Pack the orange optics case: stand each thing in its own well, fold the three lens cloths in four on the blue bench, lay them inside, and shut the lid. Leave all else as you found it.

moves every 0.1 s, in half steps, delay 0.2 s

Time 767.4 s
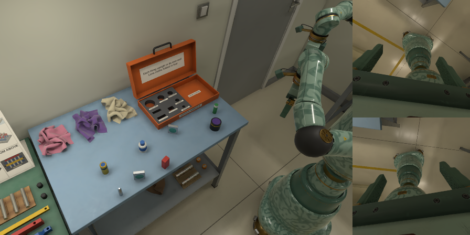C549 R655663477502600499556500583110e711617520 L617666413500600500555500583110e600628344

hold
B501502499
B502507498
R499500499 L499500499 B504514496
B507520493
B509527491
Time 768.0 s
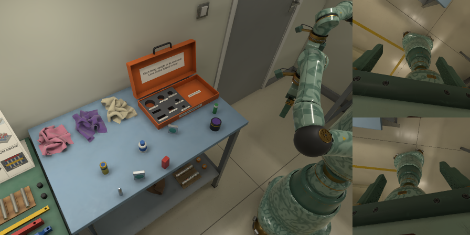C549 R653663475501600499557500582110e710617518 L615666412500600500556500583110e597628343

L499500499 B511534489
B513540487
B515546485
B517551483
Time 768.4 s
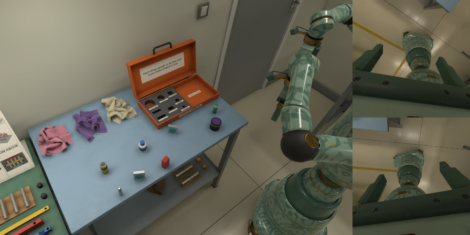C549 R644663469502600499559500581110e702617510 L604666407500600500559500581110e584628338

B519555482
B520559481
B521563479
B523566478
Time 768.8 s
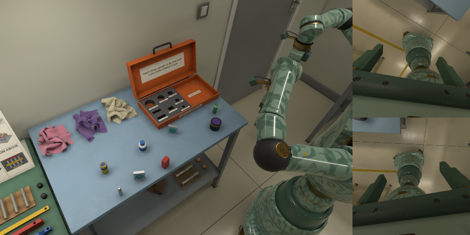C549 R628663458502600499563500577110e688617496 L585666398500600500563500578110e561628331

B523567478
B523568478
B524570477
B524569477
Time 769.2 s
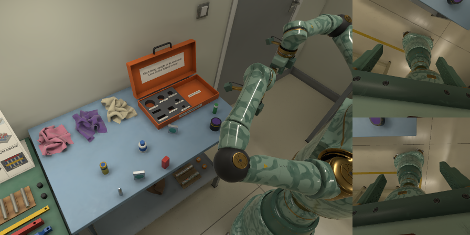C549 R607663446501600499568500573110e670617479 L561666389500600500568500573110e532628324

B523569477
B522566478
B522565478
B521561480
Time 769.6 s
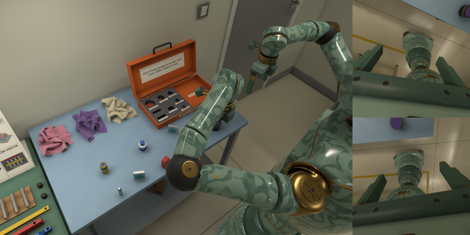C549 R586663435501600499573500568110e651617464 L536666381500600500573500569110e503628318

B520558482
B518553483
B516548484
B514544485
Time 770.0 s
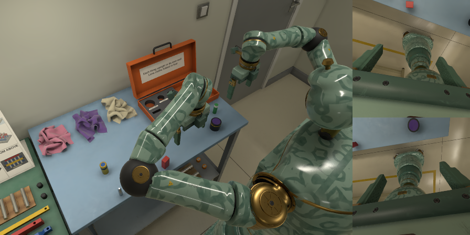C549 R567663427502600499577499564110e634617453 L513666376500600500576500564110e478628315

R503498500 B512538488
B511532490
B508524492
B506518494
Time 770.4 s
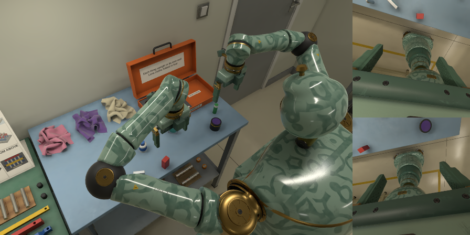C549 R554663422502600499579499561110e622617445 L499666373500600500579500562110e461628314

B504511496
hold
hold
hold
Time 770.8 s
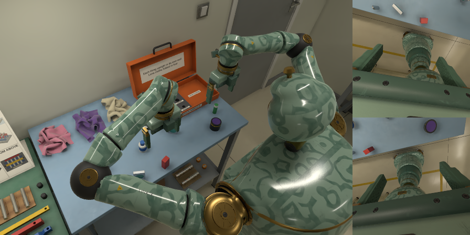C549 R550663420502600499580499560110e618616443 L494666373500600500580500560110e455628314

hold
hold
hold
R500508500e500504500 L500508500e500502500
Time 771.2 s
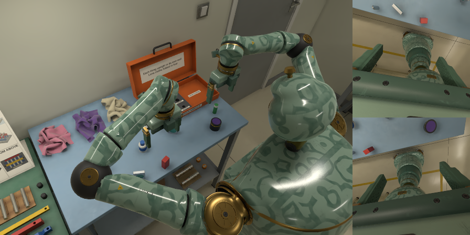C549 R550663421501600499580500560110e618617443 L494666373500600500580500561110e455628314

R501520501e499514501 L501520501e499510499
R500534500e499526504 L500532500e497522500
R499542501e499536507 L499544501e494532503
R500552500e497544511 L499554501e494542503
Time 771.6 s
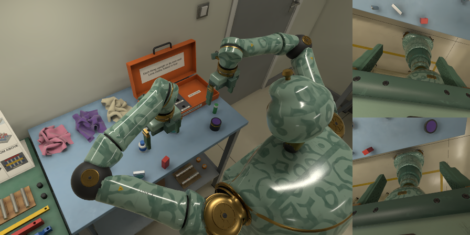C549 R550667421501600499580500560110e618619443 L495671373500600500580500560110e455630314

R500546500e497540508 L500546500499500499500e493538504
R500542500499500499500e497538508 L501540499e493538504
R501542499e496540510 L501540499e493540504
R501538499e496540510 L500538500e493538504
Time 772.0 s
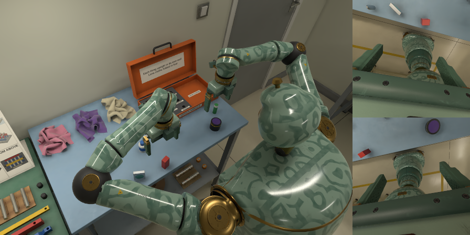C549 R550678421502600498580500560110e617628445 L494681373501600499580500561110e453639314

R500538500e496540510 L500538500e491538506
R500540500e497542511 L501542499e491540506
R500542500e497542511 L501542499e490542507
R501542499e496544513 L500542500e490544507
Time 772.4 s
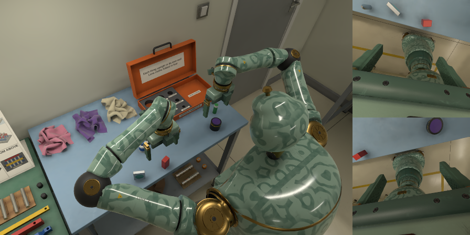C549 R550687421502600498580499560110e617637448 L494690373501600499580500561110e452647316

R501536499e496538510 L500536500e490540507
R501538499e494540511 L501538499e490540507
R501540499e496542513 L500540497e490540507
R500538500e496540513 L501538499e490540507
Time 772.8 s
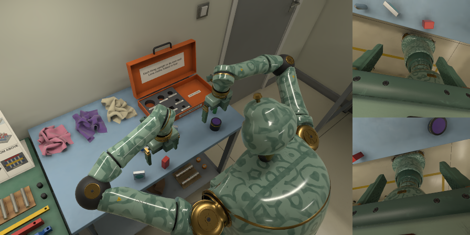C549 R550695421502600498580499560110e615646450 L494699373501600499580500561110e450656317

R501532499e496536510 L503534497e491536508
R501524496501500501500e496534510 L503524497501500501500e491534508
R501512496 L501512499
R503502497 L501502499
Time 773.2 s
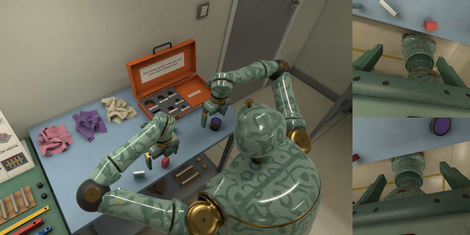C549 R550703421501600499580500560110e614654453 L495706373500600500580500561110e448664319

hold
hold
hold
hold
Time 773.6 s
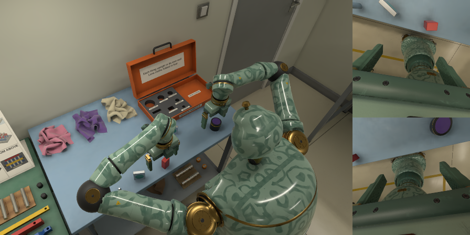C549 R551703420501600499580500560110e615655453 L495706373500600500580500561110e448665319

R504508507501500501500
R508516517506500503491
R517532534510500507500
R522544551514500511493
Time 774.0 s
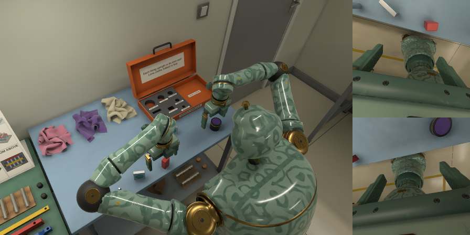C549 R551705422500600501580499560101e616656453 L495706373500600500580500561110e448665319

R527550558516500513500
R528548557517500511493
R527550555517500511500
R524552555517502511493
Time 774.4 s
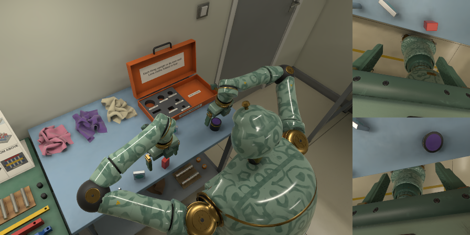C549 R556715434492599511580500560087e628662455 L495706373500600500580500561110e448665319

R524550555517502511500
R524546555517500511500
R518534544513500510500
R513520527508500506500
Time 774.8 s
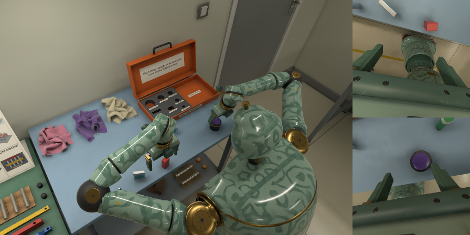C549 R561726447484596523580500559080e640670455 L495706373500600500580500561110e448665319

R506508511
R503502503503500500503
hold
R500498500500500500495
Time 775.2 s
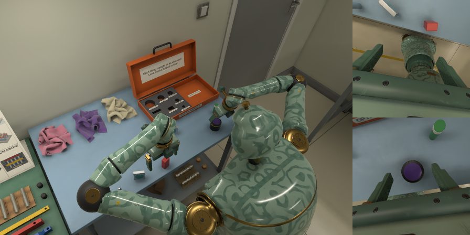C549 R562729450481595526580499559083e643672454 L495706373500600500580500561110e448665319

hold
hold
hold
R500504497
R499512499500500500497
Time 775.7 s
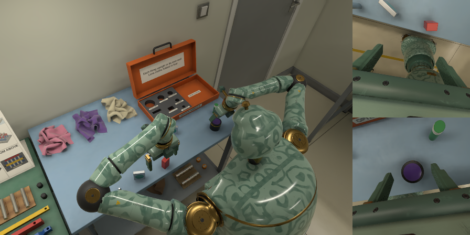C549 R562728451481595526580499559078e643672454 L495706373500600500580500561110e448665319

R499524499500500500507
R500534500
R501538499
R501536499500500500497
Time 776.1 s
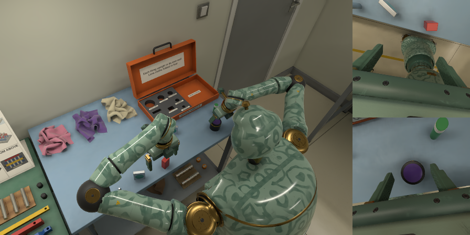C549 R562733450481595526580499559075e642674455 L495706373500600500580500561110e448665319

R501528499
R500518500500500500507
hold
hold
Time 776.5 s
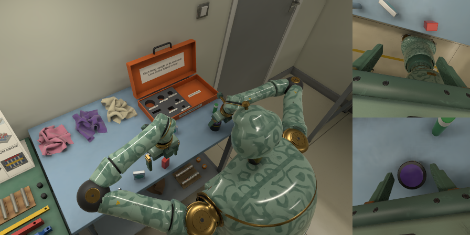C549 R562740450481595526580499559075e642677455 L495706373500600500580500561110e448665319

hold
hold
R501500499
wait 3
R500498500500500500494
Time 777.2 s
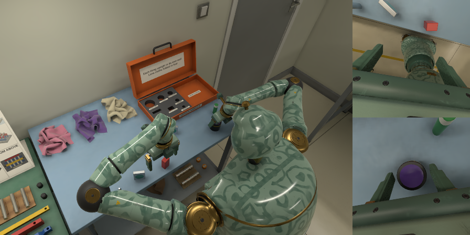C549 R562740450481595526580499559072e642677455 L495706373500600500580500561110e448665319

hold
R501498499501500501494
R501500499
R501500499500500500494
hold
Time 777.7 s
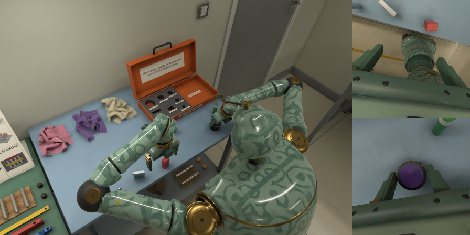C549 R562740450481594527580500559061e642677455 L495706373500600500580500561110e448665319

R500500500500500500494
hold
hold
hold
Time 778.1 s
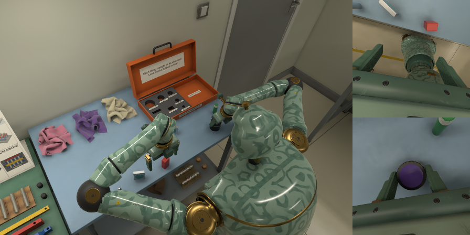C549 R562740450481595526580500559055e642677455 L495706373500600500580500561110e448665319

R500490500
R500480500
R500462500
R499448499
R500438497
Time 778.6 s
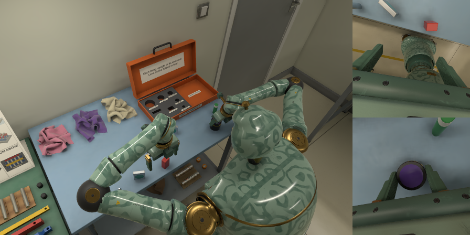C549 R562737451481595526580500559055e643676455 L495706373500600500580500561110e448665319

R500438497
R501440499
R500444500
R499456501
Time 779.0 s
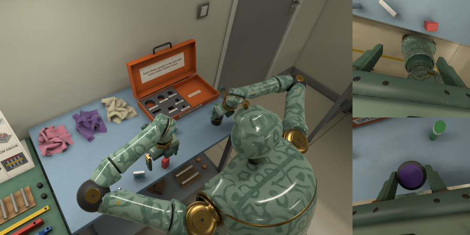C549 R562725450481595526580500559055e643670454 L495706373500600500580500561110e448665319

R500472500
hold
hold
R500498500
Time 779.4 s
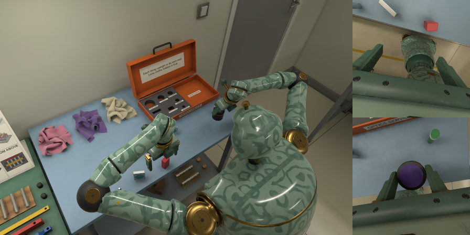C549 R562717450481595526580500559055e643667453 L495706373500600500580500561110e448665319

hold
hold
B503501500
B507502500
B511503499
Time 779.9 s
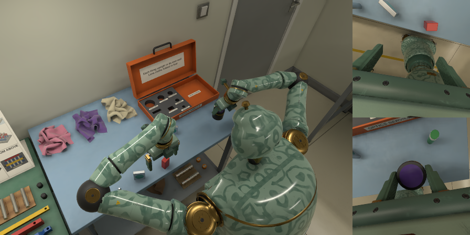C549 R562717451481594527580500559055e643667454 L495706373500600500580500561110e447665319

B515505499
B519506499
B522506499
B523507499
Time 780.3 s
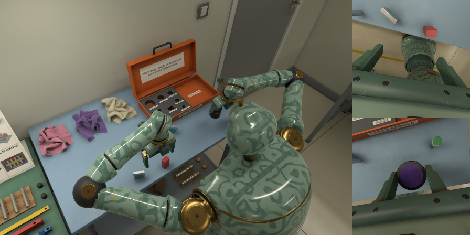C549 R557717455481594527581500559055e638667457 L489706377500600500580500560110e442665323

B523507498
B522506498
B520506499
B517505499
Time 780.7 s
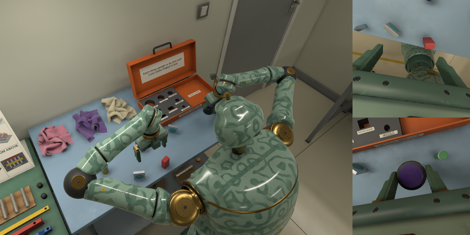C549 R549717461481595527581500559055e631667463 L481706384500600500580500560110e434665330

B514504499
B509503500
hold
hold
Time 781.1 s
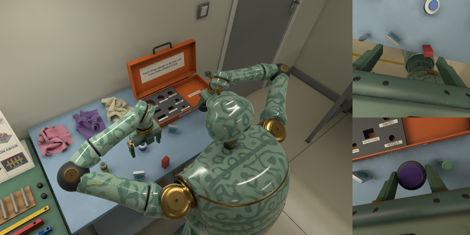C549 R545717465481595527581500559055e626667467 L476706388500600500580500560110e429665334

hold
hold
hold
R489496500
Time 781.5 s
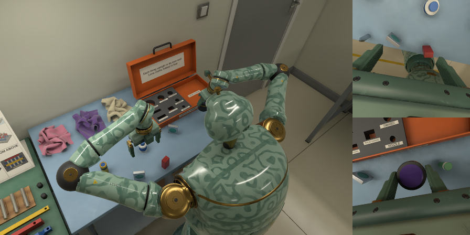C549 R545717465481594527581500559055e626667467 L476706388500600500580500560110e429665334

R473496504
R446498514
R425500521
R414502524
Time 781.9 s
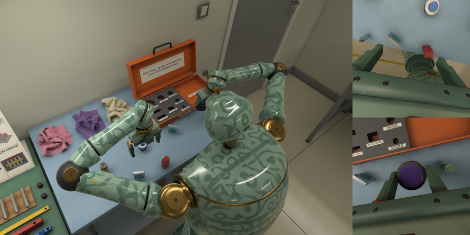C549 R539717466481595527581500559055e620666468 L477706388500600500580500560110e429665334

R412500522
R414498521
R411498521
R411498521
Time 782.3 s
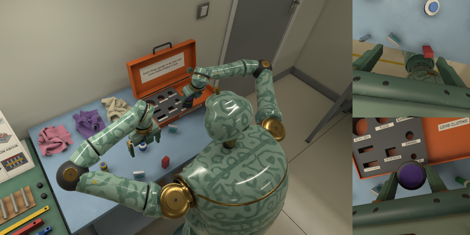C549 R520718471482595526581499559055e602665470 L476706388500600500580500560110e429665334

R414496521
R416494521
R416494521
R416496521
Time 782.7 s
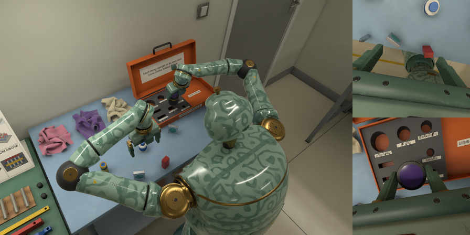C549 R501718476482595526581499559055e584665468 L476706388500600500580500560110e429665334

R414496521
R415498522
R422504521501498501500
R439526515
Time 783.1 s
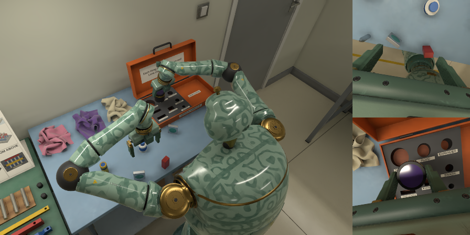C549 R483718480482595526581499559055e566667462 L476706388500600500580500560110e429665334

R460544511
R483546506
R497534500
R504516499
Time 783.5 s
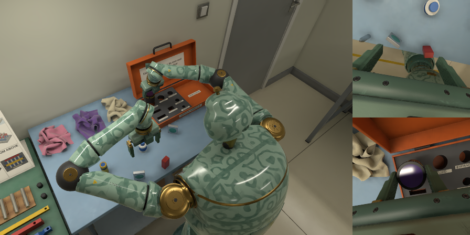C549 R473726483481595526581499559055e556673457 L476706388500600500580500560110e429665334

hold
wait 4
R501494499
hold
hold
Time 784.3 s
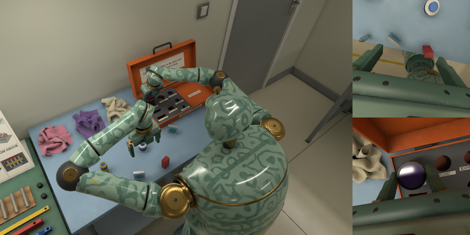C549 R474728483481595526581500559055e557674458 L476706388500600500580500560110e429665334

hold
R503500497
R503502497
R503506497
R503508497
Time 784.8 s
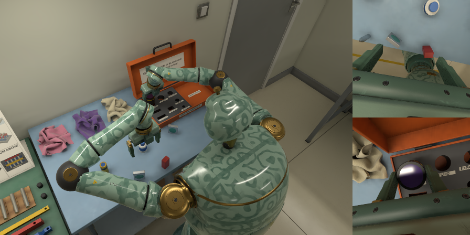C549 R474729483481595526581500559055e557674458 L476706388500600500580500560110e429665334

R504512496
R503510497
R500508497
R500510497
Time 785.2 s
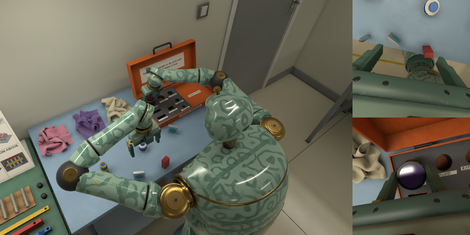C549 R474731483481594527581500559055e557675459 L476706388500600500580500560110e429665334

hold
hold
hold
R501506496
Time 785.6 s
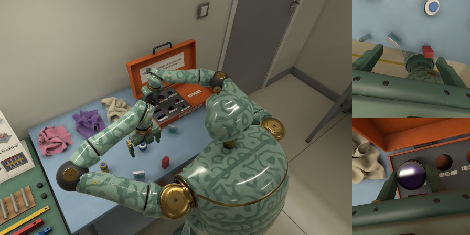C549 R474731483481594527581499559055e557675459 L476706388500600500580500560110e429665334

R500502497
R500498497
R500494497
R500492497
hold
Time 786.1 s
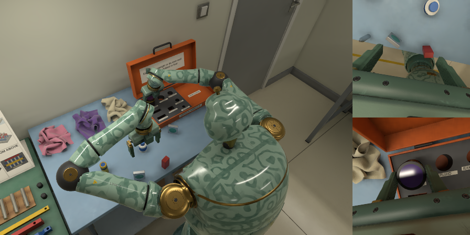C549 R474731483481595527581499559055e557675459 L476706388500600500580500560110e429665334

hold
hold
R501498499501500501500
R503498500
R501498501501500501500
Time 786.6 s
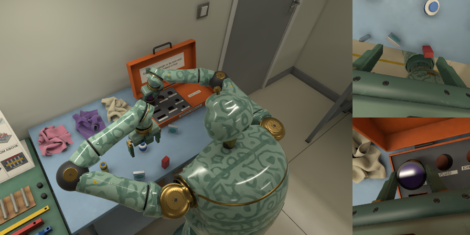C549 R474730482481595527581500559055e557675459 L476706388500600500580500560110e429665334

R501498501503500503500
hold
hold
hold
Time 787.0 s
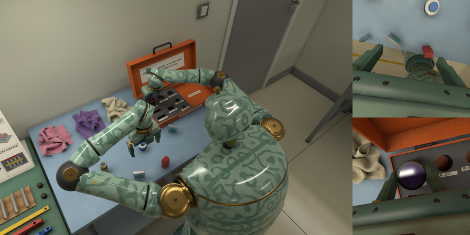C549 R474731483479594528581500559055e558675459 L476706388500600500580500560110e429665334

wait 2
R501498499
R500500500
R500502500
R501502499
R501502499
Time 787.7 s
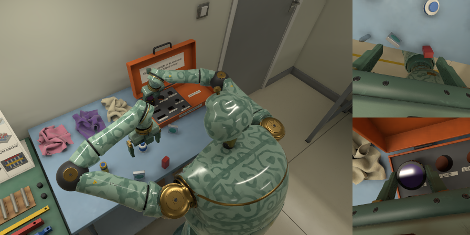C549 R474731483479594528581500559055e558675459 L476706388500600500580500560110e429665334

hold
R501500499
hold
hold
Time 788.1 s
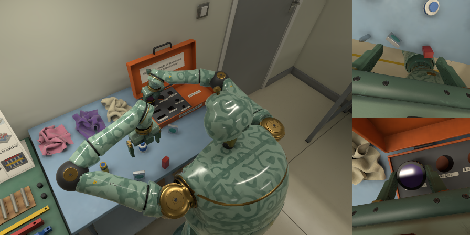C549 R474732483479594528581500559055e558676459 L476706388500600500580500560110e429665334

hold
R501498499
R501502499
R501510499
R501516499
R501518499
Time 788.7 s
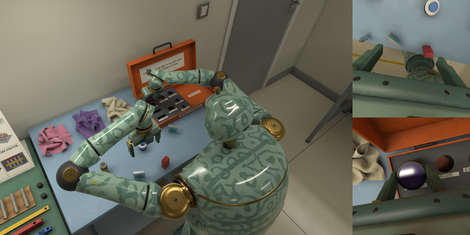C549 R474733483479594528581500559055e558677459 L476706388500600500580500560110e429665334

R501516499
R501512499
R501506499
hold
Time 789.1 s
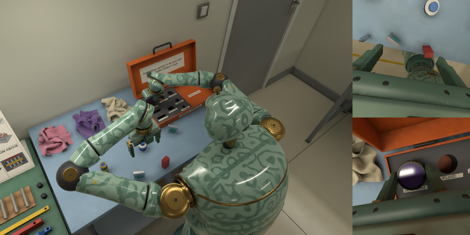C549 R474737483479594528581500559055e558679460 L476706388500600500580500560110e429665334

R501500499
hold
hold
R501502499499500499514
R501502499499500499511
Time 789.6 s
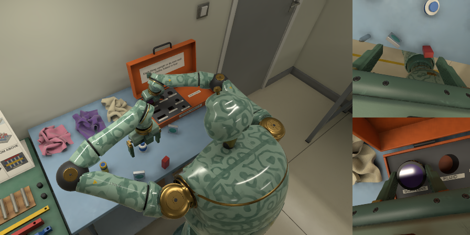C549 R474738483479594528581500559055e558679460 L476706388500600500580500560110e429665334

R500500500500500500500
hold
hold
hold
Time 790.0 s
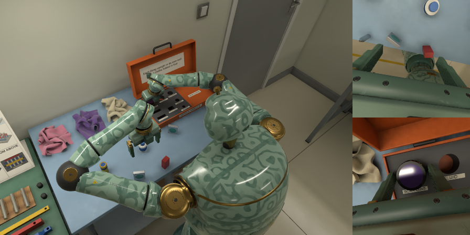C549 R474738483480594528581500559066e558679459 L476706388500600500580500560110e429665334

R501486499
R504472496
R506452489e507478501
R510442482500502500500
R521452470497514500500
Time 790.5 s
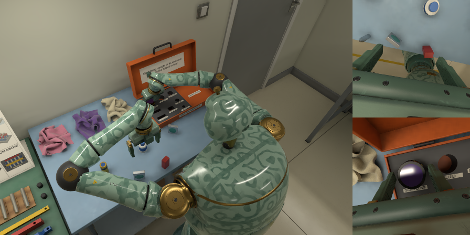C549 R474734482480594528581500559066e558676460 L476706388500600500580500560110e429665334

R531474458493524499500
R538490451492530497500
R543496446492532497504
R544498442492532497500
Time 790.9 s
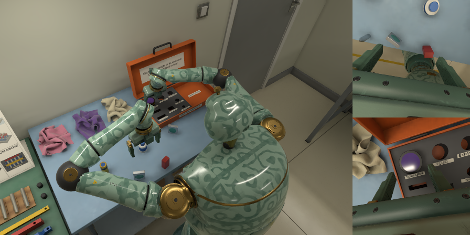C549 R479726475483595528587501549066e562671461 L476706388500600500580500560110e429665334

R544498439492532497500
R544498439492532497500
R546498438492534497500
R547500439492534497500e511500506
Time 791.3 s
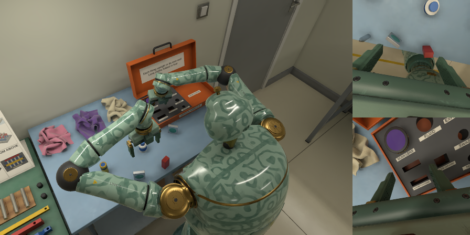C549 R489726463491596526596502528070e565668462 L476706388500600500580500560110e429665334

R546500441492532497503e508506506
R544500442492532497500
R544500439492532497496
R541506442492532497500
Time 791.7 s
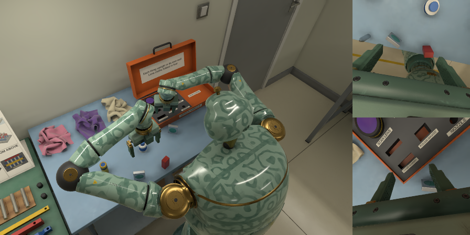C549 R498725451498598522600502504073e568668463 L476706388500600500580500560110e429665334

R534512449492528497500
R523518466493518499500
R510520484
R503514494
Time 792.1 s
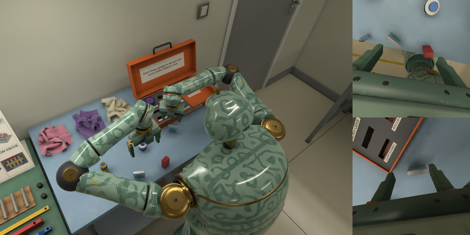C549 R506727440503599516598500483069e568670464 L476706388500600500580500560110e429665334

hold
hold
hold
R500506500
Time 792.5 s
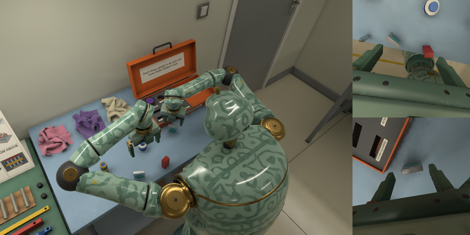C549 R507730439503599515598500481069e568671464 L476706388500600500580500560110e429665334

R501516501500500500496
R503532500
R504544501
R503538500
R500524500
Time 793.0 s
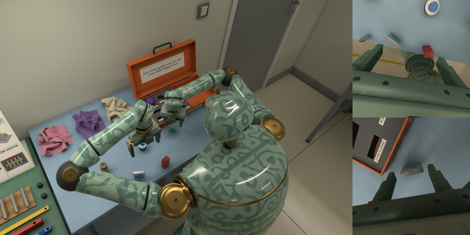C549 R507735439503599515598499481065e568675465 L476706388500600500580500560110e429665334

R499510499
R501502499500500500503
R501500499
R501500499500500500495
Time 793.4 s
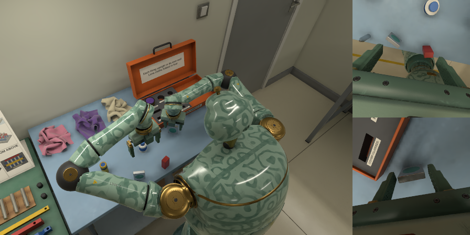C549 R507739439503599515598500481068e568677465 L476706388500600500580500560110e429665334

hold
hold
hold
R500498500500500500495
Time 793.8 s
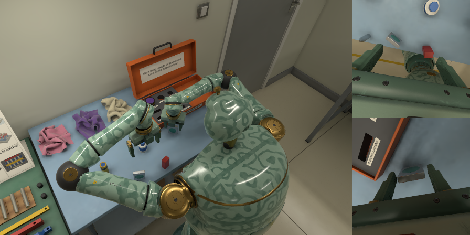C549 R507739439503599515598500481063e568677465 L476706388500600500580500560110e429665334

hold
R501498499500500500495
hold
R501500499500500500495
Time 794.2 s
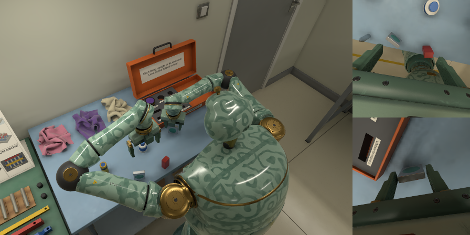C549 R507739439503599515598499481053e568677465 L476706388500600500580500560110e429665334

R500500500
R500500500500500500495
hold
hold
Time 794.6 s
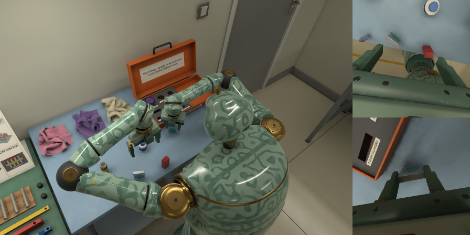C549 R507739439503599515598499481049e568677465 L476706388500600500580500560110e429665334

hold
R500488500
R500474500
R500452500
R499436501e500466494
R496436504500496500500
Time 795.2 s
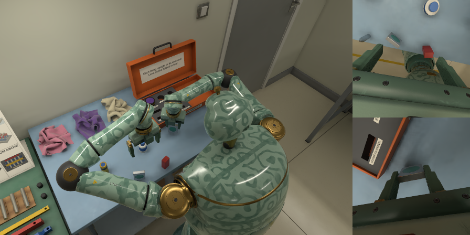C549 R507734439503599515598500481049e568674465 L476706388500600500580500560110e429665334

R490452510500490500500
R483472523500482500500
R477490534501474499500
R474498539501470501500
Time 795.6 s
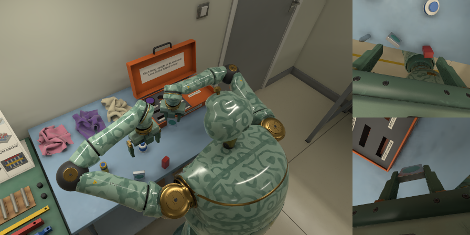C549 R505724442502599515599499489049e569668464 L476706388500600500580500560110e429665334

R473500538501468501500
R473500538500468500500
R472500534500470500500
R470498535501470501500
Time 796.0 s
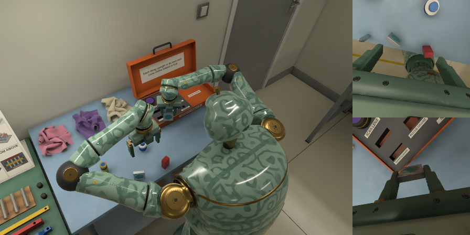C549 R499724450499599515599499512049e568667463 L476706388500600500580500560110e429665334

R472498537501470501500
R473498538501470501500
R473500535501470501500
R472498534500468500500
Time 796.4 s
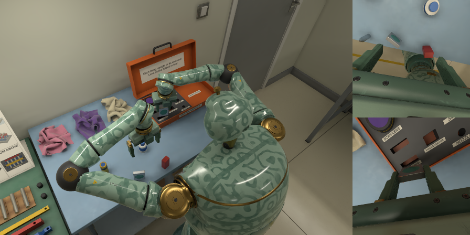C549 R492724458495599515594499534049e566667462 L476706388500600500580500560110e429665334

R472500537500470500500
R476508532501474501500
R483516525501478501500
R490520516
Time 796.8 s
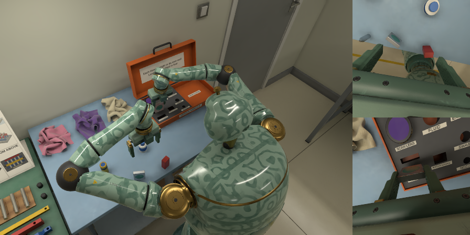C549 R486725466492599513584499554049e563668461 L476706388500600500580500560110e429665334

R497520506500496500500
R500512500
hold
hold
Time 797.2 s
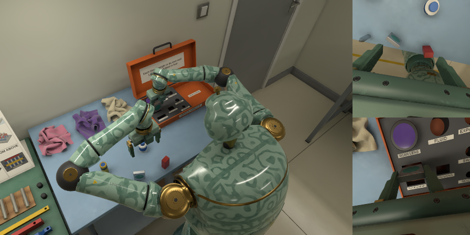C549 R485729468492599513581499559049e562671461 L476706388500600500580500560110e429665334

R501502501
R500504503
R499504501
R499504499
R500504500
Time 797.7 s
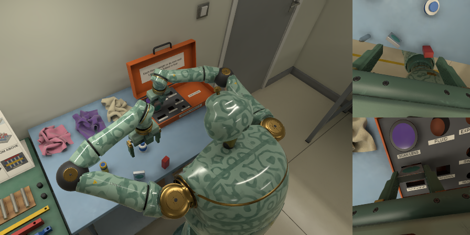C549 R485730468492599513581499558049e562672461 L476706388500600500580500560110e429665334

R500506500
R500506500
R501506499
hold
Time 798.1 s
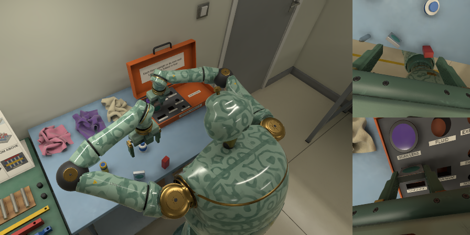C549 R484731468492599513581499558049e562672461 L476706388500600500580500560110e429665334

hold
hold
R501504499
R501510499
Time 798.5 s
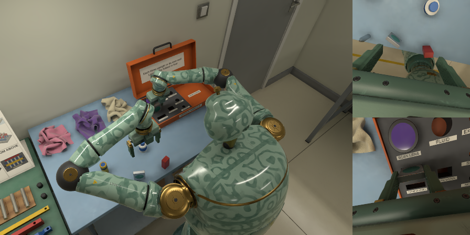C549 R484732468492599513581499558049e562673461 L476706388500600500580500560110e429665334

R501516499
R500520500e500520503
R500518500
R500512500
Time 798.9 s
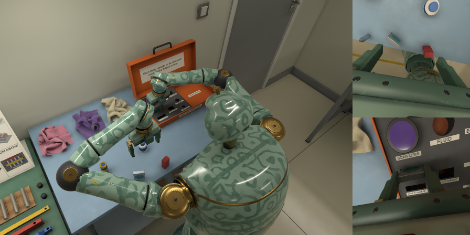C549 R484735468492599513581499558049e562675462 L476706388500600500580500560110e429665334

R500504500
hold
hold
hold
hold
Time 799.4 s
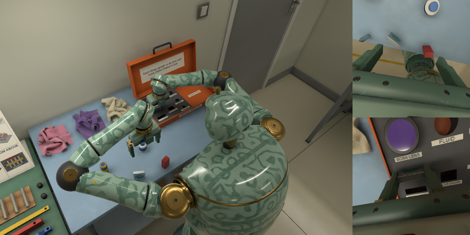C549 R484737468492599513581499558049e562677462 L476706388500600500580500560110e429665334

R500500500501500501514
R500500500501500501511
R501500499500500500500
hold
hold
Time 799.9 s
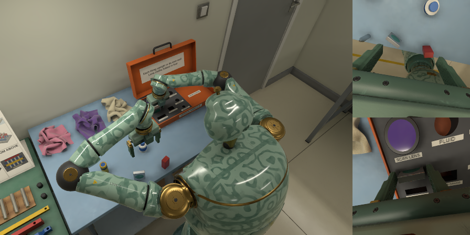C549 R484737469491599513581499558060e562677462 L476706388500600500580500560110e429665334

hold
R500486500
R501472499
R507454499
R517442500500500500503
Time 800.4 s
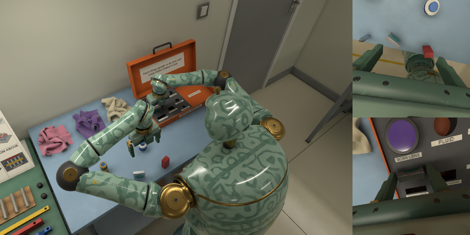C549 R484735469491599513581499558060e562675462 L476706388500600500580500560110e429665334

R540452503500504500500
R561472504500506500496
R576486506500508500495
R585494506499508499497
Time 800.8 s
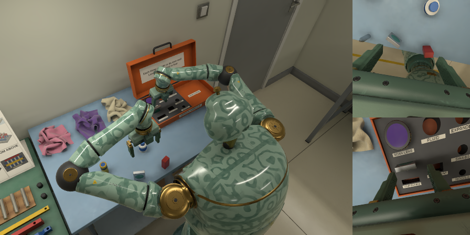C549 R492726469491599514582500557058e570669464 L476706388500600500580500560110e429665334

R589498507499508499500
R589498507499508499496
R589498507499508499500
R585498506499508499500
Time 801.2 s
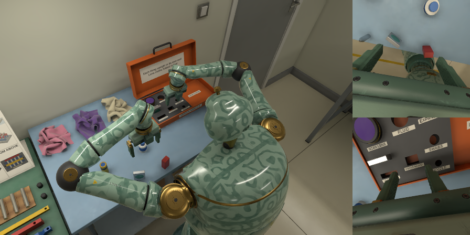C549 R510724471492599514586500552053e587668470 L476706388500600500580500560110e429665334

R585498506500508500500
R586496505501508499497
R589498505500508497507e581508496
R590498506499508499500e582514492
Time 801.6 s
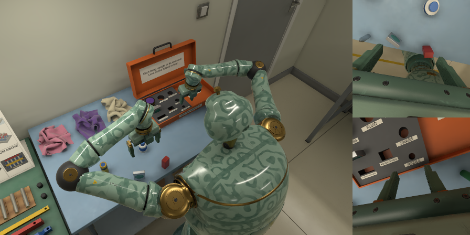C549 R528724473492599515588500547050e605668471 L476706388500600500580500560110e429665334

R589498507499508499500
R590498506499508499497
R588498503499508499500
R585500503500508497500
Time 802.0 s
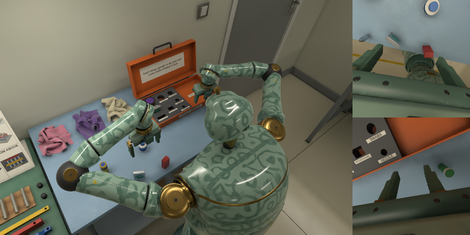C549 R547723474493599515591500542047e623670468 L476706388500600500580500560110e429665334

R578506507500508497500
R569514507499506499500
R544522504500504500500
R517524500500502500503
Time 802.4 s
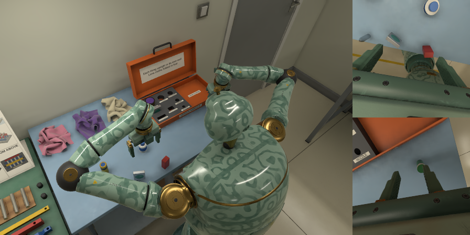C549 R563725476494599514593500537047e639674462 L476706388500600500580500560110e429665334

R501516499
R500504500501500499495
hold
hold
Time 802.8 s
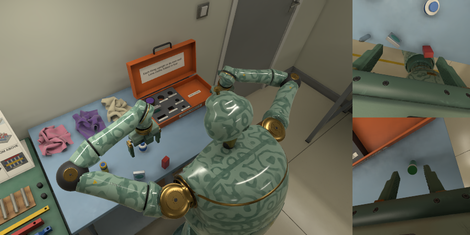C549 R565728476495599515593500536050e641676461 L476706388500600500580500560110e429665334

hold
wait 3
R500502500
hold
R500500500
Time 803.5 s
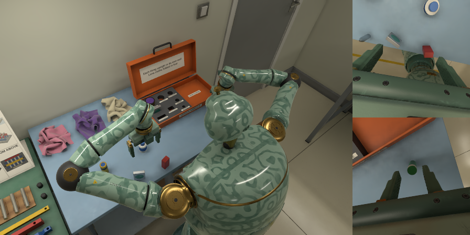C549 R565728476495599515593499536045e641676461 L476706388500600500580500560110e429665334

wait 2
R501506499500500500503
R501516499500500500495
R501532499500500500495
R503544500
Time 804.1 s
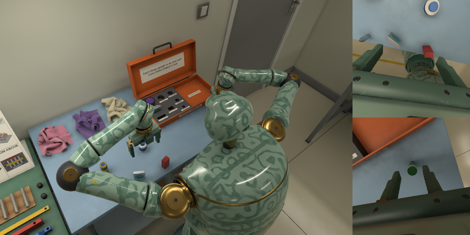C549 R565729476495599515593499536048e641677461 L476706388500600500580500560110e429665334

R503538500500500500497
R501522499
R501510499
hold
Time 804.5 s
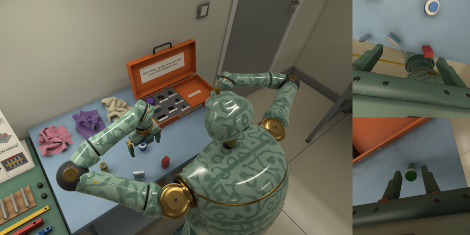C549 R566737476495599515593499536038e641679462 L476706388500600500580500560110e429665334

hold
hold
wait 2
R501498499500500500496
hold
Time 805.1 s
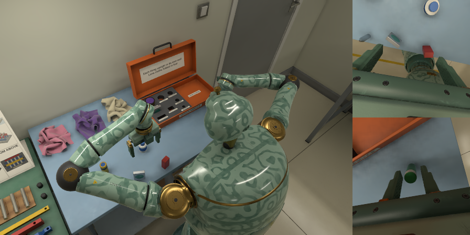C549 R566738476495599515593499536038e641679462 L476706388500600500580500560110e429665334

R500498500500500500496
hold
R499500499500500500496
hold
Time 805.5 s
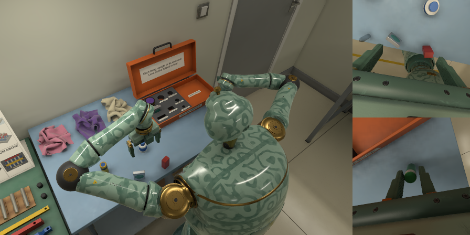C549 R566738476495599515593499536030e641679462 L476706388500600500580500560110e429665334

R501500499500500500496
hold
R501498499500500500496
hold
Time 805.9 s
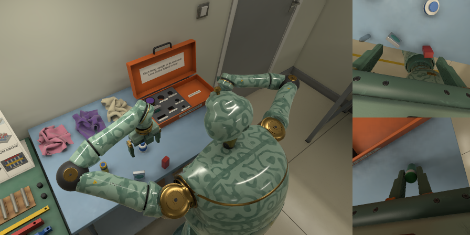C549 R566738476495599515593499536022e641679462 L476706388500600500580500560110e429665334

hold
hold
R500500500500500500496
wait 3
R500488500
R501474499
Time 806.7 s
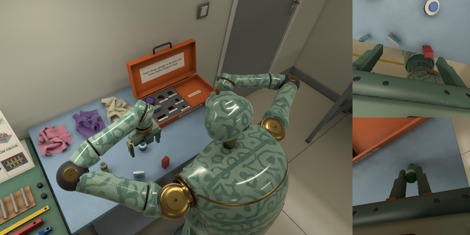C549 R566738476495599515593499536021e641679462 L476706388500600500580500560110e429665334

R500452497
R499436499
R490438501500498500500
R476452507
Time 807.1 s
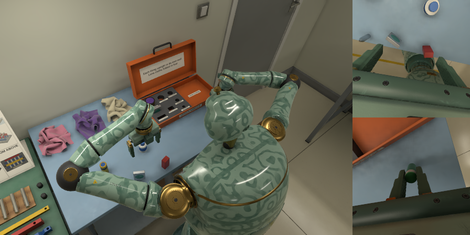C549 R566729476495599515593499536021e641677461 L476706388500600500580500560110e429665334

R455476514500496500500
R438492520500494500500
R431498521500494500500e438480525
R431498521500494500500
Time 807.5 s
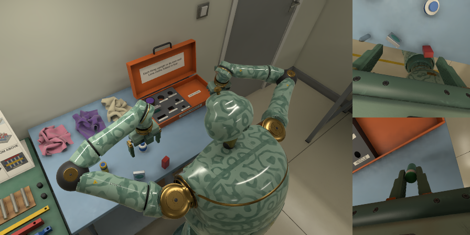C549 R557723479495599514592499539021e632672465 L476706388500600500580500560110e429665334

R429498522501494501500
R431502521501492501500
R429502522501492501500
R428502521501494501500
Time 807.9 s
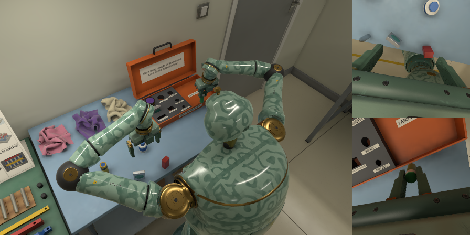C549 R542723483494599514590499543021e618669469 L476706388500600500580500560110e429665334

R428500521501494501500
R431500521501494501500
R432500522501492501500
R431502524501492501500
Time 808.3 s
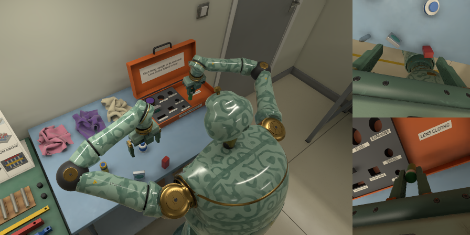C549 R527723488494599514588499547021e602669471 L476706388500600500580500560110e429665334

R438510520501494501500
R450518515501496501500
R470522510
R490520504
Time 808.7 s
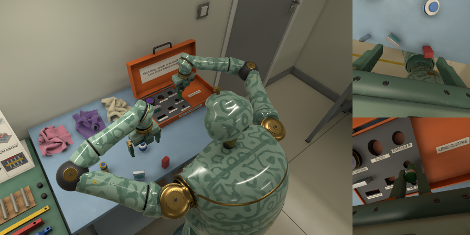C549 R513725492493599513586499551021e589670470 L476706388500600500580500560110e429665334

R500512500
hold
hold
R503500497
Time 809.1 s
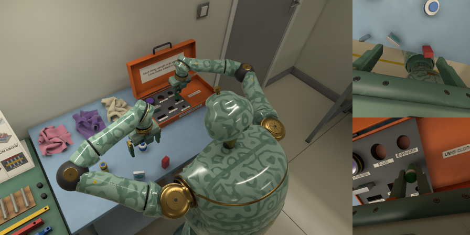C549 R512728492492599514586499552021e588671470 L476706388500600500580500560110e429665334

R504500493
R506502489
R506500489
hold
hold
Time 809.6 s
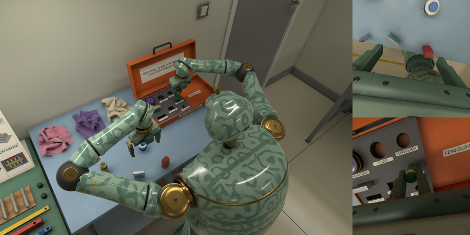C549 R512729491492599514586499552021e589672471 L476706388500600500580500560110e429665334

hold
R499500499
hold
R499502499
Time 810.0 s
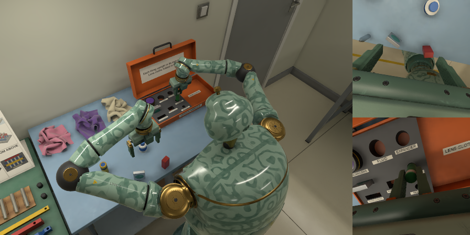C549 R513729490492599514586499552021e589672471 L476706388500600500580500560110e429665334

R501504499
R501504499
R501504499
R500506500
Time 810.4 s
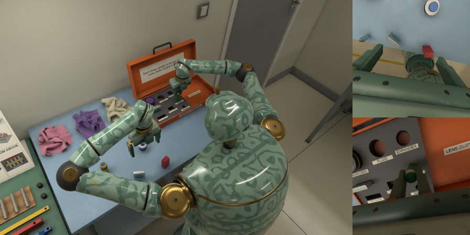C549 R512729490492599514586499552021e589672471 L476706388500600500580500560110e429665334

R501506499
hold
hold
hold
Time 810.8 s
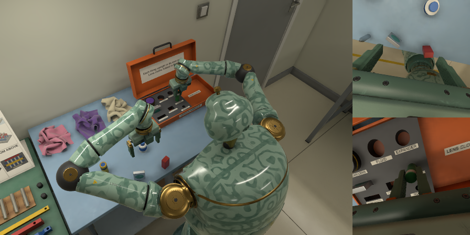C549 R513731490492599514586499552021e589673471 L476706388500600500580500560110e429665334

R500504500
R500510500
R500518500
R500520500
R500518500
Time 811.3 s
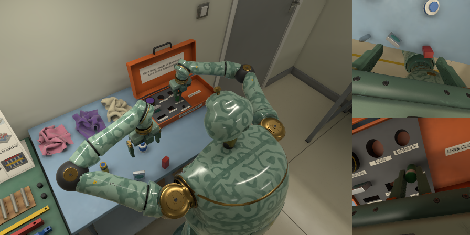C549 R512733490492599514586499552021e589674471 L476706388500600500580500560110e429665334

R500512497
hold
R500500500
hold
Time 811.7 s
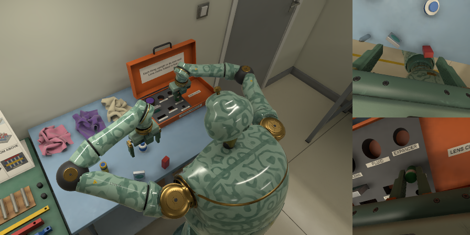C549 R512736490493599514586499552021e588675471 L476706388500600500580500560110e429665334

hold
R501498499500500500515
hold
hold
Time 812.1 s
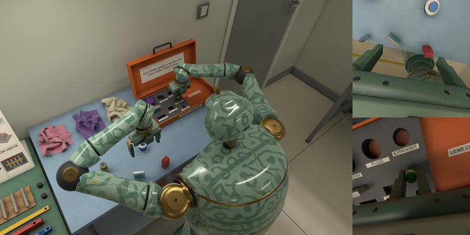C549 R512736490493599514586499552033e588675471 L476706388500600500580500560110e429665334

R500500500
hold
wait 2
R500486497
R500470497
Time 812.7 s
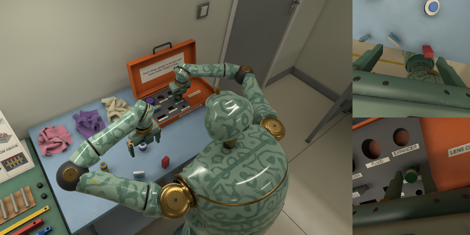C549 R512736490493599514586499552036e588675471 L476706388500600500580500560110e429665334

R506450497
R516438496500500500503
R538440493500504500500
R558454488497508500503
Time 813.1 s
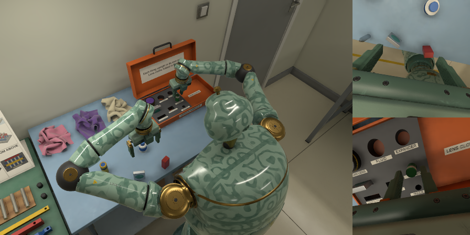C549 R514727490492599514586499552039e590670471 L476706388500600500580500560110e429665334

R574468486496508499500
R578474485496508499504
R582476483497510497500
R582476483497510497503
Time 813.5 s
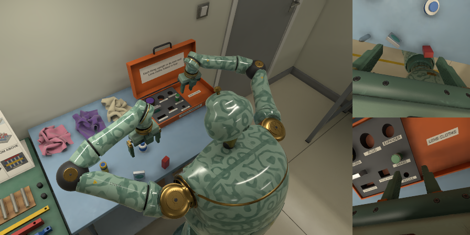C549 R528719487493599512588500547046e604666470 L476706388500600500580500560110e429665334

R585476483496510499500
R585476483494510497503
R582476483496510496500
R581474485497510497504
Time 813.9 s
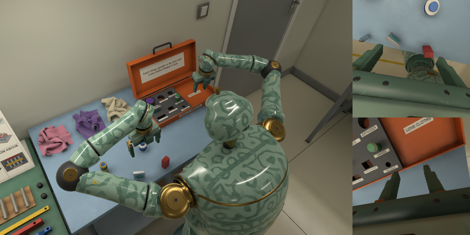C549 R545714484495599511592501540052e620665468 L476706388500600500580500560110e429665334

R581472485497510497500
R584474485494510497503
R582476483494510497500
R578476485497510497500
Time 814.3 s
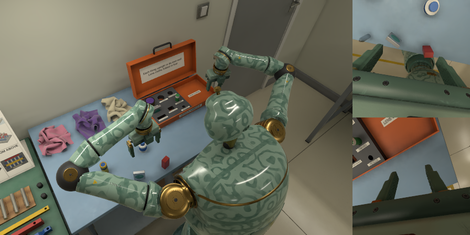C549 R563708481497600509594500534059e635666462 L476706388500600500580500560110e429665334

R559482489497508497500
R538490493
R518496496
R507498499500502497504
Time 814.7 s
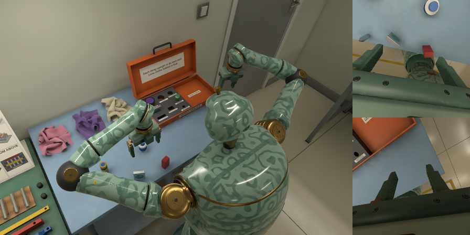C549 R575704479498600507596500529059e644668457 L476706388500600500580500560110e429665334

hold
R501500499500500500497
hold
hold
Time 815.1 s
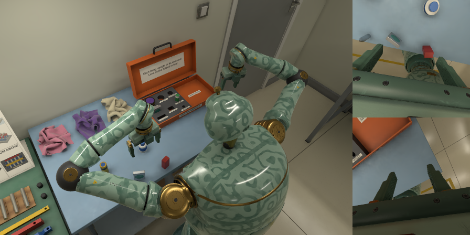C549 R576704479499600507596499528062e645668457 L476706388500600500580500560110e429665334

hold
L490504499501498501497
L477510497504494504486
L453518496510488510500
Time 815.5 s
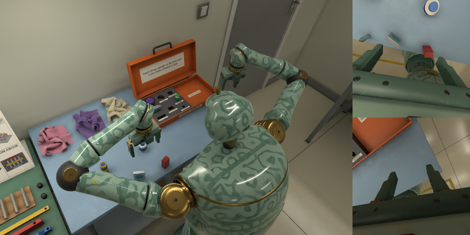C549 R576704479498600507596500528060e645668457 L476707388500600500580500560109e429665333

L434526493511482514490
L425530490513480516500
L424530491514480517490
L422530490514478517500
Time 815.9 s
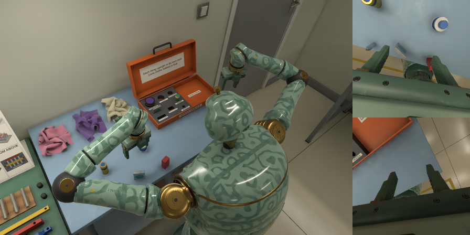C549 R576704479498600507596500528060e645668457 L463712386491599507572502569086e427669323

L421530488514478517490
L422528490514480517500
L422528493514480517489
L422528493514480517500
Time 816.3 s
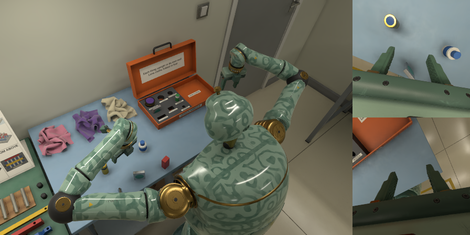C549 R576704479498600507596500528060e645668457 L446718384477596515561502579066e427674311

L424528491514480517497
L442522493513484513500
L463514494507490507500
L483504497503496506500
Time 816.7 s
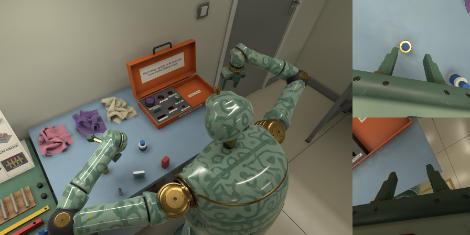C549 R576704479498600507596500528060e645668457 L431724382465592520549500587052e428679302

hold
hold
L501506499
L500512500500500500497
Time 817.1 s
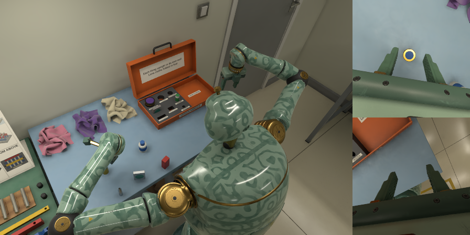C549 R576704479498600507596500528060e645668457 L429725382462590520548500588052e429680301

L500524500500500500507
L500532500
L499538499
L499536499501500499497
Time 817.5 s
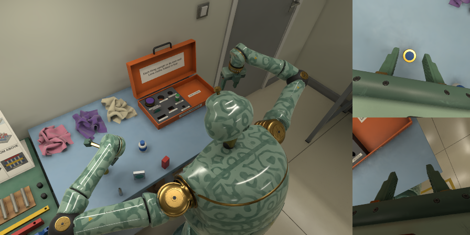C549 R576704479498600507596500528060e645668457 L429730382462590520547500588049e428681301

L500526497501500499507
L500514497500500500500
L501506499
hold
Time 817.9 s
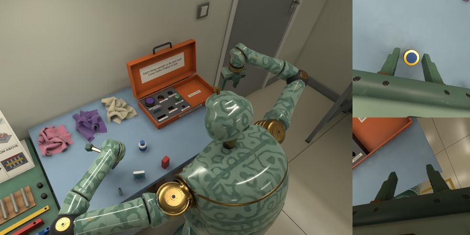C549 R576704479498600507596500528060e645668457 L429735382463591520547500588046e429683301

hold
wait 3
L500500500500500500495
hold
L501500499500500500495
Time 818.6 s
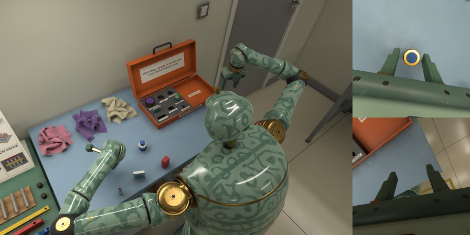C549 R576704479498600507596500528060e645668457 L429736382463591520547500588041e429683301

hold
L501498499500500500495
hold
L500498500500500500495
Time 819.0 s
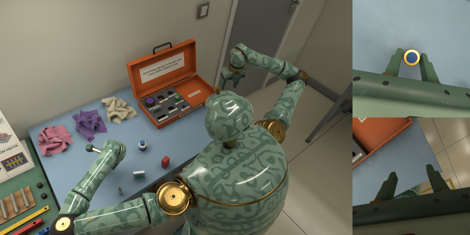C549 R576704479498600507596500528060e645668457 L429736382463591520547500588031e429683301

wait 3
L500500500500500500495
hold
hold
L500488497
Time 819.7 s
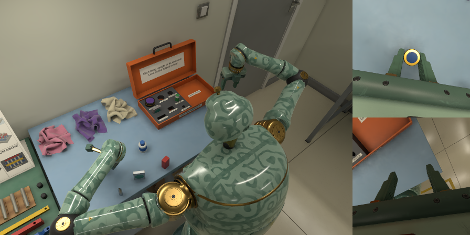C549 R576704479498600507596500528060e645668457 L429736382463591520547500588029e428683301

L500472497
L503444500
L504424501
L501412501
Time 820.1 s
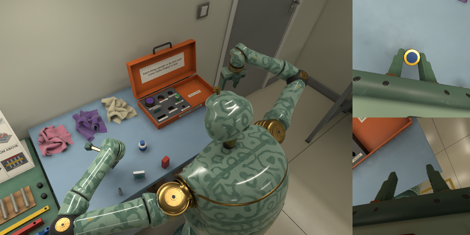C549 R576704479498600507596500528060e645668457 L429730382463591520547500588029e429682301

L501414501
L501434501
L500460500
L500482500
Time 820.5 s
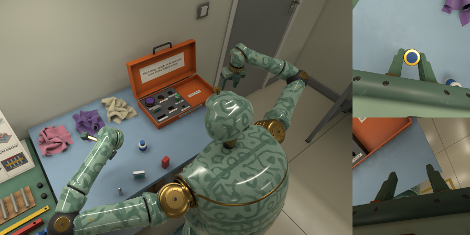C549 R576704479498600507596500528060e645668457 L429713382463591520547500588029e429676302

hold
L501498499
hold
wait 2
B500497500
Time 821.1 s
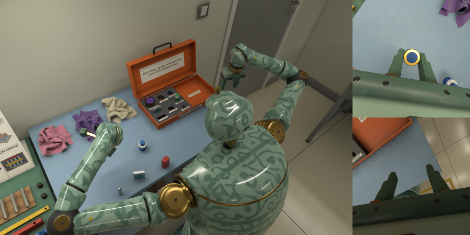C549 R576704479498600507596500528060e645668457 L429711382463591520547500588029e429676303

B500489500
B500477500
B499466500
B499456501
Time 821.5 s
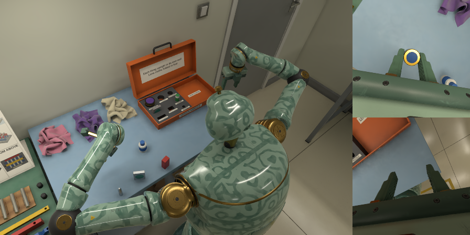C549 R580704481499600507596499528060e649668460 L433711385463591520547500588029e433676305

B499451501
B499447501
B499446501
B499449501
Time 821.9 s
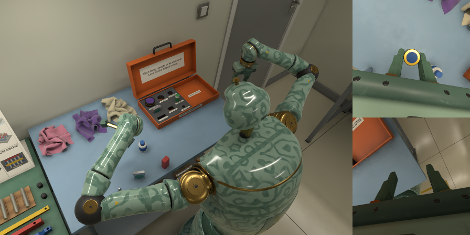C549 R597704493499600507596499528060e665668472 L450711396463591520547500588029e450676317

R499498499 B499454500
B499463500
B499474500
L496500496 B500485500
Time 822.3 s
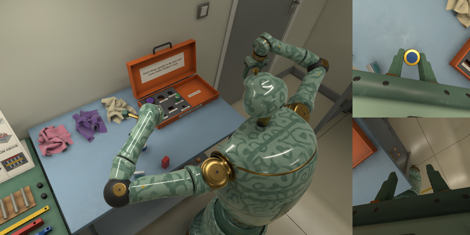C549 R613705505498600507596500528060e681668483 L466711408463591520547500588029e465676328

hold
hold
hold
hold
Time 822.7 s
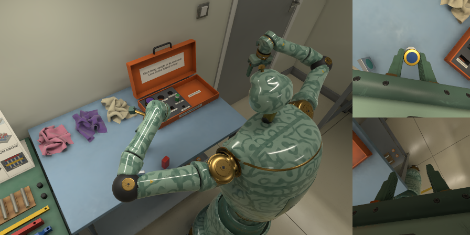C549 R615704507498600507596500529060e684668485 L468711410463591520547500588029e468676330

hold
hold
L500498500
L504498510500502500500
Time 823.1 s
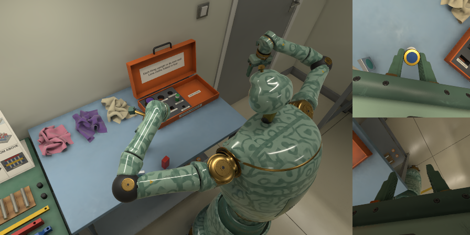C549 R615704507498600507596500528060e684668485 L469711410463591520547500588029e468676330

L510500527500506500500
L518500552500510500500
L527500572500514500500
L531500582500516500500
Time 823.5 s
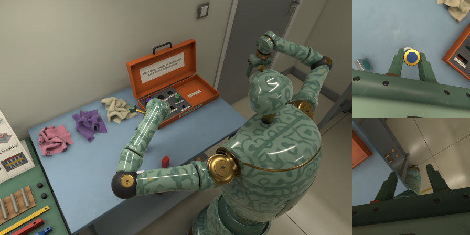C549 R615704507498600507596500528060e684668485 L470711416464591521550500586029e467674336

L529500584501516501500
L528500582503516500500
L529500584503516500500
L531500585501516501500
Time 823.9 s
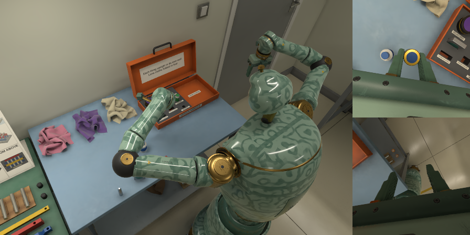C549 R615704507499600507596499528060e684668485 L476712433466591525560500580029e466672353

L532500584501518501500
L532498584501518499500
L529498584501516499500
L531500588501516501500
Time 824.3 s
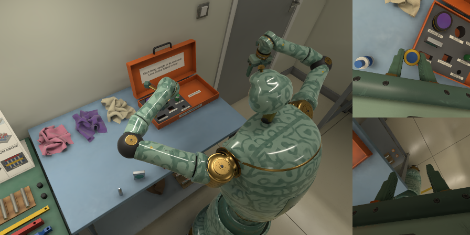C549 R615704507498600507596499528060e684668485 L483712452470591529569500572029e469671370

L532502589501516501500
L532500589503516500500
L529500586503516500500
L528500585501516501500
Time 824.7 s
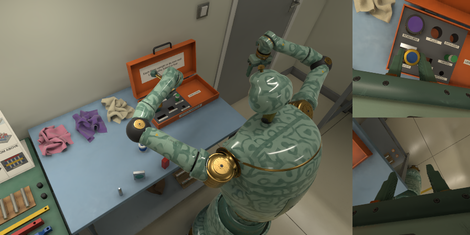C549 R615704507499600507596499528060e684668485 L489713471473591532577500564029e475671386

L527502586501518501500
L528504585501518501500
L529504581503516500500
L529504578503516500500e554518557
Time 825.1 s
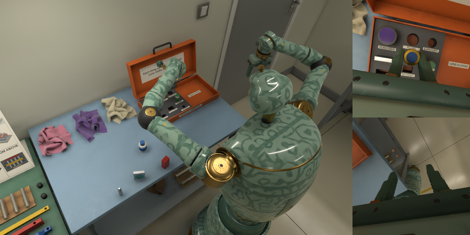C549 R615704507499600507596499528060e684668485 L495714489477591535584500554029e485672401

L525510571501514501500
L518534550501510501500
L510556524
L503552508
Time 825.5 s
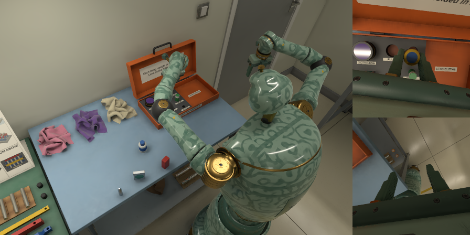C549 R615704507498600507596500528060e684668485 L501718504481591537589500545029e496676412

L501532501
L501514499
hold
hold
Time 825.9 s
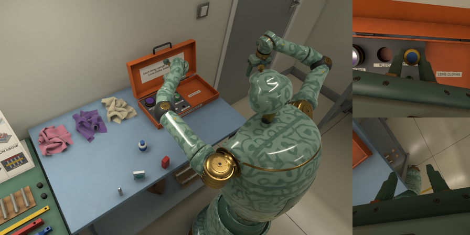C549 R615704507498600507596500528060e684668485 L501726505481591538589500545029e496680413

hold
hold
hold
L501496499
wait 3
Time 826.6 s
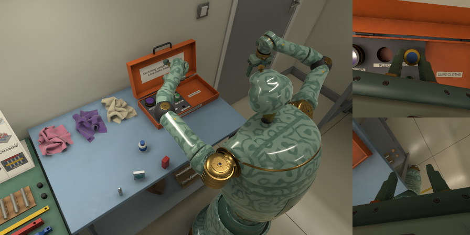C549 R615704507498600507596500528060e684668485 L501726505481591538589500545029e496680413

L501500499
L503502500
L504504501
L504504501
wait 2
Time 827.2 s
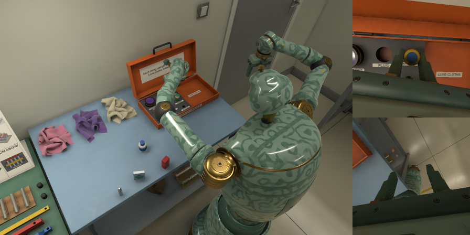C549 R615704507498600507596500528060e684668485 L502727506481591538589500545029e496681413

hold
L500498500
L499500501
hold
L501502499
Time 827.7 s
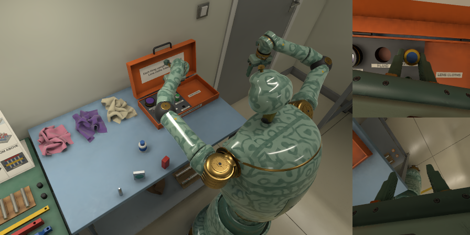C549 R615704507498600507596500528060e684668485 L502727506481591538589500545029e497681414

L500504500
L500506500
L501510501
L500512503
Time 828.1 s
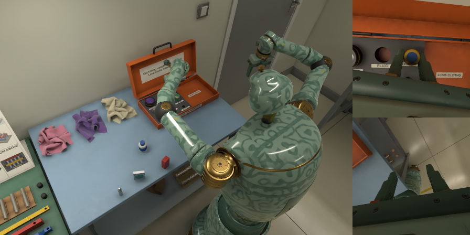C549 R615704507498600507596500529060e684668485 L502727506481591538589500545029e497681414

hold
hold
L500496500
hold
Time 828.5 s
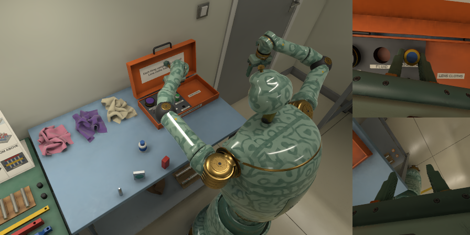C549 R615704507498600507596500528060e684668485 L502729506481591537589500545029e497682414

hold
L500500500
L500506500
L499516501
L500520503
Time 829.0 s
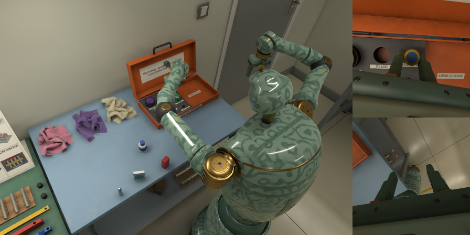C549 R615704507498600507596500528060e684668485 L502729506481591537589500545029e497682414

L500518503
L500514503
hold
hold
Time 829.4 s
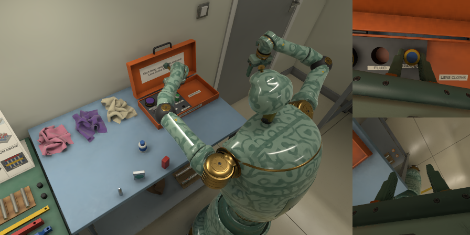C549 R615704507498600507596500529060e684668485 L502733506481591537589500545029e497684414

hold
L500500503503500500515
L500500503503500500513
hold
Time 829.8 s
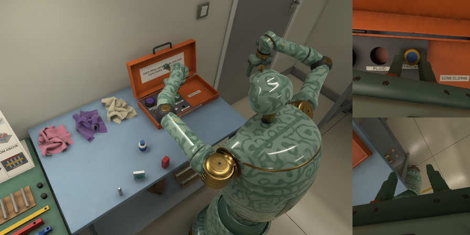C549 R615704507498600507596500528060e684668485 L502734506481591537589500545029e497685414

L501500499500500500500
hold
hold
hold
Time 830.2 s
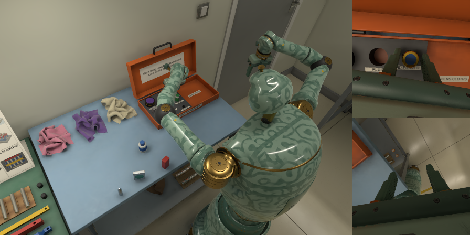C549 R615704507498600507596500528060e684668485 L502734506481591538589500545042e497685414

L501488499
L501472496
L501450490
L500436483500500500505
L494444466500498500500
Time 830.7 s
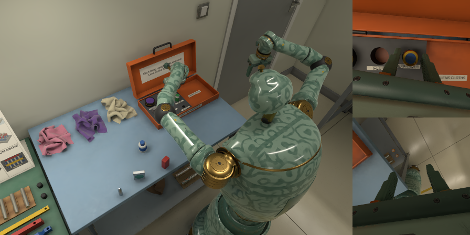C549 R615704507498600507596500528060e684668485 L502730506481591538589500545042e496681413

L485466448499494499500e458484463
L475484432499492499500e446496452
L469496424499490499500
L471500419499490499500
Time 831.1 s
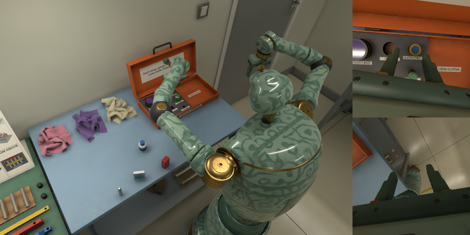C549 R615704507498600507596500528060e684668485 L500720497480591537588500547047e488677405

L471502416497490500505
L469502418497492500500
L469500418497492497500
L471500416497490497500
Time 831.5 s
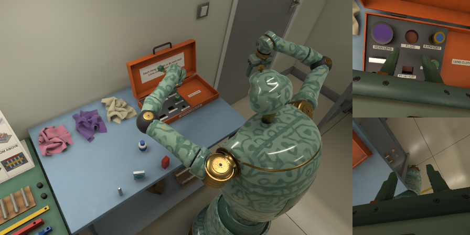C549 R615704507498600507596500528060e684668485 L494720480478591535585500553052e477676391

L472500415497490500500
L472500415497490500500
L471502416497490497500
L471502416497492497505
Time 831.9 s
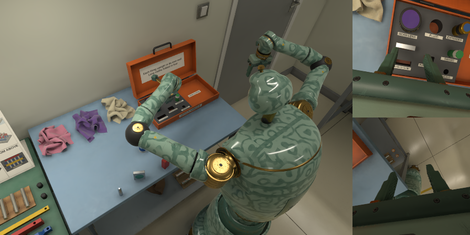C549 R615704507498600507596500528060e684668485 L488720463476591533581500559052e470675376

L469502418497492500503
L468502416497490500500
L469502418499490499500
L471502416499490499500
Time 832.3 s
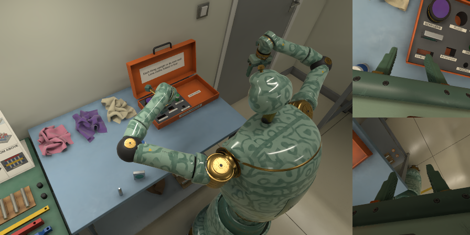C549 R615704507498600507596500528060e684668485 L481720445475592531577500564055e466676359

L471502419497490500504
L468500419496490499500
L469500421497492497500
L471508425499492499500
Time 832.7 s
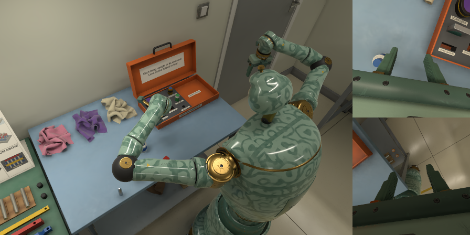C549 R615704507498600507596500528060e684668485 L475721428473592528572500569059e466678341

L475518438497492500500
L486524463
L496524487500498500504
L500514497500500500500
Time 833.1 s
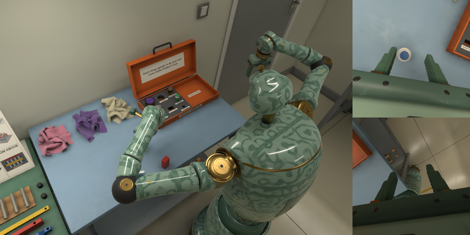C549 R615704507498600507596500528060e684668485 L469723413473593526569500573059e468681328

L500504497500500500497
hold
hold
hold
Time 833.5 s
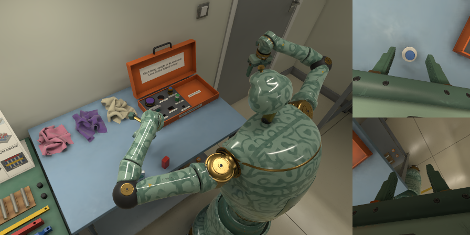C549 R615704507498600507596500528060e684668485 L469726413473593526568500573060e469681327

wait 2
L500506500
L503514500500500500497
L503526500500500500507
L500536500
L499542501
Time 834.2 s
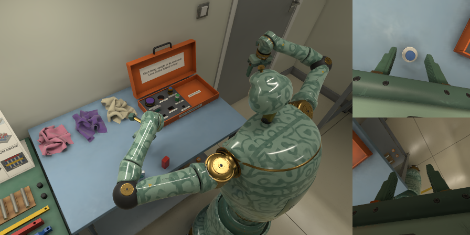C549 R615704507498600507596500528060e684668485 L469728413473593526568500573057e468682327

L500540500500500500497
L501528501500500500507
L503518500
L501508499
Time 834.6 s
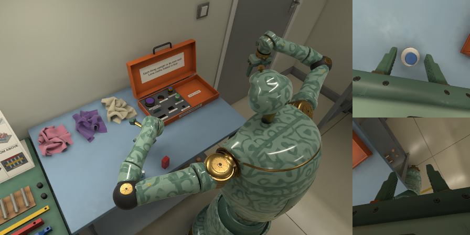C549 R615704507498600507596500528060e684668485 L469737413473593525568500573054e468685328

hold
L500500500
hold
hold
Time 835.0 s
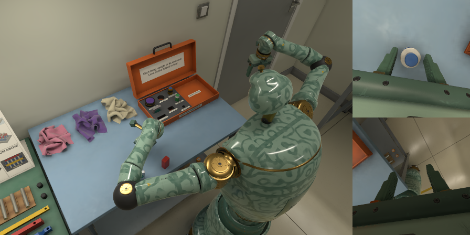C549 R615704507498600507596500528060e684668485 L469738413473593526568500573054e468685328

hold
L501498499500500500495
hold
L500498500500500500495
L500500500
L500500500500500500495
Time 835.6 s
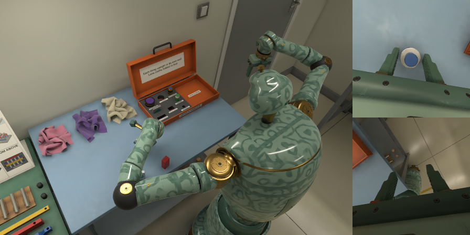C549 R615704507498600507596500528060e684668485 L469738413473593525568500573044e468685328

hold
L501498499500500500495
hold
hold
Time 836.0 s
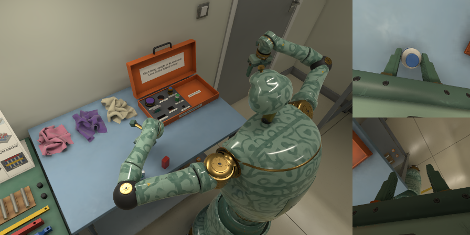C549 R615704507498600507596500528060e684668485 L469738413473593525568500573037e468685328

hold
L500500500501500501495
hold
L501498499500500500500
hold
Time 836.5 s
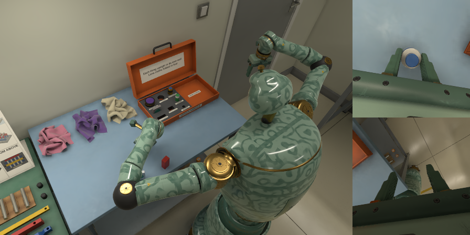C549 R615704507498600507596500528060e684668485 L469738413472593526568500573037e468685328

hold
L500490500
L501476499
L500450497
L500430497
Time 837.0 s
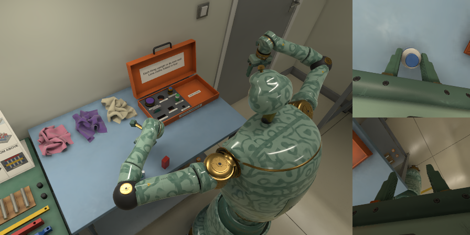C549 R615704507498600507596500528060e684668485 L469737413473593526568500573037e468684328

L500420497
L500422500
L504440513500502500500
L510458533
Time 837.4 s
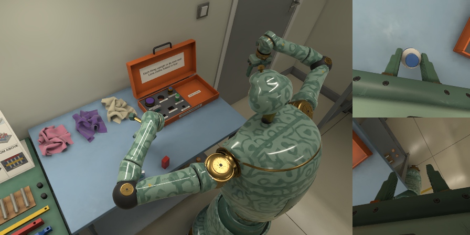C549 R615704507498600507596500528060e684668485 L469722413473593526568500573037e468680328

L512478555500504500500
L515492569500506500500
L517502574500506500500
L518504575501506501500
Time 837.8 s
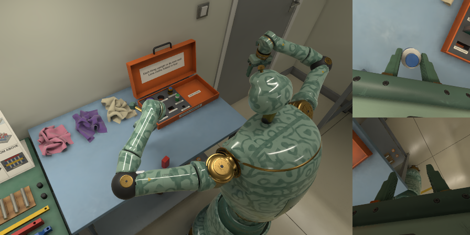C549 R615704507498600507596499528060e684668485 L471715421474593526570500571037e466677340

L517504576501506501500
L517502576500506500500
L518500575500506500500
L519498574503506500500
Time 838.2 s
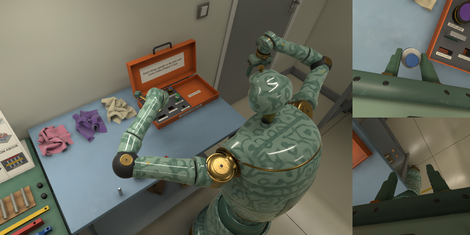C549 R615704507498600507596499528060e684668485 L474716438475593527573500568037e466675356

L519498574503506500500
L517498574501506501500
L517500574501506501500
L519498576503506500500
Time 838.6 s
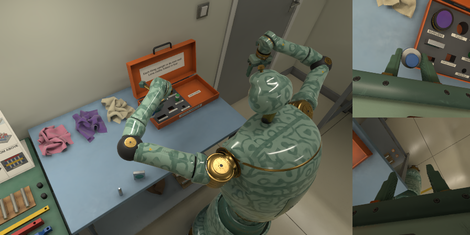C549 R615704507499600507596499528060e684668485 L478716454476593528576500565037e469674372

L519496576503506500500
L519496576501508501500
L519496576501508501500
L519496574501506501500
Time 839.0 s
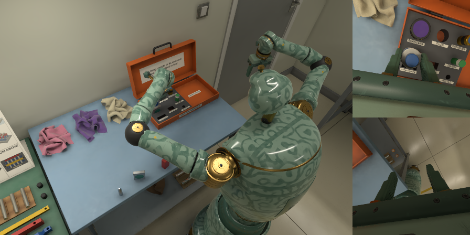C549 R615704507499600507596499528060e684668485 L482716470477593529579500562037e475673387

L518498572501506501500
L518500572503506500500
L515508564503506500500
L513518552
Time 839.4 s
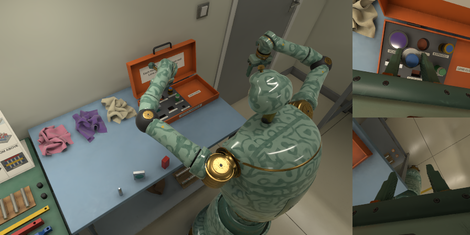C549 R615704507499600507596499528060e684668485 L486716487478593530582501558037e484673400

L507542533501502501500
L504562513
L500554500
L500532497
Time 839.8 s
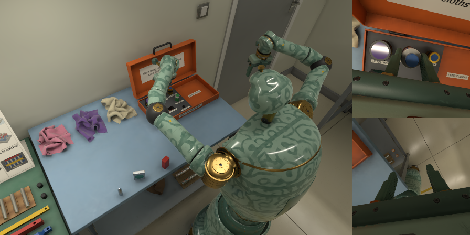C549 R615704507498600507596500528060e684668485 L488722496479593531583500556037e489678407

L501514496
hold
hold
hold
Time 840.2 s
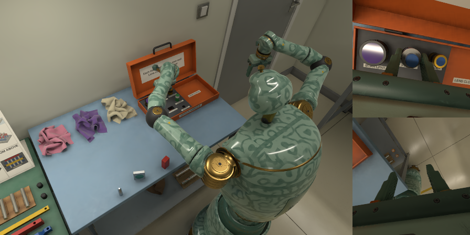C549 R615704507498600507596500528060e684668485 L489729496479593531583500556037e488681406

L499498499
L497498497
hold
L500500500
L500504500
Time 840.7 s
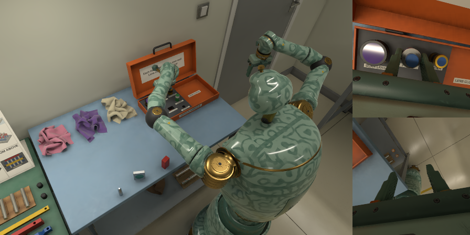C549 R615704507498600507596500528060e684668485 L488729496479593531583500556037e488681406

L501506499
L501504499
L501504499
hold
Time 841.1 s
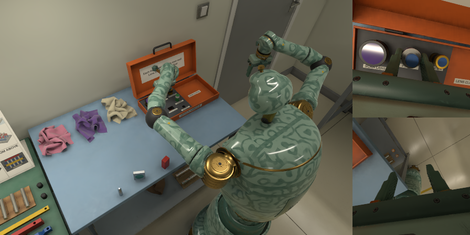C549 R615704507498600507596500528060e684668485 L488730496479593531583500556037e488681406

hold
hold
L500504500
L500510500
L500516500
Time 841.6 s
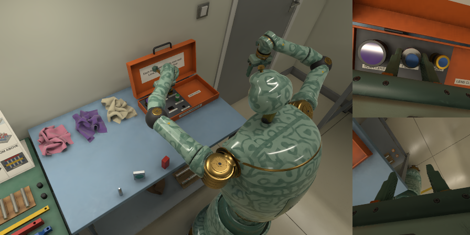C549 R615704507498600507596500528060e684668485 L488731496479593531583500556037e488682406

L499518499e499520499
L499518499
L499514499
L500506500
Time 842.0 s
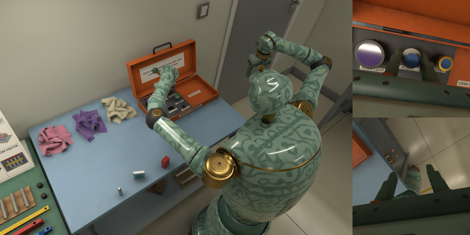C549 R615704507498600507596500529060e684668485 L488734496479593531583500556037e488685406

hold
hold
hold
hold
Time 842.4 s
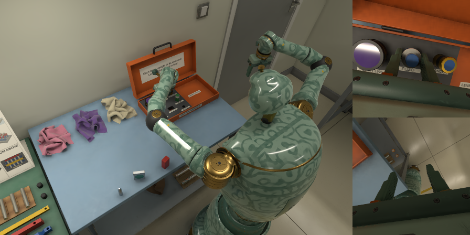C549 R615704507498600507596500528060e684668485 L488736496479593531583500556037e488686406

L500498500500500500514
L500498500500500500510
hold
hold
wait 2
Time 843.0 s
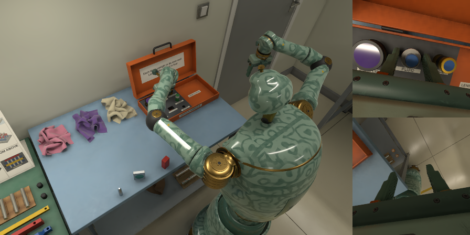C549 R615704507498600507596500528060e684668485 L488736496479593531583500556047e488686407

L500488497
L500470497
L501444496
L503428489
L506436472497498497500
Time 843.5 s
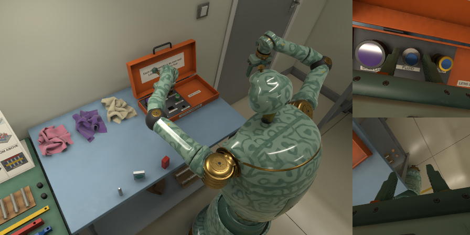C549 R615704507498600507596500528060e684668485 L488730496479593531583500556047e488682406

L506454452494496494504
L505478431492494491500
L505494417489492491500
L506500410489492491500
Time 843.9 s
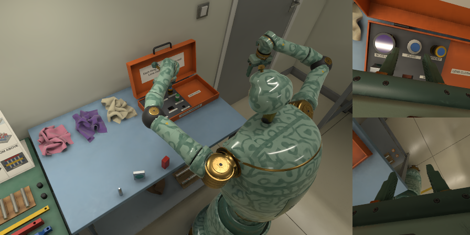C549 R615704507498600507596500528060e684668485 L489720486481594528582499558051e483675400

L509500410487492490500
L507500408487492490500e466504446
L506500410487492490500e468506442
L507500405489492489500
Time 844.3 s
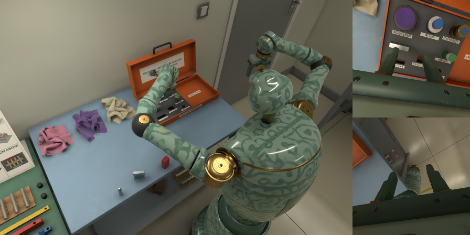C549 R615704507498600507596500528060e684668485 L491720468486597519578499563051e475674388

L507502402487490490500
L509502401487490490500
L510500402487492490500
L509500404487492490500
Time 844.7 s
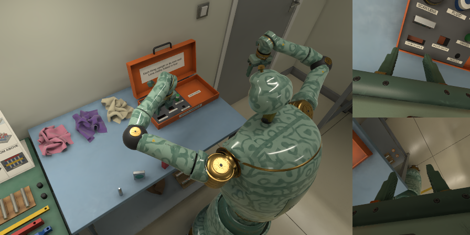C549 R615704507498600507596500528060e684668485 L492720447492599511574498568051e469675374

L507502405487492490505
L509502404487492490500
L510500405487492490500
L509500407487492490497
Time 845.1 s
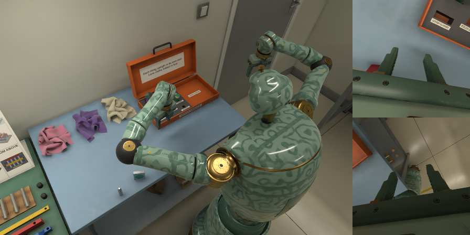C549 R615704507498600507596500528060e684668485 L494720427498600504570499572056e466675359

L507500408489492489500
L509500410489492489500
L509504410487492490500
L507516417490494493500
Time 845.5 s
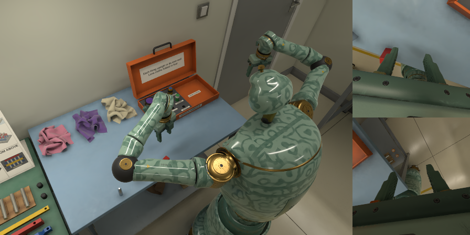C549 R615704507498600507596500528060e684668485 L496720408506600496565499576053e466677343

L507530422
L506530441497498500504
L503520463
L501510484499500499497
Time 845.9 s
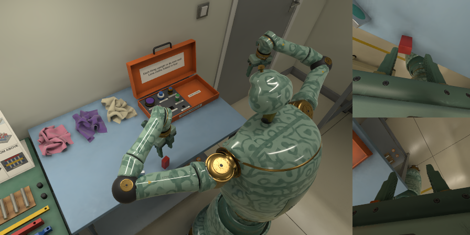C549 R615704507498600507596500528060e684668485 L497725392509599493563500578057e468681328

hold
hold
hold
hold
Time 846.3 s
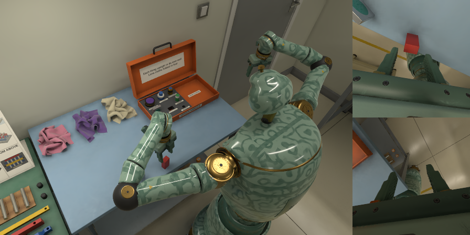C549 R615704507498600507596500528060e684668485 L497727390509599492563500578054e469681326

L500500500
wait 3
L501508499
L500518497500500500496
L500536497
L501548499500500500496
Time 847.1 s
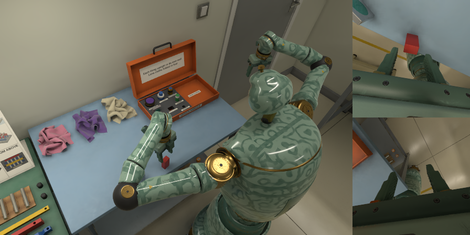C549 R615704507498600507596500528060e684668485 L497728390509599492563500578054e469682326

L501540499
L501524499
L501510499
hold
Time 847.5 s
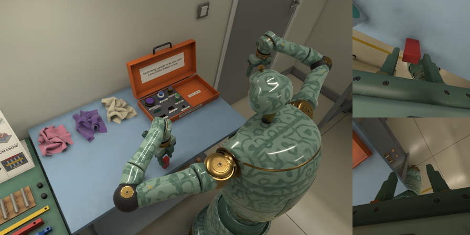C549 R615704507498600507596500528060e684668485 L497736390510599492563500578048e469684325

hold
L501500499500500500495
hold
L500498500500500500495
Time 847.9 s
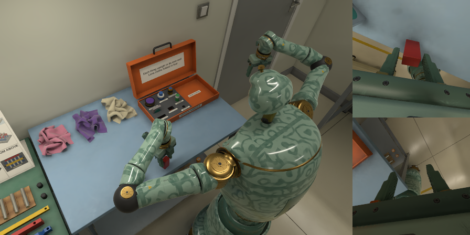C549 R615704507498600507596500528060e684668485 L498737390509599492563500578046e469685325

L500498500
L500498500500500500495
hold
L501500499501500501495
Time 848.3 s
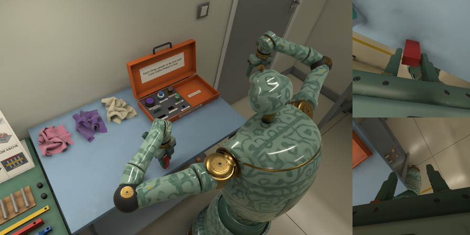C549 R615704507498600507596500528060e684668485 L498737390510599492563500578033e469684325

hold
L501500499500500500500
hold
L499500499500500500495
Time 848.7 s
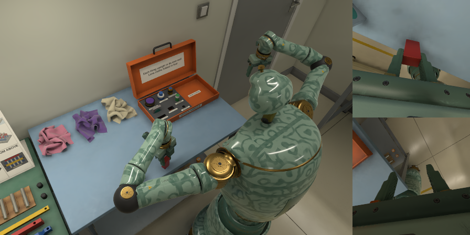C549 R615704507498600507596500528060e684668485 L498737390509599492563500578032e469684325

hold
L500500500500500500500
L500498500
L500490497
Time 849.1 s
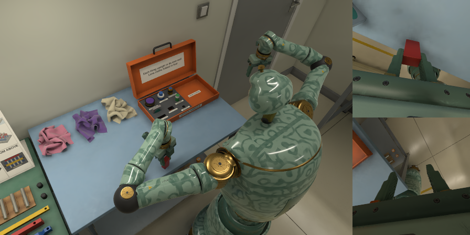C549 R615704507498600507596500528060e684668485 L498737390509599492563500578032e469684325

L500474497
L500452500
L499434501
L500424500
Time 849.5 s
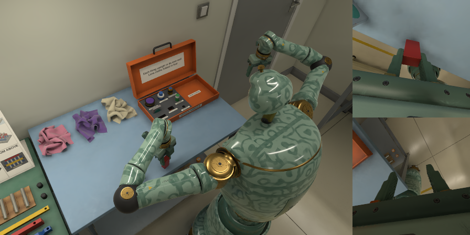C549 R615704507498600507596500528060e684668485 L497734390509599492563500578032e469683325

L500428503
L503446520500502500500
L505466542500504500500
L507486561499506499500
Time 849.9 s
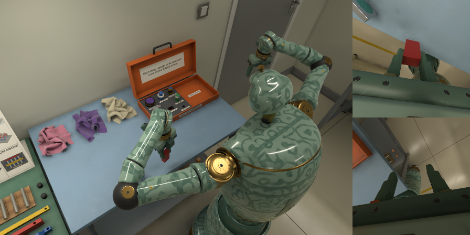C549 R615704507498600507596500528060e684668485 L497719391509599493563500578032e468679329

L507494572500506500500
L507498575501506501500
L507498575501506501500
L507498575500506500500
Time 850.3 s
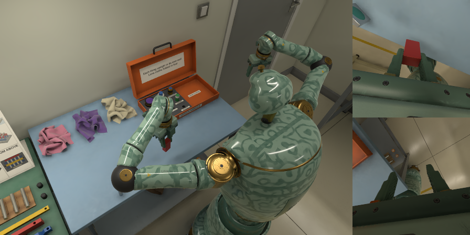C549 R615704507499600507596499528060e684668485 L498715404509599491566501575032e466676345

L507500575501506499500
L505500574503508500500
L504498575501508501500
L504496575501506501500
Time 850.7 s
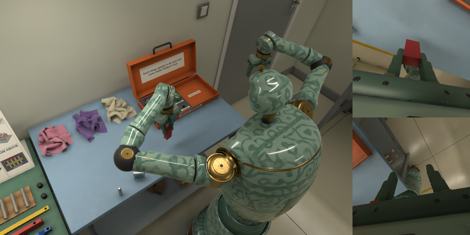C549 R615704507499600507596499528060e684668485 L500716420509599490570501572032e466674361

L505498576503506500500
L507500575503506500500
L505500574501506501500
L505500574501508501500
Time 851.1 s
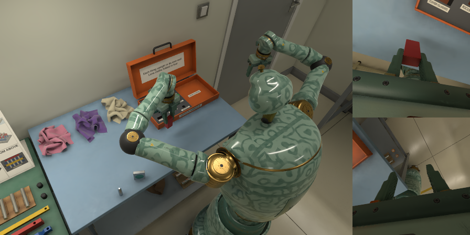C549 R615704507498600507596499528060e684668485 L501715437508599490573500568032e470672376

L505500574501508501500
L505498574503506500500
L505498576503506500500
L505498576501506501500
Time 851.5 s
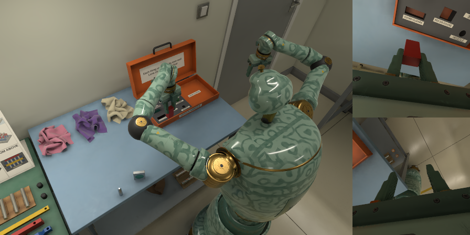C549 R615704507499600507596499528060e684668485 L502715453508599490577501564032e477670390

L505496576501506501500
L505504568501506501500
L504518555501506501500e548494545
L501542533e525508526
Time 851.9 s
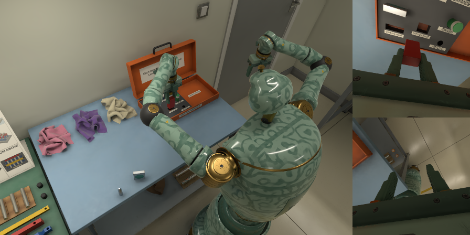C549 R615704507498600507596499528060e684668485 L503715469507599489579501561032e489668404

L499556513
L497552500503500500500
L497534497
L500514497
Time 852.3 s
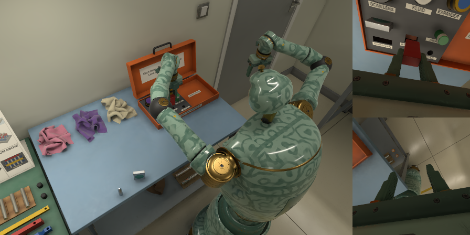C549 R615704507498600507596500528060e684668485 L504725475507599489581501559032e491672408

hold
hold
hold
L499498499
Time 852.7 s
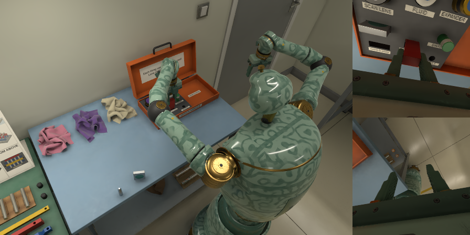C549 R615704507498600507596500528060e684668485 L504728475507599490581500559032e490673407

L499498496
hold
L499500499
L500502500
L501504499
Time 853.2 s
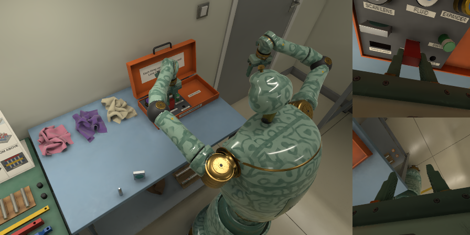C549 R615704507498600507596500528060e684668485 L503728474507599490581500559032e490673407

L501504499
L500506497
hold
hold
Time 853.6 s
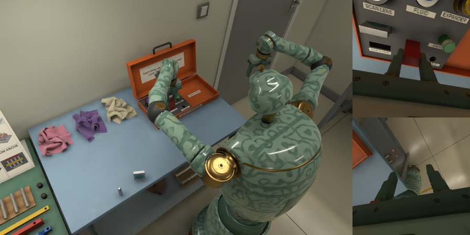C549 R615704507498600507596500528060e684668485 L503728475506599491581500559032e490674407

L503502497
L504496499
L506496497
hold
L501500499
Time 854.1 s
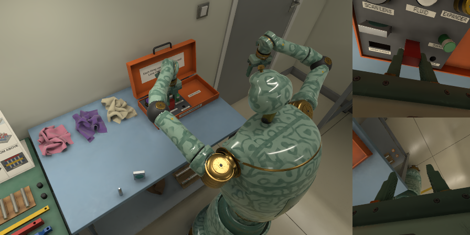C549 R615704507498600507596500528060e684668485 L504728474507599490581500559032e490673407

L500502500
L500504500
L499504499
L500502497
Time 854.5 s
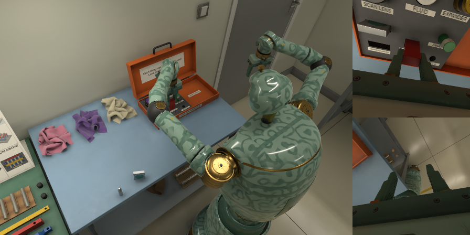C549 R615704507498600507596500528060e684668485 L504729474507599490581500559032e490674407

hold
hold
hold
L500502500
L500510500
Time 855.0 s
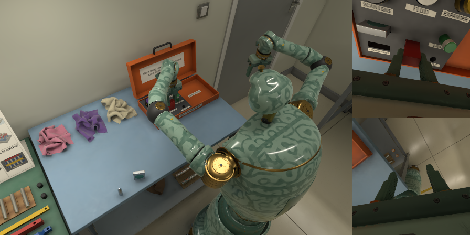C549 R615704507498600507596500528060e684668485 L504729474507599490581500559032e490674407

L500518497
L500520497
L500518497
L501514499
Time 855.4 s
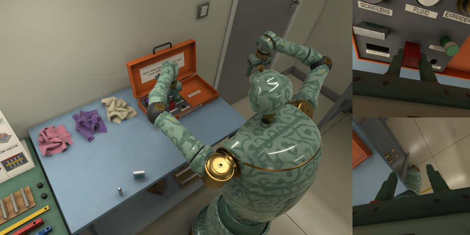C549 R615704507498600507596500528060e684668485 L504733474507599490581500559032e489676407

hold
hold
hold
L501500499500500500515
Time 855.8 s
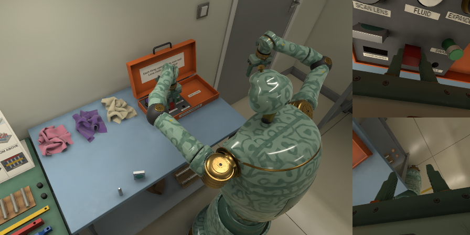C549 R615704507498600507596500528060e684668485 L504735474507599490581500559032e489677407

L501500499500500500511
hold
hold
hold
hold
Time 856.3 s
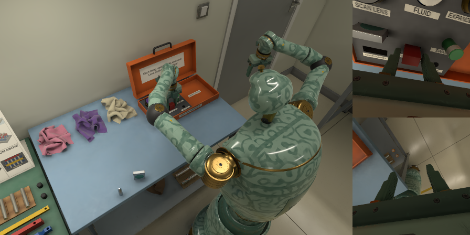C549 R615704507498600507596500528060e684668485 L504735474507599490581500559043e489677407

L499486499
L500470497
L499450493
L496436484
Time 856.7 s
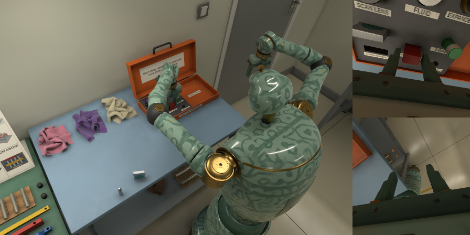C549 R615704507498600507596500528060e684668485 L504732474507599490581500559043e489676407

L487446467501494501500
L478468449500486503500
L469486432500480503500
L465496425501478504500
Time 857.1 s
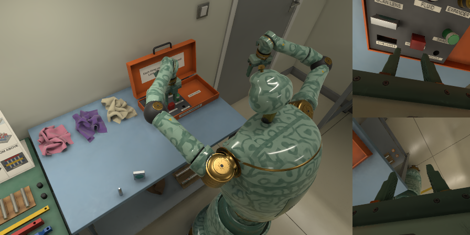C549 R615704507498600507596500528060e684668485 L501722468506599491578501563043e485669400

L464498421501478504500
L464498421501478504503
L464498421501478504500e459512419
L464500421501478504496e465512419
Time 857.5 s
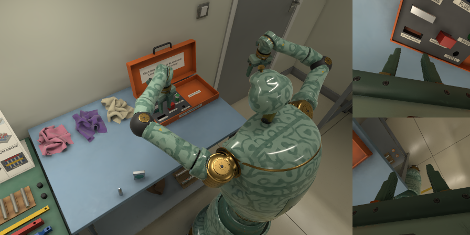C549 R615704507498600507596500528060e684668485 L493721451504600494567502575046e474669384

L465500419500478503500
L464500418500478503500
L462500419500478503500
L461500421500478506500
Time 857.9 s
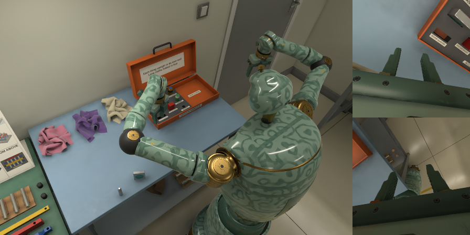C549 R615704507498600507596500529060e684668485 L486721434502600496554502584042e468671365

L462500419500478506500
L465500419501478504500
L466500421501478504500
L466500423501478504500
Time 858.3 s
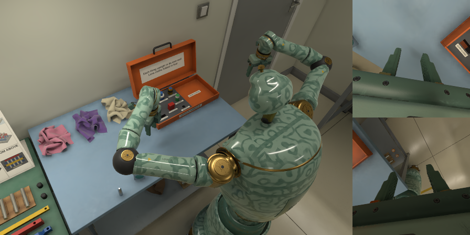C549 R615704507498600507596500528060e684668485 L478721417499600498539503592042e466673347

L464498423500478506500
L461498421499478504500
L462498419500478503500
L462498419501478504500
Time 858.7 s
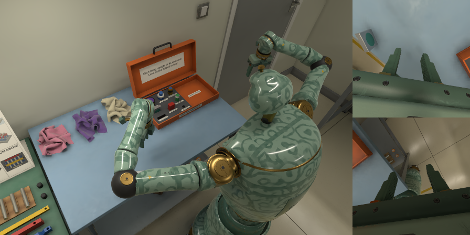C549 R615704507498600507596500528060e684668485 L470721400496600498524503597042e468676329

L464500418500478506500
L465500416500478506503
L464500418501478504500
L462500419501478504495
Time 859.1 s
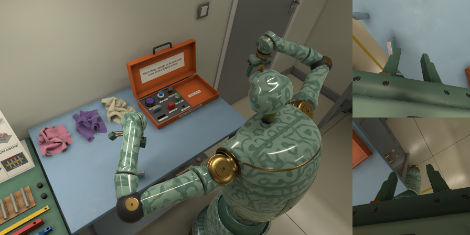C549 R615704507498600507596500528060e684668485 L462721383493600499508502600045e475682313

L462502422500478506500
L464506423500478506500
L469518426500486503500
L472528432499494501500
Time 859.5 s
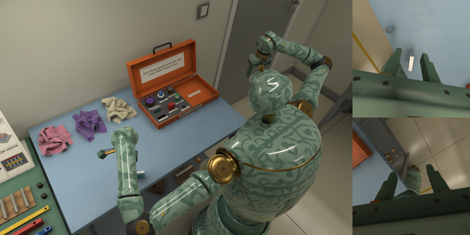C549 R615704507498600507596500528060e684668485 L455721366490600499491500600040e483688300

L479526448
L487518467499498501500e520500480
Re503496497 L496508484e510494490
hold
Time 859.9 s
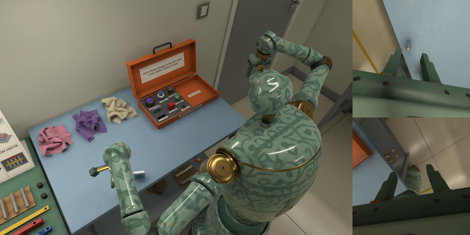C549 R615704507498600507596500528060e684668485 L450727355490599499488500599040e490691293

hold
hold
L500506500
L500514500500500500496
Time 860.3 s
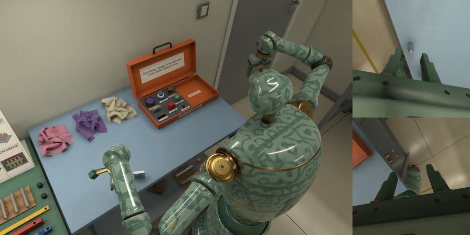C549 R615704507498600507596500528060e684667485 L450727354490599498488500599040e490690293

L500526500
L499538501
L499544501500500500497
L499542501
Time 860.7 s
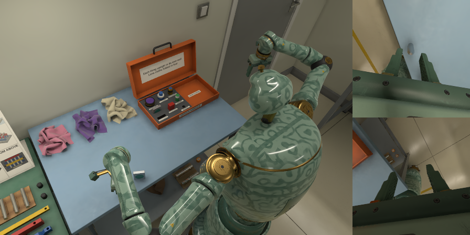C549 R615704507498600507596500528060e684667485 L450733354490599498488501599036e491691293

L500530500
L499518499
L499508499
hold
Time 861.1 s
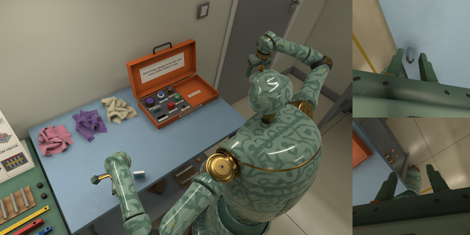C549 R615704507498600507596500528060e684667485 L450740355490599498488501599033e491692292

hold
L501498499500500500496
hold
L500500500500500500496
hold
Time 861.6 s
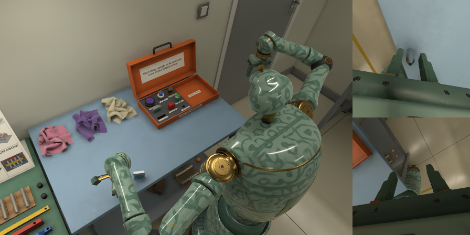C549 R615704507498600507596500528060e684667485 L450740354490599498488501599029e491692292

L500500500500500500496
hold
L501498499501500501496
hold
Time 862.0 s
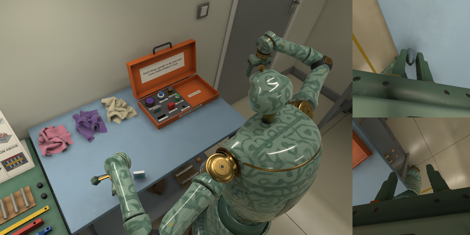C549 R615704507498600507596500528060e684667485 L449740355490599498488501599021e491692292

L500498500500500500496
hold
hold
hold
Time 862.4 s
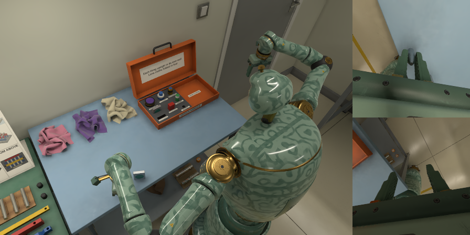C549 R615704507498600507596500528060e684667485 L449740355490599498488500599015e491692292

L501488499500500500496
L501472499e497502500
L501446499e494500506
L501426499
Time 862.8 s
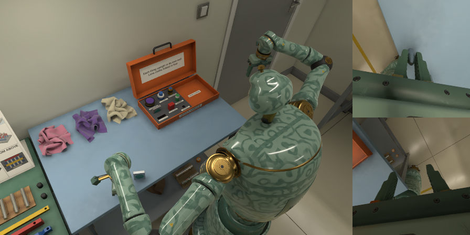C549 R615704507498600507596500528060e684667485 L450738354490599498488500599015e491692292

L503420503
L507426510500502500500
L520448534500508500500
L532474555499512499500
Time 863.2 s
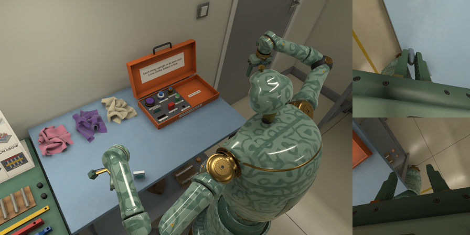C549 R615704507498600507596500528060e684667485 L450723355489599499488500599015e489689294

L541490569499516499500
L544496575500516500500
L545498577503516500500
L545498577501516499500
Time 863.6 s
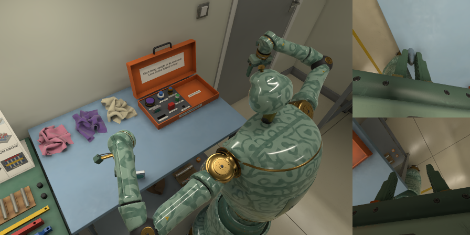C549 R615704507499600507596499528060e684667485 L457718367489599499498501600015e481685302

L548498577501516499500
L548498577501516499500
L546498575500518500500
L542498574501516501500
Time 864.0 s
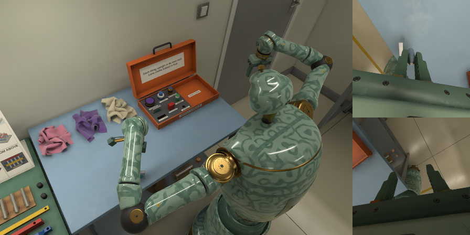C549 R615704507499600507596499528060e684667485 L466718384490599500509501600015e473682315

L542500574503516500500
L544500575501516499500e478482578
L541500575501516499500
L539498577501516499500
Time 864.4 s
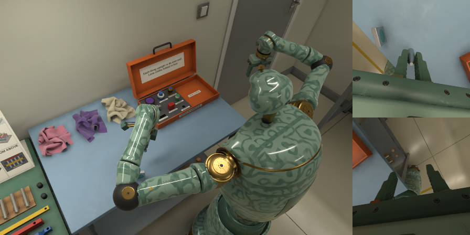C549 R615704507499600507596499528060e684667485 L476718400489599501521501598015e467679332

L541498578501516499500
L545498579503518500500
L548498579501518501500
L548498577501516501500
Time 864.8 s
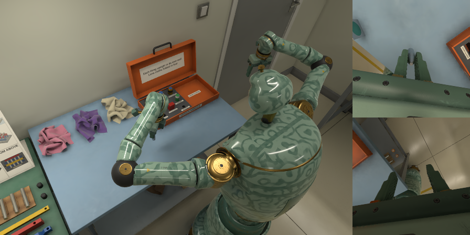C549 R615704507499600507596499528060e684667485 L484718417490600502533501594015e465676351

L545500577501516499500
L542500577501516499500
L545498577503516500500
L548496577503516500500
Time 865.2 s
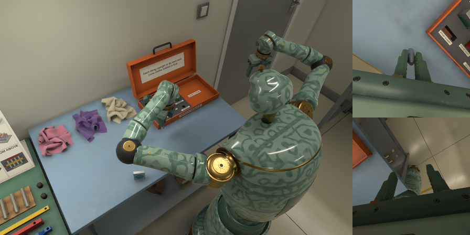C549 R615704507498600507596499528060e684667485 L494718434491600504544501590015e468674370

L546496578503516500500
L545496577501516501500
L544498575501516501500
L544498575501516499500e544502569
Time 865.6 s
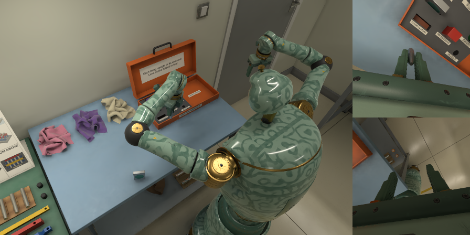C549 R615704507499600507596499528060e684667485 L504718451491599505555501584015e475672387

L542498574501516499500
L542500574503516500500
L542502571501516501500
L539510565501516501500
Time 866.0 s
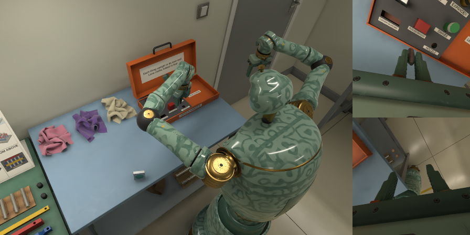C549 R615704507499600507596499528060e684667485 L514718467492600506564501577015e485672402

L525534545503510500500
L508558523503504500500
L497556506
L499536499
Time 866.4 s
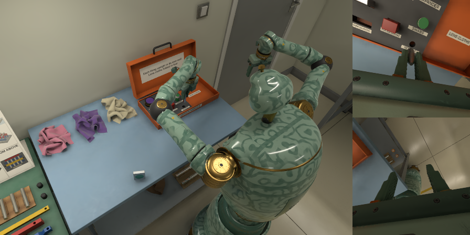C549 R615704507498600507596500528060e684667485 L521723479492599507571501571015e493676410

L500516497
hold
hold
hold
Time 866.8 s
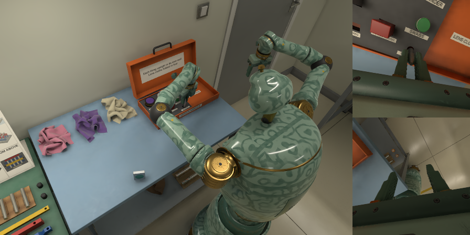C549 R615704507498600507596500528060e684667485 L521730479492599507571500570015e492679410

L499500499
L496502499
hold
L499502499
L501504499
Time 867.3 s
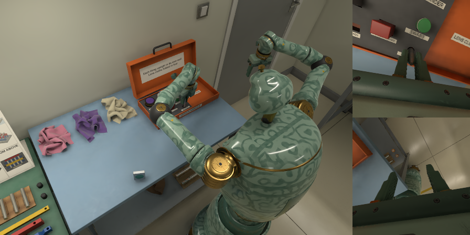C549 R615704507498600507596500528060e684667485 L520731479493599507571500570015e492679409

L501504499e499512501
L501504499
L500506497
hold
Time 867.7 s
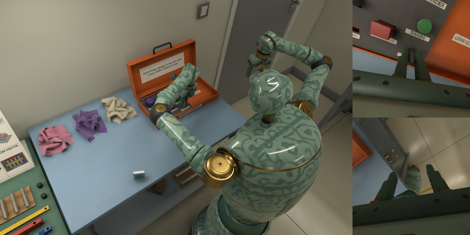C549 R615704507498600507596500528060e684668485 L520732479493599507571500570015e492681410

hold
hold
L499504499
L499510499
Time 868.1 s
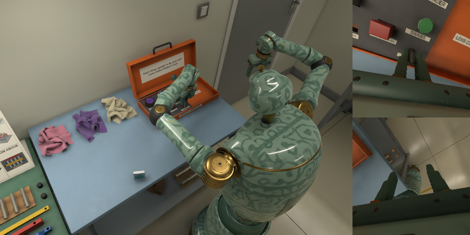C549 R615704507498600507596500528060e684668485 L520732479493599507571500570015e491681409

L499518499
L500522497
L500518497
L500512497
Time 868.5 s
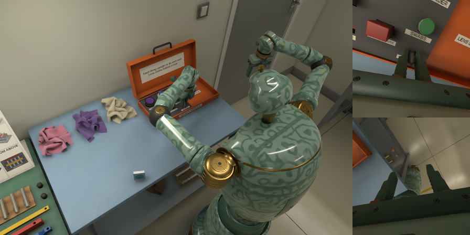C549 R615704507498600507596500528060e684668485 L520736479493599507571500570015e491683409

hold
hold
hold
L499500499500500500514
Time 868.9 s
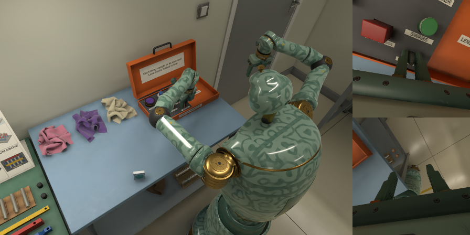C549 R615704507498600507596500528060e684668485 L520738479493599508571500570015e491684409

L499500499500500500513
hold
hold
L501498499
hold
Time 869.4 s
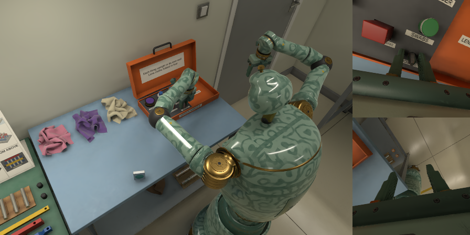C549 R615704507498600507596500529060e684668485 L520738479493599507571500570028e491684409

hold
L501486499
L500470497
L499446496
L496432490500498500500
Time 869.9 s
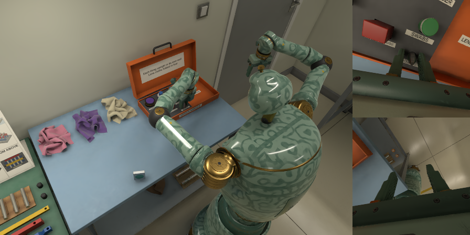C549 R615704507498600507596500528060e684668485 L520736479493599508571500570028e491683409

L486440472500492500500
L475460449499486499505
L464480432497480497500
L461494423497478497500e448506439
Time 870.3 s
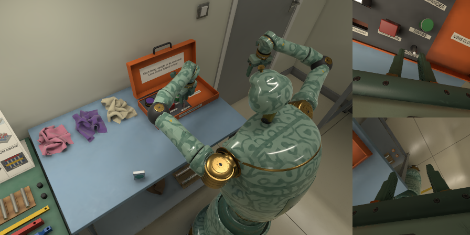C549 R615704507498600507596500528060e684668485 L518724474492599507568500573032e487675404

L459498419497476497500e448514433
L461498418499476499500
L462500414497476497500
L461500415497478497500
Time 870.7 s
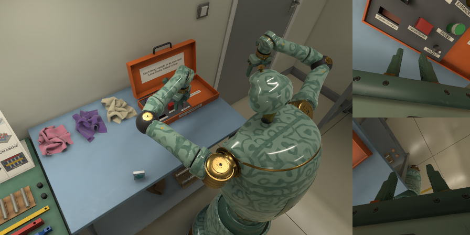C549 R615704507498600507596500528060e684667485 L510722458493600506555499583033e476677390

L459500416497478497500
L456500419497476497500
L456500419497476497500
L455500418497476497504
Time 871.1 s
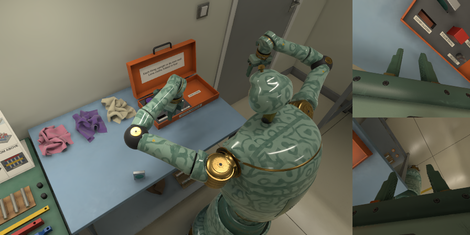C549 R615704507498600507596500528060e684667485 L501722440494600504541499591033e469678373

L458498418497476497500
L459496416497476497500
L459496416499478499500
L458498418499478499500
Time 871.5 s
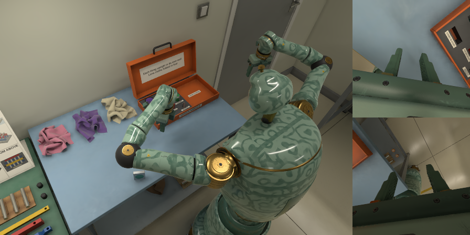C549 R615704507498600507596500528060e684667485 L492722423496600502524499597037e465679354

L457498416497476497500
L457500414497476497500
L457500414497476497500
L457498414497476497500
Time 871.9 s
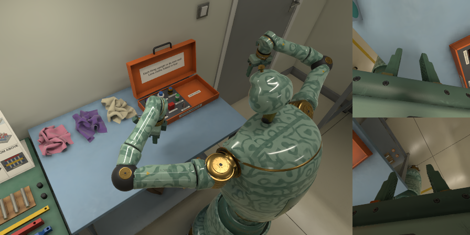C549 R615704507498600507596500528060e684667485 L483721406498600501508499600037e467680333

L459500416497476497500
L462506419499478499500
L465520422499486499500
L468532428497492500500
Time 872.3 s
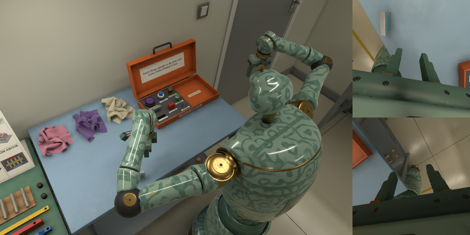C549 R615704507498600507596500528060e684667485 L474721388500600500490500600037e474683314

L478530446
L489520469
L494510486
hold
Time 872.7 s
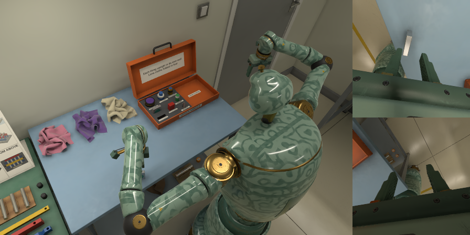C549 R615704507498600507596500528060e684667485 L468727374500600500485500599037e481685303

L500500500500500500500
hold
L501500499
L501506499
L501516499500500500496
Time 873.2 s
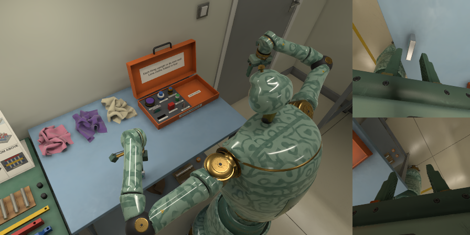C549 R615704507498600507596500528060e684667485 L468728374500600499485501599037e481685303

L501534499
L501548499500500500497
L501540499
L503524500
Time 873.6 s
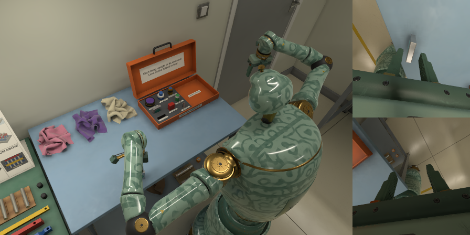C549 R615704507498600507596500528060e684667485 L468733373500600499485501599030e481685302

L503512500
hold
hold
hold
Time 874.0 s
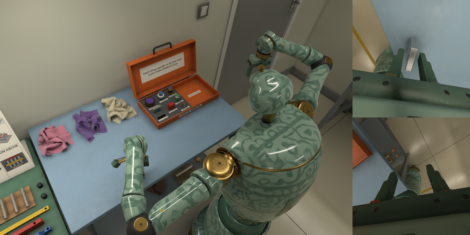C549 R615704507498600507596500528060e684667485 L469739373500600499485501599030e482685302

L501498499501500501495
hold
L500498500500500500495
hold
L500500500500500500495
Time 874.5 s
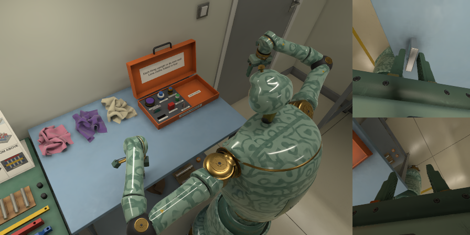C549 R615704507498600507596500528060e684667485 L469738373500600500485500599020e482685302

hold
L501498499500500500495
hold
L500500500500500500497
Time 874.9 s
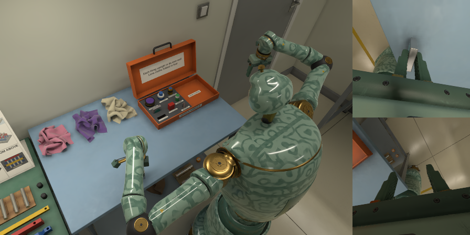C549 R615704507498600507596500528060e684667485 L469738373500600500485500599013e482685302

hold
L501498499500500500497
L501498499500500500497
L500498500500500500497
L500500500500500500497
L500500500500500500497
L501492499500500500497
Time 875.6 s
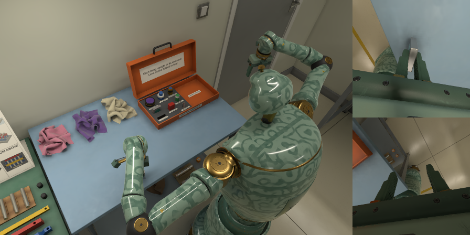C549 R615704507498600507596500528060e684667485 L469738373500600499485501599012e482685302

L501480499500500500497
L503456500500500500497
L503428500500500500497
L506422509500500500497
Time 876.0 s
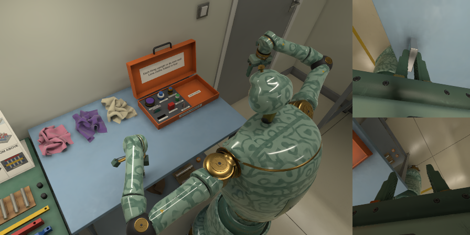C549 R615704507498600507596500528060e684667485 L469734373500600500485500599012e482685302

L508438528500496500497
L514464551500492500497
L521486572500488500505
L524496584500486500500
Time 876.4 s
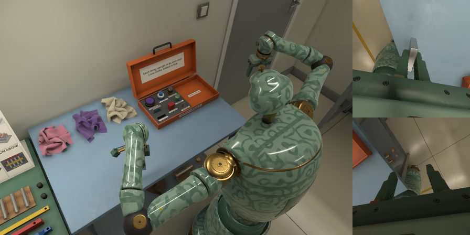C549 R615704507498600507596500528060e684667485 L471721379500600500482500598012e477683309

L522498585500486500500
L521500584501486499500e470490583
L522498585503484500500
L522496588503484500500
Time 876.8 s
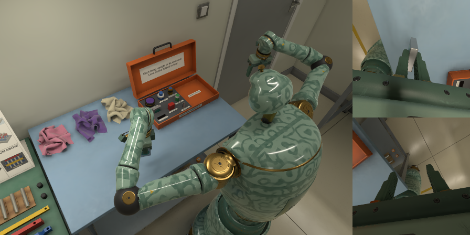C549 R615704507499600507596499528060e684667485 L475721397500600499472501596012e468682327

L522496588501486501500
L522496588500486500500
L522498588503486500500
L521498589503486500500
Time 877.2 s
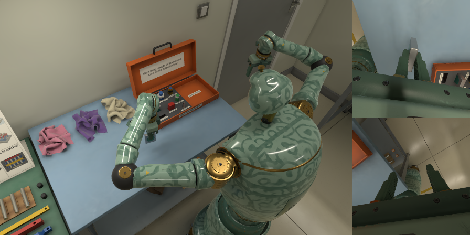C549 R615704507498600507596499528060e684667485 L480720416500600499461501592012e465681348

L522500591501486501500
L524500589501486501500
L525496588503486500500
L525494588503486500500
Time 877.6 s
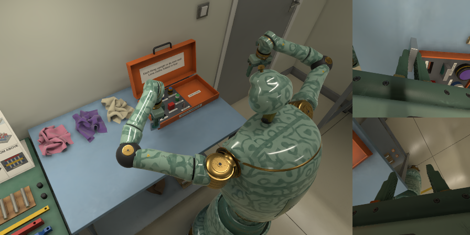C549 R615704507499600507596499528060e684667485 L484720435500600499452501588012e467680367

L522496588501486501500
L518510578501486501500
L512532558503490500500
L507542533503494500500
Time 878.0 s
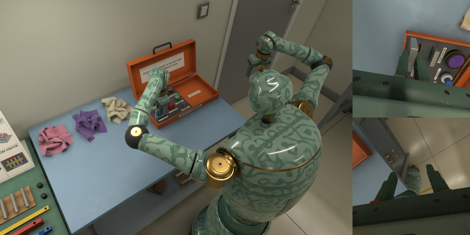C549 R615704507498600507596500528060e684667485 L489720453500600499443501582012e473679385

L501538513
L500524503
hold
L500500497
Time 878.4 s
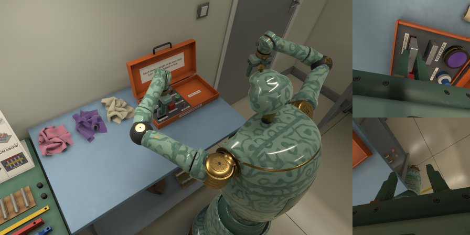C549 R615704507498600507596500529060e684667485 L490728458500600500441500581012e474684388

hold
hold
L500500497
L499502496500502500500
L499504496
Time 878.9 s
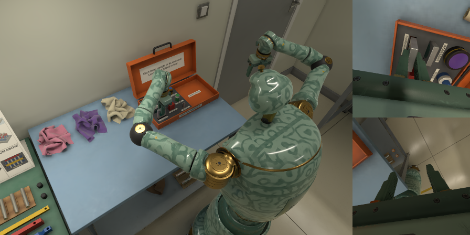C549 R615704507498600507596500528060e684667485 L490728457500600500441500581012e474684388

L500504497
L500504500
L500504500
L500508500
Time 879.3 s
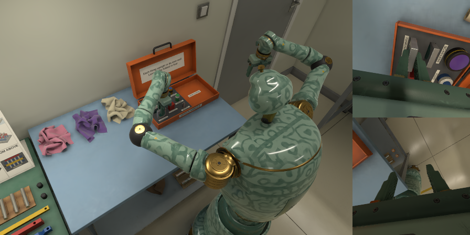C549 R615704507498600507596500528060e684667485 L490729457500600500442500581012e474685388

L500510500
hold
L500510500
hold
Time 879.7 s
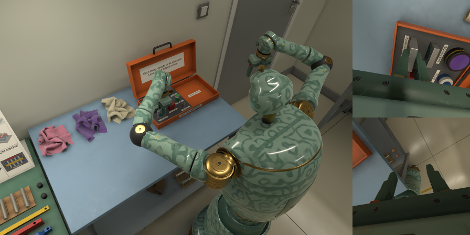C549 R615704507498600507596500528060e684667485 L490729457500600500441500581012e474685388

hold
L500502500
L500496500e500506500
L501494501
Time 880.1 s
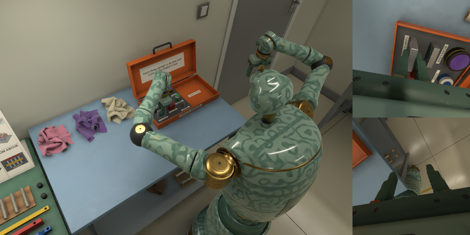C549 R615704507498600507596500528060e684667485 L490730457500600500442500581012e474685388

L503496500
L503498500
L500502500
L500504500
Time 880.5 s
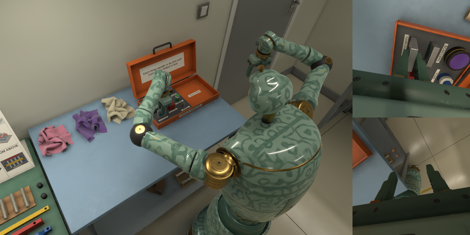C549 R615704507498600507596500528060e684667485 L490729457500600500442500581012e474686388

L500504500
L501502499
hold
hold
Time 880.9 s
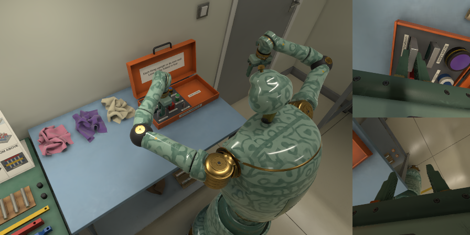C549 R615704507498600507596500528060e684667485 L490730458500600500442500581012e474686388

hold
L499504499
L499512499
L500518497
L501522496
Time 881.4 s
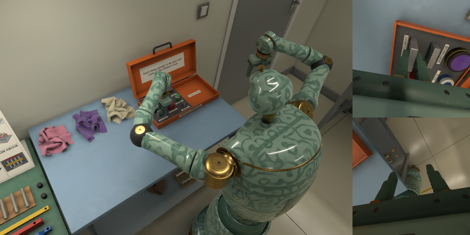C549 R615704507498600507596500528060e684667485 L490732458501600500442500581012e474687388

L500520497
L500514500
L500508500
hold
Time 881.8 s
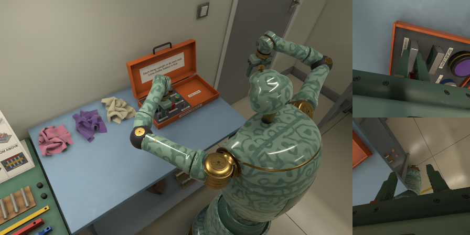C549 R615704507498600507596500528060e684667485 L490736457501600500442500581012e474690388

hold
hold
L500498497500500500515
L500498497500500500511
hold
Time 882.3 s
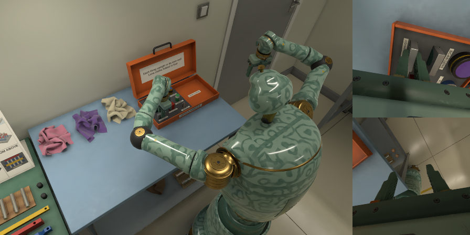C549 R615704507498600507596500528060e684667485 L490736457500600500442500581015e474690388

hold
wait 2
L500486500
L499470501
L500444500
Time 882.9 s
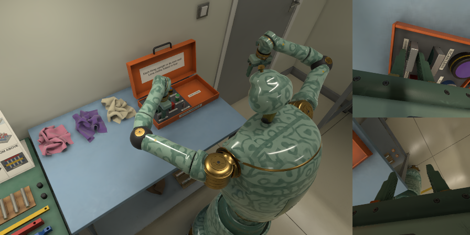C549 R615704507498600507596500528060e684667485 L490736457500600500442500581023e474689388

L501426499499502501504
L501430496499510501500
L500444492500522503506
L499458490500530503500
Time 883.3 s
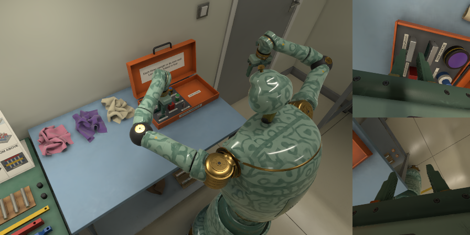C549 R615704507498600507596500528060e684667485 L490724457500600500443500582027e475680388

L499462490500532503505
L500466489501534504500
L500466489501534504506
L499468487499534504500e500480492
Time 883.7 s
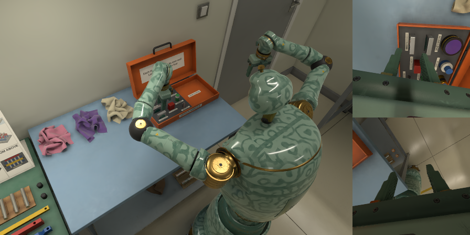C549 R615704507498600507596500528060e684667485 L490715456498600500462499592038e474673386

L499468487499534504506
L499468487500534503500
L500468486500534503505
L500468486500534506500
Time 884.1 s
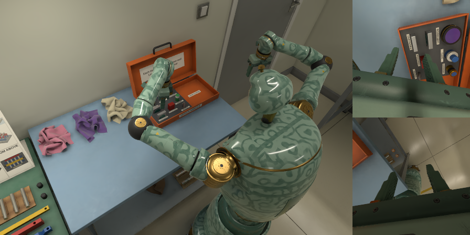C549 R615704507498600507596500528060e684667485 L490708454495600501487498599050e474669384

L500470489500532506506
L500470489500532503500
L500468489500534503505
L500468489499534504500
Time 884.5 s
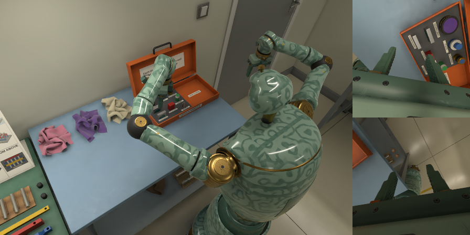C549 R615704507498600507596500528060e684667485 L490701451492600503512498599061e475663381

L500470489499534504506
L499470490501534504500
L499468490501534504506
L500468489500532503500
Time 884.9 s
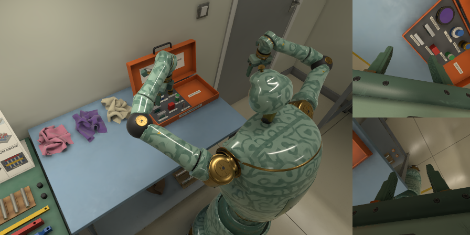C549 R615704507498600507596500528060e684667485 L490695449490599505537499593072e475658378

L500468489500532503500
L500478492500524503500
L500486494500514503500
hold
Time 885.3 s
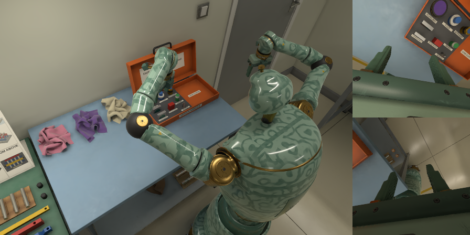C549 R615704507498600507596500528060e684667485 L490688448489599508558499581078e476654375

L501496499500502500505
hold
L500500500500500500497
L500500500
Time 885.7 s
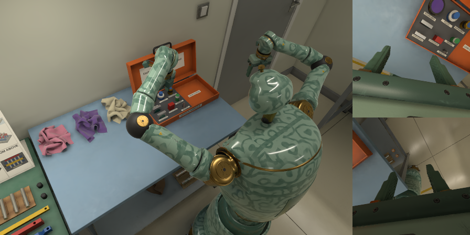C549 R615704507498600507596500528060e684667485 L490687447489599509562500579083e476653375

hold
hold
B500501500
B500507500
B500515500
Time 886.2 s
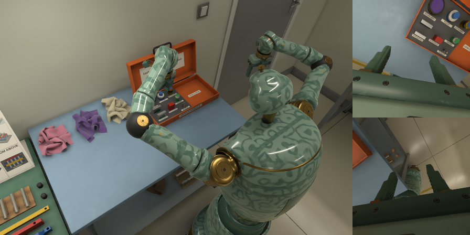C549 R615704507498600507596500528060e684667485 L490687447489599508562500579080e476654375

B501523499
B501531499
B501539499
B501545500
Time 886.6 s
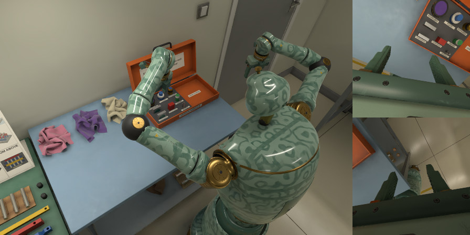C549 R609704502498600507596500528060e676667479 L484687443489599508562500579080e468653370

B501551500
B501556499
B501560499
B501564499
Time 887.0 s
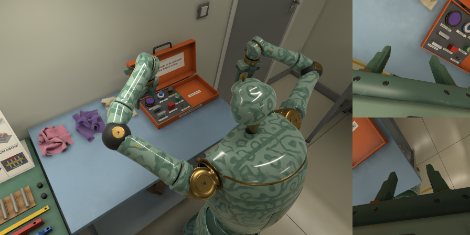C549 R593704491498600507596500528060e659667467 L467687432489599508562500579080e451654358

B501567499
B502569499
B502569499
B501568499
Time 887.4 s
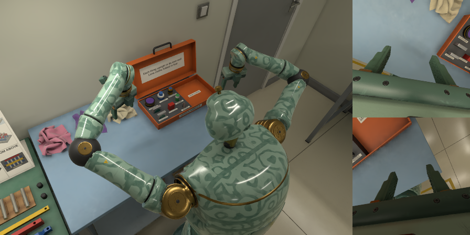C549 R571704475498600507596500528060e636667451 L445687416489599509562500578080e428654342

B501566499
B502564499
B502561499
B501557500
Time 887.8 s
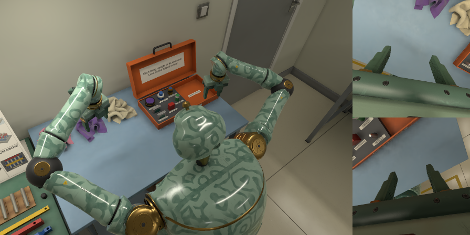C549 R548704458498600507596500528060e613667434 L422687400489599509562500578080e404654326

B501552500
B501545499
B501538499
B500531500
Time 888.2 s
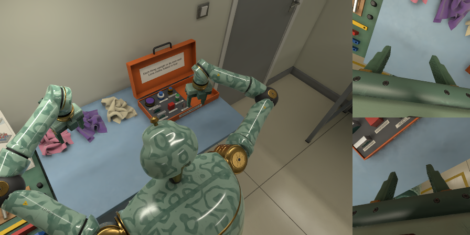C549 R528704445499600507596499528060e595667421 L402687387489599509563500578080e386654314

B500524500
B500516500
hold
hold
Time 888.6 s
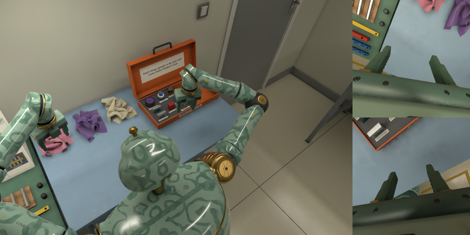C549 R518704438499600507596499527060e587667415 L392687380489599509563500578080e377654308

hold
hold
hold
R487502501
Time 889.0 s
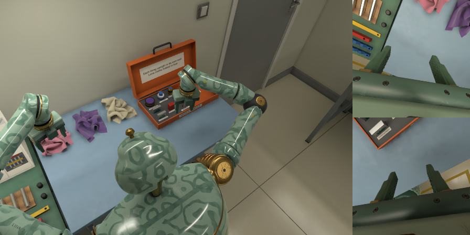C549 R518704437498600507596500527060e586667415 L392687380489599509563500578080e377654307

R472506506500498500503
R448510510
R426516514501496501496
R415522514501496501500
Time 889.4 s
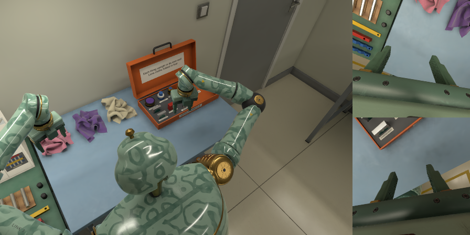C549 R514705438499600507596499528063e581665418 L392687379489599509563500578080e377654307

R412524514501496501496
R412522514501496501500
R409520514501496501500
R409520517501496501500
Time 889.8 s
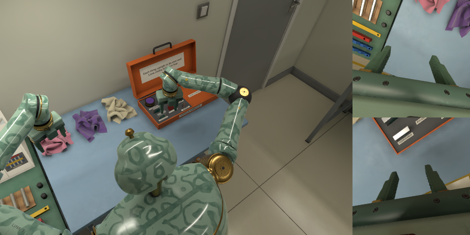C549 R496710441499600507595499531055e565663424 L392687379489599509563500578080e377653307

R411522518501496501500
R412522519501496501500
R414522518503494503496
R412522517
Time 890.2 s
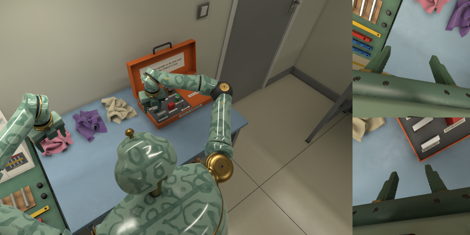C549 R476715445499600507594499533055e546663428 L392687379489599509563500578080e377653307

R409522517501496501500
R412524517501496501500
R419528518503496503500
R429538520
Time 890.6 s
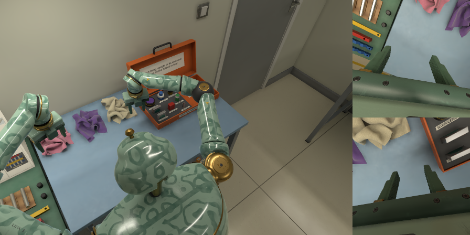C549 R457720448498600507593499536051e527666427 L392687379489599509563500578080e377653307

R436550521501498501503
R441560522
R446560522503500500496
R462546515
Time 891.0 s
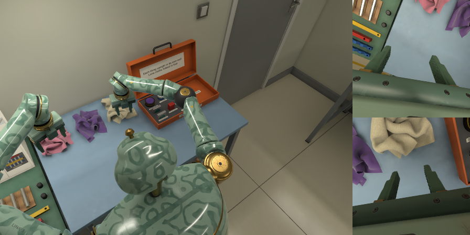C549 R442729452497600507592500538054e510673423 L392687379489599509563500578080e377653307

R479526510
R490510507
R497502503
hold
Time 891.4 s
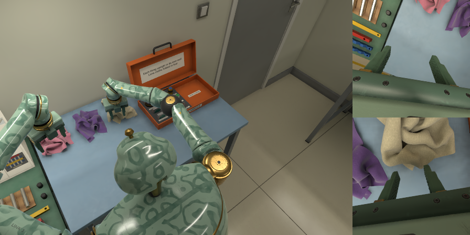C549 R435738455498600508593499538050e502678420 L392687379489599509563500578080e377653307

hold
R503504497500500500503
R503510494500500500496
R504520490500500500496
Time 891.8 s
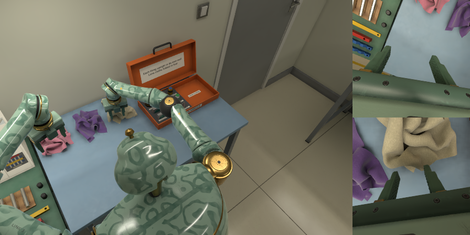C549 R435739455498600508593499538053e502678420 L392687379489599509563500578080e377654307

R506528486501500501496
R506532483
R504532484
R499526496497500500496
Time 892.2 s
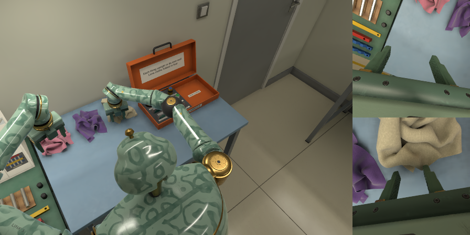C549 R436744453497600509593499538042e505681422 L392687379489599509563500578080e377654307

R493518510
R493512513500500500496
R497508508
R500504503
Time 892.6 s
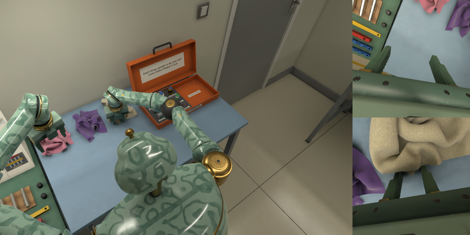C549 R435749454497600508593500538034e503684421 L392687379489599509563500578080e377654307

hold
hold
R501504501500500500490
hold
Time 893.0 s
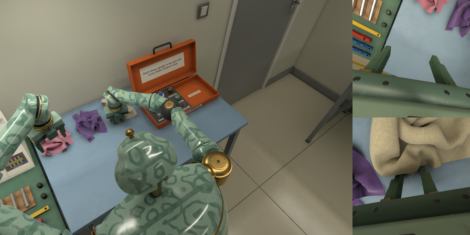C549 R434749454497600508593500538034e502684420 L392687379489599509563500578080e377654307

hold
hold
R500504500501500501490
R500504500501500501490
R500504500
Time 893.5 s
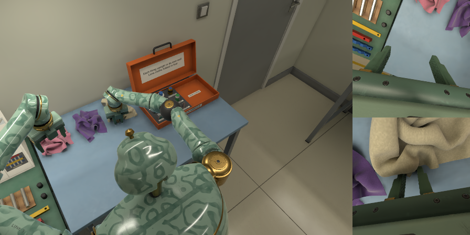C549 R435749454497600508593500538015e503684421 L392687379489599509563500578080e377654307

hold
R500504500500500500494
hold
hold
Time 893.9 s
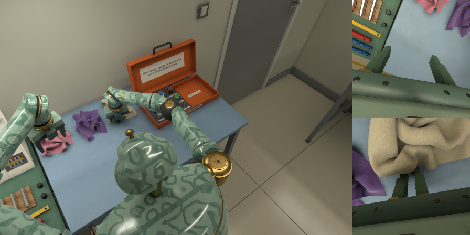C549 R435749454497600508593500538008e503684421 L392687379489599509563500578080e377654307

hold
R499504499500498500495
hold
R499504499500500500500
hold
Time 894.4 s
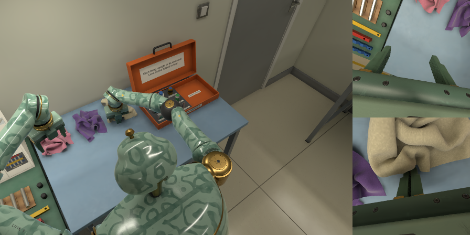C549 R435749454497600508592499538003e503684421 L392687379489599509563500578080e377654307

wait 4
R499498496
R499492490
R501478482
R506466475
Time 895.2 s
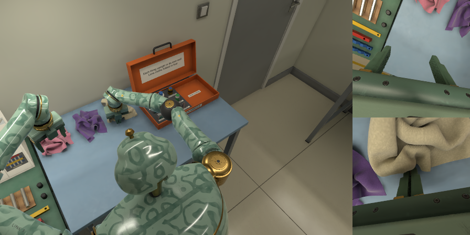C549 R434749453497600508592499538003e503684421 L392687379489599509563500578080e377654307

R509462472
R507460473
R506462472
R503462472
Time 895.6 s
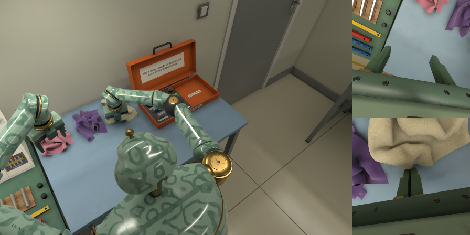C549 R436741448497600509592500538003e507678423 L392687379489599509563500578080e377654307

R502472479
R501482487
R501492493
hold
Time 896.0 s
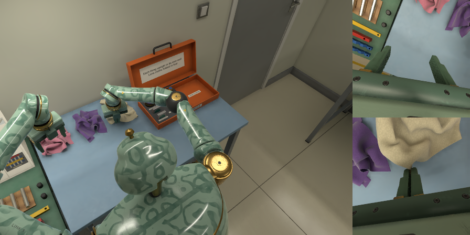C549 R436735444497600508592499538003e509674423 L392687379489599509563500578080e377654307

hold
hold
R503488497501500501500 L503500497501500499500
R504474493503500503500 L507502496504500496500
R509452486503500506500 L513504490510502493500
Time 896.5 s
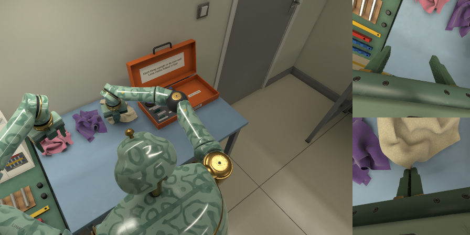C549 R436734443497600509592500538003e509674423 L392687379489599509563500578080e377654307

R510434479504498507500 L520506486514502489500
R511424477506498509500 L523506483516502487500
R511422477504498510500 L520506483517502486500
R511422477504498510500e533470502 L521506485517502486500
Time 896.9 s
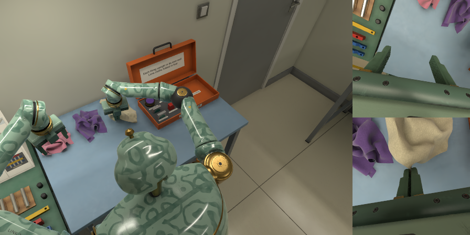C549 R438722440491599512592503539003e515666424 L395689377496598518563488577080e373659302

R513422476506500509500e530468499 L520508486516502487500
R513424476506500509500 L520508486516502487500
R513424479506498509500 L520508486516502487503
R514424477506498509500 L520504486516502487500
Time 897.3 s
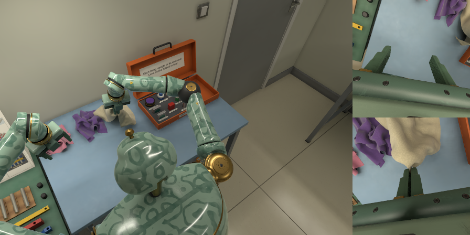C549 R440705435484597516591508540003e522659424 L399691374506595530563473573080e369667296

R518428476506500509500 L521506485514502486495
R521430473504500510500 L523506486514502486500
R523430472504500510500 L524506487516502487495
R523430472503500508500 L524504487516502487500
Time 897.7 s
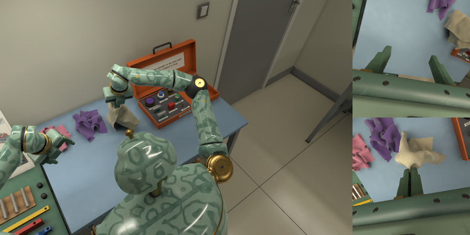C549 R444690430477595520590513541003e528651422 L404692371515590541560459568079e367673289

R524430470503500508500 L526506486514502486495
R526434469503500508500 L524506485513502487500
R527434468504500510500 L526506486513500487496
R527432465504498510500 L526504486514500486500
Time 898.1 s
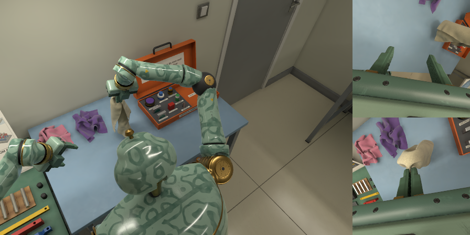C549 R449675424471593522589518541003e534645419 L409693368524583550557446563068e366679283

R527430465503498508500 L526504486516502487497
R526430466503500508500 L524506485516502487500
R524434470504500507500 L524506487513502487500
R518452476503500506500 L518504490510502490500
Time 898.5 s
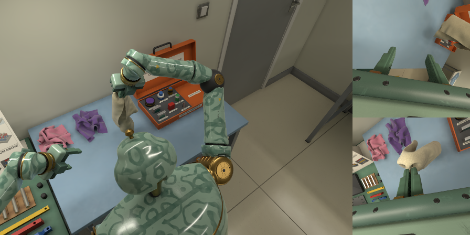C549 R455660417464590525587523542003e540639416 L414694366531575559551435556061e366684275

R511472486501500504500 L511502494507502493500
R506488494 L506500497
L503498500501500499503
R501498499
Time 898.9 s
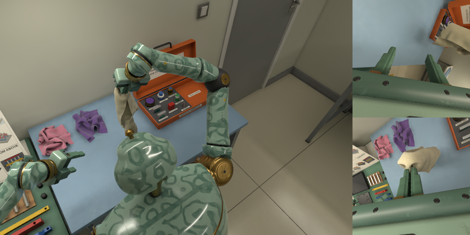C549 R457653414461589526587525543003e542636413 L417695364536570562548429551061e367686271

L501500499500500500495
hold
hold
hold
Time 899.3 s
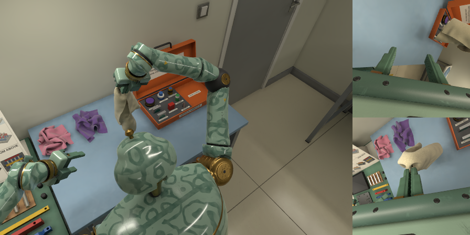C549 R457653413461589526587525543003e542636413 L417695364536569562548429551059e367686271

hold
hold
hold
hold
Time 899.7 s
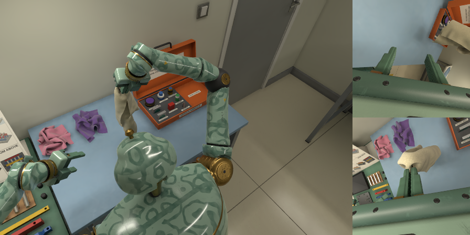C549 R457653414461589526587525543003e542636413 L417695364536569562548429551059e367686271

hold
hold
hold
hold
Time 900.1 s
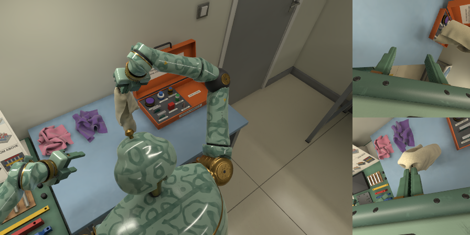C549 R457653414461589526587525543003e542636413 L417695364536569562548429551059e367686271

hold
hold
hold
hold
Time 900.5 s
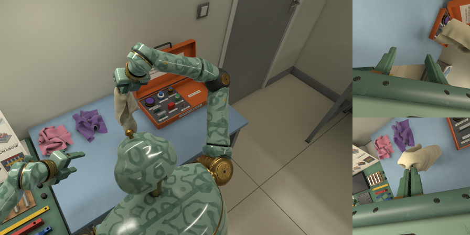C549 R457653414461589526587525543003e542636413 L417695364536569562548429551059e367686271

hold
hold
hold
hold
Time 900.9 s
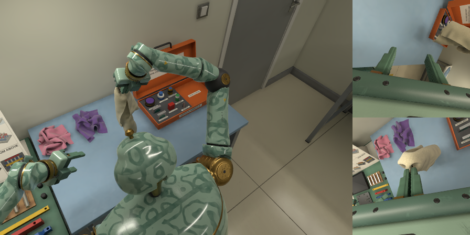C549 R457653414461589526587525543003e542636413 L417695364536569562548429551059e367686271

hold
hold
hold
hold
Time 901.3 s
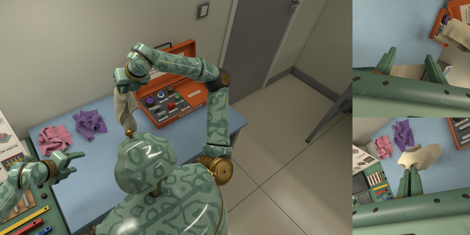C549 R457653414461589526587525543003e542636413 L417695364536569562548429551059e367686271

hold
hold
hold
hold
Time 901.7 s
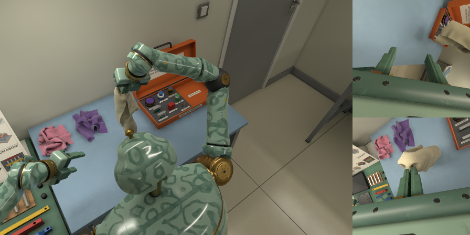C549 R457653414461589526587525543003e542636413 L417695364536569562548429551059e367686271

hold
hold
hold
hold
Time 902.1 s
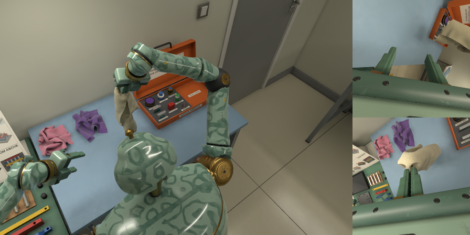C549 R457653414461589526587525543003e542636413 L417695364536569562548429551059e367686271

hold
hold
hold
hold
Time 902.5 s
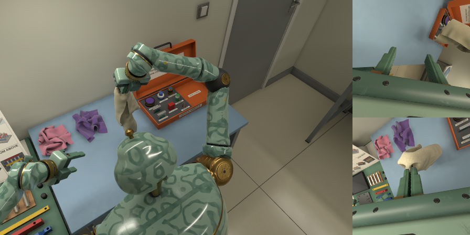C549 R457653414461589526587525543003e542636413 L417695364536569562548429551059e367686271

hold
hold
hold
hold
R503498500501504501500 L501500501497498497500
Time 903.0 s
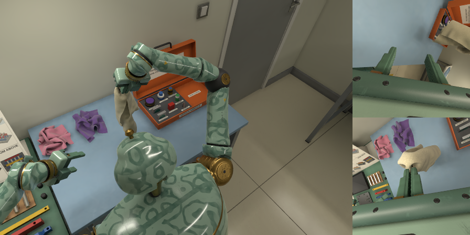C549 R457653414461589526587525543003e542636413 L417695364536569562548429551059e367686271

R503498500501508501500 L503500506496494493503
R503498500500514500500 L510502513493490484500
R501498499500520500500 L514504517492486477500
R501498499500522500500 L513506518489484474495
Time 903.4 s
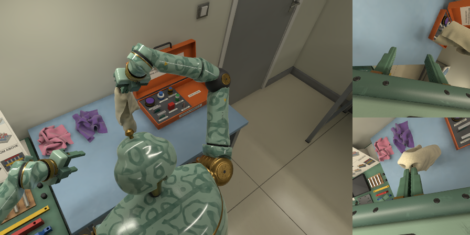C549 R458653414463588528589525538003e542635413 L418696366537569562541428556062e366687273

R504498499500522500500 L513504518487484473500
R504498499500522500500 L513502521489484472500
R503500500500524500500 L513502521490484473500
R501500499500524500500 L511504520489484474500
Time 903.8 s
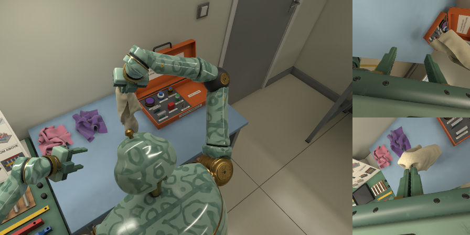C549 R458653414468588534594525523003e540632410 L420697370544566561520427566057e366690278

R503498497500522500500 L514504520489484474497
R504498499500522500500 L514502523489484474500
R504500499500524500500 L514502523489484474500
R503500497500524500500 L513504521489482474500
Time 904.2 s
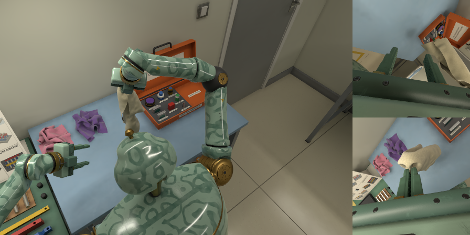C549 R459653414474588539597525506002e538630408 L423698375549562561497431573054e366692282

R503498497501524501500e484492493 L514502520490482473500
R503496497501522501500 L514502520490484473500
R503498497500522500500 L513502521489484474496
R503500497500524500500 L513502521489484474500
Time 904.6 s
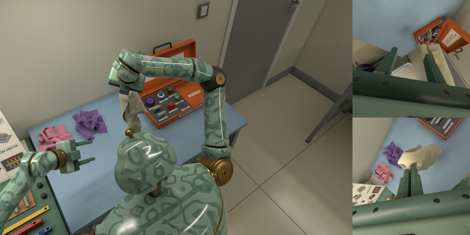C549 R459653413481588543596526490002e536628406 L426699379553557562475440576054e367696286

R503500497500524500500 L513502521489484474500
R503498497501522499500 L513502521489484474500
R503498497500522500500 L513504521489484474500
R503498497500522500500 L513502521490484473500
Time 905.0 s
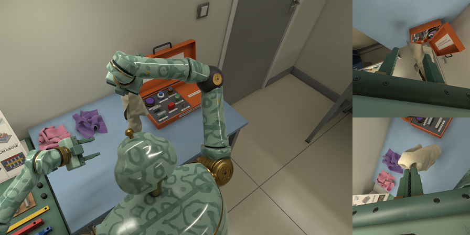C549 R460653413489588546593526473002e533626403 L428700384556552564456454577050e367699290

R503500497500522500500 L515502521490484473497
R503500497500524500500 L515502521489484474507
R503498497500524500500 L513504521489484474500
R504498496500522500500 L511504523489482474500
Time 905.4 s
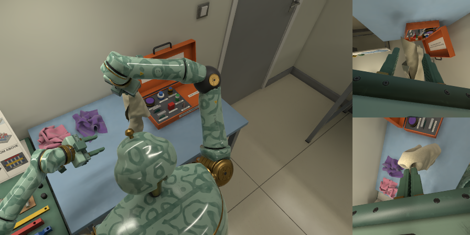C549 R460653413497588547587526458002e530624400 L431701389558546567439470574047e369703293

R504498496500522500500 L510502524489482474500
R504500496500524500500 L511502523487484473500
R504500496500522500500 L511502520489484474503
R503498497500516500500 L508502514493488482500
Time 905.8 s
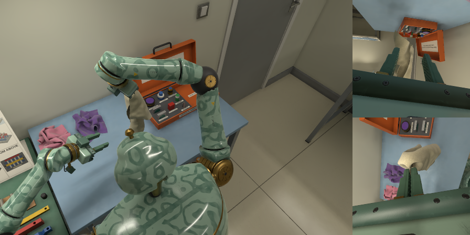C549 R461653412505588546578525443002e527622397 L434702394558541570426490567047e370707297

R501498499501510499500 L504500507497492489495
R501498499
R500498497500502500500
L501498499500500500500
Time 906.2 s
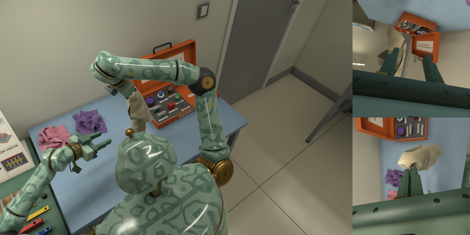C549 R461653412509588546574525437002e525622395 L435703396558537573422500562045e371710298

hold
hold
L500500500
hold
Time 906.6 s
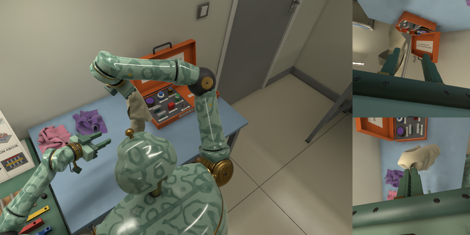C549 R461653412509588546573525437002e525622395 L435703396558537573422500562045e371710298

hold
hold
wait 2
L508500506500502500503
L515500516500506500495
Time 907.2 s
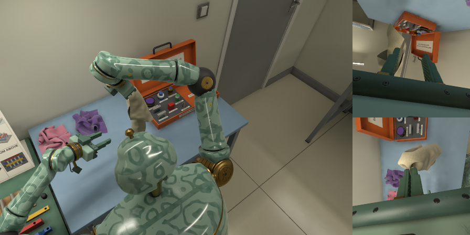C549 R461653412509588546573525437002e525622395 L435703396558537573422500562045e371710298

L527504530500512500495
L534506540500514500495
L539506545500516500500
L541506544500516500500
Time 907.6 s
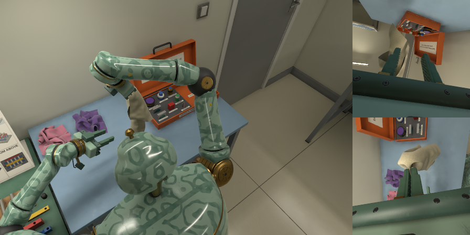C549 R461653412509588546573525437002e525622395 L440704402563537568426501568042e374710306

L539506543500516500496
L538506541500516500500
L539506543500518500497
L538504541501516501496
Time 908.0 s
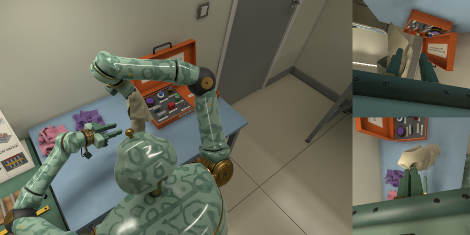C549 R461653412509588546573525437002e525622395 L448705412571538559436501577034e380711319

L528502531501510501500
L517500517500506500500
L507500507
hold
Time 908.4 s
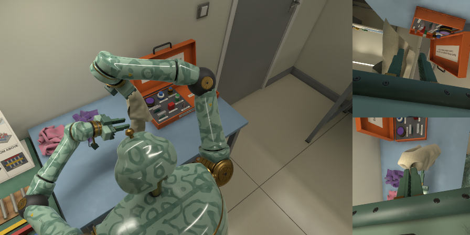C549 R461653412509588546573525437002e525622395 L454706419576538553443501582030e385710328

hold
hold
hold
L496492493500502500500
L492484486500504500504
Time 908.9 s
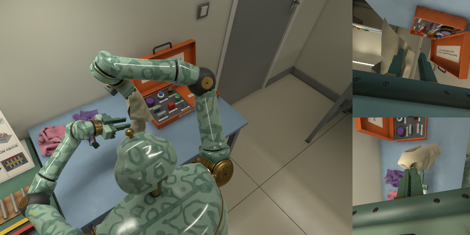C549 R461653412509588546573525437002e525622395 L454706419576538553443501582030e386710328

L483474472500508500500
L480466460500510500497
L487458459500512500500
L503452463500516500500
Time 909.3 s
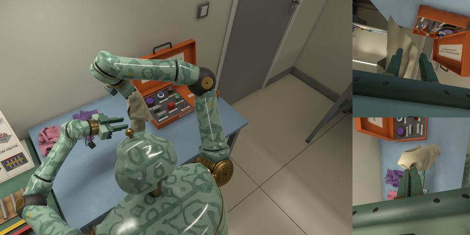C549 R461653412509588546573525437002e525622395 L451701414579538549447501585033e383708325

L520448469500518500500
L528446475500518500500
L524456482500514500500
L514474489500510500500
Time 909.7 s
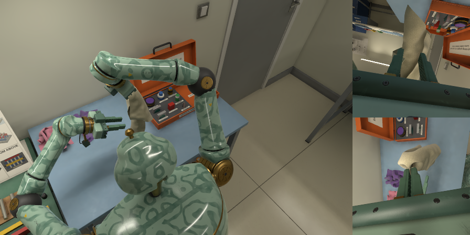C549 R461653412509588546573525437002e525622395 L454691407584538539458501591031e382702327

L507488493
hold
L501498499
hold
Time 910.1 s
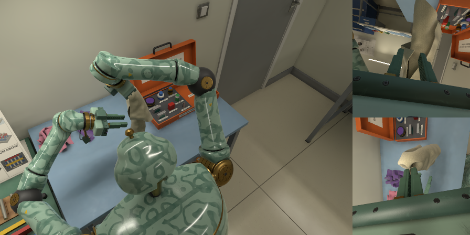C549 R461653412509588546573525437002e525622395 L456687406586538535462501592031e383700328

hold
L507500501
L513502504
L524502510
L531502514500500500503
L535502516
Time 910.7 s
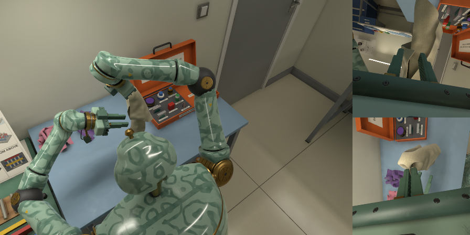C549 R461653412509588546573525437002e525622395 L457688407586538535462501592031e384700330

L532504513500500500496
L527504507
L518502504
hold
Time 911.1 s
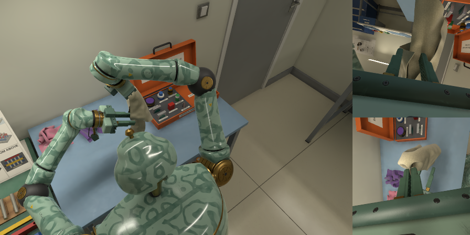C549 R461653412509588546573525437002e525622395 L464688410586538535462501592030e387700334

hold
hold
hold
hold
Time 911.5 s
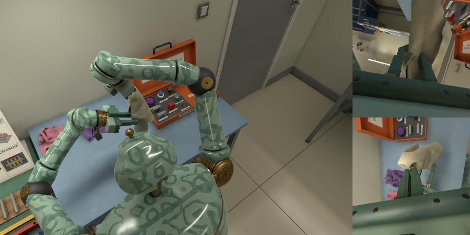C549 R461653412509588546573525437002e525622395 L466689410586538535462501592030e388700335

hold
hold
hold
hold
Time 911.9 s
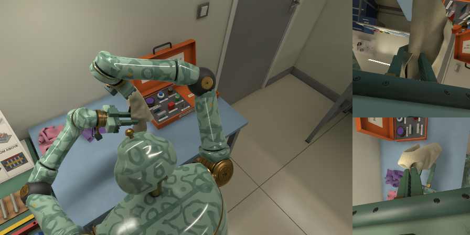C549 R461653412509588546573525437002e525622395 L466689410586538535462501592030e388700335

hold
hold
hold
hold
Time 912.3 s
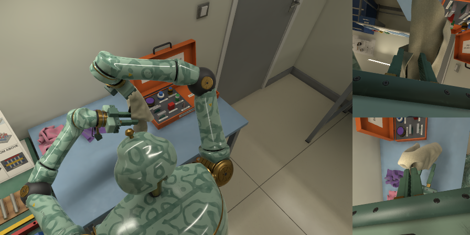C549 R461653412509588546573525437002e525622395 L466689410586538535462501592030e388700335

hold
hold
hold
hold
hold
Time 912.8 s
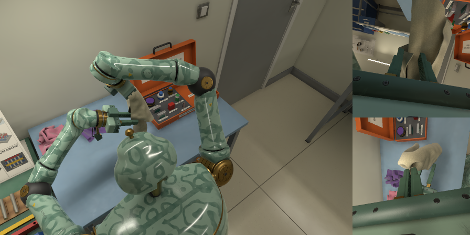C549 R461653412509588546573525437002e525622395 L466689410586538535462501592030e388700335

L501500499500500500470
hold
hold
L500498500
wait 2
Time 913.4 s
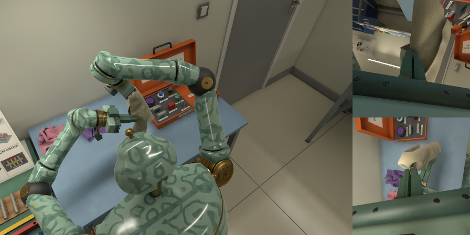C549 R461653412509588546573525437002e525622395 L466689410586538535462501592002e388700335

hold
hold
hold
hold
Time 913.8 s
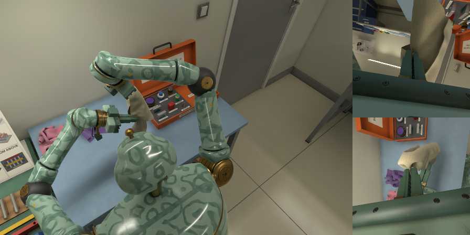C549 R461653412509588546573525437002e525622395 L466689411586538535462501592002e388700335

hold
hold
R501500499499504501500 L496498496
R501502499494510503500 L490500493500498503500
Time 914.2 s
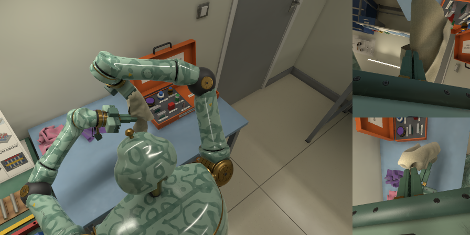C549 R461653412509588546573525437002e525622395 L466689411586538535462501592002e388700335

R499506496490518504500 L477502486499498504500
R497508494487524507500 L469502480497498506500
R496510496484528510500 L465504476496498507500
R497510497483528508500 L466504474494500508500
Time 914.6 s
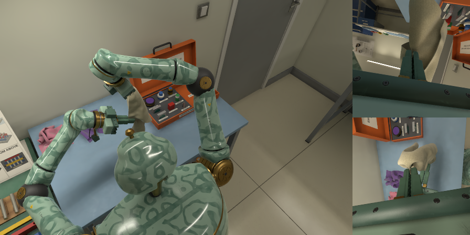C549 R461654411511591539564523427003e523622396 L461689408584540536460501592002e385699332

R497508497483528508500 L465504476494500508500
R496508496486528508500 L465502476496498507500
R496510496484530507500 L466500477496498510500
R497510497483528508500e493520524 L468496479494498511500
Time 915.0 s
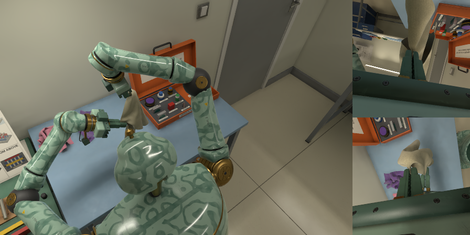C549 R460656410512596525546517413003e521625398 L454690403581546536459502591002e380697326

R499510499483528508500 L469494480493496513500
R499510499484528510500 L472492480491496514500
R497508494484528510500 L470490479491496514500
R497508494483528508500e503514517 L469488480493496513500
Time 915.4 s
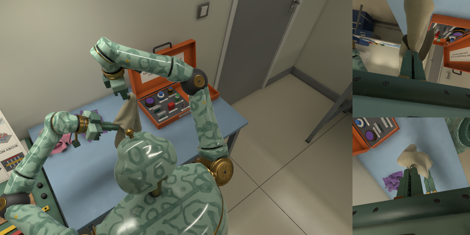C549 R459659410510599510525508404003e520629403 L447689398576555535457502590002e377691322

R496510496483530508500 L469488480493498513500
R497508497484530507500 L470488479491498514500
R497508497484528507500 L475486480491496517500
R499508496483528508500 L477484483490494518500
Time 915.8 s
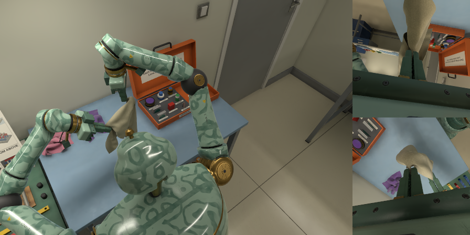C549 R458661409504600497504497400003e521633407 L440687394569564533454503589002e375684318

R499510496484528510500e517524526 L477482486490494518500
R499512496484528510500 L477480486490496518500
R496510496483528508500 L477480486490496518500
R496508496483528508500 L477480486490494518500
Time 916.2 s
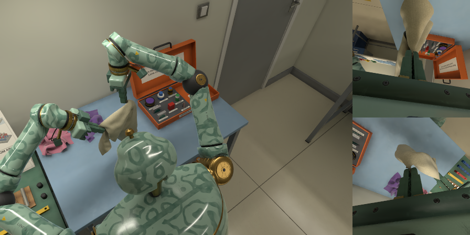C549 R457663408496599485484485403003e524639413 L435683390559575531451503587002e375675317

R497508497483528508500 L479478487490494518500
R499510496483528508500 L483476489490496518500
R497510494483530508500 L486474491489496520500
R497508494483528508500 L487474493490494521500
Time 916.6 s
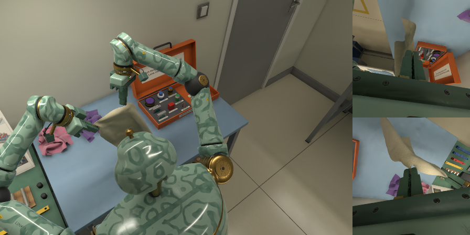C549 R456665407486596475465471411003e526646419 L430678388547584527447503585002e376666316

R496508496484528510500 L489472494489494523500
R497510497484528510500 L489472494489492523500
R499510496483528508500 L492472494489494520500
R499508496484528507500 L490474493489494520500
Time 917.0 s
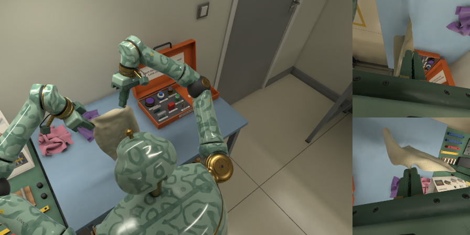C549 R455667406474591468450459424003e530655424 L427672387533592521443502582002e382654318

R499506499489522506500 L492480494491496517500
R500504497493512504500 L496486496496498510500
R500500497496506501500 L497492497499498504500
hold
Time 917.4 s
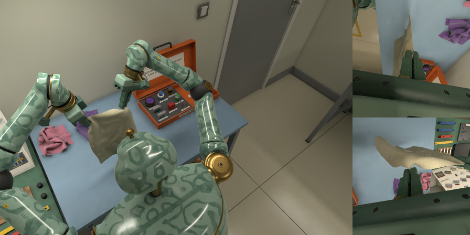C549 R454669406464587465441450436003e533662427 L426668386522596516441500580002e387646318

hold
hold
hold
hold
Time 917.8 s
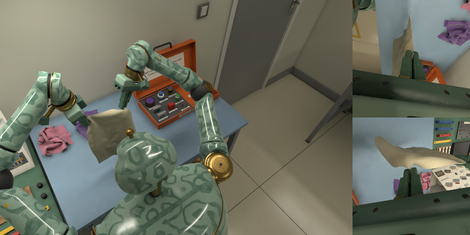C549 R454669406464586465440450438003e533662427 L425668386521597515440500580002e387646318

hold
hold
hold
hold
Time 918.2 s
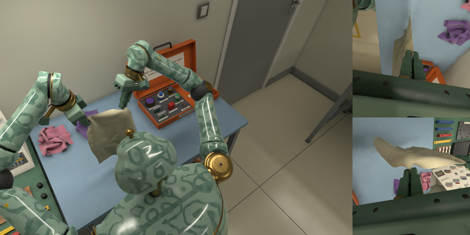C549 R454669406464586465440450437003e533662427 L425668386521597515440500580002e387646318

hold
hold
hold
hold
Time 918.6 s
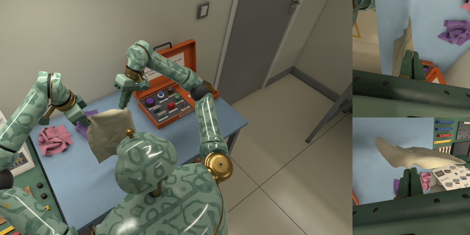C549 R454669406464586465440450437003e533662427 L425668386521597515440500580002e387646318

hold
hold
hold
hold
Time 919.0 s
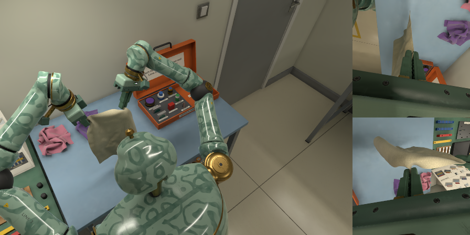C549 R454669406464586465440450437003e533662427 L425668386521597515440500580002e387646318

hold
hold
hold
hold
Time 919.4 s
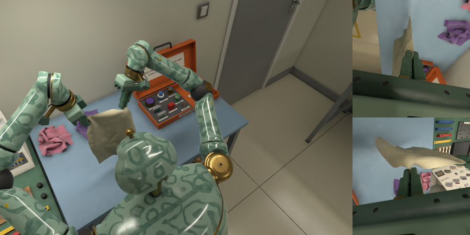C549 R454669406464586465440450437003e533662427 L425668386521597515440500580002e387646318

hold
hold
hold
hold
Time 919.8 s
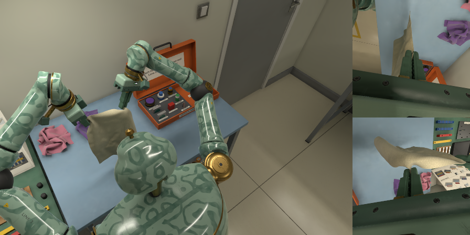C549 R454669406464586465440450437003e533662427 L425668386521597515440500580002e387646318

hold
hold
hold
hold
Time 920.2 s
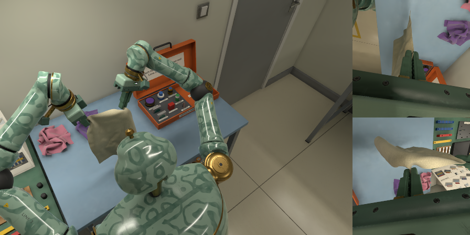C549 R454669406464586465440450437003e533662427 L425668386521597515440500580002e387646318

hold
R504502493 L504502493
R507506484 L507506484
R514510469 L513512470
R521514456 L519518456
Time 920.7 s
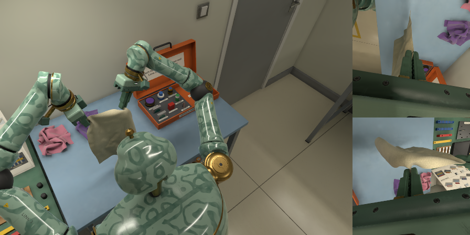C549 R455669405464586465440450437003e533663427 L426668385521597516440500580002e386647318

R524516453 L521520451
R524516453 L523518452
R526518455 L523520455
R528520458 L524524456
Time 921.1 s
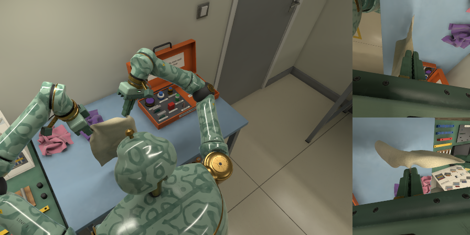C549 R459672397464586465440450437003e536667429 L430672376521597516440500580002e382650313

R528524461 L527526459
R530526462 L528526463
R530528462 L528530463
R527530465 L527532465
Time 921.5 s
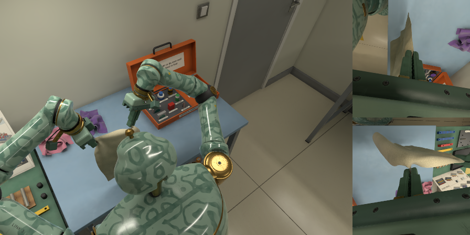C549 R465677388464586465440450437003e539672430 L435678367521597516440500580002e379654311

R517536475e504532504 L520538475
R507542487 L510544487
R497546500 L499546501499500499500
R490546510 L490544513499500499500
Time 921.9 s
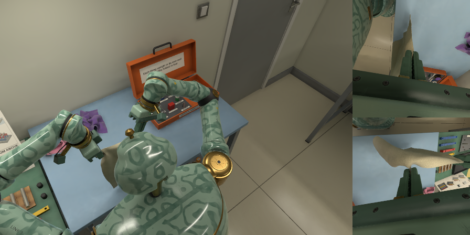C549 R469685382464586465440450437003e541678431 L440685361521597516440500580002e376658311

R484542521500498497500 L483540520496500499500
R480538528 L480538525496500499500
R480538531501500496500 L479536530497500497500
R480538531501500496500 L479536530497500497500
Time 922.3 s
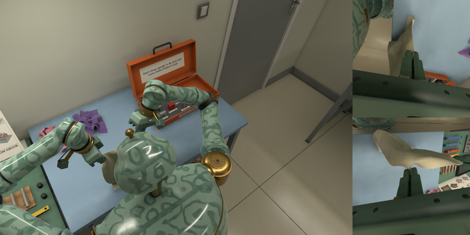C549 R467694385466587464440450437003e542683431 L437695364522597513440503580002e375664312

R477538531500498497500 L479538530497500497500
R476538532500498497500 L477538531497498497500
R477536531501500496500 L476536530494498497500
R477536531501500496500 L477534528
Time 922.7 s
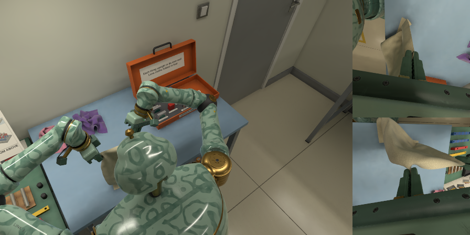C549 R462703392468588464440452436003e541686431 L433703371524596511441506580002e374669313

R477538531500498497500 L477536528497500497500
R480538531500498497500 L477536531497500497500
R480536531500500497500 L477536531497500497500
R479536530500500497500 L480536531497500497500
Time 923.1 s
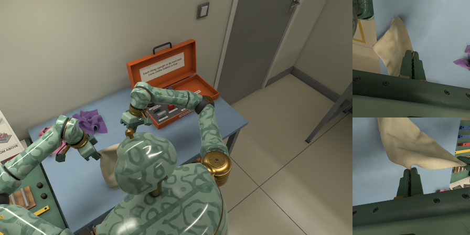C549 R457711398472589463439454436003e538689431 L427711377527596508441510580002e374673315

R477536528501500496500 L479536530497500497500
R477536531501500496500 L477536531496500499500
R477536534 L477536531496500499500
R477536534500500497500 L477536531497498497500
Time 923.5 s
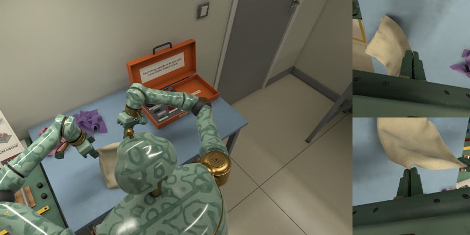C549 R452719405475589463438456435003e534690431 L422719384529596505441514580002e375677319

R477536531500498497500 L477534531497498497500
R476534530501498496500 L476534532497500497500
R477532531 L477532534497500497500
R477530534500500497500 L477532534496500499500
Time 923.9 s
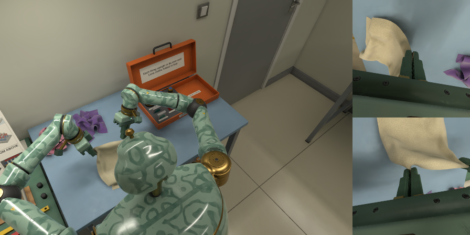C549 R447727412477590462438457435003e529692430 L417727391531595502441518579002e378681323

R474532534500500497500 L477532531496500499500
R474532534503500497500 L476532532497500497500
R477532534503500497500 L474534531497498497500
R477530534501500496500 L476534532497498497500
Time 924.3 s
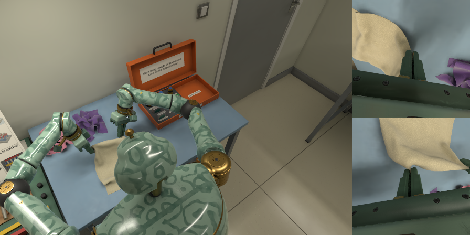C549 R441734420480590462437458434003e522693428 L412734398533594499442521578002e382684329

R474532534500498497500 L477534534497500497500
R474530531500498497500 L477532534
R482522524 L483524525497500500500
R489512514 L490512516
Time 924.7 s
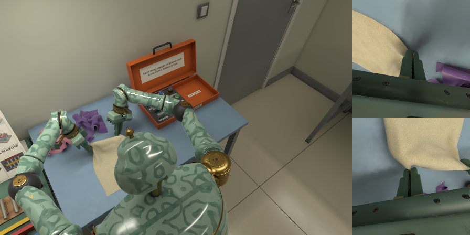C549 R436741427483591462437460433003e512693425 L407742406536593496442525578002e388687337

R496504507503500500500 L497502506
hold
hold
hold
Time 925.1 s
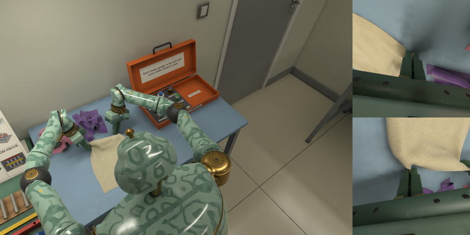C549 R434744430484591462437461433003e509693424 L405745409535593495442526577002e391688339

hold
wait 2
R500498497500500500522 L501498499500500500518
hold
hold
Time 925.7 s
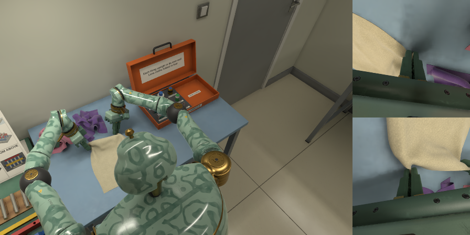C549 R434744430484591463437461433011e509693424 L405745409535593495442526577010e391688339

hold
hold
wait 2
R501488501500500500508 L497488500500500500509
R503474503500500500525 L493472499500500500530
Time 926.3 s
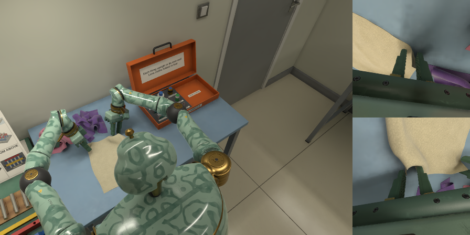C549 R434744430484591462437461433025e509693424 L405745409535593495442526577020e391688339

R507452501 L492450491501500499500
R511436500503500500500 L494436483503502500500
R517432497507500499500 L503430469508504500500
R521438493511498497500 L510436456513506499500
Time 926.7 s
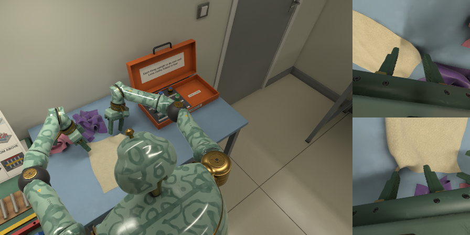C549 R435737430484591463437461433050e511688425 L403737408536593496442526578050e389682337

R524444490513498499500 L513440448514506497500
R526444489513498499500 L516440445516508499500
R527444487511498497500 L519440445514508500500
R527442487511498497500 L520440444513508499500
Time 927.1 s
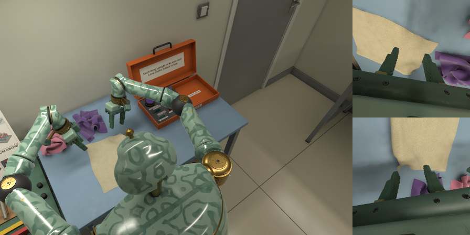C549 R439724429485594470437468430050e517680427 L405724399536593503446518582050e378677324

R528442489513498499500 L521442445514508497500
R531442489513498499500 L521442445514508497500
R530442487511496497500 L521440445514508497500
R527444487511498497500 L520442446513508499500
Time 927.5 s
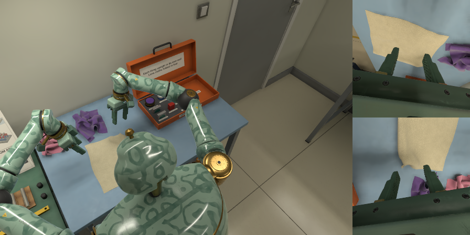C549 R445712427486597480438475426050e523672428 L409711387536592512451508587050e372674311

R518458490510498499500 L514456460510506499500
R513474496 L509474475507504499500
R506488500 L503488489
L501496496
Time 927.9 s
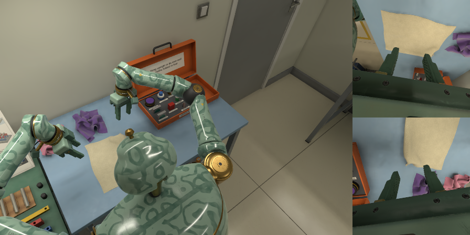C549 R450702425487598487439482423050e526666427 L413701378537591519455500589050e370672302

hold
hold
hold
R501502493 L499502504499504501500
R504504487501502499503 L497506508500510503503
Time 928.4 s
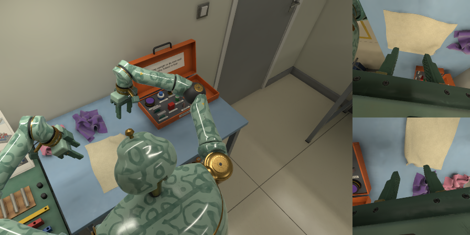C549 R450701425487598487439482423050e526665427 L413700377538591519455500589050e369672302

R507508479503504500500e507512504 L494510517501520507500
R509512469503506500493e508516506 L491516523501526510495
R510514465503506500500e508516506 L490518527501530510500
R511514466504506499493e507512504 L487520527501532510493
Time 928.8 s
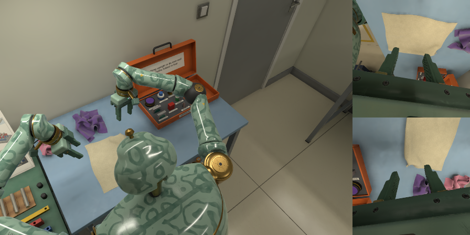C549 R451703422487599488437483424053e527668428 L412702380537592515465499594050e371671306

R510512468504506499500e506510503 L487518527501532510500
R510514465503506500500 L491516525503532511500
R510514465503506500500 L491518525503532511500
R510514465501506499495 L489520528501530510496
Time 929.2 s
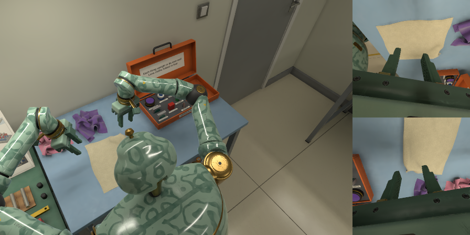C549 R453706415487599492434486427044e529670429 L409706386533594507488496599043e375669314

R511514463501506499500 L489518528501530510500
R511514463501506499500 L491518528503532511500
R511514466504506499500 L491516528503532511500
R510514468504506499496 L489516528501530510496
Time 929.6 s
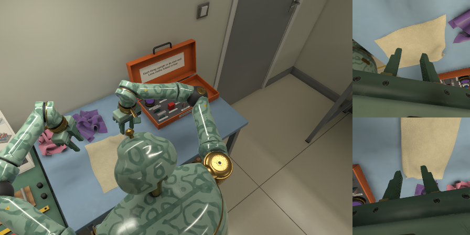C549 R455709407488599495430487430039e529673429 L407710392527596501512495599039e379667322

R509512466503506500500 L486518528501530510500
R510512465503506500500 L489518528503532511500
R510512465503506500500 L489518528503532511500
R511510463501506499496 L487518530503532511496
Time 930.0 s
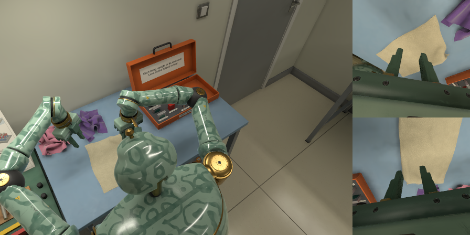C549 R457712400488599498427490433035e528674429 L404714399520598497535496594035e385666329

R511510466501506499500 L486518528503532508500
R510514465504506499500 L486518528503530508500
R499518462504506499500 L490522524503528508500
R485526456503506497500 L496526521501524507500
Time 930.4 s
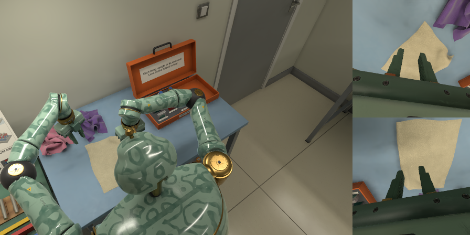C549 R460715393488599501424491436031e526676429 L402718405512599494557498582031e391666336

R469534452503504497500 L501528518501520504500
R458540446501504499500 L507532516501516501500
R454546442501504499500 L507534513501514501500
R452546443503504497500 L507534513501514501500
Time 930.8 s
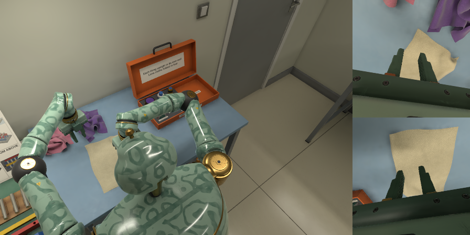C549 R455721384490599504421495439031e514679426 L401724410507600494570500571031e395670341

R452546443504504499500 L507536513500514500500
R452544443504504499500 L507536513500514500500
R449544443503504500500 L508536511500514500500
R451542447501504499500e438532454 L508534511501514501500
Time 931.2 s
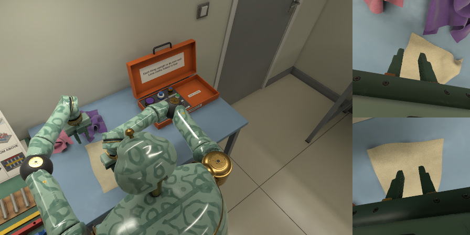C549 R445732371492600506419498441031e498683418 L402732413506600493577500563031e398674344

R462534462 L508526509501512501500e513508510
R475522474 L503516506e513492507
R489508489501500501500 Le508488503
L501500499500502500500
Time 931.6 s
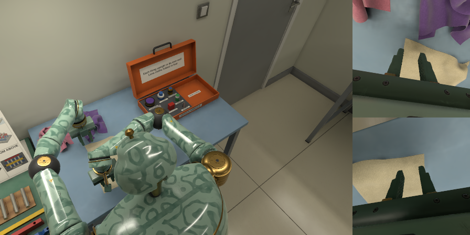C549 R436740362494600508418500443031e489688410 L404739416505600493583500556031e401676347

hold
L500500500
hold
hold
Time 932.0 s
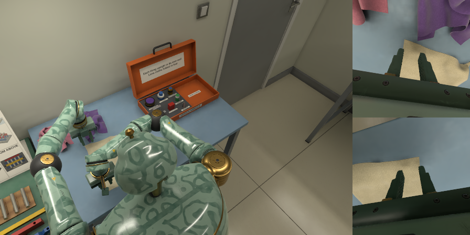C549 R435740361494599508418500443031e488688409 L404739416505600492583500555031e401676347

R501504499 L501502499500498500500
R500510500 L501508499
R500518500 L501516499500496500500
R501524499 L503524497500496500500
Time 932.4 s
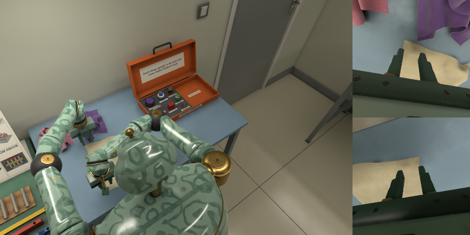C549 R435741361494599508418500443031e488689409 L404740416505600492583500556031e401676347

R503530497 L504528499500496500500
R503528497 L504528499500494500500
R501520499 L503520500
R501512499 L500510500
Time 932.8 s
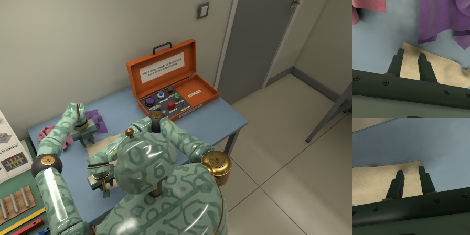C549 R435747361494599508418500443031e488693409 L405745416505600492581500558031e401680347

R501506499 L500504500501500501497
R501504499500500500497
R500504500500500500496
hold
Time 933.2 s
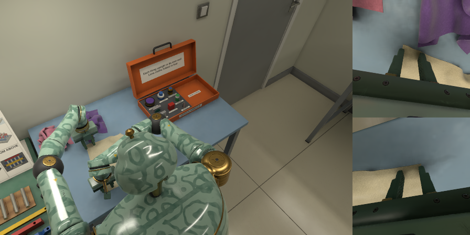C549 R435749361494599508418500443031e489694409 L405747416505600493580500560028e401680347

R500504500500500500503
hold
L500504500499500499505
hold
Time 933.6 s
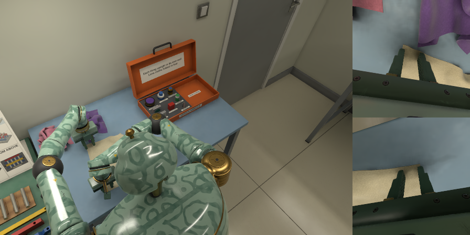C549 R435749361494599508418500443030e488694409 L405747416505600493580500560028e401680347

L501504499500500500497
hold
hold
R500504500500500500493 L499504499499500499493
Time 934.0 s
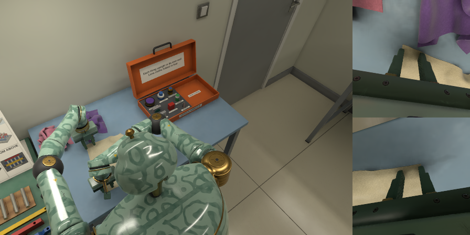C549 R435749361494599508418500443030e488694409 L405747416505600493580500560030e401680347

hold
L500504500500500500500
R500504500500500500504
hold
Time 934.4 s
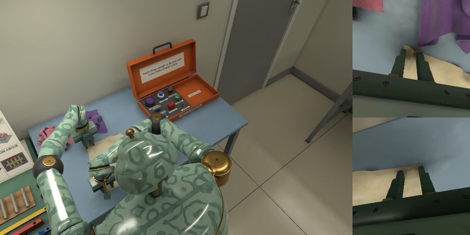C549 R435749361494599508418500443030e488694409 L405747416505600493580500560023e401680347

hold
R500504500500500500493 L500504497500500500494
hold
L500504500
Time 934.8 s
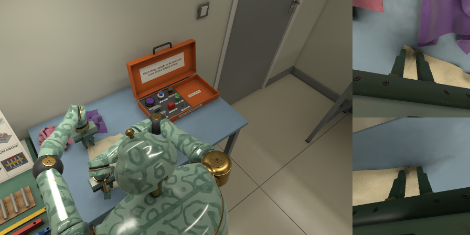C549 R435749361494599508418499443017e488694409 L405747416505600493580500560017e401680347

hold
hold
R500504500500500500494 L500504500500500500494
hold
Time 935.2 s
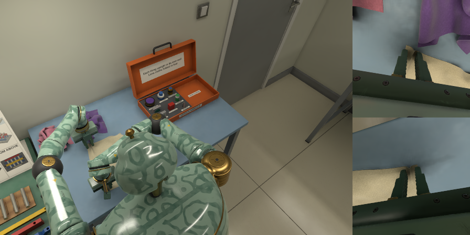C549 R435749361494599508418500443017e488694409 L405747416505600493580500560017e401680347

hold
R500504500500500500497 L501504499499500499497
R500504500500500500497 L501504499499500499497
hold
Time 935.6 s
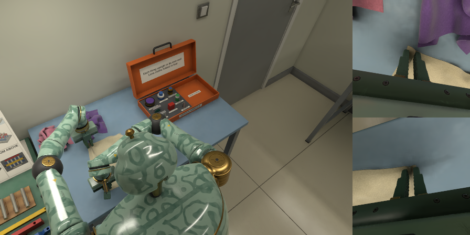C549 R435749361494599508418499443006e488694409 L405747416505600493580500560006e401680347

hold
R500504500500500500495 L501504499500502500495
hold
hold
hold
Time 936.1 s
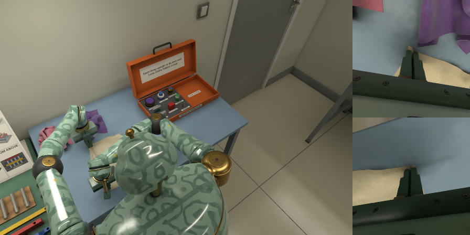C549 R435749361494599508418499443002e488694409 L405747416505600493580500560002e401680347

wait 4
R501498501 L500498500500498500500
R501490501 L503488500
R501474501 L504472501500496500500
R504460501 L504458501500494500500
R504456501 L503454500500494500500
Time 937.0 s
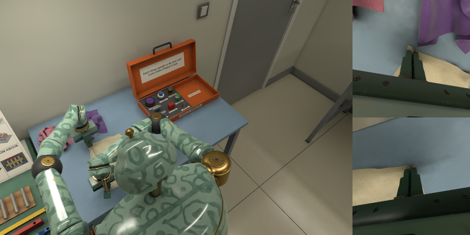C549 R435746361494599508418499443002e489692410 L405745416505600494579500561002e400679347

R504460501 L503458500500494500500
R503468500 L503470500499494499500
R504478499 L504480501
L501490501
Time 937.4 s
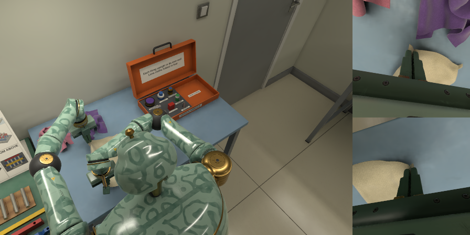C549 R436738362494599508418499443002e489687410 L405736416506600494576500565002e401674347

L500496500
hold
hold
hold
hold
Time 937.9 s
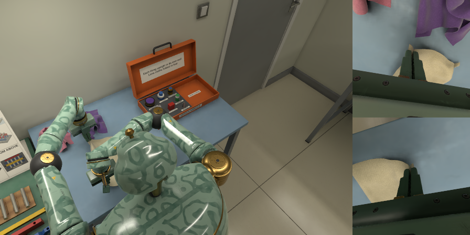C549 R436737362494599508418499443002e489686410 L405735416506600493576500565002e402673347

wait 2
R506490500500498500500 L501492499500496500500
R513480504500496500500 L504482499500492500500
R524464507501492501500 L507464496500488500500
R534454509503488500500 L511452494500484500500
R537446509503486500500 L510444493499482499500
R537444509500486500500 L510446490499482499500
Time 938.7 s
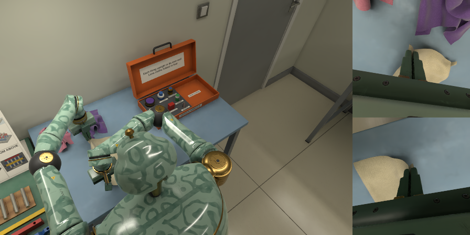C549 R440731363492599508420499440002e492681413 L406730416507600494571500570002e401669346

R540446511500484500500e530470519 L510446490499480499500
R540448514501484499500e532470519 L511448489499480499500
R541450519501482499500e537472520 L513450490500478497500
R542452523500480500500e545468520 L513452490503478497500
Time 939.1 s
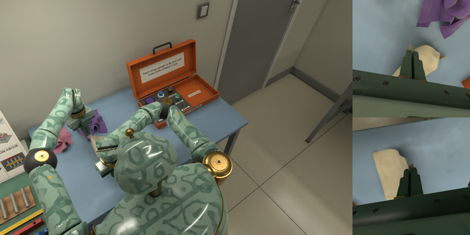C549 R448720365491599508428499431002e499674417 L408719414508599494561500579002e401663344

R542454526500480500500e551472523 L511452489504478496500
R544452527503480500500 L511452489504476496500
R542452526503480500500 L511454489503476497500
R541452527500478500500 L511454489503476497500
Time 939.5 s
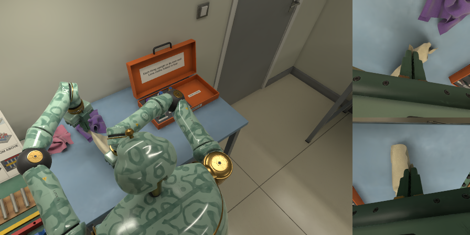C549 R457710370489599507438499422002e509668422 L411708412511599498547496588002e399658340

R541456530500478500500 L511454489504478496500
R539460531503478500500 L511456489504478496500
R537462537504476499500 L510458487503476497500
R532460541504472499500 L510460487504476499500
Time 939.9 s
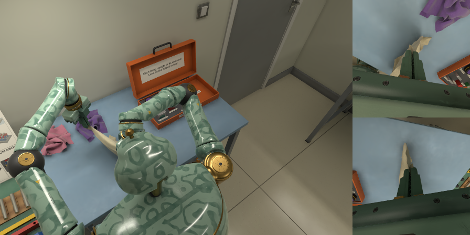C549 R465700377487599506451499413002e522662425 L413699410513599503531493595002e397653336

R530460544506472500500 L509462489506476497500
R527460544507472499500 L506462489506476497500
R528460545507472499500 L504462487506476497500
R530460547506472500500 L506464486504476499500
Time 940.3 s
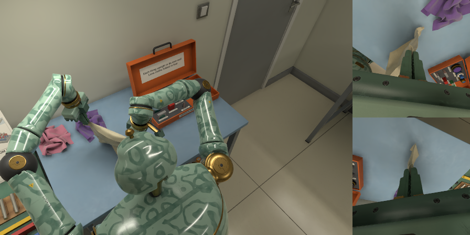C549 R472692386486599507470502405002e535657425 L414690407514599509513489598002e395649331

R527466550506470500500 L509466486503474497500
R521472552507468499500 L511472486501474499500
R515478555507468499500 L511478486503474500500
R512482558508468500500 L513482484504472501500
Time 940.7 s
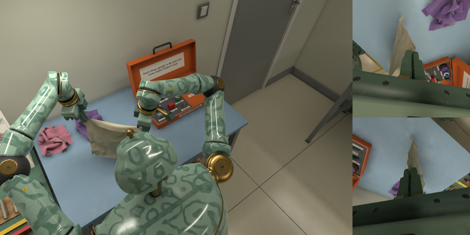C549 R478684397485599508491506401002e546653424 L416683404513598515495486599002e394646327

R510484558507466501500 L516484485503472500500
R508484557507466501500 L516484485503474500500
R505488554506466500500 L516488482503474500500
R500494551506466500500 L517492477501472499500
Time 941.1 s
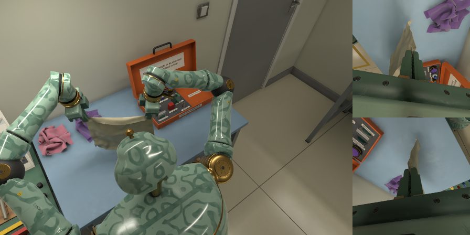C549 R480680409482598508516511402002e554653423 L419679401509598519475484595002e393643323

R494498545504466501500 L518496476500472500500
R493500541504466501500 L520500475500474500500
R491502542504466501500 L521502473500474500500
R490502538504468501500 L520502475500474500500
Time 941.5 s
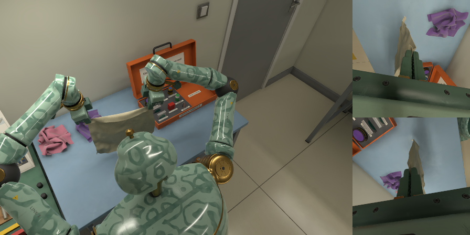C549 R480679420480598506540514409002e556653423 L422678396505597522456483588002e391642320

R491502528504476501500 L516502482500480500500
R496502518503486503500 L510502487499488499500
R499500507501494501500 L506500492
L501500496500498500500
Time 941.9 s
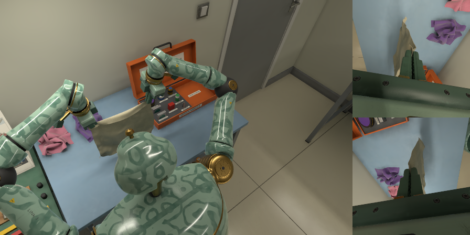C549 R478680427478597505557517420002e556654424 L426679392501597523442482580002e391641319

hold
hold
R500500500500498500500
hold
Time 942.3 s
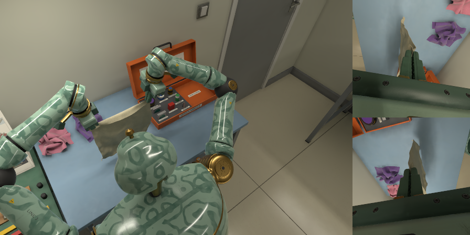C549 R477680428478597504558517420002e556654424 L427679391501597522441483579002e391641318

L501498499
R501498499
hold
hold
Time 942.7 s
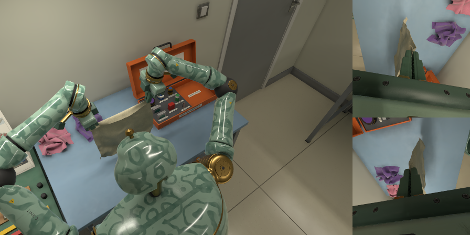C549 R477680428477597504559517421002e556654424 L427679391501597522441483579002e391641318

hold
hold
hold
hold
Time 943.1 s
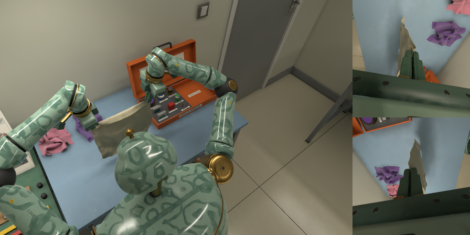C549 R477680428477597504559517421002e556654424 L427679391501597522441483579002e391641318

hold
hold
hold
hold
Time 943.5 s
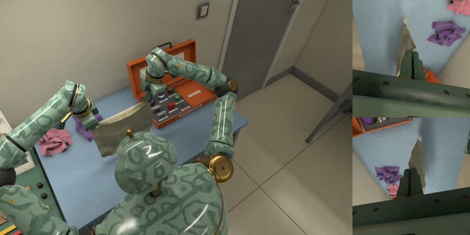C549 R477680428477597504559517421002e556654424 L427679391501597522441483579002e391641318

hold
hold
hold
hold
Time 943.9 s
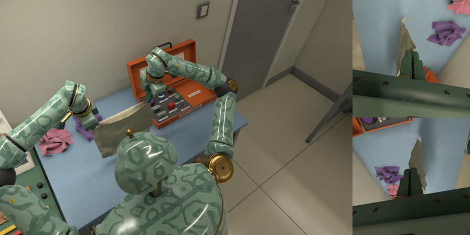C549 R478680428477597504559517421002e556654424 L427679391501597522441483579002e391641318

hold
hold
hold
hold
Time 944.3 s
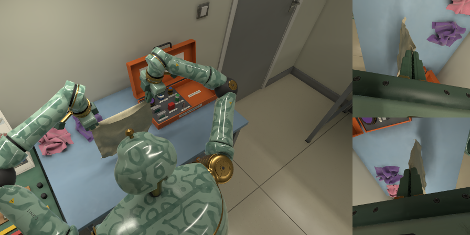C549 R478680428477597504559517421002e556654424 L427679391501597522441483579002e391641318

hold
hold
hold
hold
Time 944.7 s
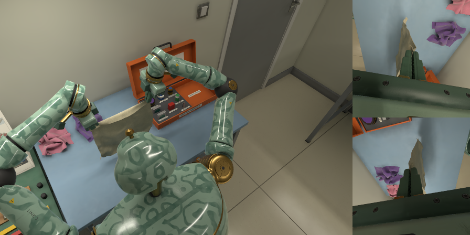C549 R477680428477597504559517421002e556654424 L427679391501597522441483579002e391641318

hold
hold
hold
hold
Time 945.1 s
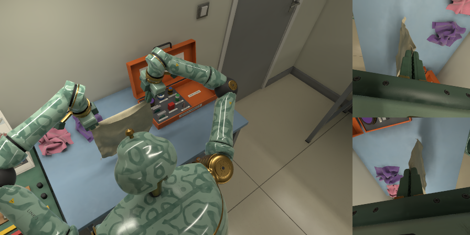C549 R477680428477597504559517421002e556654424 L427679391501597522441483579002e391641318

hold
hold
hold
hold
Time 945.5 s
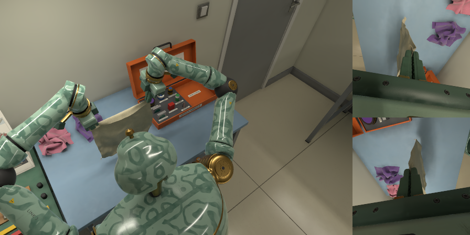C549 R477680428477597504559517421002e556654424 L427679391501597522441483579002e391641318

hold
hold
hold
hold
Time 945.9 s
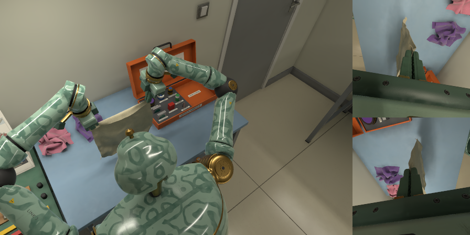C549 R477680428477597504559517421002e556654424 L427679391501597522441483579002e391641318

hold
hold
hold
hold
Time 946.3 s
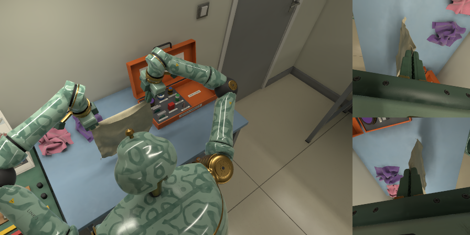C549 R477680428477597504559517421002e556654424 L427679391501597522441483579002e391641318

hold
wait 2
R503506497 L503506497
R503516494 L504514496
R506528492 L507530493
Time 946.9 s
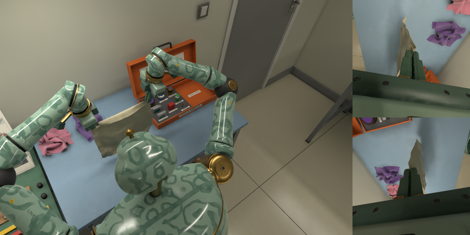C549 R478680428477597504559517421002e556655424 L427679391501597522441483579002e391641318

R509540489 L511542489
R514544483499500499500 L516544482499500499500
R518542476496500499500 L518538476496500499500
R523538469494500497500 L521536470494500497500
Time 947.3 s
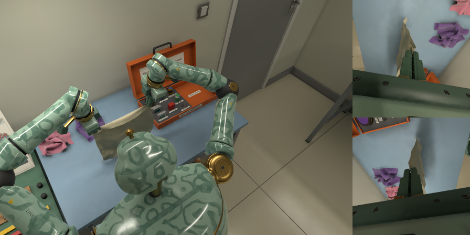C549 R479688426478597504559517421002e559659425 L429686390501597522441483579002e388644318

R526534466494500494500 L524532468496500496500
R527532465494500494500 L526532463494500494500e492508494
R527532465493500496500 L526534463493500496500e492510497
R524534465493498496500 L526534466493500496500e490516501
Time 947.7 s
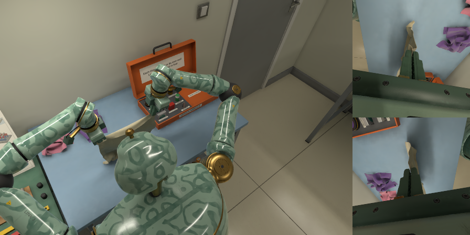C549 R484696420480598501559513420002e563664425 L433694384503598519441486580002e386647318

R523534466493498496500 L524534468493500496500e490516501
R521534468493500496500 L523536466493500496500
R521534468493500496500 L523536466492500494500
R523536466492500494500 L523536466493500493500
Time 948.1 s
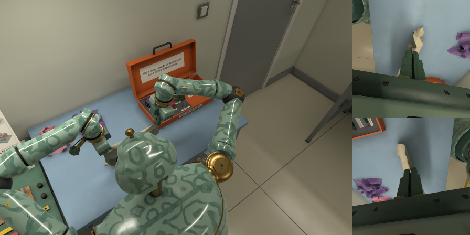C549 R489703413483598496559507420002e567668425 L438702376506599514441492580002e384650318

R523536466493500493500 L521536468493500493500
R524536468493500493500 L520536466492500494500
R524536468492500494500 L523536466492500494500
R526536469492500494500 L524534468492500494500
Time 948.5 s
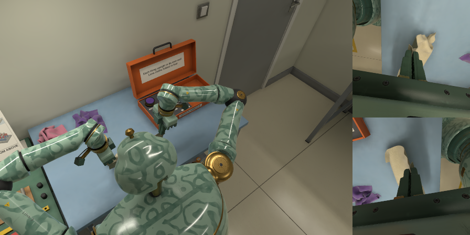C549 R494711406487599492559501420002e570672425 L443710370511599509440499580002e382655319

R524536470492500494500 L524532468493500496500
R517526477 L518524476494500497500
R510516484497498497500 L513516484497500497500
R504506493 L506506492
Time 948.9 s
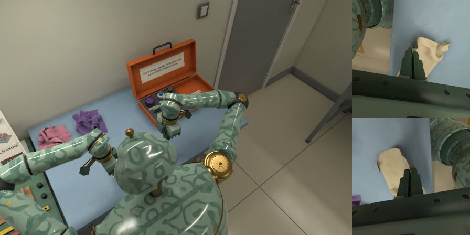C549 R499719400491599486559494420002e573676424 L448717363514599504440505580002e381659321

R500500497499500499500 L501500496499500499500
hold
hold
L500500500
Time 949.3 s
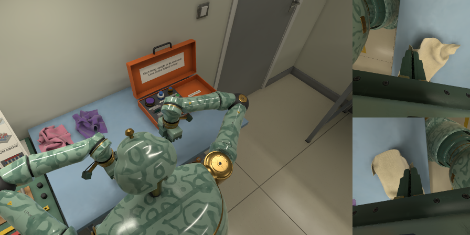C549 R500720398492599485559493420002e572676424 L449719362515599503441507580002e381660321

hold
hold
hold
R501500499
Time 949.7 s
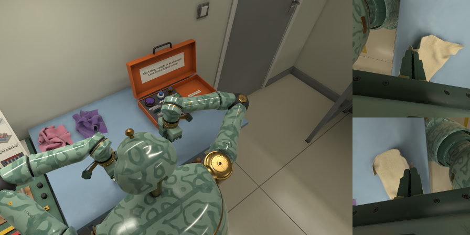C549 R500720398492599485559493420002e572676424 L449719362515599503441507580002e381660321

hold
R497504503 L497502503
R494508508499500499500 L494508508499500499500
R490516516496500499500 L489516517497500497500
R483522523494500497500 L483522523496500496500
R480524525496500496500 L480526525494498497500
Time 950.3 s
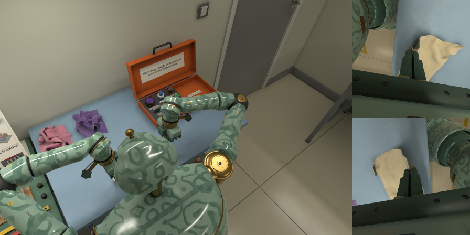C549 R498722400493598484559491420002e572677425 L448721364516599501441509580002e381662322

R480524525497500497500 L479526527496498499500
R482526524496500499500 L480526525497500497500
R483526523494500497500 L483526523496500496500
R484528521496500496500 L484530521496500496500
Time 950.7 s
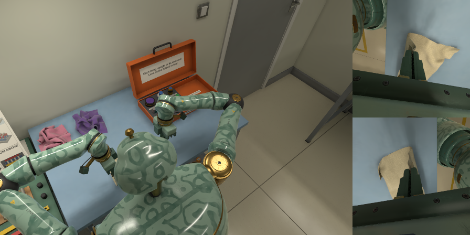C549 R494728406495598480559486420002e567679427 L443726369519598498441513579002e380666323

R486532520497500497500 L484532518496500499500
R487534518497500497500 L484534518496500499500
R490532518497500497500 L487534518497500497500
R489532520496500499500 L489534520497500497500
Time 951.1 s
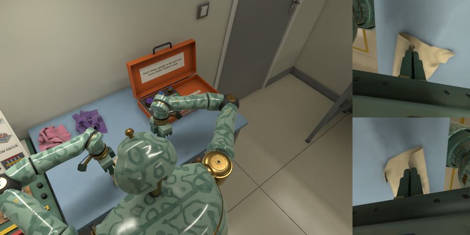C549 R491735410498597477559482421002e563682428 L440733374521598494441517579002e380671325

R487530518496500499500 L490530518497500497500
R490524513 L490522513497500497500
R494514508499500499500 L493514507
R497506503 L497506503
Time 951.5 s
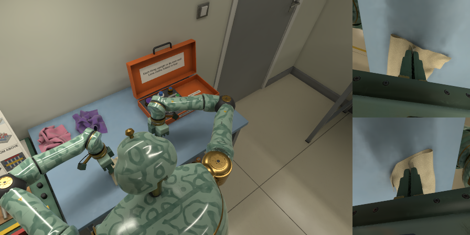C549 R488741414500597474558479421002e560684429 L437740378523597492442520579002e381675327

hold
hold
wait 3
R501498499
hold
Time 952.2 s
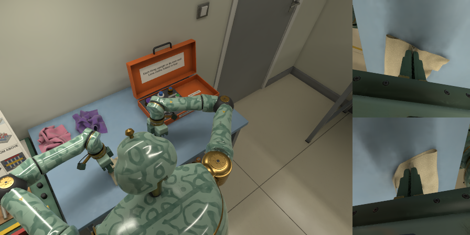C549 R488742414500596474558479421002e560685429 L437741378523597492442520579002e381675327

R500498497
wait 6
R501498499 L500498500
R500490500501500501500 L499490499
R499480501504500501500 L499480499501500501500
R499462504507500504500 L497460500506500506500
R497444506508500506500 L497444503510500507500
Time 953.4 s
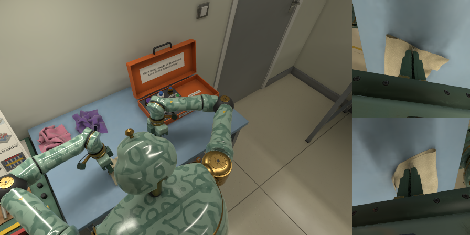C549 R488741414499597474558480421002e560684429 L437740378523597492442520579002e381674326

R497434506510500507500 L497436506510500507500
R496436504510500507500 L497438506508500506500
R494440506508500506500 L496438507510500507500
R493440507508500506500 L493438507510500507500
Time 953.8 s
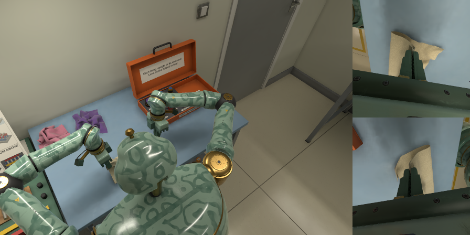C549 R487729416495598481559488420002e562678428 L436728379519598499441512580002e381666324

R491440511510500507500 L490440513510500507500
R489440517510500507500 L487442518508500509500
R483442523510500507500 L484442521508500509500
R482444524510498507500 L483442523508500506500
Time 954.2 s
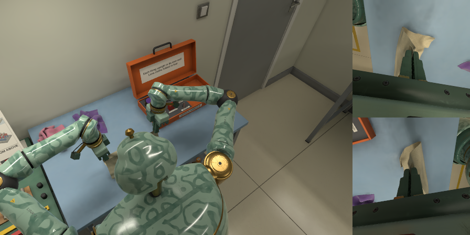C549 R485716418490599488559496419002e561672428 L434715381513599506440503580002e383658322

R482442524510500507500 L480444525510500507500
R482442524510500507500 L480444525510500507500
R483442523510500507500 L483444525510500507500
R483442523510500507500 L484442524510500507500
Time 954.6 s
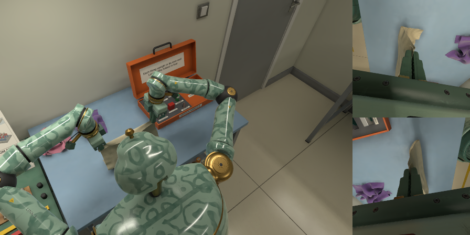C549 R481704423485599494559504420002e559666427 L430703387508599512440495580002e385652321

R482444527510500507500 L483444525510500507500
R477448531508500506500 L480446528510500507500
R474452534508500506500 L476450535508500506500
R473456538508500506500 L473454538508500506500
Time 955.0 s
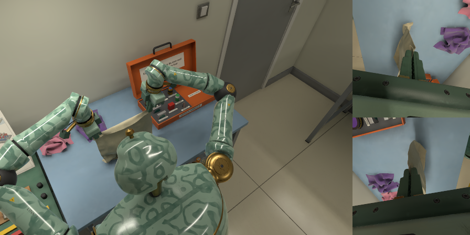C549 R477692429480598501559513420002e555660426 L426691392504598519441487580002e389646321

R472456539508500506500 L473456541508498506500
R473458538508500506500 L474460539508500506500
R474468534508500506500 L473470535508500506500
R480482528507500504500 L479482527506500506500
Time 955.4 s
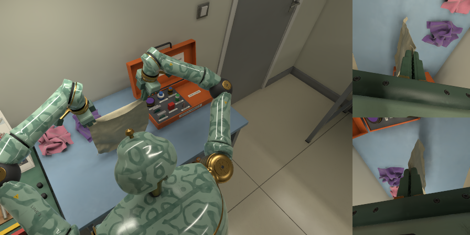C549 R471683437476597505558519421002e549655425 L420681401500597524441481579002e394642323

R496500507 L493500507
R513516484 L510516484
R527522465500500500500 L524522465
R534524452 L533522453499500499500
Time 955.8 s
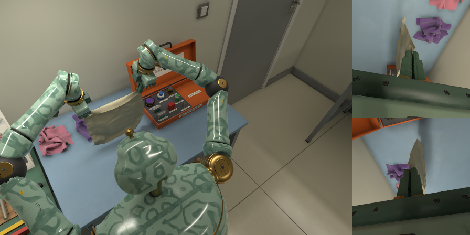C549 R468681441474596509558523422002e548655425 L417679405497596527442477578002e394642324

R536526448494500497500 L536522448496500496500
R536526451493500496500 L536524448494500494500
R534526452493500496500 L533526451493500496500
R534528452492500494500 L533530451492500494500
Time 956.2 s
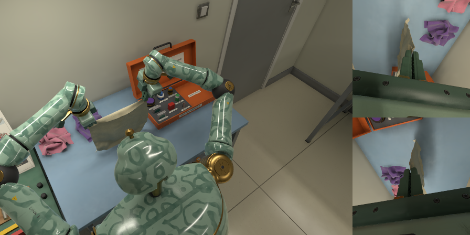C549 R475686432475597507558521421002e556659425 L424684395498597526442478578002e389643319

R534532452492500494500 L533532453492500494500
R531534455493500493500 L533534456492500494500
R531536458493500493500 L530536456492500494500
R531536461492500494500 L528536455493500496500
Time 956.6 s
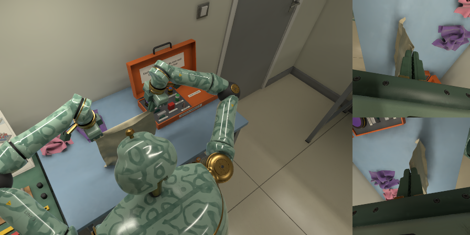C549 R482693422478598503559515420002e562663425 L431691385502598521441485579002e386646317

R530538459492500494500 L530540456493500496500
R528540461492500494500 L531542461492500494500
R528544461492500494500 L530542462490500493500e492516503
R527544462490498493500 L528542463492500491500
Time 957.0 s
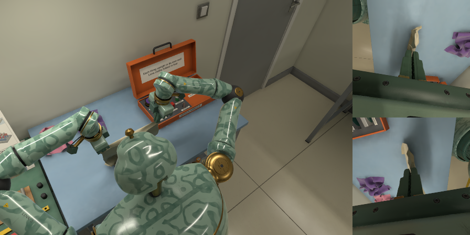C549 R489701413483598497559508420002e566667425 L438700376505599516440491580002e384650318

R526544461490498493500 L527544462490500493500
R526542461490500493500 L526546461490500493500
R527544459490500493500 L527546462490500493500
R527542462492500494500 L526544463490500493500
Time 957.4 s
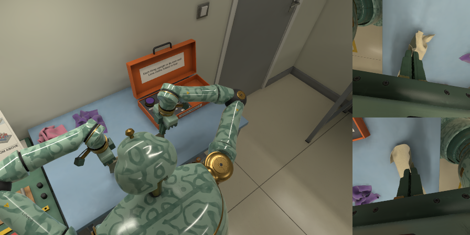C549 R494711405488599491560500420002e570672425 L444709368510599509440499580002e382655319

R520532472493500496500 L520534472
R514520483494500497500 L511520483496500496500
R506510492 L506508492
hold
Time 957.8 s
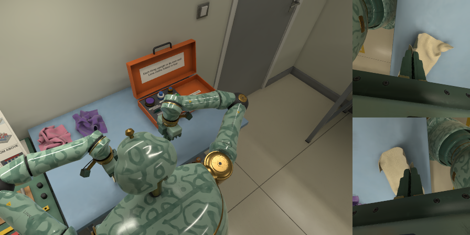C549 R499719398491599485559493420002e572676425 L448718362514599504440506580002e381659320

hold
hold
hold
hold
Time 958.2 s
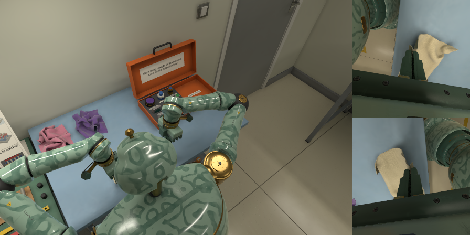C549 R500720398492598485559493420002e573676425 L449718361515599503440507580002e381660320

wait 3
R499504501499500499500 L500506503
R497512506 L497514506499500499500
R491524511497500497500 L491524511496500499500
R489532514496500496500 L487534516494500497500
R487538518494500497500 L486540517496500496500
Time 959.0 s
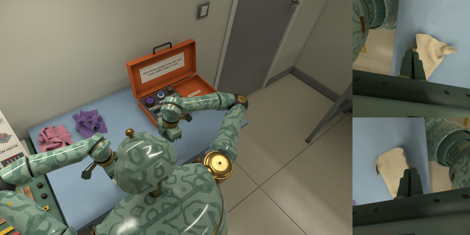C549 R499722399493598484559491420002e572677425 L448721363516599501440509580002e381662321

R486540520494500497500 L486540517496500496500
R489540517496500496500 L489538514496500496500
R490542516496500496500e486510506 L489540514494500497500
R491542514494500497500 L490540516494500497500
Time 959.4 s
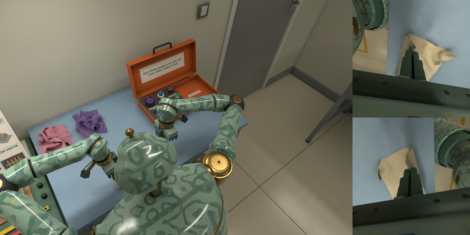C549 R496731403496598480559486421002e569681426 L445730366519598498441514579002e379668323

R493540513494500497500 L493542516496500496500
R491542511496500496500 L491542514496500496500
R491540511497500497500 L491540511496500496500
R494530508497500497500 L493530507
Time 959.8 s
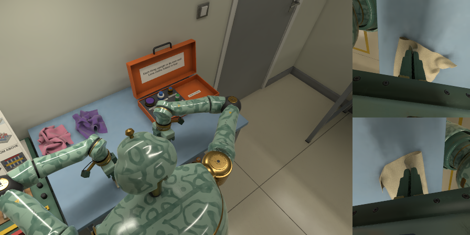C549 R494740406499597475558481421002e566684428 L443739370522597494441518579002e379674325

R497518506 L497518506499500499500
R499508501
hold
hold
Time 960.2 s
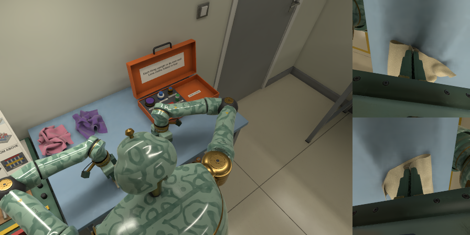C549 R493745407500597474558479421002e564686428 L442744371524597492442521579002e380677326

hold
R501498499500500500528 L499500499500500500528
hold
hold
L501498499
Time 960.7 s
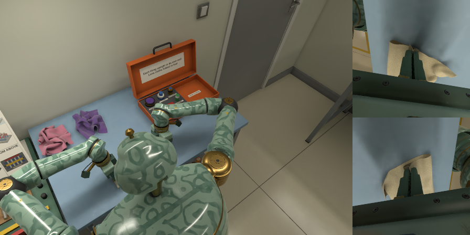C549 R493745407500597474558479421028e564686428 L442744371523597492442521579023e379677326

hold
hold
R500500500500500500480 L501500499500500500480
R500498500 L500498500
hold
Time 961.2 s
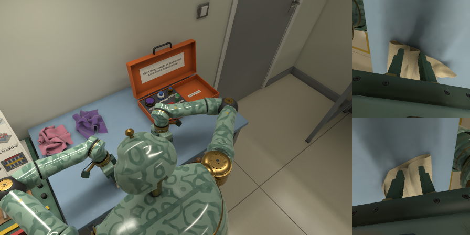C549 R493745407500597474558479421021e564686428 L442744371524597492442521579025e379677326

R499498499500500500497 L500498500500500500497
hold
R500500500500500500505 L501498499500500500505
hold
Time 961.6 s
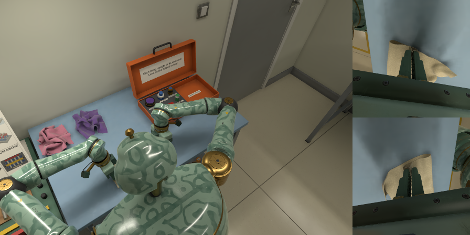C549 R493745407500597474558479421004e564686428 L442744371524597492442521579004e380677326

R501498499
R500496500500500500521 L500498500500500500521
R497490503501500501500 L497490503501500501500
R496480507503500503500 L494480506503500503500
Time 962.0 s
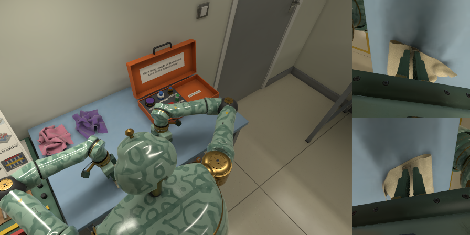C549 R493745408500597474558479421030e564686428 L442744371524597492442521578030e380677326

R491466511506500506500 L490468510507500504500
R486456517507500507500 L486458517508500506500
R482456521501502510500 L483454523510498499500
R477458528496502513500 L481456530511498492500
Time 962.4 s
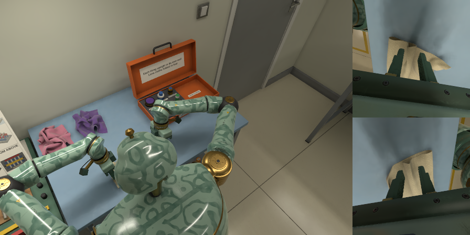C549 R491738410497597477559484421030e564683428 L439737374521598496441516579030e380672325

R476464532490502516500 L477460534513498487500
R476464535489502517500 L474462534513496484500
R477464537489504517500 L474464534511496483500
R477464534490504516500 L476466532511498483500
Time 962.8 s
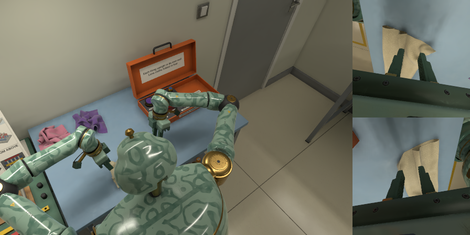C549 R486730417486595472559485421030e565682428 L435729380529596505441514579030e377672320

R483474525493502513500 L483474525510498487500
R490482516494502508500 L490484516506498492500
R496490507 L497492506
L499496501
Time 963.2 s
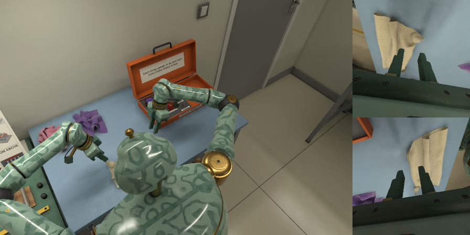C549 R482724422477591466559485421030e565682428 L431723386538592512441514579030e375673317

R500500497
hold
L501500499
R501500499503500500500 L501500499499496501500
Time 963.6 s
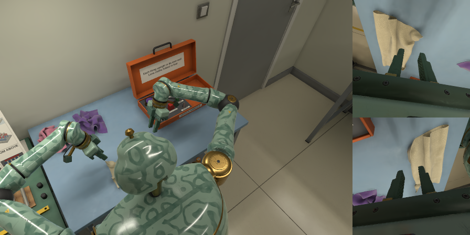C549 R481724423476591466559485420030e565682428 L430723386538592512441515579030e375673317

R500500497504500499500 L501500499499490501500
R499502496506502497500 L500502500497480503500
R497502494510504496500 L497502500496470504500
R496504496513504496500 L497504500494468506500
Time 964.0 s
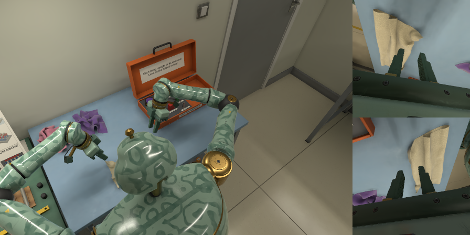C549 R481724422477592469558487420030e564682428 L430723386536592513434515574030e375673317

R496504496513504496500 L497504500494466506500
R497506497510504496500 L497504500496466504500
R499504496510504496503 L497502500496468504503
R497504494511504494500 L497502500494468506500
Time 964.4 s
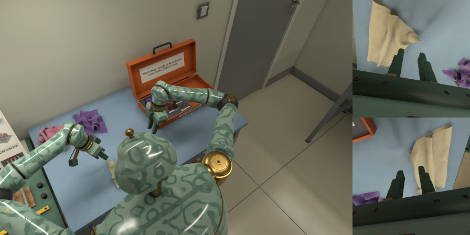C549 R480726422479595477555492417030e563681428 L430724386529594518418515555030e375672317

R497504494511502494495 L499502499494466506495
R497504497510502496500 L497504497494466506500
R499504496511504497500 L494504497493466504494e506488506
R499504496513504496500 L496502499494468503504
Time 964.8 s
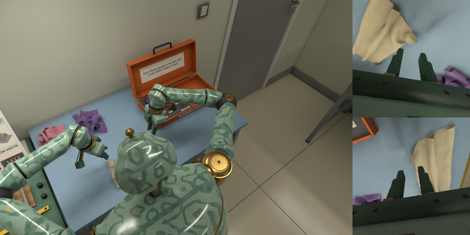C549 R480727421482597485553497415028e561680429 L429725386520596520406513532033e376670318

R497504497511504494500 L499502499496466504500
R496504496511504494500 L497504497494466506500
R497504497510504496503 L496504499494466506500
R497506497510504496500 L497504500496468504500
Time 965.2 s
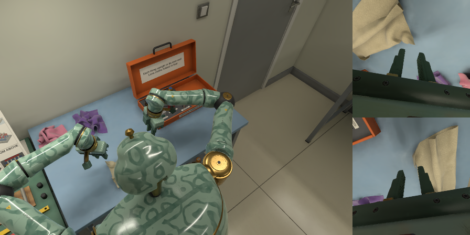C549 R479728421485599494551502414028e559679429 L429726386513597520401512507027e377668319

R496508496510504493495 L499504499494468503500
R494508494507504490500 L500508497493468499500
R494510494504504490500 L500512500494466494503
R494512494503504489500 L501514501496466493500
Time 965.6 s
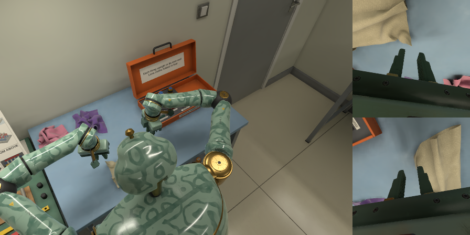C549 R478730420490600501548506413025e554677430 L429727385507598518402510482027e379667321

R496512493504504487500 L503512500496468493496
R496512493504504487500 L503514500496468493500
R496512493503504489500 L503514500496466493500
R494512494501506487500 L503514500494466494500
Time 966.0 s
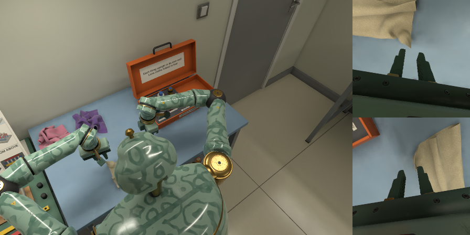C549 R477733419499600504546504411025e548676431 L429730386508598516410514458025e379671322

R494512494503506489500 L503514500496468496500
R494512491503504489500 L503514500497468494500
R494510491503504489503 L503512500496466493503
R496510493503504489500 L503512500496466493500
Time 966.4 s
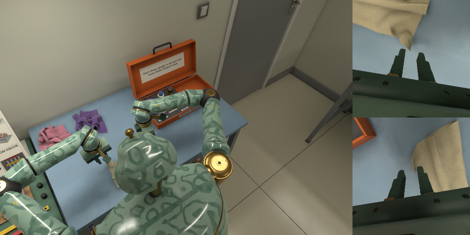C549 R476736418508600506543501410025e541676431 L430734386508598515424516437025e379674324

R496512493503504489497 L503510500496470493497e500504500
R497510494501504490500 L503508500497478494500e501504501
R497504497501502493500 L500504500497486497500
R499502499 L501504499499492499500
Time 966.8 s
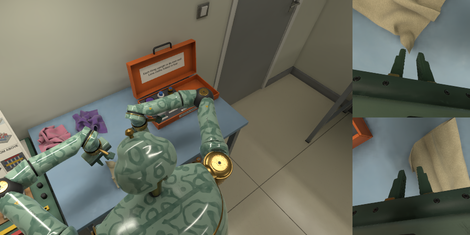C549 R475738416517598507540500408024e535675430 L431736387510598514440517422024e379675324

hold
hold
hold
L500498500
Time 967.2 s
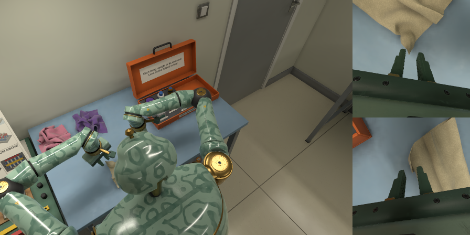C549 R475738416518598507540499408024e534675430 L431736387510598514443517419024e379676324

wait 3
R501502499 L501502499
R501506499 L503508500
R503514500 L503514500
R501522501 L504520501
R503524500 L504524501
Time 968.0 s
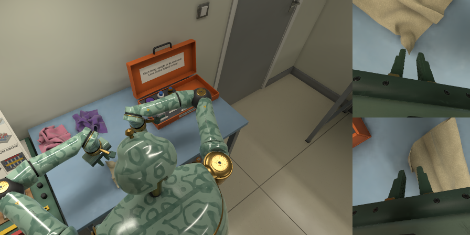C549 R475739416518598507540499408024e534676430 L431738387510598514443517419024e379677325

R503522500 L501522501
R503516500 L501516501
R503510500 L501510501
L501504499
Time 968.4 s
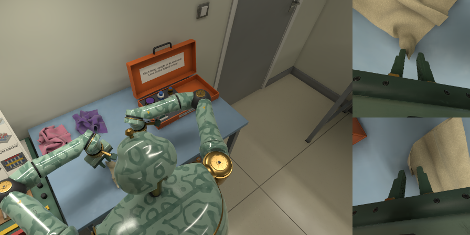C549 R475744417518598507540499408024e534679430 L431742387510599514443517419024e379680325

R500502500
R500500500
hold
R501498499500500500494 L500500500500500500494
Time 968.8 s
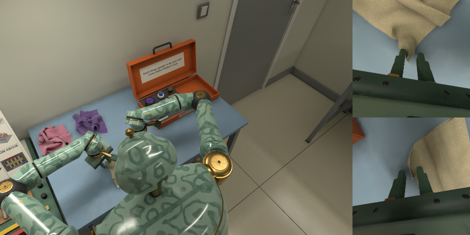C549 R476746417518598507540499408024e534679431 L431743387510598514443517419024e379680326

hold
hold
L501498499
R500498500500500500494 L501498499500500500494
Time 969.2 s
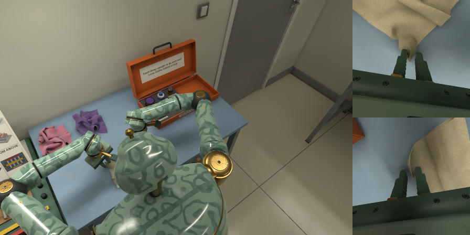C549 R476745417518598507540499408018e534679431 L431744387510598514443517419018e379680326

hold
hold
hold
R501500499500500500496 L500498500501500501496
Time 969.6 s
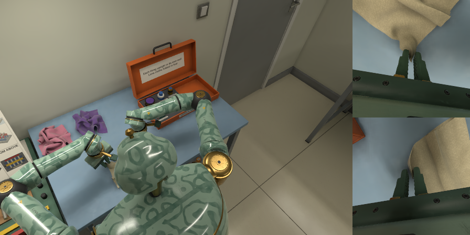C549 R476745417518598507540499408012e534679431 L431743387510598514443517419012e379680326

hold
L501500499500500500500
hold
hold
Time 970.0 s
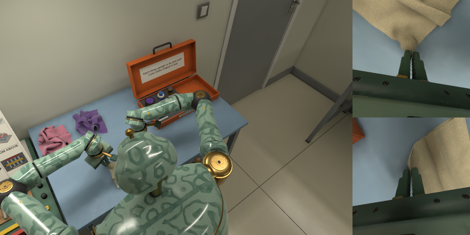C549 R476745417518598507540499408006e534679431 L431743388510598514443517420006e379680326

R500498500501500501495 L500498500500500500495
hold
R501498499500500500500
hold
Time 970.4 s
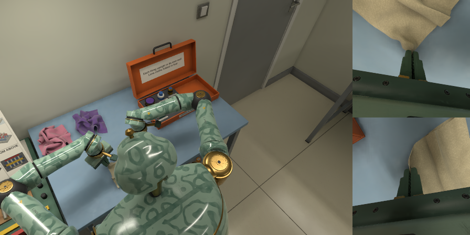C549 R476745417518598507540500408002e534679431 L431743388510598514443517419002e379680326

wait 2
R500498500500500503500 L501498499501504501500
R499496501497498506500 L499496499503510503500
R500494506496496510500 L497494500503520506500
R501492510494496514500 L497492503504530507500
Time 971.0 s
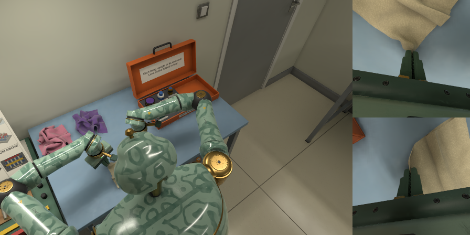C549 R476745417516599506540499408002e535679431 L431743388510598515440517422002e379680326

R503490511491496517500 L496490504506532509500
R503490511491494517500 L496488504506532509500
R501490510493494516500 L497488503506532509500
R501488510493494516500 L497490503506534509500
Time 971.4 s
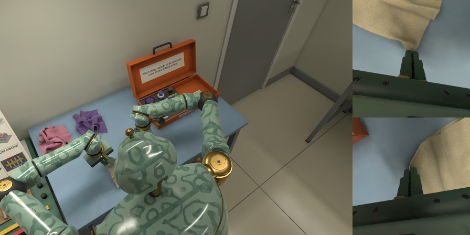C549 R476743419505600501544499410002e543681431 L430742388507598516424516437002e380677326

R503488511491494517500 L497490503506534509500
R501490513491494517500 L496490501506532509500
R501490510491496517500 L496490501506532509500
R501488510493496516500 L496488504507532507500
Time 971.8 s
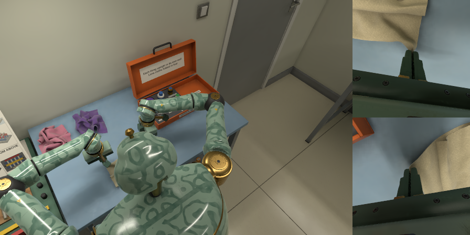C549 R476741422493600495548499412002e551683431 L429740389505598518410513459002e380674325

R501488510491494514500 L496488504510532504500
R500488508491496514500 L496488504514530503500
R500490508491496514500 L494488506517530500500
R500488508491496514500 L496486504517530500500
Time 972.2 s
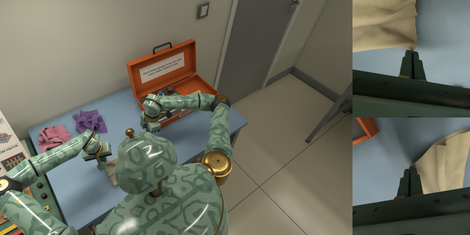C549 R476739424482598488550499414002e557685430 L428737390506597524402511482002e378673323

R501488510490496516500 L494488503516530501500
R503488511491496514500 L494488503517530503500
R503486511491496514500 L494488503516530501500
R503484508491494514500 L493488501516530501500
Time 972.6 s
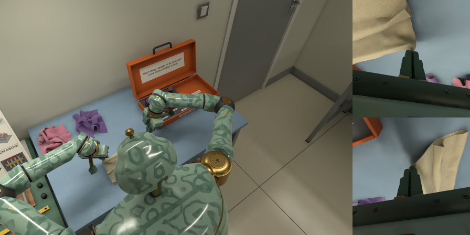C549 R475736426472594481553499415002e562687429 L427735391512593534401511505002e375674318

R504486510491496514500 L493488501516530501500
R503486511493496513500 L494488500516530501500
R504488513493496513500 L494488500516530501500
R504486513493496513500 L494488500516530501500
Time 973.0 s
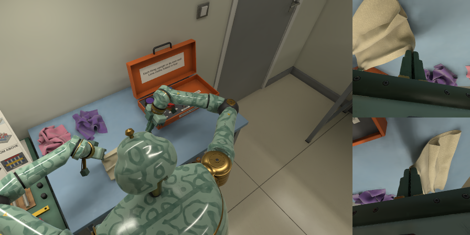C549 R475733427463589473556499417002e566688427 L426732392520588542405508529002e372676312

R507486513491496511500 L493488499516530501500
R507486513491496511500 L493490499514528503500
R506490511494498508500 L493492499511522503500
R507494510499498504500 L492494497506514503500
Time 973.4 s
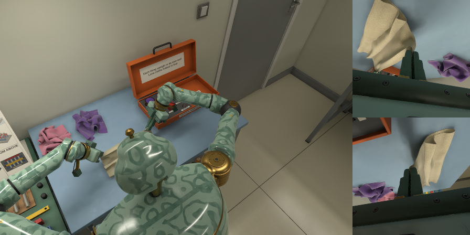C549 R475731429455582466559499419002e569690426 L425730393530583548413503549002e370679307

R507496507501500501500
hold
hold
R506492503 L496494496497504503500
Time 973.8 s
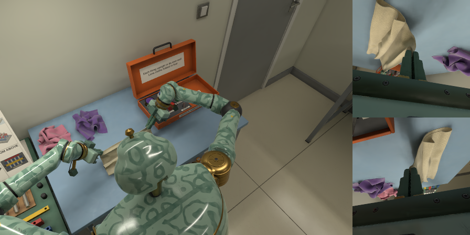C549 R475730430452580464560500420002e570690426 L425729394533581549417500555002e370680306

R501482501 L496484496496510504500
R500464500504500496500 L494466497494516506500
R497448500506500494500 L496448499496520507500e508462511
R497438503509500494500 L494438500497522508500e510456510
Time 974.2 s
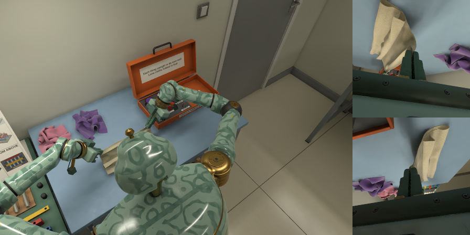C549 R474726430452581465559500420002e569689426 L425726394535582546421500561002e370678307

R499438504510500496500 L493436499499520510500
R497436506511500497500 L493436499499518510500
R496438504510500499500 L493436501499518510500
R494438506510500499500 L490438504499518510500
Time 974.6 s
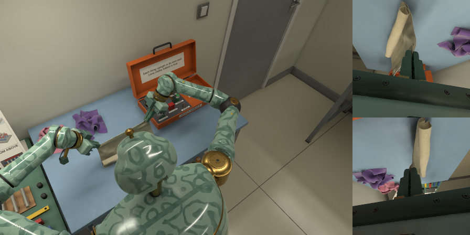C549 R473713430454583470560504420002e566683427 L424713395536584540431495572002e372670309

R496438507510500499500 L490438504500516508500
R493436510508500500500 L489438506501510507500
R490436513507500501500 L486440508503504506500
R489438514507502501500 L483440511504500507500
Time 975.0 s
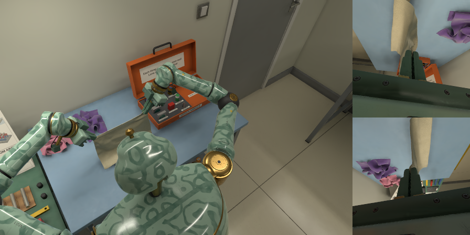C549 R471700432453585475560509420002e563677428 L422700396536586537440491579002e375663311

R489440514508502503500 L482440513506500506500
R487438516508500503500 L484438513506500506500
R486436517507500504500e477458497 L486438514506500506500
R486440517507500504500e479460496 L484442515504498507500
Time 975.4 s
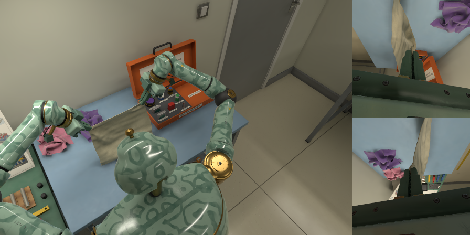C549 R468688435451585479559514421002e558671428 L419687399534585540441485580002e377657311

R489446520510502504500 L483446517506498506500
R489464520510502504500 L483462517507498507500
R490484516508500506500 L487482513507498507500
R501502499506500503500 L500502494
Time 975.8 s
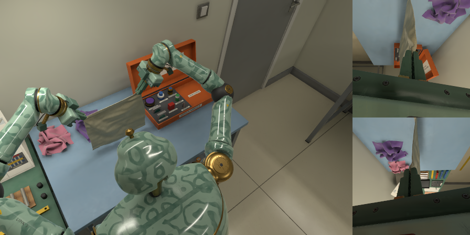C549 R465677439448584483558521421002e554664427 L416677403530584545442479579002e380652313

R518514479 L517516475
R530518462 L527522459
R536520453497500497500 L531522452497500500500
R537522452496500496500 L531524449494500497500
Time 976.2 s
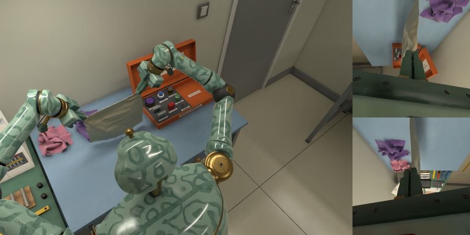C549 R467679435446583485558524422002e559667427 L418679400528584547442476578002e378653310

R538524453494500494500 L531526449492500494500
R537526452493500493500 L531526449492500494500e492502477
R536530451493500493500 L531528449490498496500e492502477
R533532453493500493500 L530534451490498496500
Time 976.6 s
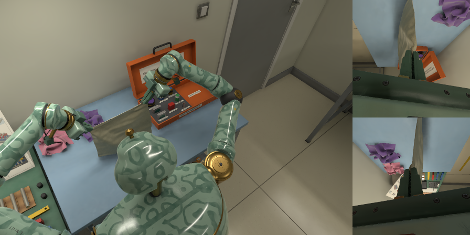C549 R475685425448584482558519421002e567671426 L425684390531584544442481579002e375655305

R530534456493500493500 L528536455490500496500
R530538456493500493500 L528538455492500494500
R531540458493500493500 L528538455492500494500
R531540458493500493500 L530540456490500496500
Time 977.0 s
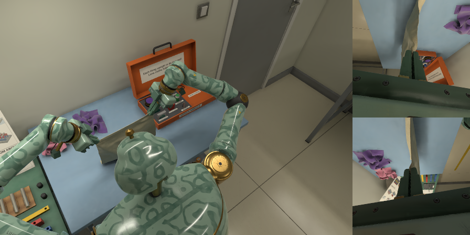C549 R481692416452585478559513420002e573675424 L432692381534585539441487580002e373658301

R533542459493500493500 L528544458490500496500
R533542462492500491500 L526546461489498494500
R533544462492500491500 L527548462489498494500
R530546465492500491500 L527548459489500494500
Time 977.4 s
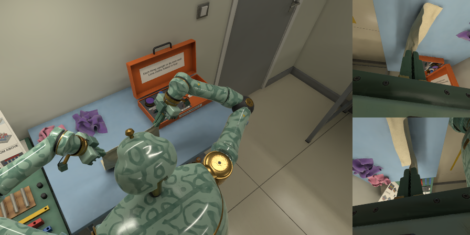C549 R487701407455585473559506420002e580678421 L438701372537586534440494580002e371662299

R530548465490500493500 L527546459490500493500
R528548463490500493500 L526546458489500491500
R527544462492500491500 L524544462489500494500e494514497
R520534472493498493500 L517532472490500496500
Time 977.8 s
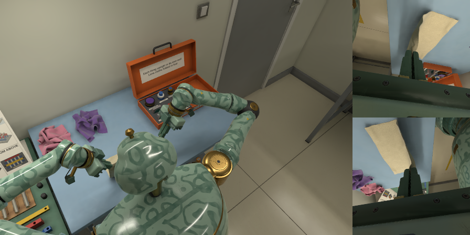C549 R493711400459585467559498419002e585682418 L444711364542586529441502580002e370667299

R514522483494500494500 L511520480
R509510492 L506510489
R504504496500500497500 L500504494497498500500
hold
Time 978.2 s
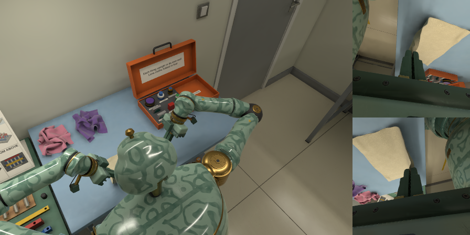C549 R496716396462585464559493420002e588683417 L447716360544586526441506580002e369668299

hold
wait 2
R500502506 L497504503496500501500
R497506511500502497500 L493508510496502501500
R493516521499504493500 L484514521493502501500
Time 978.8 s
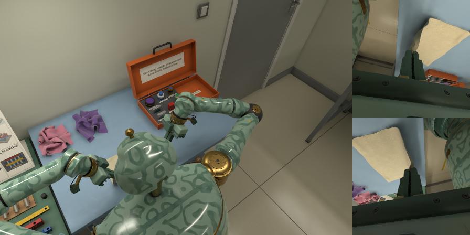C549 R496716395462585464559493420002e587683417 L447716360544586525441507580002e370669299

R489522528500504492500 L479520532492504503500
R486524531499504490500 L476524538490504501500
R487524532499504490500 L477524540490504501500
R487526532500504492500e474498514 L476522538492504503500
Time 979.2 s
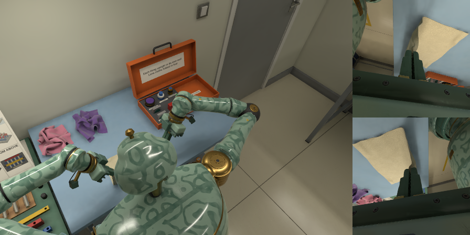C549 R494720400464586464557490419002e584685419 L444719366544587520443510582002e370671304

R489526531501504490500 L477522537490504504500
R489526531500504489500 L479526535490504504500
R487532530500504489500 L480530537489506506500
R489534528500504489500 L481530535490504507500
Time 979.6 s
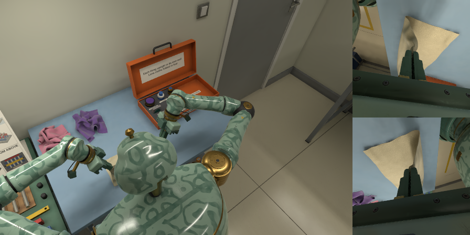C549 R491725407469588464555486417002e578685422 L439724375544589513446514583002e372672311

R490532530501502487500 L481530532490504507500
R490532530501502487500 L481532532490504507500
R490534530501504487500 L479536532489506506500
R491534528503502489500 L479538532491504506500
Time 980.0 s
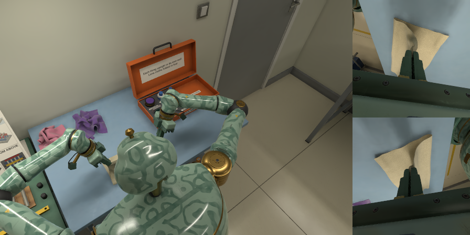C549 R488732413475590464552481417002e572687425 L435731382541591506449518584002e376674319

R491534528504502490500 L481538532493504507500
R490536527504502490500 L481540530493504510500
R491536525504502490500 L482538527494504511500
R493528518506502492500 L483530520496504510500
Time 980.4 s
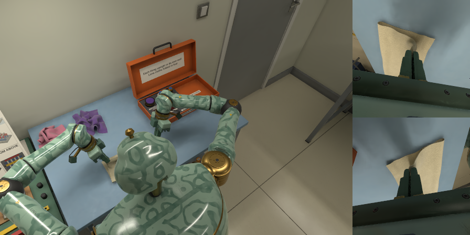C549 R485740419480592465549479415002e566688427 L431739390539592499452521585002e381677327

R497516511 L489518511
R500506506 L494508503
R503502503
L496506499
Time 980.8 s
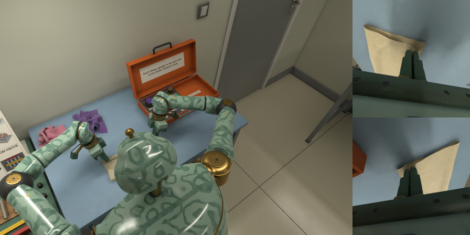C549 R483745422483593468548479415002e563689428 L429743394535594496453521586002e383678331

hold
hold
R503500500 L499500496
R501498499 L503496492
R503492497 L509486486
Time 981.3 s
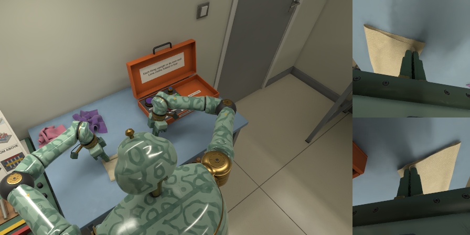C549 R483745422483593468548479415002e563689428 L429744394535594496453521586002e383678331

R504488496 L514476480
R504488496 L520470477
R503490494 L523470477
L520476477
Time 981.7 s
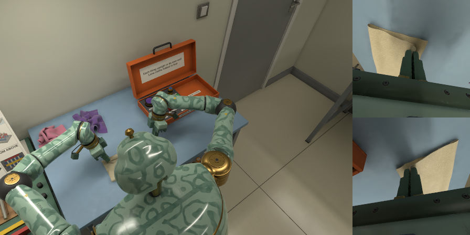C549 R483743421483593468547479414002e563689428 L432740391534594497453520586002e382675329

L517482477
L510492484
R500504500 L503504494
R500506503 L493518504
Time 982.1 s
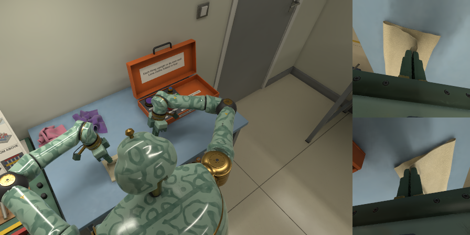C549 R483742421484593468547479414002e563688428 L436736387534594496452520586002e381673328

R499508504 L486528511
R499508504 L483532514
R500508503 L487530513
R500506503 L490522510
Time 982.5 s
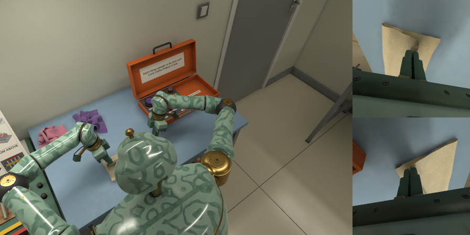C549 R483744422484593468547479414002e563689428 L434740388534594496453521585002e382676329

R501504501 L493512507
R501502501 L496506501
hold
hold
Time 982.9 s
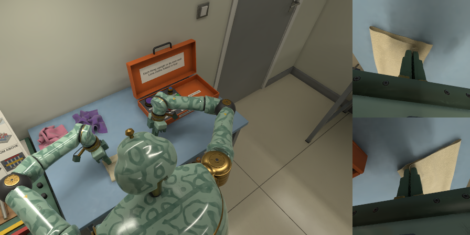C549 R483745422484593468547479414002e563690428 L432744391535594496453521585002e382678330

hold
R503498500501500499520 L499504499499500501520
hold
R500498500
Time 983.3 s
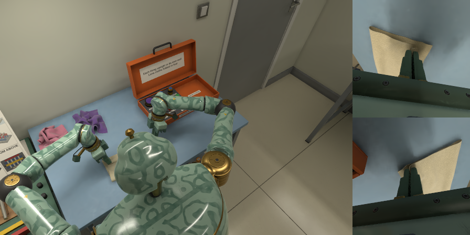C549 R483746422484593468547479414021e563690428 L432744391534594496452521585008e382678330

hold
hold
hold
R499490499500500500503 L500488500
R499478499500500500508 L500476500501500501508
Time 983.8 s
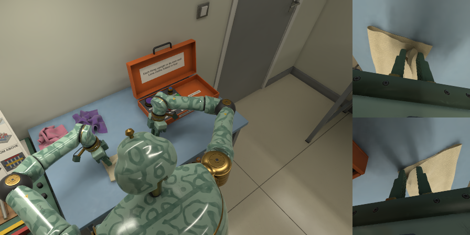C549 R483745422484594468547479414022e562689428 L432744391534594496452521585022e382678330

R496464496501504499500 L497462494501504501500
R490456493503508497500 L493456487503510503500
R479460490506516494500 L489460477504518507500
R472472486509524492500 L486470469506526511500e496458482
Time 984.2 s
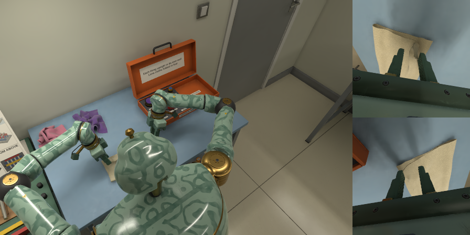C549 R482739422484594470544480413030e562687429 L431738390533594496455520587030e382674328

R469480483510528490500 L485478465507530513500e496462482
R470482481510528490500 L486482466507530513500
R470482481510528490500 L486484466507530513500
R470482481510528490500 L486484466504532513500
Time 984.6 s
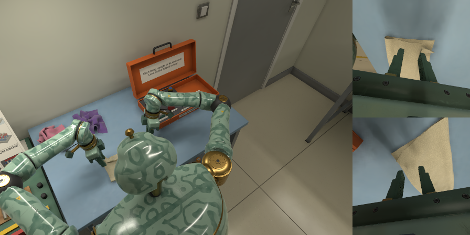C549 R475734419486597479525483405030e555684430 L428732383523597495473512595030e381667324

R469482483510528490500 L485482465504532513500
R472482483509528489500 L486482466507530513500
R472482483510528490500 L486482466507530513500
R470482481510528490500 L486482466507530513500
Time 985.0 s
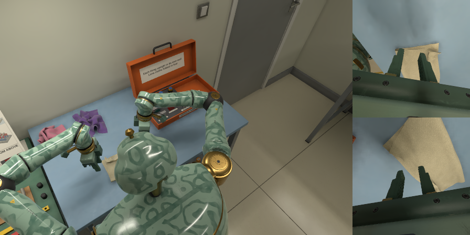C549 R469730415490599489503489401030e545680431 L425729376513599496495505600030e379661319

R470480481510528490500 L487480467507530513500
R472480483510526490500 L486482469506528511500
R479486487507520493500 L490486476503522508500
R487492490504512496500 L493492484503514506500
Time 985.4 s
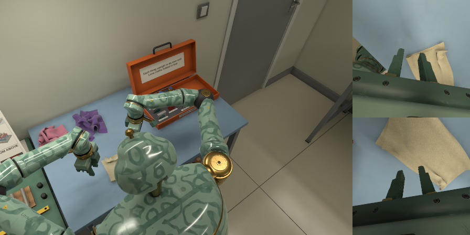C549 R463726412496600498482497402030e534676430 L422725369503600499516500599030e378656313

R496496496503506497500 L499496493
L500498497
L501498499499500501500
hold
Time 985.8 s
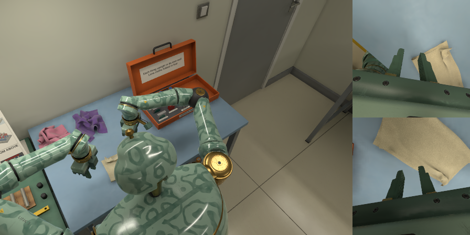C549 R461725411499600500476500403030e530674430 L421724368500600500523500597030e378655311

hold
R497500500499504499500 L507500499501506501500
R496500501499510499505 L516502499501512501504
R491502506497518497500 L531504500503520503500
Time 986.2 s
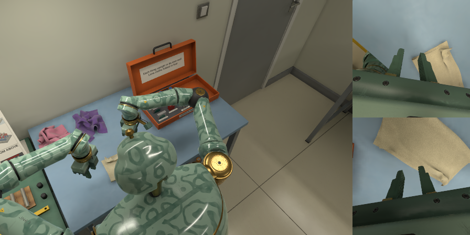C549 R460725411499600500475500403030e530674430 L422724367499600500524500597030e378654312

R489504511497528494500 L544504502504528507500
R484504513496532493500 L549504502506532509500
R483502511496532493500 L551504500504532507500
R484502510496532493500 L551504500506532506500
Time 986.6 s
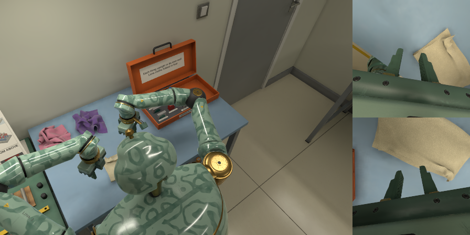C549 R458726413502600497458499409035e527675429 L430725368495600503542499591034e382653317

R484504510496532493500 L551504503506532506500
R484504510496532493500 L549504502504532507500
R486504508496530493500 L549504502504532507500
R487506504497528494500 L552506507503530506500
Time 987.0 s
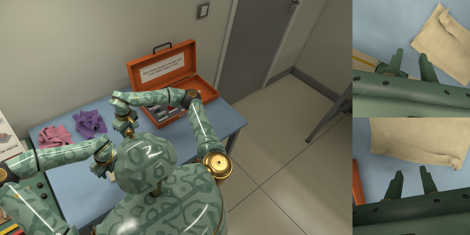C549 R454727415507599492438499422035e522676428 L441726369491599508562499578034e388651325

R490510499499524496500 L554508517503526503500
R494516494499518499500 L552514530501518501500
R499520487500512500500 L549520538500512500500
R501522484501510501500 L549524544500510500500
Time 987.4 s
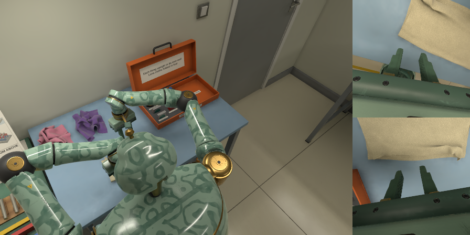C549 R452730415509599489425499434035e519678427 L452728373490599511576500565034e397651334

R503524483501510501500 L549522544500508497500
R503524483501510501500 L549522544500508497500
R503524483501510501500 L548522543500508500500
R503516486501508501500 L538518533500506500500
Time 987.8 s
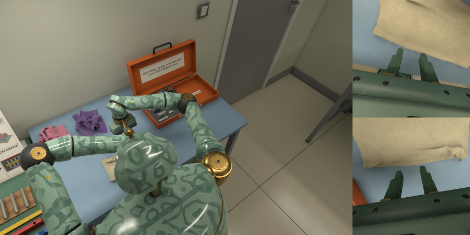C549 R452735412507599489420500440035e519683428 L463733383492599511580500560034e407655344

R501510490 L527512521501504499500
R500504494500502500500
L504500501
hold
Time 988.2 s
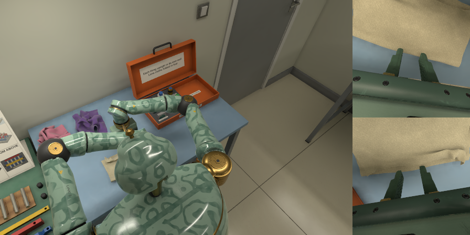C549 R453738410507599490417500443035e520685428 L468736388492599511582500557034e413658348

hold
R501502499 L500504500
R501508499 L500508500
R503516497 L501516499499500499500
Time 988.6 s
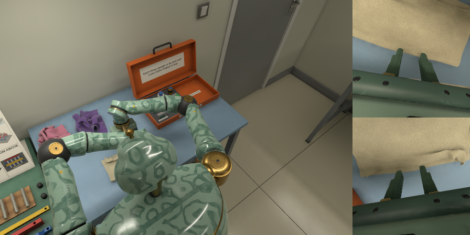C549 R453738410507599489417499444035e520685428 L469736388492599512582500557034e413658349

R503522497501502501500 L503524497499502499500
R503526497 L501526499
R501528499 L501526499
R503528500501500501500 L501526499500502500500
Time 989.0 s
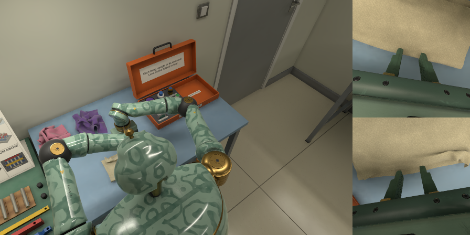C549 R453742410506599490417499444035e521688428 L469741388493599511583500556034e413661350

R503526500 L500526497499502499500
R501518499 L500520497
R501510499501502499500 L501512499
R501504499 L501506499
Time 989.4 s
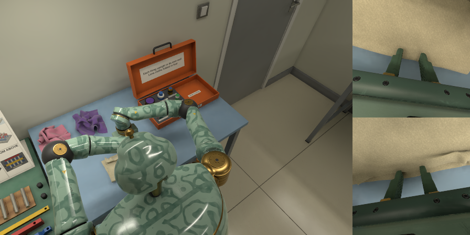C549 R453748410505599490417499444035e521691428 L469746388494599510583499556034e413664351

L501502499
hold
hold
R500498500500500500494 L501502499500500500494
hold
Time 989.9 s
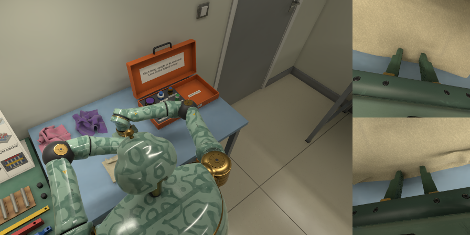C549 R454749410506599491416500445035e521692428 L469747388494599511583500556034e413664351

hold
hold
R500500500500500500495 L501502499500500500495
hold
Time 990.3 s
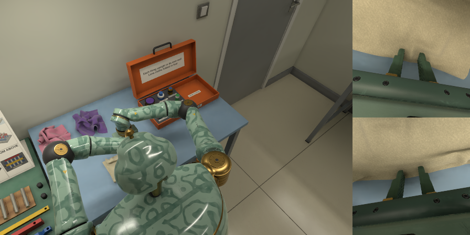C549 R453748410506599491416500445029e521692428 L469747388493599510583500556028e413664351

hold
hold
R501498499500500500494 L499502499500500500494
hold
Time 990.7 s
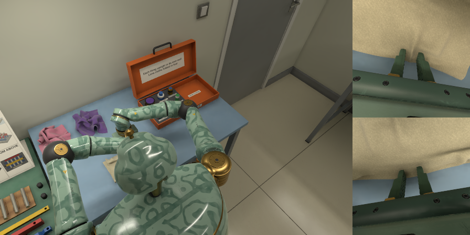C549 R453749410506599491416500445024e521692428 L469747388493599510583500556024e413664351

hold
hold
R499500499500500500495 L501502499500500500495
hold
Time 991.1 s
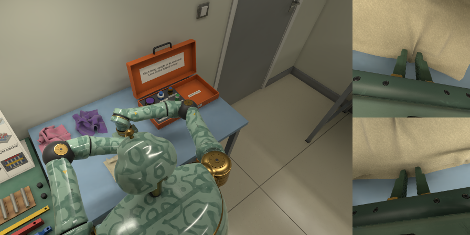C549 R454748410506599491416500445018e521692428 L469747388494599511583499556018e413664351

hold
L499502499
R501498499501500501496 L499502499499500501496
hold
R500500500 L500502497500500500497
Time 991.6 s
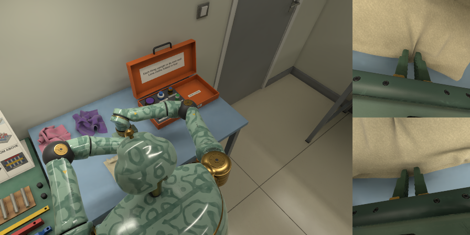C549 R453748410506599491416500445008e521692428 L469747388494599511583499555009e413664351

hold
R500500500500500500497
hold
R501498499500500500506 L500502500
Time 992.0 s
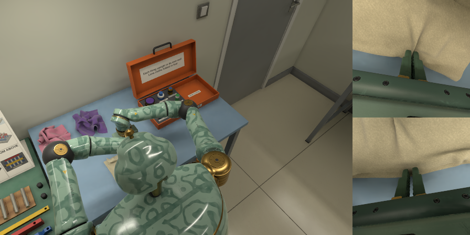C549 R453749410505599491416500445000e521692428 L469747387494599511583499556003e413664351

hold
hold
R500500500
hold
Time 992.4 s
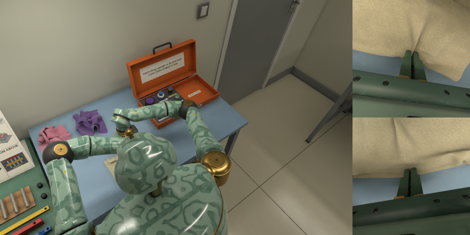C549 R453748409505599491416500445002e521692428 L469747388494599510583500556003e413664351

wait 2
R500496500 L501498499
R501490501 L501494499
R501482501 L501484499
R501476499 L500476500
R501474499 L500474500
R500474500 L499476499
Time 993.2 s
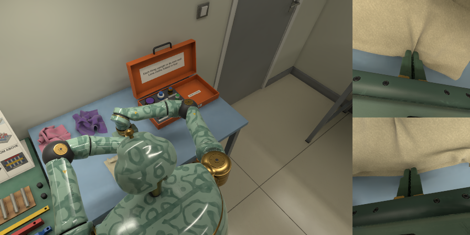C549 R453746410505599491416500445002e521690428 L469745388494599510583500555002e413663350

R500480500 L500482500
R500488497 L500488500
R500494497
hold
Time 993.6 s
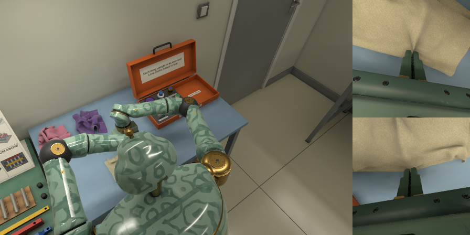C549 R454741410505599491416500445002e521687428 L469740388494599510583500556003e413660350

R500498500
hold
R501500499500500500508
R503500500 L500504500
R504502501501502501522 L500510500
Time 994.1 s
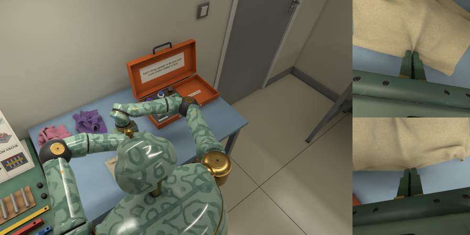C549 R453741410505599491416500445010e521687428 L469740388494599510583500556003e413660349

R507508504504506504500 L499518501
R510510504507508504508 L499524501
R508508503 L499522501
R506504503503504500500 L499514501
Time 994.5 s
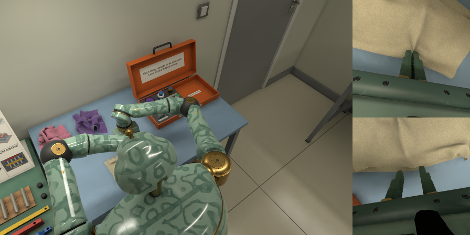C549 R455742411503600494415499448040e524688429 L469744388494599510583500555003e413663350

R503502500501502501500
L500502500
hold
hold
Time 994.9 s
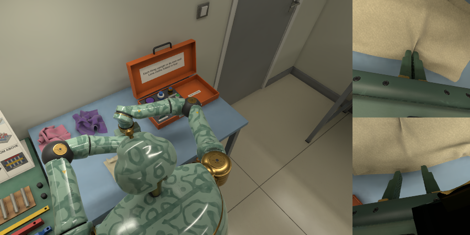C549 R455743411502600495414499449040e525689429 L468746388493599510583500555002e413664351

hold
R500502500 L501498499
R501506499
R501512499503502500500
R500518497503504500500
R499520496501504501500
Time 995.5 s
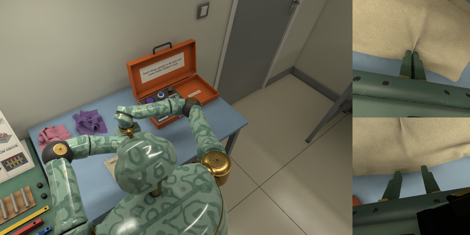C549 R455744411502600495414499449040e525690429 L469746388494599510583500556002e413664351

R500520497501504501500
R503516497
R503510497
hold
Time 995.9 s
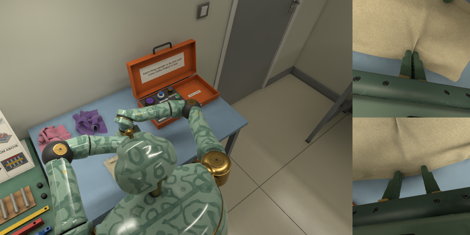C549 R455749411502600497412500452040e525692429 L469746388494599510583500556002e413664351

R501506499
hold
hold
R501506499500500500493
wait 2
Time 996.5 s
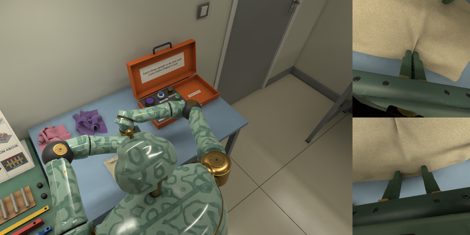C549 R455749411501600497412499452040e525692429 L469746388494599510583500556002e413664351

hold
R501506499499500499494
hold
hold
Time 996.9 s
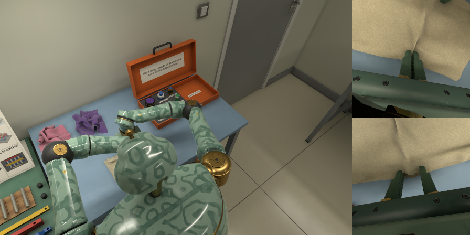C549 R455749411501600497412499452028e525692429 L469746388493599510583500556002e413664351

R501506499501500499500
R501506499501500499494
hold
hold
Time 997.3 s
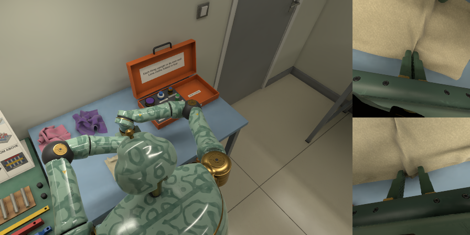C549 R455749410501600497412499452022e525692429 L469746388493599510583500556002e413664351

hold
R501506499500500500494
hold
hold
hold
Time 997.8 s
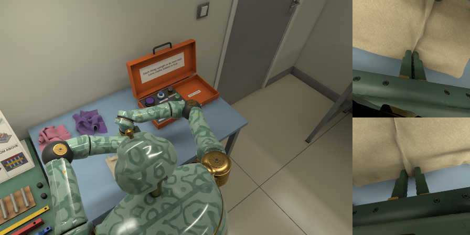C549 R455749410501600497412499452016e525692429 L469746388494599510583500556002e413664351

R501506499499500499494
hold
hold
hold
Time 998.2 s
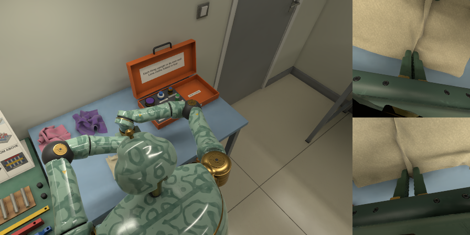C549 R455749410501600496412499452011e525692429 L469746388493599510583500556002e413664351

R501506499501500499496
hold
hold
hold
hold
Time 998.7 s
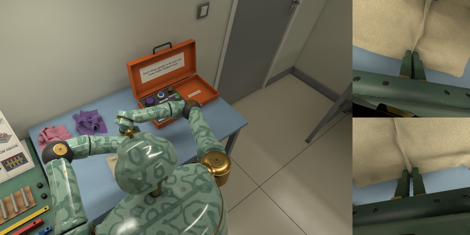C549 R455749410501600497412500452008e525692429 L469746388493599510583500556002e413664351

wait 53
R501502499499500499500 L500496500
R501496499 L500492500500500500495
R501484499496498499500 L500486497
R500472497496496499500 L500480497
R500468497496496499500 L500476497
R499470496496496496500 L500478497
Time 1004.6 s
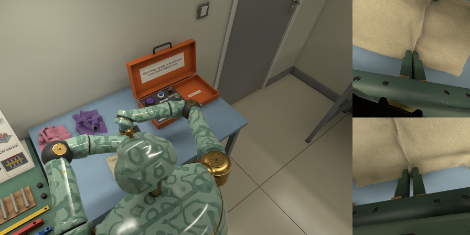C549 R455747410502600495412499452008e525691429 L469744388494599510583500556002e413662350

R499476499 L499482499
R499484499499498499500 L500488500
hold
R500498500
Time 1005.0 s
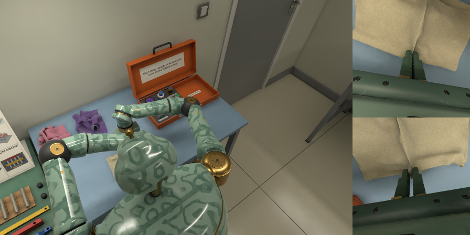C549 R455741410504600493414500450008e523687429 L468739388494599510583500555002e412660349

hold
hold
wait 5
R503490500 L501492499
R503480500500498497500 L504482499501500499500
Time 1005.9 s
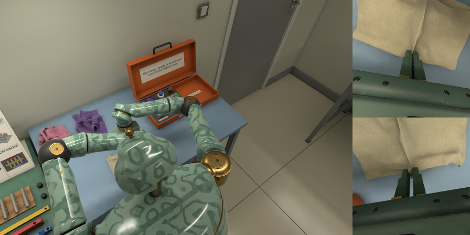C549 R455741410504600493414500449008e523687429 L468739388494599510583500556002e413660349

R506462500501496496500 L508464500503500494500
R508448500501494493500 L510448501504500493500
R513440501503494492500 L514442503504500493500
R517440503504494490500 L521442504504500493500
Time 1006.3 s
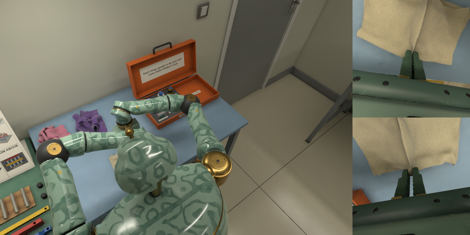C549 R456734410507600493415503447008e523682429 L470732388497599512583496555002e411657347

R523448509506494489500 L528448511506498492500
R527452513507496487500 L535452516509496489500
R531452517507496487500 L540454520510496487500
R534452520507496487500 L541454521509496486500
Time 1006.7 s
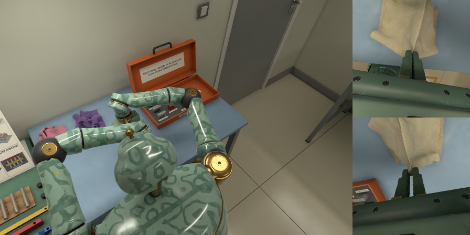C549 R461722412515599498418512444008e523671427 L475721391503599517582488556002e412653346

R537456520509496486500 L541458521507496487500
R540462523510496487500 L541464521510496487500
R542474526510496487500 L544472527510496487500
R547484530507498487500 L549482533510498487500
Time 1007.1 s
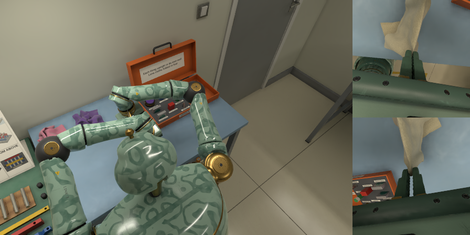C549 R468713417524597505421522443008e526661426 L484712396511597523578477558002e415651347

R551490534507500487500 L552492536510500487500
R552494538510500487500 L552496536510500487500
R551500537509500489500 L551500534509500489500
R547504533507500490500 L547504533507500490500
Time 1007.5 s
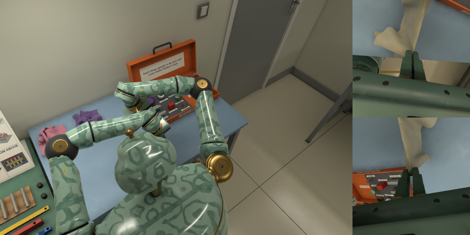C549 R479711425533594511424533444008e532656425 L494710403519594529575467557002e421654350

R535508524 L534508526
R520508514503500497500 L520508514504500496500
R508504506
hold
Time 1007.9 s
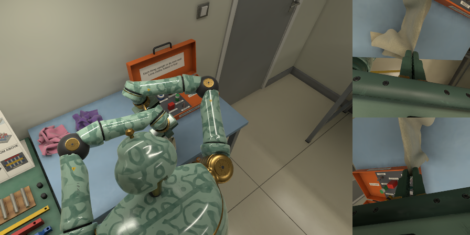C549 R487712430537592514426538445008e538655425 L502711409524592532574461555002e427657353

hold
L501500499
hold
hold
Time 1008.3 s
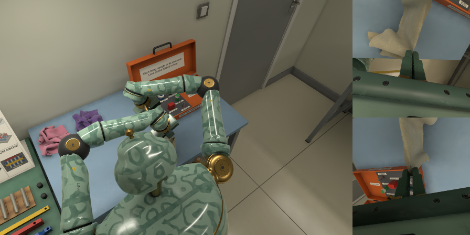C549 R487712431537592514426539445008e538655425 L502711409524591533574461555002e427657353

hold
hold
hold
hold
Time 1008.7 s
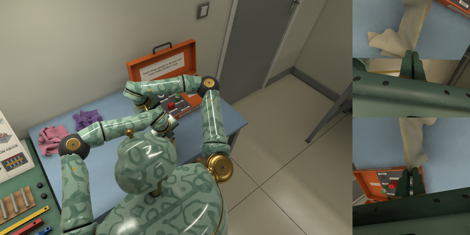C549 R487712431537592514426539445008e538655425 L502711409524591533574461555002e427657353

hold
hold
hold
hold
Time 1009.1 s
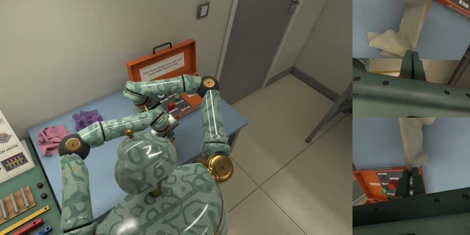C549 R487713431537592514426539445008e538655425 L502711409524591533574461555002e427657353

hold
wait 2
R494504494 L496502496
R486508489 L487506490
R475516480 L476514482
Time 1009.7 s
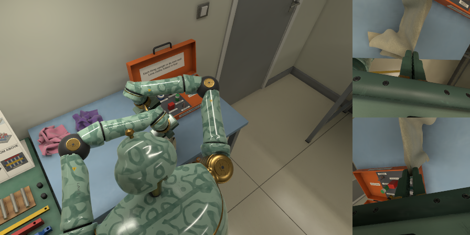C549 R487713430537592514426539445008e537655425 L502712409524591533574461555002e426657353

R465522473 L468520473
R463526472 L462524470
R465528470 L462528470
R465528473501500499500 L465532473499500499500
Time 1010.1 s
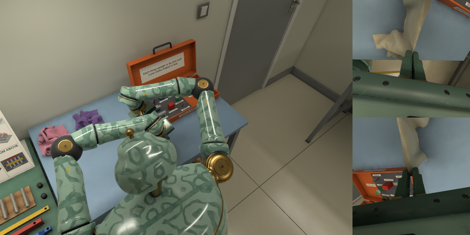C549 R480717425537592514426539445007e530658425 L495716404524591533573460555002e419658351

R465530473 L465534476500500497500
R463532474501500499500 L465536476
R465534476501500499500 L466536477503500497500
R469534477503500497500e459532496 L466534477
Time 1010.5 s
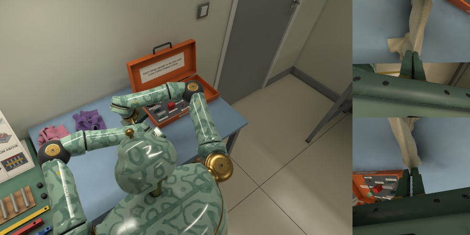C549 R472724420539591515426540446007e521663425 L488723398526591533573459555002e410662348

R470536476e458534494 L468534476501500499500
R469536474501500499500 L469534474501500499500
R468538473503500497500 L470534473501500496500
R466534474 L469532472501500496500
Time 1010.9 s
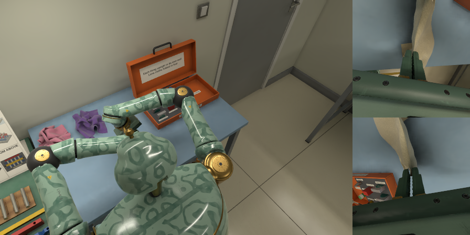C549 R466732415541590516427543447007e512669423 L481731393527590535572457554002e402666345

R468530476503500497500 L469532474503500497500
R469532474 L469534474503500497500
R470532476501500499500 L470532476
R477524483501500499500 L477524483501500499500
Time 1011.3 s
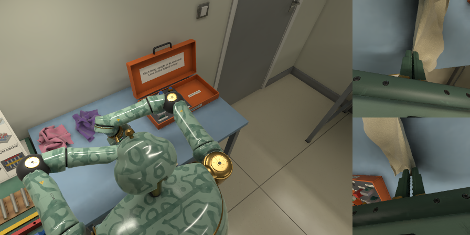C549 R459739409543589518428546447007e502674419 L474738388530588537571454553002e394671340

R487514490 L487516490
R494508494
L500502497
hold
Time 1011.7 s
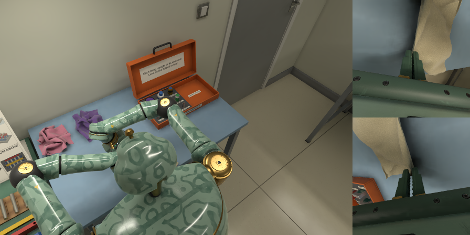C549 R455743407544588519429547448007e498677417 L470742385530588537571453553002e390674338

hold
R500498500500500500523 L500498500500500500528
hold
R501498499
hold
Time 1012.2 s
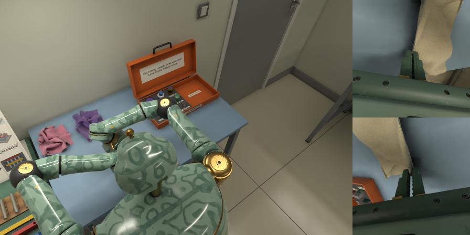C549 R455743407544588519429546448029e498677417 L470742385530588537571453553026e390673338

L501500499
hold
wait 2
R497490500499500501500 L499490496499500501500
R493478501497500506500 L497478492496500504500
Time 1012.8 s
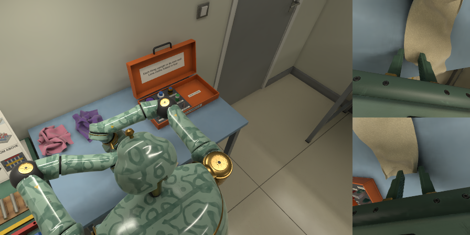C549 R455743407544588519429546448030e498677417 L470742385530588537571453553030e390674338

R489462508493500510500 L492464486494498508500
R487450518489500514500 L486454480490494510500
R490448532487502516500 L479454476487486510500
R494452542486504514500 L475462474487482507500
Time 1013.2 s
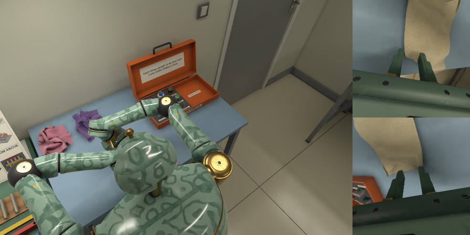C549 R453738408539591515426541446030e501673418 L469737383526590535572458555030e391666336

R496454549484504513500 L473470476486480506500
R497454551486504514500 L473474476486480506500
R498458549486504514500 L472476477486480506500
R498462547486506514500 L472478480487478504500
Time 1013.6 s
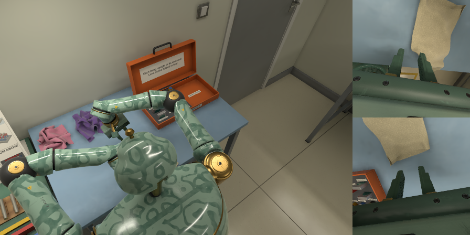C549 R451727417530595504421527444030e507669421 L463729378517594528565468568030e390659333

R500474534490506513500 L475484489487474501500
R504480527493506513500 L476490498486470497500
R507486521494506511500 L477494503486468494500
R507488521494508511500 L477494503486468494500
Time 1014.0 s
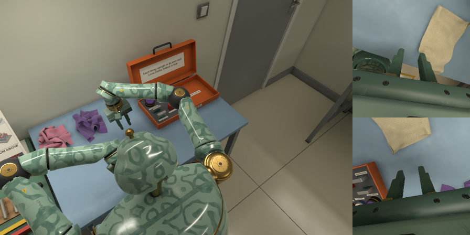C549 R451720426520598494417513445030e512668423 L457725375512597521552476582030e389657329

R507488518494508511500 L477494503487468496500
R507486518494506511500 L476494504487468496500
R508488520494506511500 L476494504487468496500
R507488521494506511500 L477494503489468494500
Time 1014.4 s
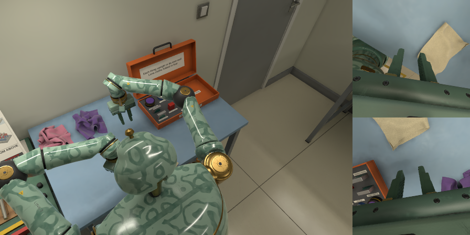C549 R452718431511599489414504450030e517669425 L452724375511598514530483594030e387658328

R508486520493506510500 L477494503489468494500
R507486518493506510500 L479494504487470496500
R506490514496506507500 L486498503490478496500
R503494508499504504500 L492500500494486497500
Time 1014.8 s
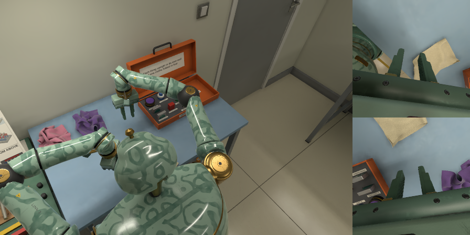C549 R453715435502599483412494453030e522670427 L447723376513599508506491599030e385659326

hold
L499498499
hold
hold
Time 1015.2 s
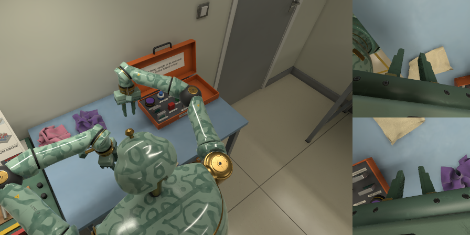C549 R454714437499598482411491456030e522670427 L445723376514599506497495600030e384659325

hold
B499493500
B497481501
B495469501
B493460501
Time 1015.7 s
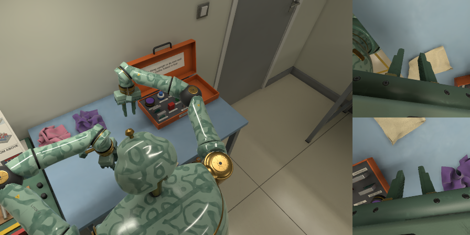C549 R456714438500598482411492456030e525670429 L447723377515599506497495600030e387659327

B493454502
B493453502
B493456501
B494463501
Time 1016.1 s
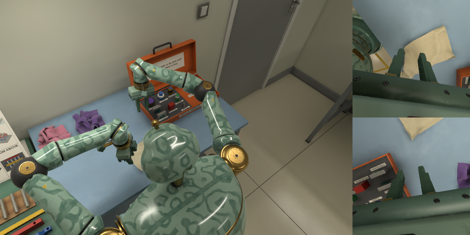C549 R473714447499598482411491455030e542670437 L465723386514599506497495600030e404659335

L499498499500498500500 B496474501
R497498497500500500500 B498486501
L496500496500500500500
hold
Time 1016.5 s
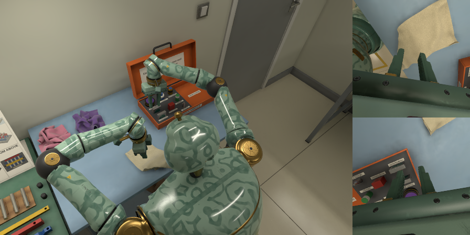C549 R483714452499598482411491455030e552670443 L475723391514599506496495600030e415659340

hold
hold
hold
hold
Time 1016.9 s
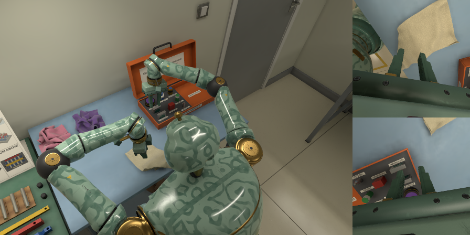C549 R483714452499598482411491455030e552670443 L475723391514599506496495600030e415659340

R503498500500502500500 L499502507500496500500
R507500504500506500503 L496506518499488501503
R511500509501514501500 L493512535497478503500
R514500511503518500493 L491516551497470503493
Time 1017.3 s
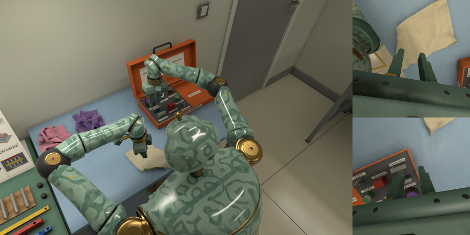C549 R484714452499598482410491457033e553670443 L474724393513599506492496600033e415660341

R516500513503520500500 L490518558496464504500
R516500513503522500500 L487518558494464503500
R517498511504522501500 L488518557496464501500
R516498513503520503500 L490520552497464503500
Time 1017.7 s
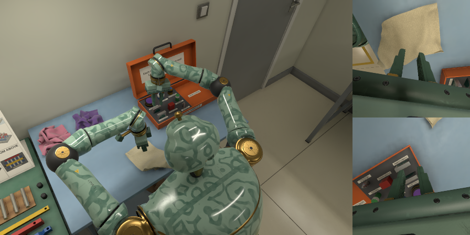C549 R486714455496599484405491470026e557671444 L472728404510599504468499595026e420662348

R514498511501520501500 L493524544499464504500
R514498509503522500503 L497528537499464504503
R513498507506522500500 L500532531499464504500
R513498507506520500497 L501532527499466504495
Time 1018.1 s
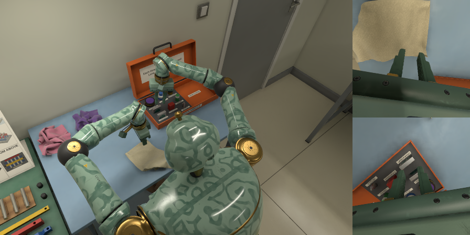C549 R489714458493599487401491486027e562672445 L470733414507600504444501583029e425665354

R508500506503514500500 L503524520500474503500
R506500503500510500500 L501514513500484503500
hold
L500500500500498500500
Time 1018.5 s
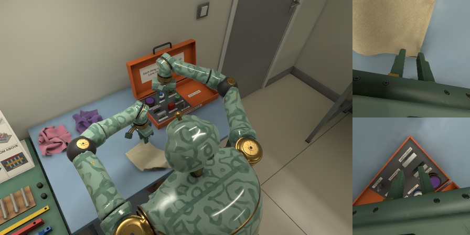C549 R491714460491599490400491497024e564673446 L470738418504600503429500571024e429669358

hold
L501500499
hold
hold
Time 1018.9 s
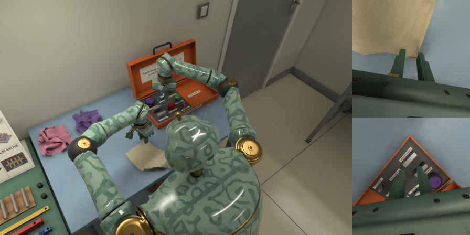C549 R491714460491599490400491498024e564673446 L470739418504600503428500570024e429669359

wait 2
L500502500
L500506500500498500500
L503514500500496500500
L504518499499494501500
L504520499499494501500
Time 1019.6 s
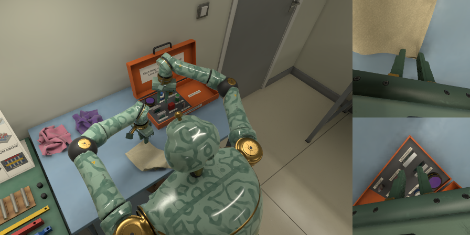C549 R491714460491599490400491497024e564673446 L470740419504600503428500569024e429670359

L503520500501494501500
L504522501501494501500
L506520500499494501500
L504514499499494501500
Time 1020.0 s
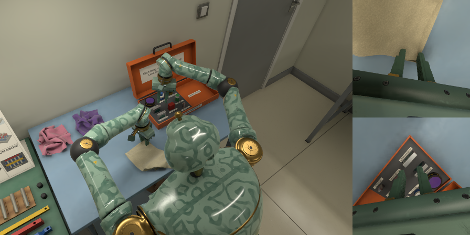C549 R491714460491599490400491497024e564673446 L471744419503600503425500566024e430673360

L501508499
hold
hold
hold
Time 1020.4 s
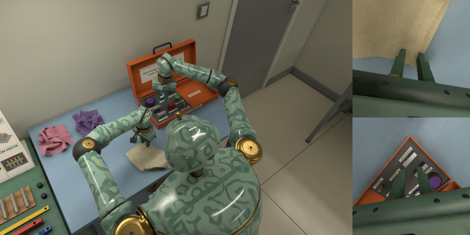C549 R491714460491599490400491497024e564673446 L472747419502600503423500563024e431674361

L501502499500500500495
hold
hold
hold
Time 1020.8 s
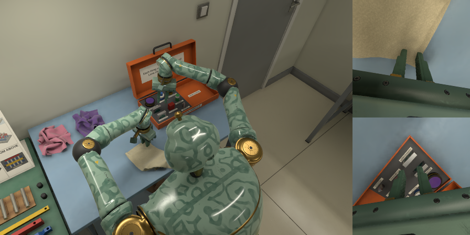C549 R491714460491599490400491497024e564673446 L472747419502600503423500563019e431674361

L500502500500500500496
hold
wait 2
L500502500500500500496
hold
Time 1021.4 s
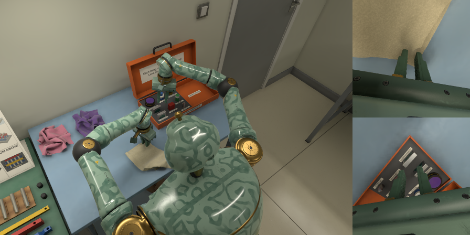C549 R491714460491599490400491497024e564673446 L472747419502600503423500563015e431674361

hold
hold
L499502499500500500497
hold
hold
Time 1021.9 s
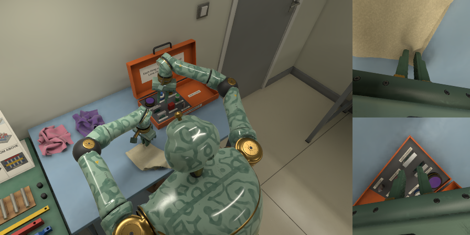C549 R491714460491599490400491497024e564673446 L472747419502600503423500563008e431674361

hold
L499502499500500500497
hold
L501502499500500500505
hold
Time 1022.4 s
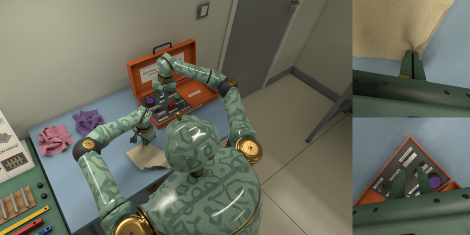C549 R491714460491599490400491497024e564673446 L472747419502600503423500563002e431674361

L500502500500500500495
hold
hold
hold
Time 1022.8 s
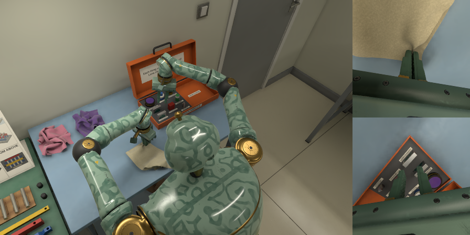C549 R491714460491599490400491497024e564673446 L472747419502600503422500563002e431674361

hold
hold
L499502499
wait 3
L499498499500504500500
L497492497500506500500
L494484494500510500500
L494474491500516500500
L496470490500518500500
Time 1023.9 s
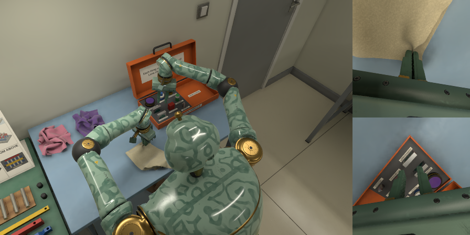C549 R491714460491599490400491497024e564673446 L471746419502600503424500565002e430673360

L494470491500518500500
L494472491500518500500
L494472491500518500500
L496478493500514500500
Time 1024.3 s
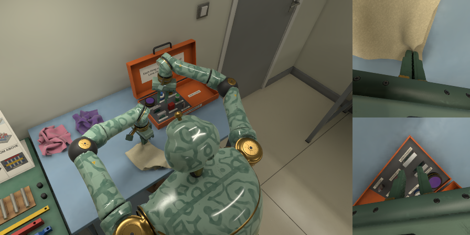C549 R491714460491599490400491497024e564673446 L470740417503600503434500575002e428669358

L497488497
L499494499499502501500
hold
L501500499500502500500
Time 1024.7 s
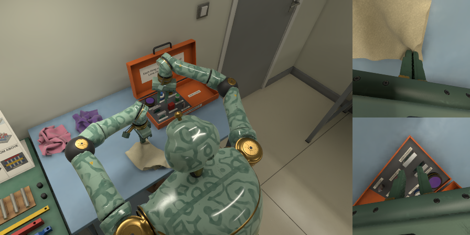C549 R491714460491599490400491497024e564673446 L469736416503600502440500580002e428667357

hold
L499498499
R500498497501502499500 L499496496500504500500
R497500494501506499500 L496492490500512500500
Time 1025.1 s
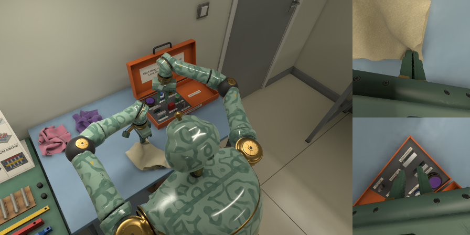C549 R491714460491599490400491497024e564673446 L469736416503600502441500580002e428667357

R492502489501510499500 L492488483501522499500
R487502484501514499503 L487484476500530497500
R485502482503516497500 L486480472500534497500
R485502482503518497496 L489478472500536497500
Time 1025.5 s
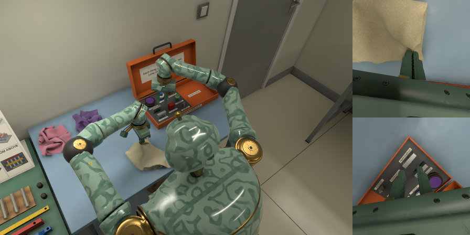C549 R490715458492599492400492503024e563673446 L467735414504600502450500587002e425665354

R485502482503516497500 L487480473500536497500
R485502479503516497500 L486482474501536499500
R483506474503518497500 L486484472503534500500
R482510470503518497500 L487488470504534501500
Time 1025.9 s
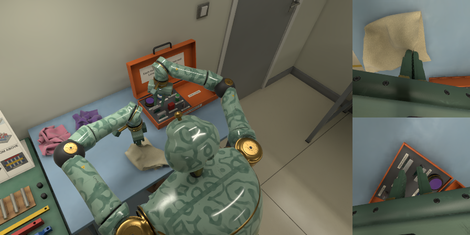C549 R487715455493600495401494515023e560674445 L464731408506600502475500597002e420662349

R479516465503518497500 L487492470507534501500
R476522462501520496500 L487494470507534501500
R475524460503520494500 L487492470508534503500
R476524459503518494500 L489492469508534503500
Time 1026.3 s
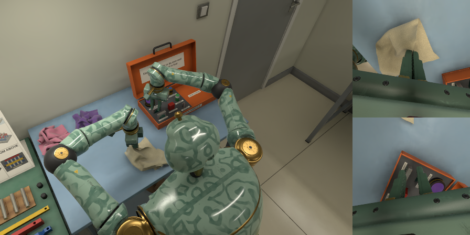C549 R483718448495600498404496528023e556676445 L462728403506600505500495600002e416660342

R478524457504518496500 L489494469508534503500
R478522457503520497500 L489494472508534503500
R479524459501520496500 L489496472510534504500
R482530459501518496500 L490496473510534504500
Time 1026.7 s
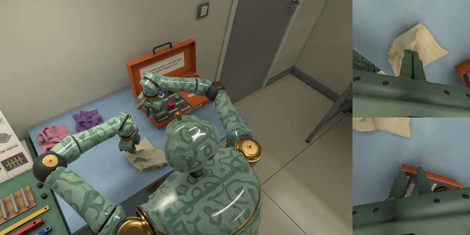C549 R477724439499600501409498542023e549679443 L459727397506599510526489596002e411659335

R485538462504516496500 L492500472508534503500
R486544463506516497500 L492504472508534503500
R486548463504516499500 L493504473510534504500
R489546463503514497500 L496502473510530504500
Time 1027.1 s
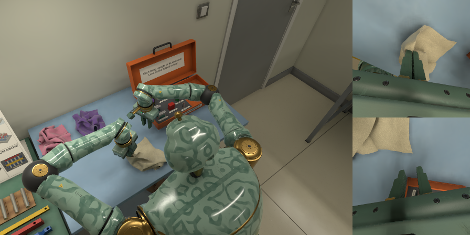C549 R474731431502600503416500554023e543684442 L457727391506599516549483585002e407659327

R492532472503510497500 L497502480507524501500
R493518482503506500500 L499500487504516501500
R497510492 L500500494
R501502499500502500500
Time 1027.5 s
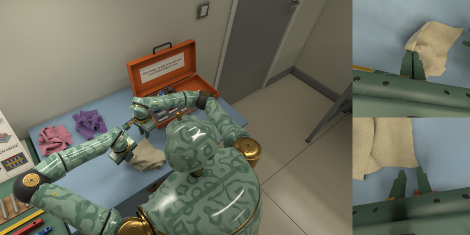C549 R471739424504600505421500562023e539689440 L456728386508598520566480572002e405660322

hold
R501498499
hold
R501502499 L501498499
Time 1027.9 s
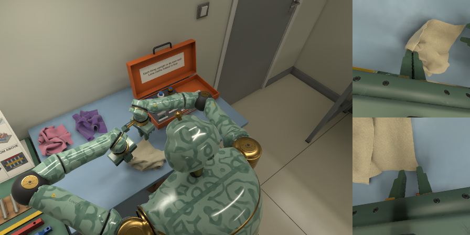C549 R471740424504600506422500563023e539689440 L456728386508598521567480571002e405660321

R500506500
R500514500500498500500
R501520499499498501500
R501522499
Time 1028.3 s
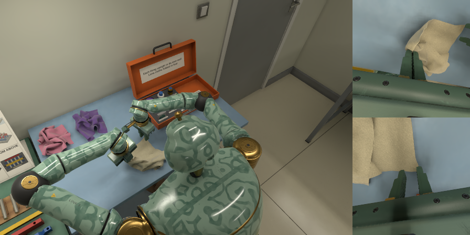C549 R471742424504600505422500562023e539690440 L456728386508598521567480571002e405660321

R501522499
R500522500499498501500
R500522500
R501516499
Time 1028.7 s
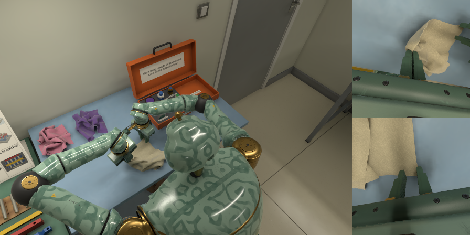C549 R471747424503600504421500561023e540694440 L456728386508598521567480571002e405660321

R501510499
hold
hold
L500500500501502499500
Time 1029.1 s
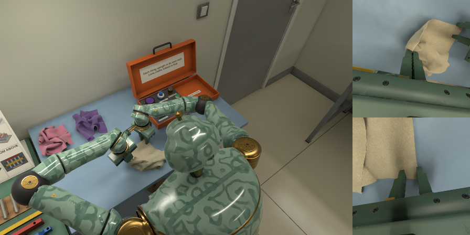C549 R471749424503600504421499561023e540695440 L456727386508598521567480571002e405660321

hold
L501500499500500500500
hold
L500498500
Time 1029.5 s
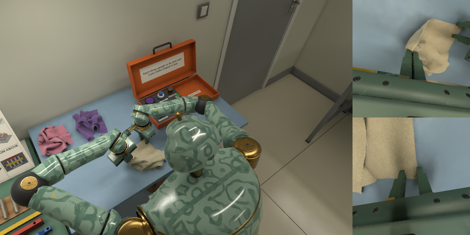C549 R471749424503600504421500561023e540695440 L456728386508597521567479571002e404660321

R500506497500500500495
hold
hold
hold
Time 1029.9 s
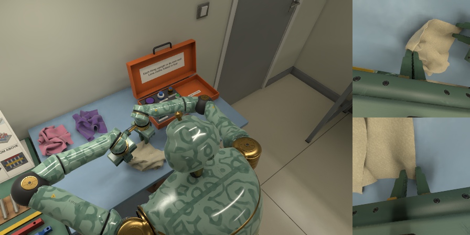C549 R471749424502600504421499561018e540695440 L456727386508597521567479571002e404660321

R501506499500500500497
R501506499500500500497
hold
R501506499499500499495
hold
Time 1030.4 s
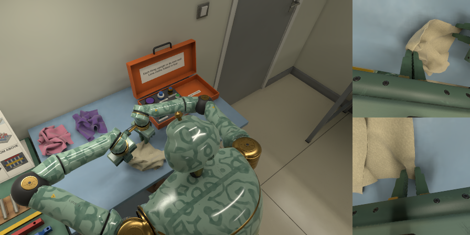C549 R471749424502600504421499561016e540695440 L456727386508597521567479571002e404660321

hold
hold
R500506500501500499497
hold
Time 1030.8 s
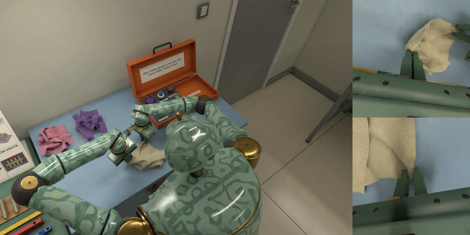C549 R471749424502600504421500561011e540695440 L456727386508597521567479571002e404660321

hold
R503506500 L500500500
R503506500500500500497
hold
R500506500500500500505
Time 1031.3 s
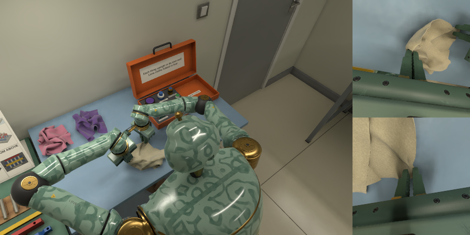C549 R471749424503600504421500561002e540695440 L456728386508597521567479571002e404660321

hold
R500504500500500500495
R501504499
hold
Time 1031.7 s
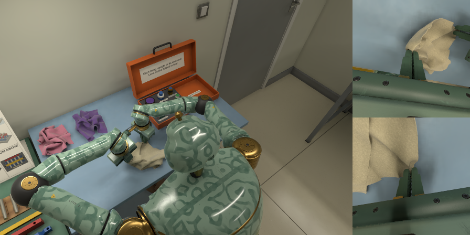C549 R471749424502600504421499561004e540695440 L456728386508597521567479571002e404660321

hold
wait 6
R501500499499496499500 L501498499
R499496499499492499500
R493484501500488500500 L501494496500502503500
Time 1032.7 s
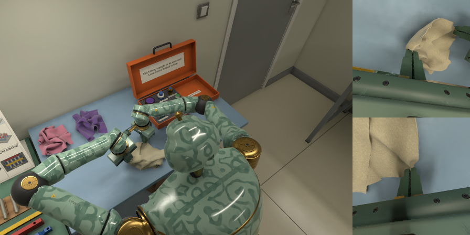C549 R471749424502600504421499561001e540695440 L456728386508597521567479571002e404660321

R489474503499484501500 L504492493
R489468503499480501500 L504492493500502503500
R489468503499480501500 L506494494500504503500
R487468501497480503500 L504494493497504503500
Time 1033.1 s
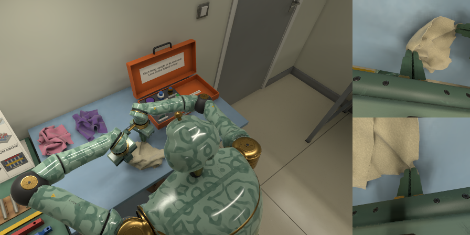C549 R469745424502600503415500552001e539691439 L457726385507598521568480571002e405659321

R489470500497480503500 L504494493
R492478500499484501500 L504494496500502503500
R494486500500490500500
hold
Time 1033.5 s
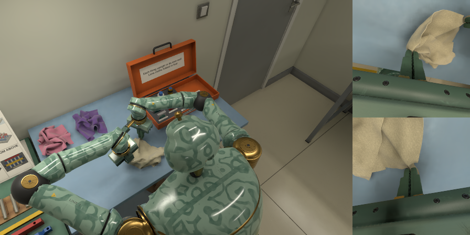C549 R467739425500600502408500539001e537687439 L458725384506598519570482570002e406658322

hold
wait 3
R501498501
hold
R503500500
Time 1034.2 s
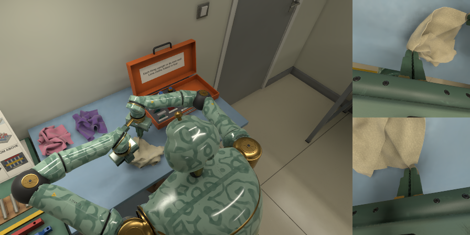C549 R466738425500600502407500537001e537686439 L458725384505598520570483569002e406658322

hold
hold
R500498500
R500496500500498500500 L501498499
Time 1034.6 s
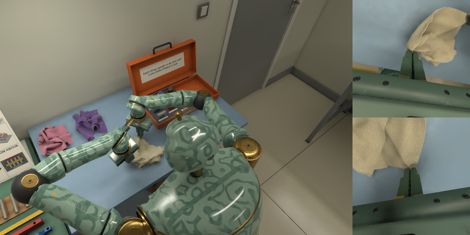C549 R466738425500600502407500537001e537687439 L458725384505598520570483569002e406658322

R497490500500494500500 L504494499
R494482503500490500500 L507488499500502500500
R490466507503480500500 L516478499500506500500
R486452508503472500500 L521468499500508500500
R483442511503468500500 L524462499500508500500
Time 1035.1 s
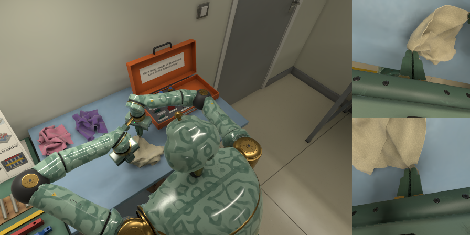C549 R465735426500600502405500532001e536683438 L459723384505598520571482568002e406656322

R483442511504466499500 L525464500500506500500
R483442514506466500500 L525464503500506500500
R483440514504466501500 L525464503500508500500
R489442514503468500500 L528460506499508499500
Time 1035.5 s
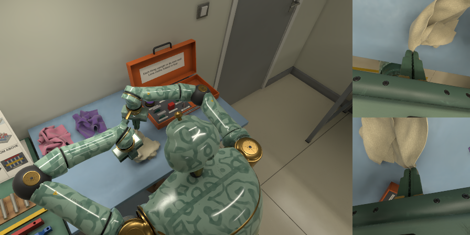C549 R462724428500600505400500507001e533673435 L464716384506598519574483565002e409652324

R493444513504472499500 L531458506499506499500
R499446516507476499500 L535456510500504497500
R503446517507476499500 L538454513e525472517
R504446516507478499500e501470490 L538452516500502497500e528470517
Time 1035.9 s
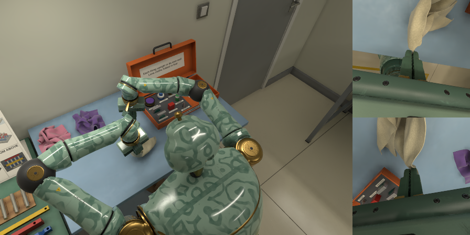C549 R459711431499600508401500485001e531664432 L470707386508598519577482561002e413647327

R504444516507478499500 L540450517500504497500
R507446516507480499500 L540452514500504497500
R507446518507480499500 L541452513501502496500
R507446518506478497500 L540454514501502496500
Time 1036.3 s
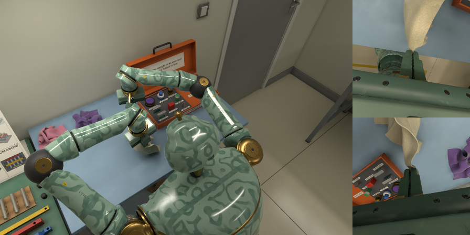C549 R460700435499599512405503469001e532657430 L478697389510598518578481560002e419642331

R508450517506480497500 L540456517500502497500
R514454520507482496500 L544460521497502497500
R520458523509484492500 L547462524
R524460524509486492500 L548466526499502499500
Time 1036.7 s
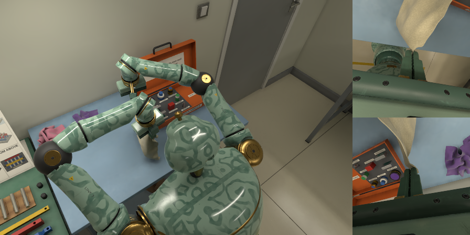C549 R461689439498599517411506455001e533650426 L487688393512598518578479559002e426637336

R527462521509488492500 L547468524
R527462521510486490500 L547468527500500497500
R523464520510486490500 L545468526500500497500
R517474514507490493500 L534476520
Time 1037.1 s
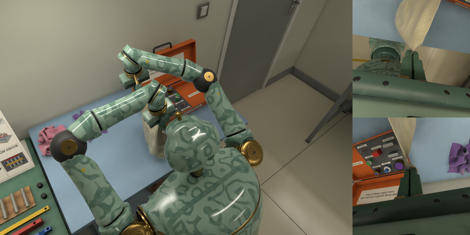C549 R467681445502597523417515447001e535643423 L497680398513598516579480558002e436634342

R511482509504494496500 L521484513499502499500
R506492506 L510492504
L503496500500500500500
hold
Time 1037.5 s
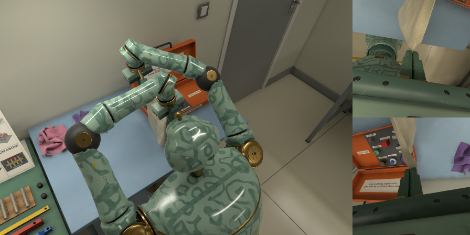C549 R470676448505596527421521442001e536641422 L503676403515598515579479558002e442633345

hold
hold
hold
hold
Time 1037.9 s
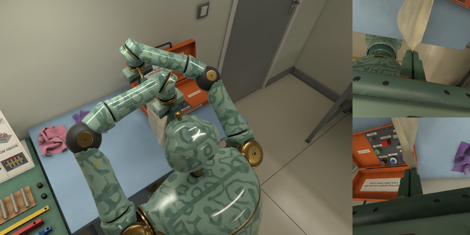C549 R470676448505596527421521442001e536641422 L503676403515598515578479558002e442633345

hold
hold
hold
hold
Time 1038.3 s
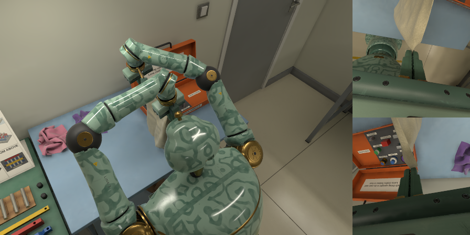C549 R470676448505596527421521442001e536641422 L503676403515598515578479558002e442633345

hold
hold
hold
hold
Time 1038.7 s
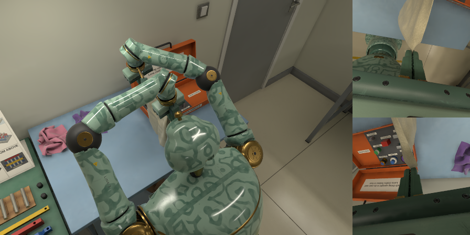C549 R470676448505596527421521442001e536641422 L503676403515598515578479558002e442633345

hold
hold
hold
hold
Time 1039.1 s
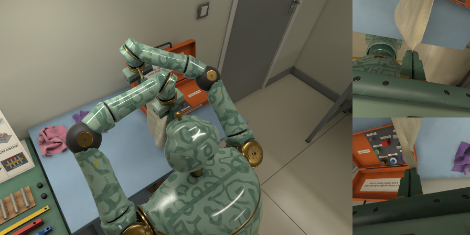C549 R470676448505596527421521442001e536641422 L503676403515598515578479558002e442633345

hold
hold
hold
hold
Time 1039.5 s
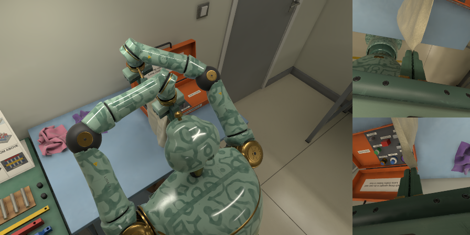C549 R470676448505596527421521442001e536641422 L503676403515598515578479558002e442633345

hold
hold
hold
hold
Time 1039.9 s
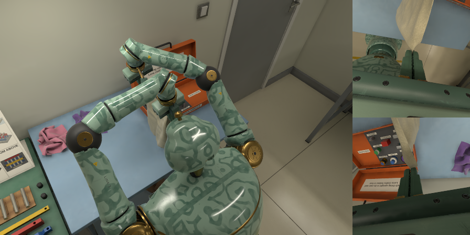C549 R470676448505596527421521442001e536641422 L503676403515598515578479558002e442633345

hold
hold
hold
hold
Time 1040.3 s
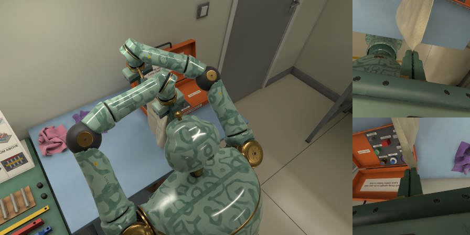C549 R470676448505596527421521442001e536641422 L503676403515598515578479558002e442633345

hold
hold
hold
hold
hold
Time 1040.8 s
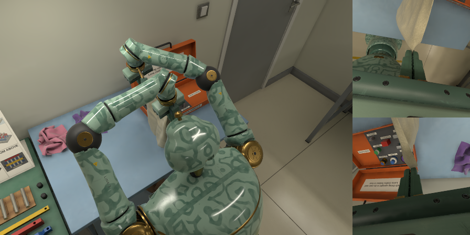C549 R470676448505596527421521442001e536641422 L503676403515598515578479558002e442633345

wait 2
R494502494 L496504496
R487506490499500501500 L489508489
R475516480497500503500 L475518480497500503500
R463526472497500503500 L463526472497500506500
R459530467497498506500 L461530469497500506500
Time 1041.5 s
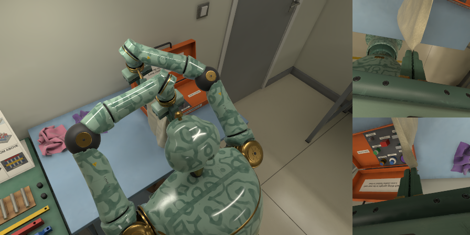C549 R468677447504596527421520442001e533642421 L501677401514598515578480558002e439633344

R458528469496500507500 L459528470494500506500
R459528470496500507500 L459526470493500507500
R461528472496500507500 L458526469494500508500
R461530472494500508500 L459530467494502508500
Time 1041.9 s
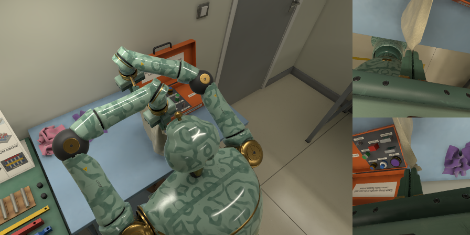C549 R459683440501597524420515441001e527646420 L492684395510599512579485559002e432635340

R463534472493500510500 L462532467493502510500
R463538472493500510500 L463534472491500511500e486500483
R465538470493500513500 L465536473491500511500e489500486
R465540470493498513500 L465540473491500511500
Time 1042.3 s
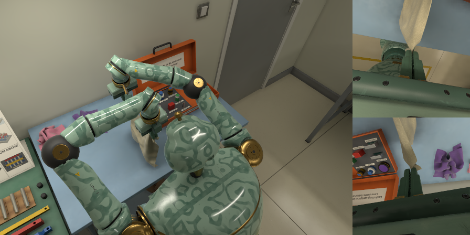C549 R451691434495598519420508441001e523652420 L484690388504600508580492559002e427636335

R465538473491498511500 L466542474493500510500
R465542476493500510500 L469542474493500510500
R466542477493500510500 L469542474491500511500
R468542476491500511500 L468542476491500511500
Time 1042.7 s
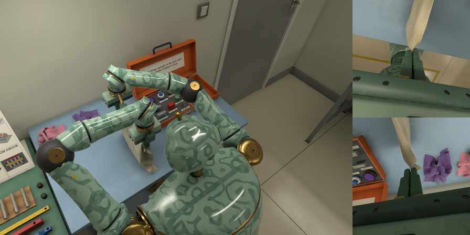C549 R443699428487598514420498441001e520659421 L476699383497600502580501559002e424638333

R469542474493500513500 L468542476491500511500
R468542473494500511500 L468542476494500511500
R469540474493500510500 L468540476494500511500
R476530482494500508500 L477530480494500508500
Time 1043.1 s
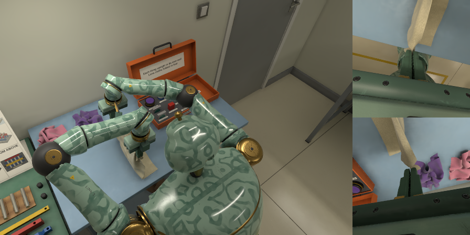C549 R436709423480598509420489441001e517667422 L469709378489599496580511559002e421640333

R487518490497500506500 L487518487
R496506496 L494508494
L499502499499500501500
R499500499499500501500
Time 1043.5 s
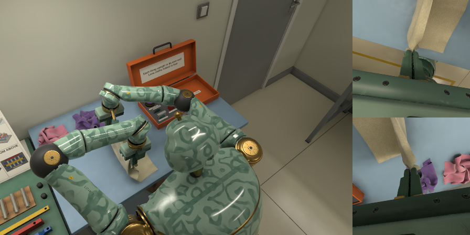C549 R431715419475597505421483442001e516671422 L465715374484599493579517559002e420642332

hold
L501498499
R501498499
L501498499
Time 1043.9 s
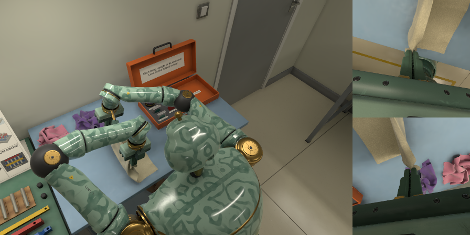C549 R431715419475597505421482442001e516671422 L465715375484598492579517559002e420642333

hold
L501498499
L501498499
hold
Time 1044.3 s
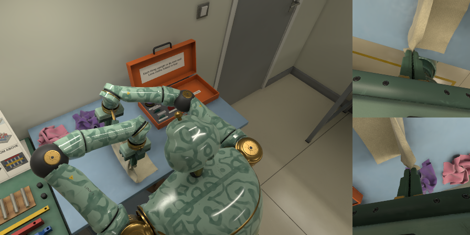C549 R431715419475597505421482442001e516671422 L465715374484598492579517559002e420642333

hold
hold
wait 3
R500504500499500501500 L501504499499500501500
R500514500497498503500 L503510500497498503500
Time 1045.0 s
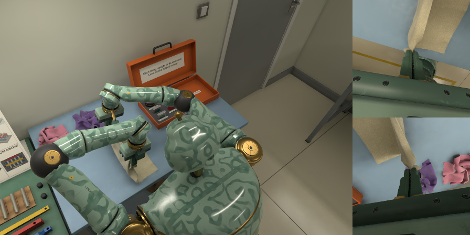C549 R431715419475597505421482442001e516671422 L465715374484598492579517559002e420642333

R499528501493496504500 L506522500496498507500
R499536504489496506500e507542516 L507532501494498508500
R506540509487498507500 L513536504493498510500
R513538513487498507500 L518536507493498510500
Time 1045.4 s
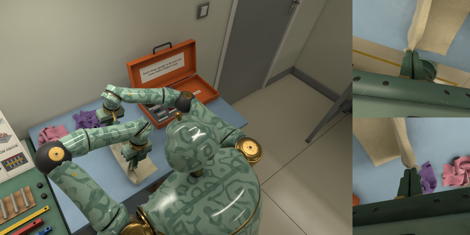C549 R430720419472596499423477441001e517677424 L466719375480597489578522559002e423643337

R518534516490498507500 L524534513493500510500
R523534517490498507500 L525534517493500510500
R524534516489498506500 L525534517493500510500
R525534514487498507500 L524534516494500508500
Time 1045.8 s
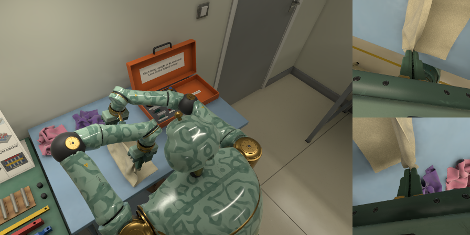C549 R434728422468594491425469442001e523685430 L470727378473595483575532558002e430646348

R524534516487498507500 L523532514494500508500
R523534517489498506500 L521530513491500508500
R525534517489498506500 L523532514491500508500
R527534516489496508500 L525532517491500508500
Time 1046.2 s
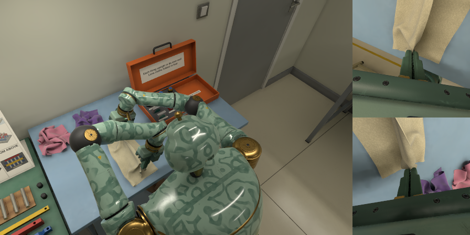C549 R439736426464592482427460444001e531693435 L474734381467592478573540556002e439650357

R524532516489496508500 L527532516490498507500
R523530517489498506500 L525532514490498507500
R517522511490498504500 L518526510494500506500
R511514506 L513514504496500504500
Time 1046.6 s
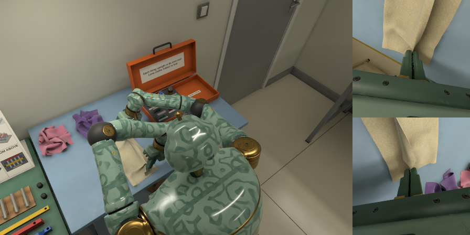C549 R444743429460588473430452447001e538700438 L480742385462588471569548554002e449656365

R506506503499500501500 L506504500
hold
L501500499
hold
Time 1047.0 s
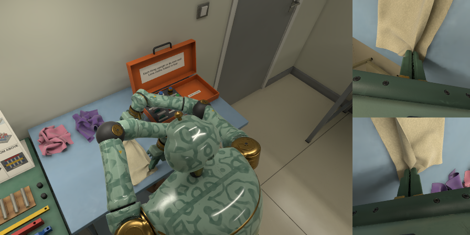C549 R445745430459586471431450447001e540702438 L481744386460587469569550553002e452658367

R500498500500500500523 L501500499500500500522
hold
hold
hold
L500498500
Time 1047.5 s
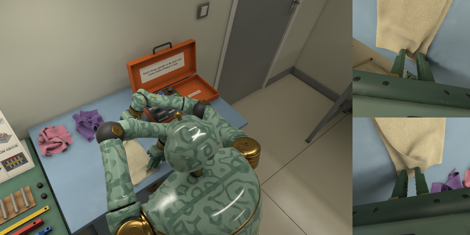C549 R445745431459586471431450447024e539702438 L481744386460587469569550553024e452658367

hold
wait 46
R507486504506502494503 L506486503507498493504
R514474511511502486507 L510472507511498486508
R516462513516504479500 L507462504516496479500
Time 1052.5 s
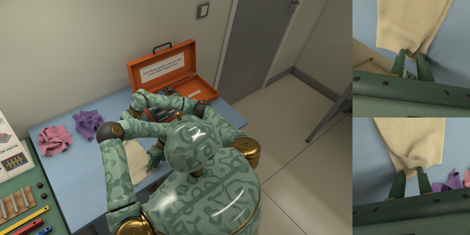C549 R446744431460587472430452447027e539701438 L482743386462588471569548554026e451658366

R516458510517504475504 L499458499518496476503
R513458510519506470500 L484458490520496475500
R511460506519508470503 L476460484521496473503
R511462506518508473500 L472462483520494475500
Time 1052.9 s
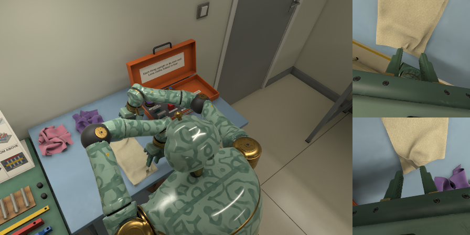C549 R449736434476596484422471445035e534688437 L481734386478596483574528561035e438653358

R510462507518506473500 L472462483520494475500
R508466506516506476500 L476468484517496480500
R506470503513506482500 L480474489513498484500
R504484501507502490500 L489484494507498490500
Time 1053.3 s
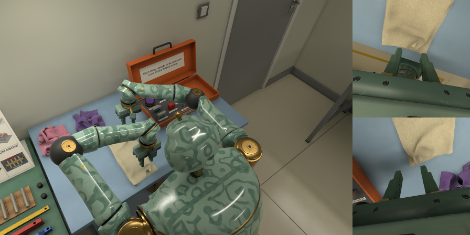C549 R451729436494600498415494447038e527677432 L475727383496600497575505566038e421652343

R503494500501500496505 L499494499501500496505
L501500499500500500500
R501500499500500500497
L501498499500500500497
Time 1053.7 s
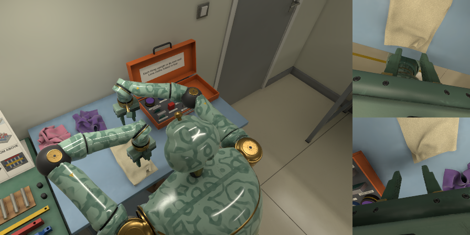C549 R452727436499600501415499448043e524674430 L474725382500600500575500566043e417653339

hold
R500498500 L500500500
hold
hold
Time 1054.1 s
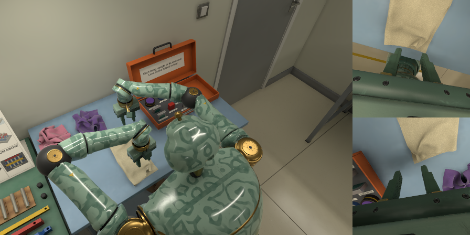C549 R452727436499600501415499448040e524674430 L474725382500600500575500566040e417653339

hold
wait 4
R506500497500512500504 L484500487500484500505
R511500497500526500500 L465502473500468500500
R517500494500530500500 L446502460500462500497
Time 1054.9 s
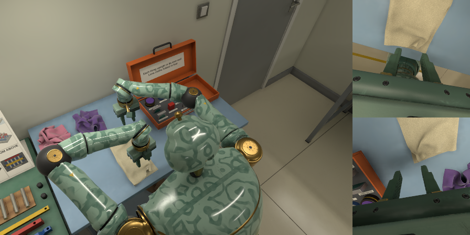C549 R452727436499600501413499451040e525675430 L472725381500600500572500570045e416653338

R525500492501530499500 L438502454499462501500
R535500490500530500500 L434502453499462501500
R541498487500530500500 L434502456500462500500
R547498485500532500500 L444502463500462500500e475508432
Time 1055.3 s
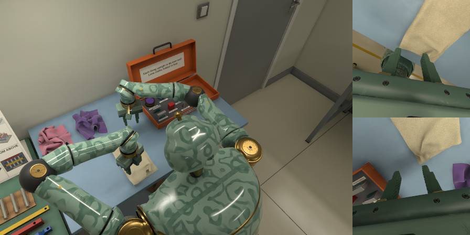C549 R457727435499600502404500471044e530675434 L460726372500600500549500587042e408655324

R551498480499530499500 L461502472499458501500e485500450
R555498479499530499500 L480500486499442501500
R555500476499530499500 L494500497499424501500
R554502469499530499500 L499500501499408501500
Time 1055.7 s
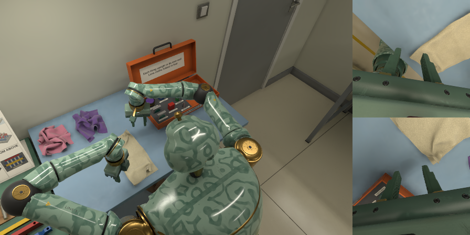C549 R468727431499600502400499494044e540677440 L450726366501600500517500599042e404656312

R550502465499530499500e538520516 L501500501499398501500
R545502461500530500500 L503500500500394500500
R538502456499530499500 L503500500501394501500
R531500452499530499500 L499500499501392501500
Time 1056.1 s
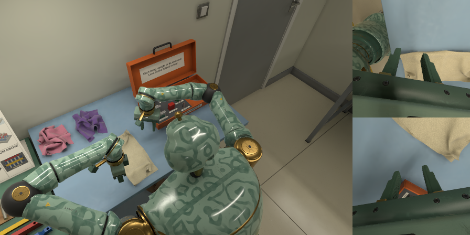C549 R478727424499600502401499517044e548680443 L450726365500600500446500584042e403658313

R528502449499530499500 L499498499500392500500e499508501
R521502448499530499500 L501500499500392500500
R514502446499530499500 L501500499500394500500
R509500443500530500500 L500500500500392500500
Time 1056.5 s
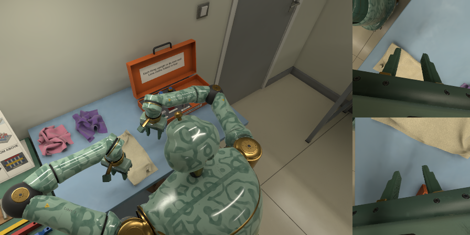C549 R484728414500600502408499539044e550683444 L451726364500600500402500521042e402661313

R507500445500530500500 L500500500500392500500e499506501
R507500451499530499500 L501498499500392500500
R506500455499530499500 L501498499500392500500
R502500462500530500500 L500500500500392500500
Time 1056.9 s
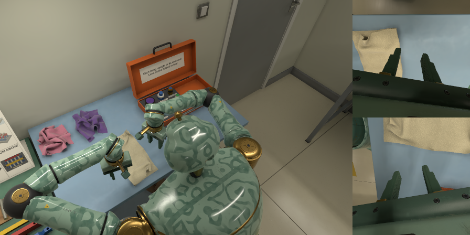C549 R486728403501600502419499559044e545687442 L452726364500600500417500444042e402663314

R500500469500530500500 L500500500500392500500
R502500479499530499500 L501498499500398500500
R503500486499528501500 L501498499500410500500e500508503
R501502487499518501500 L506504500500430500500
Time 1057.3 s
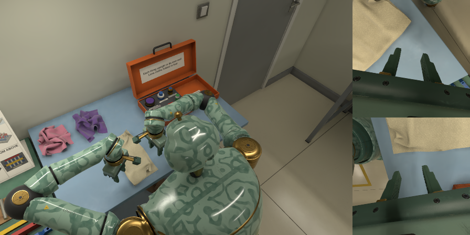C549 R487728396501600501434500575044e541689441 L452726365500600500481500402042e401666314

R499508487499506504500 L513512501503454497500
R494520483499500504500 L521520504503466494500
R493528476499500504500 L530526504503468494500
R493534470499500504500 L535532504501468496500
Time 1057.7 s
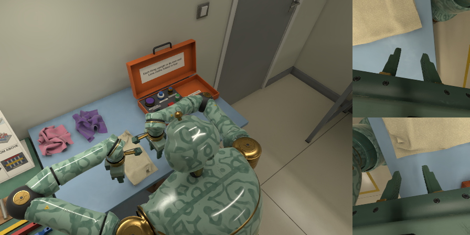C549 R486730393499600500441499580044e540693440 L455729366502600502522501402042e400669315

R494536469497500506500 L537536506504468496500
R494532472497500506500 L537534506504466496500
R494526477497498506500 L530526504504468496500
R496518484499500504500 L518518504503472497500
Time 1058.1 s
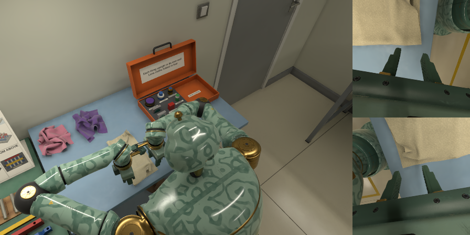C549 R485738387495600499441498581044e538700438 L462736368504600505545502411042e401676322

R497510489499500504500 L511510503501476496500
L506502500e500500500
L501500499501496499500
hold
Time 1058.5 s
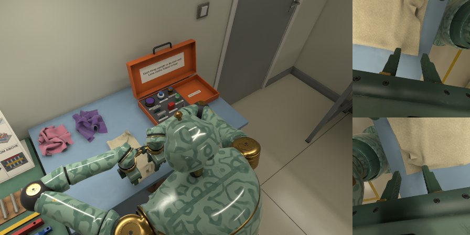C549 R484741385493600498441498580044e537703437 L465739369506600507559502420042e401678324

hold
R500502500 L501502499
R500506500 L501506499
R499512499500500503500 L503512500
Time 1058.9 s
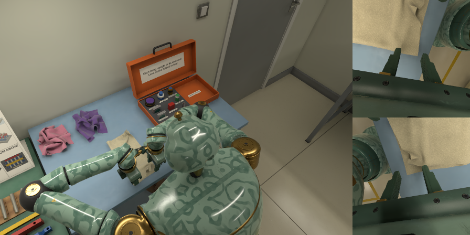C549 R484741385493600498441498580044e537703437 L465739369506600507560502420042e401678323

R497518497 L503518500501500499500
R499522499499500501500 L503520500503500497500
R497522497499500501500 L503520497
R497522497499500501500 L504520499501500499500
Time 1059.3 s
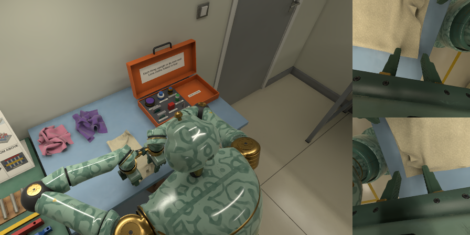C549 R483744385491600497441497580044e538706437 L465743369507599508560502420042e401681323

R499522496499500501500 L504520501501500499500
R499516499500500503500 L501516501
R499510499500500503500 L500508500501500499500
hold
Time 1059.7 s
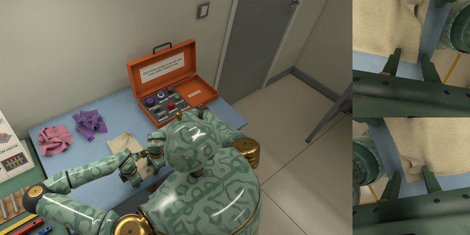C549 R483749384490599496441497581044e539709436 L466747369508599509560502420042e401684324

L500502500
hold
hold
R499504501499500499494 L499502501500500500495
R497504503499500499489 L497502503500500500490
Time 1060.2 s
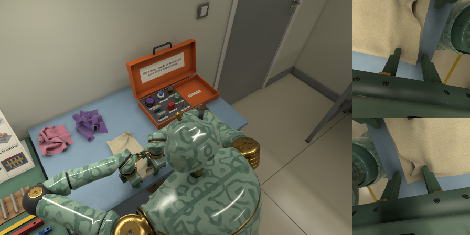C549 R483749384489599497441496581044e539709436 L466747369508599510560503420042e401684323

R497504503 L496502504
R499506504499500499493 L496502504499500499493
R497506506 L496502504
R497506506500500500495 L496502504500500500496
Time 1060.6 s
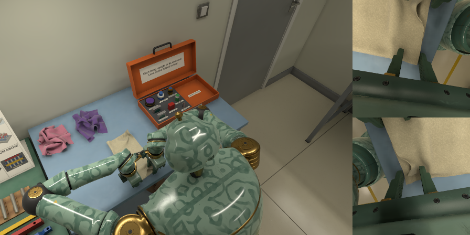C549 R482749385489599496441497581026e540709436 L465747370508599510560503420025e401684323

R496504507 L496502504
R497504506499500499495 L496502504500500500494
R494504506 L494504506
R494506506500500500495 L494504506499500501496
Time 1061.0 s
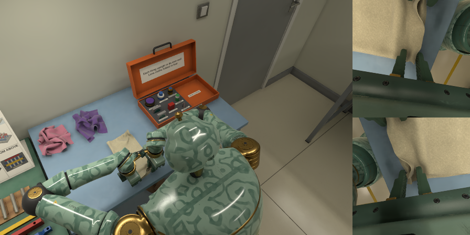C549 R481749386489599496441497580016e540709436 L464747370508599510560503420014e401684323

R496506507500500500500 L496504504
R497504506500500500496 L497502506499500499496
R497504506 L496502507
R496504507 L494506506
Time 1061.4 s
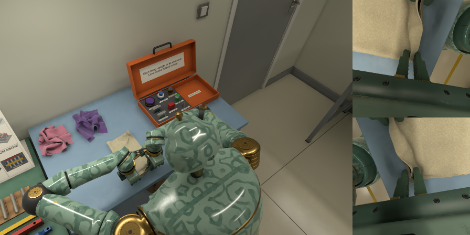C549 R480749387489599496441497580006e540709436 L464746372508599509559503420006e401684323

hold
hold
R501504501499500499496
hold
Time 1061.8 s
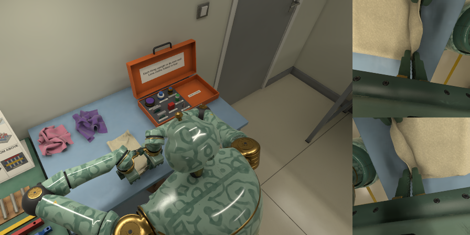C549 R480749388489599496441497580006e540708436 L463747372509599509559502420006e401684323

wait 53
R500500503 L499500501
R499494504 L499494501
R499484504 L497484503
R499474504 L497474503501500501495
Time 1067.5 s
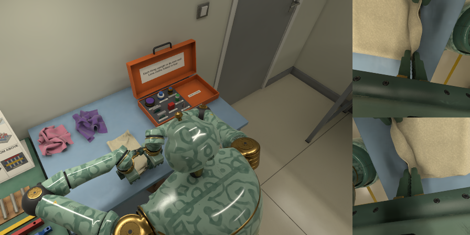C549 R480748388489599496441497580003e540708437 L463746373509599509560502420005e401684323

R497468506 L496468504
R497470506 L496472504
R497478503 L496478504
R499488501 L499486501
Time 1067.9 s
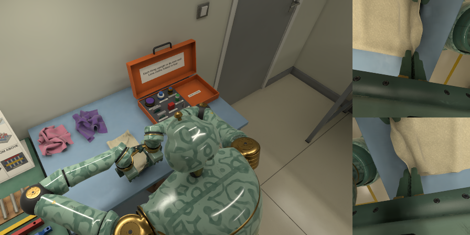C549 R479743389490599496440497580003e539704437 L462741373508599510560503420003e401681322

R500494500
L500498500
hold
hold
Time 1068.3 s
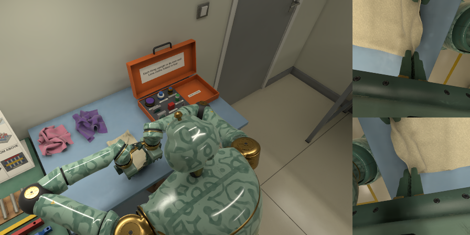C549 R479741389490599496441497580003e539703437 L462739374508599510560503420003e401680322

R497494506 L499496504497500500500
R493488510499500499500 L493490510
R487478518497500497500 L486480520497500497500
R480472525496500496500 L480472528496500496500
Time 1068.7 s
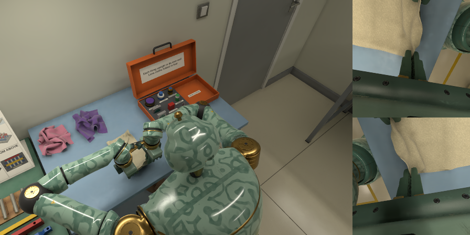C549 R478739391490599495441498580003e539702438 L461738375509599509559502420003e401679323

R477468531496500496500 L476468532494500497500
R477468534494500497500 L477468534494500497500
R477472534493500496500 L476470535493500496500e508478514
R476476535493500496500 L476474538493500496500e508478514
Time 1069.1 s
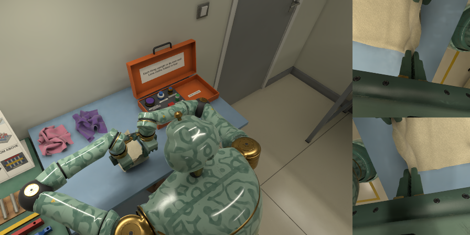C549 R473733397493599491441503580003e537697438 L456731382512599505559497420003e402676324

R474478537493500496500 L474478539493500493500
R473480538492500494500 L473480538493500493500
R474488537492500494500 L473486538493498496500
R474494537493500496500 L472492537493498496500
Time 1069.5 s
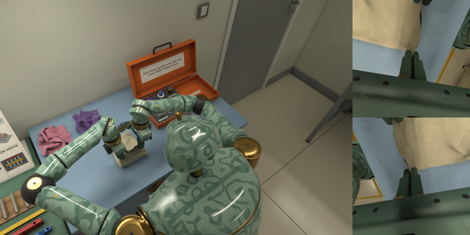C549 R468728405497599485441510580003e535692438 L450726390517599499559489420003e404672328

R474504537494500494500 L472504537493500496500
R473512535494500494500 L472516537493500496500
R474520537496500496500 L472524537494500497500
R476522535494502497500 L474526537494500497500
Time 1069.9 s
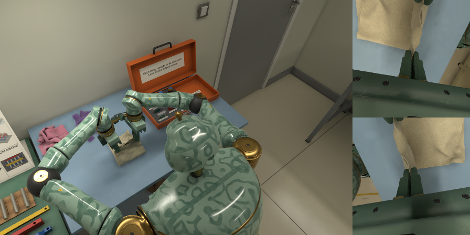C549 R462729413502598480441517579003e531689435 L444727398520598493559483421003e407672334

R474526534494502497500 L477528534494500497500
R476530532494500497500 L477530531496500496500
R477534531494500494500 L477532528494500494500
R479536530494500494500 L479534530493500496500
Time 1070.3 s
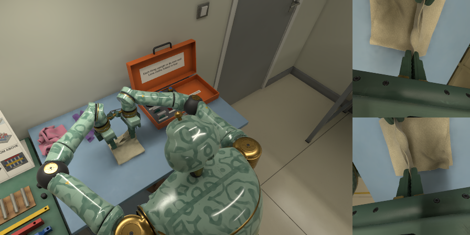C549 R456735420504597475442523578003e526690432 L438733406523597489558477422003e410676340

R479536530493500496500 L480536531493500496500
R482534527494500497500 L482534527493500496500
R484526518497500497500 L486526520
R490514510499500499500 L491516511497500500500
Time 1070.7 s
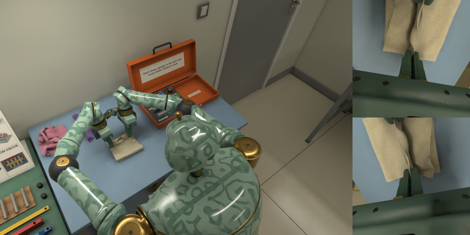C549 R452742426508595470443529577003e518690425 L434740412528595484557470423003e416680349

R496504504 L496506504
hold
hold
R501500499
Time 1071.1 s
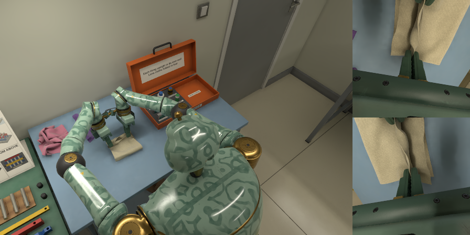C549 R450744428509595469443530577003e514690421 L432743414528594482557469423003e418682351

R501500499499500499522 L500498500500498500522
R499496501 L500496503
R497492503500500500519 L497496503500500500525
R497492506 L497494503
R497494506 L499494504
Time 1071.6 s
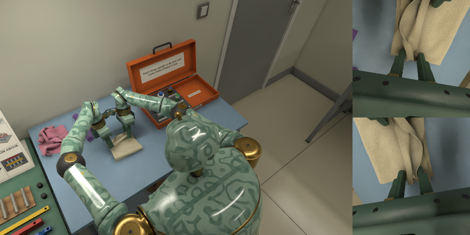C549 R450744428509595469443531576038e513690420 L432742414528594483557469424038e419681352

hold
R500498500
hold
hold
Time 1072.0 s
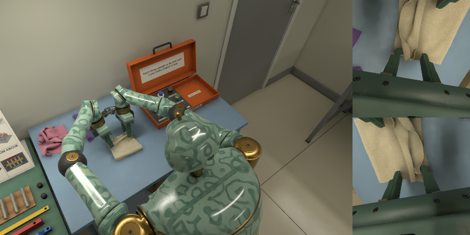C549 R449743429509595469443531576040e511689418 L432742415528594483557469424040e419681352

R500490500503500500503 L499490499503500500503
R501480501504500501495 L497480497504500501495
R506464503508500506500 L494462494507500504500
R510450504513500507500 L493448490511500509500
R513444504518500507505 L487442487514500514500
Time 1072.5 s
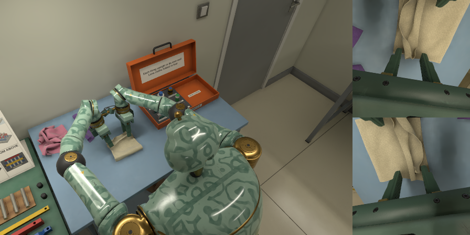C549 R449741430508595471443528577040e514687422 L431739415527595484557471423035e417679350

R516448501525498506500 L483448483517500517500
R520452500530498504500e535480530 L480450483521500518500
R521454499527498504500 L480452483520500517500
R514464497520498503500 L486464486513500513500
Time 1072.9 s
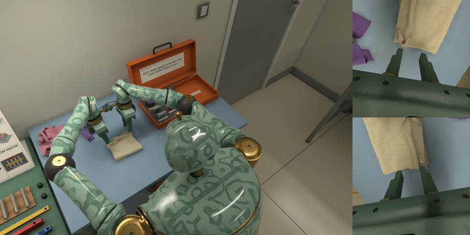C549 R452730431503599487441512580035e523682430 L428728412516599496559487421035e411671340

R508476497513500501500 L492478491508502509500
R504490499506500500500 L496490496
L499496499501500501500
L501498499
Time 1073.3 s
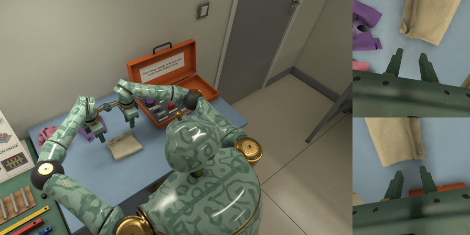C549 R455723431501600501441500581035e526679432 L425721410507600505559500420035e408668335

hold
hold
B501508500
B502522500
B504536500
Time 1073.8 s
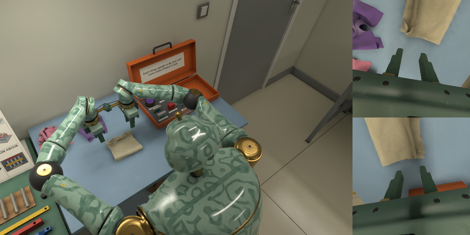C549 R455723431501600501441500580035e525679431 L425721409507600505560500420035e407668334

B505547501
B506553501
B506554501
B505549501
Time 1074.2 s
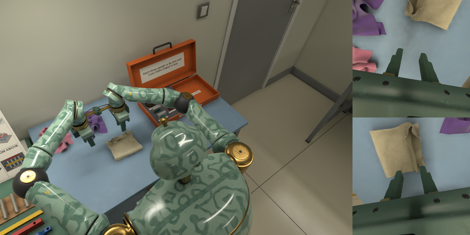C549 R440723422501600501440500580035e509679422 L410721401507600505560500420035e391668324

B505541500
B503528500
B501513500
hold
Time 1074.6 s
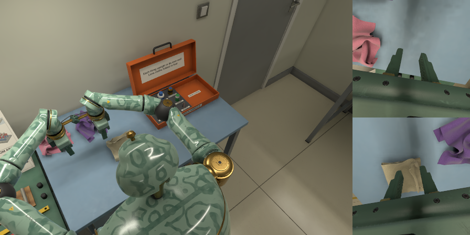C549 R423723412501600501440500580035e494679413 L393721391507600506560500420035e376668315

hold
hold
hold
hold
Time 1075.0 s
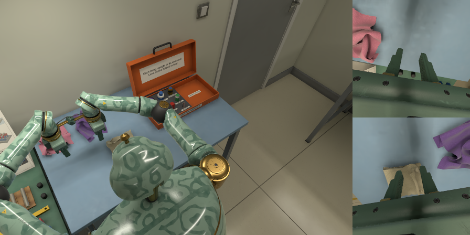C549 R422723412501600501440500580035e493679413 L392721390507600505560500420035e375668315

R503498500
hold
hold
hold
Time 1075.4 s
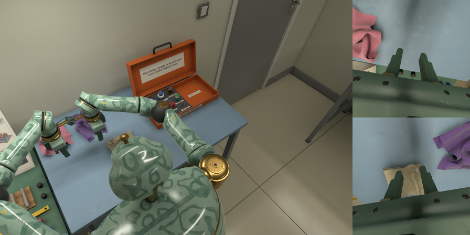C549 R422723412501600501440500580035e493679413 L392721390507600505560500420035e375668315

R501504507501504501503 L504500504501500501503
R503508520501508501495 L506502511501500501495
R506516537503516500500 L508508525503500503500
R507524552504522501496 L511512537506500503490
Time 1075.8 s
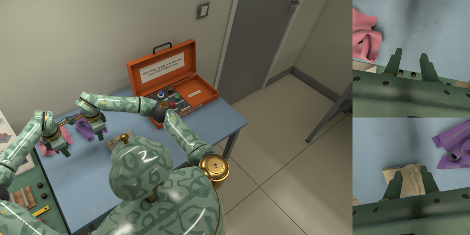C549 R422724413501600501443499582030e494679413 L393721391507600506560501420036e376668316

R505528559506524503500 L513512541507500504500
R504528558506524503500 L510512538507500504500
R500532551506522503500 L507512533507500504500
R494538545504522501500 L504512527507500501500
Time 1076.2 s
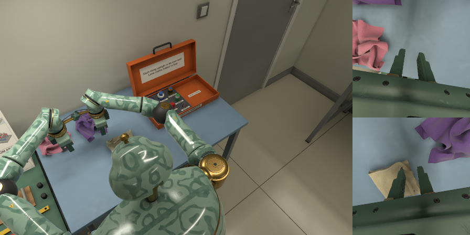C549 R423730426500600504457496590026e495683414 L395724399504599510560506420026e379670322

R489542542501520501500 L503510523507500499500
R486542540501518501500 L501510518508500497500
R490532530501514501500 L501506513
R494520517500508500500 L501504507504500499500
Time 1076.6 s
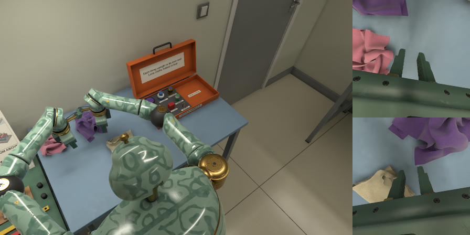C549 R421739435500600505472495596026e491687411 L395727405504599515560510420026e381672325

R497508508
hold
R500498500503500500500
hold
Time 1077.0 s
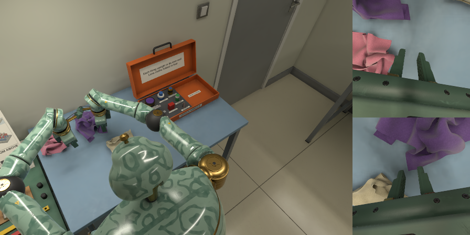C549 R420742438500600505475495597026e488688409 L395728406505598517560510421026e380673325

hold
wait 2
R500498497 L499498499
hold
hold
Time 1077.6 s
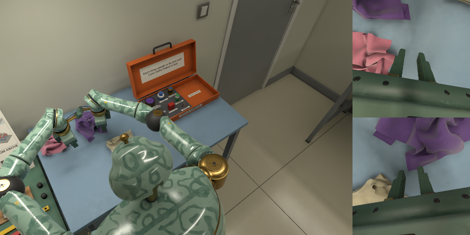C549 R420742438501600506475494597026e488688409 L395728406505598517560511421026e380673325

L501498499
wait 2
R501500499500502500500
R501504499
R500512500499502501500
R500516500499504501500
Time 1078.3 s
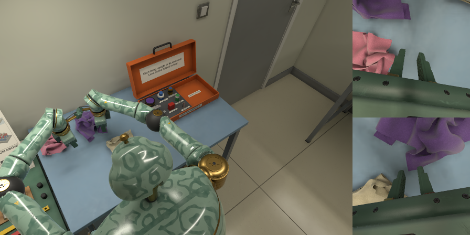C549 R420742437501600506476494597026e488689409 L395727406505598517560511421026e380673325

R500518500499504499500
R500518500499504499500
R500520500
R500518503500504500500
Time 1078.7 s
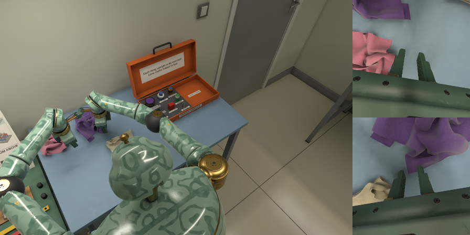C549 R419746438501600505478495597026e487691408 L395728406505598517560511421026e380673325

R500512503
R500508500
hold
hold
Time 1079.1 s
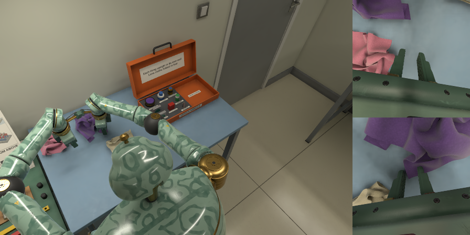C549 R419749438501600505480496598026e486692407 L395728406505598517560511421026e380673325

hold
R499502501499500501494
R499502504499500501489
R499502504
R499504504500500500495
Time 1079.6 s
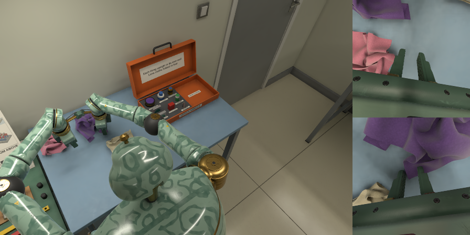C549 R419749439501600504480496598015e485692406 L395727406505598517560511421026e380673325

R500504506
R500504506500500500497
R500504506
R500504506
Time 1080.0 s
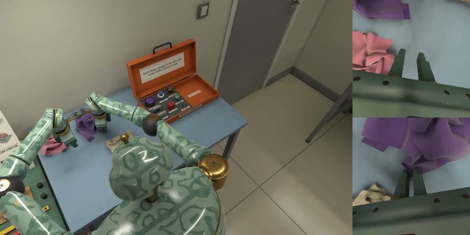C549 R419749440500600504480496598005e484691405 L395727406505598517560511421026e380673325

hold
hold
R501502501
hold
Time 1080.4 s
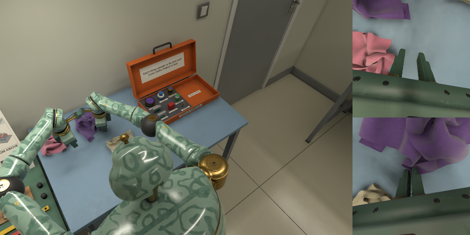C549 R419749440500600504480496598005e483691404 L395727406505598517560511421026e380673325

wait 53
R503496500
R504488501500496500500
R507470501501492504495
R508454500503490506500
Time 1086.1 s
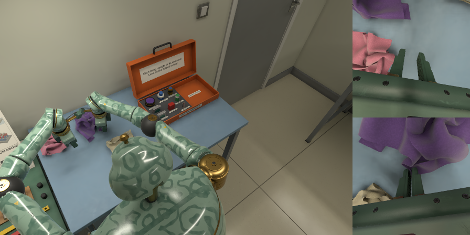C549 R419749441501600504480496598004e484691405 L395728406505598517560511421026e380673325

R514452503501488507500
R517454503501488507500
R521456504500486508500
R524456507500484508500
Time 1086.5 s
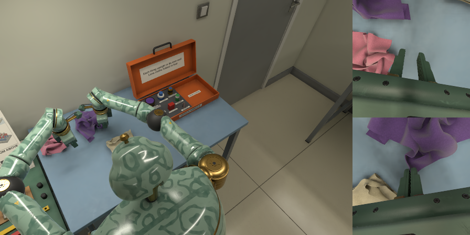C549 R421740441496600505473494596002e492688412 L395727406505598517560511421026e380673325

R524458507500484508500
R524458507500484508500
R527458507500484508500
R531462509500484508500
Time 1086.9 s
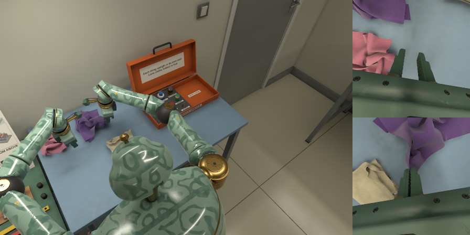C549 R425731443489599505462491592002e502684419 L395727406505598517560511421026e380673325

R534466509499484507500
R537468509496484507500
R538470510496484507500
R537474509496486504500
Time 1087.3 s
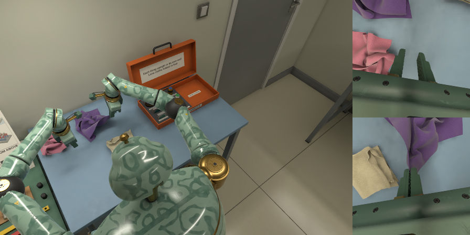C549 R432723445482598503452489587002e512682423 L395727406505598517560511421026e380673325

R528480506497490503500
R517488503497492503500
R508494500
hold
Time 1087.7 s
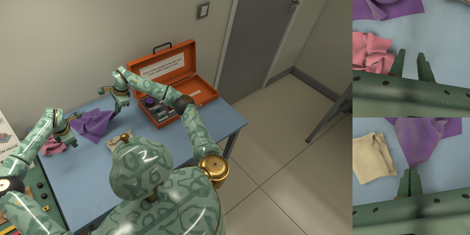C549 R438718447479598499445489583002e518681425 L395727406505598517560511421026e380673325

hold
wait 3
L504502504
L508506511499500501500
L514512523496500504500
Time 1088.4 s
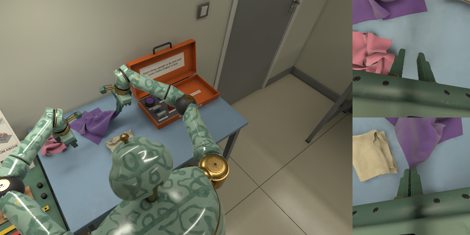C549 R439718447478598498444489582002e518681425 L395728406505598517560511421026e381673325

L518516533493500507500
L522520537493500507500
L525522537494500506500
L527524535494502506500
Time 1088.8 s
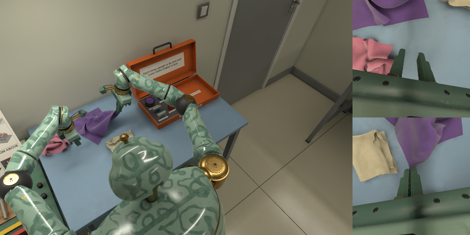C549 R439718447478598498444489582002e518681425 L398731412502599513559509420026e388675334

L528524534494506506500
L530522533494508506500
L528520531494510503500
L523516523494508503500
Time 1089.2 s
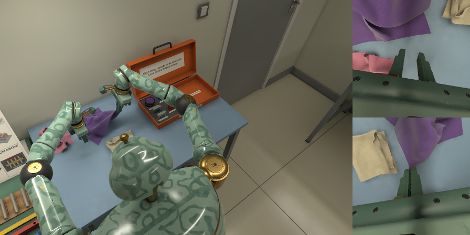C549 R439718447478598498444489582002e518681425 L404736419499600508557507418026e400678344

L516510513497504503500
L508504506
hold
hold
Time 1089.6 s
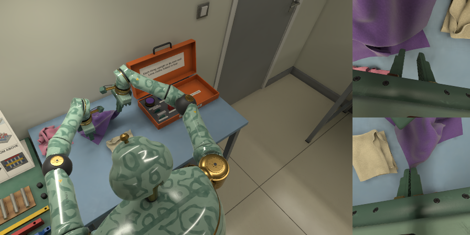C549 R439718447478598498444489582002e518681425 L408739424497600504553505415026e409681349

hold
L501500499500496500500
L504500499500490500500
L509502494500478500500
L513504493500470500500
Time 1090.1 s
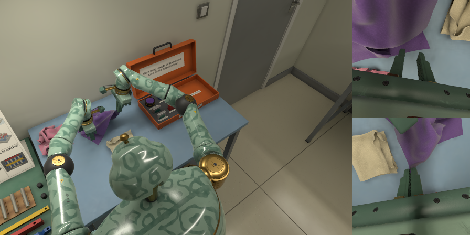C549 R439718447478598498444489582002e518681425 L408740424497600504555505416026e409681349

L511504494500466500500
L513506493499464499500
L513506493499464499500
L513504493500464500500
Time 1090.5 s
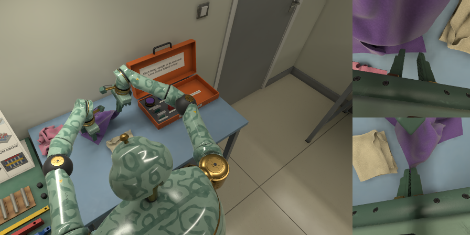C549 R439718447478598498444489582002e518681425 L410741423496600503572505430026e408681348

L514502494501466499500
L513504496500466497500
L511510494499470499500
L510514493500476500500
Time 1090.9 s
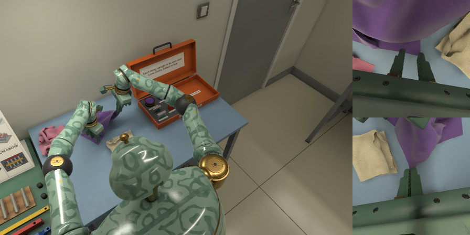C549 R439718447478598498444489582002e518681425 L413742422497600503587504452026e408682348

L506520494500486500500
L503524497
L501520499
L501512499
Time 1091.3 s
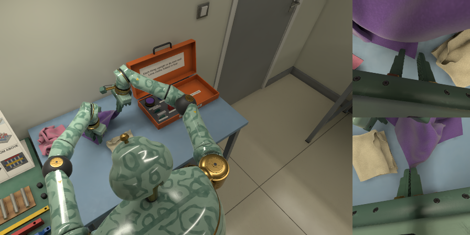C549 R439718447478598498444489582002e518681425 L414746422497600501594504466026e408684348

hold
L501506499
hold
hold
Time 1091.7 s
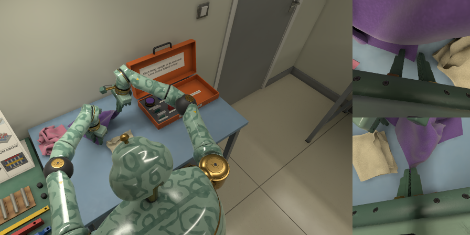C549 R439718447478598498444489582002e518681425 L414747422496600502594504465026e408684348

L497506500500500500491
L493506501500500500483
L493506501
L492506503
L492506503
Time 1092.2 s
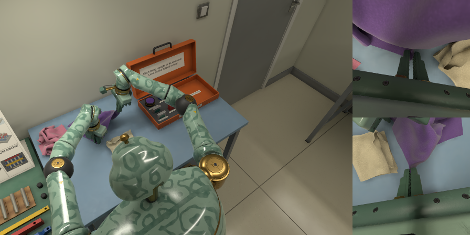C549 R439718447478598498444489582002e518681425 L414747422496600502594504466009e408685348

hold
hold
hold
hold
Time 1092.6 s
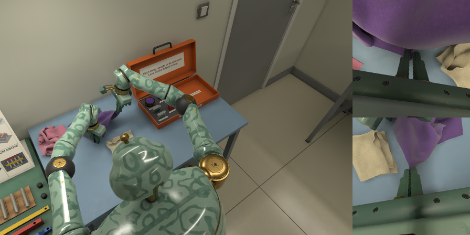C549 R439718447478598498444489582002e518681425 L413747423496600502594504465009e409685349

hold
L496498499500502500500
R501498501 L493490499501506501500
R501494501499500501500 L489472497504510501495
R503490500500500503500 L486456494507514501500
R503488500500500503500 L483448494507518501500
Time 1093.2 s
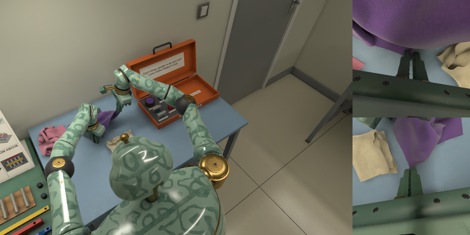C549 R439718447478598498444490582002e518681425 L411746422496600503593505463008e407683348

R501490501 L482450496508520500500
R501490501500498503500 L480452494510520499500
R500488500 L477454491510520499500
R500488500503500503500 L476454490510520499500
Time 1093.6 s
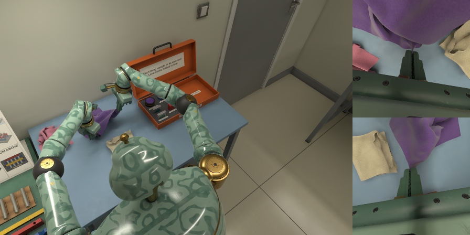C549 R439716448477597497444489582002e519680425 L408736422496599509587508451002e399677343

R500488500 L477454491510522499500
R501488501501500501500 L477456491510522499500
R501488501500500503500 L477458491510520499500
R501490501 L483466494508514497500
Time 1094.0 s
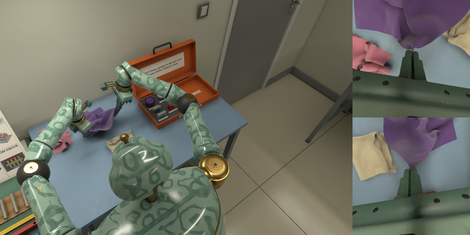C549 R439713448475597498444487582002e520679425 L403726420499598517578512439002e392672337

R501494499501500501500 L490478496504510499500
R501496499
hold
hold
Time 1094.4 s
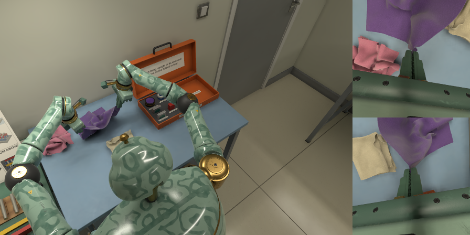C549 R439712448474596499445486582002e520679425 L400720418502598522572514432002e390670334

hold
hold
hold
R501494499501498501500 L497490497503502500500
R500486497503498503500 L496476496504506501500
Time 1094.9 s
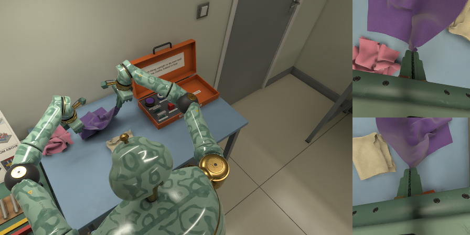C549 R440712448474596499445486582002e520679425 L400720418502598522572514432002e390670334

R499474499507498504500 L493456493508510503500
R499466499508498506500 L492440491511514503500
R499462499508496506500 L489434491513516501500
R497462497508496506500 L489436491511516503500
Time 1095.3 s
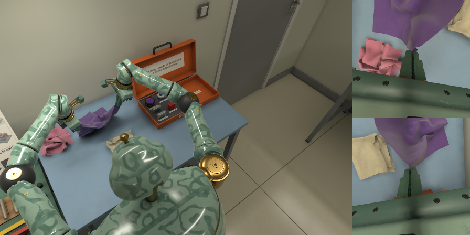C549 R439707448471596502444481581002e521677426 L398712417502596527567519428002e387666330

R497460497510498507500e503492500 L489434491513514504500
R497456497510498507500 L490434490513514504500
R497450492510498507500 L490434487511508506500
R496444490510498507500 L492434486510502507500
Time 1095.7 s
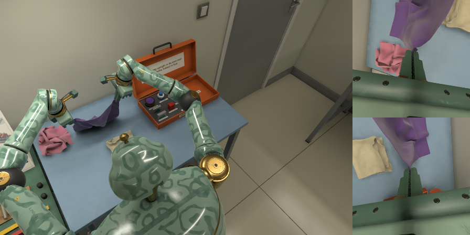C549 R438698448466594508443473578002e522674425 L396698415503593536558527424002e384661325

R497438489510500507500 L493434487510500507500
R499434490511500509500 L494434486510500507500
R500436492511500509500 L494436483510500507500
R504438490510500507500 L496436482508500506500
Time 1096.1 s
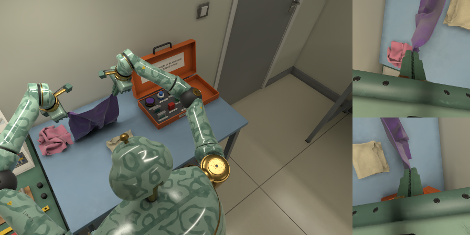C549 R438686446461591515445464575002e523669424 L394684413499590543556536425002e384654320

R507444479 L500444475
R511448466500500500500 L507450465
R516454456497500497500 L514454455497500497500
R520460452494500494500 L521460448493500496500
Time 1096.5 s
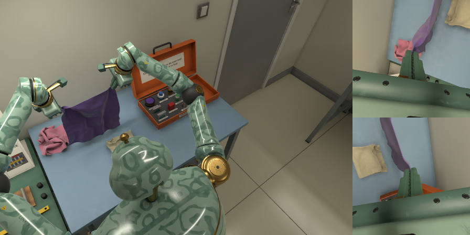C549 R439674442458589518446459574002e524662423 L394672407496589546555540427002e383649315

R524466448492500494500 L523468446492500494500
R526474446492500494500 L526474446492500494500
R530484445492500494500 L529484444490500493500
R533494439490498493500 L531492441490502493500
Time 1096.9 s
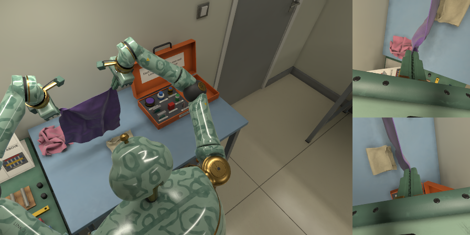C549 R444666432462591514445465576002e526656421 L399665396499591542557535425002e383644308

R536500439489498491500 L534500441489502494500
R537504441489500491500 L537504441487500493500
R538506442489500491500 L538506442489500491500
R540506441489500491500 L537504441489500491500
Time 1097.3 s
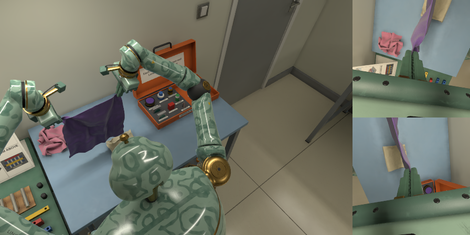C549 R451666419467594508443473578002e530655421 L406664384504594535558527423002e381643302

R537504441489500491500 L536504439489500491500
R533504442489498491500 L534504441489500491500
R526502455492498494500 L526504455490502493500
R517502472493500496500 L517502472
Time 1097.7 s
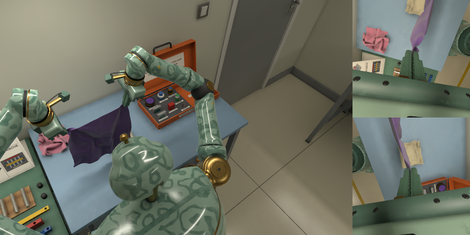C549 R459667407472596501442482579002e533655422 L413665372509595528559518421002e379643296

R509502489 L510502487496500499500
hold
hold
hold
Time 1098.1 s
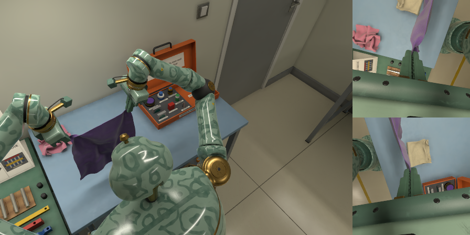C549 R461668403474596498442486580002e533656422 L416666368511596525559514421002e378643295

hold
hold
hold
hold
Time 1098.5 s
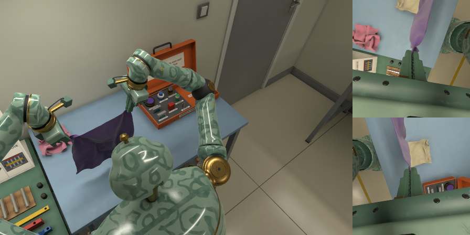C549 R461668403474596498442486580002e533656422 L416666368511596525559514421002e378643295

hold
hold
hold
hold
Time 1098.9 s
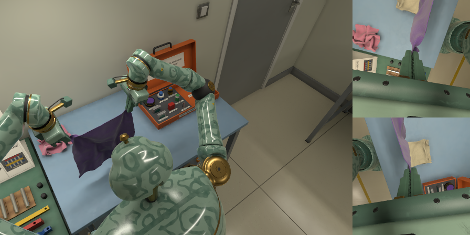C549 R461668403474596498442486580002e533656422 L416666368511596525559514421002e378643295

hold
hold
hold
hold
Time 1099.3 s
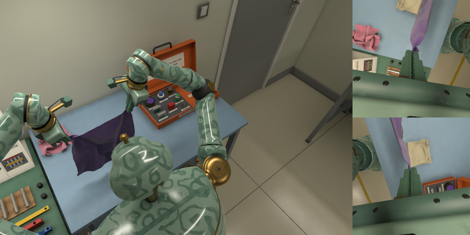C549 R461668403474596498442486580002e533656422 L416666368511596525559514421002e378643295

hold
hold
hold
hold
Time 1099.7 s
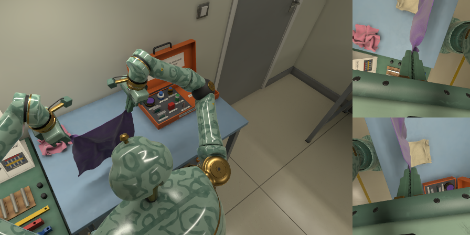C549 R461668403474596498442486580002e533656422 L416666368511596525559514421002e378643295

hold
hold
hold
hold
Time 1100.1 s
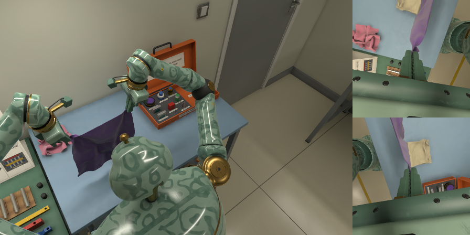C549 R461668403474596498442486580002e533656422 L416666368511596525559514421002e378643295

hold
hold
hold
hold
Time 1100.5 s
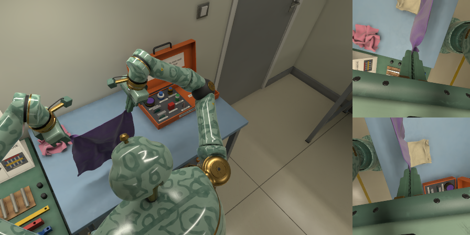C549 R461668403474596498442486580002e533656422 L416666368511596525559514421002e378643295

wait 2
B500498500
B500494500
B499488500
B498481500
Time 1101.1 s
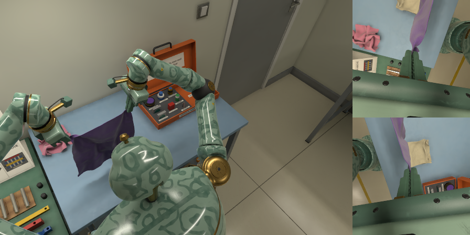C549 R462668403474596498442486580002e534656423 L416666368511596525559514421002e379643296

B498475500
R503498500 L503498500 B498469499
B498463499
B497457500
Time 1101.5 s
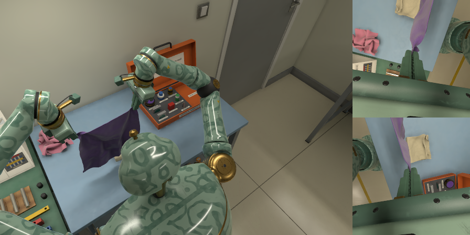C549 R469668408474596498442486580002e543656428 L424666373511596525559514421002e388643302

B497453500
B497449499
B496446499
B496442500
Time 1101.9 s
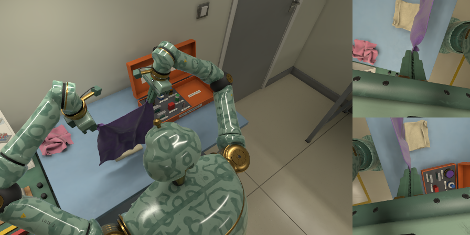C549 R485668418474596498442486580002e559656439 L440666383511596525559514421002e405643313

B496440499
B496437499
B495437499
B495436500
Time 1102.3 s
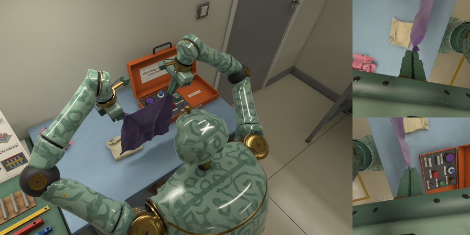C549 R507668432474596498442486580002e581656452 L461666397511596525559514420002e426643327

B496437500
B496437499
B496439499
B496440499
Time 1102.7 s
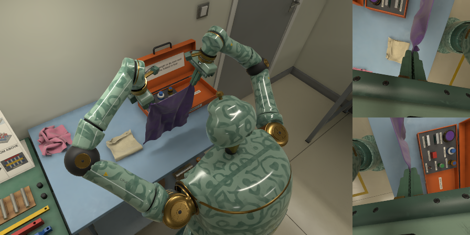C549 R530668447474596498442486580002e605656467 L484666412511596525559514420002e449643341

B496444499
B496449499
B497452500
B497456500
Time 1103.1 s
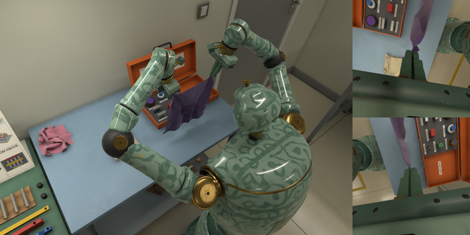C549 R552668460473596498442486580002e626656480 L506666426511596525559514420002e470643354

B497461500
B498467499
B498473499
B499479500
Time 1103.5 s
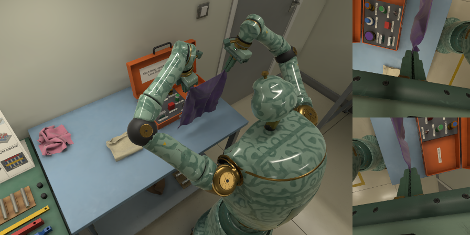C549 R567668470474596498442486580002e640656489 L521666435511596525559514420002e484643364

B499485500
B499492500
hold
hold
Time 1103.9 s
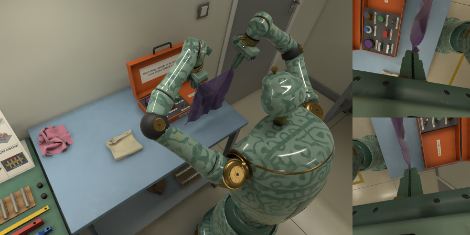C549 R574668474474596498442486581002e646656492 L528666440511596525558514420002e490643367

hold
hold
hold
hold
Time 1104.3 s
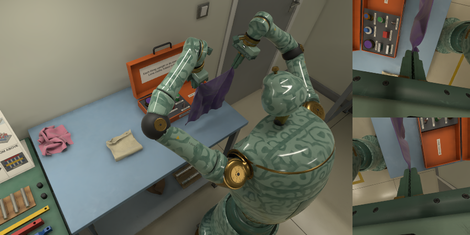C549 R574668474474596498442486580002e646656492 L528666440511596525558514420002e490643367

hold
hold
hold
hold
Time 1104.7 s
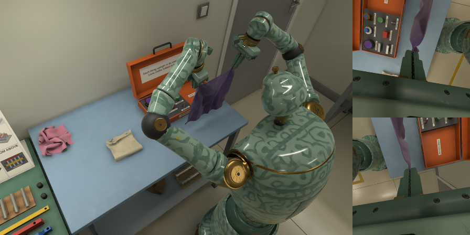C549 R574668474474596498442486580002e646656492 L528666439511596525558514420002e490643367

hold
hold
hold
hold
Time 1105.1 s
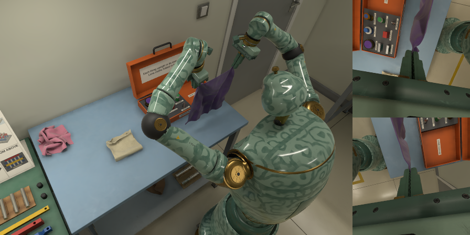C549 R574668474474596498442486580002e646656492 L528666439511596525558514420002e490643367

hold
hold
hold
hold
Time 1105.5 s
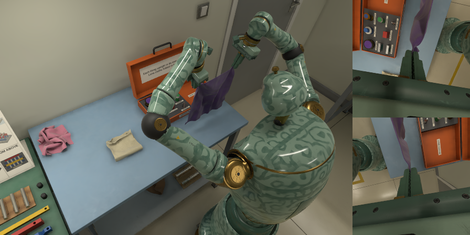C549 R574668474474596498442486580002e646656492 L528666439511596525558514420002e490643367

hold
hold
R496500504 L496500504
R489502514501500499500 L490502513500500503500
R479508530506500497500 L479506527500498506500
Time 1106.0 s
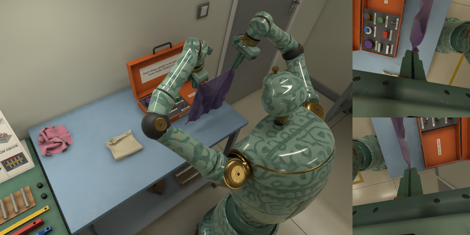C549 R574668474474596498442486580002e646656492 L528666440511596525558514420002e490643367

R472512542508500497500 L469510537500498508500
R467514547508500497500 L467514541499498510500
R466516545508500497500 L469518542500498508500
R470522541 L472526539503498506500
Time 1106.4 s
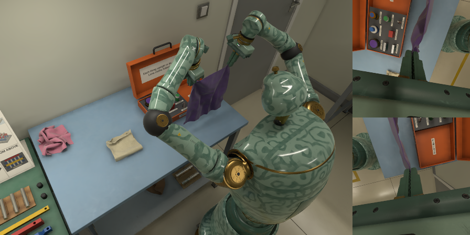C549 R568670482476597502442484580002e642655491 L522668447506597524558516420002e492643372

R474532534506500503500 L474536534504498504500
R483540523 L483542523504500504500
R493544510 L493546510
R506544492 L504546493500500500500
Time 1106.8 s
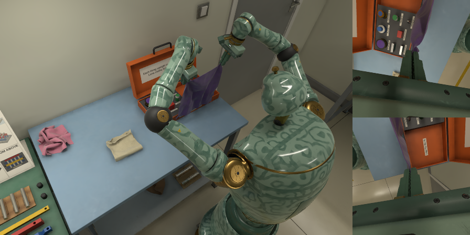C549 R562677490476597506442480579002e639658492 L516676454502597526559520421002e491646375

R516544476499500499500 L514546480499500499500
R523542469497500497500 L523544469497500497500
R526540466496500496500 L527540465496500496500
R527538462494500494500 L527538462493500496500
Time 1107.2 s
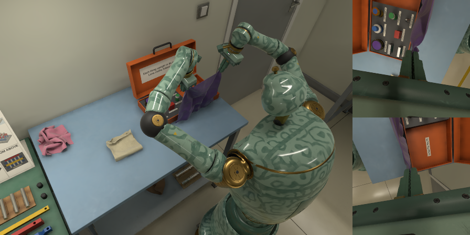C549 R565687486476597506442481579002e642665495 L519686451503597525559519421002e487652373

R527538462494500494500 L527536462492500497500
R527538462493500493500 L527536462492500497500
R528540461493500493500 L527536462492500497500
R528540461494500491500 L526538463489500497500
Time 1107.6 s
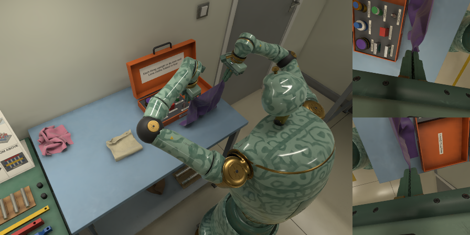C549 R570695479480598502442486580002e645671497 L524694443505598521559514421002e484656371

R528540463493500490500 L526540463489500497500
R528542466492500491500 L526542463490500496500
R526544466492500491500 L526542463490500493500
R524544465492500491500 L526542463490500493500
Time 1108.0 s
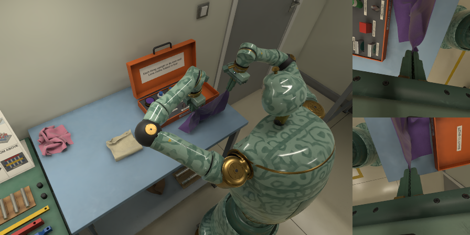C549 R576704471486599498441493581002e647677498 L530703436507599514560507420002e483660370

R523542466490500493500 L524542462490500493500
R526542466490500493500 L526544463490500493500
R524538468490500493500 L526542469490500493500
R520530475492500494500 L520532477492500494500
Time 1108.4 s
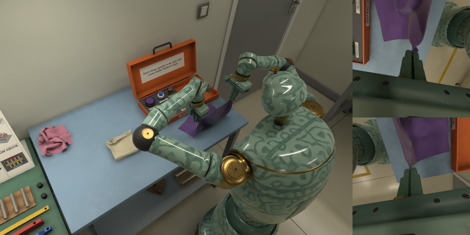C549 R582714464491599492441502581002e648684498 L535712428512599507560498420002e481665369

R511518483 L513518484
R506508492 L506506492
R501500496499498499500
L501500499
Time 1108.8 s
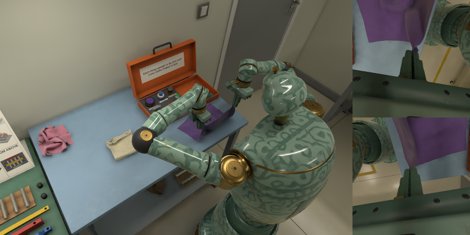C549 R584719460493599488441506581002e649688498 L538717425515599503560494420002e480668370

Le501492499
hold
hold
hold
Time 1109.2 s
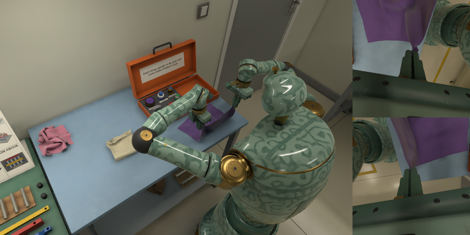C549 R584719460494599487441507580002e649688498 L538717425515599503560494420002e480667369

hold
R504500496 L501498496499500499500
R509500492499500499500 L504498490497500497500
R513498484496500499500 L507496482497500497500
R517496480494500497500 L509494475494500497500
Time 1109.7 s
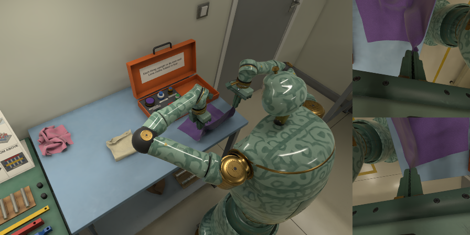C549 R585719459494599487441507580002e649688498 L539717424516599502560492420002e480668369

R520494477494500494500 L511494472493500496500
R520494477494500494500 L511494472493500496500
R516494482496500496500 L507496479
R509496489497500497500 L506496486497500497500
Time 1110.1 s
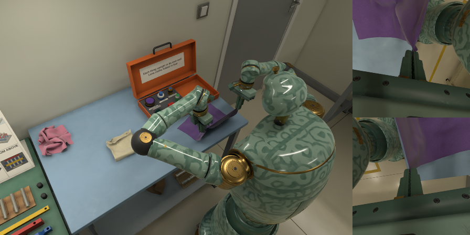C549 R589718455497599483441512580002e650689498 L541716418518598498560488421002e479668367

R504498496
L500498497
hold
hold
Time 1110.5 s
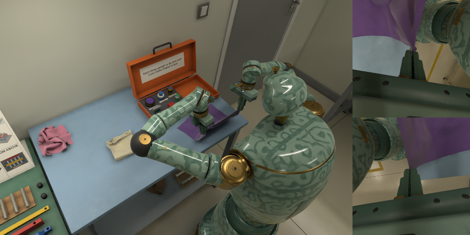C549 R590717454498598482441513580002e650689498 L541716417520598497559486421002e479668366

hold
R499492501 L497494503501502501500
R496484507501500501500 L493486507503502503500
R490472516504500504500 L489470514506500503500
R484460524507500507500 L484458521507498504500
R482454527508500509500 L480452525508500506500
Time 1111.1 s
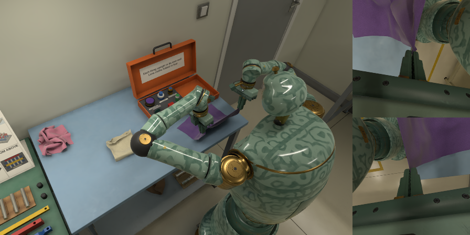C549 R589715455497598483441512580002e650686498 L540714418519598498559488420002e479666366

R482454527507500507500 L480454525510500507500
R482454527507500507500 L482454524508500506500
R480454528507500507500 L482454524508500506500
R479456530508502506500 L480454525508500506500
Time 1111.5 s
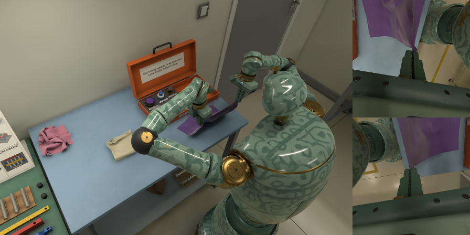C549 R585706461492599488440505580002e649679498 L536704423515599505560495420002e481661366

R479456530508502506500 L479456530510500504500
R477456531507500507500 L477460531508500503500
R477458531507500507500 L477462534507500504500
R477460531507500507500 L477462534508500506500
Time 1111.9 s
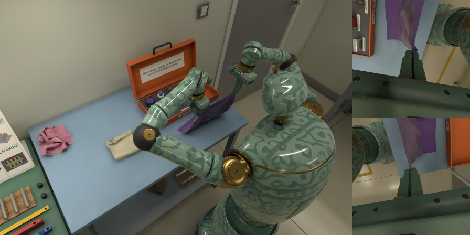C549 R580696467487599493441498581002e648671497 L531694429512599511560502420002e483656366

R476460532507500507500 L476460532508500506500
R476460532508500506500 L476460530507500504500
R477460534508500506500 L476460530507500504500
R479462535507500507500 L474462534508500506500
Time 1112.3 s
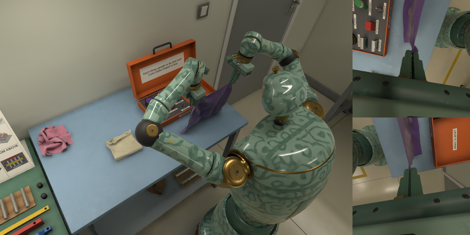C549 R575688474483598497441492580002e646665495 L526686437509598516559508420002e485652368

R477466537506500506500 L473466535508498506500
R474468539507500504500 L472468537508498506500
R473472541508500506500 L470472538508500506500
R473478541508502506500 L472478539508500506500
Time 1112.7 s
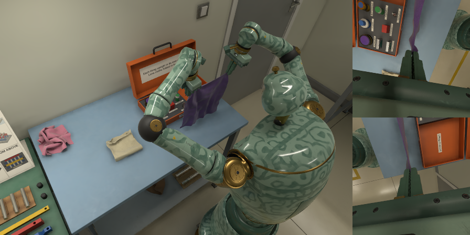C549 R569680482479598502441486580002e644659493 L521678444506598521559514421002e488648370

R474484537508500506500 L474484537506500506500
R483500525 L482500524504500504500
R493516510 L493516510
R507528490 L507528490500500500500
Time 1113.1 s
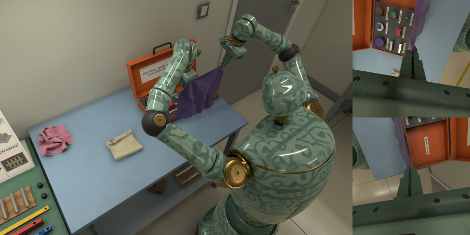C549 R564676490476597506442480579002e641657492 L515674452502597526558520421002e490647374

R520532472499500499500 L520532475499500499500
R528532463496502499500e517530511 L526532466497500497500
R528530463494500497500e516528510 L524530462494500497500
R528534463494500494500e514526509 L526532461493500496500
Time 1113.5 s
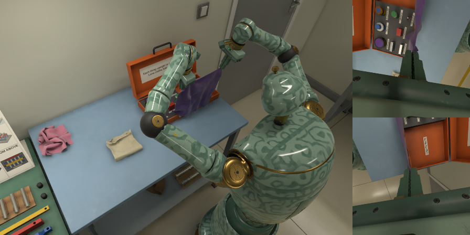C549 R566682487476597506442480579002e644663494 L517680450502596526558520421002e487651371

R527534462494500494500e513528507 L526534461493500496500e489512480
R527534462494500494500 L526534461493500496500
R527532462494500494500 L526534463493500496500
R528536463493500493500 L526536463492500497500
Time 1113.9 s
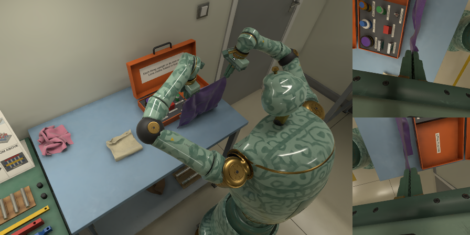C549 R571689480478598503442485580002e646668496 L522687442505597522559515421002e484653368

R528536463494500491500 L526536463490500499500
R527536462494500491500 L527536462489500497500
R527538462493500490500 L527538462490500496500
R526540463492500491500 L526540463490500496500
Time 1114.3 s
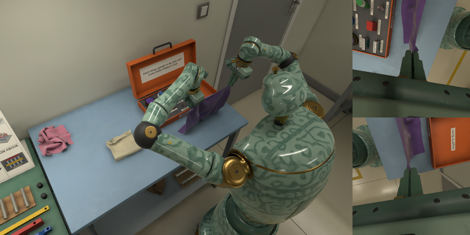C549 R577697472483599499441491580002e648673497 L528695434507598516559509420002e483657366

R527540465492500491500 L527540465489500494500
R527540465492500491500 L527540465489500494500
R526538466489500491500 L526540466489500494500
R526538466489500491500 L524538465489500491500
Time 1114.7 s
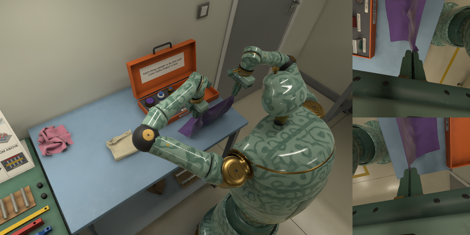C549 R583706464489599494441499581002e649680498 L533704427511599509560501420002e481662366

R524536468489500491500 L523536466489500491500
R518528476492500494500 L517526475492500494500
R511518486496500496500 L511516483494500497500
R506508494 L506508492
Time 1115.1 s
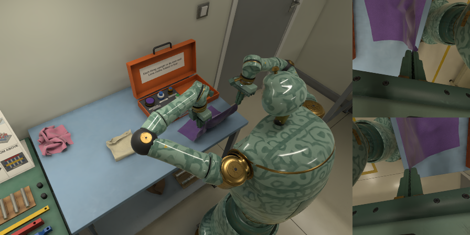C549 R588714457495599486441508580002e650687498 L538712420516599502560492420002e479666366

L501502496
hold
hold
hold
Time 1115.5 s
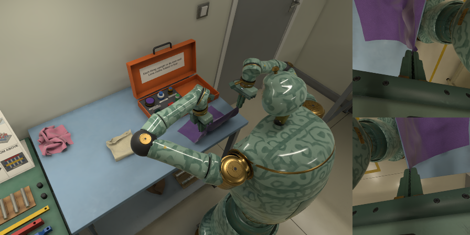C549 R589716456496599485441510580002e650687498 L539714419517599500559490420002e479667366

R499504501499498499500 L499504501499498499500
R494510506499496499500 L497512503
R487520513497494497500 L493522504499496499500
R480528520496492499500 L490530507497492497500
R477530523496494499500 L487534510497492497500
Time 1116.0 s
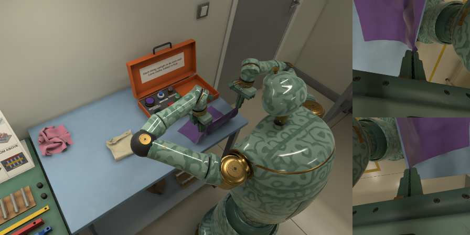C549 R587718458497599484439512579002e649688498 L539716419518598499561489421002e479669366

R477528525497494497500 L486532511496494499500
R476524530497494497500 L484528515496494499500
R473522530499496499500 L483526520497494497500
R473522530499496499500 L480524523
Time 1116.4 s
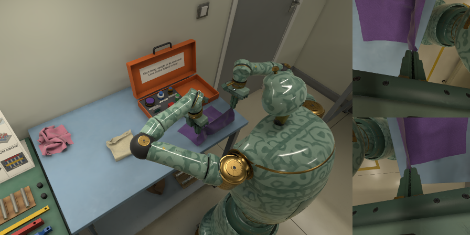C549 R582724463500598480436515575002e647690498 L535723422520598497565485425002e478673367

R474522528499496499500 L480524523499496499500
R476522530499496499500 L480524523497496497500
R476522530499496499500 L480522523497496497500
R476522530499496499500 L480524523499496499500
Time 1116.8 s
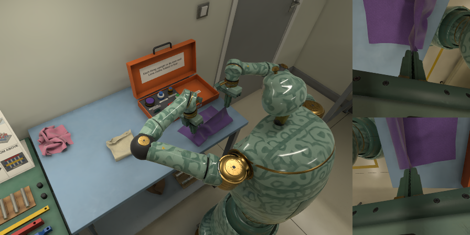C549 R576729469503598479434518573002e644691498 L531729427522597496566482427002e478676368

R477526528499498499500 L480526523499496499500
R477528525499498499500 L482526521
R479532524499498499500 L482526521499498499500e503504511
R479532524499498499500 L482526521
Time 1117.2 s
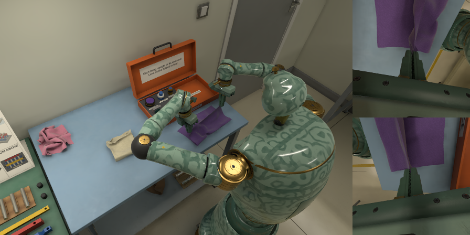C549 R571735476504597477433520571002e640692497 L527734432524597495568480429002e478679370

R479532524499498499500 L482526521499496499500
R479530524499498499500 L483528520
R480530523 L483526520499498499500
R486522517500498500500 L487520516
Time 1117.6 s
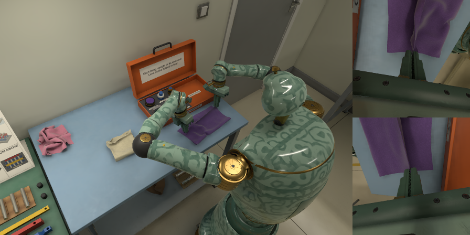C549 R566742481506597475432522570002e635694496 L523741437525597495569478431002e479681373

R491512511 L491510508500498500500
R497504506 L497504503
hold
hold
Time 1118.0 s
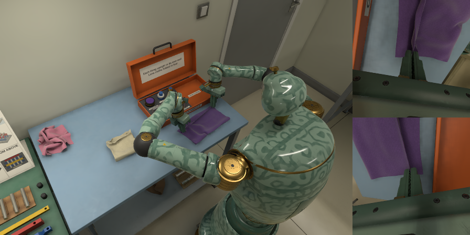C549 R564746484506597475431522569002e633695495 L521744439526596494569478432002e480683375

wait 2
R500498497500500500522 L499496499500500500522
R500496497
L500496500
hold
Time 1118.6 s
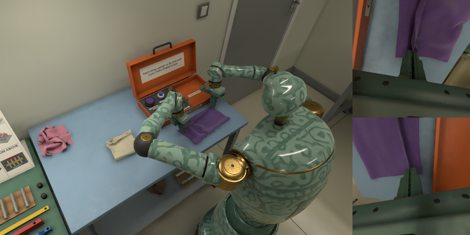C549 R563746483506597475431522569016e633695495 L520743439526596495569478432020e480682375

R500498500
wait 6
L503500500
hold
hold
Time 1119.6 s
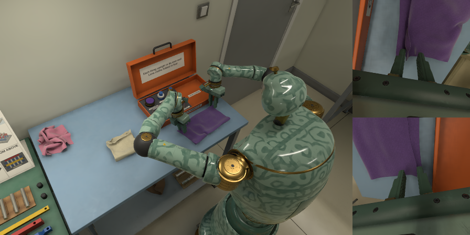C549 R563745483506597475431522569024e633695495 L520743440526596494569478432024e480682375

hold
R500490500504498501504 L499488499501500504504
R500478500508498503511 L497476500503500508511
R497464497513494504500 L497464500506504514500
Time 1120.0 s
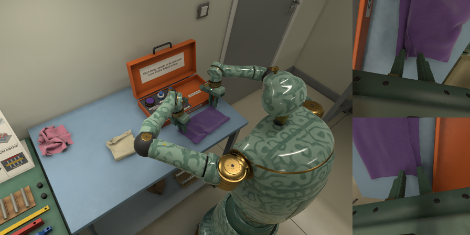C549 R563745484506597476431521569028e633695495 L520743440525597495570478432026e480682375

R493454496516490507500 L496456499507512516500
R490456490516482507500 L496458493507520516500
R490462484514476506500 L497464489506526514500
R490468482513474504500 L499470487504530513500
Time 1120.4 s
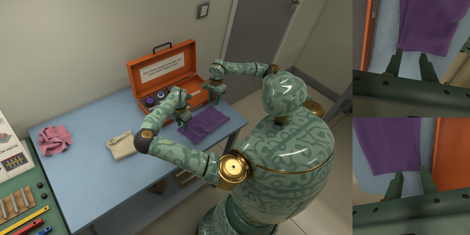C549 R562736483503599487425511565035e632689496 L520734439514599498565489425035e480675375

R489470483511474503500 L499470487504532513500
R489470483511472503500 L500470486503532511500
R489470480511474503500 L500470486504528510500
R493478484508482503500 L501478490503522508500
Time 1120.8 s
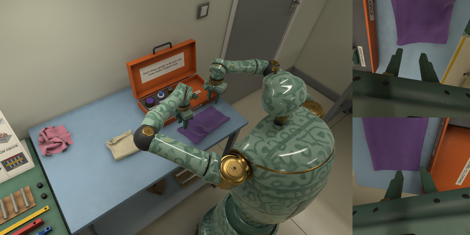C549 R559730479502600497413503549035e629683495 L519728436504600499547497412035e481669373

R496488490506488503500 L500488494501514507500
R497494497
L501498499
hold
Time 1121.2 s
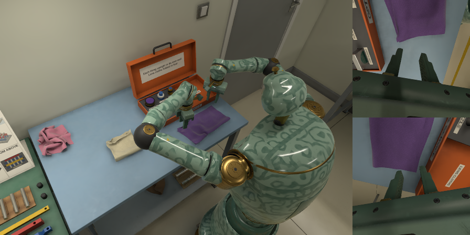C549 R558727477500600501408499540035e628680494 L519725435499600500537500407035e481666373

hold
R501500499500492500504 L509500480500516500500
R501500499499484499500 L519502459500532500500
R503498497499480499500 L527504436500538500500
R501498499499480499497 L530502422500538500500
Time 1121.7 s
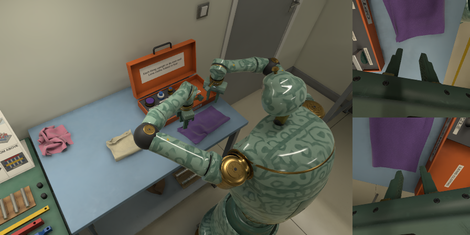C549 R558727477500600501407500537039e628680494 L521725432499600500530500404035e481666370

R501498499499482499500 L527502431499538499500
R501498499497482500500 L520504449499542499500
R500500500497482500500 L511502472499564499500
R501500499499482499500 L504500490500586500500e503488494
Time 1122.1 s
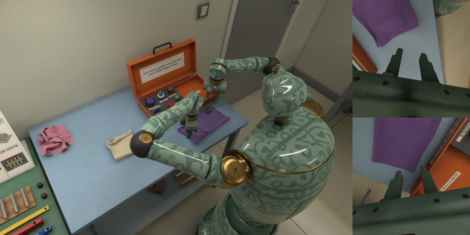C549 R558726477501600500403501523036e628679494 L526726418500600500501500400035e479666362

R500500497500480500500 L501498499500596500500e503482500
R500500497499480501500 L501498499500600500500
R501500499497482500500 L500498497500600500500
R503500500499482499500 L500500497500598500500
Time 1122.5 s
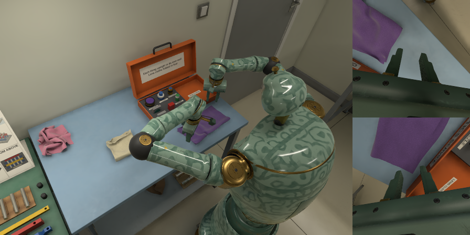C549 R558727477501600499400501509036e628678494 L527726415500600500442500419035e479664361

R501498499499480499500 L501498499500600500500
R501498499499482499500 L501498499500600500500e507484501
R500498500499482499500 L500498500500598500500
R501498499497482500500 L500498500500600500500
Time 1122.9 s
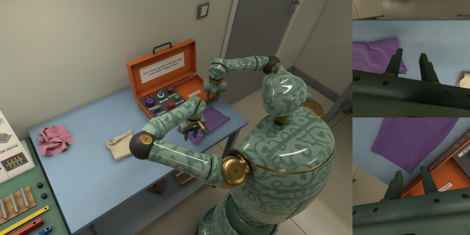C549 R558727477503600498400502495036e627677494 L526726414500600500402500479035e480662361

R501498499497480500500 L500498500500600500500
R501500499499482499500 L500500500500598500500
R501500499499482499500 L501500499500598500500
R499500499499482499500 L501500499500598500500e503486497
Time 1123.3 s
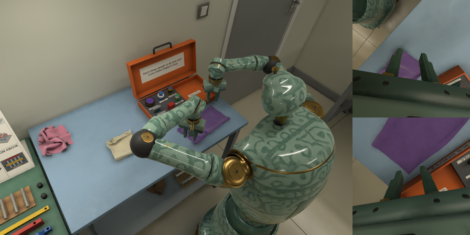C549 R558727477504600496402503481036e627676494 L525726415500600500414500550035e480660361

R490498499499482501500 L501500499500600500500
R476494496499480501500 L501498499500600500500
R458494491499480499500 L500498500500600500500
R441496486499482499500 L500502500500594500500
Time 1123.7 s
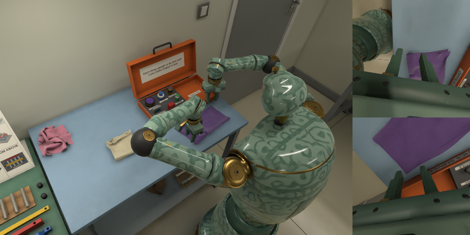C549 R557727476504600496405503468036e624675493 L525726416500600500470500595035e481658361

R429500480499482499500 L507508504503570503500
R422502476500482500500 L516514510504546504500
R420506464499482501500 L525524517506534506500
R421512454499482501500 L532534521504530507500
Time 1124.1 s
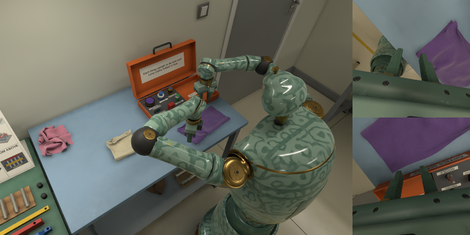C549 R544726473507600495411504454036e609673485 L526728417499600501529499596035e482657363

R428520442499482501500 L535540524507530507500
R438528432499480501500 L534538526507530507500
R449534423500480500500 L527530518506530506500e518498544
R458538421500482500500 L520520514506530506500e513498530
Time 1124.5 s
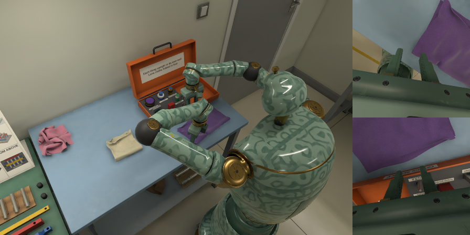C549 R528730462508600494418503442036e594675472 L533735422494600506551498586035e485659375

R465538425499482501500 L510508507506520503500e506500511
R472534435499482501500 L504502501
R480526455497482500500 L501500499500500500500
R487514473497482500500
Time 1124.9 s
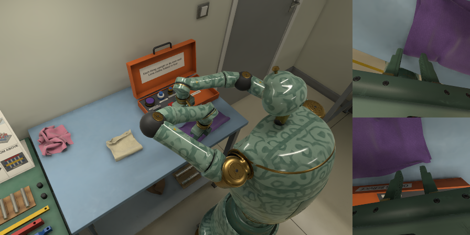C549 R519738446509599495427503431036e584680460 L536739425492599510565497576035e487658379

R494506486499488501500
hold
hold
hold
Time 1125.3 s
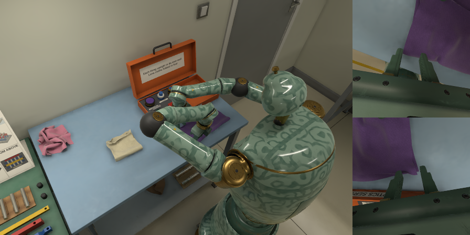C549 R517741441510599494435502424036e582681456 L536739425492599510565498576035e487658379

hold
R501500501 L500502500
R501506501 L499506501
R501514501 L499512501
R503518503 L499518501
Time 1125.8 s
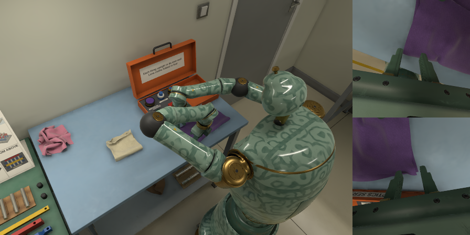C549 R517741441509599494435502424036e582682457 L536739425492599510565498576035e487658379

R504520504 L499520501
R503522503 L499520501
R503522503 L497522503
R503520503 L497520503
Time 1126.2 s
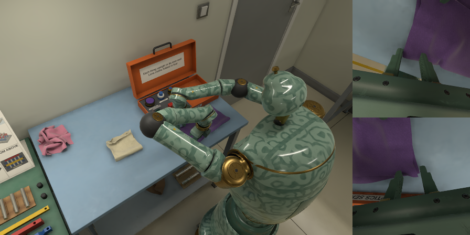C549 R517745442509599494435502424036e583684458 L536743425492599510565498576035e486661381

R503514503 L499514501
R501508501 L500508500
hold
L500506500
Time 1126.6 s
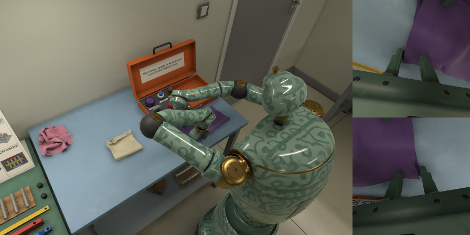C549 R518749443509599494435502424036e583686458 L535747426492599510565497576035e486663382

hold
hold
R503504503501500499490 L503506503500500500492
R507504507500500500490 L506506506499500501483
R508504509500500500490 L506506506
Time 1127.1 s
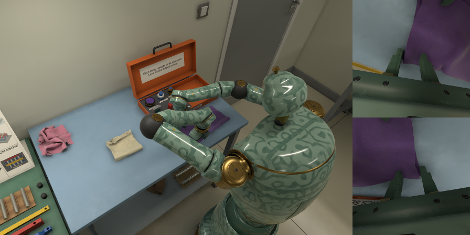C549 R518749443509599495435502424034e583686458 L535747426493599511565497576030e486663382

R508504509500500500490 L507506507497500500491
R507506507499500499490 L507506507
R507506507499500499492 L507506507500500500495
R507506507500500500493e504510510 L506506506500500500495
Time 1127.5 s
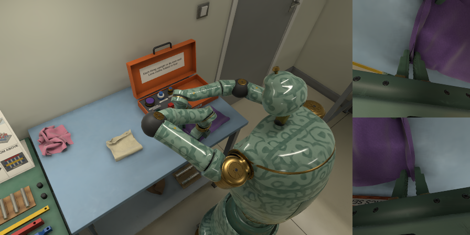C549 R519749444509599495435502424014e584686460 L537747428492599509565498576009e487663384

L504508504
R503506503
hold
L500508500500500500490
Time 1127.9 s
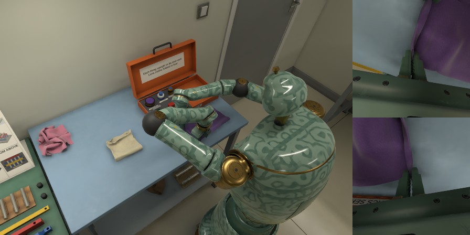C549 R520749445509599495435502424006e585687462 L538747429492599510565498576004e488663385

hold
hold
R503502503 L501504501
R504496504 L501498501
R504486504 L503486503
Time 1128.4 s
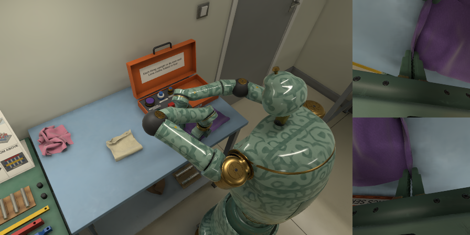C549 R520749445509599495435502424005e585687462 L538747429492599510565497576003e488663385

R506474503 L506474503
R506468503500500500495 L507468504
R504468504 L507470504
R504476504 L504478504
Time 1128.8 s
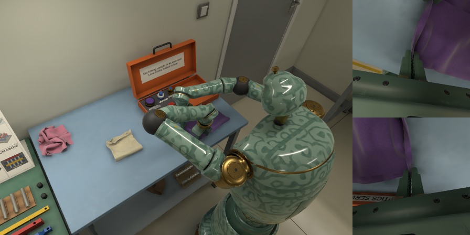C549 R521744446509599495435502424003e586684463 L538742430492599510565498576003e488661385

R503484503 L503486503
L501492501
hold
hold
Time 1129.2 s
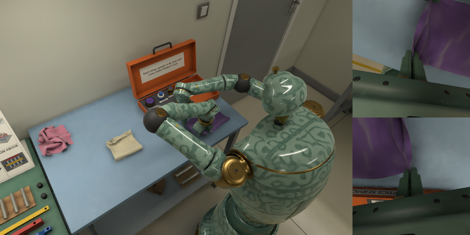C549 R521741447509599495435502424003e587681464 L539739430492599510565498576003e489659385

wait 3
R501500499
hold
hold
R506494503500502500500 L506494503500502500500
R511486509499504501500 L511488509499502501500
R521476518497506503500 L520476517497504503500
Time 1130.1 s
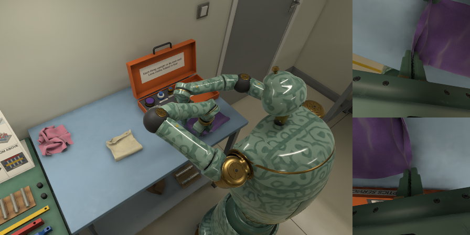C549 R522740447509599495435502424003e587681464 L539739431492599510565498576003e489658385

R530468524496506504500 L527466524496508504500
R534464528494508503500 L532462527496508504500
R535464530493508504500 L534464528494508506500
R537470528493506504500 L535470530494506506500
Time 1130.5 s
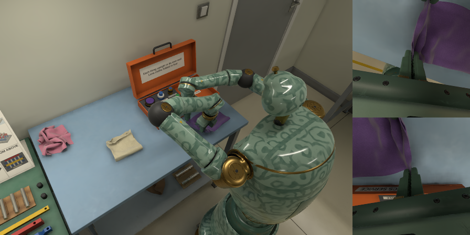C549 R527734452506599492431498428003e594678473 L544732436490599507568502573003e495654390

R535474530493502507500 L539474531493504507500
R537478531493500507500 L539478531493502507500
R538480533493502507500 L539482531493502507500
R539486531493502507500 L539486531493502507500
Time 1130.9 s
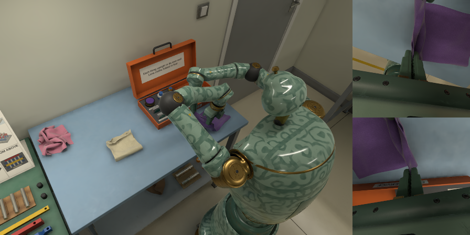C549 R534729459501599486429491430003e604677482 L552727442485599502570509571003e505650399

R539494531491502508500 L538492530494502508500
R538506530490502510500 L534506528493502510500
R535518527489502508500 L534518528491502511500
R534522528490502510500e554540526 L534524528490502510500
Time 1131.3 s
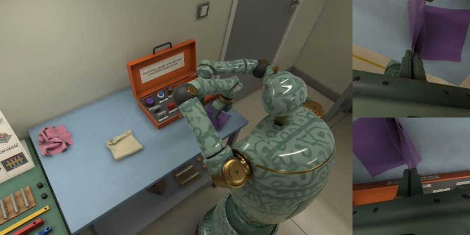C549 R543727466494598481429482432003e616679490 L560725449479598497570517569003e517649408

R535524530490502510500 L535526527490502510500
R534526528490502510500 L537528526491502511500
R532528527490502510500 L535530524493502510500
R532532524490502510500 L531532523493502510500
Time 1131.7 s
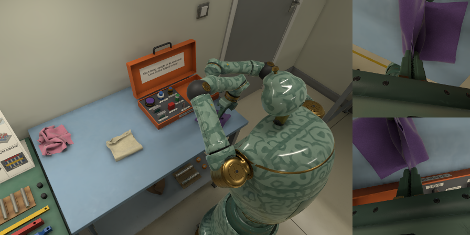C549 R550733472487596473430472434003e628687495 L567731455471595489569528566003e532653417

R531536523491500508500 L530534521491502508500
R530538524493502510500e524518504 L528536523493504507500e552546524
R530534521493502510500e548532503 L527534521494504508500e523588528
R525526517494502508500 L521526516496504507500e500608525
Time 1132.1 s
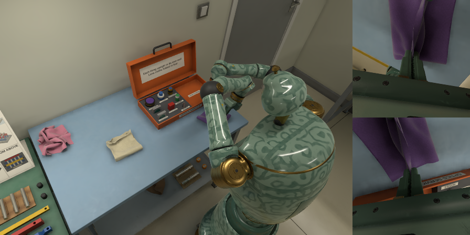C549 R556740477481593467431464437003e639694497 L574739461465592484568537563003e544660423

R517518511 L511520511499500504500e494594517
R506506503499500501500 L504510504500498503500e499554507
R501500499 Le499522501
L500500497500500500500
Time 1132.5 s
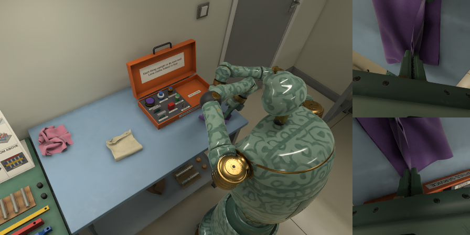C549 R560745480477591465432459439003e644698497 L577743463462591482567540562003e544678426

hold
hold
R500500497500496500500 L503498500500496500500
R500500497501492499500 L504498501501492499500
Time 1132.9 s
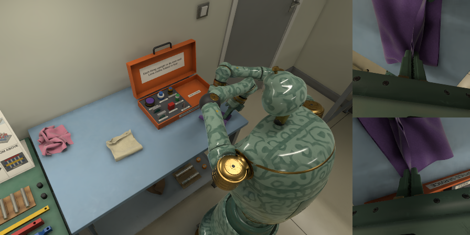C549 R560744480477591465432459439003e644698497 L577743463462591482567540562003e544679426

R500498494504484496500 L510498504504484496500
R501498493509478494500 L513500507509478494500
R501498493510476493500 L516500510509476494500
R500498494507476493500 L516500510507476493500e499520501
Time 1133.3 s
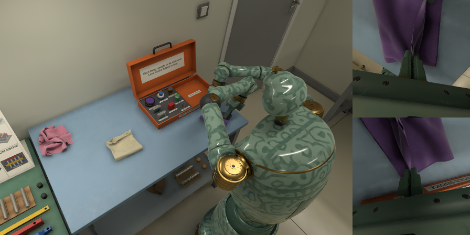C549 R560745479483592465438463431003e641696497 L579743464467592481561537570003e544680427

R500498494504482496500 L511500506506482494500
R501500496503488497500 L506500503504488496500
hold
R500498497501498499500
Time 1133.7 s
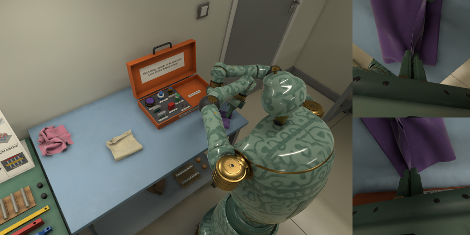C549 R560745478491594468447468421003e637693497 L581743466473594481552531579003e543683427

hold
hold
R501502499 L501502499
R501506499500502500500 L500504497500502500500
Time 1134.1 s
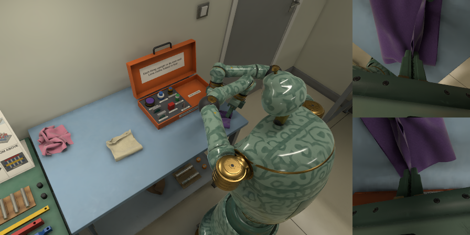C549 R560744478492594468448469421003e636693496 L581743466473594481552531580003e543683427

R500508500500510500500 L494506491500510500500
R497506500501516501500 L489506486500516500500
R497504500501522501500 L486504483500520500500
R497502500499524501500 L486502483500524500500
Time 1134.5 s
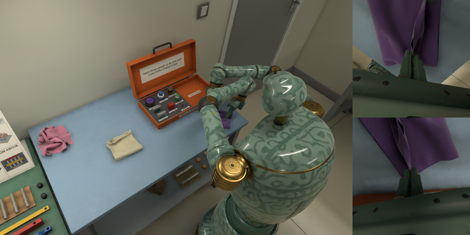C549 R560746478490595469442469424003e637694496 L580744465472594483557531576003e541684426

R500500500499526501500 L485500484500526500500
R500500500500526500500 L483500486499526501500
R499500501500526500500 L480500486499526501500
R497500500500526500500 L482500487500526500500
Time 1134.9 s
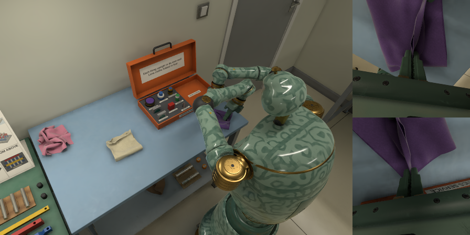C549 R560746478484594471429469437003e640696497 L577745462469594489570531564003e536682425

R497500500501526501500 L480498489499526499500
R497500500501524501500 L480498489497524500500e475498491
R499500501500518500500 L486500491499518501500
R500500500500512500500 L492500494500510500500
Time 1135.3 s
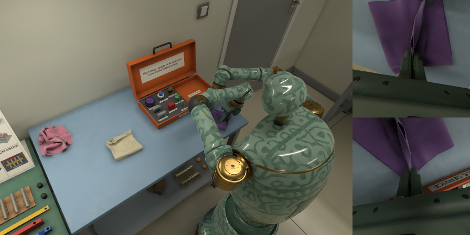C549 R559746479479594475419468451003e643698497 L572744459468594494581531550003e530680423

R500500500500506500500 L494500497500506500500
L499498499
hold
hold
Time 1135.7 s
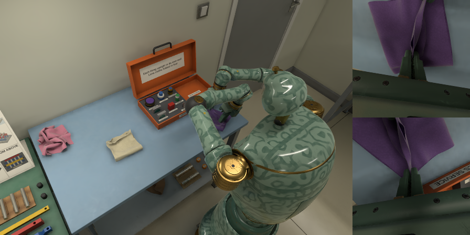C549 R559747479477594476416468455003e643698497 L571745459467594496584531545003e528680423

hold
R500498497 L501496499
R500494497500498500500 L501492499500498500500
R500490497 L503484500500496500500
R500488497500496500500 L504476501500496500500
R500488497500492500500 L507476501500494500500
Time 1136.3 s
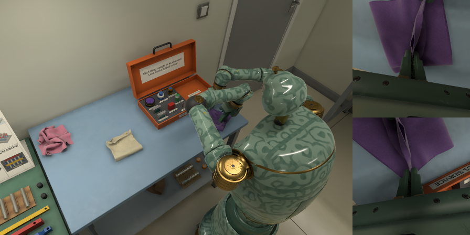C549 R559746479478594476417469454003e643698497 L571743459467594495583531546003e529679423

R499490499500488500500 L508480503500490500500
R499494499500482500500 L511486506500482500500
R500496497500476500500 L514490511500474500500
R501496499500472500500 L518494513500470500500
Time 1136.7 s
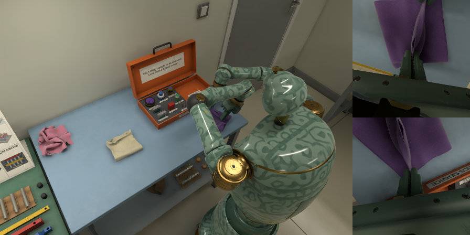C549 R559744478480594474420469449003e642696497 L573739459467594493580531551003e531677423

R501496499500472500500 L518498513500472500500
R500500497500472500500 L518502513501474501500
R500502497499474501500 L517506511500474503500
R501502499497476503500 L517508511499476501500
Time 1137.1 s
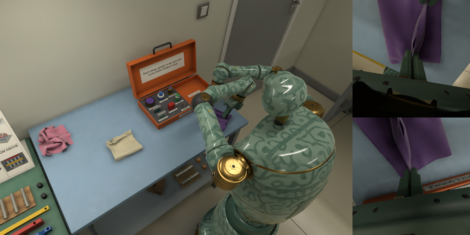C549 R559743478485594470432469434003e638694497 L576738462469594486567532567003e537678425

R503504500497478503500 L517510511497478503500e532522507
R501504499497484503500 L514508509497484503500e524532504
R501502499499490501500 L510506504499490501500e514536503
Le503524500
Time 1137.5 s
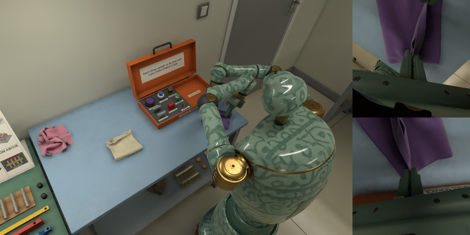C549 R559744478489594466445466424003e637693496 L579740465470593479554534577003e544682427

R500498497
hold
hold
R501498504499498501522 L501498501501498499522
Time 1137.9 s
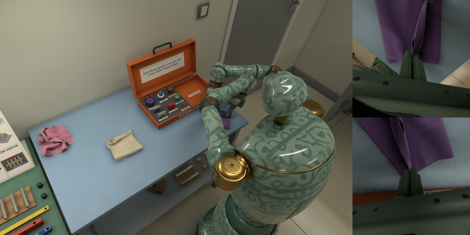C549 R559744478490593466447466422003e637693496 L580741465471593478552534578003e544685427

R504496507499498501537 L503496503500496497537
R506494509500500500500 Le500510500
R504492507 L501498499500498500500
hold
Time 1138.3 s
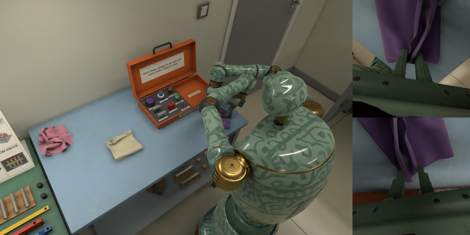C549 R560744479490593465448465422040e637693497 L580740466472594478551534579040e544686427

hold
hold
R501500499
R501498499501500499500 L501500501503500500500
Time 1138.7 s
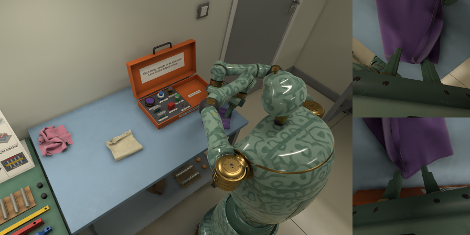C549 R560743480490593465448465422040e637693497 L580740466472594478551534579040e544687427

R501494501506498497500 L503500503507496496500
R501486504510494493500 L506504506514492492500e477506497
R501480510516492487500 L508506509521488487500e466512494
R504472516518490485500 L511506511523486486500e469514494
R508470517517492486500 L514506517520488486500e479510496
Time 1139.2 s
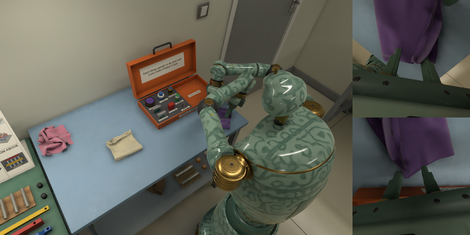C549 R560742481494595470449471419040e635688496 L581741467477596484549526583040e540688426

R511468520514494489500 L515504521517492489500e490504499
R513466521514494489500 L515504524517492492500e494506500
R510464521514496489500 L514502523513494493500e500506500
R507464521511502492500 L514498520510498496500
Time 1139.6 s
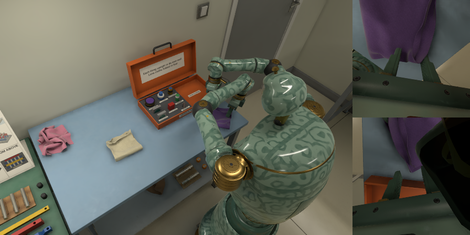C549 R562735485505598481451486414040e631679495 L584742471486599496543509590040e537690425

R504464518511504494500 L514492517508500497500
R504466516511504494500 L513488513507500496500
R501470513507504496500 L507480504507502496500
R501476510504506499500 L501472496506504497500
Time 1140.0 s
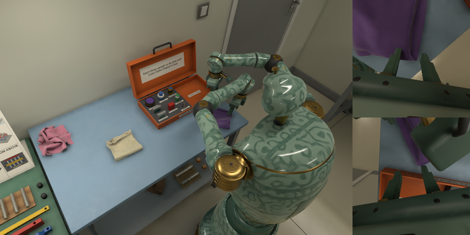C549 R564728489510599490450497413040e629672494 L587742475489599503542501591040e538690426

R501480510503506500500 L497468492503504497500
R503482508500506500500 L497464489503504497500
R501484507500504500500 L496462487503504497500
R499482507501504501500 L493462487503504497500
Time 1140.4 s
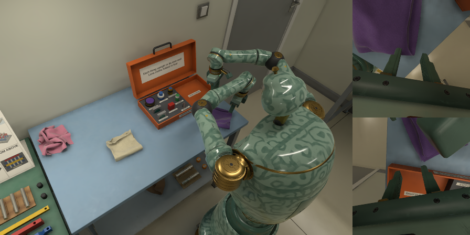C549 R564723492511599492446500416040e629669493 L587736475492599507544497590040e535687425

R499482507501506501500 L494462486503504497500
R501484507501506501500 L494460486503504497500
R501488507500504500500 L494466489503504497500
R500490503500502500500 L497478492
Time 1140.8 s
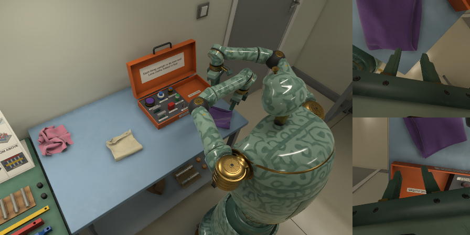C549 R564720494510599492443500418040e630667493 L586728472494599510546494588040e530682424

R500494500500502500500 L497488494e496500499
hold
L501498499
hold
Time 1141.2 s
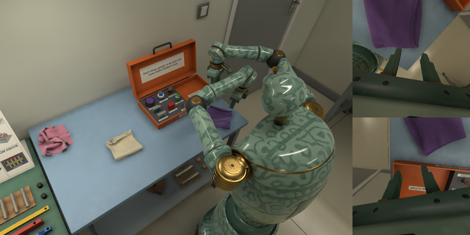C549 R564718495510599492442499419040e630667493 L585723470496599511548492588040e529681423

hold
B500501500
B501506501
B501513502
B502520502
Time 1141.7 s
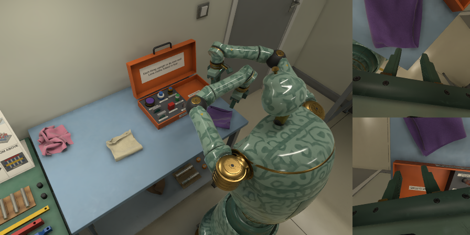C549 R564718495510599492442499419040e629667492 L585723470496599511548493588040e528681423

B502526503
B503532504
B504539505
B504546505
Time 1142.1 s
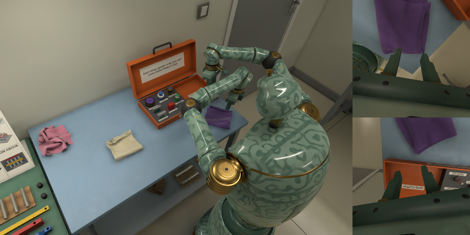C549 R555718489510599492442499418040e618667487 L576723465495599511547493588040e519681416

B504551506
B505556507
B505559508
B505563508
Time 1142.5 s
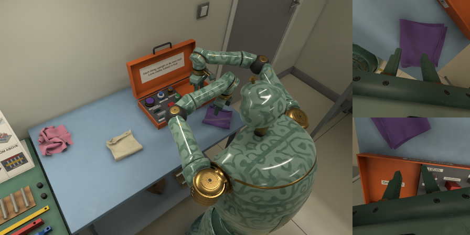C549 R535718478510599492444499417040e598667476 L557723454495599511545493589040e499681404

B506567508
B506570508
B506571509
B506573509
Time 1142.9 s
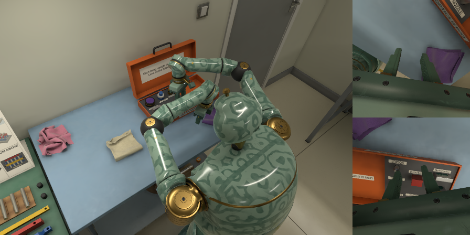C549 R509718461510599493446499416040e571667461 L531723438495599511543493590040e474681386

B507574509
B507573509
B506573509
B506572509
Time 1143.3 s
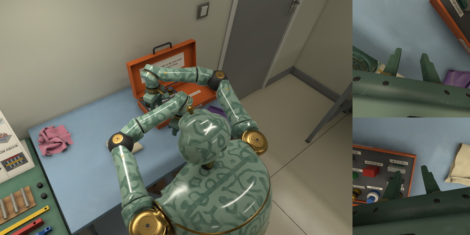C549 R479718442511599493448500415040e541667443 L502723419495599511541492591040e446681366

B506569509
B506566508
B505564508
R501498499 B505560507
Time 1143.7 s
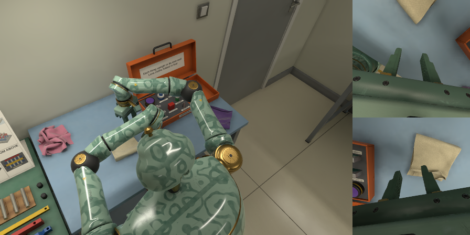C549 R451718422511599493450500413040e513667425 L474723401495599510538492592040e421681346

B505556507
B505551507
B504545506
B503539505
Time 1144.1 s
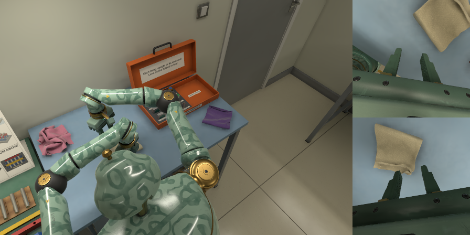C549 R428718406511599494452500412040e491667411 L452723384494599510536492593040e401681329

B503533504
B503527503
B502520502
B501513501
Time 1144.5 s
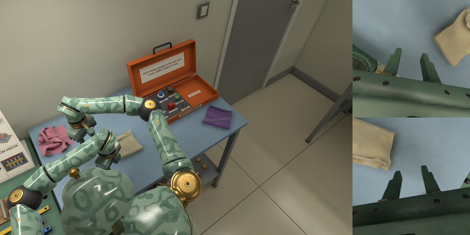C549 R414718395511599494453500412040e478667402 L438723374494599510535492593040e388681319

hold
hold
hold
hold
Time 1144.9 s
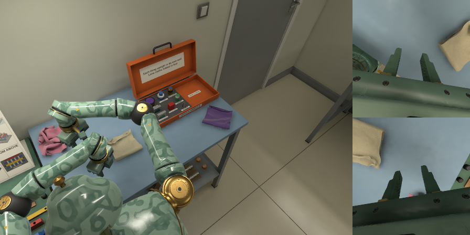C549 R410718392511599494454500411040e475667399 L434723371494599510535492593040e386681316

hold
R497500503501502501503 L493496493500496500503
R491502508501506501496 L482494487499492499496
R482504515503514503500 L462490476497486500500
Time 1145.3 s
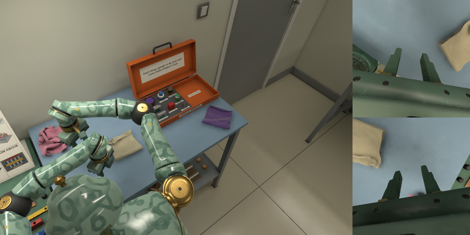C549 R410718392511599494453500411040e475667399 L434723371494599510535493594040e385681316

R476506521506518506497 L445486464496480499495
R473508524507520507500 L439484459496476499500
R473508524504522507496 L439484459494476500497
R473508524504522507500 L439484459494476500500e452498463
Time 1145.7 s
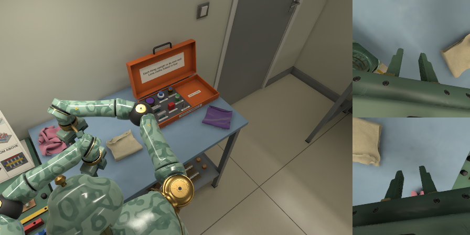C549 R406720396507600496445500417033e473668399 L425721365494600508523494597033e376680311

R473508524506520506497 L439484459494476497497e453502462
R472508523506520506500 L439486459494476497500e455498460
R470510524507520507500 L441488460494476500500e458496460
R470516527507520507500 L441486463494474500500
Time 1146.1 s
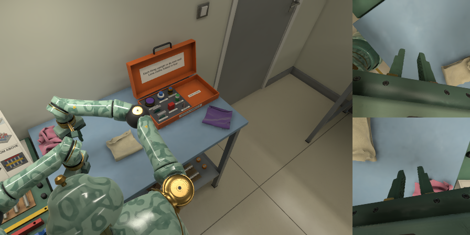C549 R400722401503600498432500427026e469671397 L412718356495600503506497600027e366679302

R473520527506520506500 L442484464496472499500
R476528527506518506500 L442484467499468496500
R476534530508518506503 L441486471500468497503
R476538530507518504500 L442488476500468497500
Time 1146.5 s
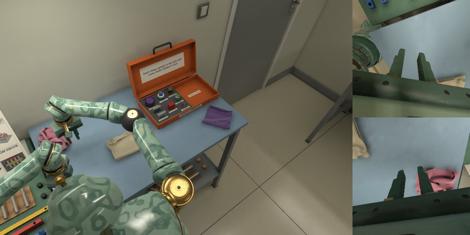C549 R393726407498600502422500438026e465674395 L399715348496600500485500599027e357679293

R476538530507518504497 L444486477500466497495
R476536527507516504500 L445484476500466497500
R479532527507516504500 L448482476500470497500
R483526520506512503500 L459486481501476499500
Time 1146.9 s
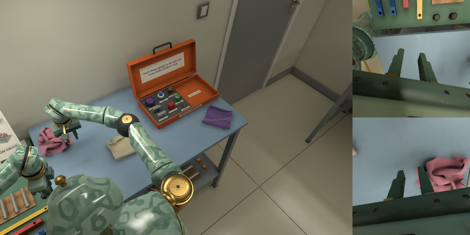C549 R388734414496600507414500449025e459680392 L387712343499600499461500592025e351678283

R489516511506508503500 L475492489500486500500
L490494493500494500500
R500500503 L500496497500498500500
L501500499
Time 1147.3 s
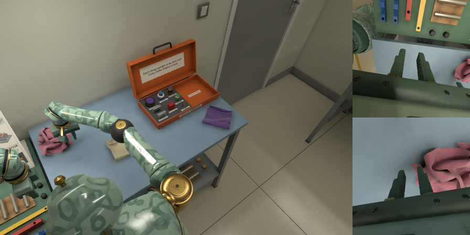C549 R384739417495599511410500456025e456683390 L379710339500600500448500585025e349678278

hold
hold
R501498499
R501500499
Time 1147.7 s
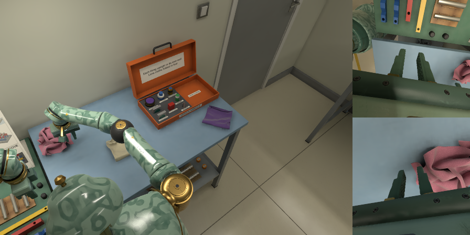C549 R384739418494599511410500456025e456683390 L379710339500600500448500585025e349678278

R499504501497500500500
R494510503496502501500
R492516503496504501500
R490522504493504501503
R490524504493502501500
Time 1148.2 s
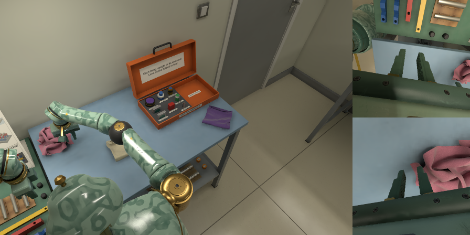C549 R383741418494599509410499457025e454684388 L379710339500600500448500585025e349678278

R493526501496502501495
R496528499
R497524500
R497514500500500500500
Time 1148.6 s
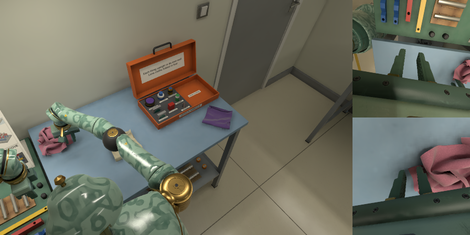C549 R382747419494600505409496458023e449688382 L379710339500600500448500585025e349678278

R499506499
L501498499
hold
hold
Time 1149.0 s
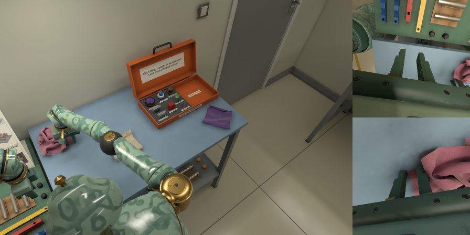C549 R381749419494600505409496459023e447689380 L379710339500600500448500585025e349678278

R499502499500500500492
R496502496500500500486e477502472
R493502493e478502469
R496502493e487502482
R499502496e496502493
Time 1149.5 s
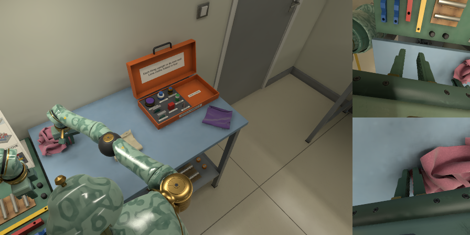C549 R381749418494600505409496459008e444689376 L379710339500600500448500585025e349678278

Re499502499
hold
R500502500500500500495
hold
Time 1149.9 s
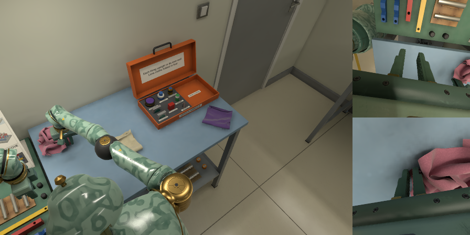C549 R380749418494600505409496459008e443689375 L379710339500600500448500585025e349678278

hold
hold
hold
hold
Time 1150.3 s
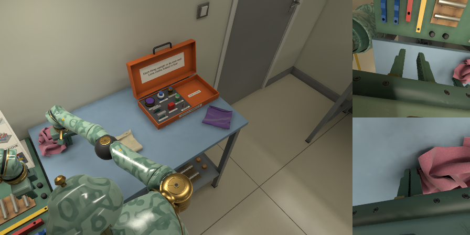C549 R380749418493600505409496459001e443689375 L379710339500600500448500585025e349678278

hold
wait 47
R503498497e521498530 L497500506500494500500
R506490494500498500500 L494500511500488500500
R516478490500496500500 L489500520500480500500
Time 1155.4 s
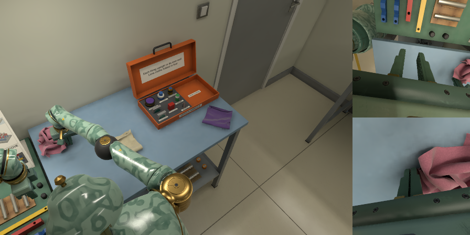C549 R380749417494600505409496458001e445689377 L379710339500600500446500584025e349678278

R523468483500494500500 L484498527500470500500
R530470476499494499500 L480498531500466500500
R534476472497494497500 L480498534500466500500
R534484469496494496500 L480500537501466501500e513490521
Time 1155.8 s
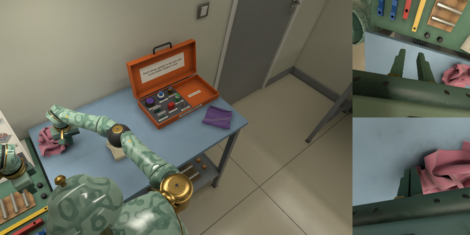C549 R384744414494600505411497455001e456685390 L376710344501600499431501572025e351677281

R534486466497494494500 L479500538501464501500e513484518
R536488465496494493500 L479498538501464501500e514490523
R536488465494494494500 L480498537501466501500
R538492462496494496500 L484498532500466500500
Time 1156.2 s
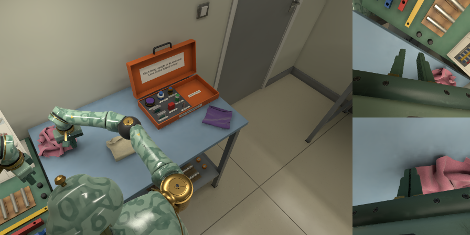C549 R391741408497600503413499451001e464683396 L371710352500600500414501552025e354675286

R540494458496494496500 L487498527500466500500
R540496455493494496500 L491498523501466501500
R538496456493496496500 L491498523501466501500e513492516
R540498455493496496500 L491500523501466501500
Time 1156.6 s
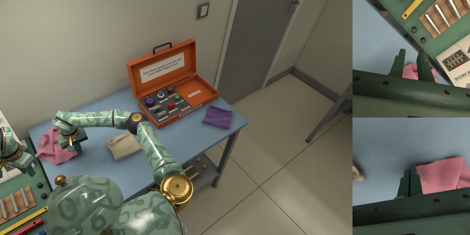C549 R399740399500600500415500448001e472682400 L368710358501600499404501529025e357675291

R536498456494496497500 L490500521501466501500
R528498466 L493500516500474500500
R518498479497498497500 L496498510500484500500
R509500489
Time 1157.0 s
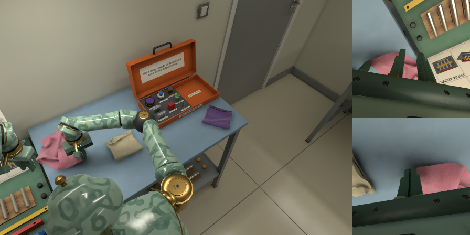C549 R407740391502600497416499445001e477682403 L366710363501600499400501505025e359674294

hold
L501500499
R500498500
hold
hold
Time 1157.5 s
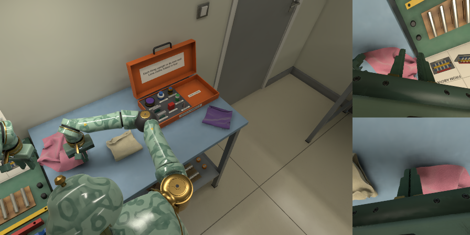C549 R408740390503600496416500445001e477682403 L366710363500600500400500503025e360674295

hold
L500498497
R500498497
hold
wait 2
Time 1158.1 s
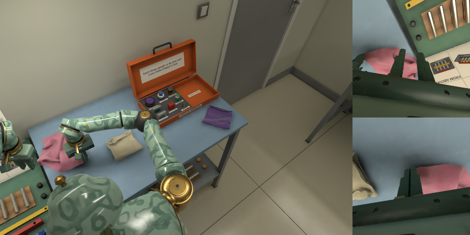C549 R408740389503600496416500445001e477682403 L366710363500600500400500503025e360674295

R507498493 L501500501500496500500
R513498484 L500502503501490501500
R523500469 L500504506503480500500
R533500453499498499500 L500506508503474500500
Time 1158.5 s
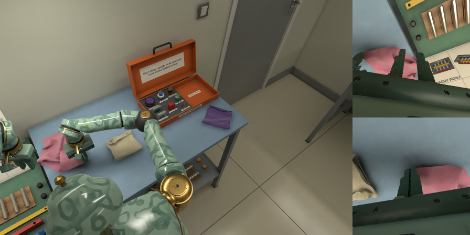C549 R409739388503600496416500445001e478682403 L366710364500600500400500499025e360674295

R537500449 L501510510503472500500
R537500449 L501510510503470500500e503502503
R537500449497498500500 L500508508503468500500
R537500446 L501506507501470501500
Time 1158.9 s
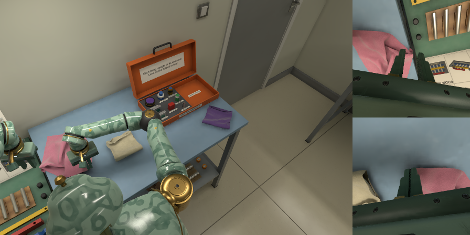C549 R416740378503600496417500444001e482683405 L366712366500600502402500479025e360676296

R537500446 L503510508501472501500
R534500446497498497500 L501510510504472501500
R534500446 L501510510504474501500
R534500446499498499500 L500510508501476501500e504502504
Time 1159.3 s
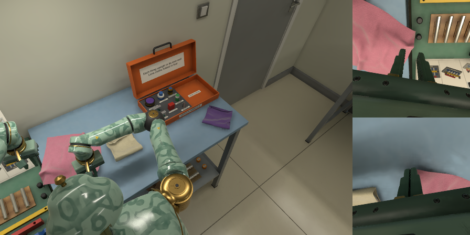C549 R424740367503600494418499443001e485685405 L367714368499600503409500458025e361678297

R534498446499498499500 L501510510501476501500
R534498446499496499500 L501510510503476503500
R536498445 L500510508503476503500
R534500449499498499500 L501510507503476500500
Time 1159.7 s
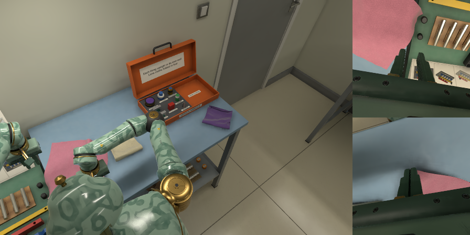C549 R431740356504600494419500442001e484687405 L367717370497600504419500442025e362679299

R524500462 L503508506503482500500
R516498476 L501504504501490501500
R509498489 L500500500500496500500
R504500496499498499500 L501498499500498500500
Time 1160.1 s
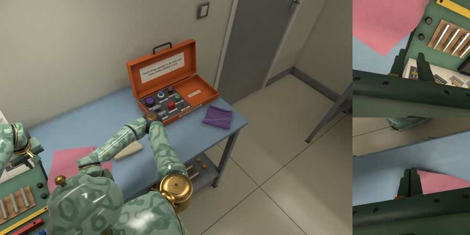C549 R436740347505600493419500441001e483688405 L367719372496600505427500432025e363680300

hold
R499498499
hold
hold
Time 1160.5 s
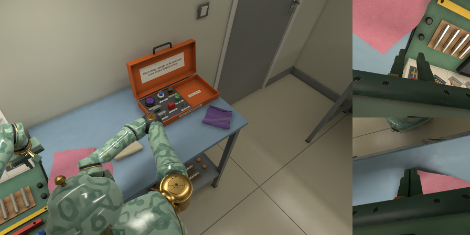C549 R437740347505600493420500440001e482688405 L367719372496600505428500431025e363680300

hold
R496500496 B500499498
R489500489500498500500 B500497494
R483500483500496500500 B501495489
R477498480499494501500 B501493485
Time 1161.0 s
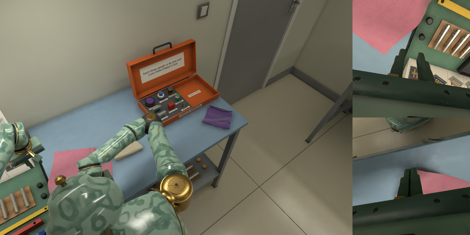C549 R436740346506600493420500441001e482688404 L368719373496600505427500432025e364680301

R470498476499492501500 L500500500 B501491483
R469500472501492501500 B501490481
R466500469501492501500 B502490479
R468498470500492500500 B502490479
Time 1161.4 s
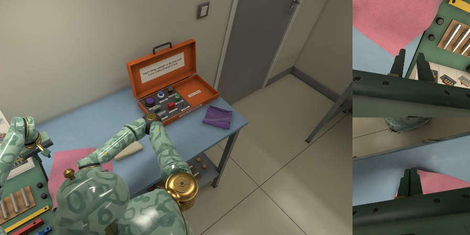C549 R436740347505600493420500440001e483688404 L376719381496600505424500435025e367680309

R469498472500492500500 B501491481
R475500474500494500500 B501491483
R479500479499494501500 B501493486
R484500487 B501495490
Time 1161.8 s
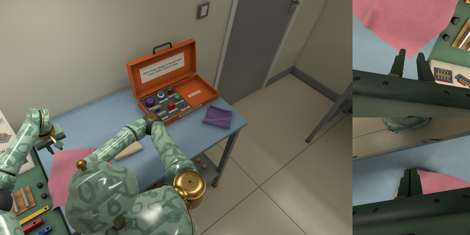C549 R437740347506600493419500441001e484687403 L385719390496600506420500440025e372680319

R490498490 B500497494
hold
hold
hold
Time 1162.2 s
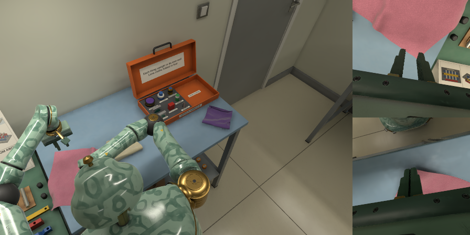C549 R437740347505600492419499441001e485688403 L388719393496600506419500441025e374680322

hold
hold
L501498499
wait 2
R504500501500502500500 L500498494500496500500
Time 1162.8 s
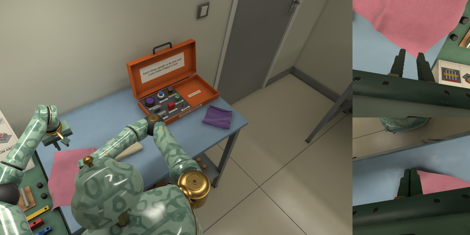C549 R437740347505600492419499441001e485688403 L388719393496600506419500441025e374680322

R506500503 L500498486499488499500
R511502506501506501500 L499498476499478499500e482494484
R517504509501508501500 L497498466497470497500e476494479
R518506510503510500500 L496496462497466497500
R517506511503510500500 L497496460497466497500
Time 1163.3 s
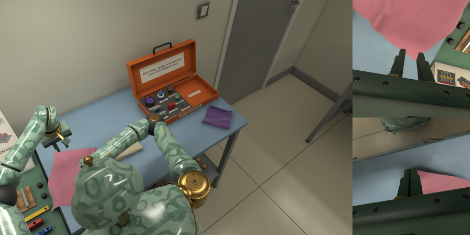C549 R438740348504600493417499444001e488688404 L388719390496600505426501432025e371680319

R517504511503510500500 L499496462497466497500
R517504511501510501500 L499494465496466496500e479494476
R518504510501510501500 L499494462496466496500
R518504510503510500500 L500496460497466497500
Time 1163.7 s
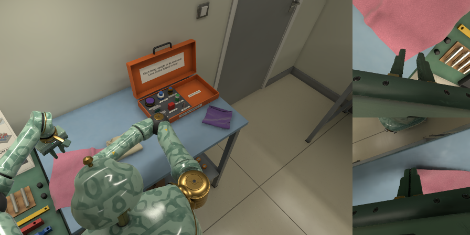C549 R442742351503600494413500450001e492689406 L388718382498600502446501416025e366680314

R521504510503510500500 L503498458497466497500
R521504513501510501500 L503498455497466497500
R521502513501510501500 L503500452499466496500e473504465
R520500511501510499500 L503504449499466496500
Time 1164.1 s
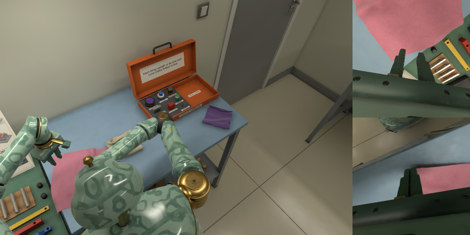C549 R446743353502600495410500457001e497690408 L388717374500600500469500405025e361682308

R520500511501510499500 L504504448499466496500
R521502513501510501500 L506504449499466499500
R523502514501510501500 L509502449499466499500
R521500513501510499500 L512502452499468496500e482508465
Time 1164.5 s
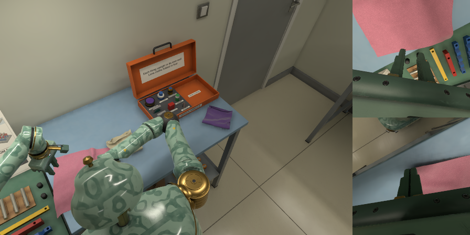C549 R450743356501600496407500464001e503691409 L389718363502600501494501400025e356685300

R521500513501510499500 L514506452499466496500
R521500513500510500500 L519508453499466496500
R523500514500510500500 L523510455501466496500
R523500514500510500500 L524510456501466496500
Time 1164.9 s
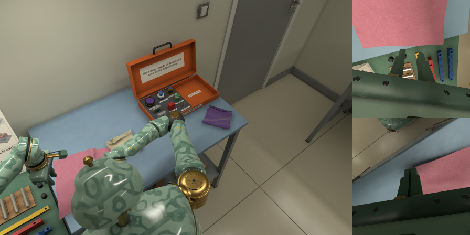C549 R455743359501600496404500471001e509691411 L391719353504600501520500402025e352688293

R521498513500508500500 L523510455500466494500e492522475
R521498513500508500500 L520508458500468494500e492514472
R517500511501508499500 L516506468500476497500e494510480
R510502507 L511504480499486499500
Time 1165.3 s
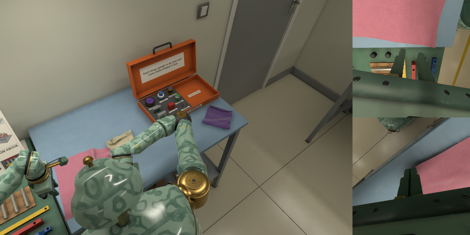C549 R459743362500600496403499477001e516691411 L396722344507600504544501410025e350693287

L506502492499494499500
R501500501
hold
hold
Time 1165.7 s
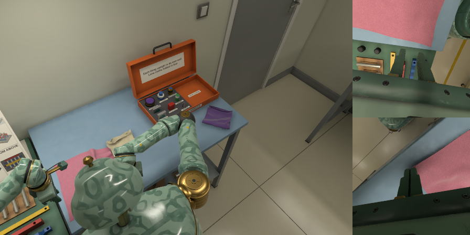C549 R461744364501600496402500480001e517691411 L398722341507600505552500415025e350694286

hold
hold
hold
L503500500
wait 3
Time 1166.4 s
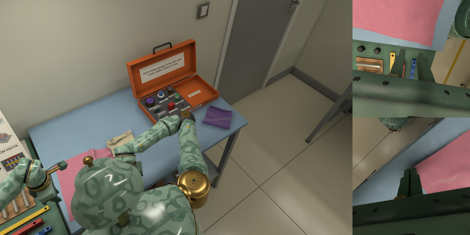C549 R461744364501600497402500480001e517691411 L398722341507600504552500415025e350694286

R503500500 L499500501500504500500
R504502501499498501500 L494502506500510500500
R508504506499494501500 L490502513500518500500
R511508509500492500500 L487502518500526503500
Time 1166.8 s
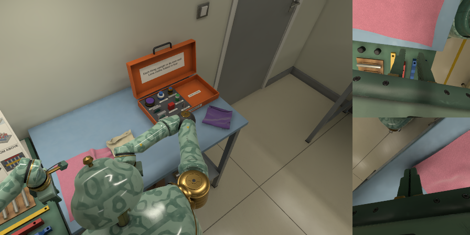C549 R461744364500600496402500480001e518692411 L398723342508600504549500413025e350694286

R513510510500492500500 L486502520500532503500
R513510510500492500500 L486504520500532503500
R508506509500494500500 L490502516500522500500
R504504504 L494500508500514500500
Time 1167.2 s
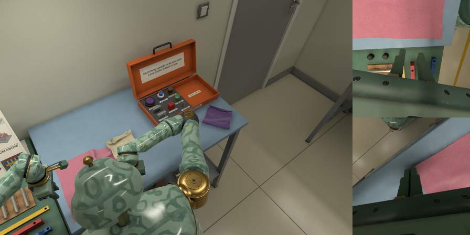C549 R464746366501600496403499474001e522692412 L395724345507600502530500405025e350691288

R501502501500498500500
L500500500
hold
hold
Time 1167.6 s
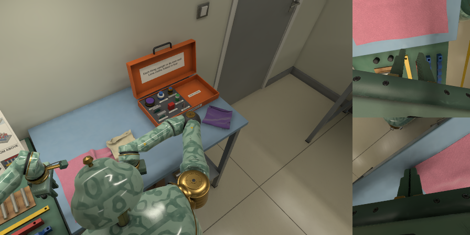C549 R464747367501600496404499472001e523692412 L394724347507600501524500403025e351691288

R503496500500500500522
hold
R501496499
hold
hold
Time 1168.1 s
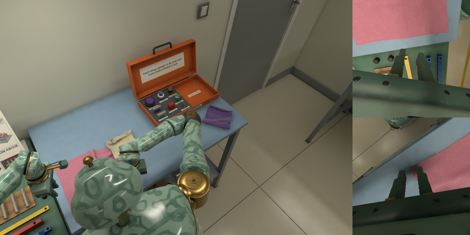C549 R465746367501600496404499472023e523692412 L394724347507600501524500403025e351691288

hold
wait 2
R499496499 L497498503501506501500
R499490499 L493500510501512501500
R499482499501498501500 L490500521500520503500
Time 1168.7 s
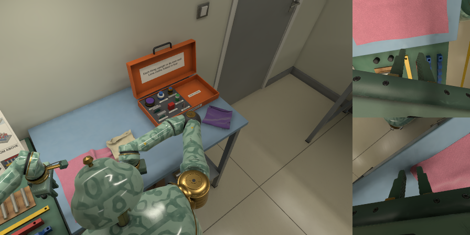C549 R464746367501600496404499472023e523692412 L393724347507600502522500403025e351691288

R497476497501496501505 L486502531500528503500
R496474496500496500500 L483502534500534503500
R492474494500496497497 L480502534499534504500
R477476486500494500500 L480504534501532504500
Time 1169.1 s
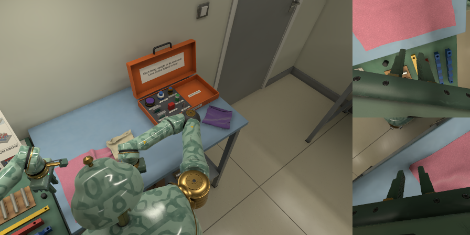C549 R464742367500600496405499470028e522689412 L390725352505600500503500400025e352688292

R465480476500494500500 L480506534503530506500
R452484466500492500500 L480508534503528506500
R445486459500492500500 L481506535501528504500
R442486456500492500500 L484506535501528504500
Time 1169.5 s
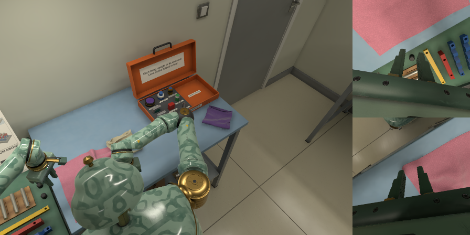C549 R457737362501600496406500465025e511687411 L386726360502600499480500402025e354685296

R441486457500492500500 L484508532503528506500
R441486457499490501500 L483508534504528504500
R442488456499490501500 L483506534504528504500
R441492457501490501500 L484510532504528504500
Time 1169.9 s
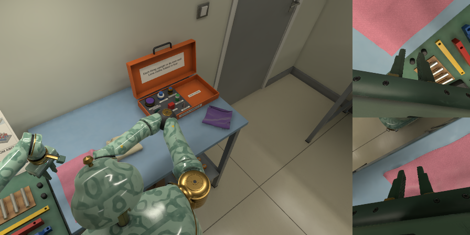C549 R444735353502600496409500459025e494685407 L382728367499600500460500408025e356683301

R441500460501492501500 L486512531503528503500
R441506460500492500500 L487516530504528501500
R441512460500490500500 L490520530504530501500
R441516463501490499500 L490522527504530501500
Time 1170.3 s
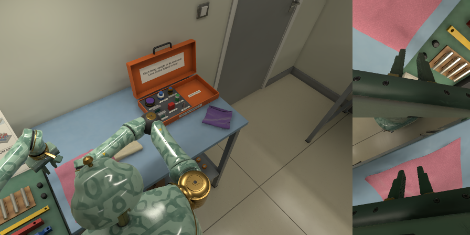C549 R431734344503600497412501453025e479683399 L378731374498600503442501419025e358683304

R441516463501490499500 L491522525504530501500
R441516463500490500500 L493522527506530500500
R444516463500490500500 L494520525504528499500
R456512470 L496514518503522500500
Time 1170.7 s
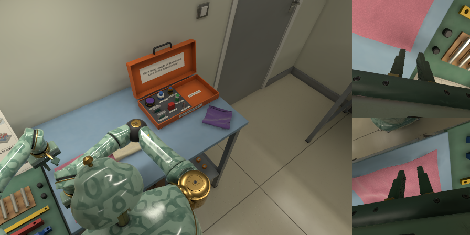C549 R419738336505600498415503447025e466683389 L376736380498600506425503434025e360685307

R473506482501496501500 L497508511501514501500
R487502493
R496500499
hold
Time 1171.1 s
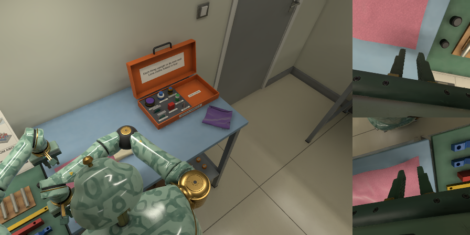C549 R412740331505600499417503444025e461683383 L375738383499600507418503443025e361686309

hold
R501502499 L500502497
R501508496501500501500 L501506496
R499516493503500503500 L503514494
R497520492506500503500 L504518493499500499500
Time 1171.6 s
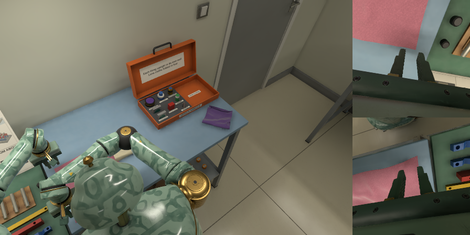C549 R412740331504600499417503444025e461684383 L375739382499600507418503443025e361686308

R497524492506500503500 L503522492
R497524492504500504500 L503524492
R499526493 L503524494
R500526494 L503522497
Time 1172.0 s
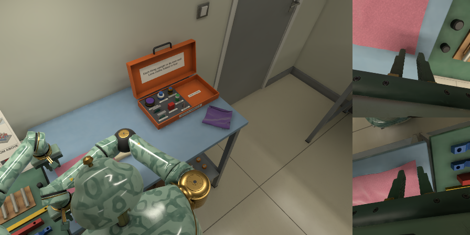C549 R411745329502600502417503444025e459686381 L376744381500600506418503443025e360689307

R500518497 L501520499
R501510499 L500512500
R503506500
L500506500
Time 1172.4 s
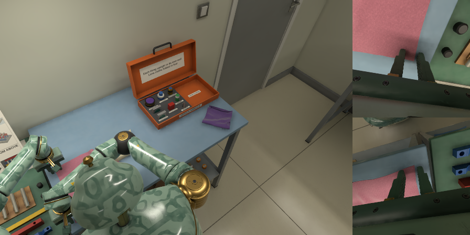C549 R411749329501600503417503444025e459689381 L376747380500600506418503443025e361691307

hold
hold
R503506503500500500492 L504504501500500500492
R508506506500500500484 L507504504500500500485
R510506507 L508504506
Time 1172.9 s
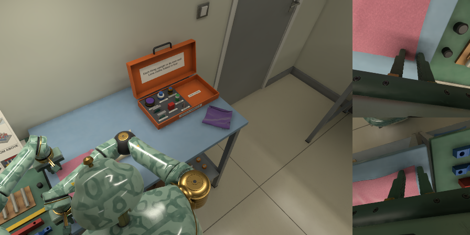C549 R411749329501600503417503444018e459688381 L376747381500600507418504443019e361692307

R510506507500500500495 L506506506499500501495
R508506506500500497495 L506506506500500500495
L504506504500500500500
hold
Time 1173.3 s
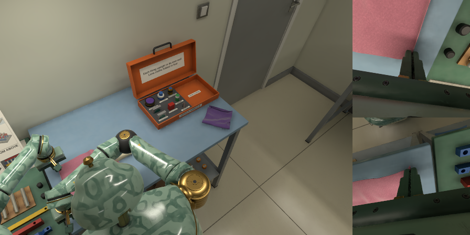C549 R412749330501600503417503444002e460688382 L378747382500600506418504443002e362691309

R504506501500500500500
L499506501
R503506500
hold
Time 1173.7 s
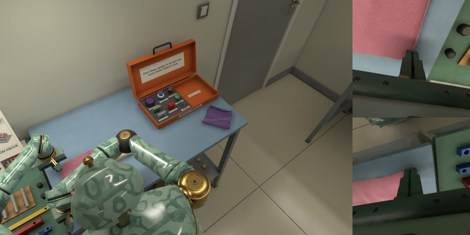C549 R413749330501600503417503444002e460688382 L378747382500600506418504443002e362691309

hold
R503500500 L499500501
R500492500500498497500 L497492500501498499500
R499476499499496496500 L494478497501496499500
R496462496499494496500 L492462494503494500500
R494456494499496496500 L492456494504496499500
R494456494497498494500 L492456494506498500500
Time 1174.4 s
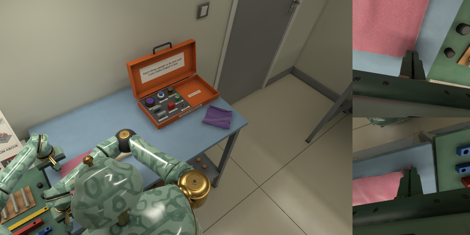C549 R412746330503600503418504442002e460685382 L377744381501600507419504442002e361689308

R493456496496500493500e493478490 L490456493506498500500
R493454499499500493500e493476487 L490456493506498500500
R494456497499500493500 L492456494506500500500
R496456496 L493456496506500500500
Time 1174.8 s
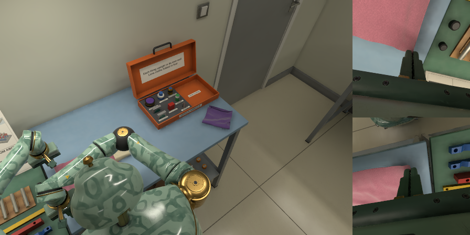C549 R411736329507600501420507441002e458679379 L375735380501599511420507440002e358685304

R497458497500500497500 L496456496504500499500
R500458500 L497456497
R501456499 L497454497e501482501
R501458499501500499500 L497456497501500499500
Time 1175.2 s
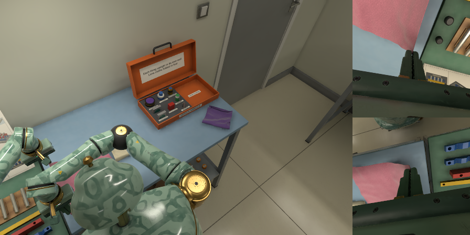C549 R410727329510599501420509441002e458673377 L373726379501599514420509440002e357680302

R500468500 L499468499
R501480499 L499480499
R501490499 L500490500
hold
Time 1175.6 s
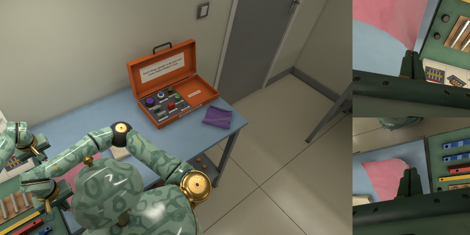C549 R410719329511599502420510441002e458668376 L373718379502599515420511441002e357677302

hold
L501500499
hold
hold
hold
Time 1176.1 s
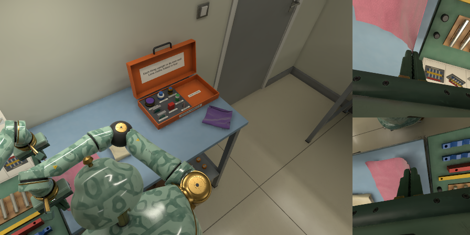C549 R410719329511599502420510441002e458668376 L373717379502599515420510441002e357677302

R503500500
hold
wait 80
R506500503 L507498504499500501500
R513500507499500501500 L514498509
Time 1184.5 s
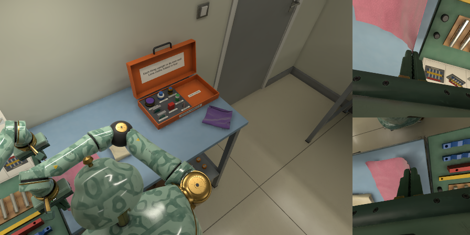C549 R410719329511599502420510441002e458668376 L373717379502599515420510441002e357677302

R527500516496500504500 L525500514496500504500
R537500523494500506500 L535500521496500507500
R542500526493500507500 L541500527494500508500
R542500526494500508500 L541502527494500508500
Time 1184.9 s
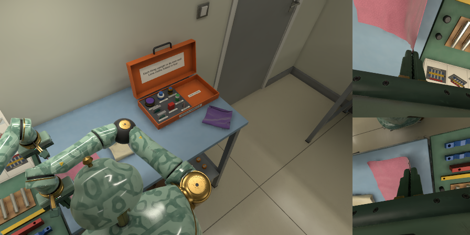C549 R415719332508600499420506441002e463670383 L378717382499599512420507440002e361676307

R541504524496500507500 L539504526494500508500
R541508521494500506500 L539506526496500507500
R540514523494500506500 L539512526496500507500
R540518523494500506500 L537518526497500508500
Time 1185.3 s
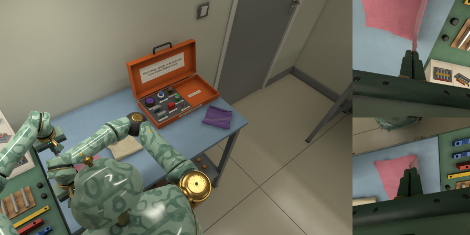C549 R423720338502600495420499441002e472673393 L386718388494600508420499440002e369674316

R537520523493500507500 L535520524496500510500
R537522523493500507500e549538536 L534520523494500508500
R537524523494500506500e548538531 L534520523496500507500
R532526521496500507500 L534524520496500507500
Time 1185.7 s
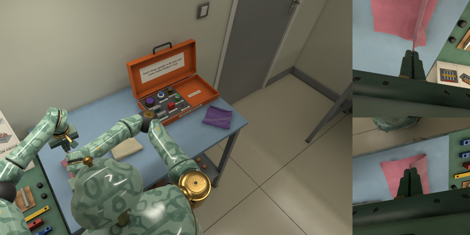C549 R431724343496599490420491441002e482680401 L394723393487599503420492440002e377674324

R530528519496500507500 L532528519496500507500
R528532517494500506500 L531532517496500507500
R528534517494500506500 L528534517496500507500
R528534517496500507500 L527536518496500507500
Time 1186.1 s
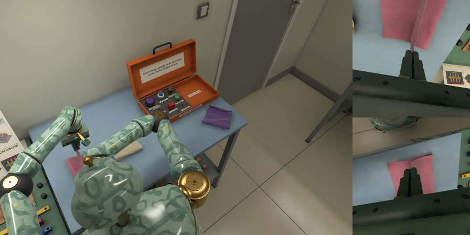C549 R437731348491599487420485442002e492687406 L400729398483598500421486441002e386677330

R527534516497500506500 L525536517497500508500
R523536514496500504500 L525536514499502507500
R520538511496500504500 L524540513499502504500
R517538511 L521540513497500503500
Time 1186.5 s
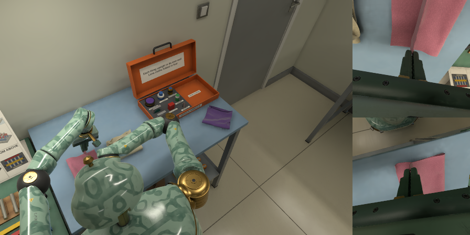C549 R443738351487598484421480442002e503694409 L406737401478597497421480442002e396681335

R513530507499500501500 L516530510
R508518503499500501500 L508516506500500503500
R504508499 L504506501
hold
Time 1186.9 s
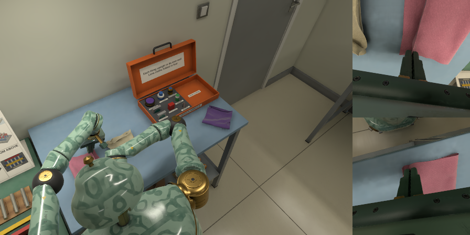C549 R445745353485597482421477443002e509699410 L409744404476597495422478442002e403685338

hold
hold
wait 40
R504498501500500500524 L503498500500500500524
R506498503 L504498501
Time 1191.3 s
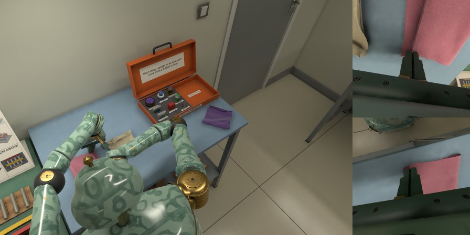C549 R445745353485597482421477443002e509699410 L409744404476597495422478442002e403685338

R504498501 L504498501
hold
L500498500
hold
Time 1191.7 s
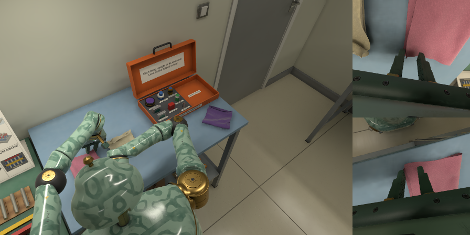C549 R446745354485597482421477443026e510699410 L410744404476597495422478442026e404685338

hold
hold
R503494500501502499505 L503494500503498497505
R506488503504506496510 L506486500506494492510
R511478506507512490500 L507478499511488486500
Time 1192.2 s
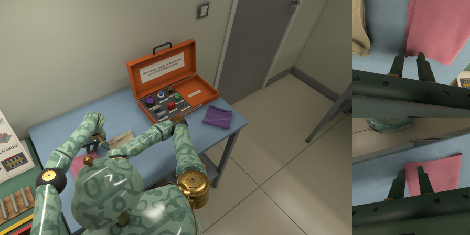C549 R446745354485597482421478443031e510699410 L410743404476597496422479441031e404685338

R514472509509518486500 L507472493514482480500
R511474509507526487500 L500472477511474483500
R508478506504530490500 L490476459506468489500
R507484504503532492500 L486478446501466493500
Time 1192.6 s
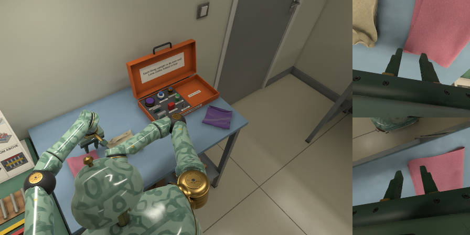C549 R449740356491599489413487453036e507693410 L411738402488599502429493430036e393684334

R507486504501534493500 L482480439500466492500
R507486504501536493500 L482482436500466492500e435508457
R507486504501534493500 L480482435499464493500e442512459
R508486503501534493500 L480482435499464493500
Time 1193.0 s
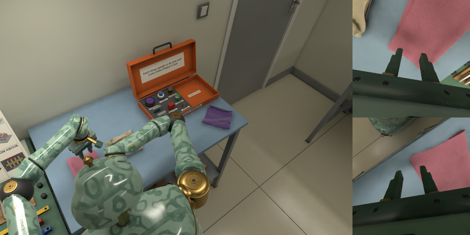C549 R450737357494600492403493477036e506692410 L408734391493600502448498414036e379684326

R507486501501534493500 L483482435497466492500
R504488501501534493500 L488482436497466492500
R504492501501534493500 L493484434499464493500
R504496499499534496500 L505494431499464493500
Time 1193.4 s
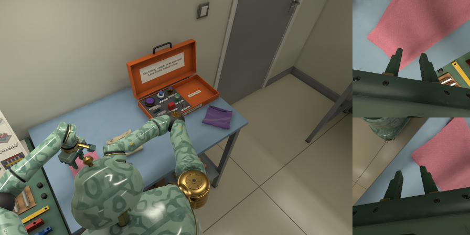C549 R451734358498600494400498502036e506691410 L405730377498600501472500404036e368686316

R500500497499534499500 L514502427499466493500
R497504497499536501500 L522508425497466494500
R496504496499536501500 L523508424497464494500
R497506494497534500500 L523508424497466492500
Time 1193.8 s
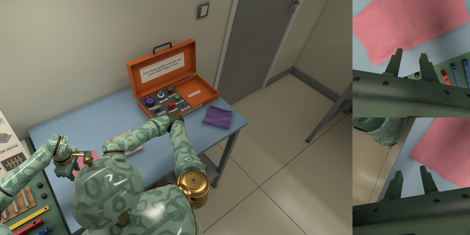C549 R451734358497600494404499528036e505693410 L407730363503600502498502400036e360691307

R494506494499534501500 L522508425497466492500
R492508494499534501500 L526510435499466493500
R492510494499534501500 L531512444500464494500
R490512493499534501500 L538518456501464496500
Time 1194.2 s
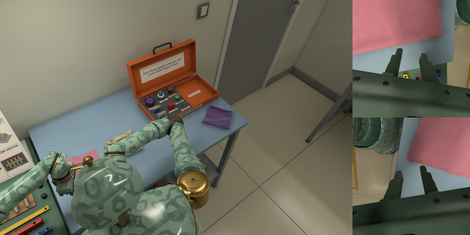C549 R450735357495600493414499552036e505697409 L412731348507600503524501403036e357698299

R489514491500534503500 L543524469501464496500
R487516490501534504500 L544526476503466497500e513530510
R489516491501534504500 L543526478501468499500e514526511
R490512493500526503500 L533518485501476499500e513522510
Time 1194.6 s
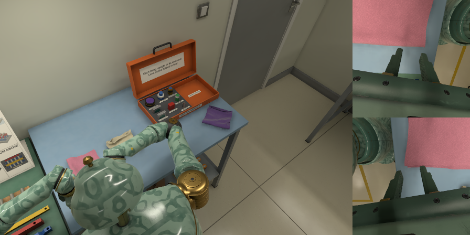C549 R448739355492600495430498572036e503702408 L421736341509599507548502413036e358706299

R493508496500516503500 L520512492501484499500
L510506496
R500500500500502500500
L501498499500500500500
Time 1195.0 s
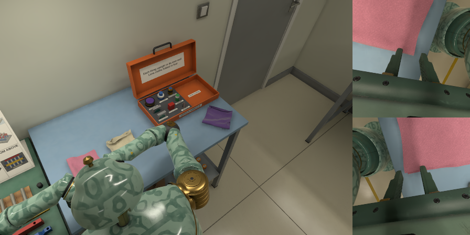C549 R446741355489599496441497581036e502704407 L425739339508599509559503420036e360710301

hold
R501500499 L500500500
R501502499 L500502500
R500506497 L501506501500500500503
R499514496 L500514503
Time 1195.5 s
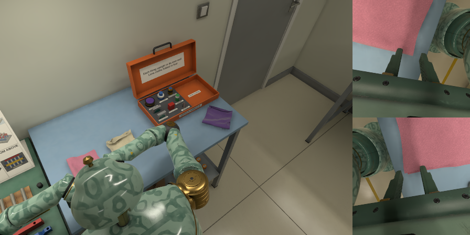C549 R446741355489599496441497581036e502705407 L425739339508599509559503420036e360710301

R500518494500500500503 L500520503500500500495
R500520494 L501520501
R500520494500500500495 L503520503
R500522494 L501520504
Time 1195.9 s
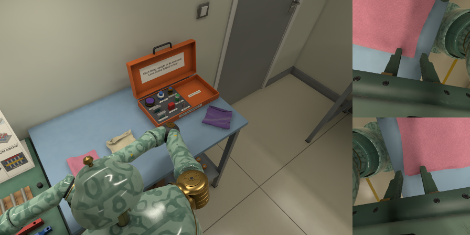C549 R446744354490599496441497581039e502707406 L425742340508599509560502420034e361712300

R497522494 L500520503
R499516496 L501516501
R500510497 L501508501500500500503
L500506500500500500503
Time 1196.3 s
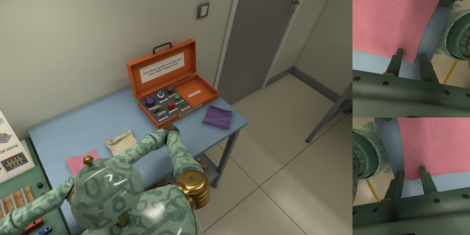C549 R445749353490599496441497581034e502709405 L426747340508599509559503420034e361714299

L500506500500500500496
hold
hold
hold
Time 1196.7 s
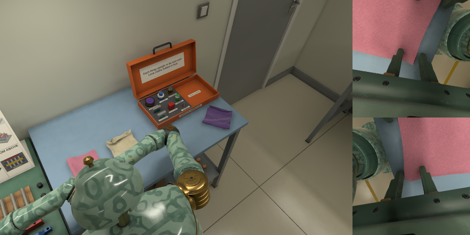C549 R446749353489599497441496581034e502709405 L426747341508599510559504420033e361714299

hold
R499508501499500499491 L499504501499500499491
R496508504499500499483 L497504506499500499483
R494508506 L496504507
R494508508499500499491 L494506508499500499492
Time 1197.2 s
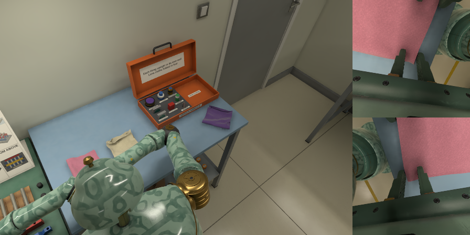C549 R445749353489599497441496581017e502709405 L425747341508599510559503420015e361714299

R491508511 L493506510499500499492
R493508510 L493506507
L494506506
R496506504 L496506504
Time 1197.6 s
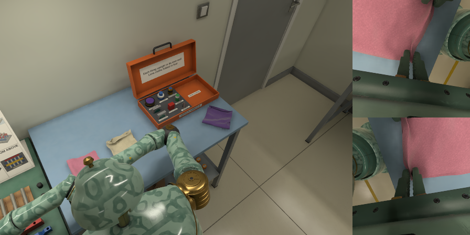C549 R444749355490599497441497581008e502709406 L424747343508599509559503420008e361714299

L497506503
hold
L499506501
hold
hold
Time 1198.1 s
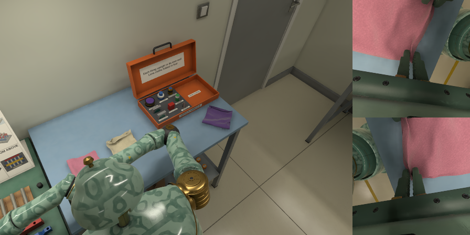C549 R443749355490599497441497581008e502709406 L424747343508599509559503420008e361714299

R499502504 L499502501
R497498506 L497496503
R496488507499500501495 L497486506
R497476506 L496474507
R497468506 L496468507
R496470507 L497470506
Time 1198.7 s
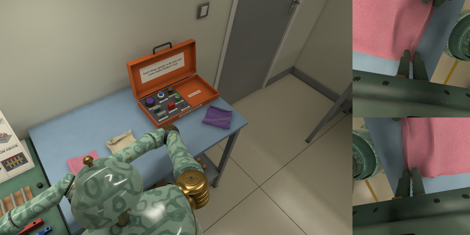C549 R443747356490599496441497581006e502707406 L423745344509599509559502420008e361712300

R497478506 L496478504
R499486501 L497486503
R500492500 L499492501
hold
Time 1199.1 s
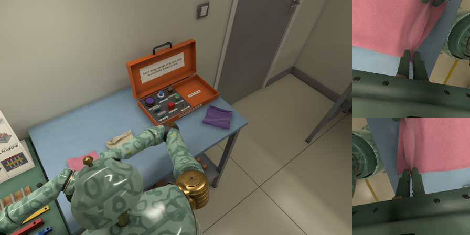C549 R442741358489599496441497581002e501704407 L422739345509599509559502420008e360709301

hold
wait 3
R503502497 L503502497
R503506494 L503506497
R506512492 L503514494
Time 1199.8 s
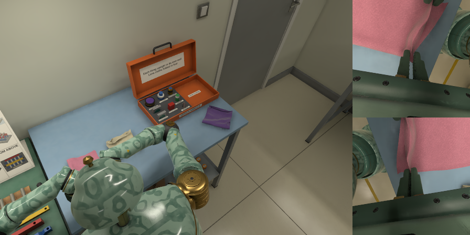C549 R442741358489599496441497581002e501704407 L422739345509599509559502420008e360708301

R507516490 L506522492
R509518489 L506524492
R510518490 L507522493
R509512492 L504516496
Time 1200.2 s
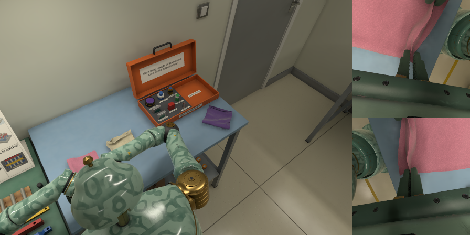C549 R443744356489599496441497581002e501706406 L423743344509599509559502420008e361711300

R506508494 L501510496
hold
hold
L501500499
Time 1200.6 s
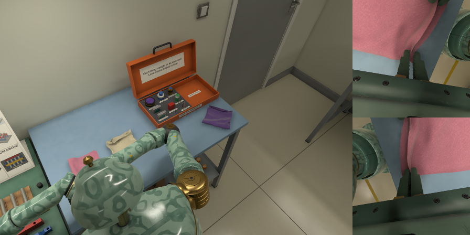C549 R444746355489599496441497581002e502708406 L424746343509599509559502420008e361713299

hold
R501498499501500499540
R503498494501500499540
R504498493500500500530
R504498493
hold
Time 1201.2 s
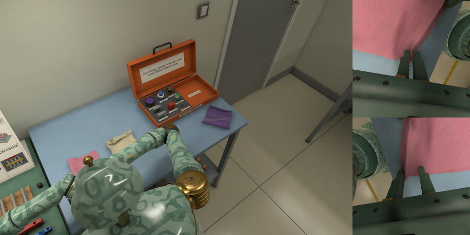C549 R445746354490599496441497581042e501707406 L424746343509599509559502420008e361713299

hold
hold
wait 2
R499502499
R499506499
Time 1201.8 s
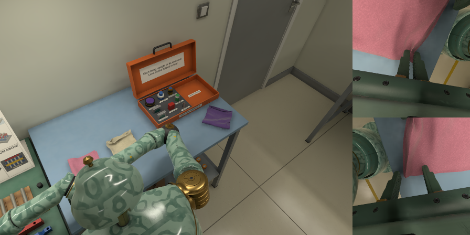C549 R445746354490599496441497581044e501708406 L424746343509599509559502420008e361713299

R499512499
R497516497
R499514496
R500508497
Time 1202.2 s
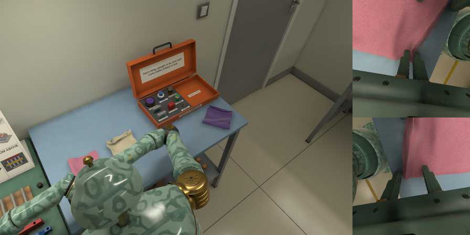C549 R445748353490599496441497581044e501709405 L424746343509599509559502420008e361713299

hold
hold
R497506503499500499489
R494506506499500499478
R493506510
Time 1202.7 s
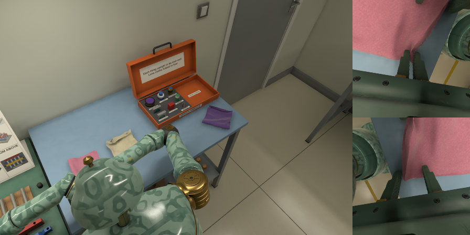C549 R444749353489599497441496581044e501709405 L424746343509599509559502420008e361713299

R494508511497500500490
R493508513
R493508510500500500494
R494508508500500500494
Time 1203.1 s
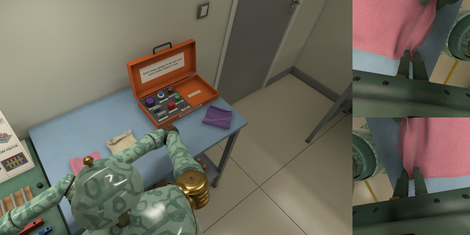C549 R443749355489599496441497581012e502709406 L424746343509599509559502420008e361713299

R497508506
hold
hold
hold
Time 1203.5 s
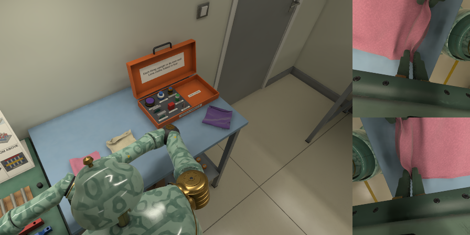C549 R442749357489599496441497581006e502709406 L424746343509599509559502420008e361713299

R500506503 L501496501
R500500503 L500494503
R499492504500500500490 L497488503
R497482506 L496484504
R497474506 L497480503
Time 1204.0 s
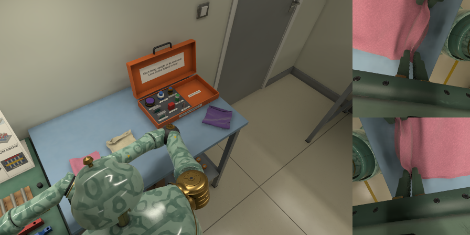C549 R442748357489599496441497581005e502708406 L424745344509599509559502420008e361712300

R497474506 L497480503
R496476504 L496480504
R497476503 L496482504
R499482501 L497486503
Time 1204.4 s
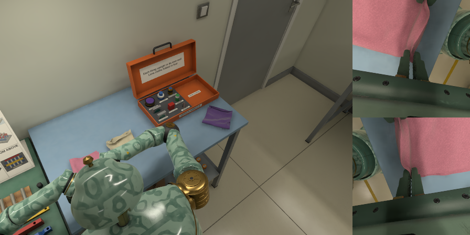C549 R441743359489599496441497581004e501705407 L423741344509599509559502420008e360709301

R499488501 L499492501
L499496501
hold
hold
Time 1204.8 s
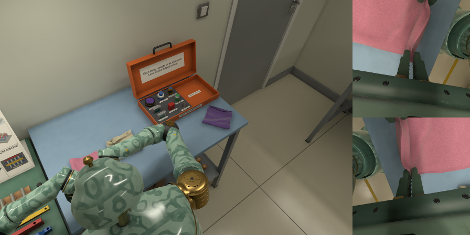C549 R440740359489599496441497581004e500703407 L422739345509599509559502420008e360708301

hold
R499496504499500499500 L499496504
R494490511 L493490510499500499500
R487480521497500497500 L484480521497500497500
R481472530496500496500 L477472531494500497500
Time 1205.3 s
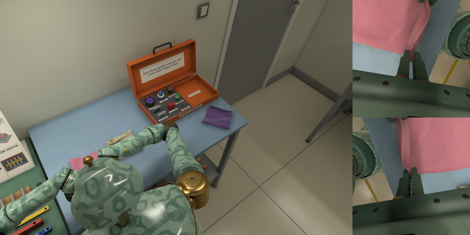C549 R440740360490599496441497581004e501702407 L422738346509599509559502420008e360707301

R477468537494500497500 L474468537494500497500
R477470540494500497500 L474468539496500496500
R477474540496500496500 L476472538496500496500
R476476538494500494500 L473474538493500496500
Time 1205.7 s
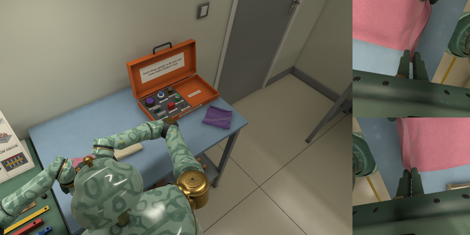C549 R436734367492599492441502581004e500697408 L417732353511599505559497420008e360702303

R474476537492500494500 L472476537492500494500
R474478539492500494500 L472478539492498494500
R474484539492500494500 L473484538492498494500
R476492538492500494500 L476490538494500494500
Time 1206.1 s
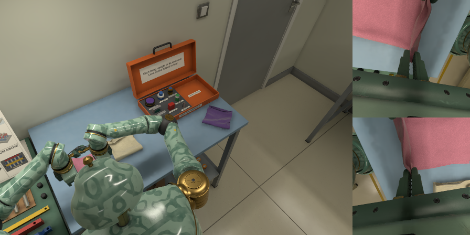C549 R430729375497599487441509580004e498692408 L411727361516599499559490420008e361696307

R476504538492500494500 L476504538494500494500
R476514538493500496500 L476516538493500496500
R476522538493500496500 L474524539492500494500
R477524537493500496500 L474528539493500496500
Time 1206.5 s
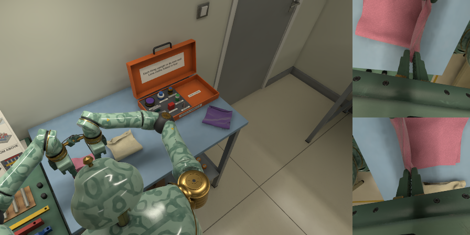C549 R425728383501598480442517579004e494690407 L405726370520598494559483421008e363693311

R479526535494500494500 L474530537493500496500
R479528535494500494500 L474530534493500496500
R479530532492500494500 L476532532494500494500
R479534532492500494500 L477532534494500494500
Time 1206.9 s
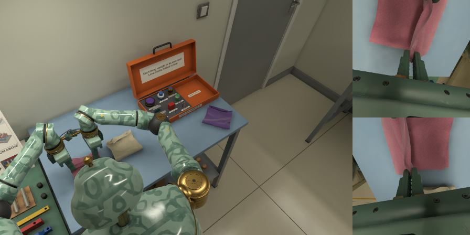C549 R420734391506597474442524578004e488690404 L399732378524596487558475422008e368693316

R479536532494500494500 L477534534493500496500
R480534531494500494500 L477534531493500496500
R486526523496500496500 L483526520494500497500
R493518513 L489516511
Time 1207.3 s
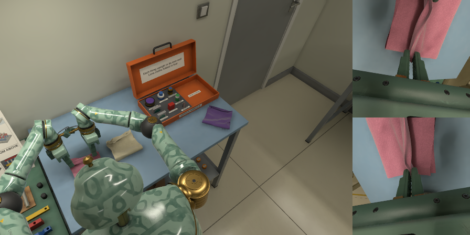C549 R415741398510594468444532576004e479691399 L394739385529594482556468424008e376692323

R497508506500500500500
L499502501
hold
hold
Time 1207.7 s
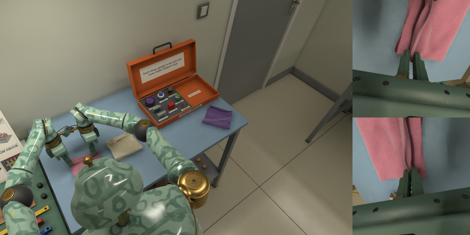C549 R413745401511594466444534576004e476691397 L392742387530593480556466424008e379692326

R500498500500500500521 L499496501500500500517
R497496503500500500536 L499494504500500500532
R496494504 L497494506
R496494504 L497496506
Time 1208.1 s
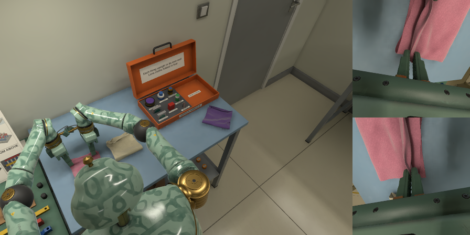C549 R413745401511594467444534576031e476691397 L392742388530593480556466424035e380692326

R497496503 L497496503
hold
hold
hold
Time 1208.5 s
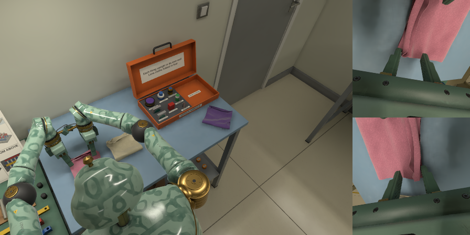C549 R412744402511594467444534576040e474690396 L391742389530593480556466424040e381691327

hold
R499500504504500501500 L499498504503500503500
R494500511508500506500 L494500511508500506500
R489502520517500511500 L489502520517500511500
R483504525524500518500 L484504527524498518500
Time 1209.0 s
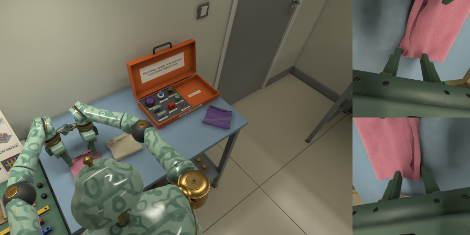C549 R411744403510595469444531577040e475690396 L390742390528594482556469423040e381691327

R476504532527500521500 L479504535528498520500
R474500537525500520500 L476502538527500518500
R479490532521500516500 L480490531521500516500
R487480524517500511500 L484480521517500511500
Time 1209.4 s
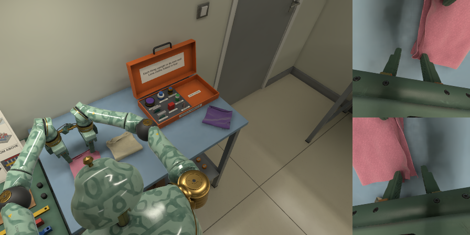C549 R406745410496599487441508580040e479692399 L386743397515599500560491420040e377693324

R499466513511500509500 L491466506511500509500
R504458504 L496460493
R510458499503500503500 L501458487503500503500
R513464493504500501500 L503462483504500501500e480494486
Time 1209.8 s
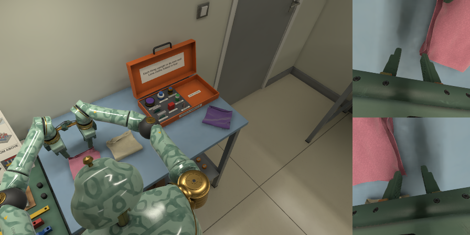C549 R405739414490599495441498581040e482689401 L384737399508599508560502420040e374690322

R518472485 L510470476
R521480476e523502511 L516480468
R527484470497500500500 L520486463499500499500
R528486469 L523488460
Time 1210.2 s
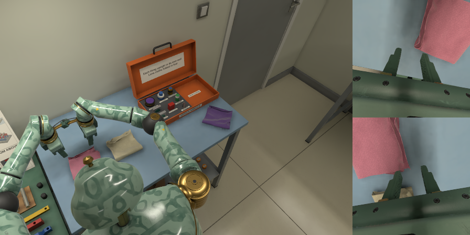C549 R409733411489599497441496581040e487687404 L386730394508599511560504420040e369690318

R530486468499500499500 L521488459
R530488468 L520488460497500500500
R530488468499500499500 L520488460
R528490472 L520488463497502497500
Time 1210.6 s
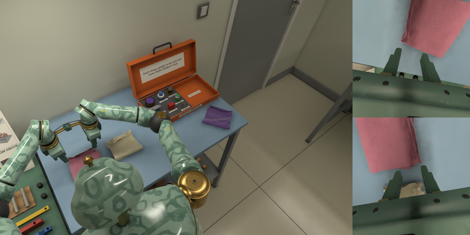C549 R415730405489599497441496581040e493687406 L390728386508599510560503420040e365690313

R521492479 L516490470
R513494484499500499500 L511494480499500499500
hold
R501498499499500499500
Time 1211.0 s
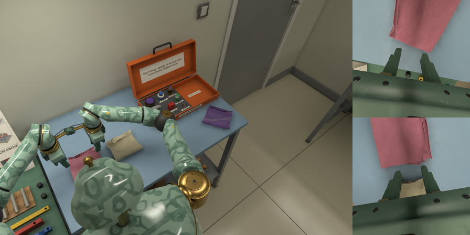C549 R419728400490599496441497581040e497687408 L393726380509599509560502420040e362690310

hold
hold
R503502492500502500503 L506502494500502500503
R509506483501504501495 L510506490501504501494
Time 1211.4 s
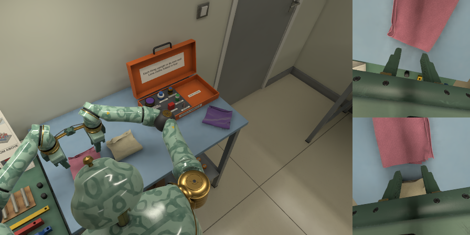C549 R419728400490599495441498581040e496687408 L393726380509599509560502420040e362690310

R516512470503508503500 L518512482503508503500
R521516456503512503493 L526518475503512503497
R521522451504514501500 L528524475504514501500
R519526453504514501500 L528528477504514501500
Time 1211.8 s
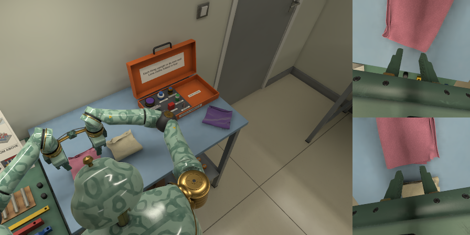C549 R422731394489599498446496584030e499690408 L397729377508599510555504417031e361693308

R514534455501514501500 L527534482501516501500
R511538460501514501500 L524538485501516501500
R507530473501512501500 L518530490503512500500
R506518483500508500500 L510518493
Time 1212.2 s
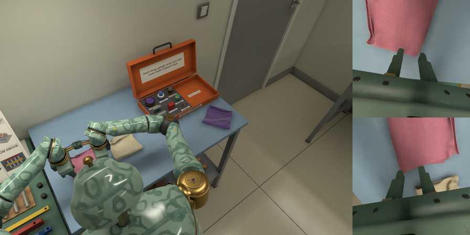C549 R426738385487599501455493589030e500697408 L403736373508599511545506411031e361698306

R503508492 L504508496500502500500
hold
hold
hold
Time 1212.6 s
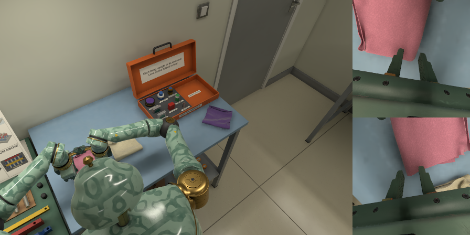C549 R426740383487599502458493591030e500699408 L404739372508599511543507410031e361700305

R501502499 L501500499
R501506499 L501506499
R501512499 L501514501500502500500
R501518499 L501518501
R500520497 L503520500
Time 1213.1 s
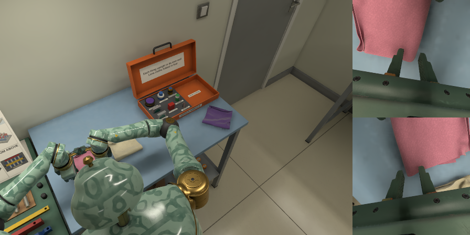C549 R426742383487599502458493591030e501700408 L404740372508599511542507410031e361701305

R500520497 L503522497
R500522497500502500500 L503522497
R500522497 L503520497
R500516497 L501514499
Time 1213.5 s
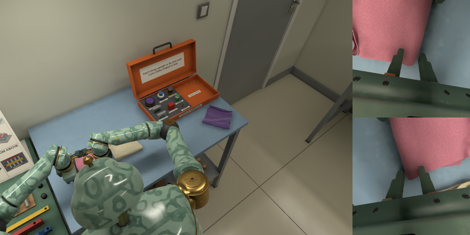C549 R426747383487599502459493591030e501702407 L404745372508599511542506409031e361704305

R500508497 L501508499
R501506499 L501506499
hold
hold
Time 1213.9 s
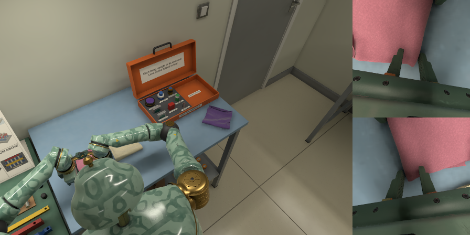C549 R426748382487599502459492591031e501704407 L405747372508599512542507409031e361705305

R499506501500500500492 L499506501500502500492
R497506506500500500485 L497506506500502500484
R497506508 L496506510
R496506510499500499492 L496506510499498499492
R496506510 L496506510
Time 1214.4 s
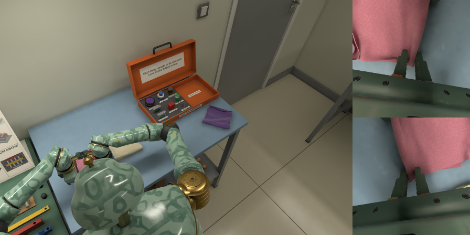C549 R426748383487599503459492591016e501704407 L405747372508599512541508409016e362704305

R497506508 L496506507
R499506507
R499506507 L496508504499500501500
hold
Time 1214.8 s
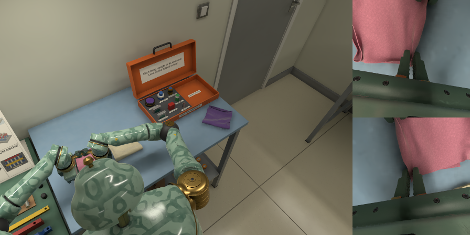C549 R425748384487599502459492591009e501703407 L404746374509599512542507409008e362704306

hold
L497506500500500500495
hold
hold
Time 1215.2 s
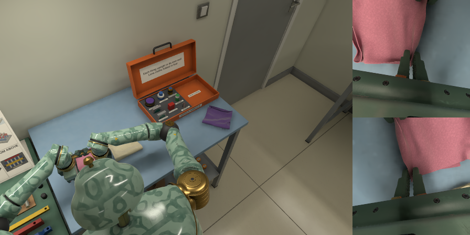C549 R425748385487599502459492591009e501703407 L404746374508599512541508409004e362704306

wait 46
R503504503 L499504501
R501498504 L497498503
R500488506501500499500 L496490504
R499480504503500500495 L496480504501500501500
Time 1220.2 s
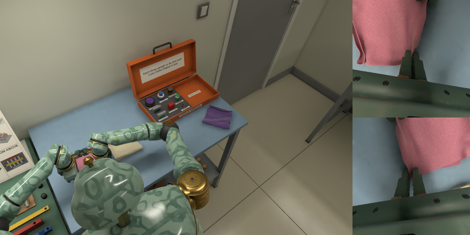C549 R425748385487599502459492591008e501703407 L404746375508599512541507409004e362704306

R499474504 L497472503
R499470504501500501500 L499472504503500500500
R500472506503500500500 L497472506504500501500
R500476506503500500500 L497474506
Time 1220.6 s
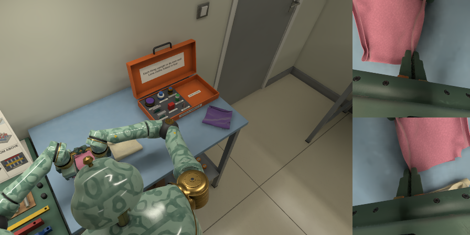C549 R424743386486599504459491591003e500700407 L403741376508599513541508409004e362701307

R500482503 L499480501
R499488501501500501500 L499488501
hold
hold
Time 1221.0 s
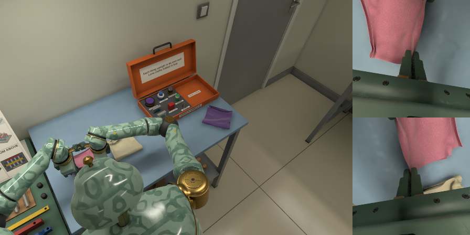C549 R424739387486599505459490591003e500697408 L402737377507599514541510409004e362698308

hold
R500490503 L500492500
R497480506 L499482501501498501500
R494466511501498501500 L494464508
R493454516503496500500 L493450513501498501500
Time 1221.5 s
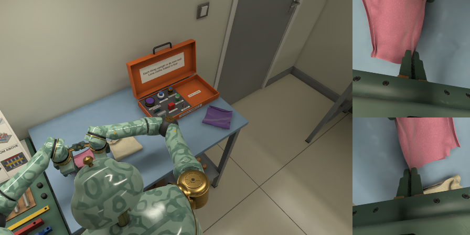C549 R424737388486599505459489591003e499696408 L402736377507599514541510410004e362697308

R493446516503496500500 L493444513501496501500
R490444513501496501500 L491444508501494501500
R493442507500492500500 L494444503500492500500
R497442503499490499500 L500442494499490499500
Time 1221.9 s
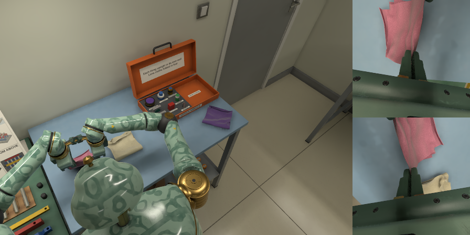C549 R422728391485599506457488589003e498688408 L401726379506599515544511411004e362690310

R501444496499490499500 L504444487499490499500
R503444492499488499500 L506444483499488499500
R507446487497488497500 L509446477496488499500
R509448483494490497500 L511448475494490497500
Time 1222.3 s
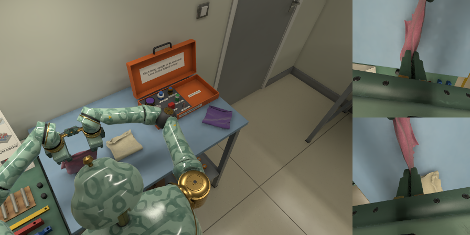C549 R421716391485599504451489586003e497680408 L401714378505599515550511414004e362682310

R509450480494490497500 L514450475494490497500
R509452480497490497500 L516454473494490497500
R507464484497492497500 L511464477496492499500
R506478489 L507478484
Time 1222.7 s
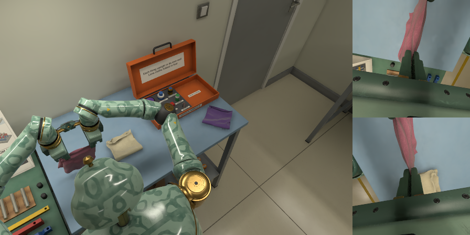C549 R423705387487599500443493582003e496672406 L403703373506599513557507418004e363675309

R503490494499498499500 L503490492499498499500
R501496499 L500496497
hold
hold
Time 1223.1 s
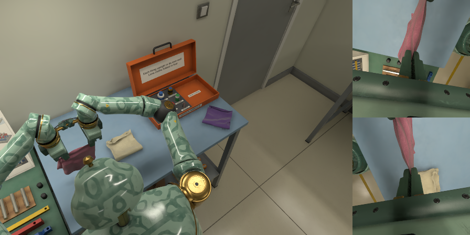C549 R423701386488599498441495581003e496670406 L404699371507599511560505420004e363673309

L501500499
hold
hold
hold
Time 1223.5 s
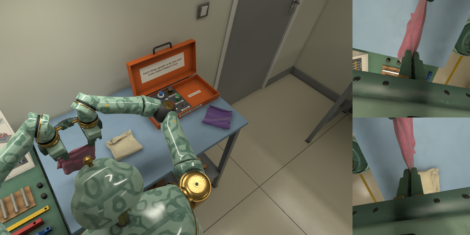C549 R423701386488599498441495581003e496670406 L404699371507599511560505420004e363673309

hold
hold
hold
hold
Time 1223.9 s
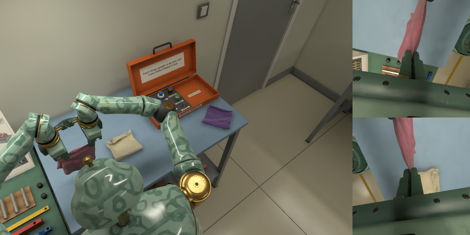C549 R423701386488599498441495581003e496670406 L404699371507599511560505420004e363673309

B500499500
B500495500
B500490500
B500484500
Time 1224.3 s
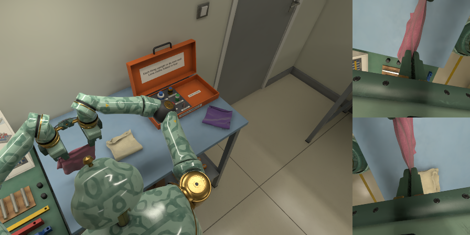C549 R424701386488599498441495581003e496670406 L405699371507599511560505420004e363673310

B500479500
B500473500
B500468500
B500462500
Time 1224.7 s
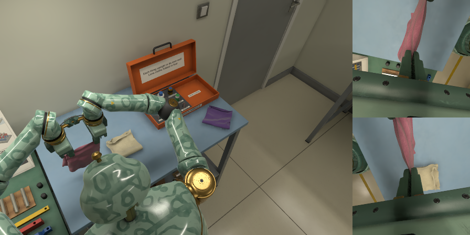C549 R430701390488599498441495581003e503670412 L411699375507599511560505420004e370673315

B501457500
B501453500
B500449500
B500446499
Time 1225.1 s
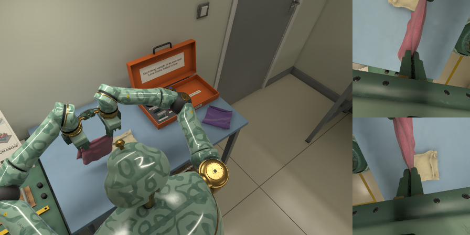C549 R443701400488599498441495581003e518670422 L424699386507599511560505420004e385673326

B500442499
B500438500
B501436500
B501434500
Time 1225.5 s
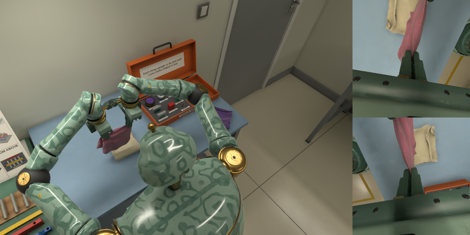C549 R463701415488599498441495581003e538670437 L444699400507599511559505420004e405673340

B500432500
B500430500
B500431499
B500430499
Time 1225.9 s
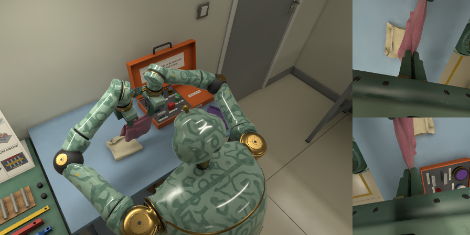C549 R486701432488599498441495581003e561670454 L467699417507599511559505420004e428673358

B501430500
B501432500
B500431500
B500433500
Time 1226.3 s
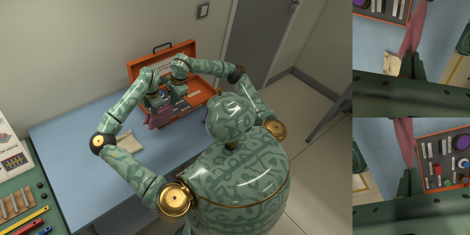C549 R510701450488599498441495581003e585670472 L491699435507599511559505420004e452673375

B500436500
B500439500
B501442499
B501445499
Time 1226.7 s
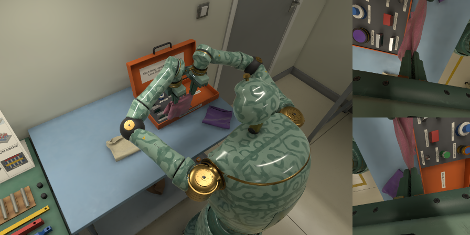C549 R533701467488599498441495581003e608670488 L514699452507599511559505420004e474673392

B500449500
B500454500
B500458500
B500463500
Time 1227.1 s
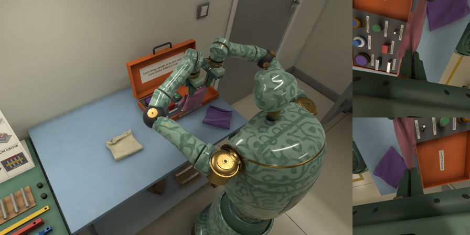C549 R551701480488599498441495581003e626670502 L532699466507599511559505420004e492673405

B500467500
B500473500
B500478500
B500484500
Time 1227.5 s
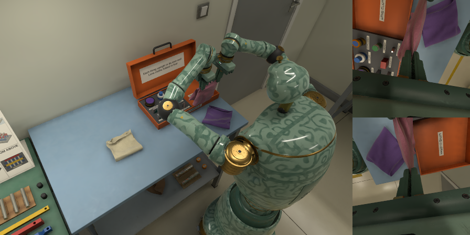C549 R564701489488599498441495581003e637670510 L545699475507599511559505420004e504673414

B500490500
hold
hold
hold
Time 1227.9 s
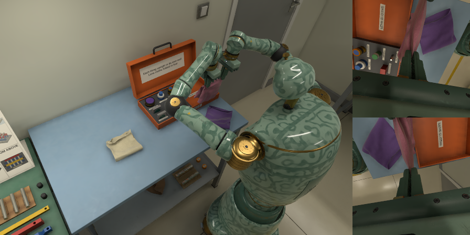C549 R569701493488599498441495581003e641670513 L550699478507599511559505420004e508673416

hold
hold
hold
hold
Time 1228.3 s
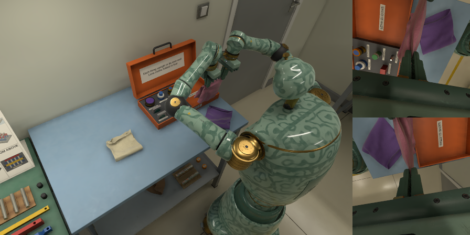C549 R569701493488599498441495581003e641670513 L550699478507599511559505420004e508673416

hold
hold
hold
hold
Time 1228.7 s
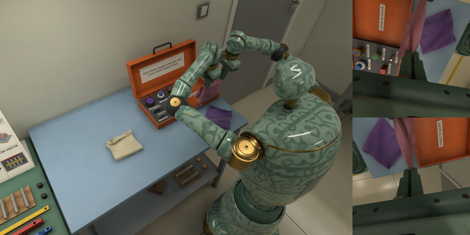C549 R569701493488599498441495581003e641670513 L550699478507599511559505420004e507673416

hold
R499498507 L499496507
R496494518501500501500 L494494517501500501500
R490490535503500503500 L489492534504500504500
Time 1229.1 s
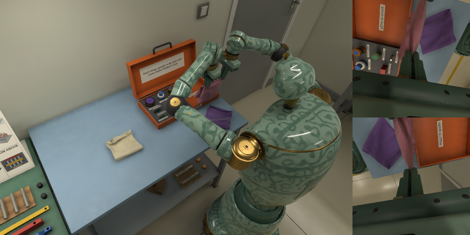C549 R568701493488599498441495581003e641670513 L549699479507599511559505420004e508673417

R486488551506500503500 L483488548507500504500
R483490556507498504500 L479490555507498504500
R479490558507498504500 L476492555507498504500
R474496556507500504500 L470496555507500507500
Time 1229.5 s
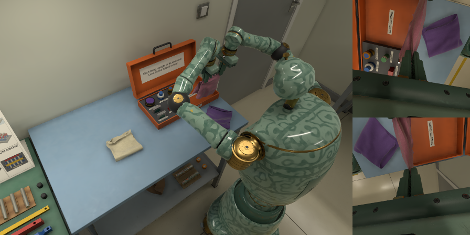C549 R565699503486599501441491580003e641668512 L546697488505599514559508420004e511670420

R470500555508500506500 L467500555507500507500
R467502555508500506500 L466504554508500506500
R469502554508500506500 L463504554508500506500
R469504554508500506500 L462506552507500504500
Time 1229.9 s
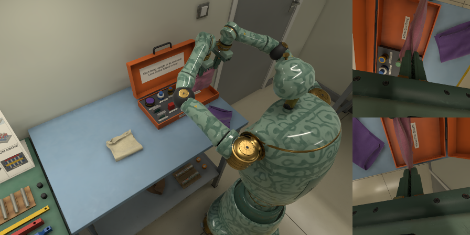C549 R559698515483598505441486580003e637667511 L539697500502598519559514420004e516669425

R467508552507500504500 L463506551507498504500
R467516547507502504500 L467516547507498507500
R470526541508502503500 L467526541
R474538537506500503500 L473536535504500504500
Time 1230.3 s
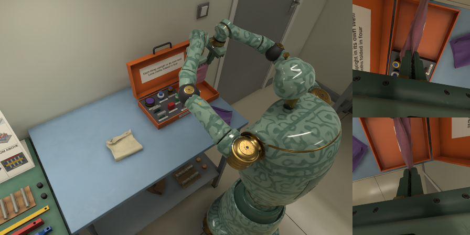C549 R551700525480598509442481579003e631668508 L532699510499597523559519421004e522669430

R480546531 L476542530
R489538523503500503500 L483534520503500503500
R493522513 L490520513503500503500
R497510506 L496506504
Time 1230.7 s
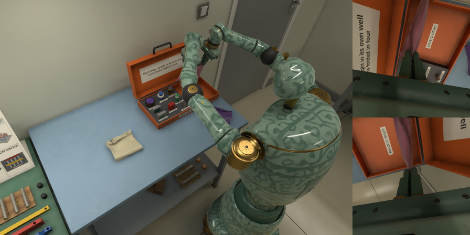C549 R546709532478597511442478578003e627673507 L527707517497597524558521421004e525673433

L497502500
hold
R503498500
hold
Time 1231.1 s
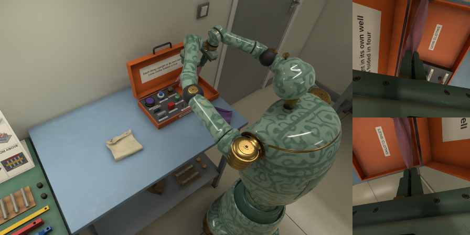C549 R546710533478597511442477578003e626674506 L526708518497597525558522422004e526674434

L500498497
hold
hold
hold
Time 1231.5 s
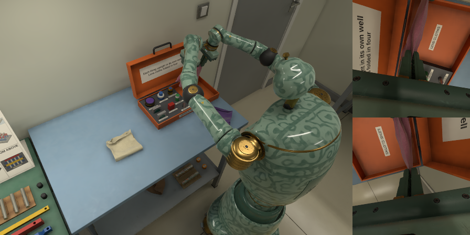C549 R546710533478597511442477578003e627674507 L527708518497597525558523422004e526674434

hold
hold
R501504499 L500504497
R503510497 L501510496
R503524494 L501522496
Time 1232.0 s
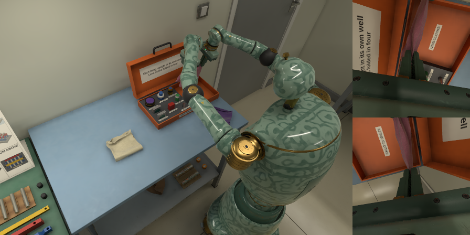C549 R546710533478597511442477578003e627674507 L527709518497597525558522422004e526674433

R504534490 L501532493
R506538486503500500500 L506538489
R507532484 L509536483501500501500
R511530480501500501500 L511532480504500501500
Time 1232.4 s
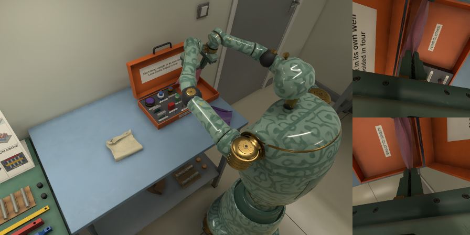C549 R546716531478597512442477578003e629678509 L527714517496597525558523422004e522679432

R511530477503500503500 L511530477504500501500
R513530476 L510530476
R513528476504500501500 L510530476501500501500
R511528477504500501500 L511530475503500503500e480534480
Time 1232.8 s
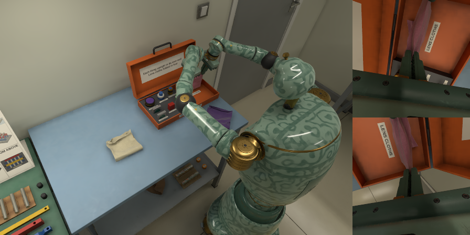C549 R548723527476596514443475578003e634683511 L529722513495596528557525422004e516685427

R514528477503500503500 L511528475504500504500
R516528476503500503500 L511528475
R516530476504500501500 L513528473503500503500
R516530476504500501500 L513528473503500503500e482516479
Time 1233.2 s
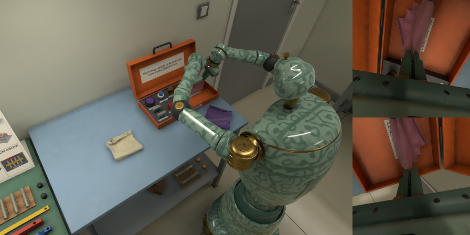C549 R551730523474595516443471577003e638688513 L532728508493595530557529423004e512691423

R517528477503500503500 L513528476503500503500e483506480
R516526476503500503500 L511528475503498503500e483510477
R517526475 L511528472503498503500e486516480
R517526475503500500500 L511528472503500503500
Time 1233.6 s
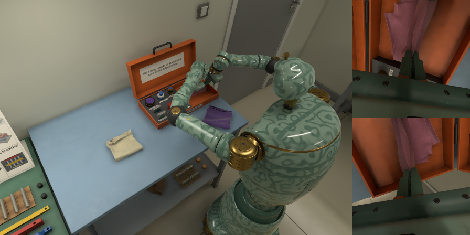C549 R554736518472594519444468577003e642693514 L535734503491594532556531424004e509694418

R516526476504500501500 L513526473
R511520483 L510520479501500501500
R509512489 L504510487
L501506493
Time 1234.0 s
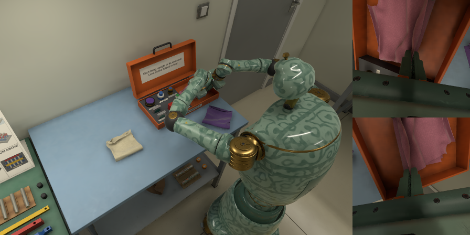C549 R557741512471593521444466576003e645697515 L537740497490593535556534424004e507698415

hold
R501500501
hold
hold
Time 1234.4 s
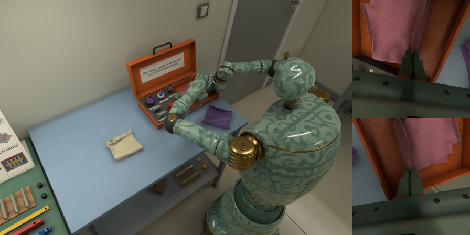C549 R557743511471593521444466576003e645697515 L538742496490593535556534424004e506699414

R503498500501500499517 L500496497500500500516
R504496496501500499531 L500496494500498500530
R504494493 L504494493
R506494492 L506494492
L506496494
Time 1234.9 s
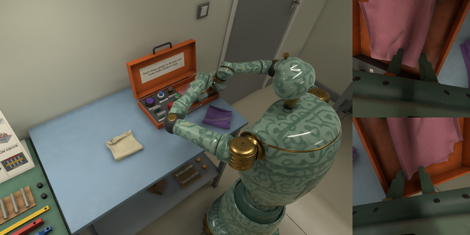C549 R558743511471593521444466576034e645697515 L538741495490593535556534425034e506699414

R503498497 L503498497
hold
hold
R501490496499500499500 L503490497497502500500
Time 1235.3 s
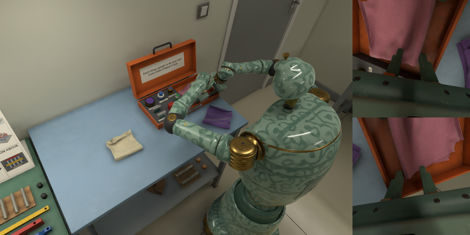C549 R559742510471593521444466576034e646696515 L539741494490593535557534425034e506699414

R503480494496500499500 L504480496496502499500
R506464492493500496500 L504464490493500496500
R509452489490500493500 L504452484489500491500
R511444489489500491500 L503446483489500491500
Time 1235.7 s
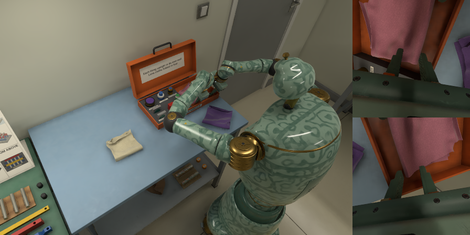C549 R559738509473595518444469577034e645694515 L540737494492594532557531423034e506696415

R511444492490500493500 L500444483490500493500
R511444494490500493500 L497442483492500494500
R510446496490500493500 L497446483492500494500
R506458497494500494500 L499460487493500496500
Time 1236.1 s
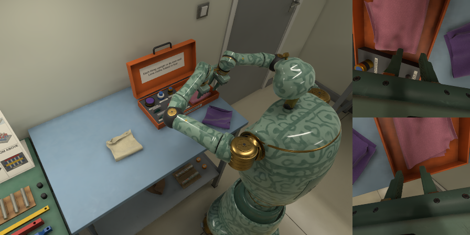C549 R562727507478597511442478579034e644686515 L539725490497597525558522422034e505688415

R504474499497500497500 L499474493496500496500
R504488499 L499488496
hold
L501498499
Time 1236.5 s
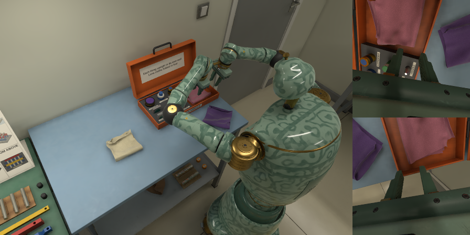C549 R563720507481598508442482579034e644682515 L539719488500598522559518421034e505684414

R500498500
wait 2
R499500501501496499500 L496498496
R496502504501488499503 L489496491499500501503
R494502508503478497500 L479492482497500500500
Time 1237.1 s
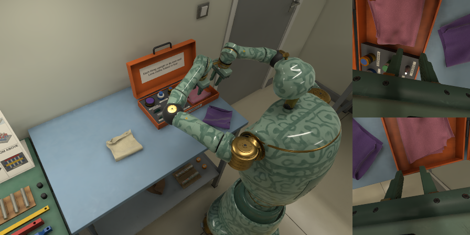C549 R563720507481598508441482579034e643682515 L539719488500598522558518421034e505684414

R491504514506470494505 L472488474499500499495
R490504516509466494500 L468484473499500499500
R489504517507466496500 L468484473
R489504517506466494500 L470486473497500497500
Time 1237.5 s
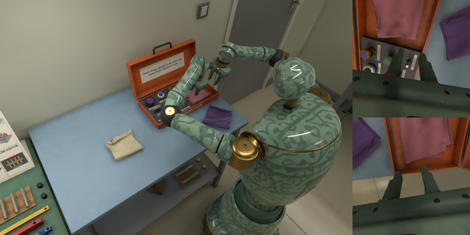C549 R561721510483598508426482564039e642680514 L533717484500598520559516421032e502682409

R489504517506464494503 L470488473
R484506515507464496500 L470490473
R482508515510466496500 L476490476497500500503
R482510515510466496500 L483492480
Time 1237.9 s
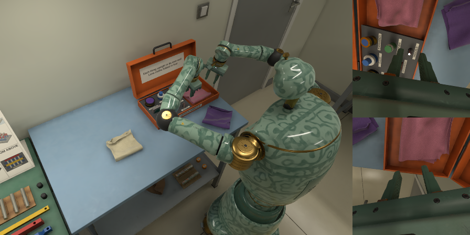C549 R558723514485598508411483541042e638678513 L527714478502598519559515420032e498681403

R479512515510466496500 L487494484
R476512515511466497500 L489496486500500500496
R473512515511466497500 L489496486
R473512515508466497500 L490496484
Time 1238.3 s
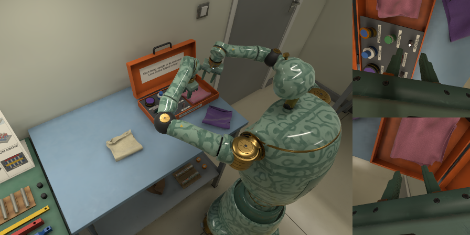C549 R553726517485598511403484516042e633677511 L523713474502598518559514420033e497680399

R473514515508466497500 L490494484
R473516515511466497500 L492496486
R472516517511466497500 L492496486
R474518517510466496500 L490498487
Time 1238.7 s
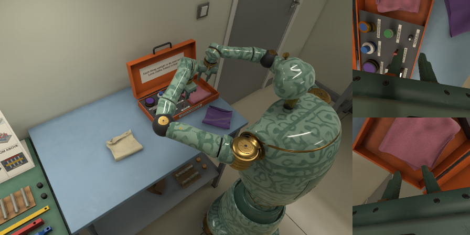C549 R547729521485598514402486489042e628678508 L521712471502598518559514420031e495680396

R474520517510466496500 L493498490
R476522518508466497500 L497500492
R477524520508466497500 L497500492
R479526521508466497500 L497500492
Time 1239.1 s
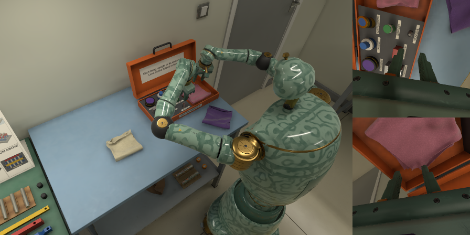C549 R541733524484597516407491464042e621680504 L519712469502598518559514420031e495680394

R477524520508466497500 L497500492
R484518515508474497500 L499498493
R490510510507486499500
R496504504503494500500
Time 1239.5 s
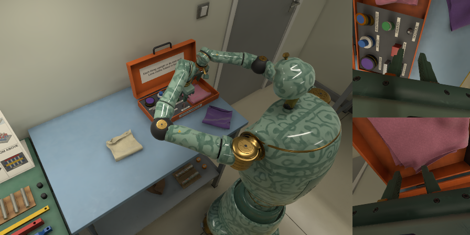C549 R537739529482597518418496443042e616683500 L519712468502598518559514420031e494680392

hold
hold
hold
hold
hold
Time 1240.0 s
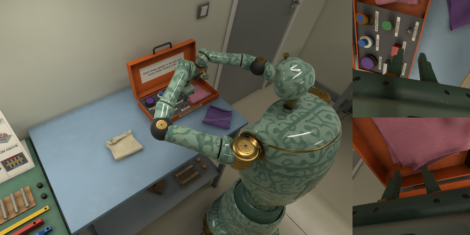C549 R536739529482597519420496441042e615683500 L519712468502598518559514420031e494680392

R499498499500500500495
R493500499500500500479
R487502499501500499500
R483504497503500497487
R483504497503500497500
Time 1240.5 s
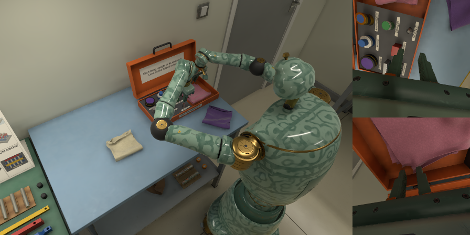C549 R534740529482597519420497441021e613683497 L519712468502598518559514420031e494680392

R486506497503500497500
R490510499
R492514500
R494516500
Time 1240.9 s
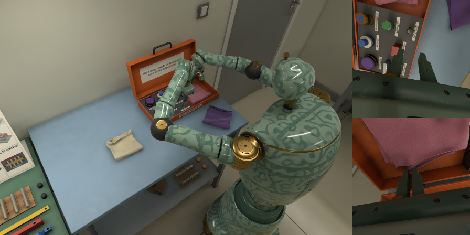C549 R531741529484597520419499441006e607685491 L519712468502598518559514420031e494680392

R497516500500500500503
R500512500500500500503
R500508500
R500504500
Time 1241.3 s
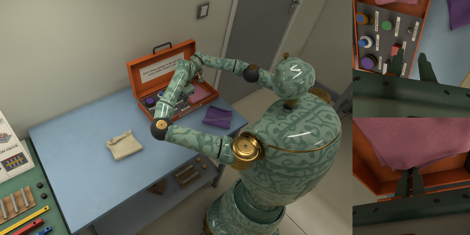C549 R530745529485597520419499441008e605687488 L519712468502598518559514420031e494680392

R499500499500500500497
hold
R501498499500500500506
hold
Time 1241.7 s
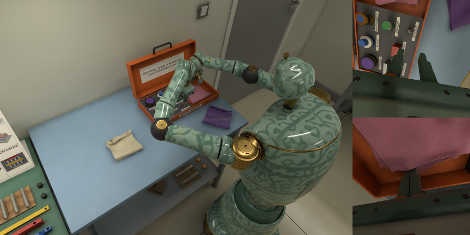C549 R530746529485597520420499441000e604687487 L519712468502598518559514420031e494680392

hold
hold
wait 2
R503498500503498500500
R504500501503496500500
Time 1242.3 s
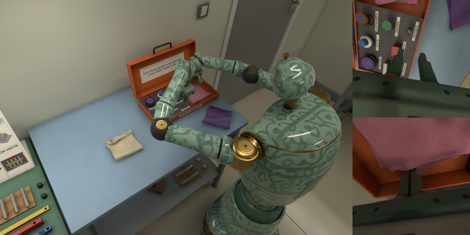C549 R530746529485597520420499441002e604687488 L519712468502598518559514420031e494680392

R510500504501494499500
R516502504500492497500
R516500504501488499500
R518498504501488499500
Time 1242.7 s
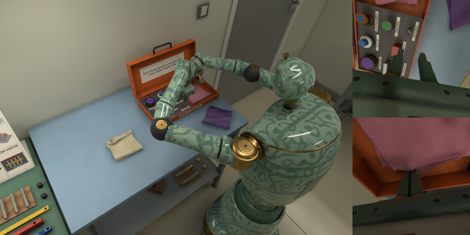C549 R532746530485597521422501437002e607687492 L519712468502598518559514420031e494680392

R518498504501490499500
R517498503503490500500
R516498501501488501500
R516498501501488501500
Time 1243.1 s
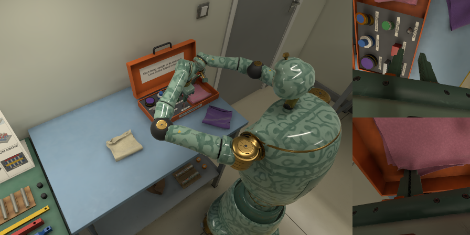C549 R535746531483596521428503431002e613686498 L519712468502598518559514420031e494680392

R511498503500492500500
R507498501501496499500
R504498499
hold
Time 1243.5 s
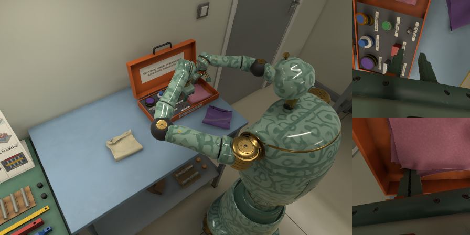C549 R538746531482596521432503427002e617686501 L519712468502598518559514420031e494680392

hold
hold
R500496500499500501506
R497492500496502501513
R494486500493506504500
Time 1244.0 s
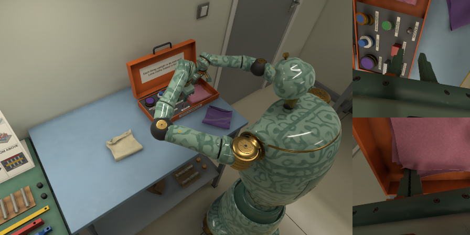C549 R538746531482596521432503427002e617686501 L519712468502598518559514420031e494680392

R490482499491508506513
R489486497493506504500
R487496499
R492508500
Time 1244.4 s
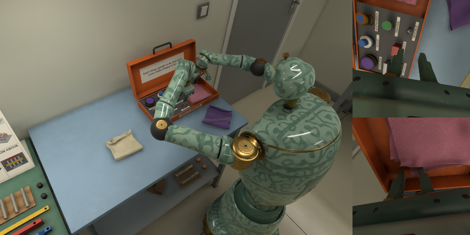C549 R536743531480597517429498429028e615685500 L519712468502598518559514420031e494680392

R494514500
R497514500
R499510499
hold
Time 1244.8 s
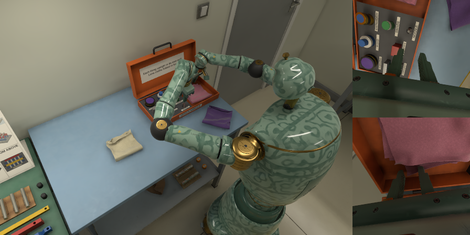C549 R534745531480597516429497430028e613687497 L519712468502598518559514420031e494680392

R501500499
hold
hold
R497500497500502500491
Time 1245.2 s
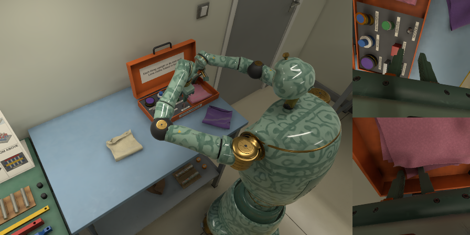C549 R534746531480597516429497430028e613687497 L519712468502598518559514420031e494680392

R494500494500502500482
R493498490
R494498491500500500472
R494498494
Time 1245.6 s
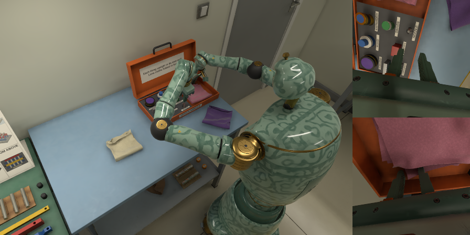C549 R533746531480597516428497430028e612687496 L519712468502598518559514420031e494680392

hold
hold
hold
hold
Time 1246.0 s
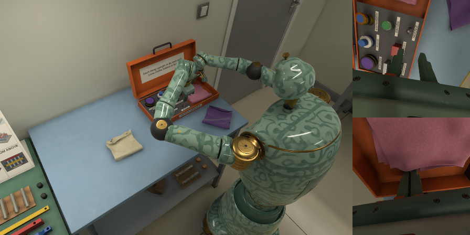C549 R532746530480597516428497430002e611687495 L519712468502598518559514420031e494680392

R501496499
R503492497
R506488497
R508484497
R508482497
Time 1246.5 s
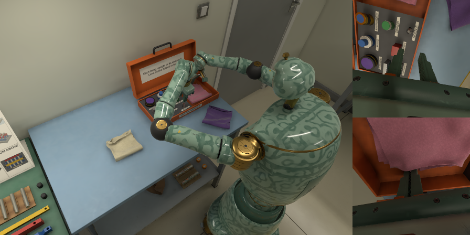C549 R533745529480597516428497430002e612687496 L519712468502598518559514420031e494680392

R507482499
R506484497
R504490499
hold
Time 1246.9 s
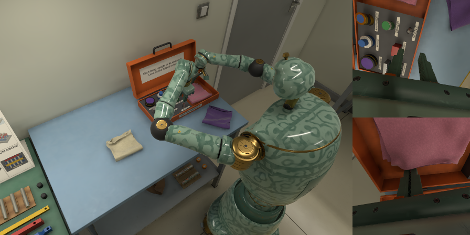C549 R534741529480597516428497430002e614684498 L519712468502598518559514420031e494680392

R501498499
hold
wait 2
R503498500500498500500
R506498500501496499500
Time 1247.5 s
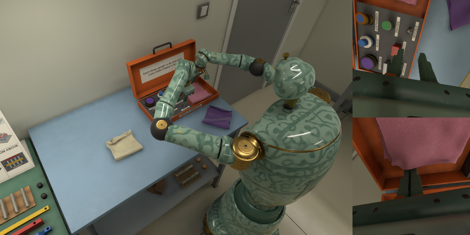C549 R535741529480597516428497430002e614684499 L519712468502598518559514420031e494680392

R513498499501496499500
R517498497501494499500
R518498499501492499500
R518500499501492499500
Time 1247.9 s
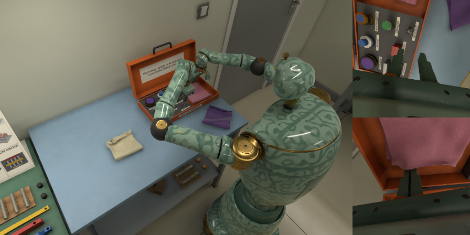C549 R537741529480597516431498428002e617684501 L519712468502598518559514420031e494680392

R518502499501496499500
R517504500
R511504500
R507504499
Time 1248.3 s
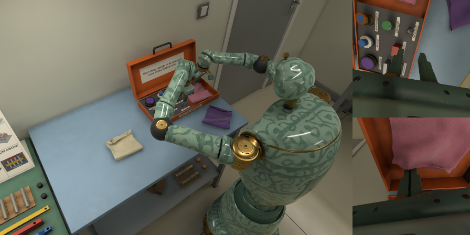C549 R540741529480597517433500425002e621683504 L519712468502598518559514420031e494680392

hold
R501500499
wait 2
R503498500500498500526
R504496501
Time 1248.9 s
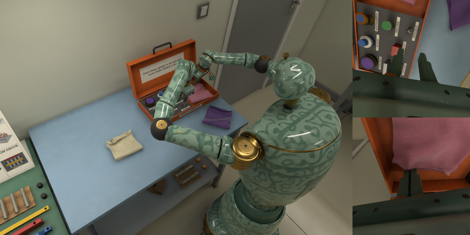C549 R541742529481597517433500426002e622684505 L519712468502598518559514420031e494680392

hold
hold
hold
hold
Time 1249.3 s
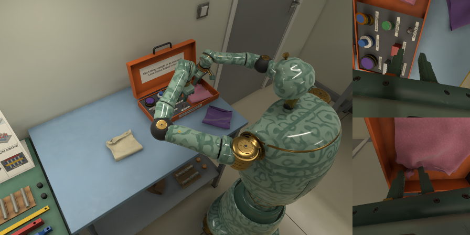C549 R541742529481597516434499425028e623683505 L519712468502598518559514420031e494680392

hold
R501490499500504500504
R501480496500508500500
R503468492500514500500e503488500
R507460487497522500500
R511458483494528500500
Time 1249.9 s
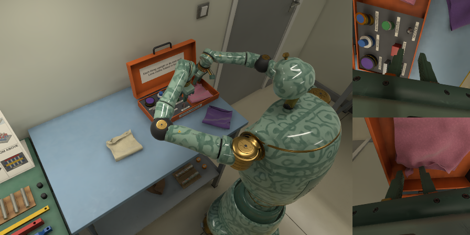C549 R542739529481597517431500428032e623682505 L519712468502598518559514420031e494680392

R516458479493530501500
R517460477492530500500
R517462480492528500500
R511472483493520499500
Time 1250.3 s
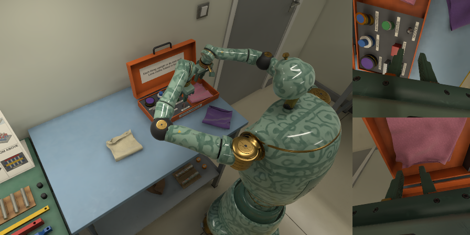C549 R544731525484597517418496443032e625677506 L519712468502598518559514420031e494680392

R509480489496514499500
R504490493
hold
hold
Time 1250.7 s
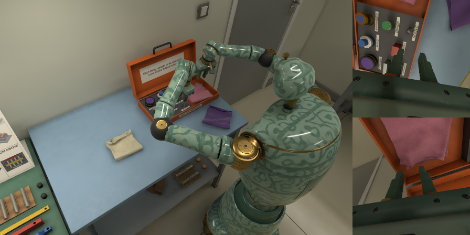C549 R546725522487598515411495456032e625674506 L519712468502598518559514420031e494680392

hold
R507496493497504500504 L510500493500498500500
R518494485494510500500 L521502487499496499500
R535488473489520497500 L540504478497496497500
R550484462484528496503 L555506471499494496504
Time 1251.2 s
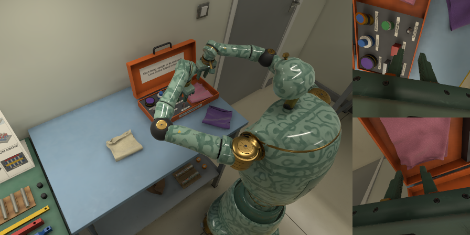C549 R547725521487598514410494458036e627674507 L520712467502598518560513421031e494681392

R554480455483532494500 L564508468499492496500
R553480451483532494500 L568510466497492494497
R551488449484532496500 L571512469497492494500
R553498445486530497500 L574518475497492494500
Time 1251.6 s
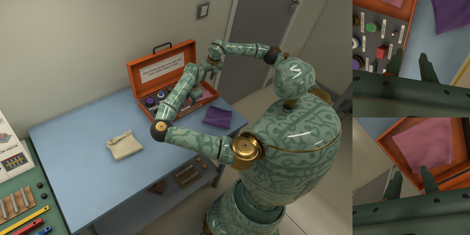C549 R557722513492600505403494478039e635672511 L532714461504598517564511424033e494683392

R554506441487530499500 L575520479499492496500
R555510437489530500504 L575522479499492496500
R554512438489530500500 L575522479499490496500
R553512439490530499500 L575522479499490496500
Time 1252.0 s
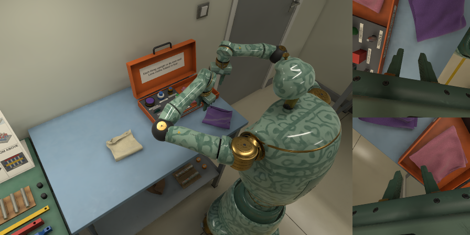C549 R568722502493600498400493501039e644676515 L547718456505599516569508428032e496688398

R550516442490530499497e532540510 L575522482500490494500
R545522444490528501500 L574526483501492496500
R537534444490526501500 L569536488500492497500
R530542442493524501500 L562546492497492497500
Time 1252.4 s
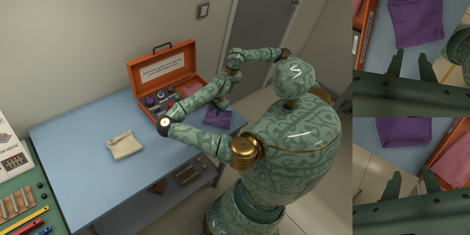C549 R579725489492599493403494523040e652684517 L563723452507598517574506433032e501694408

R529548441494522500500 L555552493497492497500
R526546444493520501500 L551548495499494499500
R520536455496516501500 L540536495501496499500
R513522473497510500500 L525522497501498499500
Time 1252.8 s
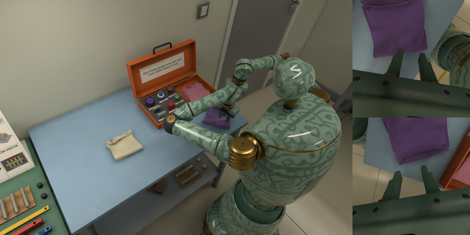C549 R586734477489599490409494540040e655694517 L576733451508598516578504438032e508701416

R504510487497504500500 L511508497
L504502499
R501500499500500500500
hold
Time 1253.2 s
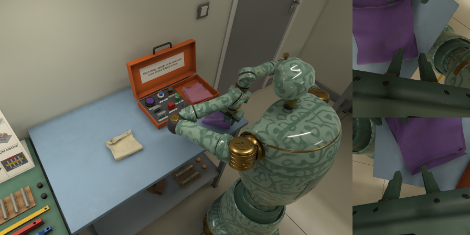C549 R588739472488599488412495546040e656698517 L581737451508598516579504439032e510704418

L499500499
R500502500 L500502500
R500508500 L500506500500500500504
R499516501500502500500 L503514500
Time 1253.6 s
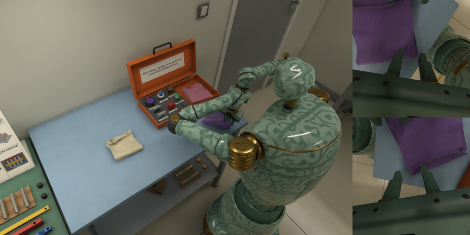C549 R588739472488599489411495546040e656698517 L581738451508598516579504439032e510704417

R497520500500504500504 L503520500500502500497
R496522501 L503522500501504501500
R496524501500502500500 L503522500
R499526501 L504522501501502501500
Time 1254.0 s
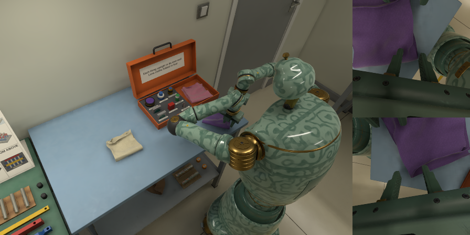C549 R587743473488599489412495548044e656700516 L581742451508598516578504438033e510706417

R499524501500502500500 L503520503501502501500
R497518500 L501516501
R497510500501502501503 L501508501500502500504
R500504500501502501503
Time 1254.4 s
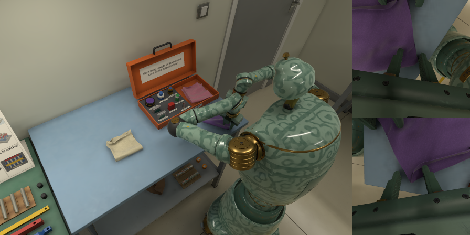C549 R587748473488599488413495549044e656703516 L582746451507598517577505437033e511709416

R501502499500500500503
R501502499499500499503 L500502500500500500497
R501502499500500500503
R501502499500500500503
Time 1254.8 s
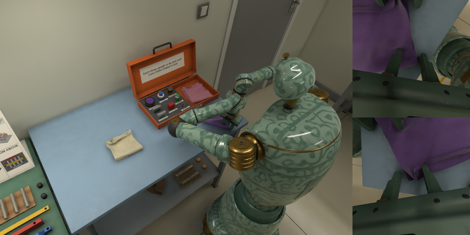C549 R587748473487599489413495549044e656703516 L582746451507598517577505436035e511709416

R501502499499500499495
hold
hold
hold
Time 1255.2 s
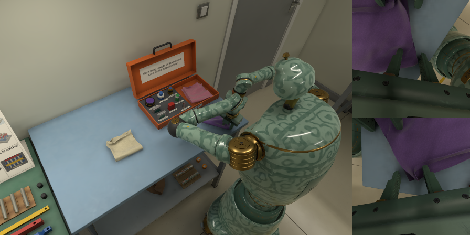C549 R586748473487599489413495550042e656703516 L582746452507598517577505436034e511709416

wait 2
R499502501500500500490 L499500501500500500490
R493500504500500500479 L496500504500500500490
R491500506 L491500506500500500492
R491502506500500497490 L491500506500500500490
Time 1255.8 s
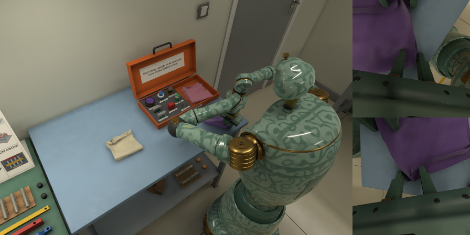C549 R586748474487599489413494550021e656703516 L581746452507598517577505436024e511708416

R489502506 L491500506500500500491
R489502506500500500494 L493500507500500500493
R491502506500500500494 L494500506500500500495
R496504504
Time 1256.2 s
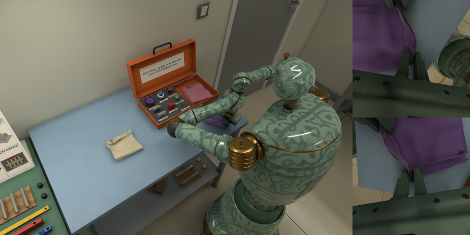C549 R583748475488599489413495550004e654703516 L579746453507598517577506436007e510708415

hold
hold
L499500499499500499490
R499504501
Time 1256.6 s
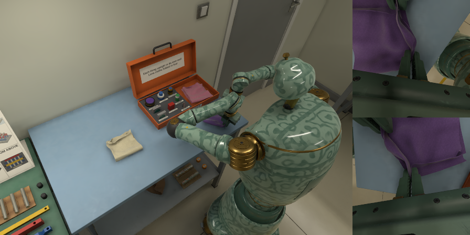C549 R583748475488599488413495549004e654703515 L579746454507598517577506436006e510708415

hold
hold
R499500501 L500498497
R497494503 L499492499
R494486503 L496484499
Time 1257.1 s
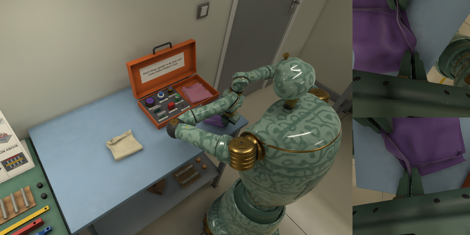C549 R583748475488599488413495549004e653703515 L579746454508598517577505437005e509708415

R494476503501500501500 L494478497
R494472503 L494474500
R494472503 L494474500
R493474504 L493474501
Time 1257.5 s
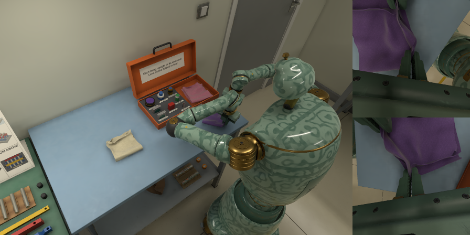C549 R582744475487599489413495549004e652700516 L578742454508598517577505437005e509706415

R492476503 L493474501
R494480503 L496480501
R497486500 L497488500
R499492501
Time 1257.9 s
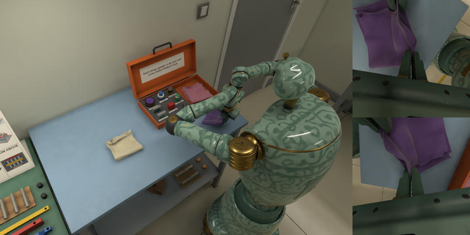C549 R580739476487599489413495549004e651697516 L576737455508598517577505437005e508702415

hold
hold
hold
R499494501 L497494500
R494486503 L494486503501498501500
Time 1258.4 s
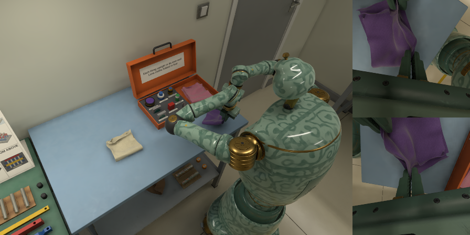C549 R580739476487599489413495549004e650697516 L576736455508598517577505437005e508702415

R490474507501496501500 L486474506501496501500
R487462510501494501500 L480464506500496503500
R487458510501494501500 L476460507500494503500
R490458510501496501500 L476458507
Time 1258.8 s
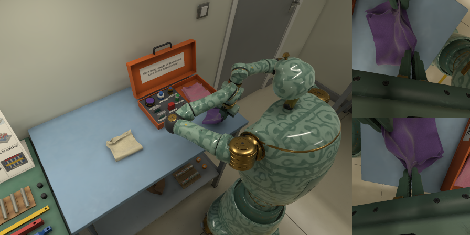C549 R578733477487599489412494547004e649693516 L573731456506598518579506438005e506698415

R491458508501500501500 L476460507500498500500
R491456508501506501500 L476460507
R493456507500510500500 L477460506
R496460507501510499500 L479460507499502501500
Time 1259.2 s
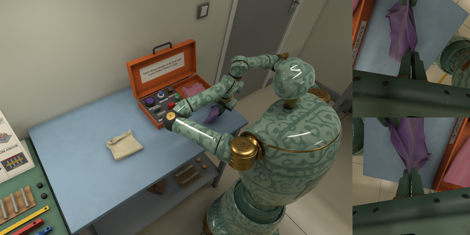C549 R575725479486598489412493547004e647688516 L568723458506598519580507440005e504692413

R497468506501508499500 L486470506
R497478506 L492480503
hold
R501498501501502501500 L497498497
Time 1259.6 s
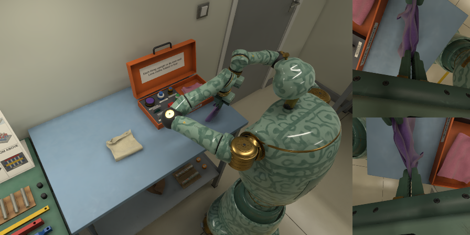C549 R574718480486598490415493552004e645683516 L565716460505598519579507439005e504687412

hold
hold
L500500497
hold
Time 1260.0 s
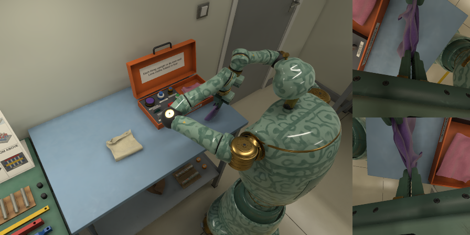C549 R574718480485598490415492552004e646683516 L564716460505598519579507439005e503687412

hold
hold
hold
hold
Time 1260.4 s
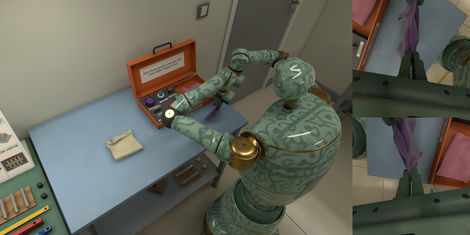C549 R574718480485598490415492552004e646683516 L564716460505598519579507439005e503687412

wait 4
R500492503501502499500 L497492500499502501500
R500482506501506499500 L491482506499504501500
R501464510503512500500 L486466514499508501500
R500450514503518500500 L482452518500510503500
R496446518503520500500 L479448524499512504500
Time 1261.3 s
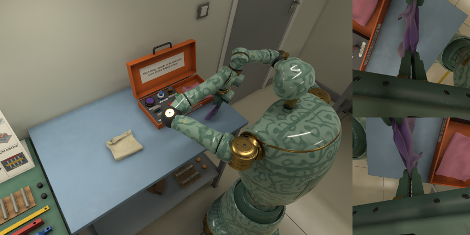C549 R574715481485598491417493555004e645681515 L563713461505598518578507438005e503684412

R493452521504518499500 L474454528499512504500
R487464530506516500500 L470464535500510506500
R481472538504514501500 L466474542501508504500
R479478544504512501500 L462480547501506504500
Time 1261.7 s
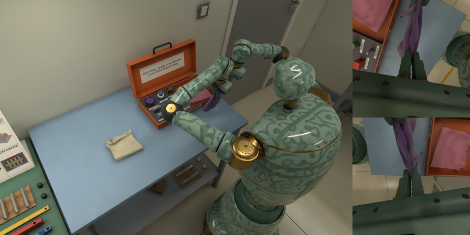C549 R572705485484599495424491565004e644674514 L559703467505598518572508431005e504675413

R476482547504512501500 L460484548503506506500
R473484547504512501500 L459484549503508506500
R472484548507512501500 L459484549503508506500
R470488549507512501500 L459486552503506506500
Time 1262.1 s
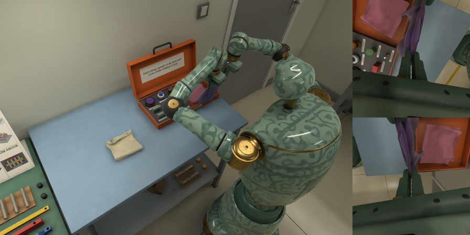C549 R567700494482598498430489571004e642670513 L551699477504598519568511428005e506671414

R469492551506510503500 L457492554503506506500
R467498552506508503500 L457496554503506506500
R466502551506506503500 L457500554504504507500
R466504551506506503500 L457504551506504506500
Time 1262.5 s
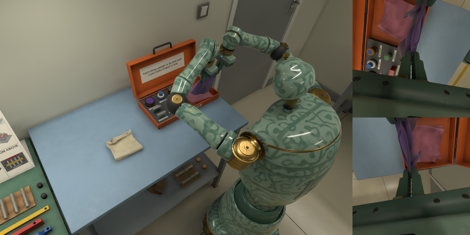C549 R559698504481598502436485575004e638668511 L543697488503598520564514424005e509668417

R466504551507506504500 L457506551506504506500
R466504554507506504500 L457508551506504506500
R466506554507506504500 L459508552507504507500
R467514552508506503500 L459514552507502507500
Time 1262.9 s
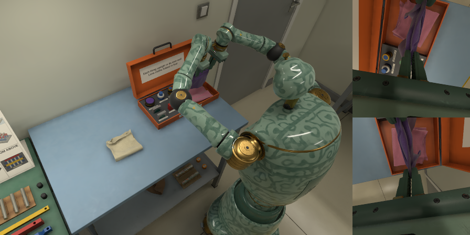C549 R551699514478597506439481577004e632667508 L534697500501597523561518423005e513668422

R470522549508504503500 L462520549504502507500
R472532548506502503500 L464530547504502507500
R474538542506502503500 L470536541506500506500
R483532531 L476532530506500506500
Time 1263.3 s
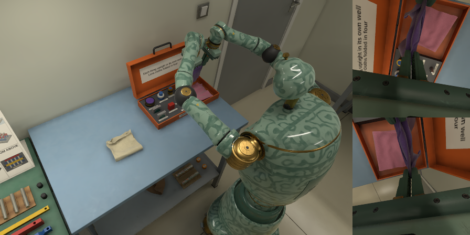C549 R544702525476597511442477578004e625669505 L526701511499597526558522422005e519669428

R491522520504500501500 L483522517
hold
hold
hold
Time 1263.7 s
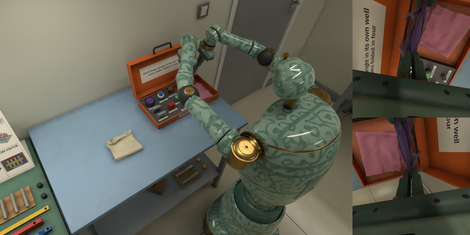C549 R540708530475596513442475578004e622672504 L523707516497596529557525422005e521672430

hold
R503502503
hold
hold
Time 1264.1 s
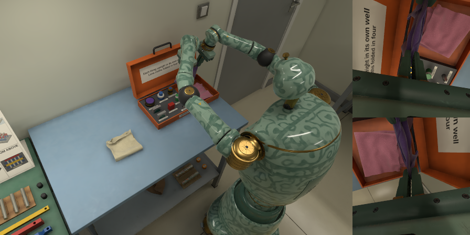C549 R540708531475596513442474578004e622672504 L523707516497596529557526422005e521672430

hold
hold
hold
hold
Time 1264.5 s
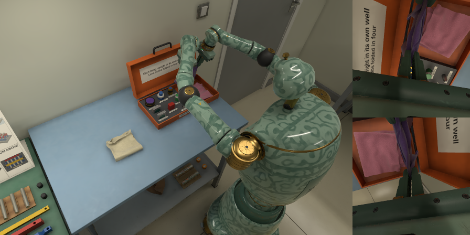C549 R540709531475596513442474578004e622672504 L523707516497596529557526422005e521672430

hold
hold
hold
hold
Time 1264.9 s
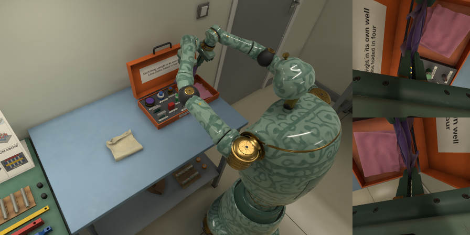C549 R540709531475596513442474578004e622672504 L523707516497596529557526422005e521672430

R506502497 L499504496500498503500
R509506494500498500500 L501508490500496503500
R511514489500494500500 L507516482500492500500
R513520484501492499500 L511522477500490500500
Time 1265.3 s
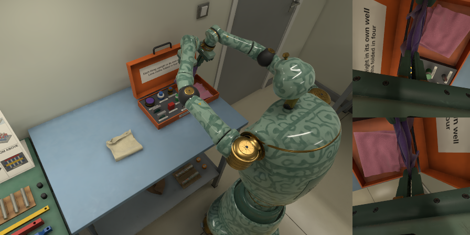C549 R540709530475596513442474577004e623673504 L523707516496596529558526423005e520673429

R514526486 L510528479
R513532487500498500500 L507532482
R513536487500500500500 L506534483
R513536487 L503536483e484530487
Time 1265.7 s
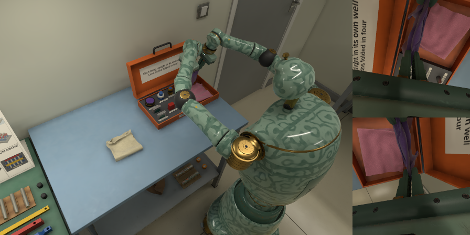C549 R542713527474596512439474575004e627677508 L525712512495595529561526426005e515677426

R514534486 L504534482500500503500e484532487
R516532485503502500500 L506536480500502503500
R517534483503504500500 L507536482500502503500
R518532482501504501500 L507532482501500504500
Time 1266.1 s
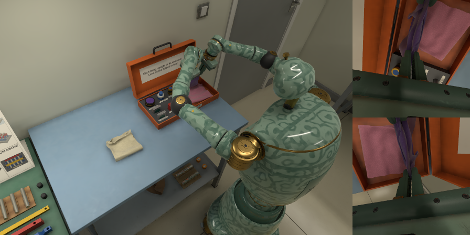C549 R544721524474596512439473575004e631682510 L527719509495595530561526425005e512683423

R520532480501504501500 L509530477501502504500
R521528479504502501500 L510530476503502503500
R518528479504502501500 L509530475503500503500
R518528479503502500500 L507528476501500504500
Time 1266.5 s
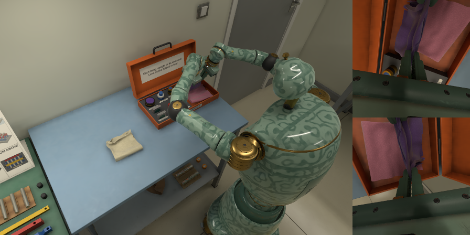C549 R547727520472595514441471576004e636687512 L530726505494595531559528425005e509688420

R520530480503502500500 L509528475501502504500
R521528479504504501500 L511528475503502506500
R521530476504504501500 L510530473
R520528477504502501500 L509528475501502504500
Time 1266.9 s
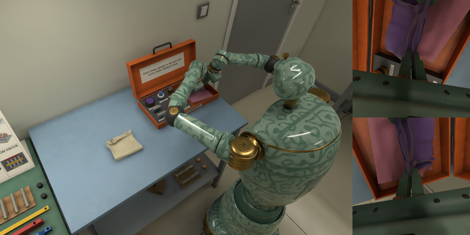C549 R550733515471594517442468575004e640691514 L533732501493594534558531425005e506692416

R516520485503502500500 L506520480501502504500
R513512490 L501512487
R509506494501502499500 L499504493
hold
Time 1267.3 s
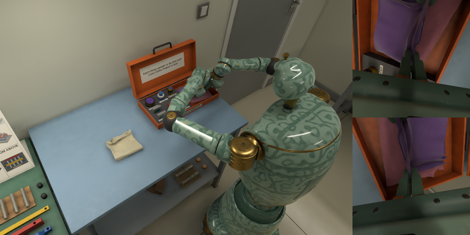C549 R553738511469593520444466575004e642694514 L535736497492593536556534424005e505695413

hold
hold
R507498499501500499516 L497500494501498501515
R508498497501500499532 L500500492501498501531
R510496493 L504498490
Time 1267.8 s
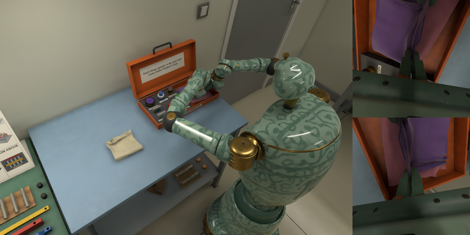C549 R553738510469593520444465575004e642694514 L536737496492593536556534424005e505696413

R509496489 L507496490
hold
L503498497
hold
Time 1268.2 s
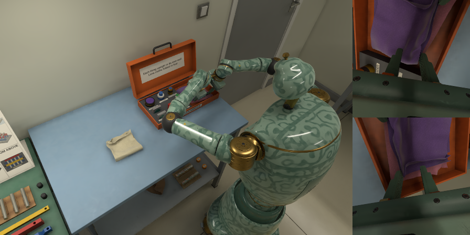C549 R555738509470593520444465575036e643693515 L536736494491593536556534425036e504695412

R501498499
hold
L501496499
R503492497497500500500 L501492496497500500500
R506482494494500497500 L504482493494500497500
R510466490492500494500 L507466487492500494500
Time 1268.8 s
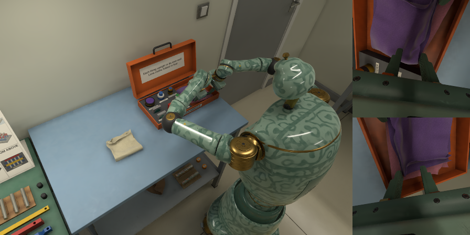C549 R555738509470593520444466575036e643693515 L536736494491593536556534425036e504695412

R511454486489500491500 L509452483489500491500
R516448485489500489500 L510448482489500491500
R520448483489502489500 L510448479487500493500
R521448485490500490500 L511448477487500493500
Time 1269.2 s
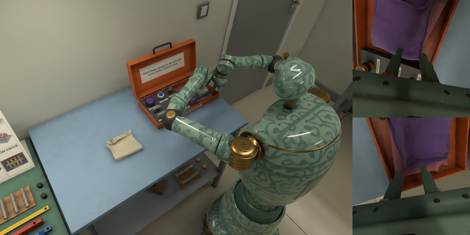C549 R558730507474596514443474578036e642687515 L538728492496595529558526423036e504689413

R521448487489500491500 L511448477487500493500
R516460490490500493500 L509460483489500494500
R510476493494500494500 L504478490
L503490494496500499500
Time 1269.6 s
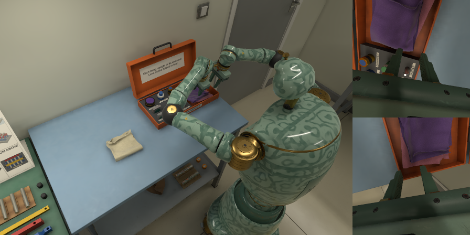C549 R562719504481598506442484579036e642680515 L540717487501598521559517421036e505681414

R501496499
L501498499500500500500
hold
hold
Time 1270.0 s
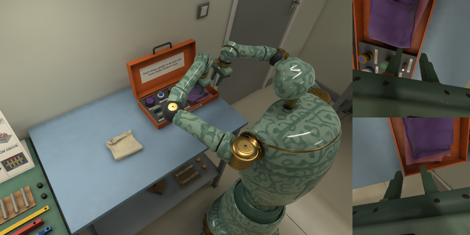C549 R563717504483598505441486580036e642679514 L540716486502598518559514420036e505680414

B500503500
B500510500
B500518500
B500525500
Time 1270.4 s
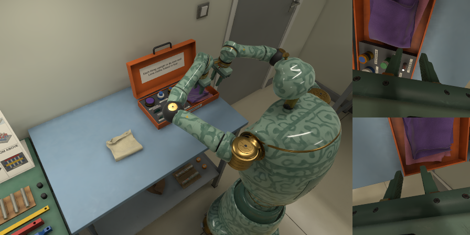C549 R562717503483598505441486580036e641679513 L540716486501598518559514420036e504680413

B500532500
B500537500
B499544500
B499550500
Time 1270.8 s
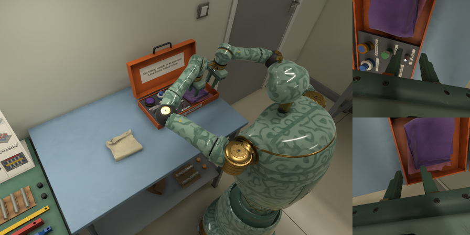C549 R553717496483598505441486580036e630679506 L530716479502598518559514421036e493680406

B500555500
B500558500
L500500500 B500563500
B499565500
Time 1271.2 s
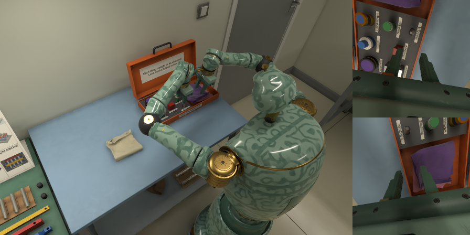C549 R535717483483598505441486580036e612679492 L512716466501598518559514421036e474680392

B499567500
B500568500
B500569500
B499567500
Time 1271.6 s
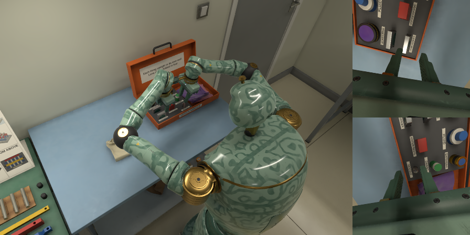C549 R512717466483598505441486580036e589679475 L490716449502598519559514421036e451680375

B499566500
B500564500
B500560500
B500557500
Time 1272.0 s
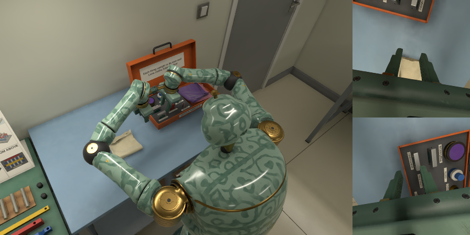C549 R489717449483598505441486580036e566679458 L467716432502598519559514421036e429680358

B500553500
B499547501
B499541500
B500535500
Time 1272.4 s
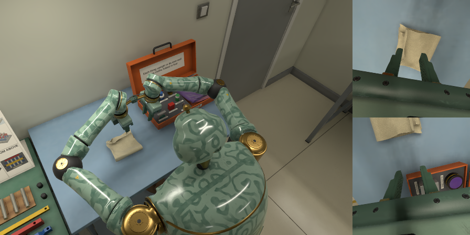C549 R470717435483598505441486580036e548679445 L447716418502598519559514421036e411680345

B500528500
B500522500
B500514500
B500506500
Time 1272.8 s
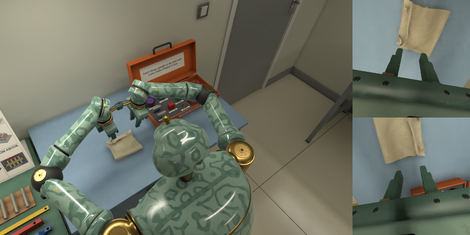C549 R459718427483598505441486580036e537679437 L436716410502598519559514421036e400680337

hold
hold
hold
hold
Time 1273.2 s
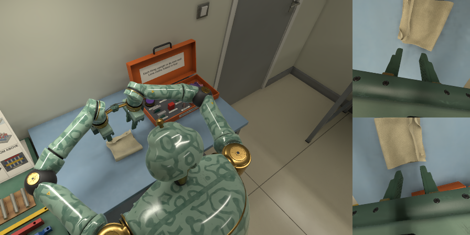C549 R457717426483598505441486580036e536679436 L434716408502598518559514421036e399680336

hold
hold
R503504494 L504504496
R506512489499502499504 L509512492499502499503
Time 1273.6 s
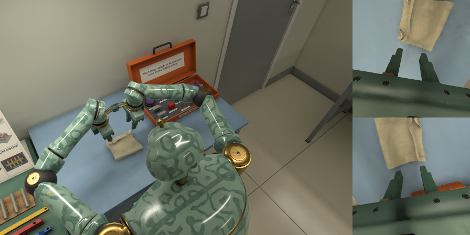C549 R457717425483598505441486580036e536679436 L434716408502598518559514421036e399680336

R514526480496506499500 L514524486497506497500
R520536472493508499500 L520534480496508496494
R521542468493508499500 L523540475494508494500
R519544468494508497500 L523542475494508494500
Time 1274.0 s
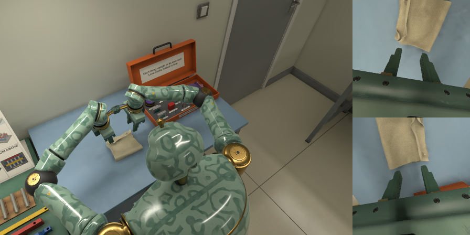C549 R459722422484599503443488581040e538683437 L436720406504598517557512419039e398684335

R517546469494506497500 L521544476496506496500
R514546475494504497500 L520546480497504497500
R511548477 L518548485497504497500
R509546480 L517546486499502499500
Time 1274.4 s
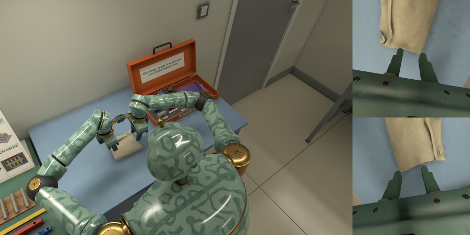C549 R463731416486599500447492585040e540690437 L441729401508599513553507416033e398690334

R506534486 L511536489
R504522493 L507524493
R501520496 L504520496
R500522497 L501522496
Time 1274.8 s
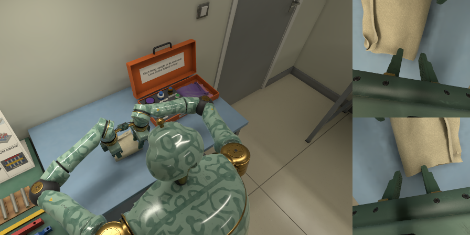C549 R464740413486599499448494585040e540695437 L444738399509599513552506415033e398696333

R500524500 L500524497
R500524500 L501524499
R501522499 L501522499
R501518499 L501516499
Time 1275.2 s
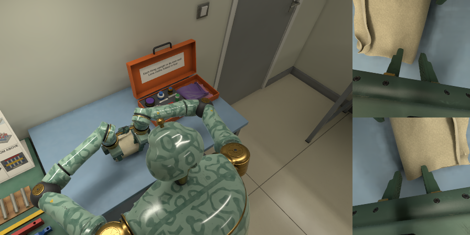C549 R464745413486599499448494585040e541698437 L444743398509599513552506415033e398699332

R500514500 L501512499
R500510500 L501508499
R501508499500502500500 L501504499
hold
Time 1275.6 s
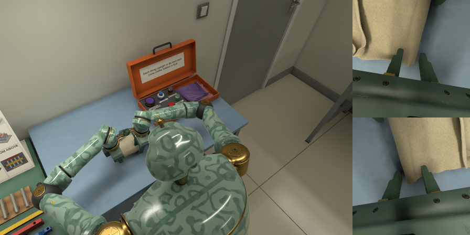C549 R464748412486599499448493585040e541700436 L445746398509599513552506415033e398701332

L500502500
hold
R500506500499500499490 L500502500500500500491
R499506504 L499502504
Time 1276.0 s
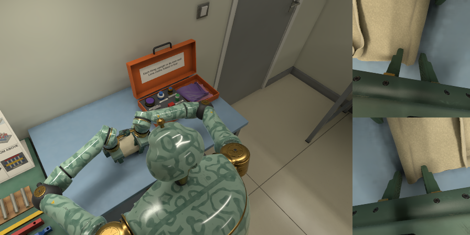C549 R464748412486599500448493585040e541700436 L445747398508599513552507415033e398701332

R497508506499500499490 L497502506499500499488
R496506510 L496502507
R496506510499500499490 L494502508500500500492
R494508511 L494504508
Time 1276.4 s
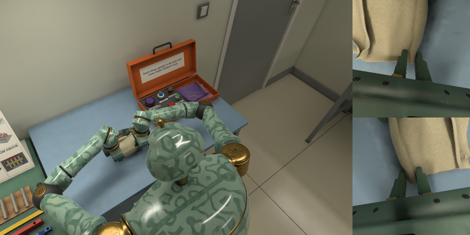C549 R463748414486599500448493585021e541700436 L444746399509599513552506415016e398701332

R494508511499500499494 L494504508500500500495
R496508510500500500494
R496508507500500500495 L496504504
R499508504500500500495
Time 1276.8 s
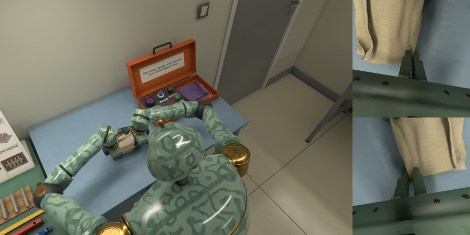C549 R462748415486599499448493585010e540700436 L443746401509599513552507415004e399700333

R500508503500500500495
hold
hold
R500504503 L497500503
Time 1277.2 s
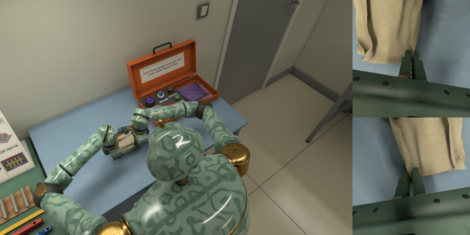C549 R462748416485599499448493585008e540700436 L443746401509599513552507415004e399700333

R499500504 L497496503
R496492507 L496488504
R496482507 L496478504
R497476506 L497472506
R497472506 L496470507
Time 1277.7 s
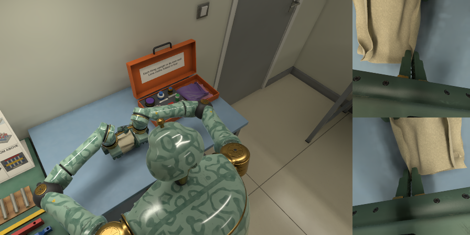C549 R461746417485599499448493585004e540698437 L443745402509599513552506415004e398699334

R499470507500500500490 L496472507
R499474507 L497474506
R499480504 L497482503
R499488501 L499488501
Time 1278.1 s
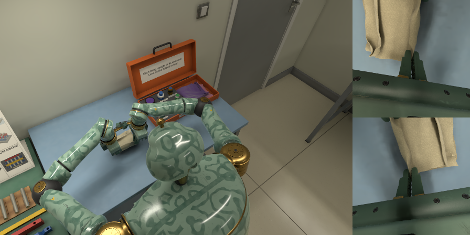C549 R461741418486599499448493585004e539695437 L442739403509599513552506415004e399695335

R500494500 L499494501
hold
hold
hold
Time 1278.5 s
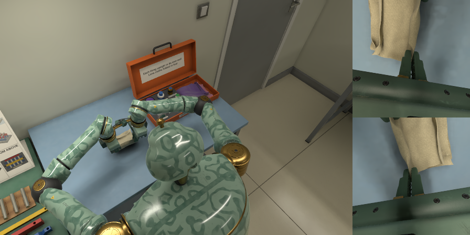C549 R460739419486599499448493585004e539694437 L441737404509599513552506415004e399694335

R500500500
L500498497
hold
hold
L499500499
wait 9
R500490503 L497490500
R499480504 L497480503501498501500
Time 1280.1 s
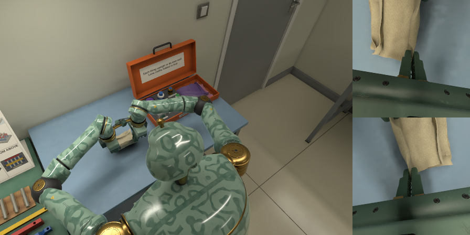C549 R460739419486599499448493585004e539694437 L441737404509599513552506415004e399694335

R496464507503498500500 L493462507503498503500
R493452510506498503500 L493448510503498503500
R493444510506498503500 L493442510503498503500
R499442507504498501500 L494442506503498503500
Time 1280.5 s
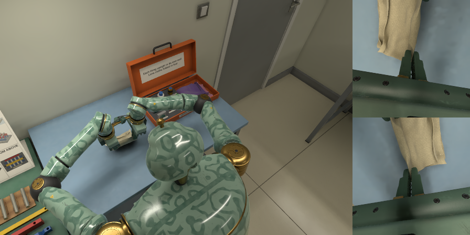C549 R459732420485599500447491585004e538689437 L440730406508599515553508416004e399690336

R501442501503496500500 L499442499501496501500
R504442496500494500500 L504444493500494500500
R509442492499492499500 L507444487499492499500
R513442487497494497500 L510444484499492499500
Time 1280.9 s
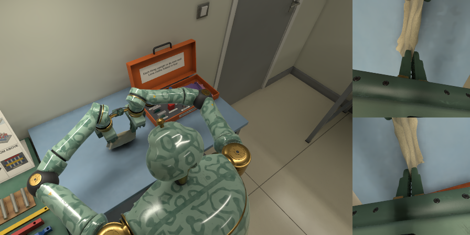C549 R459720421484599501445490583004e537682437 L440718406506598516555510417004e399682337

R514444483497496497500 L511444480496496499500
R516446482497496497500 L516446476496498499500
R518446479 L517446475496498499500
R517448477497498497500 L516448476496498499500
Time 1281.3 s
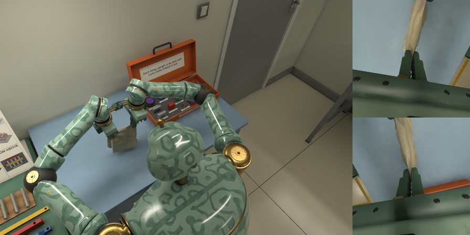C549 R461708418485599499442492581004e537674436 L442706403507599515558508419004e400675336

R514460483 L511462480
R509476489 L507476487
R506490494500500497500 L503488494499498499500
L500496497
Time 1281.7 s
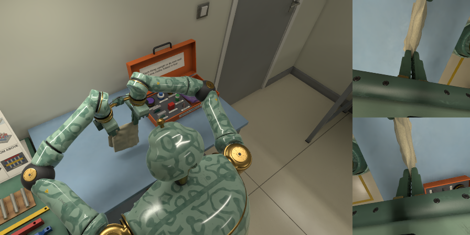C549 R464700414486599497441494581004e538669435 L445698399508599514559506420004e401670336

hold
L500500497499500501500
hold
hold
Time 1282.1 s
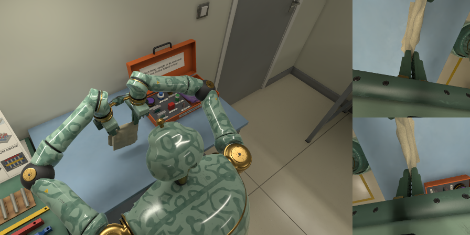C549 R464699414486599497441494581004e538668435 L445697399509599513560505420004e401670336

hold
hold
hold
B500496500
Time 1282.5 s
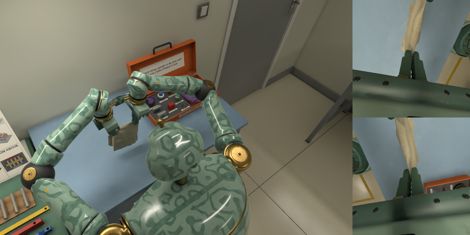C549 R464699414486599497441494581004e537668435 L445697399508599513560505420004e401669336

B500489500
B500482500
B501475500
B501468501
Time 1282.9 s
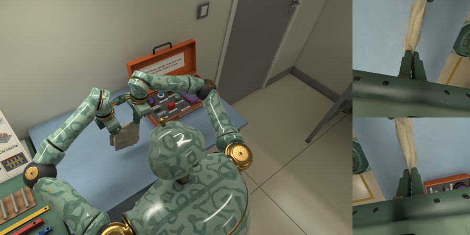C549 R467699416487599497441494581004e541668438 L448697401509599513560505420004e404669338

B500461501
B500454500
B501449500
B501444501
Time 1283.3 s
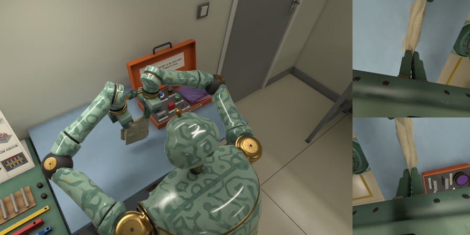C549 R480699426487599497441494581004e554668447 L461697411508599513560505420004e417669348

B501440501
B501437500
L501500499 B501435500
B501433501
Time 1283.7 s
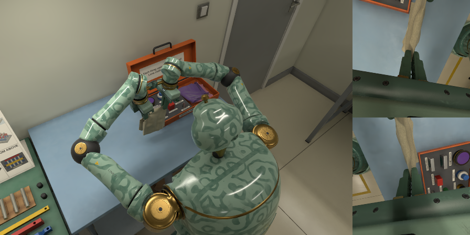C549 R500699441487599497441494580004e574668462 L481697426508599513560505420004e437669363

B501432501
B501433500
B501432501
B501434501
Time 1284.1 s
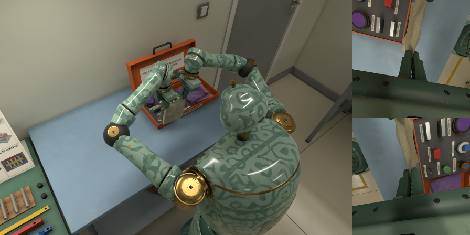C549 R523699458487599497441494580004e596668480 L504697443508599513560505420004e460669380

B501437500
B501440500
B501444501
B501448501
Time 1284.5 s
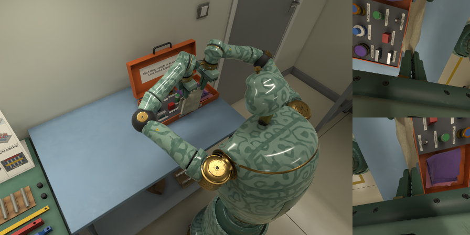C549 R545699475486599497441494580004e618668496 L526697460508599513560505420004e482669397

B501454500
B500460500
B500466500
B500473500
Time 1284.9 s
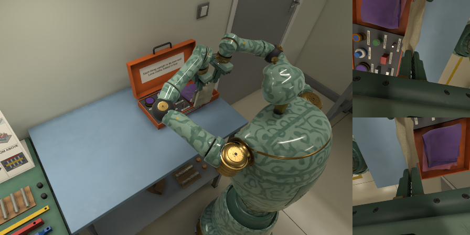C549 R560699487486599497440494580004e634668509 L542697472508599513560505420004e498669409

B501480500
B501488500
R499500499
hold
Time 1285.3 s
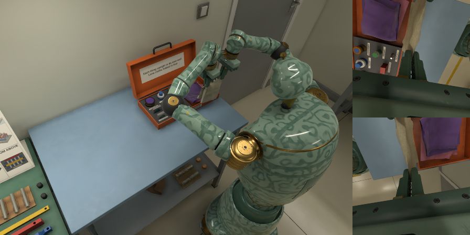C549 R568699493486599497441494580004e641668514 L549697478508599513560505420004e505669414

hold
hold
hold
R501498499 L501498499500500500500
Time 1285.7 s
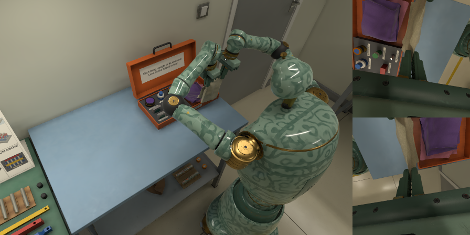C549 R568699493487599497441494580004e641668514 L549697477508599513560505420004e505669414

hold
hold
hold
hold
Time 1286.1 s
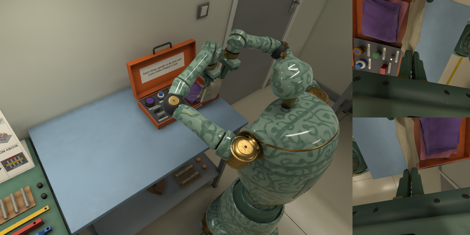C549 R568699492487599497441494580004e641668514 L549697477508599513560505420004e505669414

L499500499
hold
hold
hold
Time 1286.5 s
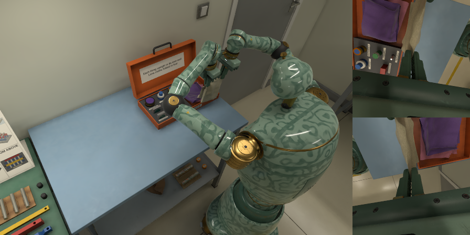C549 R568699492487599497441494580004e641668514 L549697477508599513560505420004e505669414

hold
hold
R496498507501500501500 L496496504501500501500
R491496517 L489494514
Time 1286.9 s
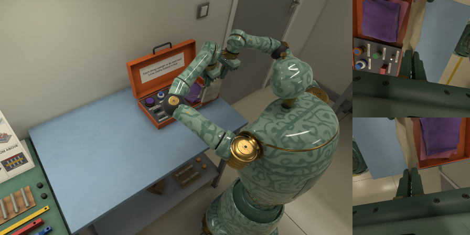C549 R568699492487599497441494580004e641668514 L549697477508599513560505420004e505669414

R481494532506500503500 L480492531504500504500
R474492545507500504500 L472488545506500506500
R470492552508502506500 L466490551507500507500
R469492554508502506500 L466494551508500506500
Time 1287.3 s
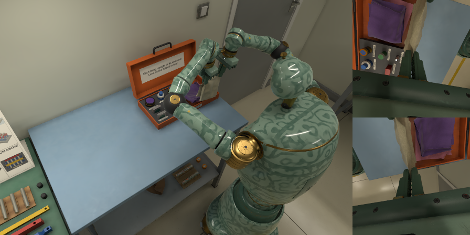C549 R563698499485599500441491580004e640667514 L545696484506599515560508420004e507667416

R466496554508500506500 L466496551508500506500
R467498552507500504500 L466498548507500507500
R469500554507500504500 L466500548507500507500
R469502554508500506500 L466502548508500506500
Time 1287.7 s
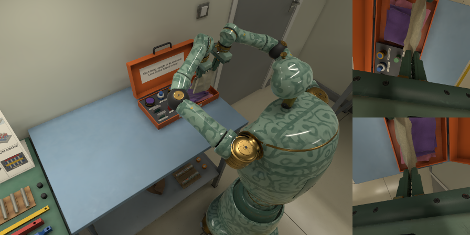C549 R556698510481598504441486580004e636666512 L538695494503598520559514420004e510666420

R467502552508500506500 L466504548507498504500
R467504552508502506500 L463504548506498506500
R469508551508502506500 L464506547507500507500
R470514549510500504500 L467510547508500506500
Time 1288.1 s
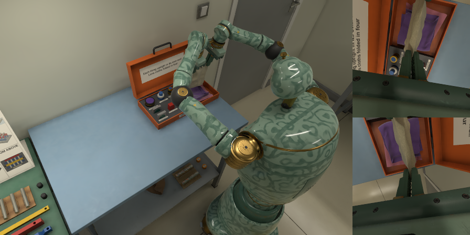C549 R549698520478597508442480579004e631666509 L530697505500597524559519421004e514666424

R472522545510500504500 L467520544508500506500
R476528541507500504500 L470528538507500507500
R483522531506500503500 L477524528506498506500
R491512520506502503500 L486514517504498504500
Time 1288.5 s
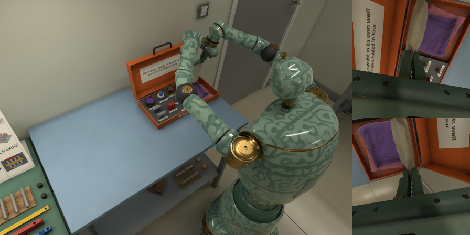C549 R542703530475596513442475578004e625669507 L524701514497596528557525422004e519669429

R497504508 L493506507
R501500504
hold
hold
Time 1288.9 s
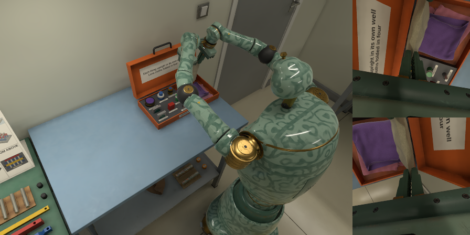C549 R541705532474595515443472578004e624670507 L522703517495595530558527423004e520670430

hold
hold
L500498497
hold
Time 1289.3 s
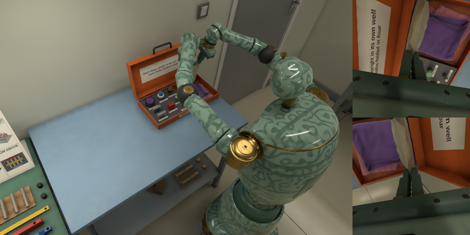C549 R541705532474595515443472578004e624670507 L522703517495595530558527423004e520670430

hold
hold
hold
hold
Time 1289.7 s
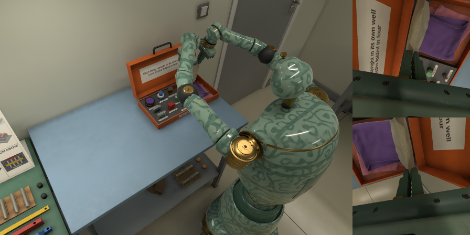C549 R541705532474595515443472578004e624670507 L522703517495595530558527423004e520670430

hold
hold
hold
R503504500 L500504497
R503510500 L501510499
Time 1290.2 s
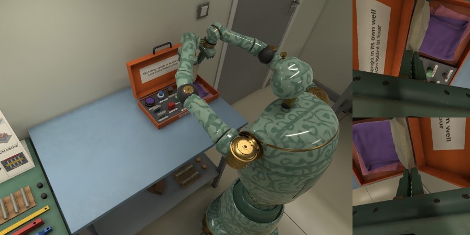C549 R541705532474595515443472578004e624670507 L522703517495595530558527423004e520670430

R504522499 L503524497
R506532497 L503534494
R507536493 L506536489
R509536486 L509534486
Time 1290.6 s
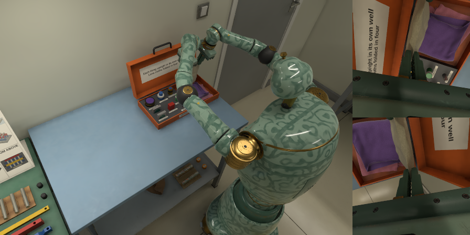C549 R541709532474595515443472578004e625673508 L523707516495595530558527423004e518673429

R513534482 L511534483
R516534479 L511532480
R516532479 L514532477
R514530477 L516532476501500501500
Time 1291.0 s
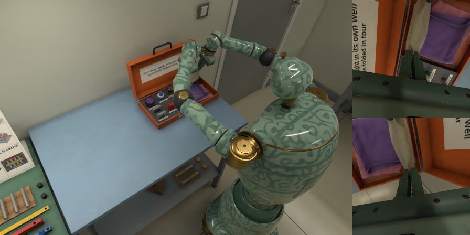C549 R543716529474595515443472578004e629678511 L524715514495595530558528423004e514678426

R516528479501498501500 L516530476
R517528477 L514526477
R518526476501500501500 L516526476501500501500
R518526473 L517528475
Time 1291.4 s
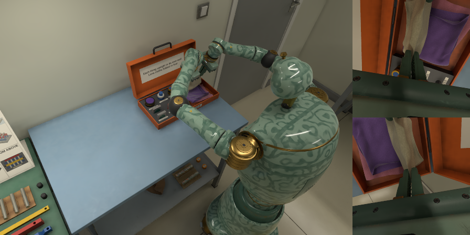C549 R546723524473595516443471577004e634683514 L528721509494595531557529423004e510683423

R517524475504500501500 L516526473501500501500
R518524476504500501500 L516524473503500503500
R520524475503500503500 L516524473504500501500
R520526475503500503500 L516526473504500501500
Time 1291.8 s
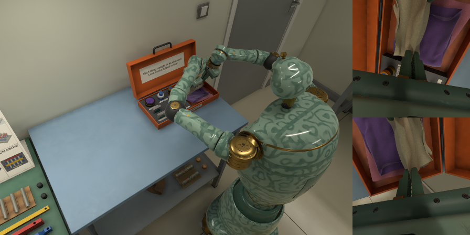C549 R549729519472594518444469577004e638686515 L531727504493594533557531424004e506687419

R520526475504500501500 L516524473503500503500
R520522477 L517520475
R517516483 L513514479501500501500
R511510489501500501500 L507508484
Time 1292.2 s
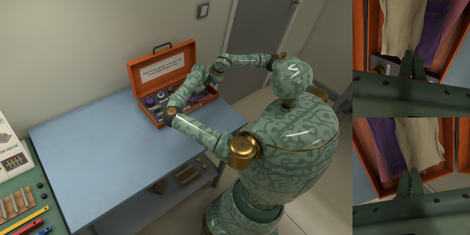C549 R553734514470593520444466576004e642690517 L535733498492593535556534424004e504691415

R506504494 L503504492
hold
hold
hold
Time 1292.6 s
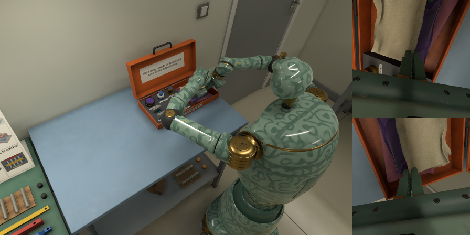C549 R555736512469593520444465575004e644691517 L536735496492593536556534425004e503692414

R504498499501500499516 L500498497499498501516
R504498496501500499534 L503496494499498501534
R506496492 L507494490
R507494490 L507494487
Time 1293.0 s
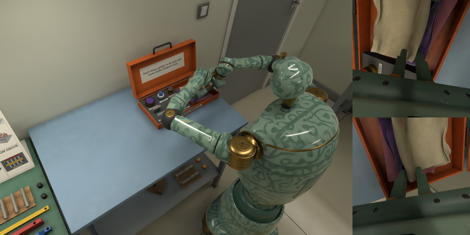C549 R556736511469593520444465575038e644691517 L537734496491593535556534425038e503692414

R507494493
R503496497 L503498497
hold
hold
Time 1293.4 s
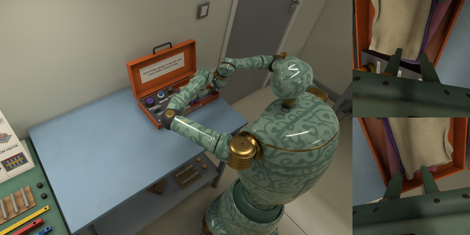C549 R557736510469593520444465575038e644691517 L537734494491593535557534425038e503692414

hold
hold
hold
L503498500
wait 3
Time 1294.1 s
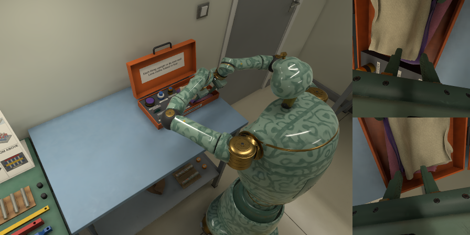C549 R557736510470593520444465575038e644691517 L538734494491593535557534425038e503691414

R501492496499500499500 L500490497499500499500
R504482493494500497500 L503482494497500497500
R509466492492500494500 L506466489494500494500
R513454490489502491500 L506454486490500493500
R516448490490502490500 L503446483487500493500
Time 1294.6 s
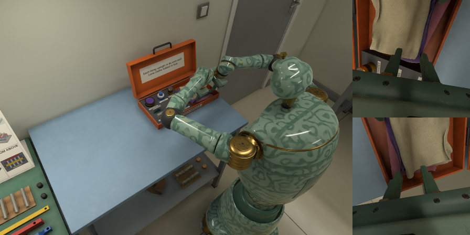C549 R557732509472594517443469576038e644688517 L538730493493594533557531424038e503689414

R518448490490500490500 L501448482487500493500
R517446492490500490500 L500448477487500493500
R516450493492500491500 L499452479489500494500
R510464493493500493500 L499464484492500497500
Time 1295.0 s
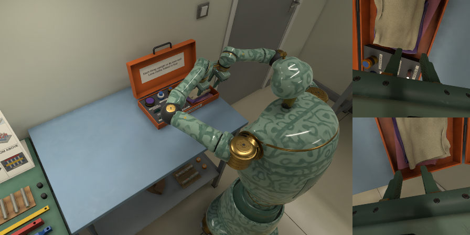C549 R561721507479597510442479579038e643681517 L539719489498597524559521422038e503681414

R507478496 L499478490494500497500
R503490497 L499490496
R501496499499500499500
L501498499
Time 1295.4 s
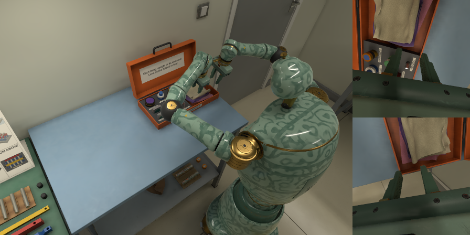C549 R563716506482598507441484579038e643677516 L538714487501598520559516421038e503678414

hold
R501498499 L500498500
R507496499 L494490503501500504500
R517494500 L487478507504498507503
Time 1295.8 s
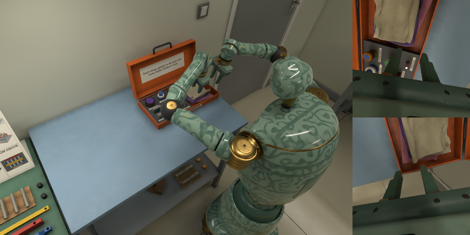C549 R563716506482598506441484579038e643677516 L538714487501598520559516421038e503677414

R533490499499500499500 L477456517508498514500
R545488497494500497500 L467438524513498518496
R554488497494500497500 L463432525514498523500
R555488499496500496500 L459430527515496524500
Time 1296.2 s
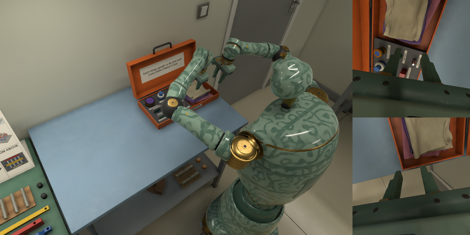C549 R569714506483598505441486580038e648676518 L533705490491596525558526423034e504671414

R552488499496500496500 L459430530515496524500
R550488496494502497500 L457432531515496521497
R547490496496504499500 L459438535515496521500
R545494497494506500500 L457444539515496521500
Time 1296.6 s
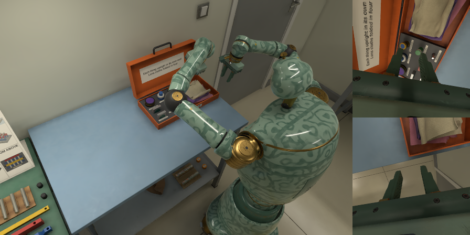C549 R580712506485599502441490580038e658675519 L524691497475590535554543428031e507662414

R545496497496506501500 L455446545517496520500
R544496499496506501500 L453446546517496520500
R544496499496506501500 L450446546518494521500
R544496499497506503500 L449450548518494521503
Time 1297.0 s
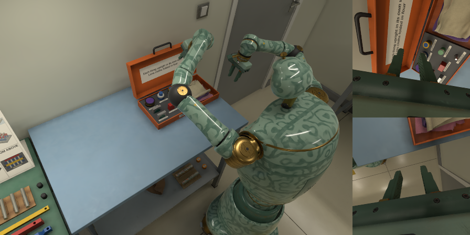C549 R589711506484599499445492583038e667677519 L514680506461581543549558435031e512657417

R541496496497508503500 L450464549515496518500e521492516
R538494496497510503500 L453480552514498514495
R538496496497510503500 L453496558514500511500
R537498497497510503500 L454508562513500510500e525520534
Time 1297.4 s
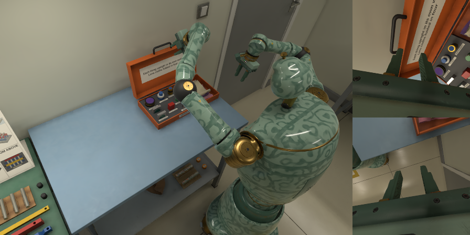C549 R598710505481598498450492586038e677678519 L504672517450570550542571443030e516655421

R527498499499508501500 L466508548510500507500e523512526
R516500499499504501500 L480504528507500504500
R507498496 L490502513
hold
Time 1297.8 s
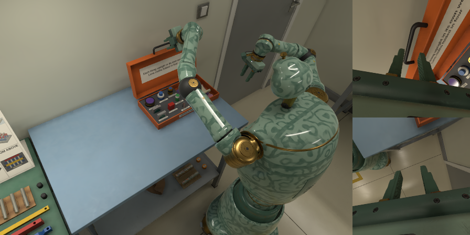C549 R604710505479598498455493589038e683680517 L496673527446564554539576448028e521658427

hold
R500500500
L499500499500500500503
L497502500
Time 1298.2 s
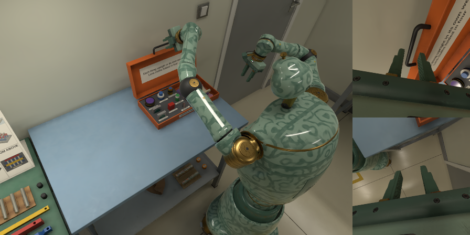C549 R604710505479598498455493589038e684680517 L495673527446564555538577449028e522659427

L496504504500500500494
L491510508
L486514511
L484516513
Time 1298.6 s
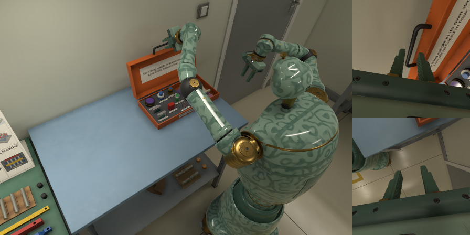C549 R604710505479598498455493589038e684680517 L494675528446564555538577448025e522660428

L486514514
L486516514
L484516513500500500503
L489512508
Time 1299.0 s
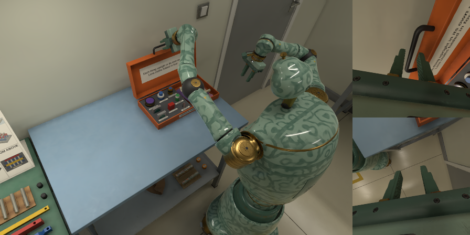C549 R604710505479598498455493589038e684680517 L491678532446564555539576448025e525663432

L493506504501500501496
hold
hold
L500498500
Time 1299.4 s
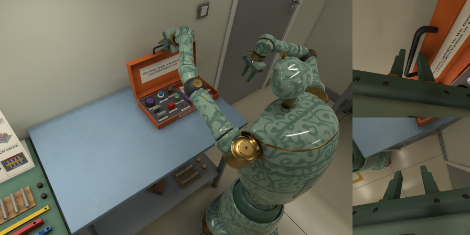C549 R604710505479598498455493589038e684680517 L489681533446564555538577449025e526664433

hold
hold
hold
L500498497500500500497
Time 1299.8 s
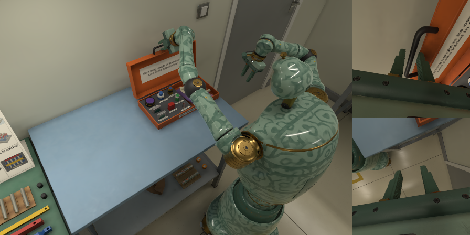C549 R604710505479598498455493589038e684680517 L489680533446564555538577449025e527664433

L500498497500500500497
L501498499501500499497
hold
L500500500500500500497
hold
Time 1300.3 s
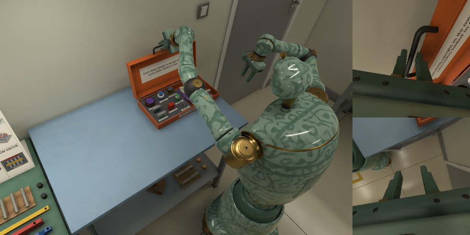C549 R604710505479598498455493589038e684680517 L489680533446564555539577449018e526664433

L501498499500500500497
hold
L500498497500500500497
hold
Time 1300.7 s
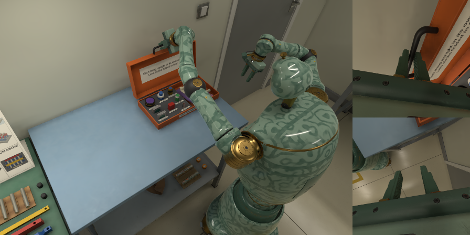C549 R604710505479598498455493589038e684680517 L489681533446564555539577449012e527664433

L500498497500500500497
hold
hold
hold
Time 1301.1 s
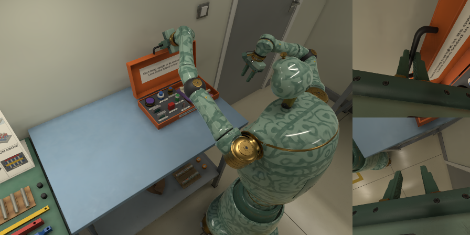C549 R604710505479598498455493589038e684680517 L489680533446564555538577448010e526664433

L506496492
L511492483
L520490472497500497500
L526488463497500494500
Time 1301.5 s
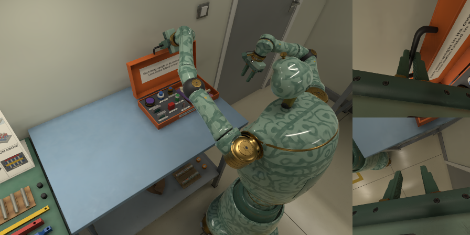C549 R604710505479598498455493589038e684680517 L490680532446564555538577448010e524664431

L534488452497500494500
L538488445496498493500
L541490442494498494500
L540494444494500494500
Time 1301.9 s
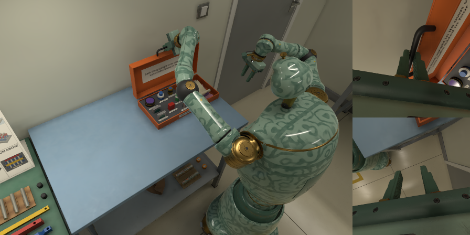C549 R604710505479598498455493589038e684680517 L497678522447566553540574446010e516659423

L541498442496500493500
L541502442496500493500
L538506442496500493500
L537508444494500494500
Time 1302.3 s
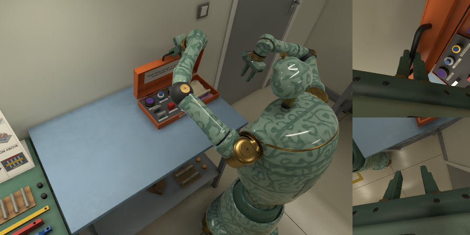C549 R604710505479598498455493589038e684680517 L505678511449570550541571443010e511656415

L538514445494498494500
L537520446494498494500
L537524446494500494500
L538528448494500494500
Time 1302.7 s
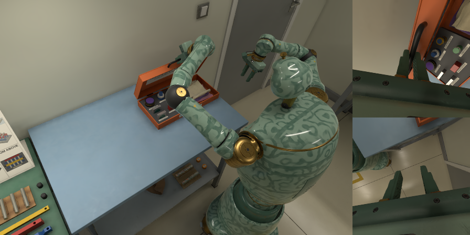C549 R604710505479598498455493589038e684680517 L513682499451573548544568441010e507655409

L537532452494500494500
L537534452494500494500
L536540453494500494500
L531540458494500494500
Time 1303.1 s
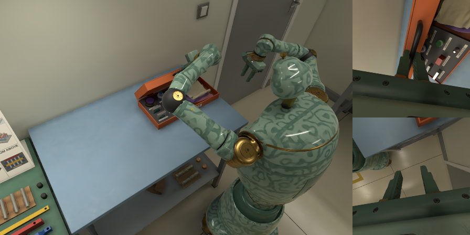C549 R604710505479598498455493589038e684680517 L521689489453576545545565439010e504655405

L530546459494500494500
L527550462494500494500
L527554462494500494500
L524554465494500494500
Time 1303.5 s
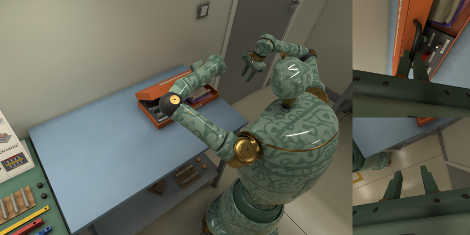C549 R604710505479598498455493589038e684680517 L527699480455579543547561437010e502659403

L521554468493500496500
L520550472493500496500
L518548476493500496500
L516542482496500496500
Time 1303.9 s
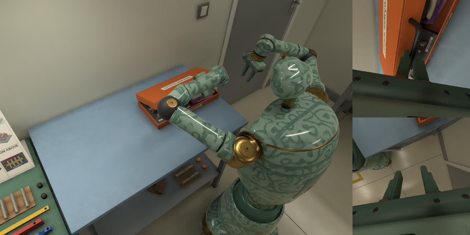C549 R604710505479598498455493589038e684680517 L532710473458582540549557434010e500664403

L511534489497500497500
L509526492
L507514496497500500500
hold
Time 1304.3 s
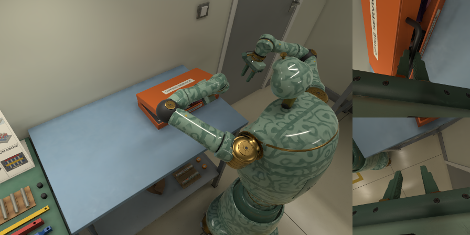C549 R604710505480598498455493589038e684680517 L534718470459583538550555433010e499668404

L503498500499500499500
hold
hold
L504504499
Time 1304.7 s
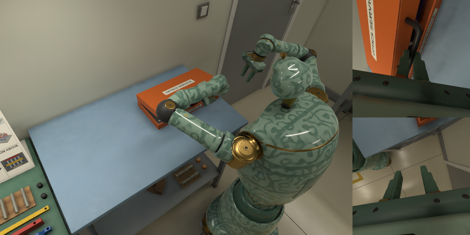C549 R604710505480598498455493589038e684680517 L534719470459584537550554433010e499668404

L507514496e500504503
L509522494499500499500e501504504
L510528496497502497500
L508528497497502497500
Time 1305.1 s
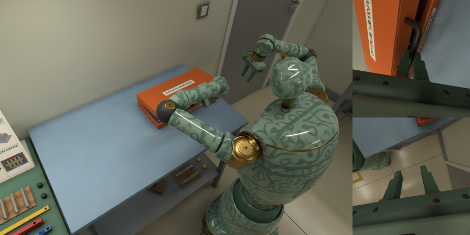C549 R604710505480598498455493589038e684680517 L535722469459584537551554433010e499669405

L508528497497500497500
L507524499497500497500
L507522499
L506520500
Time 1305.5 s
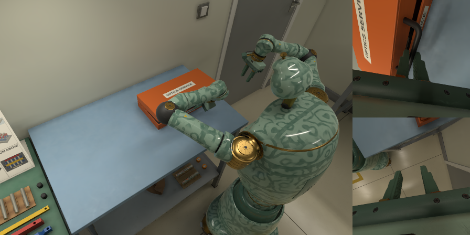C549 R604710505480598498455493589038e684680517 L536728468461585535551552432010e499673406

L507518501499502499500
L507512501
L507508501
L506506500
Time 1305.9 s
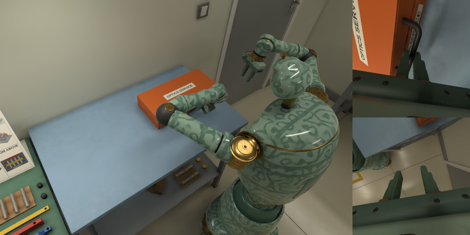C549 R604710505480598498455493589038e684680517 L536733468461586534552551431010e499675406

L506504500
hold
hold
L507502501499500499512
hold
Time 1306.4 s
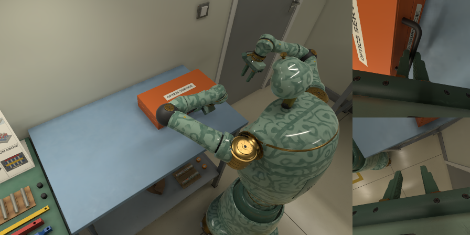C549 R604710505480598498455493589038e684680517 L536733468461585534551551431010e499676406

hold
hold
L499498499
hold
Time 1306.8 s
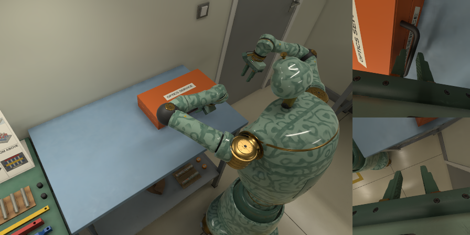C549 R604710505479598498455493589038e684680517 L537734468461586534552551431022e499676407

hold
hold
L504492496
L509482492500500500505
L514466486
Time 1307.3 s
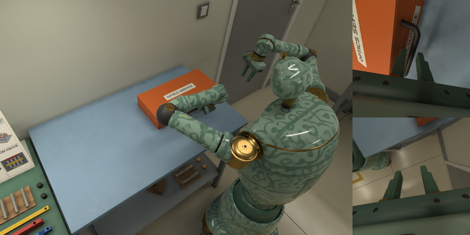C549 R604710505479598498455493589038e684680517 L537733468461586534552550431022e499676407

L516452479499502499505
L511446472494502491500
L503446469490502487507
L497448469487502484500
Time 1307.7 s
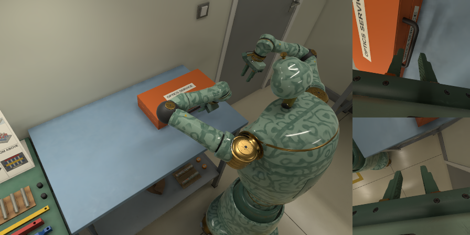C549 R604710505479598498455493589038e684680517 L540724464464587533552548430031e499670404

L494448469487502484508
L489448469486506483500
L483450469487512484511
L479450467487518484500
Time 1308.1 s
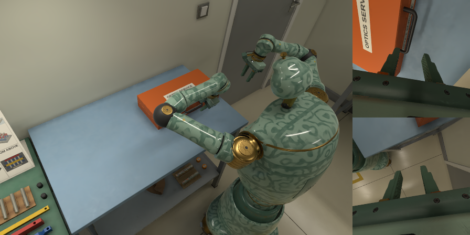C549 R604710505479598498455493589038e684680517 L538713457475594525555535424046e496667396

L479452470487518484503
L486464477489514489500
L492478486493510493500
L496490493
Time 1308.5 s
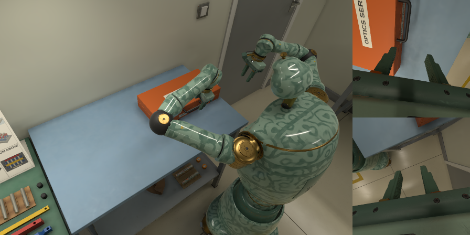C549 R604710505479598498455493589038e684680517 L535703451489597519548523415060e494665386

hold
hold
hold
hold
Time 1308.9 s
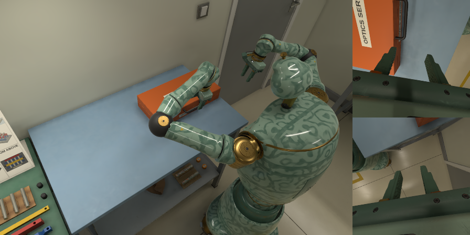C549 R604710505479598498455493589038e684680517 L534702450490598518547521414060e494664385

hold
L501498499
hold
hold
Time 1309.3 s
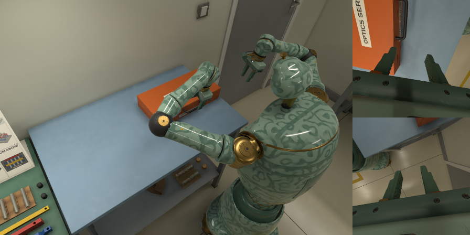C549 R604710505479598498455493589038e684680517 L534702450490598518547521414060e494664385

hold
hold
hold
hold
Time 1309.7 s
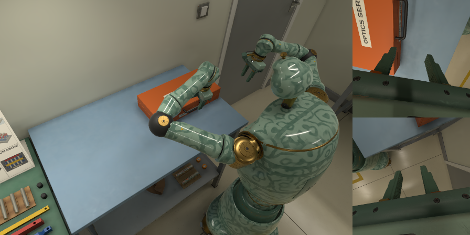C549 R604710505479598498455493589038e684680517 L534702450490598518547521414060e494664385

done
